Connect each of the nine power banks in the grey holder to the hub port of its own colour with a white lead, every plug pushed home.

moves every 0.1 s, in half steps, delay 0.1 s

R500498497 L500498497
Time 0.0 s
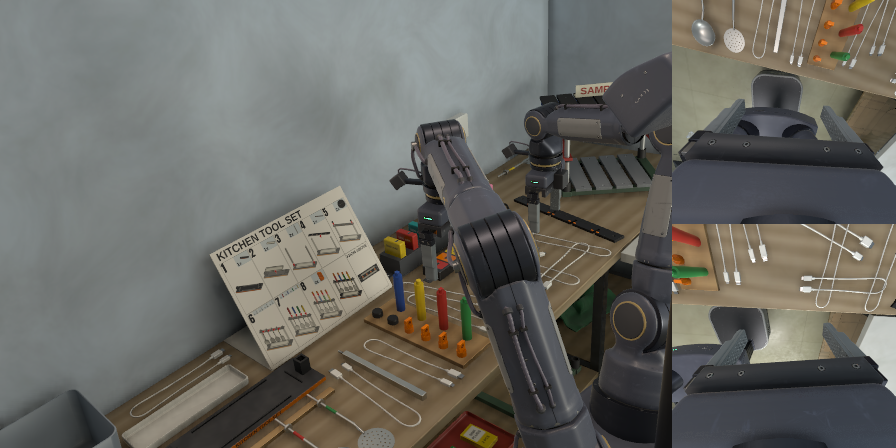C527 R601679578500600500561500579110e641608511 L537655505500600500561500579110e542607428

B500497500
B501489501
B502478503
B503467504
B504457505
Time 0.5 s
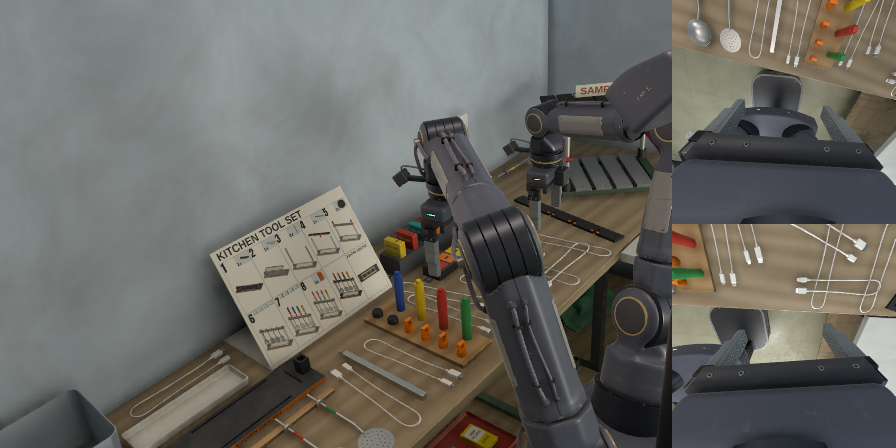C527 R603679582500600500561500579110e643608515 L539655509500600500561500579110e545607431

B505448506
B506441507
B506434508
B507431508
B507429508
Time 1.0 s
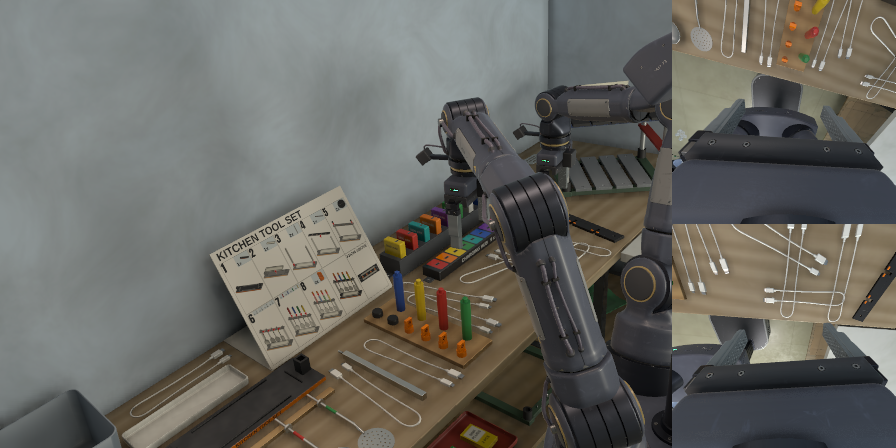C527 R616679607500600500559500581110e656608539 L553655533500600500559500581110e559607453

B507431508
B506433508
B506435507
B505441507
L500500497 B505449506
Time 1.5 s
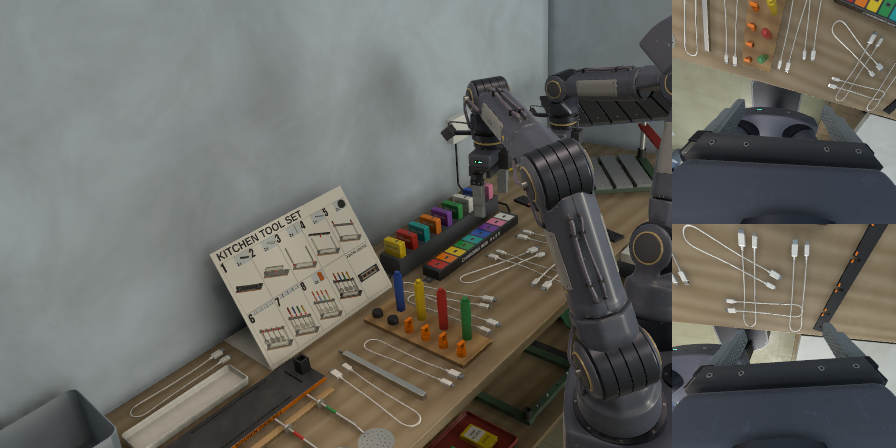C527 R630679637500600500557500582110e672608570 L569655561500600500557500582110e578607481

B504459505
B503468503
B502479502
B501490501
hold
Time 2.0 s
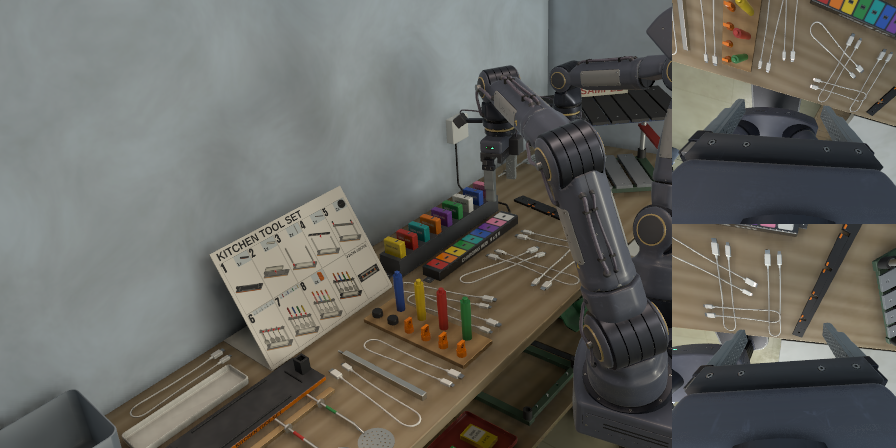C527 R636679652500600500556500583110e681608588 L577655575500600500556500583110e588607498

hold
hold
hold
hold
hold
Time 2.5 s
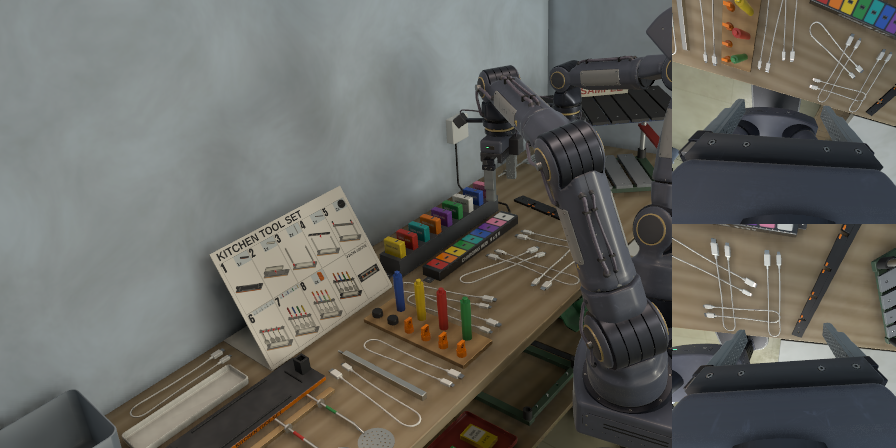C527 R636679652500600500556500583110e681608589 L577655576500600500556500583110e588607499

hold
R499498498501508502460 L493500490502502503500
R498500497502518503460 L482502483504506505460
R495500496506532508460 L464502472508508507460
R490502497507546512500 L448504462509510508460
R485504497507562515500 L430506445510510510460
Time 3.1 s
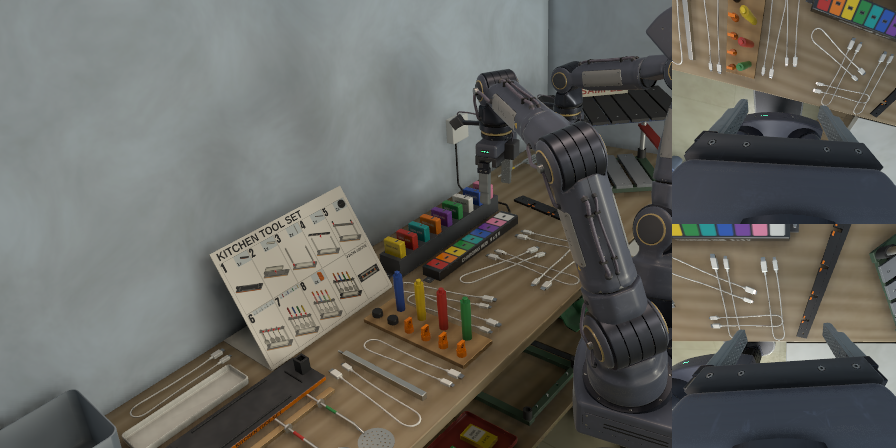C527 R635680652498600502565500576110e681608588 L573656573497600502558500581101e588606495

R483508498506572518460 L419508436510510510460
R482512499507576522460 L412508431509510508460
R482516496504574525460 L412508431506508508460
R480520497501574527460 L411510430506506508469
R482522499498574527460 L414510430505506506500
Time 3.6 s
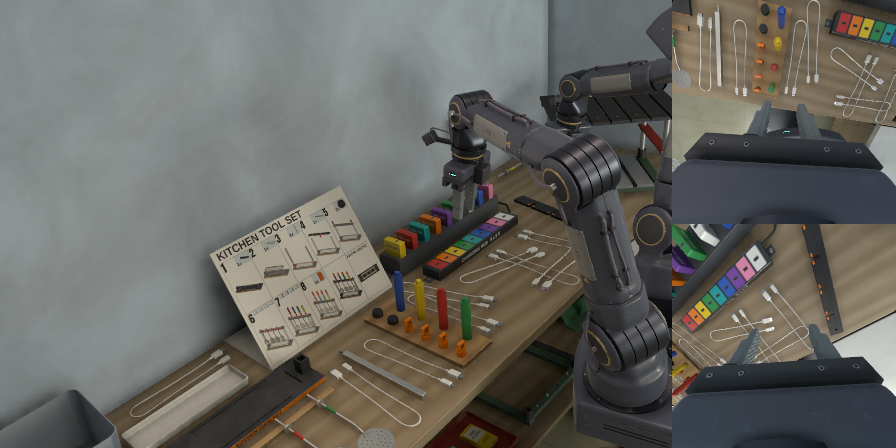C527 R630683652483598513597514518064e684607583 L550659556490599511566498575030e586606478

R482526499497574530468 L414510430505506506500
R480530497496574531500 L414508430503504508500
R480532497494572532500 L414508430502504506500
R482534499491570534500 L415508432504504505500
R482538499490570536500 L413510433504504505500
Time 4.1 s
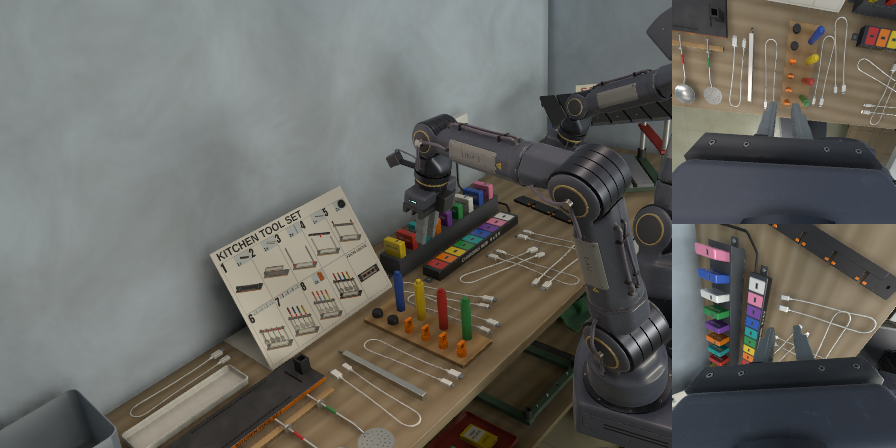C527 R625691652470592525581538456025e685607580 L527661539485598515569499572020e586607469

R482542499488568537500 L415508432504504505500
R483544498486566538500 L427508440504502505500
R484548499483566541500 L437506447501502504500
R486550498480564543500 L458504464501502504500
R486548498480560543500 L472502476
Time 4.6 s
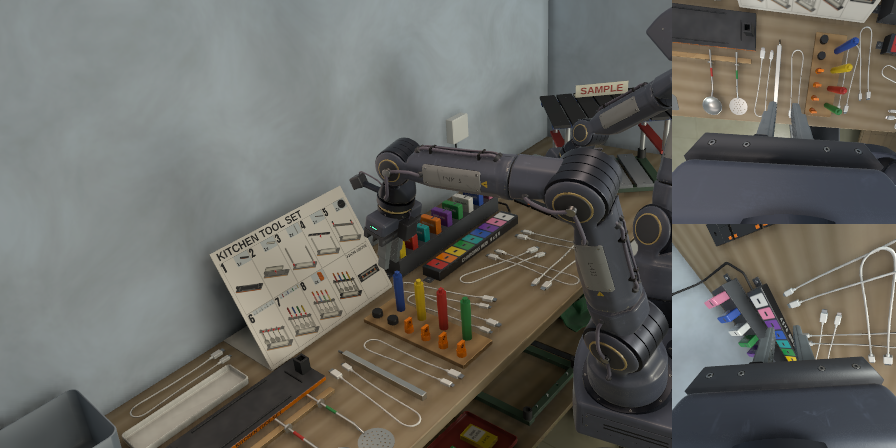C527 R620703653458584535526548416025e684607582 L508664524483597518571500570020e583608468

R492534499486542531500 L489500489
R497518500493524518500
R499510498496514511500
R499510498497512510500
R499510498496510511500
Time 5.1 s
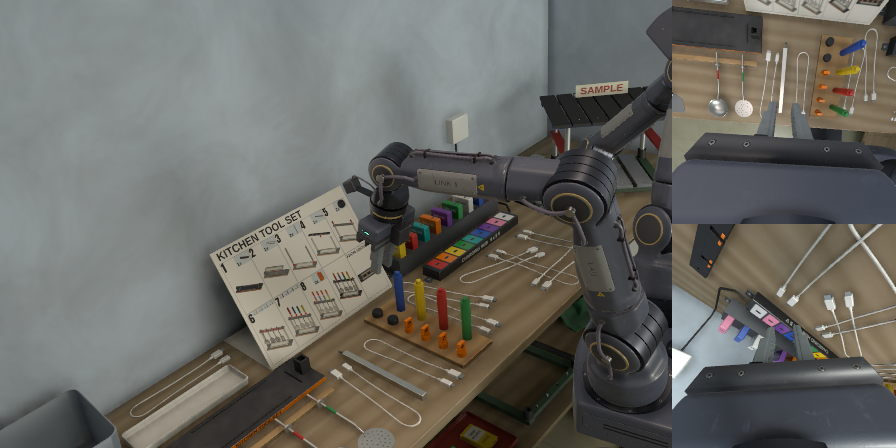C527 R618710653452578540490541409025e682607587 L506664522482597519572500570020e582608469

R499510498494510509500
R499510498494512509500
R499510498496512511500
R499510498496512511500
R499512498496512511500
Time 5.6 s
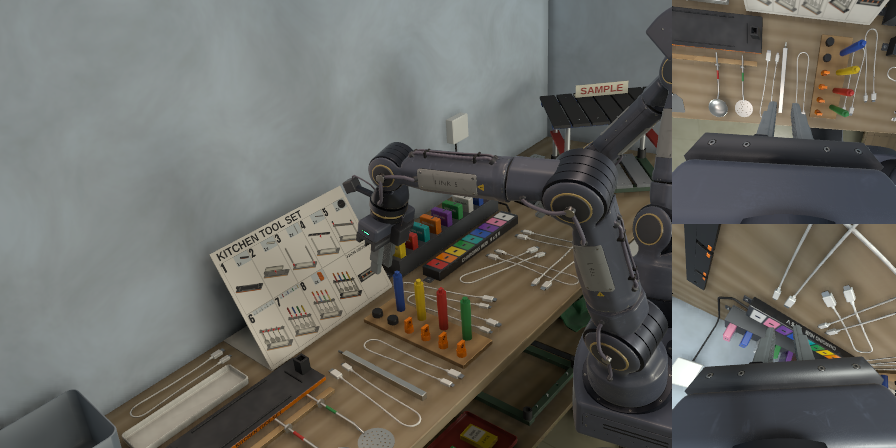C527 R618713653450576542478535409025e680608590 L506664522482597519572500570020e582608469

R499516498494516515500
R500520500493520518500
R500522500492522519500e475504524
R500522500490522520500e469506526
R497522500490522520500
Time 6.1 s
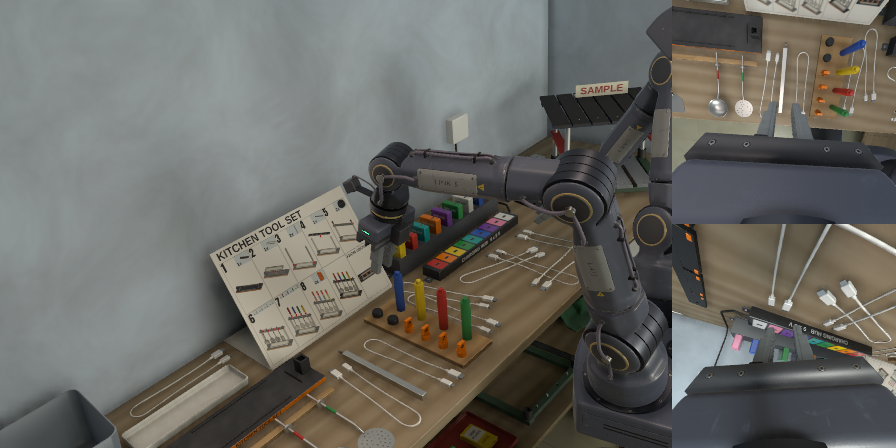C527 R617718652447572545459525412025e677609595 L506664522482597519572500570020e582608469

R500530500487528525500
R500536500483532531500
R500534500485528527500
R500522500489520519500
R502510499
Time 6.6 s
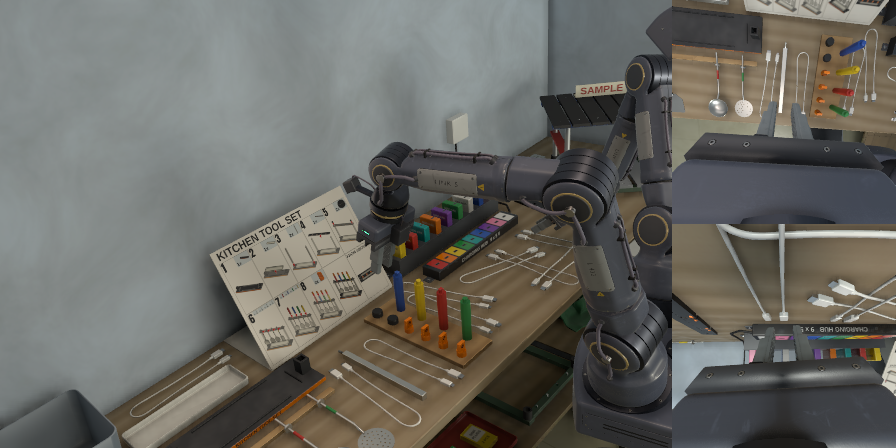C527 R617726653443566549438505422025e668613606 L506664522482597519572500570020e582608469

R503502498498502504500
R502498499
hold
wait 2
R500498497
hold
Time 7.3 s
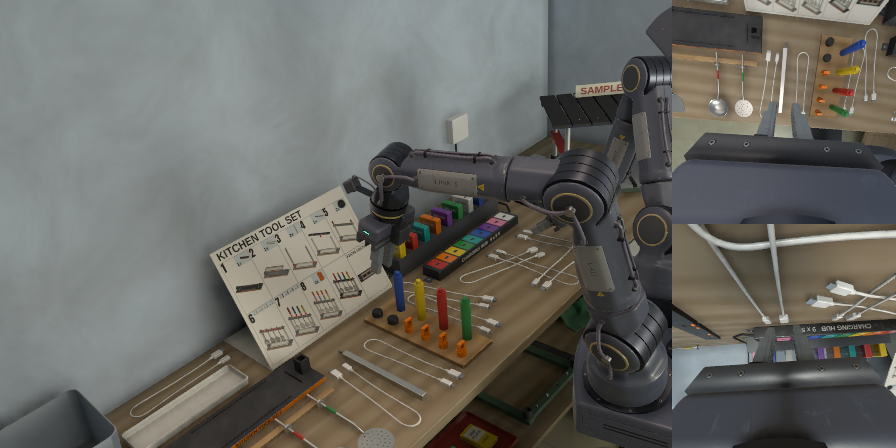C527 R617727653442564550435500424025e667614608 L506664522482597519572500570020e582608469

hold
R502498499
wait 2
R492500506
R481504517
R466514528
R463526534 L502498499
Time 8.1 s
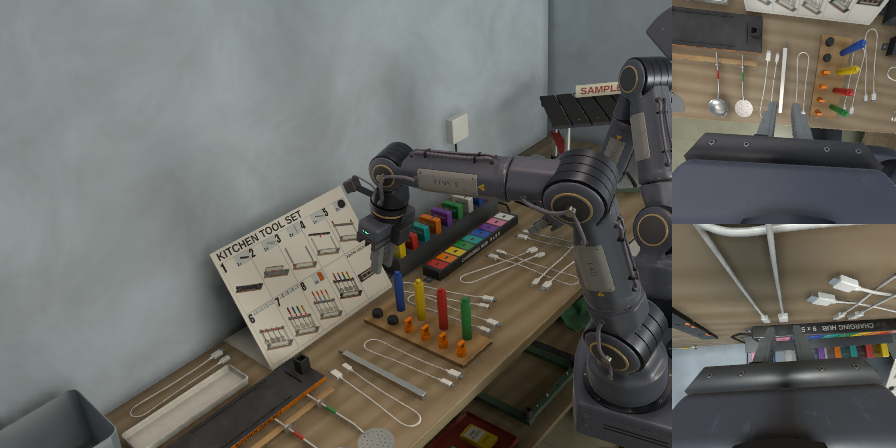C527 R614728655442564550435500424025e666615609 L506664522482597519572500570020e582608469

R471530527
R484528515
R494518505
R498512501
hold
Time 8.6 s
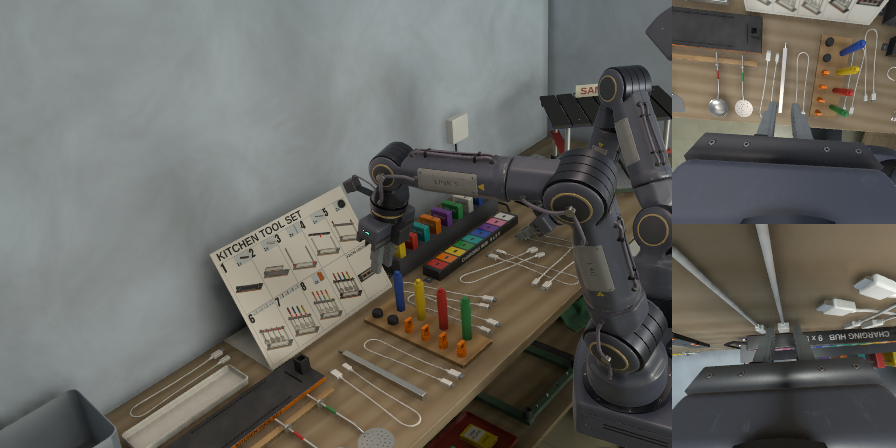C527 R608734660442564550435500424025e657621617 L506664522482597519572500570020e582608468

hold
R502500499501502502475
hold
R502500499500500500500
hold
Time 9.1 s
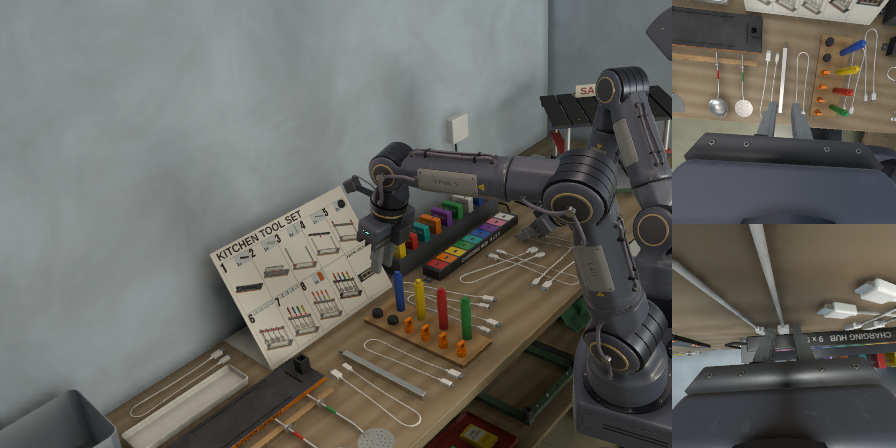C527 R608735660442564551434500425025e656621618 L506664522482597519572500570020e582608468

hold
hold
hold
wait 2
R503496498
R505490496502498499500
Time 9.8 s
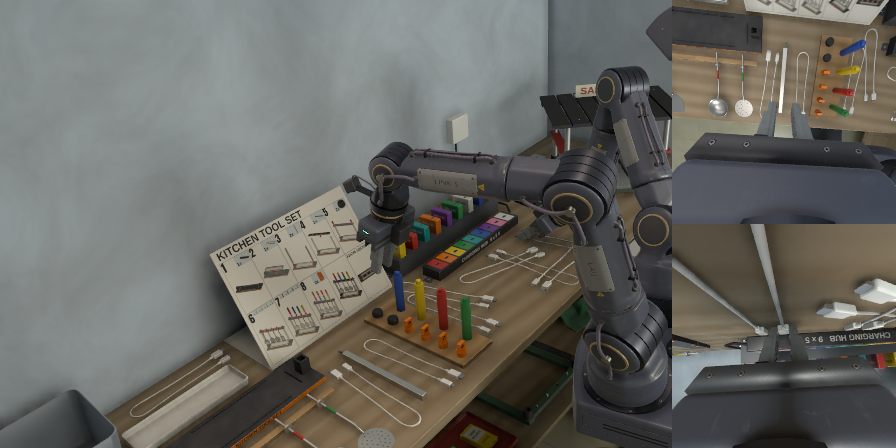C527 R608735660442564550435500424015e657621618 L506664522482597519572500570020e582608469

R513484487507492492500
R523482475513486487500
R537480459518478481500
R546482452525472476500
R549482452528466471500
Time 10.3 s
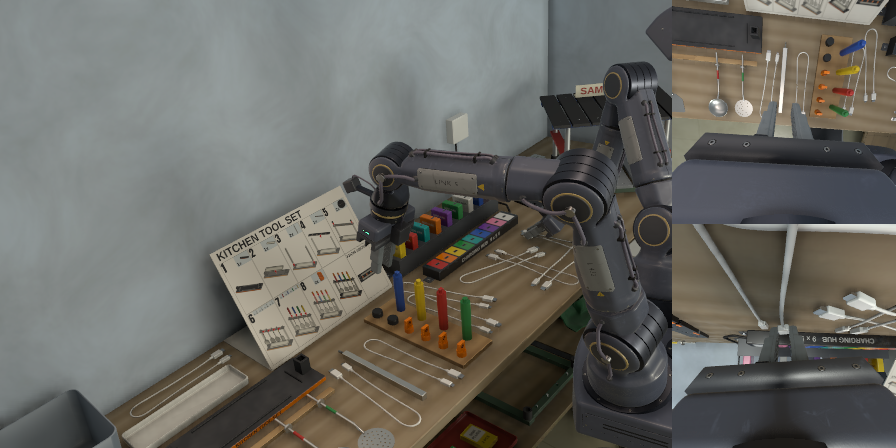C527 R613731655443565550442511419015e660617613 L506664522482597519572500570020e582608468

R547486456531462468500
R539484462532460466500
R532484473532460466500
R524482482532460466500
R518484491531460468500
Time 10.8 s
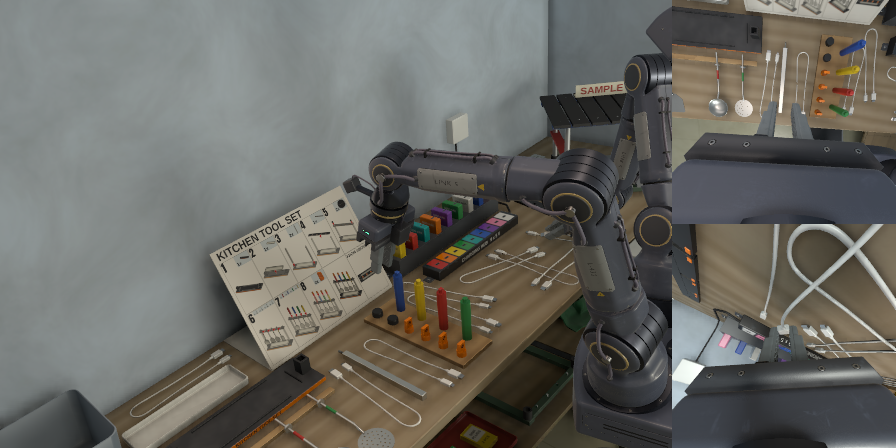C527 R623727645445567549479546414015e667612603 L506664522482597519572500570020e582608469

R512482499531460468500
R505482506530460467500
R498482514530460467500
R493482520528460468500
R488482527528460468500
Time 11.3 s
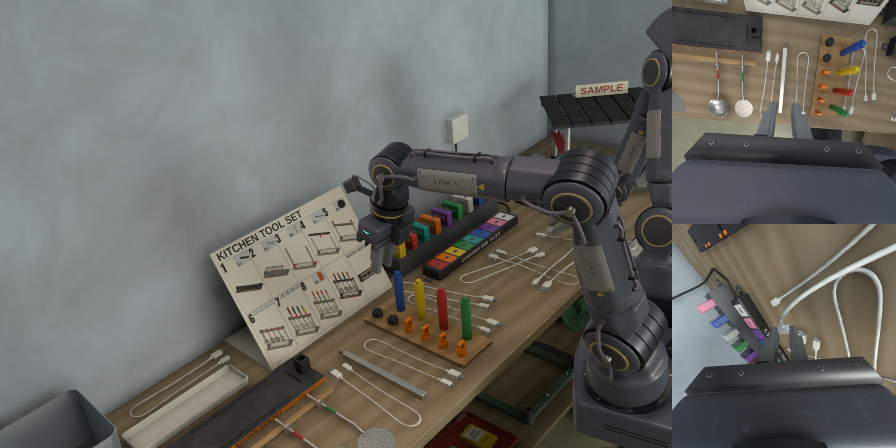C527 R626723646447569549525568431015e673609596 L506664522482597519572500570020e582608469

R483482531531458468500
R480484536530458470500
R478486540528458468500
R473486543528460468500
R471488545528460468500
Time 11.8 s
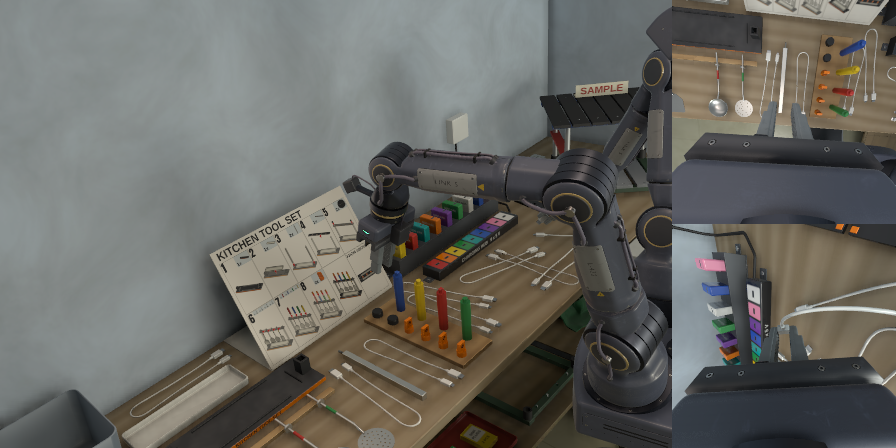C527 R621719654449572548565568466015e672609595 L506664522482597519572500570020e582608469

R468490547527458469500
R466490548527456469500
R466494548527456469500
R468498547528458471500
R468500544528458471500
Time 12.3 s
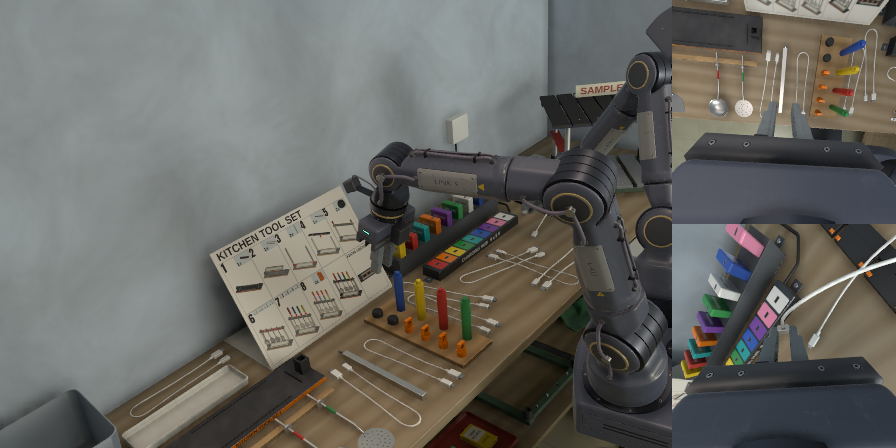C527 R612717667452574547586549511015e666610601 L506664522482597519572500570020e582608468

R470502543527456469500
R472506542527456469500
R476512534525458471500
R479512526524460472500
R484512522520466477500
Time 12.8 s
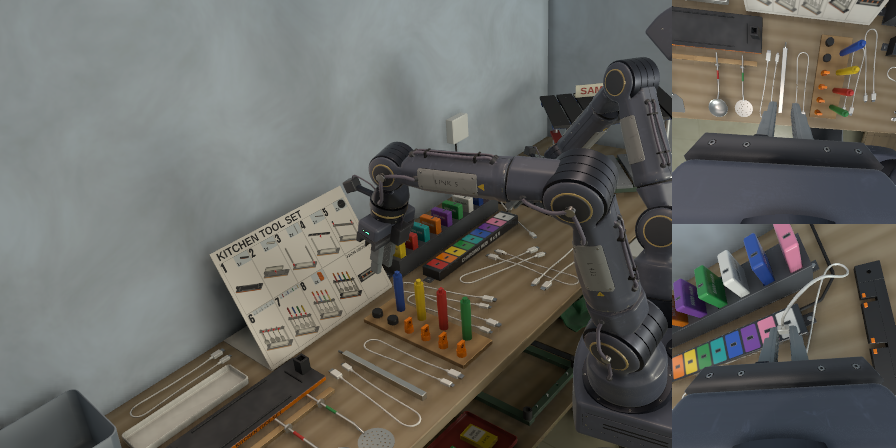C527 R604719678454576546583518553015e656614607 L506664522482597519572500570020e582608468

R491510514515476483500
R496506508510484490500
R498502501
R500500500502498499500
hold
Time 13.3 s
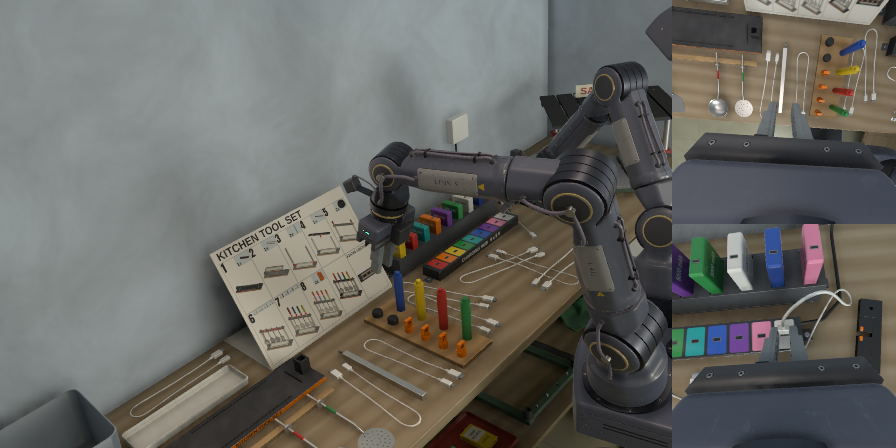C527 R602722681455577546572500570015e652617610 L506664522482597519572500570020e583608468

hold
R502504499
R502510499
R502512499e508508514
R502512499e507508512
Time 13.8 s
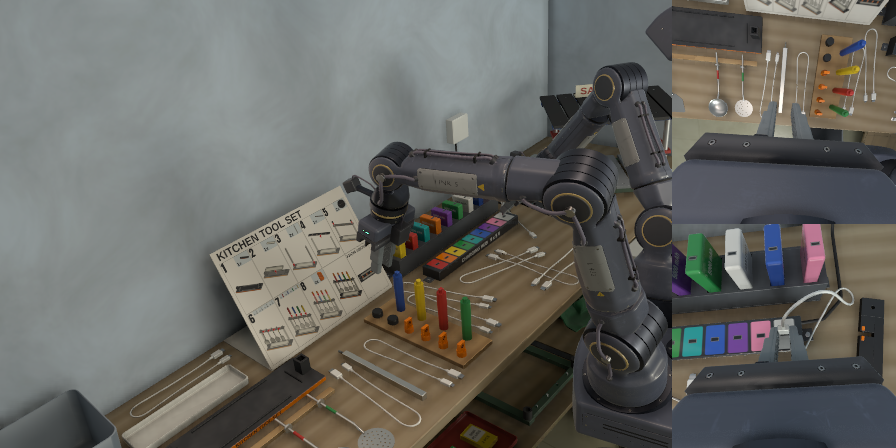C527 R602723681455577546572500569015e653617611 L506664522482597519572500570020e582608468

R502514499e505510514
R502518496e502510516
R502524496499498498500e491510514
R504528495e481512512
R504526495e482512509
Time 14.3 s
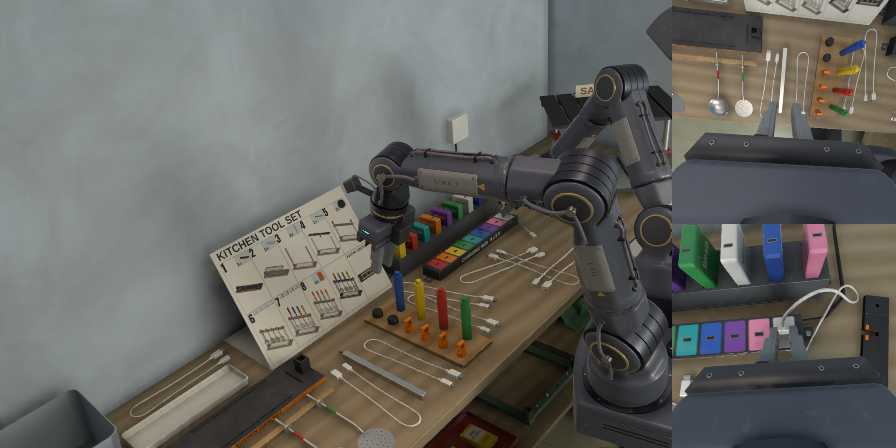C527 R602726681454576546571500570015e654619614 L506664522482597519572500570020e582608469

Re492506506
R502508496
R502500499
R500496500
hold
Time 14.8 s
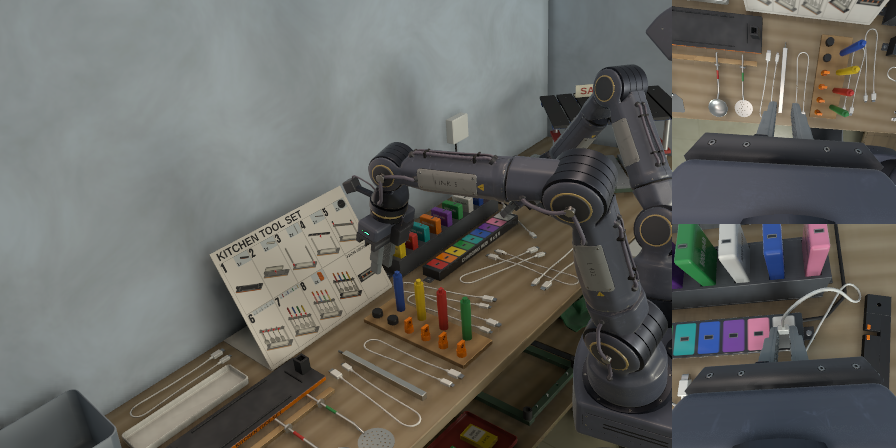C527 R602727681455577546571500570015e654619615 L506664522482597519572500570020e582608469

hold
hold
R500496500501500502511
hold
hold
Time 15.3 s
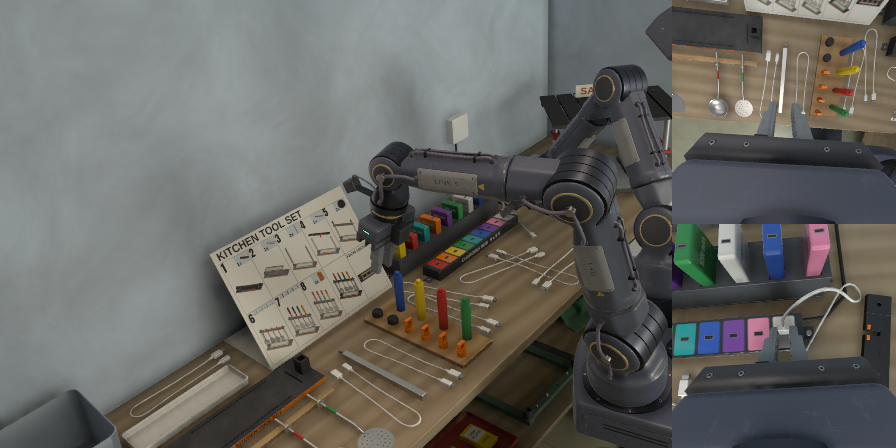C527 R602727681455577546571500570016e654619615 L506664522482597519572500570020e582608468

R502498499
R503498498
R506494495
R508488494
R507482490497502500500e499488483
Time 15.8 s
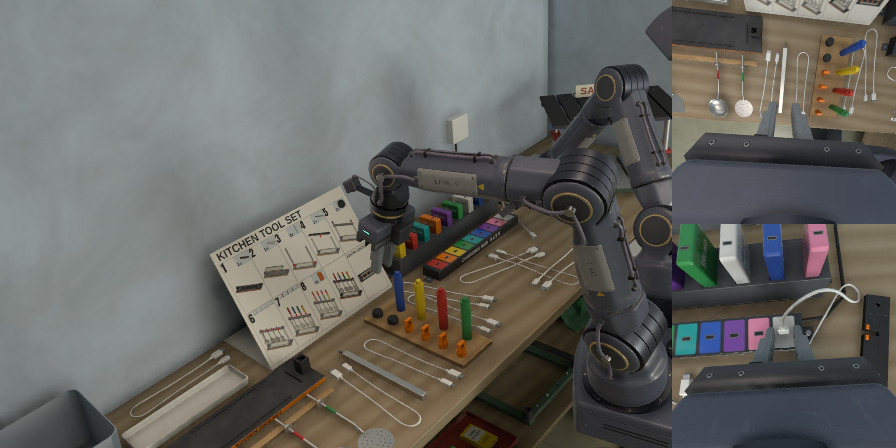C527 R602726681455577546571500570026e655619614 L506664522482597519572500570020e582608468

R512480486490502497500e483484471
R513478485486502498500
R517478482479504496496
R519472478468508492500e446488459
R522470476457512487500e448494469
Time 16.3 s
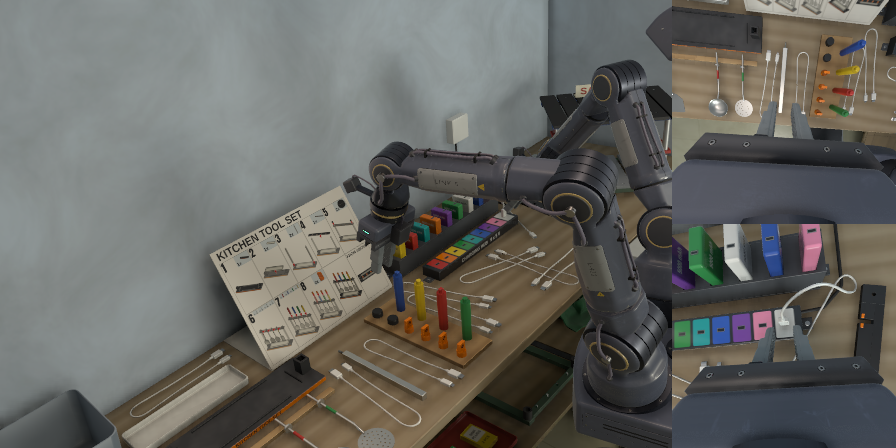C527 R605720678458583537573507568026e650615607 L506664522482597519572500570020e582608468

R529472475444516483500e439510486
R531480474432520477500
R526490475426522469500
R524502479425524464500
R521520481428524459500
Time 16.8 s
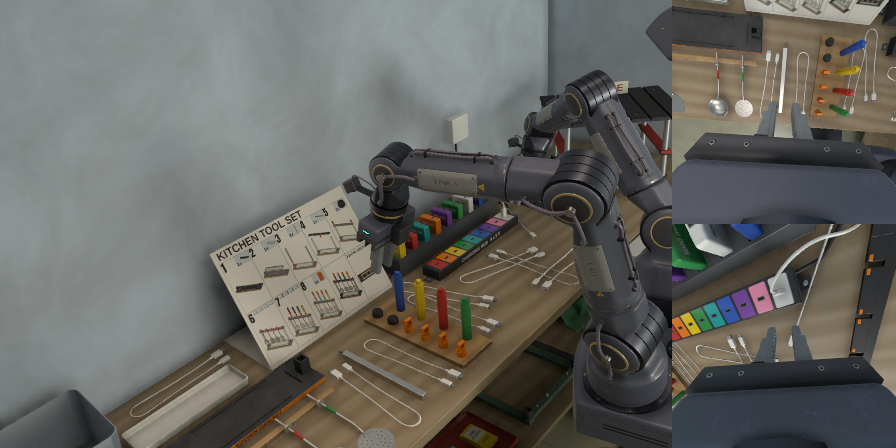C527 R612715671479598492586522546022e634619605 L506664522482597519572500570020e582608468

R516532485432522457500
R509540488437520457500
R507544492447518460500
R504538492460512470500
R504528495474508482500
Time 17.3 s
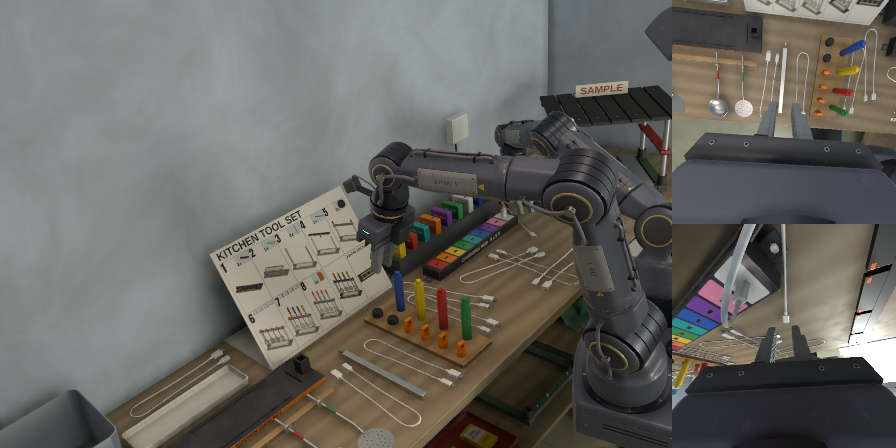C527 R615723669509583444598504521022e621648626 L506664522482597519572500570020e583608468

R502514496486504491500
hold
hold
hold
R503502488
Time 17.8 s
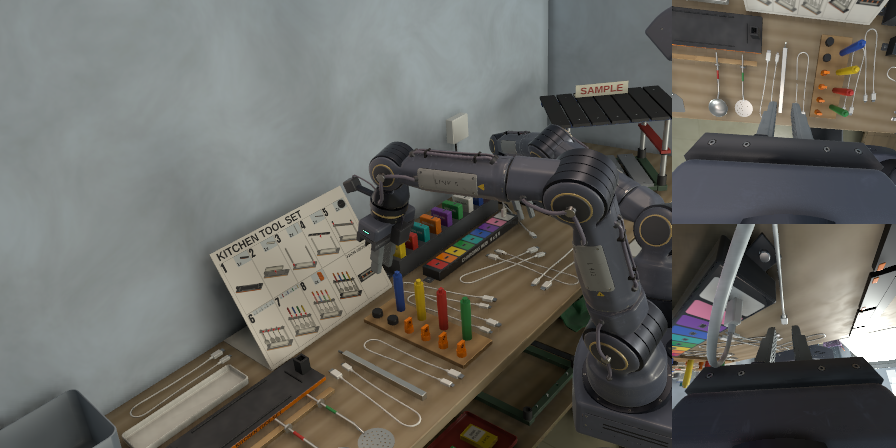C527 R615726669512576437598500519022e621659632 L506664522482597519572500570020e583608468

R505508476
R508520464e479482476
R510532460
R508534468
R505528481
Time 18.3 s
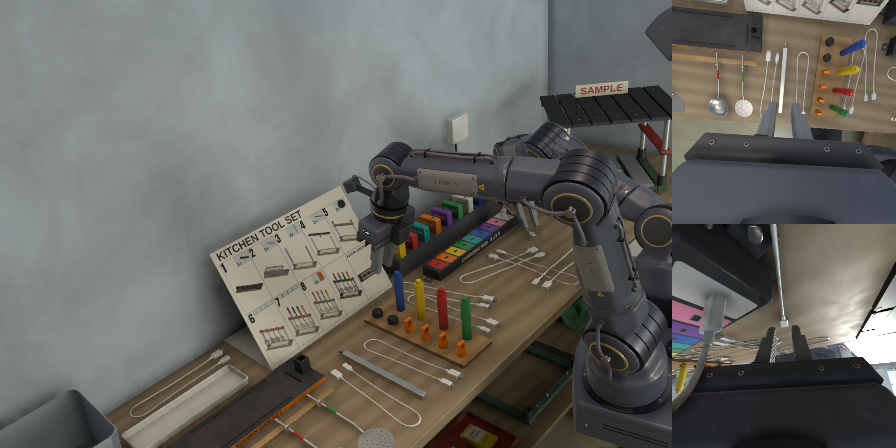C527 R616731661512576437598500519022e618655628 L506664522482597519572500570020e583608468

R503520490
R501512494
hold
R500502500500500500478
hold
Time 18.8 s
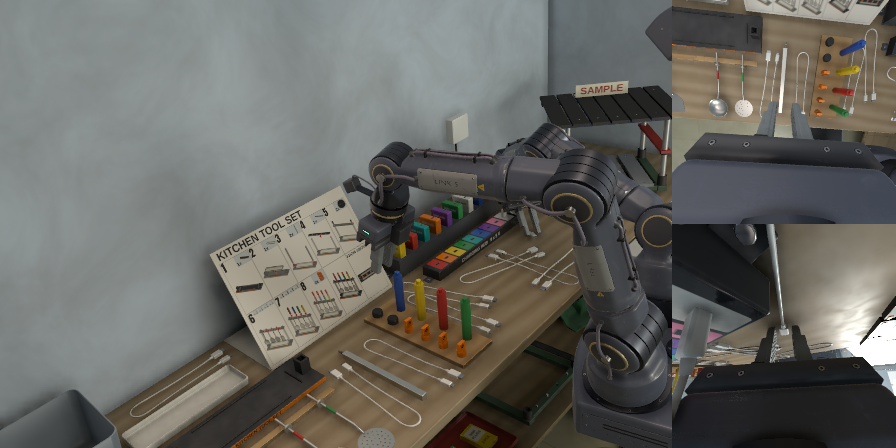C527 R617735660512576437598500519022e617655627 L506664522482597519572500570020e583608468

hold
hold
hold
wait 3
R502496499
R502488499504500502500
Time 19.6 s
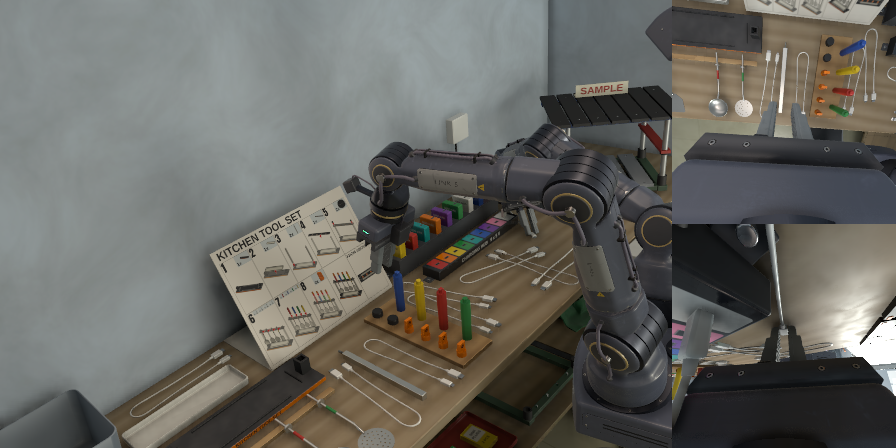C527 R616735660512576436598500519011e617656627 L506664522482597519572500570020e583608468

R500470500508500507500
R497452500511498511500
R492434503520496520500
R486420508528494527500
R475412517536490530500e530410444
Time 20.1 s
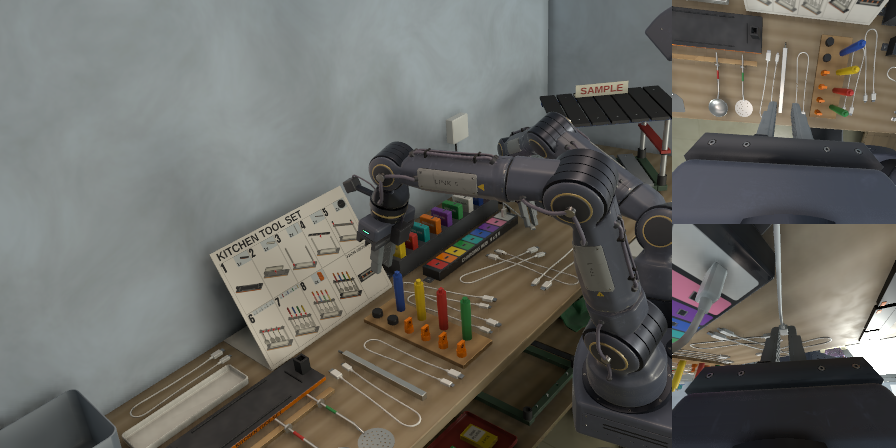C527 R615726661506582444598507520011e619645623 L506664522482597519572500570020e583608468

R464414522541488534500e532416440
R453424528544488534500
R449434532544488532500
R441446538546488530500
R436456541549488531500
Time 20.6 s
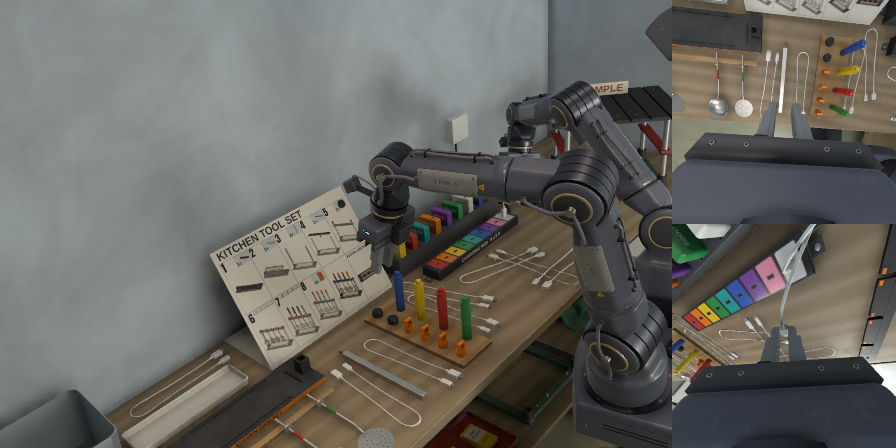C527 R606706667484596475590524535011e628624609 L506664522482597519572500570020e583608468

R431470545552488528500
R434478545552488525500e511478469
R434488545554488524500
R437498543554488521500
R440506541556490517500
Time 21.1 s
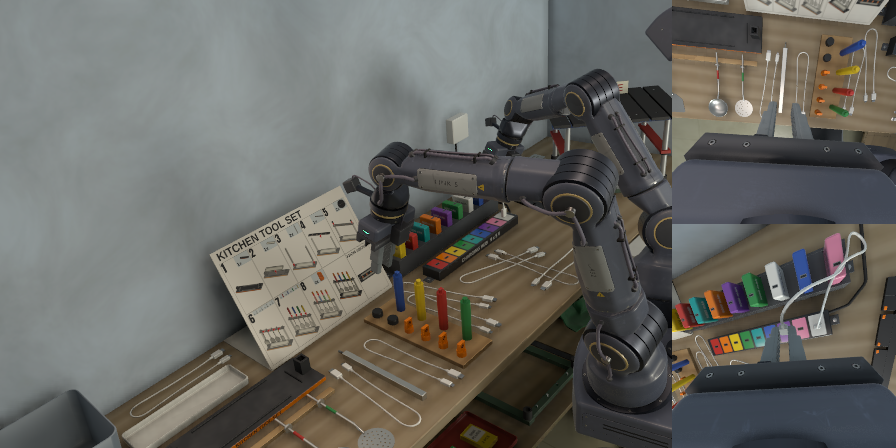C527 R589699678462591515579524556011e633617600 L506664522482597519572500570020e582608468

R450512536555492516500
R460516530551494514500
R473518523543494510500
R484514515530496507500
R492508509521498504500
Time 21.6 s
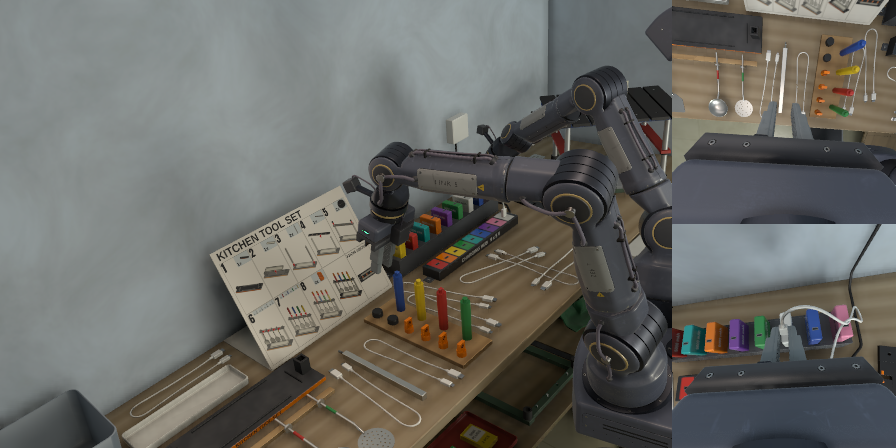C527 R576702687449571549572505569011e639616603 L506664522482597519572500570020e583608468

hold
hold
hold
hold
R502516499
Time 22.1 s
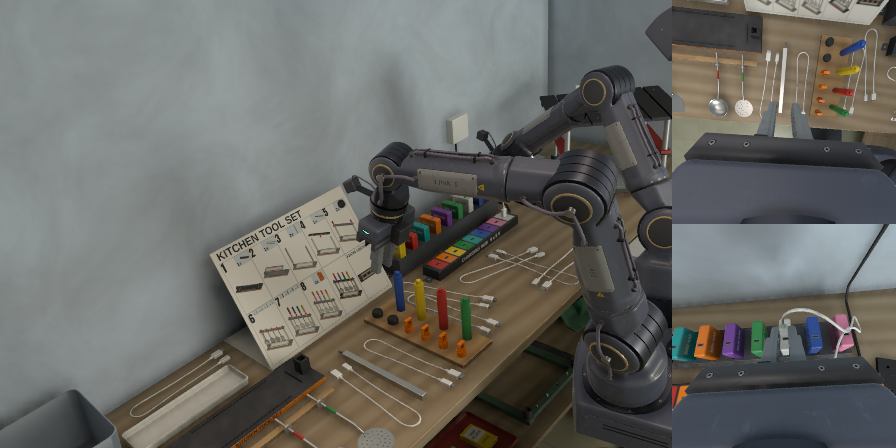C527 R575703689447565554572500570011e644617608 L506664522482597519572500570020e583608468

R502528499501500502500
R504528499
R504514499
R503514498
R502520496
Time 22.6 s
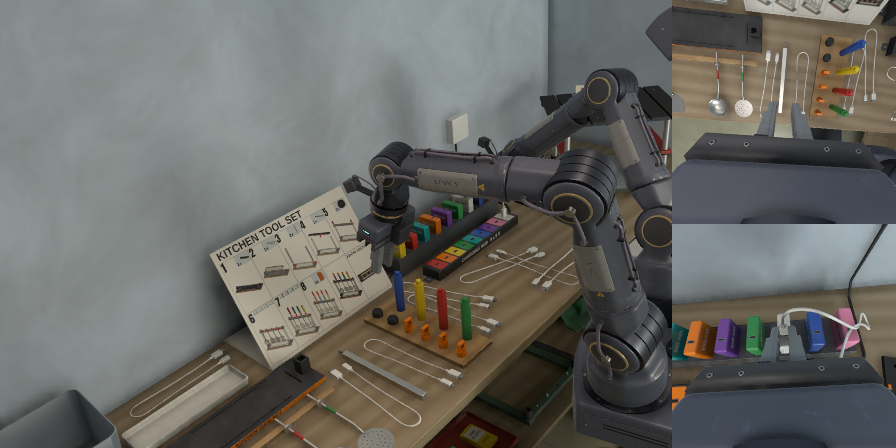C527 R575708689447564555572500570011e649620614 L506664522482597519572500570020e583608468

R505526496
R504532495
hold
hold
R503512498
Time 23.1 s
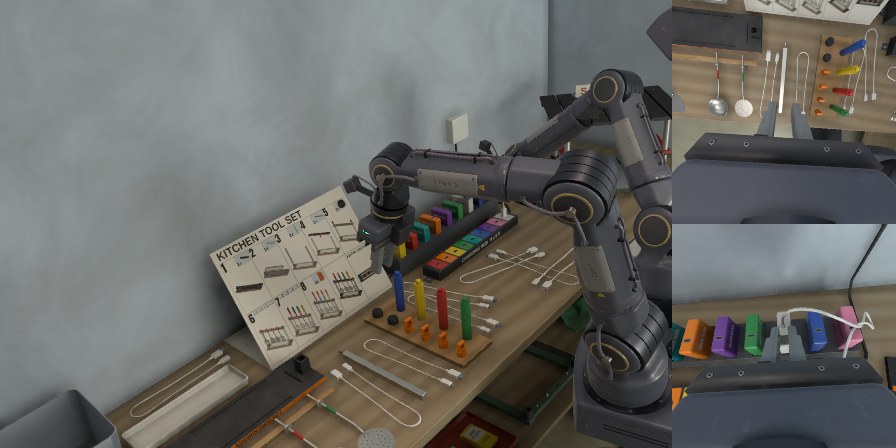C527 R575710689446562556572500570011e654623619 L506664522482597519572500570020e582608469

R502502499
R502500499
R502498499
hold
hold
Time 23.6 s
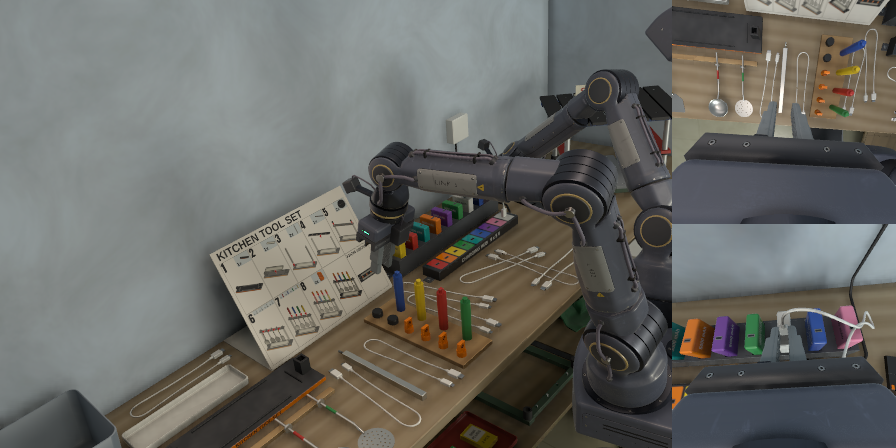C527 R575710689447564555572500570011e650621616 L506664522482597519572500570020e582608468

R502498499500500500511
hold
hold
hold
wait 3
R504496495
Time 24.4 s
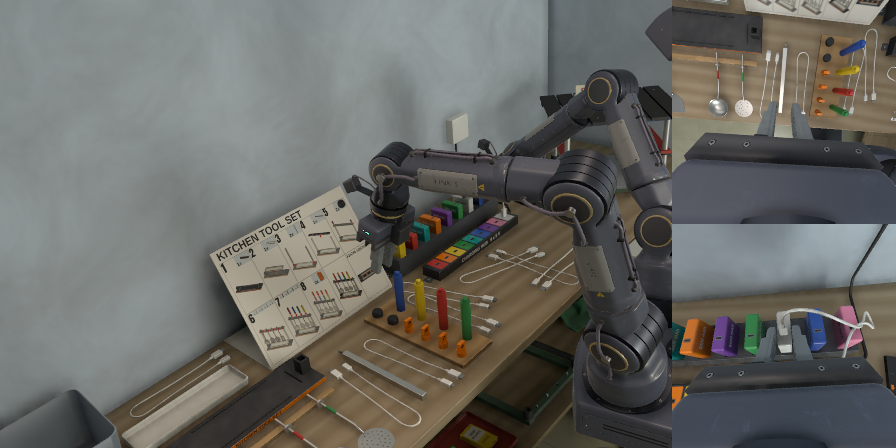C527 R575710689447564555572500570022e650621616 L506664522482597519572500570020e583608468

R508490491498500501500
R517482482492502503500
R524476472485506507500
R530474457471510515500e490466444
R536476445457514520503e497466444
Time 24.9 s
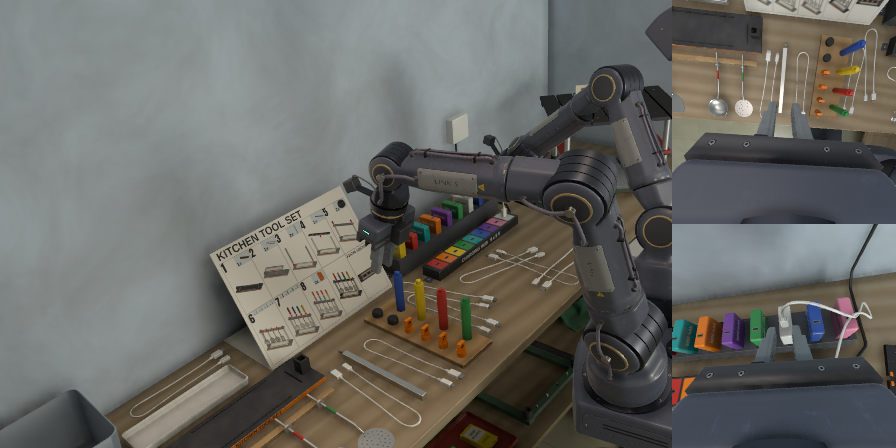C527 R578707684446567551573508568022e650618611 L506664522482597519572500570020e583608468

R542480427444518523500
R549488412434520523500
R551498403432522519500
R553504394434522515500
R549510390437522510500
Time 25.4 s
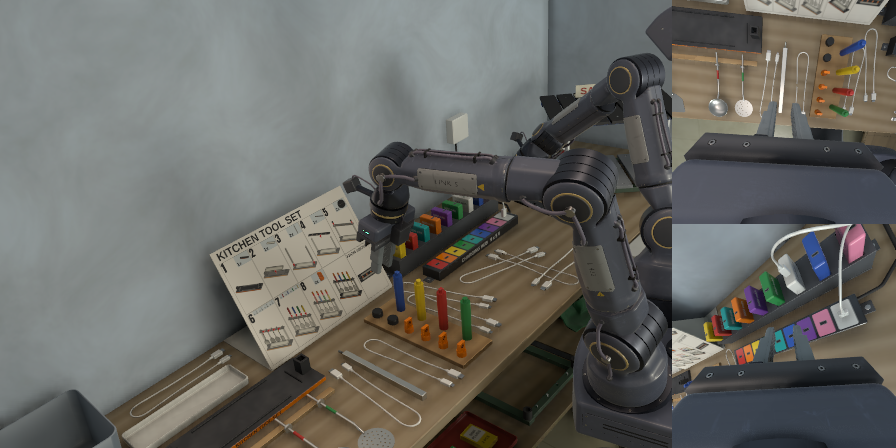C527 R590703664438575524577551538025e656610598 L506664522482597519572500570020e582608468

R549514387438522507500
R549520390440522503500
R549522390440520501500
R546526392442520497500
R544530393441520495500
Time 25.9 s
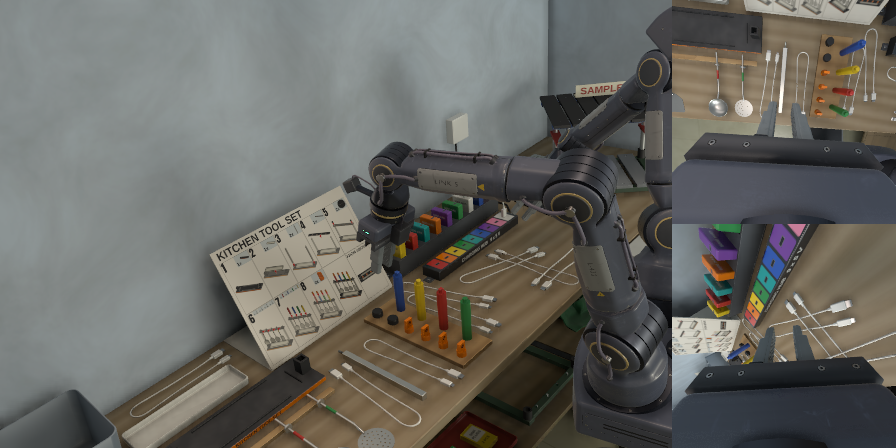C527 R602708636436577495577563491025e669607593 L506664522482597519572500570020e582608469

R544536393437522490500
R545542398433522485500
R538548408433522481500e429508526
R533550422433522478500e400518541
R525548438437520477500
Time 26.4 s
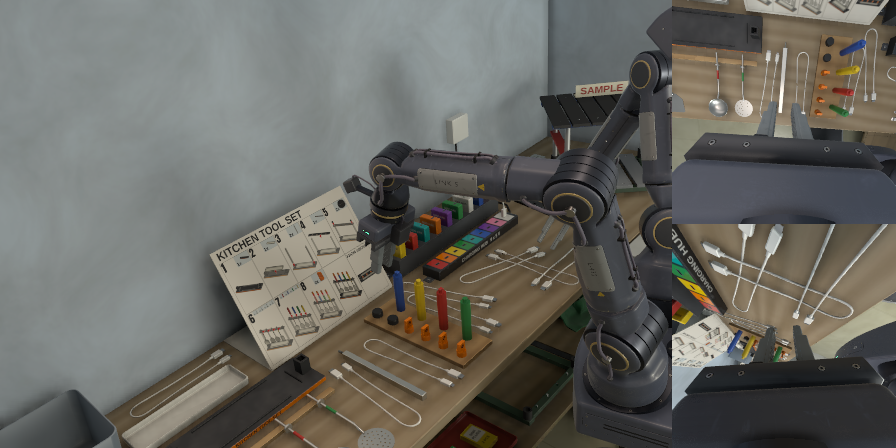C527 R612718611441572464576535446025e666608594 L506664522482597519572500570020e582608469

R519542455446516479500
R511532474461512482500
R506520488476506488500
hold
R503502498496500498500
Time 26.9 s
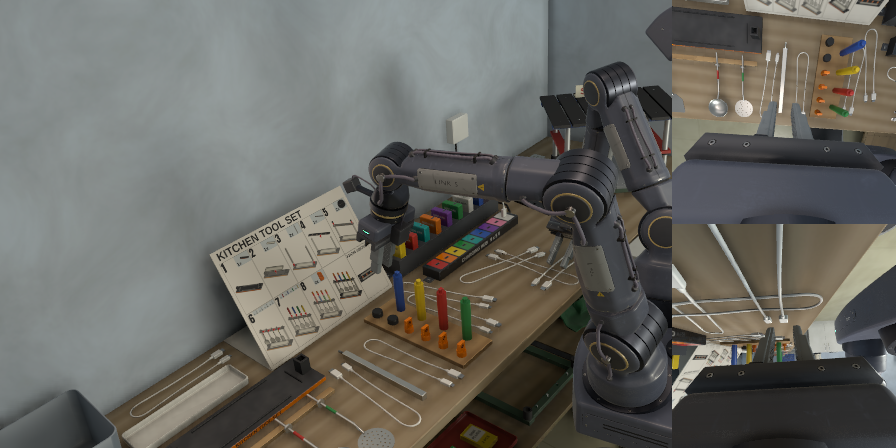C527 R615727602446564445572501430025e645616606 L506664522482597519572500570020e582608468

hold
hold
R495500494
R486502485
R477508473
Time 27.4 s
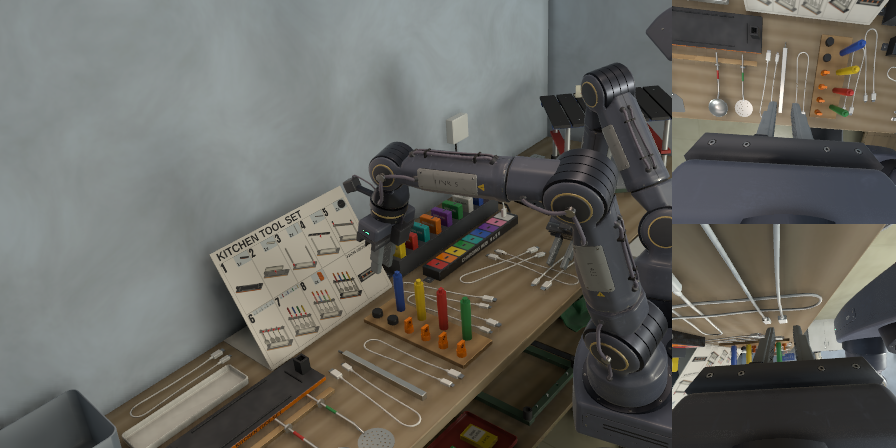C527 R615727602447564445572500430025e644616606 L506664522482597519572500570020e582608468

R470514465
R472522466
R477528473
R488526484
R496520491
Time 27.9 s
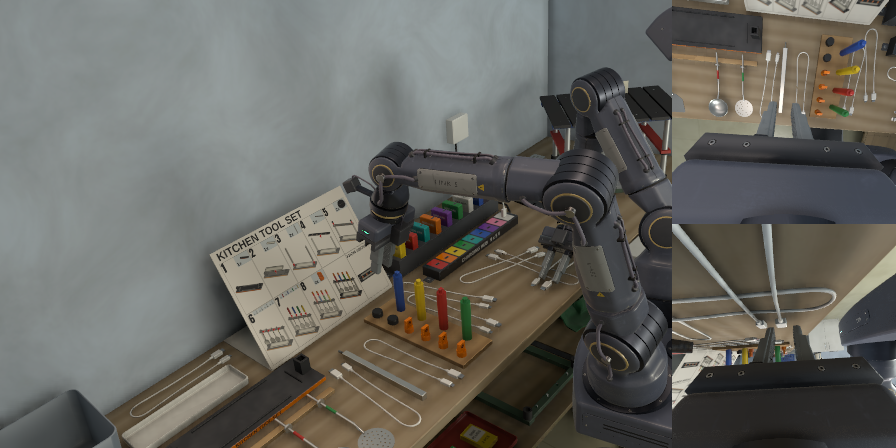C527 R608733594447564445572500431025e639619607 L506664522482597519572500570020e582608468

R500512497
R500506500
hold
hold
R500502500500500500475
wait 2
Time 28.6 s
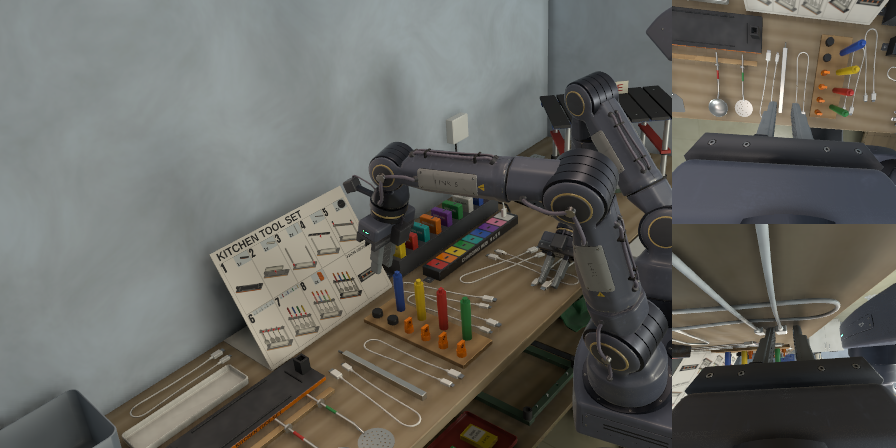C527 R607735594446564445572500431025e636621609 L506664522482597519572500570020e582608468

hold
hold
hold
R502502496502500499500
hold
hold
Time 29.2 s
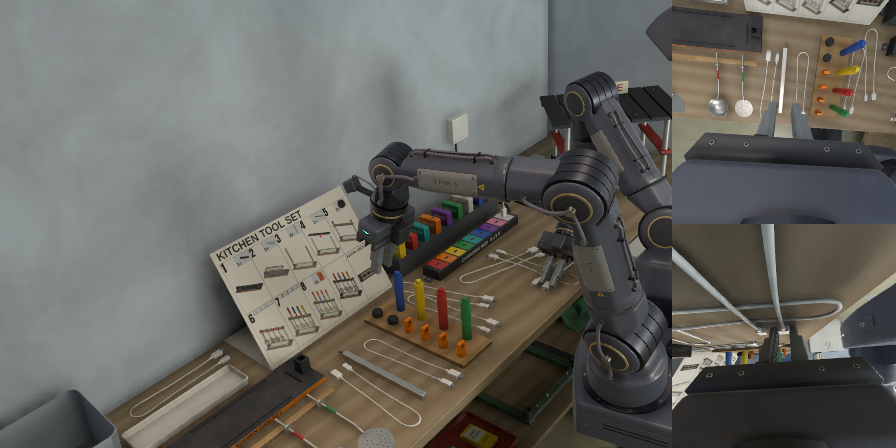C527 R607735594446564445572500430015e636621609 L506664522482597519572500570020e582608468

hold
hold
R503498498
R503492498503498500500
R503480500508496504500
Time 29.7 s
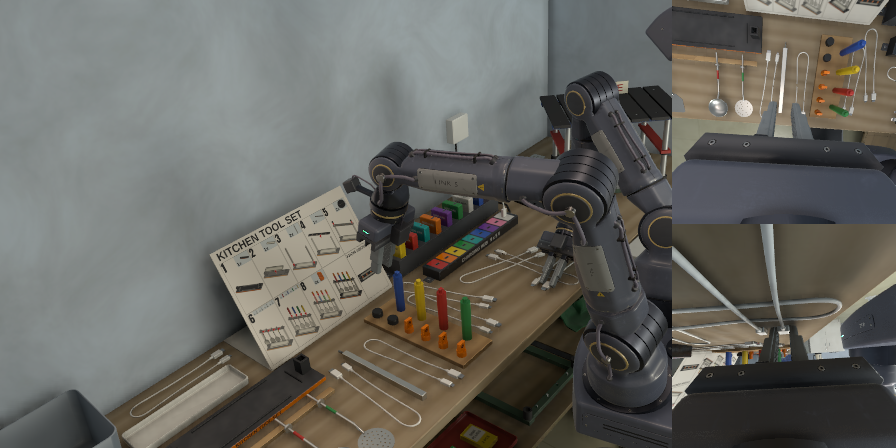C527 R607735594447564445572500430015e636621609 L506664522482597519572500570020e582608468

R501470504516494508500
R499462516530490513500e553458454
R498458524539486515500
R496458538547482515500
R495460552551480517500
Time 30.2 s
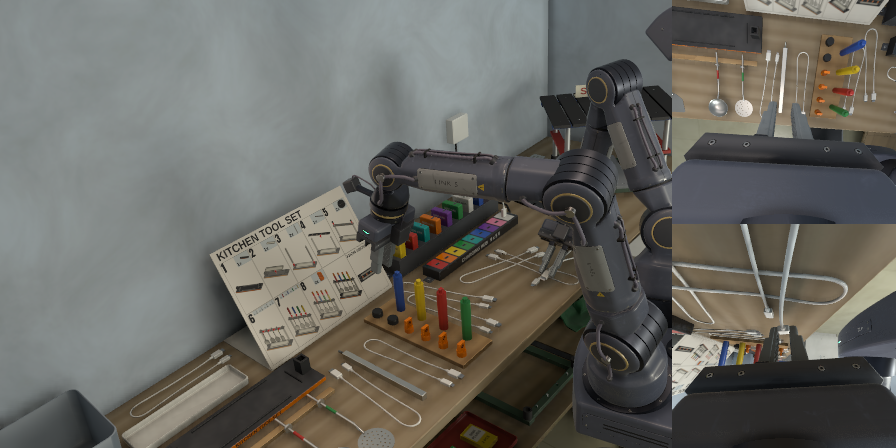C527 R607727597445570454576519438015e648612600 L506664522482597519572500570020e582608468

R494464568551478514500
R494468578551478511500
R490472589554476509500
R487476595556476507500
R488482600554476504500
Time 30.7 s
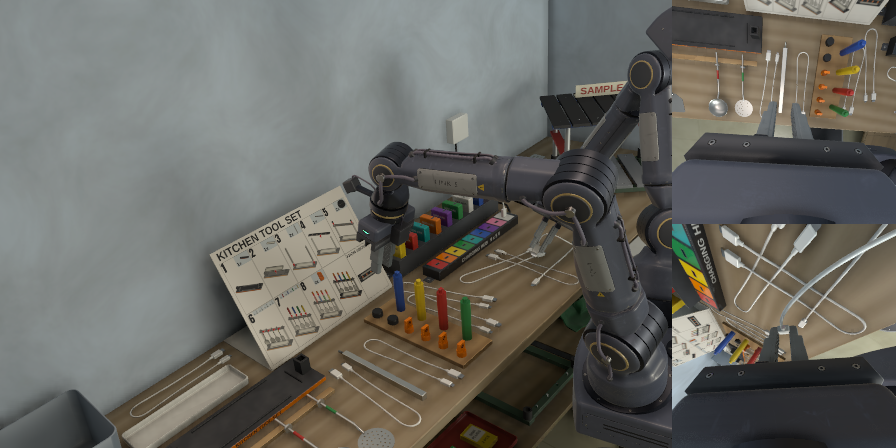C527 R605718615443579478581550470015e665607593 L506664522482597519572500570020e582608469

R489486604551476501500
R487492605552476498500
R486494607553474497500
R485498602554474494500
R485502599551474491500
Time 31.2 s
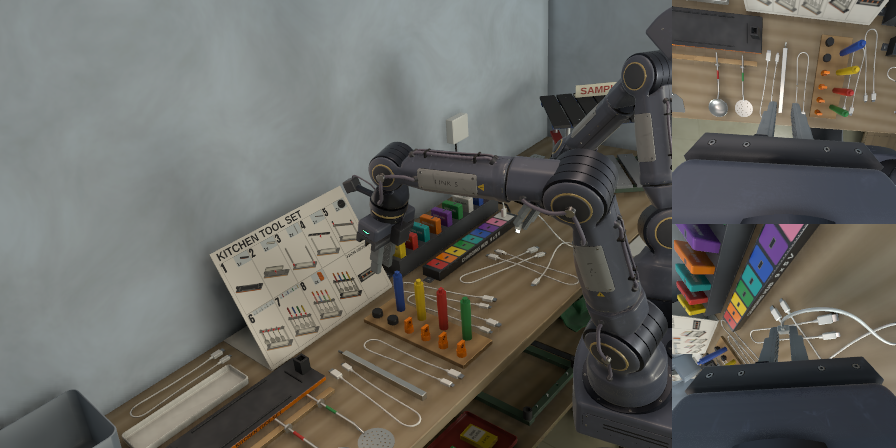C527 R601715642445583504583554515015e661608595 L506664522482597519572500570020e582608469

R483506593551474488500
R484510585550476487500
R486514574551476484500
R487518565551476481500
R488518550544478482500
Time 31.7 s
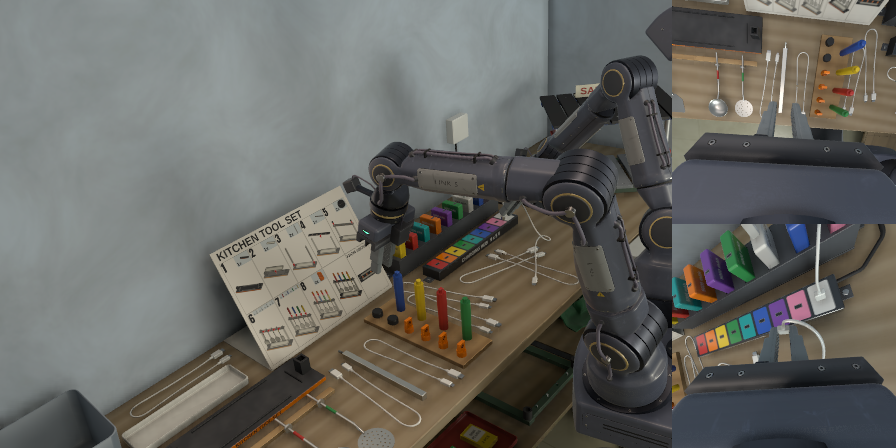C527 R597717664449582526580533550015e653612602 L506664522482597519572500570020e582608468

R491516534535482483500
R493512520526488488500
R496508511518492491500
hold
hold
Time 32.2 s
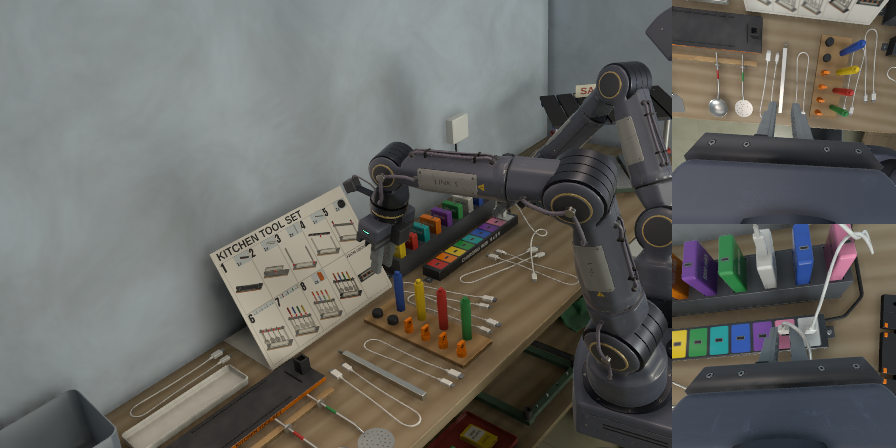C527 R594722674455577545572501569015e655616610 L506664522482597519572500570020e583608468

hold
hold
hold
R502508499499500498500
R502512499496500495500
R502512499
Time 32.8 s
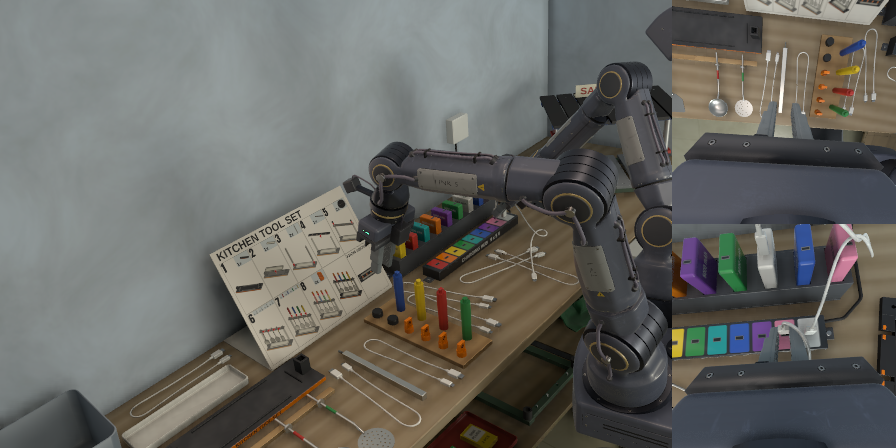C527 R594722674456577546572500570015e654617611 L506664522482597519572500570020e582608468

R502510499
R506516498
R503520498
R504526495
R505528496e523522533
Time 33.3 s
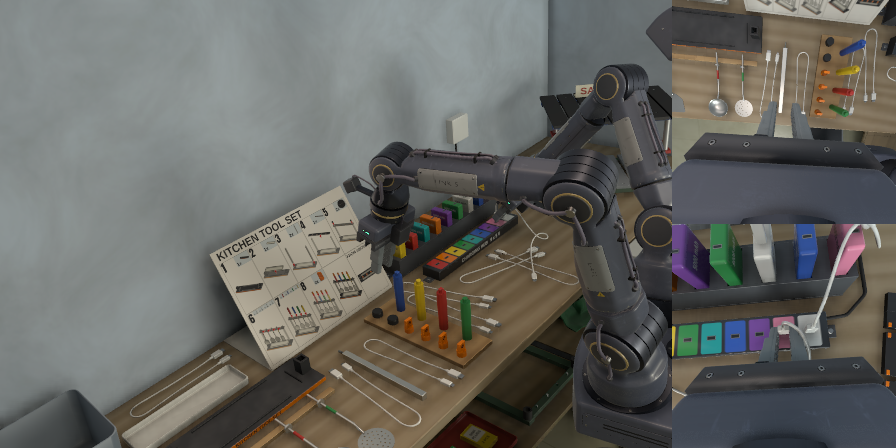C527 R595725674457578545572500570015e654618613 L506664522482597519572500570020e582608468

R505526496e514518525
hold
R503510498
R502500499
R502498499
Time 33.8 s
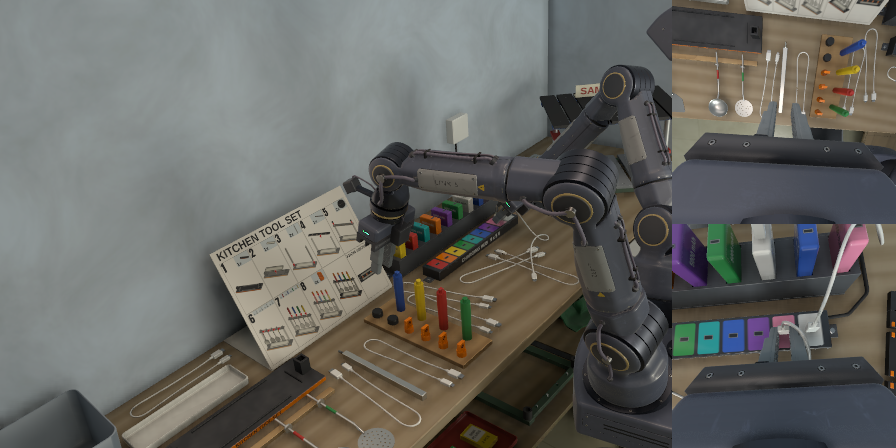C527 R594727674456578545572500570015e658620616 L506664522482597519572500570020e582608469

hold
R502498499
hold
R502498499500500500511
hold
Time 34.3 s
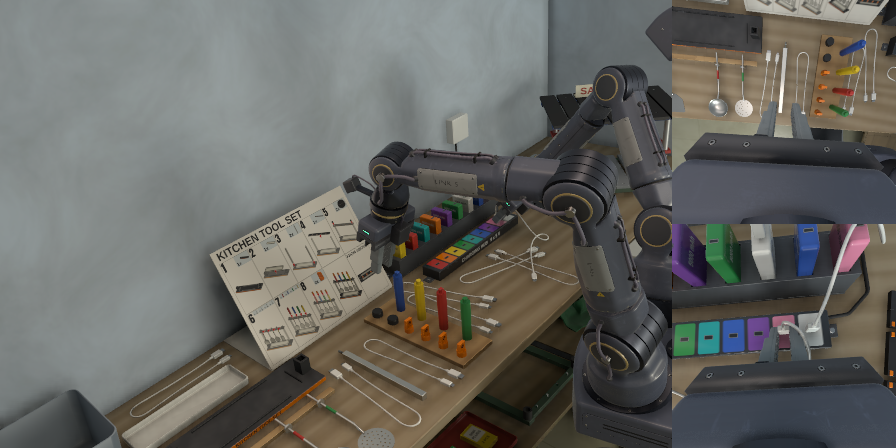C527 R594727674457579544572500570015e654619614 L506664522482597519572500570020e583608468

hold
hold
hold
hold
R502496499
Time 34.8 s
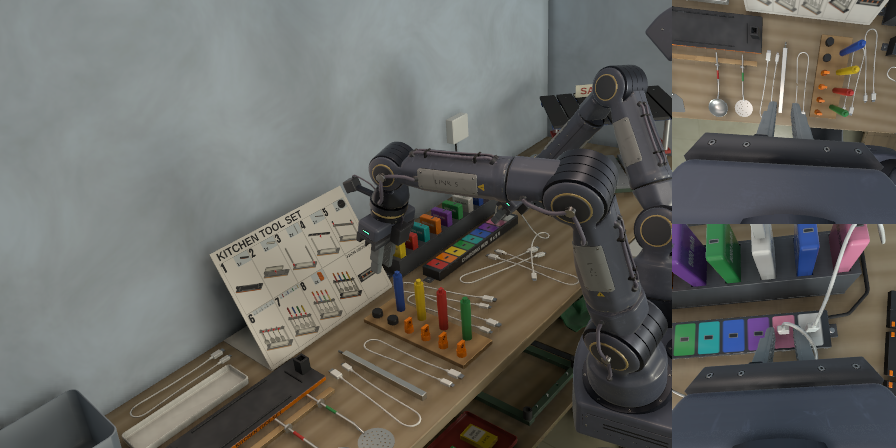C527 R594727674457579544572500570025e654619614 L506664522482597519572500570020e583608468

R505492496
R507488492498500501500
R510486487493502500500
R512478483488502501500
R513472480487504503500
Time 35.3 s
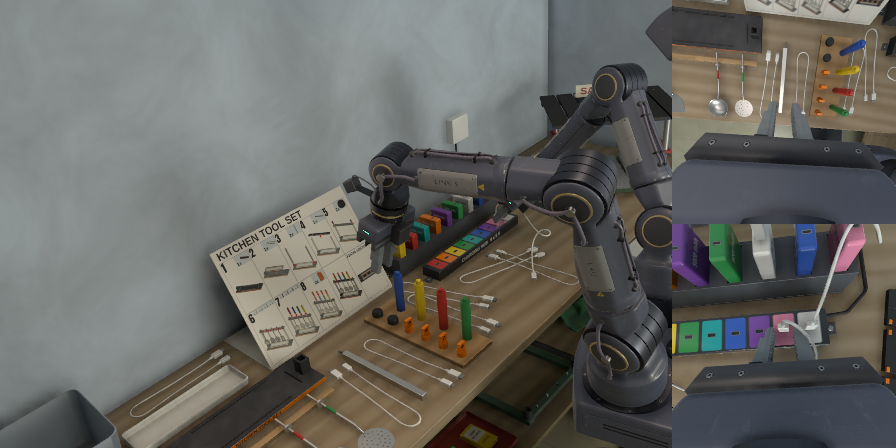C527 R596725673457580543572501569025e651617610 L506664522482597519572500570020e583608468

R517470469474508502500
R520466454457514503496
R523466432441520502500
R524470413429524499500
R522478397422528494500
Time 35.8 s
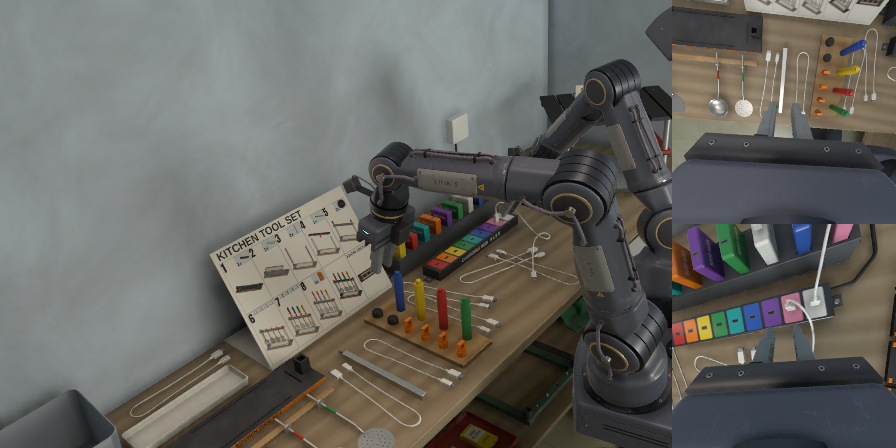C527 R600717663458588522578523559023e642612596 L506664522482597519572500570020e582608468

R518488388420528488500e469506489
R513500382423528481500e456514498
R510510381423528476500
R509524393424526470500
R507536407426524466500
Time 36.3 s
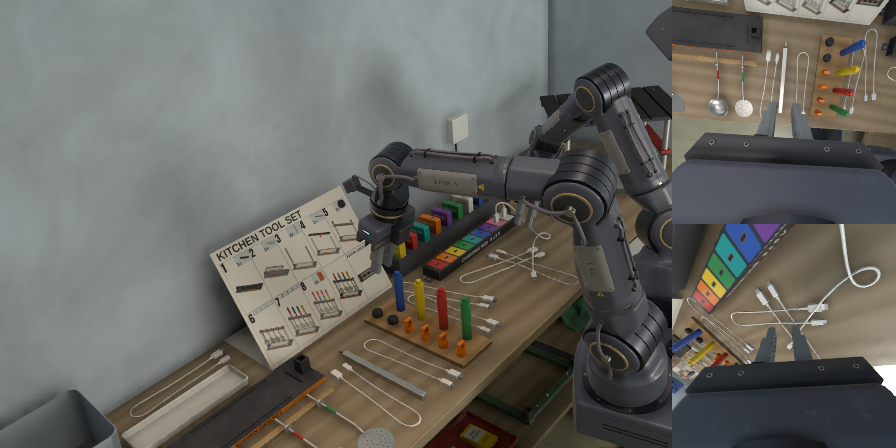C527 R604715635468590470592537514021e635613593 L506664522482597519572500570020e582608468

R504544424431522462500
R503544442442518464500e422578550
R502538463455512471500
R503528480470508480500
R501516492483504488500
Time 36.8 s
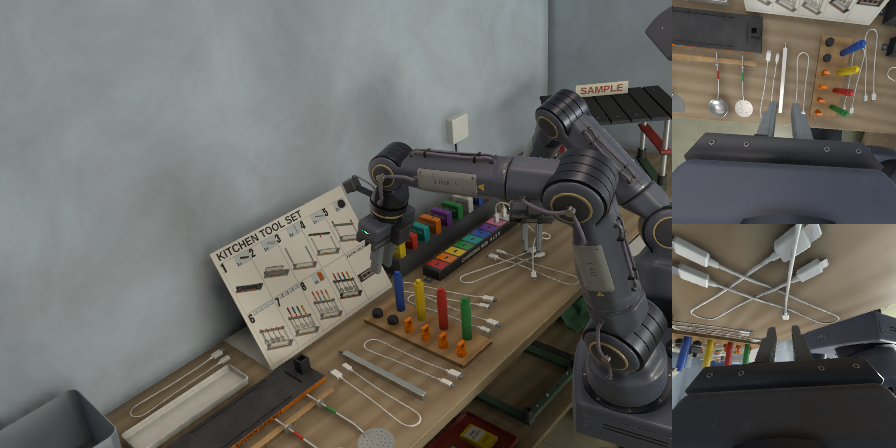C527 R605725618484569430598507484021e617629604 L506664522482597519572500570020e583608468

R502506496
hold
hold
R500500497
R499502488503500500500
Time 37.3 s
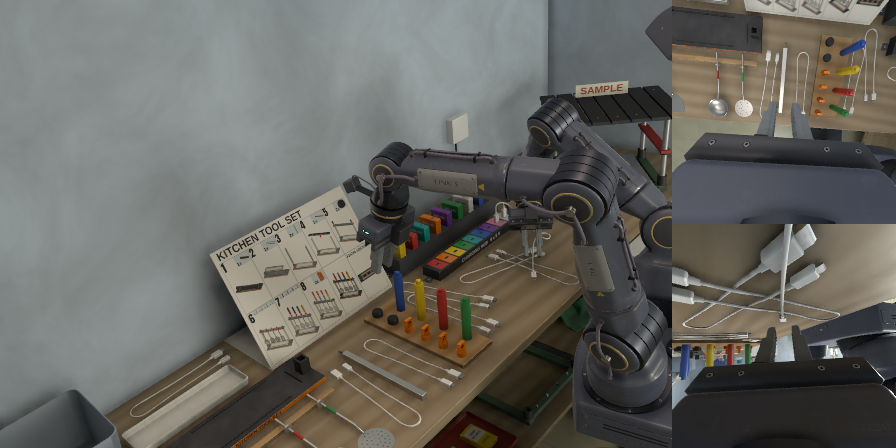C527 R605727617486564425598500482021e614633606 L506664522482597519572500570020e583608468

R496504478507500500500
R492512463513502497500
R490522454516504498500
R494528462513502497500
R497526477509502498500
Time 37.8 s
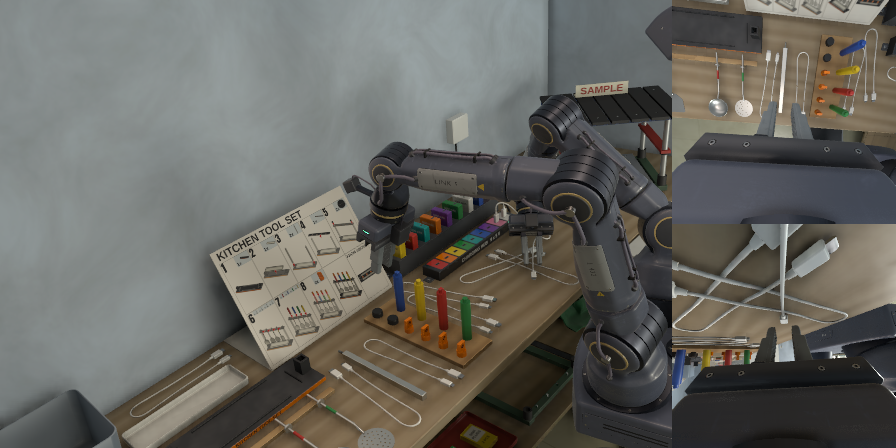C527 R603730610486570430598500480021e614629600 L506664522482597519572500570020e583608468

R499520488
R501512494
hold
hold
hold
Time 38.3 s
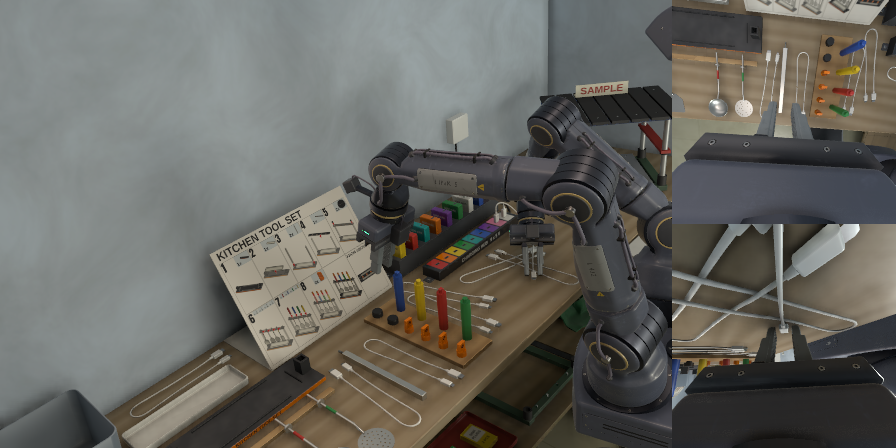C527 R603735607486573433598500480021e612630598 L506664522482597519572500570020e583608468

R502498499500500500478
hold
hold
hold
hold
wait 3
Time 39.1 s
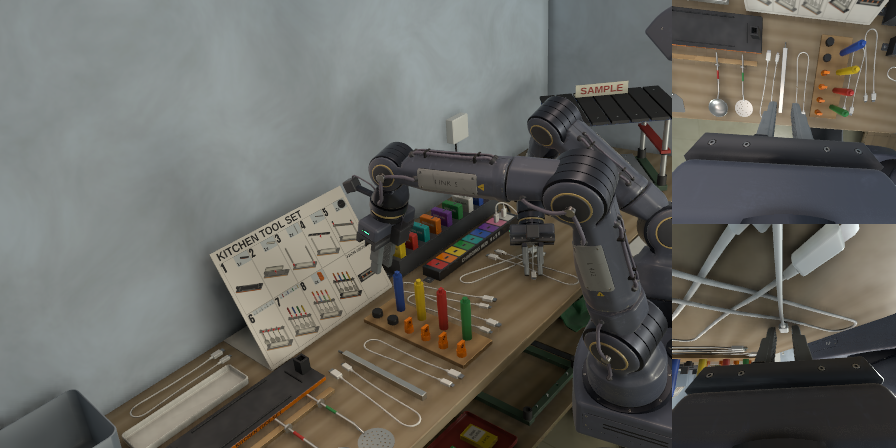C527 R603735607486573433598500480021e612630598 L506664522482597519572500570020e583608468

hold
hold
hold
hold
R501494502
R501486502502498503500e503494490
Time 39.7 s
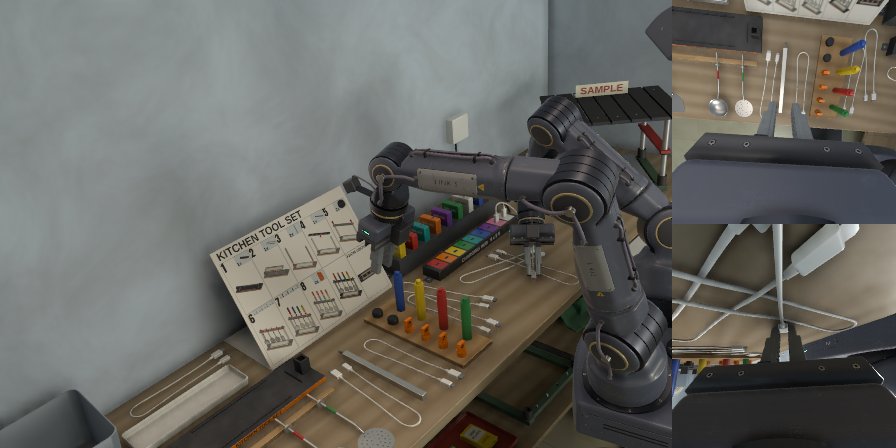C527 R603735607486573433598500480011e612630598 L506664522482597519572500570020e583608468

R502470503508496507500
R502454509514494512500
R501436524525492519500
R502426539531490524500
R501422557538486526500e575442463
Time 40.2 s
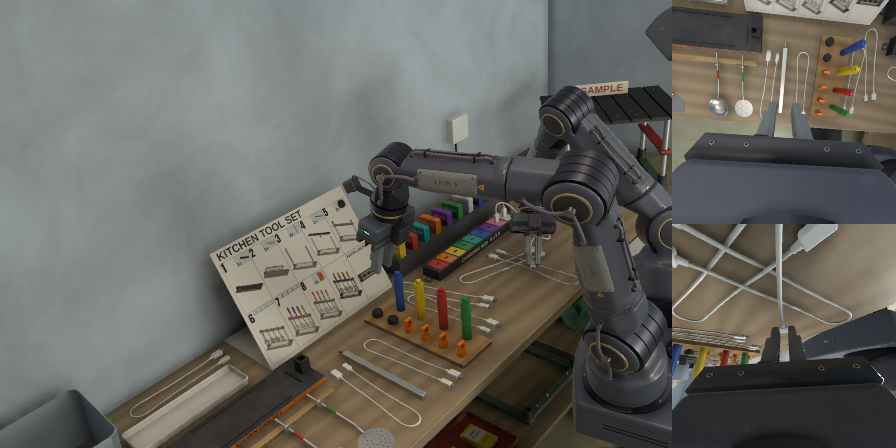C527 R603726609482578440598510484011e620621593 L506664522482597519572500570020e583608468

R499426574541484527500
R495438589541484524500
R497448601540486522500
R497458605537486519500
R497464608538486516500e513502517
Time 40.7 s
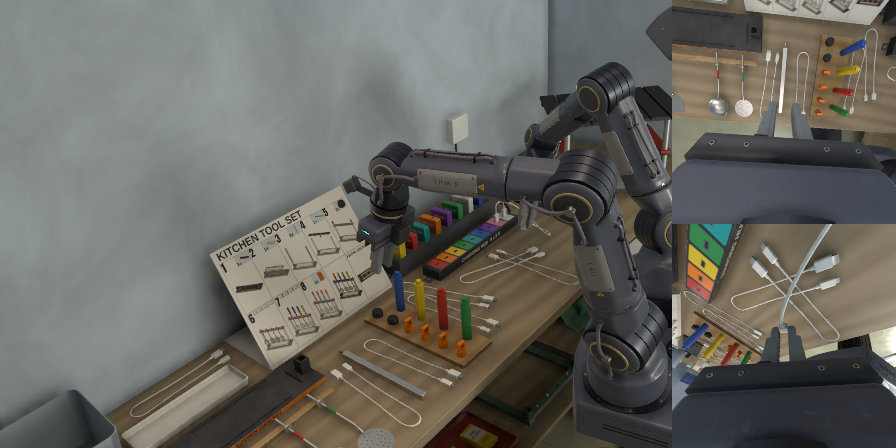C527 R602709629470589466594534504011e637611588 L506664522482597519572500570020e582608468

R495472609538486514500e500508520
R494476610538486514500e495512526
R494482613537486512500
R492486614539486511500
R492492612539486508500
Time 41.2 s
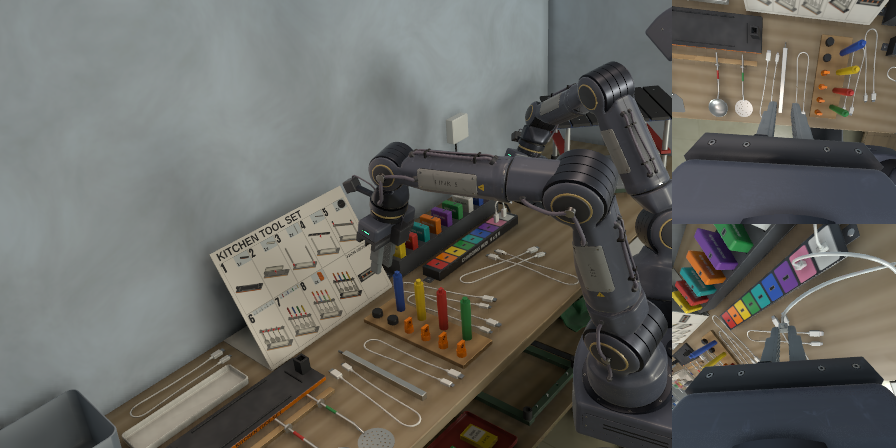C527 R600701658461592491587540529011e638613594 L506664522482597519572500570020e582608468

R492494614543486507500
R491500613545486506500
R488504613546484505500e485526539
R489512607551484501500e485526537
R486518594553484500500e494522532
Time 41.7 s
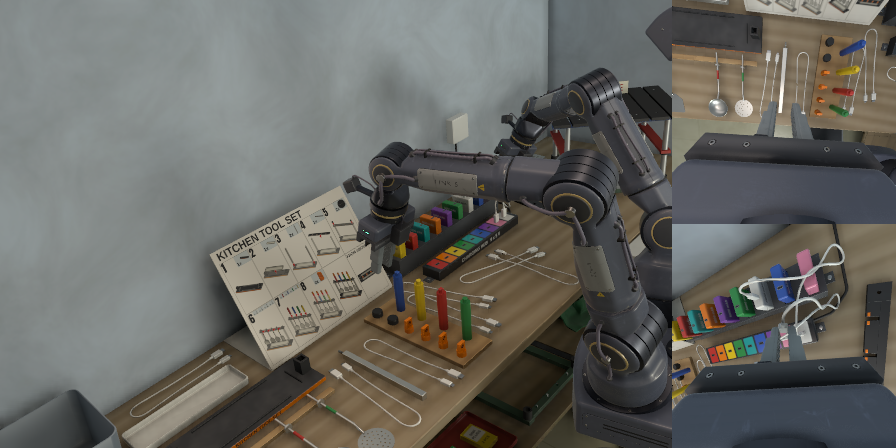C527 R598701687455587519579529554011e635619605 L506664522482597519572500570020e583608468

R487520575550486500500e502518526
R490518556544490499500
R493516533533492497500
R495510516520496500500
R496504505510498500500
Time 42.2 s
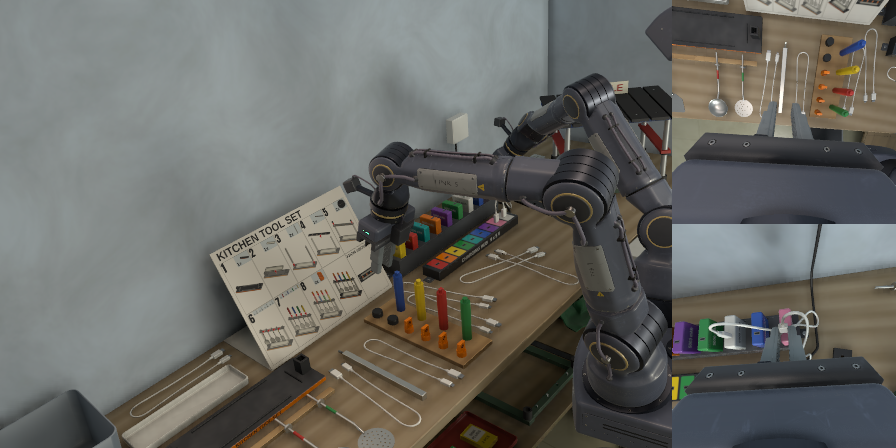C527 R595706706452575546572503569011e636623612 L506664522482597519572500570020e583608468

R500500500
hold
hold
hold
R500508497
R500516497
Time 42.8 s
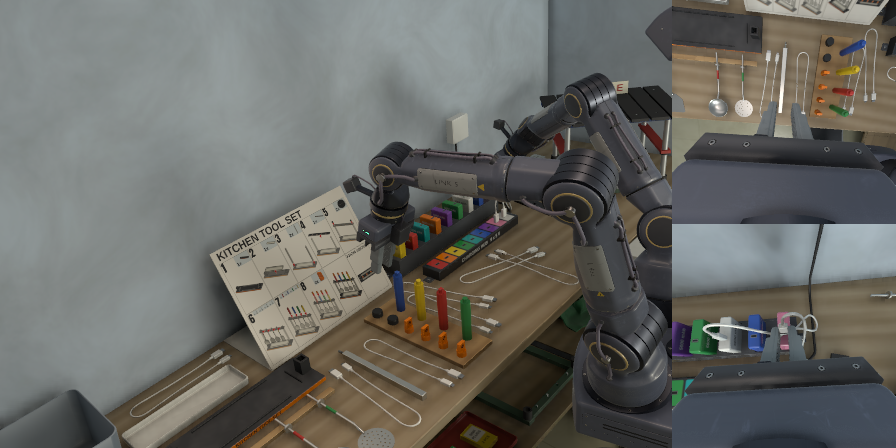C527 R594706707452573549572500570011e636623612 L506664522482597519572500570020e583608468

R502518499
R502514499
R502512499
R503516498500500500500
R503516500
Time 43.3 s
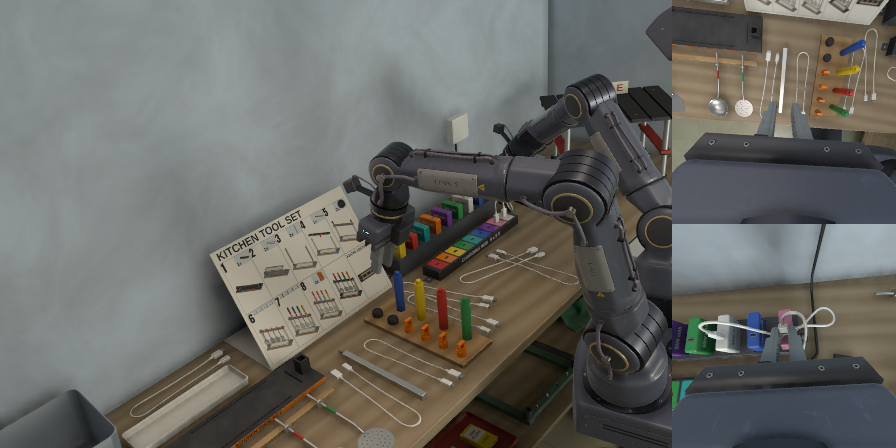C527 R594710706452572549572500570011e637624614 L506664522482597519572500570020e583608468

R504520499
hold
hold
R506512501
R506506501
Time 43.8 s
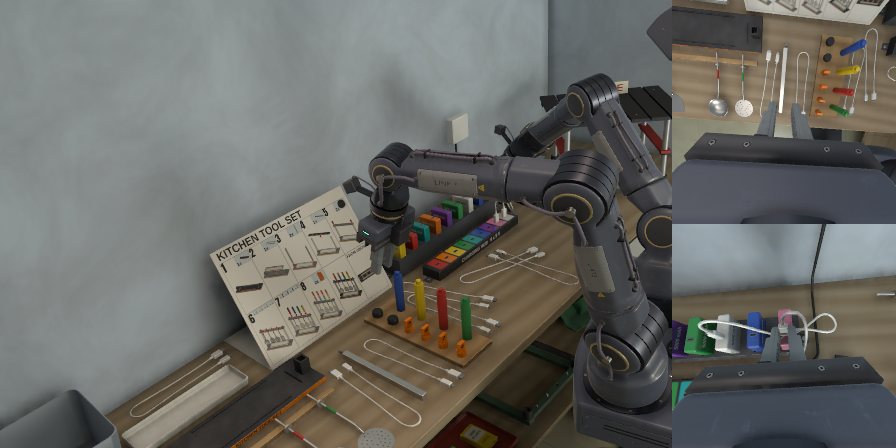C527 R593710706450571550571501570011e638624615 L506664521482597519572500570020e582608469

hold
R504506499
hold
hold
R504500499
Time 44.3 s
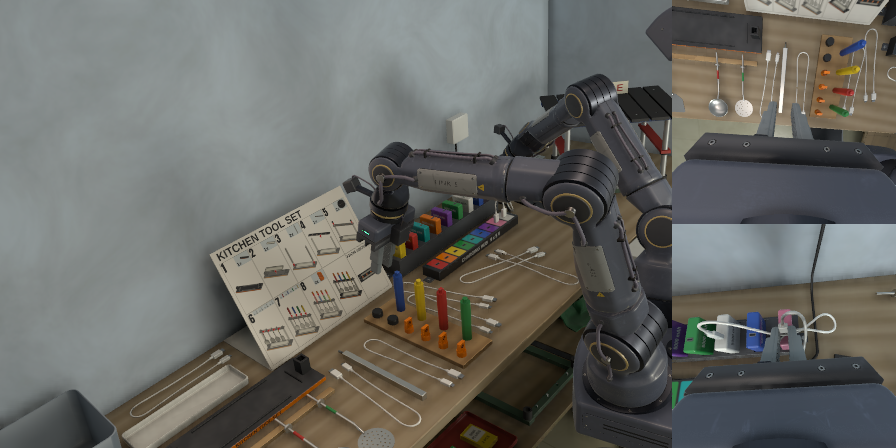C527 R593710706451572549571501570011e638624614 L506664522482597519572500570020e582608468

R504494499
R505486496
R505478494
R513478487
R517488482
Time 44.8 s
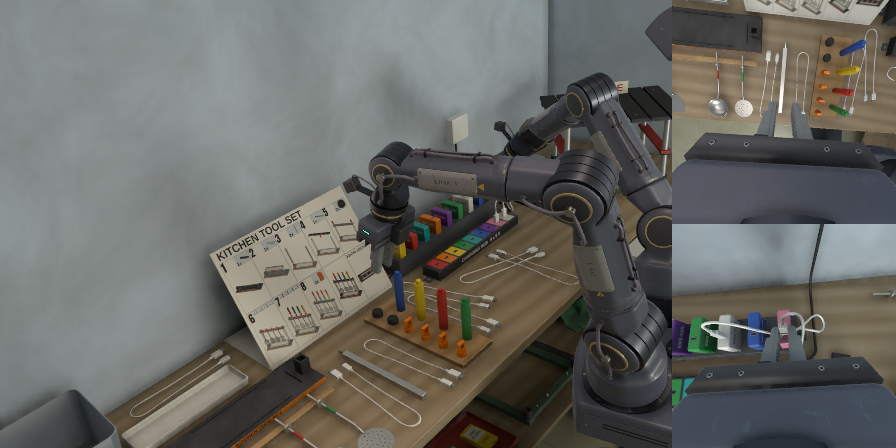C527 R594707706452573549572500570011e638623613 L506664522482597519572500570020e583608468

R515494483
R510496487
hold
R503498498
hold
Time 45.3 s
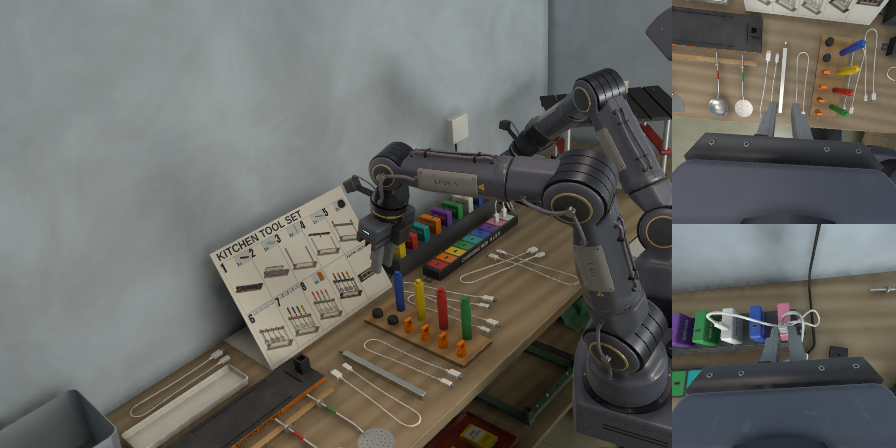C527 R597706703452573549572500570011e641620611 L506664522482597519572500570020e583608468

hold
R502506499
R502514499
R502516499
R500510500
R495504506
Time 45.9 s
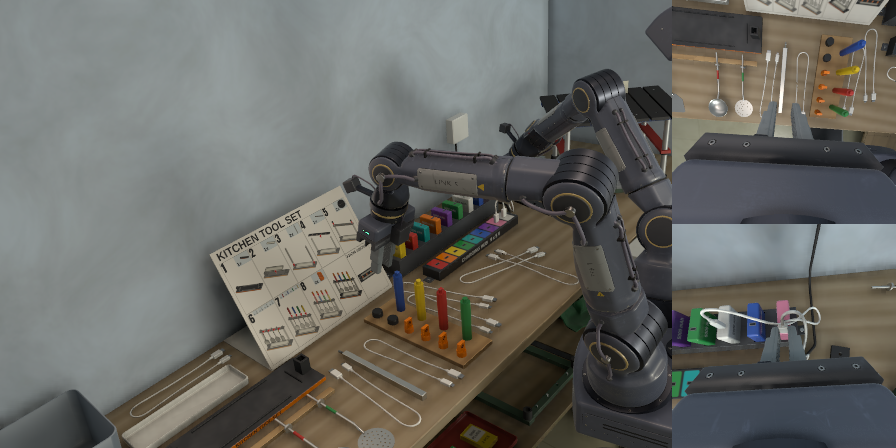C527 R597709703452573549572500570011e641621612 L506664522482597519572500570020e583608468

R490500510
R487500513e475512504
R487498513
R486498511
R490498510
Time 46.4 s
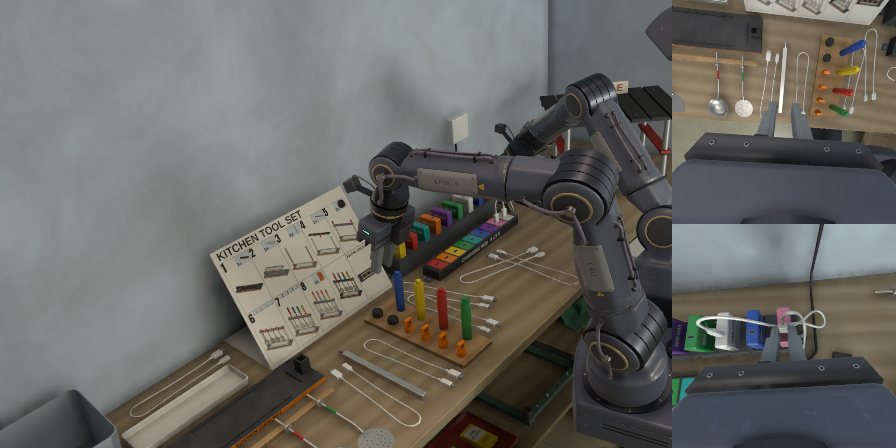C527 R594709706452573549571500570011e637623613 L506664522482597519572500570020e583608468

hold
R502498499
R506498495
R506498495
R504500495
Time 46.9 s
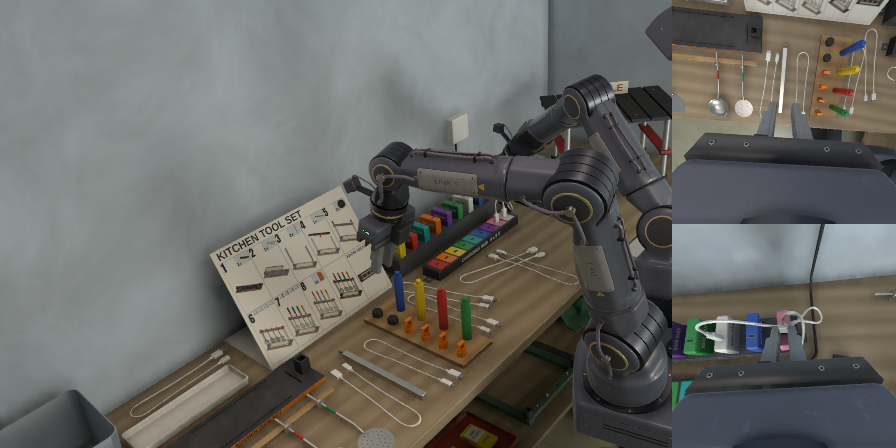C527 R594709707452573549572500570011e636624614 L506664522482597519572500570020e583608468

R502500496
R502500499
R502504499
R502508499
R502510499
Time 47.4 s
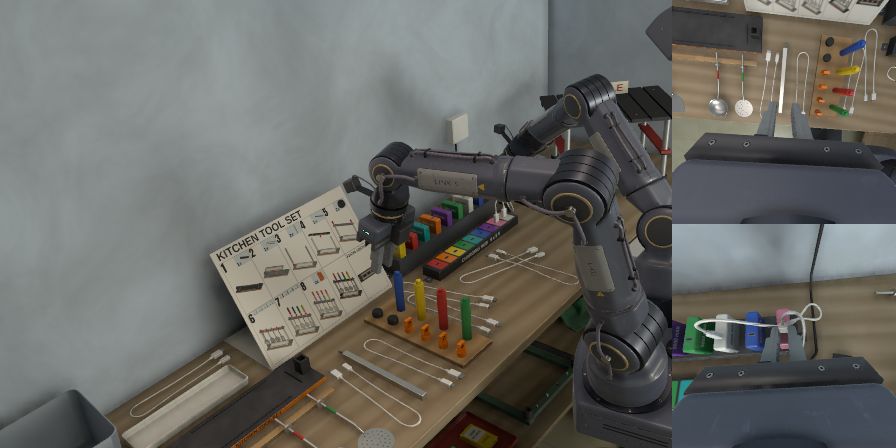C527 R594710707452572549572500570011e637624614 L506664522482597519572500570020e583608468

R502512499
R502514499
R502514499
hold
R502506499
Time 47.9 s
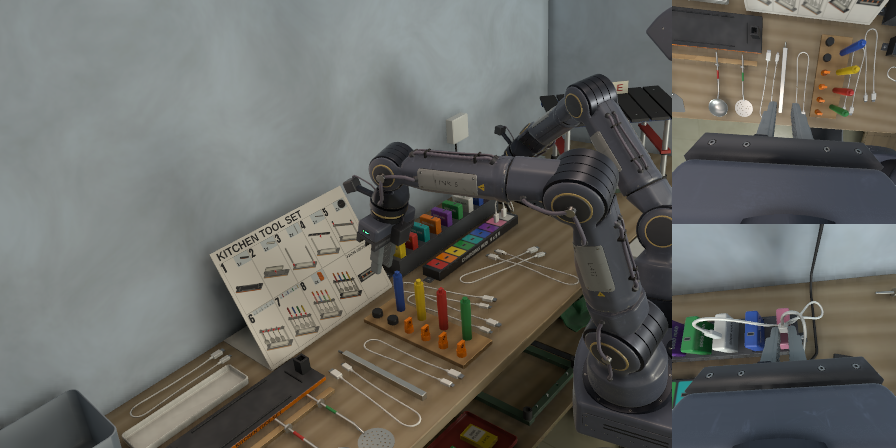C527 R594710707451572550572500570011e637624615 L506664522482597519572500570020e582608469

R502502499
R502500499
hold
hold
R502500499500500500510
R502498499500500500506
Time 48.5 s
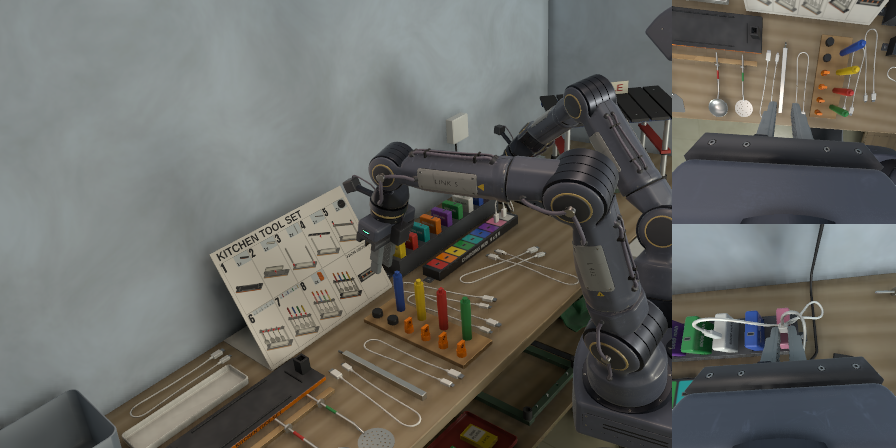C527 R594710707452572549572500570011e637624614 L506664522482597519572500570020e582608468

R500496500498500497500
R500492500492500493500
R499492498490500490500
R502492499491500492500
R502494499495500494500
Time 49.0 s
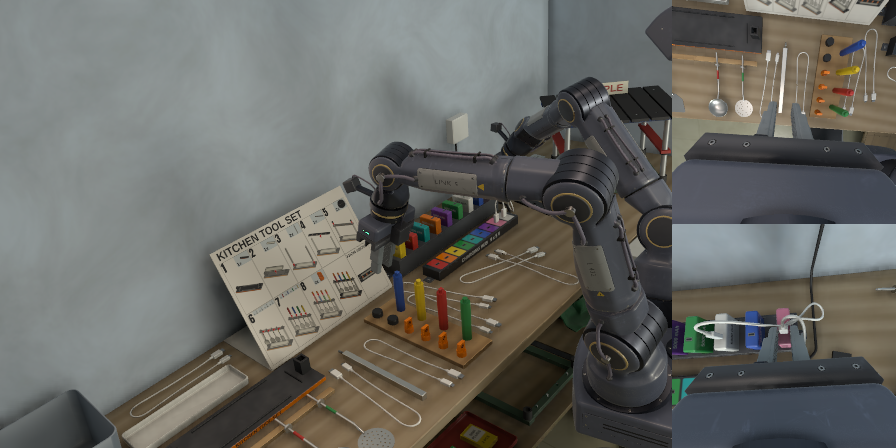C527 R594709707455577545571500570017e633625613 L506664522482597519572500570020e583608468

hold
hold
R502500499500500500483
hold
hold
hold
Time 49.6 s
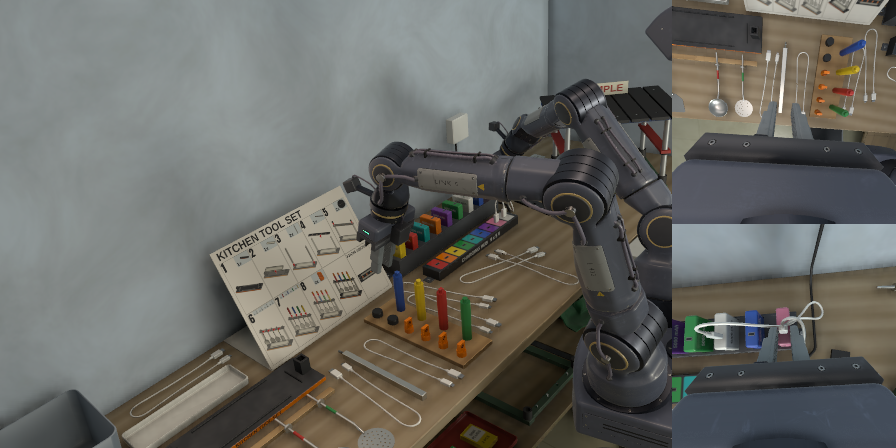C527 R594709707457579544572500570017e631626613 L506664522482597519572500570020e583608468

hold
hold
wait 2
R502504496
R502512496
R504520495
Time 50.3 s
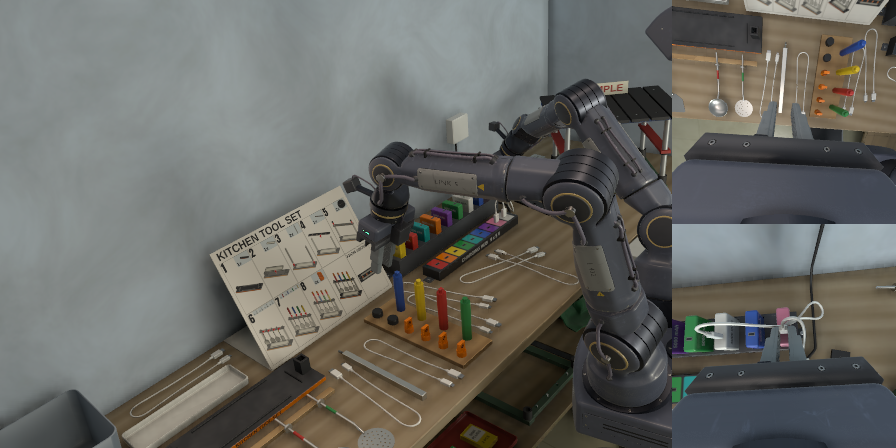C527 R594709707457579544572500570011e631626613 L506664522482597519572500570020e583608468

R505528494
R505528494
R504520495
R502510496
R502500499
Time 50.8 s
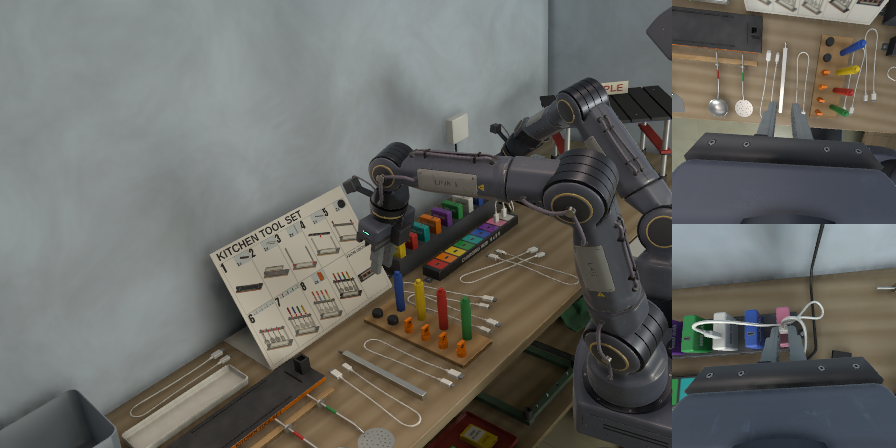C527 R594710707456577546572500570011e633625613 L506664521482597519572500570020e582608469

R502498499
hold
hold
R502498499500500500511
hold
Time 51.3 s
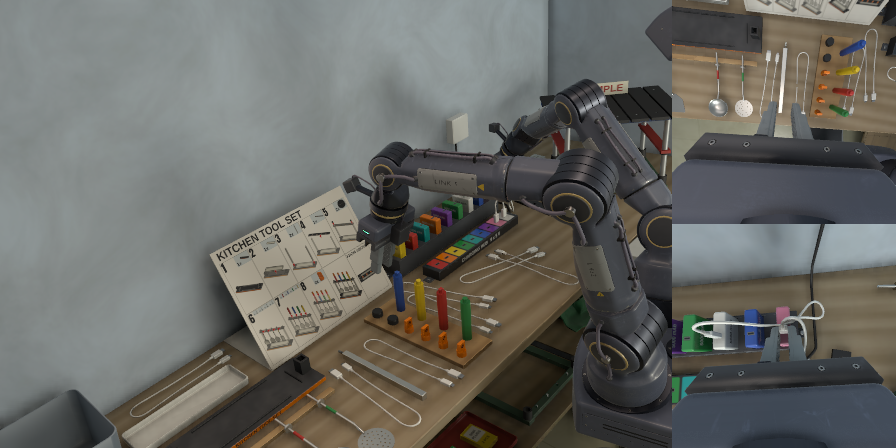C527 R594710707457579544572500570011e631626613 L506664522482597519572500570020e583608468

hold
hold
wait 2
R502496496
R505492494
R509482488502498496500
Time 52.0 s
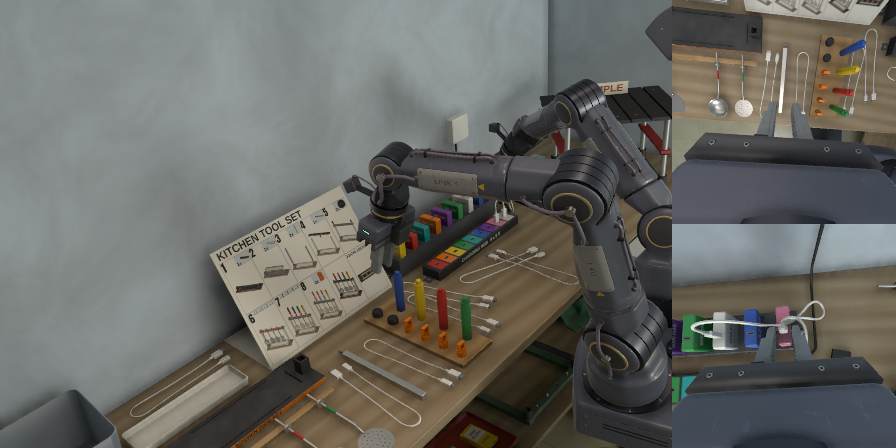C527 R594710706457579544572500570022e631626613 L506664522482597519572500570020e583608468

R515474481504496489500
R519470465506492478500
R521470449508486464500
R522472430508478448500e451480416
R521482416509474440500
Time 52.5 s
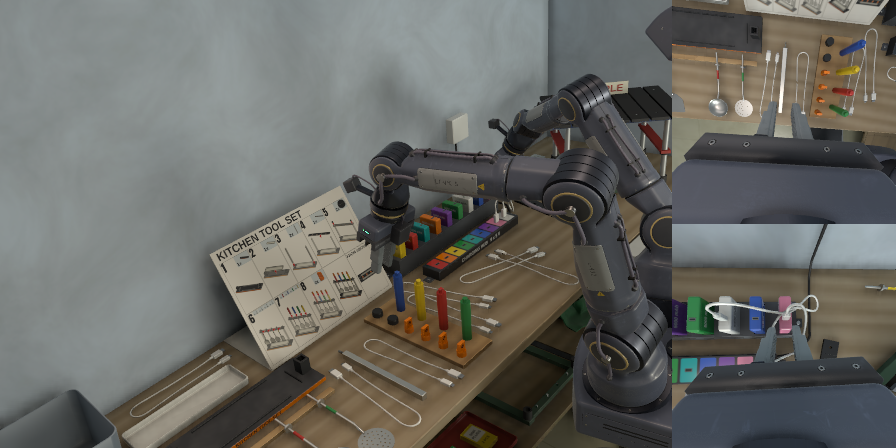C527 R597705701464582545568490573022e630620604 L506664522482597519572500570020e583608468

R517494404509474436500
R516502392506474435500
R515510388501476439500
R513518389496476442500e440526395
R513524392491478446500e444536404
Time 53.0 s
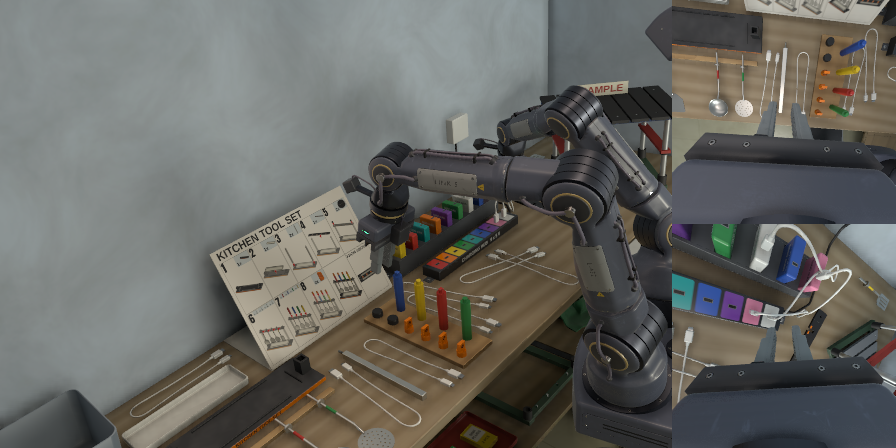C527 R602703675503589546531455584022e615620577 L506664522482597519572500570020e583608468

R512530390489478446500e451540409
R510536391486478445500
R509544393482476443500
R507550404478478441500
R506556410473478438500
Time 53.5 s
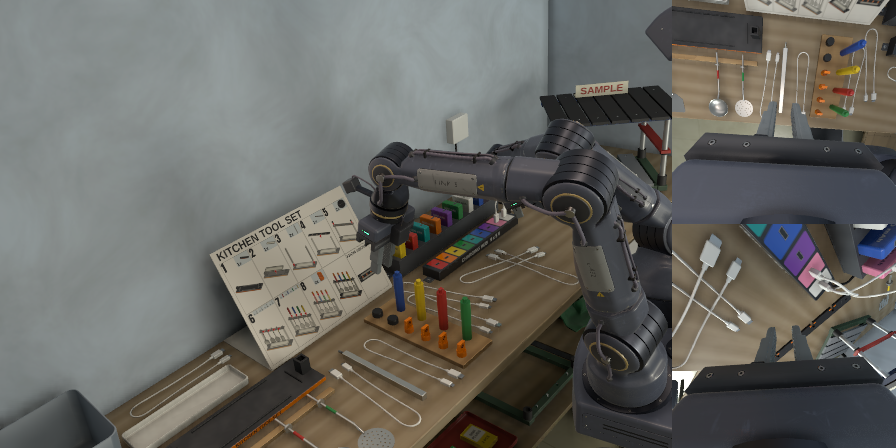C527 R604711647535584542491458591022e604629555 L506664522482597519572500570020e582608468

R504558424469480440500e453566481
R505554441470482447500e455564497
R504544462473486458500e463552508
R503532480481492472500
R504518492488496484500
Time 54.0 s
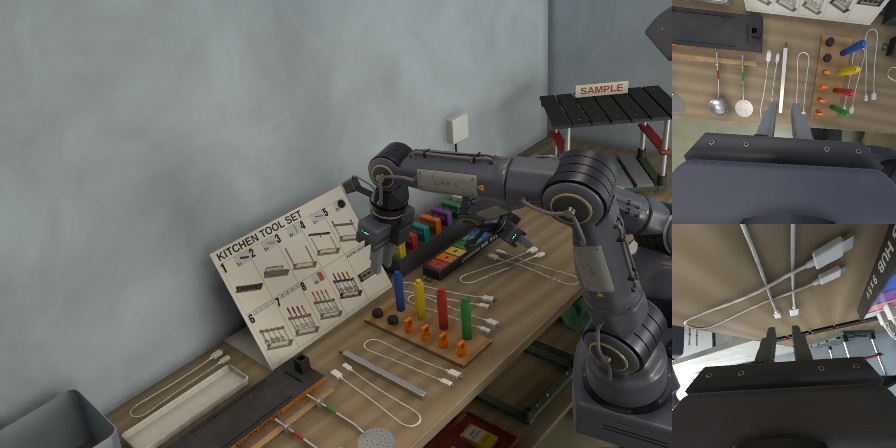C527 R605724630566567532462492592022e594644550 L505664522482597519572500570020e583608468

R503506498
hold
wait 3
R503500500
R504500502
hold
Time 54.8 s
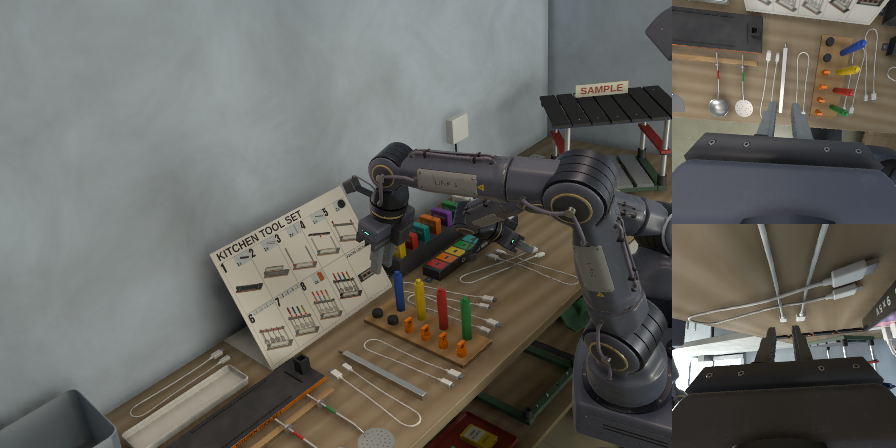C527 R605727629570564530461500592022e592646552 L506664521482597519572500570020e583608468

hold
hold
R514502505
R524504509
R539512515500498500500
R546522518
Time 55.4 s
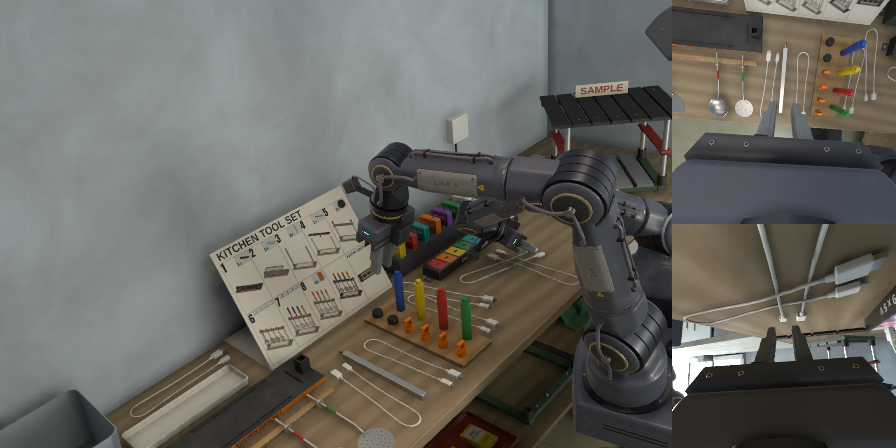C527 R607727630570564530461500592022e592646553 L506664521482597519572500570020e583608468

R538528514
R524528509
R514522505
R507512502
hold
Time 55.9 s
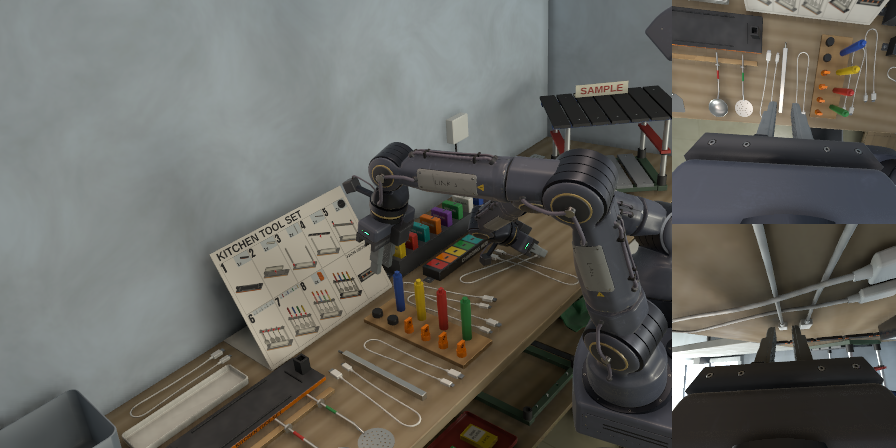C527 R615734633570564531460500592022e590648556 L506664522482597519572500570020e583608468

R502500499
R502500499500500500478
hold
hold
hold
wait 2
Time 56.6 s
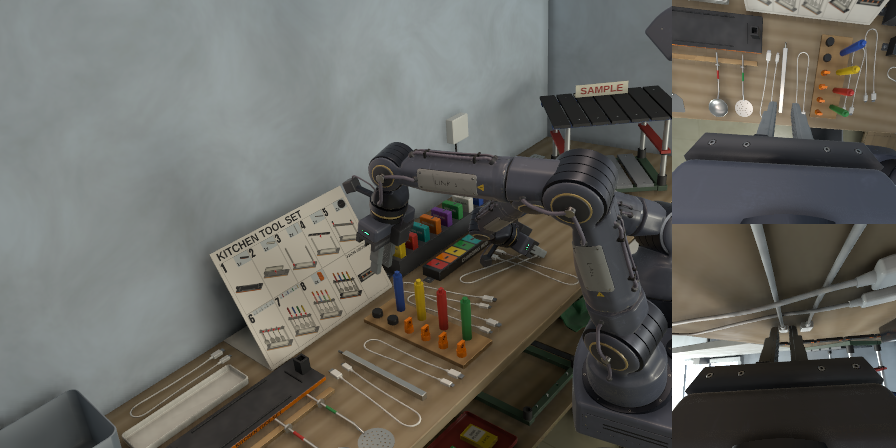C527 R615734633570564531460500592012e590648556 L506664522482597519572500570020e583608468

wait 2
R503494500
R502490499
R494488495
R485488487500502500500e501502489
R473492478500506500500e499508486
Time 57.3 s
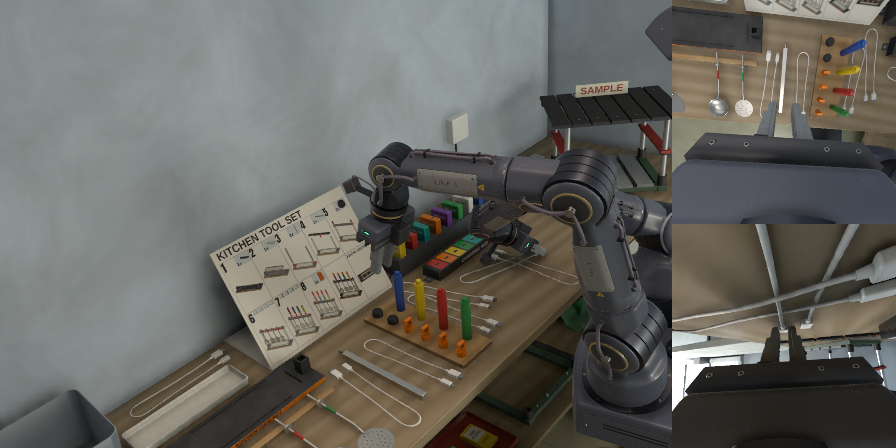C527 R615733633570564531460500592011e591647555 L506664522482597519572500570020e583608468

R465496474500508500500e497510490
R460498470500510500500e496510491
R461500469500510500500e495510494
R461500469498508501500e495512494
R464502472498508501500e495512496
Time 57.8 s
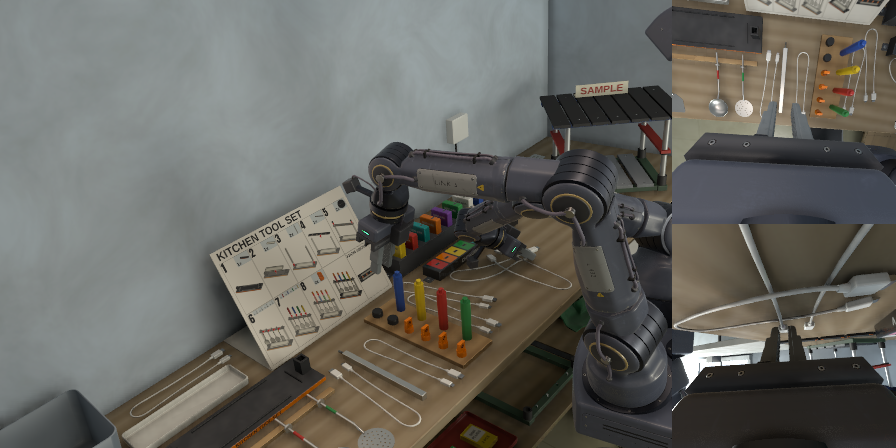C527 R605732626572564526466500594011e590649552 L506664522482597519572500570020e583608468

R473506478
R482510486500504500500
R492510493
R499510498500502500510
hold
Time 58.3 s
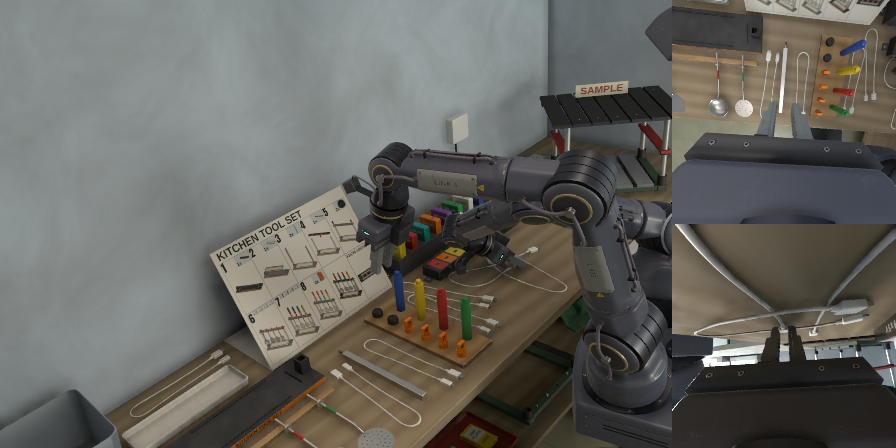C527 R598734621573564523470500595011e589652552 L506664521482597519572500570020e583608468

R503502500
hold
hold
hold
R503496500
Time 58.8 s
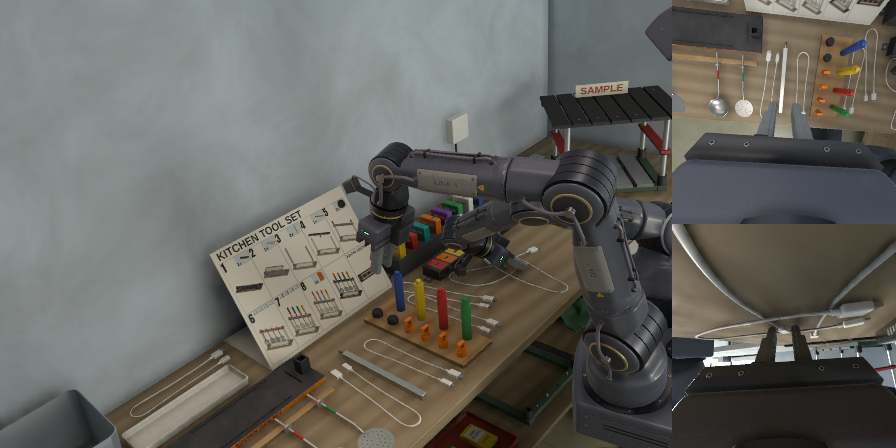C527 R599735621573564523470500596021e589653552 L506664521482597519572500570020e583608468

R503488500
R503478500
R503462500
R502450499
R502454499
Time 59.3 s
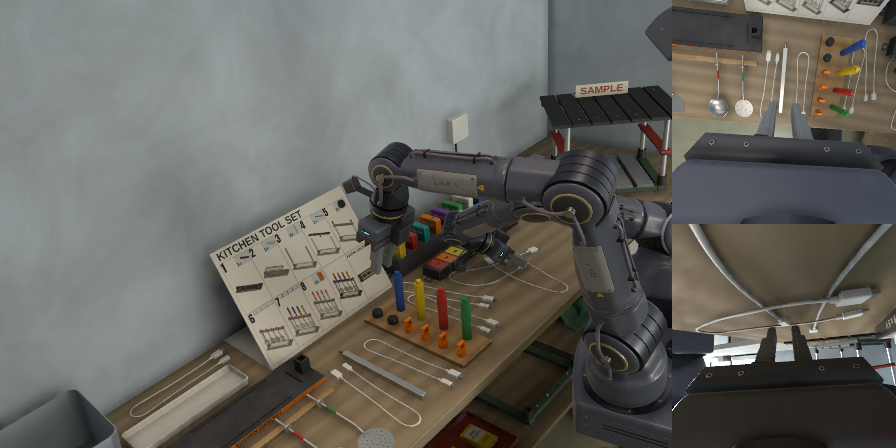C527 R599730621573564523470500596021e590650551 L506664521482597519572500570020e583608468

R503470500
R504482502
hold
hold
R500500500
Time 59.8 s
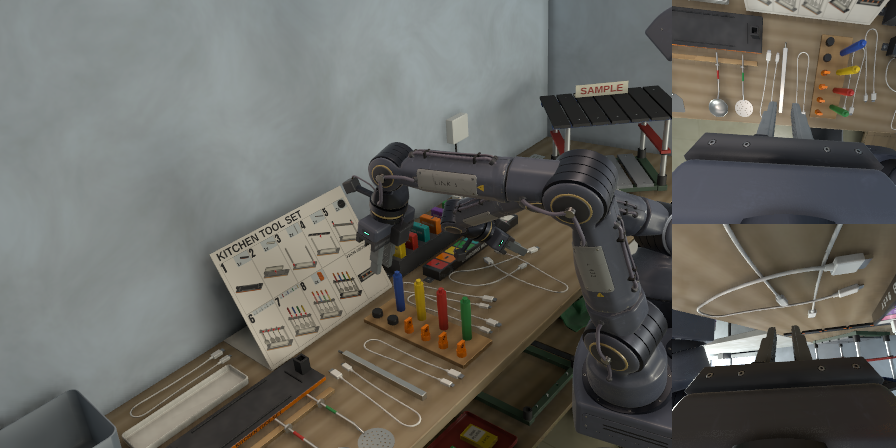C527 R599723621573564523470500596021e593645551 L506664521482597519572500570020e583608468

hold
R503500500501502502504
R503500500501508502500e494510505
R500498500500518500500
R498498501500536500500
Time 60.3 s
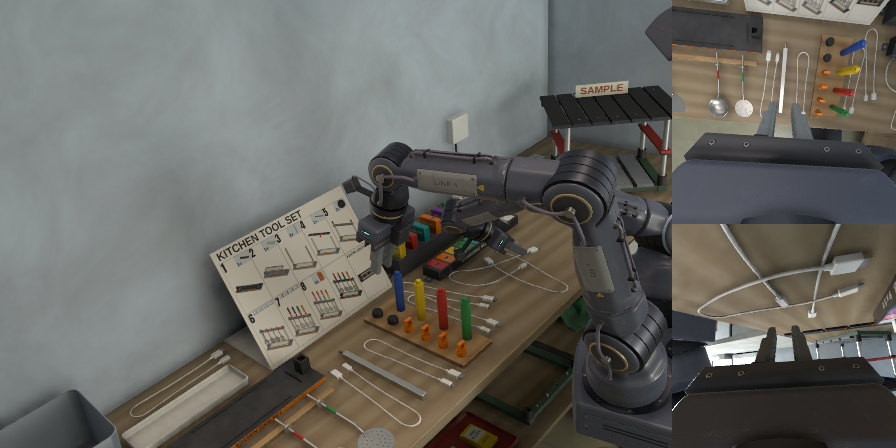C527 R599723621573564521473500596021e592646551 L506664521482597519572500570020e583608468

R497498502500554500500
R494498502500570500500
R493496500498578501500e486530597
R493496500498582501500
R490494500500584500500
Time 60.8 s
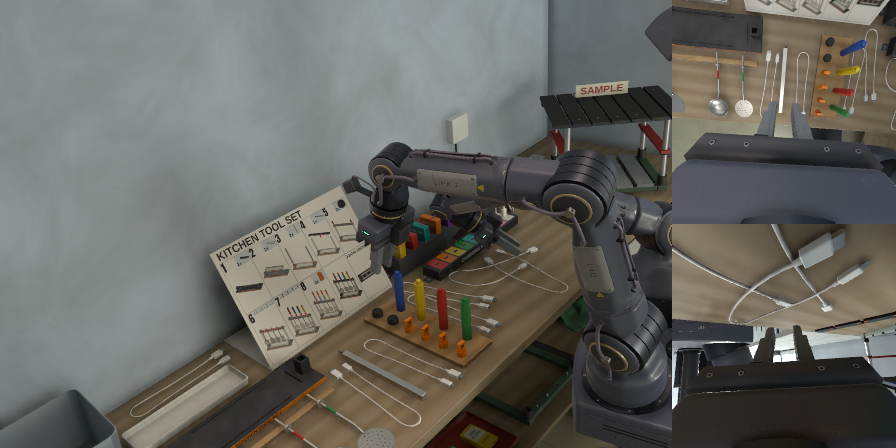C527 R597723621575564484521500598025e588651569 L505664522482597519572500570020e583608468

R490492500500586500500
R490492500498584501500
R490492500498584501500
R488492501500584500500e532478561
R487492500500584500500e531472547
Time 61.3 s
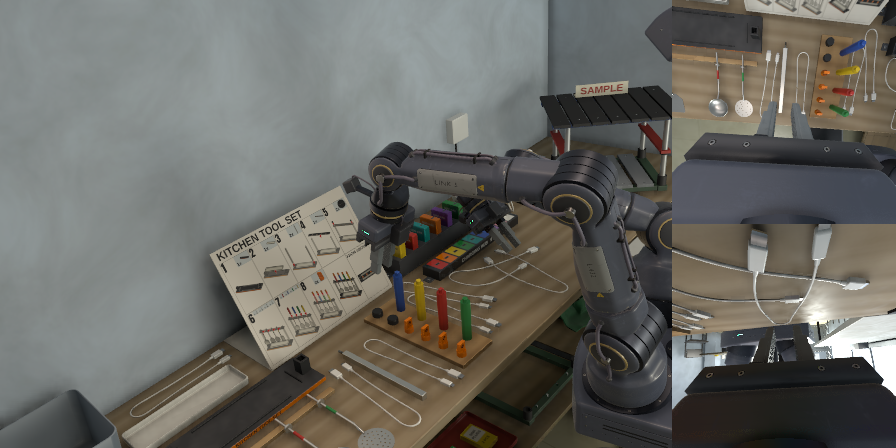C527 R594721621544564437582500557025e592653590 L506664522482597519572500570020e583608468

R487492500501584502500e529470531
R487492500501584502500e525470516
R488492501500586500500e523468507
R488492501498584501500e523464497
R488492501500584500500e520460487
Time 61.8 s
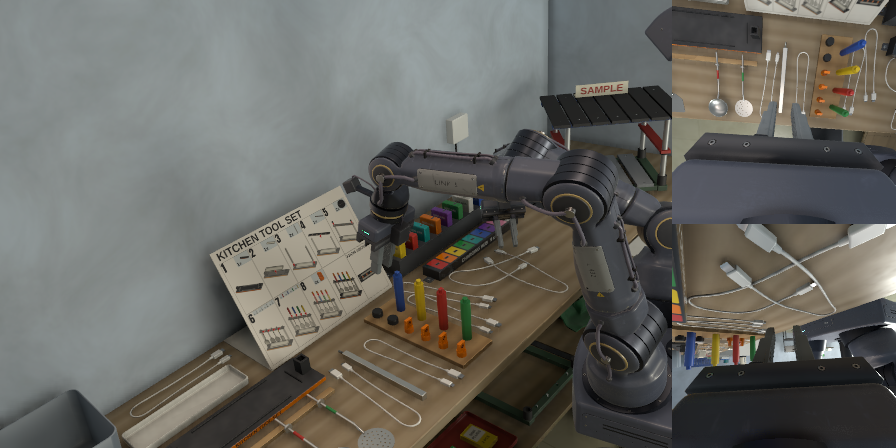C527 R590719621490564424599500486025e599645597 L506664522482597519572500570020e583608468

R487494500500582500500e519460475
R487494500500584500500e516460465
R490498500501584502500e513462455
R491498502501582502500e510462444
R490500500500580500500e507468434
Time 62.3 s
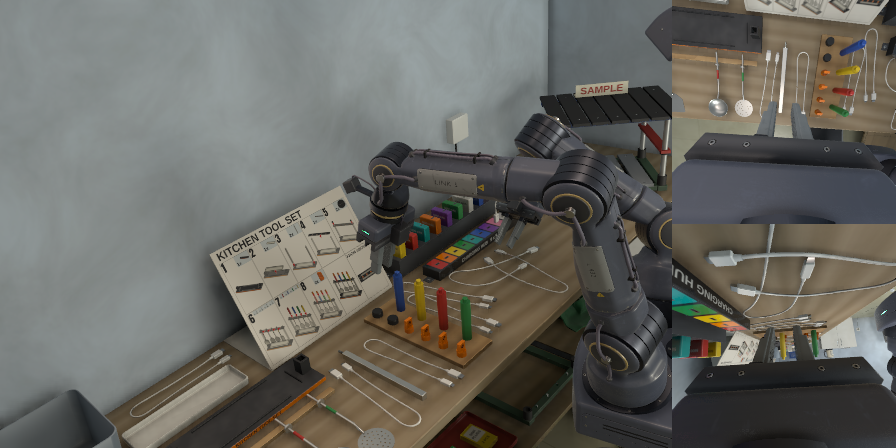C527 R586718622440564452562500422025e603634590 L506664522482597519572500570020e583608468

R490500500500584500500e504470419
R490502500500582500500e500478404
R491506502500584500500e498488388
R491508502500582500500e499500370
R493508500502584499500e505512352
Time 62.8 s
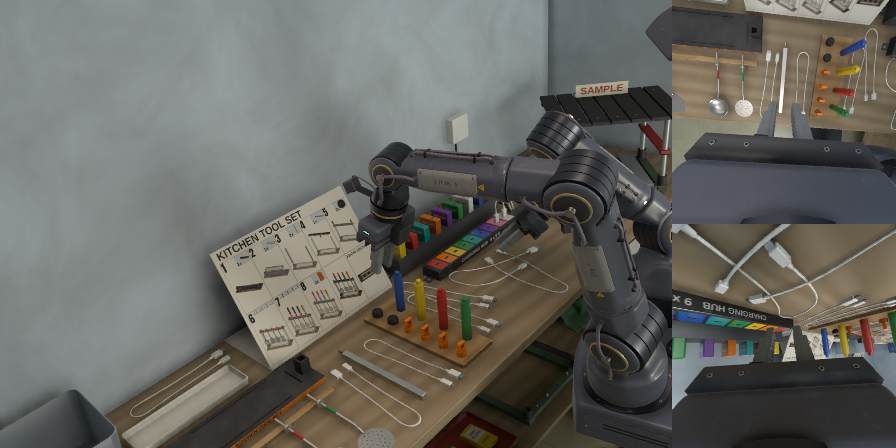C527 R584719622423564505494500400025e604628568 L506664522482597519572500570020e582608468

R496512501502584499500e510526341
R497514500500584500500e520538341
R497518500500584500500e524558348
R496520498500582500500e526564369
R496520498502574499500e520544417
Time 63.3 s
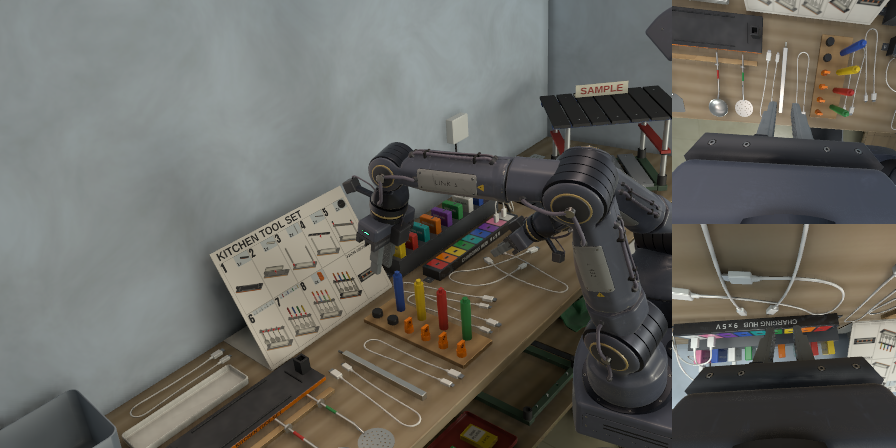C527 R583723622447565555428499431025e608635530 L506664521482597519572500570020e582608469

R497518500502564499500e513512470
R497512500500546500500
R498506501501530502500
R500504500500516500500
R502502499
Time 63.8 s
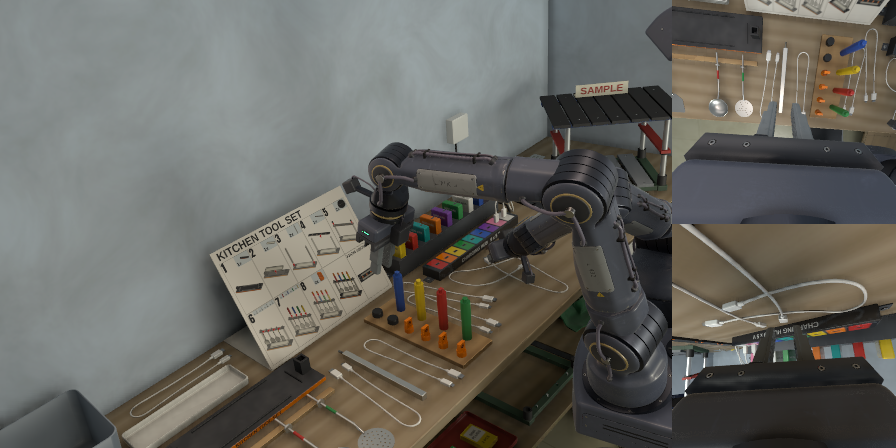C527 R582727622480564574403499474025e611638522 L506664522482597519572500570020e582608469

R503500500500500500500
R503498500
R501498502
R499500508500498500500
R497502520500496500500
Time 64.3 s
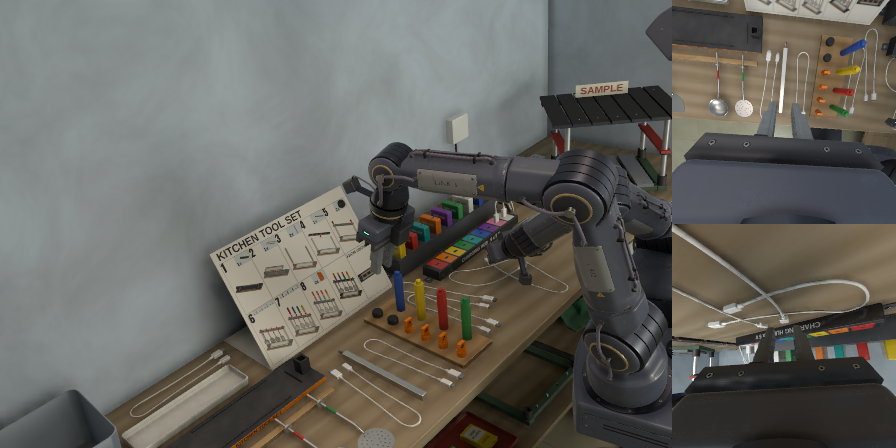C527 R582727622482564574403500476025e611638522 L506664521482597519572500570020e582608468

R495508536500494500500
R492514546500492500500
R494522545500492500500
R494526535500494500500e458556507
R496526521e468550502
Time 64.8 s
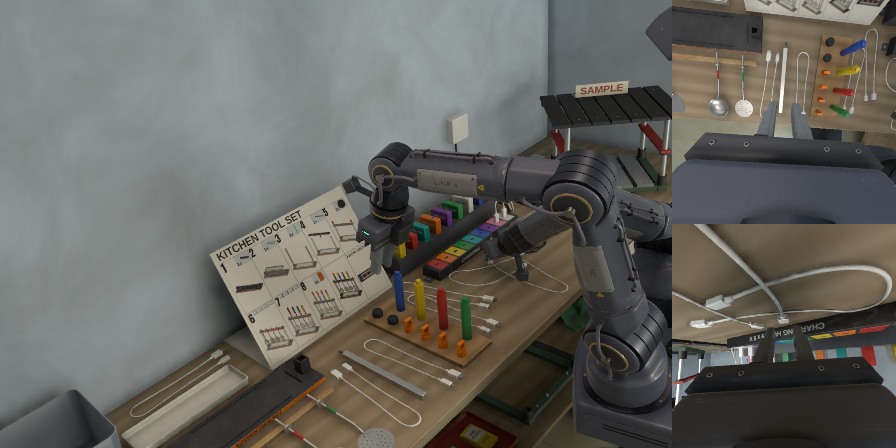C527 R580730631478564573404500471025e603644526 L505664522482597519572500570020e582608468

R500520510e480536500
R502512503e489520499
R501506502e494512499
Re497506500
Re500500503
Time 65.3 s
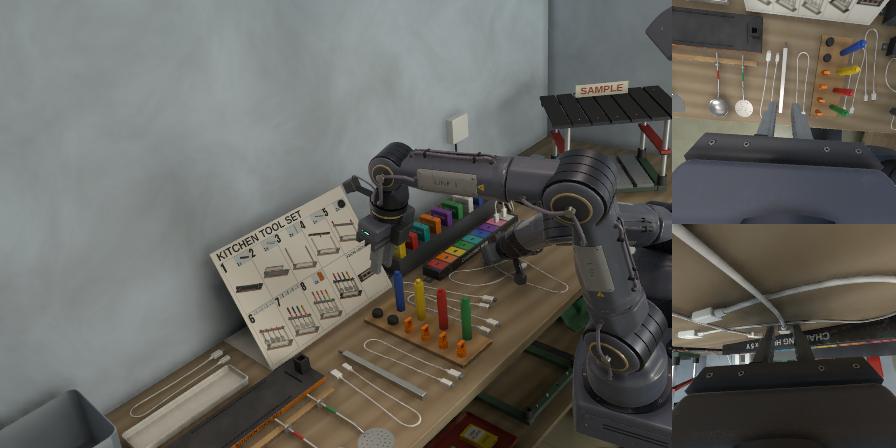C527 R579735633477564573405500470025e598653526 L506664521482597519572500570020e582608468

hold
R503500500501498502475
hold
R503500500500500500500
hold
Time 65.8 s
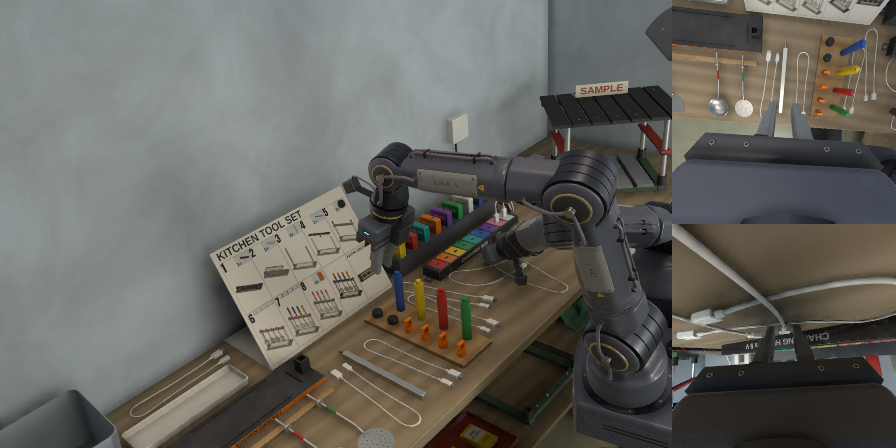C527 R579735634476564573405500469025e598654525 L506664521482597519572500570020e582608468

hold
hold
hold
hold
R503496500
R506492498499498498500
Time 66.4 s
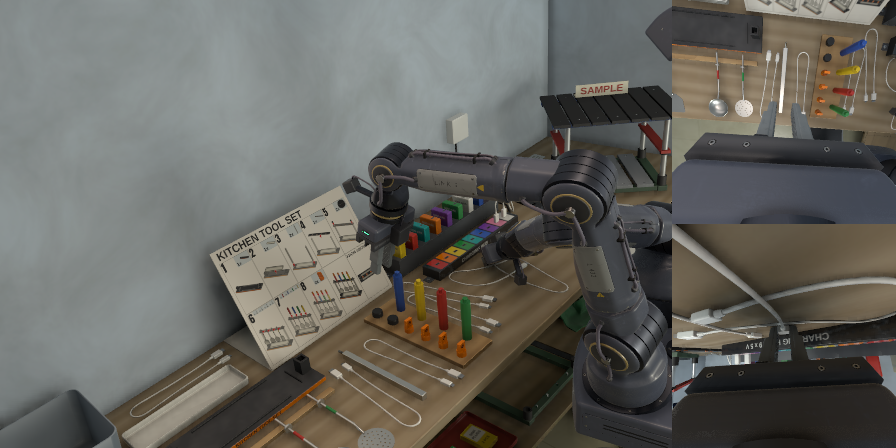C527 R579735633477564573405500470015e598654526 L506664521482597519572500570020e582608468

R513486490501492494500
R523484480503484485500
R536482468506476475500
R544484462507468470500
R548486461508462464500e533504454
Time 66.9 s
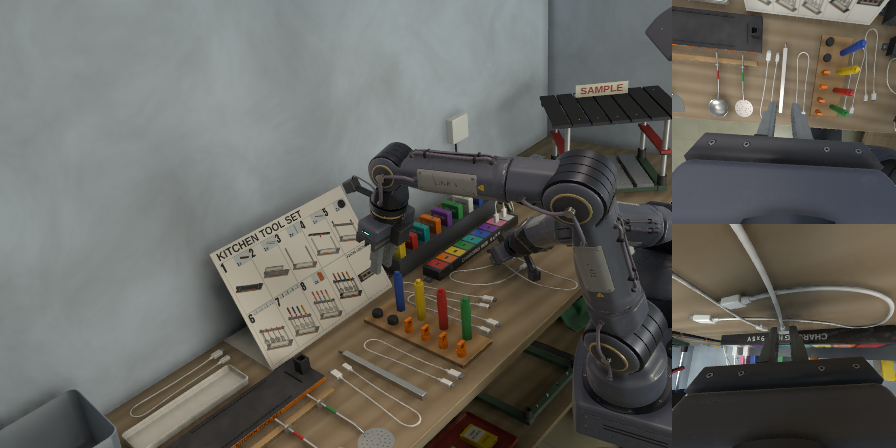C527 R584731628475565572410513457015e602651522 L506664521482597519572500570020e582608468

R548488464510458460500e530510457
R545486470510458460500
R541486478511458461500
R537486486511456461500
R531486494511454461500
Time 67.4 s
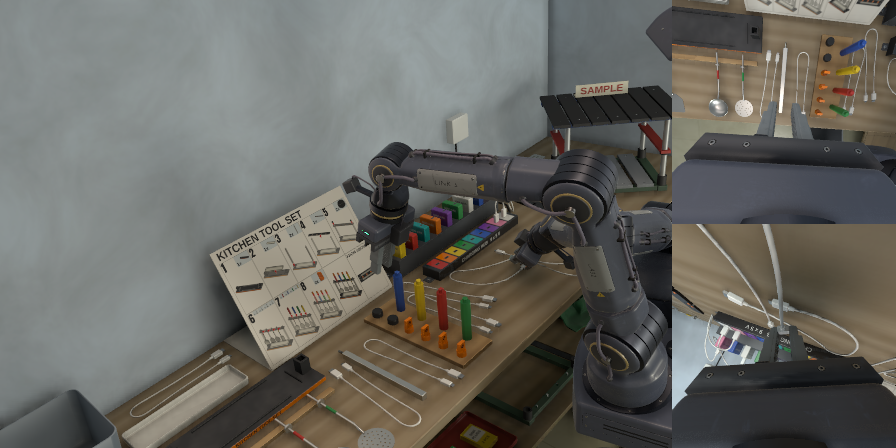C527 R595728621472568568442545432015e609654511 L506664521482597519572500570020e582608469

R525486503511456461500
R523486510512456463500
R518484517512456463500
R514484522512454463500
R509484528513454465500e458524540
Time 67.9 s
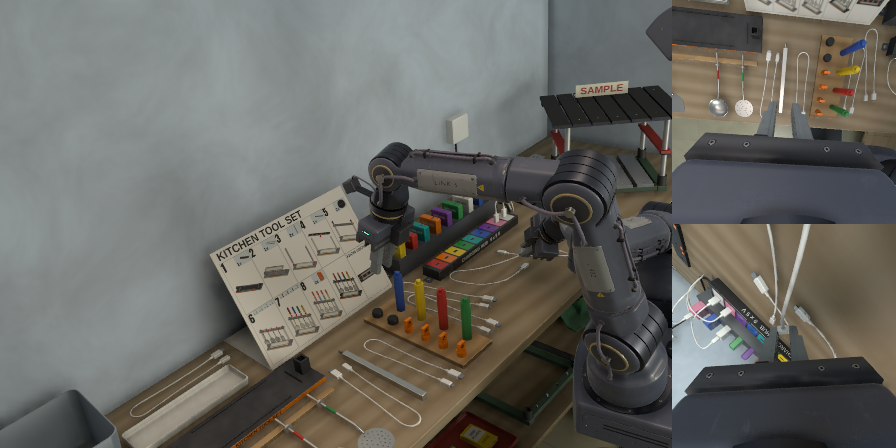C527 R600724622470571564486563424015e606662510 L506664521482597519572500570020e582608469

R507486532513452465500e454524548
R502486536514454466500e457516556
R498486540514452466500e457510563
R496486544514452466500e459508569
R494488548516452468500e462508569
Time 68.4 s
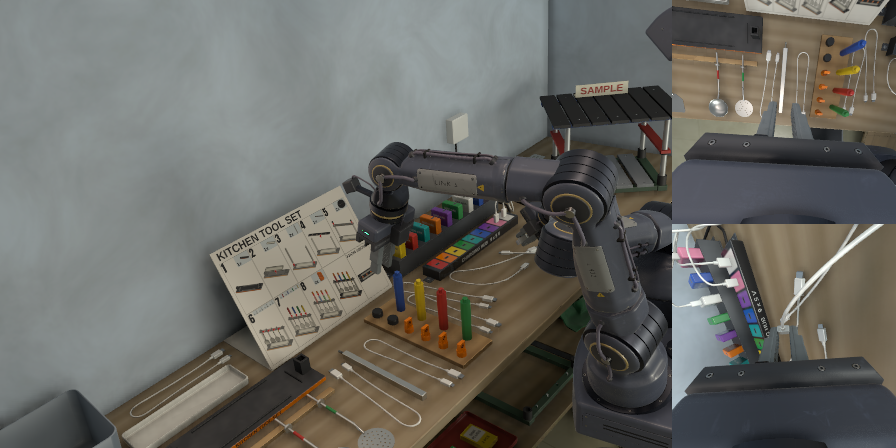C527 R601721631467574559542567439015e594666523 L506664521482597519572500570020e582608468

R490488550516452468500e466510574
R489488551516452468500e469508569
R487490553517452469500e473510566
R486492554517450469500e476512571
R483494553515450471500e478514567
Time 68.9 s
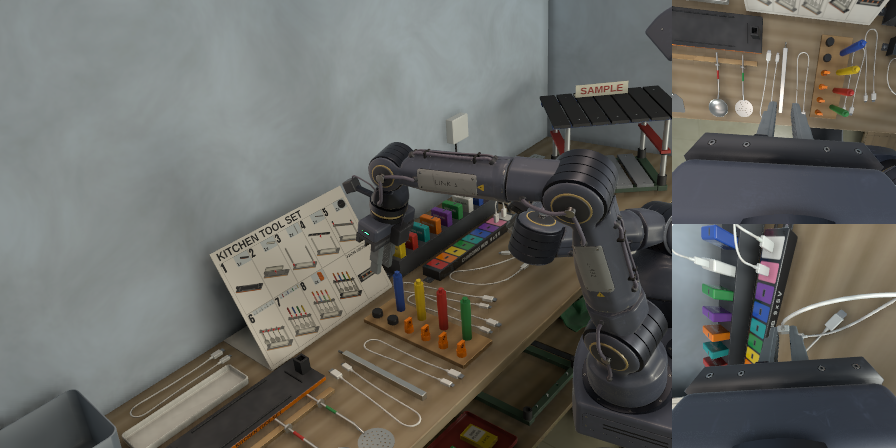C527 R598718644464576554579556475015e586668540 L506664521482597519572500570020e582608468

R482496552517452472500
R483498551517452472500
R484500548518450471500
R481504545519450473500e490524550
R482506542518450474500e492530552
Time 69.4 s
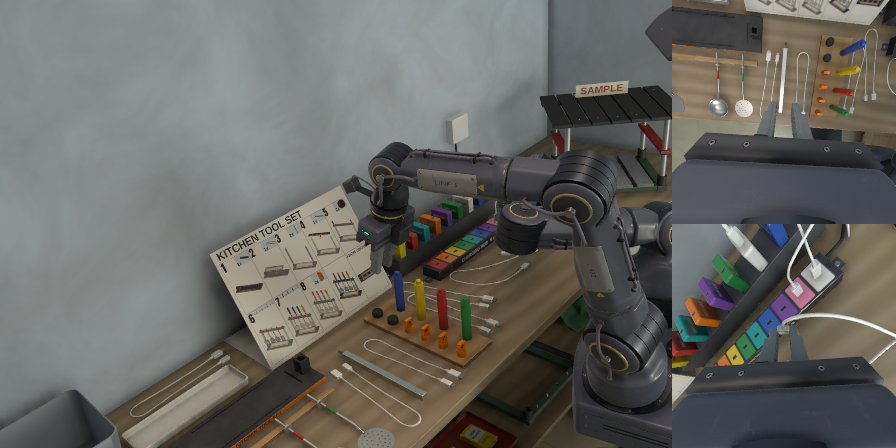C527 R593718656462578549592535516015e582671557 L506664522482597519572500570020e583608468

R484510538518450474500
R486512534519450475500
R488514527517456479500
R491514522515460481500e498526527
R493510513510472487500e499520518
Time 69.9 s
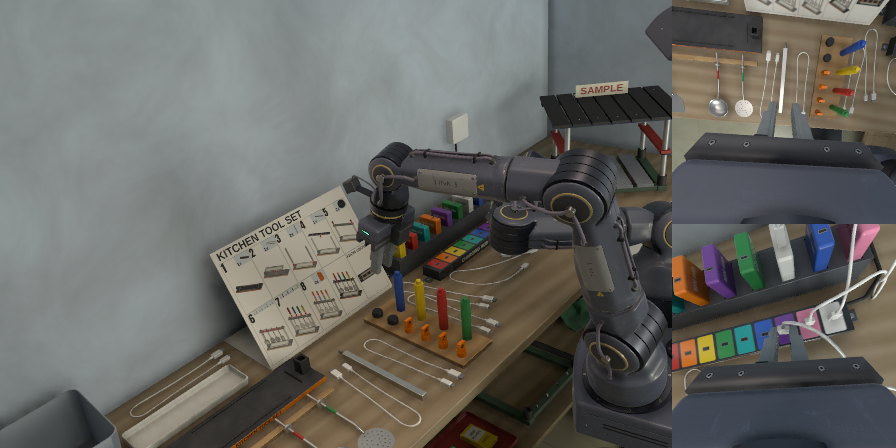C527 R588721666459580544579507561015e581678569 L506664522482597519572500570020e583608468

R496506508507482492500e500514513
R500500503503492498500
hold
hold
R502498499500500500500
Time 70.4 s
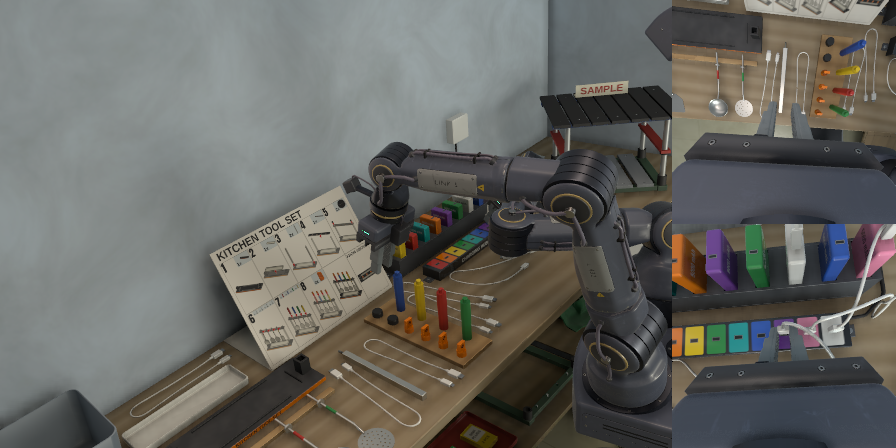C527 R587722668458580543572500570015e581681571 L506664522482597519572500570020e583608468

hold
hold
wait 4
R502504499
R502510499
R502512499
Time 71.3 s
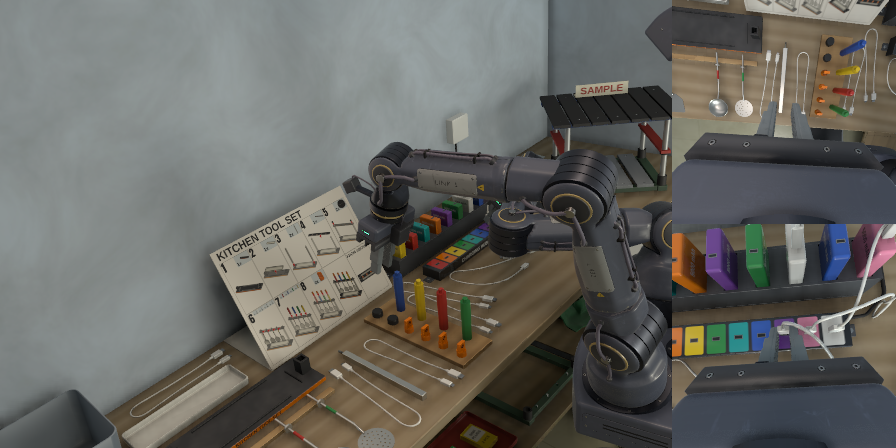C527 R587723667458580543572500570015e581681571 L506664522482597519572500570020e583608468

R503512500
R504516499
R505520496
R505524496
R505528496499500498500
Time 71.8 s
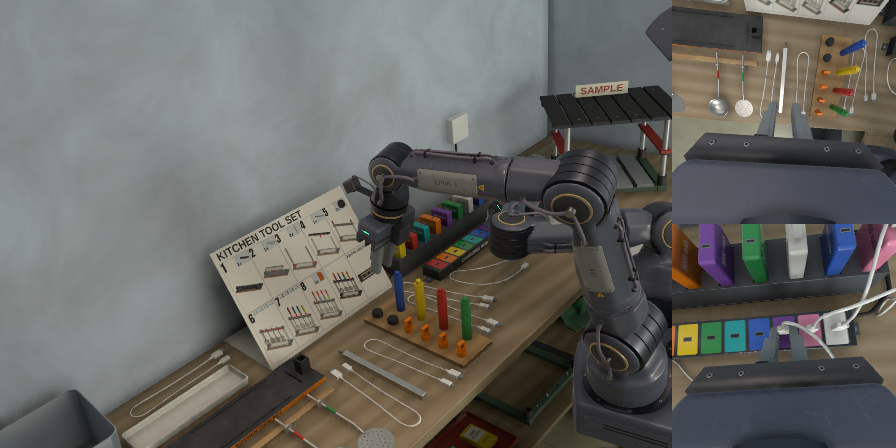C527 R587726667457579544572500570015e580682571 L506664521482597519572500570020e583608468

R505526496e499518498
Re500516503
R503508498
R503498500
R501496502
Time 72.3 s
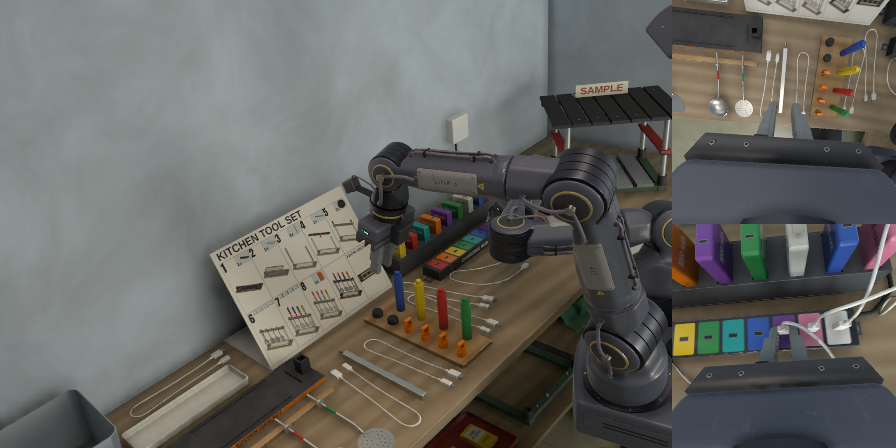C527 R587727667457579544572500570015e580684571 L506664522482597519572500570020e582607468

hold
hold
hold
R503496500501500502511
hold
hold
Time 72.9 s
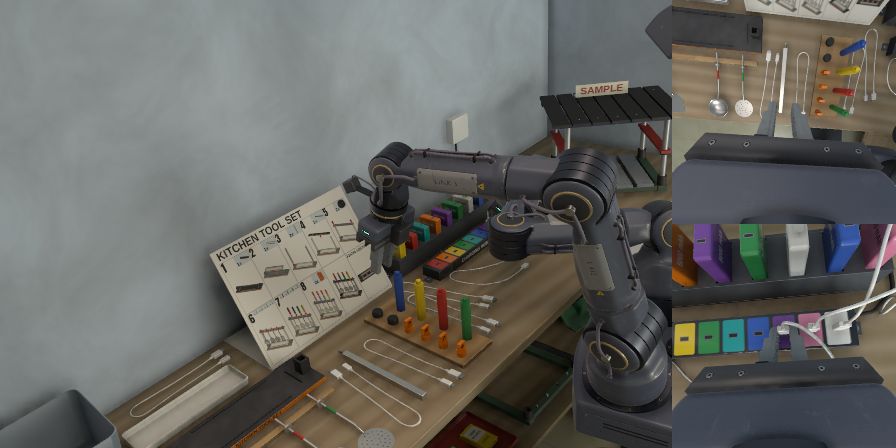C527 R587727667458580542571500570015e580683571 L506664522482597519572500570020e583607468

hold
hold
R504496495
R507488492500502500500
R513478487496506505500
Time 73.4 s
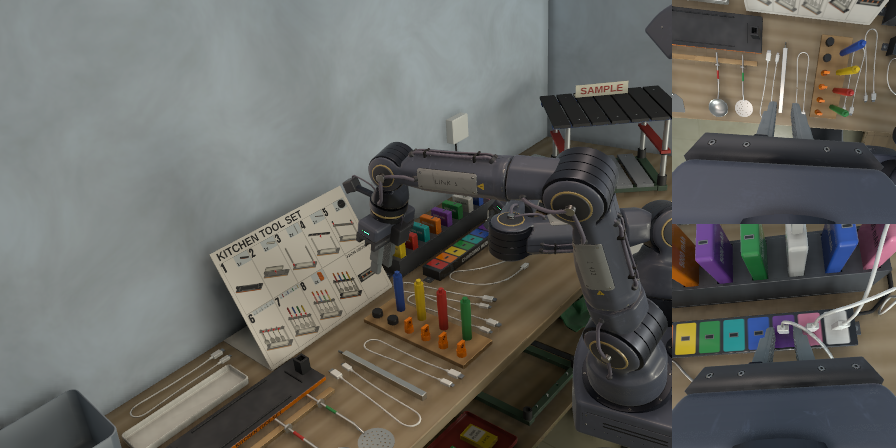C527 R588726667458580543572500570026e580683571 L506664522482597519572500570020e583607468

R517470482489514511500
R520464477480526520500e506456501
R522464473472536529496e507448500
R523468467462546536500e511436501
R522472466456552541500e514430502
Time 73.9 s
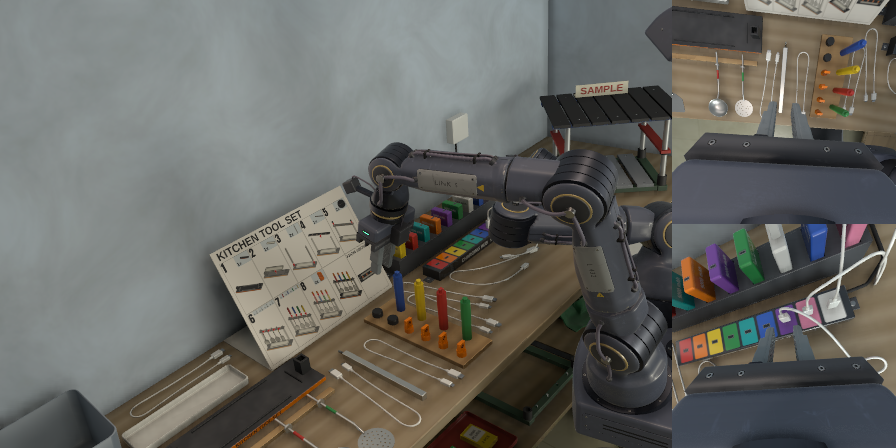C527 R592718662453579540583523551026e581674570 L506664522482597519572500570020e583608468

R519480463453554541500e516434501
R521484459449556539500e519436498
R520486457450554536500e522440499
R519492455447552536500e521446501
R517498457447552536500e521450504
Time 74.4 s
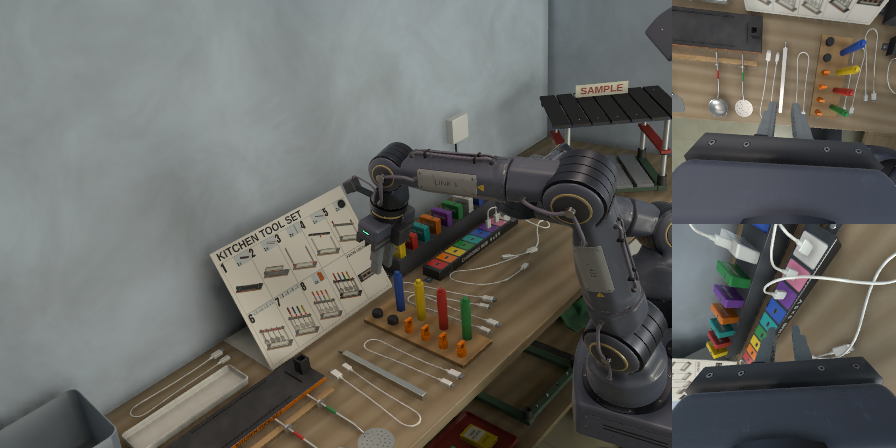C527 R597714651443576531578562491022e586657570 L506664522482597519572500570020e583608468

R517502457444552535500e522452509
R514508456442552532500e523456510
R516512458440550531500e523460517
R514518462441550528500e524468525
R513524467439548526500e521472534
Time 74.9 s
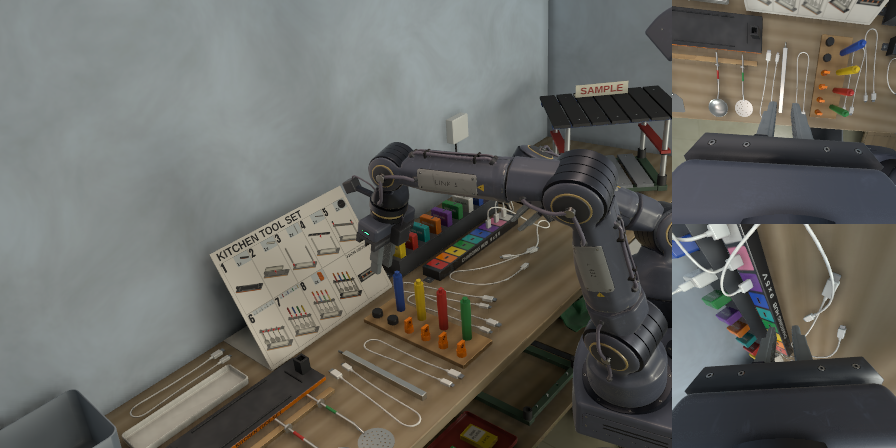C527 R600716640434571522540559430022e592645572 L506664522482597519572500570020e582608468

R509530473437548526500e522476546
R509534478438546525500e521484554
R508534484443540521500e518492557
R506532488449534516500e517498555
R502524493464524512500e510502540
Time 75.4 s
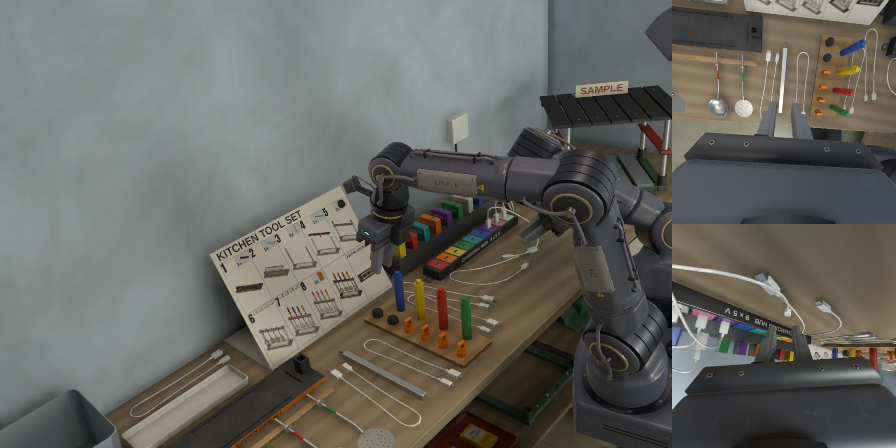C527 R602724634426566513496515401022e597640584 L506664522482597519572500570020e582608468

R502516496476516508500
hold
R503500500496502501500
hold
R502500499
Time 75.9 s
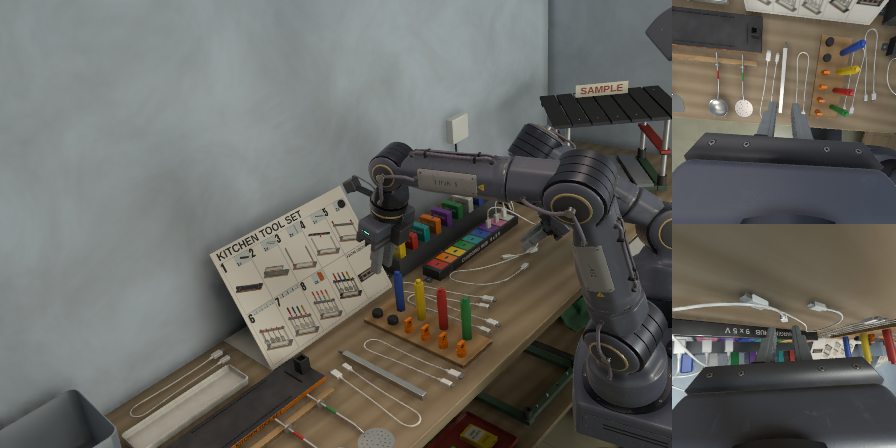C527 R602727634424564511486500401022e599640590 L506664522482597519572500570020e583608468

R502500499
Re523472507
Re552444515
Re569432521
Re574436521
Re577444522
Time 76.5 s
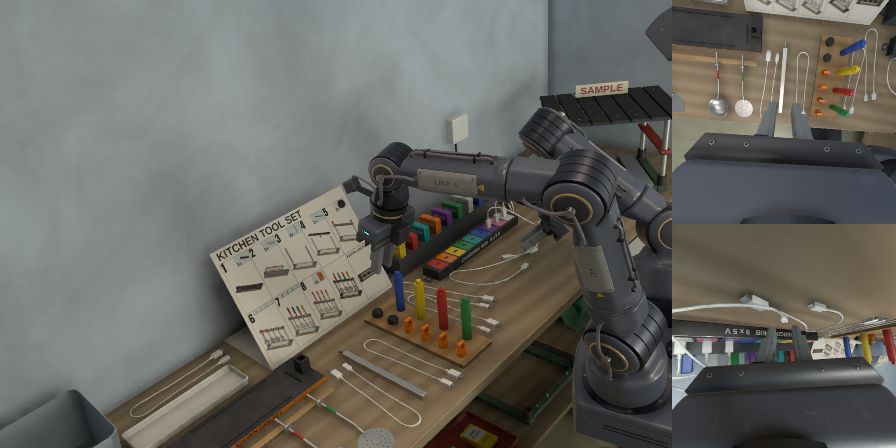C527 R602727634424564511486500401022e608631593 L506664522482597519572500570020e583608468

Re580450522
Re580456522
Re580462522
Re579470520
Re569478518
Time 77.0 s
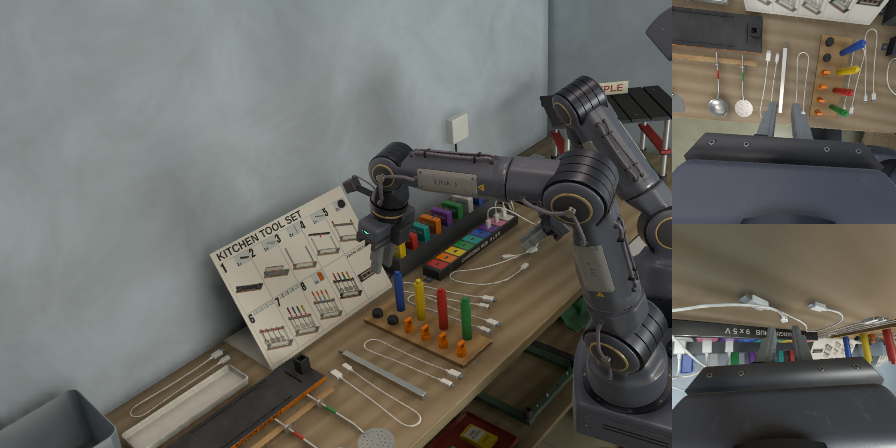C527 R602727634424564511486500401022e628619599 L506664522482597519572500570020e582608468

hold
hold
hold
hold
R490500500500498500500
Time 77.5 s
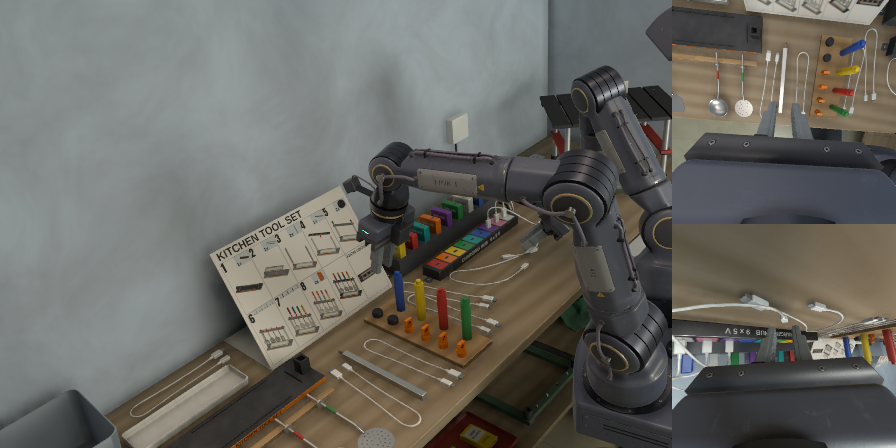C527 R602727634424564511486500401022e637616602 L506664522482597519572500570020e582608469

R476502501500496500500
R460512503500492500500
R452520506500492500500
R461526505500494500500
R474526502501496502500
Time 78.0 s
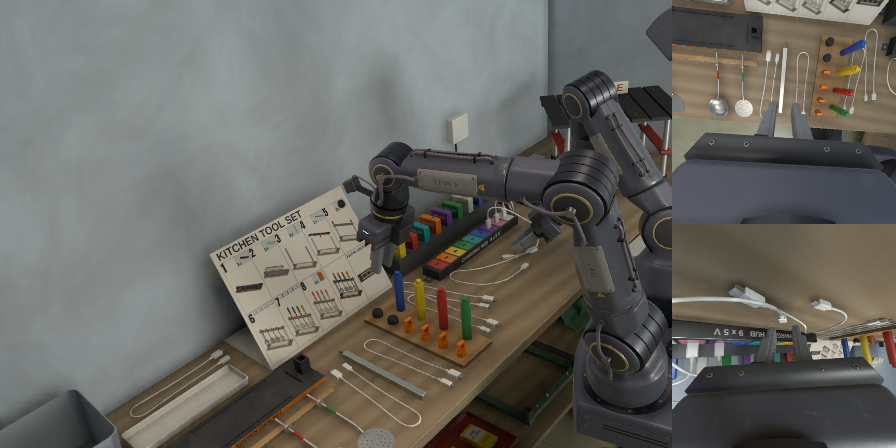C527 R595730635424564507491500400022e631619603 L506664522482597519572500570020e582608468

R490520500
R497510500
hold
R502500499
R502500499500500500478
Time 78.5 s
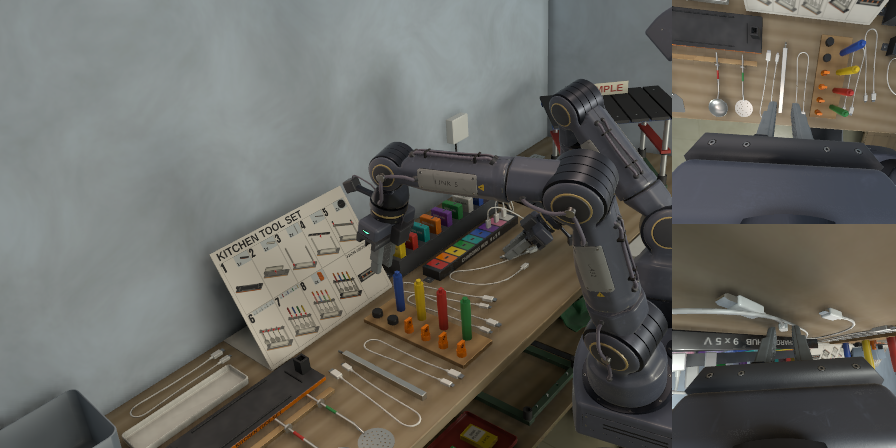C527 R591734635423564506492500400022e627623605 L506664522482597519572500570020e583608468

hold
hold
hold
hold
hold
hold
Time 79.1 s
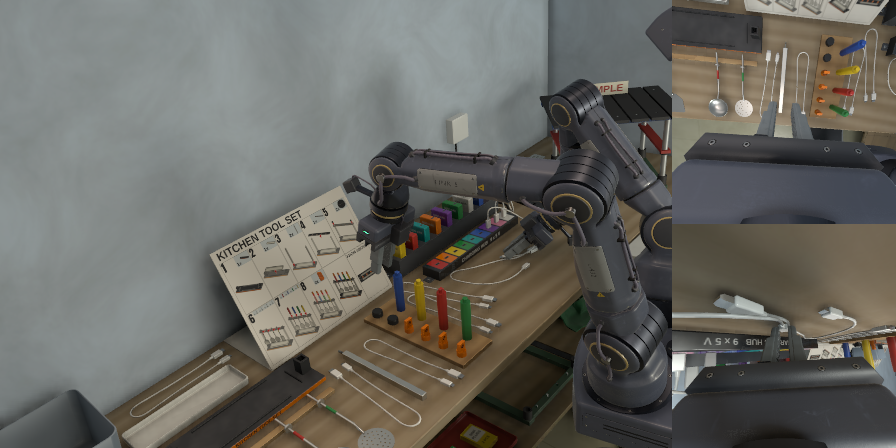C527 R591734635423564506492500400011e626623605 L506664522482597519572500570020e582608468

hold
hold
hold
hold
hold
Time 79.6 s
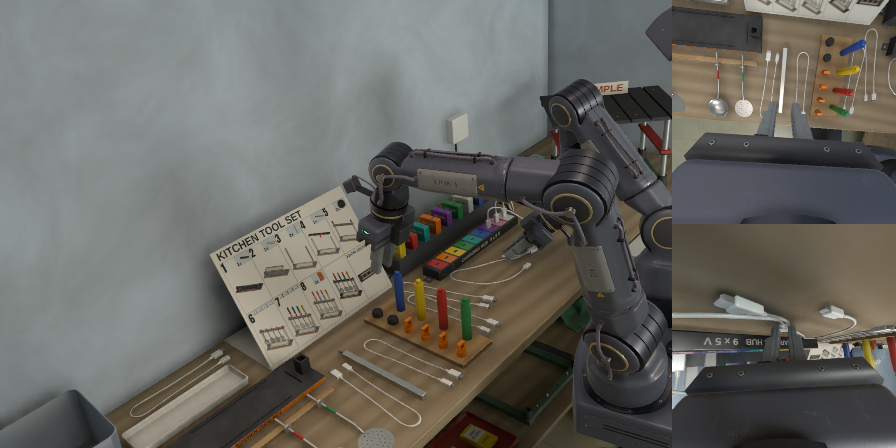C527 R591734635423564506492500400011e626623605 L506664522482597519572500570020e582608468

hold
R500494500502498499500
R500488500503498498500
R500474500510494497500
R500460500518490497500
R497446502528482494500
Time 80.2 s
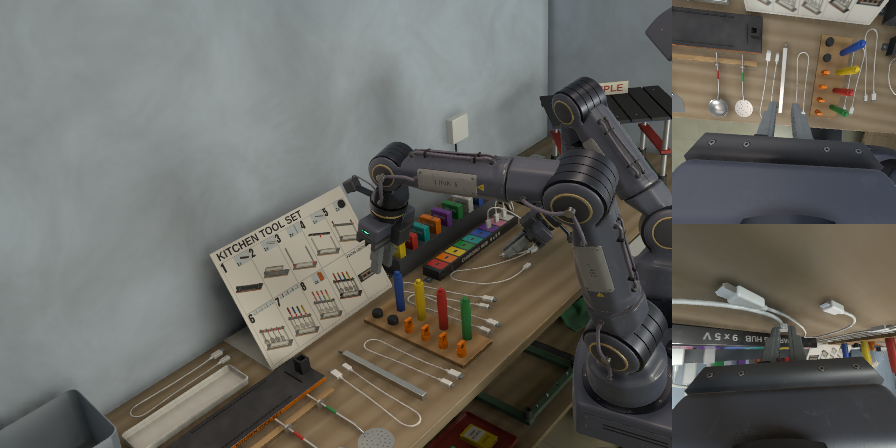C527 R591732635424565506494503400011e628621603 L506664522482597519572500570020e582608468

R492438503538476491500
R488434507546470488500
R484436512547468486500e546464445
R481442517549468485500
R476450521546468485500
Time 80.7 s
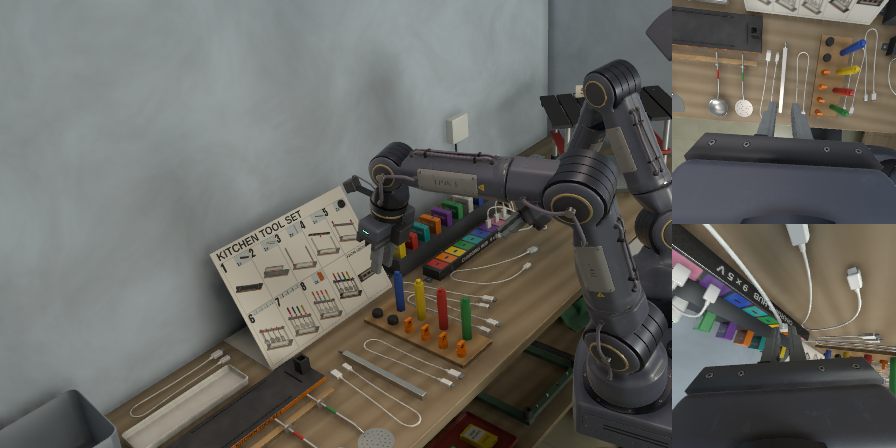C527 R589716637428568512518536408011e641610590 L506664522482597519572500570020e582608468

R474456525546468485500
R471460527547466482500
R469464529547466482500e483498475
R467468530544466482500
R467474533543466480500
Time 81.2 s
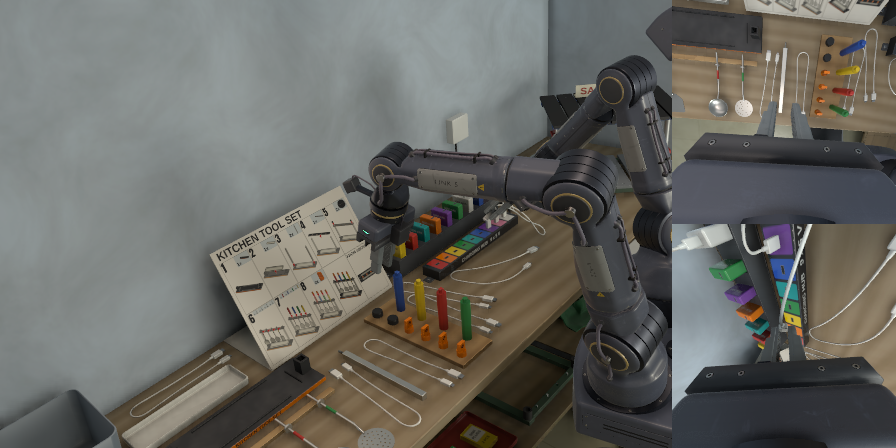C527 R581705644434572521549563440011e643607582 L506664522482597519572500570020e582608469

R466478534544466479500
R464484535543464477500
R464488538543464477500e451518495
R465492540542464476500
R466496538541464474500
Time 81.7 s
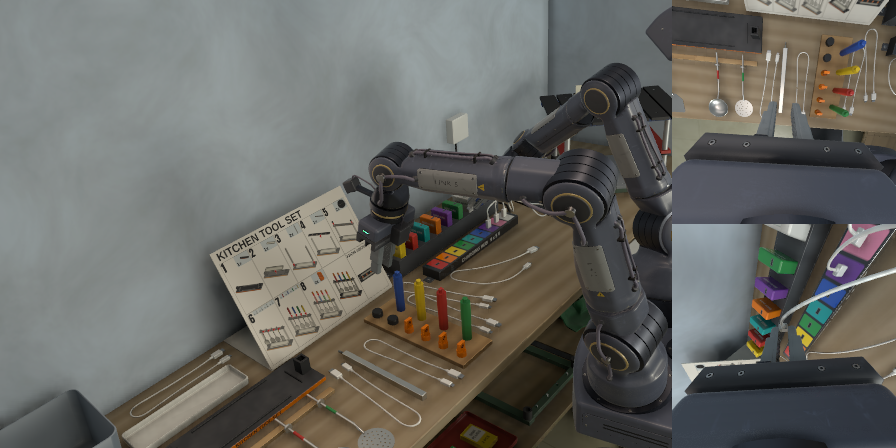C527 R572701653440575529574565486011e633610579 L506664522482597519572500570020e582608468

R467498536541464474500
R468502534538464474500
R471506535538462474500
R473510533538462471500
R476512528535464470500e460526503
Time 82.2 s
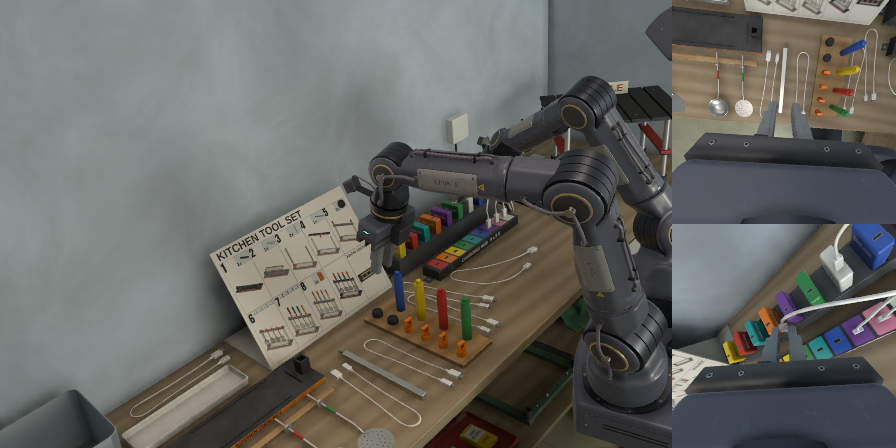C527 R563701662447576537584542533011e623615580 L506664522482597519572500570020e583608468

R478514524534464469500e460528500
R486514521532468473500e470522503
R491514517526472478500
R493510510518480484500
R495506506511486489500
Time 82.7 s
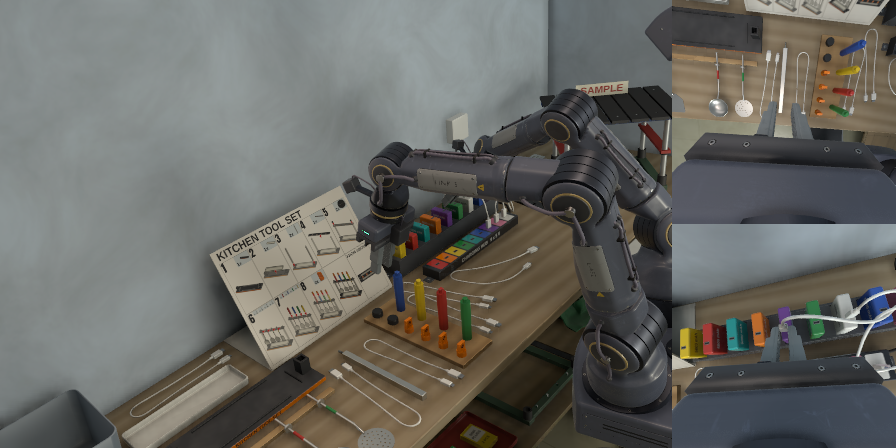C527 R558705669454577545576507565011e614621581 L506664522482597519572500570020e583608468

hold
hold
R502498499500500500500
hold
R503500500
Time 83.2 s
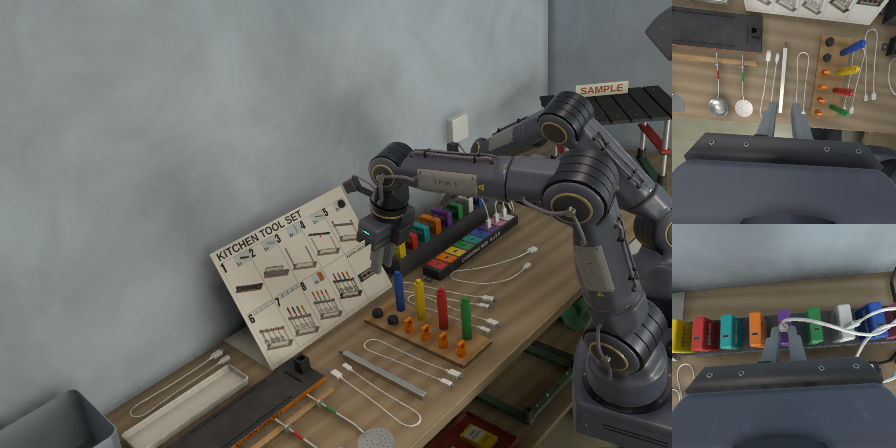C527 R557706670456577546571500570011e613622582 L506664522482597519572500570020e583608468

R503504500
R503510500
R503512500499500498500
R503512500
R503514498
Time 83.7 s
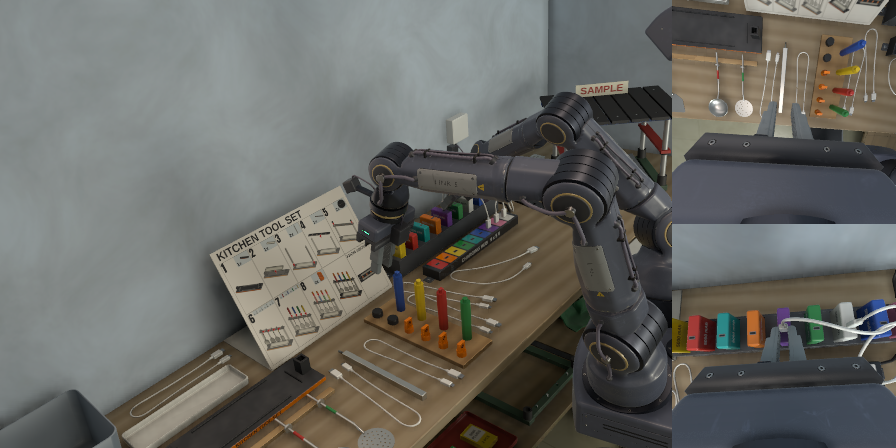C527 R557708670456577545572500570011e613623583 L506664522482597519572500570020e583608468

R503520498
R505526496
R505530496
R505526496
R505522496
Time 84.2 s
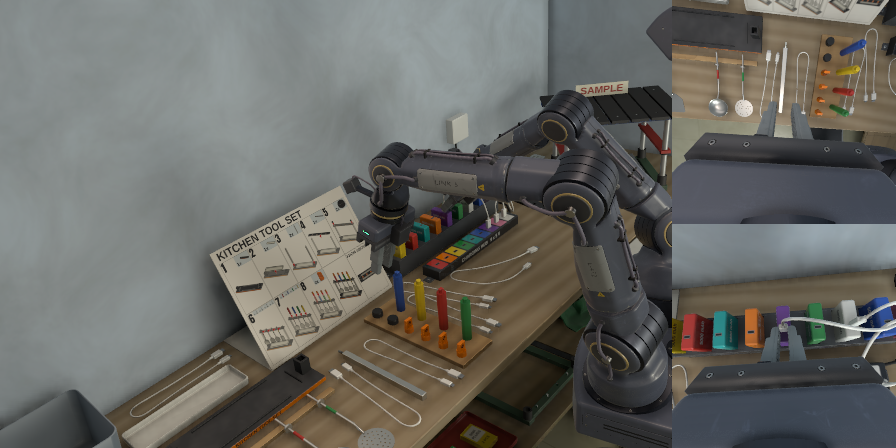C527 R557710670455576547572500570011e614622585 L506664521482597519572500570020e582608469

R503512498
R502502499
R502500499
hold
hold
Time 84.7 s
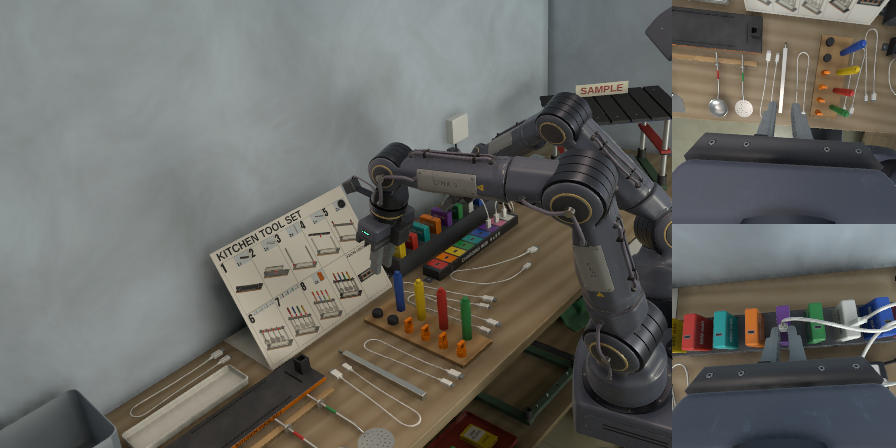C527 R557710670456578545572500570011e613623584 L505664522482597519572500570020e582608469

hold
R502500499500500500511
hold
hold
hold
R503496500
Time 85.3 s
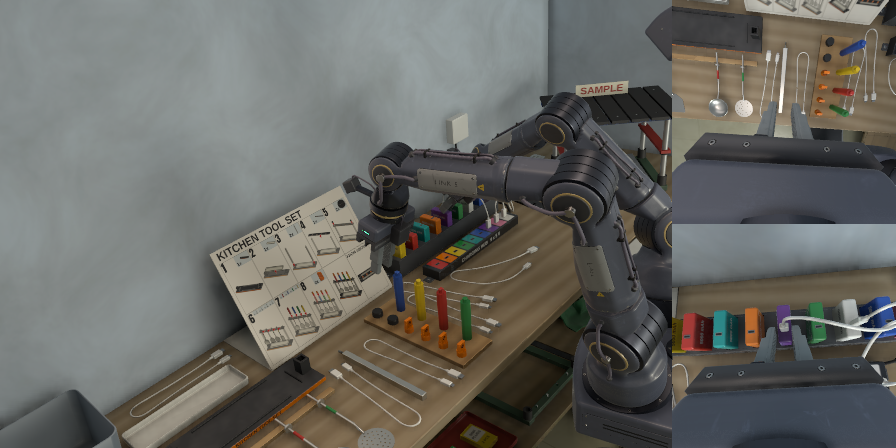C527 R557710670456578545572500570022e613623584 L506664522482597519572500570020e583608468

R506492498
R508488494
R515480486502498493500
R521472479505494484500
R531468468508486468500
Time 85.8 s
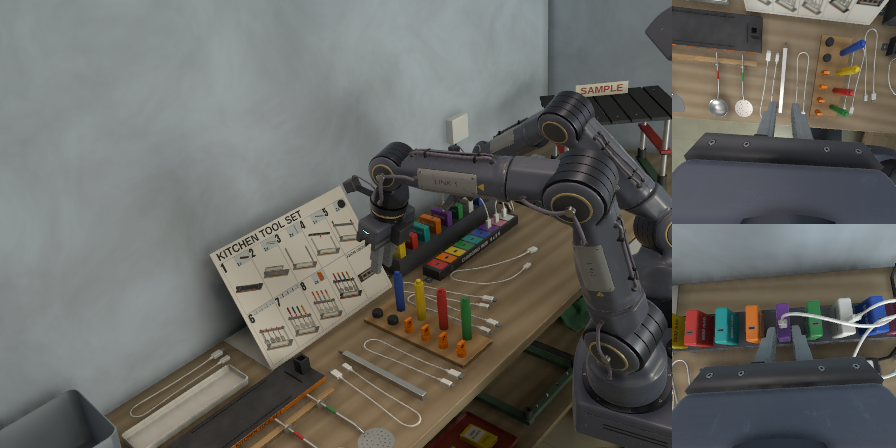C527 R559708668458579546571497571022e613622582 L506664522482597519572500570020e583608468

R540470464513480455503e470514422
R553480457515476441500e463526415
R562490450513470432500e466530416
R570502447510468427500e471530429
R576514444504468426500e474532437
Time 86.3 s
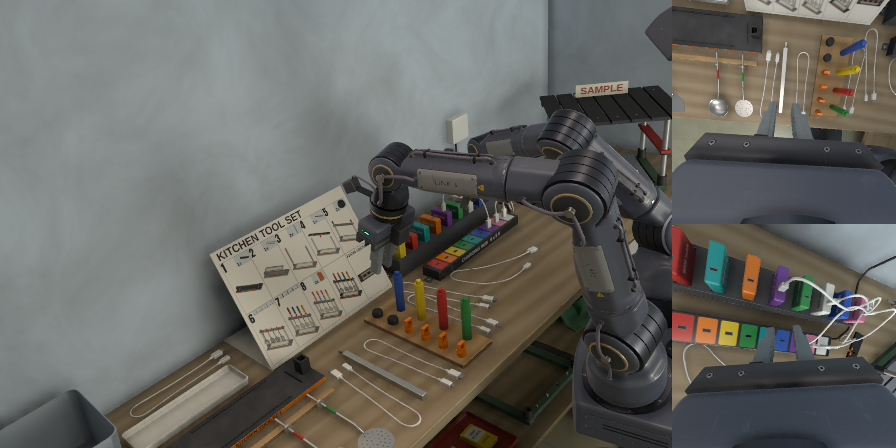C527 R571702657487586549544461581025e608625562 L506664521482597519572500570020e583608468

R579526442497468424500
R579536442493468425500
R575544447487468427500
R572552450481470426500
R564558456474472427500e461552492
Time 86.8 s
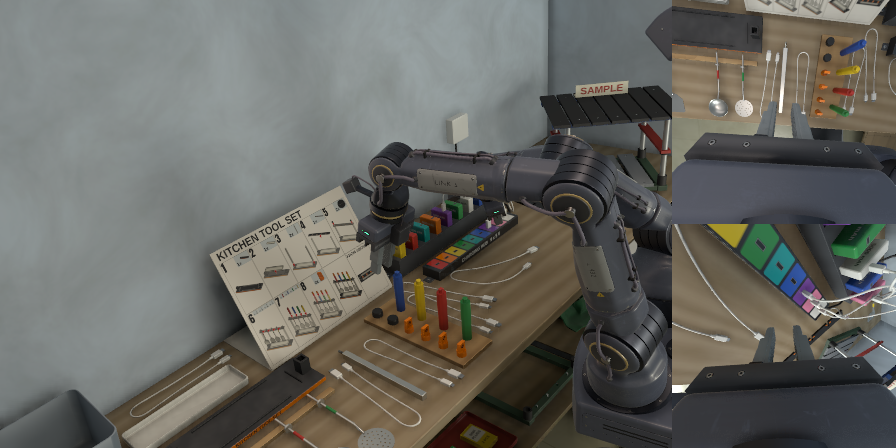C527 R590711643530583547488454588025e602632549 L506664521482597519572500570020e583608468

R554560461472474431500e457558503
R541558471470476437500e458558514
R528552481473482448500
R516538491479488463500
R509522496486492478500
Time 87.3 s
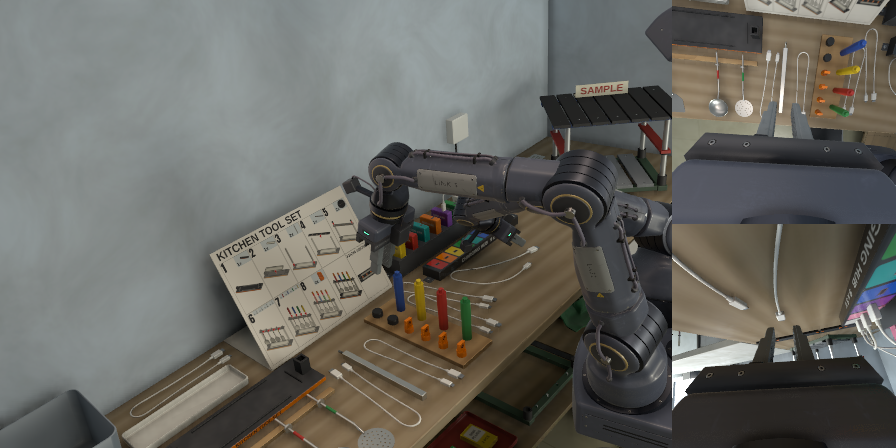C527 R601725635563567539454492588025e593646550 L506664522482597519572500570020e583608468

R506510498493496490500
R502504499498500497500
hold
hold
R515500506
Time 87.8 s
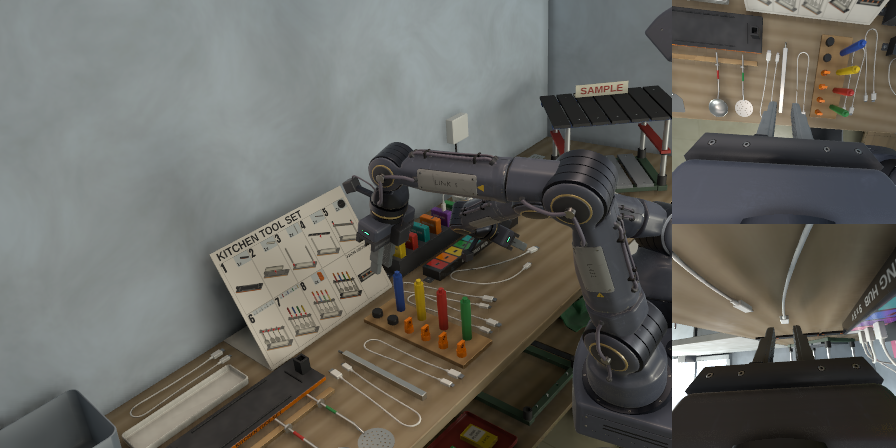C527 R601727635567564537452500588025e590649552 L506664521482597519572500570020e583608468

R528504514
R543514523
R548524526
R540530522
R524528512e490518510
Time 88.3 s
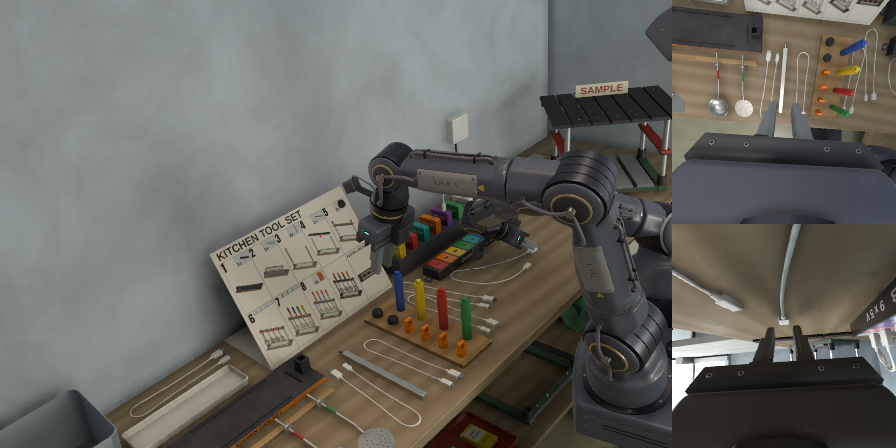C527 R610731639567564537452500588025e590649555 L506664522482597519572500570020e583608468

R512520506e491516504
R507512502e494510502
R503506500e497504502
Re500502500
hold
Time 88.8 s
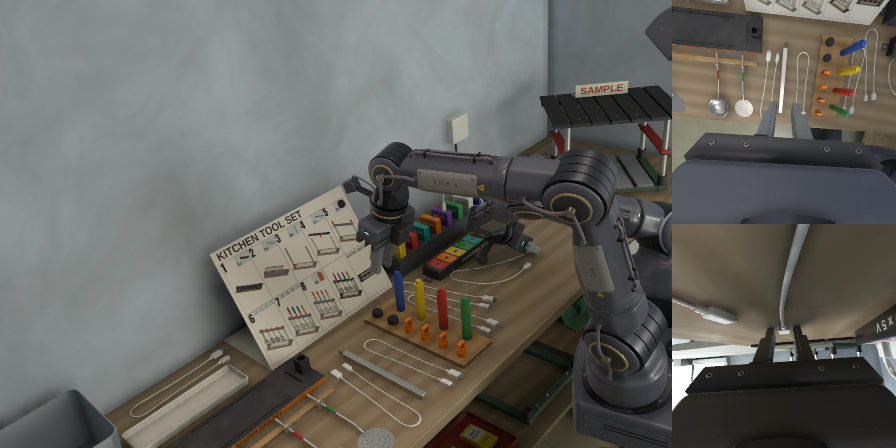C527 R612735640567564537452500588025e588652557 L506664521482597519572500570020e583608468

R502500499498500501475
hold
hold
hold
hold
hold
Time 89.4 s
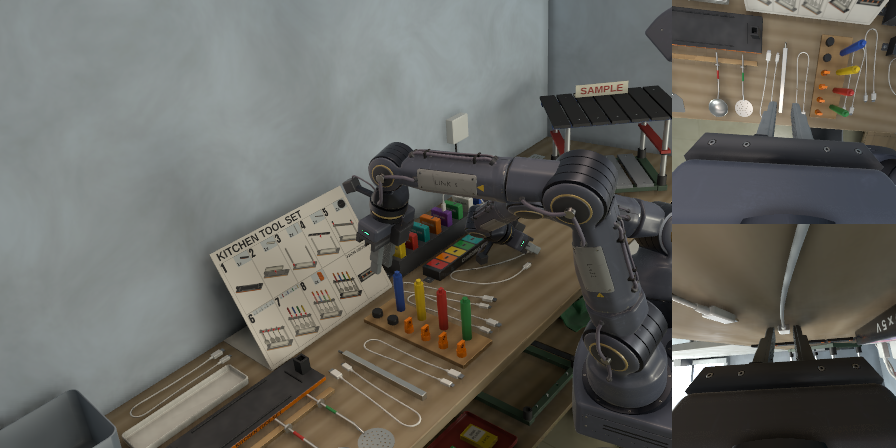C527 R612735640567564537452500588025e589652557 L506664522482597519572500570020e583608468

hold
R503500500
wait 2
R503496500501500502500
R503490500502500503500
R501478502507502510500
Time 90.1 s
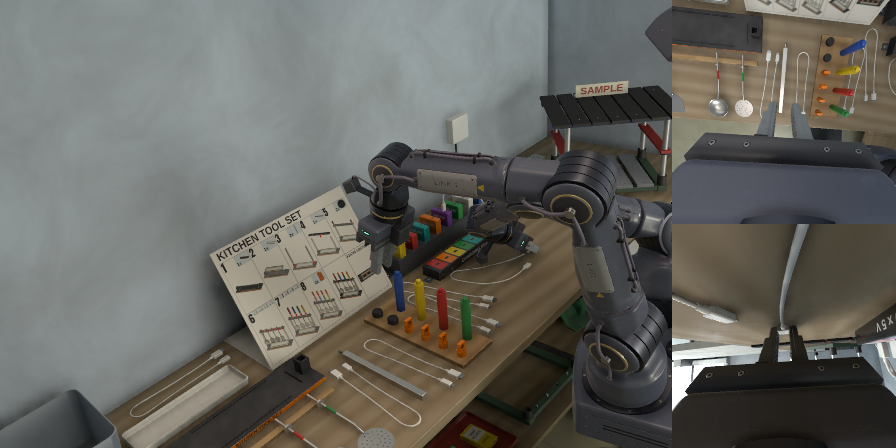C527 R612734640567565537452500588015e589651557 L506664522482597519572500570020e583608468

R498468501511506517500
R495458504517510529500
R490454507522512539500e531452474
R486456508524516547500e535452476
R480460513523518550500e535454480
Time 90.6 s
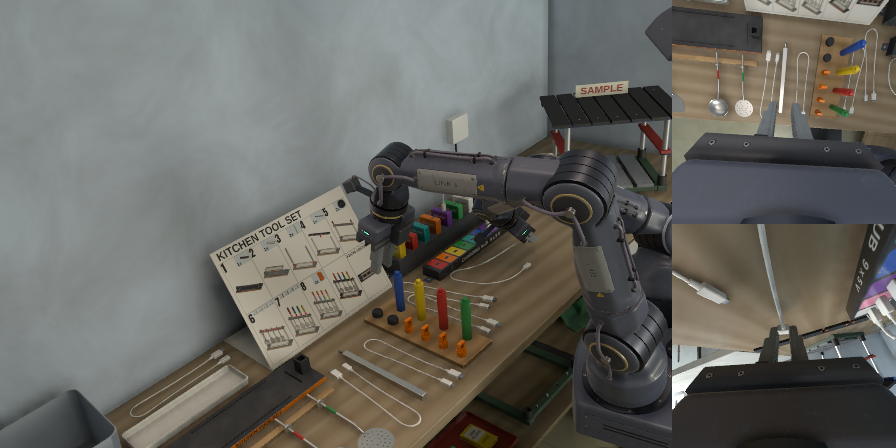C527 R610725641553573542461477589015e594642553 L506664522482597519572500570020e583608468

R475464517523520553500e536456490
R470468520519522551500e533460500
R464474522516522553500e532460508
R461480525513522556500e529464515
R461484525511524557500
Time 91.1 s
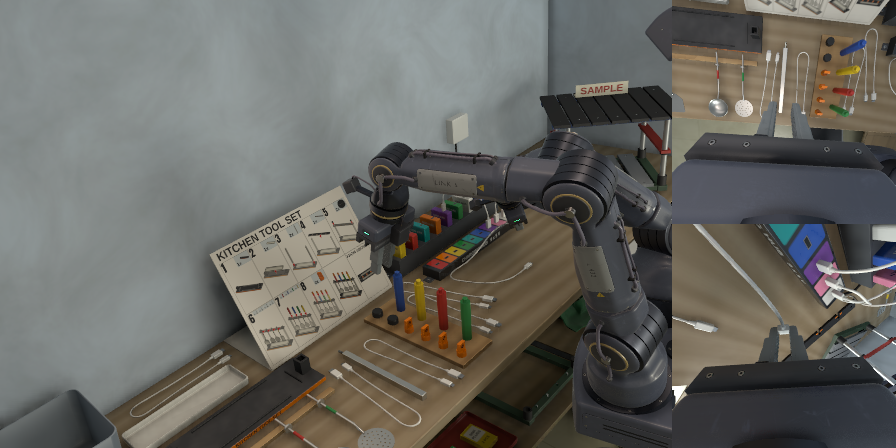C527 R602717646525584548496451587015e603631551 L506664522482597519572500570020e582608468

R461488528508524557500
R458494527504524555500
R458500527500524556500
R458504527497524558500
R461510528495524556500
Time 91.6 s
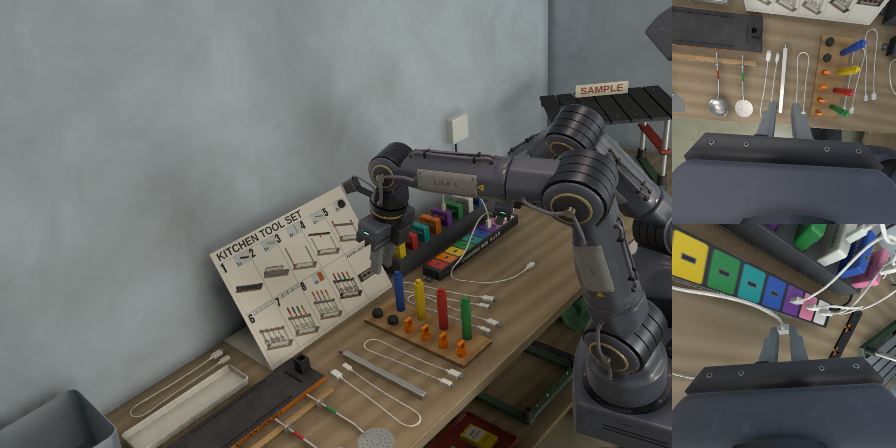C527 R590716653492586550539456581015e611622560 L506664522482597519572500570020e582608468

R465516524491522554500
R469520522489520554500
R476516518488518547500
R483514513491514537500
R486512508492510529500
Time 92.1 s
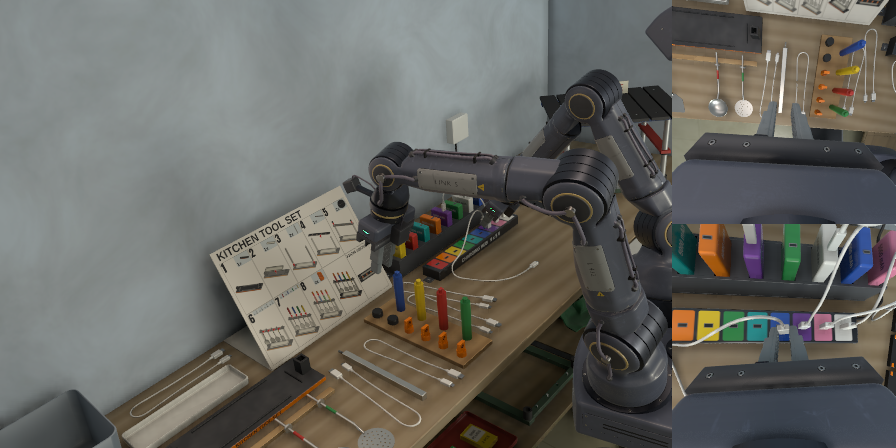C527 R582720659464581547567487573015e629613586 L506664522482597519572500570020e583608468

R490508507493508520500
R495502504494504515500
R497500500
hold
hold
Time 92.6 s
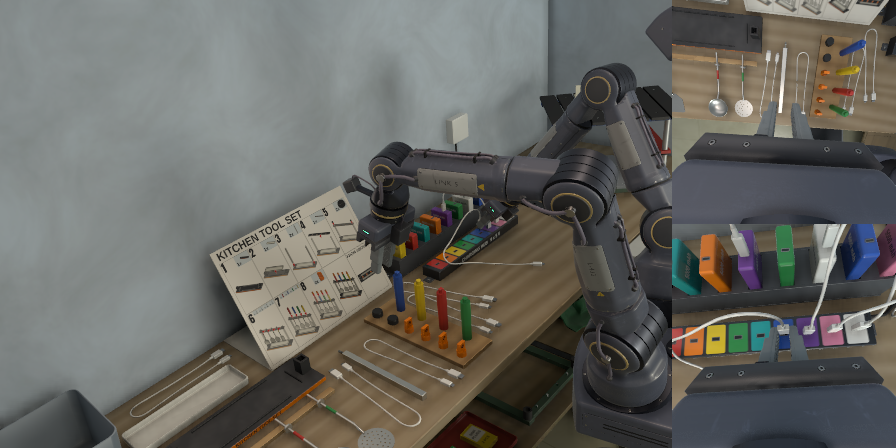C527 R580722660455577546572500570015e643614603 L506664522482597519572500570020e582608468

hold
hold
R502504499501500502500
R502510499
R503512500
R502510499
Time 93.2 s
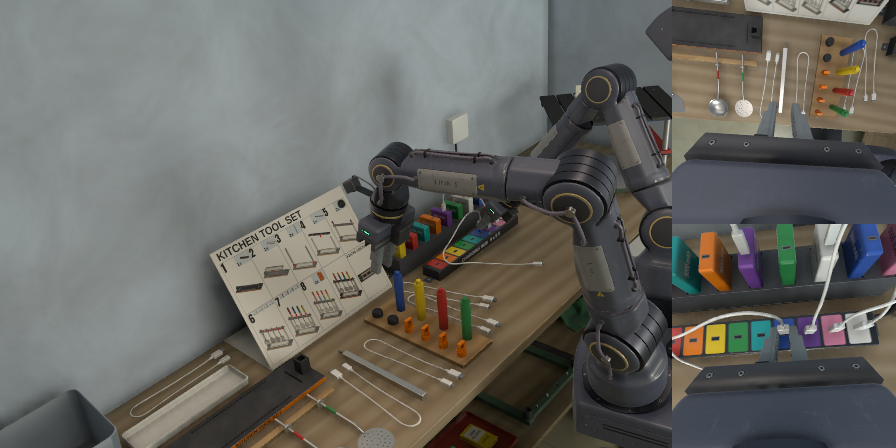C527 R580723660455577546572500570015e644615605 L506664522482597519572500570020e583608468

R503514498
R503520498
R505524496
R505528496
R505526496
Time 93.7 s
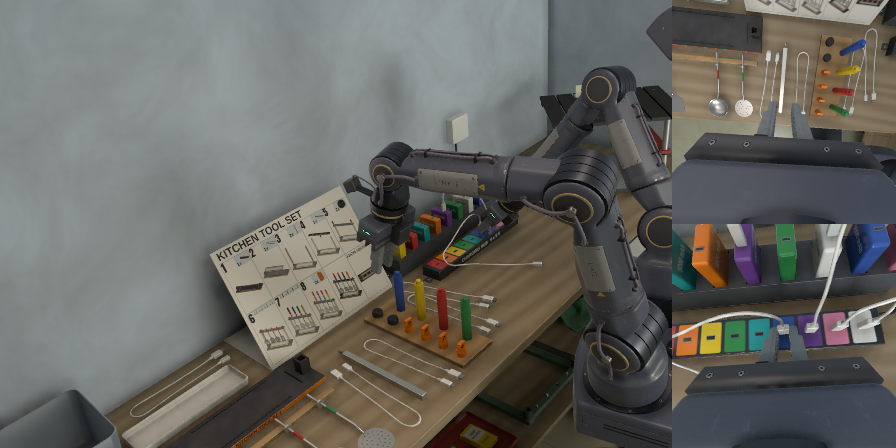C527 R580726660454575547572500570015e646617609 L506664521482597519572500570020e582608468

hold
R503508498
R502500499
R502498499
hold
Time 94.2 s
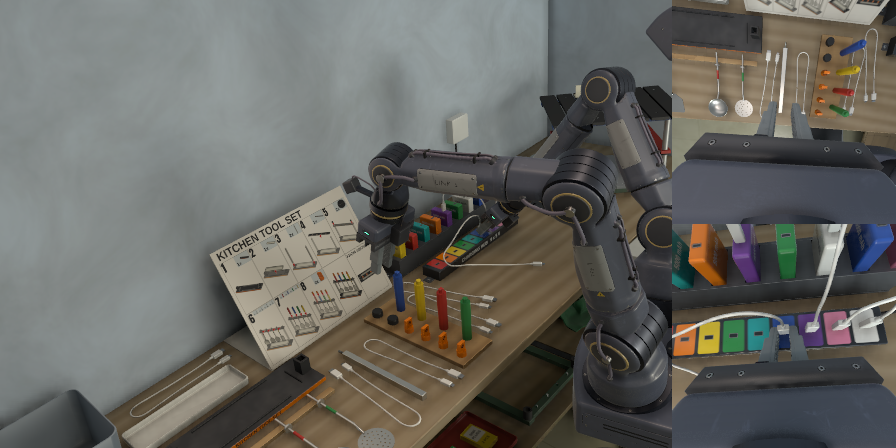C527 R580727660455576546572500570015e645618609 L506664522482597519572500570020e582608469

hold
hold
R502498499500500500511
hold
hold
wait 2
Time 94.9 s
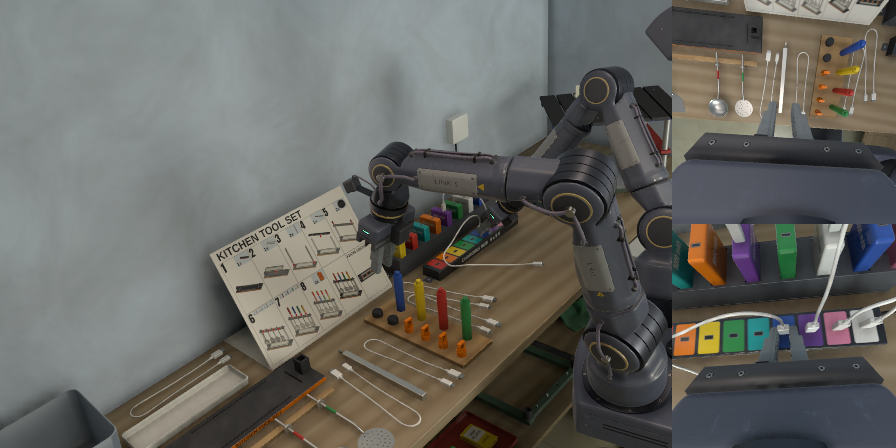C527 R580727660455577546571500570017e644618609 L506664522482597519572500570020e583608468

hold
R502496499
R505494496
R508490494
R511484489499500496500
R515482483497498490500
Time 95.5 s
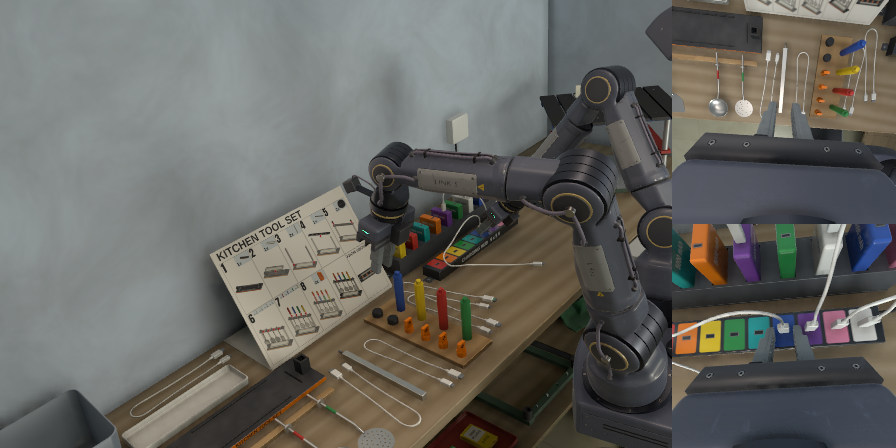C527 R581726660455577546572500570026e645617608 L506664522482597519572500570020e583608468

R514480479496498485500
R514482479497498482500e412490391
R511476481495496481500e406500383
R511476484497496480500
R515480483496498478500
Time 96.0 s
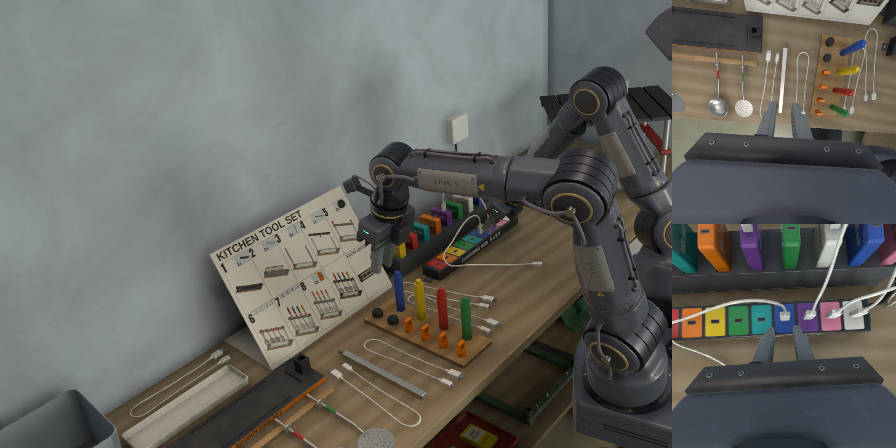C527 R584721655464583542569494572026e630613585 L506664522482597519572500570020e582608468

R517482477492496473496
R522478460485490454500
R531476441477486434500
R535482430472486428500
R535494428467484427500e438558469
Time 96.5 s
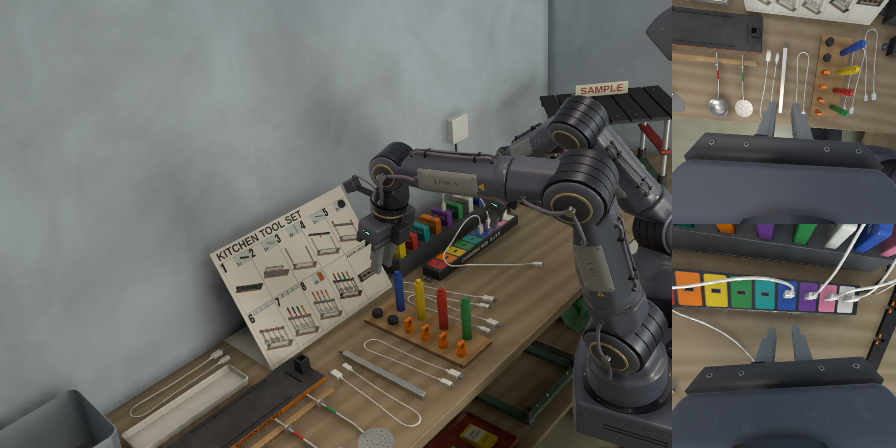C527 R589715646492595531559479578022e612621563 L506664522482597519572500570020e582608468

R531506428461484429500e440560498
R526520432456484433500e442562519
R523534442451486436500e442568539
R520542450451488439500e442578552
R515546463453490448500e447582559
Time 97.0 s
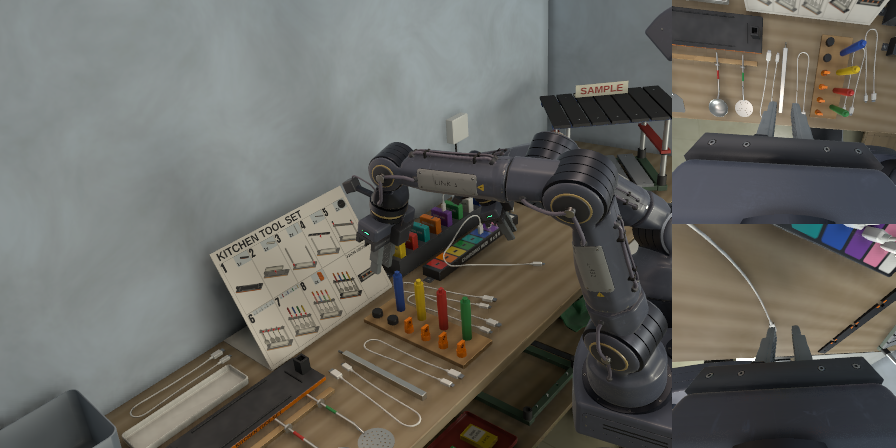C527 R595717629547588502533480592022e597636561 L506664521482597519572500570020e583608468

R511542474461494459500
R507532487472496473500
R505522494482498483500
R503510498
hold
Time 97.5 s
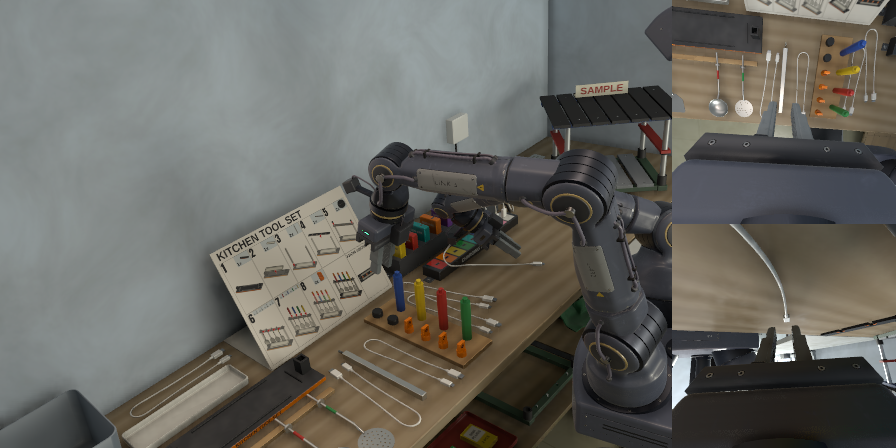C527 R597726623573566483524498597022e588652572 L506664522482597519572500570020e583608468

hold
hold
R512500499
R523502497
R538506496
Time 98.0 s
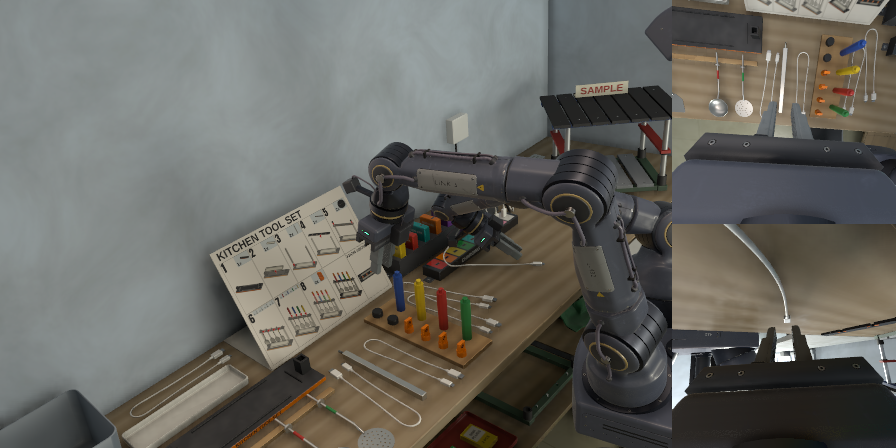C527 R599727623574564482524500597022e588653573 L506664522482597519572500570020e583608468

R549514495
R549522495
R539528495e496508495
R523526497e493514498
R512520499e494512499
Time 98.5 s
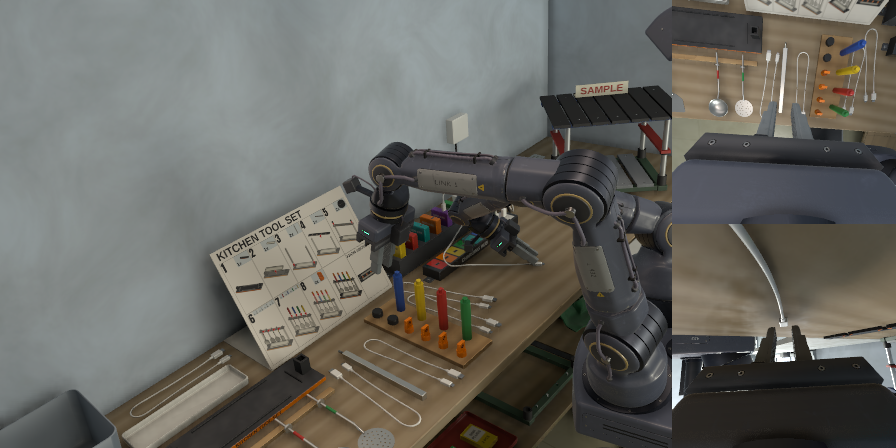C527 R609732622574564482524500597022e588651571 L506664522482597519572500570020e583608468

R506514498e495510504
R504508499
hold
R503502500500500500478
hold
hold
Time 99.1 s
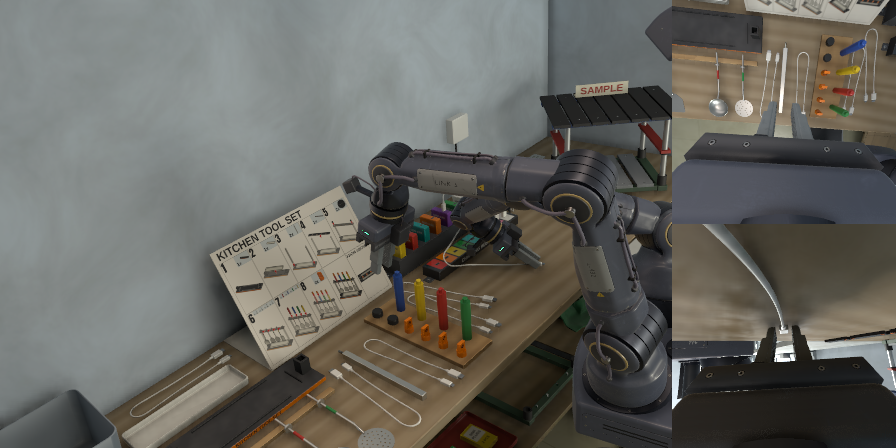C527 R610735621574564482524500597021e588653571 L506664521482597519572500570020e583608468

hold
hold
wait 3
R504498502
R504490502501500502500
R505472504504500505500
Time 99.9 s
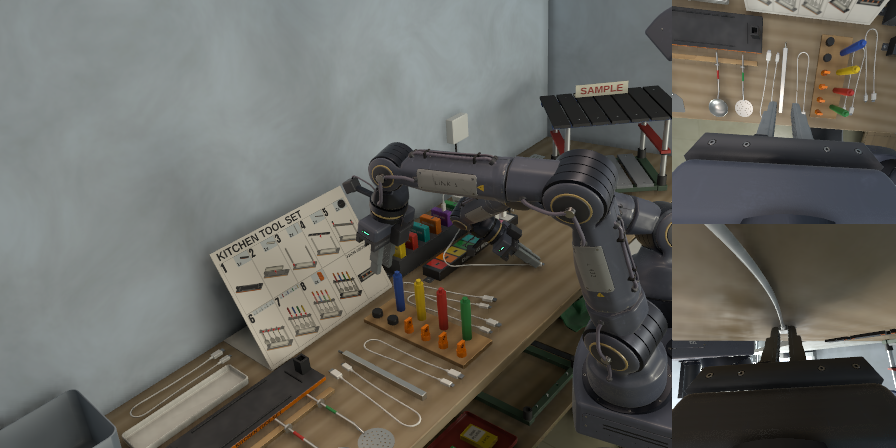C527 R610735621574564481524500597011e588653571 L506664521482597519572500570020e583608468

R506454505507500510500
R511436511513502513500e527446477
R517424519518502517500e535438473
R523418533521504521500e546432478
R527422545524504525500e550432487
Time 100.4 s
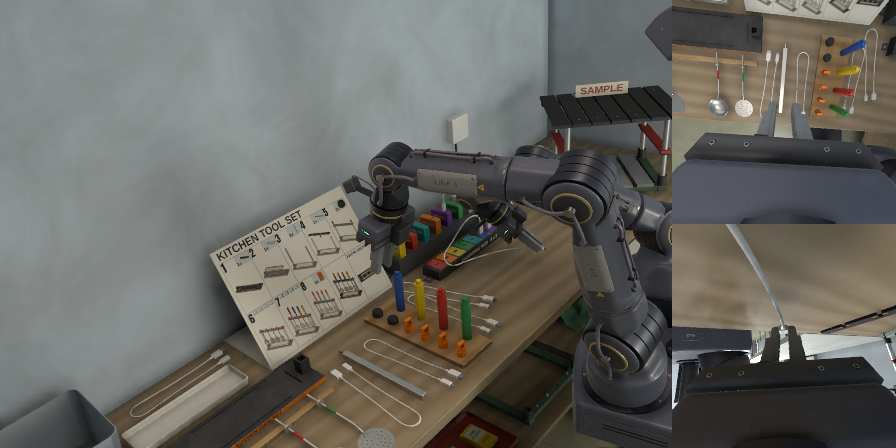C527 R611724623569571486525495597011e594641567 L506664522482597519572500570020e583608468

R531428560526506528500e553436497
R529436571526506531500e550444510
R523448583526506531500
R515458592527506532500
R501468597527508535500
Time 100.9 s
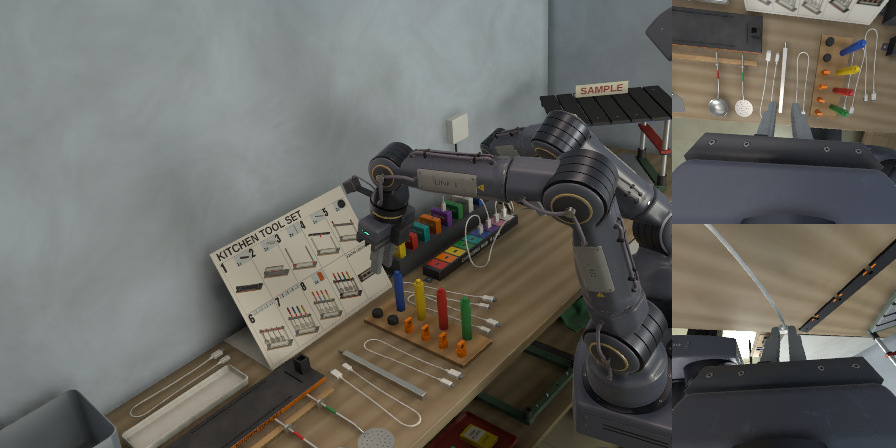C527 R618705640547588502534480592011e607625567 L506664522482597519572500570020e583608468

R488474603526508538500
R475482605525510539500e526488553
R462488602523510540500e519496554
R449496597523510543500e516500553
R438500593521508544500
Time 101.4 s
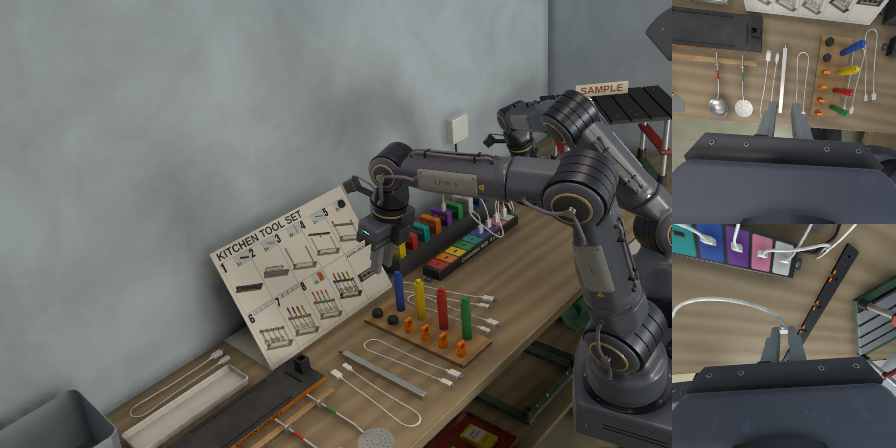C527 R614699666517597519549474583011e615621580 L506664522482597519572500570020e583608468

R430508586520510545500
R422514582519510548500
R423520571519510551500e518508549
R427522563517508552500e523508550
R439522549514508547500
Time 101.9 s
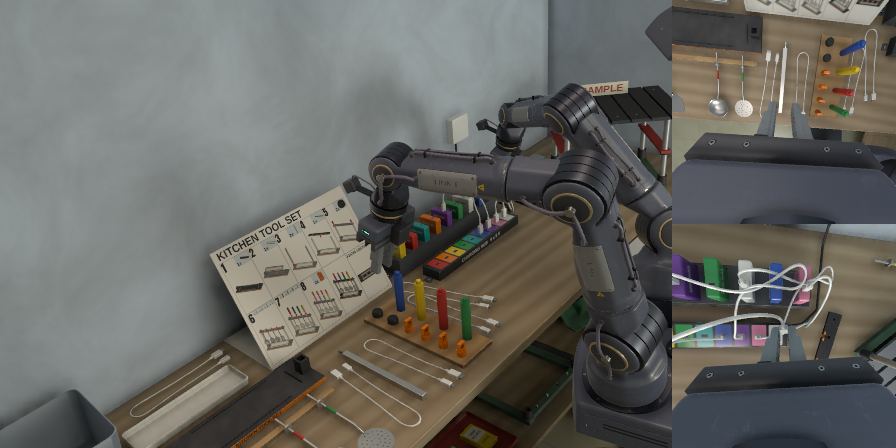C527 R596701688481591536565484574011e619622594 L506664522482597519572500570020e583608468

R451520538512506541500
R467514523509504531500
R481510512506504521500
R491504502
R496502498
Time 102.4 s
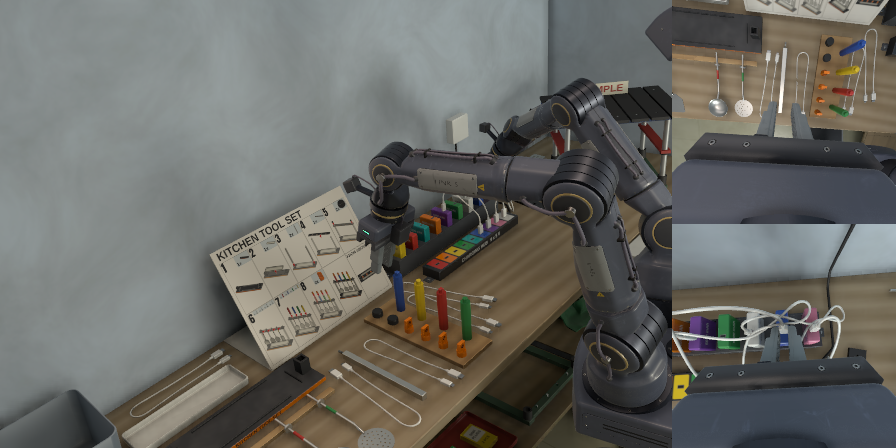C527 R585706698457577546572499570011e627622604 L506664522482597519572500570020e583608468

hold
hold
hold
hold
R500506497500500503500
R500512497
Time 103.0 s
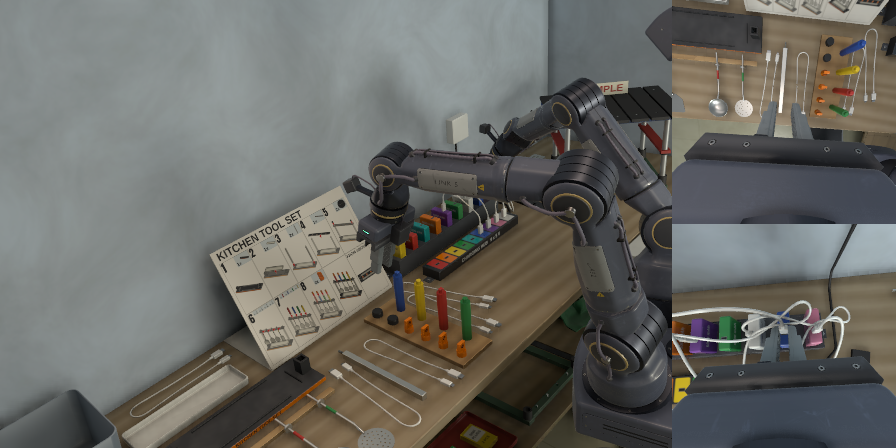C527 R584706698456577546572500570011e627622604 L506664522482597519572500570020e583608468

R502514499
R502512499
R502514499
R503518498
R504526495
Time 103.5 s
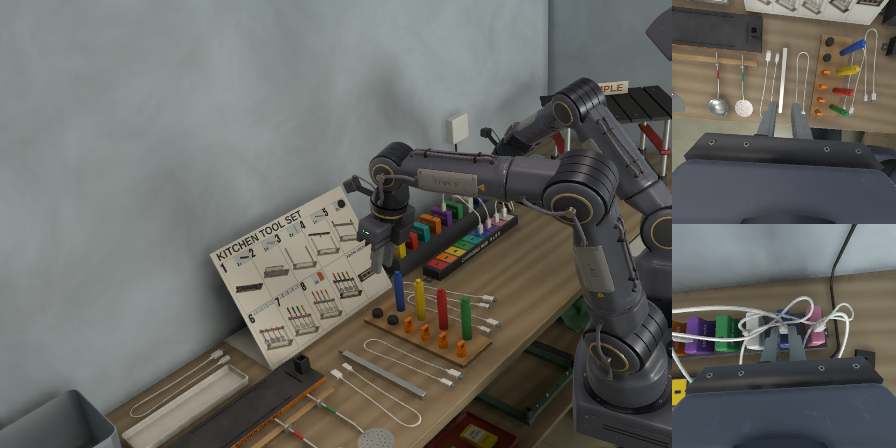C527 R584709698455576547572500570011e628623606 L506664522482597519572500570020e583608468

R504530495
R505526496
hold
R503512498
R502502499
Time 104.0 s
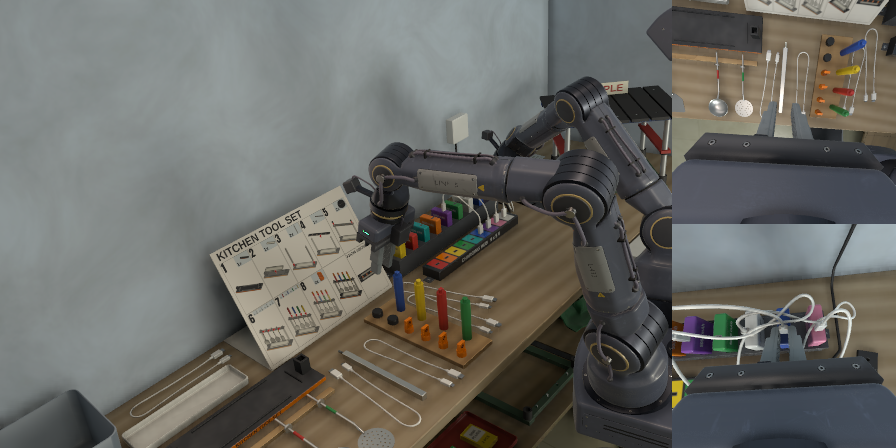C527 R584710698454575548572500569011e630623607 L506664521482597519572500570020e582608469

R502500499
hold
hold
hold
R502500499500500500511
hold
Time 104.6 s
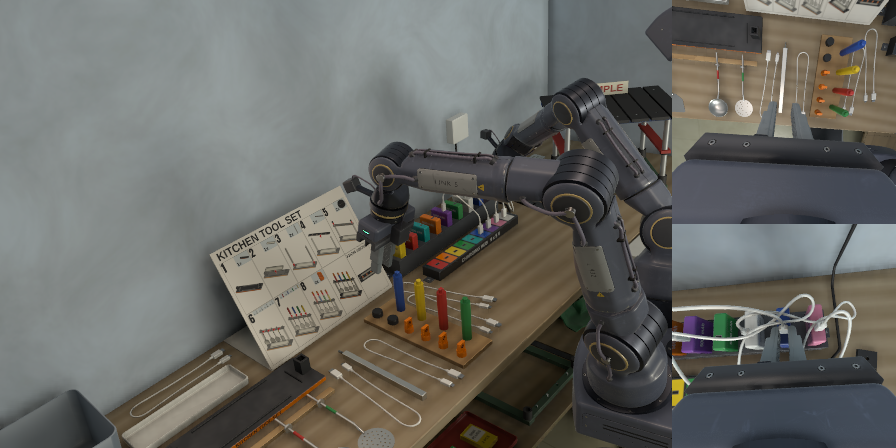C527 R584710698455576546572500570011e628623607 L506664522482597519572500570020e583608468

hold
hold
hold
R504492495
R506488491499498498500
R511478481497498492500
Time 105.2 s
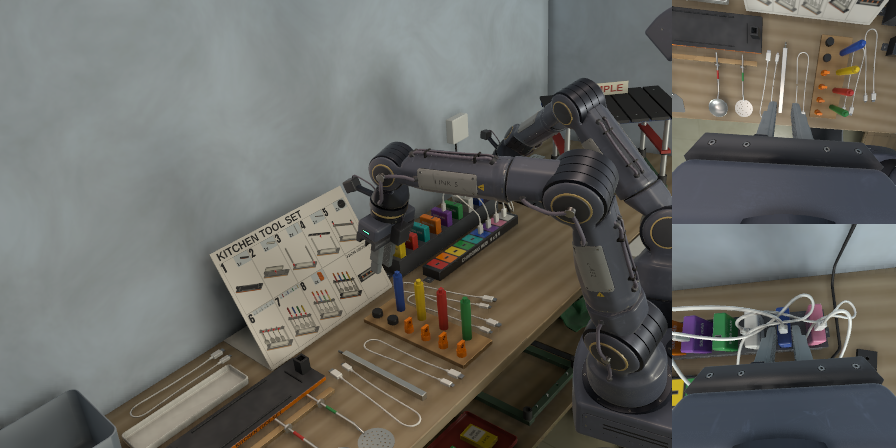C527 R585710697455576546572500570022e628623606 L506664522482597519572500570020e583608468

R513472470492498486500
R510470450485498477500
R508472438483498471500
R505480454487500477500e480494465
R503492480494500489500e517488499
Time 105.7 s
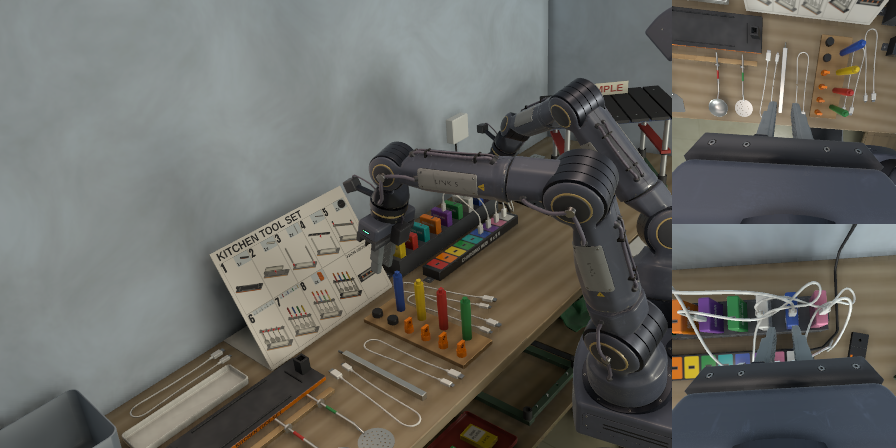C527 R587704688466586538570496571022e623621596 L506664522482597519572500570020e583608468

Re541486521
Re547486525
R502498499e547488525
Re544492524
Re544494524
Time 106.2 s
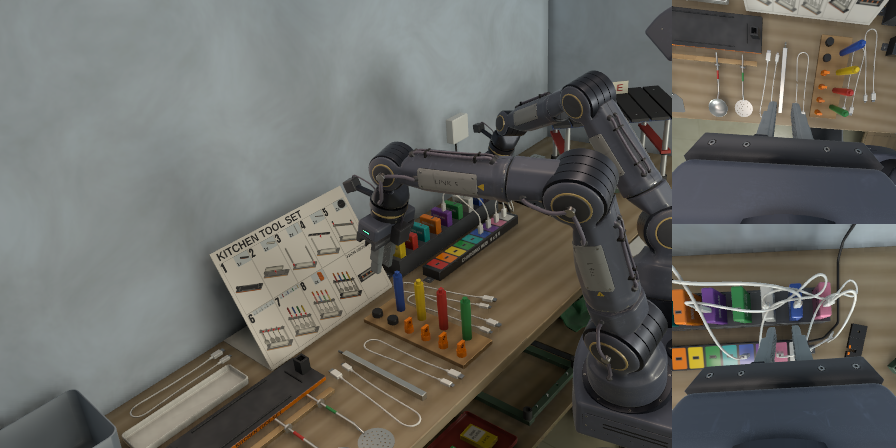C527 R587703686471589536570495571022e632617599 L506664522482597519572500570020e583608468

Re541496524
R501498494499500498503e536498520
R494496459489498486500e511498501
R488492419480496470500e480496477
R480494392476496463500e458496464
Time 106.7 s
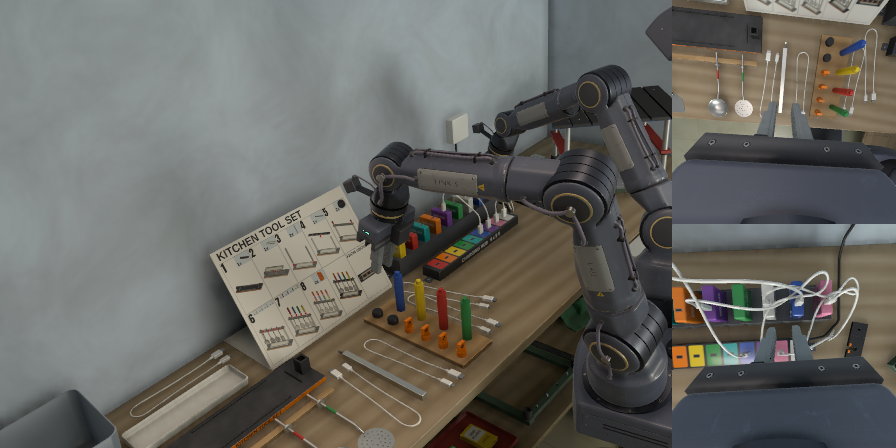C527 R587703683474591533569494572025e641616604 L506664522482597519572500570020e583608468

R476500387476496463500
R475506388477496467500
R472510388478496469500
R469514387477496470500
R469516390478496471500
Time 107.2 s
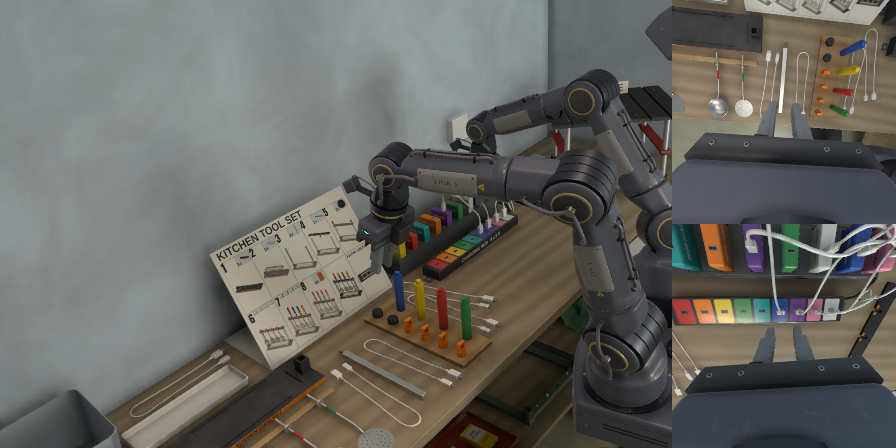C527 R581703656501599514564488576025e631616595 L506664522482597519572500570020e583608468

R470518395478498474500
R469522393478496474500
R470524395478496474500
R469528393477496473500
R468530396474498472500
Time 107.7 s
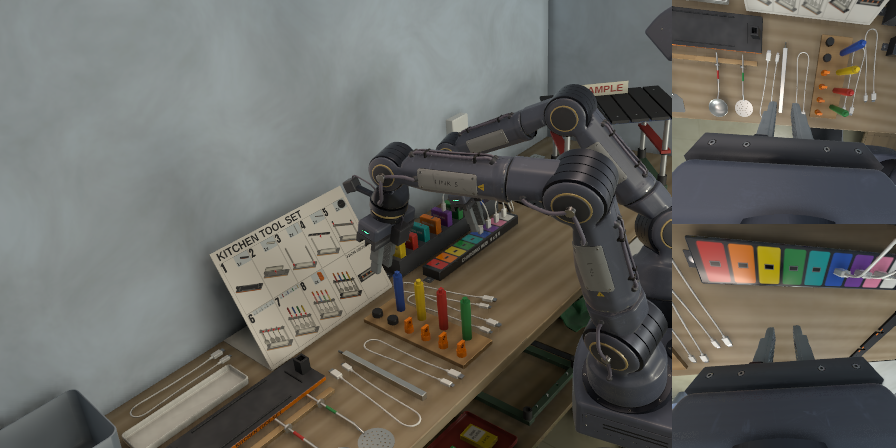C527 R572709628525597496559488580025e617622590 L506664522482597519572500570020e583608468

R470534402473498471500
R470542405468496469500
R472548411467496467500
R477548427467498467500
R484546439468498469500e436608506
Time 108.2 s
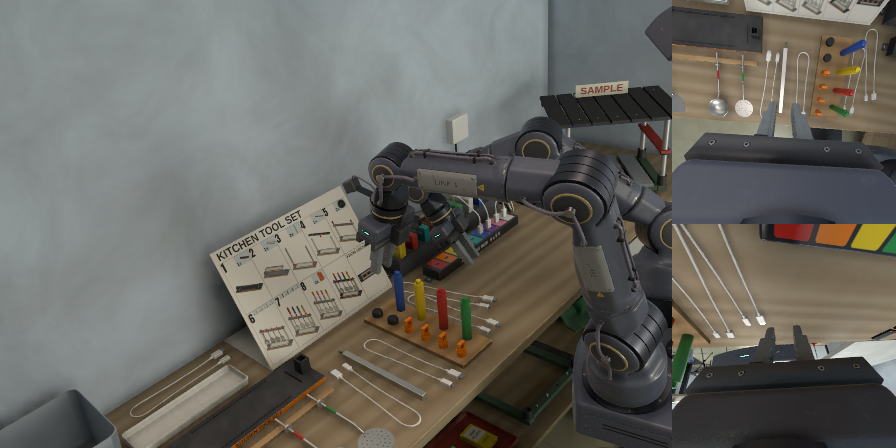C527 R564718603551582474554494584025e599638588 L506664522482597519572500570020e583608468

R492538463475498477500e465590530
R497526480483500485500e491566560
R499510496491502494500e506536554
Re501516524
R502500499
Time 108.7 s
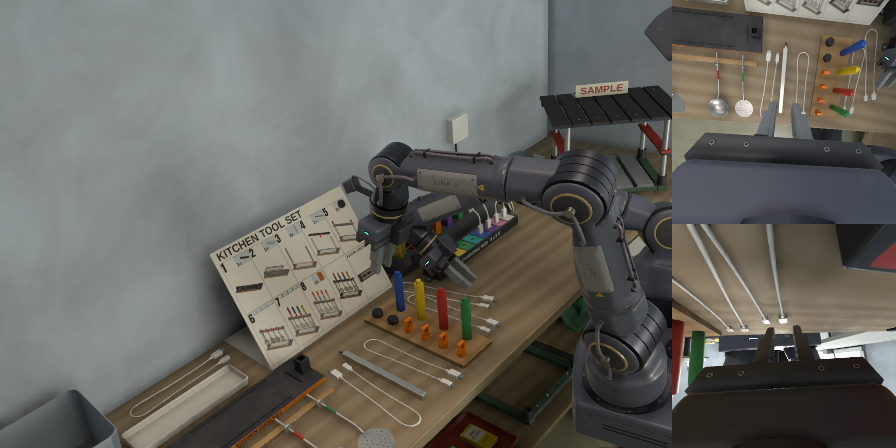C527 R561727594565565460552500585025e592658597 L506664522482597519572500570020e583608468

hold
hold
hold
R514500492
R526504485
R539514475500500500500
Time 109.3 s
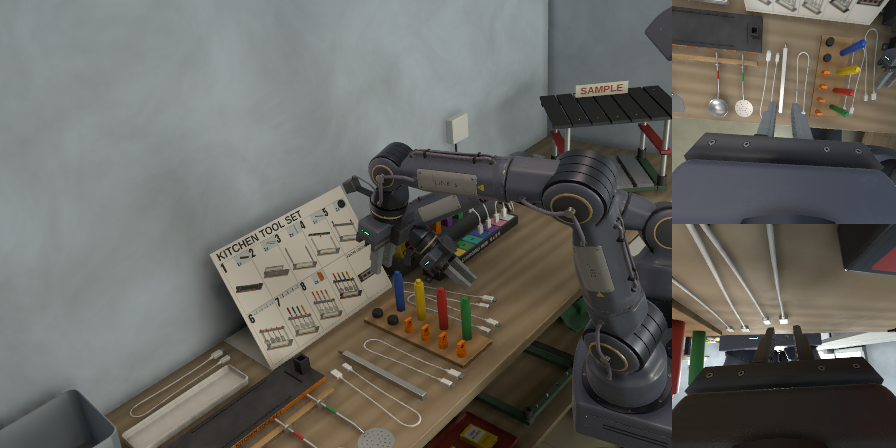C527 R561727593565565460552500585025e592657597 L506664522482597519572500570020e583608468

R545526473
R536530478
R521528489
R511522494
R506512498
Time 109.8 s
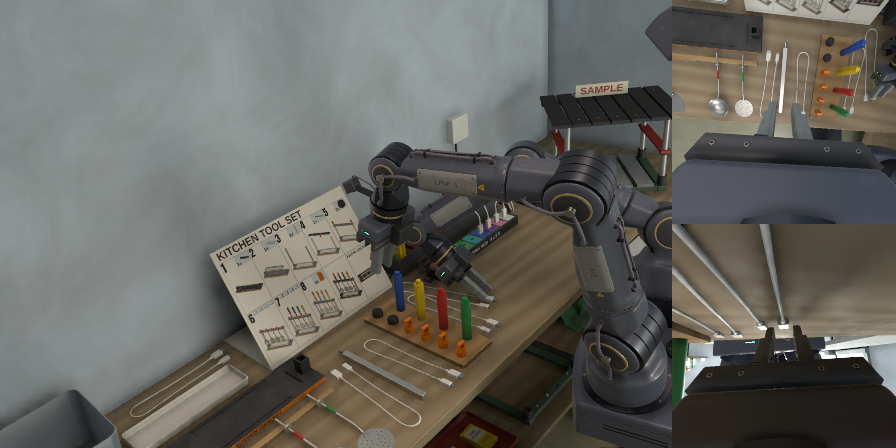C527 R570733588565565460552500585025e595651597 L506664522482597519572500570020e583608468

R502504499500500500500
R502502499500500500475
hold
hold
hold
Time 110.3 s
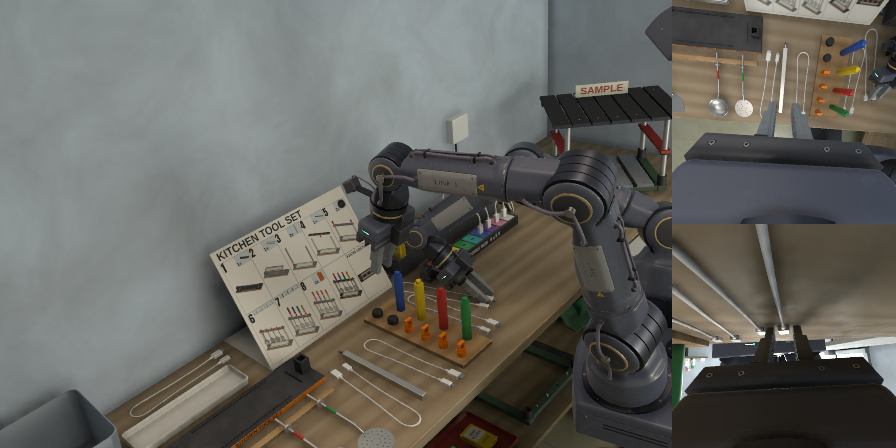C527 R570735588565564460552500585025e595652597 L506664522482597519572500570020e583608468

hold
hold
R503502500
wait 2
R503496500
R503490500502500503500
R504476505509500508500
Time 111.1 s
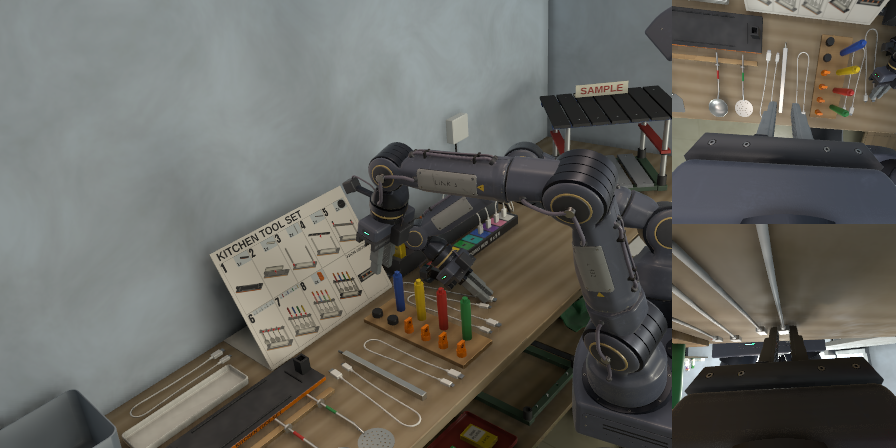C527 R570734588565564460552500585015e595652597 L506664522482597519572500570020e583608468

R504462512517500515500
R505450526525502526500
R507446542533504533500
R510448563538504539500
R512454581540504542500
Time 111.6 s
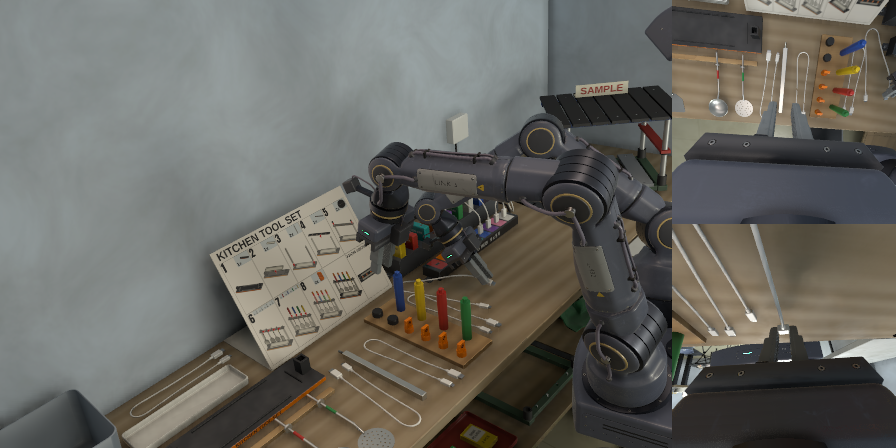C527 R571724594550583474555494584015e604635594 L506664522482597519572500570020e583608468

R513462599538504544500
R513470606538506544500
R512478614538506544500
R511486613536506543500
R509494617535506546500
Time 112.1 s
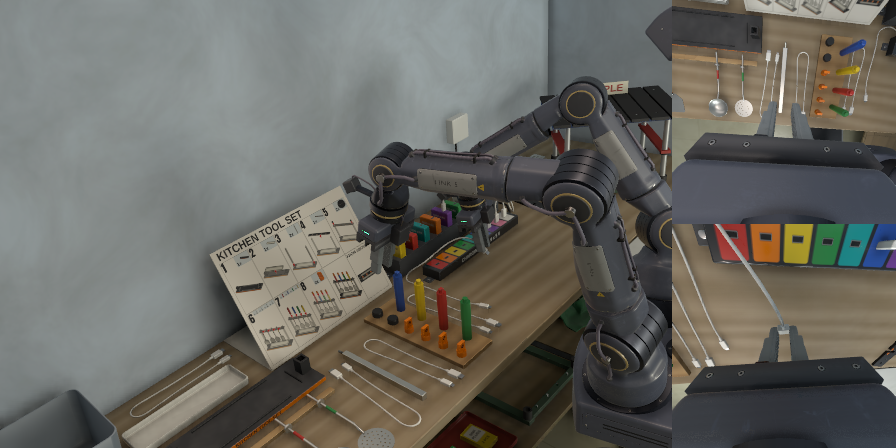C527 R574716621513599504562489578015e626617594 L506664522482597519572500570020e583608468

R508502612534506547500
R503510603535506549500
R498518592533506550500
R496522574531506547500
R494522555526504541500
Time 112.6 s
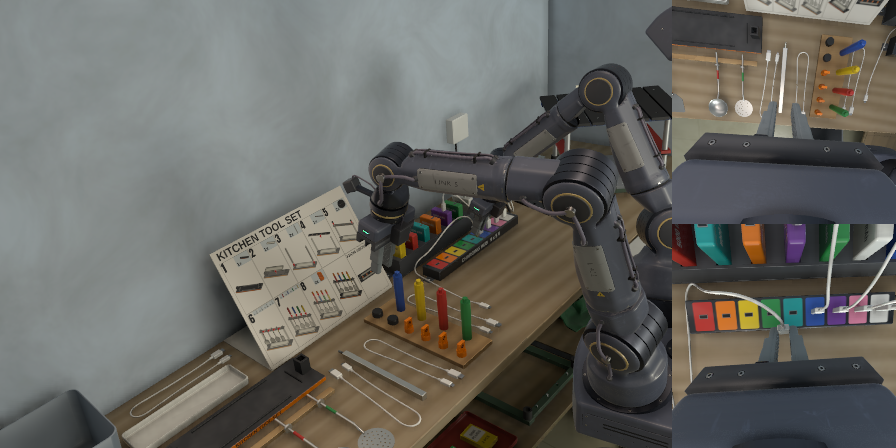C527 R574719647473590533570495572015e639613596 L506664522482597519572500570020e582608468

R493518530517502529500
R495512516512502519500
hold
R501500502502500503500
hold
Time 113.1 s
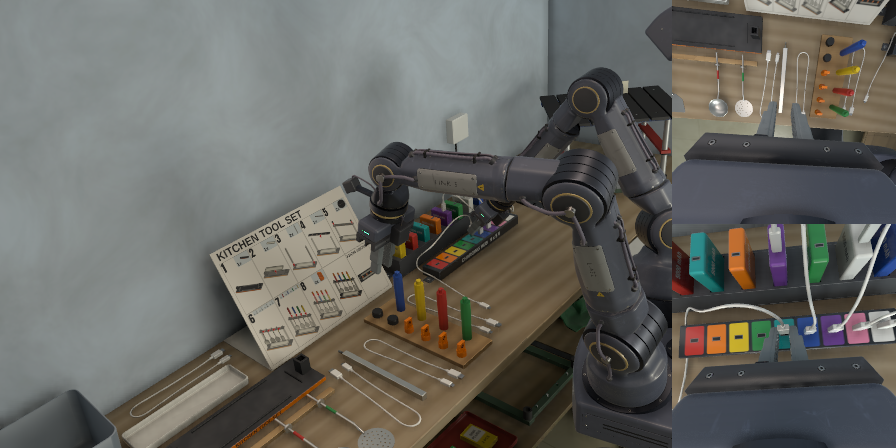C527 R573722653457579544572500570015e632614593 L506664522482597519572500570020e582608468

hold
R502500499502500503500
R502500499505500506500
R502498499508500507500
R502498499508500507500
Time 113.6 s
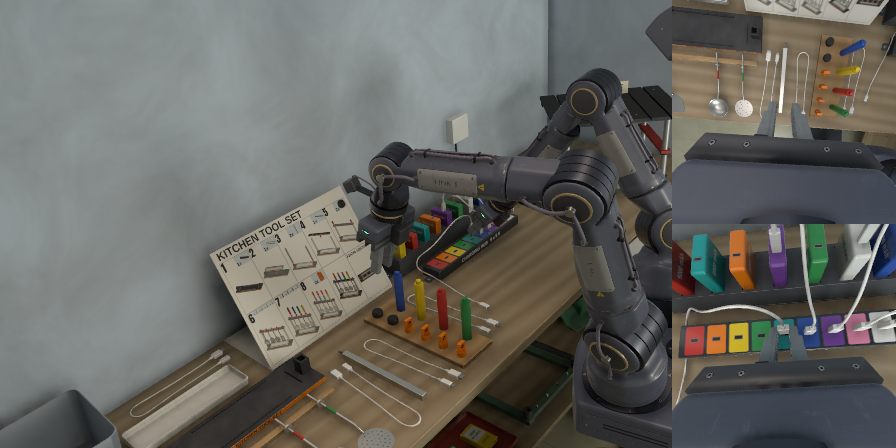C527 R573722653455577545571500570015e631614592 L506664522482597519572500570020e583608468

R502498499
hold
R503498500
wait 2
R502504499
R502510499
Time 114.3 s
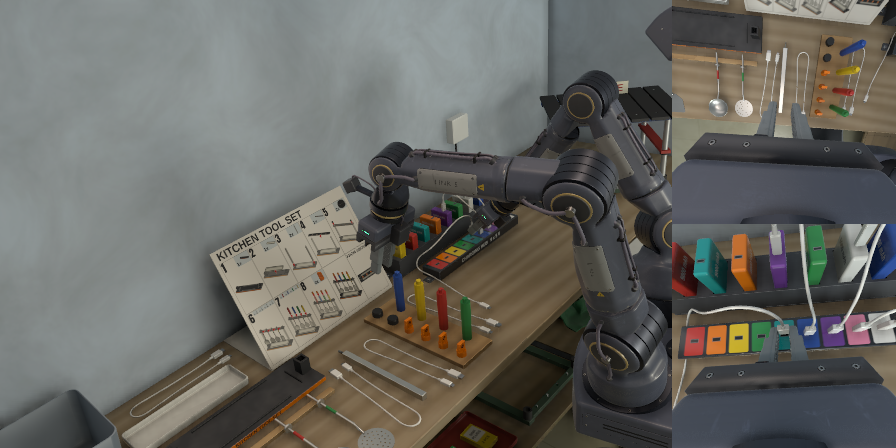C527 R573722653453575548571500570015e629615589 L506664522482597519572500570020e583608468

R502514499
R502512499
R503514498
R504518499
R506524498
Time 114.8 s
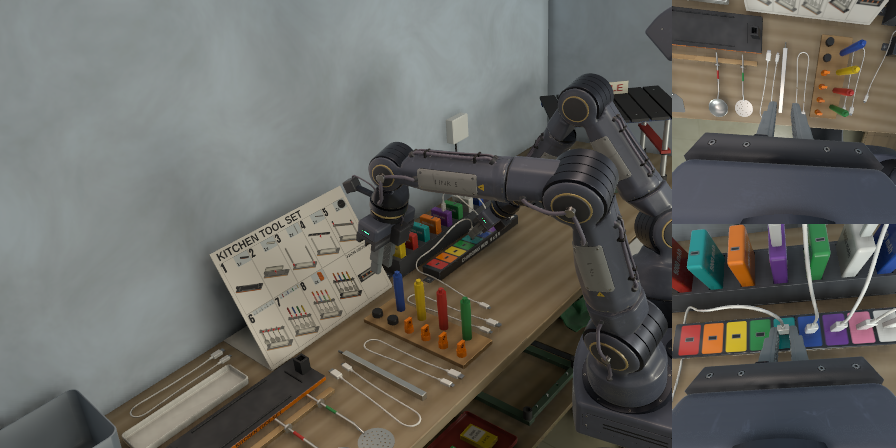C527 R573725653453574548571500570015e626616589 L506664522482597519572500570020e583608468

R505528496
R505526496
R505518496
R503508498
R503500500
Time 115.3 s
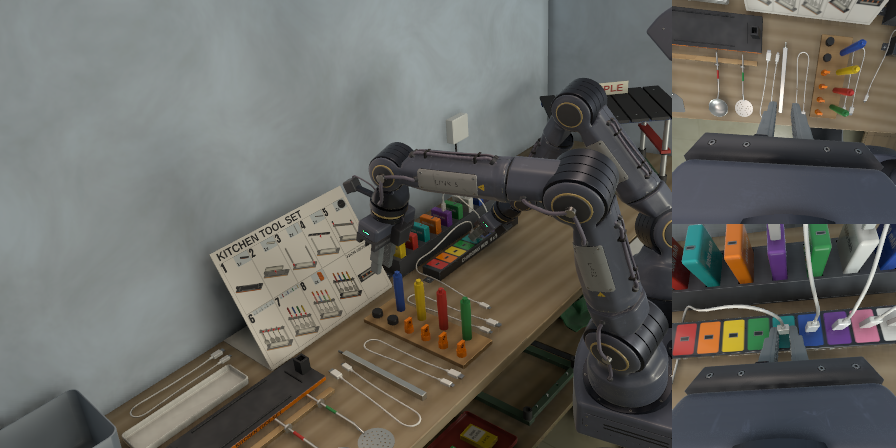C527 R573727653452573549571500570015e622618589 L506664521482597519572500570020e582608469

R503498500
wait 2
R502496499
hold
R502496499500500500511
hold
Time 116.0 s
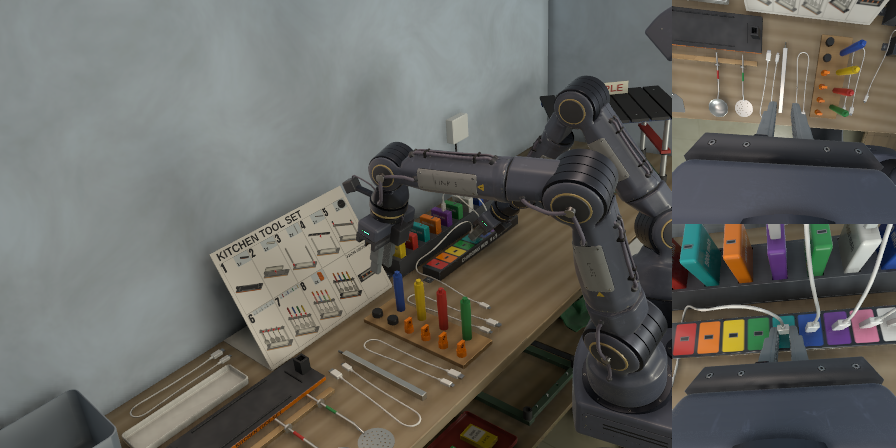C527 R573727653453575547571500570015e624617590 L506664522482597519572500570020e583608468

hold
hold
hold
hold
hold
R505496496
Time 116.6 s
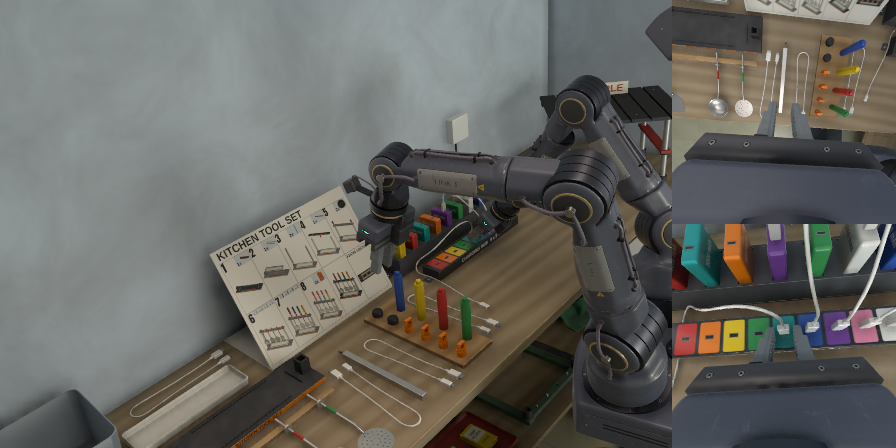C527 R573726653453575547571500570026e625617590 L506664522482597519572500570020e583608468

R508488491499500498500
R513478480492502493500
R517470469483502488496
R514462449470502477500
R509458433457502467500
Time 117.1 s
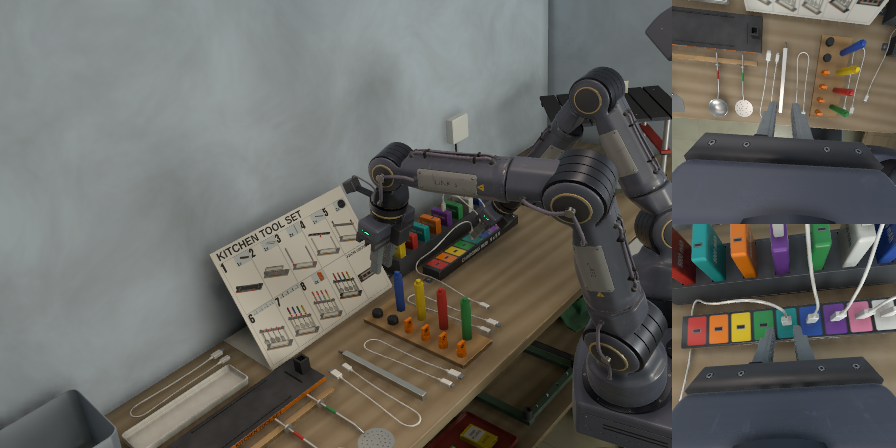C527 R576722648459581541572501569026e632613590 L506664522482597519572500570020e583608468

R495462411450502460500
R483468392443502455500
R470482379442502454500
R465492378446502456500
R462504381449500456500
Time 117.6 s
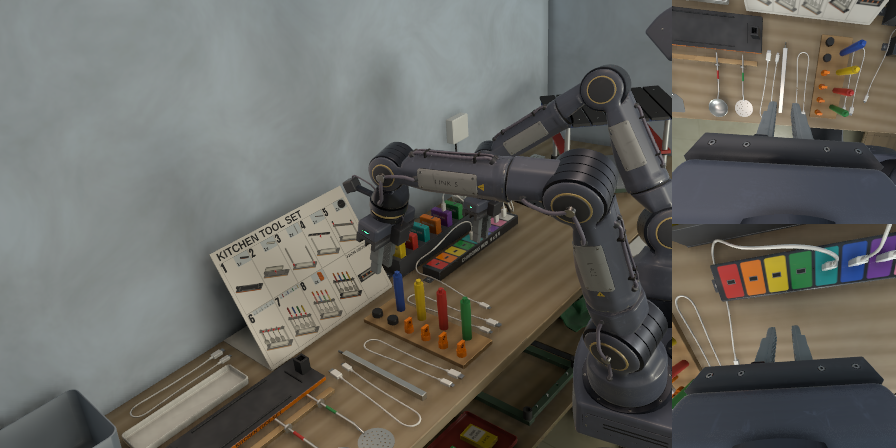C527 R572714623493600500575505566022e639613598 L506664522482597519572500570020e582608468

R460512385449502456500
R459526390446502453500
R462536401448502452500
R469546420449502453500
R478546441454502457500
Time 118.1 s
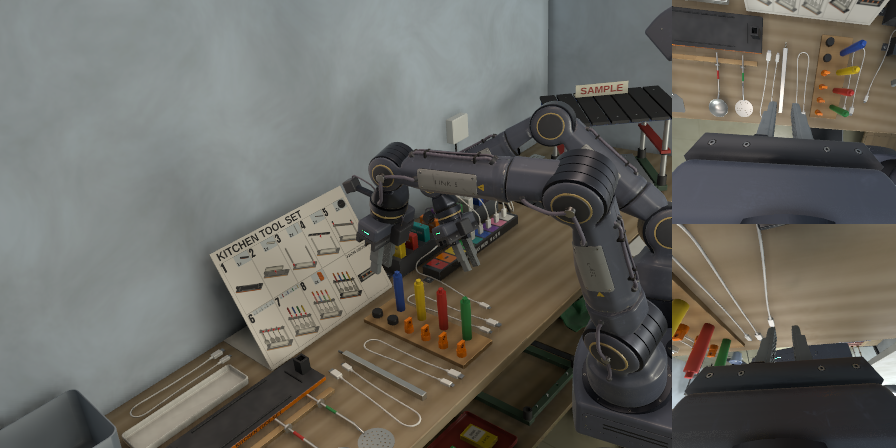C527 R561720596532584457577502563022e612631601 L506664522482597519572500570020e583608468

R488538464466502468500
R495528481477502480500
R500514493
R502506496496500498500
R502500499
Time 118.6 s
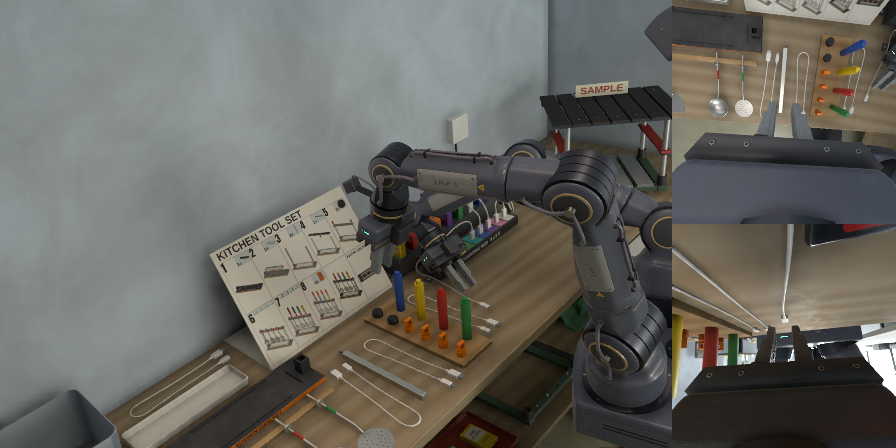C527 R559727590547565440579500562022e598653605 L506664522482597519572500570020e583608468

hold
R503500500
R510500490
R520504480
R530514467500498500500
R535524460
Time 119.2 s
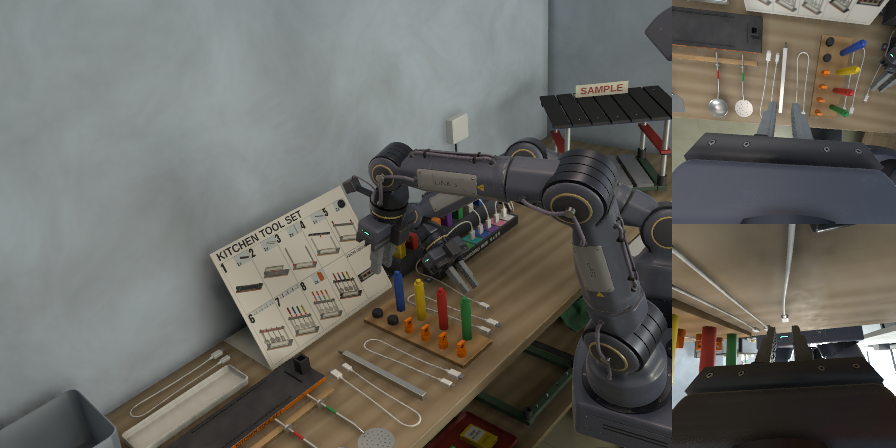C527 R560728587547564440578500562022e599651604 L506664522482597519572500570020e583608468

R528530468500498500500
R518528481
R510522493
R505512496
hold
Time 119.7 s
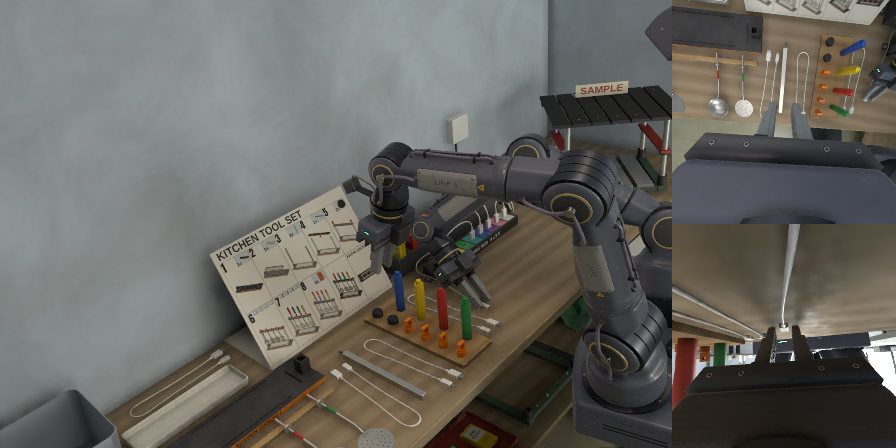C527 R566734581548564440578500563022e599649603 L506664522482597519572500570020e583608468

hold
R503502500500500500478
hold
hold
hold
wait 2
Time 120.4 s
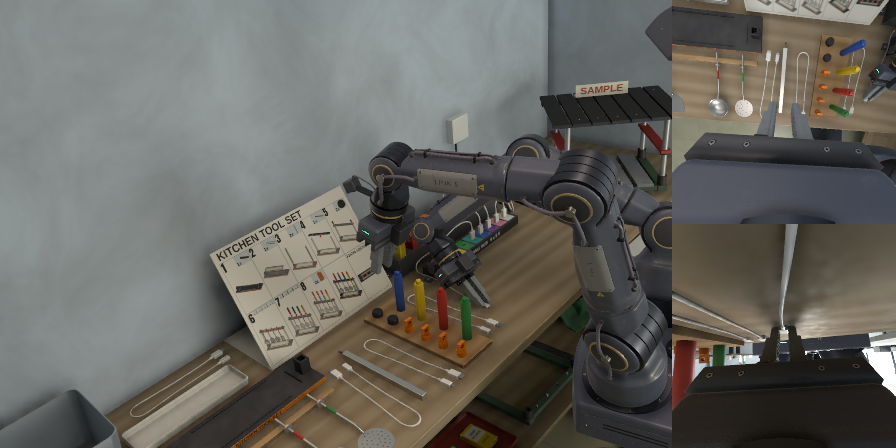C527 R566735581548564440578500563011e599650603 L506664522482597519572500570020e583608468

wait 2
R502496499
R502490499501500502500
R502470499502500503500
R501452502505500504500
R504430505509500508500
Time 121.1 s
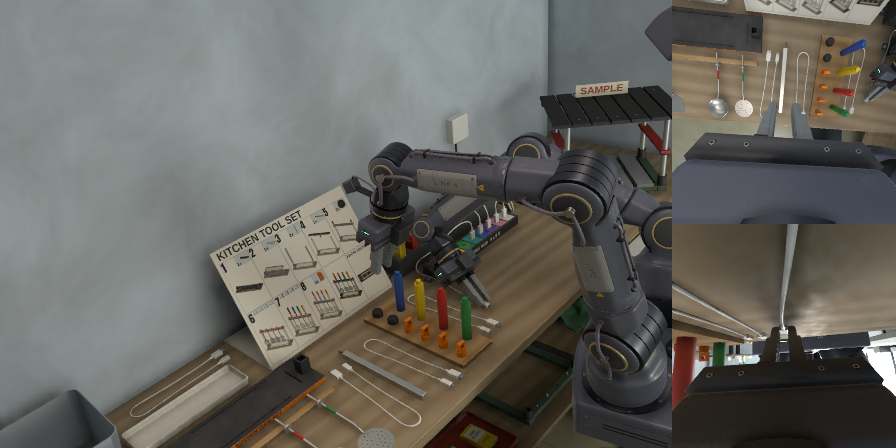C527 R566732581548565441578500563011e600648603 L505664522482597519572500570020e583608468

R504416509511500511500
R504404512513500513500
R503402518513500513500
R505400524515498513500
R506402531518498517500
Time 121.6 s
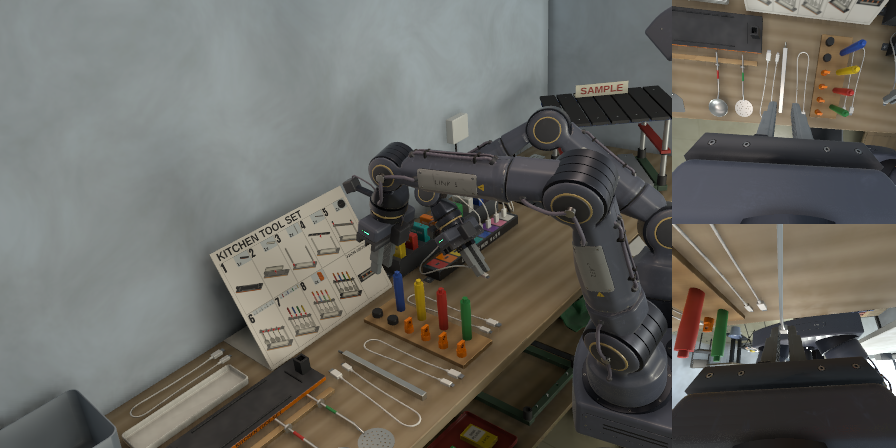C527 R567711584541575448578502563011e611631600 L506664522482597519572500570020e583608468

R504402538519498518500
R502406546519500518500
R500412556520500520500
R497418565523500520500
R492426574525498523500
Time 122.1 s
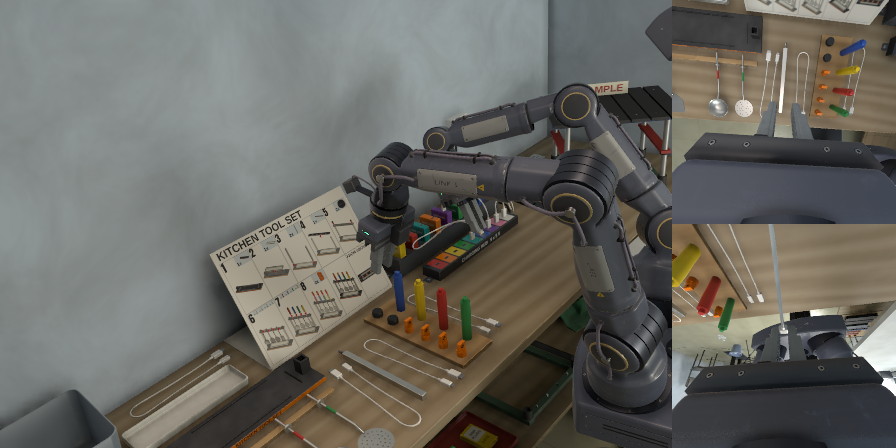C527 R567687594528588462577503564011e625620596 L506664522482597519572500570020e583608468

R485440582527498525500
R478454593531498527500
R470472599532498528500
R463494599533498530500
R460514599534498532500
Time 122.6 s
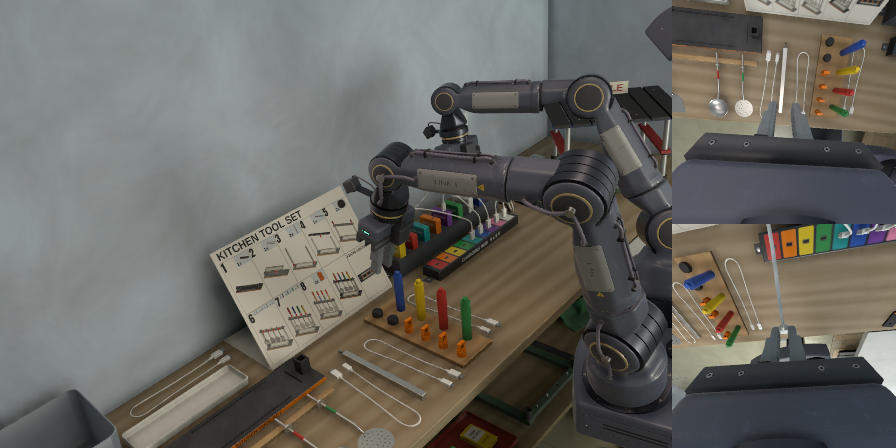C527 R562673616507599485575505566011e631616596 L506664522482597519572500570020e583608468

R455534595536500530500
R453550586536500530500
R452566572535498529500
R453576564535498529500
R457582553535498529500
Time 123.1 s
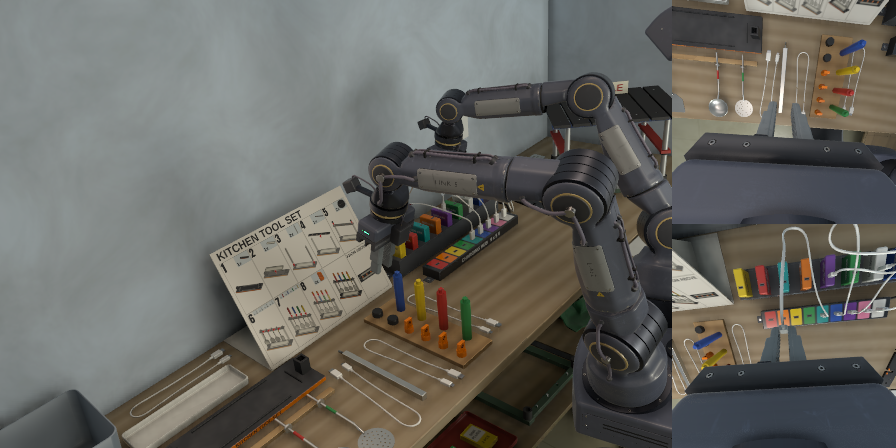C527 R550682639482597515573503568011e632617598 L506664522482597519572500570020e583608468

R458586544536498530500
R464578535532498528500
R471568527528500524500
R481548517521500517500
R489532509514498512500
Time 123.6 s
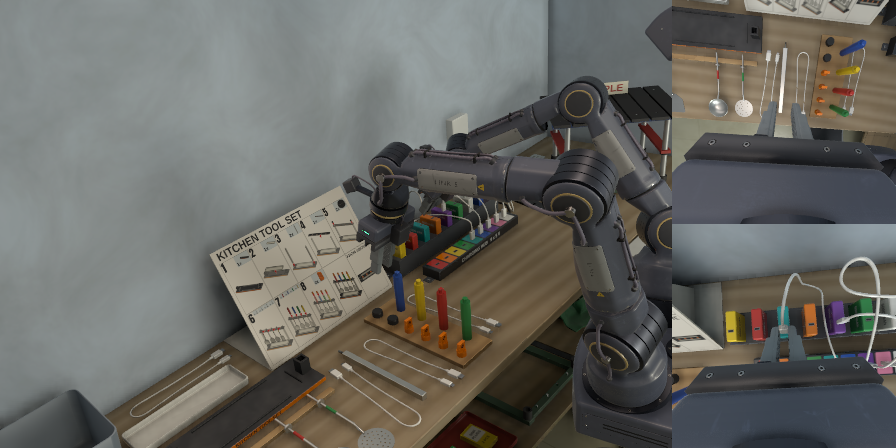C527 R540702651460582541572501569011e626618596 L506664522482597519572500570020e583608468

R497516502
R500506500502500503500
hold
hold
hold
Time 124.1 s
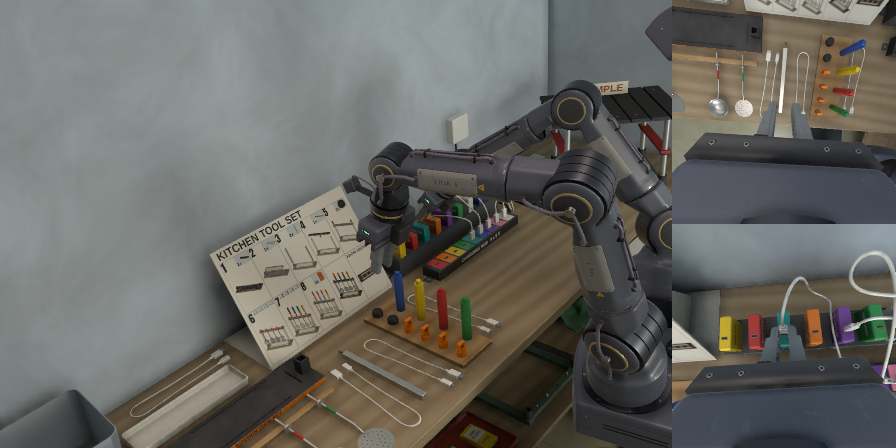C527 R538706652455577546571500570011e623619593 L506664522482597519572500570020e583608468

R503504498
R503510498501500502500
R502514499
R502512499
R503514498
R505518496
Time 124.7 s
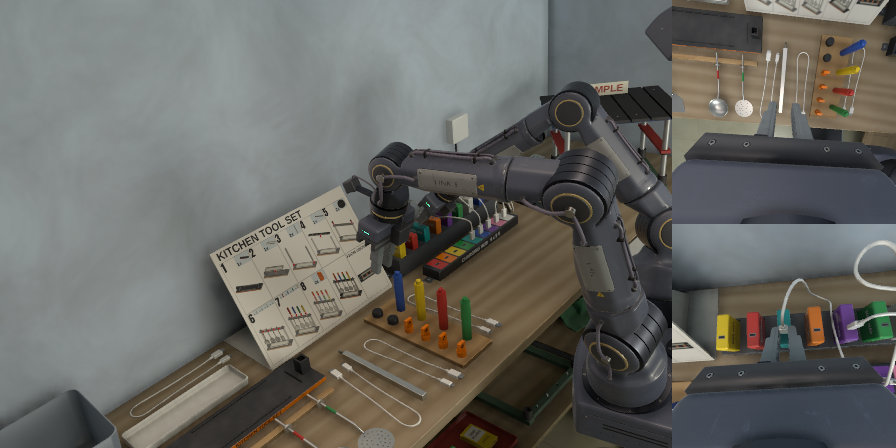C527 R538708652455576546572500570011e621620593 L506664522482597519572500570020e583608468

R505526496
R506530495
R508528497
R508520497
R504510499
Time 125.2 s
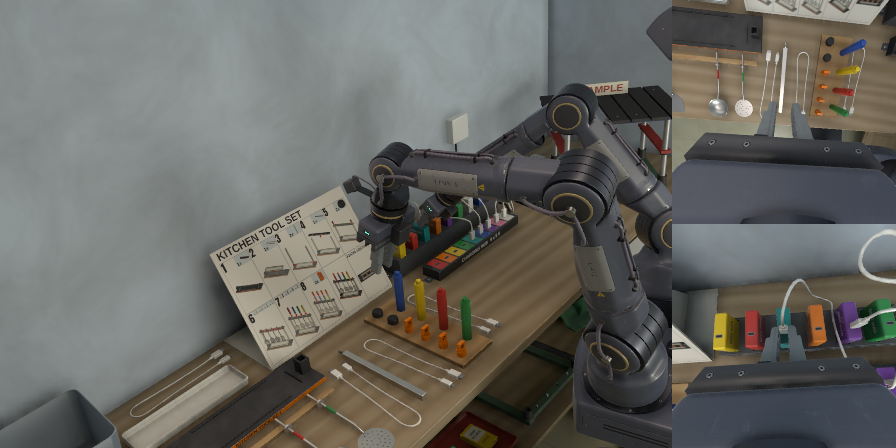C527 R538710652453574547571500570011e619621591 L506664521482597519572500570020e582608469

R503500500
R503498500
hold
hold
hold
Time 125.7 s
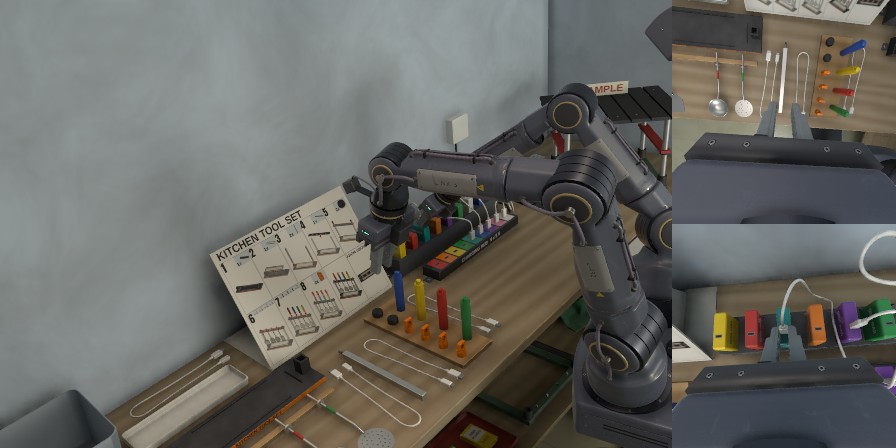C527 R538710652455576546571500570011e620621593 L506664522482597519572500570020e582608468

R502498499500500500511
hold
hold
hold
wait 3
R505494496
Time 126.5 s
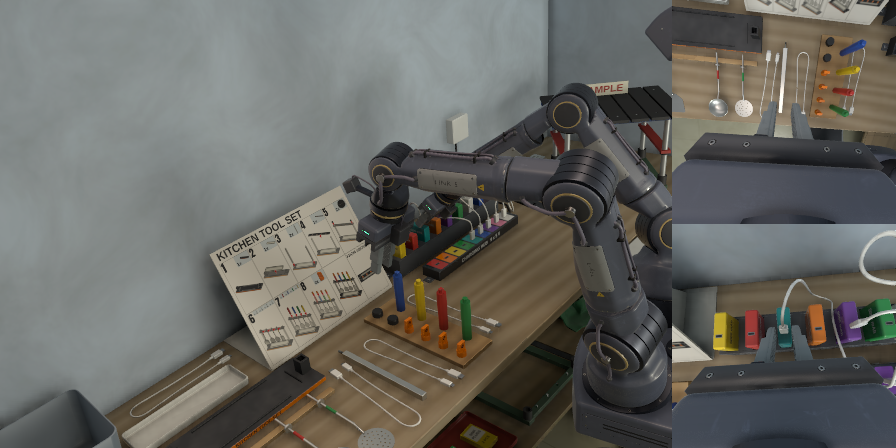C527 R538710652455576546571500570022e620621593 L506664522482597519572500570020e583608468

R510490493
R515480483496500495500
R521474474490500490500
R526468455480500480500
R531470436471500472503
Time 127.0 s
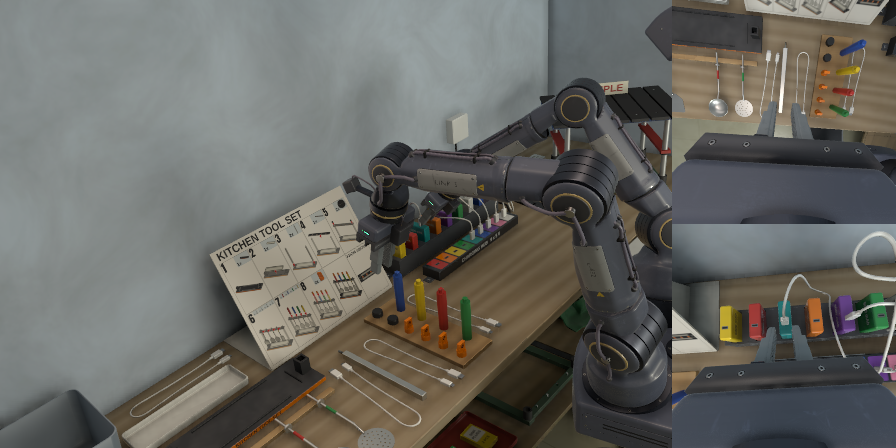C527 R541706648459581542572500570022e624618593 L506664522482597519572500570020e583608468

R533478414466500466500
R535488398461500462500
R534498386461500462500
R532506384464498462500
R530516384466498466500
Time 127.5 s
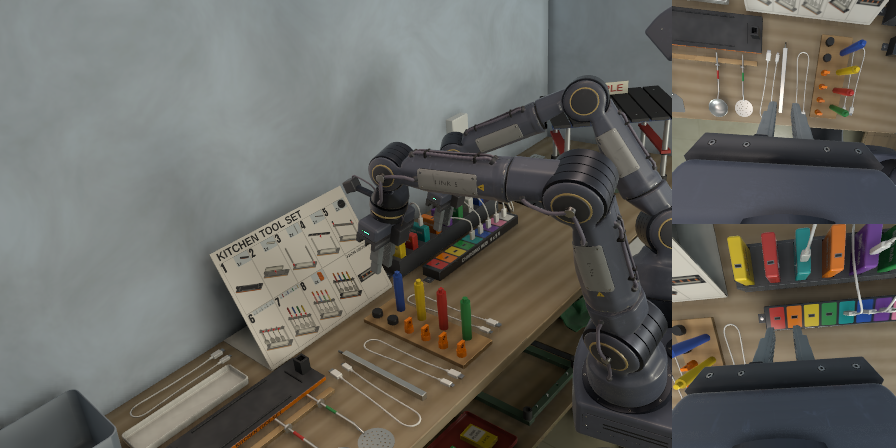C527 R549702624486598515572500570025e628617594 L506664522482597519572500570020e583608468

R527522384467500467500
R526528387467500467500
R525530388468500469500
R523536395468500469500
R521540396466500468500
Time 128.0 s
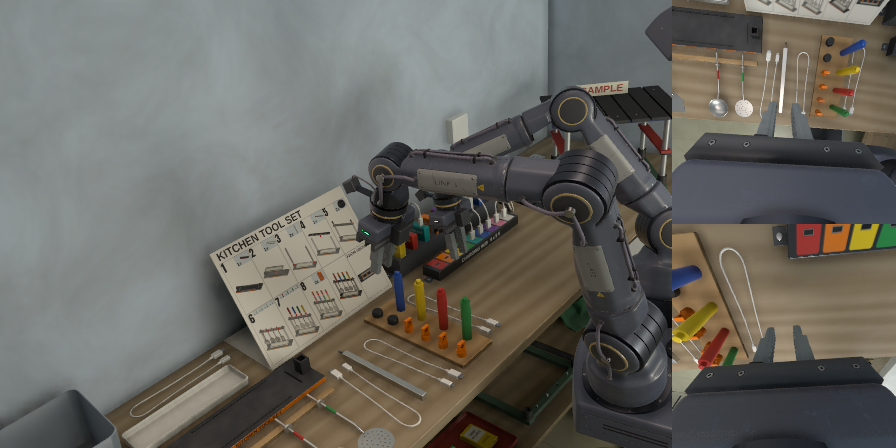C527 R555709596514598487571499570025e620621592 L506664522482597519572500570020e583608468

R520550404463500465500
R520554411461500462500
R515554431463500465500
R513550447467500470500
R508538468476500478500
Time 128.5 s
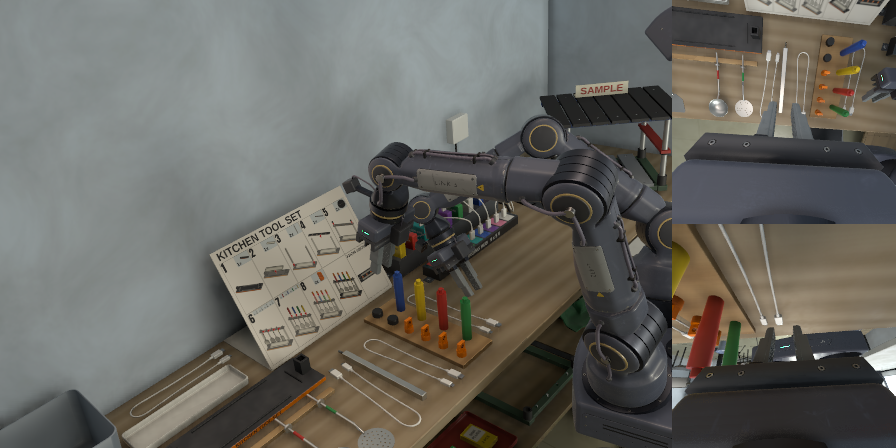C527 R559722574543580458570500571025e604635594 L505664522482597519572500570020e583608468

R507524482483500485500
R504512495491500492500
hold
R502498499
hold
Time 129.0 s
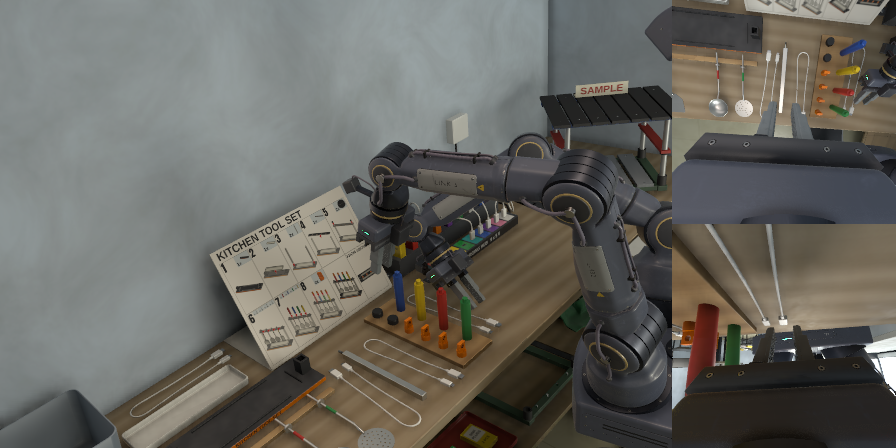C527 R560727570550570450570500571025e598645596 L506664522482597519572500570020e583608468

R503498498
R510502493
R518504484
R527514472
R532524466
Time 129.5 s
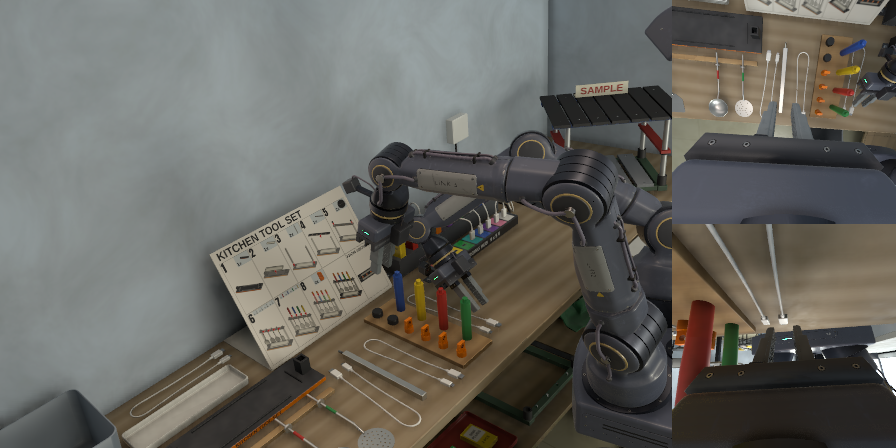C527 R562727568550571450570500571025e599644595 L506664522482597519572500570020e583608468

R529532473
R519530483
R510520493
R503512498
R503504500
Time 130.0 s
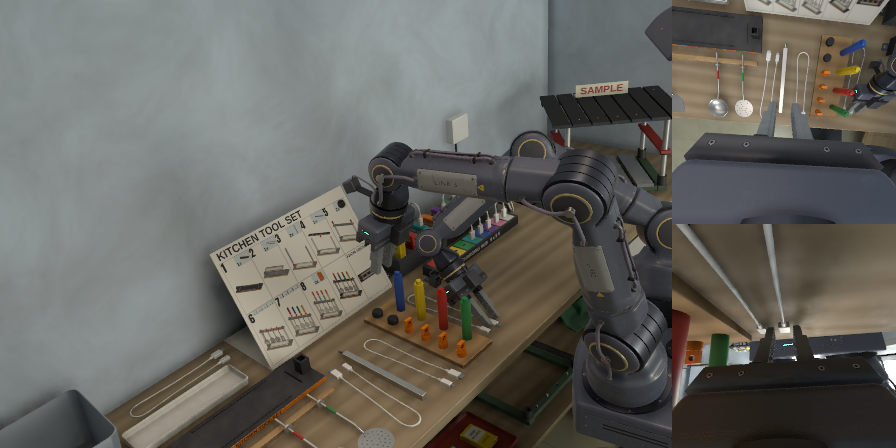C527 R567734563550571450570500571025e599643594 L506664522482597519572500570020e583608468

hold
R503498500500498500475
hold
hold
hold
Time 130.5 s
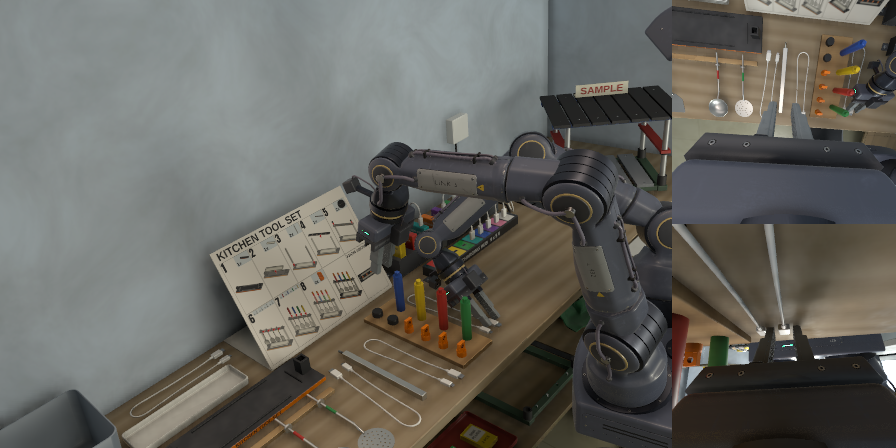C527 R567735563551570451570500572025e598644594 L506664522482597519572500570020e583608468

hold
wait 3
R503494500501500502500
R502488503502500503500
R503474508507500510500
R504464515515500516500
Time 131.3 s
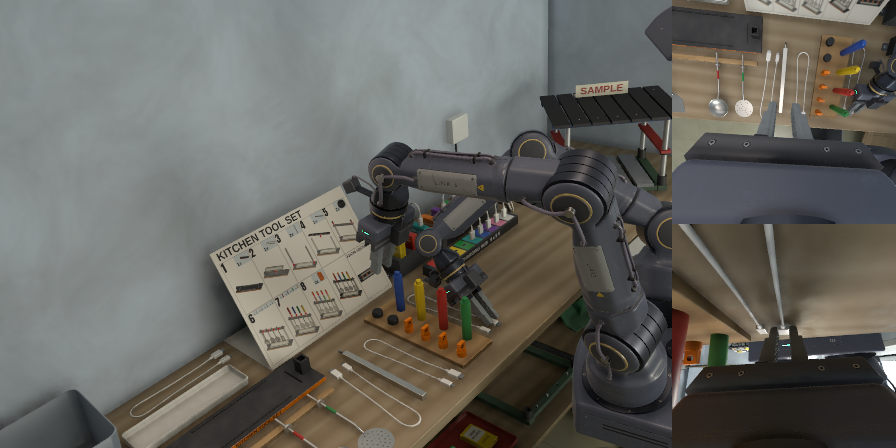C527 R567734563550571451570500572014e599643594 L506664522482597519572500570020e583608468

R503452530527502525500
R505448549533502530500
R506448574538500536500
R506454591539500538500
R506462606538500536500
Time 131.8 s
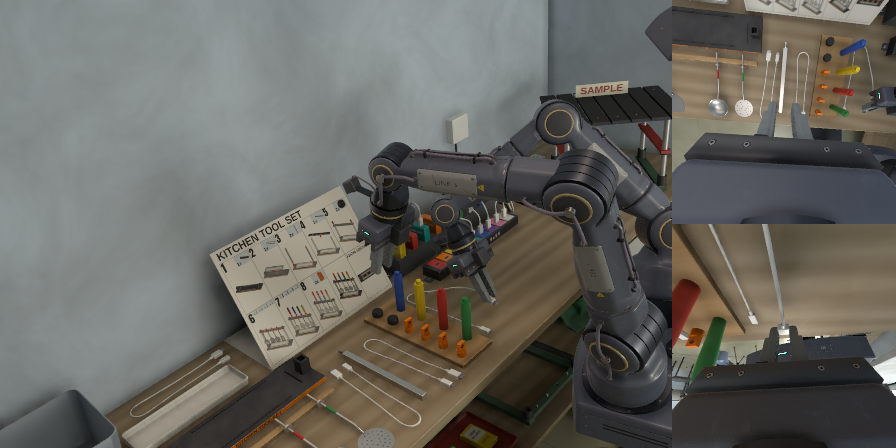C527 R568723573531590470570499571014e614625591 L506664521482597519572500570020e583608468

R507472611534500534500
R504480618534500534500
R503484616534500532500
R503490616533500530500
R503494616532500531500
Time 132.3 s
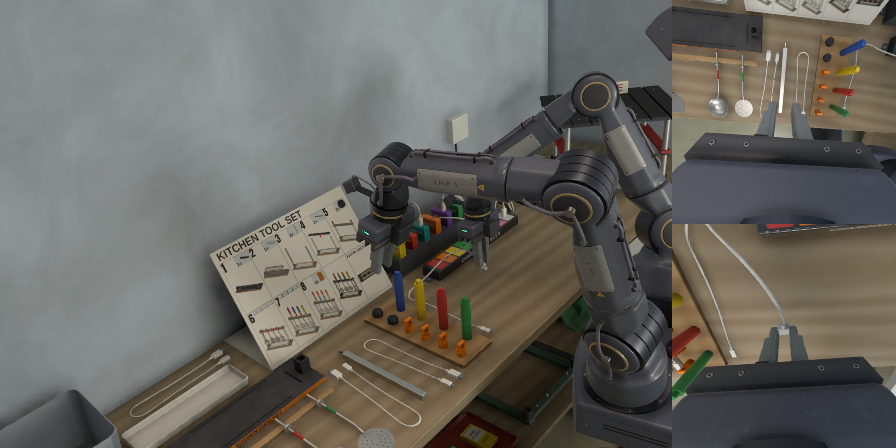C527 R569716602501600500571499571014e632613591 L506664522482597519572500570020e582608468

R502500617533500533500
R500504618537502535500
R497512611539502538500
R492518602540502540500
R492524582536500538500
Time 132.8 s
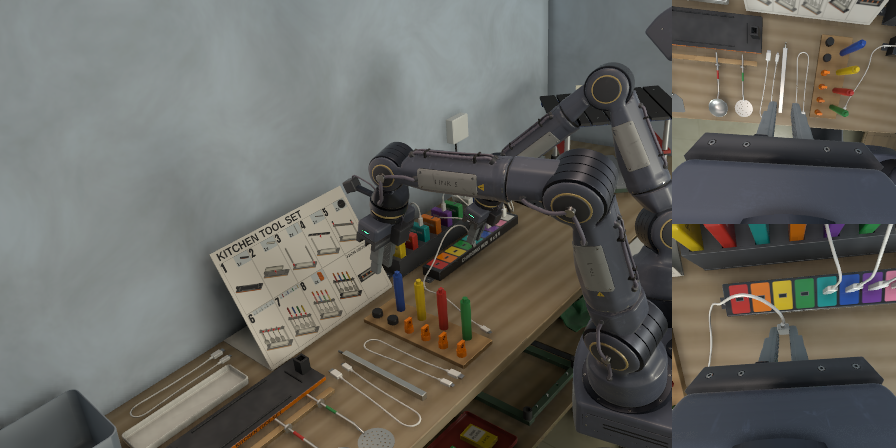C527 R568716632472591530572499570014e639611592 L506664522482597519572500570020e582608468

R491522557530500533500
R492516536524500525500
R493504520518500517500
R499500511
R501500504
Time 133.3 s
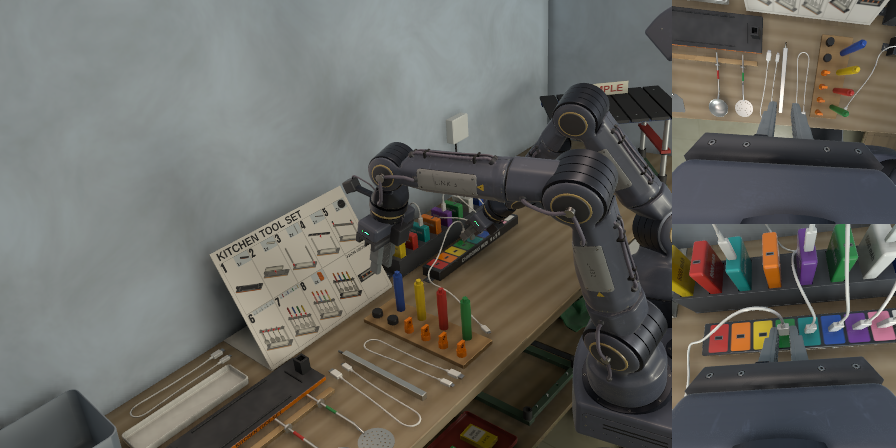C527 R566721646451572549571500570014e617618574 L505664521482597519572500570020e582608468

hold
hold
hold
hold
R502498499501500502500
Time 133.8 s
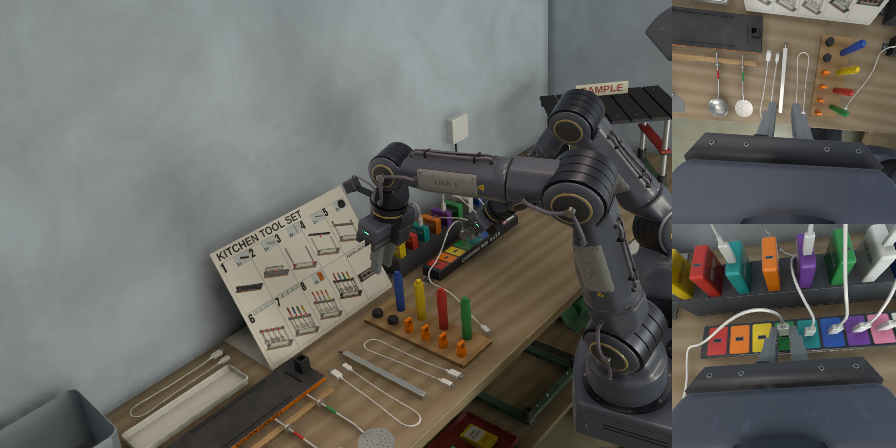C527 R566721646451571550572500570014e616619572 L506664522482597519572500570020e583608468

R502504499502500503500
R502512499508500507500
R501514502509500508500
R500510500
R503512500
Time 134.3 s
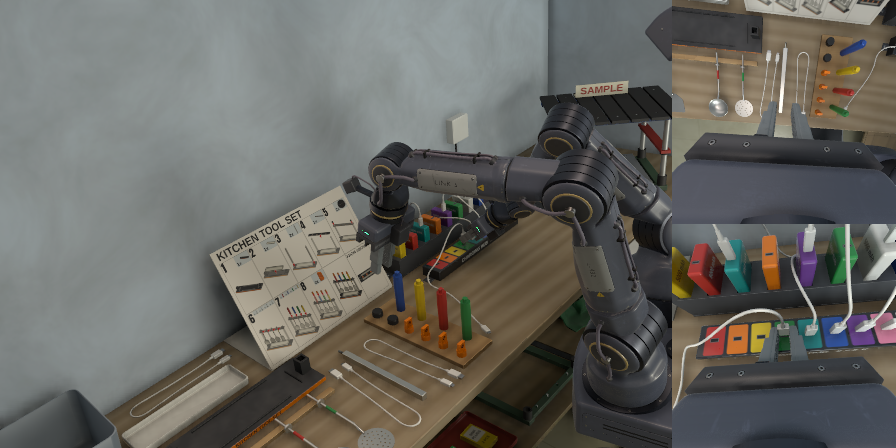C527 R566724646448567553572500570014e609623567 L505664521482597519572500570020e583608468

R504518499
R506524498
R506530495
R506530495
hold
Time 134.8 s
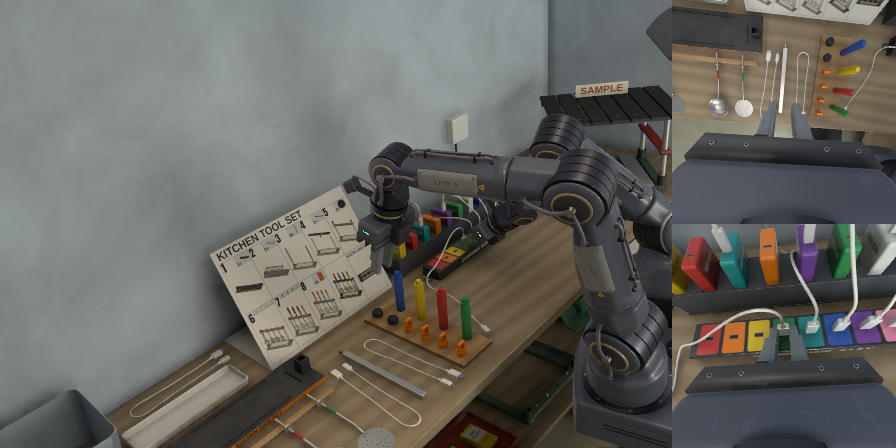C527 R566727646446564555572500570014e604628566 L506664521482597519572500570020e582608468

R506518498
R504506499
R503500500
hold
hold
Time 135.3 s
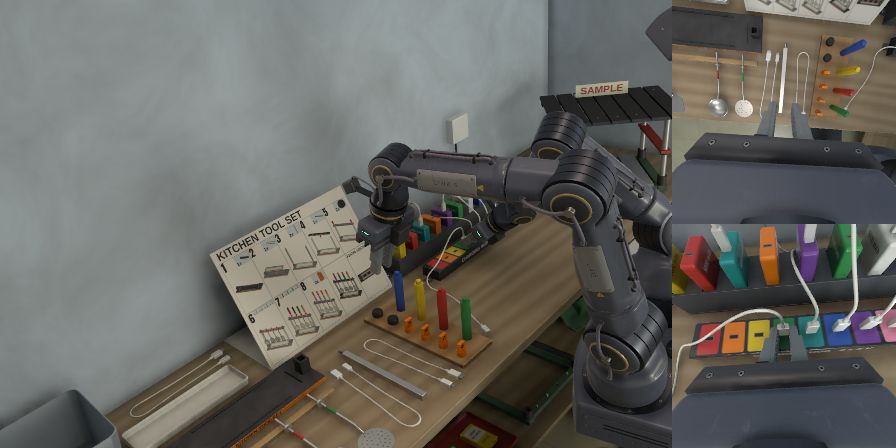C527 R566727646447566554571500570014e605627566 L505664522482597519572500570020e582608469

R503500500500500500511
hold
hold
hold
hold
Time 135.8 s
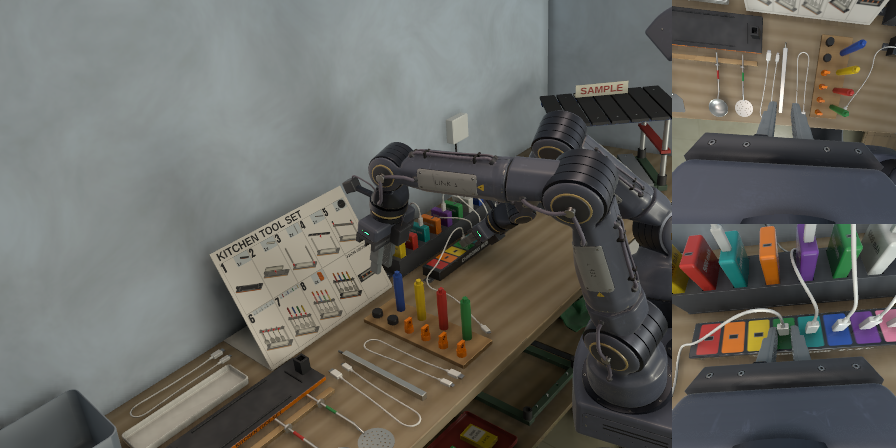C527 R566727646447566554571500570025e605627567 L506664522482597519572500570020e582608468

hold
R502498499
R505494496
R508490491
R515480481490500497500
R520476470482502493500
R518476464476502491500
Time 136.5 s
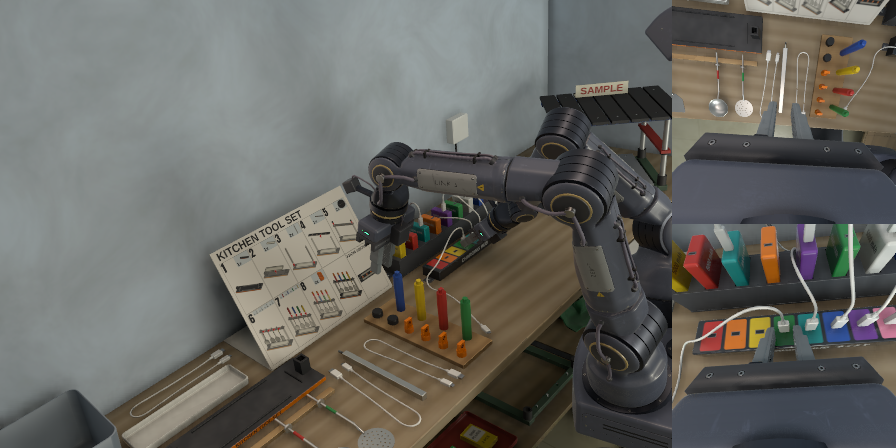C527 R567725644448568552571501570025e609623567 L505664521482597519572500570020e583608468

R512482460473502491500
R510480460470502490500
R508480458471502489496
R505476454470502487500
R501480442466502486500
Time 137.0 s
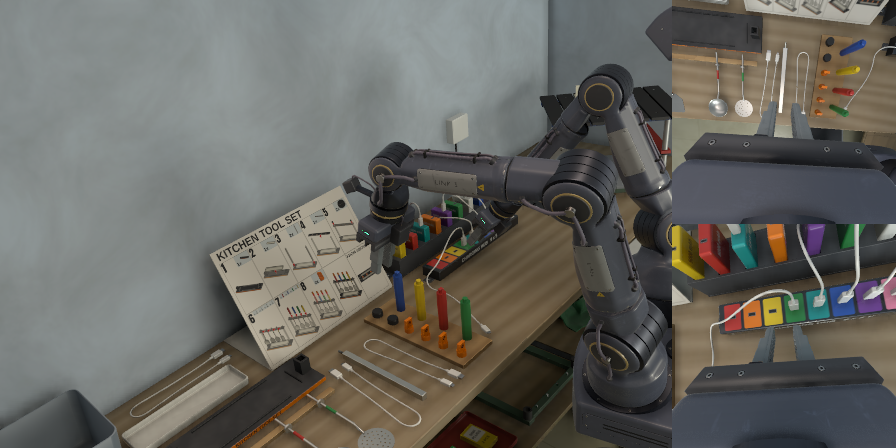C527 R570720635455582535573511567025e638610587 L506664522482597519572500570020e582608468

R499482436462504486500
R494486419455504481500
R487488397449506476500
R480492379445506471500
R477498374447506470500
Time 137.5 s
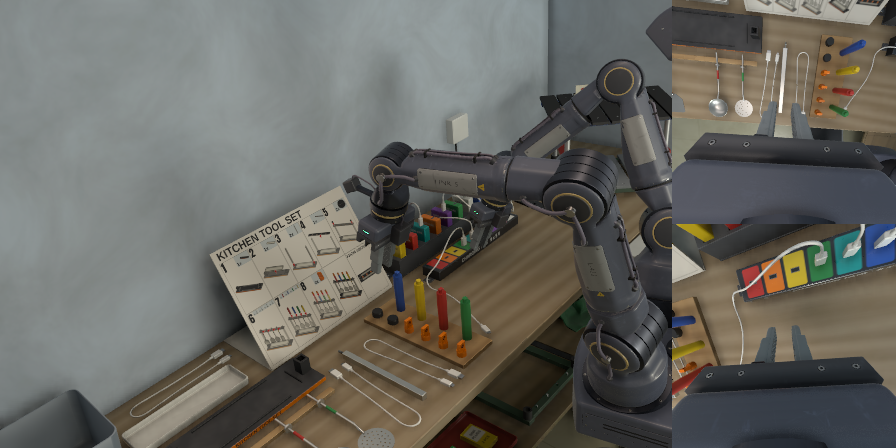C527 R569715616470595505579521558021e648612600 L506664522482597519572500570020e582608468

R476506373447506467500
R474512377448508465500
R473522379444508460500
R476532393443508455500
R479540410446506453500
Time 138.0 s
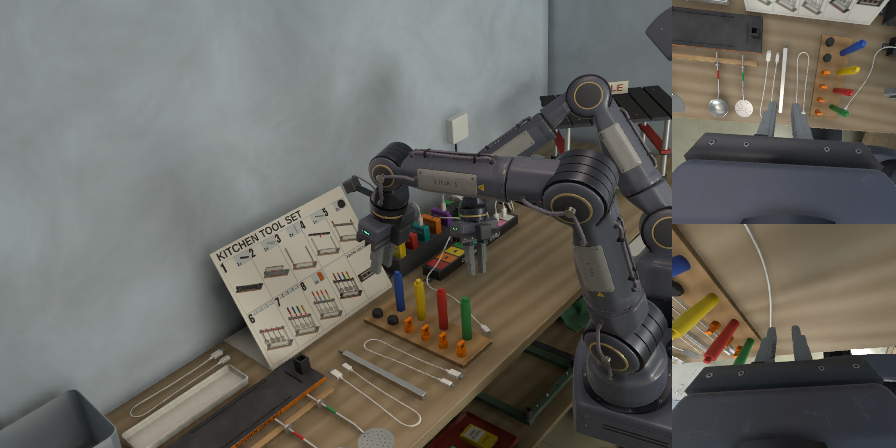C527 R562717585498592461589519542021e630621604 L506664522482597519572500570020e583608468

R483542432452504456500
R489536453462504466500
R495530474473504475500
R499516488486502485500
R502506496494500495500
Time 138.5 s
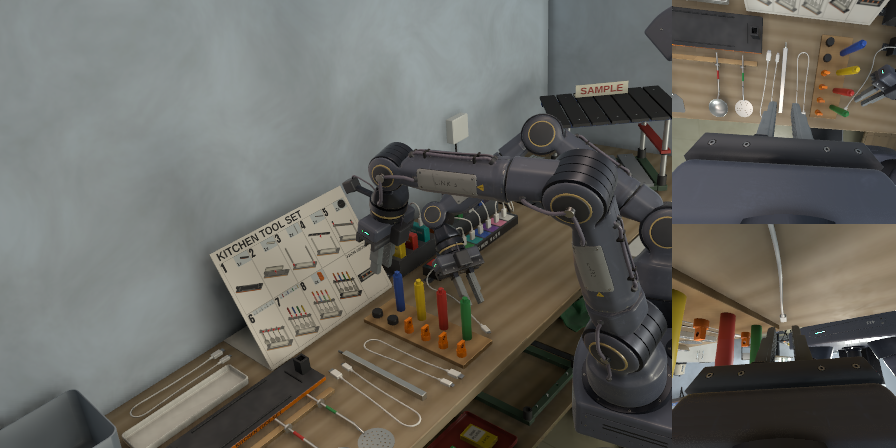C527 R558726569524567430594502534021e609642609 L506664522482597519572500570020e583608468

hold
hold
hold
R505502486
R511504471
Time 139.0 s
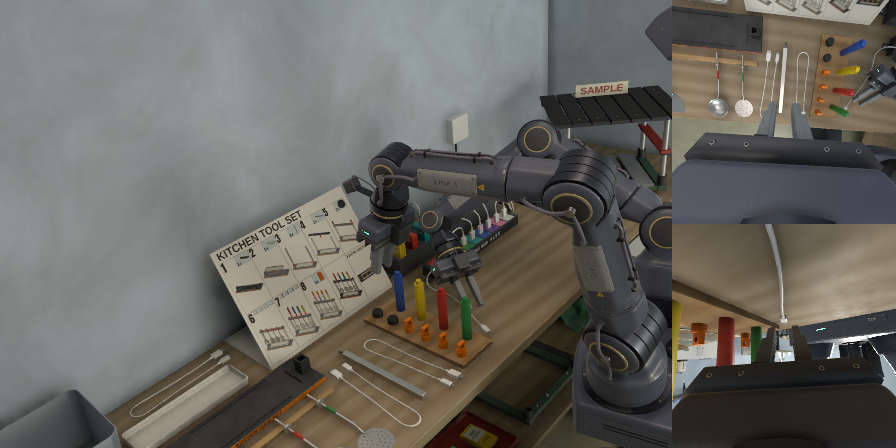C527 R558727568526564428594500534021e607644610 L506664522482597519572500570020e583608468

R517514457
R519524453
R515530461
R509530476500498500500
R506522491
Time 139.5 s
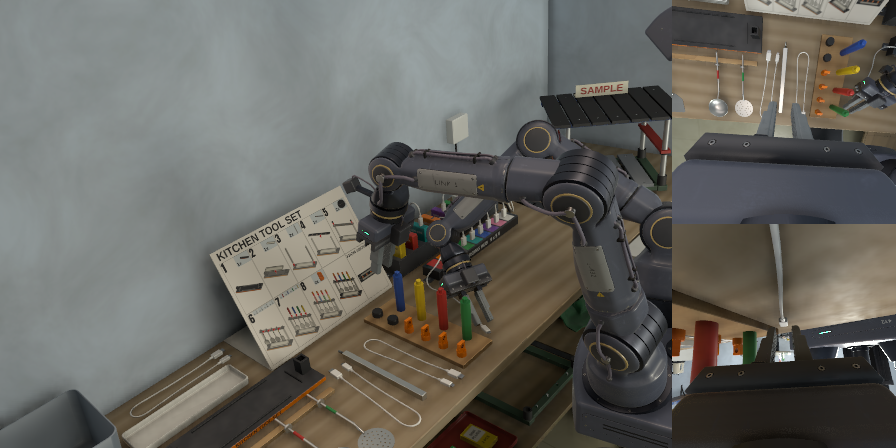C527 R561732558526564428594500534021e606644608 L506664521482597519572500570020e583608468

R505512496500500500500
R502504499
hold
hold
R502502499500500500478
hold
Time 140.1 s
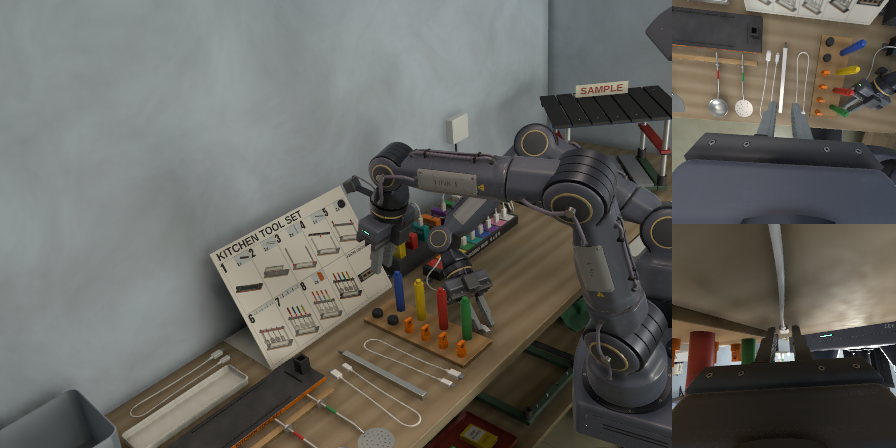C527 R562735557527564428594500535022e605645608 L506664522482597519572500570020e583608468

hold
hold
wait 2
R502496499
R503490500501500502500
R504472502504500505500
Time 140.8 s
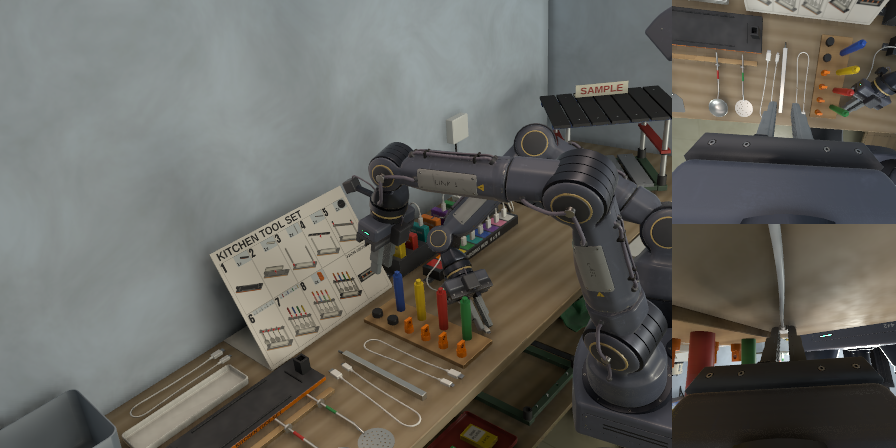C527 R562734557527564428594500535011e605645608 L506664522482597519572500570020e583608468

R508454507506500505500
R512434516510500510500
R518424524511498511500
R524418535514498515500
R531418544517498515500
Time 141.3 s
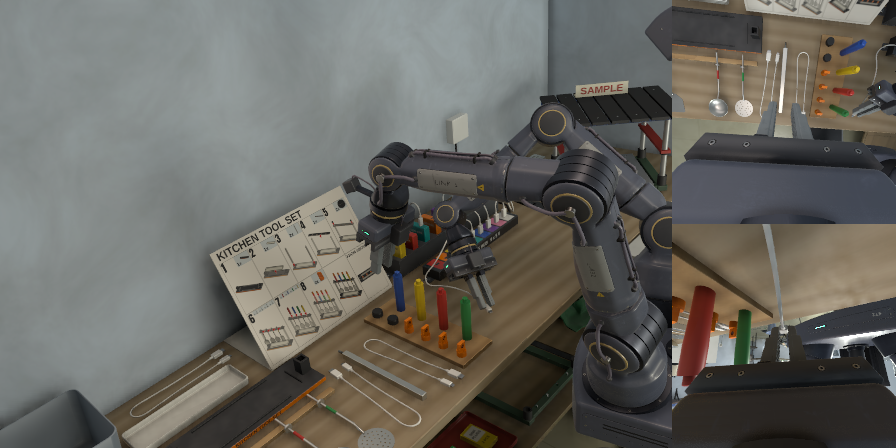C527 R564720561522571433593505536011e613634606 L506664522482597519572500570020e583608468

R538422556518498517500
R540430565517496515500
R542440574517496515500
R541446580518498514500
R543452586518498514500
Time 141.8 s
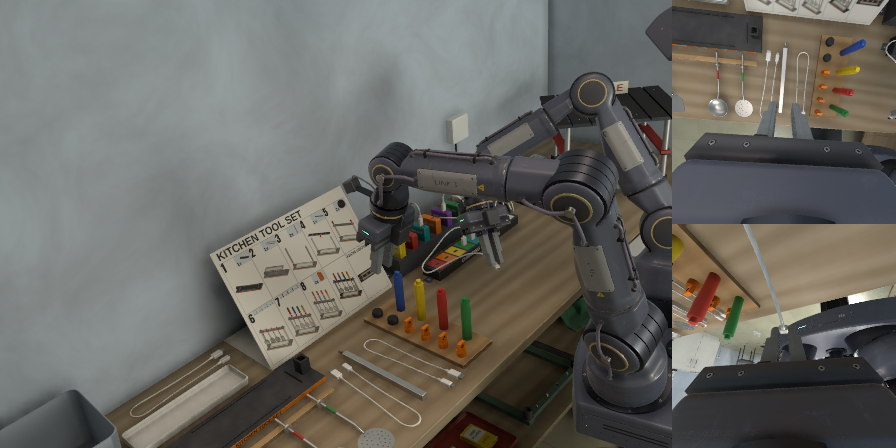C527 R574702577512583446591513539011e634619604 L506664522482597519572500570020e583608468

R541458590519496515500
R539466591518496514500
R535470594518496514500
R530476598521496514500
R527480601521496514500
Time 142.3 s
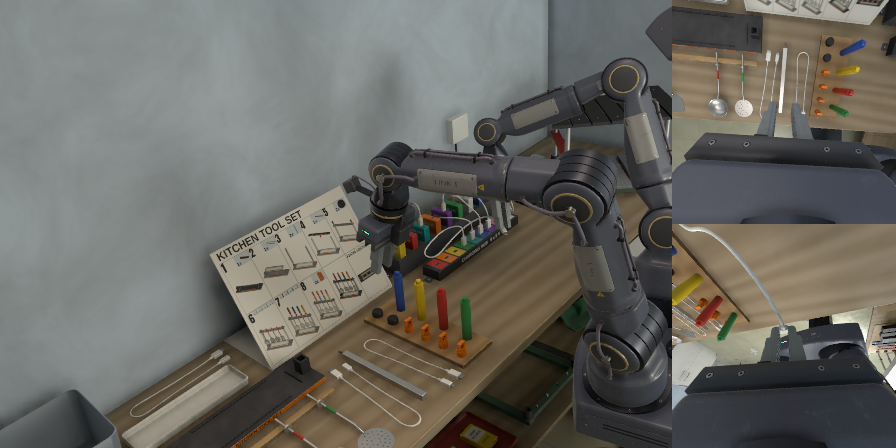C527 R583693601501592460588518544011e652613603 L506664522482597519572500570020e582608468

R523484606521496514500
R517490605522496516500
R513496609525496516500
R505500609527496515500
R497504608528496517500
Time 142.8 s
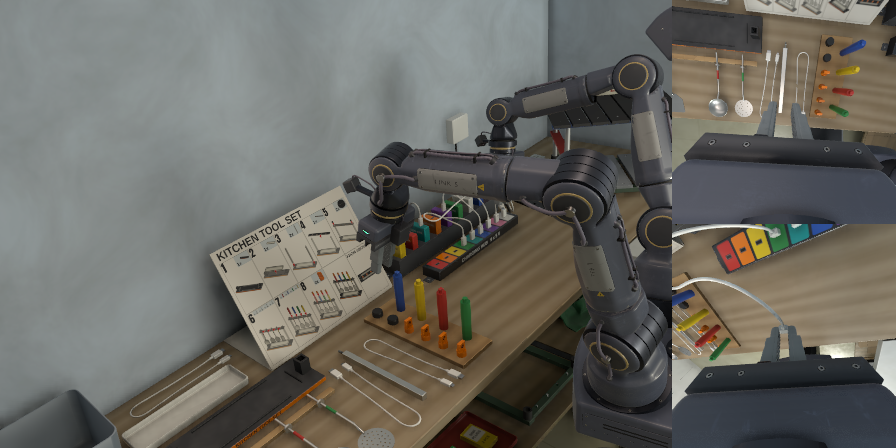C527 R588690629489597479584520551011e659612603 L506664522482597519572500570020e582608468

R487510608529496518500
R479516607531494517500
R471522603533494517500
R460528599537494519500
R452534592540494520500
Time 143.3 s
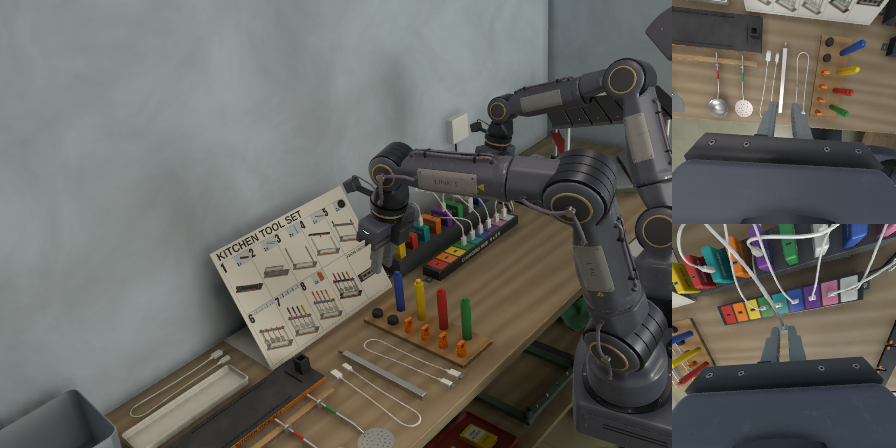C527 R583694656476597504578517560011e657614607 L506664522482597519572500570020e582608468

R444538585544494522500
R444538575546494520500
R449534559545494519500
R457530543541496517500
R469520526531496511500
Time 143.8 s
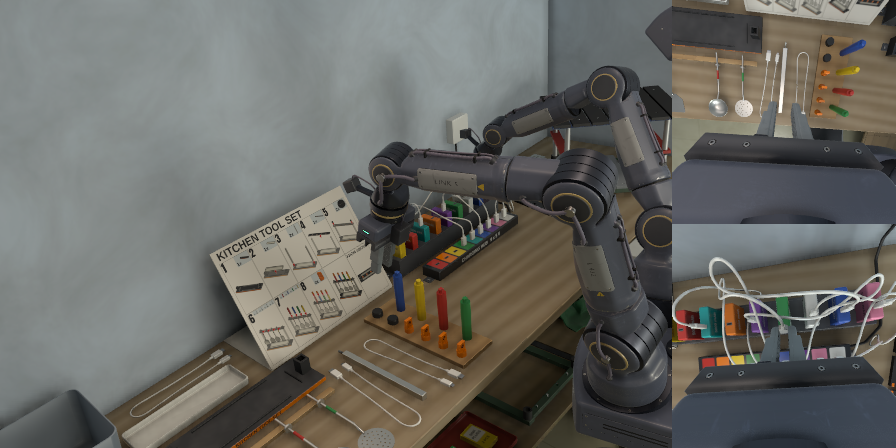C527 R569704677460584537573505569011e649618612 L506664522482597519572500570020e583608468

R481510512519498508500
R492504503
R497502500504500502500
hold
hold
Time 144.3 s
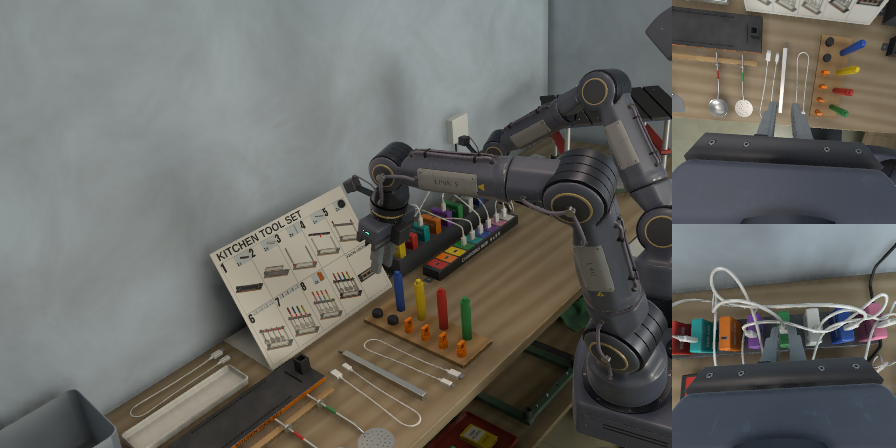C527 R566706679455577546572500570011e644619611 L506664522482597519572500570020e583608468

hold
R502504499
R502510499
R502514499
R502512499
R500514497
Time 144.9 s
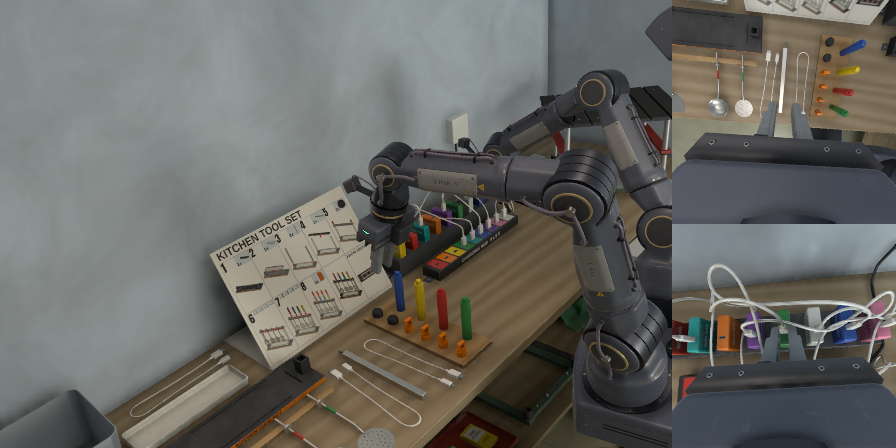C527 R566708679455577546572500570011e643619611 L506664522482597519572500570020e583608468

R502520496
R505526496
R505532496
hold
hold
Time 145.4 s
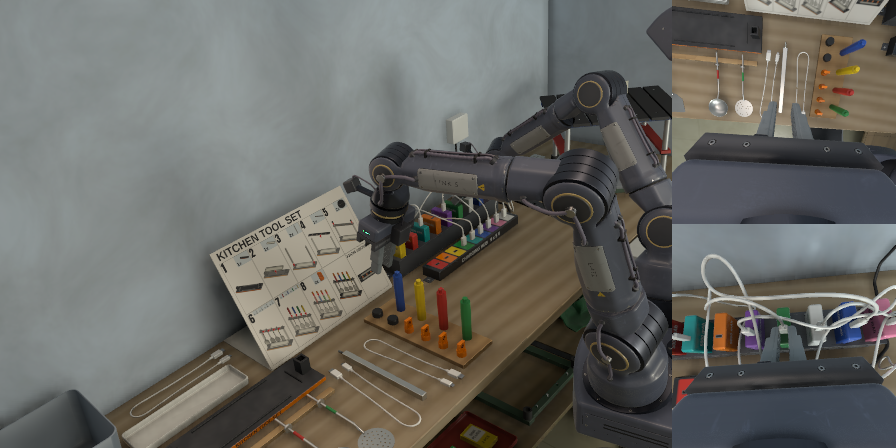C527 R566710679454575547572500570011e641620611 L506664521482597519572500570020e582608469

R503512498
R502502499
R502500499
hold
hold
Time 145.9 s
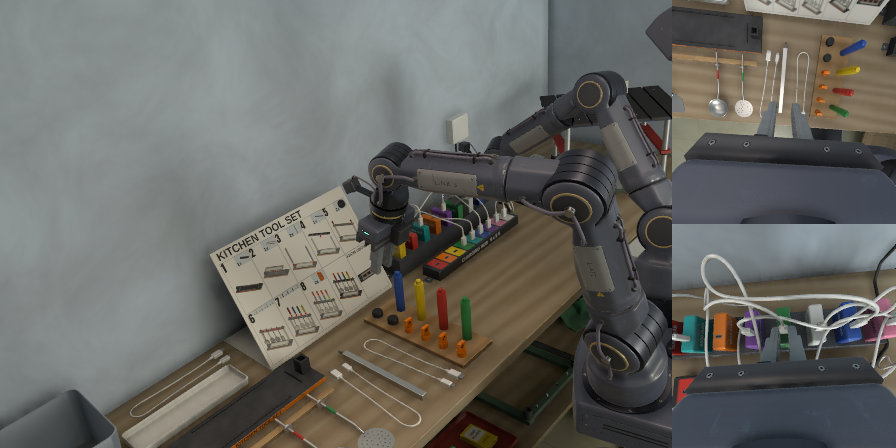C527 R566710679455576546572500570011e642620611 L506664522482597519572500570020e582608469

hold
R502500499500500500511 L499502506500492497497
R503498498 L497506515501482494500
R505494496 L490514530503466490500
R510488493 L484526545503452488500
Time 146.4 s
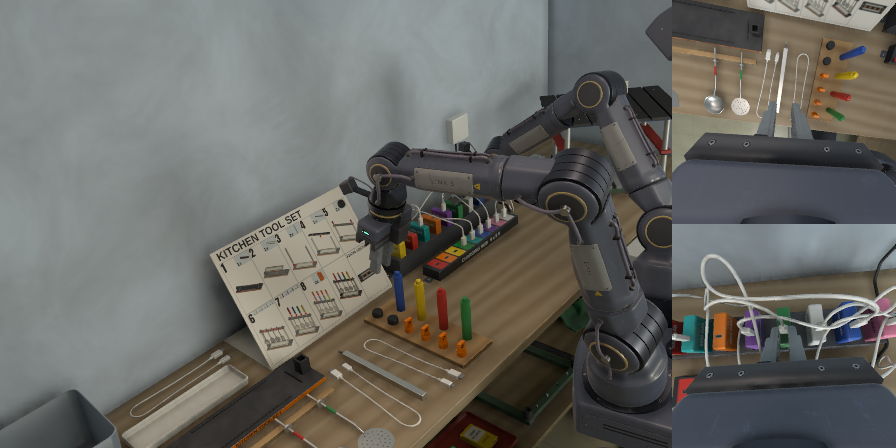C527 R566710679455576546572500570018e642620611 L505665524483597517565498576020e581608470

R516476485497502500500 L479544559502440483500
R525464476493504498500 L477558568502434483500
R540448467488508494500 L476572571501432484500
R557438459483512491503 L478580570499434486500
R573436454479518489500 L480584563500438487500
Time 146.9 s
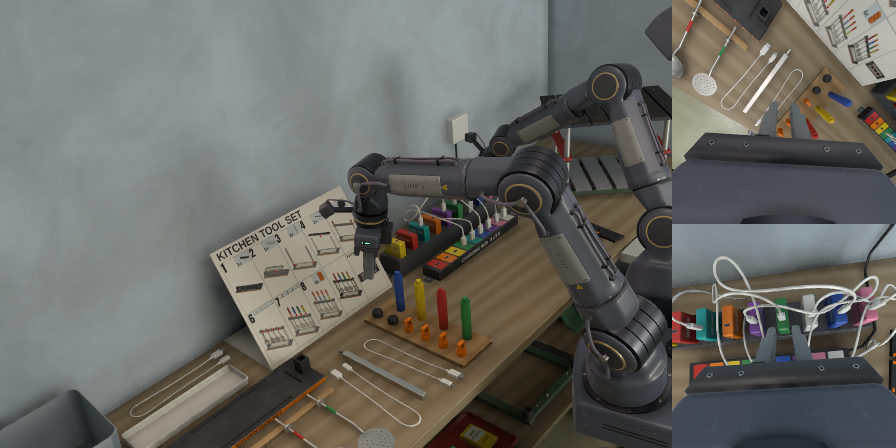C527 R572702674459580543574502567025e648616607 L499679540489599511515491598017e570612487

R585436453475520487500 L479592559499440488500
R594444455475522487500 L480594550500442490500
R604452461475522487500 L482600546498442491500
R609462465476520485500 L486600538497442492500
R614466468478520484500 L490604533497442492500
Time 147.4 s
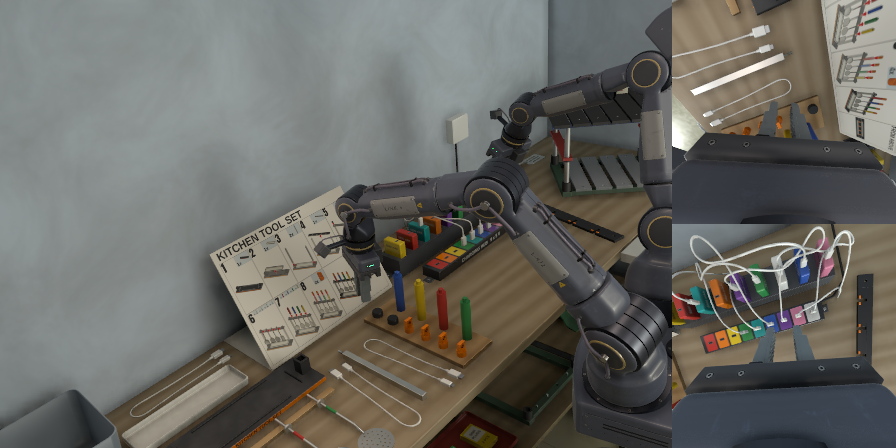C527 R592689664473591533584505553025e665609598 L494700553495600505467493594017e560623507

R615474472481520485500 L493590523498448494500
R617478476482520486500 L495582514496454495500
R608484480485518487500 L496558508498466497500
R589488485487514490500 L500536503499480498500
R564492489491510492500 L500516500500490500500
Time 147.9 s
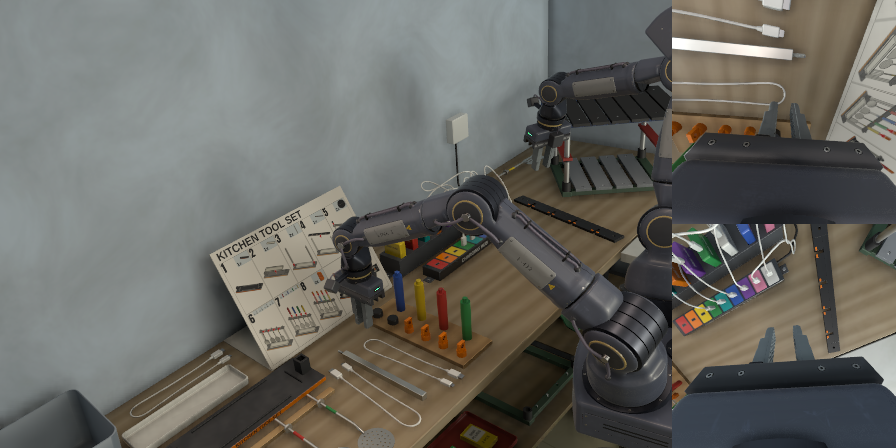C527 R623682657490598520593502537025e680608590 L492724559500600500429500570017e554635519

R542496493494506495500
R519498495
R508498497
hold
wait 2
L502510499
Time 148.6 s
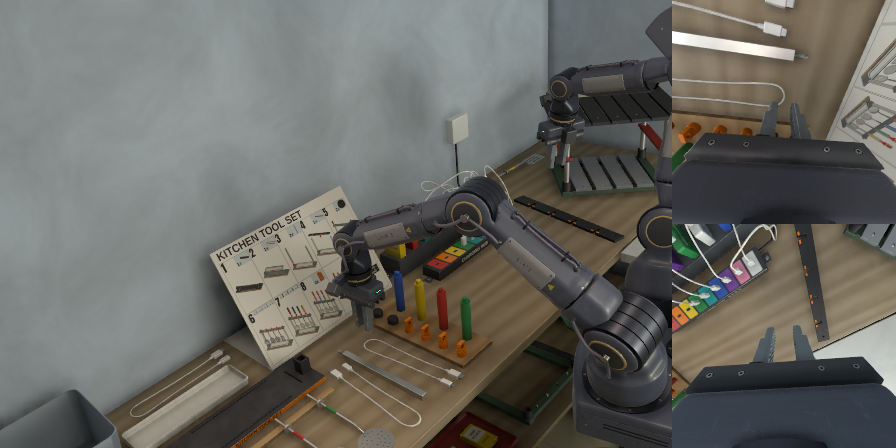C527 R631682656494598516594501533025e683608587 L492725560500600500427500568017e553636520

L500520497
L500536497
L499544496
L500542497
L500528497
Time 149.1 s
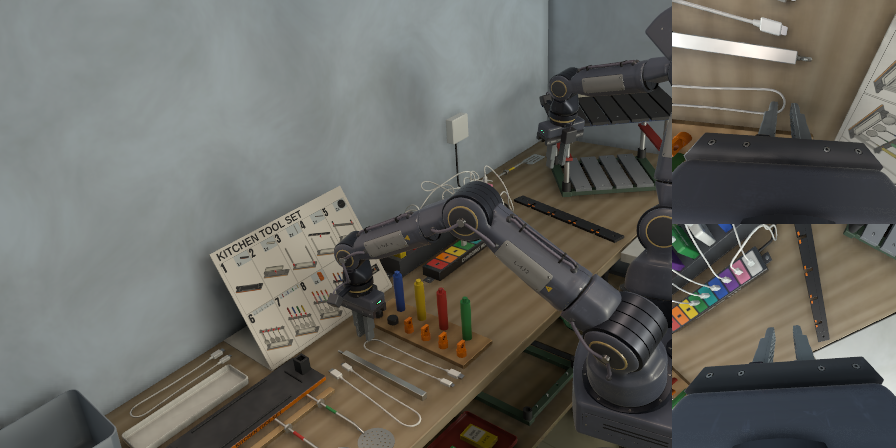C527 R630682656494598516594501533025e683608587 L492733559500600500427500569017e552639521

L502516499
L502508499
hold
hold
L500500497500500500483
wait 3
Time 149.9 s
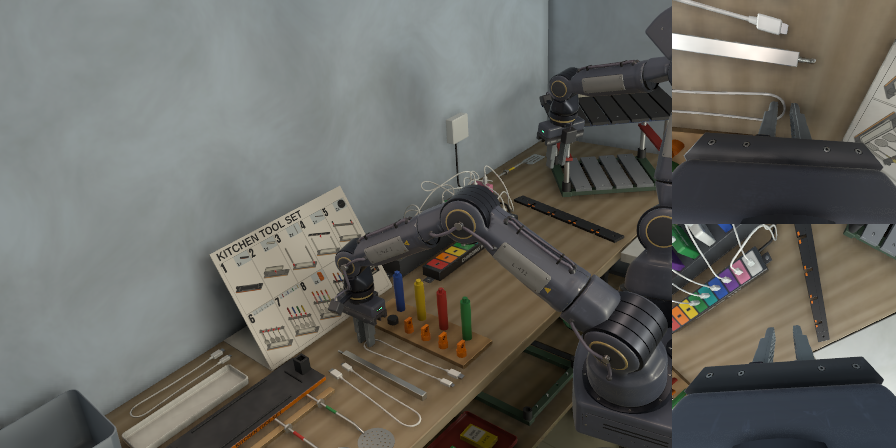C527 R631682656494598516594501533025e683608587 L492737559500600500427500569017e551641522

hold
hold
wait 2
L502496499
L502492499
L503482498
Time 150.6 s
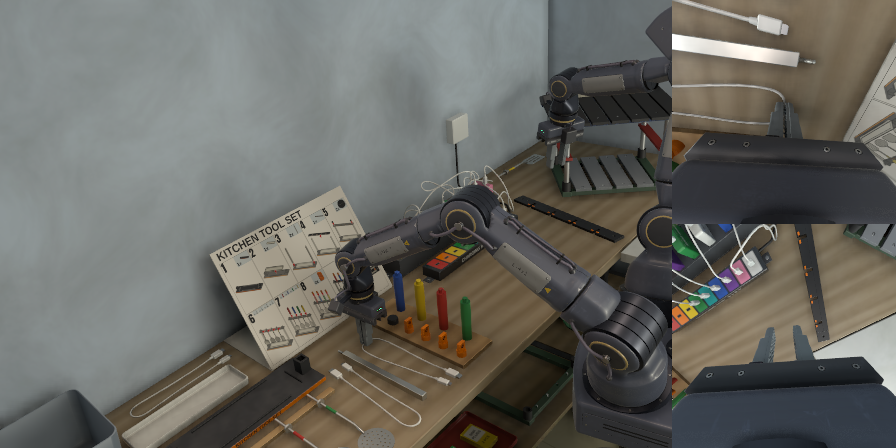C527 R630682656494598516594501533025e683608587 L492736559500600500427500569002e551641522

L505474496
L508460494
L508450491
L510436490
L513426487501500502500
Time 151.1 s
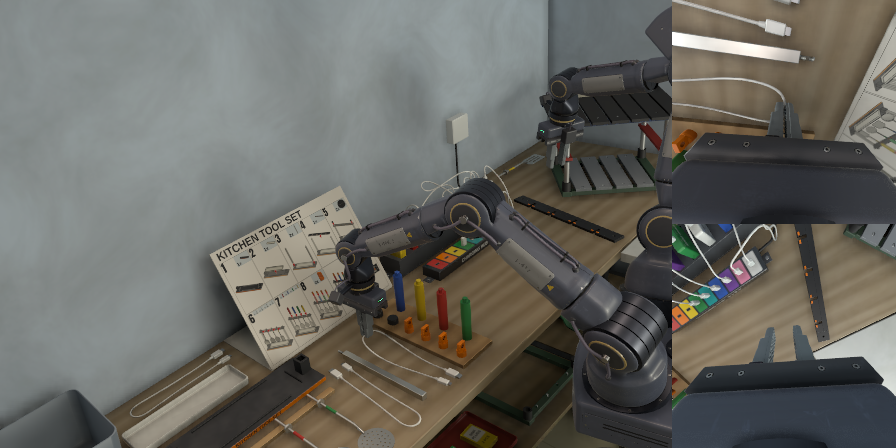C527 R630682656494598516594501533025e683608587 L493729558499600500427499569002e553636520

L516416485502500503500
L521406481504500505500
L523400480505500506500
L526398478506502508500e549448462
L526398475507502510500e552448455
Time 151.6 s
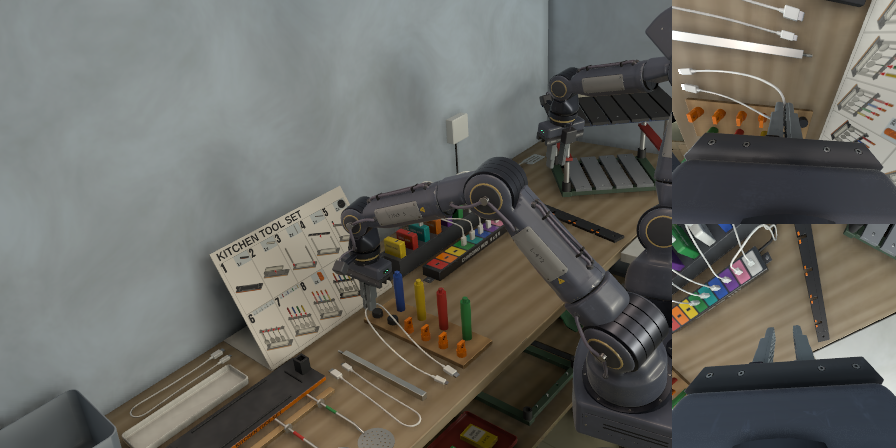C527 R631682656494598516594501533025e683608587 L497707555496600503427495569002e562623512

L526394475509500511500
L527394472507500512500
L529398473508500514500
L526398475509500516500
L525396476511500514500
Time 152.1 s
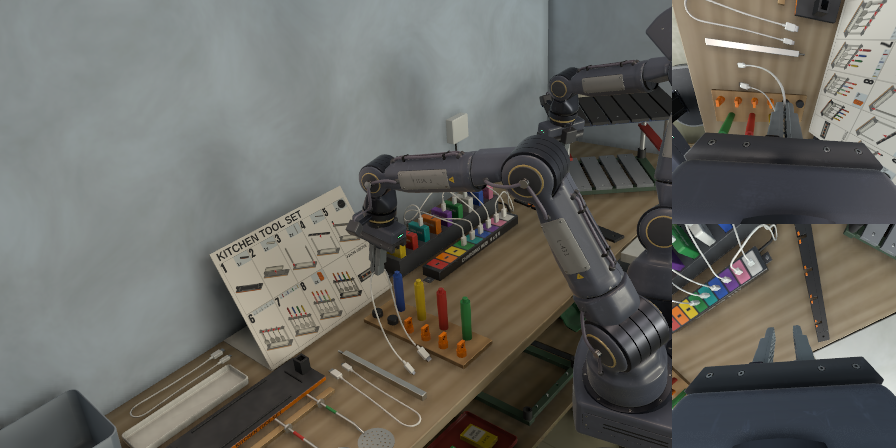C527 R630682656494598516594501533025e683608587 L504680548485598510429482568002e576611497

R502498499 L521396479510502513500
L518396481507502512500
L519398488507500512500
L520404497506500511500
L522410509506502508500
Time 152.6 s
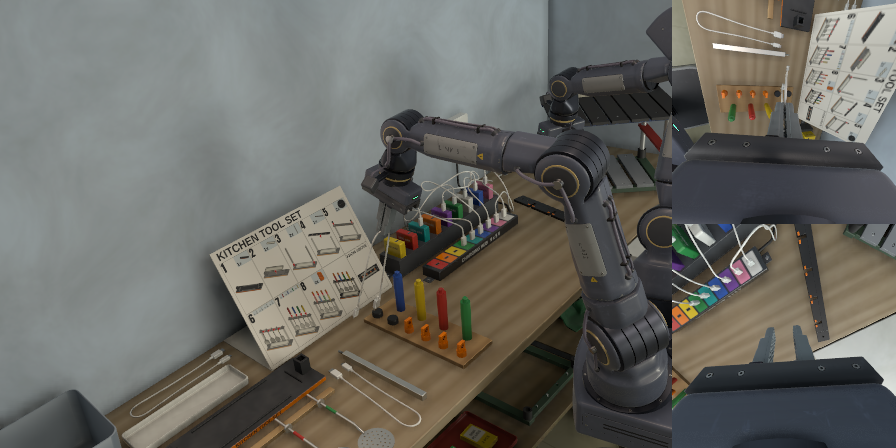C527 R631682656494598516594501533025e683608587 L509654544473595518433468567002e585606484

L524422522505502506500
L528436537505500506500
L532446548502500506500
L538460559501500504500
L543472570
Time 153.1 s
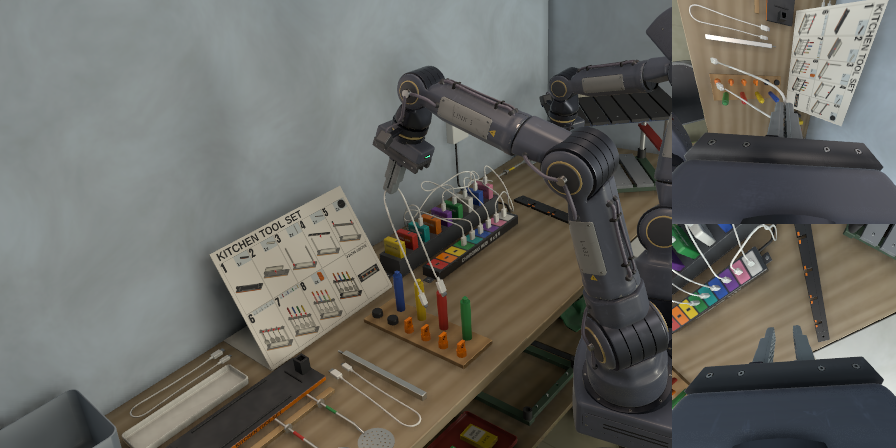C527 R631682656494598516594501533025e683608588 L516635551467592522435461566002e587605485

L551482580501502502500
L553492585
L558498592
L558504592
L559508591
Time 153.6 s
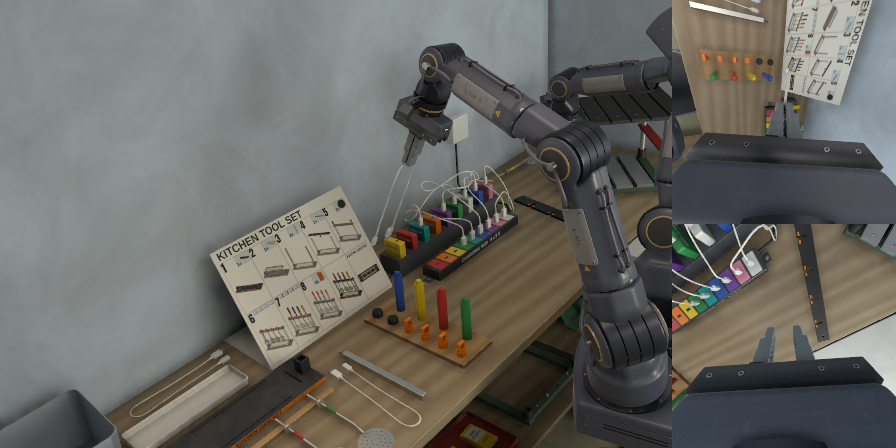C527 R631682656494598516594501533025e683608587 L528631572466592522436460566002e589607499

L558512589
L557514585
L559520583
L554522574501502502500
L550522565
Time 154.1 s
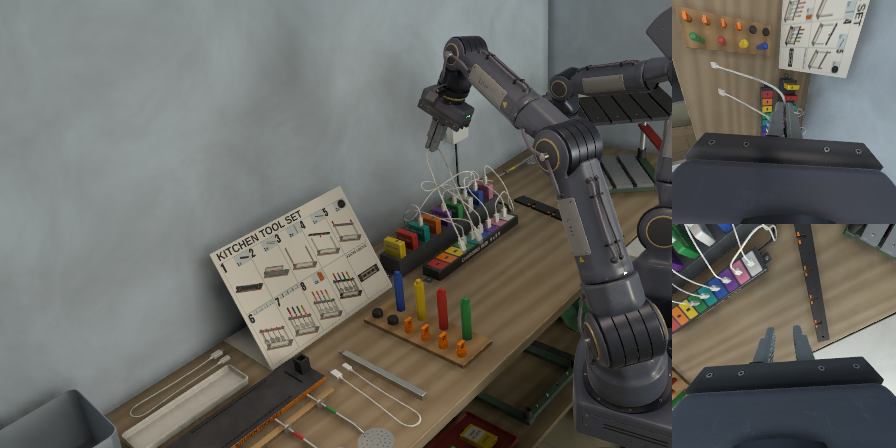C527 R631682656494598516594501533025e683608587 L543634595466592522436461566002e593612517

L544520554
L540520545
L532518536
L526516528
L516510518500502500500
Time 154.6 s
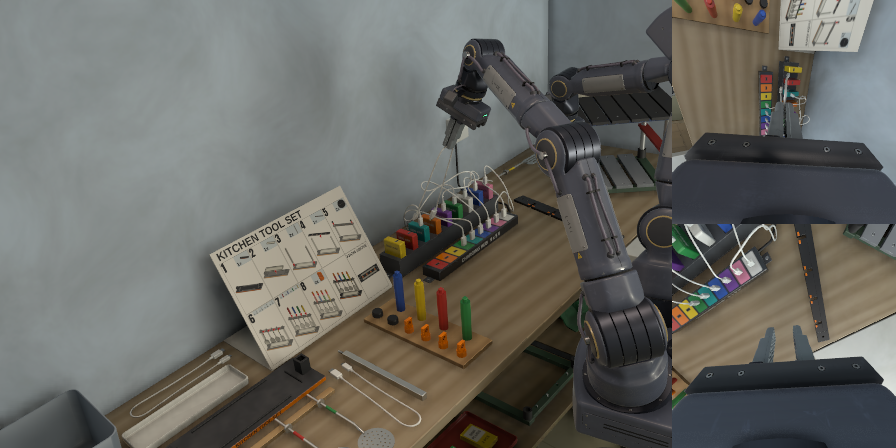C527 R631682656494598516594501533025e683608587 L554640610466591523437460567002e597618528

L510504510
L505502504
hold
hold
hold
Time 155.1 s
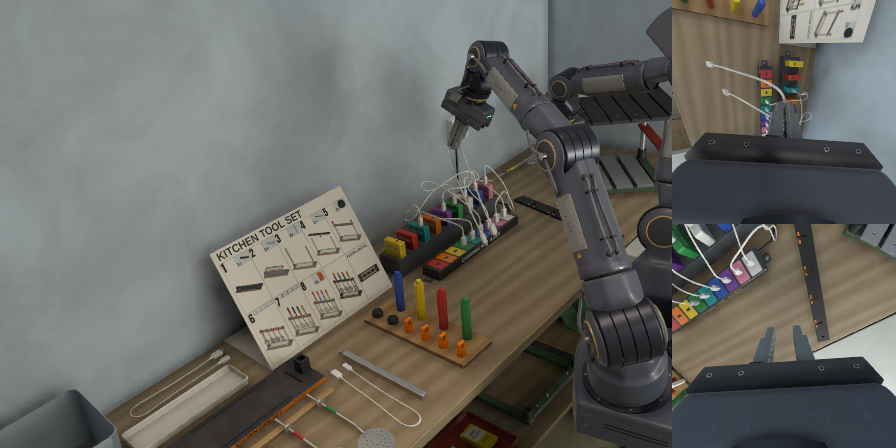C527 R631682656494598516594501533025e683608587 L557642613466591523437460567002e598620531

hold
hold
L501496494
hold
hold
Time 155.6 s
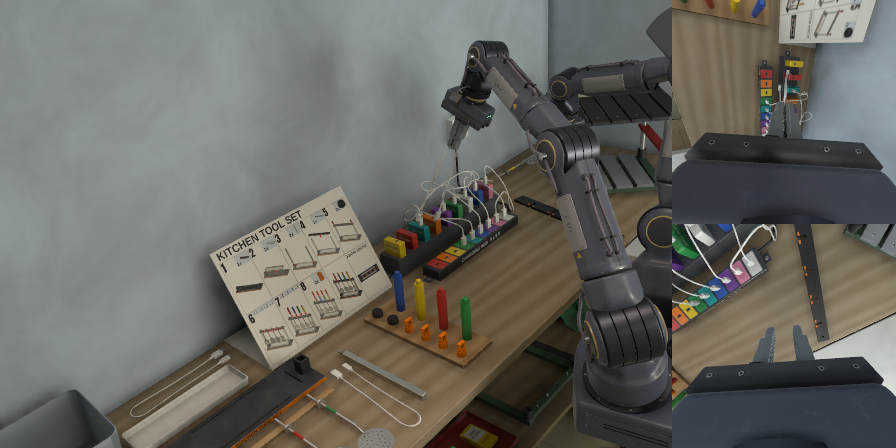C527 R631682656494598516594501533025e683608587 L557642613466591523438460567002e598619531

hold
hold
L499498496
hold
hold
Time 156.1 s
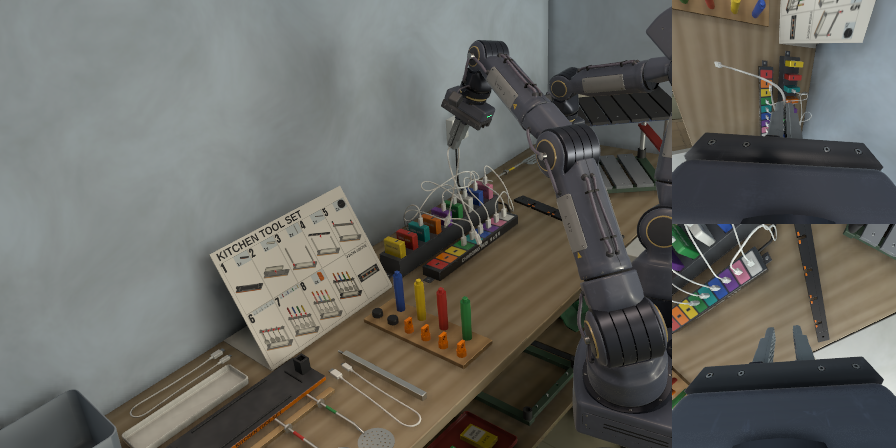C527 R631682656494598516594501533025e683608587 L557642613466591523438460567002e598619531

hold
hold
hold
hold
L502502496498500497500
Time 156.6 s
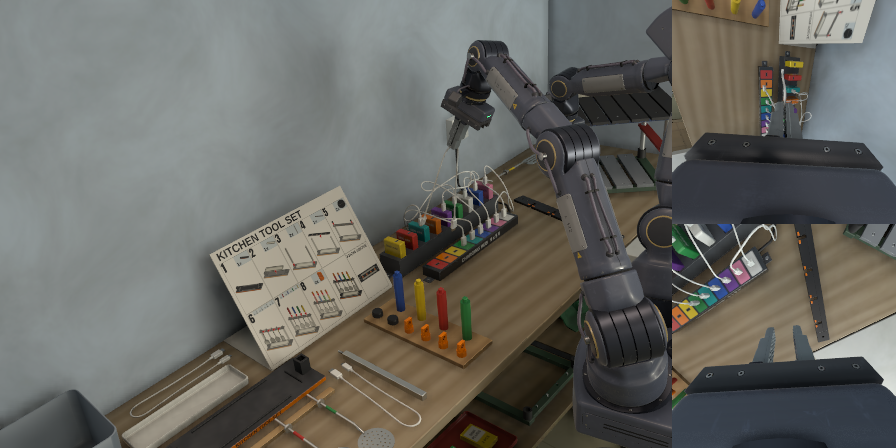C527 R631682656494598516594501533025e683608587 L557642613466591523438460567002e597619531

L502506496496500495500
L502516499494500489500
L502524499492500486500
L502538499489500483500
L506550498488500481500
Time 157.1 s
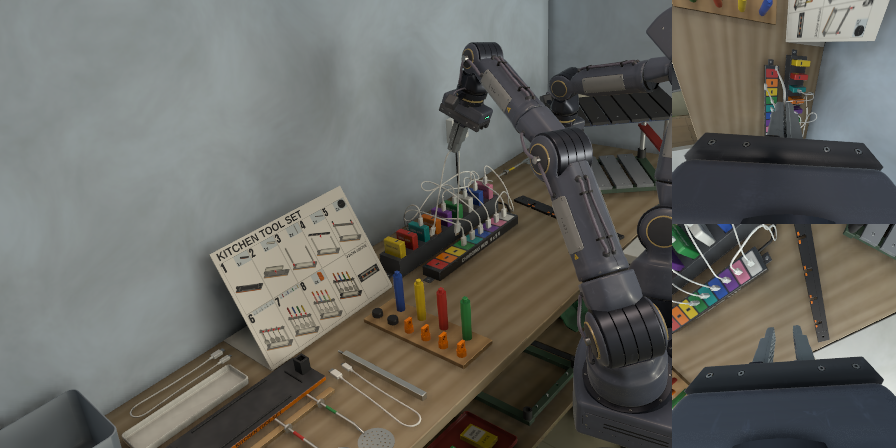C527 R631682656494598516594501533025e683608587 L557645613472594519435467569002e595623534

L509560496487500480500
L512572493484500479500
L516582488485500481500
L522592483487500480500
L529594475489500483500
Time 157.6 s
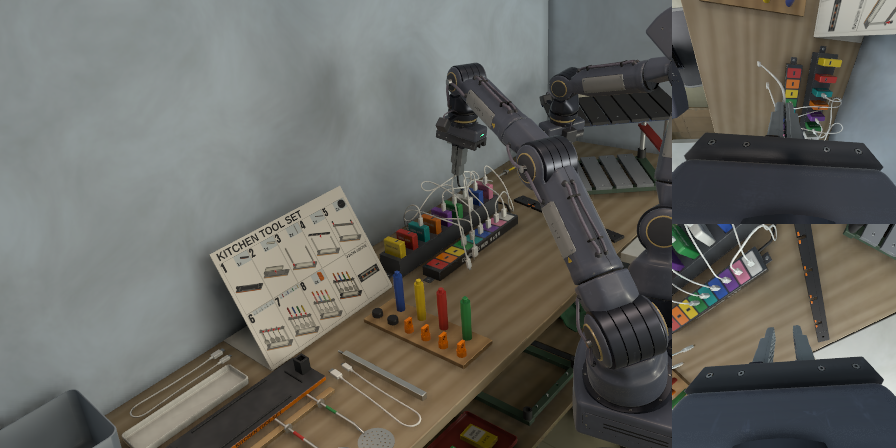C527 R631682656494598516594501533025e683608587 L559662613489599507431488571002e590627538

L533594470493500488500
L538594464496500491500
L541588458
L545588450499500498500
L550586447
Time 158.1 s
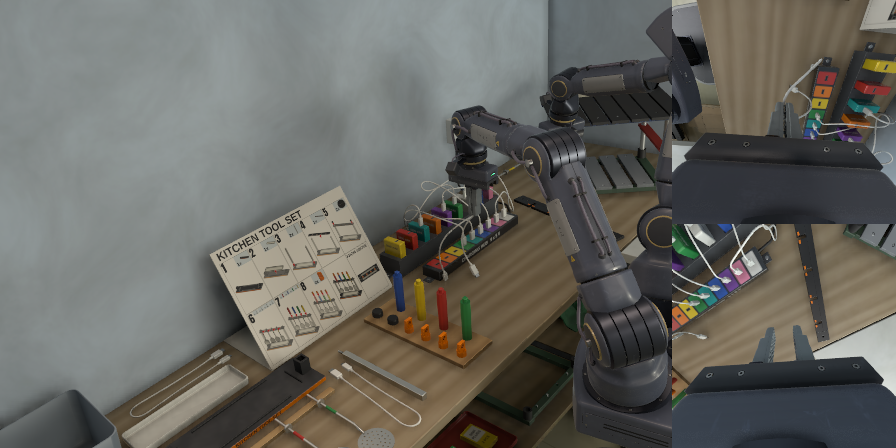C527 R631682656494598516594501533025e683608587 L568687605500600501430500572002e592620530

L553586441
L553582441
L555582440
L555582440
L551578445
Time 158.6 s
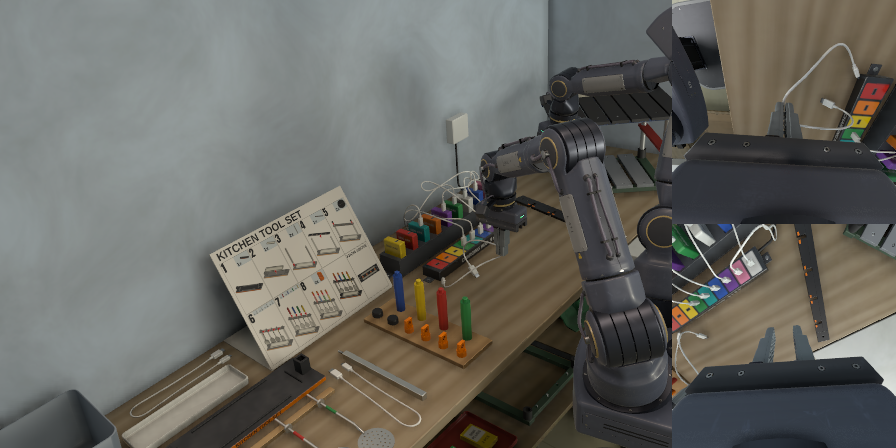C527 R631682656494598516594501533025e683608587 L581709591500600501431500572002e598614523

L548576448
L542566456
L537558459
L530550467
L525540473
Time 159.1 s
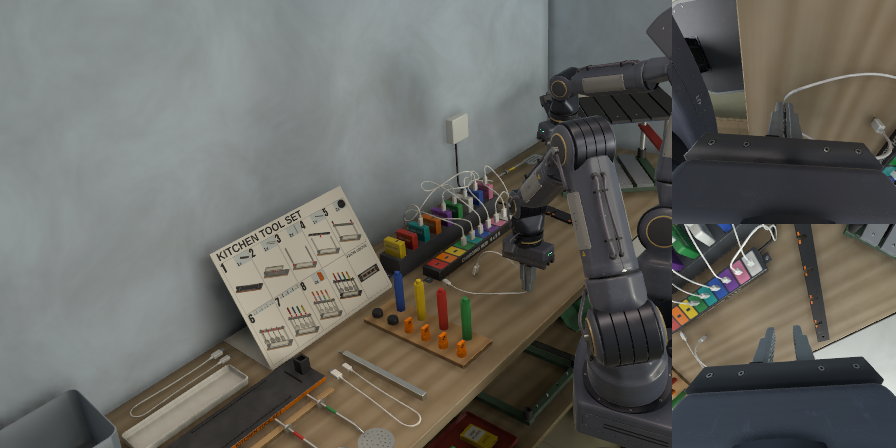C527 R631682656494598516594501533025e683608588 L593728579500600500430500572002e602614524

L519530478
L513522485
L506512491
L504506495500500500511
L500502497
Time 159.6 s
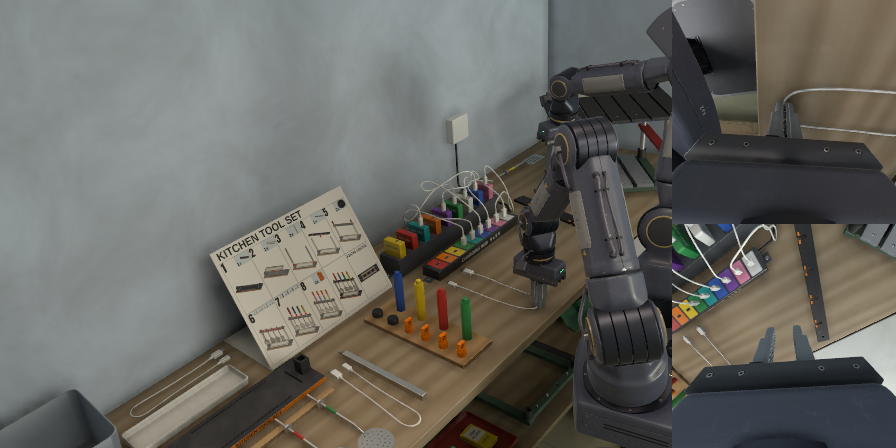C527 R631682656494598516594501533025e683608588 L597736575500600500431500572002e604616526

hold
hold
hold
hold
hold
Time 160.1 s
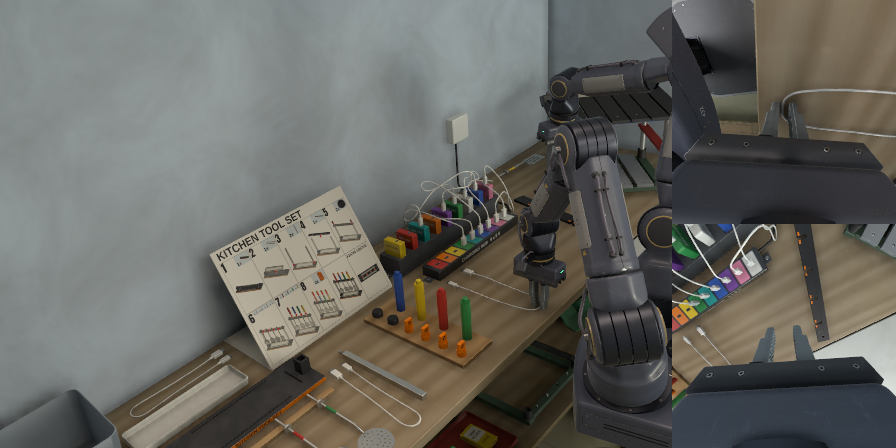C527 R631682656494598516594501533025e683608587 L597736575500600500431500572013e604616527

L502492499
L502484499
L500466497
L500448497
L500436497
L500436497
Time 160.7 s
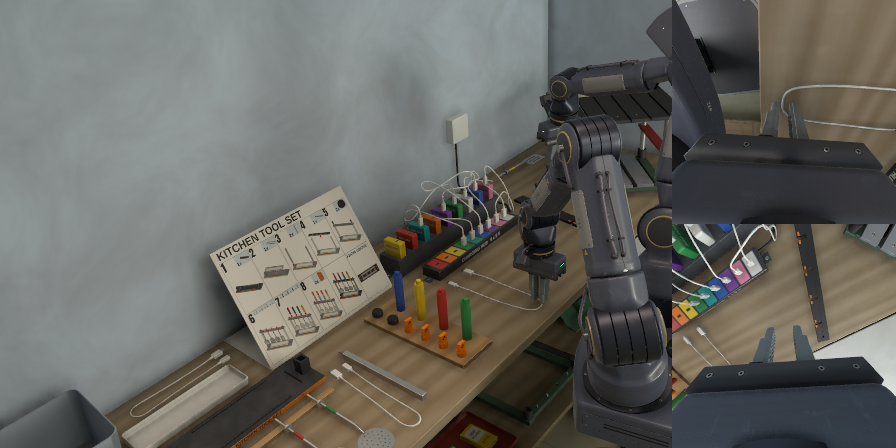C527 R631682656494598516594501533025e683608587 L597730575500600500430500572013e605613522

L499448498
L500464500
L500482497
hold
hold
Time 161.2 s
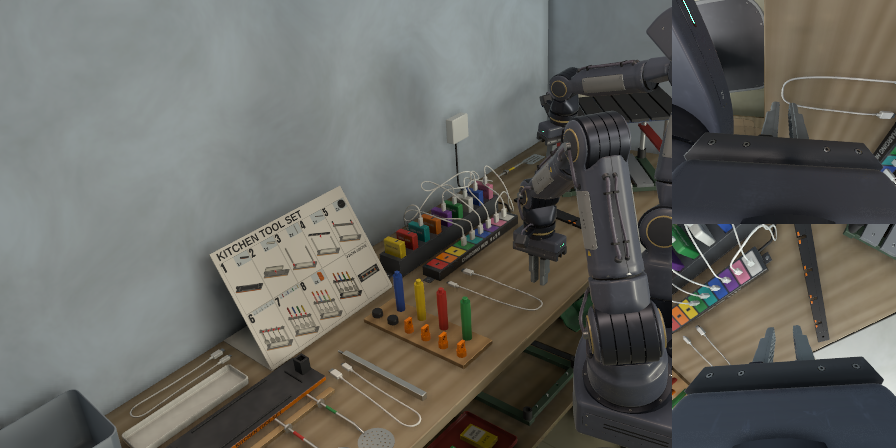C527 R631682656494598516594501533025e683608588 L597718575500600500431500572013e605610515

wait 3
L502500499
hold
L500500500
hold
hold
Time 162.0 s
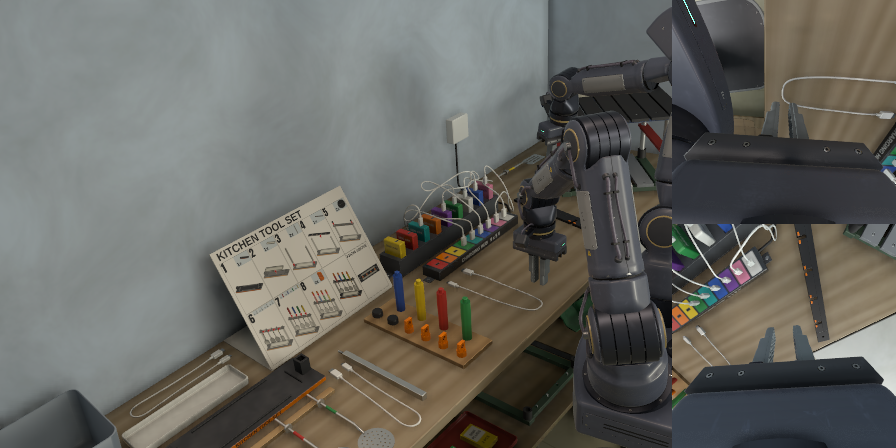C527 R631682656494598516594501533025e683608588 L597719575500600500431500572013e605610515

hold
R495498494501508502500 L499488496
R487500487502518506500 L496476491
R473502478503530513500 L484460479
R467502473503540518500 L477452473500502500500
R476500478501530512500 L481464479
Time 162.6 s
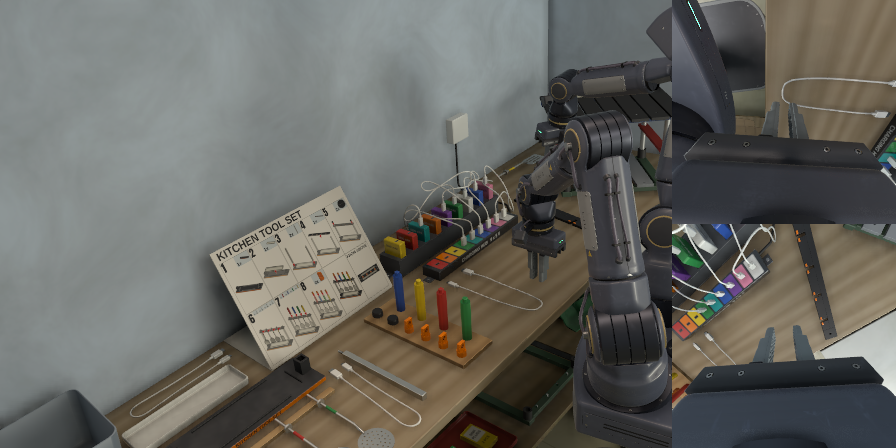C527 R629682655492598518597503525025e684608587 L596716574500600500431500572013e604608511

hold
Re494496495
hold
hold
Re494498492
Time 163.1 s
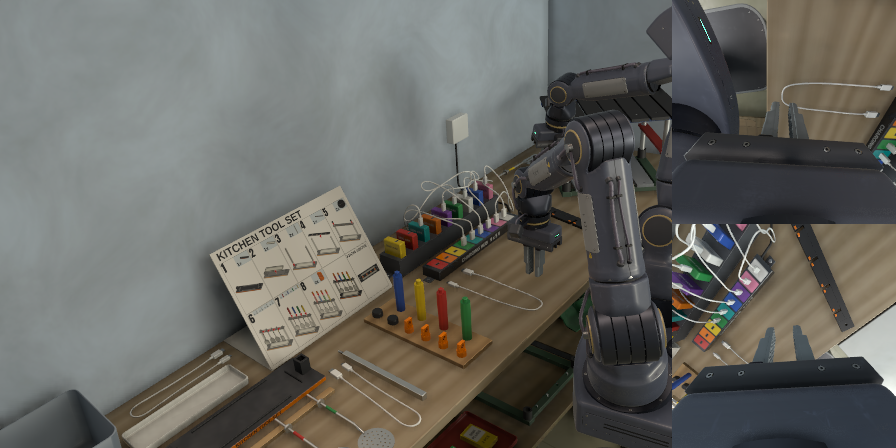C527 R625682652489597520599510508025e685607586 L593710571500600500431500573013e603607507

hold
hold
Re492496493
hold
R502500499
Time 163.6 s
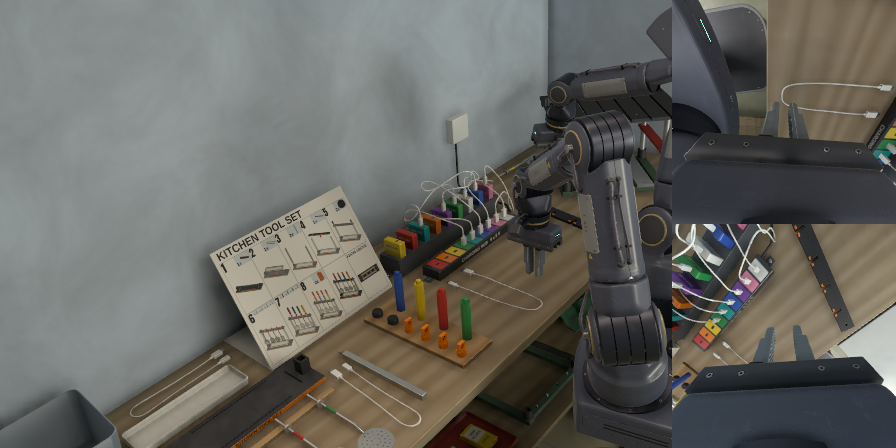C527 R624682652489597520599510509025e683607584 L593710571500600500431500573013e603607507

R498498497501500502500e492496493
Re490496490
hold
Re490496493
L500498497
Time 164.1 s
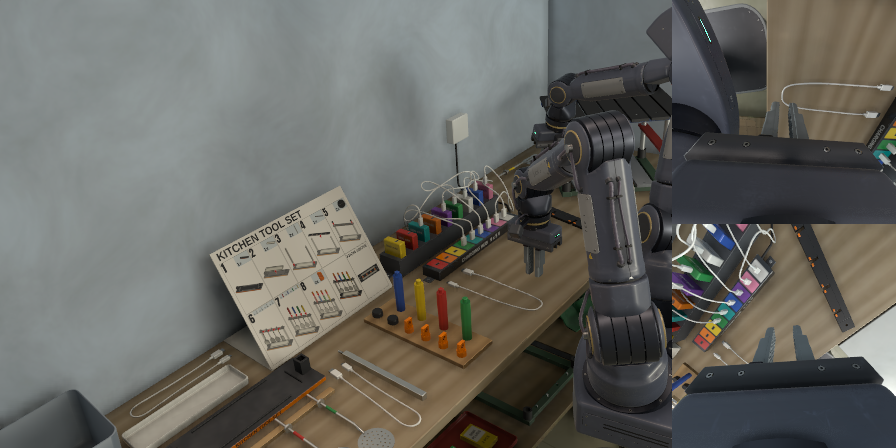C527 R625682652488597520599510509025e681606583 L593710571500600500431500573013e603607507

Re486494491
Re483496488
Re481496485
Re479494486
Re475492484
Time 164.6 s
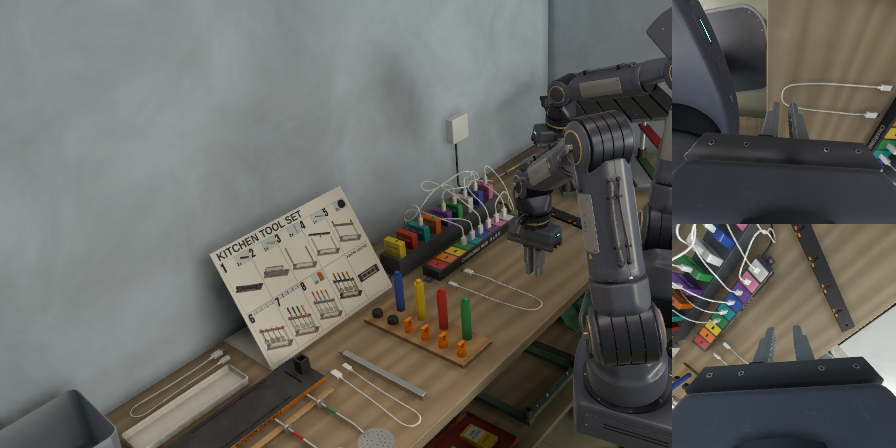C527 R625682652489597520599510509025e678605580 L593710571500600500431500573013e603607507

Re470492480
Re463494478
Re455494474
Re448494472
Re444496473
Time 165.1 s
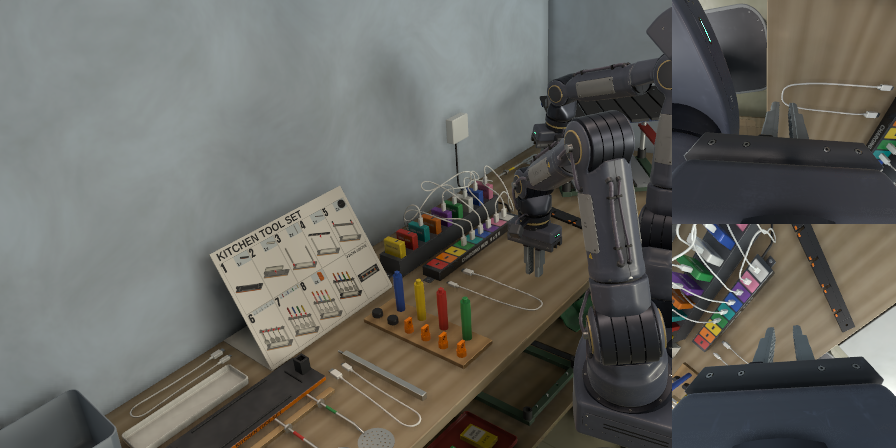C527 R625682652488597520599510509025e669603575 L593710571500600500431500573013e603607507

Re441500472 L500498497500500500505
R485502487500518507500 L484484482
R459508466503546520500 L461460459500502500500
R437512450502564532500 L440446438
R428516442500570536500 L430450425500504500500
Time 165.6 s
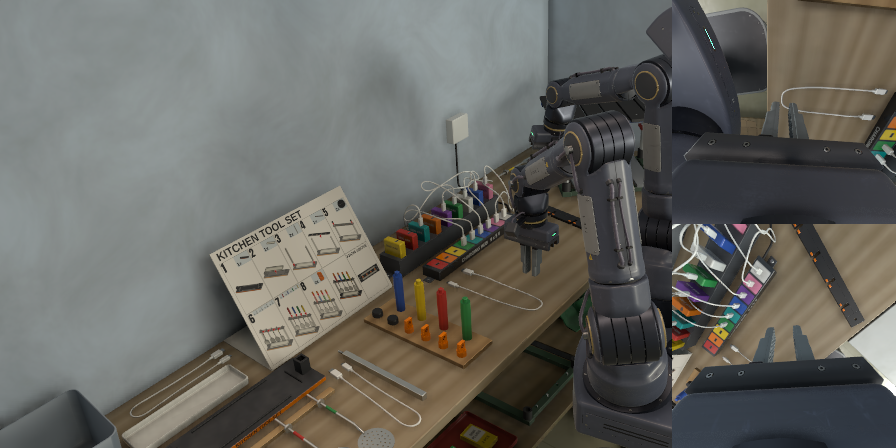C527 R621684650486596522599516495025e656603566 L590706568500600500431500573013e601606502

R427524445497570535500 L426462423
R425528444496570538500 L423470423500502500500
R425534444493568540500 L421476420
R427536445492566542500e453528435 L424480420500502500500
R429540446490564543500e455530441 L425484422
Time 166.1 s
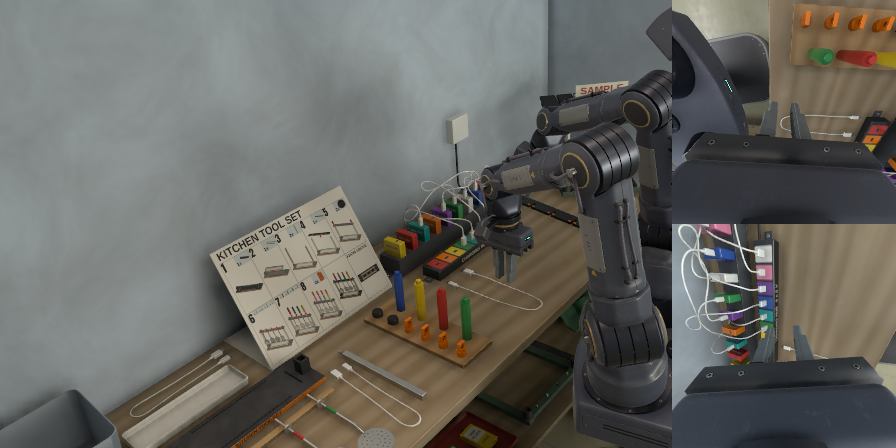C527 R601690635472590534567543439025e642608548 L570697548501600501433500574018e594604482

R427546445487564545500e460530445 L420484418498502501500
R434550450485562547500 L421486420
R439554453484562548500 L422488421
R450550460484554545500e482514486 L431492429
R460546468485544539500e490502507 L441494439498502501500
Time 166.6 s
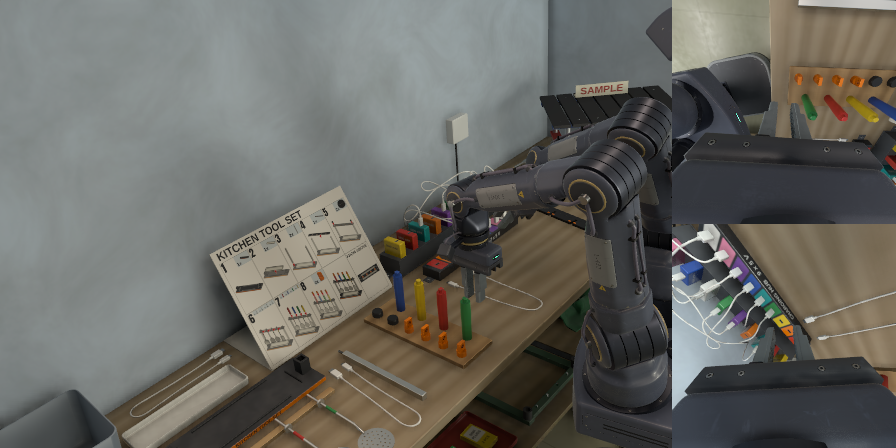C527 R583703623461581543503548413025e632615535 L550693528501600501434500575018e591606468

R469540476487536535500e492496519 L448494449
R474540479486534534500e467522490 L451494449
R478542481484534535500e438558452 L450496448
R479544483484536535500e425584432 L449496446
R482546486484536538500e431590437 L443496443
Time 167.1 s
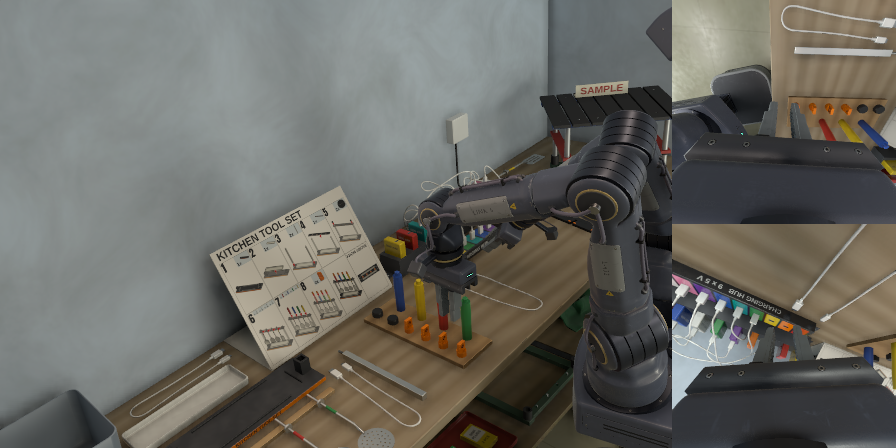C527 R575715616452573549459531414025e624621532 L535692513500600500435500576018e590606465

R484548489482534539500e440590448 L435496434
R490542493484530535500 L431498429500502500500
R495530496489522526500 L436498436
R499518498494514515500 L451498449
R502508499 L469496466
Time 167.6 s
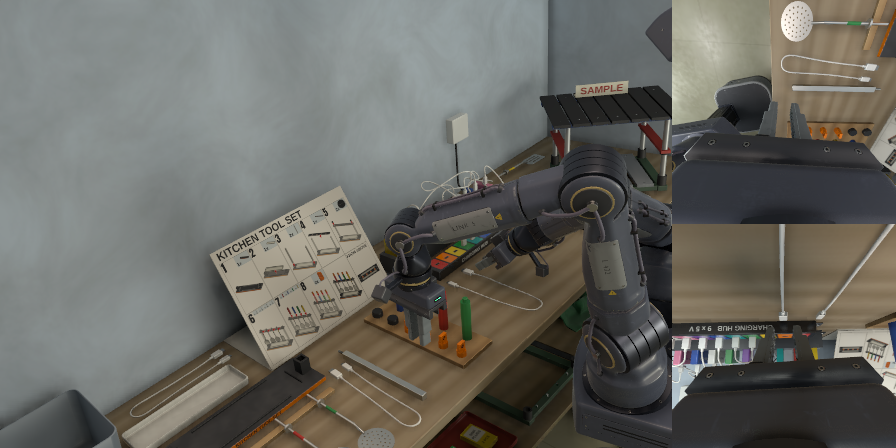C527 R571726614446565554431503428025e610642519 L518692497501600501435500576018e586607469

L483496481
L494498492
hold
hold
R501498502498500501500
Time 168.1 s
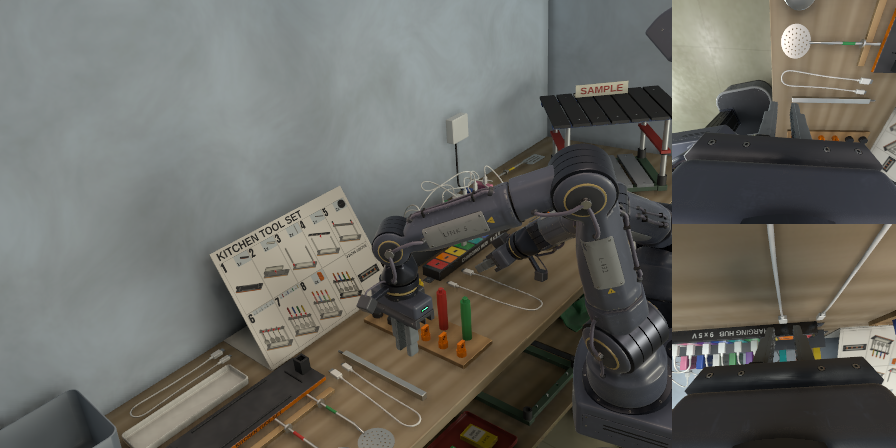C527 R571727613446564554429500429025e609644518 L513692491501600500435500576018e584607472

hold
hold
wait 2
L505496504
hold
hold
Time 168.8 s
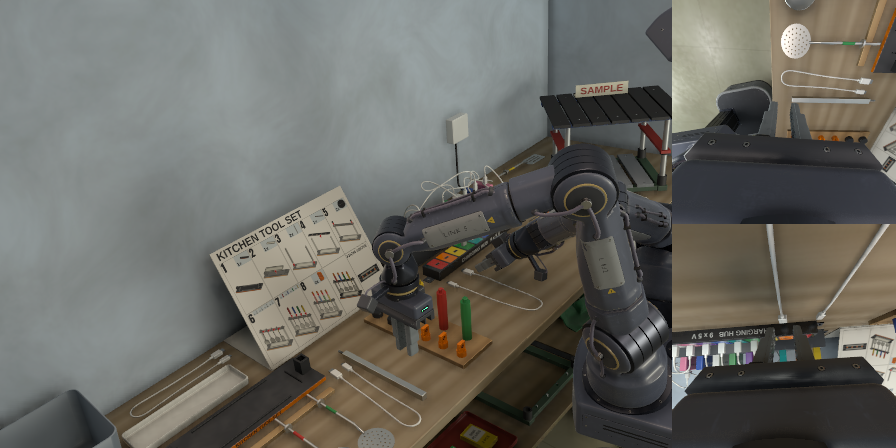C527 R571727613446564554429500429025e609643519 L513692492501600500435500576018e584607471

hold
R494502509
R483504521
R471516535
R468526540500502500500
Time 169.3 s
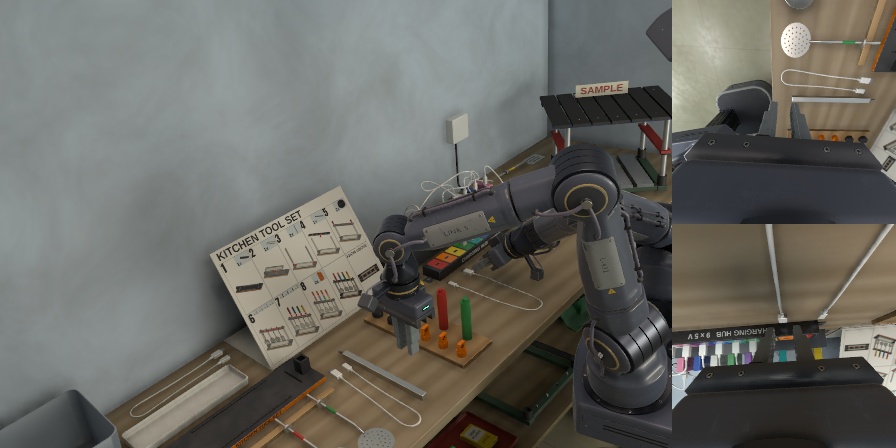C527 R568728616446564554429500429025e607644521 L513691492501600500435500576018e584607471

R474532532
R485528519
R496520508 L503498500
R500512503
hold
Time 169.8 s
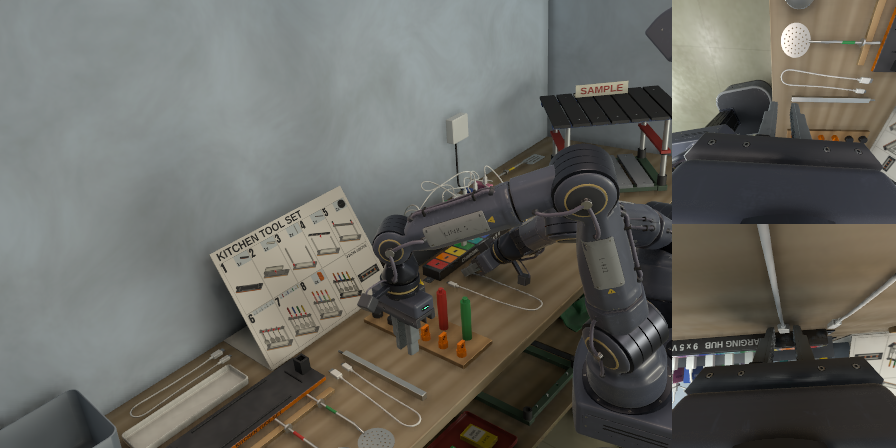C527 R563735622446564554429500430025e599651526 L513691492501600500435500576018e584607471

R500502500500500500475
hold
hold
hold
hold
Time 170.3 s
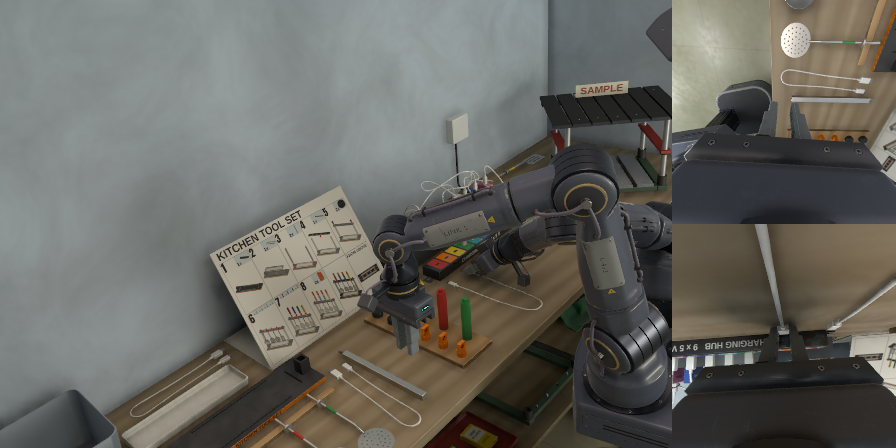C527 R563735622446564555428500430015e598652526 L513692492501600500435500576018e584607471

hold
R503498500
R506492498502498499500
R516486488505492494500
R526480475511486489500
R539480462517476479500e535480463
R548482454524470472500e546478458
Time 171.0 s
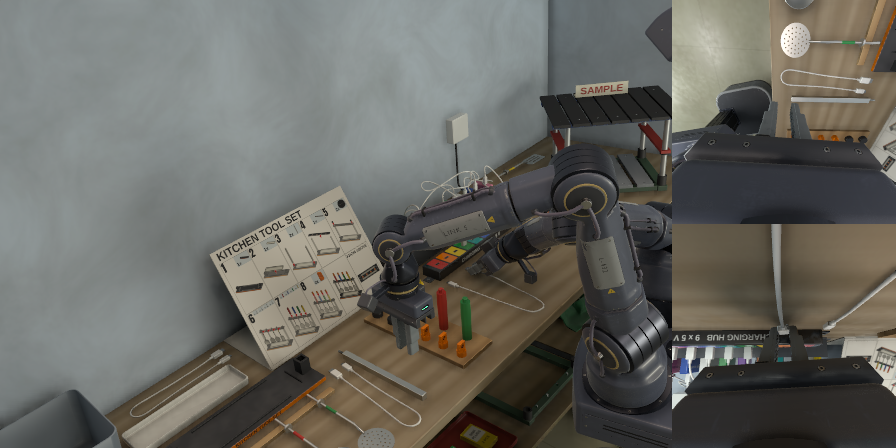C527 R567732618446565554434508425015e601651523 L513691492501600500435500576018e584607471

R550484454527464469500e548476458
R550484457529462465500e551478461
R543484464529460465500e545478470
R535484473529460465500e540478477
R527484482529460465500e532480486
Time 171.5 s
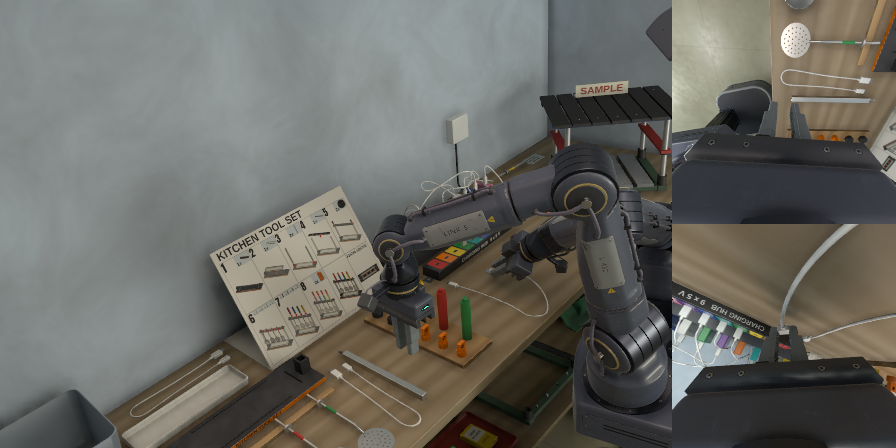C527 R578728608448567553469543415015e613645513 L513691492501600500435500576018e584607471

R520482490529458465500e528474494
R513482497529458465500e520476503
R508482504527458467500e514474512
R501482512527460467500e507472520
R496482518528460468500e502468529
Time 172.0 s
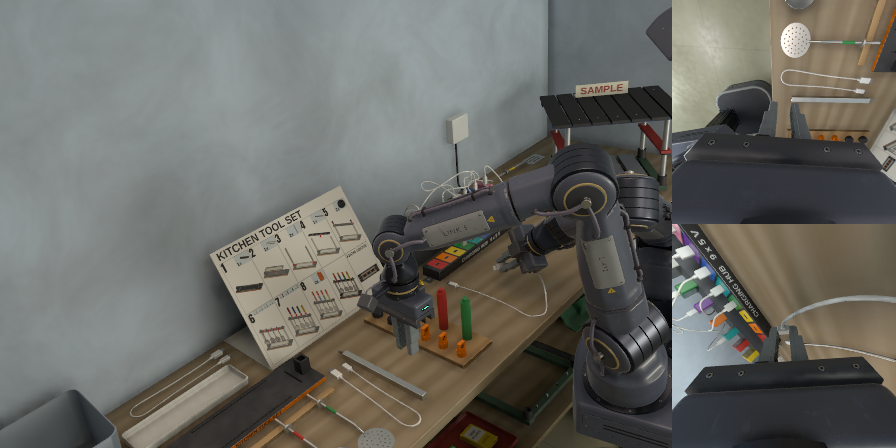C527 R581723606449569551517566427015e620639512 L513692492501600500435500576018e584607472

R491482524528458468500e494474532
R486482528527456467500e491476537
R483484533527456467500e484486535
R481484537527458469500e475498527
R478488540527458469500e473498533
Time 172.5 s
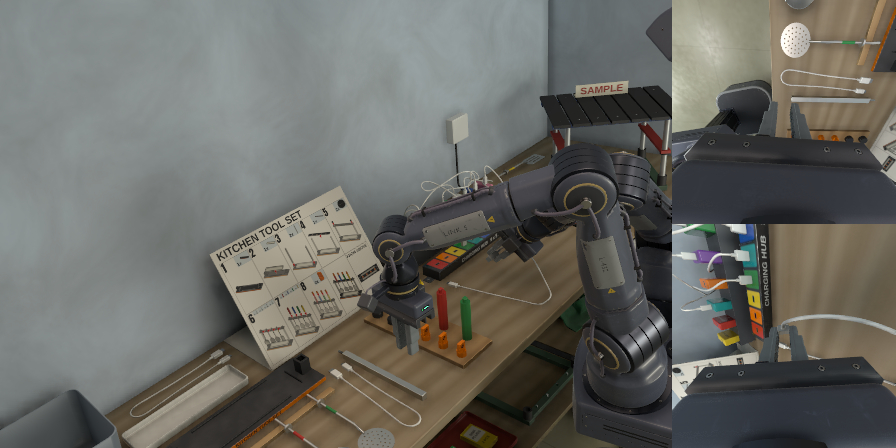C527 R578719613451572550560569460015e618633520 L513692492501600500435500576018e584607472

R474488542528456468500e474492542
R471490545528456468500
R470492546527456469500
R470496546526456468500e470500546
R470498546526456468500e472496549
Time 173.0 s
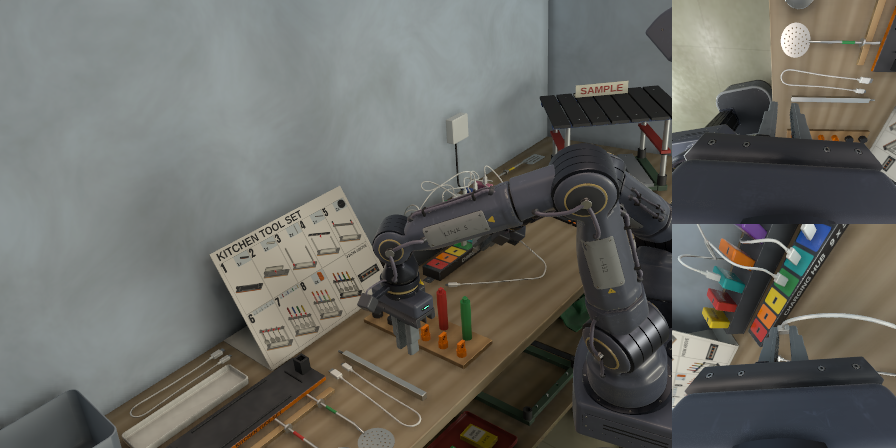C527 R570717624452573549585552505015e610634529 L513692492500600500435500576018e584607471

R470500543527456469500
R472504539527454469500e469516539
R474508538525454471500e476506544
R476510534524456472500e476512538
R481512527522460473500
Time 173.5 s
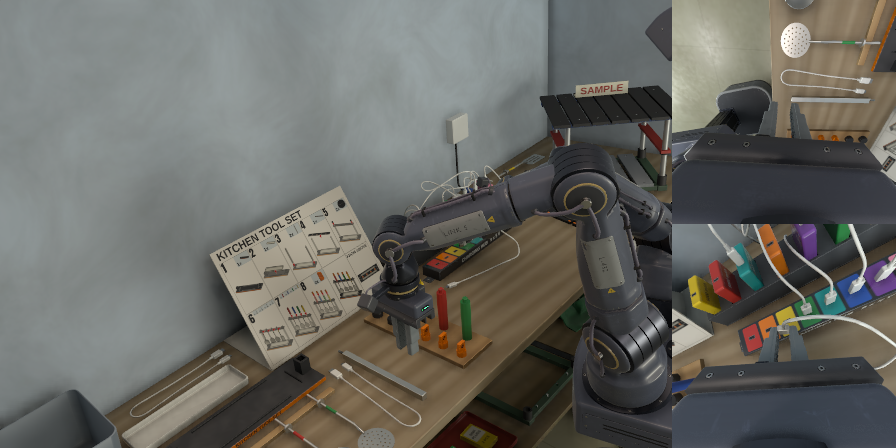C527 R562719635454576547585521549015e603635540 L513692492501600500435500576018e584607471

R486514521520464477500e481514522
R491510514515474483500e491500524
R497508510508484491500e499492521
R500502503504492495500e500496510
hold
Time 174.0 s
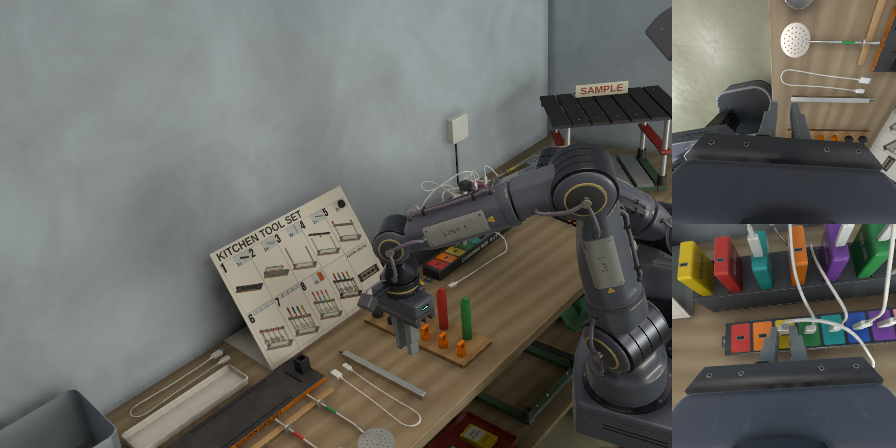C527 R559722639455577546572501570015e599637546 L513692492501600500435500576018e584607471

hold
hold
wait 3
R504500502
hold
hold
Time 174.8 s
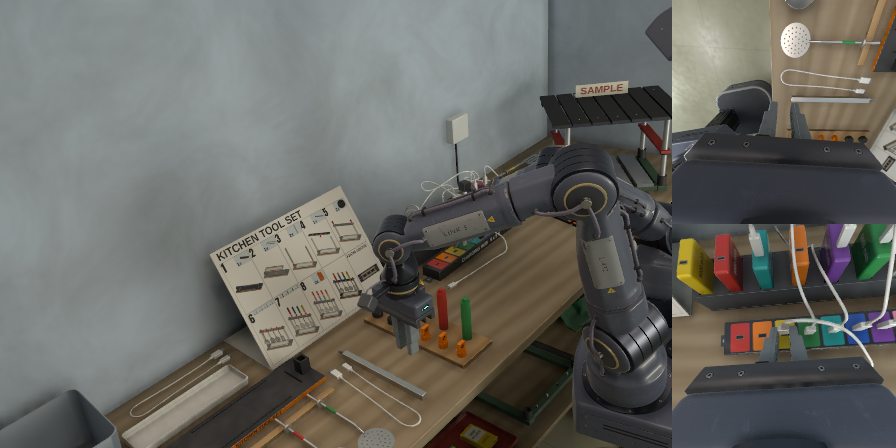C527 R559722639455577546572500570015e599637547 L513692492501600500435500576018e584607471

hold
R502504499
R503510500
R503514500
R503514500
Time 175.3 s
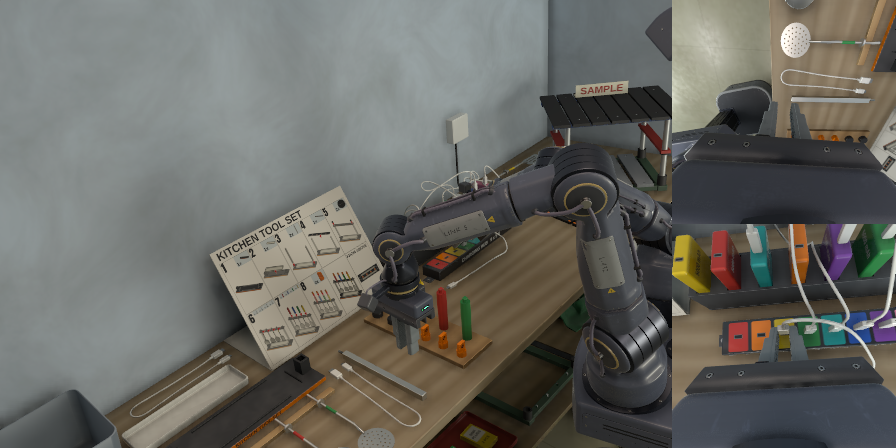C527 R559723639455577546572500570015e599637547 L513692492501600500435500576018e584607471

R502514499
R506520498
R506524498
R506528495
R506526495
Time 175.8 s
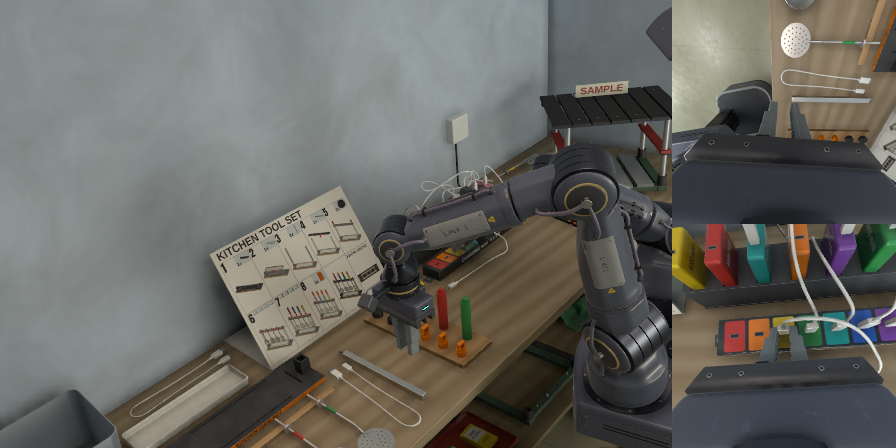C527 R559726639454576547572500570015e597640547 L513692492500600500435500576018e584607471

R506518495
R504508499
R503500500
R503498500
hold
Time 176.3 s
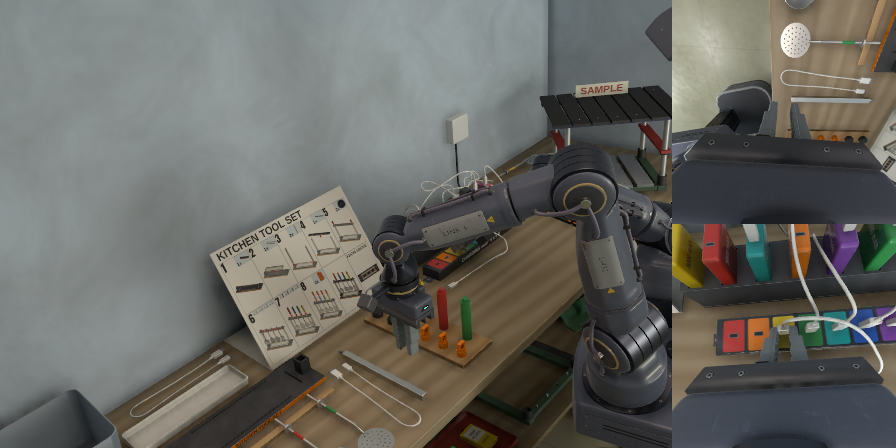C527 R559726639455577546572500570015e597640547 L513692492501600500435500576018e584607472

hold
hold
R503496500500500500511
hold
hold
hold
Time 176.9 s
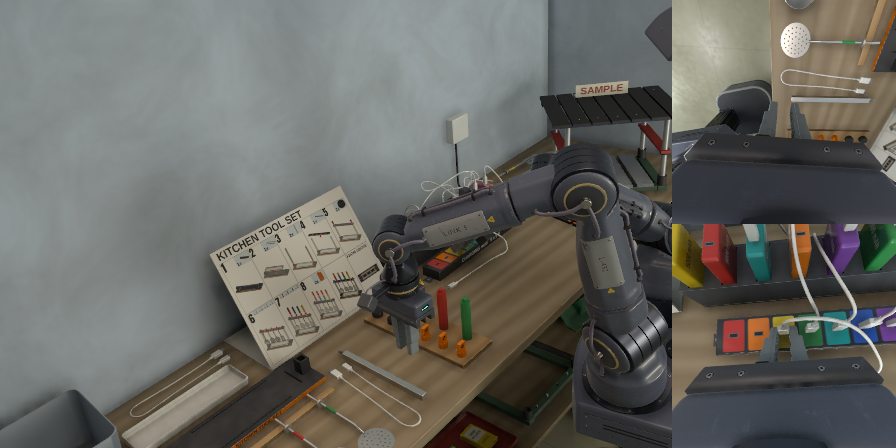C527 R559726639455577546571500570015e597640547 L513692492501600500435500576018e584607471

hold
hold
hold
R505496496
R510488493
R518472484
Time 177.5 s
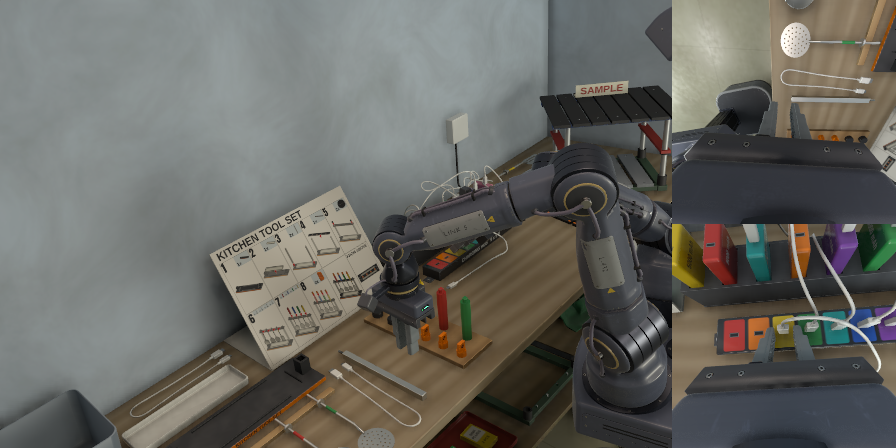C527 R559726639455577546572500570026e597639547 L513692492501600500435500576018e584607471

R525454476
R534434469
R541418461
R545412453495502496500
R549410445488506491500e565478430
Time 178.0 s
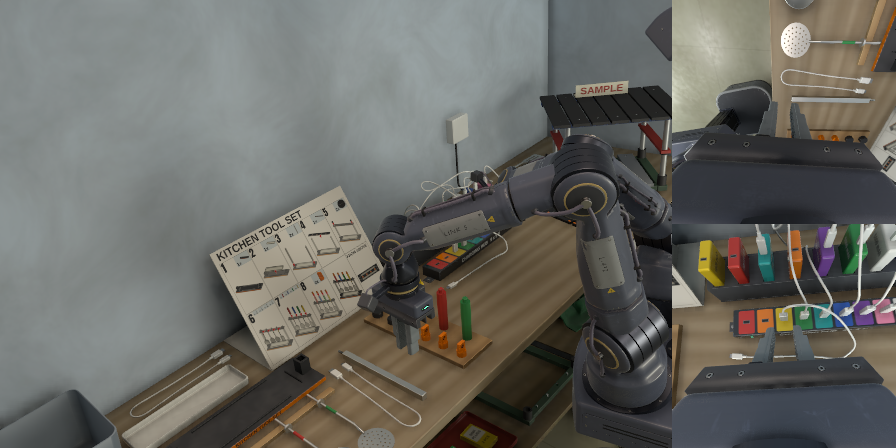C527 R567711631455577546571500570026e608630539 L513692492501600500435500576018e584607471

R555414437478510484500e546504425
R562424433471516475500
R562434433465518471500
R554446439467518470500
R542460453472514476500
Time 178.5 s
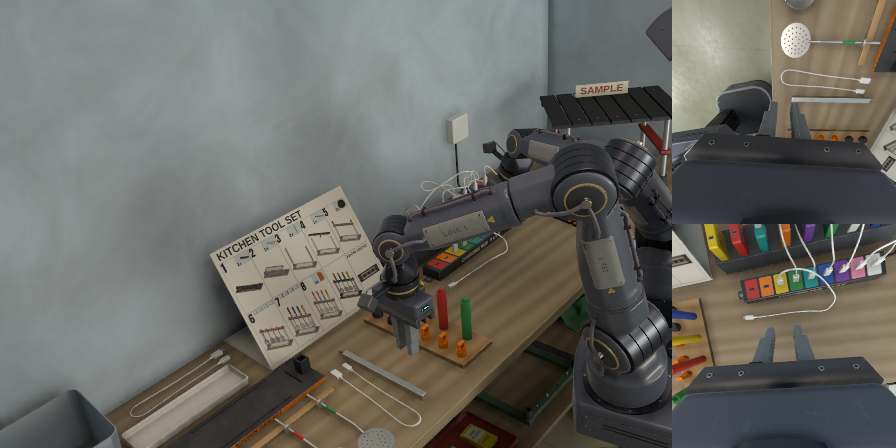C527 R580691615474592531579502561026e621628524 L513692492501600500435500576018e584607472

R530474470482510483500
R516488485491506492500e494504499
hold
hold
hold
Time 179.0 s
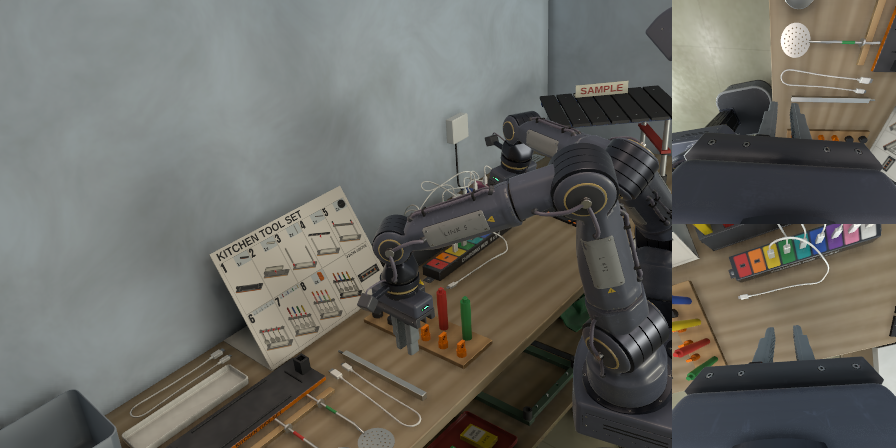C527 R585686609485596522583500556026e621628523 L513692492501600500435500576018e584607472

hold
R504496502
R510492507501498502500
R521484514502496503500
R531478521506496505500
R543472530509494506500e520484503
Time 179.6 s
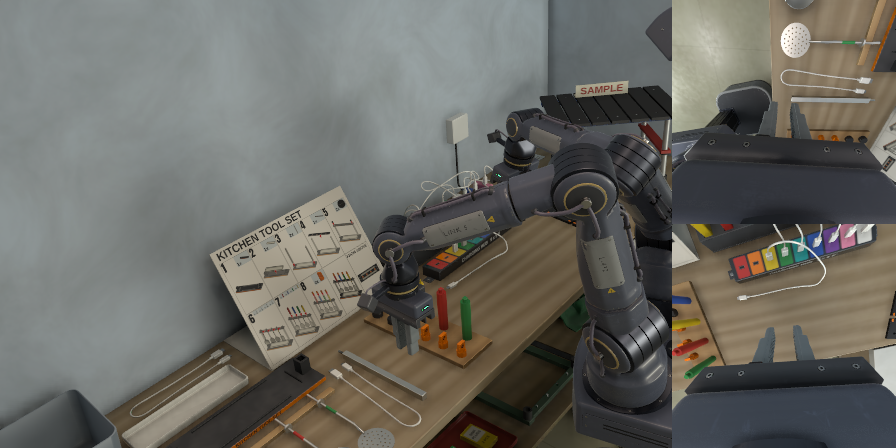C527 R588684611484596523582500558026e622627524 L513692492501600500435500576018e584607471

R554470534509492506500e522482506
R568466539509492506500e530476510
R576466540510492507500e541470511
R574462537508496514500e555464513
R552450525503504528500e578458516
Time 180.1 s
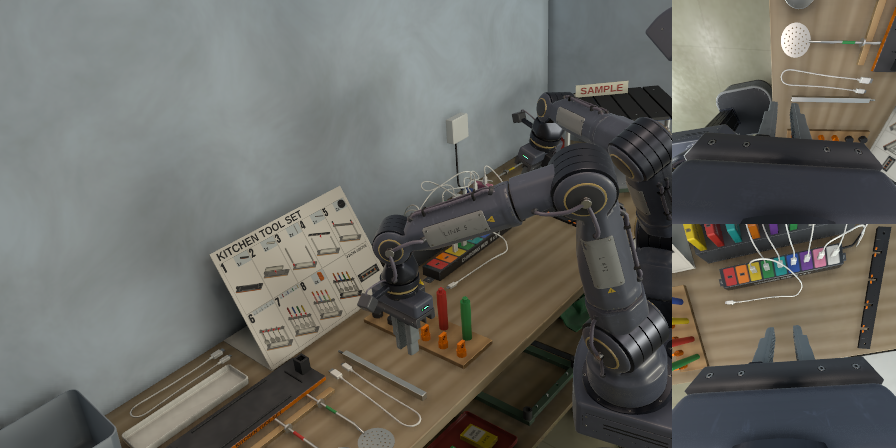C527 R601677619477593529578500562026e630621526 L513692492501600500435500576018e584607472

R518438514493512543500e597456519
R498430507485518552500e610456529
R492430509474520555500e616458542
R493438510466520554500e614464556
R493450518457520553500e610472572
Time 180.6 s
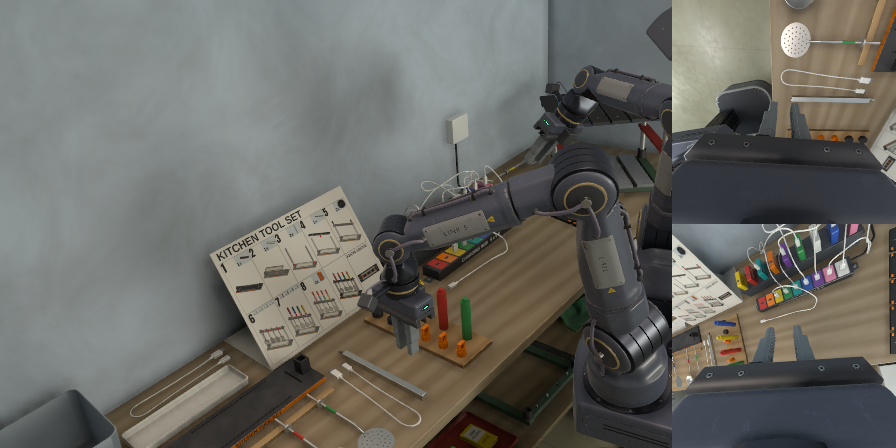C527 R606660624444580524577539550026e655610533 L513691492501600500435500576018e584607472

R491462522451520548500e604478587
R488476527444520543500e592484601
R479492529440518536500e575492608
R470510530435516530500e557498617
R461526528433514521500e535504622
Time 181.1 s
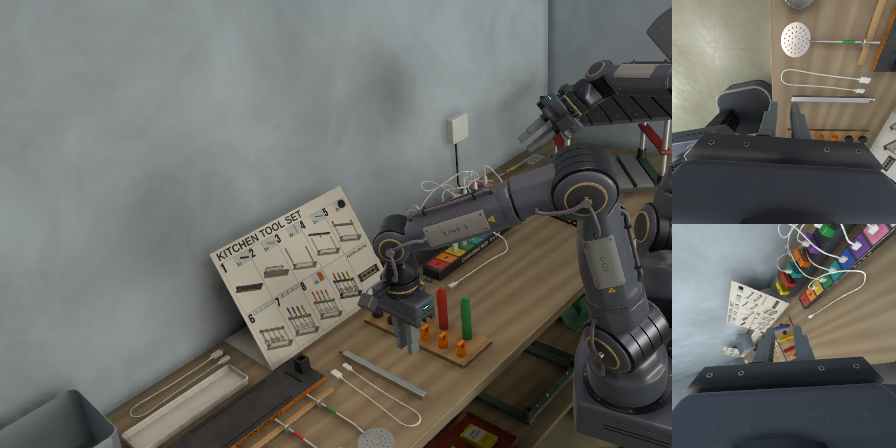C527 R602654630420559503560580507026e680605555 L514691492501600500435500576018e584607472

R454540522433514511500e516510619
R445554514432512504500e496514616
R436566506435510497500
R431576495438510492500
R432580487443508485500e444520588
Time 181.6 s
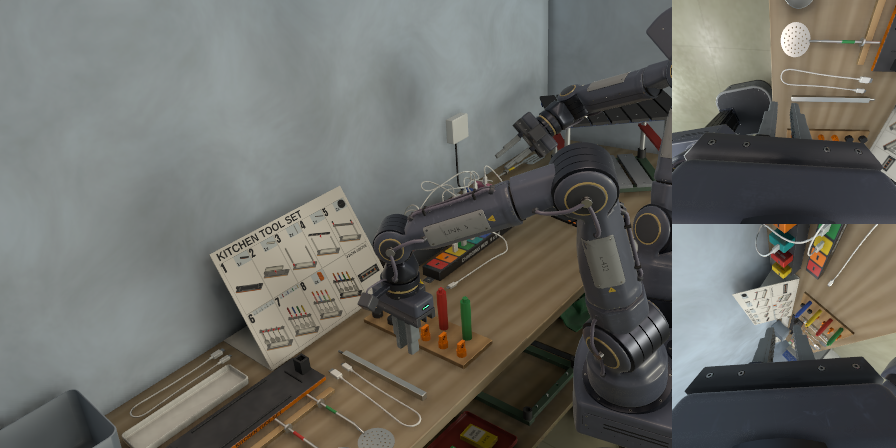C527 R589665634416550481553574458026e682607586 L514691492500600500435500576018e584607472

R433582475449506479500e430520573
R434582467456506476500e423520557
R439582463461506472500e421520548
R447578460467506473500e420520534
R454574460472504473500e421518522
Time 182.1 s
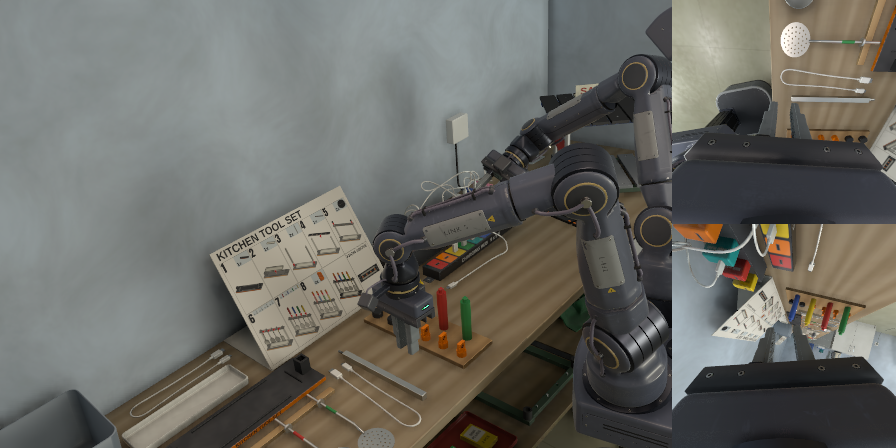C527 R572687628424553463560536429026e664613605 L513691492500600500435500576018e584607471

R460568460478504474500e427518513
R466560463483504475500e434514505
R474552467489504479500e442512499
R481542472492504483500e452510496
R487532477493502488500e462510496
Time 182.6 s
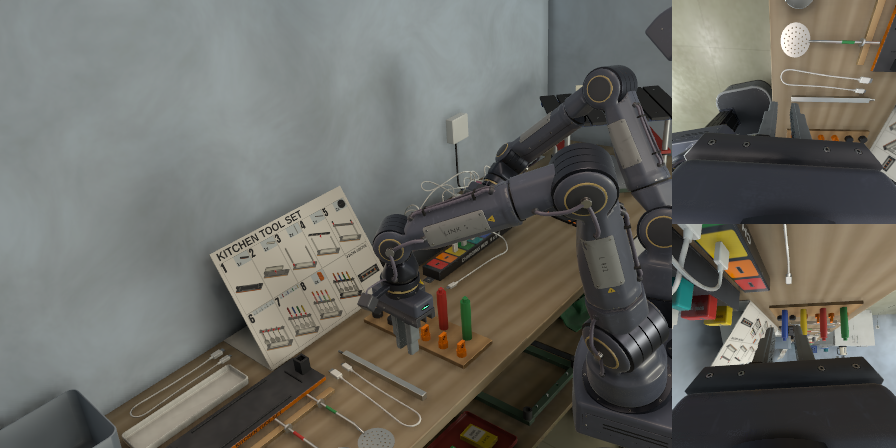C527 R561705618436562454562506422026e646617608 L513691492500600500435500576018e584607471

R491522482494502489500
R494512489
R499504496
R502500499500500500500
R503500500
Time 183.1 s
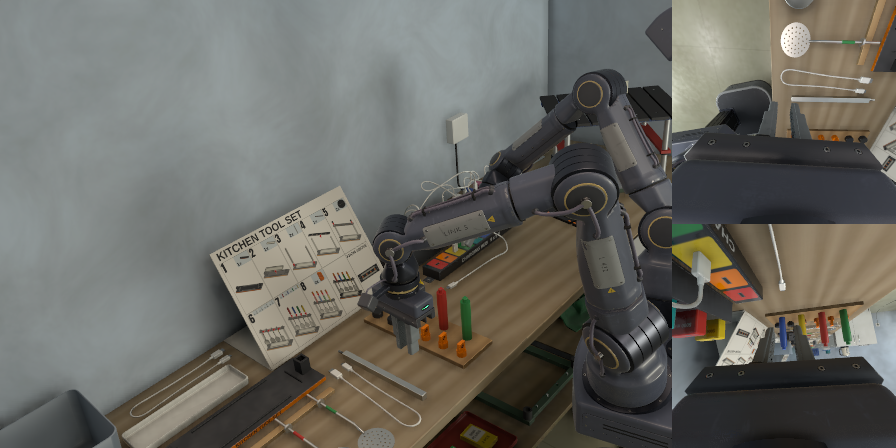C527 R559710615439564453561500421026e640618608 L513691492500600500435500576018e584607471

hold
R503500500500500500496
R502506499
R502516499
R502534499
R502548499
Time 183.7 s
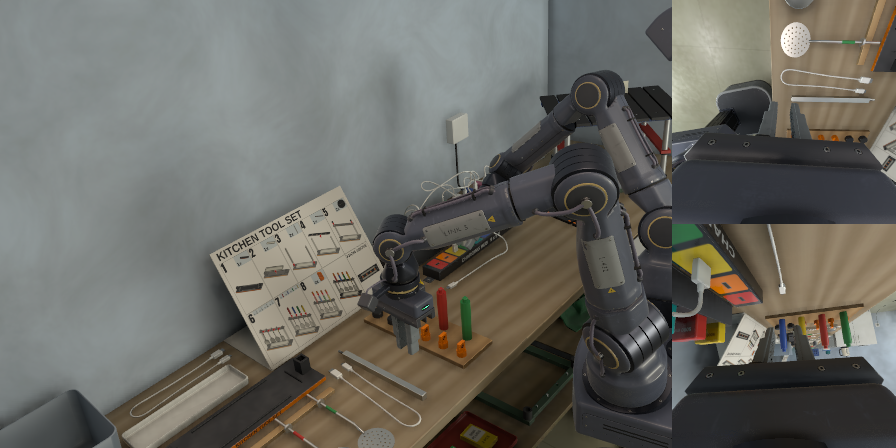C527 R559712615439564453561500421022e639619608 L513691492500600500435500576018e584607471

R500558497
R502560499
R502548499
R502532499
R502516499
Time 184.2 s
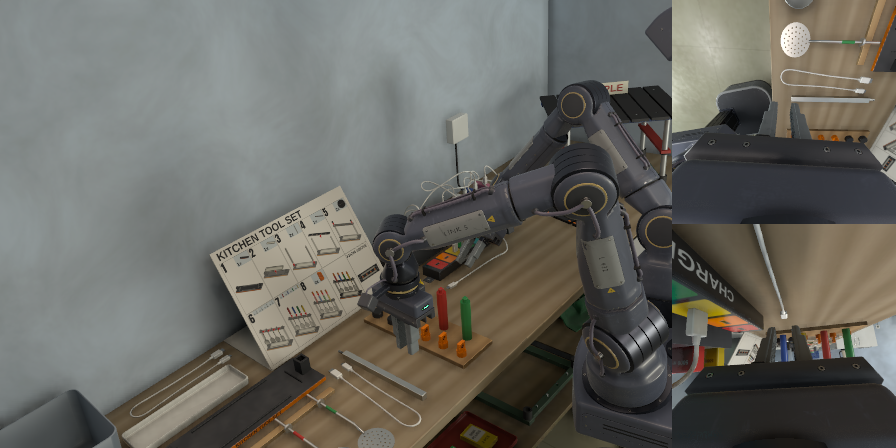C527 R559726615439564453561500421022e634626614 L513691492500600500435500576018e584607471

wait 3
R502498499
hold
R500498497
hold
hold
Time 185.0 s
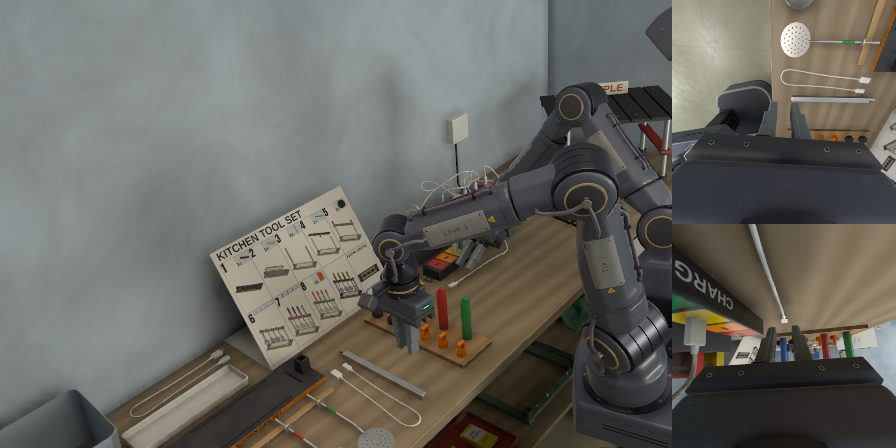C527 R559727615439564453561500421022e633627615 L513691492500600500435500576018e584607471

hold
R491500492
R479502483
R467514473
R460524468
R468528474
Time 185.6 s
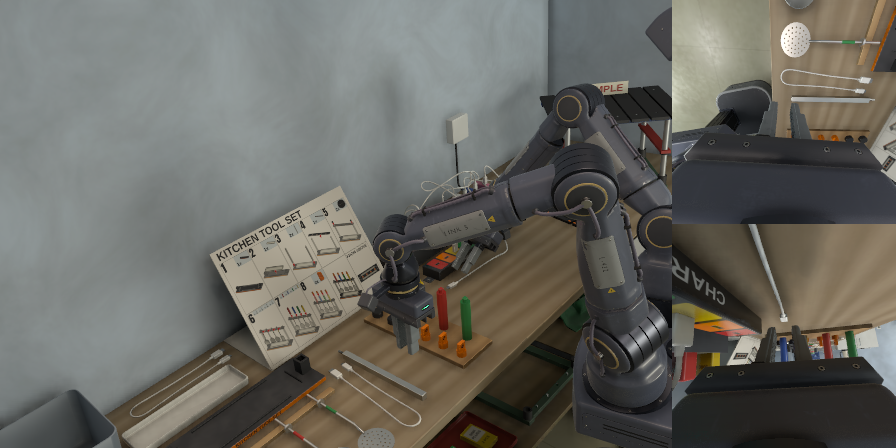C527 R556728612439564453561500421022e630628614 L514691492500600500435500576018e584607471

R483528485
R495522494
R499512498
hold
hold
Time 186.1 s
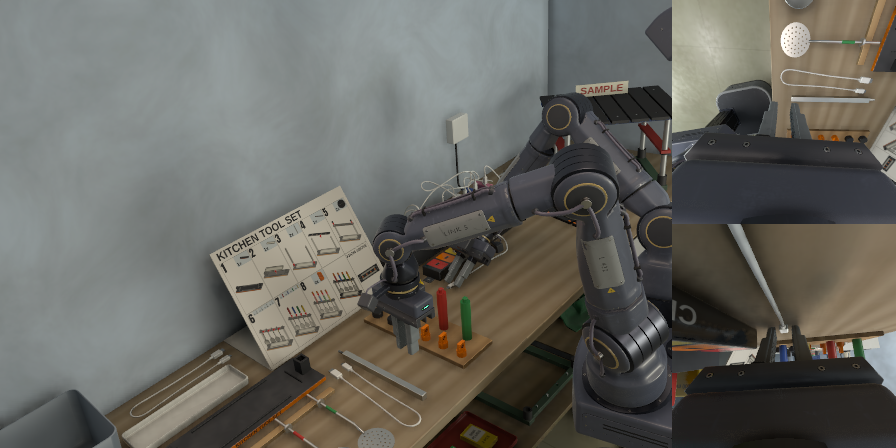C527 R550735608439564453561500421022e625632616 L513691492500600500435500576018e584607471

R502500499500500500478
hold
hold
hold
hold
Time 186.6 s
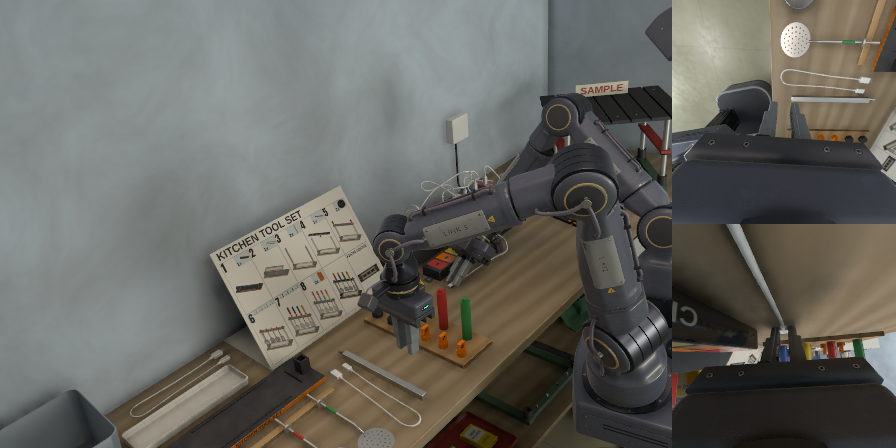C527 R550735608439564453561500421011e625632616 L513691492501600500435500576018e584607471

hold
R502494499
R502488499502500499500
R502470499506498501500
R502454499510496503500
R502432499515494506500
R499416498520492507500e535446453
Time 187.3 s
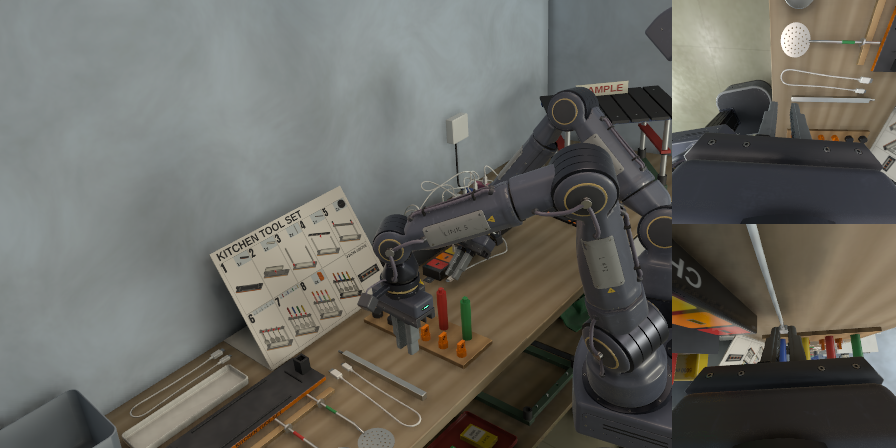C527 R550728608440566455563504422011e627628613 L513691492501600500435500576018e584607471

R497402500527490509500e542442443
R497398500532486508500e547446444
R496400501533486507500
R491398504536484508500
R486402508542482508500
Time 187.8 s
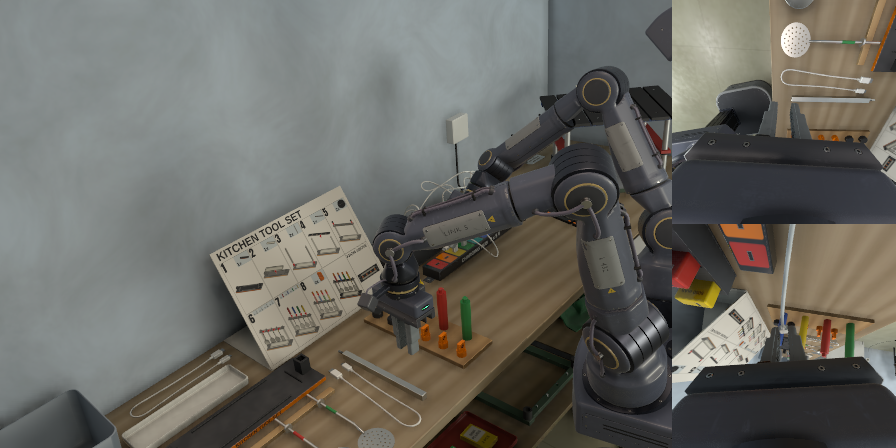C527 R549703608439572467569528434011e639615600 L513691492501600500435500576018e584607471

R481406512543480507500
R475414517548478506500
R473428521549476505500
R468446524550474502500
R466460528550474500500
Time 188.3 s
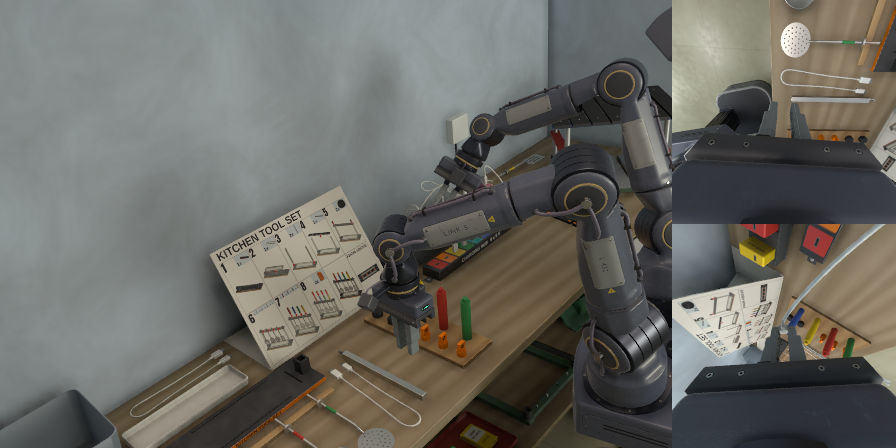C527 R543682612439578486577554466011e646609590 L513691492500600500435500576018e584607471

R463480531550474497500
R462494532550474497500
R460512533551472494500
R463524534550472492500
R466538534550472490500
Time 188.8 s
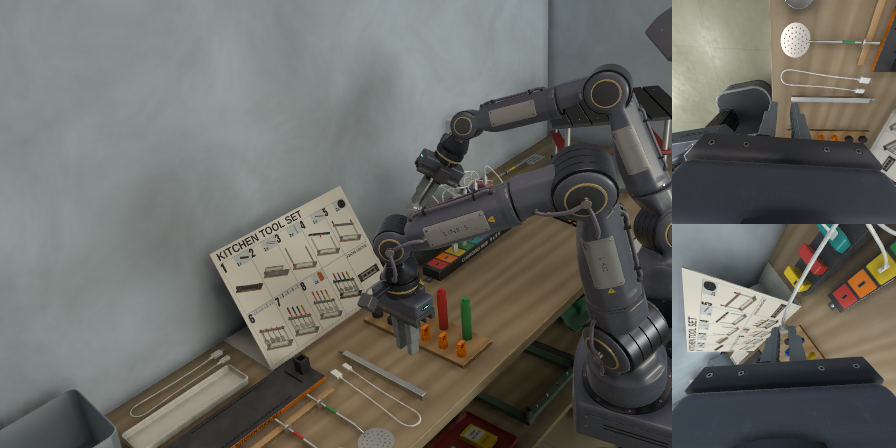C527 R532680620444582507582556511011e637610586 L513691492500600500435500576018e584607471

R467546533549474488500
R470554530547474486500
R472560529548472484500
R476562528545472480500
R477562525544474479500
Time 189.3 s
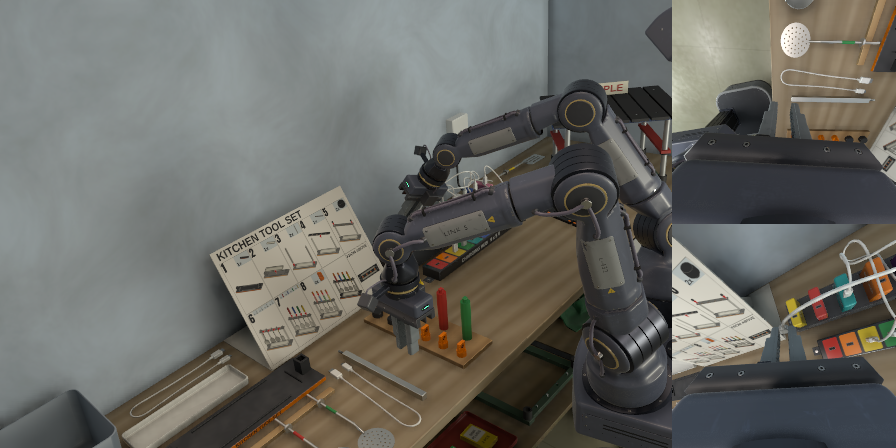C527 R524693629450581529580531551011e622616582 L513691492500600500435500576018e584607471

R481554522538478481500
R486544518532482483500
R493530513523486487500
R495518506514492492500
R500506503508496497500
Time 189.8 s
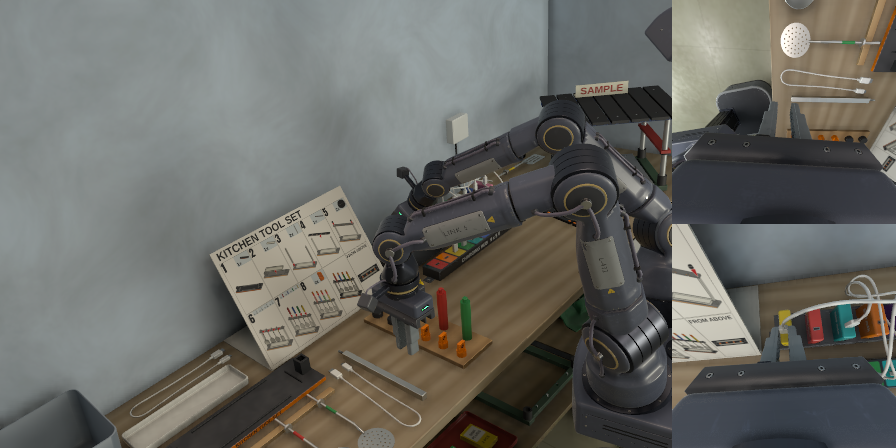C527 R519705633456578544572502569011e609625577 L513692492501600500435500576018e585607471

R501502502
hold
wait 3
R504498502
hold
hold
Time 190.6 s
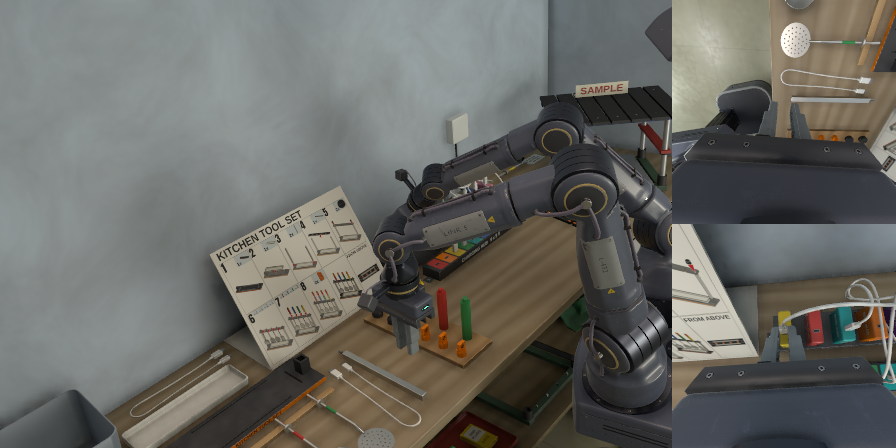C527 R519706634456578545572500570011e608626576 L513692492501600500435500576018e584607471

hold
R503504500
R503510500
R503514500
R503512500
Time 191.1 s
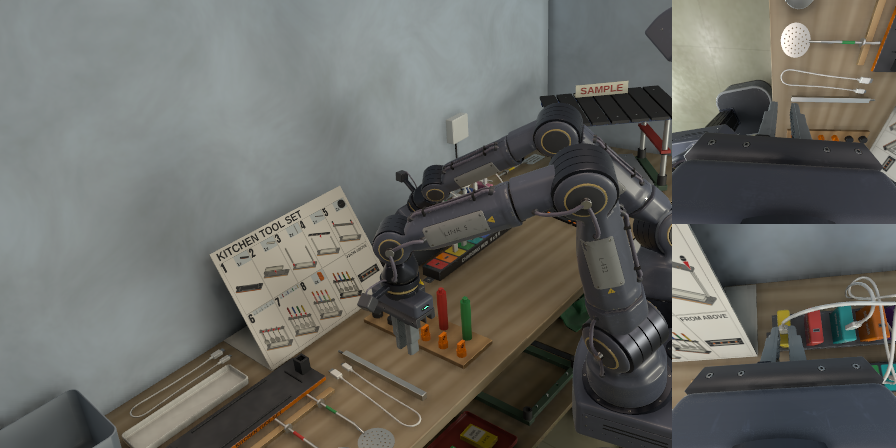C527 R519708634456578545572500570011e608626576 L513691492501600500435500576018e584607471

R504514499
R504520499
R506526498
R508530497
R508530497
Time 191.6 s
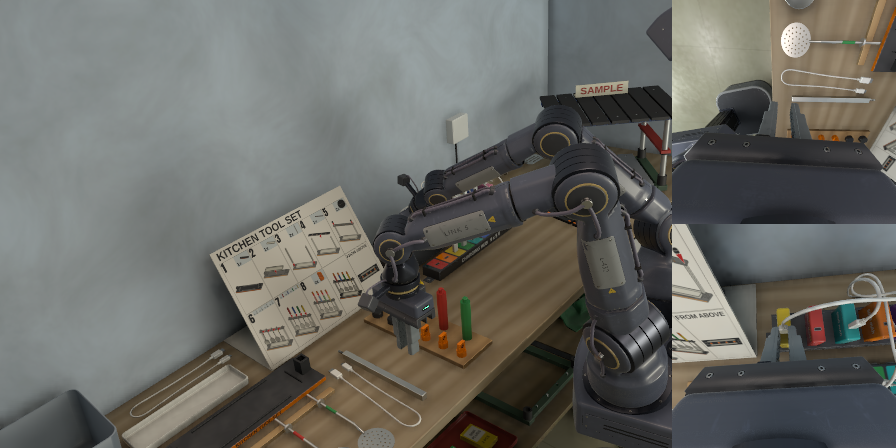C527 R519710634455576546572500570011e607627575 L514691492500600500435500576018e584607471

R506522498
R504512499
R503502500
R503500500
hold
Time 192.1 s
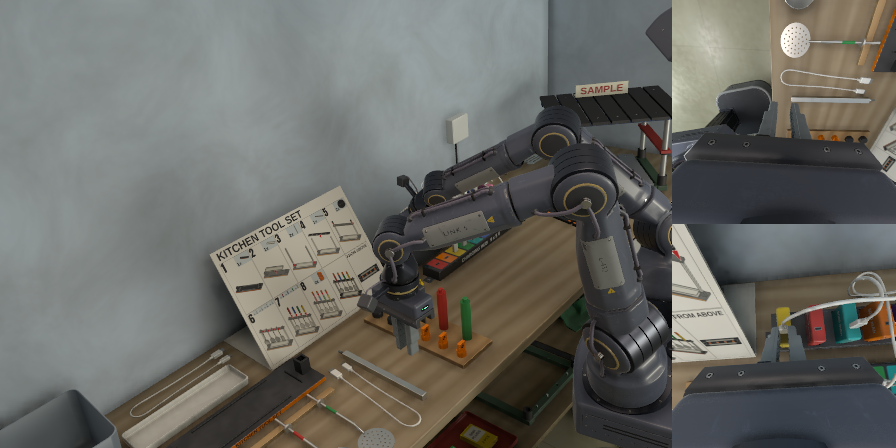C527 R519710634455577546572500570011e606627575 L513692492501600500435500576018e584607472

hold
hold
R503500500500500500511 L504510499
L505524496
R506496498 L507548492
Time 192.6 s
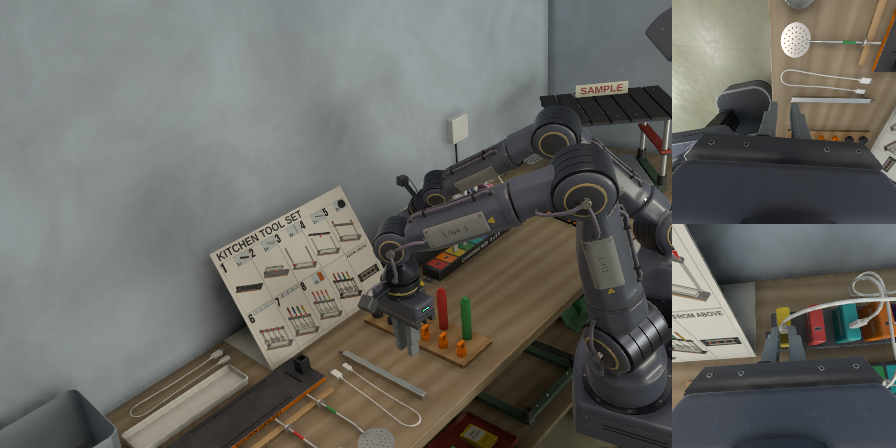C527 R519710634456577546572500570011e606627576 L513692492500600500435500576018e584607471

R508488494 L507568492
R515472486 L508590494
R521458479 L506600495e458510547
R533442470 L505594496
R540432464497502500503 L503582498
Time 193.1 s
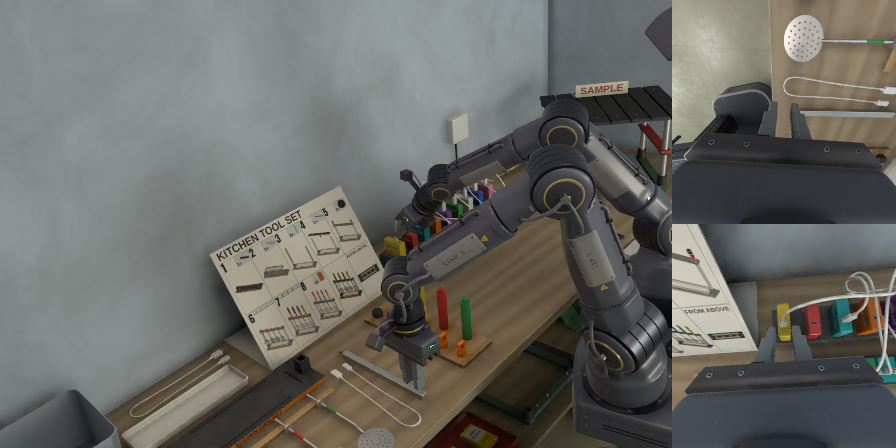C527 R523704631456577545572500570022e610623574 L515714490501600500435501576018e578608478

R554434461496506498500 L504558499
R568446461491510494500 L504536499
R585470463486518491500 L503516500
R597494469479524486500
R609516472475530484500
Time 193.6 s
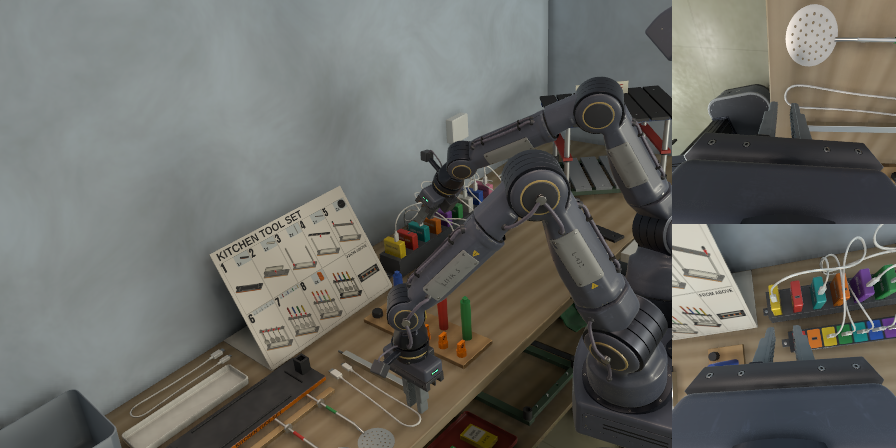C527 R539692621463582543578502563025e625612568 L515725490501600500435500576018e570612484

R615526472471534482500
R616530477471536482500e539486505
R615530482469536483500e537488512
R608530500467540487500
R603528519466544491500
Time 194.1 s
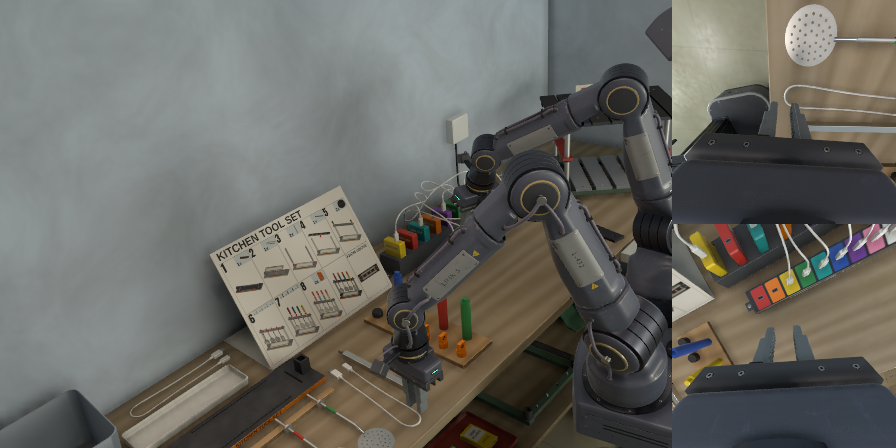C527 R567698615487595528593502537025e638607569 L515725490501600500435500576018e570612484

R594526541465546497500
R587522554463548501500
R585520566462552504500
R581520569464552502500
R578520569464552502500
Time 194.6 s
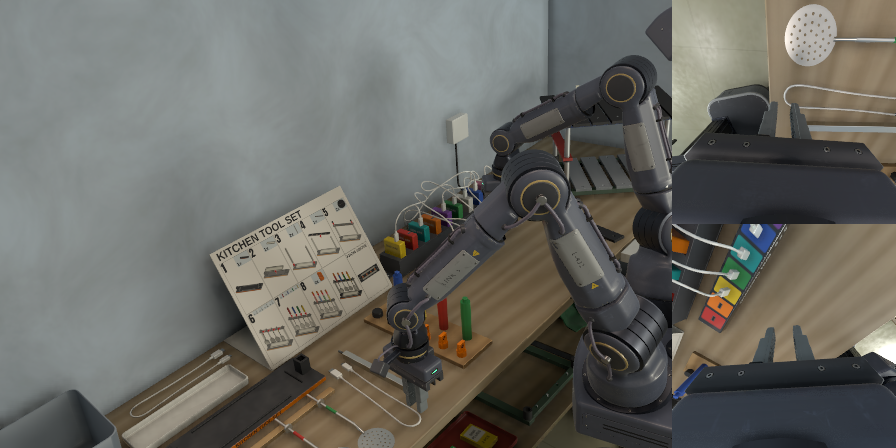C527 R590705628493600499600507493025e645607582 L515725490501600500435500576018e570612484

R575518566465550504500
R570516562470546503500
R559514551474536502500
R542510536481526502500
R527506522488518501500
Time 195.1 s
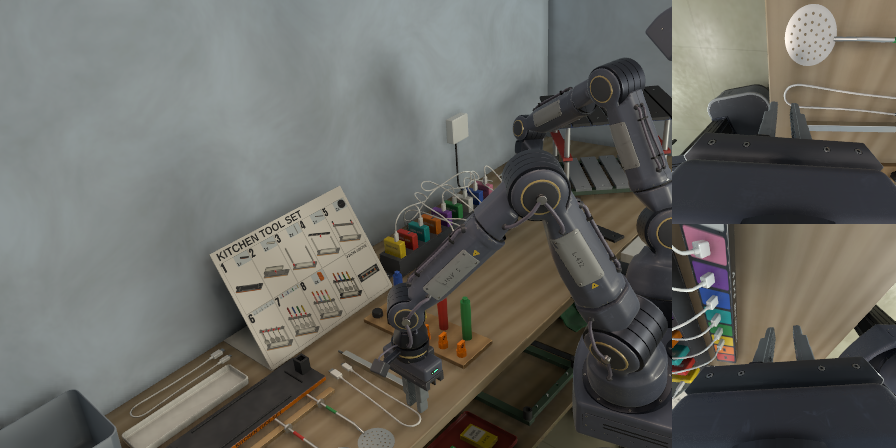C527 R607709643486596476589501454025e644611596 L515725490500600500435500576018e570612484

R512500509496508501500
hold
R502498499500500500500
R502500499
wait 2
L500500497
R500500497
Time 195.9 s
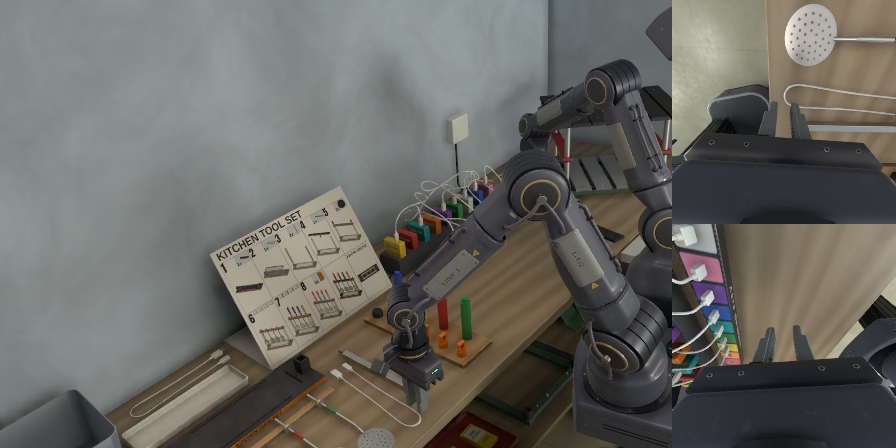C527 R609710645484595473586500449025e644613599 L515725490500600500435500576018e570612484

hold
hold
hold
L500508500
L499520498
L499536498
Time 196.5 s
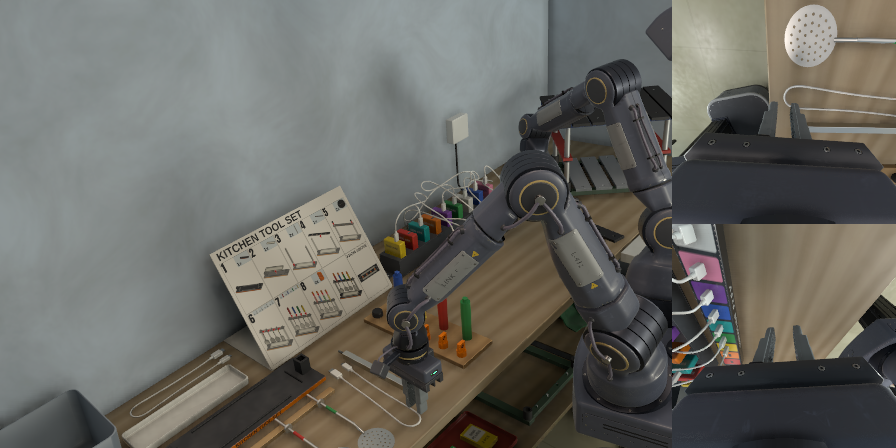C527 R609710645484595473586500449025e644613599 L514727490500600500435500576018e570612484

L499544498
L499540498500500503500
L499528498
R502498499 L502516499
L502508499
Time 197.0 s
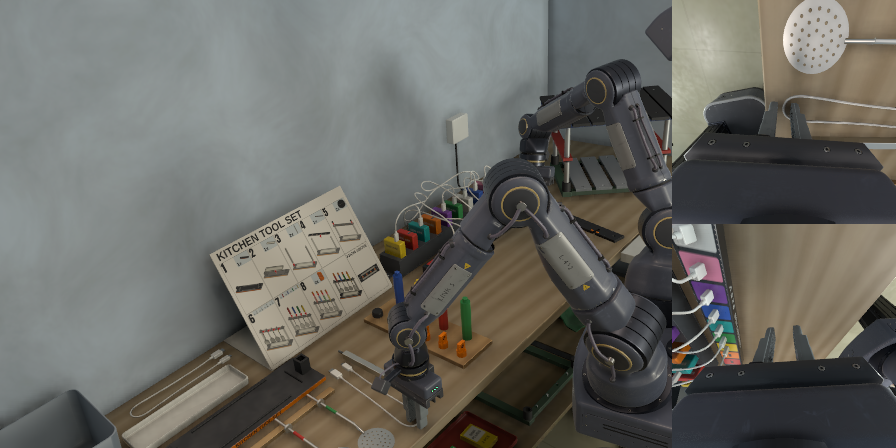C527 R609710645484595473586500449025e644613599 L514736490499600500435500576018e564616488

hold
hold
L502500499500500500482
hold
hold
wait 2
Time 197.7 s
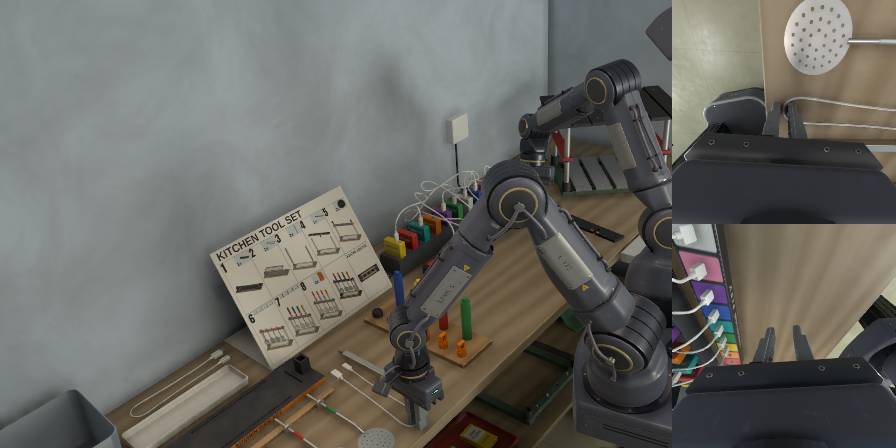C527 R609710645484595473586500449025e644613599 L514737490500600500435500576004e563616488

hold
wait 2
L501496502
L501490502
L498478501
L497466502
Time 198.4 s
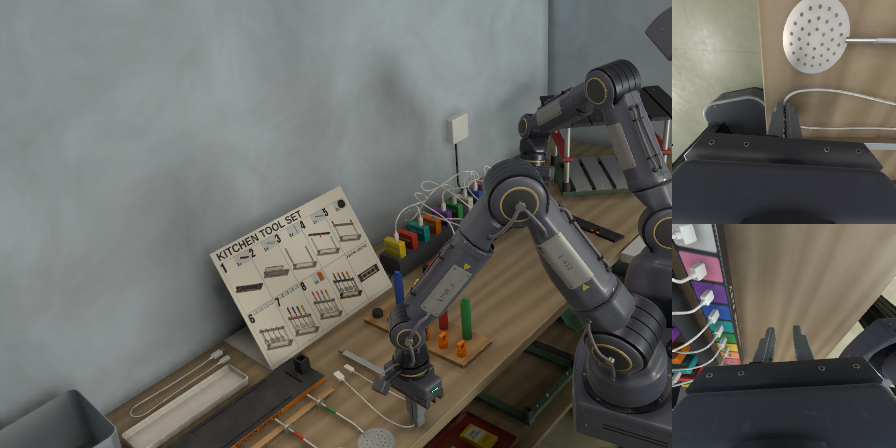C527 R609710645484595473586500449025e644613599 L514735490500600500436500576002e563616488

L495450506
L493436510
L488422514501500502500
L486410518
L484396522502500503500
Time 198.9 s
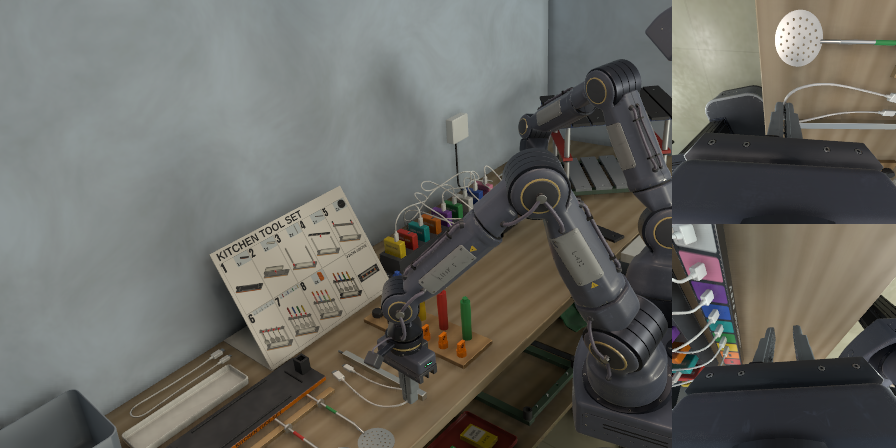C527 R609710645484595473586500449025e644613599 L511720493499600500435499576002e571612485

L479386526504500505500
L476382528505500506500
L475384529505498506500
L474386532506498508500
L473382533507500510500
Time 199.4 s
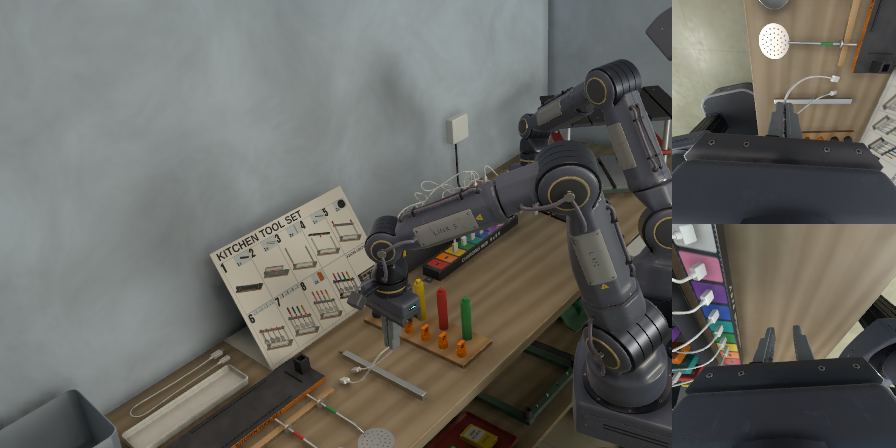C527 R609710645484595473586500449025e644613599 L506691500494600504435493576002e580608478

L472384536507500510500
L471384537507498510500
L469384539506498511500
L468386537506498511500
L472390539506498508500
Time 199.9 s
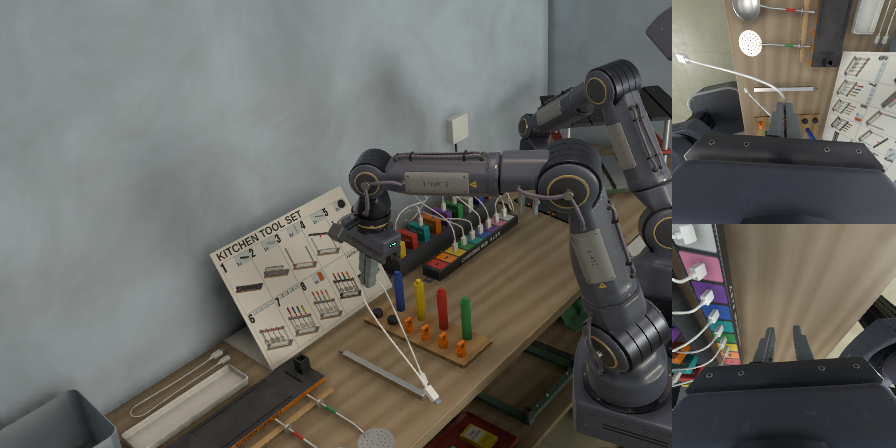C527 R609710645484595473586500449025e644613599 L498661509485598510435483574001e582607479

L477396543505500506500
L489410551505500506500
L499424558504498505500
L513438566502498503500
L525450572502500503500
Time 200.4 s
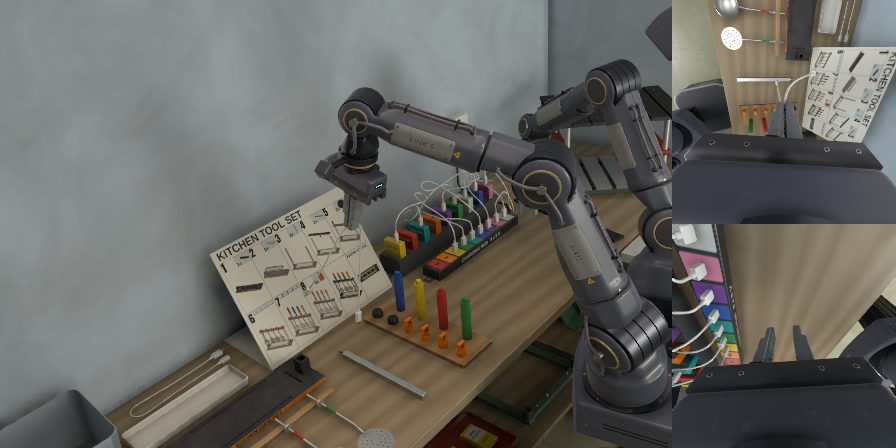C527 R609710645484595473586500449025e644613599 L494637522480597513435476573002e575610489

L539464581
L553478585e520500543
L563490593502498499500
L571496599
L574498600
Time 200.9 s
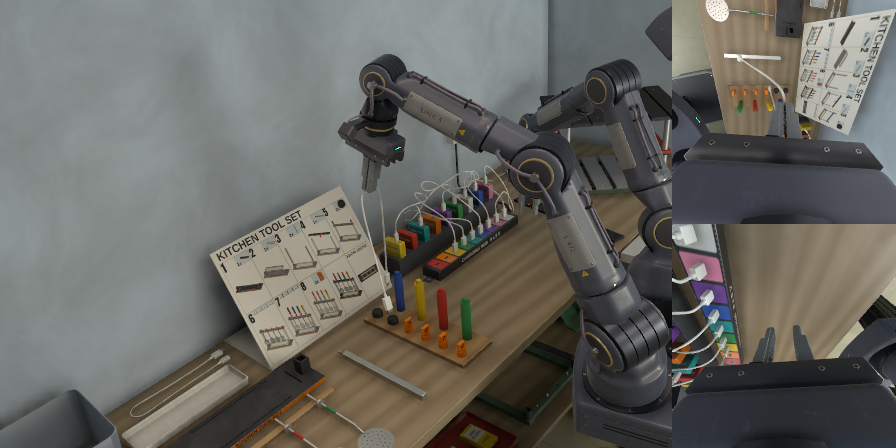C527 R609710645484595473586500449025e644613599 L506631545479597514435475572002e578611500

L573500595
L573500595
L574500600
L573502598
L573506595500498500500
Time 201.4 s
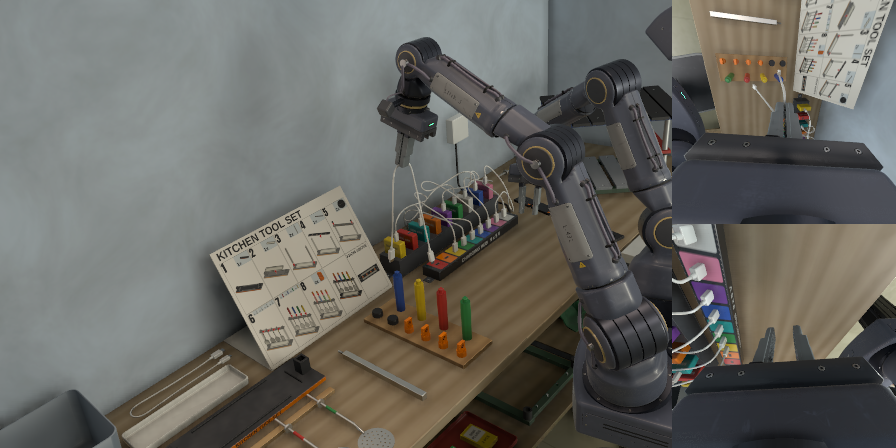C527 R609710645484595473586500449025e644613599 L525631571479597514435475572002e584612511

L573510595
L571516592
L568522589
L564524580503498500500
L555526569
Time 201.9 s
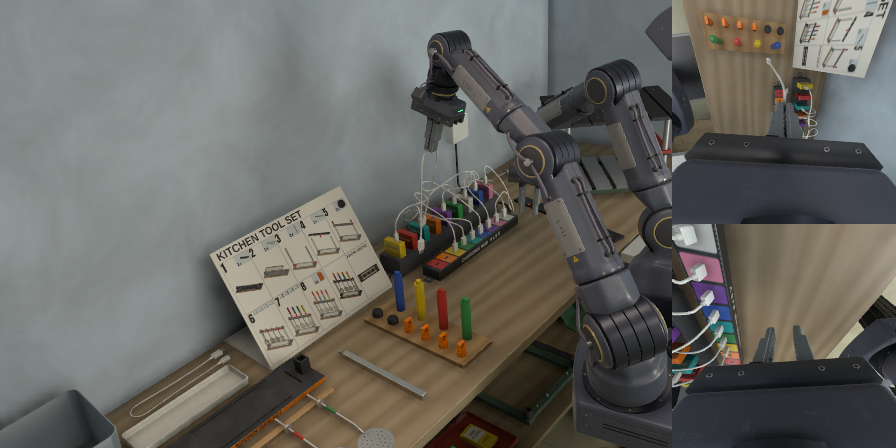C527 R609710645484595473586500449025e644613599 L543635595478597514434475571001e588620528

L547526558
L537524545
L528520534e488550544
L519514521e488540534
L512510509e497522520
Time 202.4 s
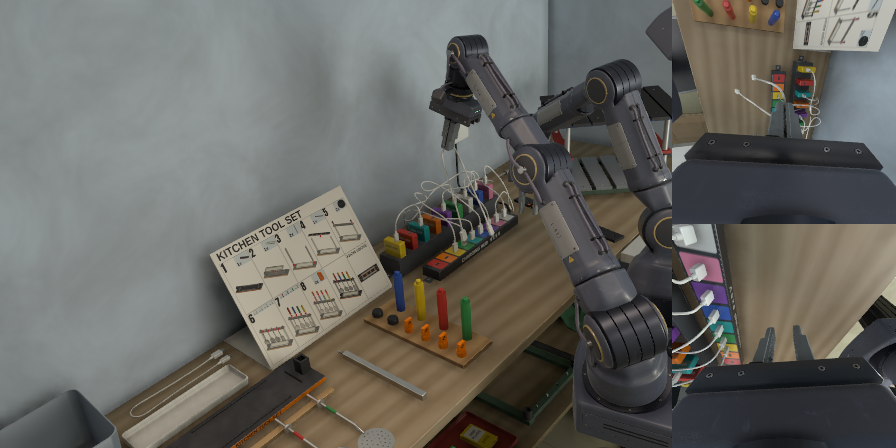C527 R609710645484595473586500449025e644613599 L553641609478596515434474570001e589630541

L508504501e506506508
L507502500e505504506
hold
hold
hold
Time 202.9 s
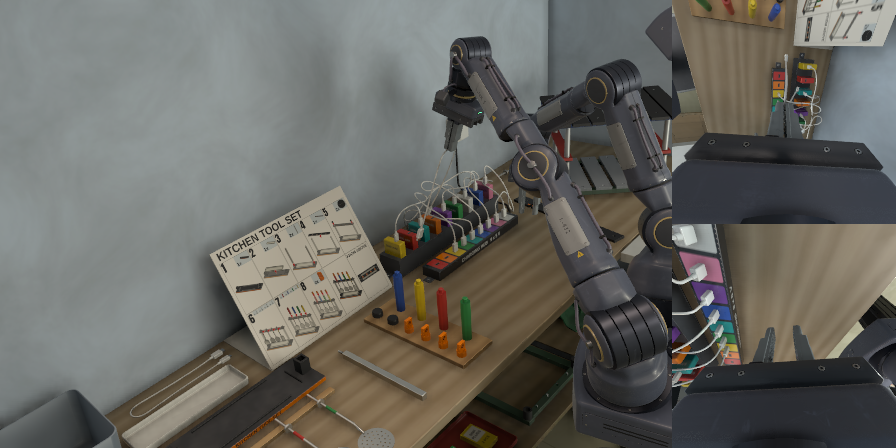C527 R609710645484595473586500449025e644613599 L555642611478596514434474570001e589633544

hold
hold
hold
hold
hold
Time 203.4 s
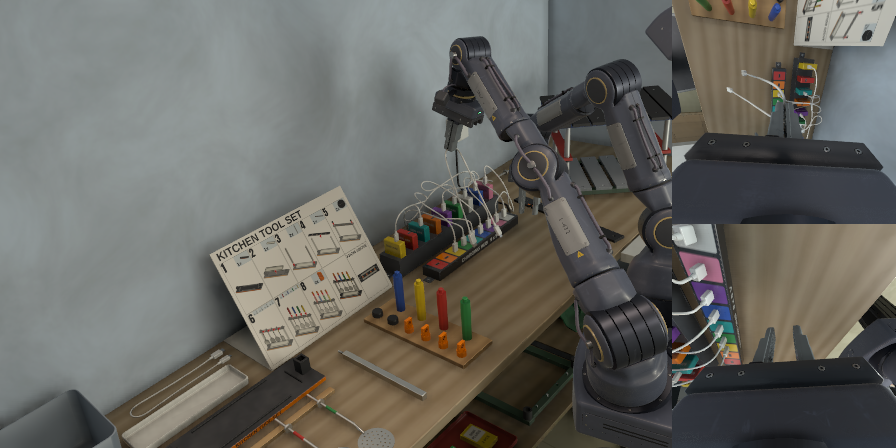C527 R609710645484595473586500449025e644613599 L555642610478596515434474570001e589633543

hold
hold
hold
hold
hold
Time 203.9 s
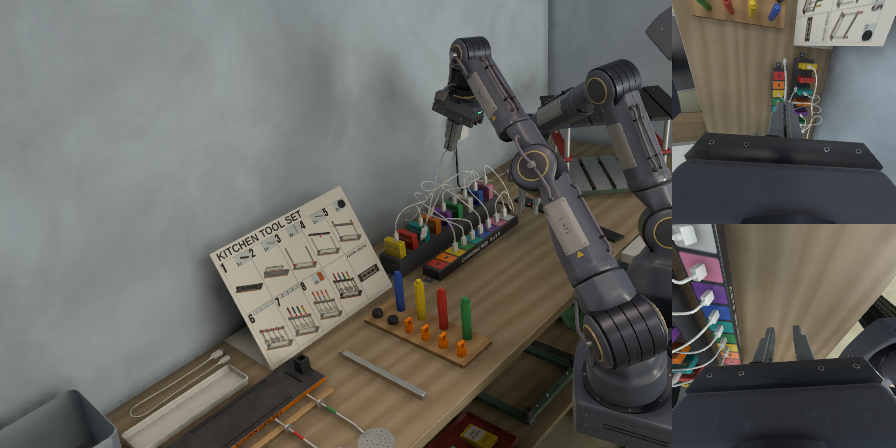C527 R609710645484595473586500449025e644613599 L555642610478596515434474570001e589633543

hold
L502504496500498497500
L502516496498498494500
L502530499494500492500
L504542499493500490500e514494499
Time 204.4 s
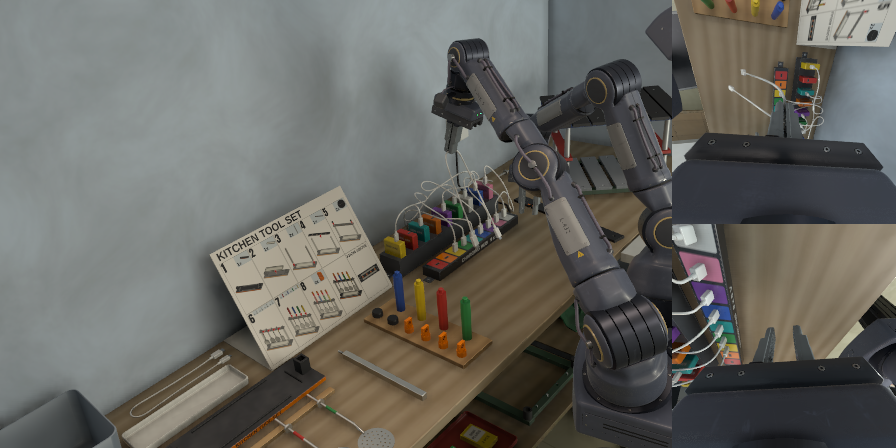C527 R609710645484595473586500449025e644613599 L555644610481597513432477570001e589633544

L503552498493500488500
L511564494493502488500
L511574491491500489500
L517584487491500489500
L522592483491500489500
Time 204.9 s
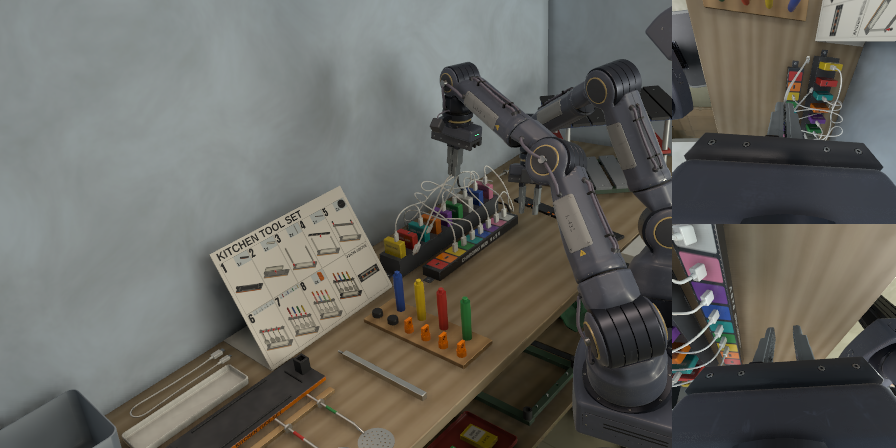C527 R609710645484595473586500449025e644613599 L557661610491599506431489571002e596630542

L528596474494500489500
L531594468497500492500
L536594462498500497500e555482483
L543592457e558486483
L546590452499500498500e554484479
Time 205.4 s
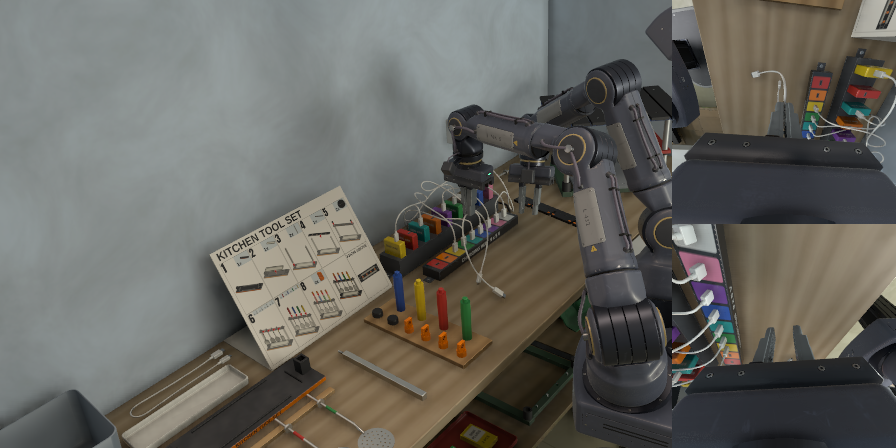C527 R609710645484595473586500449025e644613599 L564686604498600502431497572002e609625538

L547586446e549484475
L550584444
L552582443
L555582443
L552582443
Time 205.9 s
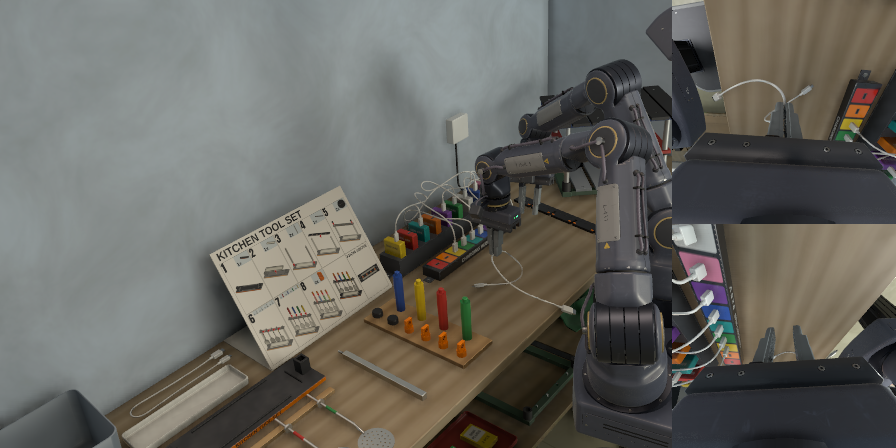C527 R609710645484595473586500449025e644613599 L576706592498600501431498572001e622621532

L550580447
L545574450
L539566455
L532556463
L528548468
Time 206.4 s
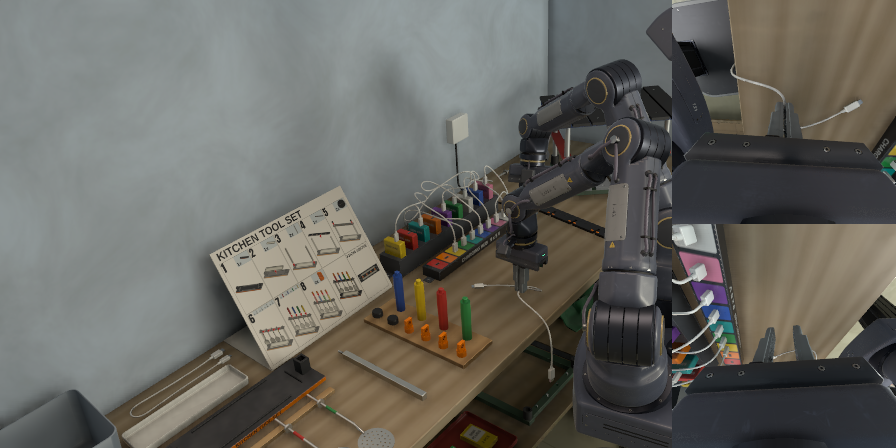C527 R609710645484595473586500449025e644613599 L588728578498600501431498572001e629621530

L523538475
L518530481
L512522486
L507514492
L502506496500500500511
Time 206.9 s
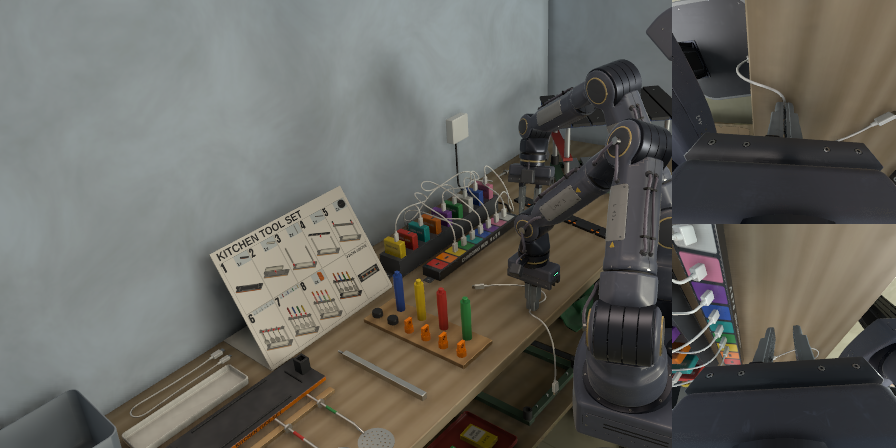C527 R609710645484595473586500449025e644613599 L593736573498600501431498572001e630622531

L500502497
hold
hold
hold
hold
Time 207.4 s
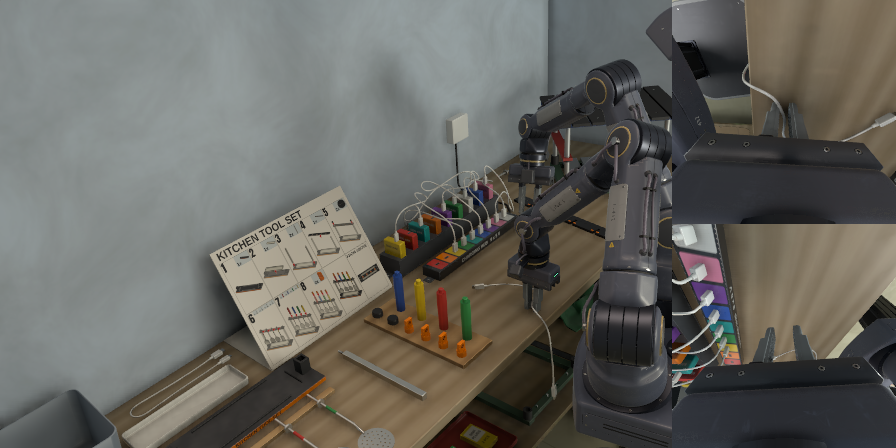C527 R609710645484595473586500449025e644613599 L593736574498600501431498572012e630622531

hold
L504496495
L504488495
L502468499e515492483
L500448500e517486472
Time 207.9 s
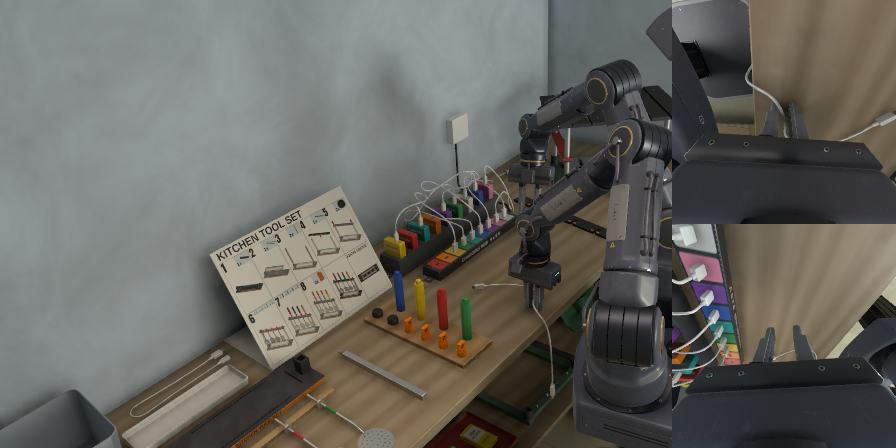C527 R609710645484595473586500449025e644613599 L593735573498600501431498572013e631622530

L502436499e513480465
L502436496e506478462
L502448496e500480470
L500464497e493484478
L499480498e493490488
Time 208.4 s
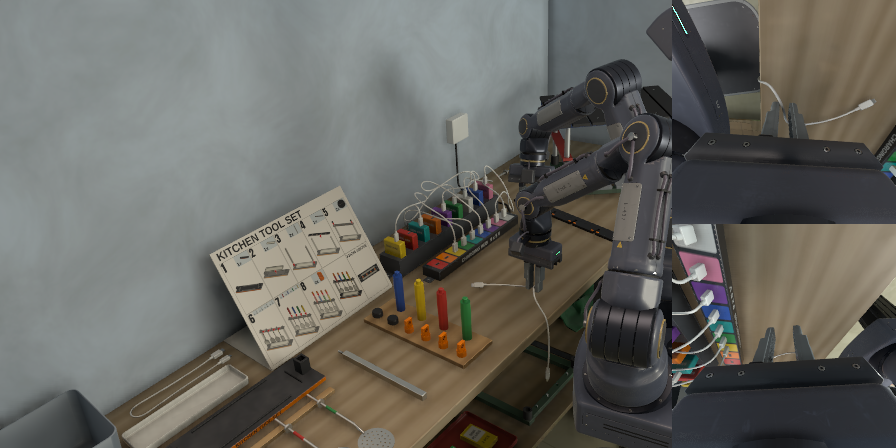C527 R609710645484595473586500449025e644613599 L594721573498600501431498572012e633617522

hold
hold
hold
hold
hold
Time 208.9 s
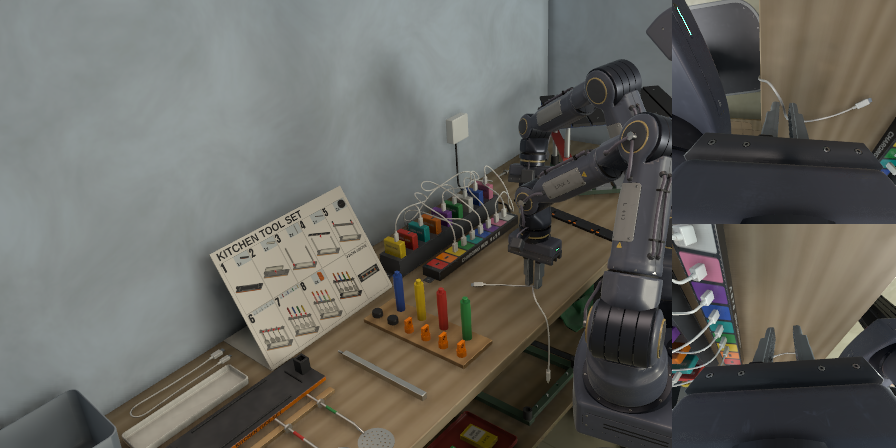C527 R609710645484595473586500449025e644613599 L593719573498600501431498572012e632616520

hold
L502500496
hold
L500498497
hold
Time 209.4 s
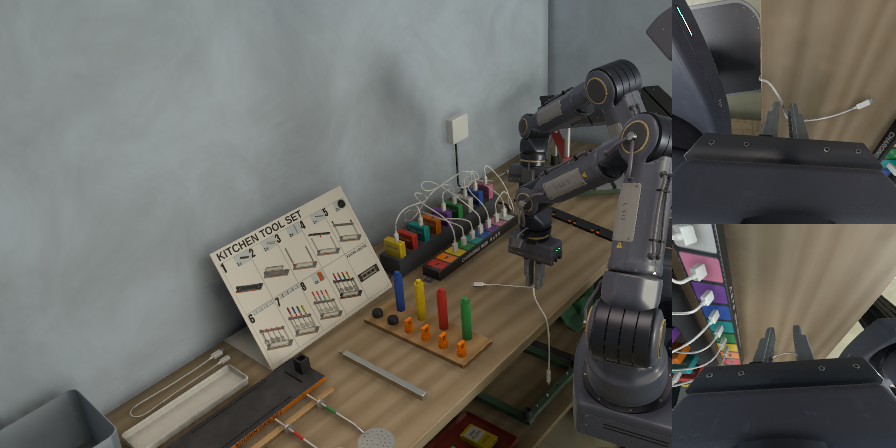C527 R609710645484595473586500449025e644613599 L594720573498600501431498572012e632616520

hold
hold
hold
L499504496
L499506496
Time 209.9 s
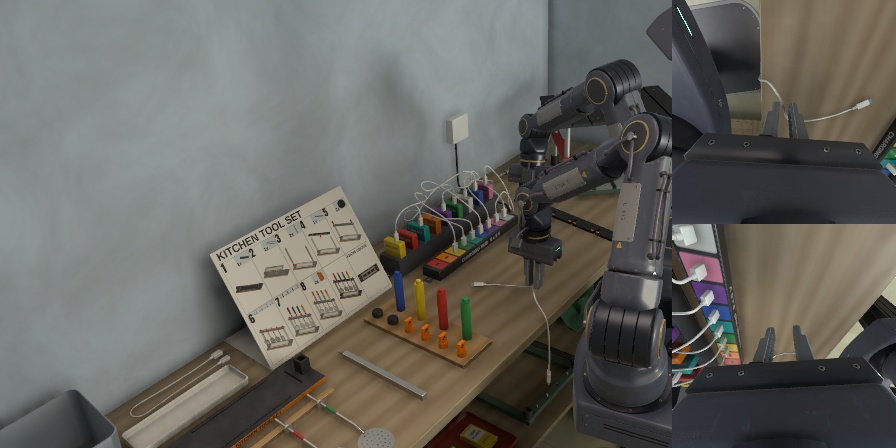C527 R609710645484595473586500449025e644613599 L593720573498600501431498572012e632616520

L500508493
L501506494
hold
hold
L500498497500500500487
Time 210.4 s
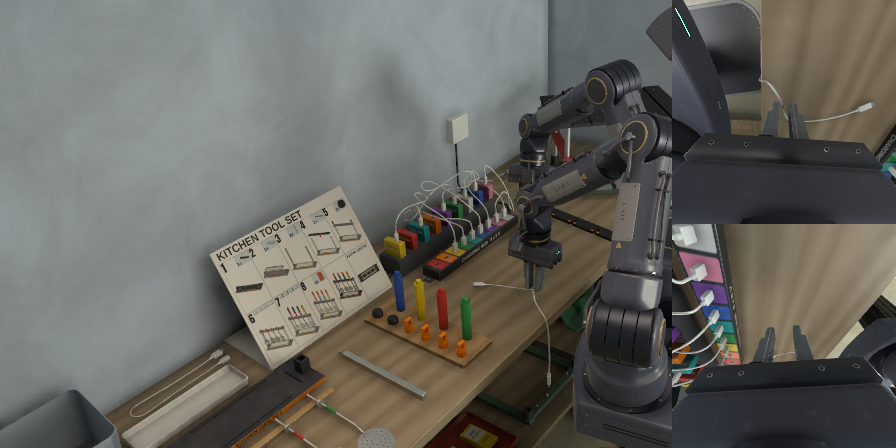C527 R609710645484595473586500449025e644613599 L593721572498600501431498572012e632616521

hold
hold
hold
hold
hold
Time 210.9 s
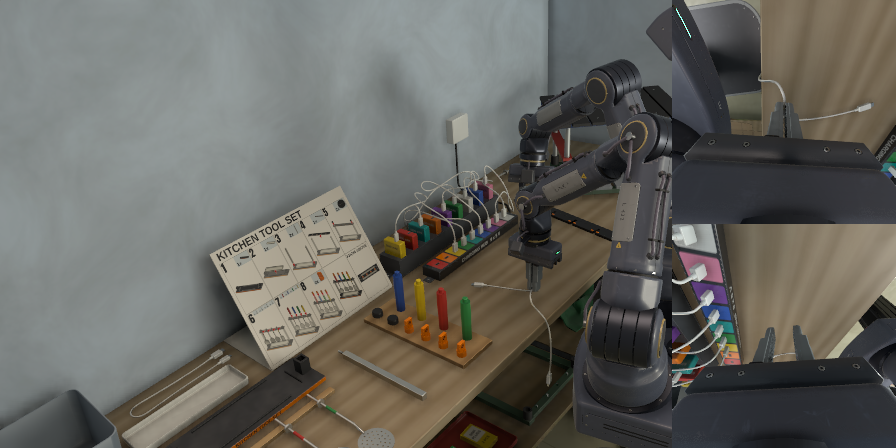C527 R609710645484595473586500449025e644613599 L593721572498600501431498572002e632616521

hold
hold
hold
hold
hold
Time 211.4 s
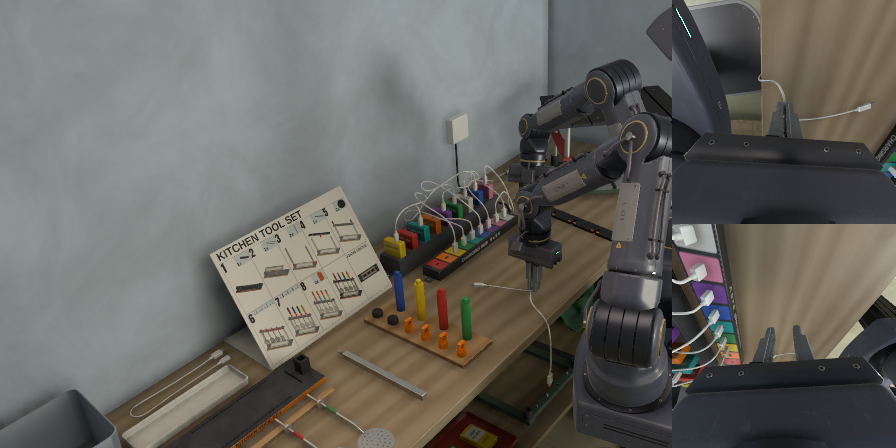C527 R609710645484595473586500449025e644613599 L593721572498600501431498572002e632616521

L502496496
L502490493
L504482489
L507476487e492484473
L511468481e486478463
L511458479e490478457
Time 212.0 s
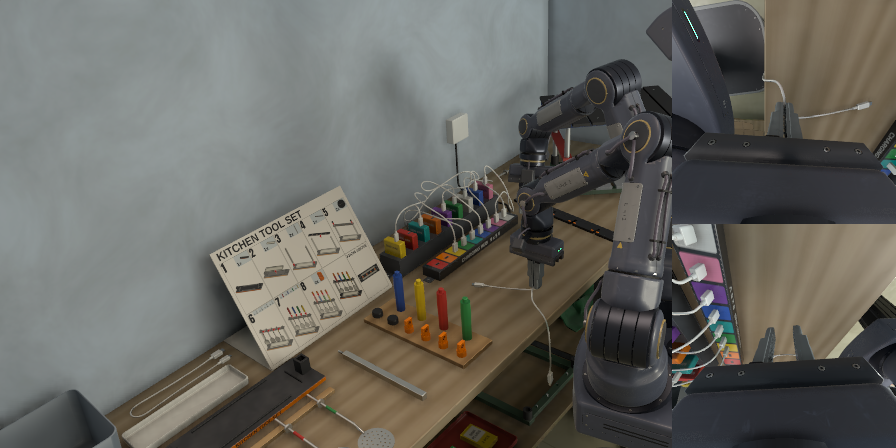C527 R609710645484595473586500449025e644613599 L594718571498600501431498572002e632614517

L513448477
L510442477500498500500
L510434477501498502500
L510426477
L509420478502500503500
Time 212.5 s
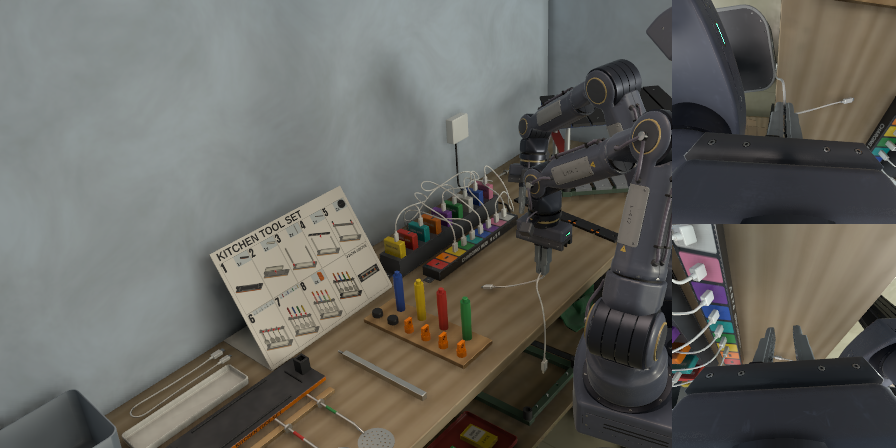C527 R609710645484595473586500449025e644613599 L597705566498600502430497571002e631609504

L505420481502500503500
L502418483504500505500
L499420486504500505500
L497418490504500505500
L495420494504500505500
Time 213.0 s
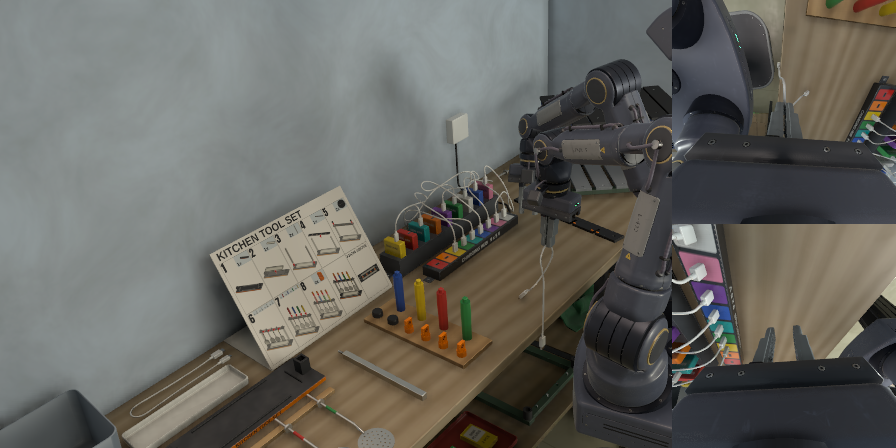C527 R609710645484595473586500449025e644613599 L598684561495600505430493571002e629605488

L492428499504500505500
L486436505505500504500
L481446515505500504500
L474456522502500503500
L467464530502500503500
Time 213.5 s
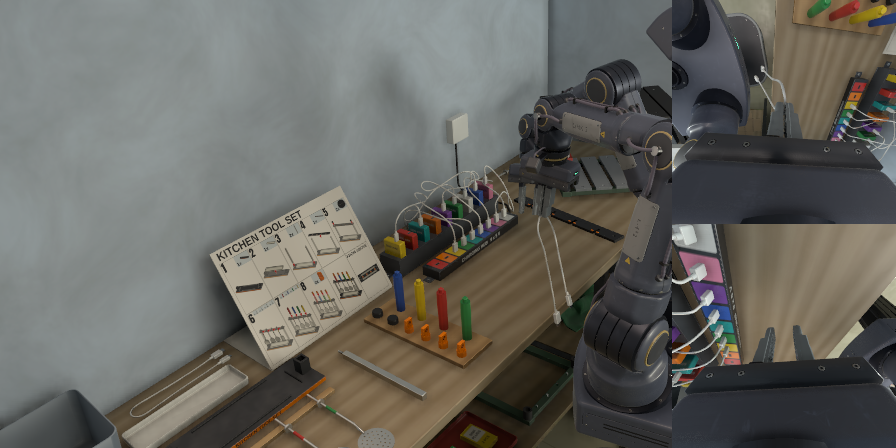C527 R609710645484595473586500449025e644613599 L595666563491599509430488571002e626604483

L462474536
L457484546
L452494552e494510575
L448500557
L447502559
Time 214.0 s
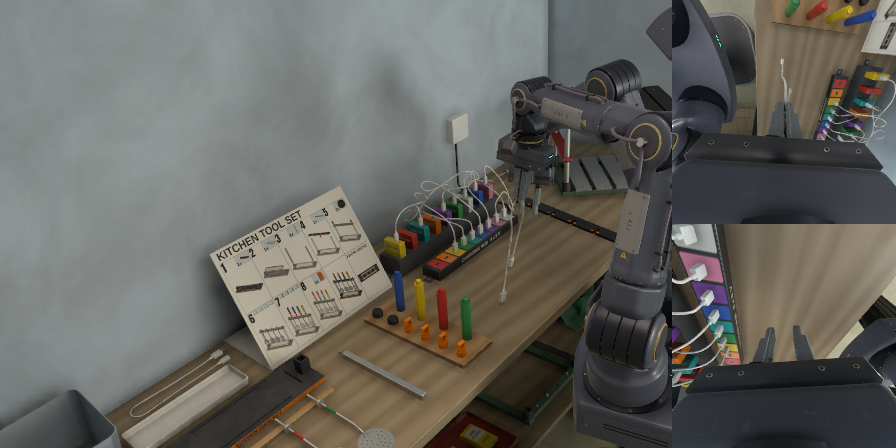C527 R609710645484595473586500449025e644613599 L584660574490599509430487571002e625606498

L445502560
L447502559
L447504559
L447504559
L451504555
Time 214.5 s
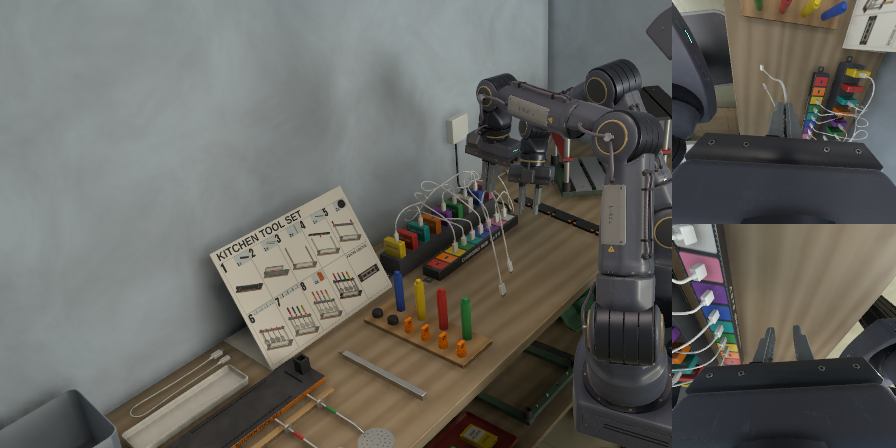C527 R609710645484595473586500449025e644613599 L570661590490599509430486571002e617611518

L455504550
L462504542
L468504537
L475502529
L480502523
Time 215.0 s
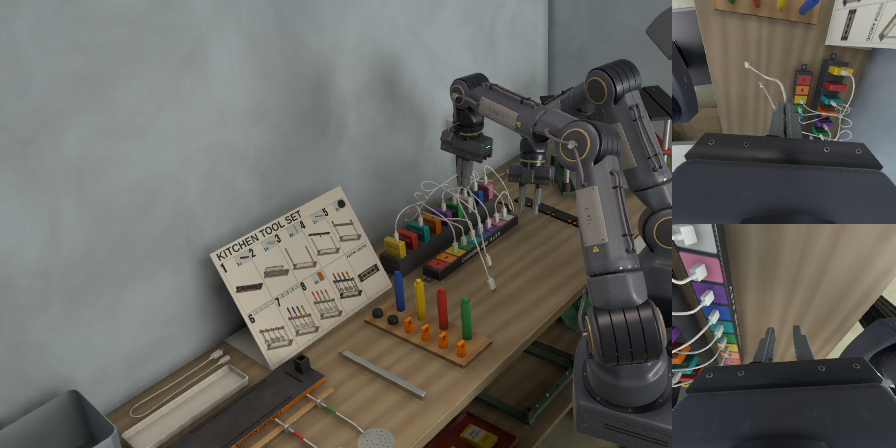C527 R609710645484595473586500449025e644613599 L559663603490599510431486571002e606619532

R500498497 L485500514
L490500507
hold
hold
L500498497
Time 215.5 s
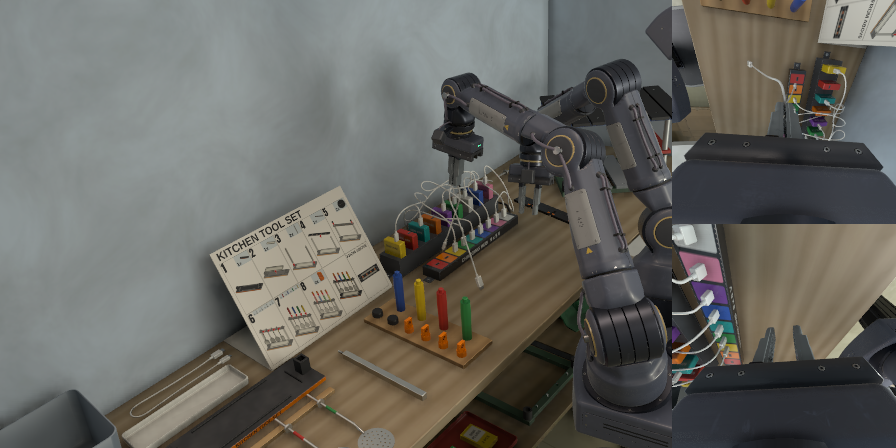C527 R609710645484595473586500449025e644613599 L556663607490599510431486571002e602623536

hold
hold
hold
hold
hold
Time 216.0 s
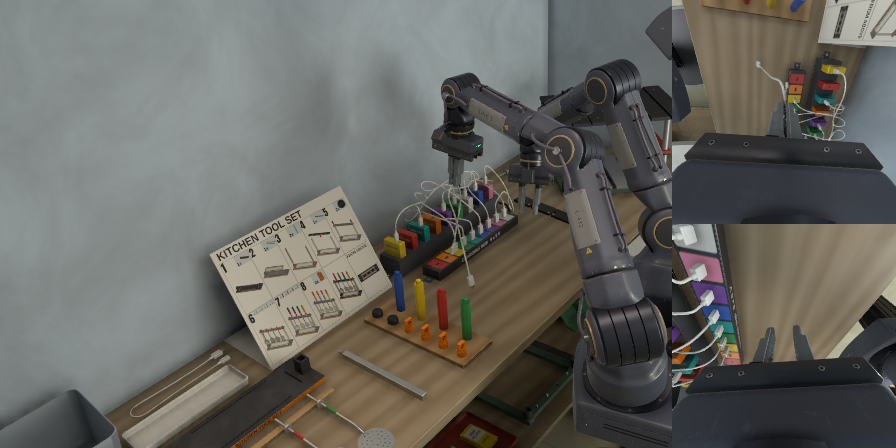C527 R609710645484595473586500449025e644613599 L556663607490599510431486571002e602623536

hold
hold
hold
hold
hold
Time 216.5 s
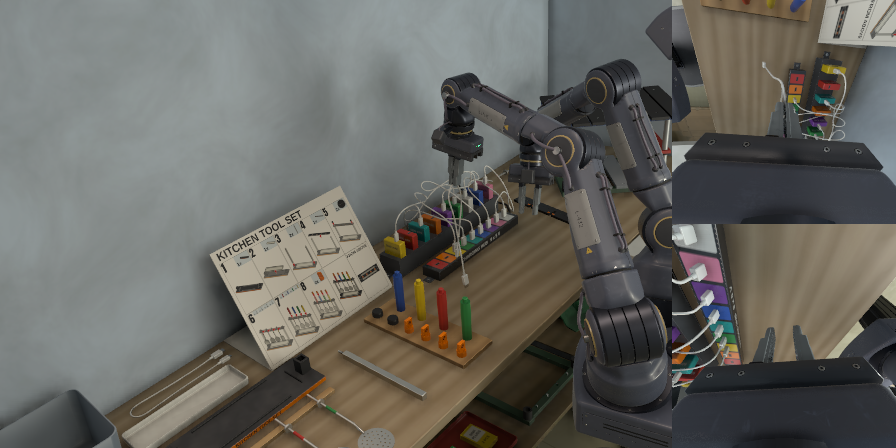C527 R609710645484595473586500449025e644613599 L556663607490599510431486571002e602623536

hold
hold
hold
hold
hold
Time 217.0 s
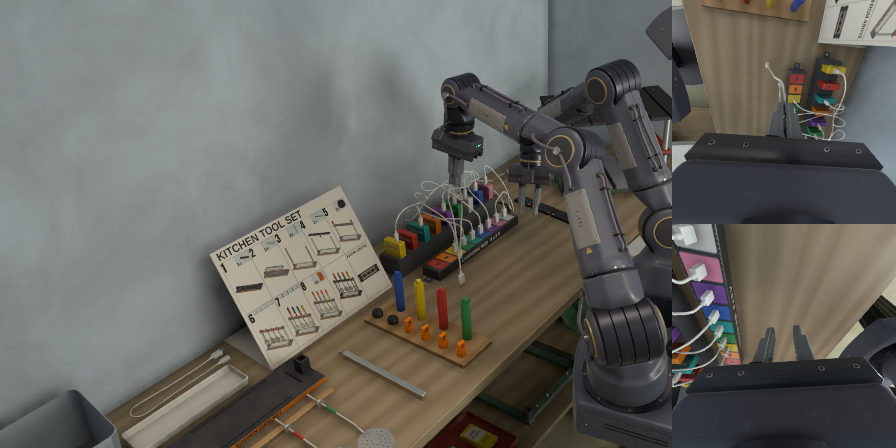C527 R609710645484595473586500449025e644613599 L556663607490599510431486571002e602623536

hold
hold
hold
hold
hold
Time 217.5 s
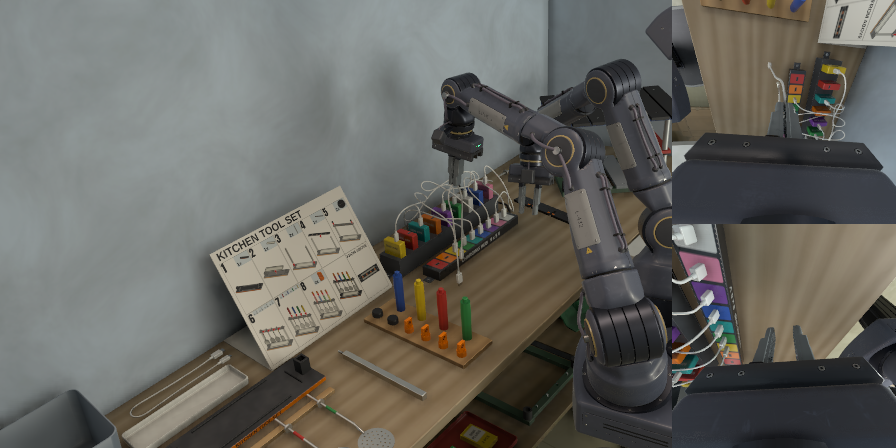C527 R609710645484595473586500449025e644613599 L556663607490599510431486571002e602623536

hold
hold
hold
hold
hold
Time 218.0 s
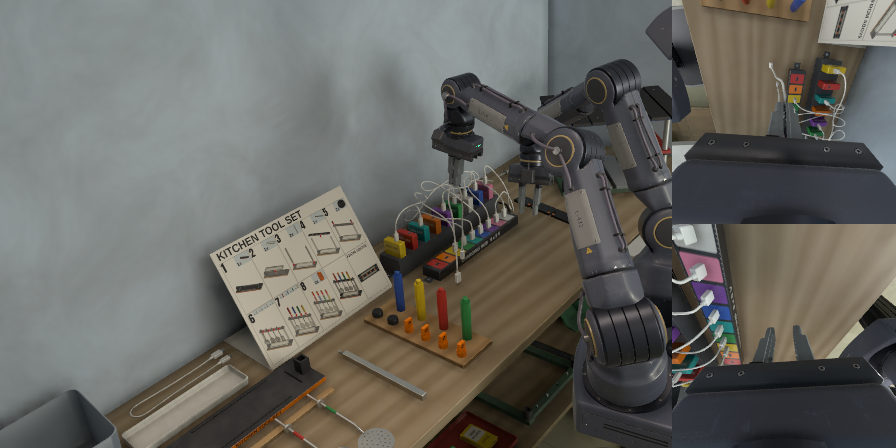C527 R609710645484595473586500449025e644613599 L556663607490599510431486571002e602623536

hold
hold
hold
L504502495499500498500
L507508492498500497500
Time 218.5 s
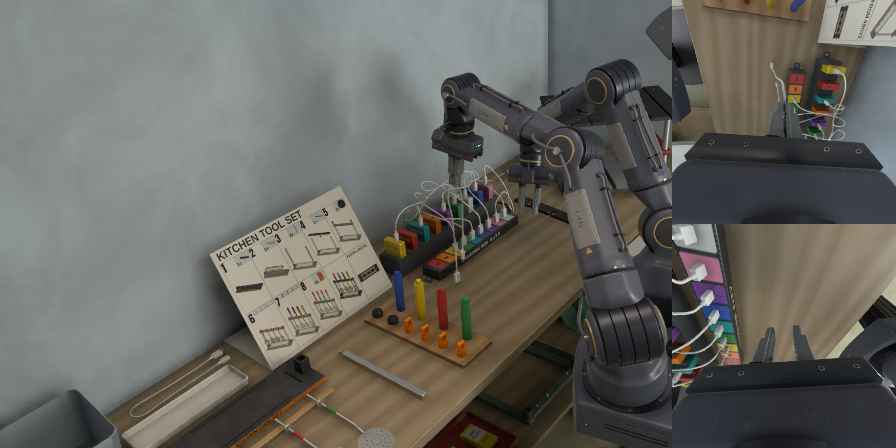C527 R609710645484595473586500449025e644613599 L556663607490599510431486571002e602623536

L510518487495500496500
L515526483494500495500
L520536477492500493500
L525544473494500492500
L531550468495500494500e531490488
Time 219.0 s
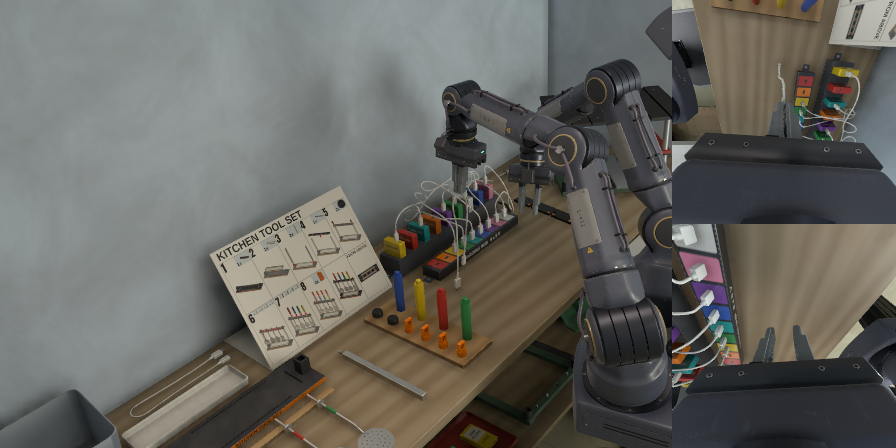C527 R609710645484595473586500449025e644613599 L559669604494600505430492571002e604622535

L536558462494500495500
L540562460494500495500
L540566457
L540566457
L542566456
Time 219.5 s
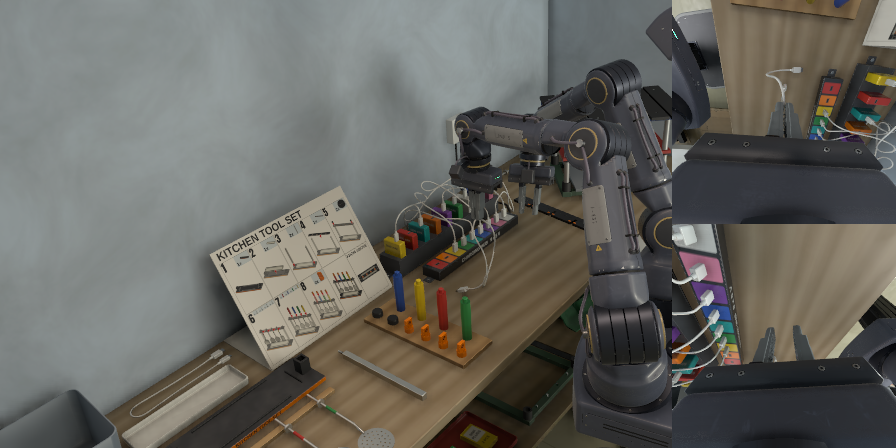C527 R609710645484595473586500449025e644613599 L568684595499600500430499571002e613619531

L540564457
L540566457499500498500
L538566458
L538568458e528500491
L537570459e529502495
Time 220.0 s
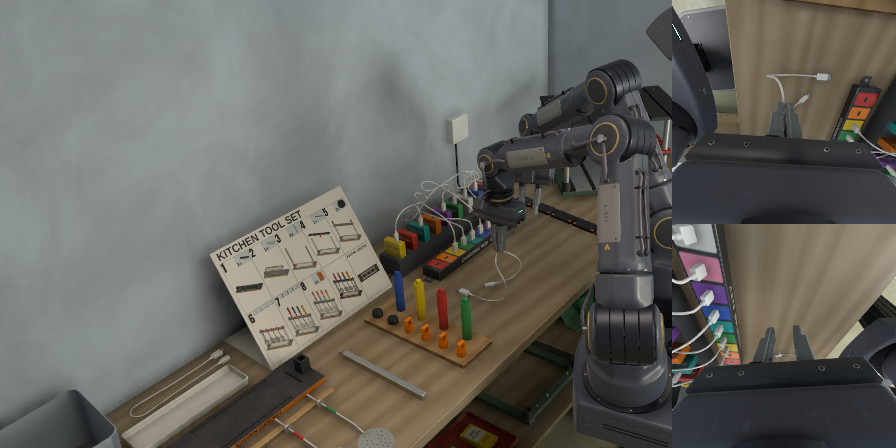C527 R609710645484595473586500449025e644613599 L578702585500600500430500571002e620616525

L537570459
L535570463
L535568463
L532568466
L527562469
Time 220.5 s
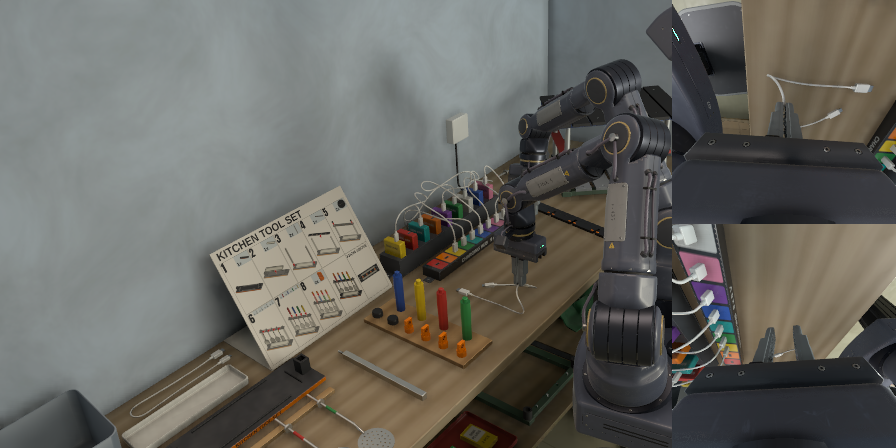C527 R609710645484595473586500449025e644613599 L587721575500600500430500571002e626617524

L522552476
L518542481
L512534486
L509526488
L504516492
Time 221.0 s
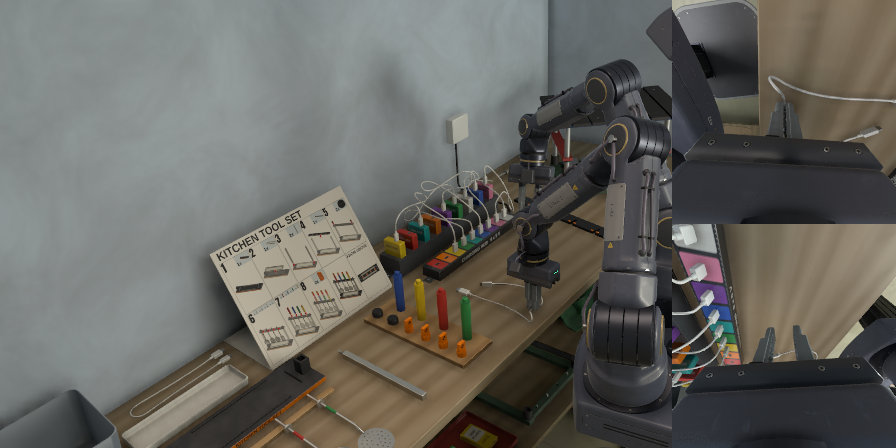C527 R609710645484595473586500449025e644613599 L592734570500600500430500571002e627619528

L502506496500500500511
L500502497
hold
hold
hold
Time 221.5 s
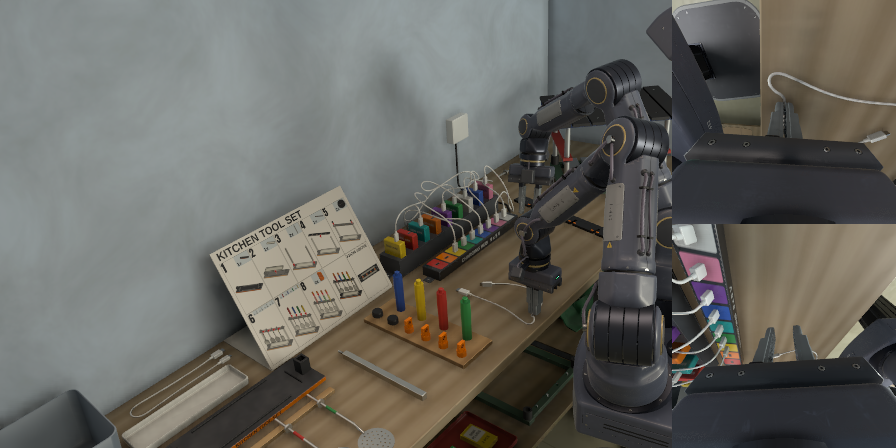C527 R609710645484595473586500449025e644613599 L593736569500600500430500571005e627619529

L502500499
L502498499
L502492499
L500484497
L500466497
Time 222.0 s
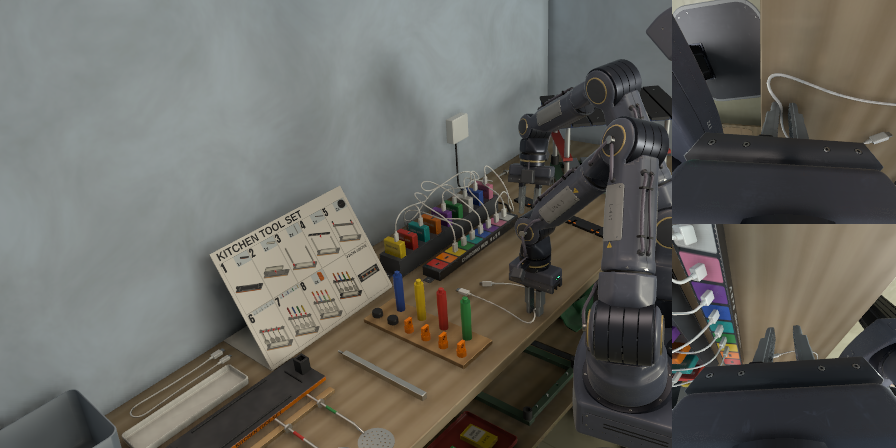C527 R609710645484595473586500449025e644613599 L593736569500600500430500571013e627620529

L500450497
L502438499
L502436499
L500448497
L499464496
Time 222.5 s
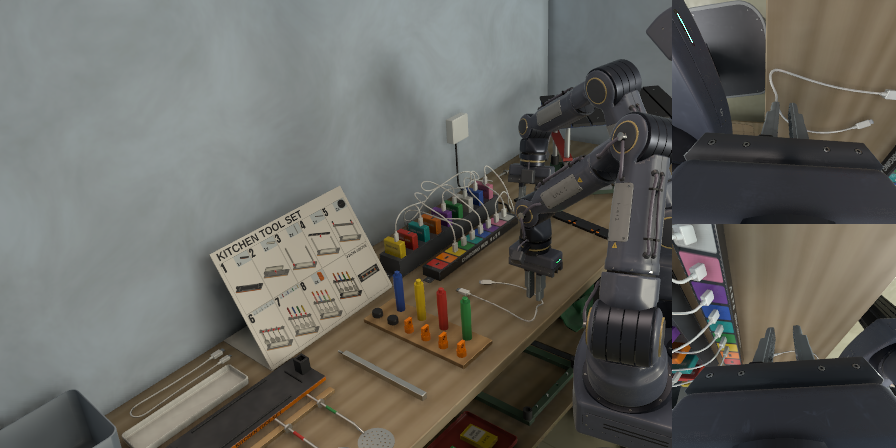C527 R609710645484595473586500449025e644613599 L593724569500600500430500571013e629615520

L499482498
hold
L500498497
hold
R499498496500502500500 L500498497
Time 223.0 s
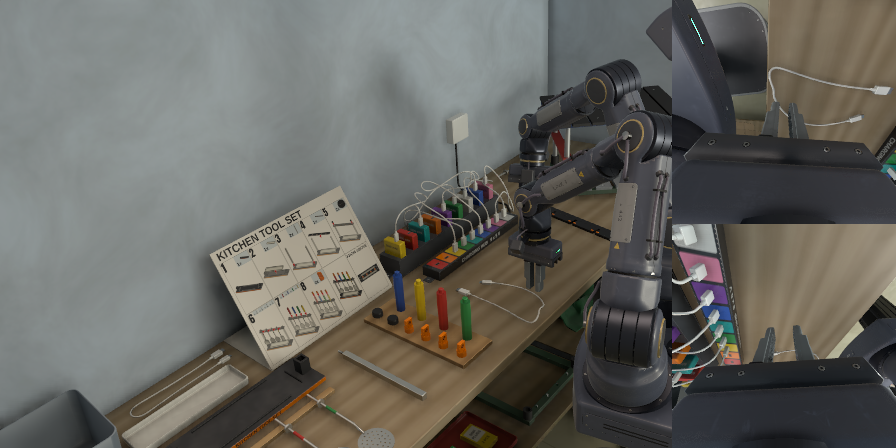C527 R609710645484595473586500449025e644613599 L593719569500600500430500571013e629613517

R494498489503508500500 L499490498501506502500
R488498481504516502500 L496478498502516503500
R474498467507528502500 L491458492505530504500
R461498452510540503500e520478454 L480442487504542505507e484476449
R447498435512552506500e529474440 L466426478503552508500e473472438
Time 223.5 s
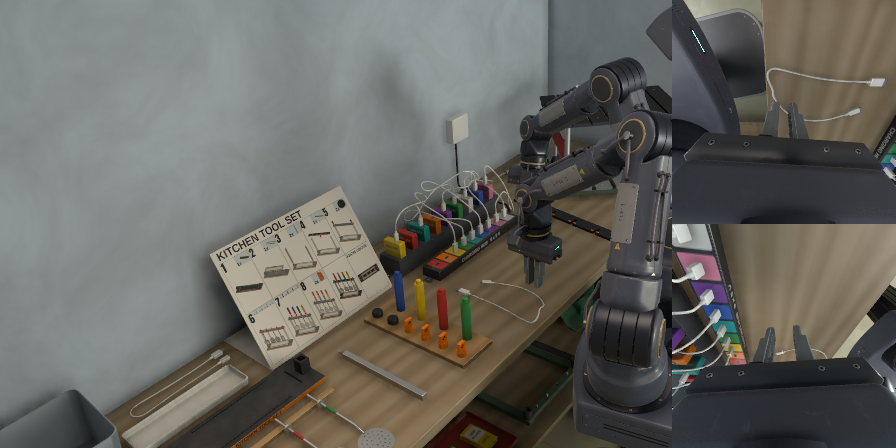C527 R607710642481595477580502440025e646611596 L592715569498600501438498579013e628611513

R440500425513560510500e534474436 L451418472504560509500e461468426
R435500419513562513500 L438418465504562509500e448468419
R435502419511562514500 L426424459503558510500
R435506421508560517500 L418432455501552512500
R434508420505558519500 L414436450501550512500
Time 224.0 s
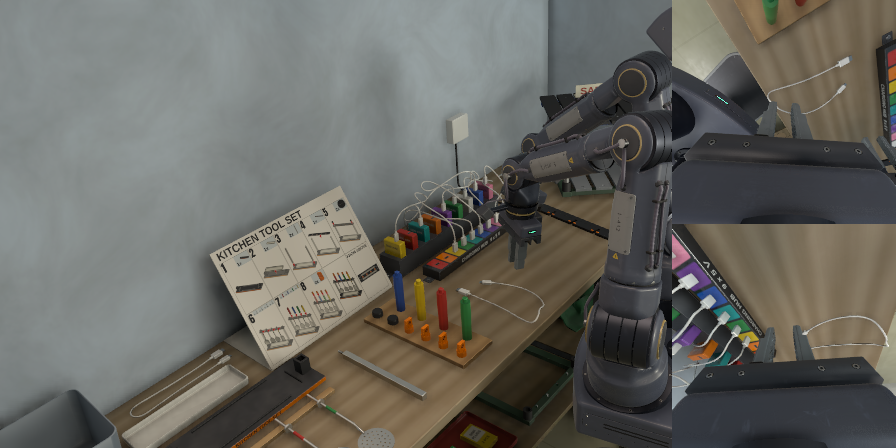C527 R593711626468595498545514412025e652605580 L581697563493600507480492598020e617604494

R435510419505558524500 L410442448501546512500
R436514420505560526500 L405446445500544510500
R439520423502560532500 L405450445500540510500
R444526430500560536500 L406456446500536510500
R451534439500560540500 L404458447499534511500
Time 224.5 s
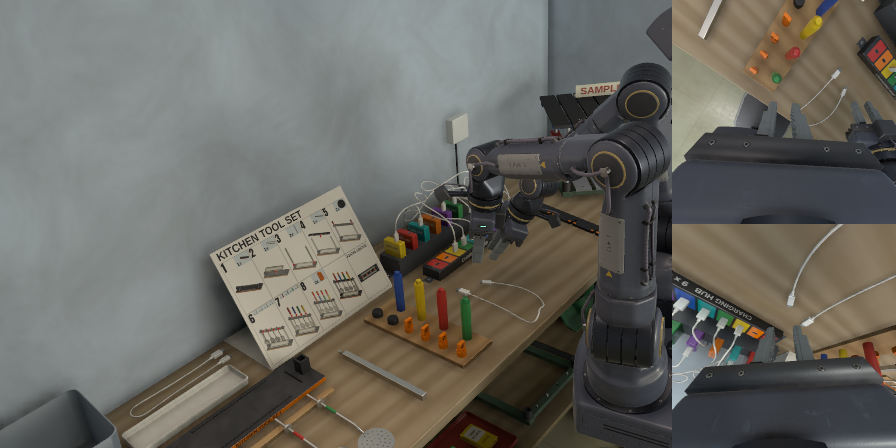C527 R574715604455585526484521403025e642606557 L555680548488598513526491596020e602603477

R460540448499558541500 L403460446497534510500
R474540462498552540500e436530491 L404464447497532510500
R482536473497542535500e438530497 L406466446497530510500
R489526486498528527500e449526506 L405466445497530510500
R494518492499516518500e464518512 L403468446499528508500
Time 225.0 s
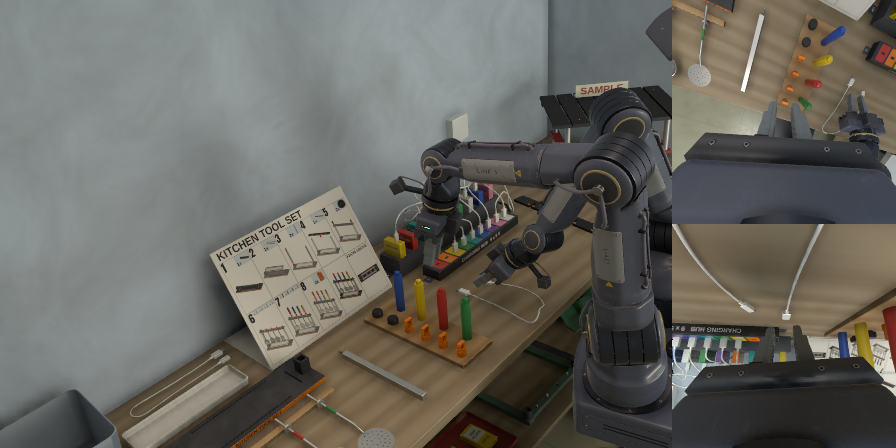C527 R565725592447569550436506423025e626614548 L529670534484597516554495584020e595604472

R498508497500508510500 L412472451499526508500
R502502499 L427476458499522508500
L447482470499516506500
L468490482498508504500
L485494494500504503500
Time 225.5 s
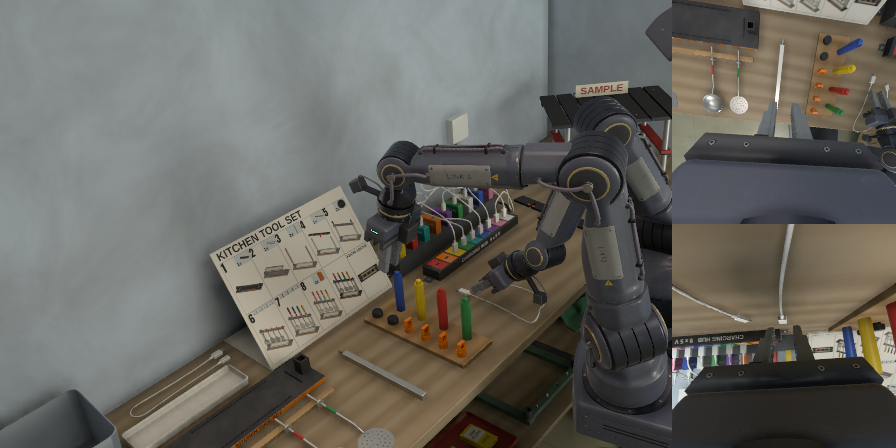C527 R564727591445564554430500429025e622616549 L508664522482597519570499571020e590605478

hold
L503498500
hold
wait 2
R501498502 L504498502
R502498503
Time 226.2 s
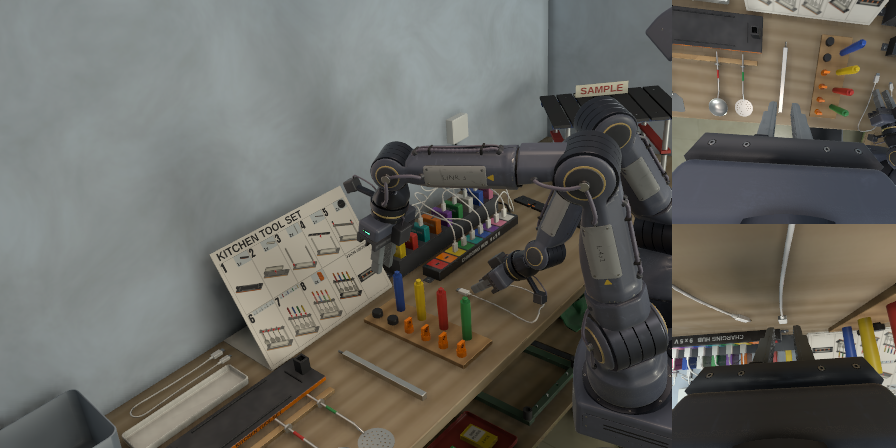C527 R564727591445564554430500429025e622616549 L506664521482596519571500570020e589605479

L504496502
hold
hold
hold
R495500506
R488502514e488502524
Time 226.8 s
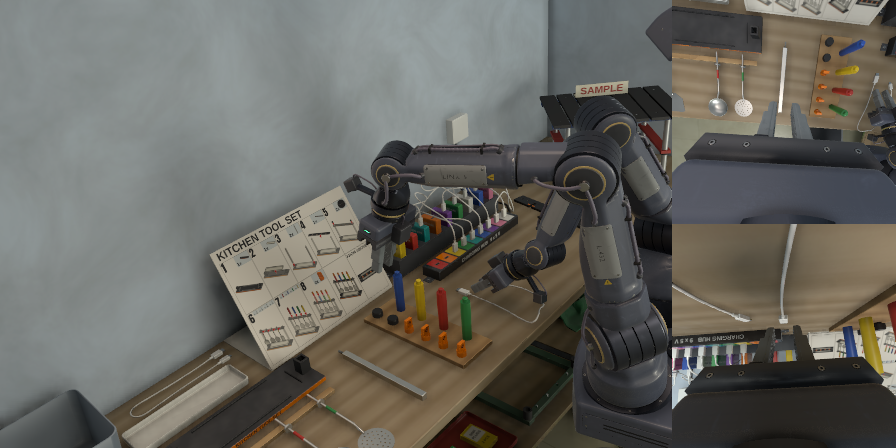C527 R564727591445564554430500429025e622616549 L506663522482596519571500570020e589605479

R478508527e477506543
R471514535500502500500e469512554
R473522531e464518555
R478526524e465520552
R487524515e470520540
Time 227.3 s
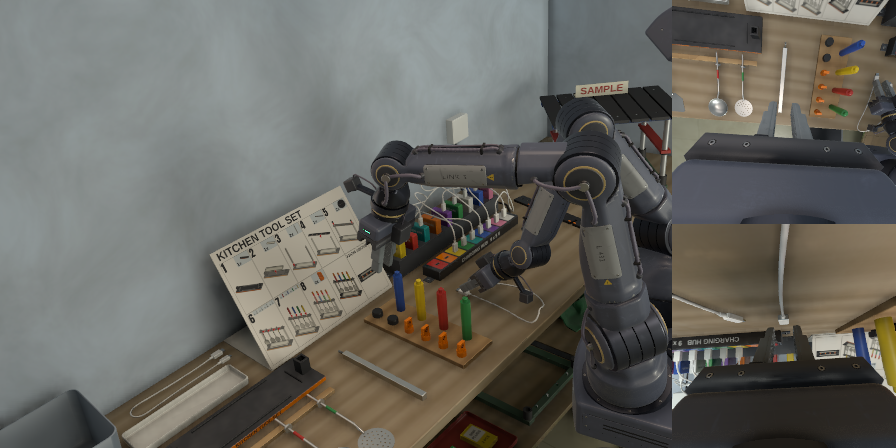C527 R557731598446564554429500429025e616619559 L506663522482596519571500570020e589605479

R493520508e479516529
R498512501e489510521
R501506502e493506520
hold
hold
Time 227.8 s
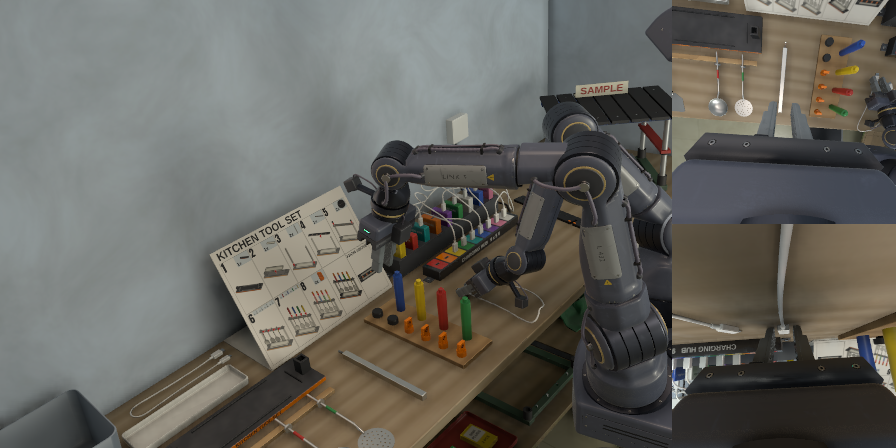C527 R556735599446564554429500429025e611622567 L506663522482596519571500570020e589605479

hold
R503500500500500500475
hold
hold
hold
hold
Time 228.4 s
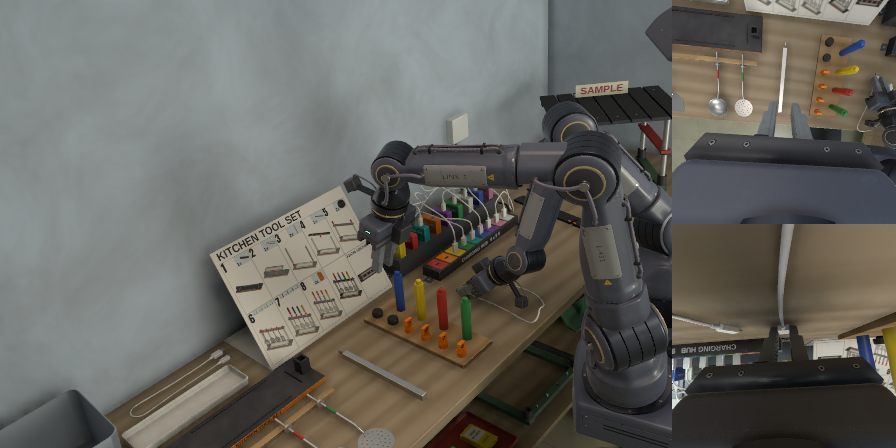C527 R556735599446564554429500429015e611622567 L506663522482596519571500570020e589605479

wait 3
R503496500
R503492498500498497500
R505486494505492494500
R511482489510486487500
R521480484517478479500
R525480481525470473500
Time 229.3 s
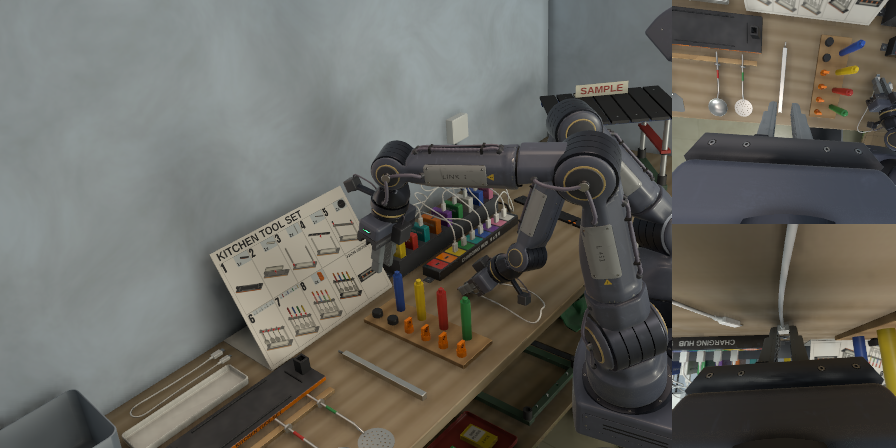C527 R557733598446565554433506426015e613620566 L506663522482596519571500570020e589605479

R525482483527464469500
R522484486529460465500
R520484493529460465500e525486463
R517484499530460467500
R513484507529460465500
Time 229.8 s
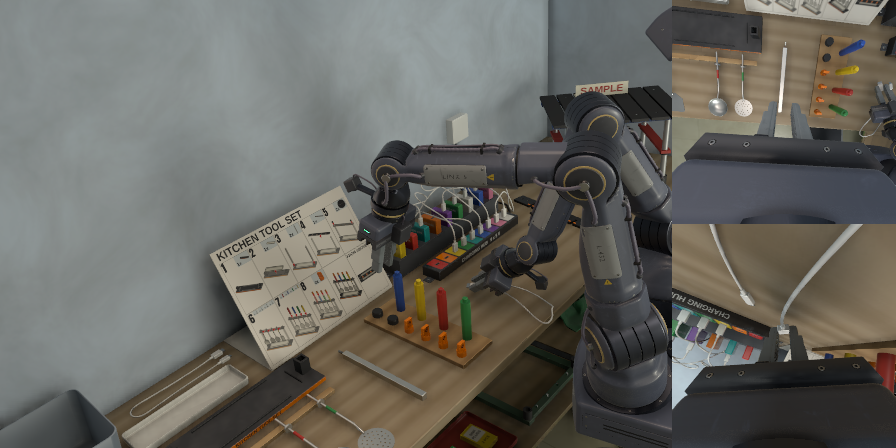C527 R562728594448567552466540415015e620616557 L506663522482596519571500570020e589605479

R510482513529458465500
R505482516527460467500
R503482520530458467500
R499480526530458467500e511500471
R499482528527458467500e508502474
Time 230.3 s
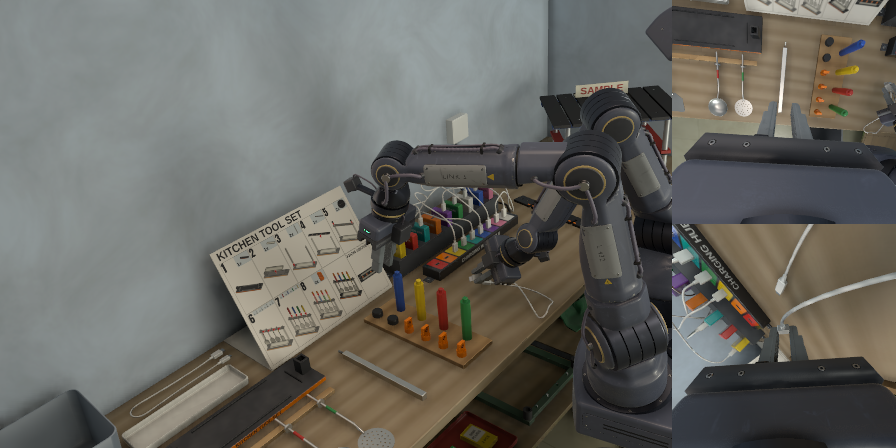C527 R564724598449569551512565425015e625614551 L506663522482596519571500570020e589605479

R496482534527456467500e501504479
R495484536527456467500e496504488
R493484540530456467500e492504496
R492486542528456468500e490504507
R488486544527456469500e488504517
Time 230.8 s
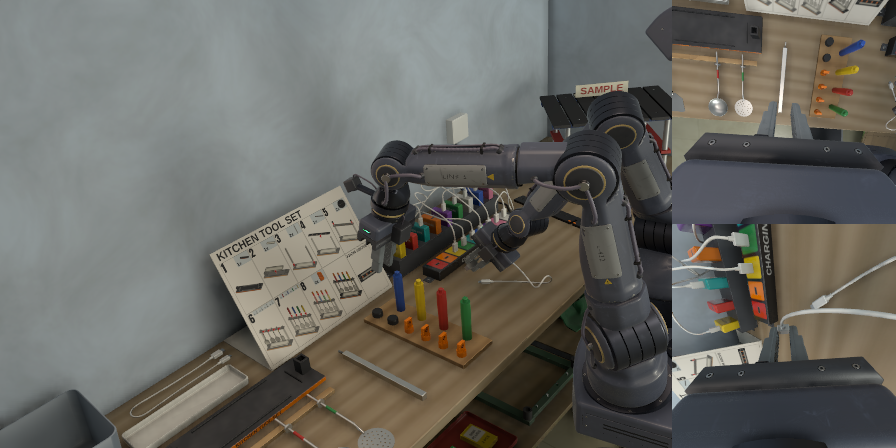C527 R562720606451572549557569456015e626614547 L506663522482596519571500570020e589605479

R488488544526458468500e487502523
R487490543526458468500e486502528
R486492544526456468500e486502534
R486496544527454469500e486504538
R484498542527454469500e485504539
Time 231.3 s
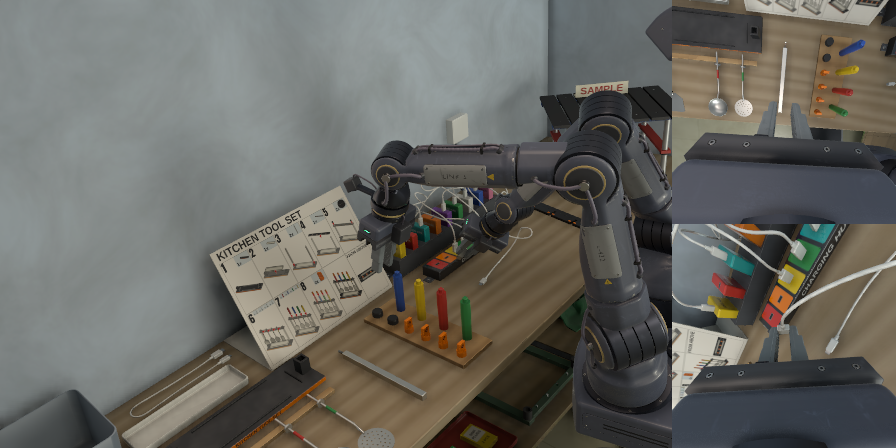C527 R559718618453574548584554499015e622615553 L506663522482596519571500570020e589605479

R485502539525454471500e485506539
R484504535524456469500e485506539
R486510534524454469500e485508539
R487512533526452468500e482510539
R489514529524456472500e482512536
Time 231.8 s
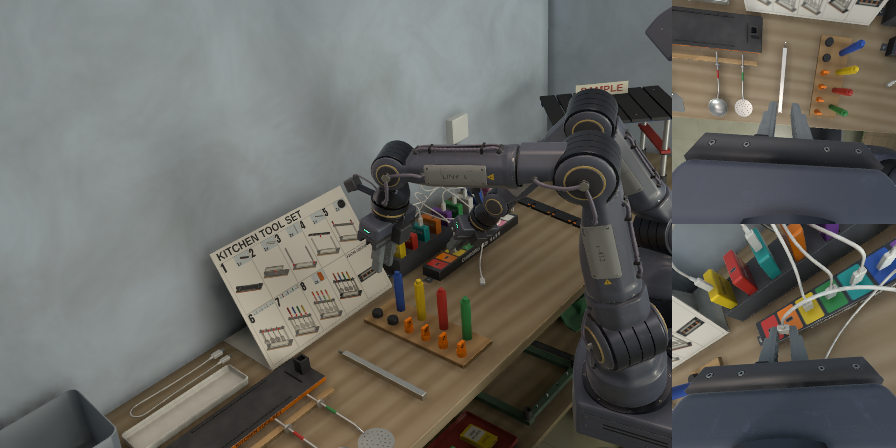C527 R554718627455576546587525543015e619616563 L506663522482596519571500570020e589605479

R491512517519464478500e486510528
R494510512513474485500e490508520
R498508507510484490500e493506513
R500502503505492494500e495504506
hold
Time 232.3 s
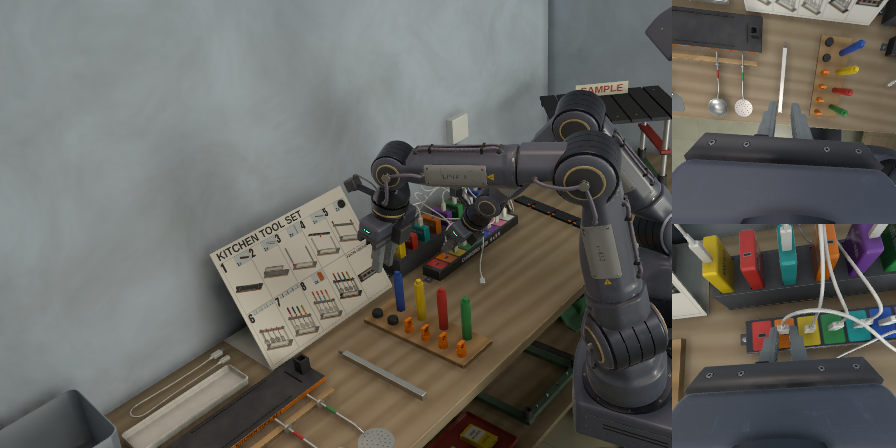C527 R552722632456578545573501569015e616618569 L506663522482596519571500570020e589605479

hold
hold
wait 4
R502504499501500502500
R503510498
R504514499501500502500
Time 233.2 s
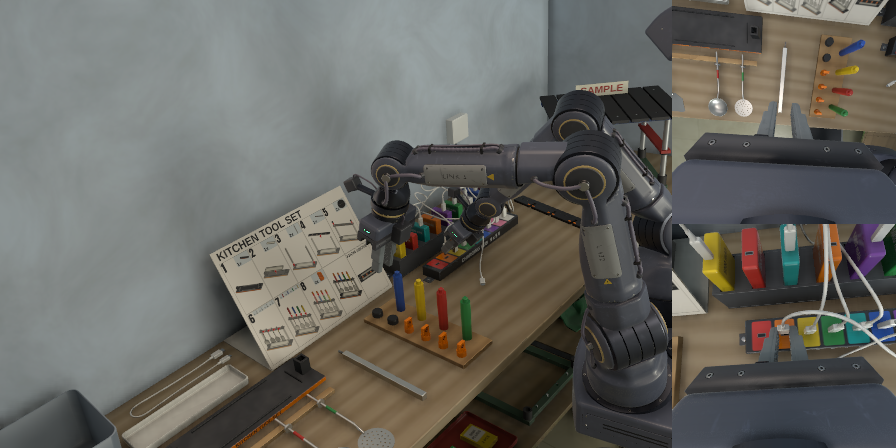C527 R551722632456578545572500570015e615619569 L506663522482596519571500570020e589605479

R503512500
R503516500
R503520498
R506524495
R506528495 L503500500
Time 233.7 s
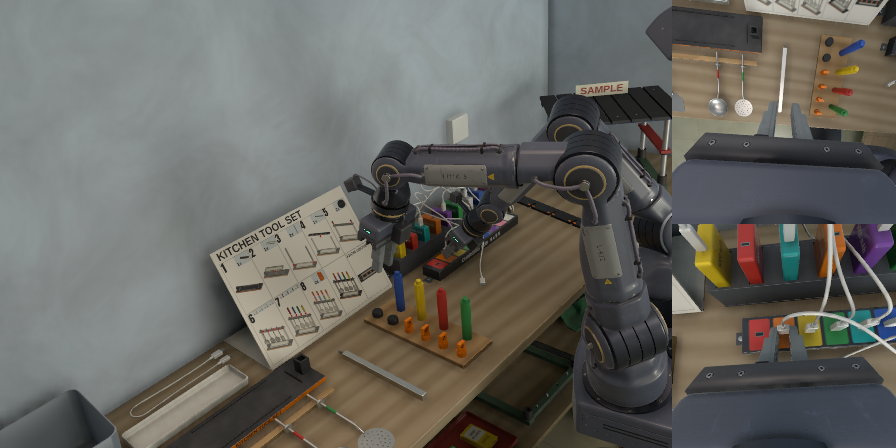C527 R552726632455576546572500570015e613620569 L506663522482596519571500570020e589605479

R506526495
R506518495
R505508496
R503498498
R502496499
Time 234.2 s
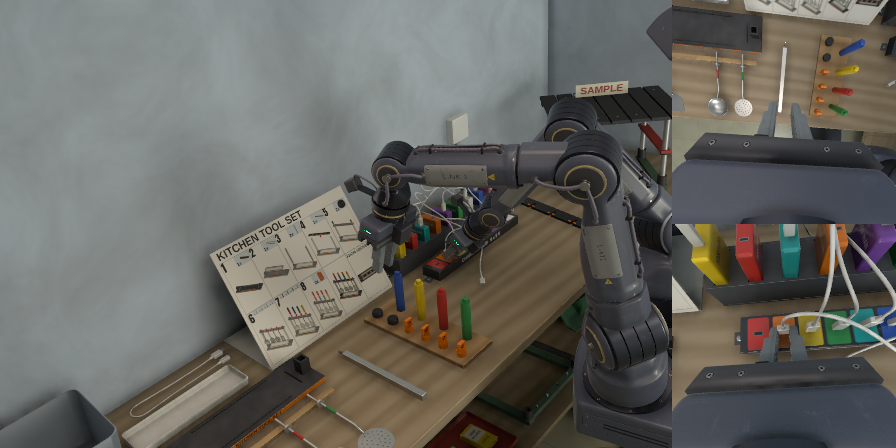C527 R552727632455576547572500570015e611621569 L506664522482596519571500570020e589605479

hold
hold
hold
R503496498498500501511
hold
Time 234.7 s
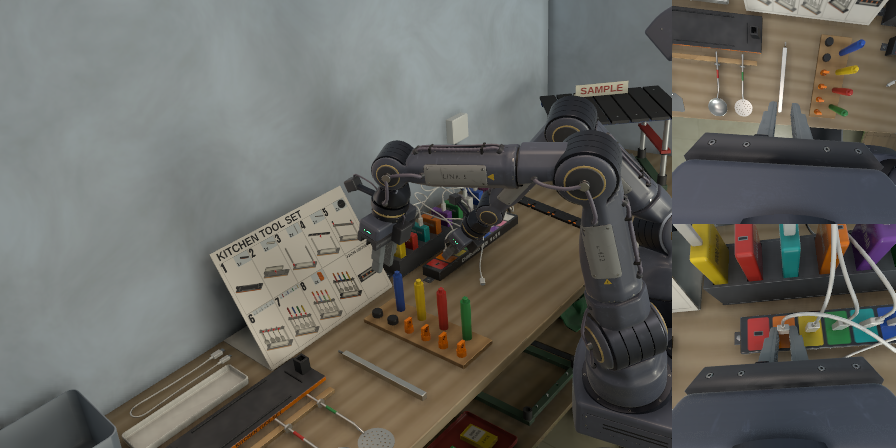C527 R551727632456577546572500570015e612621570 L506663522482597519571500570020e589605479

hold
hold
hold
hold
hold
R504494499
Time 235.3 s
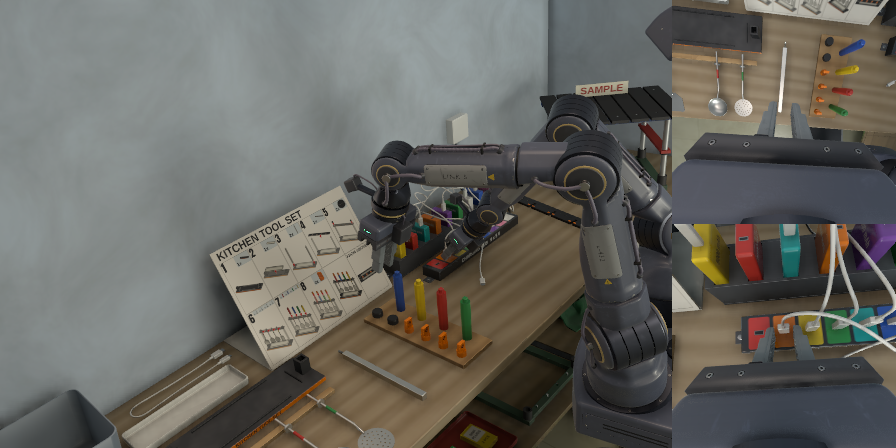C527 R552726632456577545572500570026e613620570 L506663522482596519571500570020e589605479

R508488494
R515478486493502500500
R521470481483504501500
R527462477466510501500
R533460474450516500496
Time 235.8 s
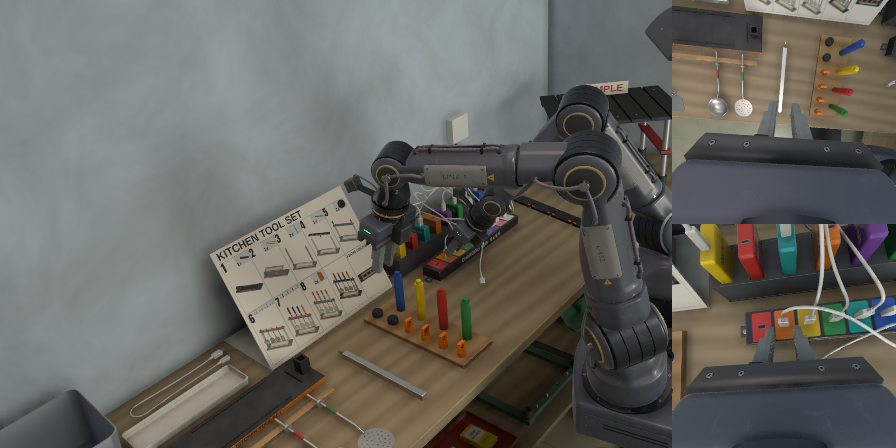C527 R555722629456581540573506568026e618617571 L506663522482596519571500570020e589605479

R536464475438522497500e583476582
R536470475430524493500e564492577
R535478473423526488500e538506569
R533488474425526484500
R533500477426528479500
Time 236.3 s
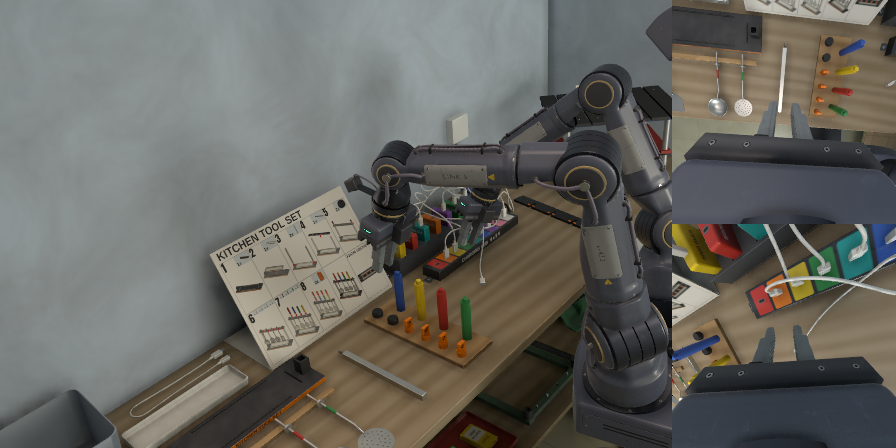C527 R563715623464593501585532543026e636612590 L506663522482596519571500570020e589605479

R531512481428528472500
R526526485432526467500
R521538489434524463500
R516544491439520463500
R512542493450516468500
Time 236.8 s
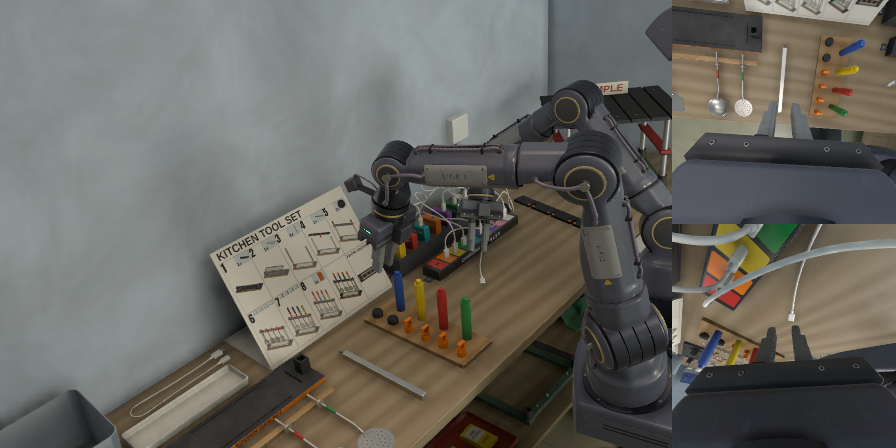C527 R570720619484583447598518498022e627623604 L506663522482596519571500570020e589605479

R509532496465512474500
R505522496478508481500
R502510499
R502504499
R502500499500500500500
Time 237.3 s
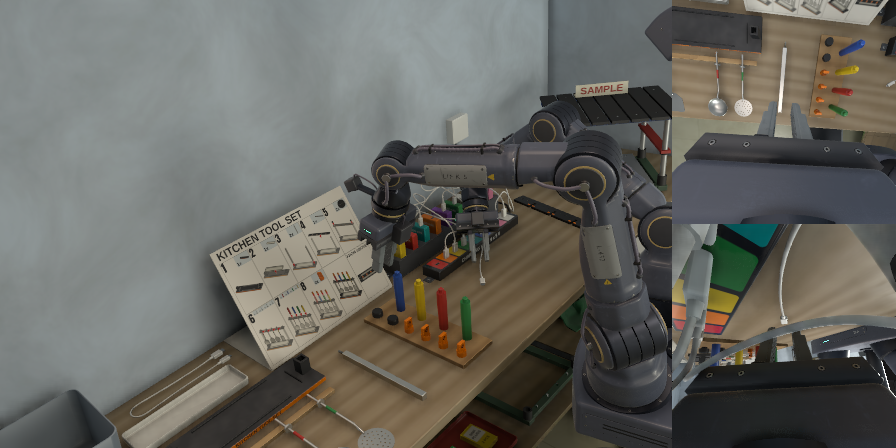C527 R571727618492571430599500489022e617637613 L506663522482596519571500570020e589605479

hold
hold
R500500487
R499504473
R496516458
R495528451
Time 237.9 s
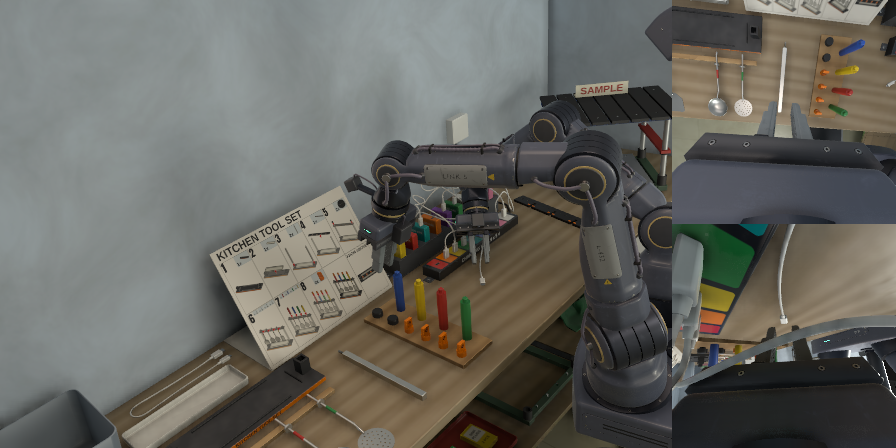C527 R571727616492571430599500489022e617636613 L506663522482597519571500570020e589605479

R495532461500498500500
R499530476
R501522492
R502512496
R502504499
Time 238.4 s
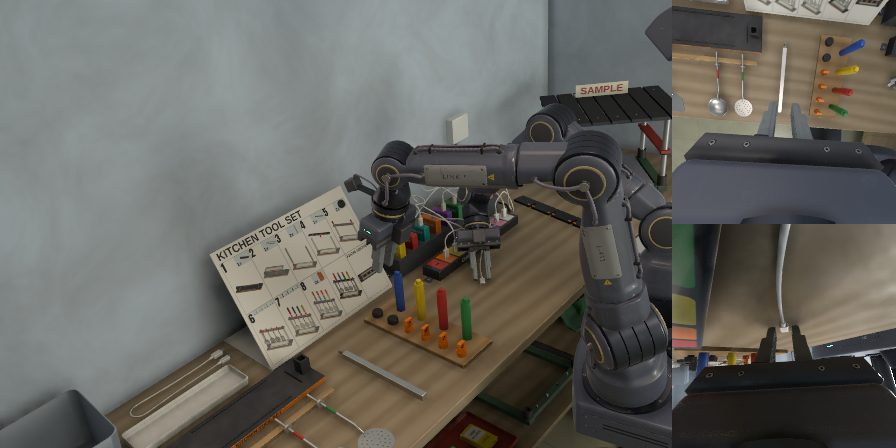C527 R570734608493571430599500490022e614637611 L506663522482597519571500570020e589605479

hold
R502500499500500500478
hold
hold
hold
R503500500500500500500
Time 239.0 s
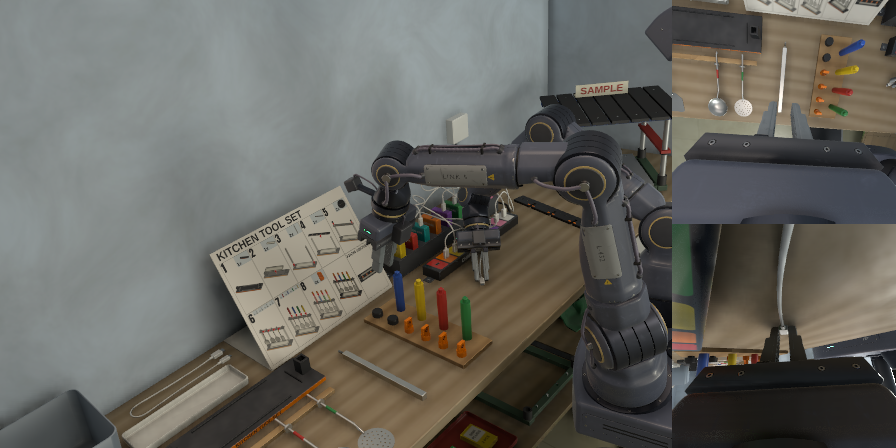C527 R570735608492571430599500489012e614637611 L506663522482596519571500570020e589605479

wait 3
R502496499
R503488500501500502500
R503470500505500504500
R505450504509498508500e521460479
R506430508515496513500
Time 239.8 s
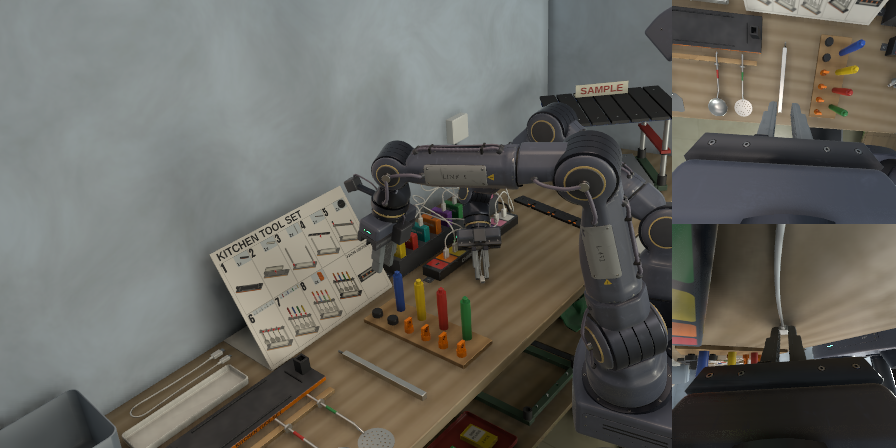C527 R570732608492571430599501489011e616635611 L506663522482597519571500570020e589605479

R507416515522494519500
R511406527530490523500
R512406539535488526500
R510416553539488528500
R507426565545486529500
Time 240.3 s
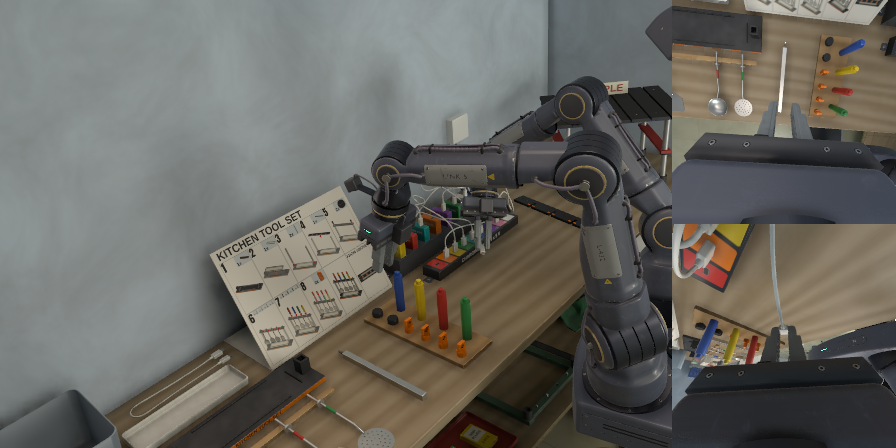C527 R572712614482582446598520498011e631619602 L506663522482597519571500570020e589605479

R500442573548484526500
R491456577549482525500
R480470579551482524500
R471482577551482521500
R460494576555484519500
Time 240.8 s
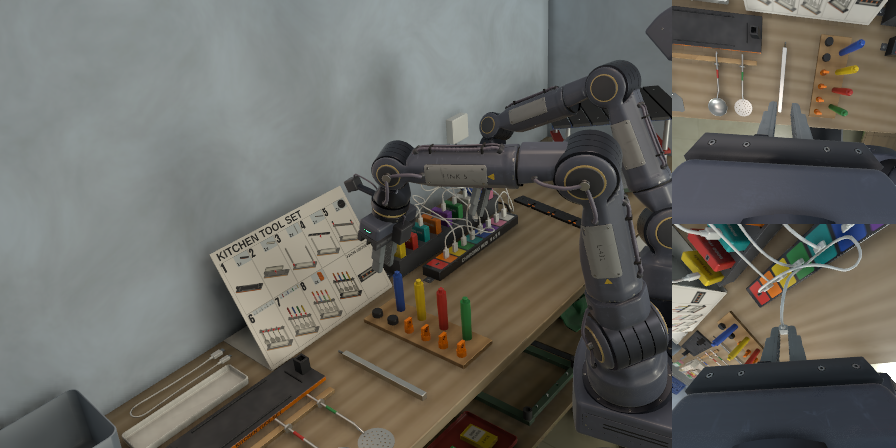C527 R570698632467592480589538525011e644612597 L506663522482597519571500570020e589605479

R453504574555484516500
R447512566557484512500
R447516559557484509500
R447520553558484506500
R449524549556486505500
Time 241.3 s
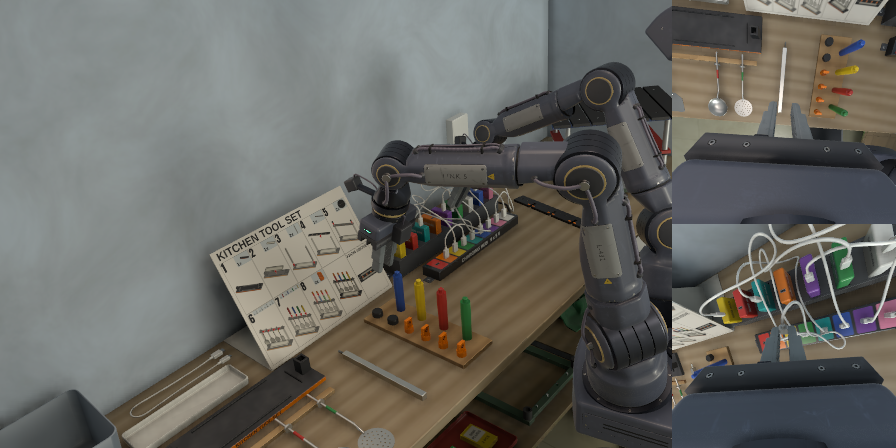C527 R558699651456588518579529555011e639613596 L506663522482596519571500570020e589605479

R458526540551488501500
R466524531546490500500
R479518519533494500500
R489510511520498500500
R496504505510500500500
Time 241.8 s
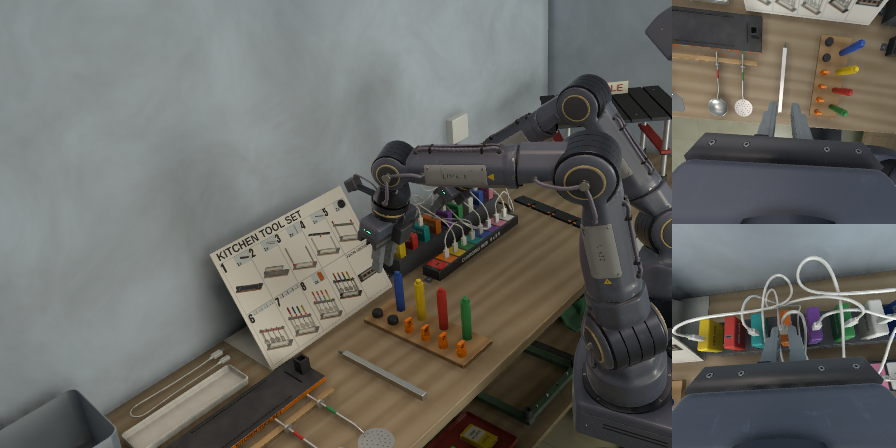C527 R548705660451573547572503570011e625617590 L506663522482596519571500570020e589605479

R501502502
hold
hold
R506500505
R512500509501500502500
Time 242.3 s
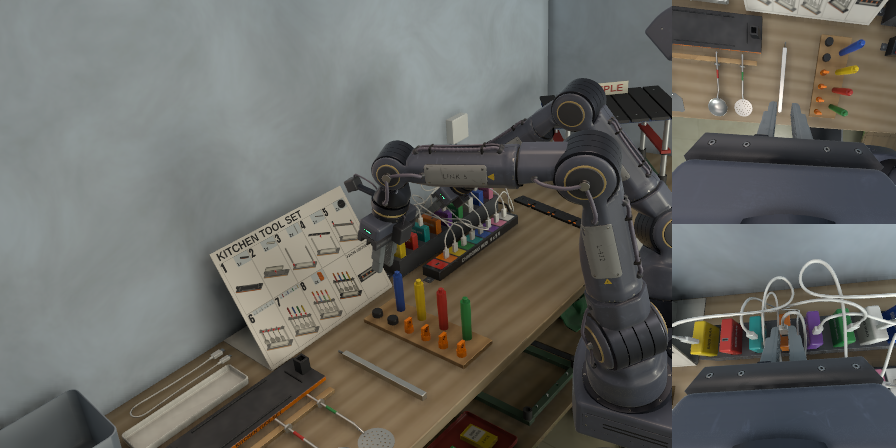C527 R547706661451571550572500570011e622618588 L506663522482596519571500570020e589605479

R510504507
R505510504
R501510502
R502506499
R498502494
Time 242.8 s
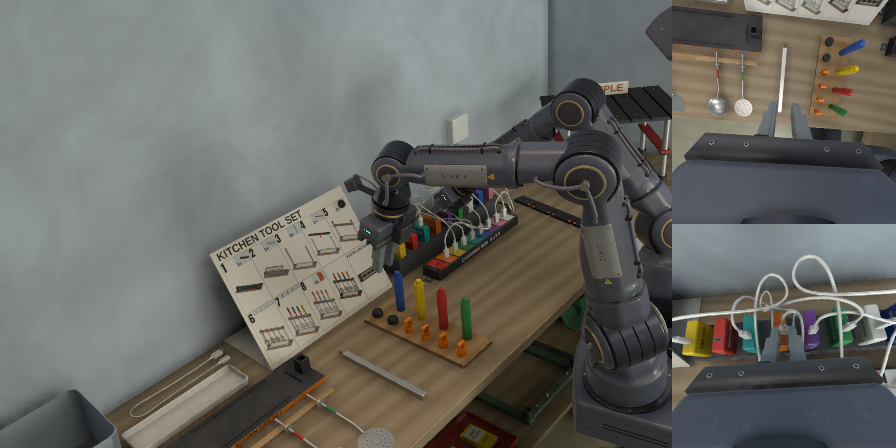C527 R548708663451571551572500570011e622618590 L506663522482596519571500570020e589605479

R494500492
R493498490
R494498492
hold
R503498500
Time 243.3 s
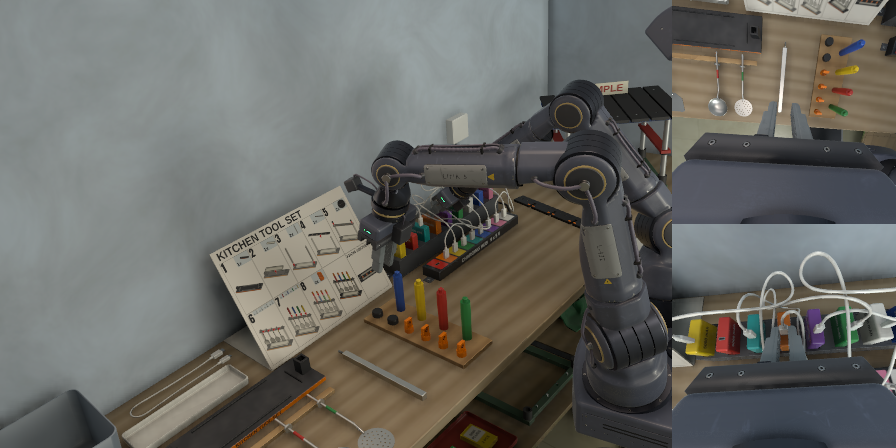C527 R547708661451571551572500570011e621619588 L506663522482596519571500570020e589605479

hold
hold
R502502499
R502506499
R503512498
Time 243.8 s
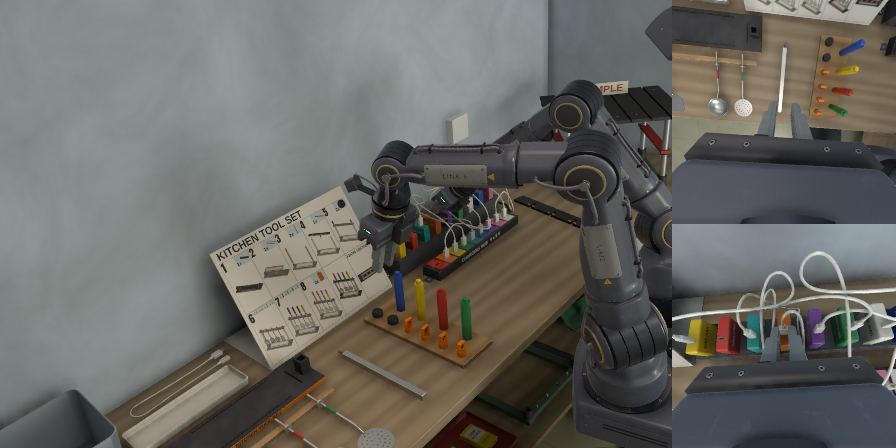C527 R547708661451571551572500570011e621619589 L506663522482596519571500570020e589605479

R503520498
R505526496
R506530495
R505528496
R505522496
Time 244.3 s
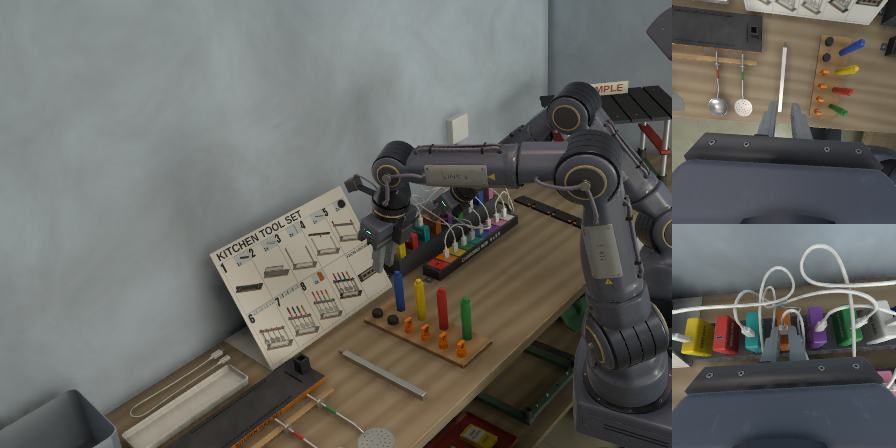C527 R547710661449569552572500570011e619619589 L506663522482596519571500570020e589605479

R503512498
R503502500
R503500500
hold
R502500499
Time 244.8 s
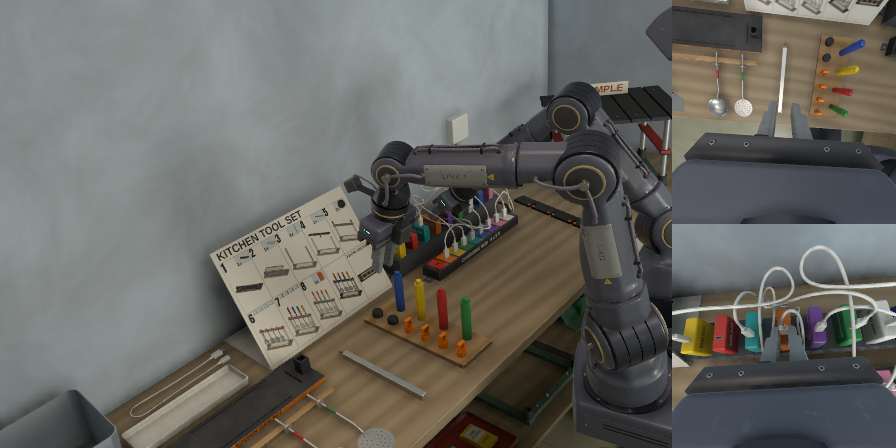C527 R547710661450570551572500570011e620619589 L506664522482597519571500570020e589605479

hold
R502500499500500500511
hold
hold
hold
hold
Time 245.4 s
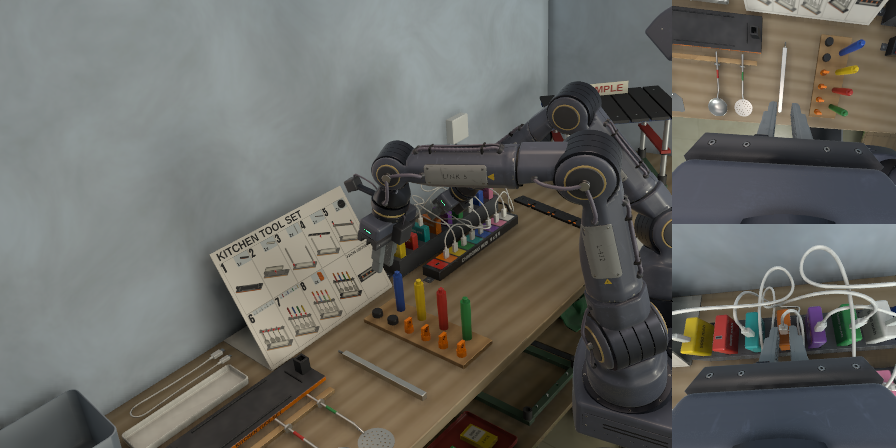C527 R547710661451570551572500570021e620619589 L506663522482596519571500570020e589605479

hold
R502496499
R505494496
R510488493
R516478485
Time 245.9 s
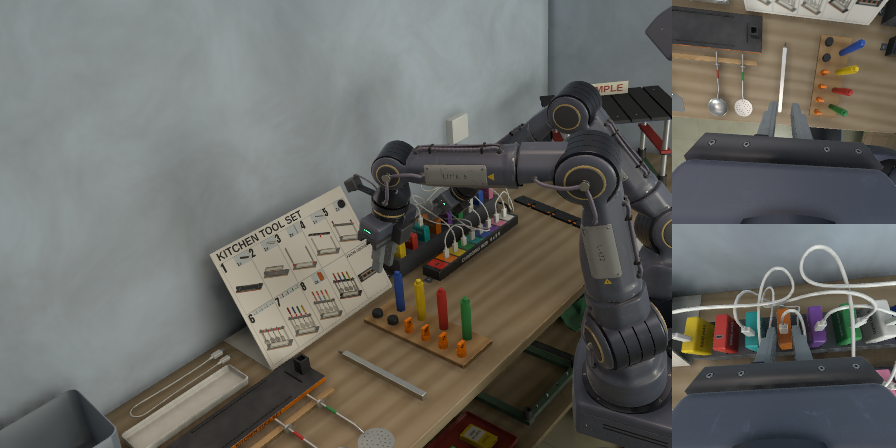C527 R547710661450570551572500570022e620619589 L506663522482596519571500570020e589605479

R525464476
R533448467
R541436458499500498503
R552440450495504496500
R563450444492508493500
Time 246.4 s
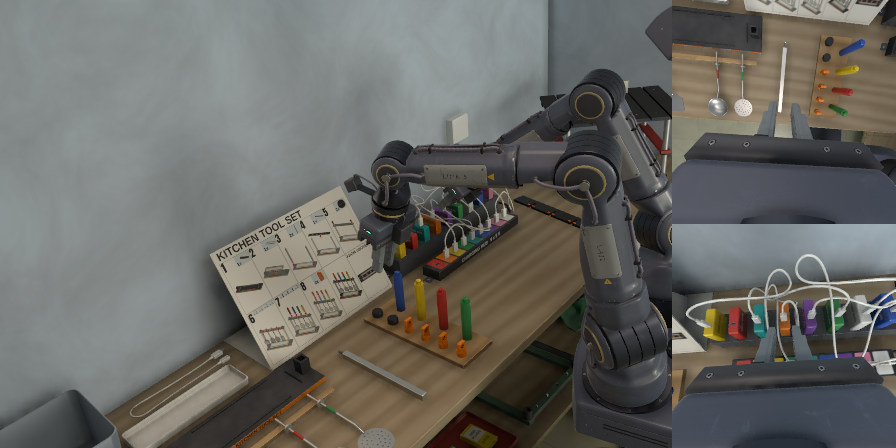C527 R555698653451571550572500570022e629612581 L506663522482597519571500570020e589605479

R575472437487516490500
R583490434481522485500
R586508434474528482500e528490441
R586518442471532482500
R581520458469536486500
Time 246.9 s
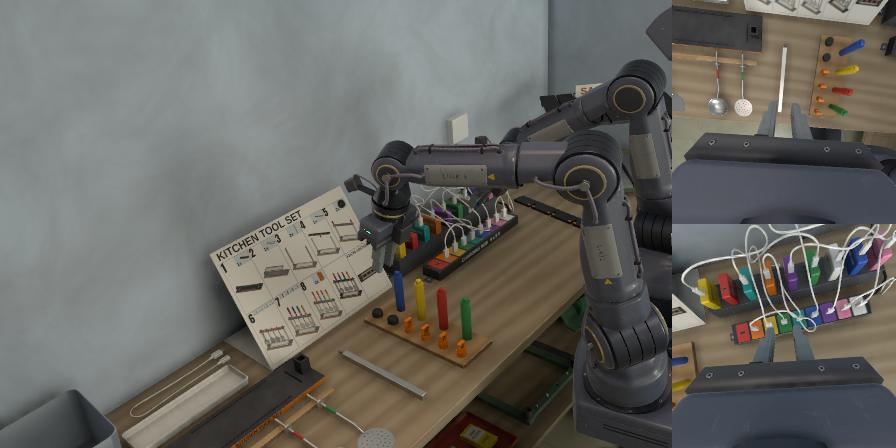C527 R575694637467583545583502556025e642605566 L506663522482597519571500570020e589605479

R577516476466540488500
R566508497464544492500
R558504513462548496500
R554504521462550499500
R553502523463550501500
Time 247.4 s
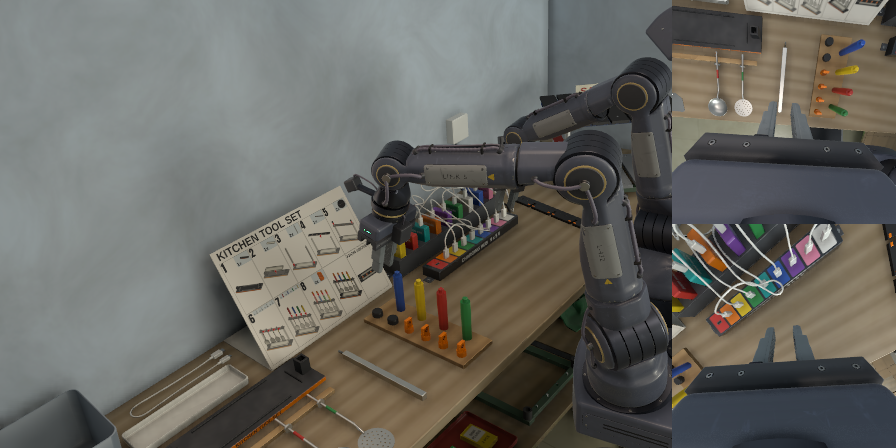C527 R592697635487596525598508520025e645605566 L506663522482596519571500570020e589605479

R551500521463550501500
R553500523460550500500
R550500522460550500500
R548498524463548501500
R542498518467542500500
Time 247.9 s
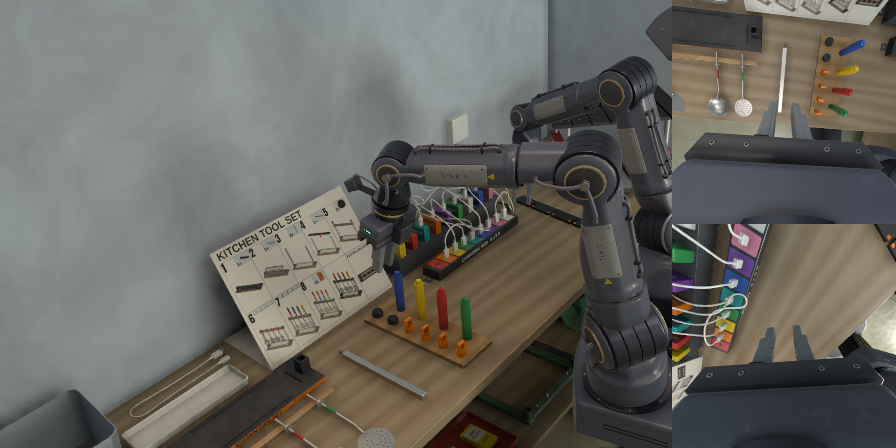C527 R605698641491599495596507472025e642607578 L506663522482596519571500570020e589605479

R535498516473534501500
R526498511480526500500
R515498506488516501500
R508500501494508499500
hold
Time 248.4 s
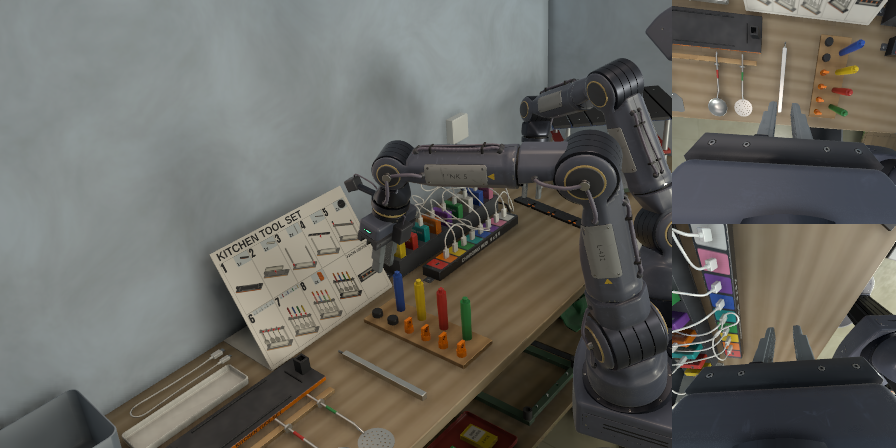C527 R611697644487597479586500449025e640609587 L506663522482596519571500570020e589605479

hold
hold
R502498499 B500502499
B500507497
B500514493
B500522489
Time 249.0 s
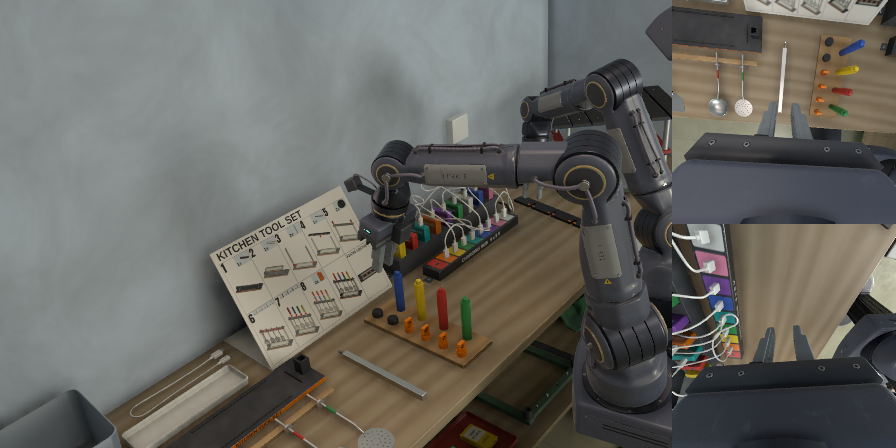C527 R611698643488597479586500449025e639609587 L506663522482597519572500570020e588605478

B500531485
B500538482
B499544479
B500552476
B500558473
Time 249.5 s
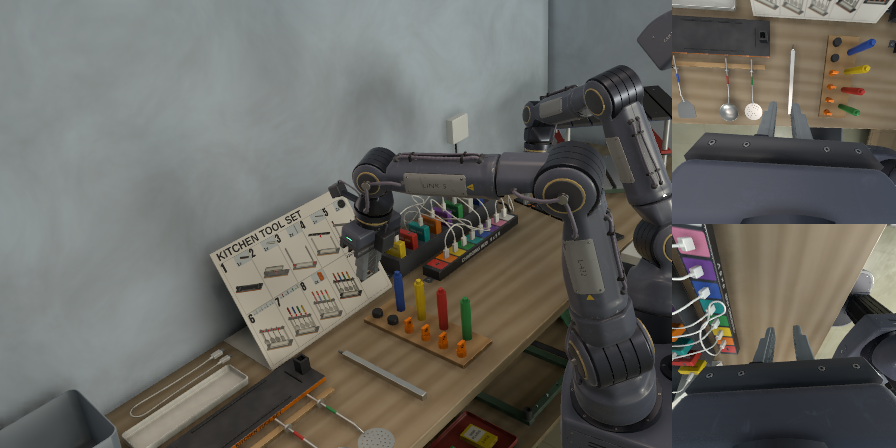C527 R609698632487597480583500444025e634609574 L497663516483597520575500566020e577605468

B500562470
B500567467
B501569467
B501573465
B501576464
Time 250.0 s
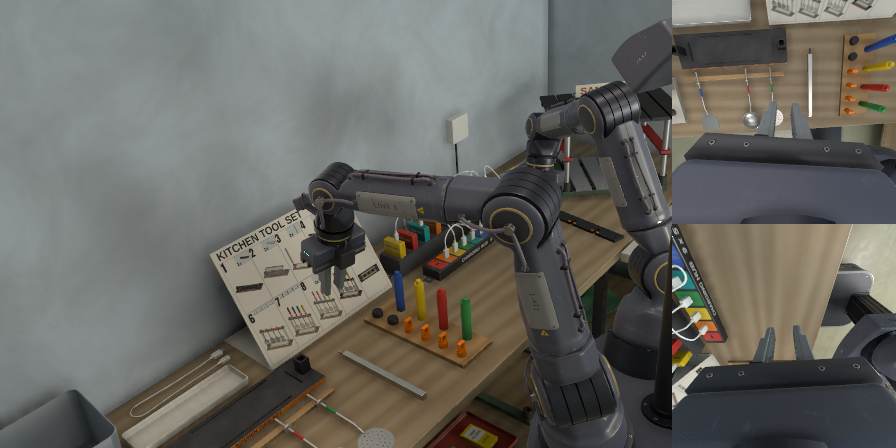C527 R603698609484597481576500435025e622609549 L480663506485596521582500557020e554605450

B501575465
B501576464
B500574464
B500573465
B501572466
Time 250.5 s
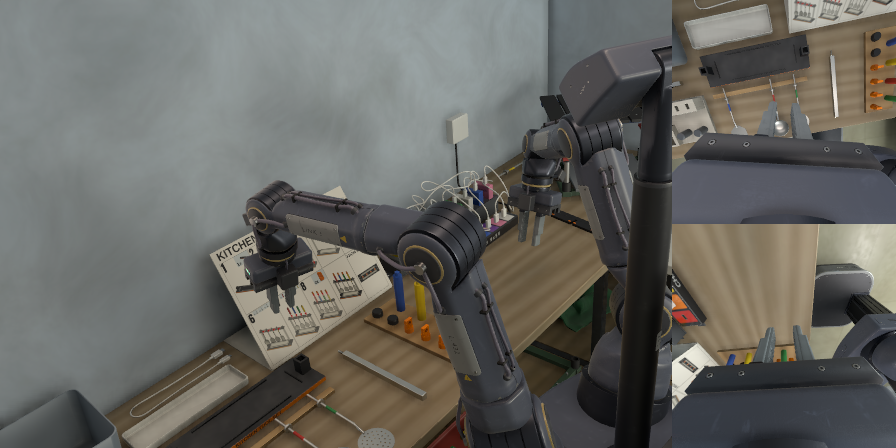C527 R593698583482597483567500426025e603610520 L457663496488597523589500546020e523605432

B501569467
B500563470
B500560471
B500553475
B500546478
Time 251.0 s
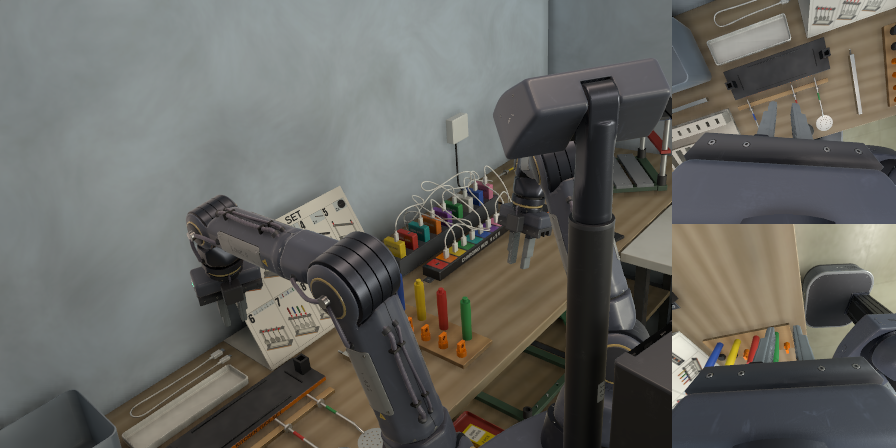C527 R581698560481597486558500419025e584609498 L436663490491596525593500536020e494605419

B500540481
B500533484
B500525488
B500517492
B500510495
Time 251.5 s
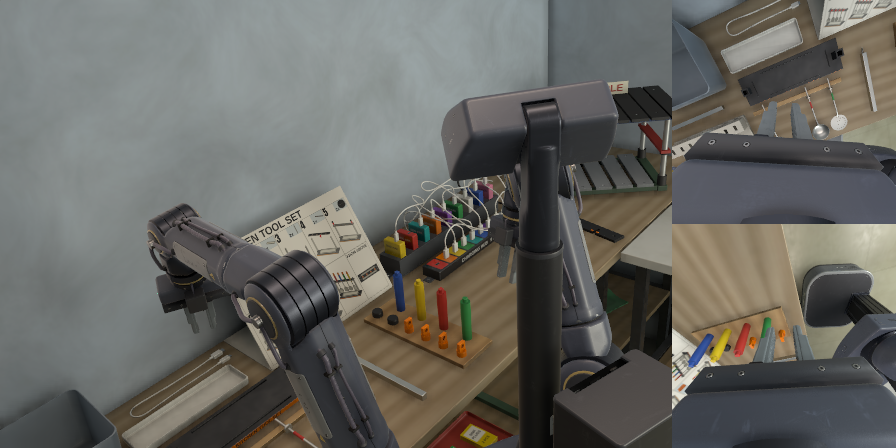C527 R573697549480597487553500415025e572609486 L424664488492596525595500530020e477605413

hold
hold
hold
hold
hold
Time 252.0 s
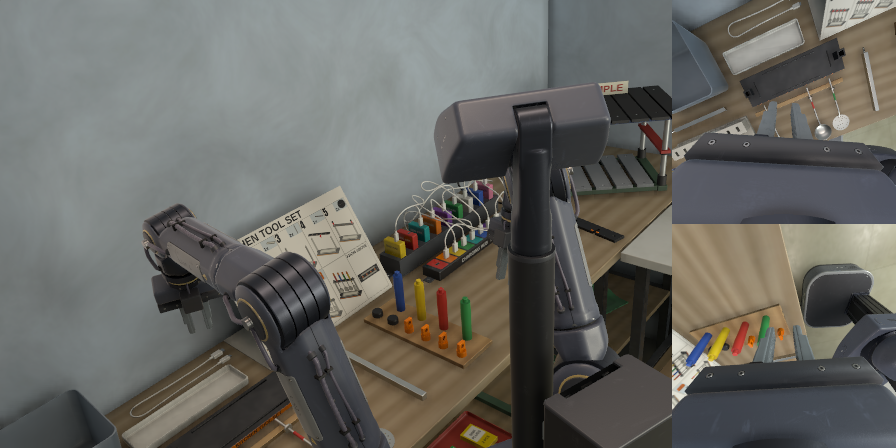C527 R572698548480597487552500415025e570609484 L422663488492596525596500529020e475605412

L491500502500498500500
L479504509500496500500
L462510519501492502500
L445516527501488502500
L427524536501486502500
L416532539503484500500
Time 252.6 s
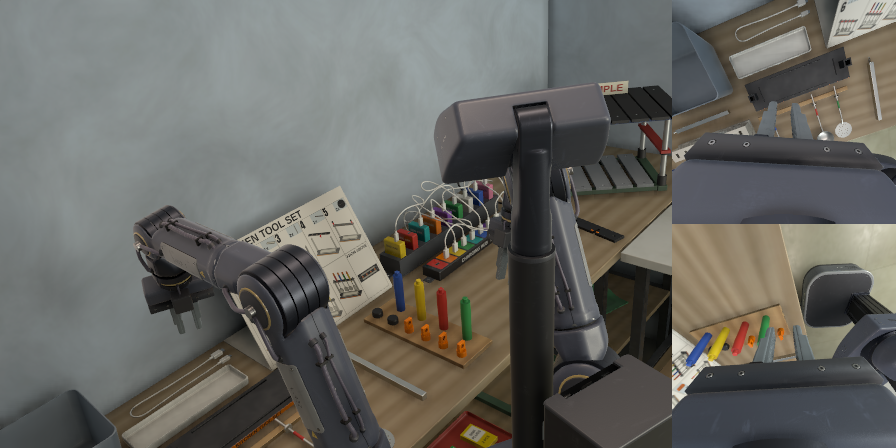C527 R572698548480597487552500415025e570609484 L416665491491596525595500533020e474606421

L413542541504484502500
L415548540502486503500
L415554540502486503500
L421556538504486502500
L422562537504486502500
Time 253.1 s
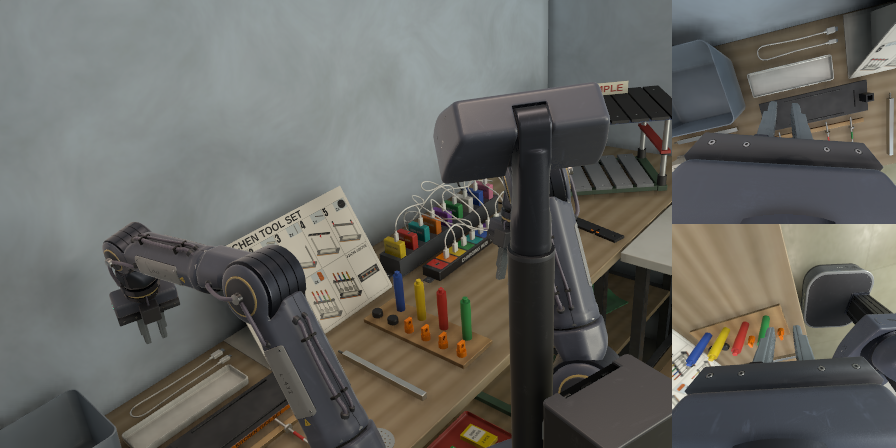C527 R572698548480597487552500415025e571609484 L393677503487596524589501546020e463617442

L425566537502486503500
L428570535502486503500
L434570533504486502500
L437576530504486502500
L442580529504486502500
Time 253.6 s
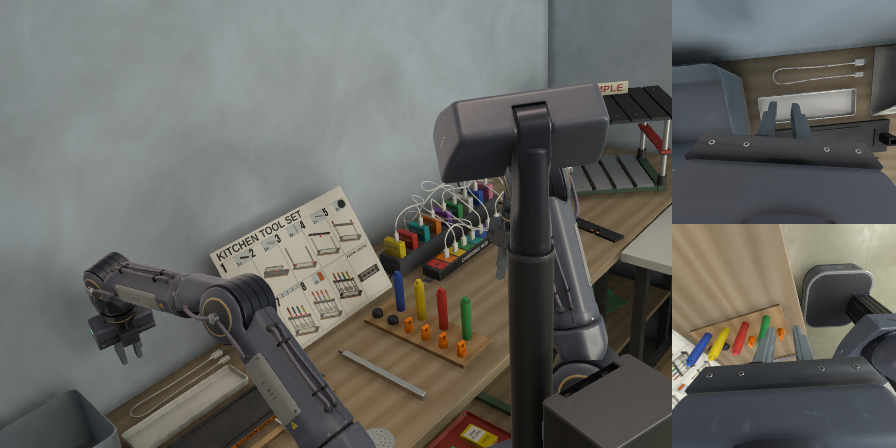C527 R572698548479597487552500415025e571609484 L373695512483595524582501557020e449635454

L449588526505486504500
L459588522505486504500
L469582516504486502500
L477568510502488503500
L486546505502492503500e495536514
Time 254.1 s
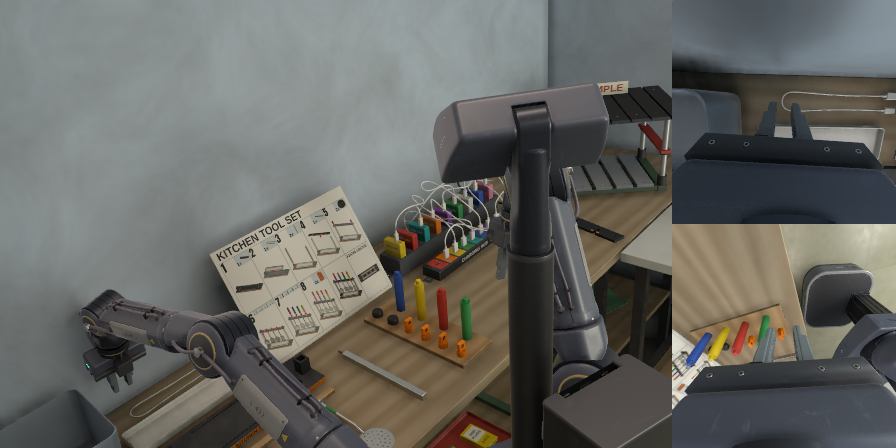C527 R572698548480597487552500415025e571609484 L361717519478595524575500566020e438655460

L495532504501494502500
L500514500
hold
hold
hold
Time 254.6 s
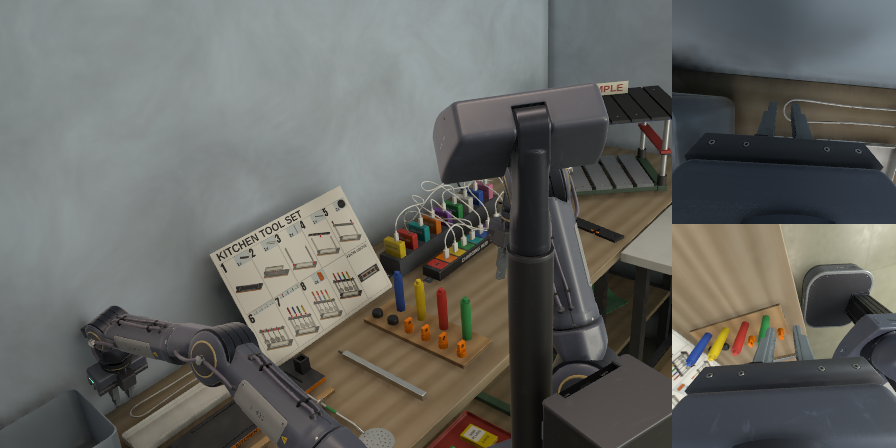C527 R572698548480597487552500415025e571609484 L359725520476594524572500570020e438660462

hold
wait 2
L499496498
hold
L500498497
hold
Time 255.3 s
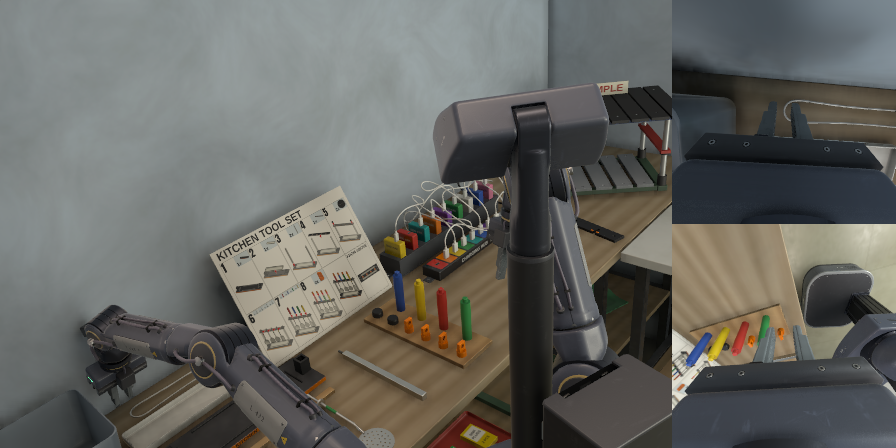C527 R572698548480597487552500415025e571609484 L359724520476594524572500570020e438660462

hold
L502508499
L503520500
L504536499
L506544501503500500500
L506540501
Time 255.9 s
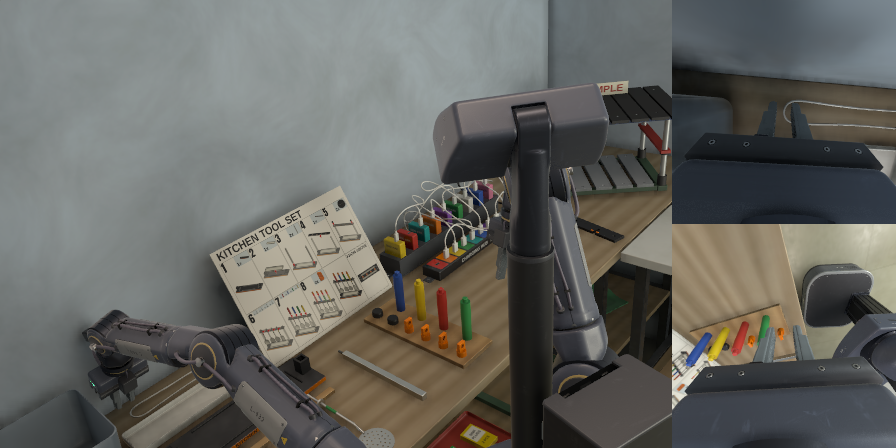C527 R572698548480597487552500415025e571609484 L359728520476594524572500570020e438661463

L503528500
L502516499
L500508497
L502502499
hold
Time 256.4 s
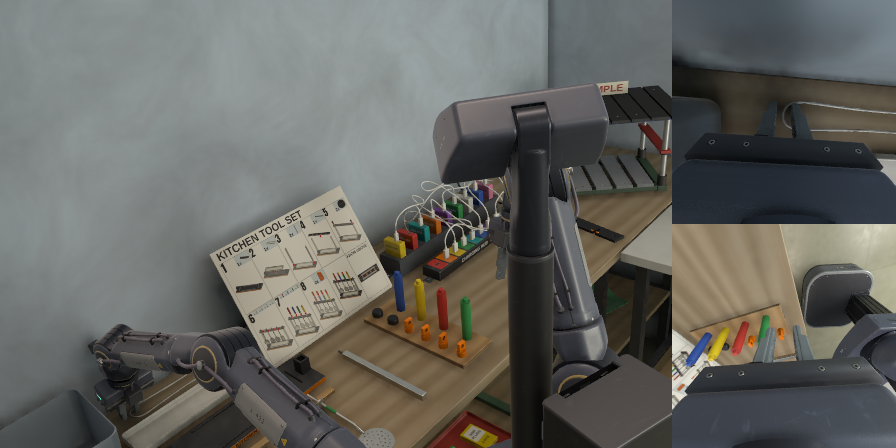C527 R572698548480597487552500415025e571609484 L359736520476594525572499570019e437663463

hold
L502500499500500500480
hold
hold
hold
hold
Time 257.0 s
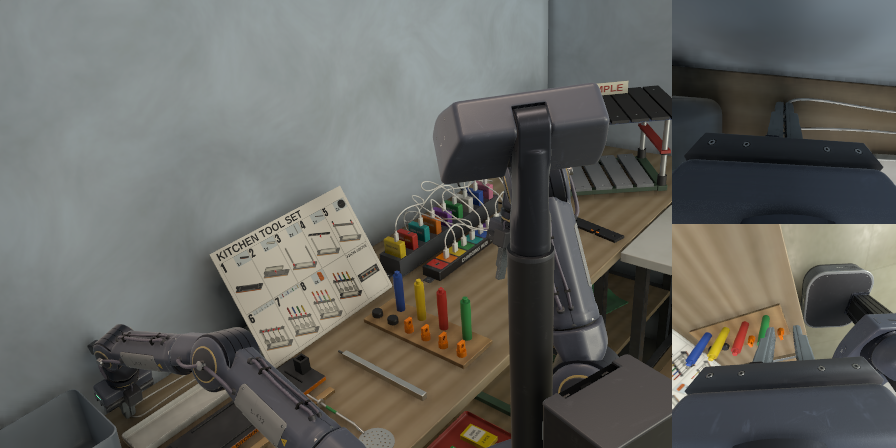C527 R572698548480597487552500415025e571610484 L359736520476594525572500570002e437663463

hold
L503498500
L503494500
L506484501
L506472501
L506458501
L508448504
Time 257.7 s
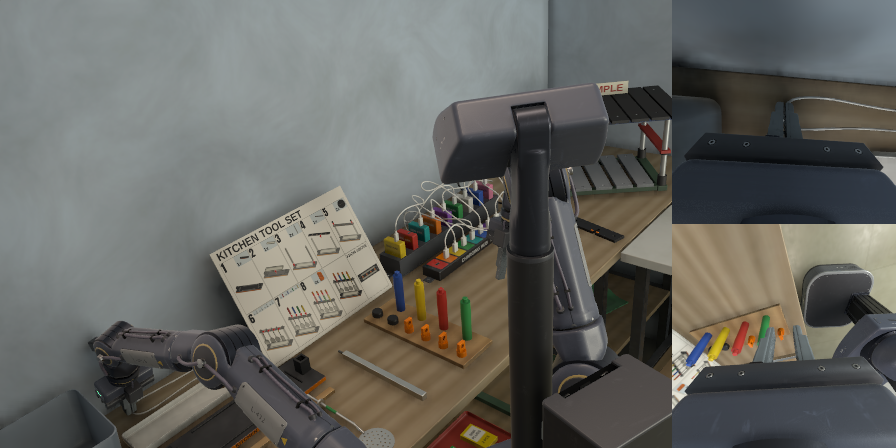C527 R572698548480597487552500415025e571609484 L360733521476594525572499570001e438662463

L512436506
L514428509501500502500
L517414509504500502500
L523408513504500502500
L527398515507500502500
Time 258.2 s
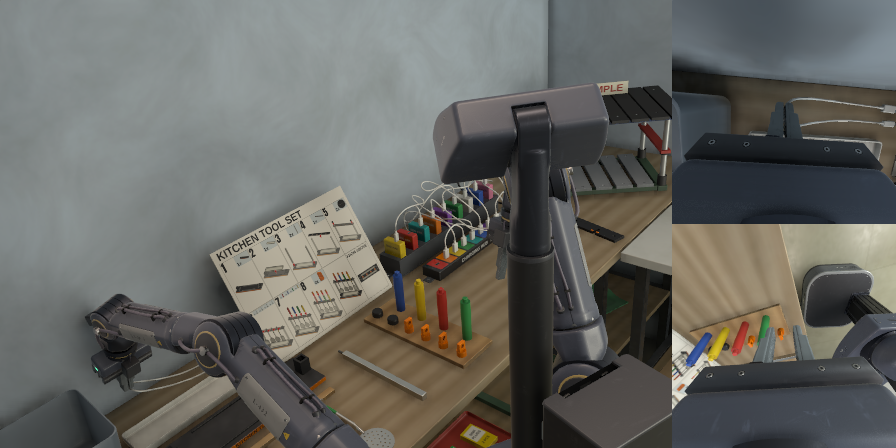C527 R572698548480597487552500415025e571609484 L362717523475593526572499570001e441654462

L528398517507500502500
L529394518509500506500
L530396520509500506500e528464497
L533394520512500506500e529464495
L535396519512500506500e527466492
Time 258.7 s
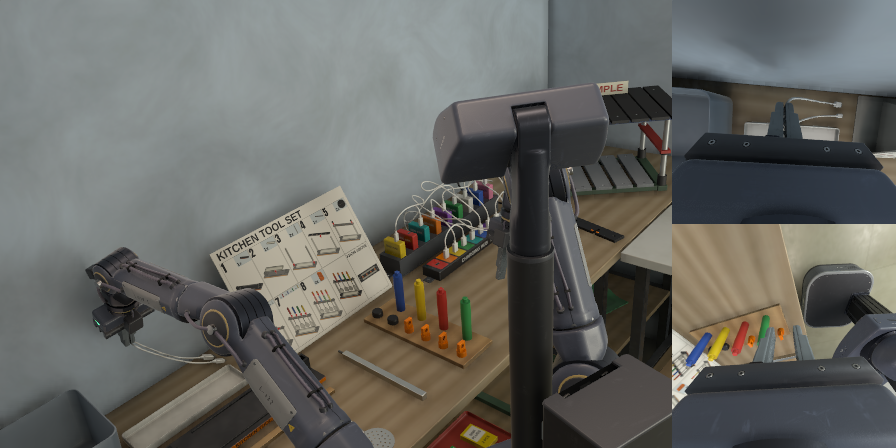C527 R572698548480597487552500415025e571609484 L369690528472590533572497570001e448642460

L537398515514500505500e526462488
L539398511514500505500
L541402504511500504500
L544402499511500504500
L547402492508502504500
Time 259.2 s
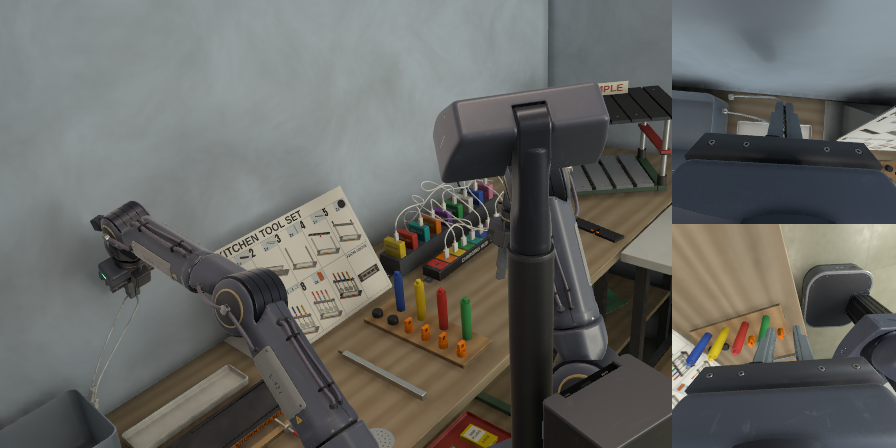C527 R572698548480597487552500415025e571609484 L379665531468585542572493569001e455632456

L549406485507502502500
L553412480507500502500
L559422475506500501500
L568434473503500500500
L575444473
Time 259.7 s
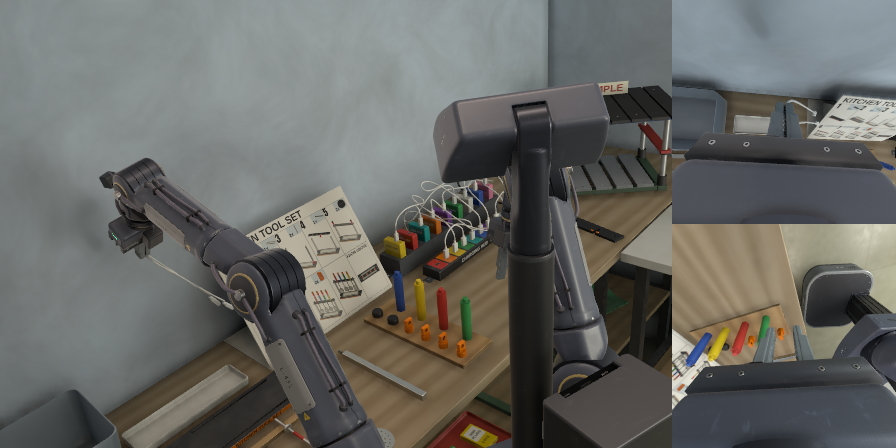C527 R572698548480597487552500415025e571609484 L392642528466581548573490568002e465621449

L583454474
L589462475e562464460
L593474479499502498500e561470461
L595482483
L593492484498500497500
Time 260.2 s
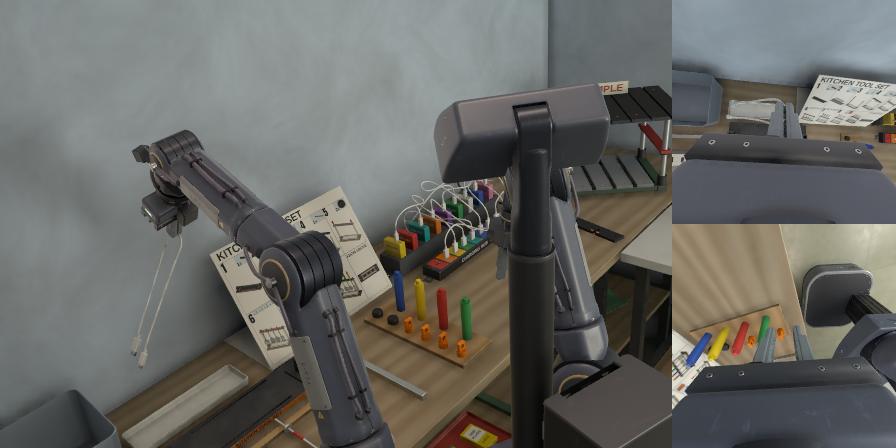C527 R572698548480597487552500415025e571609484 L413630522467581549573489568001e480610437

L587496486498500497500
L576500487498500497500
L567500489498500497500
L553498490
L541498491499500498500
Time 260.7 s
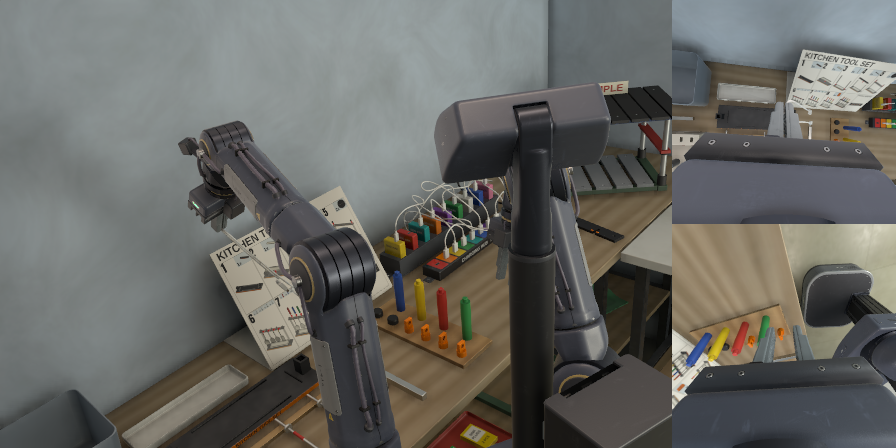C527 R572698548480597487552500415025e570609484 L434630519469582547573489568001e491606427

L530500493
L519500495
L510498497
L503498498
hold
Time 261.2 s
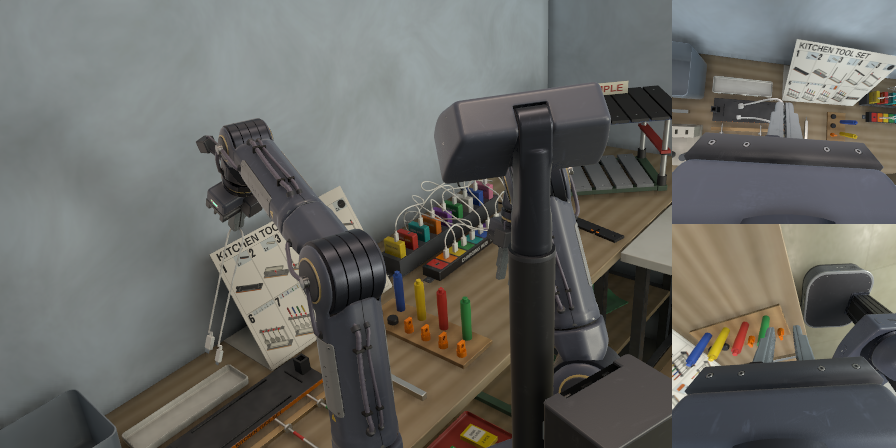C527 R572698548480597487552500415025e570609484 L441630518469583547573489568001e493605424

hold
hold
hold
hold
hold
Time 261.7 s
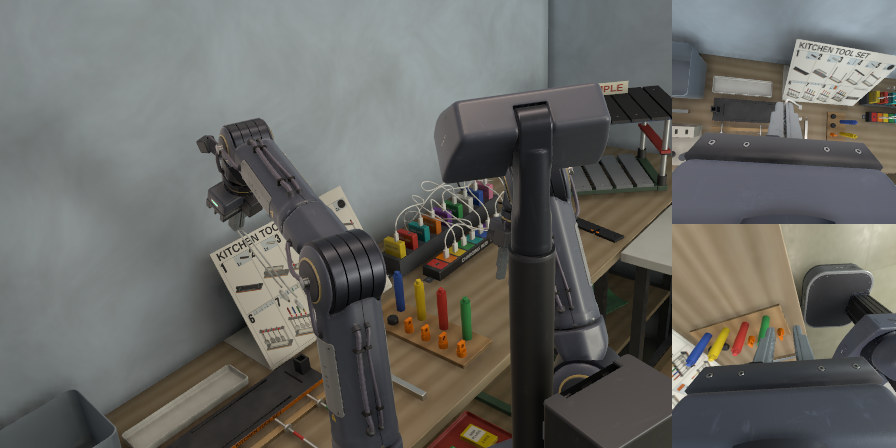C527 R572698548480597487552500415025e570609484 L441630518469583547573489568001e493605424

hold
hold
hold
hold
hold
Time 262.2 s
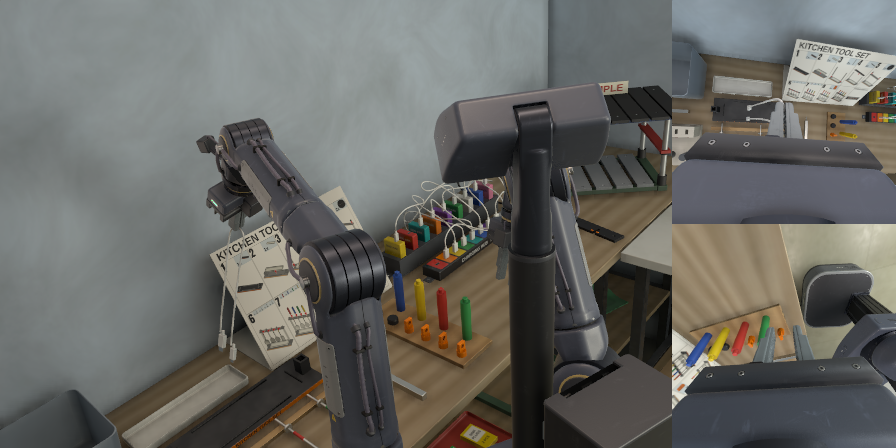C527 R572698548479597487552500415025e570609484 L441630518469583547573489568001e493605424

hold
hold
hold
hold
hold
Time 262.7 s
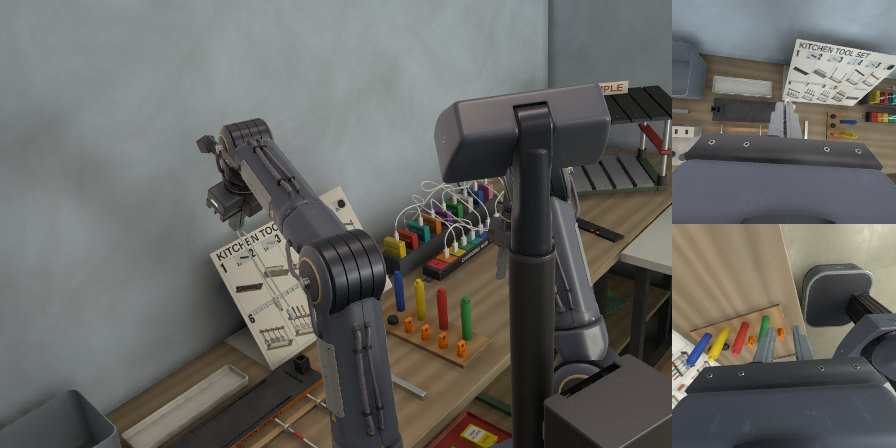C527 R572698548479597487552500415025e570609484 L441630518469583547573489568001e493605424

hold
hold
hold
hold
hold
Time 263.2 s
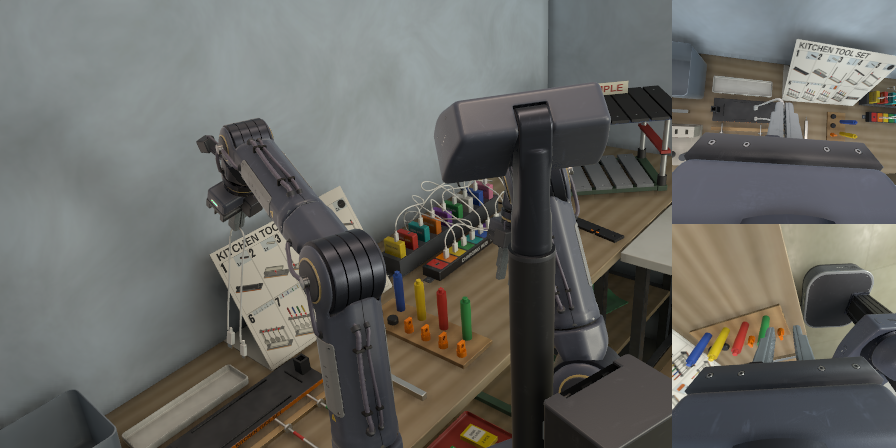C527 R572698548479597487552500415025e570609484 L441630518469583547573489568001e493605424

hold
hold
hold
hold
hold
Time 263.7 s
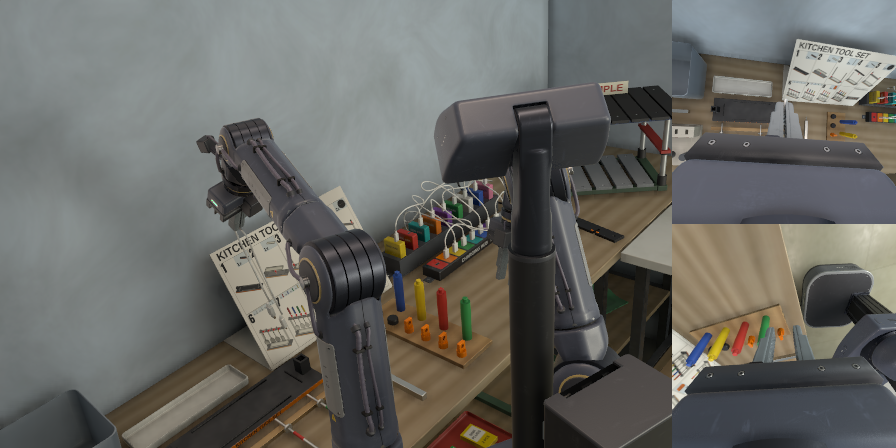C527 R572698548480597487552500415025e570609484 L441630518469583547573489568001e493605424

hold
hold
B500499501
B500494503
B500486506
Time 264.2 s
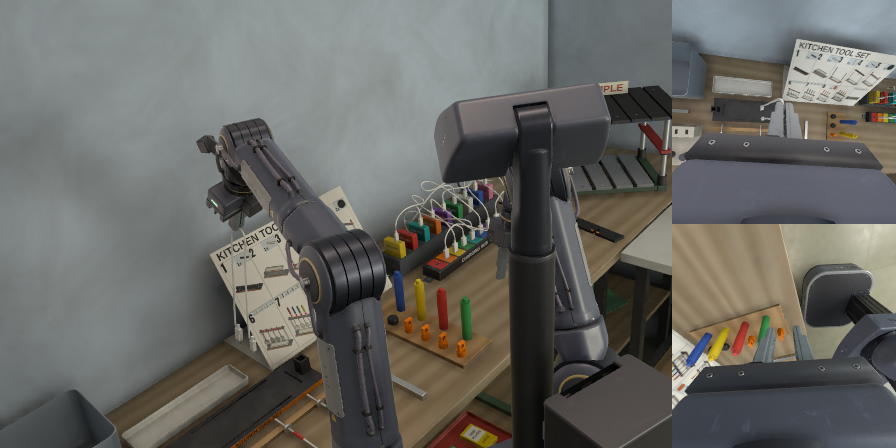C527 R572698548480597487552500415025e571609485 L441630518469583547573489568001e493605424

B500478510
B501470515
B501462519
B502456521
B502449524
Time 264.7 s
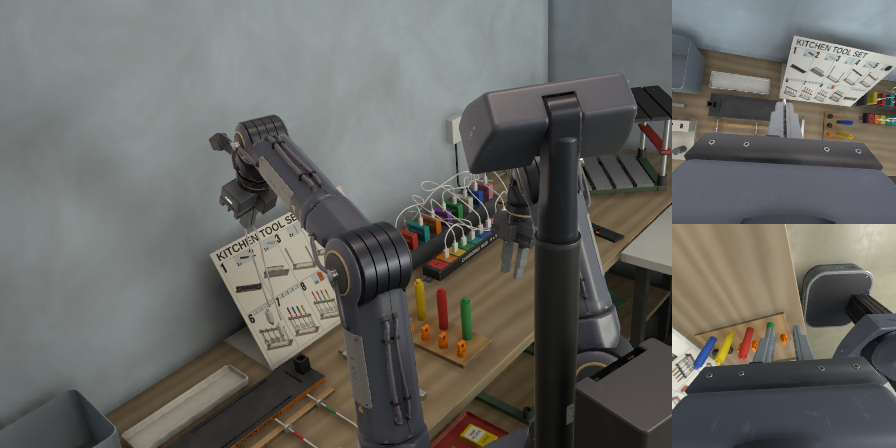C527 R577698555480597486556500417025e578609492 L447630520467583546570488571001e504605428

B502444527
B502437531
L503498498 B502433533
B503429534
B503428535
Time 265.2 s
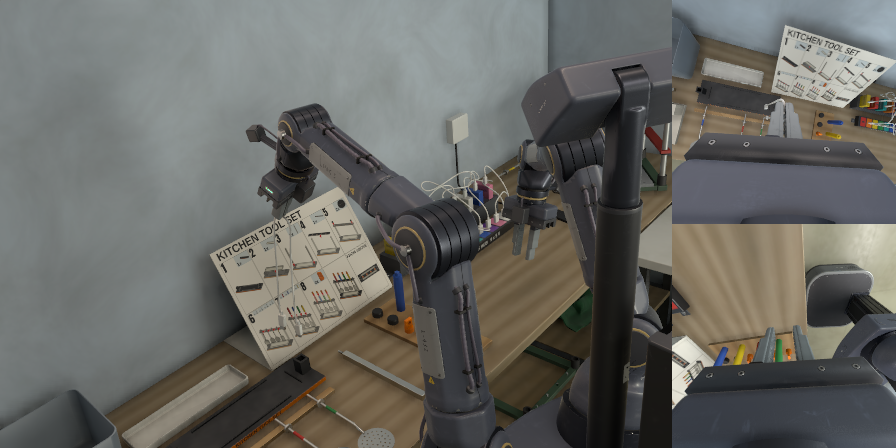C527 R588698573482597484564500423025e596609510 L463630525463583542562488577001e528605440

B503425536
B503425537
B504425536
B504425537
B503427535
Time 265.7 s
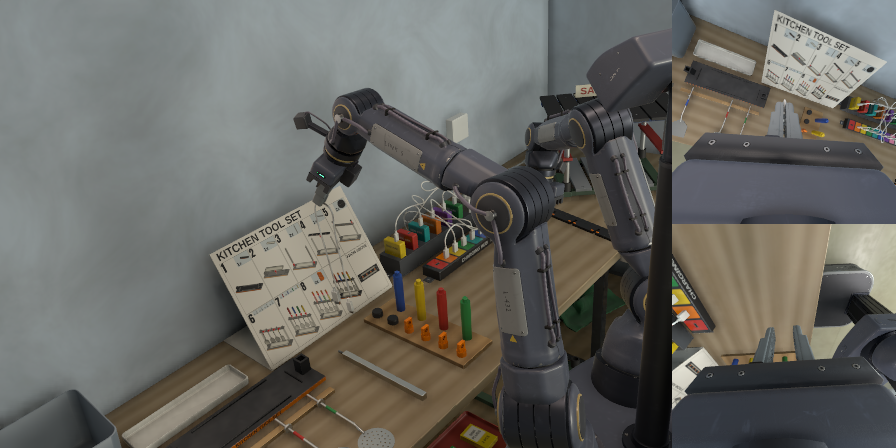C527 R600697598484597482573500432025e615610537 L482630534458583537552489585001e557605458

B503429534
B503433532
B502437531
B502444528
B502449525
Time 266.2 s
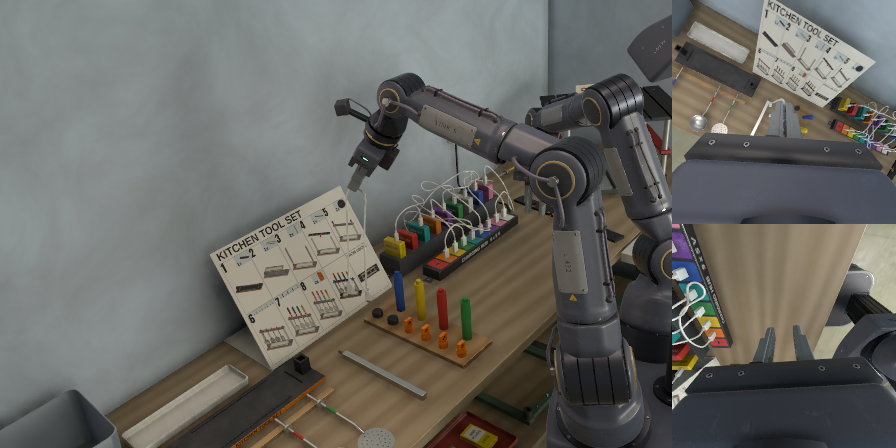C527 R608698623486597480581500441025e630610564 L498630546454583531541489590001e582605478

B501455522
B501461519
B501469515
B501476511
B500484507
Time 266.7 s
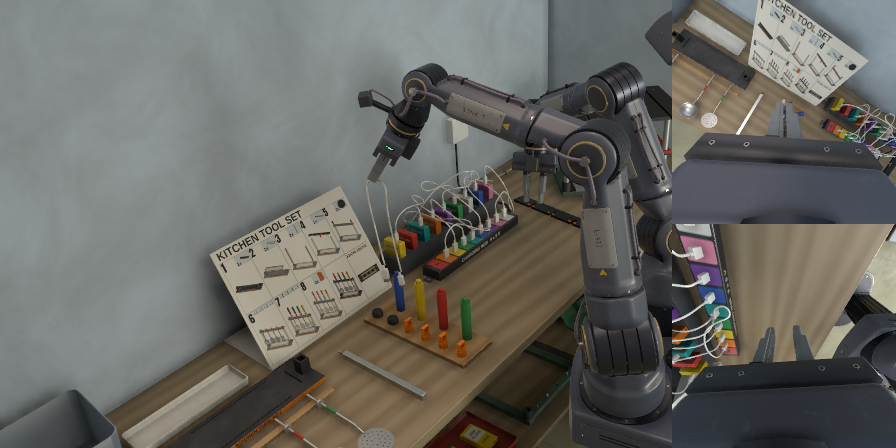C527 R611698638487597479585500448025e638609581 L507630553451583528534489593001e596605492

B500493503
hold
hold
hold
hold
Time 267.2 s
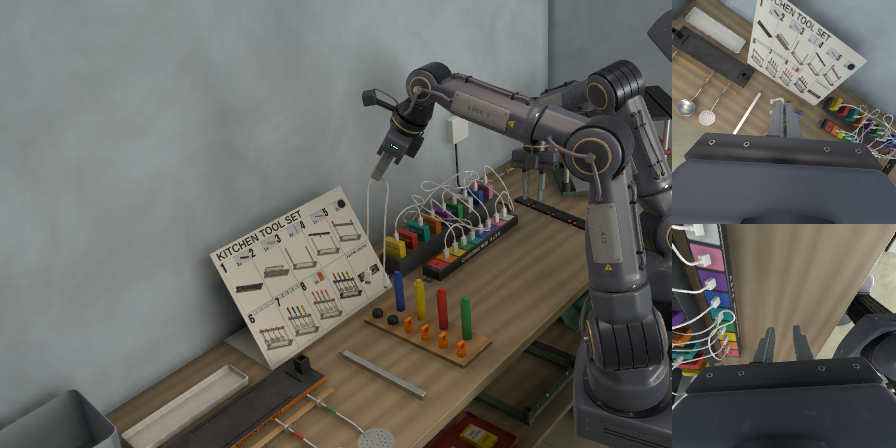C527 R611698641488597479586500449025e639609585 L509630554451583527533488594002e599605495

hold
hold
hold
hold
hold
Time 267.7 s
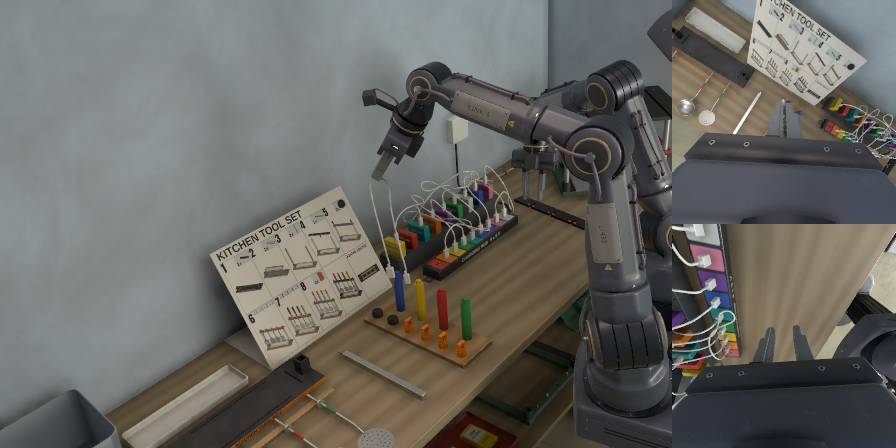C527 R611698641488597479586500449025e639609585 L509630555451583527533489594002e599605495

hold
hold
hold
hold
hold
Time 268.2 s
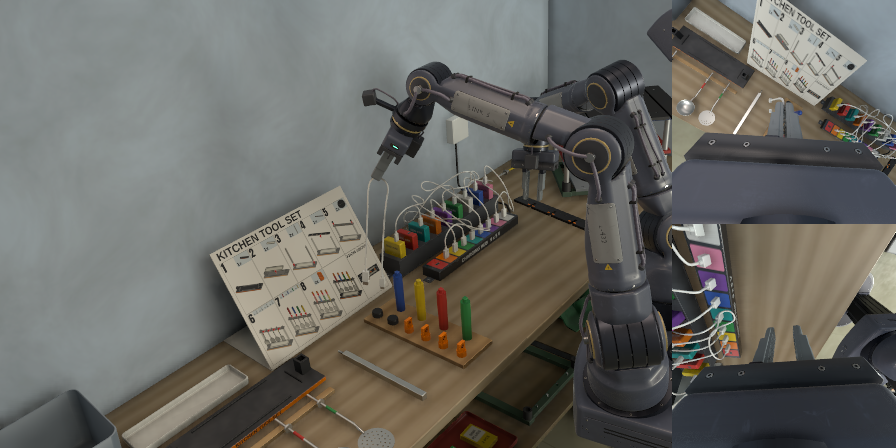C527 R611698641488597479586500449025e639609585 L509630555451583527533489594002e599605495

hold
hold
hold
hold
hold
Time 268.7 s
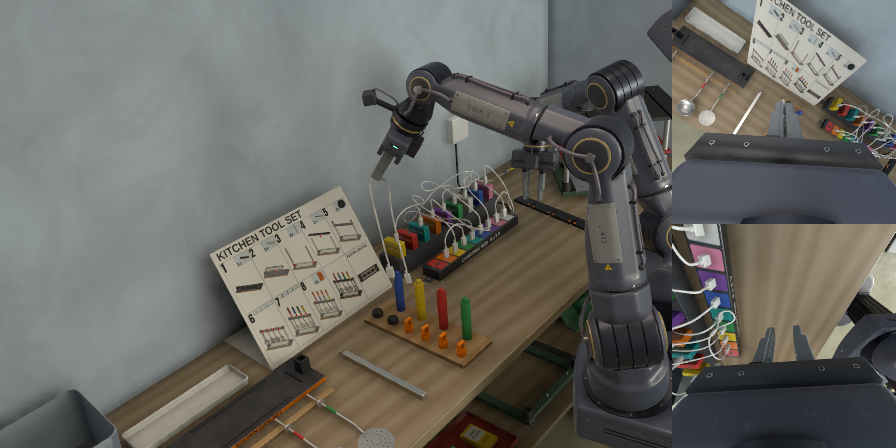C527 R611698641488597479586500449025e639609585 L509630555451583527533489594002e599605495

hold
hold
hold
hold
hold
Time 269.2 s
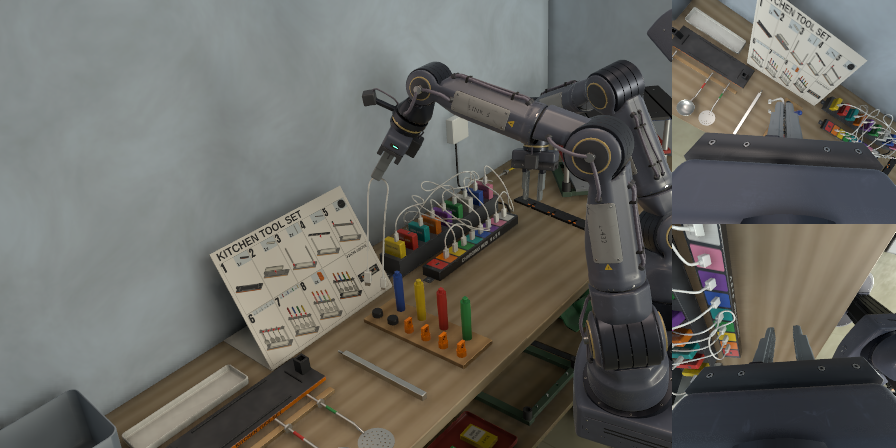C527 R611698641488597479586500449025e639609585 L509630555451583527533489594002e599605495

hold
hold
hold
hold
hold
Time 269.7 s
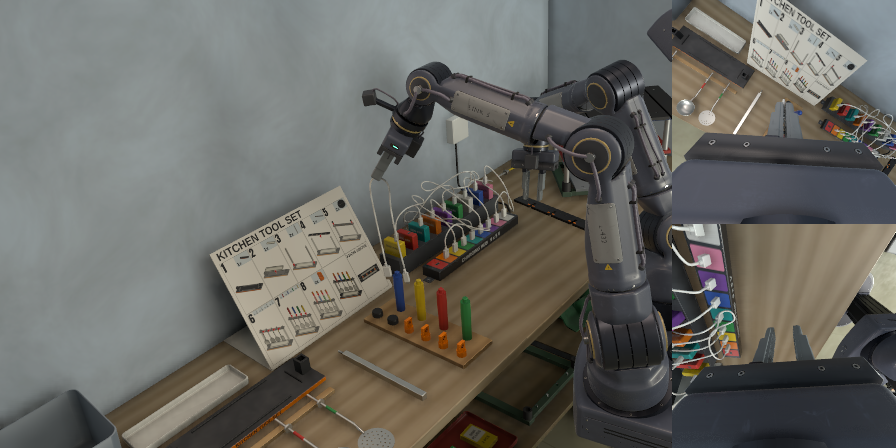C527 R611698641488597479586500449025e639609585 L509630555451583527533489594002e599605495

hold
hold
hold
hold
hold
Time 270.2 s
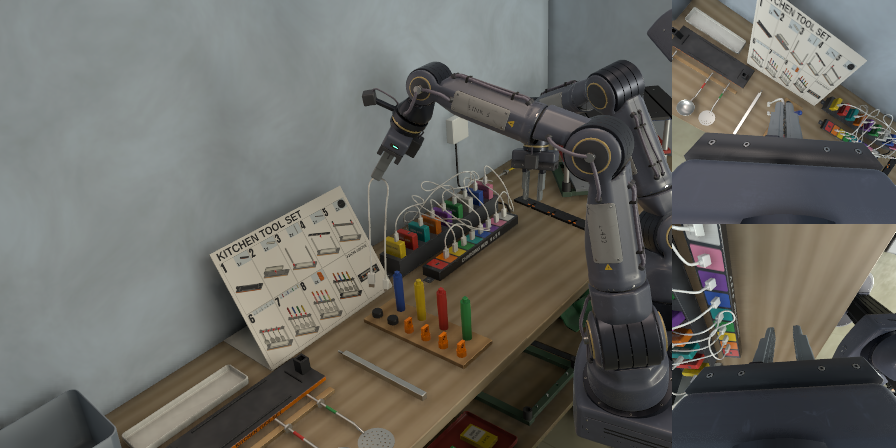C527 R611698641488597479586500449025e639609585 L509630555451583527533489594002e599605495

hold
hold
hold
hold
hold
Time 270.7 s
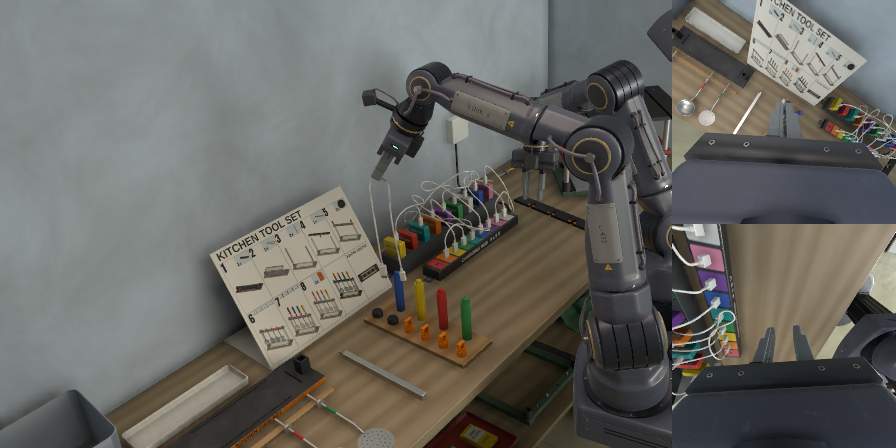C527 R611698641488597479586500449025e639609585 L509630555451583527533489594002e599605495

hold
hold
hold
hold
hold
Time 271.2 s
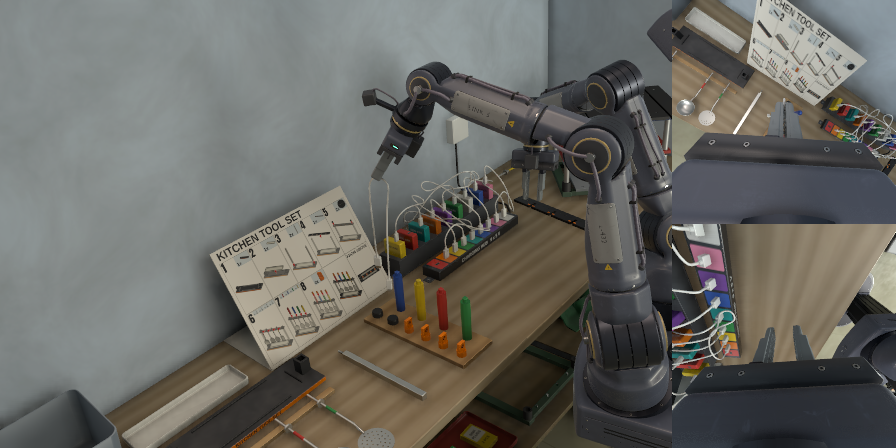C527 R611698641488597479586500449025e639609585 L509630555451583527533489594002e599605495

hold
hold
hold
hold
hold
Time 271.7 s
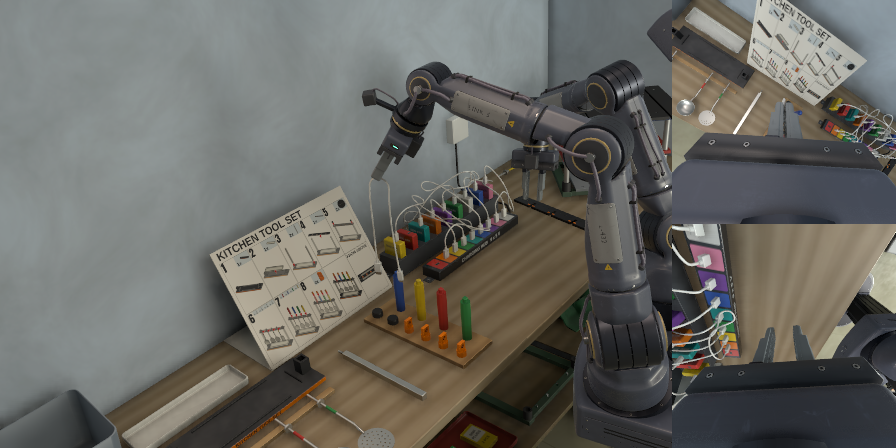C527 R611698641488597479586500449025e639609585 L509630555451583527533489594002e599605495

hold
hold
hold
hold
hold
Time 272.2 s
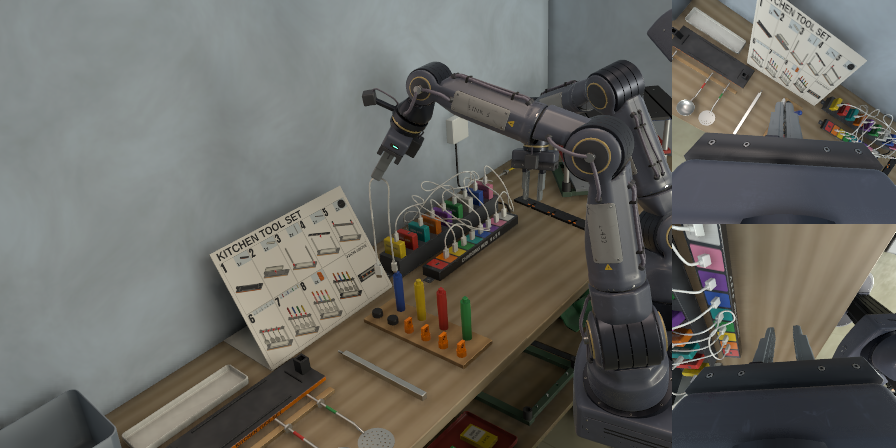C527 R611698641488597479586500449025e639609585 L509630555451583527533489594002e599605495

hold
hold
hold
hold
hold
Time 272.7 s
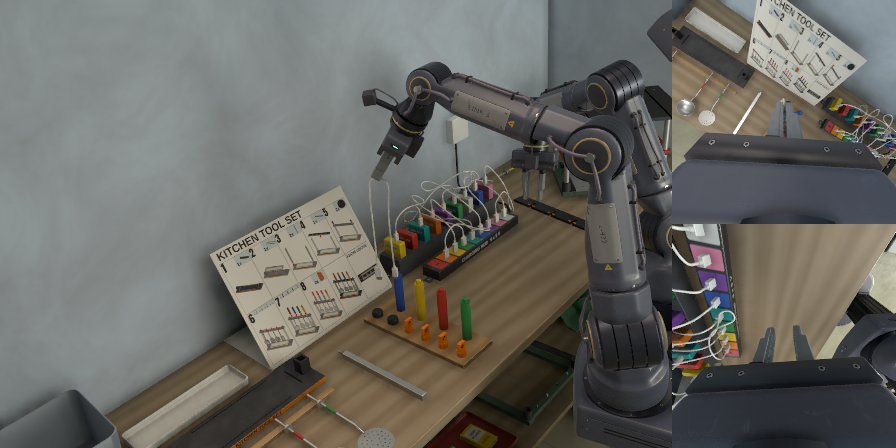C527 R611698641488597479586500449025e639609585 L509630555451583527533489594002e599605495

hold
hold
hold
hold
hold
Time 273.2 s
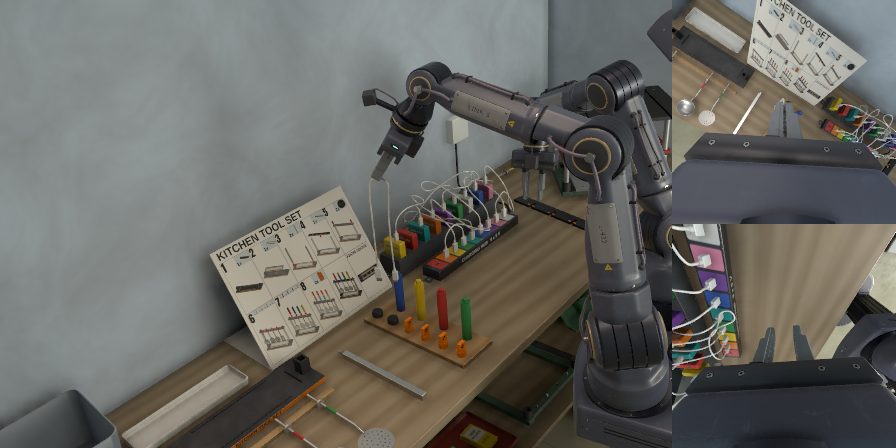C527 R611698641488597479586500449025e639609585 L509630555451583527533489594002e599605495

hold
hold
hold
hold
hold
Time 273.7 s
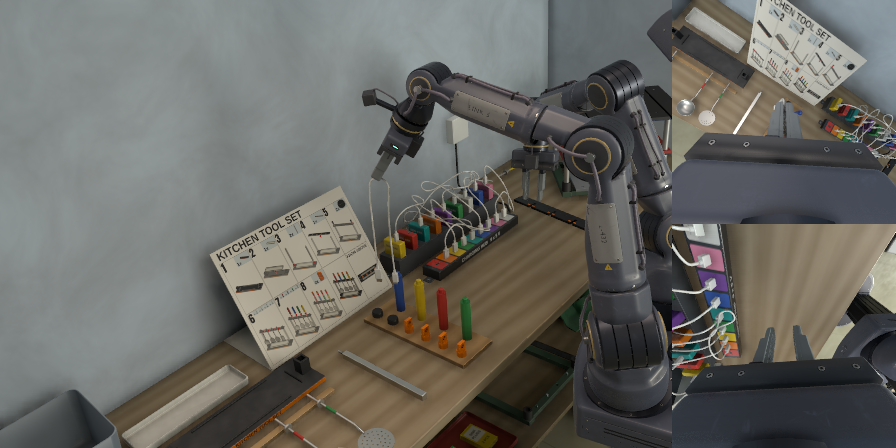C527 R611698641488597479586500449025e639609585 L509630555451583527533489594002e599605495

hold
hold
hold
hold
hold
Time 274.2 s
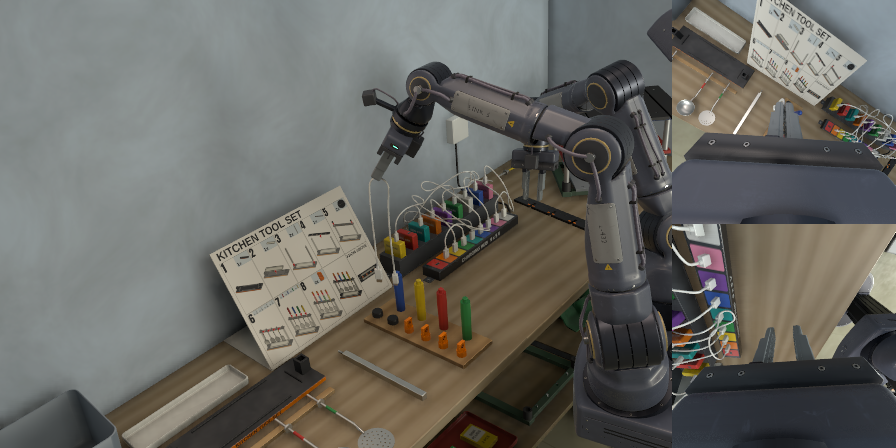C527 R611698641488597479586500449025e639609585 L509630555451583527533489594002e599605495

hold
hold
hold
hold
hold
L506498501
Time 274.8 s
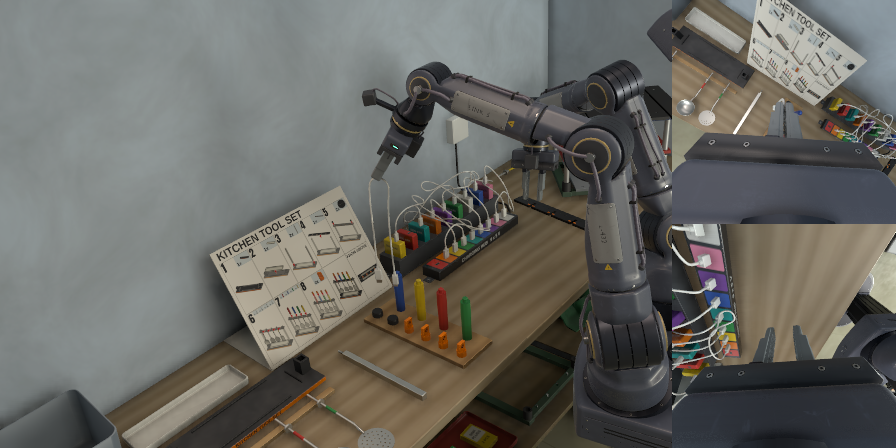C527 R611698641488597479586500449025e639609585 L509630555451583527533489594002e599605495

L509500506502502499500
L517500515500502497500
L523500523501502494500
L530502533502500493500
L536504538503498490500
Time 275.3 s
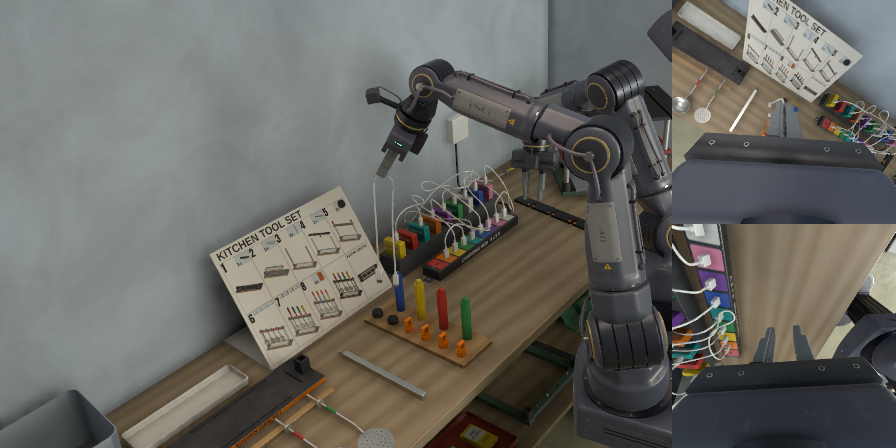C527 R611698641488597479586500449025e639609585 L512630559454584528534487593002e599605497

L542504546504494489500
L547506552505490486500
L552510558506484485500
L556512563507478482500
L558516566509472478500
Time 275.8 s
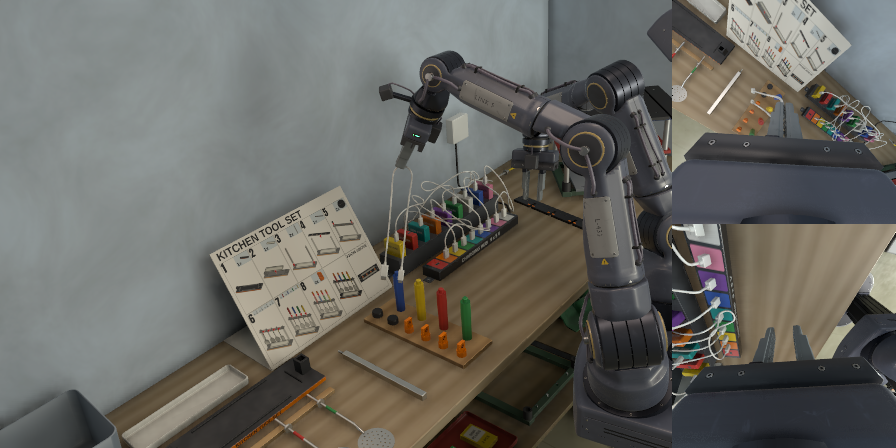C527 R611698641488597479586500449025e639609585 L524632572461588528523480595002e601607504

L554520564510466477500
R500498497 L553526563510460477500
L555530561510454477500
L551536560509452476500e506534564
L548542556507454477500e503536560
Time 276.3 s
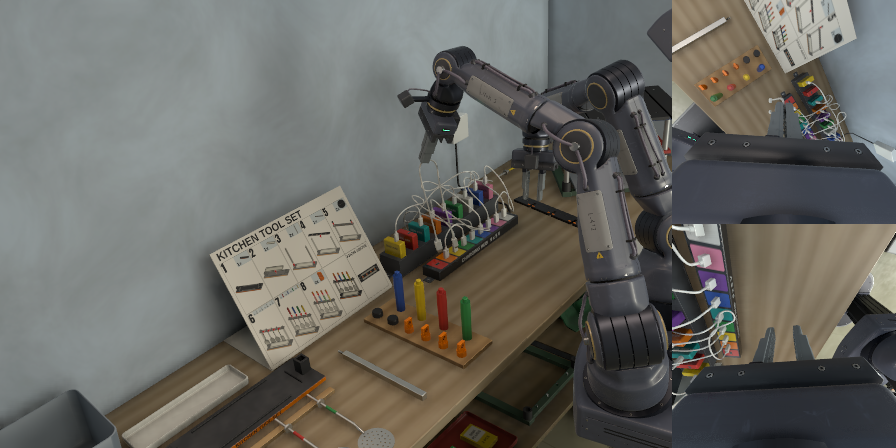C527 R611698641488597479586500449025e639609585 L538639589470593523484471595001e602613518

L547550555506454478500
L545552552507458480500
L538552544505464481500
L534552537503468485500
L529546531501474489500
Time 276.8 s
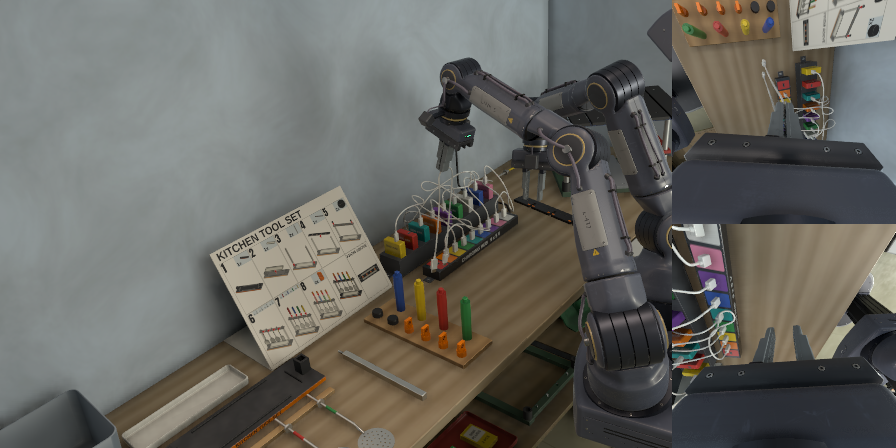C527 R611698641488597479586500449025e639609585 L549652603480596518446474580001e603621531

L525540526501480489500
L517534519501486492500
L513530513501490494500
L510522507500494497500
L507514502500496497500
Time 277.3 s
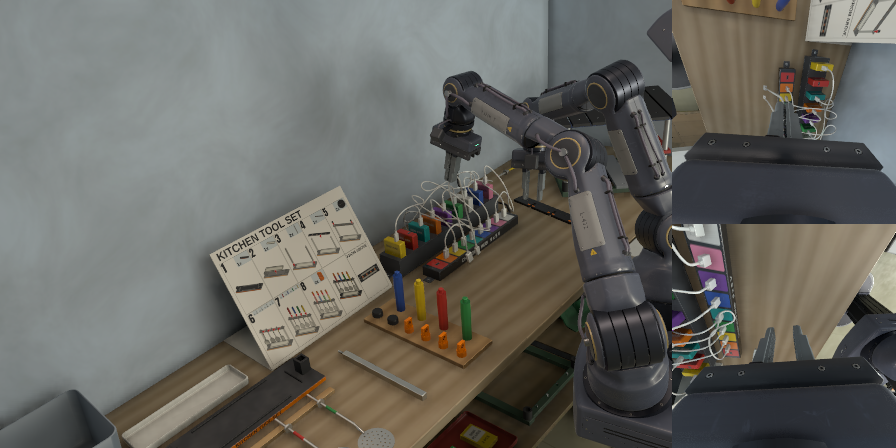C527 R611698641488597479586500449025e639609585 L554662609485598516433478571001e604626537

hold
L500500497
hold
hold
hold
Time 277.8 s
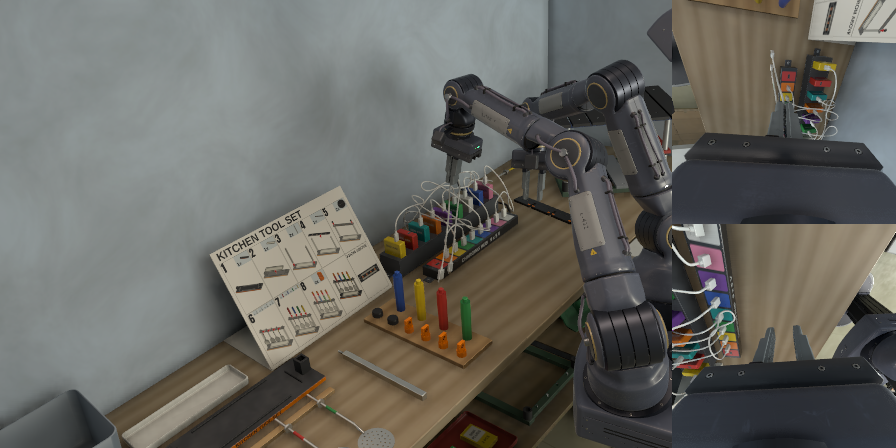C527 R611698641488597479586500449025e639609585 L554663610486598515432479570001e604626537

hold
hold
hold
hold
hold
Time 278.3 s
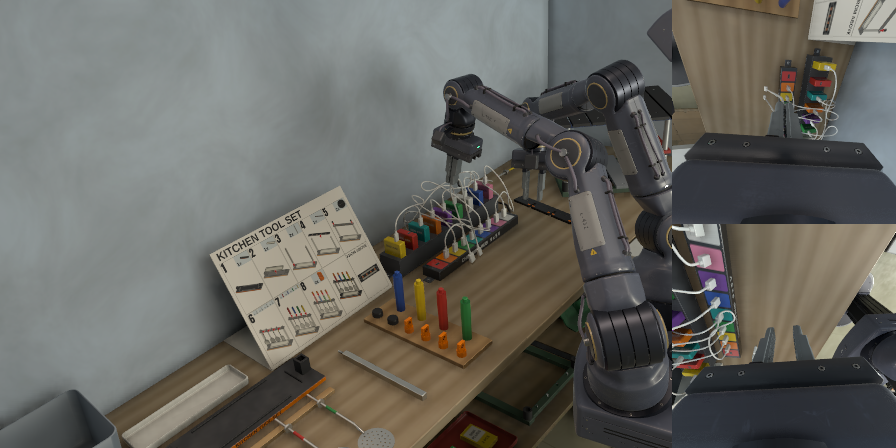C527 R611698641488597479586500449025e639609585 L554663610486598515432479570001e604626537

hold
hold
hold
hold
hold
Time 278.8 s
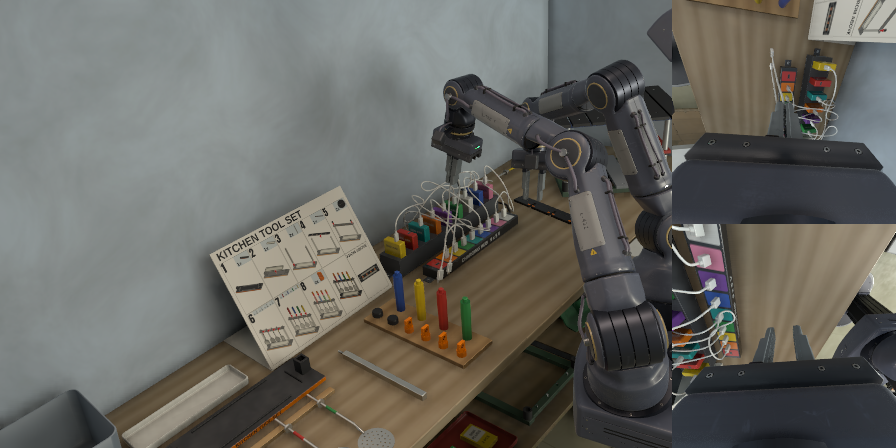C527 R611698641488597479586500449025e639609585 L554663610486598515432479570001e604626537

hold
hold
hold
hold
hold
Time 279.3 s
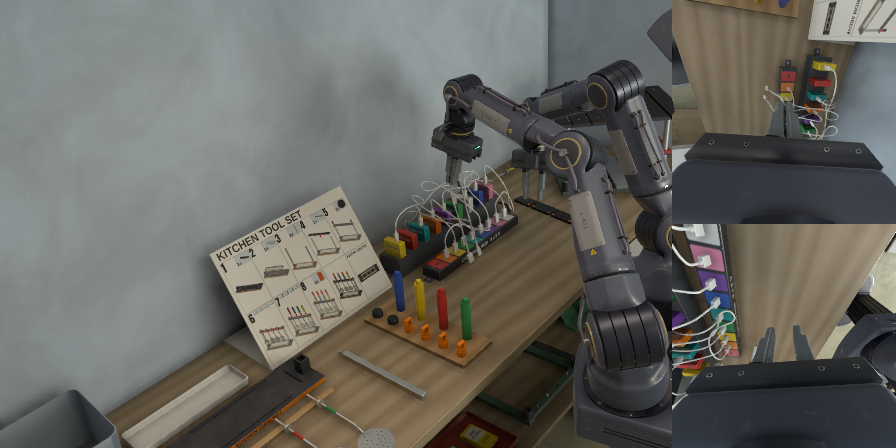C527 R611698641488597479586500449025e639609585 L554663610486598515432479570001e604626537

hold
hold
hold
hold
hold
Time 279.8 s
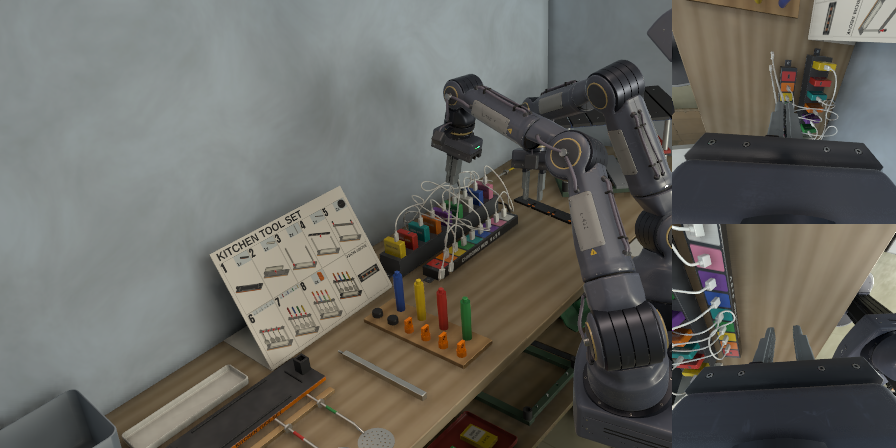C527 R611698641488597479586500449025e639609585 L554663610486598515432479570001e604626537

hold
hold
hold
hold
hold
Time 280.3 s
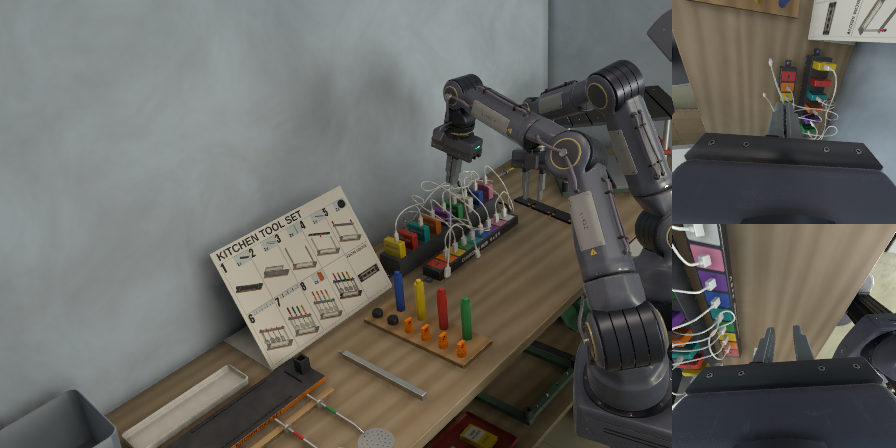C527 R611698641488597479586500449025e639609585 L554663610486598515432479570001e604626537

hold
hold
hold
hold
hold
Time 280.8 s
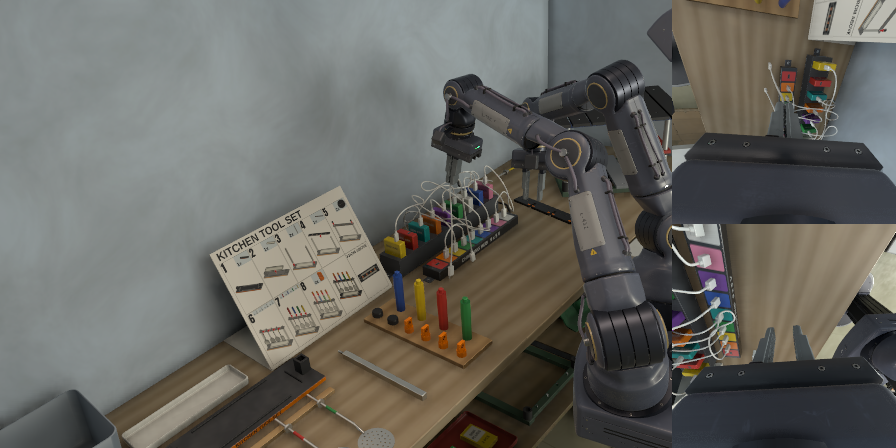C527 R611698641488597479586500449025e639609585 L554663610486598515432479570001e604626537

hold
hold
hold
hold
hold
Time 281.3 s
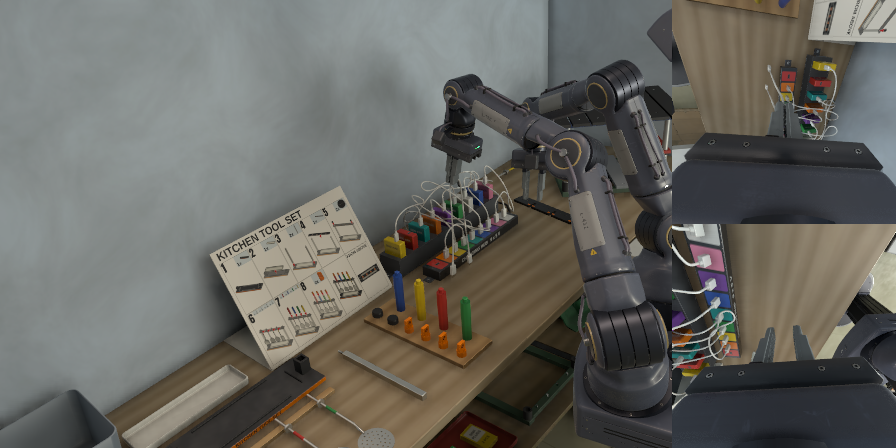C527 R611698641488597479586500449025e639609585 L554663610486598515432479570001e604626537

hold
hold
hold
hold
hold
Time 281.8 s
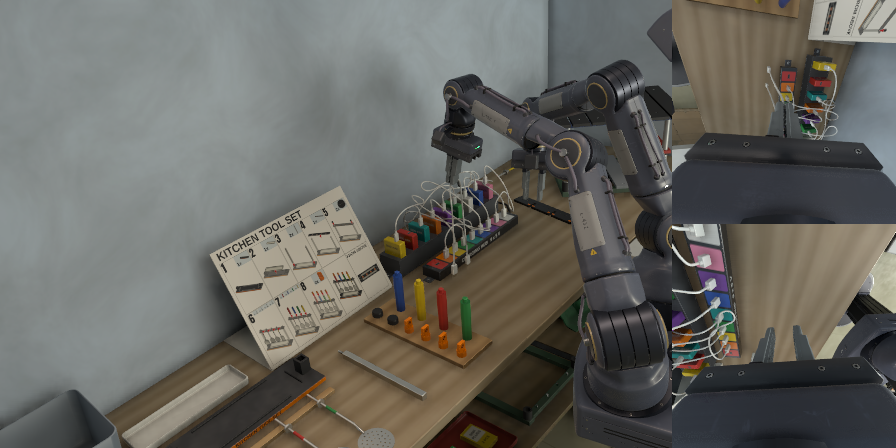C527 R611698641488597479586500449025e639609585 L554663610486598515432479570001e604626537

hold
hold
hold
hold
hold
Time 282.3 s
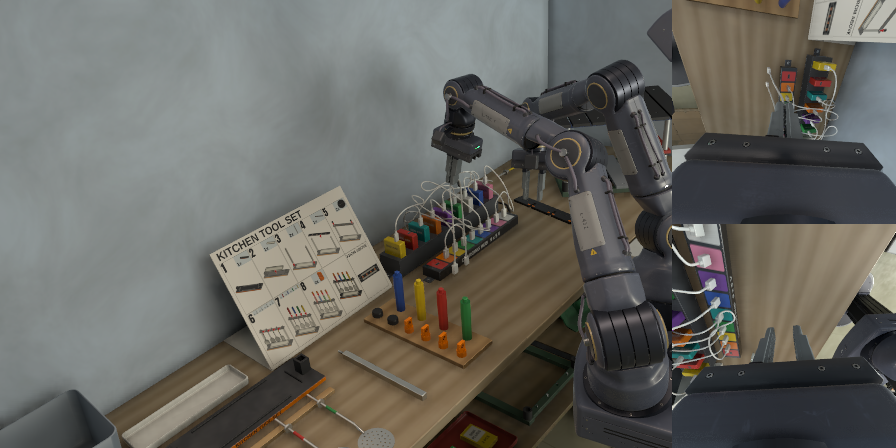C527 R611698641488597479586500449025e639609585 L554663610486598515432479570001e604626537

hold
hold
hold
L502500496
L504502495497500500500
L505506494495500496500
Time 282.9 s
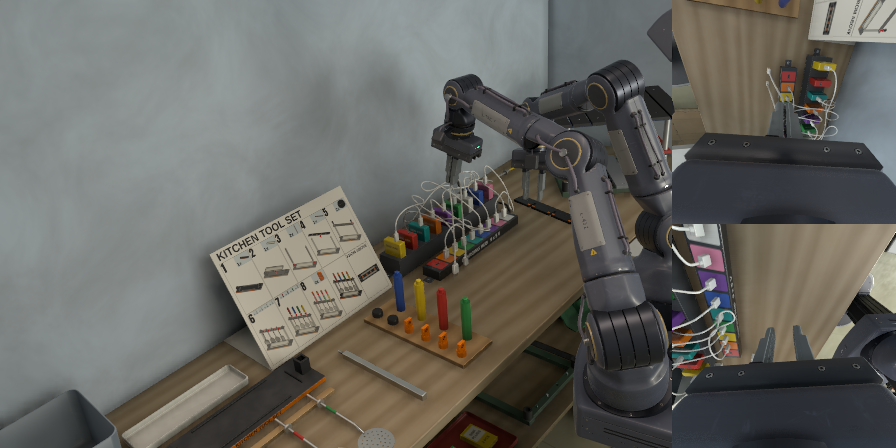C527 R611698641488597479586500449025e639609585 L554663610486598515432479570001e604626537

L509516488492500493500
L512524483493500490500
L520534477490500490500
L527542472489500489500
L532552466489500489500
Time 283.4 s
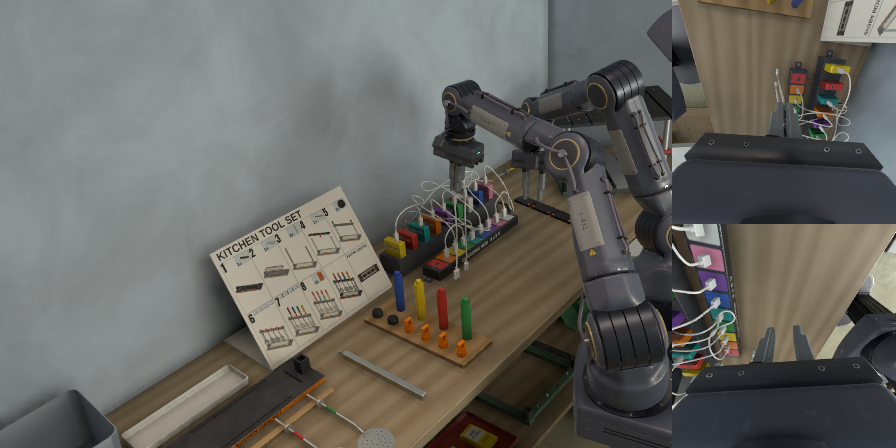C527 R611698641488597479586500449025e639609585 L557669607491599509431488571001e604627538

L535558460490500490500
L538562458492500493500e544490489
L540566457494500495500
L542568456
L540566457499500498500
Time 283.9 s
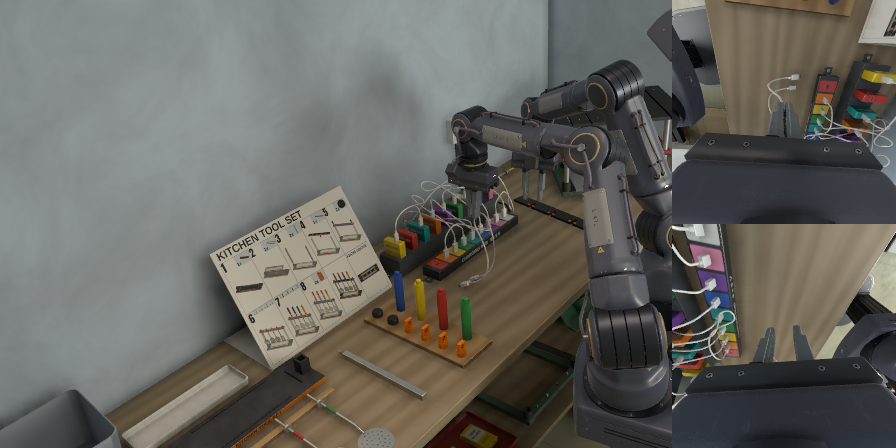C527 R611698641488597479586500449025e639609585 L566684598499600501430499572001e614624535

L539564455
L540566457
L538568458
L538568458e537502489
L537568459
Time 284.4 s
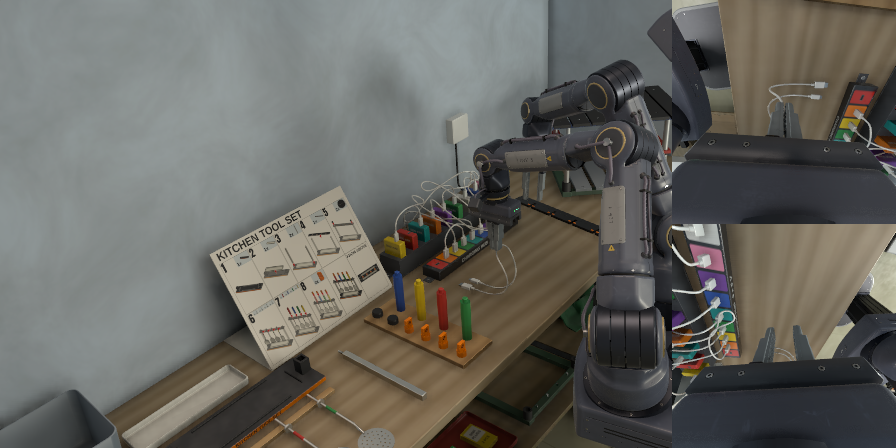C527 R611698641488597479586500449025e639609585 L576702587500600500430500572001e624621529

L536568462
L536570462
L534572462
L530566467
L525560471
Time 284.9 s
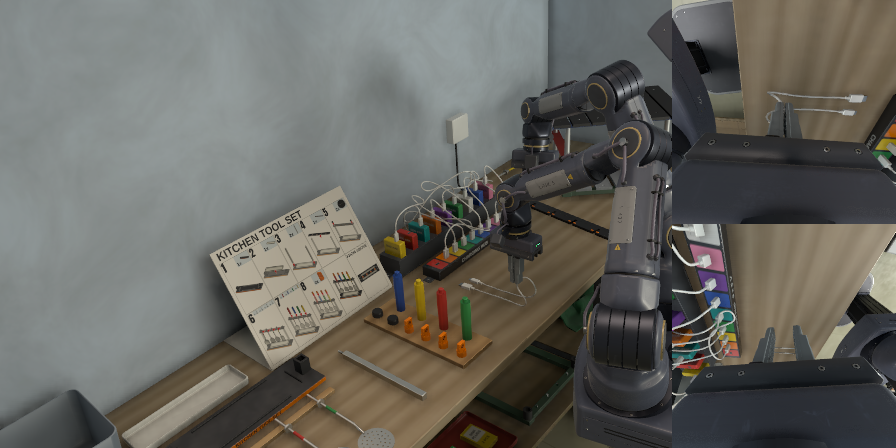C527 R611698641488597479586500449025e639610585 L586721578500600500430500572001e631622528

L523554475
L519546478
L513534485
L510524490
L505516494
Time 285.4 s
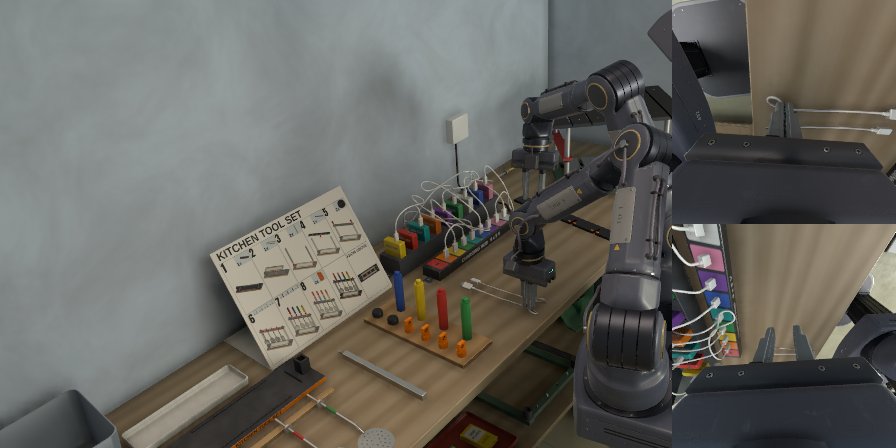C527 R611698641488597479586500449025e639610585 L591734572500600500430500572001e633624530

L504508495500500500512
L502504496
hold
hold
hold
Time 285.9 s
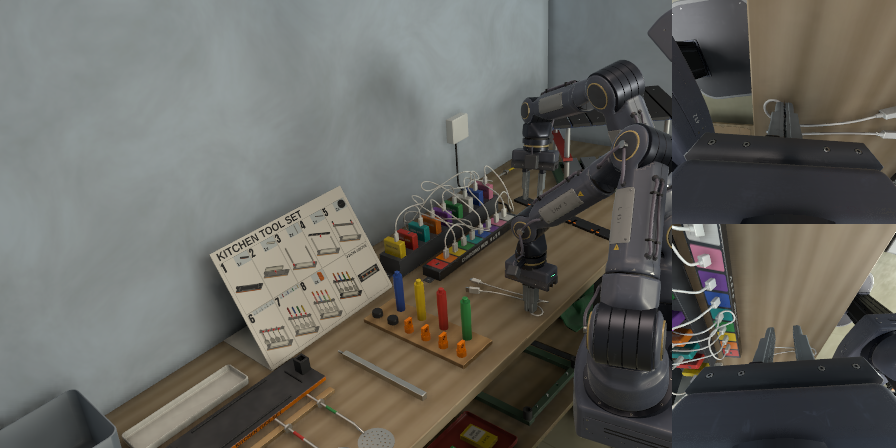C527 R611698641488597479586500449025e639610585 L591736572500600500430500572004e633625530

hold
hold
L502498496
L502488496
L502468496e511492484
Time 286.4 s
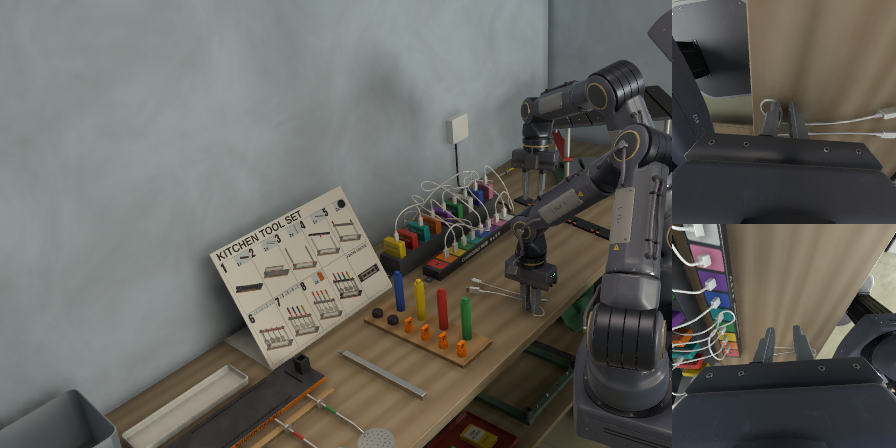C527 R611698641488597479586500449025e639610585 L591736572500600500430500572013e633625530

L500450497
L502438499
L500436497
L500448497
L499464498e493484480
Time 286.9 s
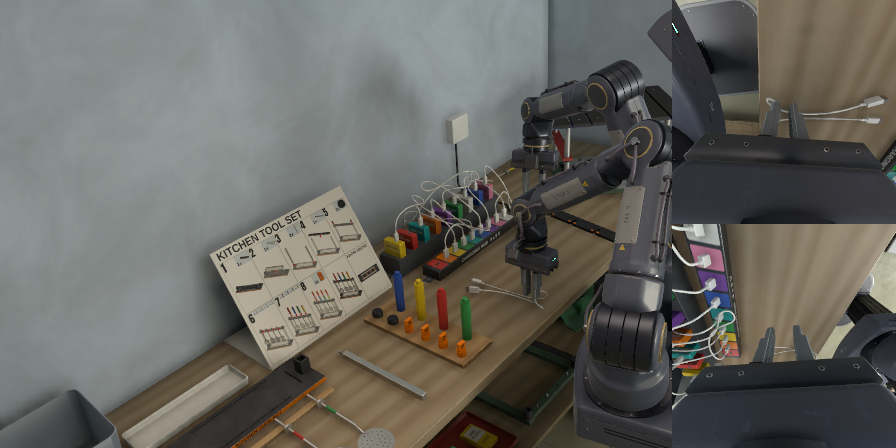C527 R611698641488597479586500449025e639610585 L592724571500600500430500572013e635621523

L499482498
hold
hold
L483500508500494500500
L462500519500486500500
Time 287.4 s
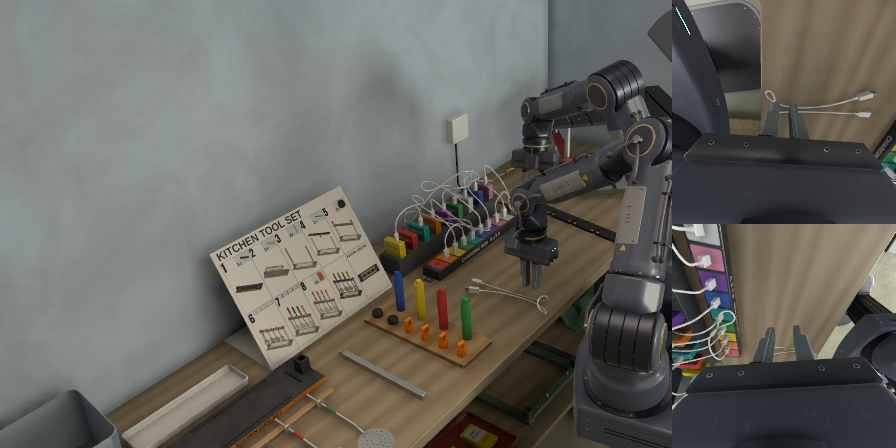C527 R611698641488597479586500449025e639610585 L592719572500600500430500572013e634619521

L434502533500476500500
L419506539500470500500
L414514543500468500500
L417524546503470500500
L421536548503472500500
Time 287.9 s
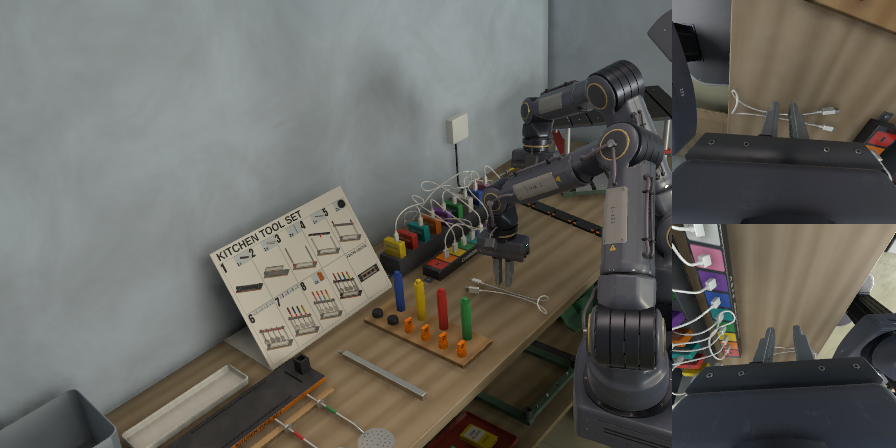C527 R611698641488597479586500449025e639610585 L575721580500600499417501556013e625624533

L427542546501474502500
L452544536500480500500
L479542529e482542536
L497532522503496500500
L505518519
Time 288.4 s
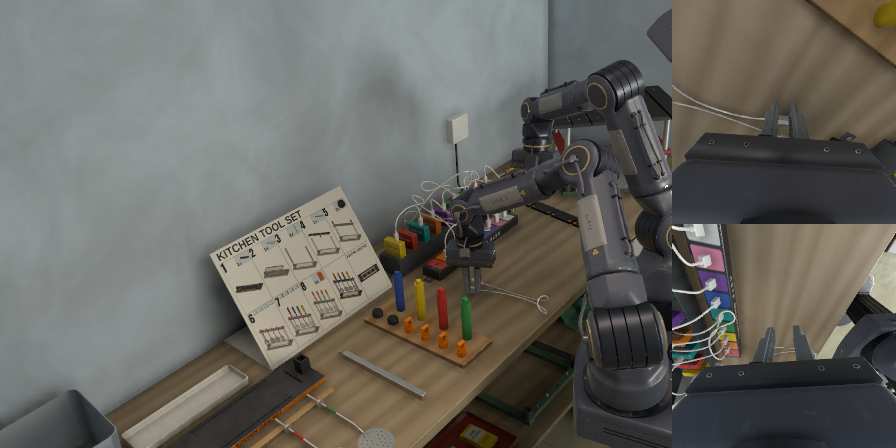C527 R611698641488597479586500449025e639609585 L560731591501600499408501539013e614637546

L507508515
L507504512
L507500512
L507498512
L506496511
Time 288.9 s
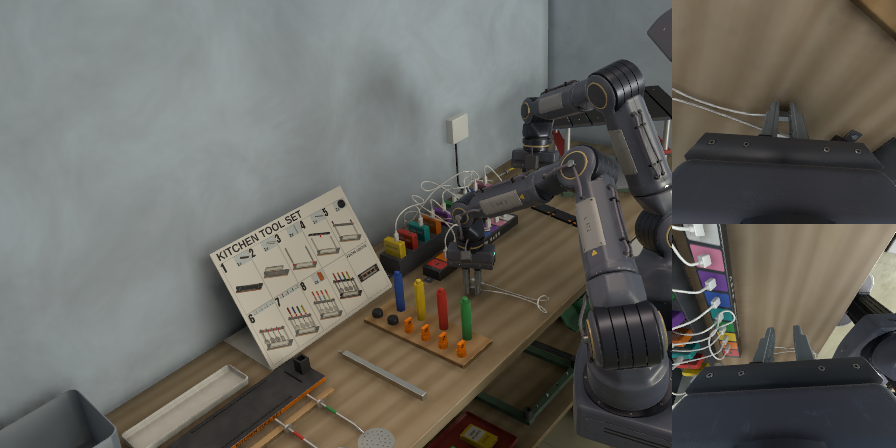C527 R611698641488597479586500449025e639609585 L562734596500600500408500538013e614640549

L504494505
L502484499
L499472496
L498458491500506500500
L496448488498516501500
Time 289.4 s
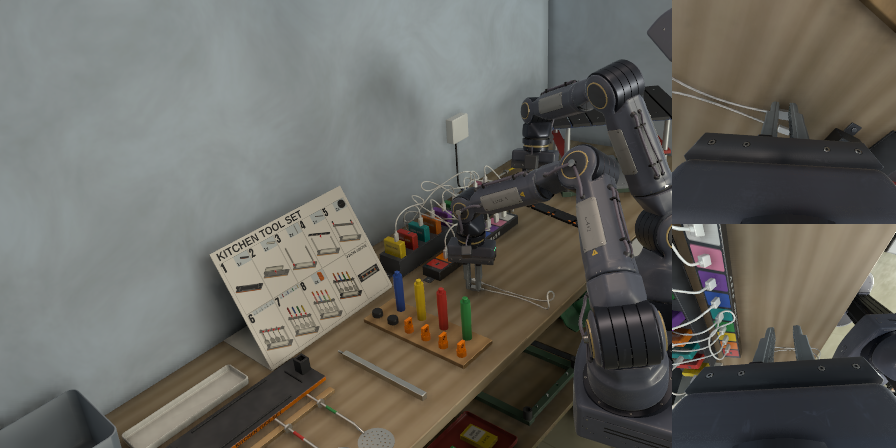C527 R611698641488597479586500449025e639609585 L562732597500600500408500538013e614639548

L493442480500532503500
L489438473500544503500
L487436467498552501500
L486438465497554502500
L486438465497556502500
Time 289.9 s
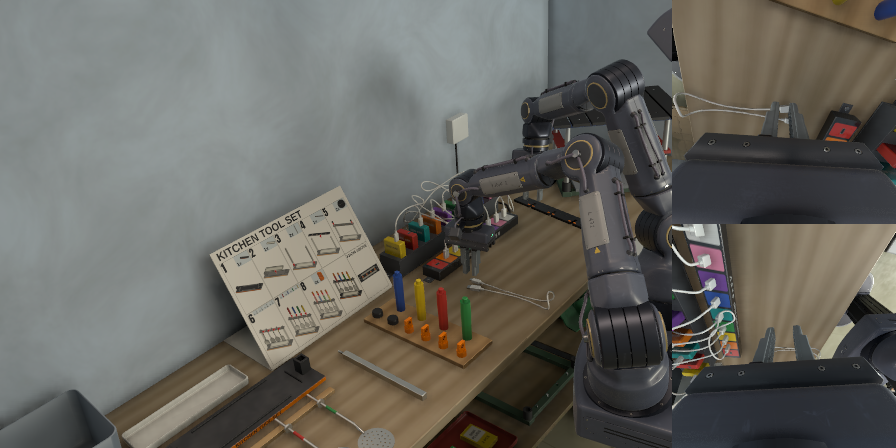C527 R611698641488597479586500449025e639609585 L560718593499600500420499560013e613630541

L486438465497556502500e494466462
L486440465497552502500
L487442467497550502500
L489450473498542501500
L493464480498532501500
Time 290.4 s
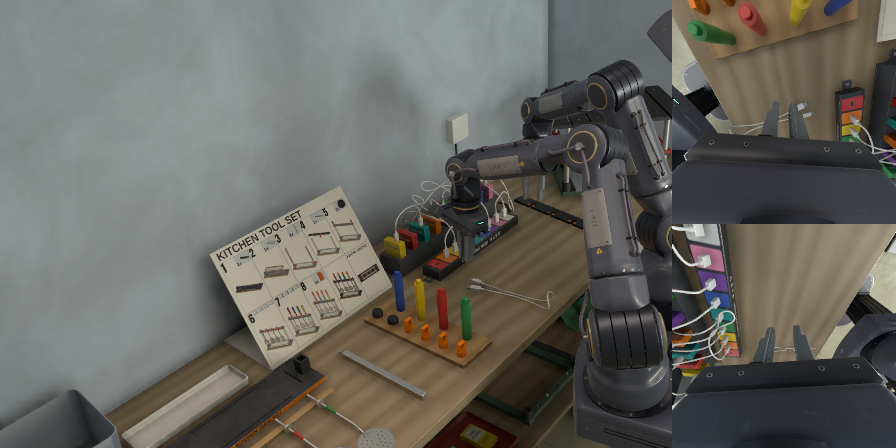C527 R611698641488597479586500449025e639609585 L557703585496600499457499590013e610620530

L496482488498516501500
hold
L500498497
hold
R499498496 L500496497501500502500
R494498489501508502500 L499488496501506502500
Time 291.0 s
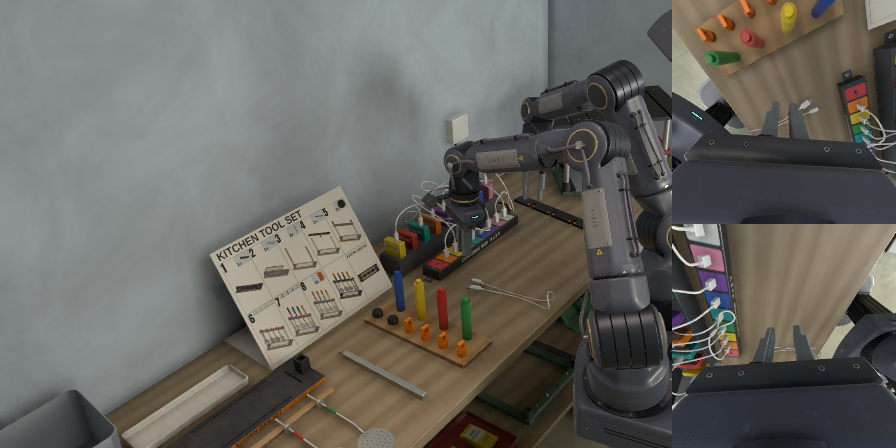C527 R611698641488597479586500449025e639609585 L555697581495600498475500597013e609617526

R487498480504516505500 L498474494501514502500
R472500463506530508500 L493454488504524502500
R458500449507542512500 L486436478505534504507
R446502433508552517500 L474424462505542506500
R438506422509560521500e525484418 L461420449504548509500
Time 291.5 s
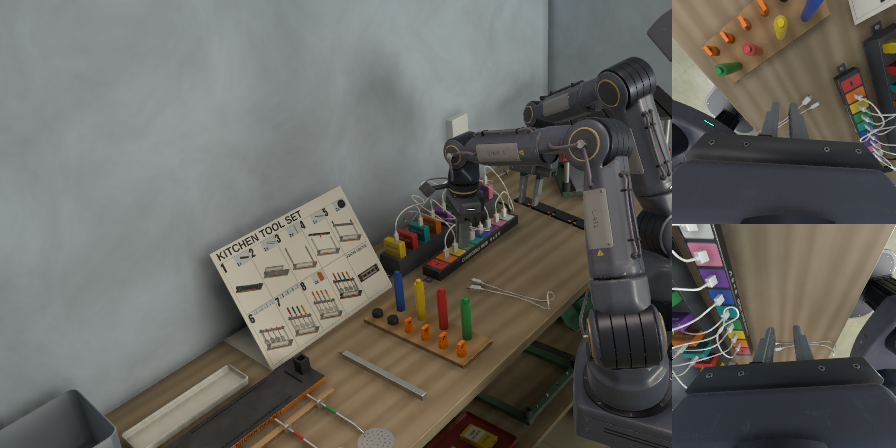C527 R606698635479597485574506433025e644607578 L554688579493600502491498600013e608613520

R434512417505562524500e512490410 L451428436504548509500
R431516417502562526500 L441438427504546509500
R435522421499558528500 L436454420503542508500
R435528421497556530500 L431460417502538509500e469484430
R444534430496552531500 L436470420502532509500e475490441
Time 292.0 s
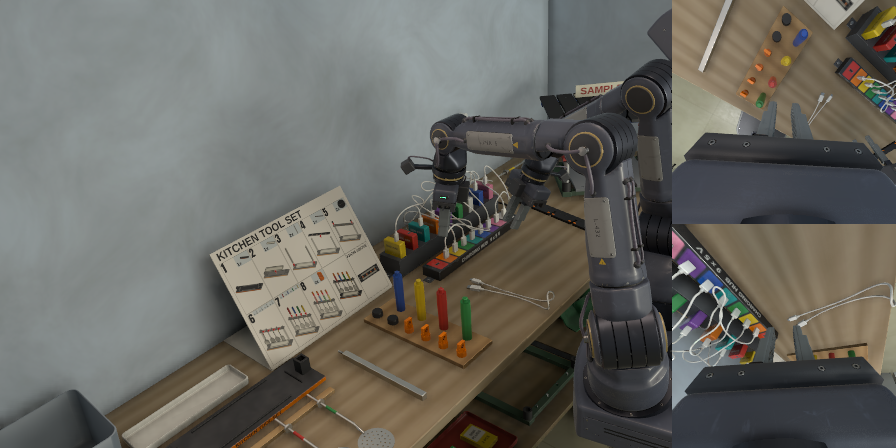C527 R590701617459591504532519407025e647604556 L542672566488599509528495596020e601606501

R452540441495546529500 L442478428500526507500
R463534455495536526500e523492553 L455486441500520507500
R478522474496522518500e518494559 L472490463501512504500
R493518485496514511500e504498542 L483494478500508503500
R499520486495512506500e472506486 L487496483498506501500
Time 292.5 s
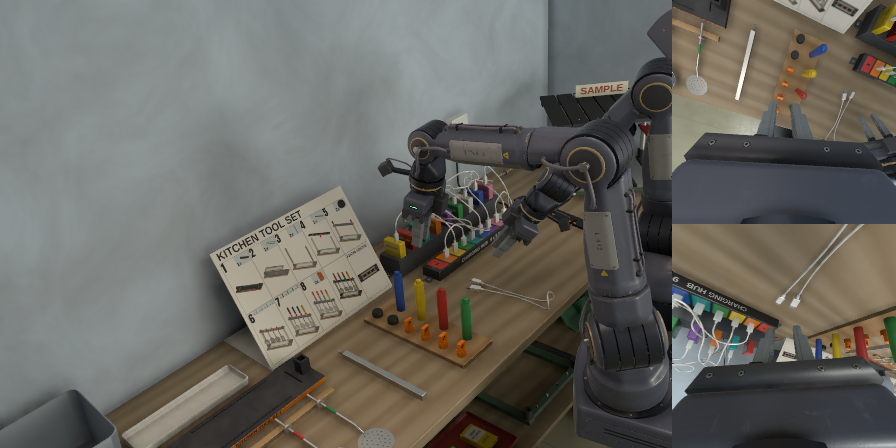C527 R577710602443579521488517402025e651604560 L527666547485598514551496586020e596604488

R496516488498512507500e442516431 L487496483500504503500
R491512489499510508500e435524411 L487496480501504502500
R491510492499510511500e443528425 L487496480501506502500
R494512492497510510500e448528439 L488496481500506503500
R494512492497510510500e454528447 L487496483500506503500
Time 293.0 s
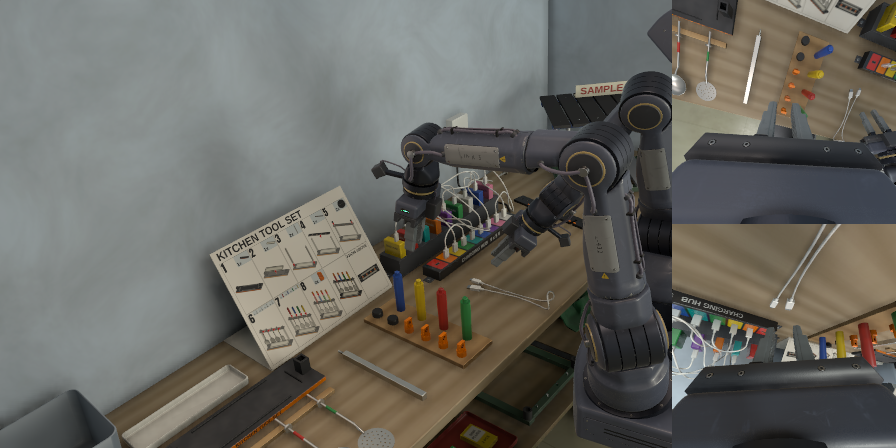C527 R576715599440576525476513404025e639608547 L523665542484598515556496583020e594604485

R493514490497512510500e455532448 L485496481501506502500
R489532486495518516500e431558429 L470494460500510503500
R488548481493526523500e408590409 L449492433499518506500
R490548487494526522500e414596414 L438494422500520507500
R495534494495518516500e443576443 L444496430502518506500
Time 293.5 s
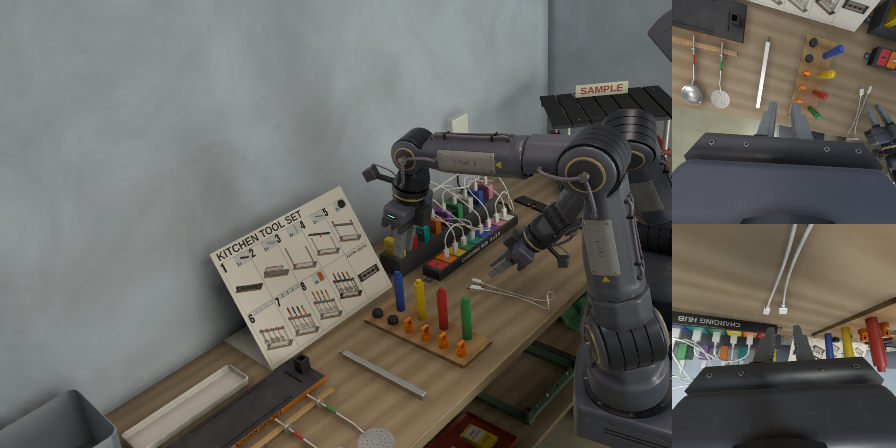C527 R573722596435569532461505408025e623621529 L516664533483597516564498577020e591604481

R502516499497508510500e471542472 L462496451501514504500
R503506500 L476496468500508503500
L491496484498504501500
hold
hold
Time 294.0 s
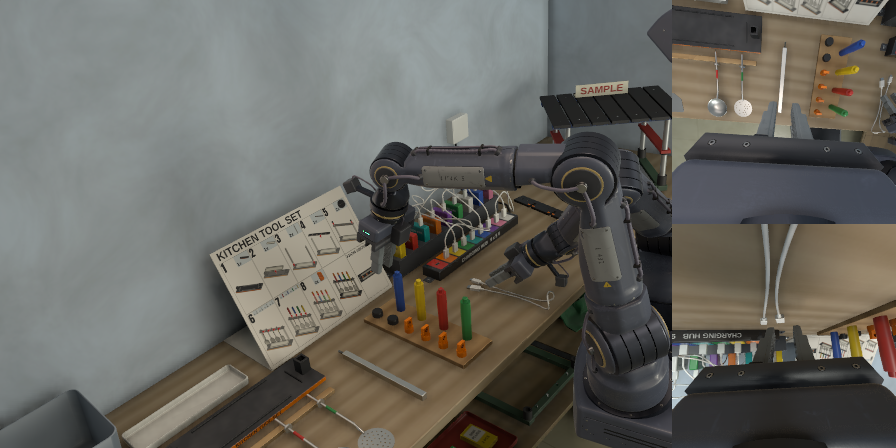C527 R572727595432564536453500412025e615632521 L506664521482597519572499570020e588605478

hold
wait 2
L502498503
hold
L504498502
hold
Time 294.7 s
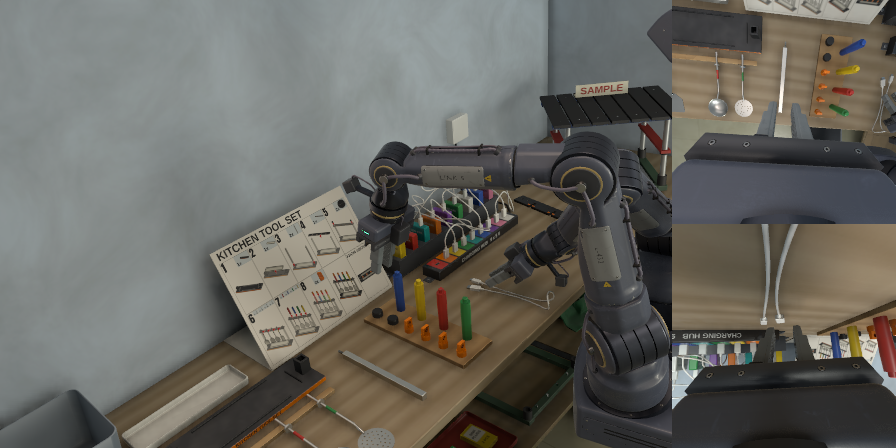C527 R572727595433564536453500412025e615631521 L506664522482597519572500570020e588605478

hold
R490500507e489512496
R479504516e476526495
R467516526e460534508
R462526529
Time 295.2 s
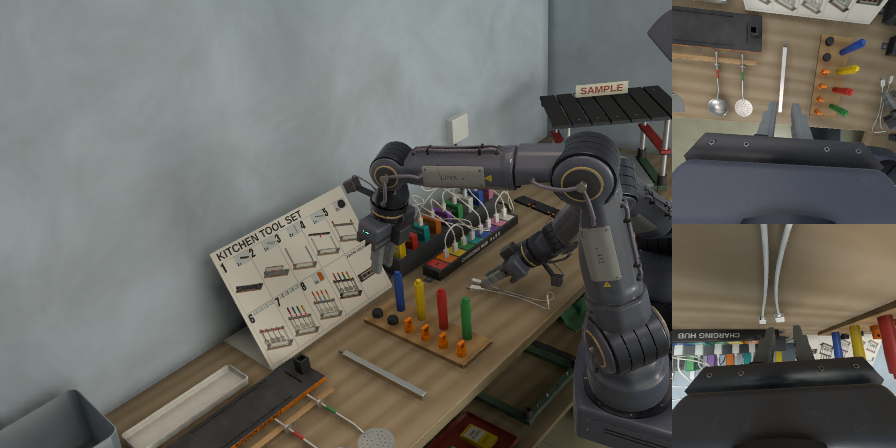C527 R569728597433564536453500412025e613634521 L506664522482597519572500570020e588605478

R469530522
R481530512
R495520504
R500512503
hold
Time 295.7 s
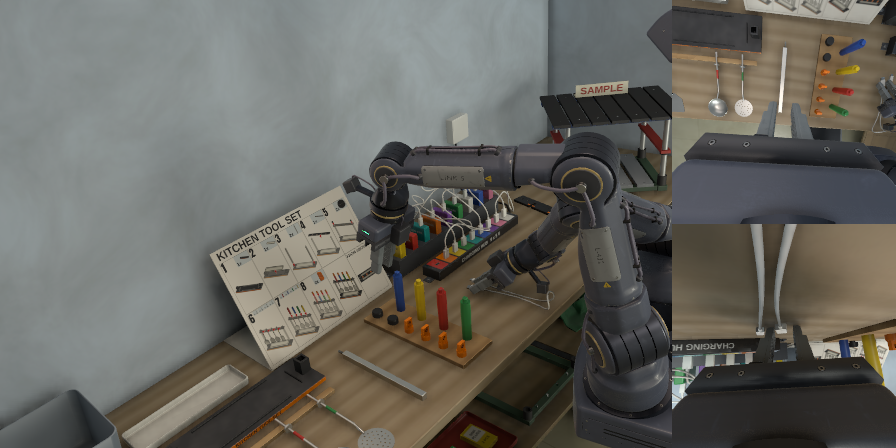C527 R563735601433564536453500412025e604642524 L506664522482597519572500570020e588605478

hold
hold
R503500500500500500475
hold
hold
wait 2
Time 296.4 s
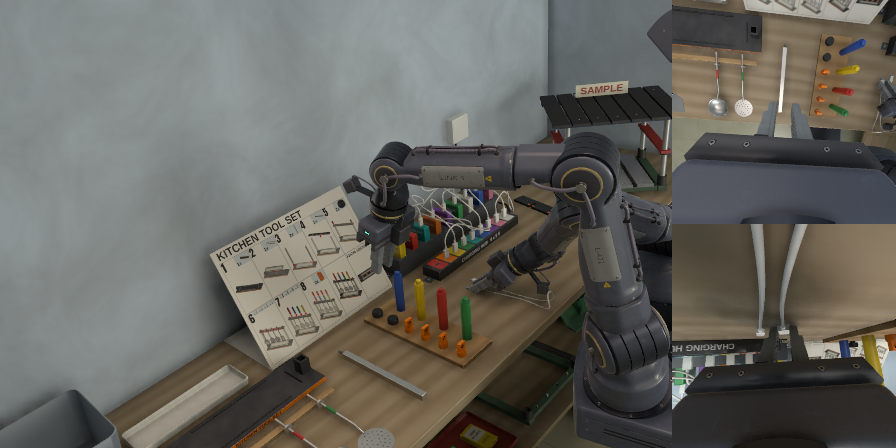C527 R563735601432564536453500412015e603643524 L506664522482597519572500570020e588605478

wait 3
R502496499
R503492498502498499500
R508486494508494497500
R514482489516486491500
R518480481523478485500
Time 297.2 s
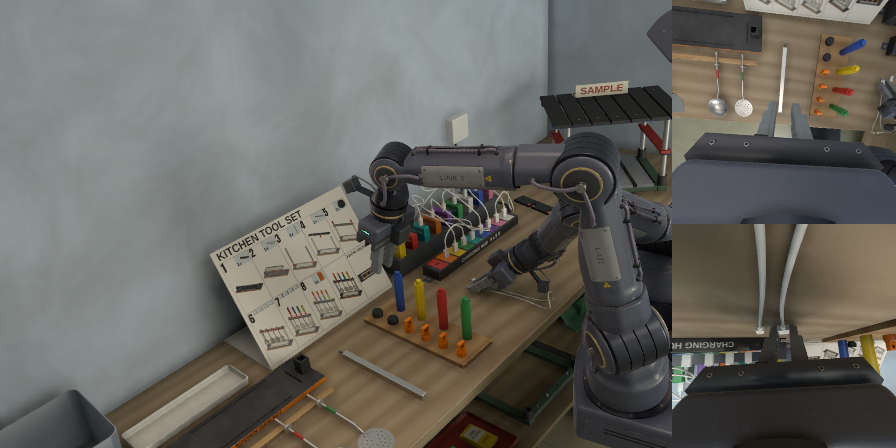C527 R564734601433564536455502411015e605642523 L506664522482597519572500570020e588605478

R523480477531472478500
R523482480536468475500
R518482484539464472500
R513482490539462472500e524518459
R508482497538462471500e518520468
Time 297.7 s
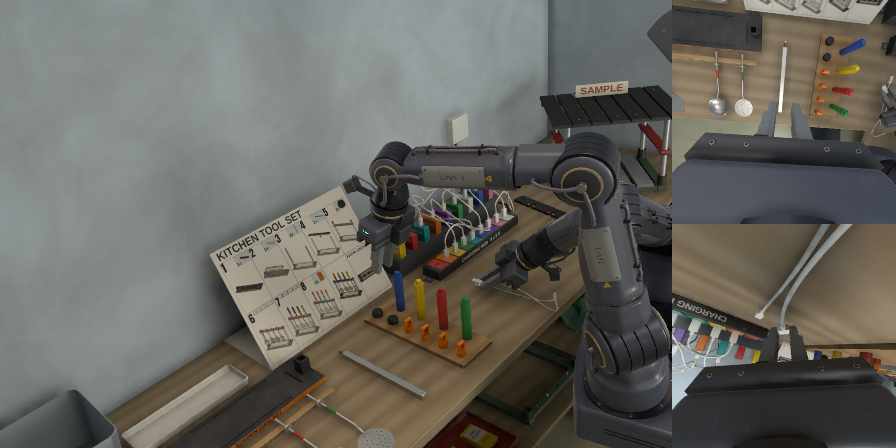C527 R568729596436567538482534408015e613643511 L506664522482597519572500570020e588605478

R501482504537462472500e510516477
R496482508537462472500
R493480513537462472500
R488480517537460472500
R483480523535460470500
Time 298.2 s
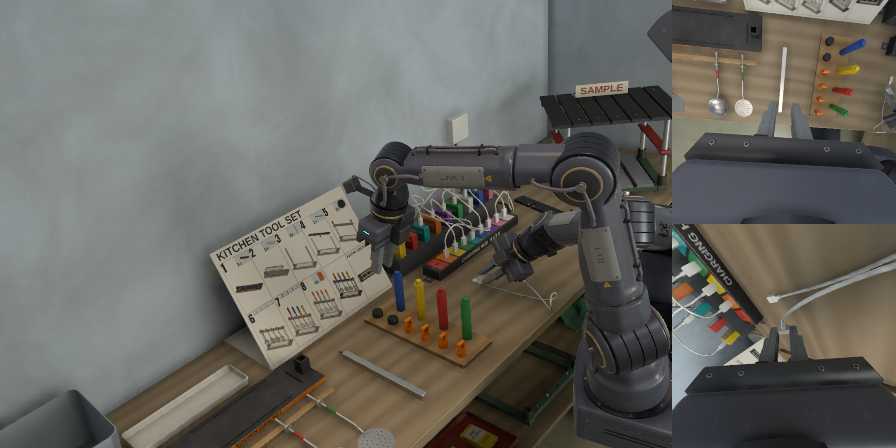C527 R568724597440570539524562426015e616647506 L506664522482597519572500570020e588605478

R481482527535460470500
R479482531534460472500
R476484534534460472500e468526514
R474484535533460470500e467526516
R472486536533458470500
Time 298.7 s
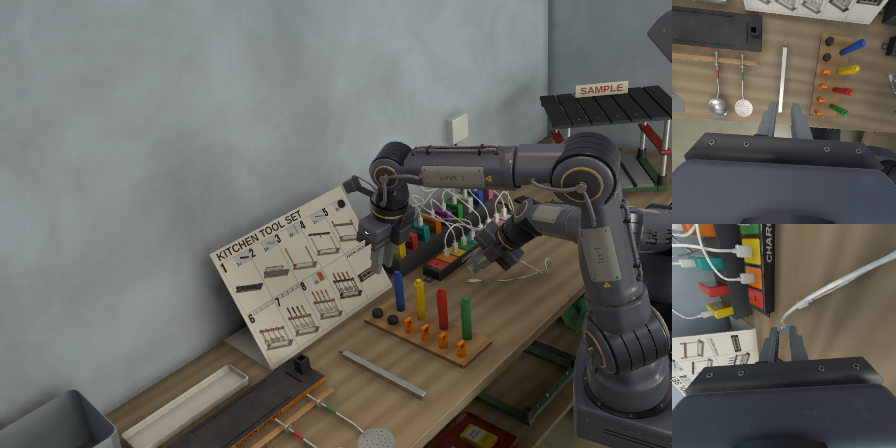C527 R562720604445573541563568463015e610651508 L506664522482597519572500570020e588605478

R474488538533458470500
R472492539531458471500
R471494537531458471500
R471496537531458471500e465528530
R472500536530458470500e466530528
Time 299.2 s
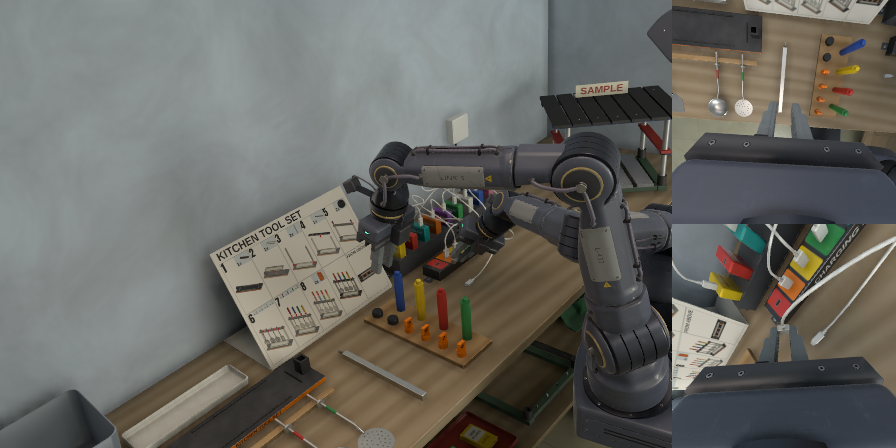C527 R554717613449575542585551510015e602656515 L506664522482597519572500570020e588605478

R474502535530458470500e469528529
R477508533528458471500e472526529
R479512529528458471500e475526527
R482514526527460472500e478526524
R486512521522466476500e483522521
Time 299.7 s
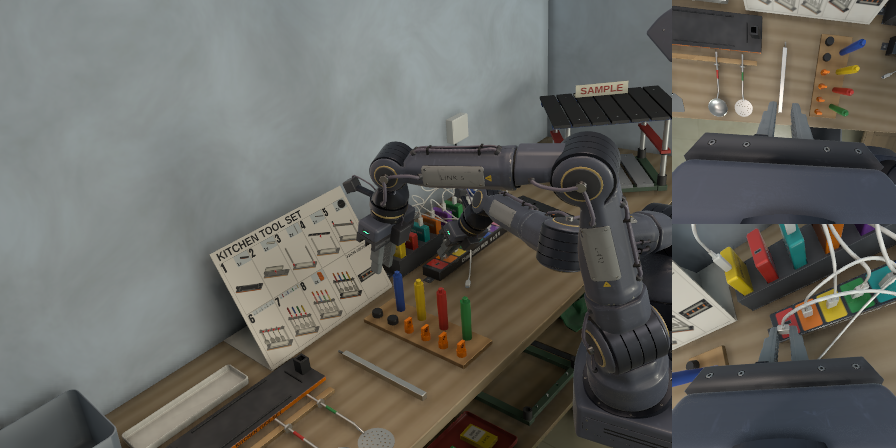C527 R547719622454578543583519553015e594663522 L506664522482597519572500570020e588605478

R491510514514474482500e487518515
R496508508509484488500e492512509
hold
R503502500502498499500
hold
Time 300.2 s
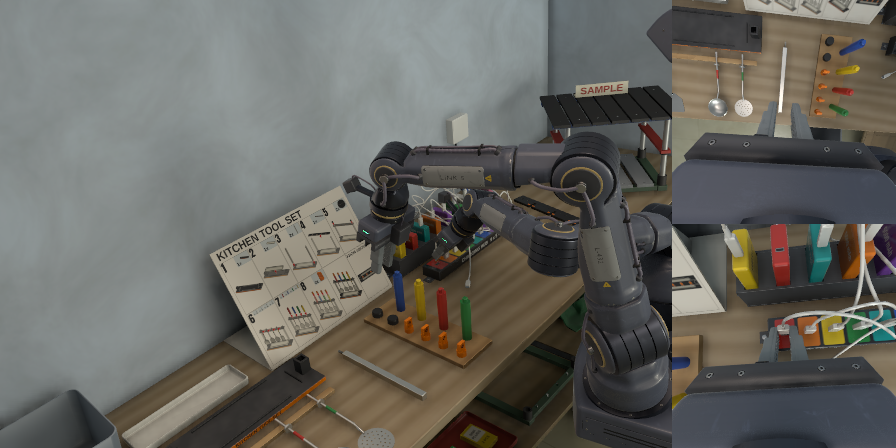C527 R544722625457579544572501569015e591667525 L506664522482597519572500570020e588605478

hold
R503502500
R503506500
R503510500
R503510500
R503514500
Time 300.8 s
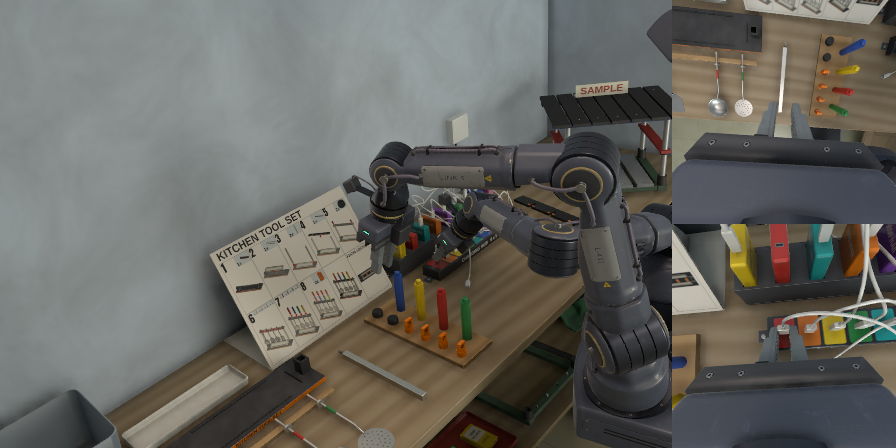C527 R544724625457579544572501570015e591668525 L506664522482597519572500570020e588605478

R504518499500500500500
R506522498
R506526495
R506524495
hold
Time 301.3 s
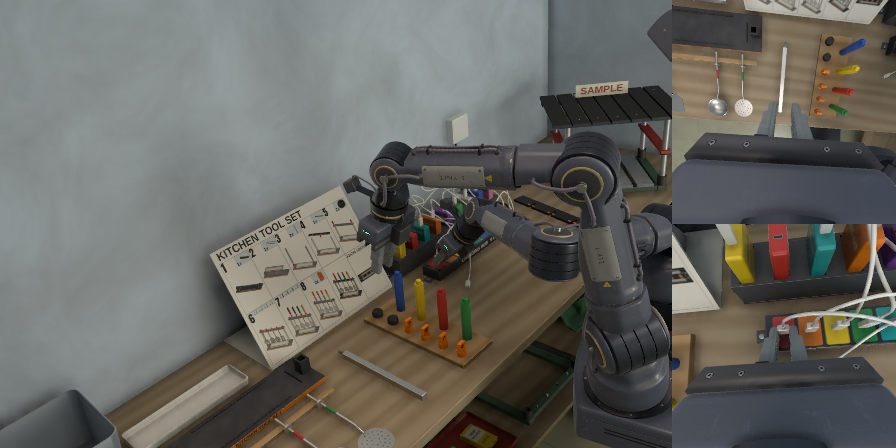C527 R544727625456577546572500569015e591670524 L506664522482597519572500570020e588605478

R504504499
R503496500
R503494500
hold
hold
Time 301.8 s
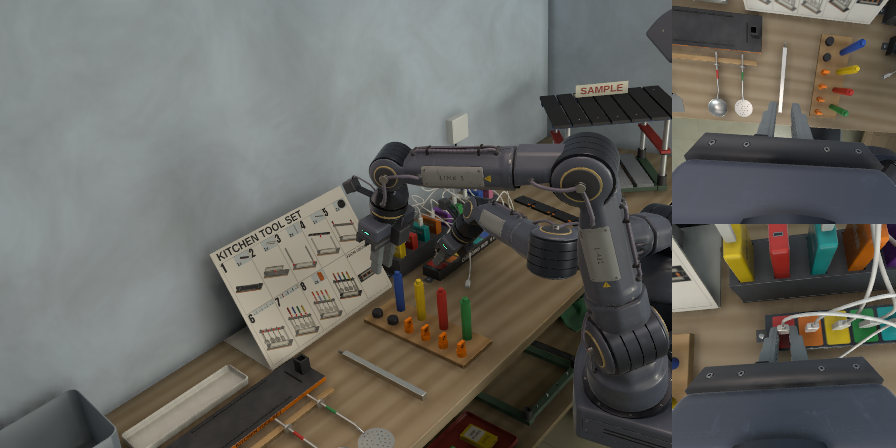C527 R544727626457579544572500570015e591669525 L506664522482597519572500570020e588605478

R503498500
hold
hold
hold
R503498500500500500511
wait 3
R503496498
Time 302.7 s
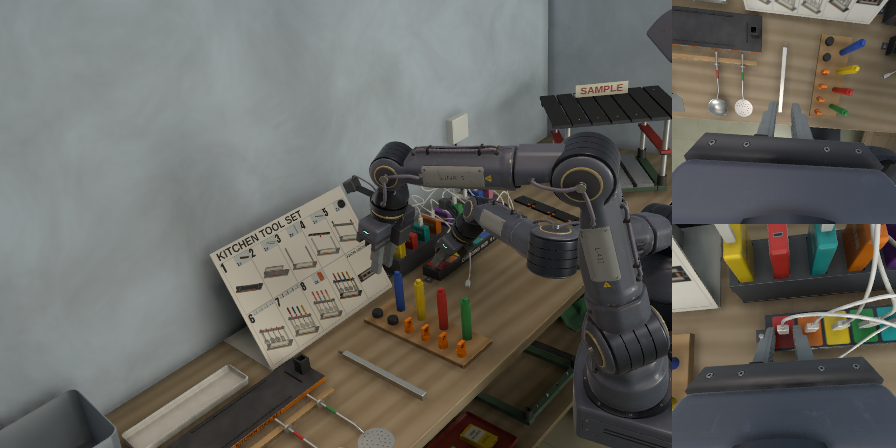C527 R544726626457579544572500570026e591669525 L506664522482597519572500570020e588605478

R506490495
R510482493497502500500
R516474488491504502500
R521466481481508502500
R529460478467514503500e510444520
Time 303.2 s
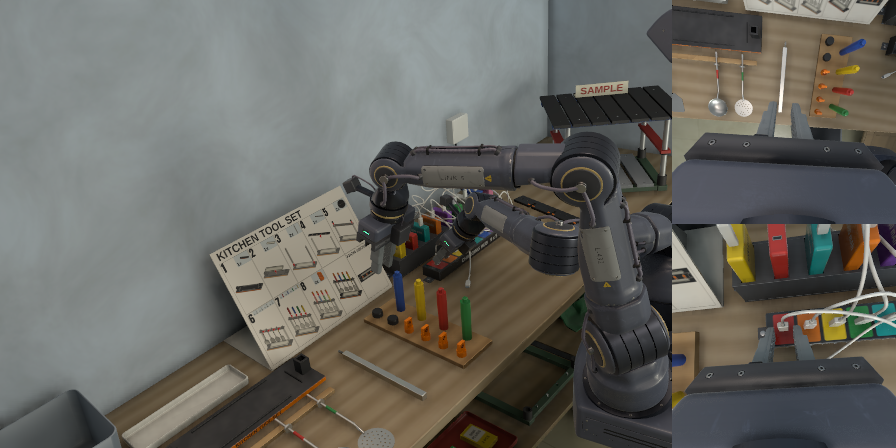C527 R546723624457580542573502569026e592666524 L506664522482597519572500570020e588605478

R531460478452522504496e508434537
R534464479441530502500e504430558
R535472480433534498500e502432574
R536482485431538492500e497446585
R533494487431538489500e495462592
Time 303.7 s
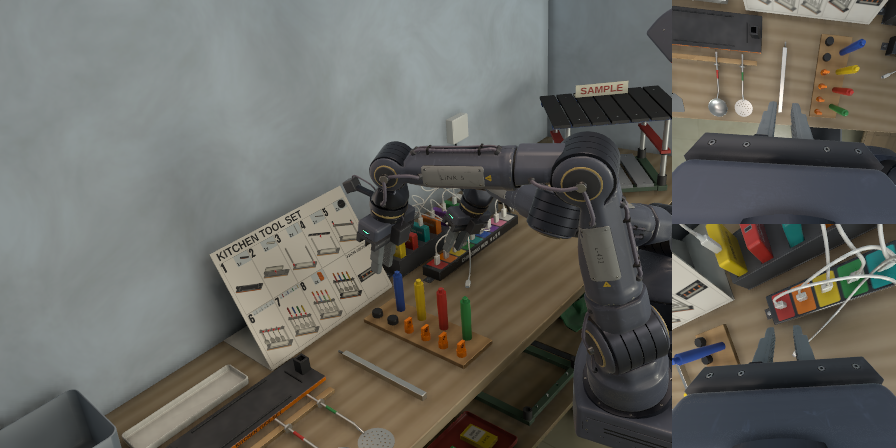C527 R554714618462591514585528545026e594649535 L506664522482597519572500570020e588605478

R531504488432538484500e489480594
R528518491434538480500e484498601
R525530493437538473500e481514603
R519540495440534471500e481528600 L503500500
R515542496448530472500e488526593
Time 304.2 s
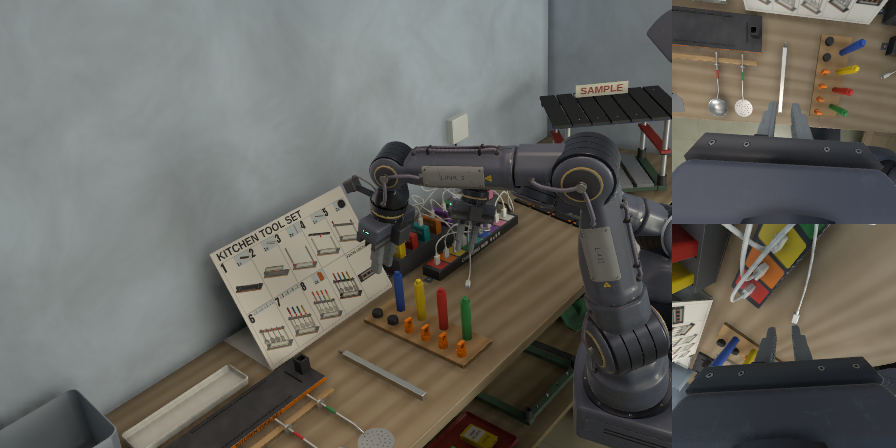C527 R561717615474592470597525495022e591645559 L506664522482597519572500570020e588605478

R512540499461524475500e499516584
R507528500474516482500e509500564
R504518499484510489500e508498544
R502506499492504496500e505498524
hold
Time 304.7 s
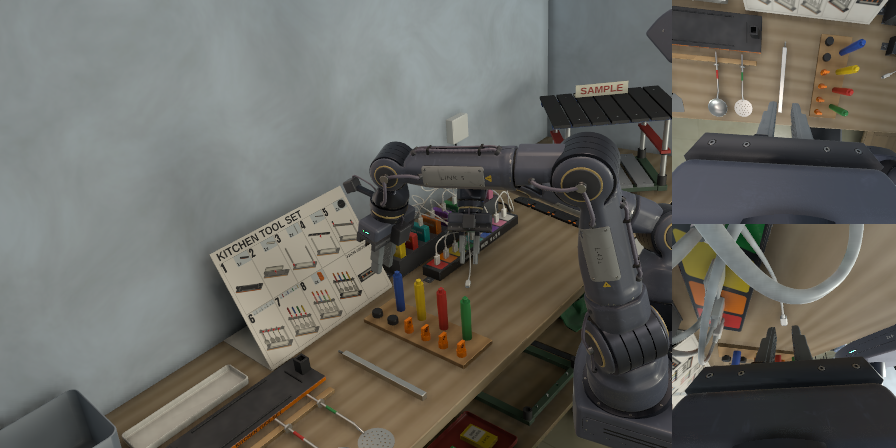C527 R563726615483582446596501472022e591648577 L506664522482597519572500570020e588605478

hold
R499504488
R496510478
R490524467
R490534464
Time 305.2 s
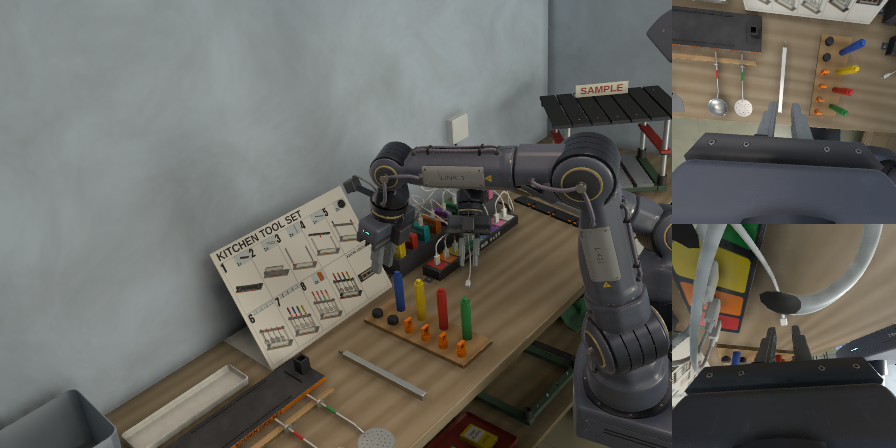C527 R562727614483582445596500472022e591648576 L506664522482597519572500570020e588605478

R494536472
R498530484
R499520496
R502510499
Re495510496
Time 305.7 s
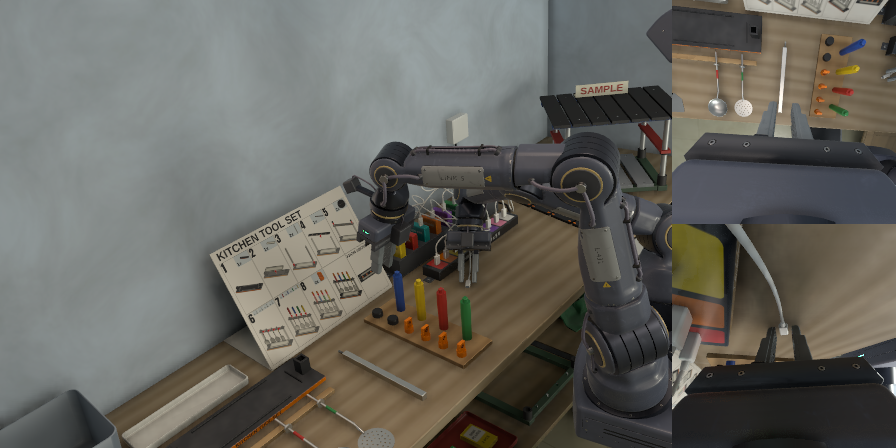C527 R560735607484582445596500472022e589650573 L506664522482597519572500570020e588605478

hold
hold
R502502499502500499478
hold
hold
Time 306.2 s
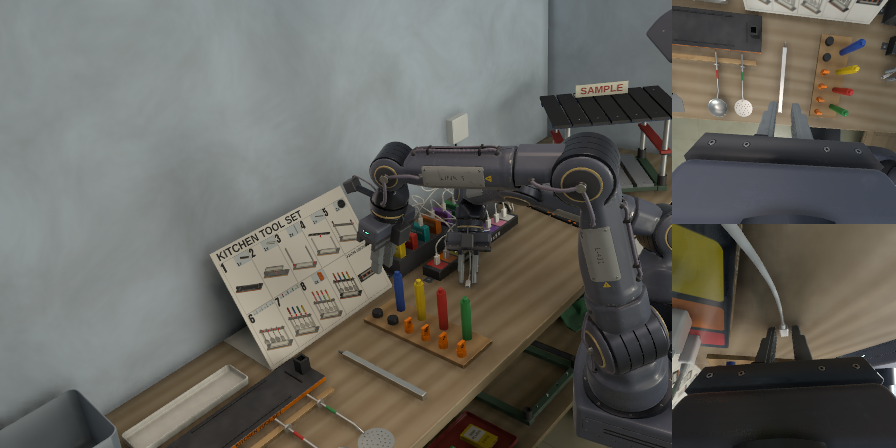C527 R560735607484582445596500472022e588651573 L506664522482597519572500570020e588605478

hold
hold
hold
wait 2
R502496499
R502488499501500502500
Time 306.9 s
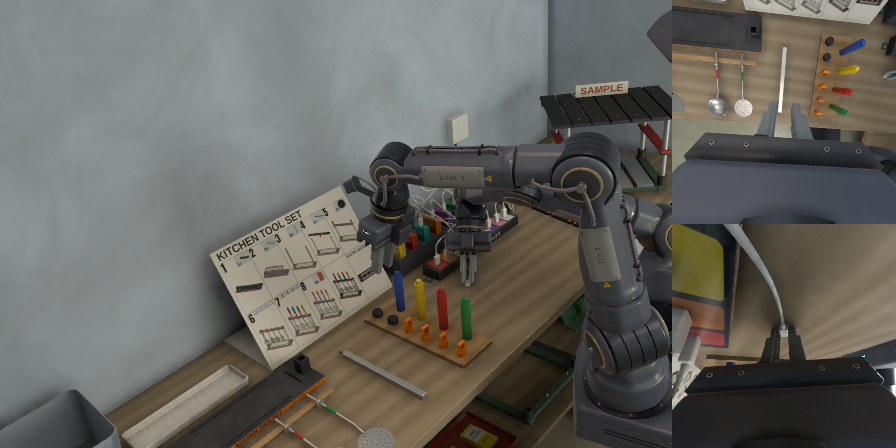C527 R560735608484582445596500472011e588651572 L506664522482597519572500570020e588605478

R502468499505498506500
R501446502510496510500
R496424505518492517500e524450466
R494408509526488521500e530444454
R488402514533484523500e537442449
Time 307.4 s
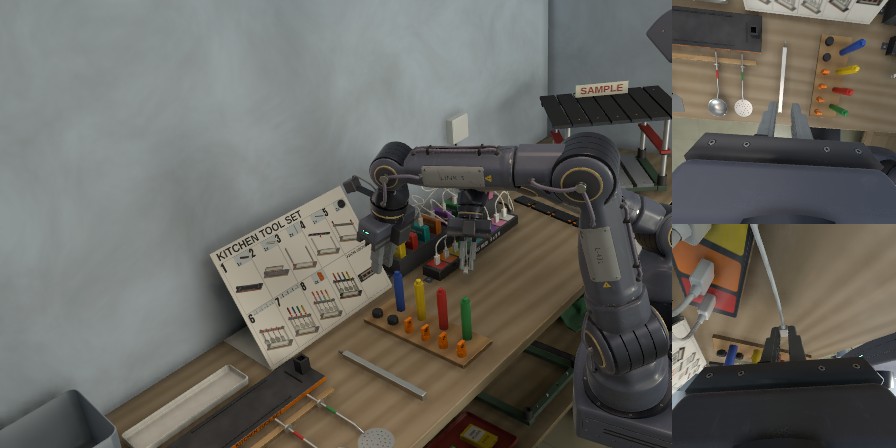C527 R560723608478585453596511476011e592644568 L506664522482597519572500570020e588605478

R483402521538482526500e540446450
R476406528543480527500e536456452
R471418535546480528500e530468457
R466434541549480525500e519482463
R461446548551480524500e512492466
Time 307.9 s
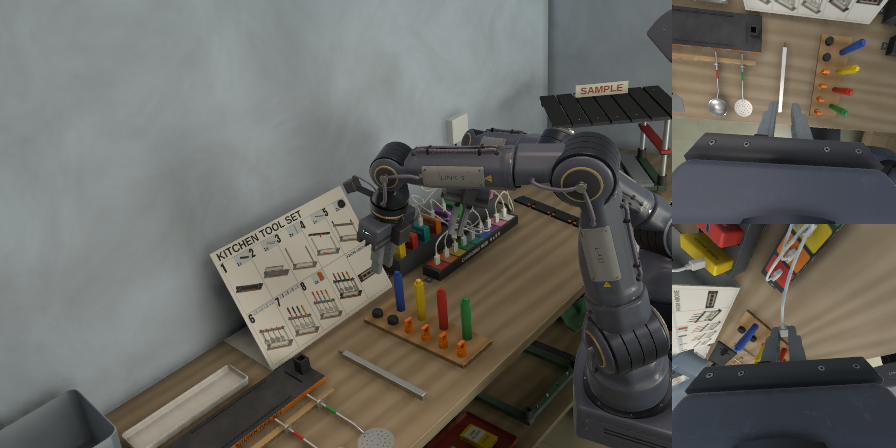C527 R555702614465591477594535498011e601631556 L506664522482597519572500570020e588605478

R458462550553480520500e501504472
R455474552555478519500e493512475
R453488554557480515500
R455498552557482512500
R456508551556482507500
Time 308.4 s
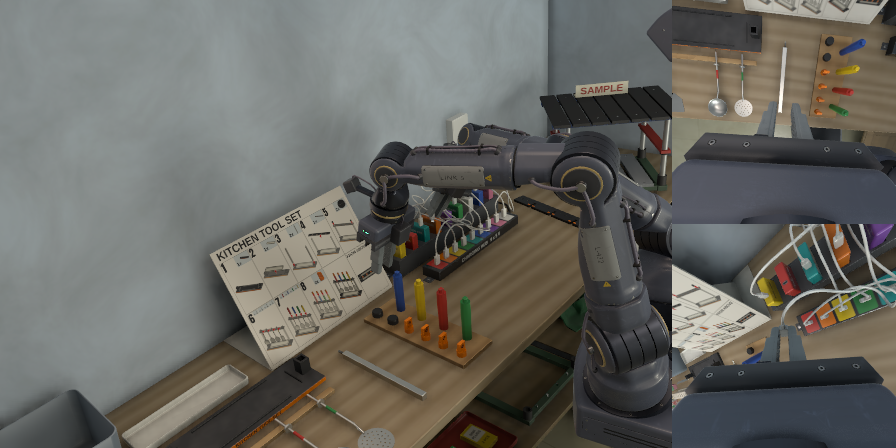C527 R542693628450585515582542538011e601632548 L506664522482597519572500570020e588605478

R458516550559482505500e475542477
R461524548560484502500e472550473
R466528541558488501500e472552473
R473528533552490498500e475550474
R480526523546492498500
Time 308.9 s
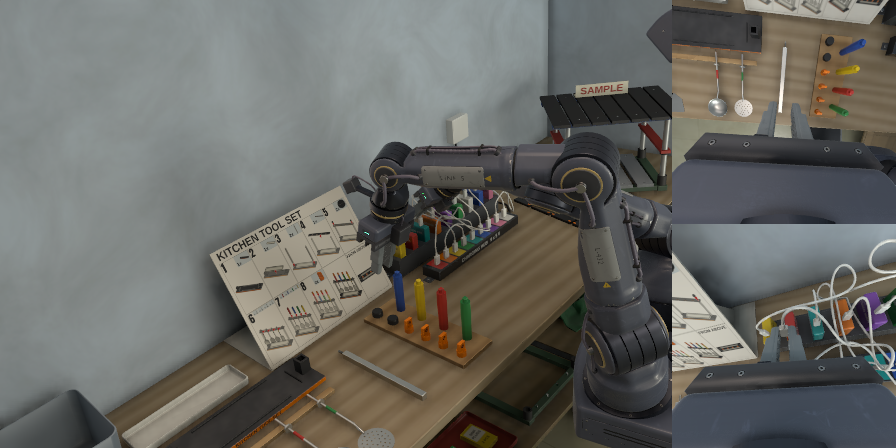C527 R531697640443568547574516565011e596642542 L506664522482597519572500570020e588605478

R489520516533494497500
R494512509522498499500
R498506504
R500502500503500500500
hold
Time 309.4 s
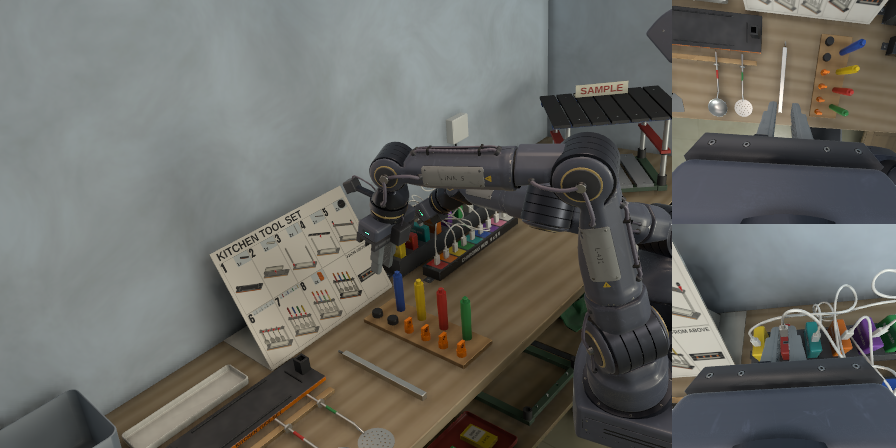C527 R528701643443557559572500570011e592650538 L506664522482597519572500570020e588605478

hold
R503512500
R504526502
R504530502
R503524500
R502518499
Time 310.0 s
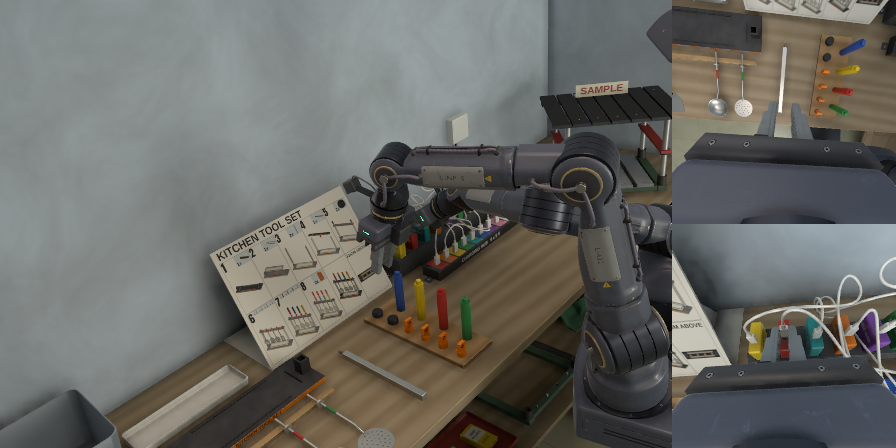C527 R528706643443557559572500570011e591652539 L506664522482597519572500570020e588605478

R503514500
R503514500
R504518499
R506524498
R506530498
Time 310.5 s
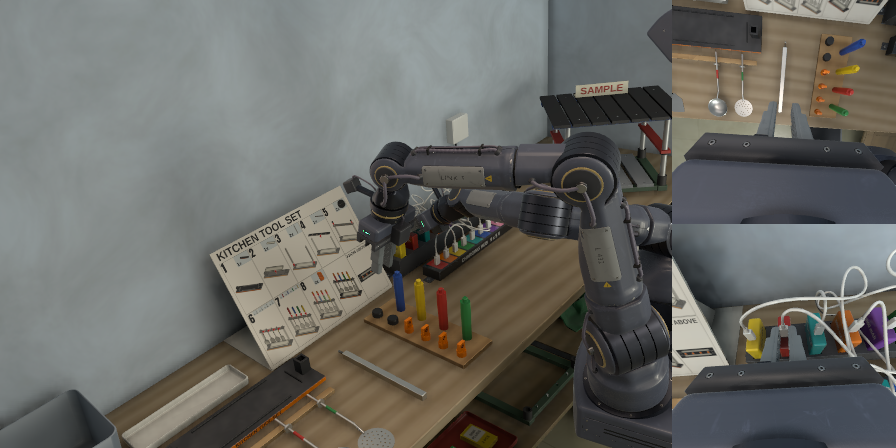C527 R528709643442556560572500569011e590655538 L506664522482597519572500570020e588605478

R506528498
hold
R504512499
R503502500
R503498500
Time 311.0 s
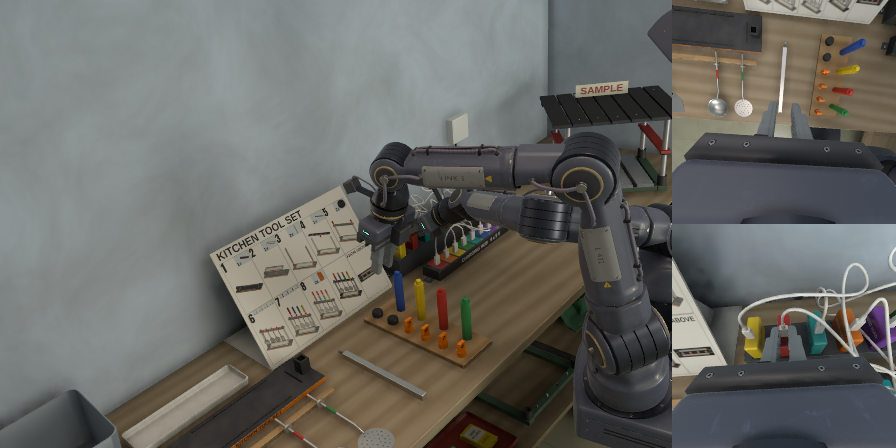C527 R528710643442555560572500569011e589656538 L506664522482597519572500570020e588605478

hold
hold
hold
R503498500500500500511
hold
hold
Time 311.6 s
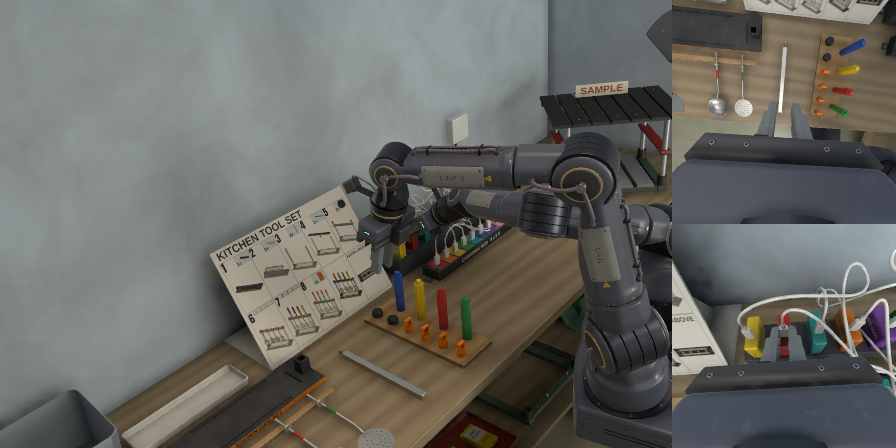C527 R528710643443557559572500570011e590654539 L506664522482597519572500570020e588605478

hold
hold
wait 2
R505496496
R511492491
R519480483
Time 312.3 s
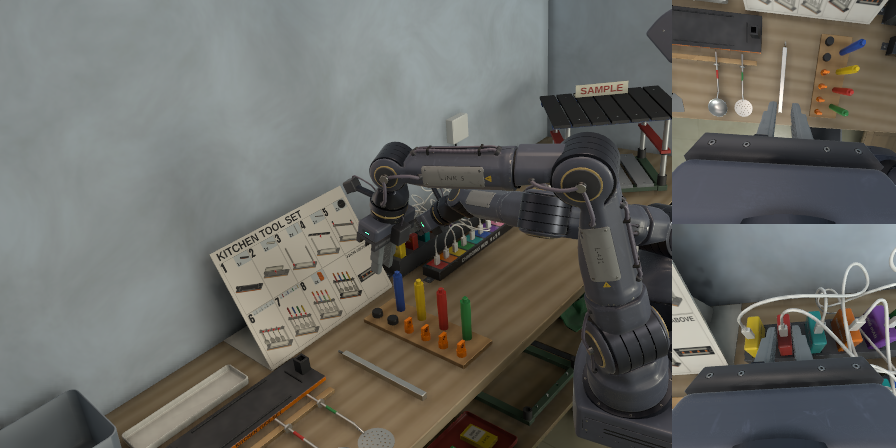C527 R529710643443557559572500570022e590654539 L506664522482597519572500570020e588605478

R528466474e520480470
R538450464
R546438455
R558432451499500498500
R568434453498500497500e560452454
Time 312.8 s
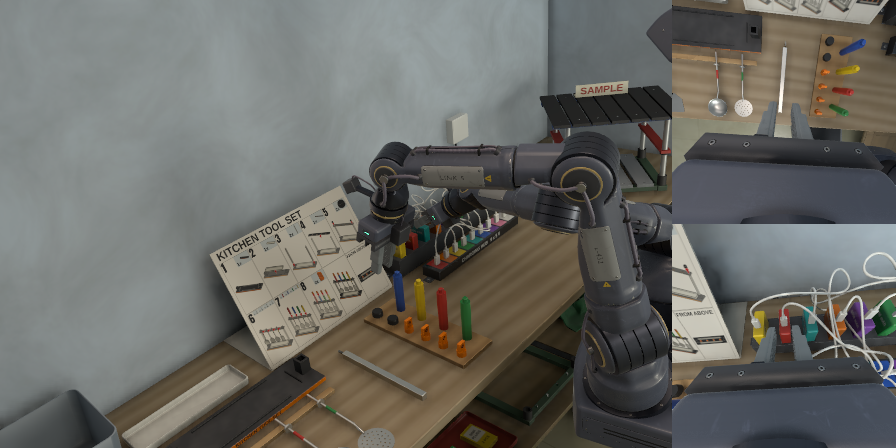C527 R536700635443557559572500570022e597647530 L506664522482597519572500570020e588605478

R581448461494500495500e558456461
R593462469490500490500e557458469
R605480480487500487500e553456484
R612494485483500485500e548460494
R606500490483500485500
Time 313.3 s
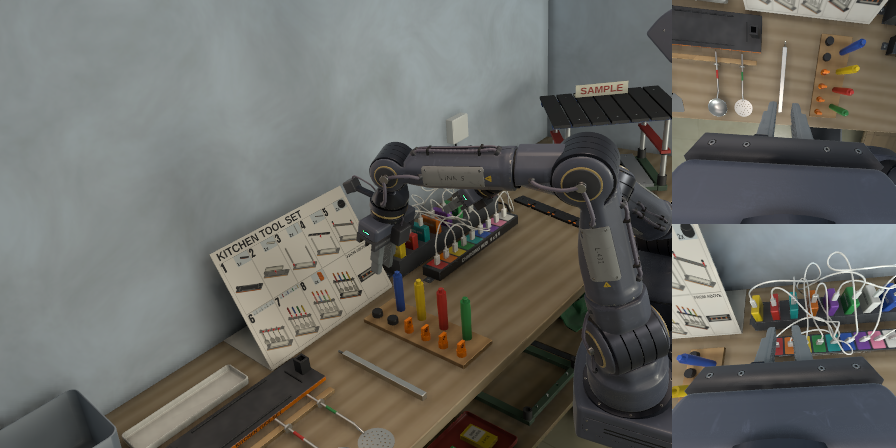C527 R557688626446564555571500570022e613635521 L506664522482597519572500570020e588605478

R590502492487502487500
R566502495490502490500
R542500496
R523500500498500497500
hold
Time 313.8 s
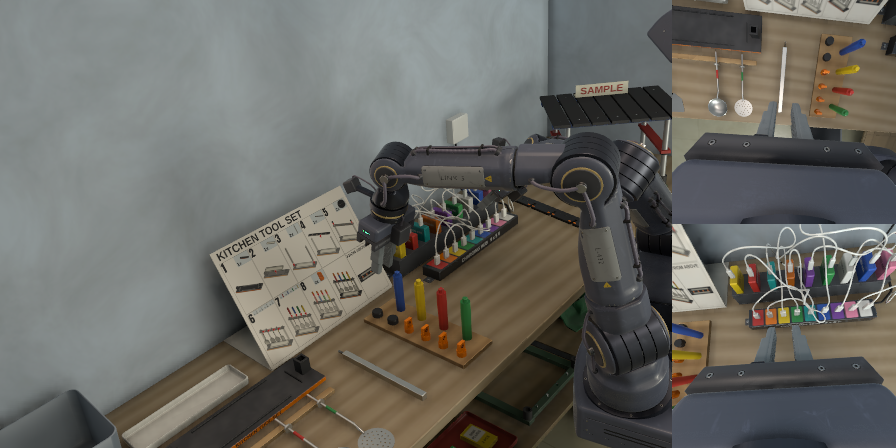C527 R576688624452574548572501570022e621628521 L506664522482597519572500570020e588605478

hold
hold
hold
hold
hold
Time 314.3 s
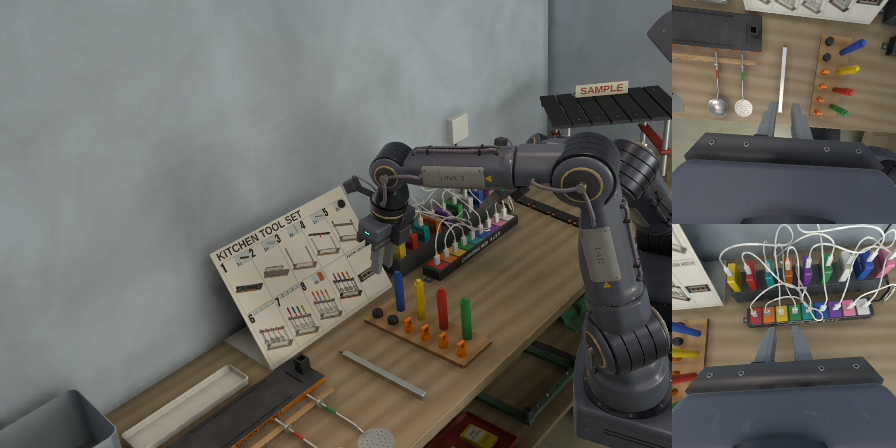C527 R577688624453574548572500570022e621627521 L506664522482597519572500570020e588605478

hold
hold
hold
hold
hold
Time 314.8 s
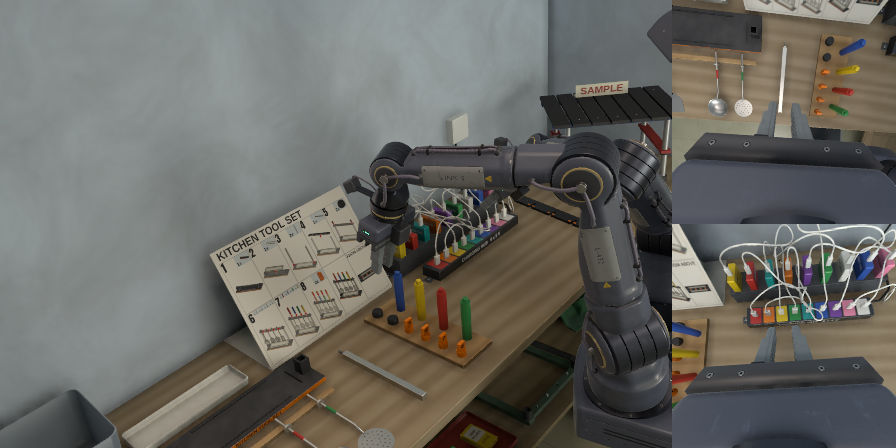C527 R577688624453574548572500570022e621628521 L506664522482597519572500570020e588605478

done
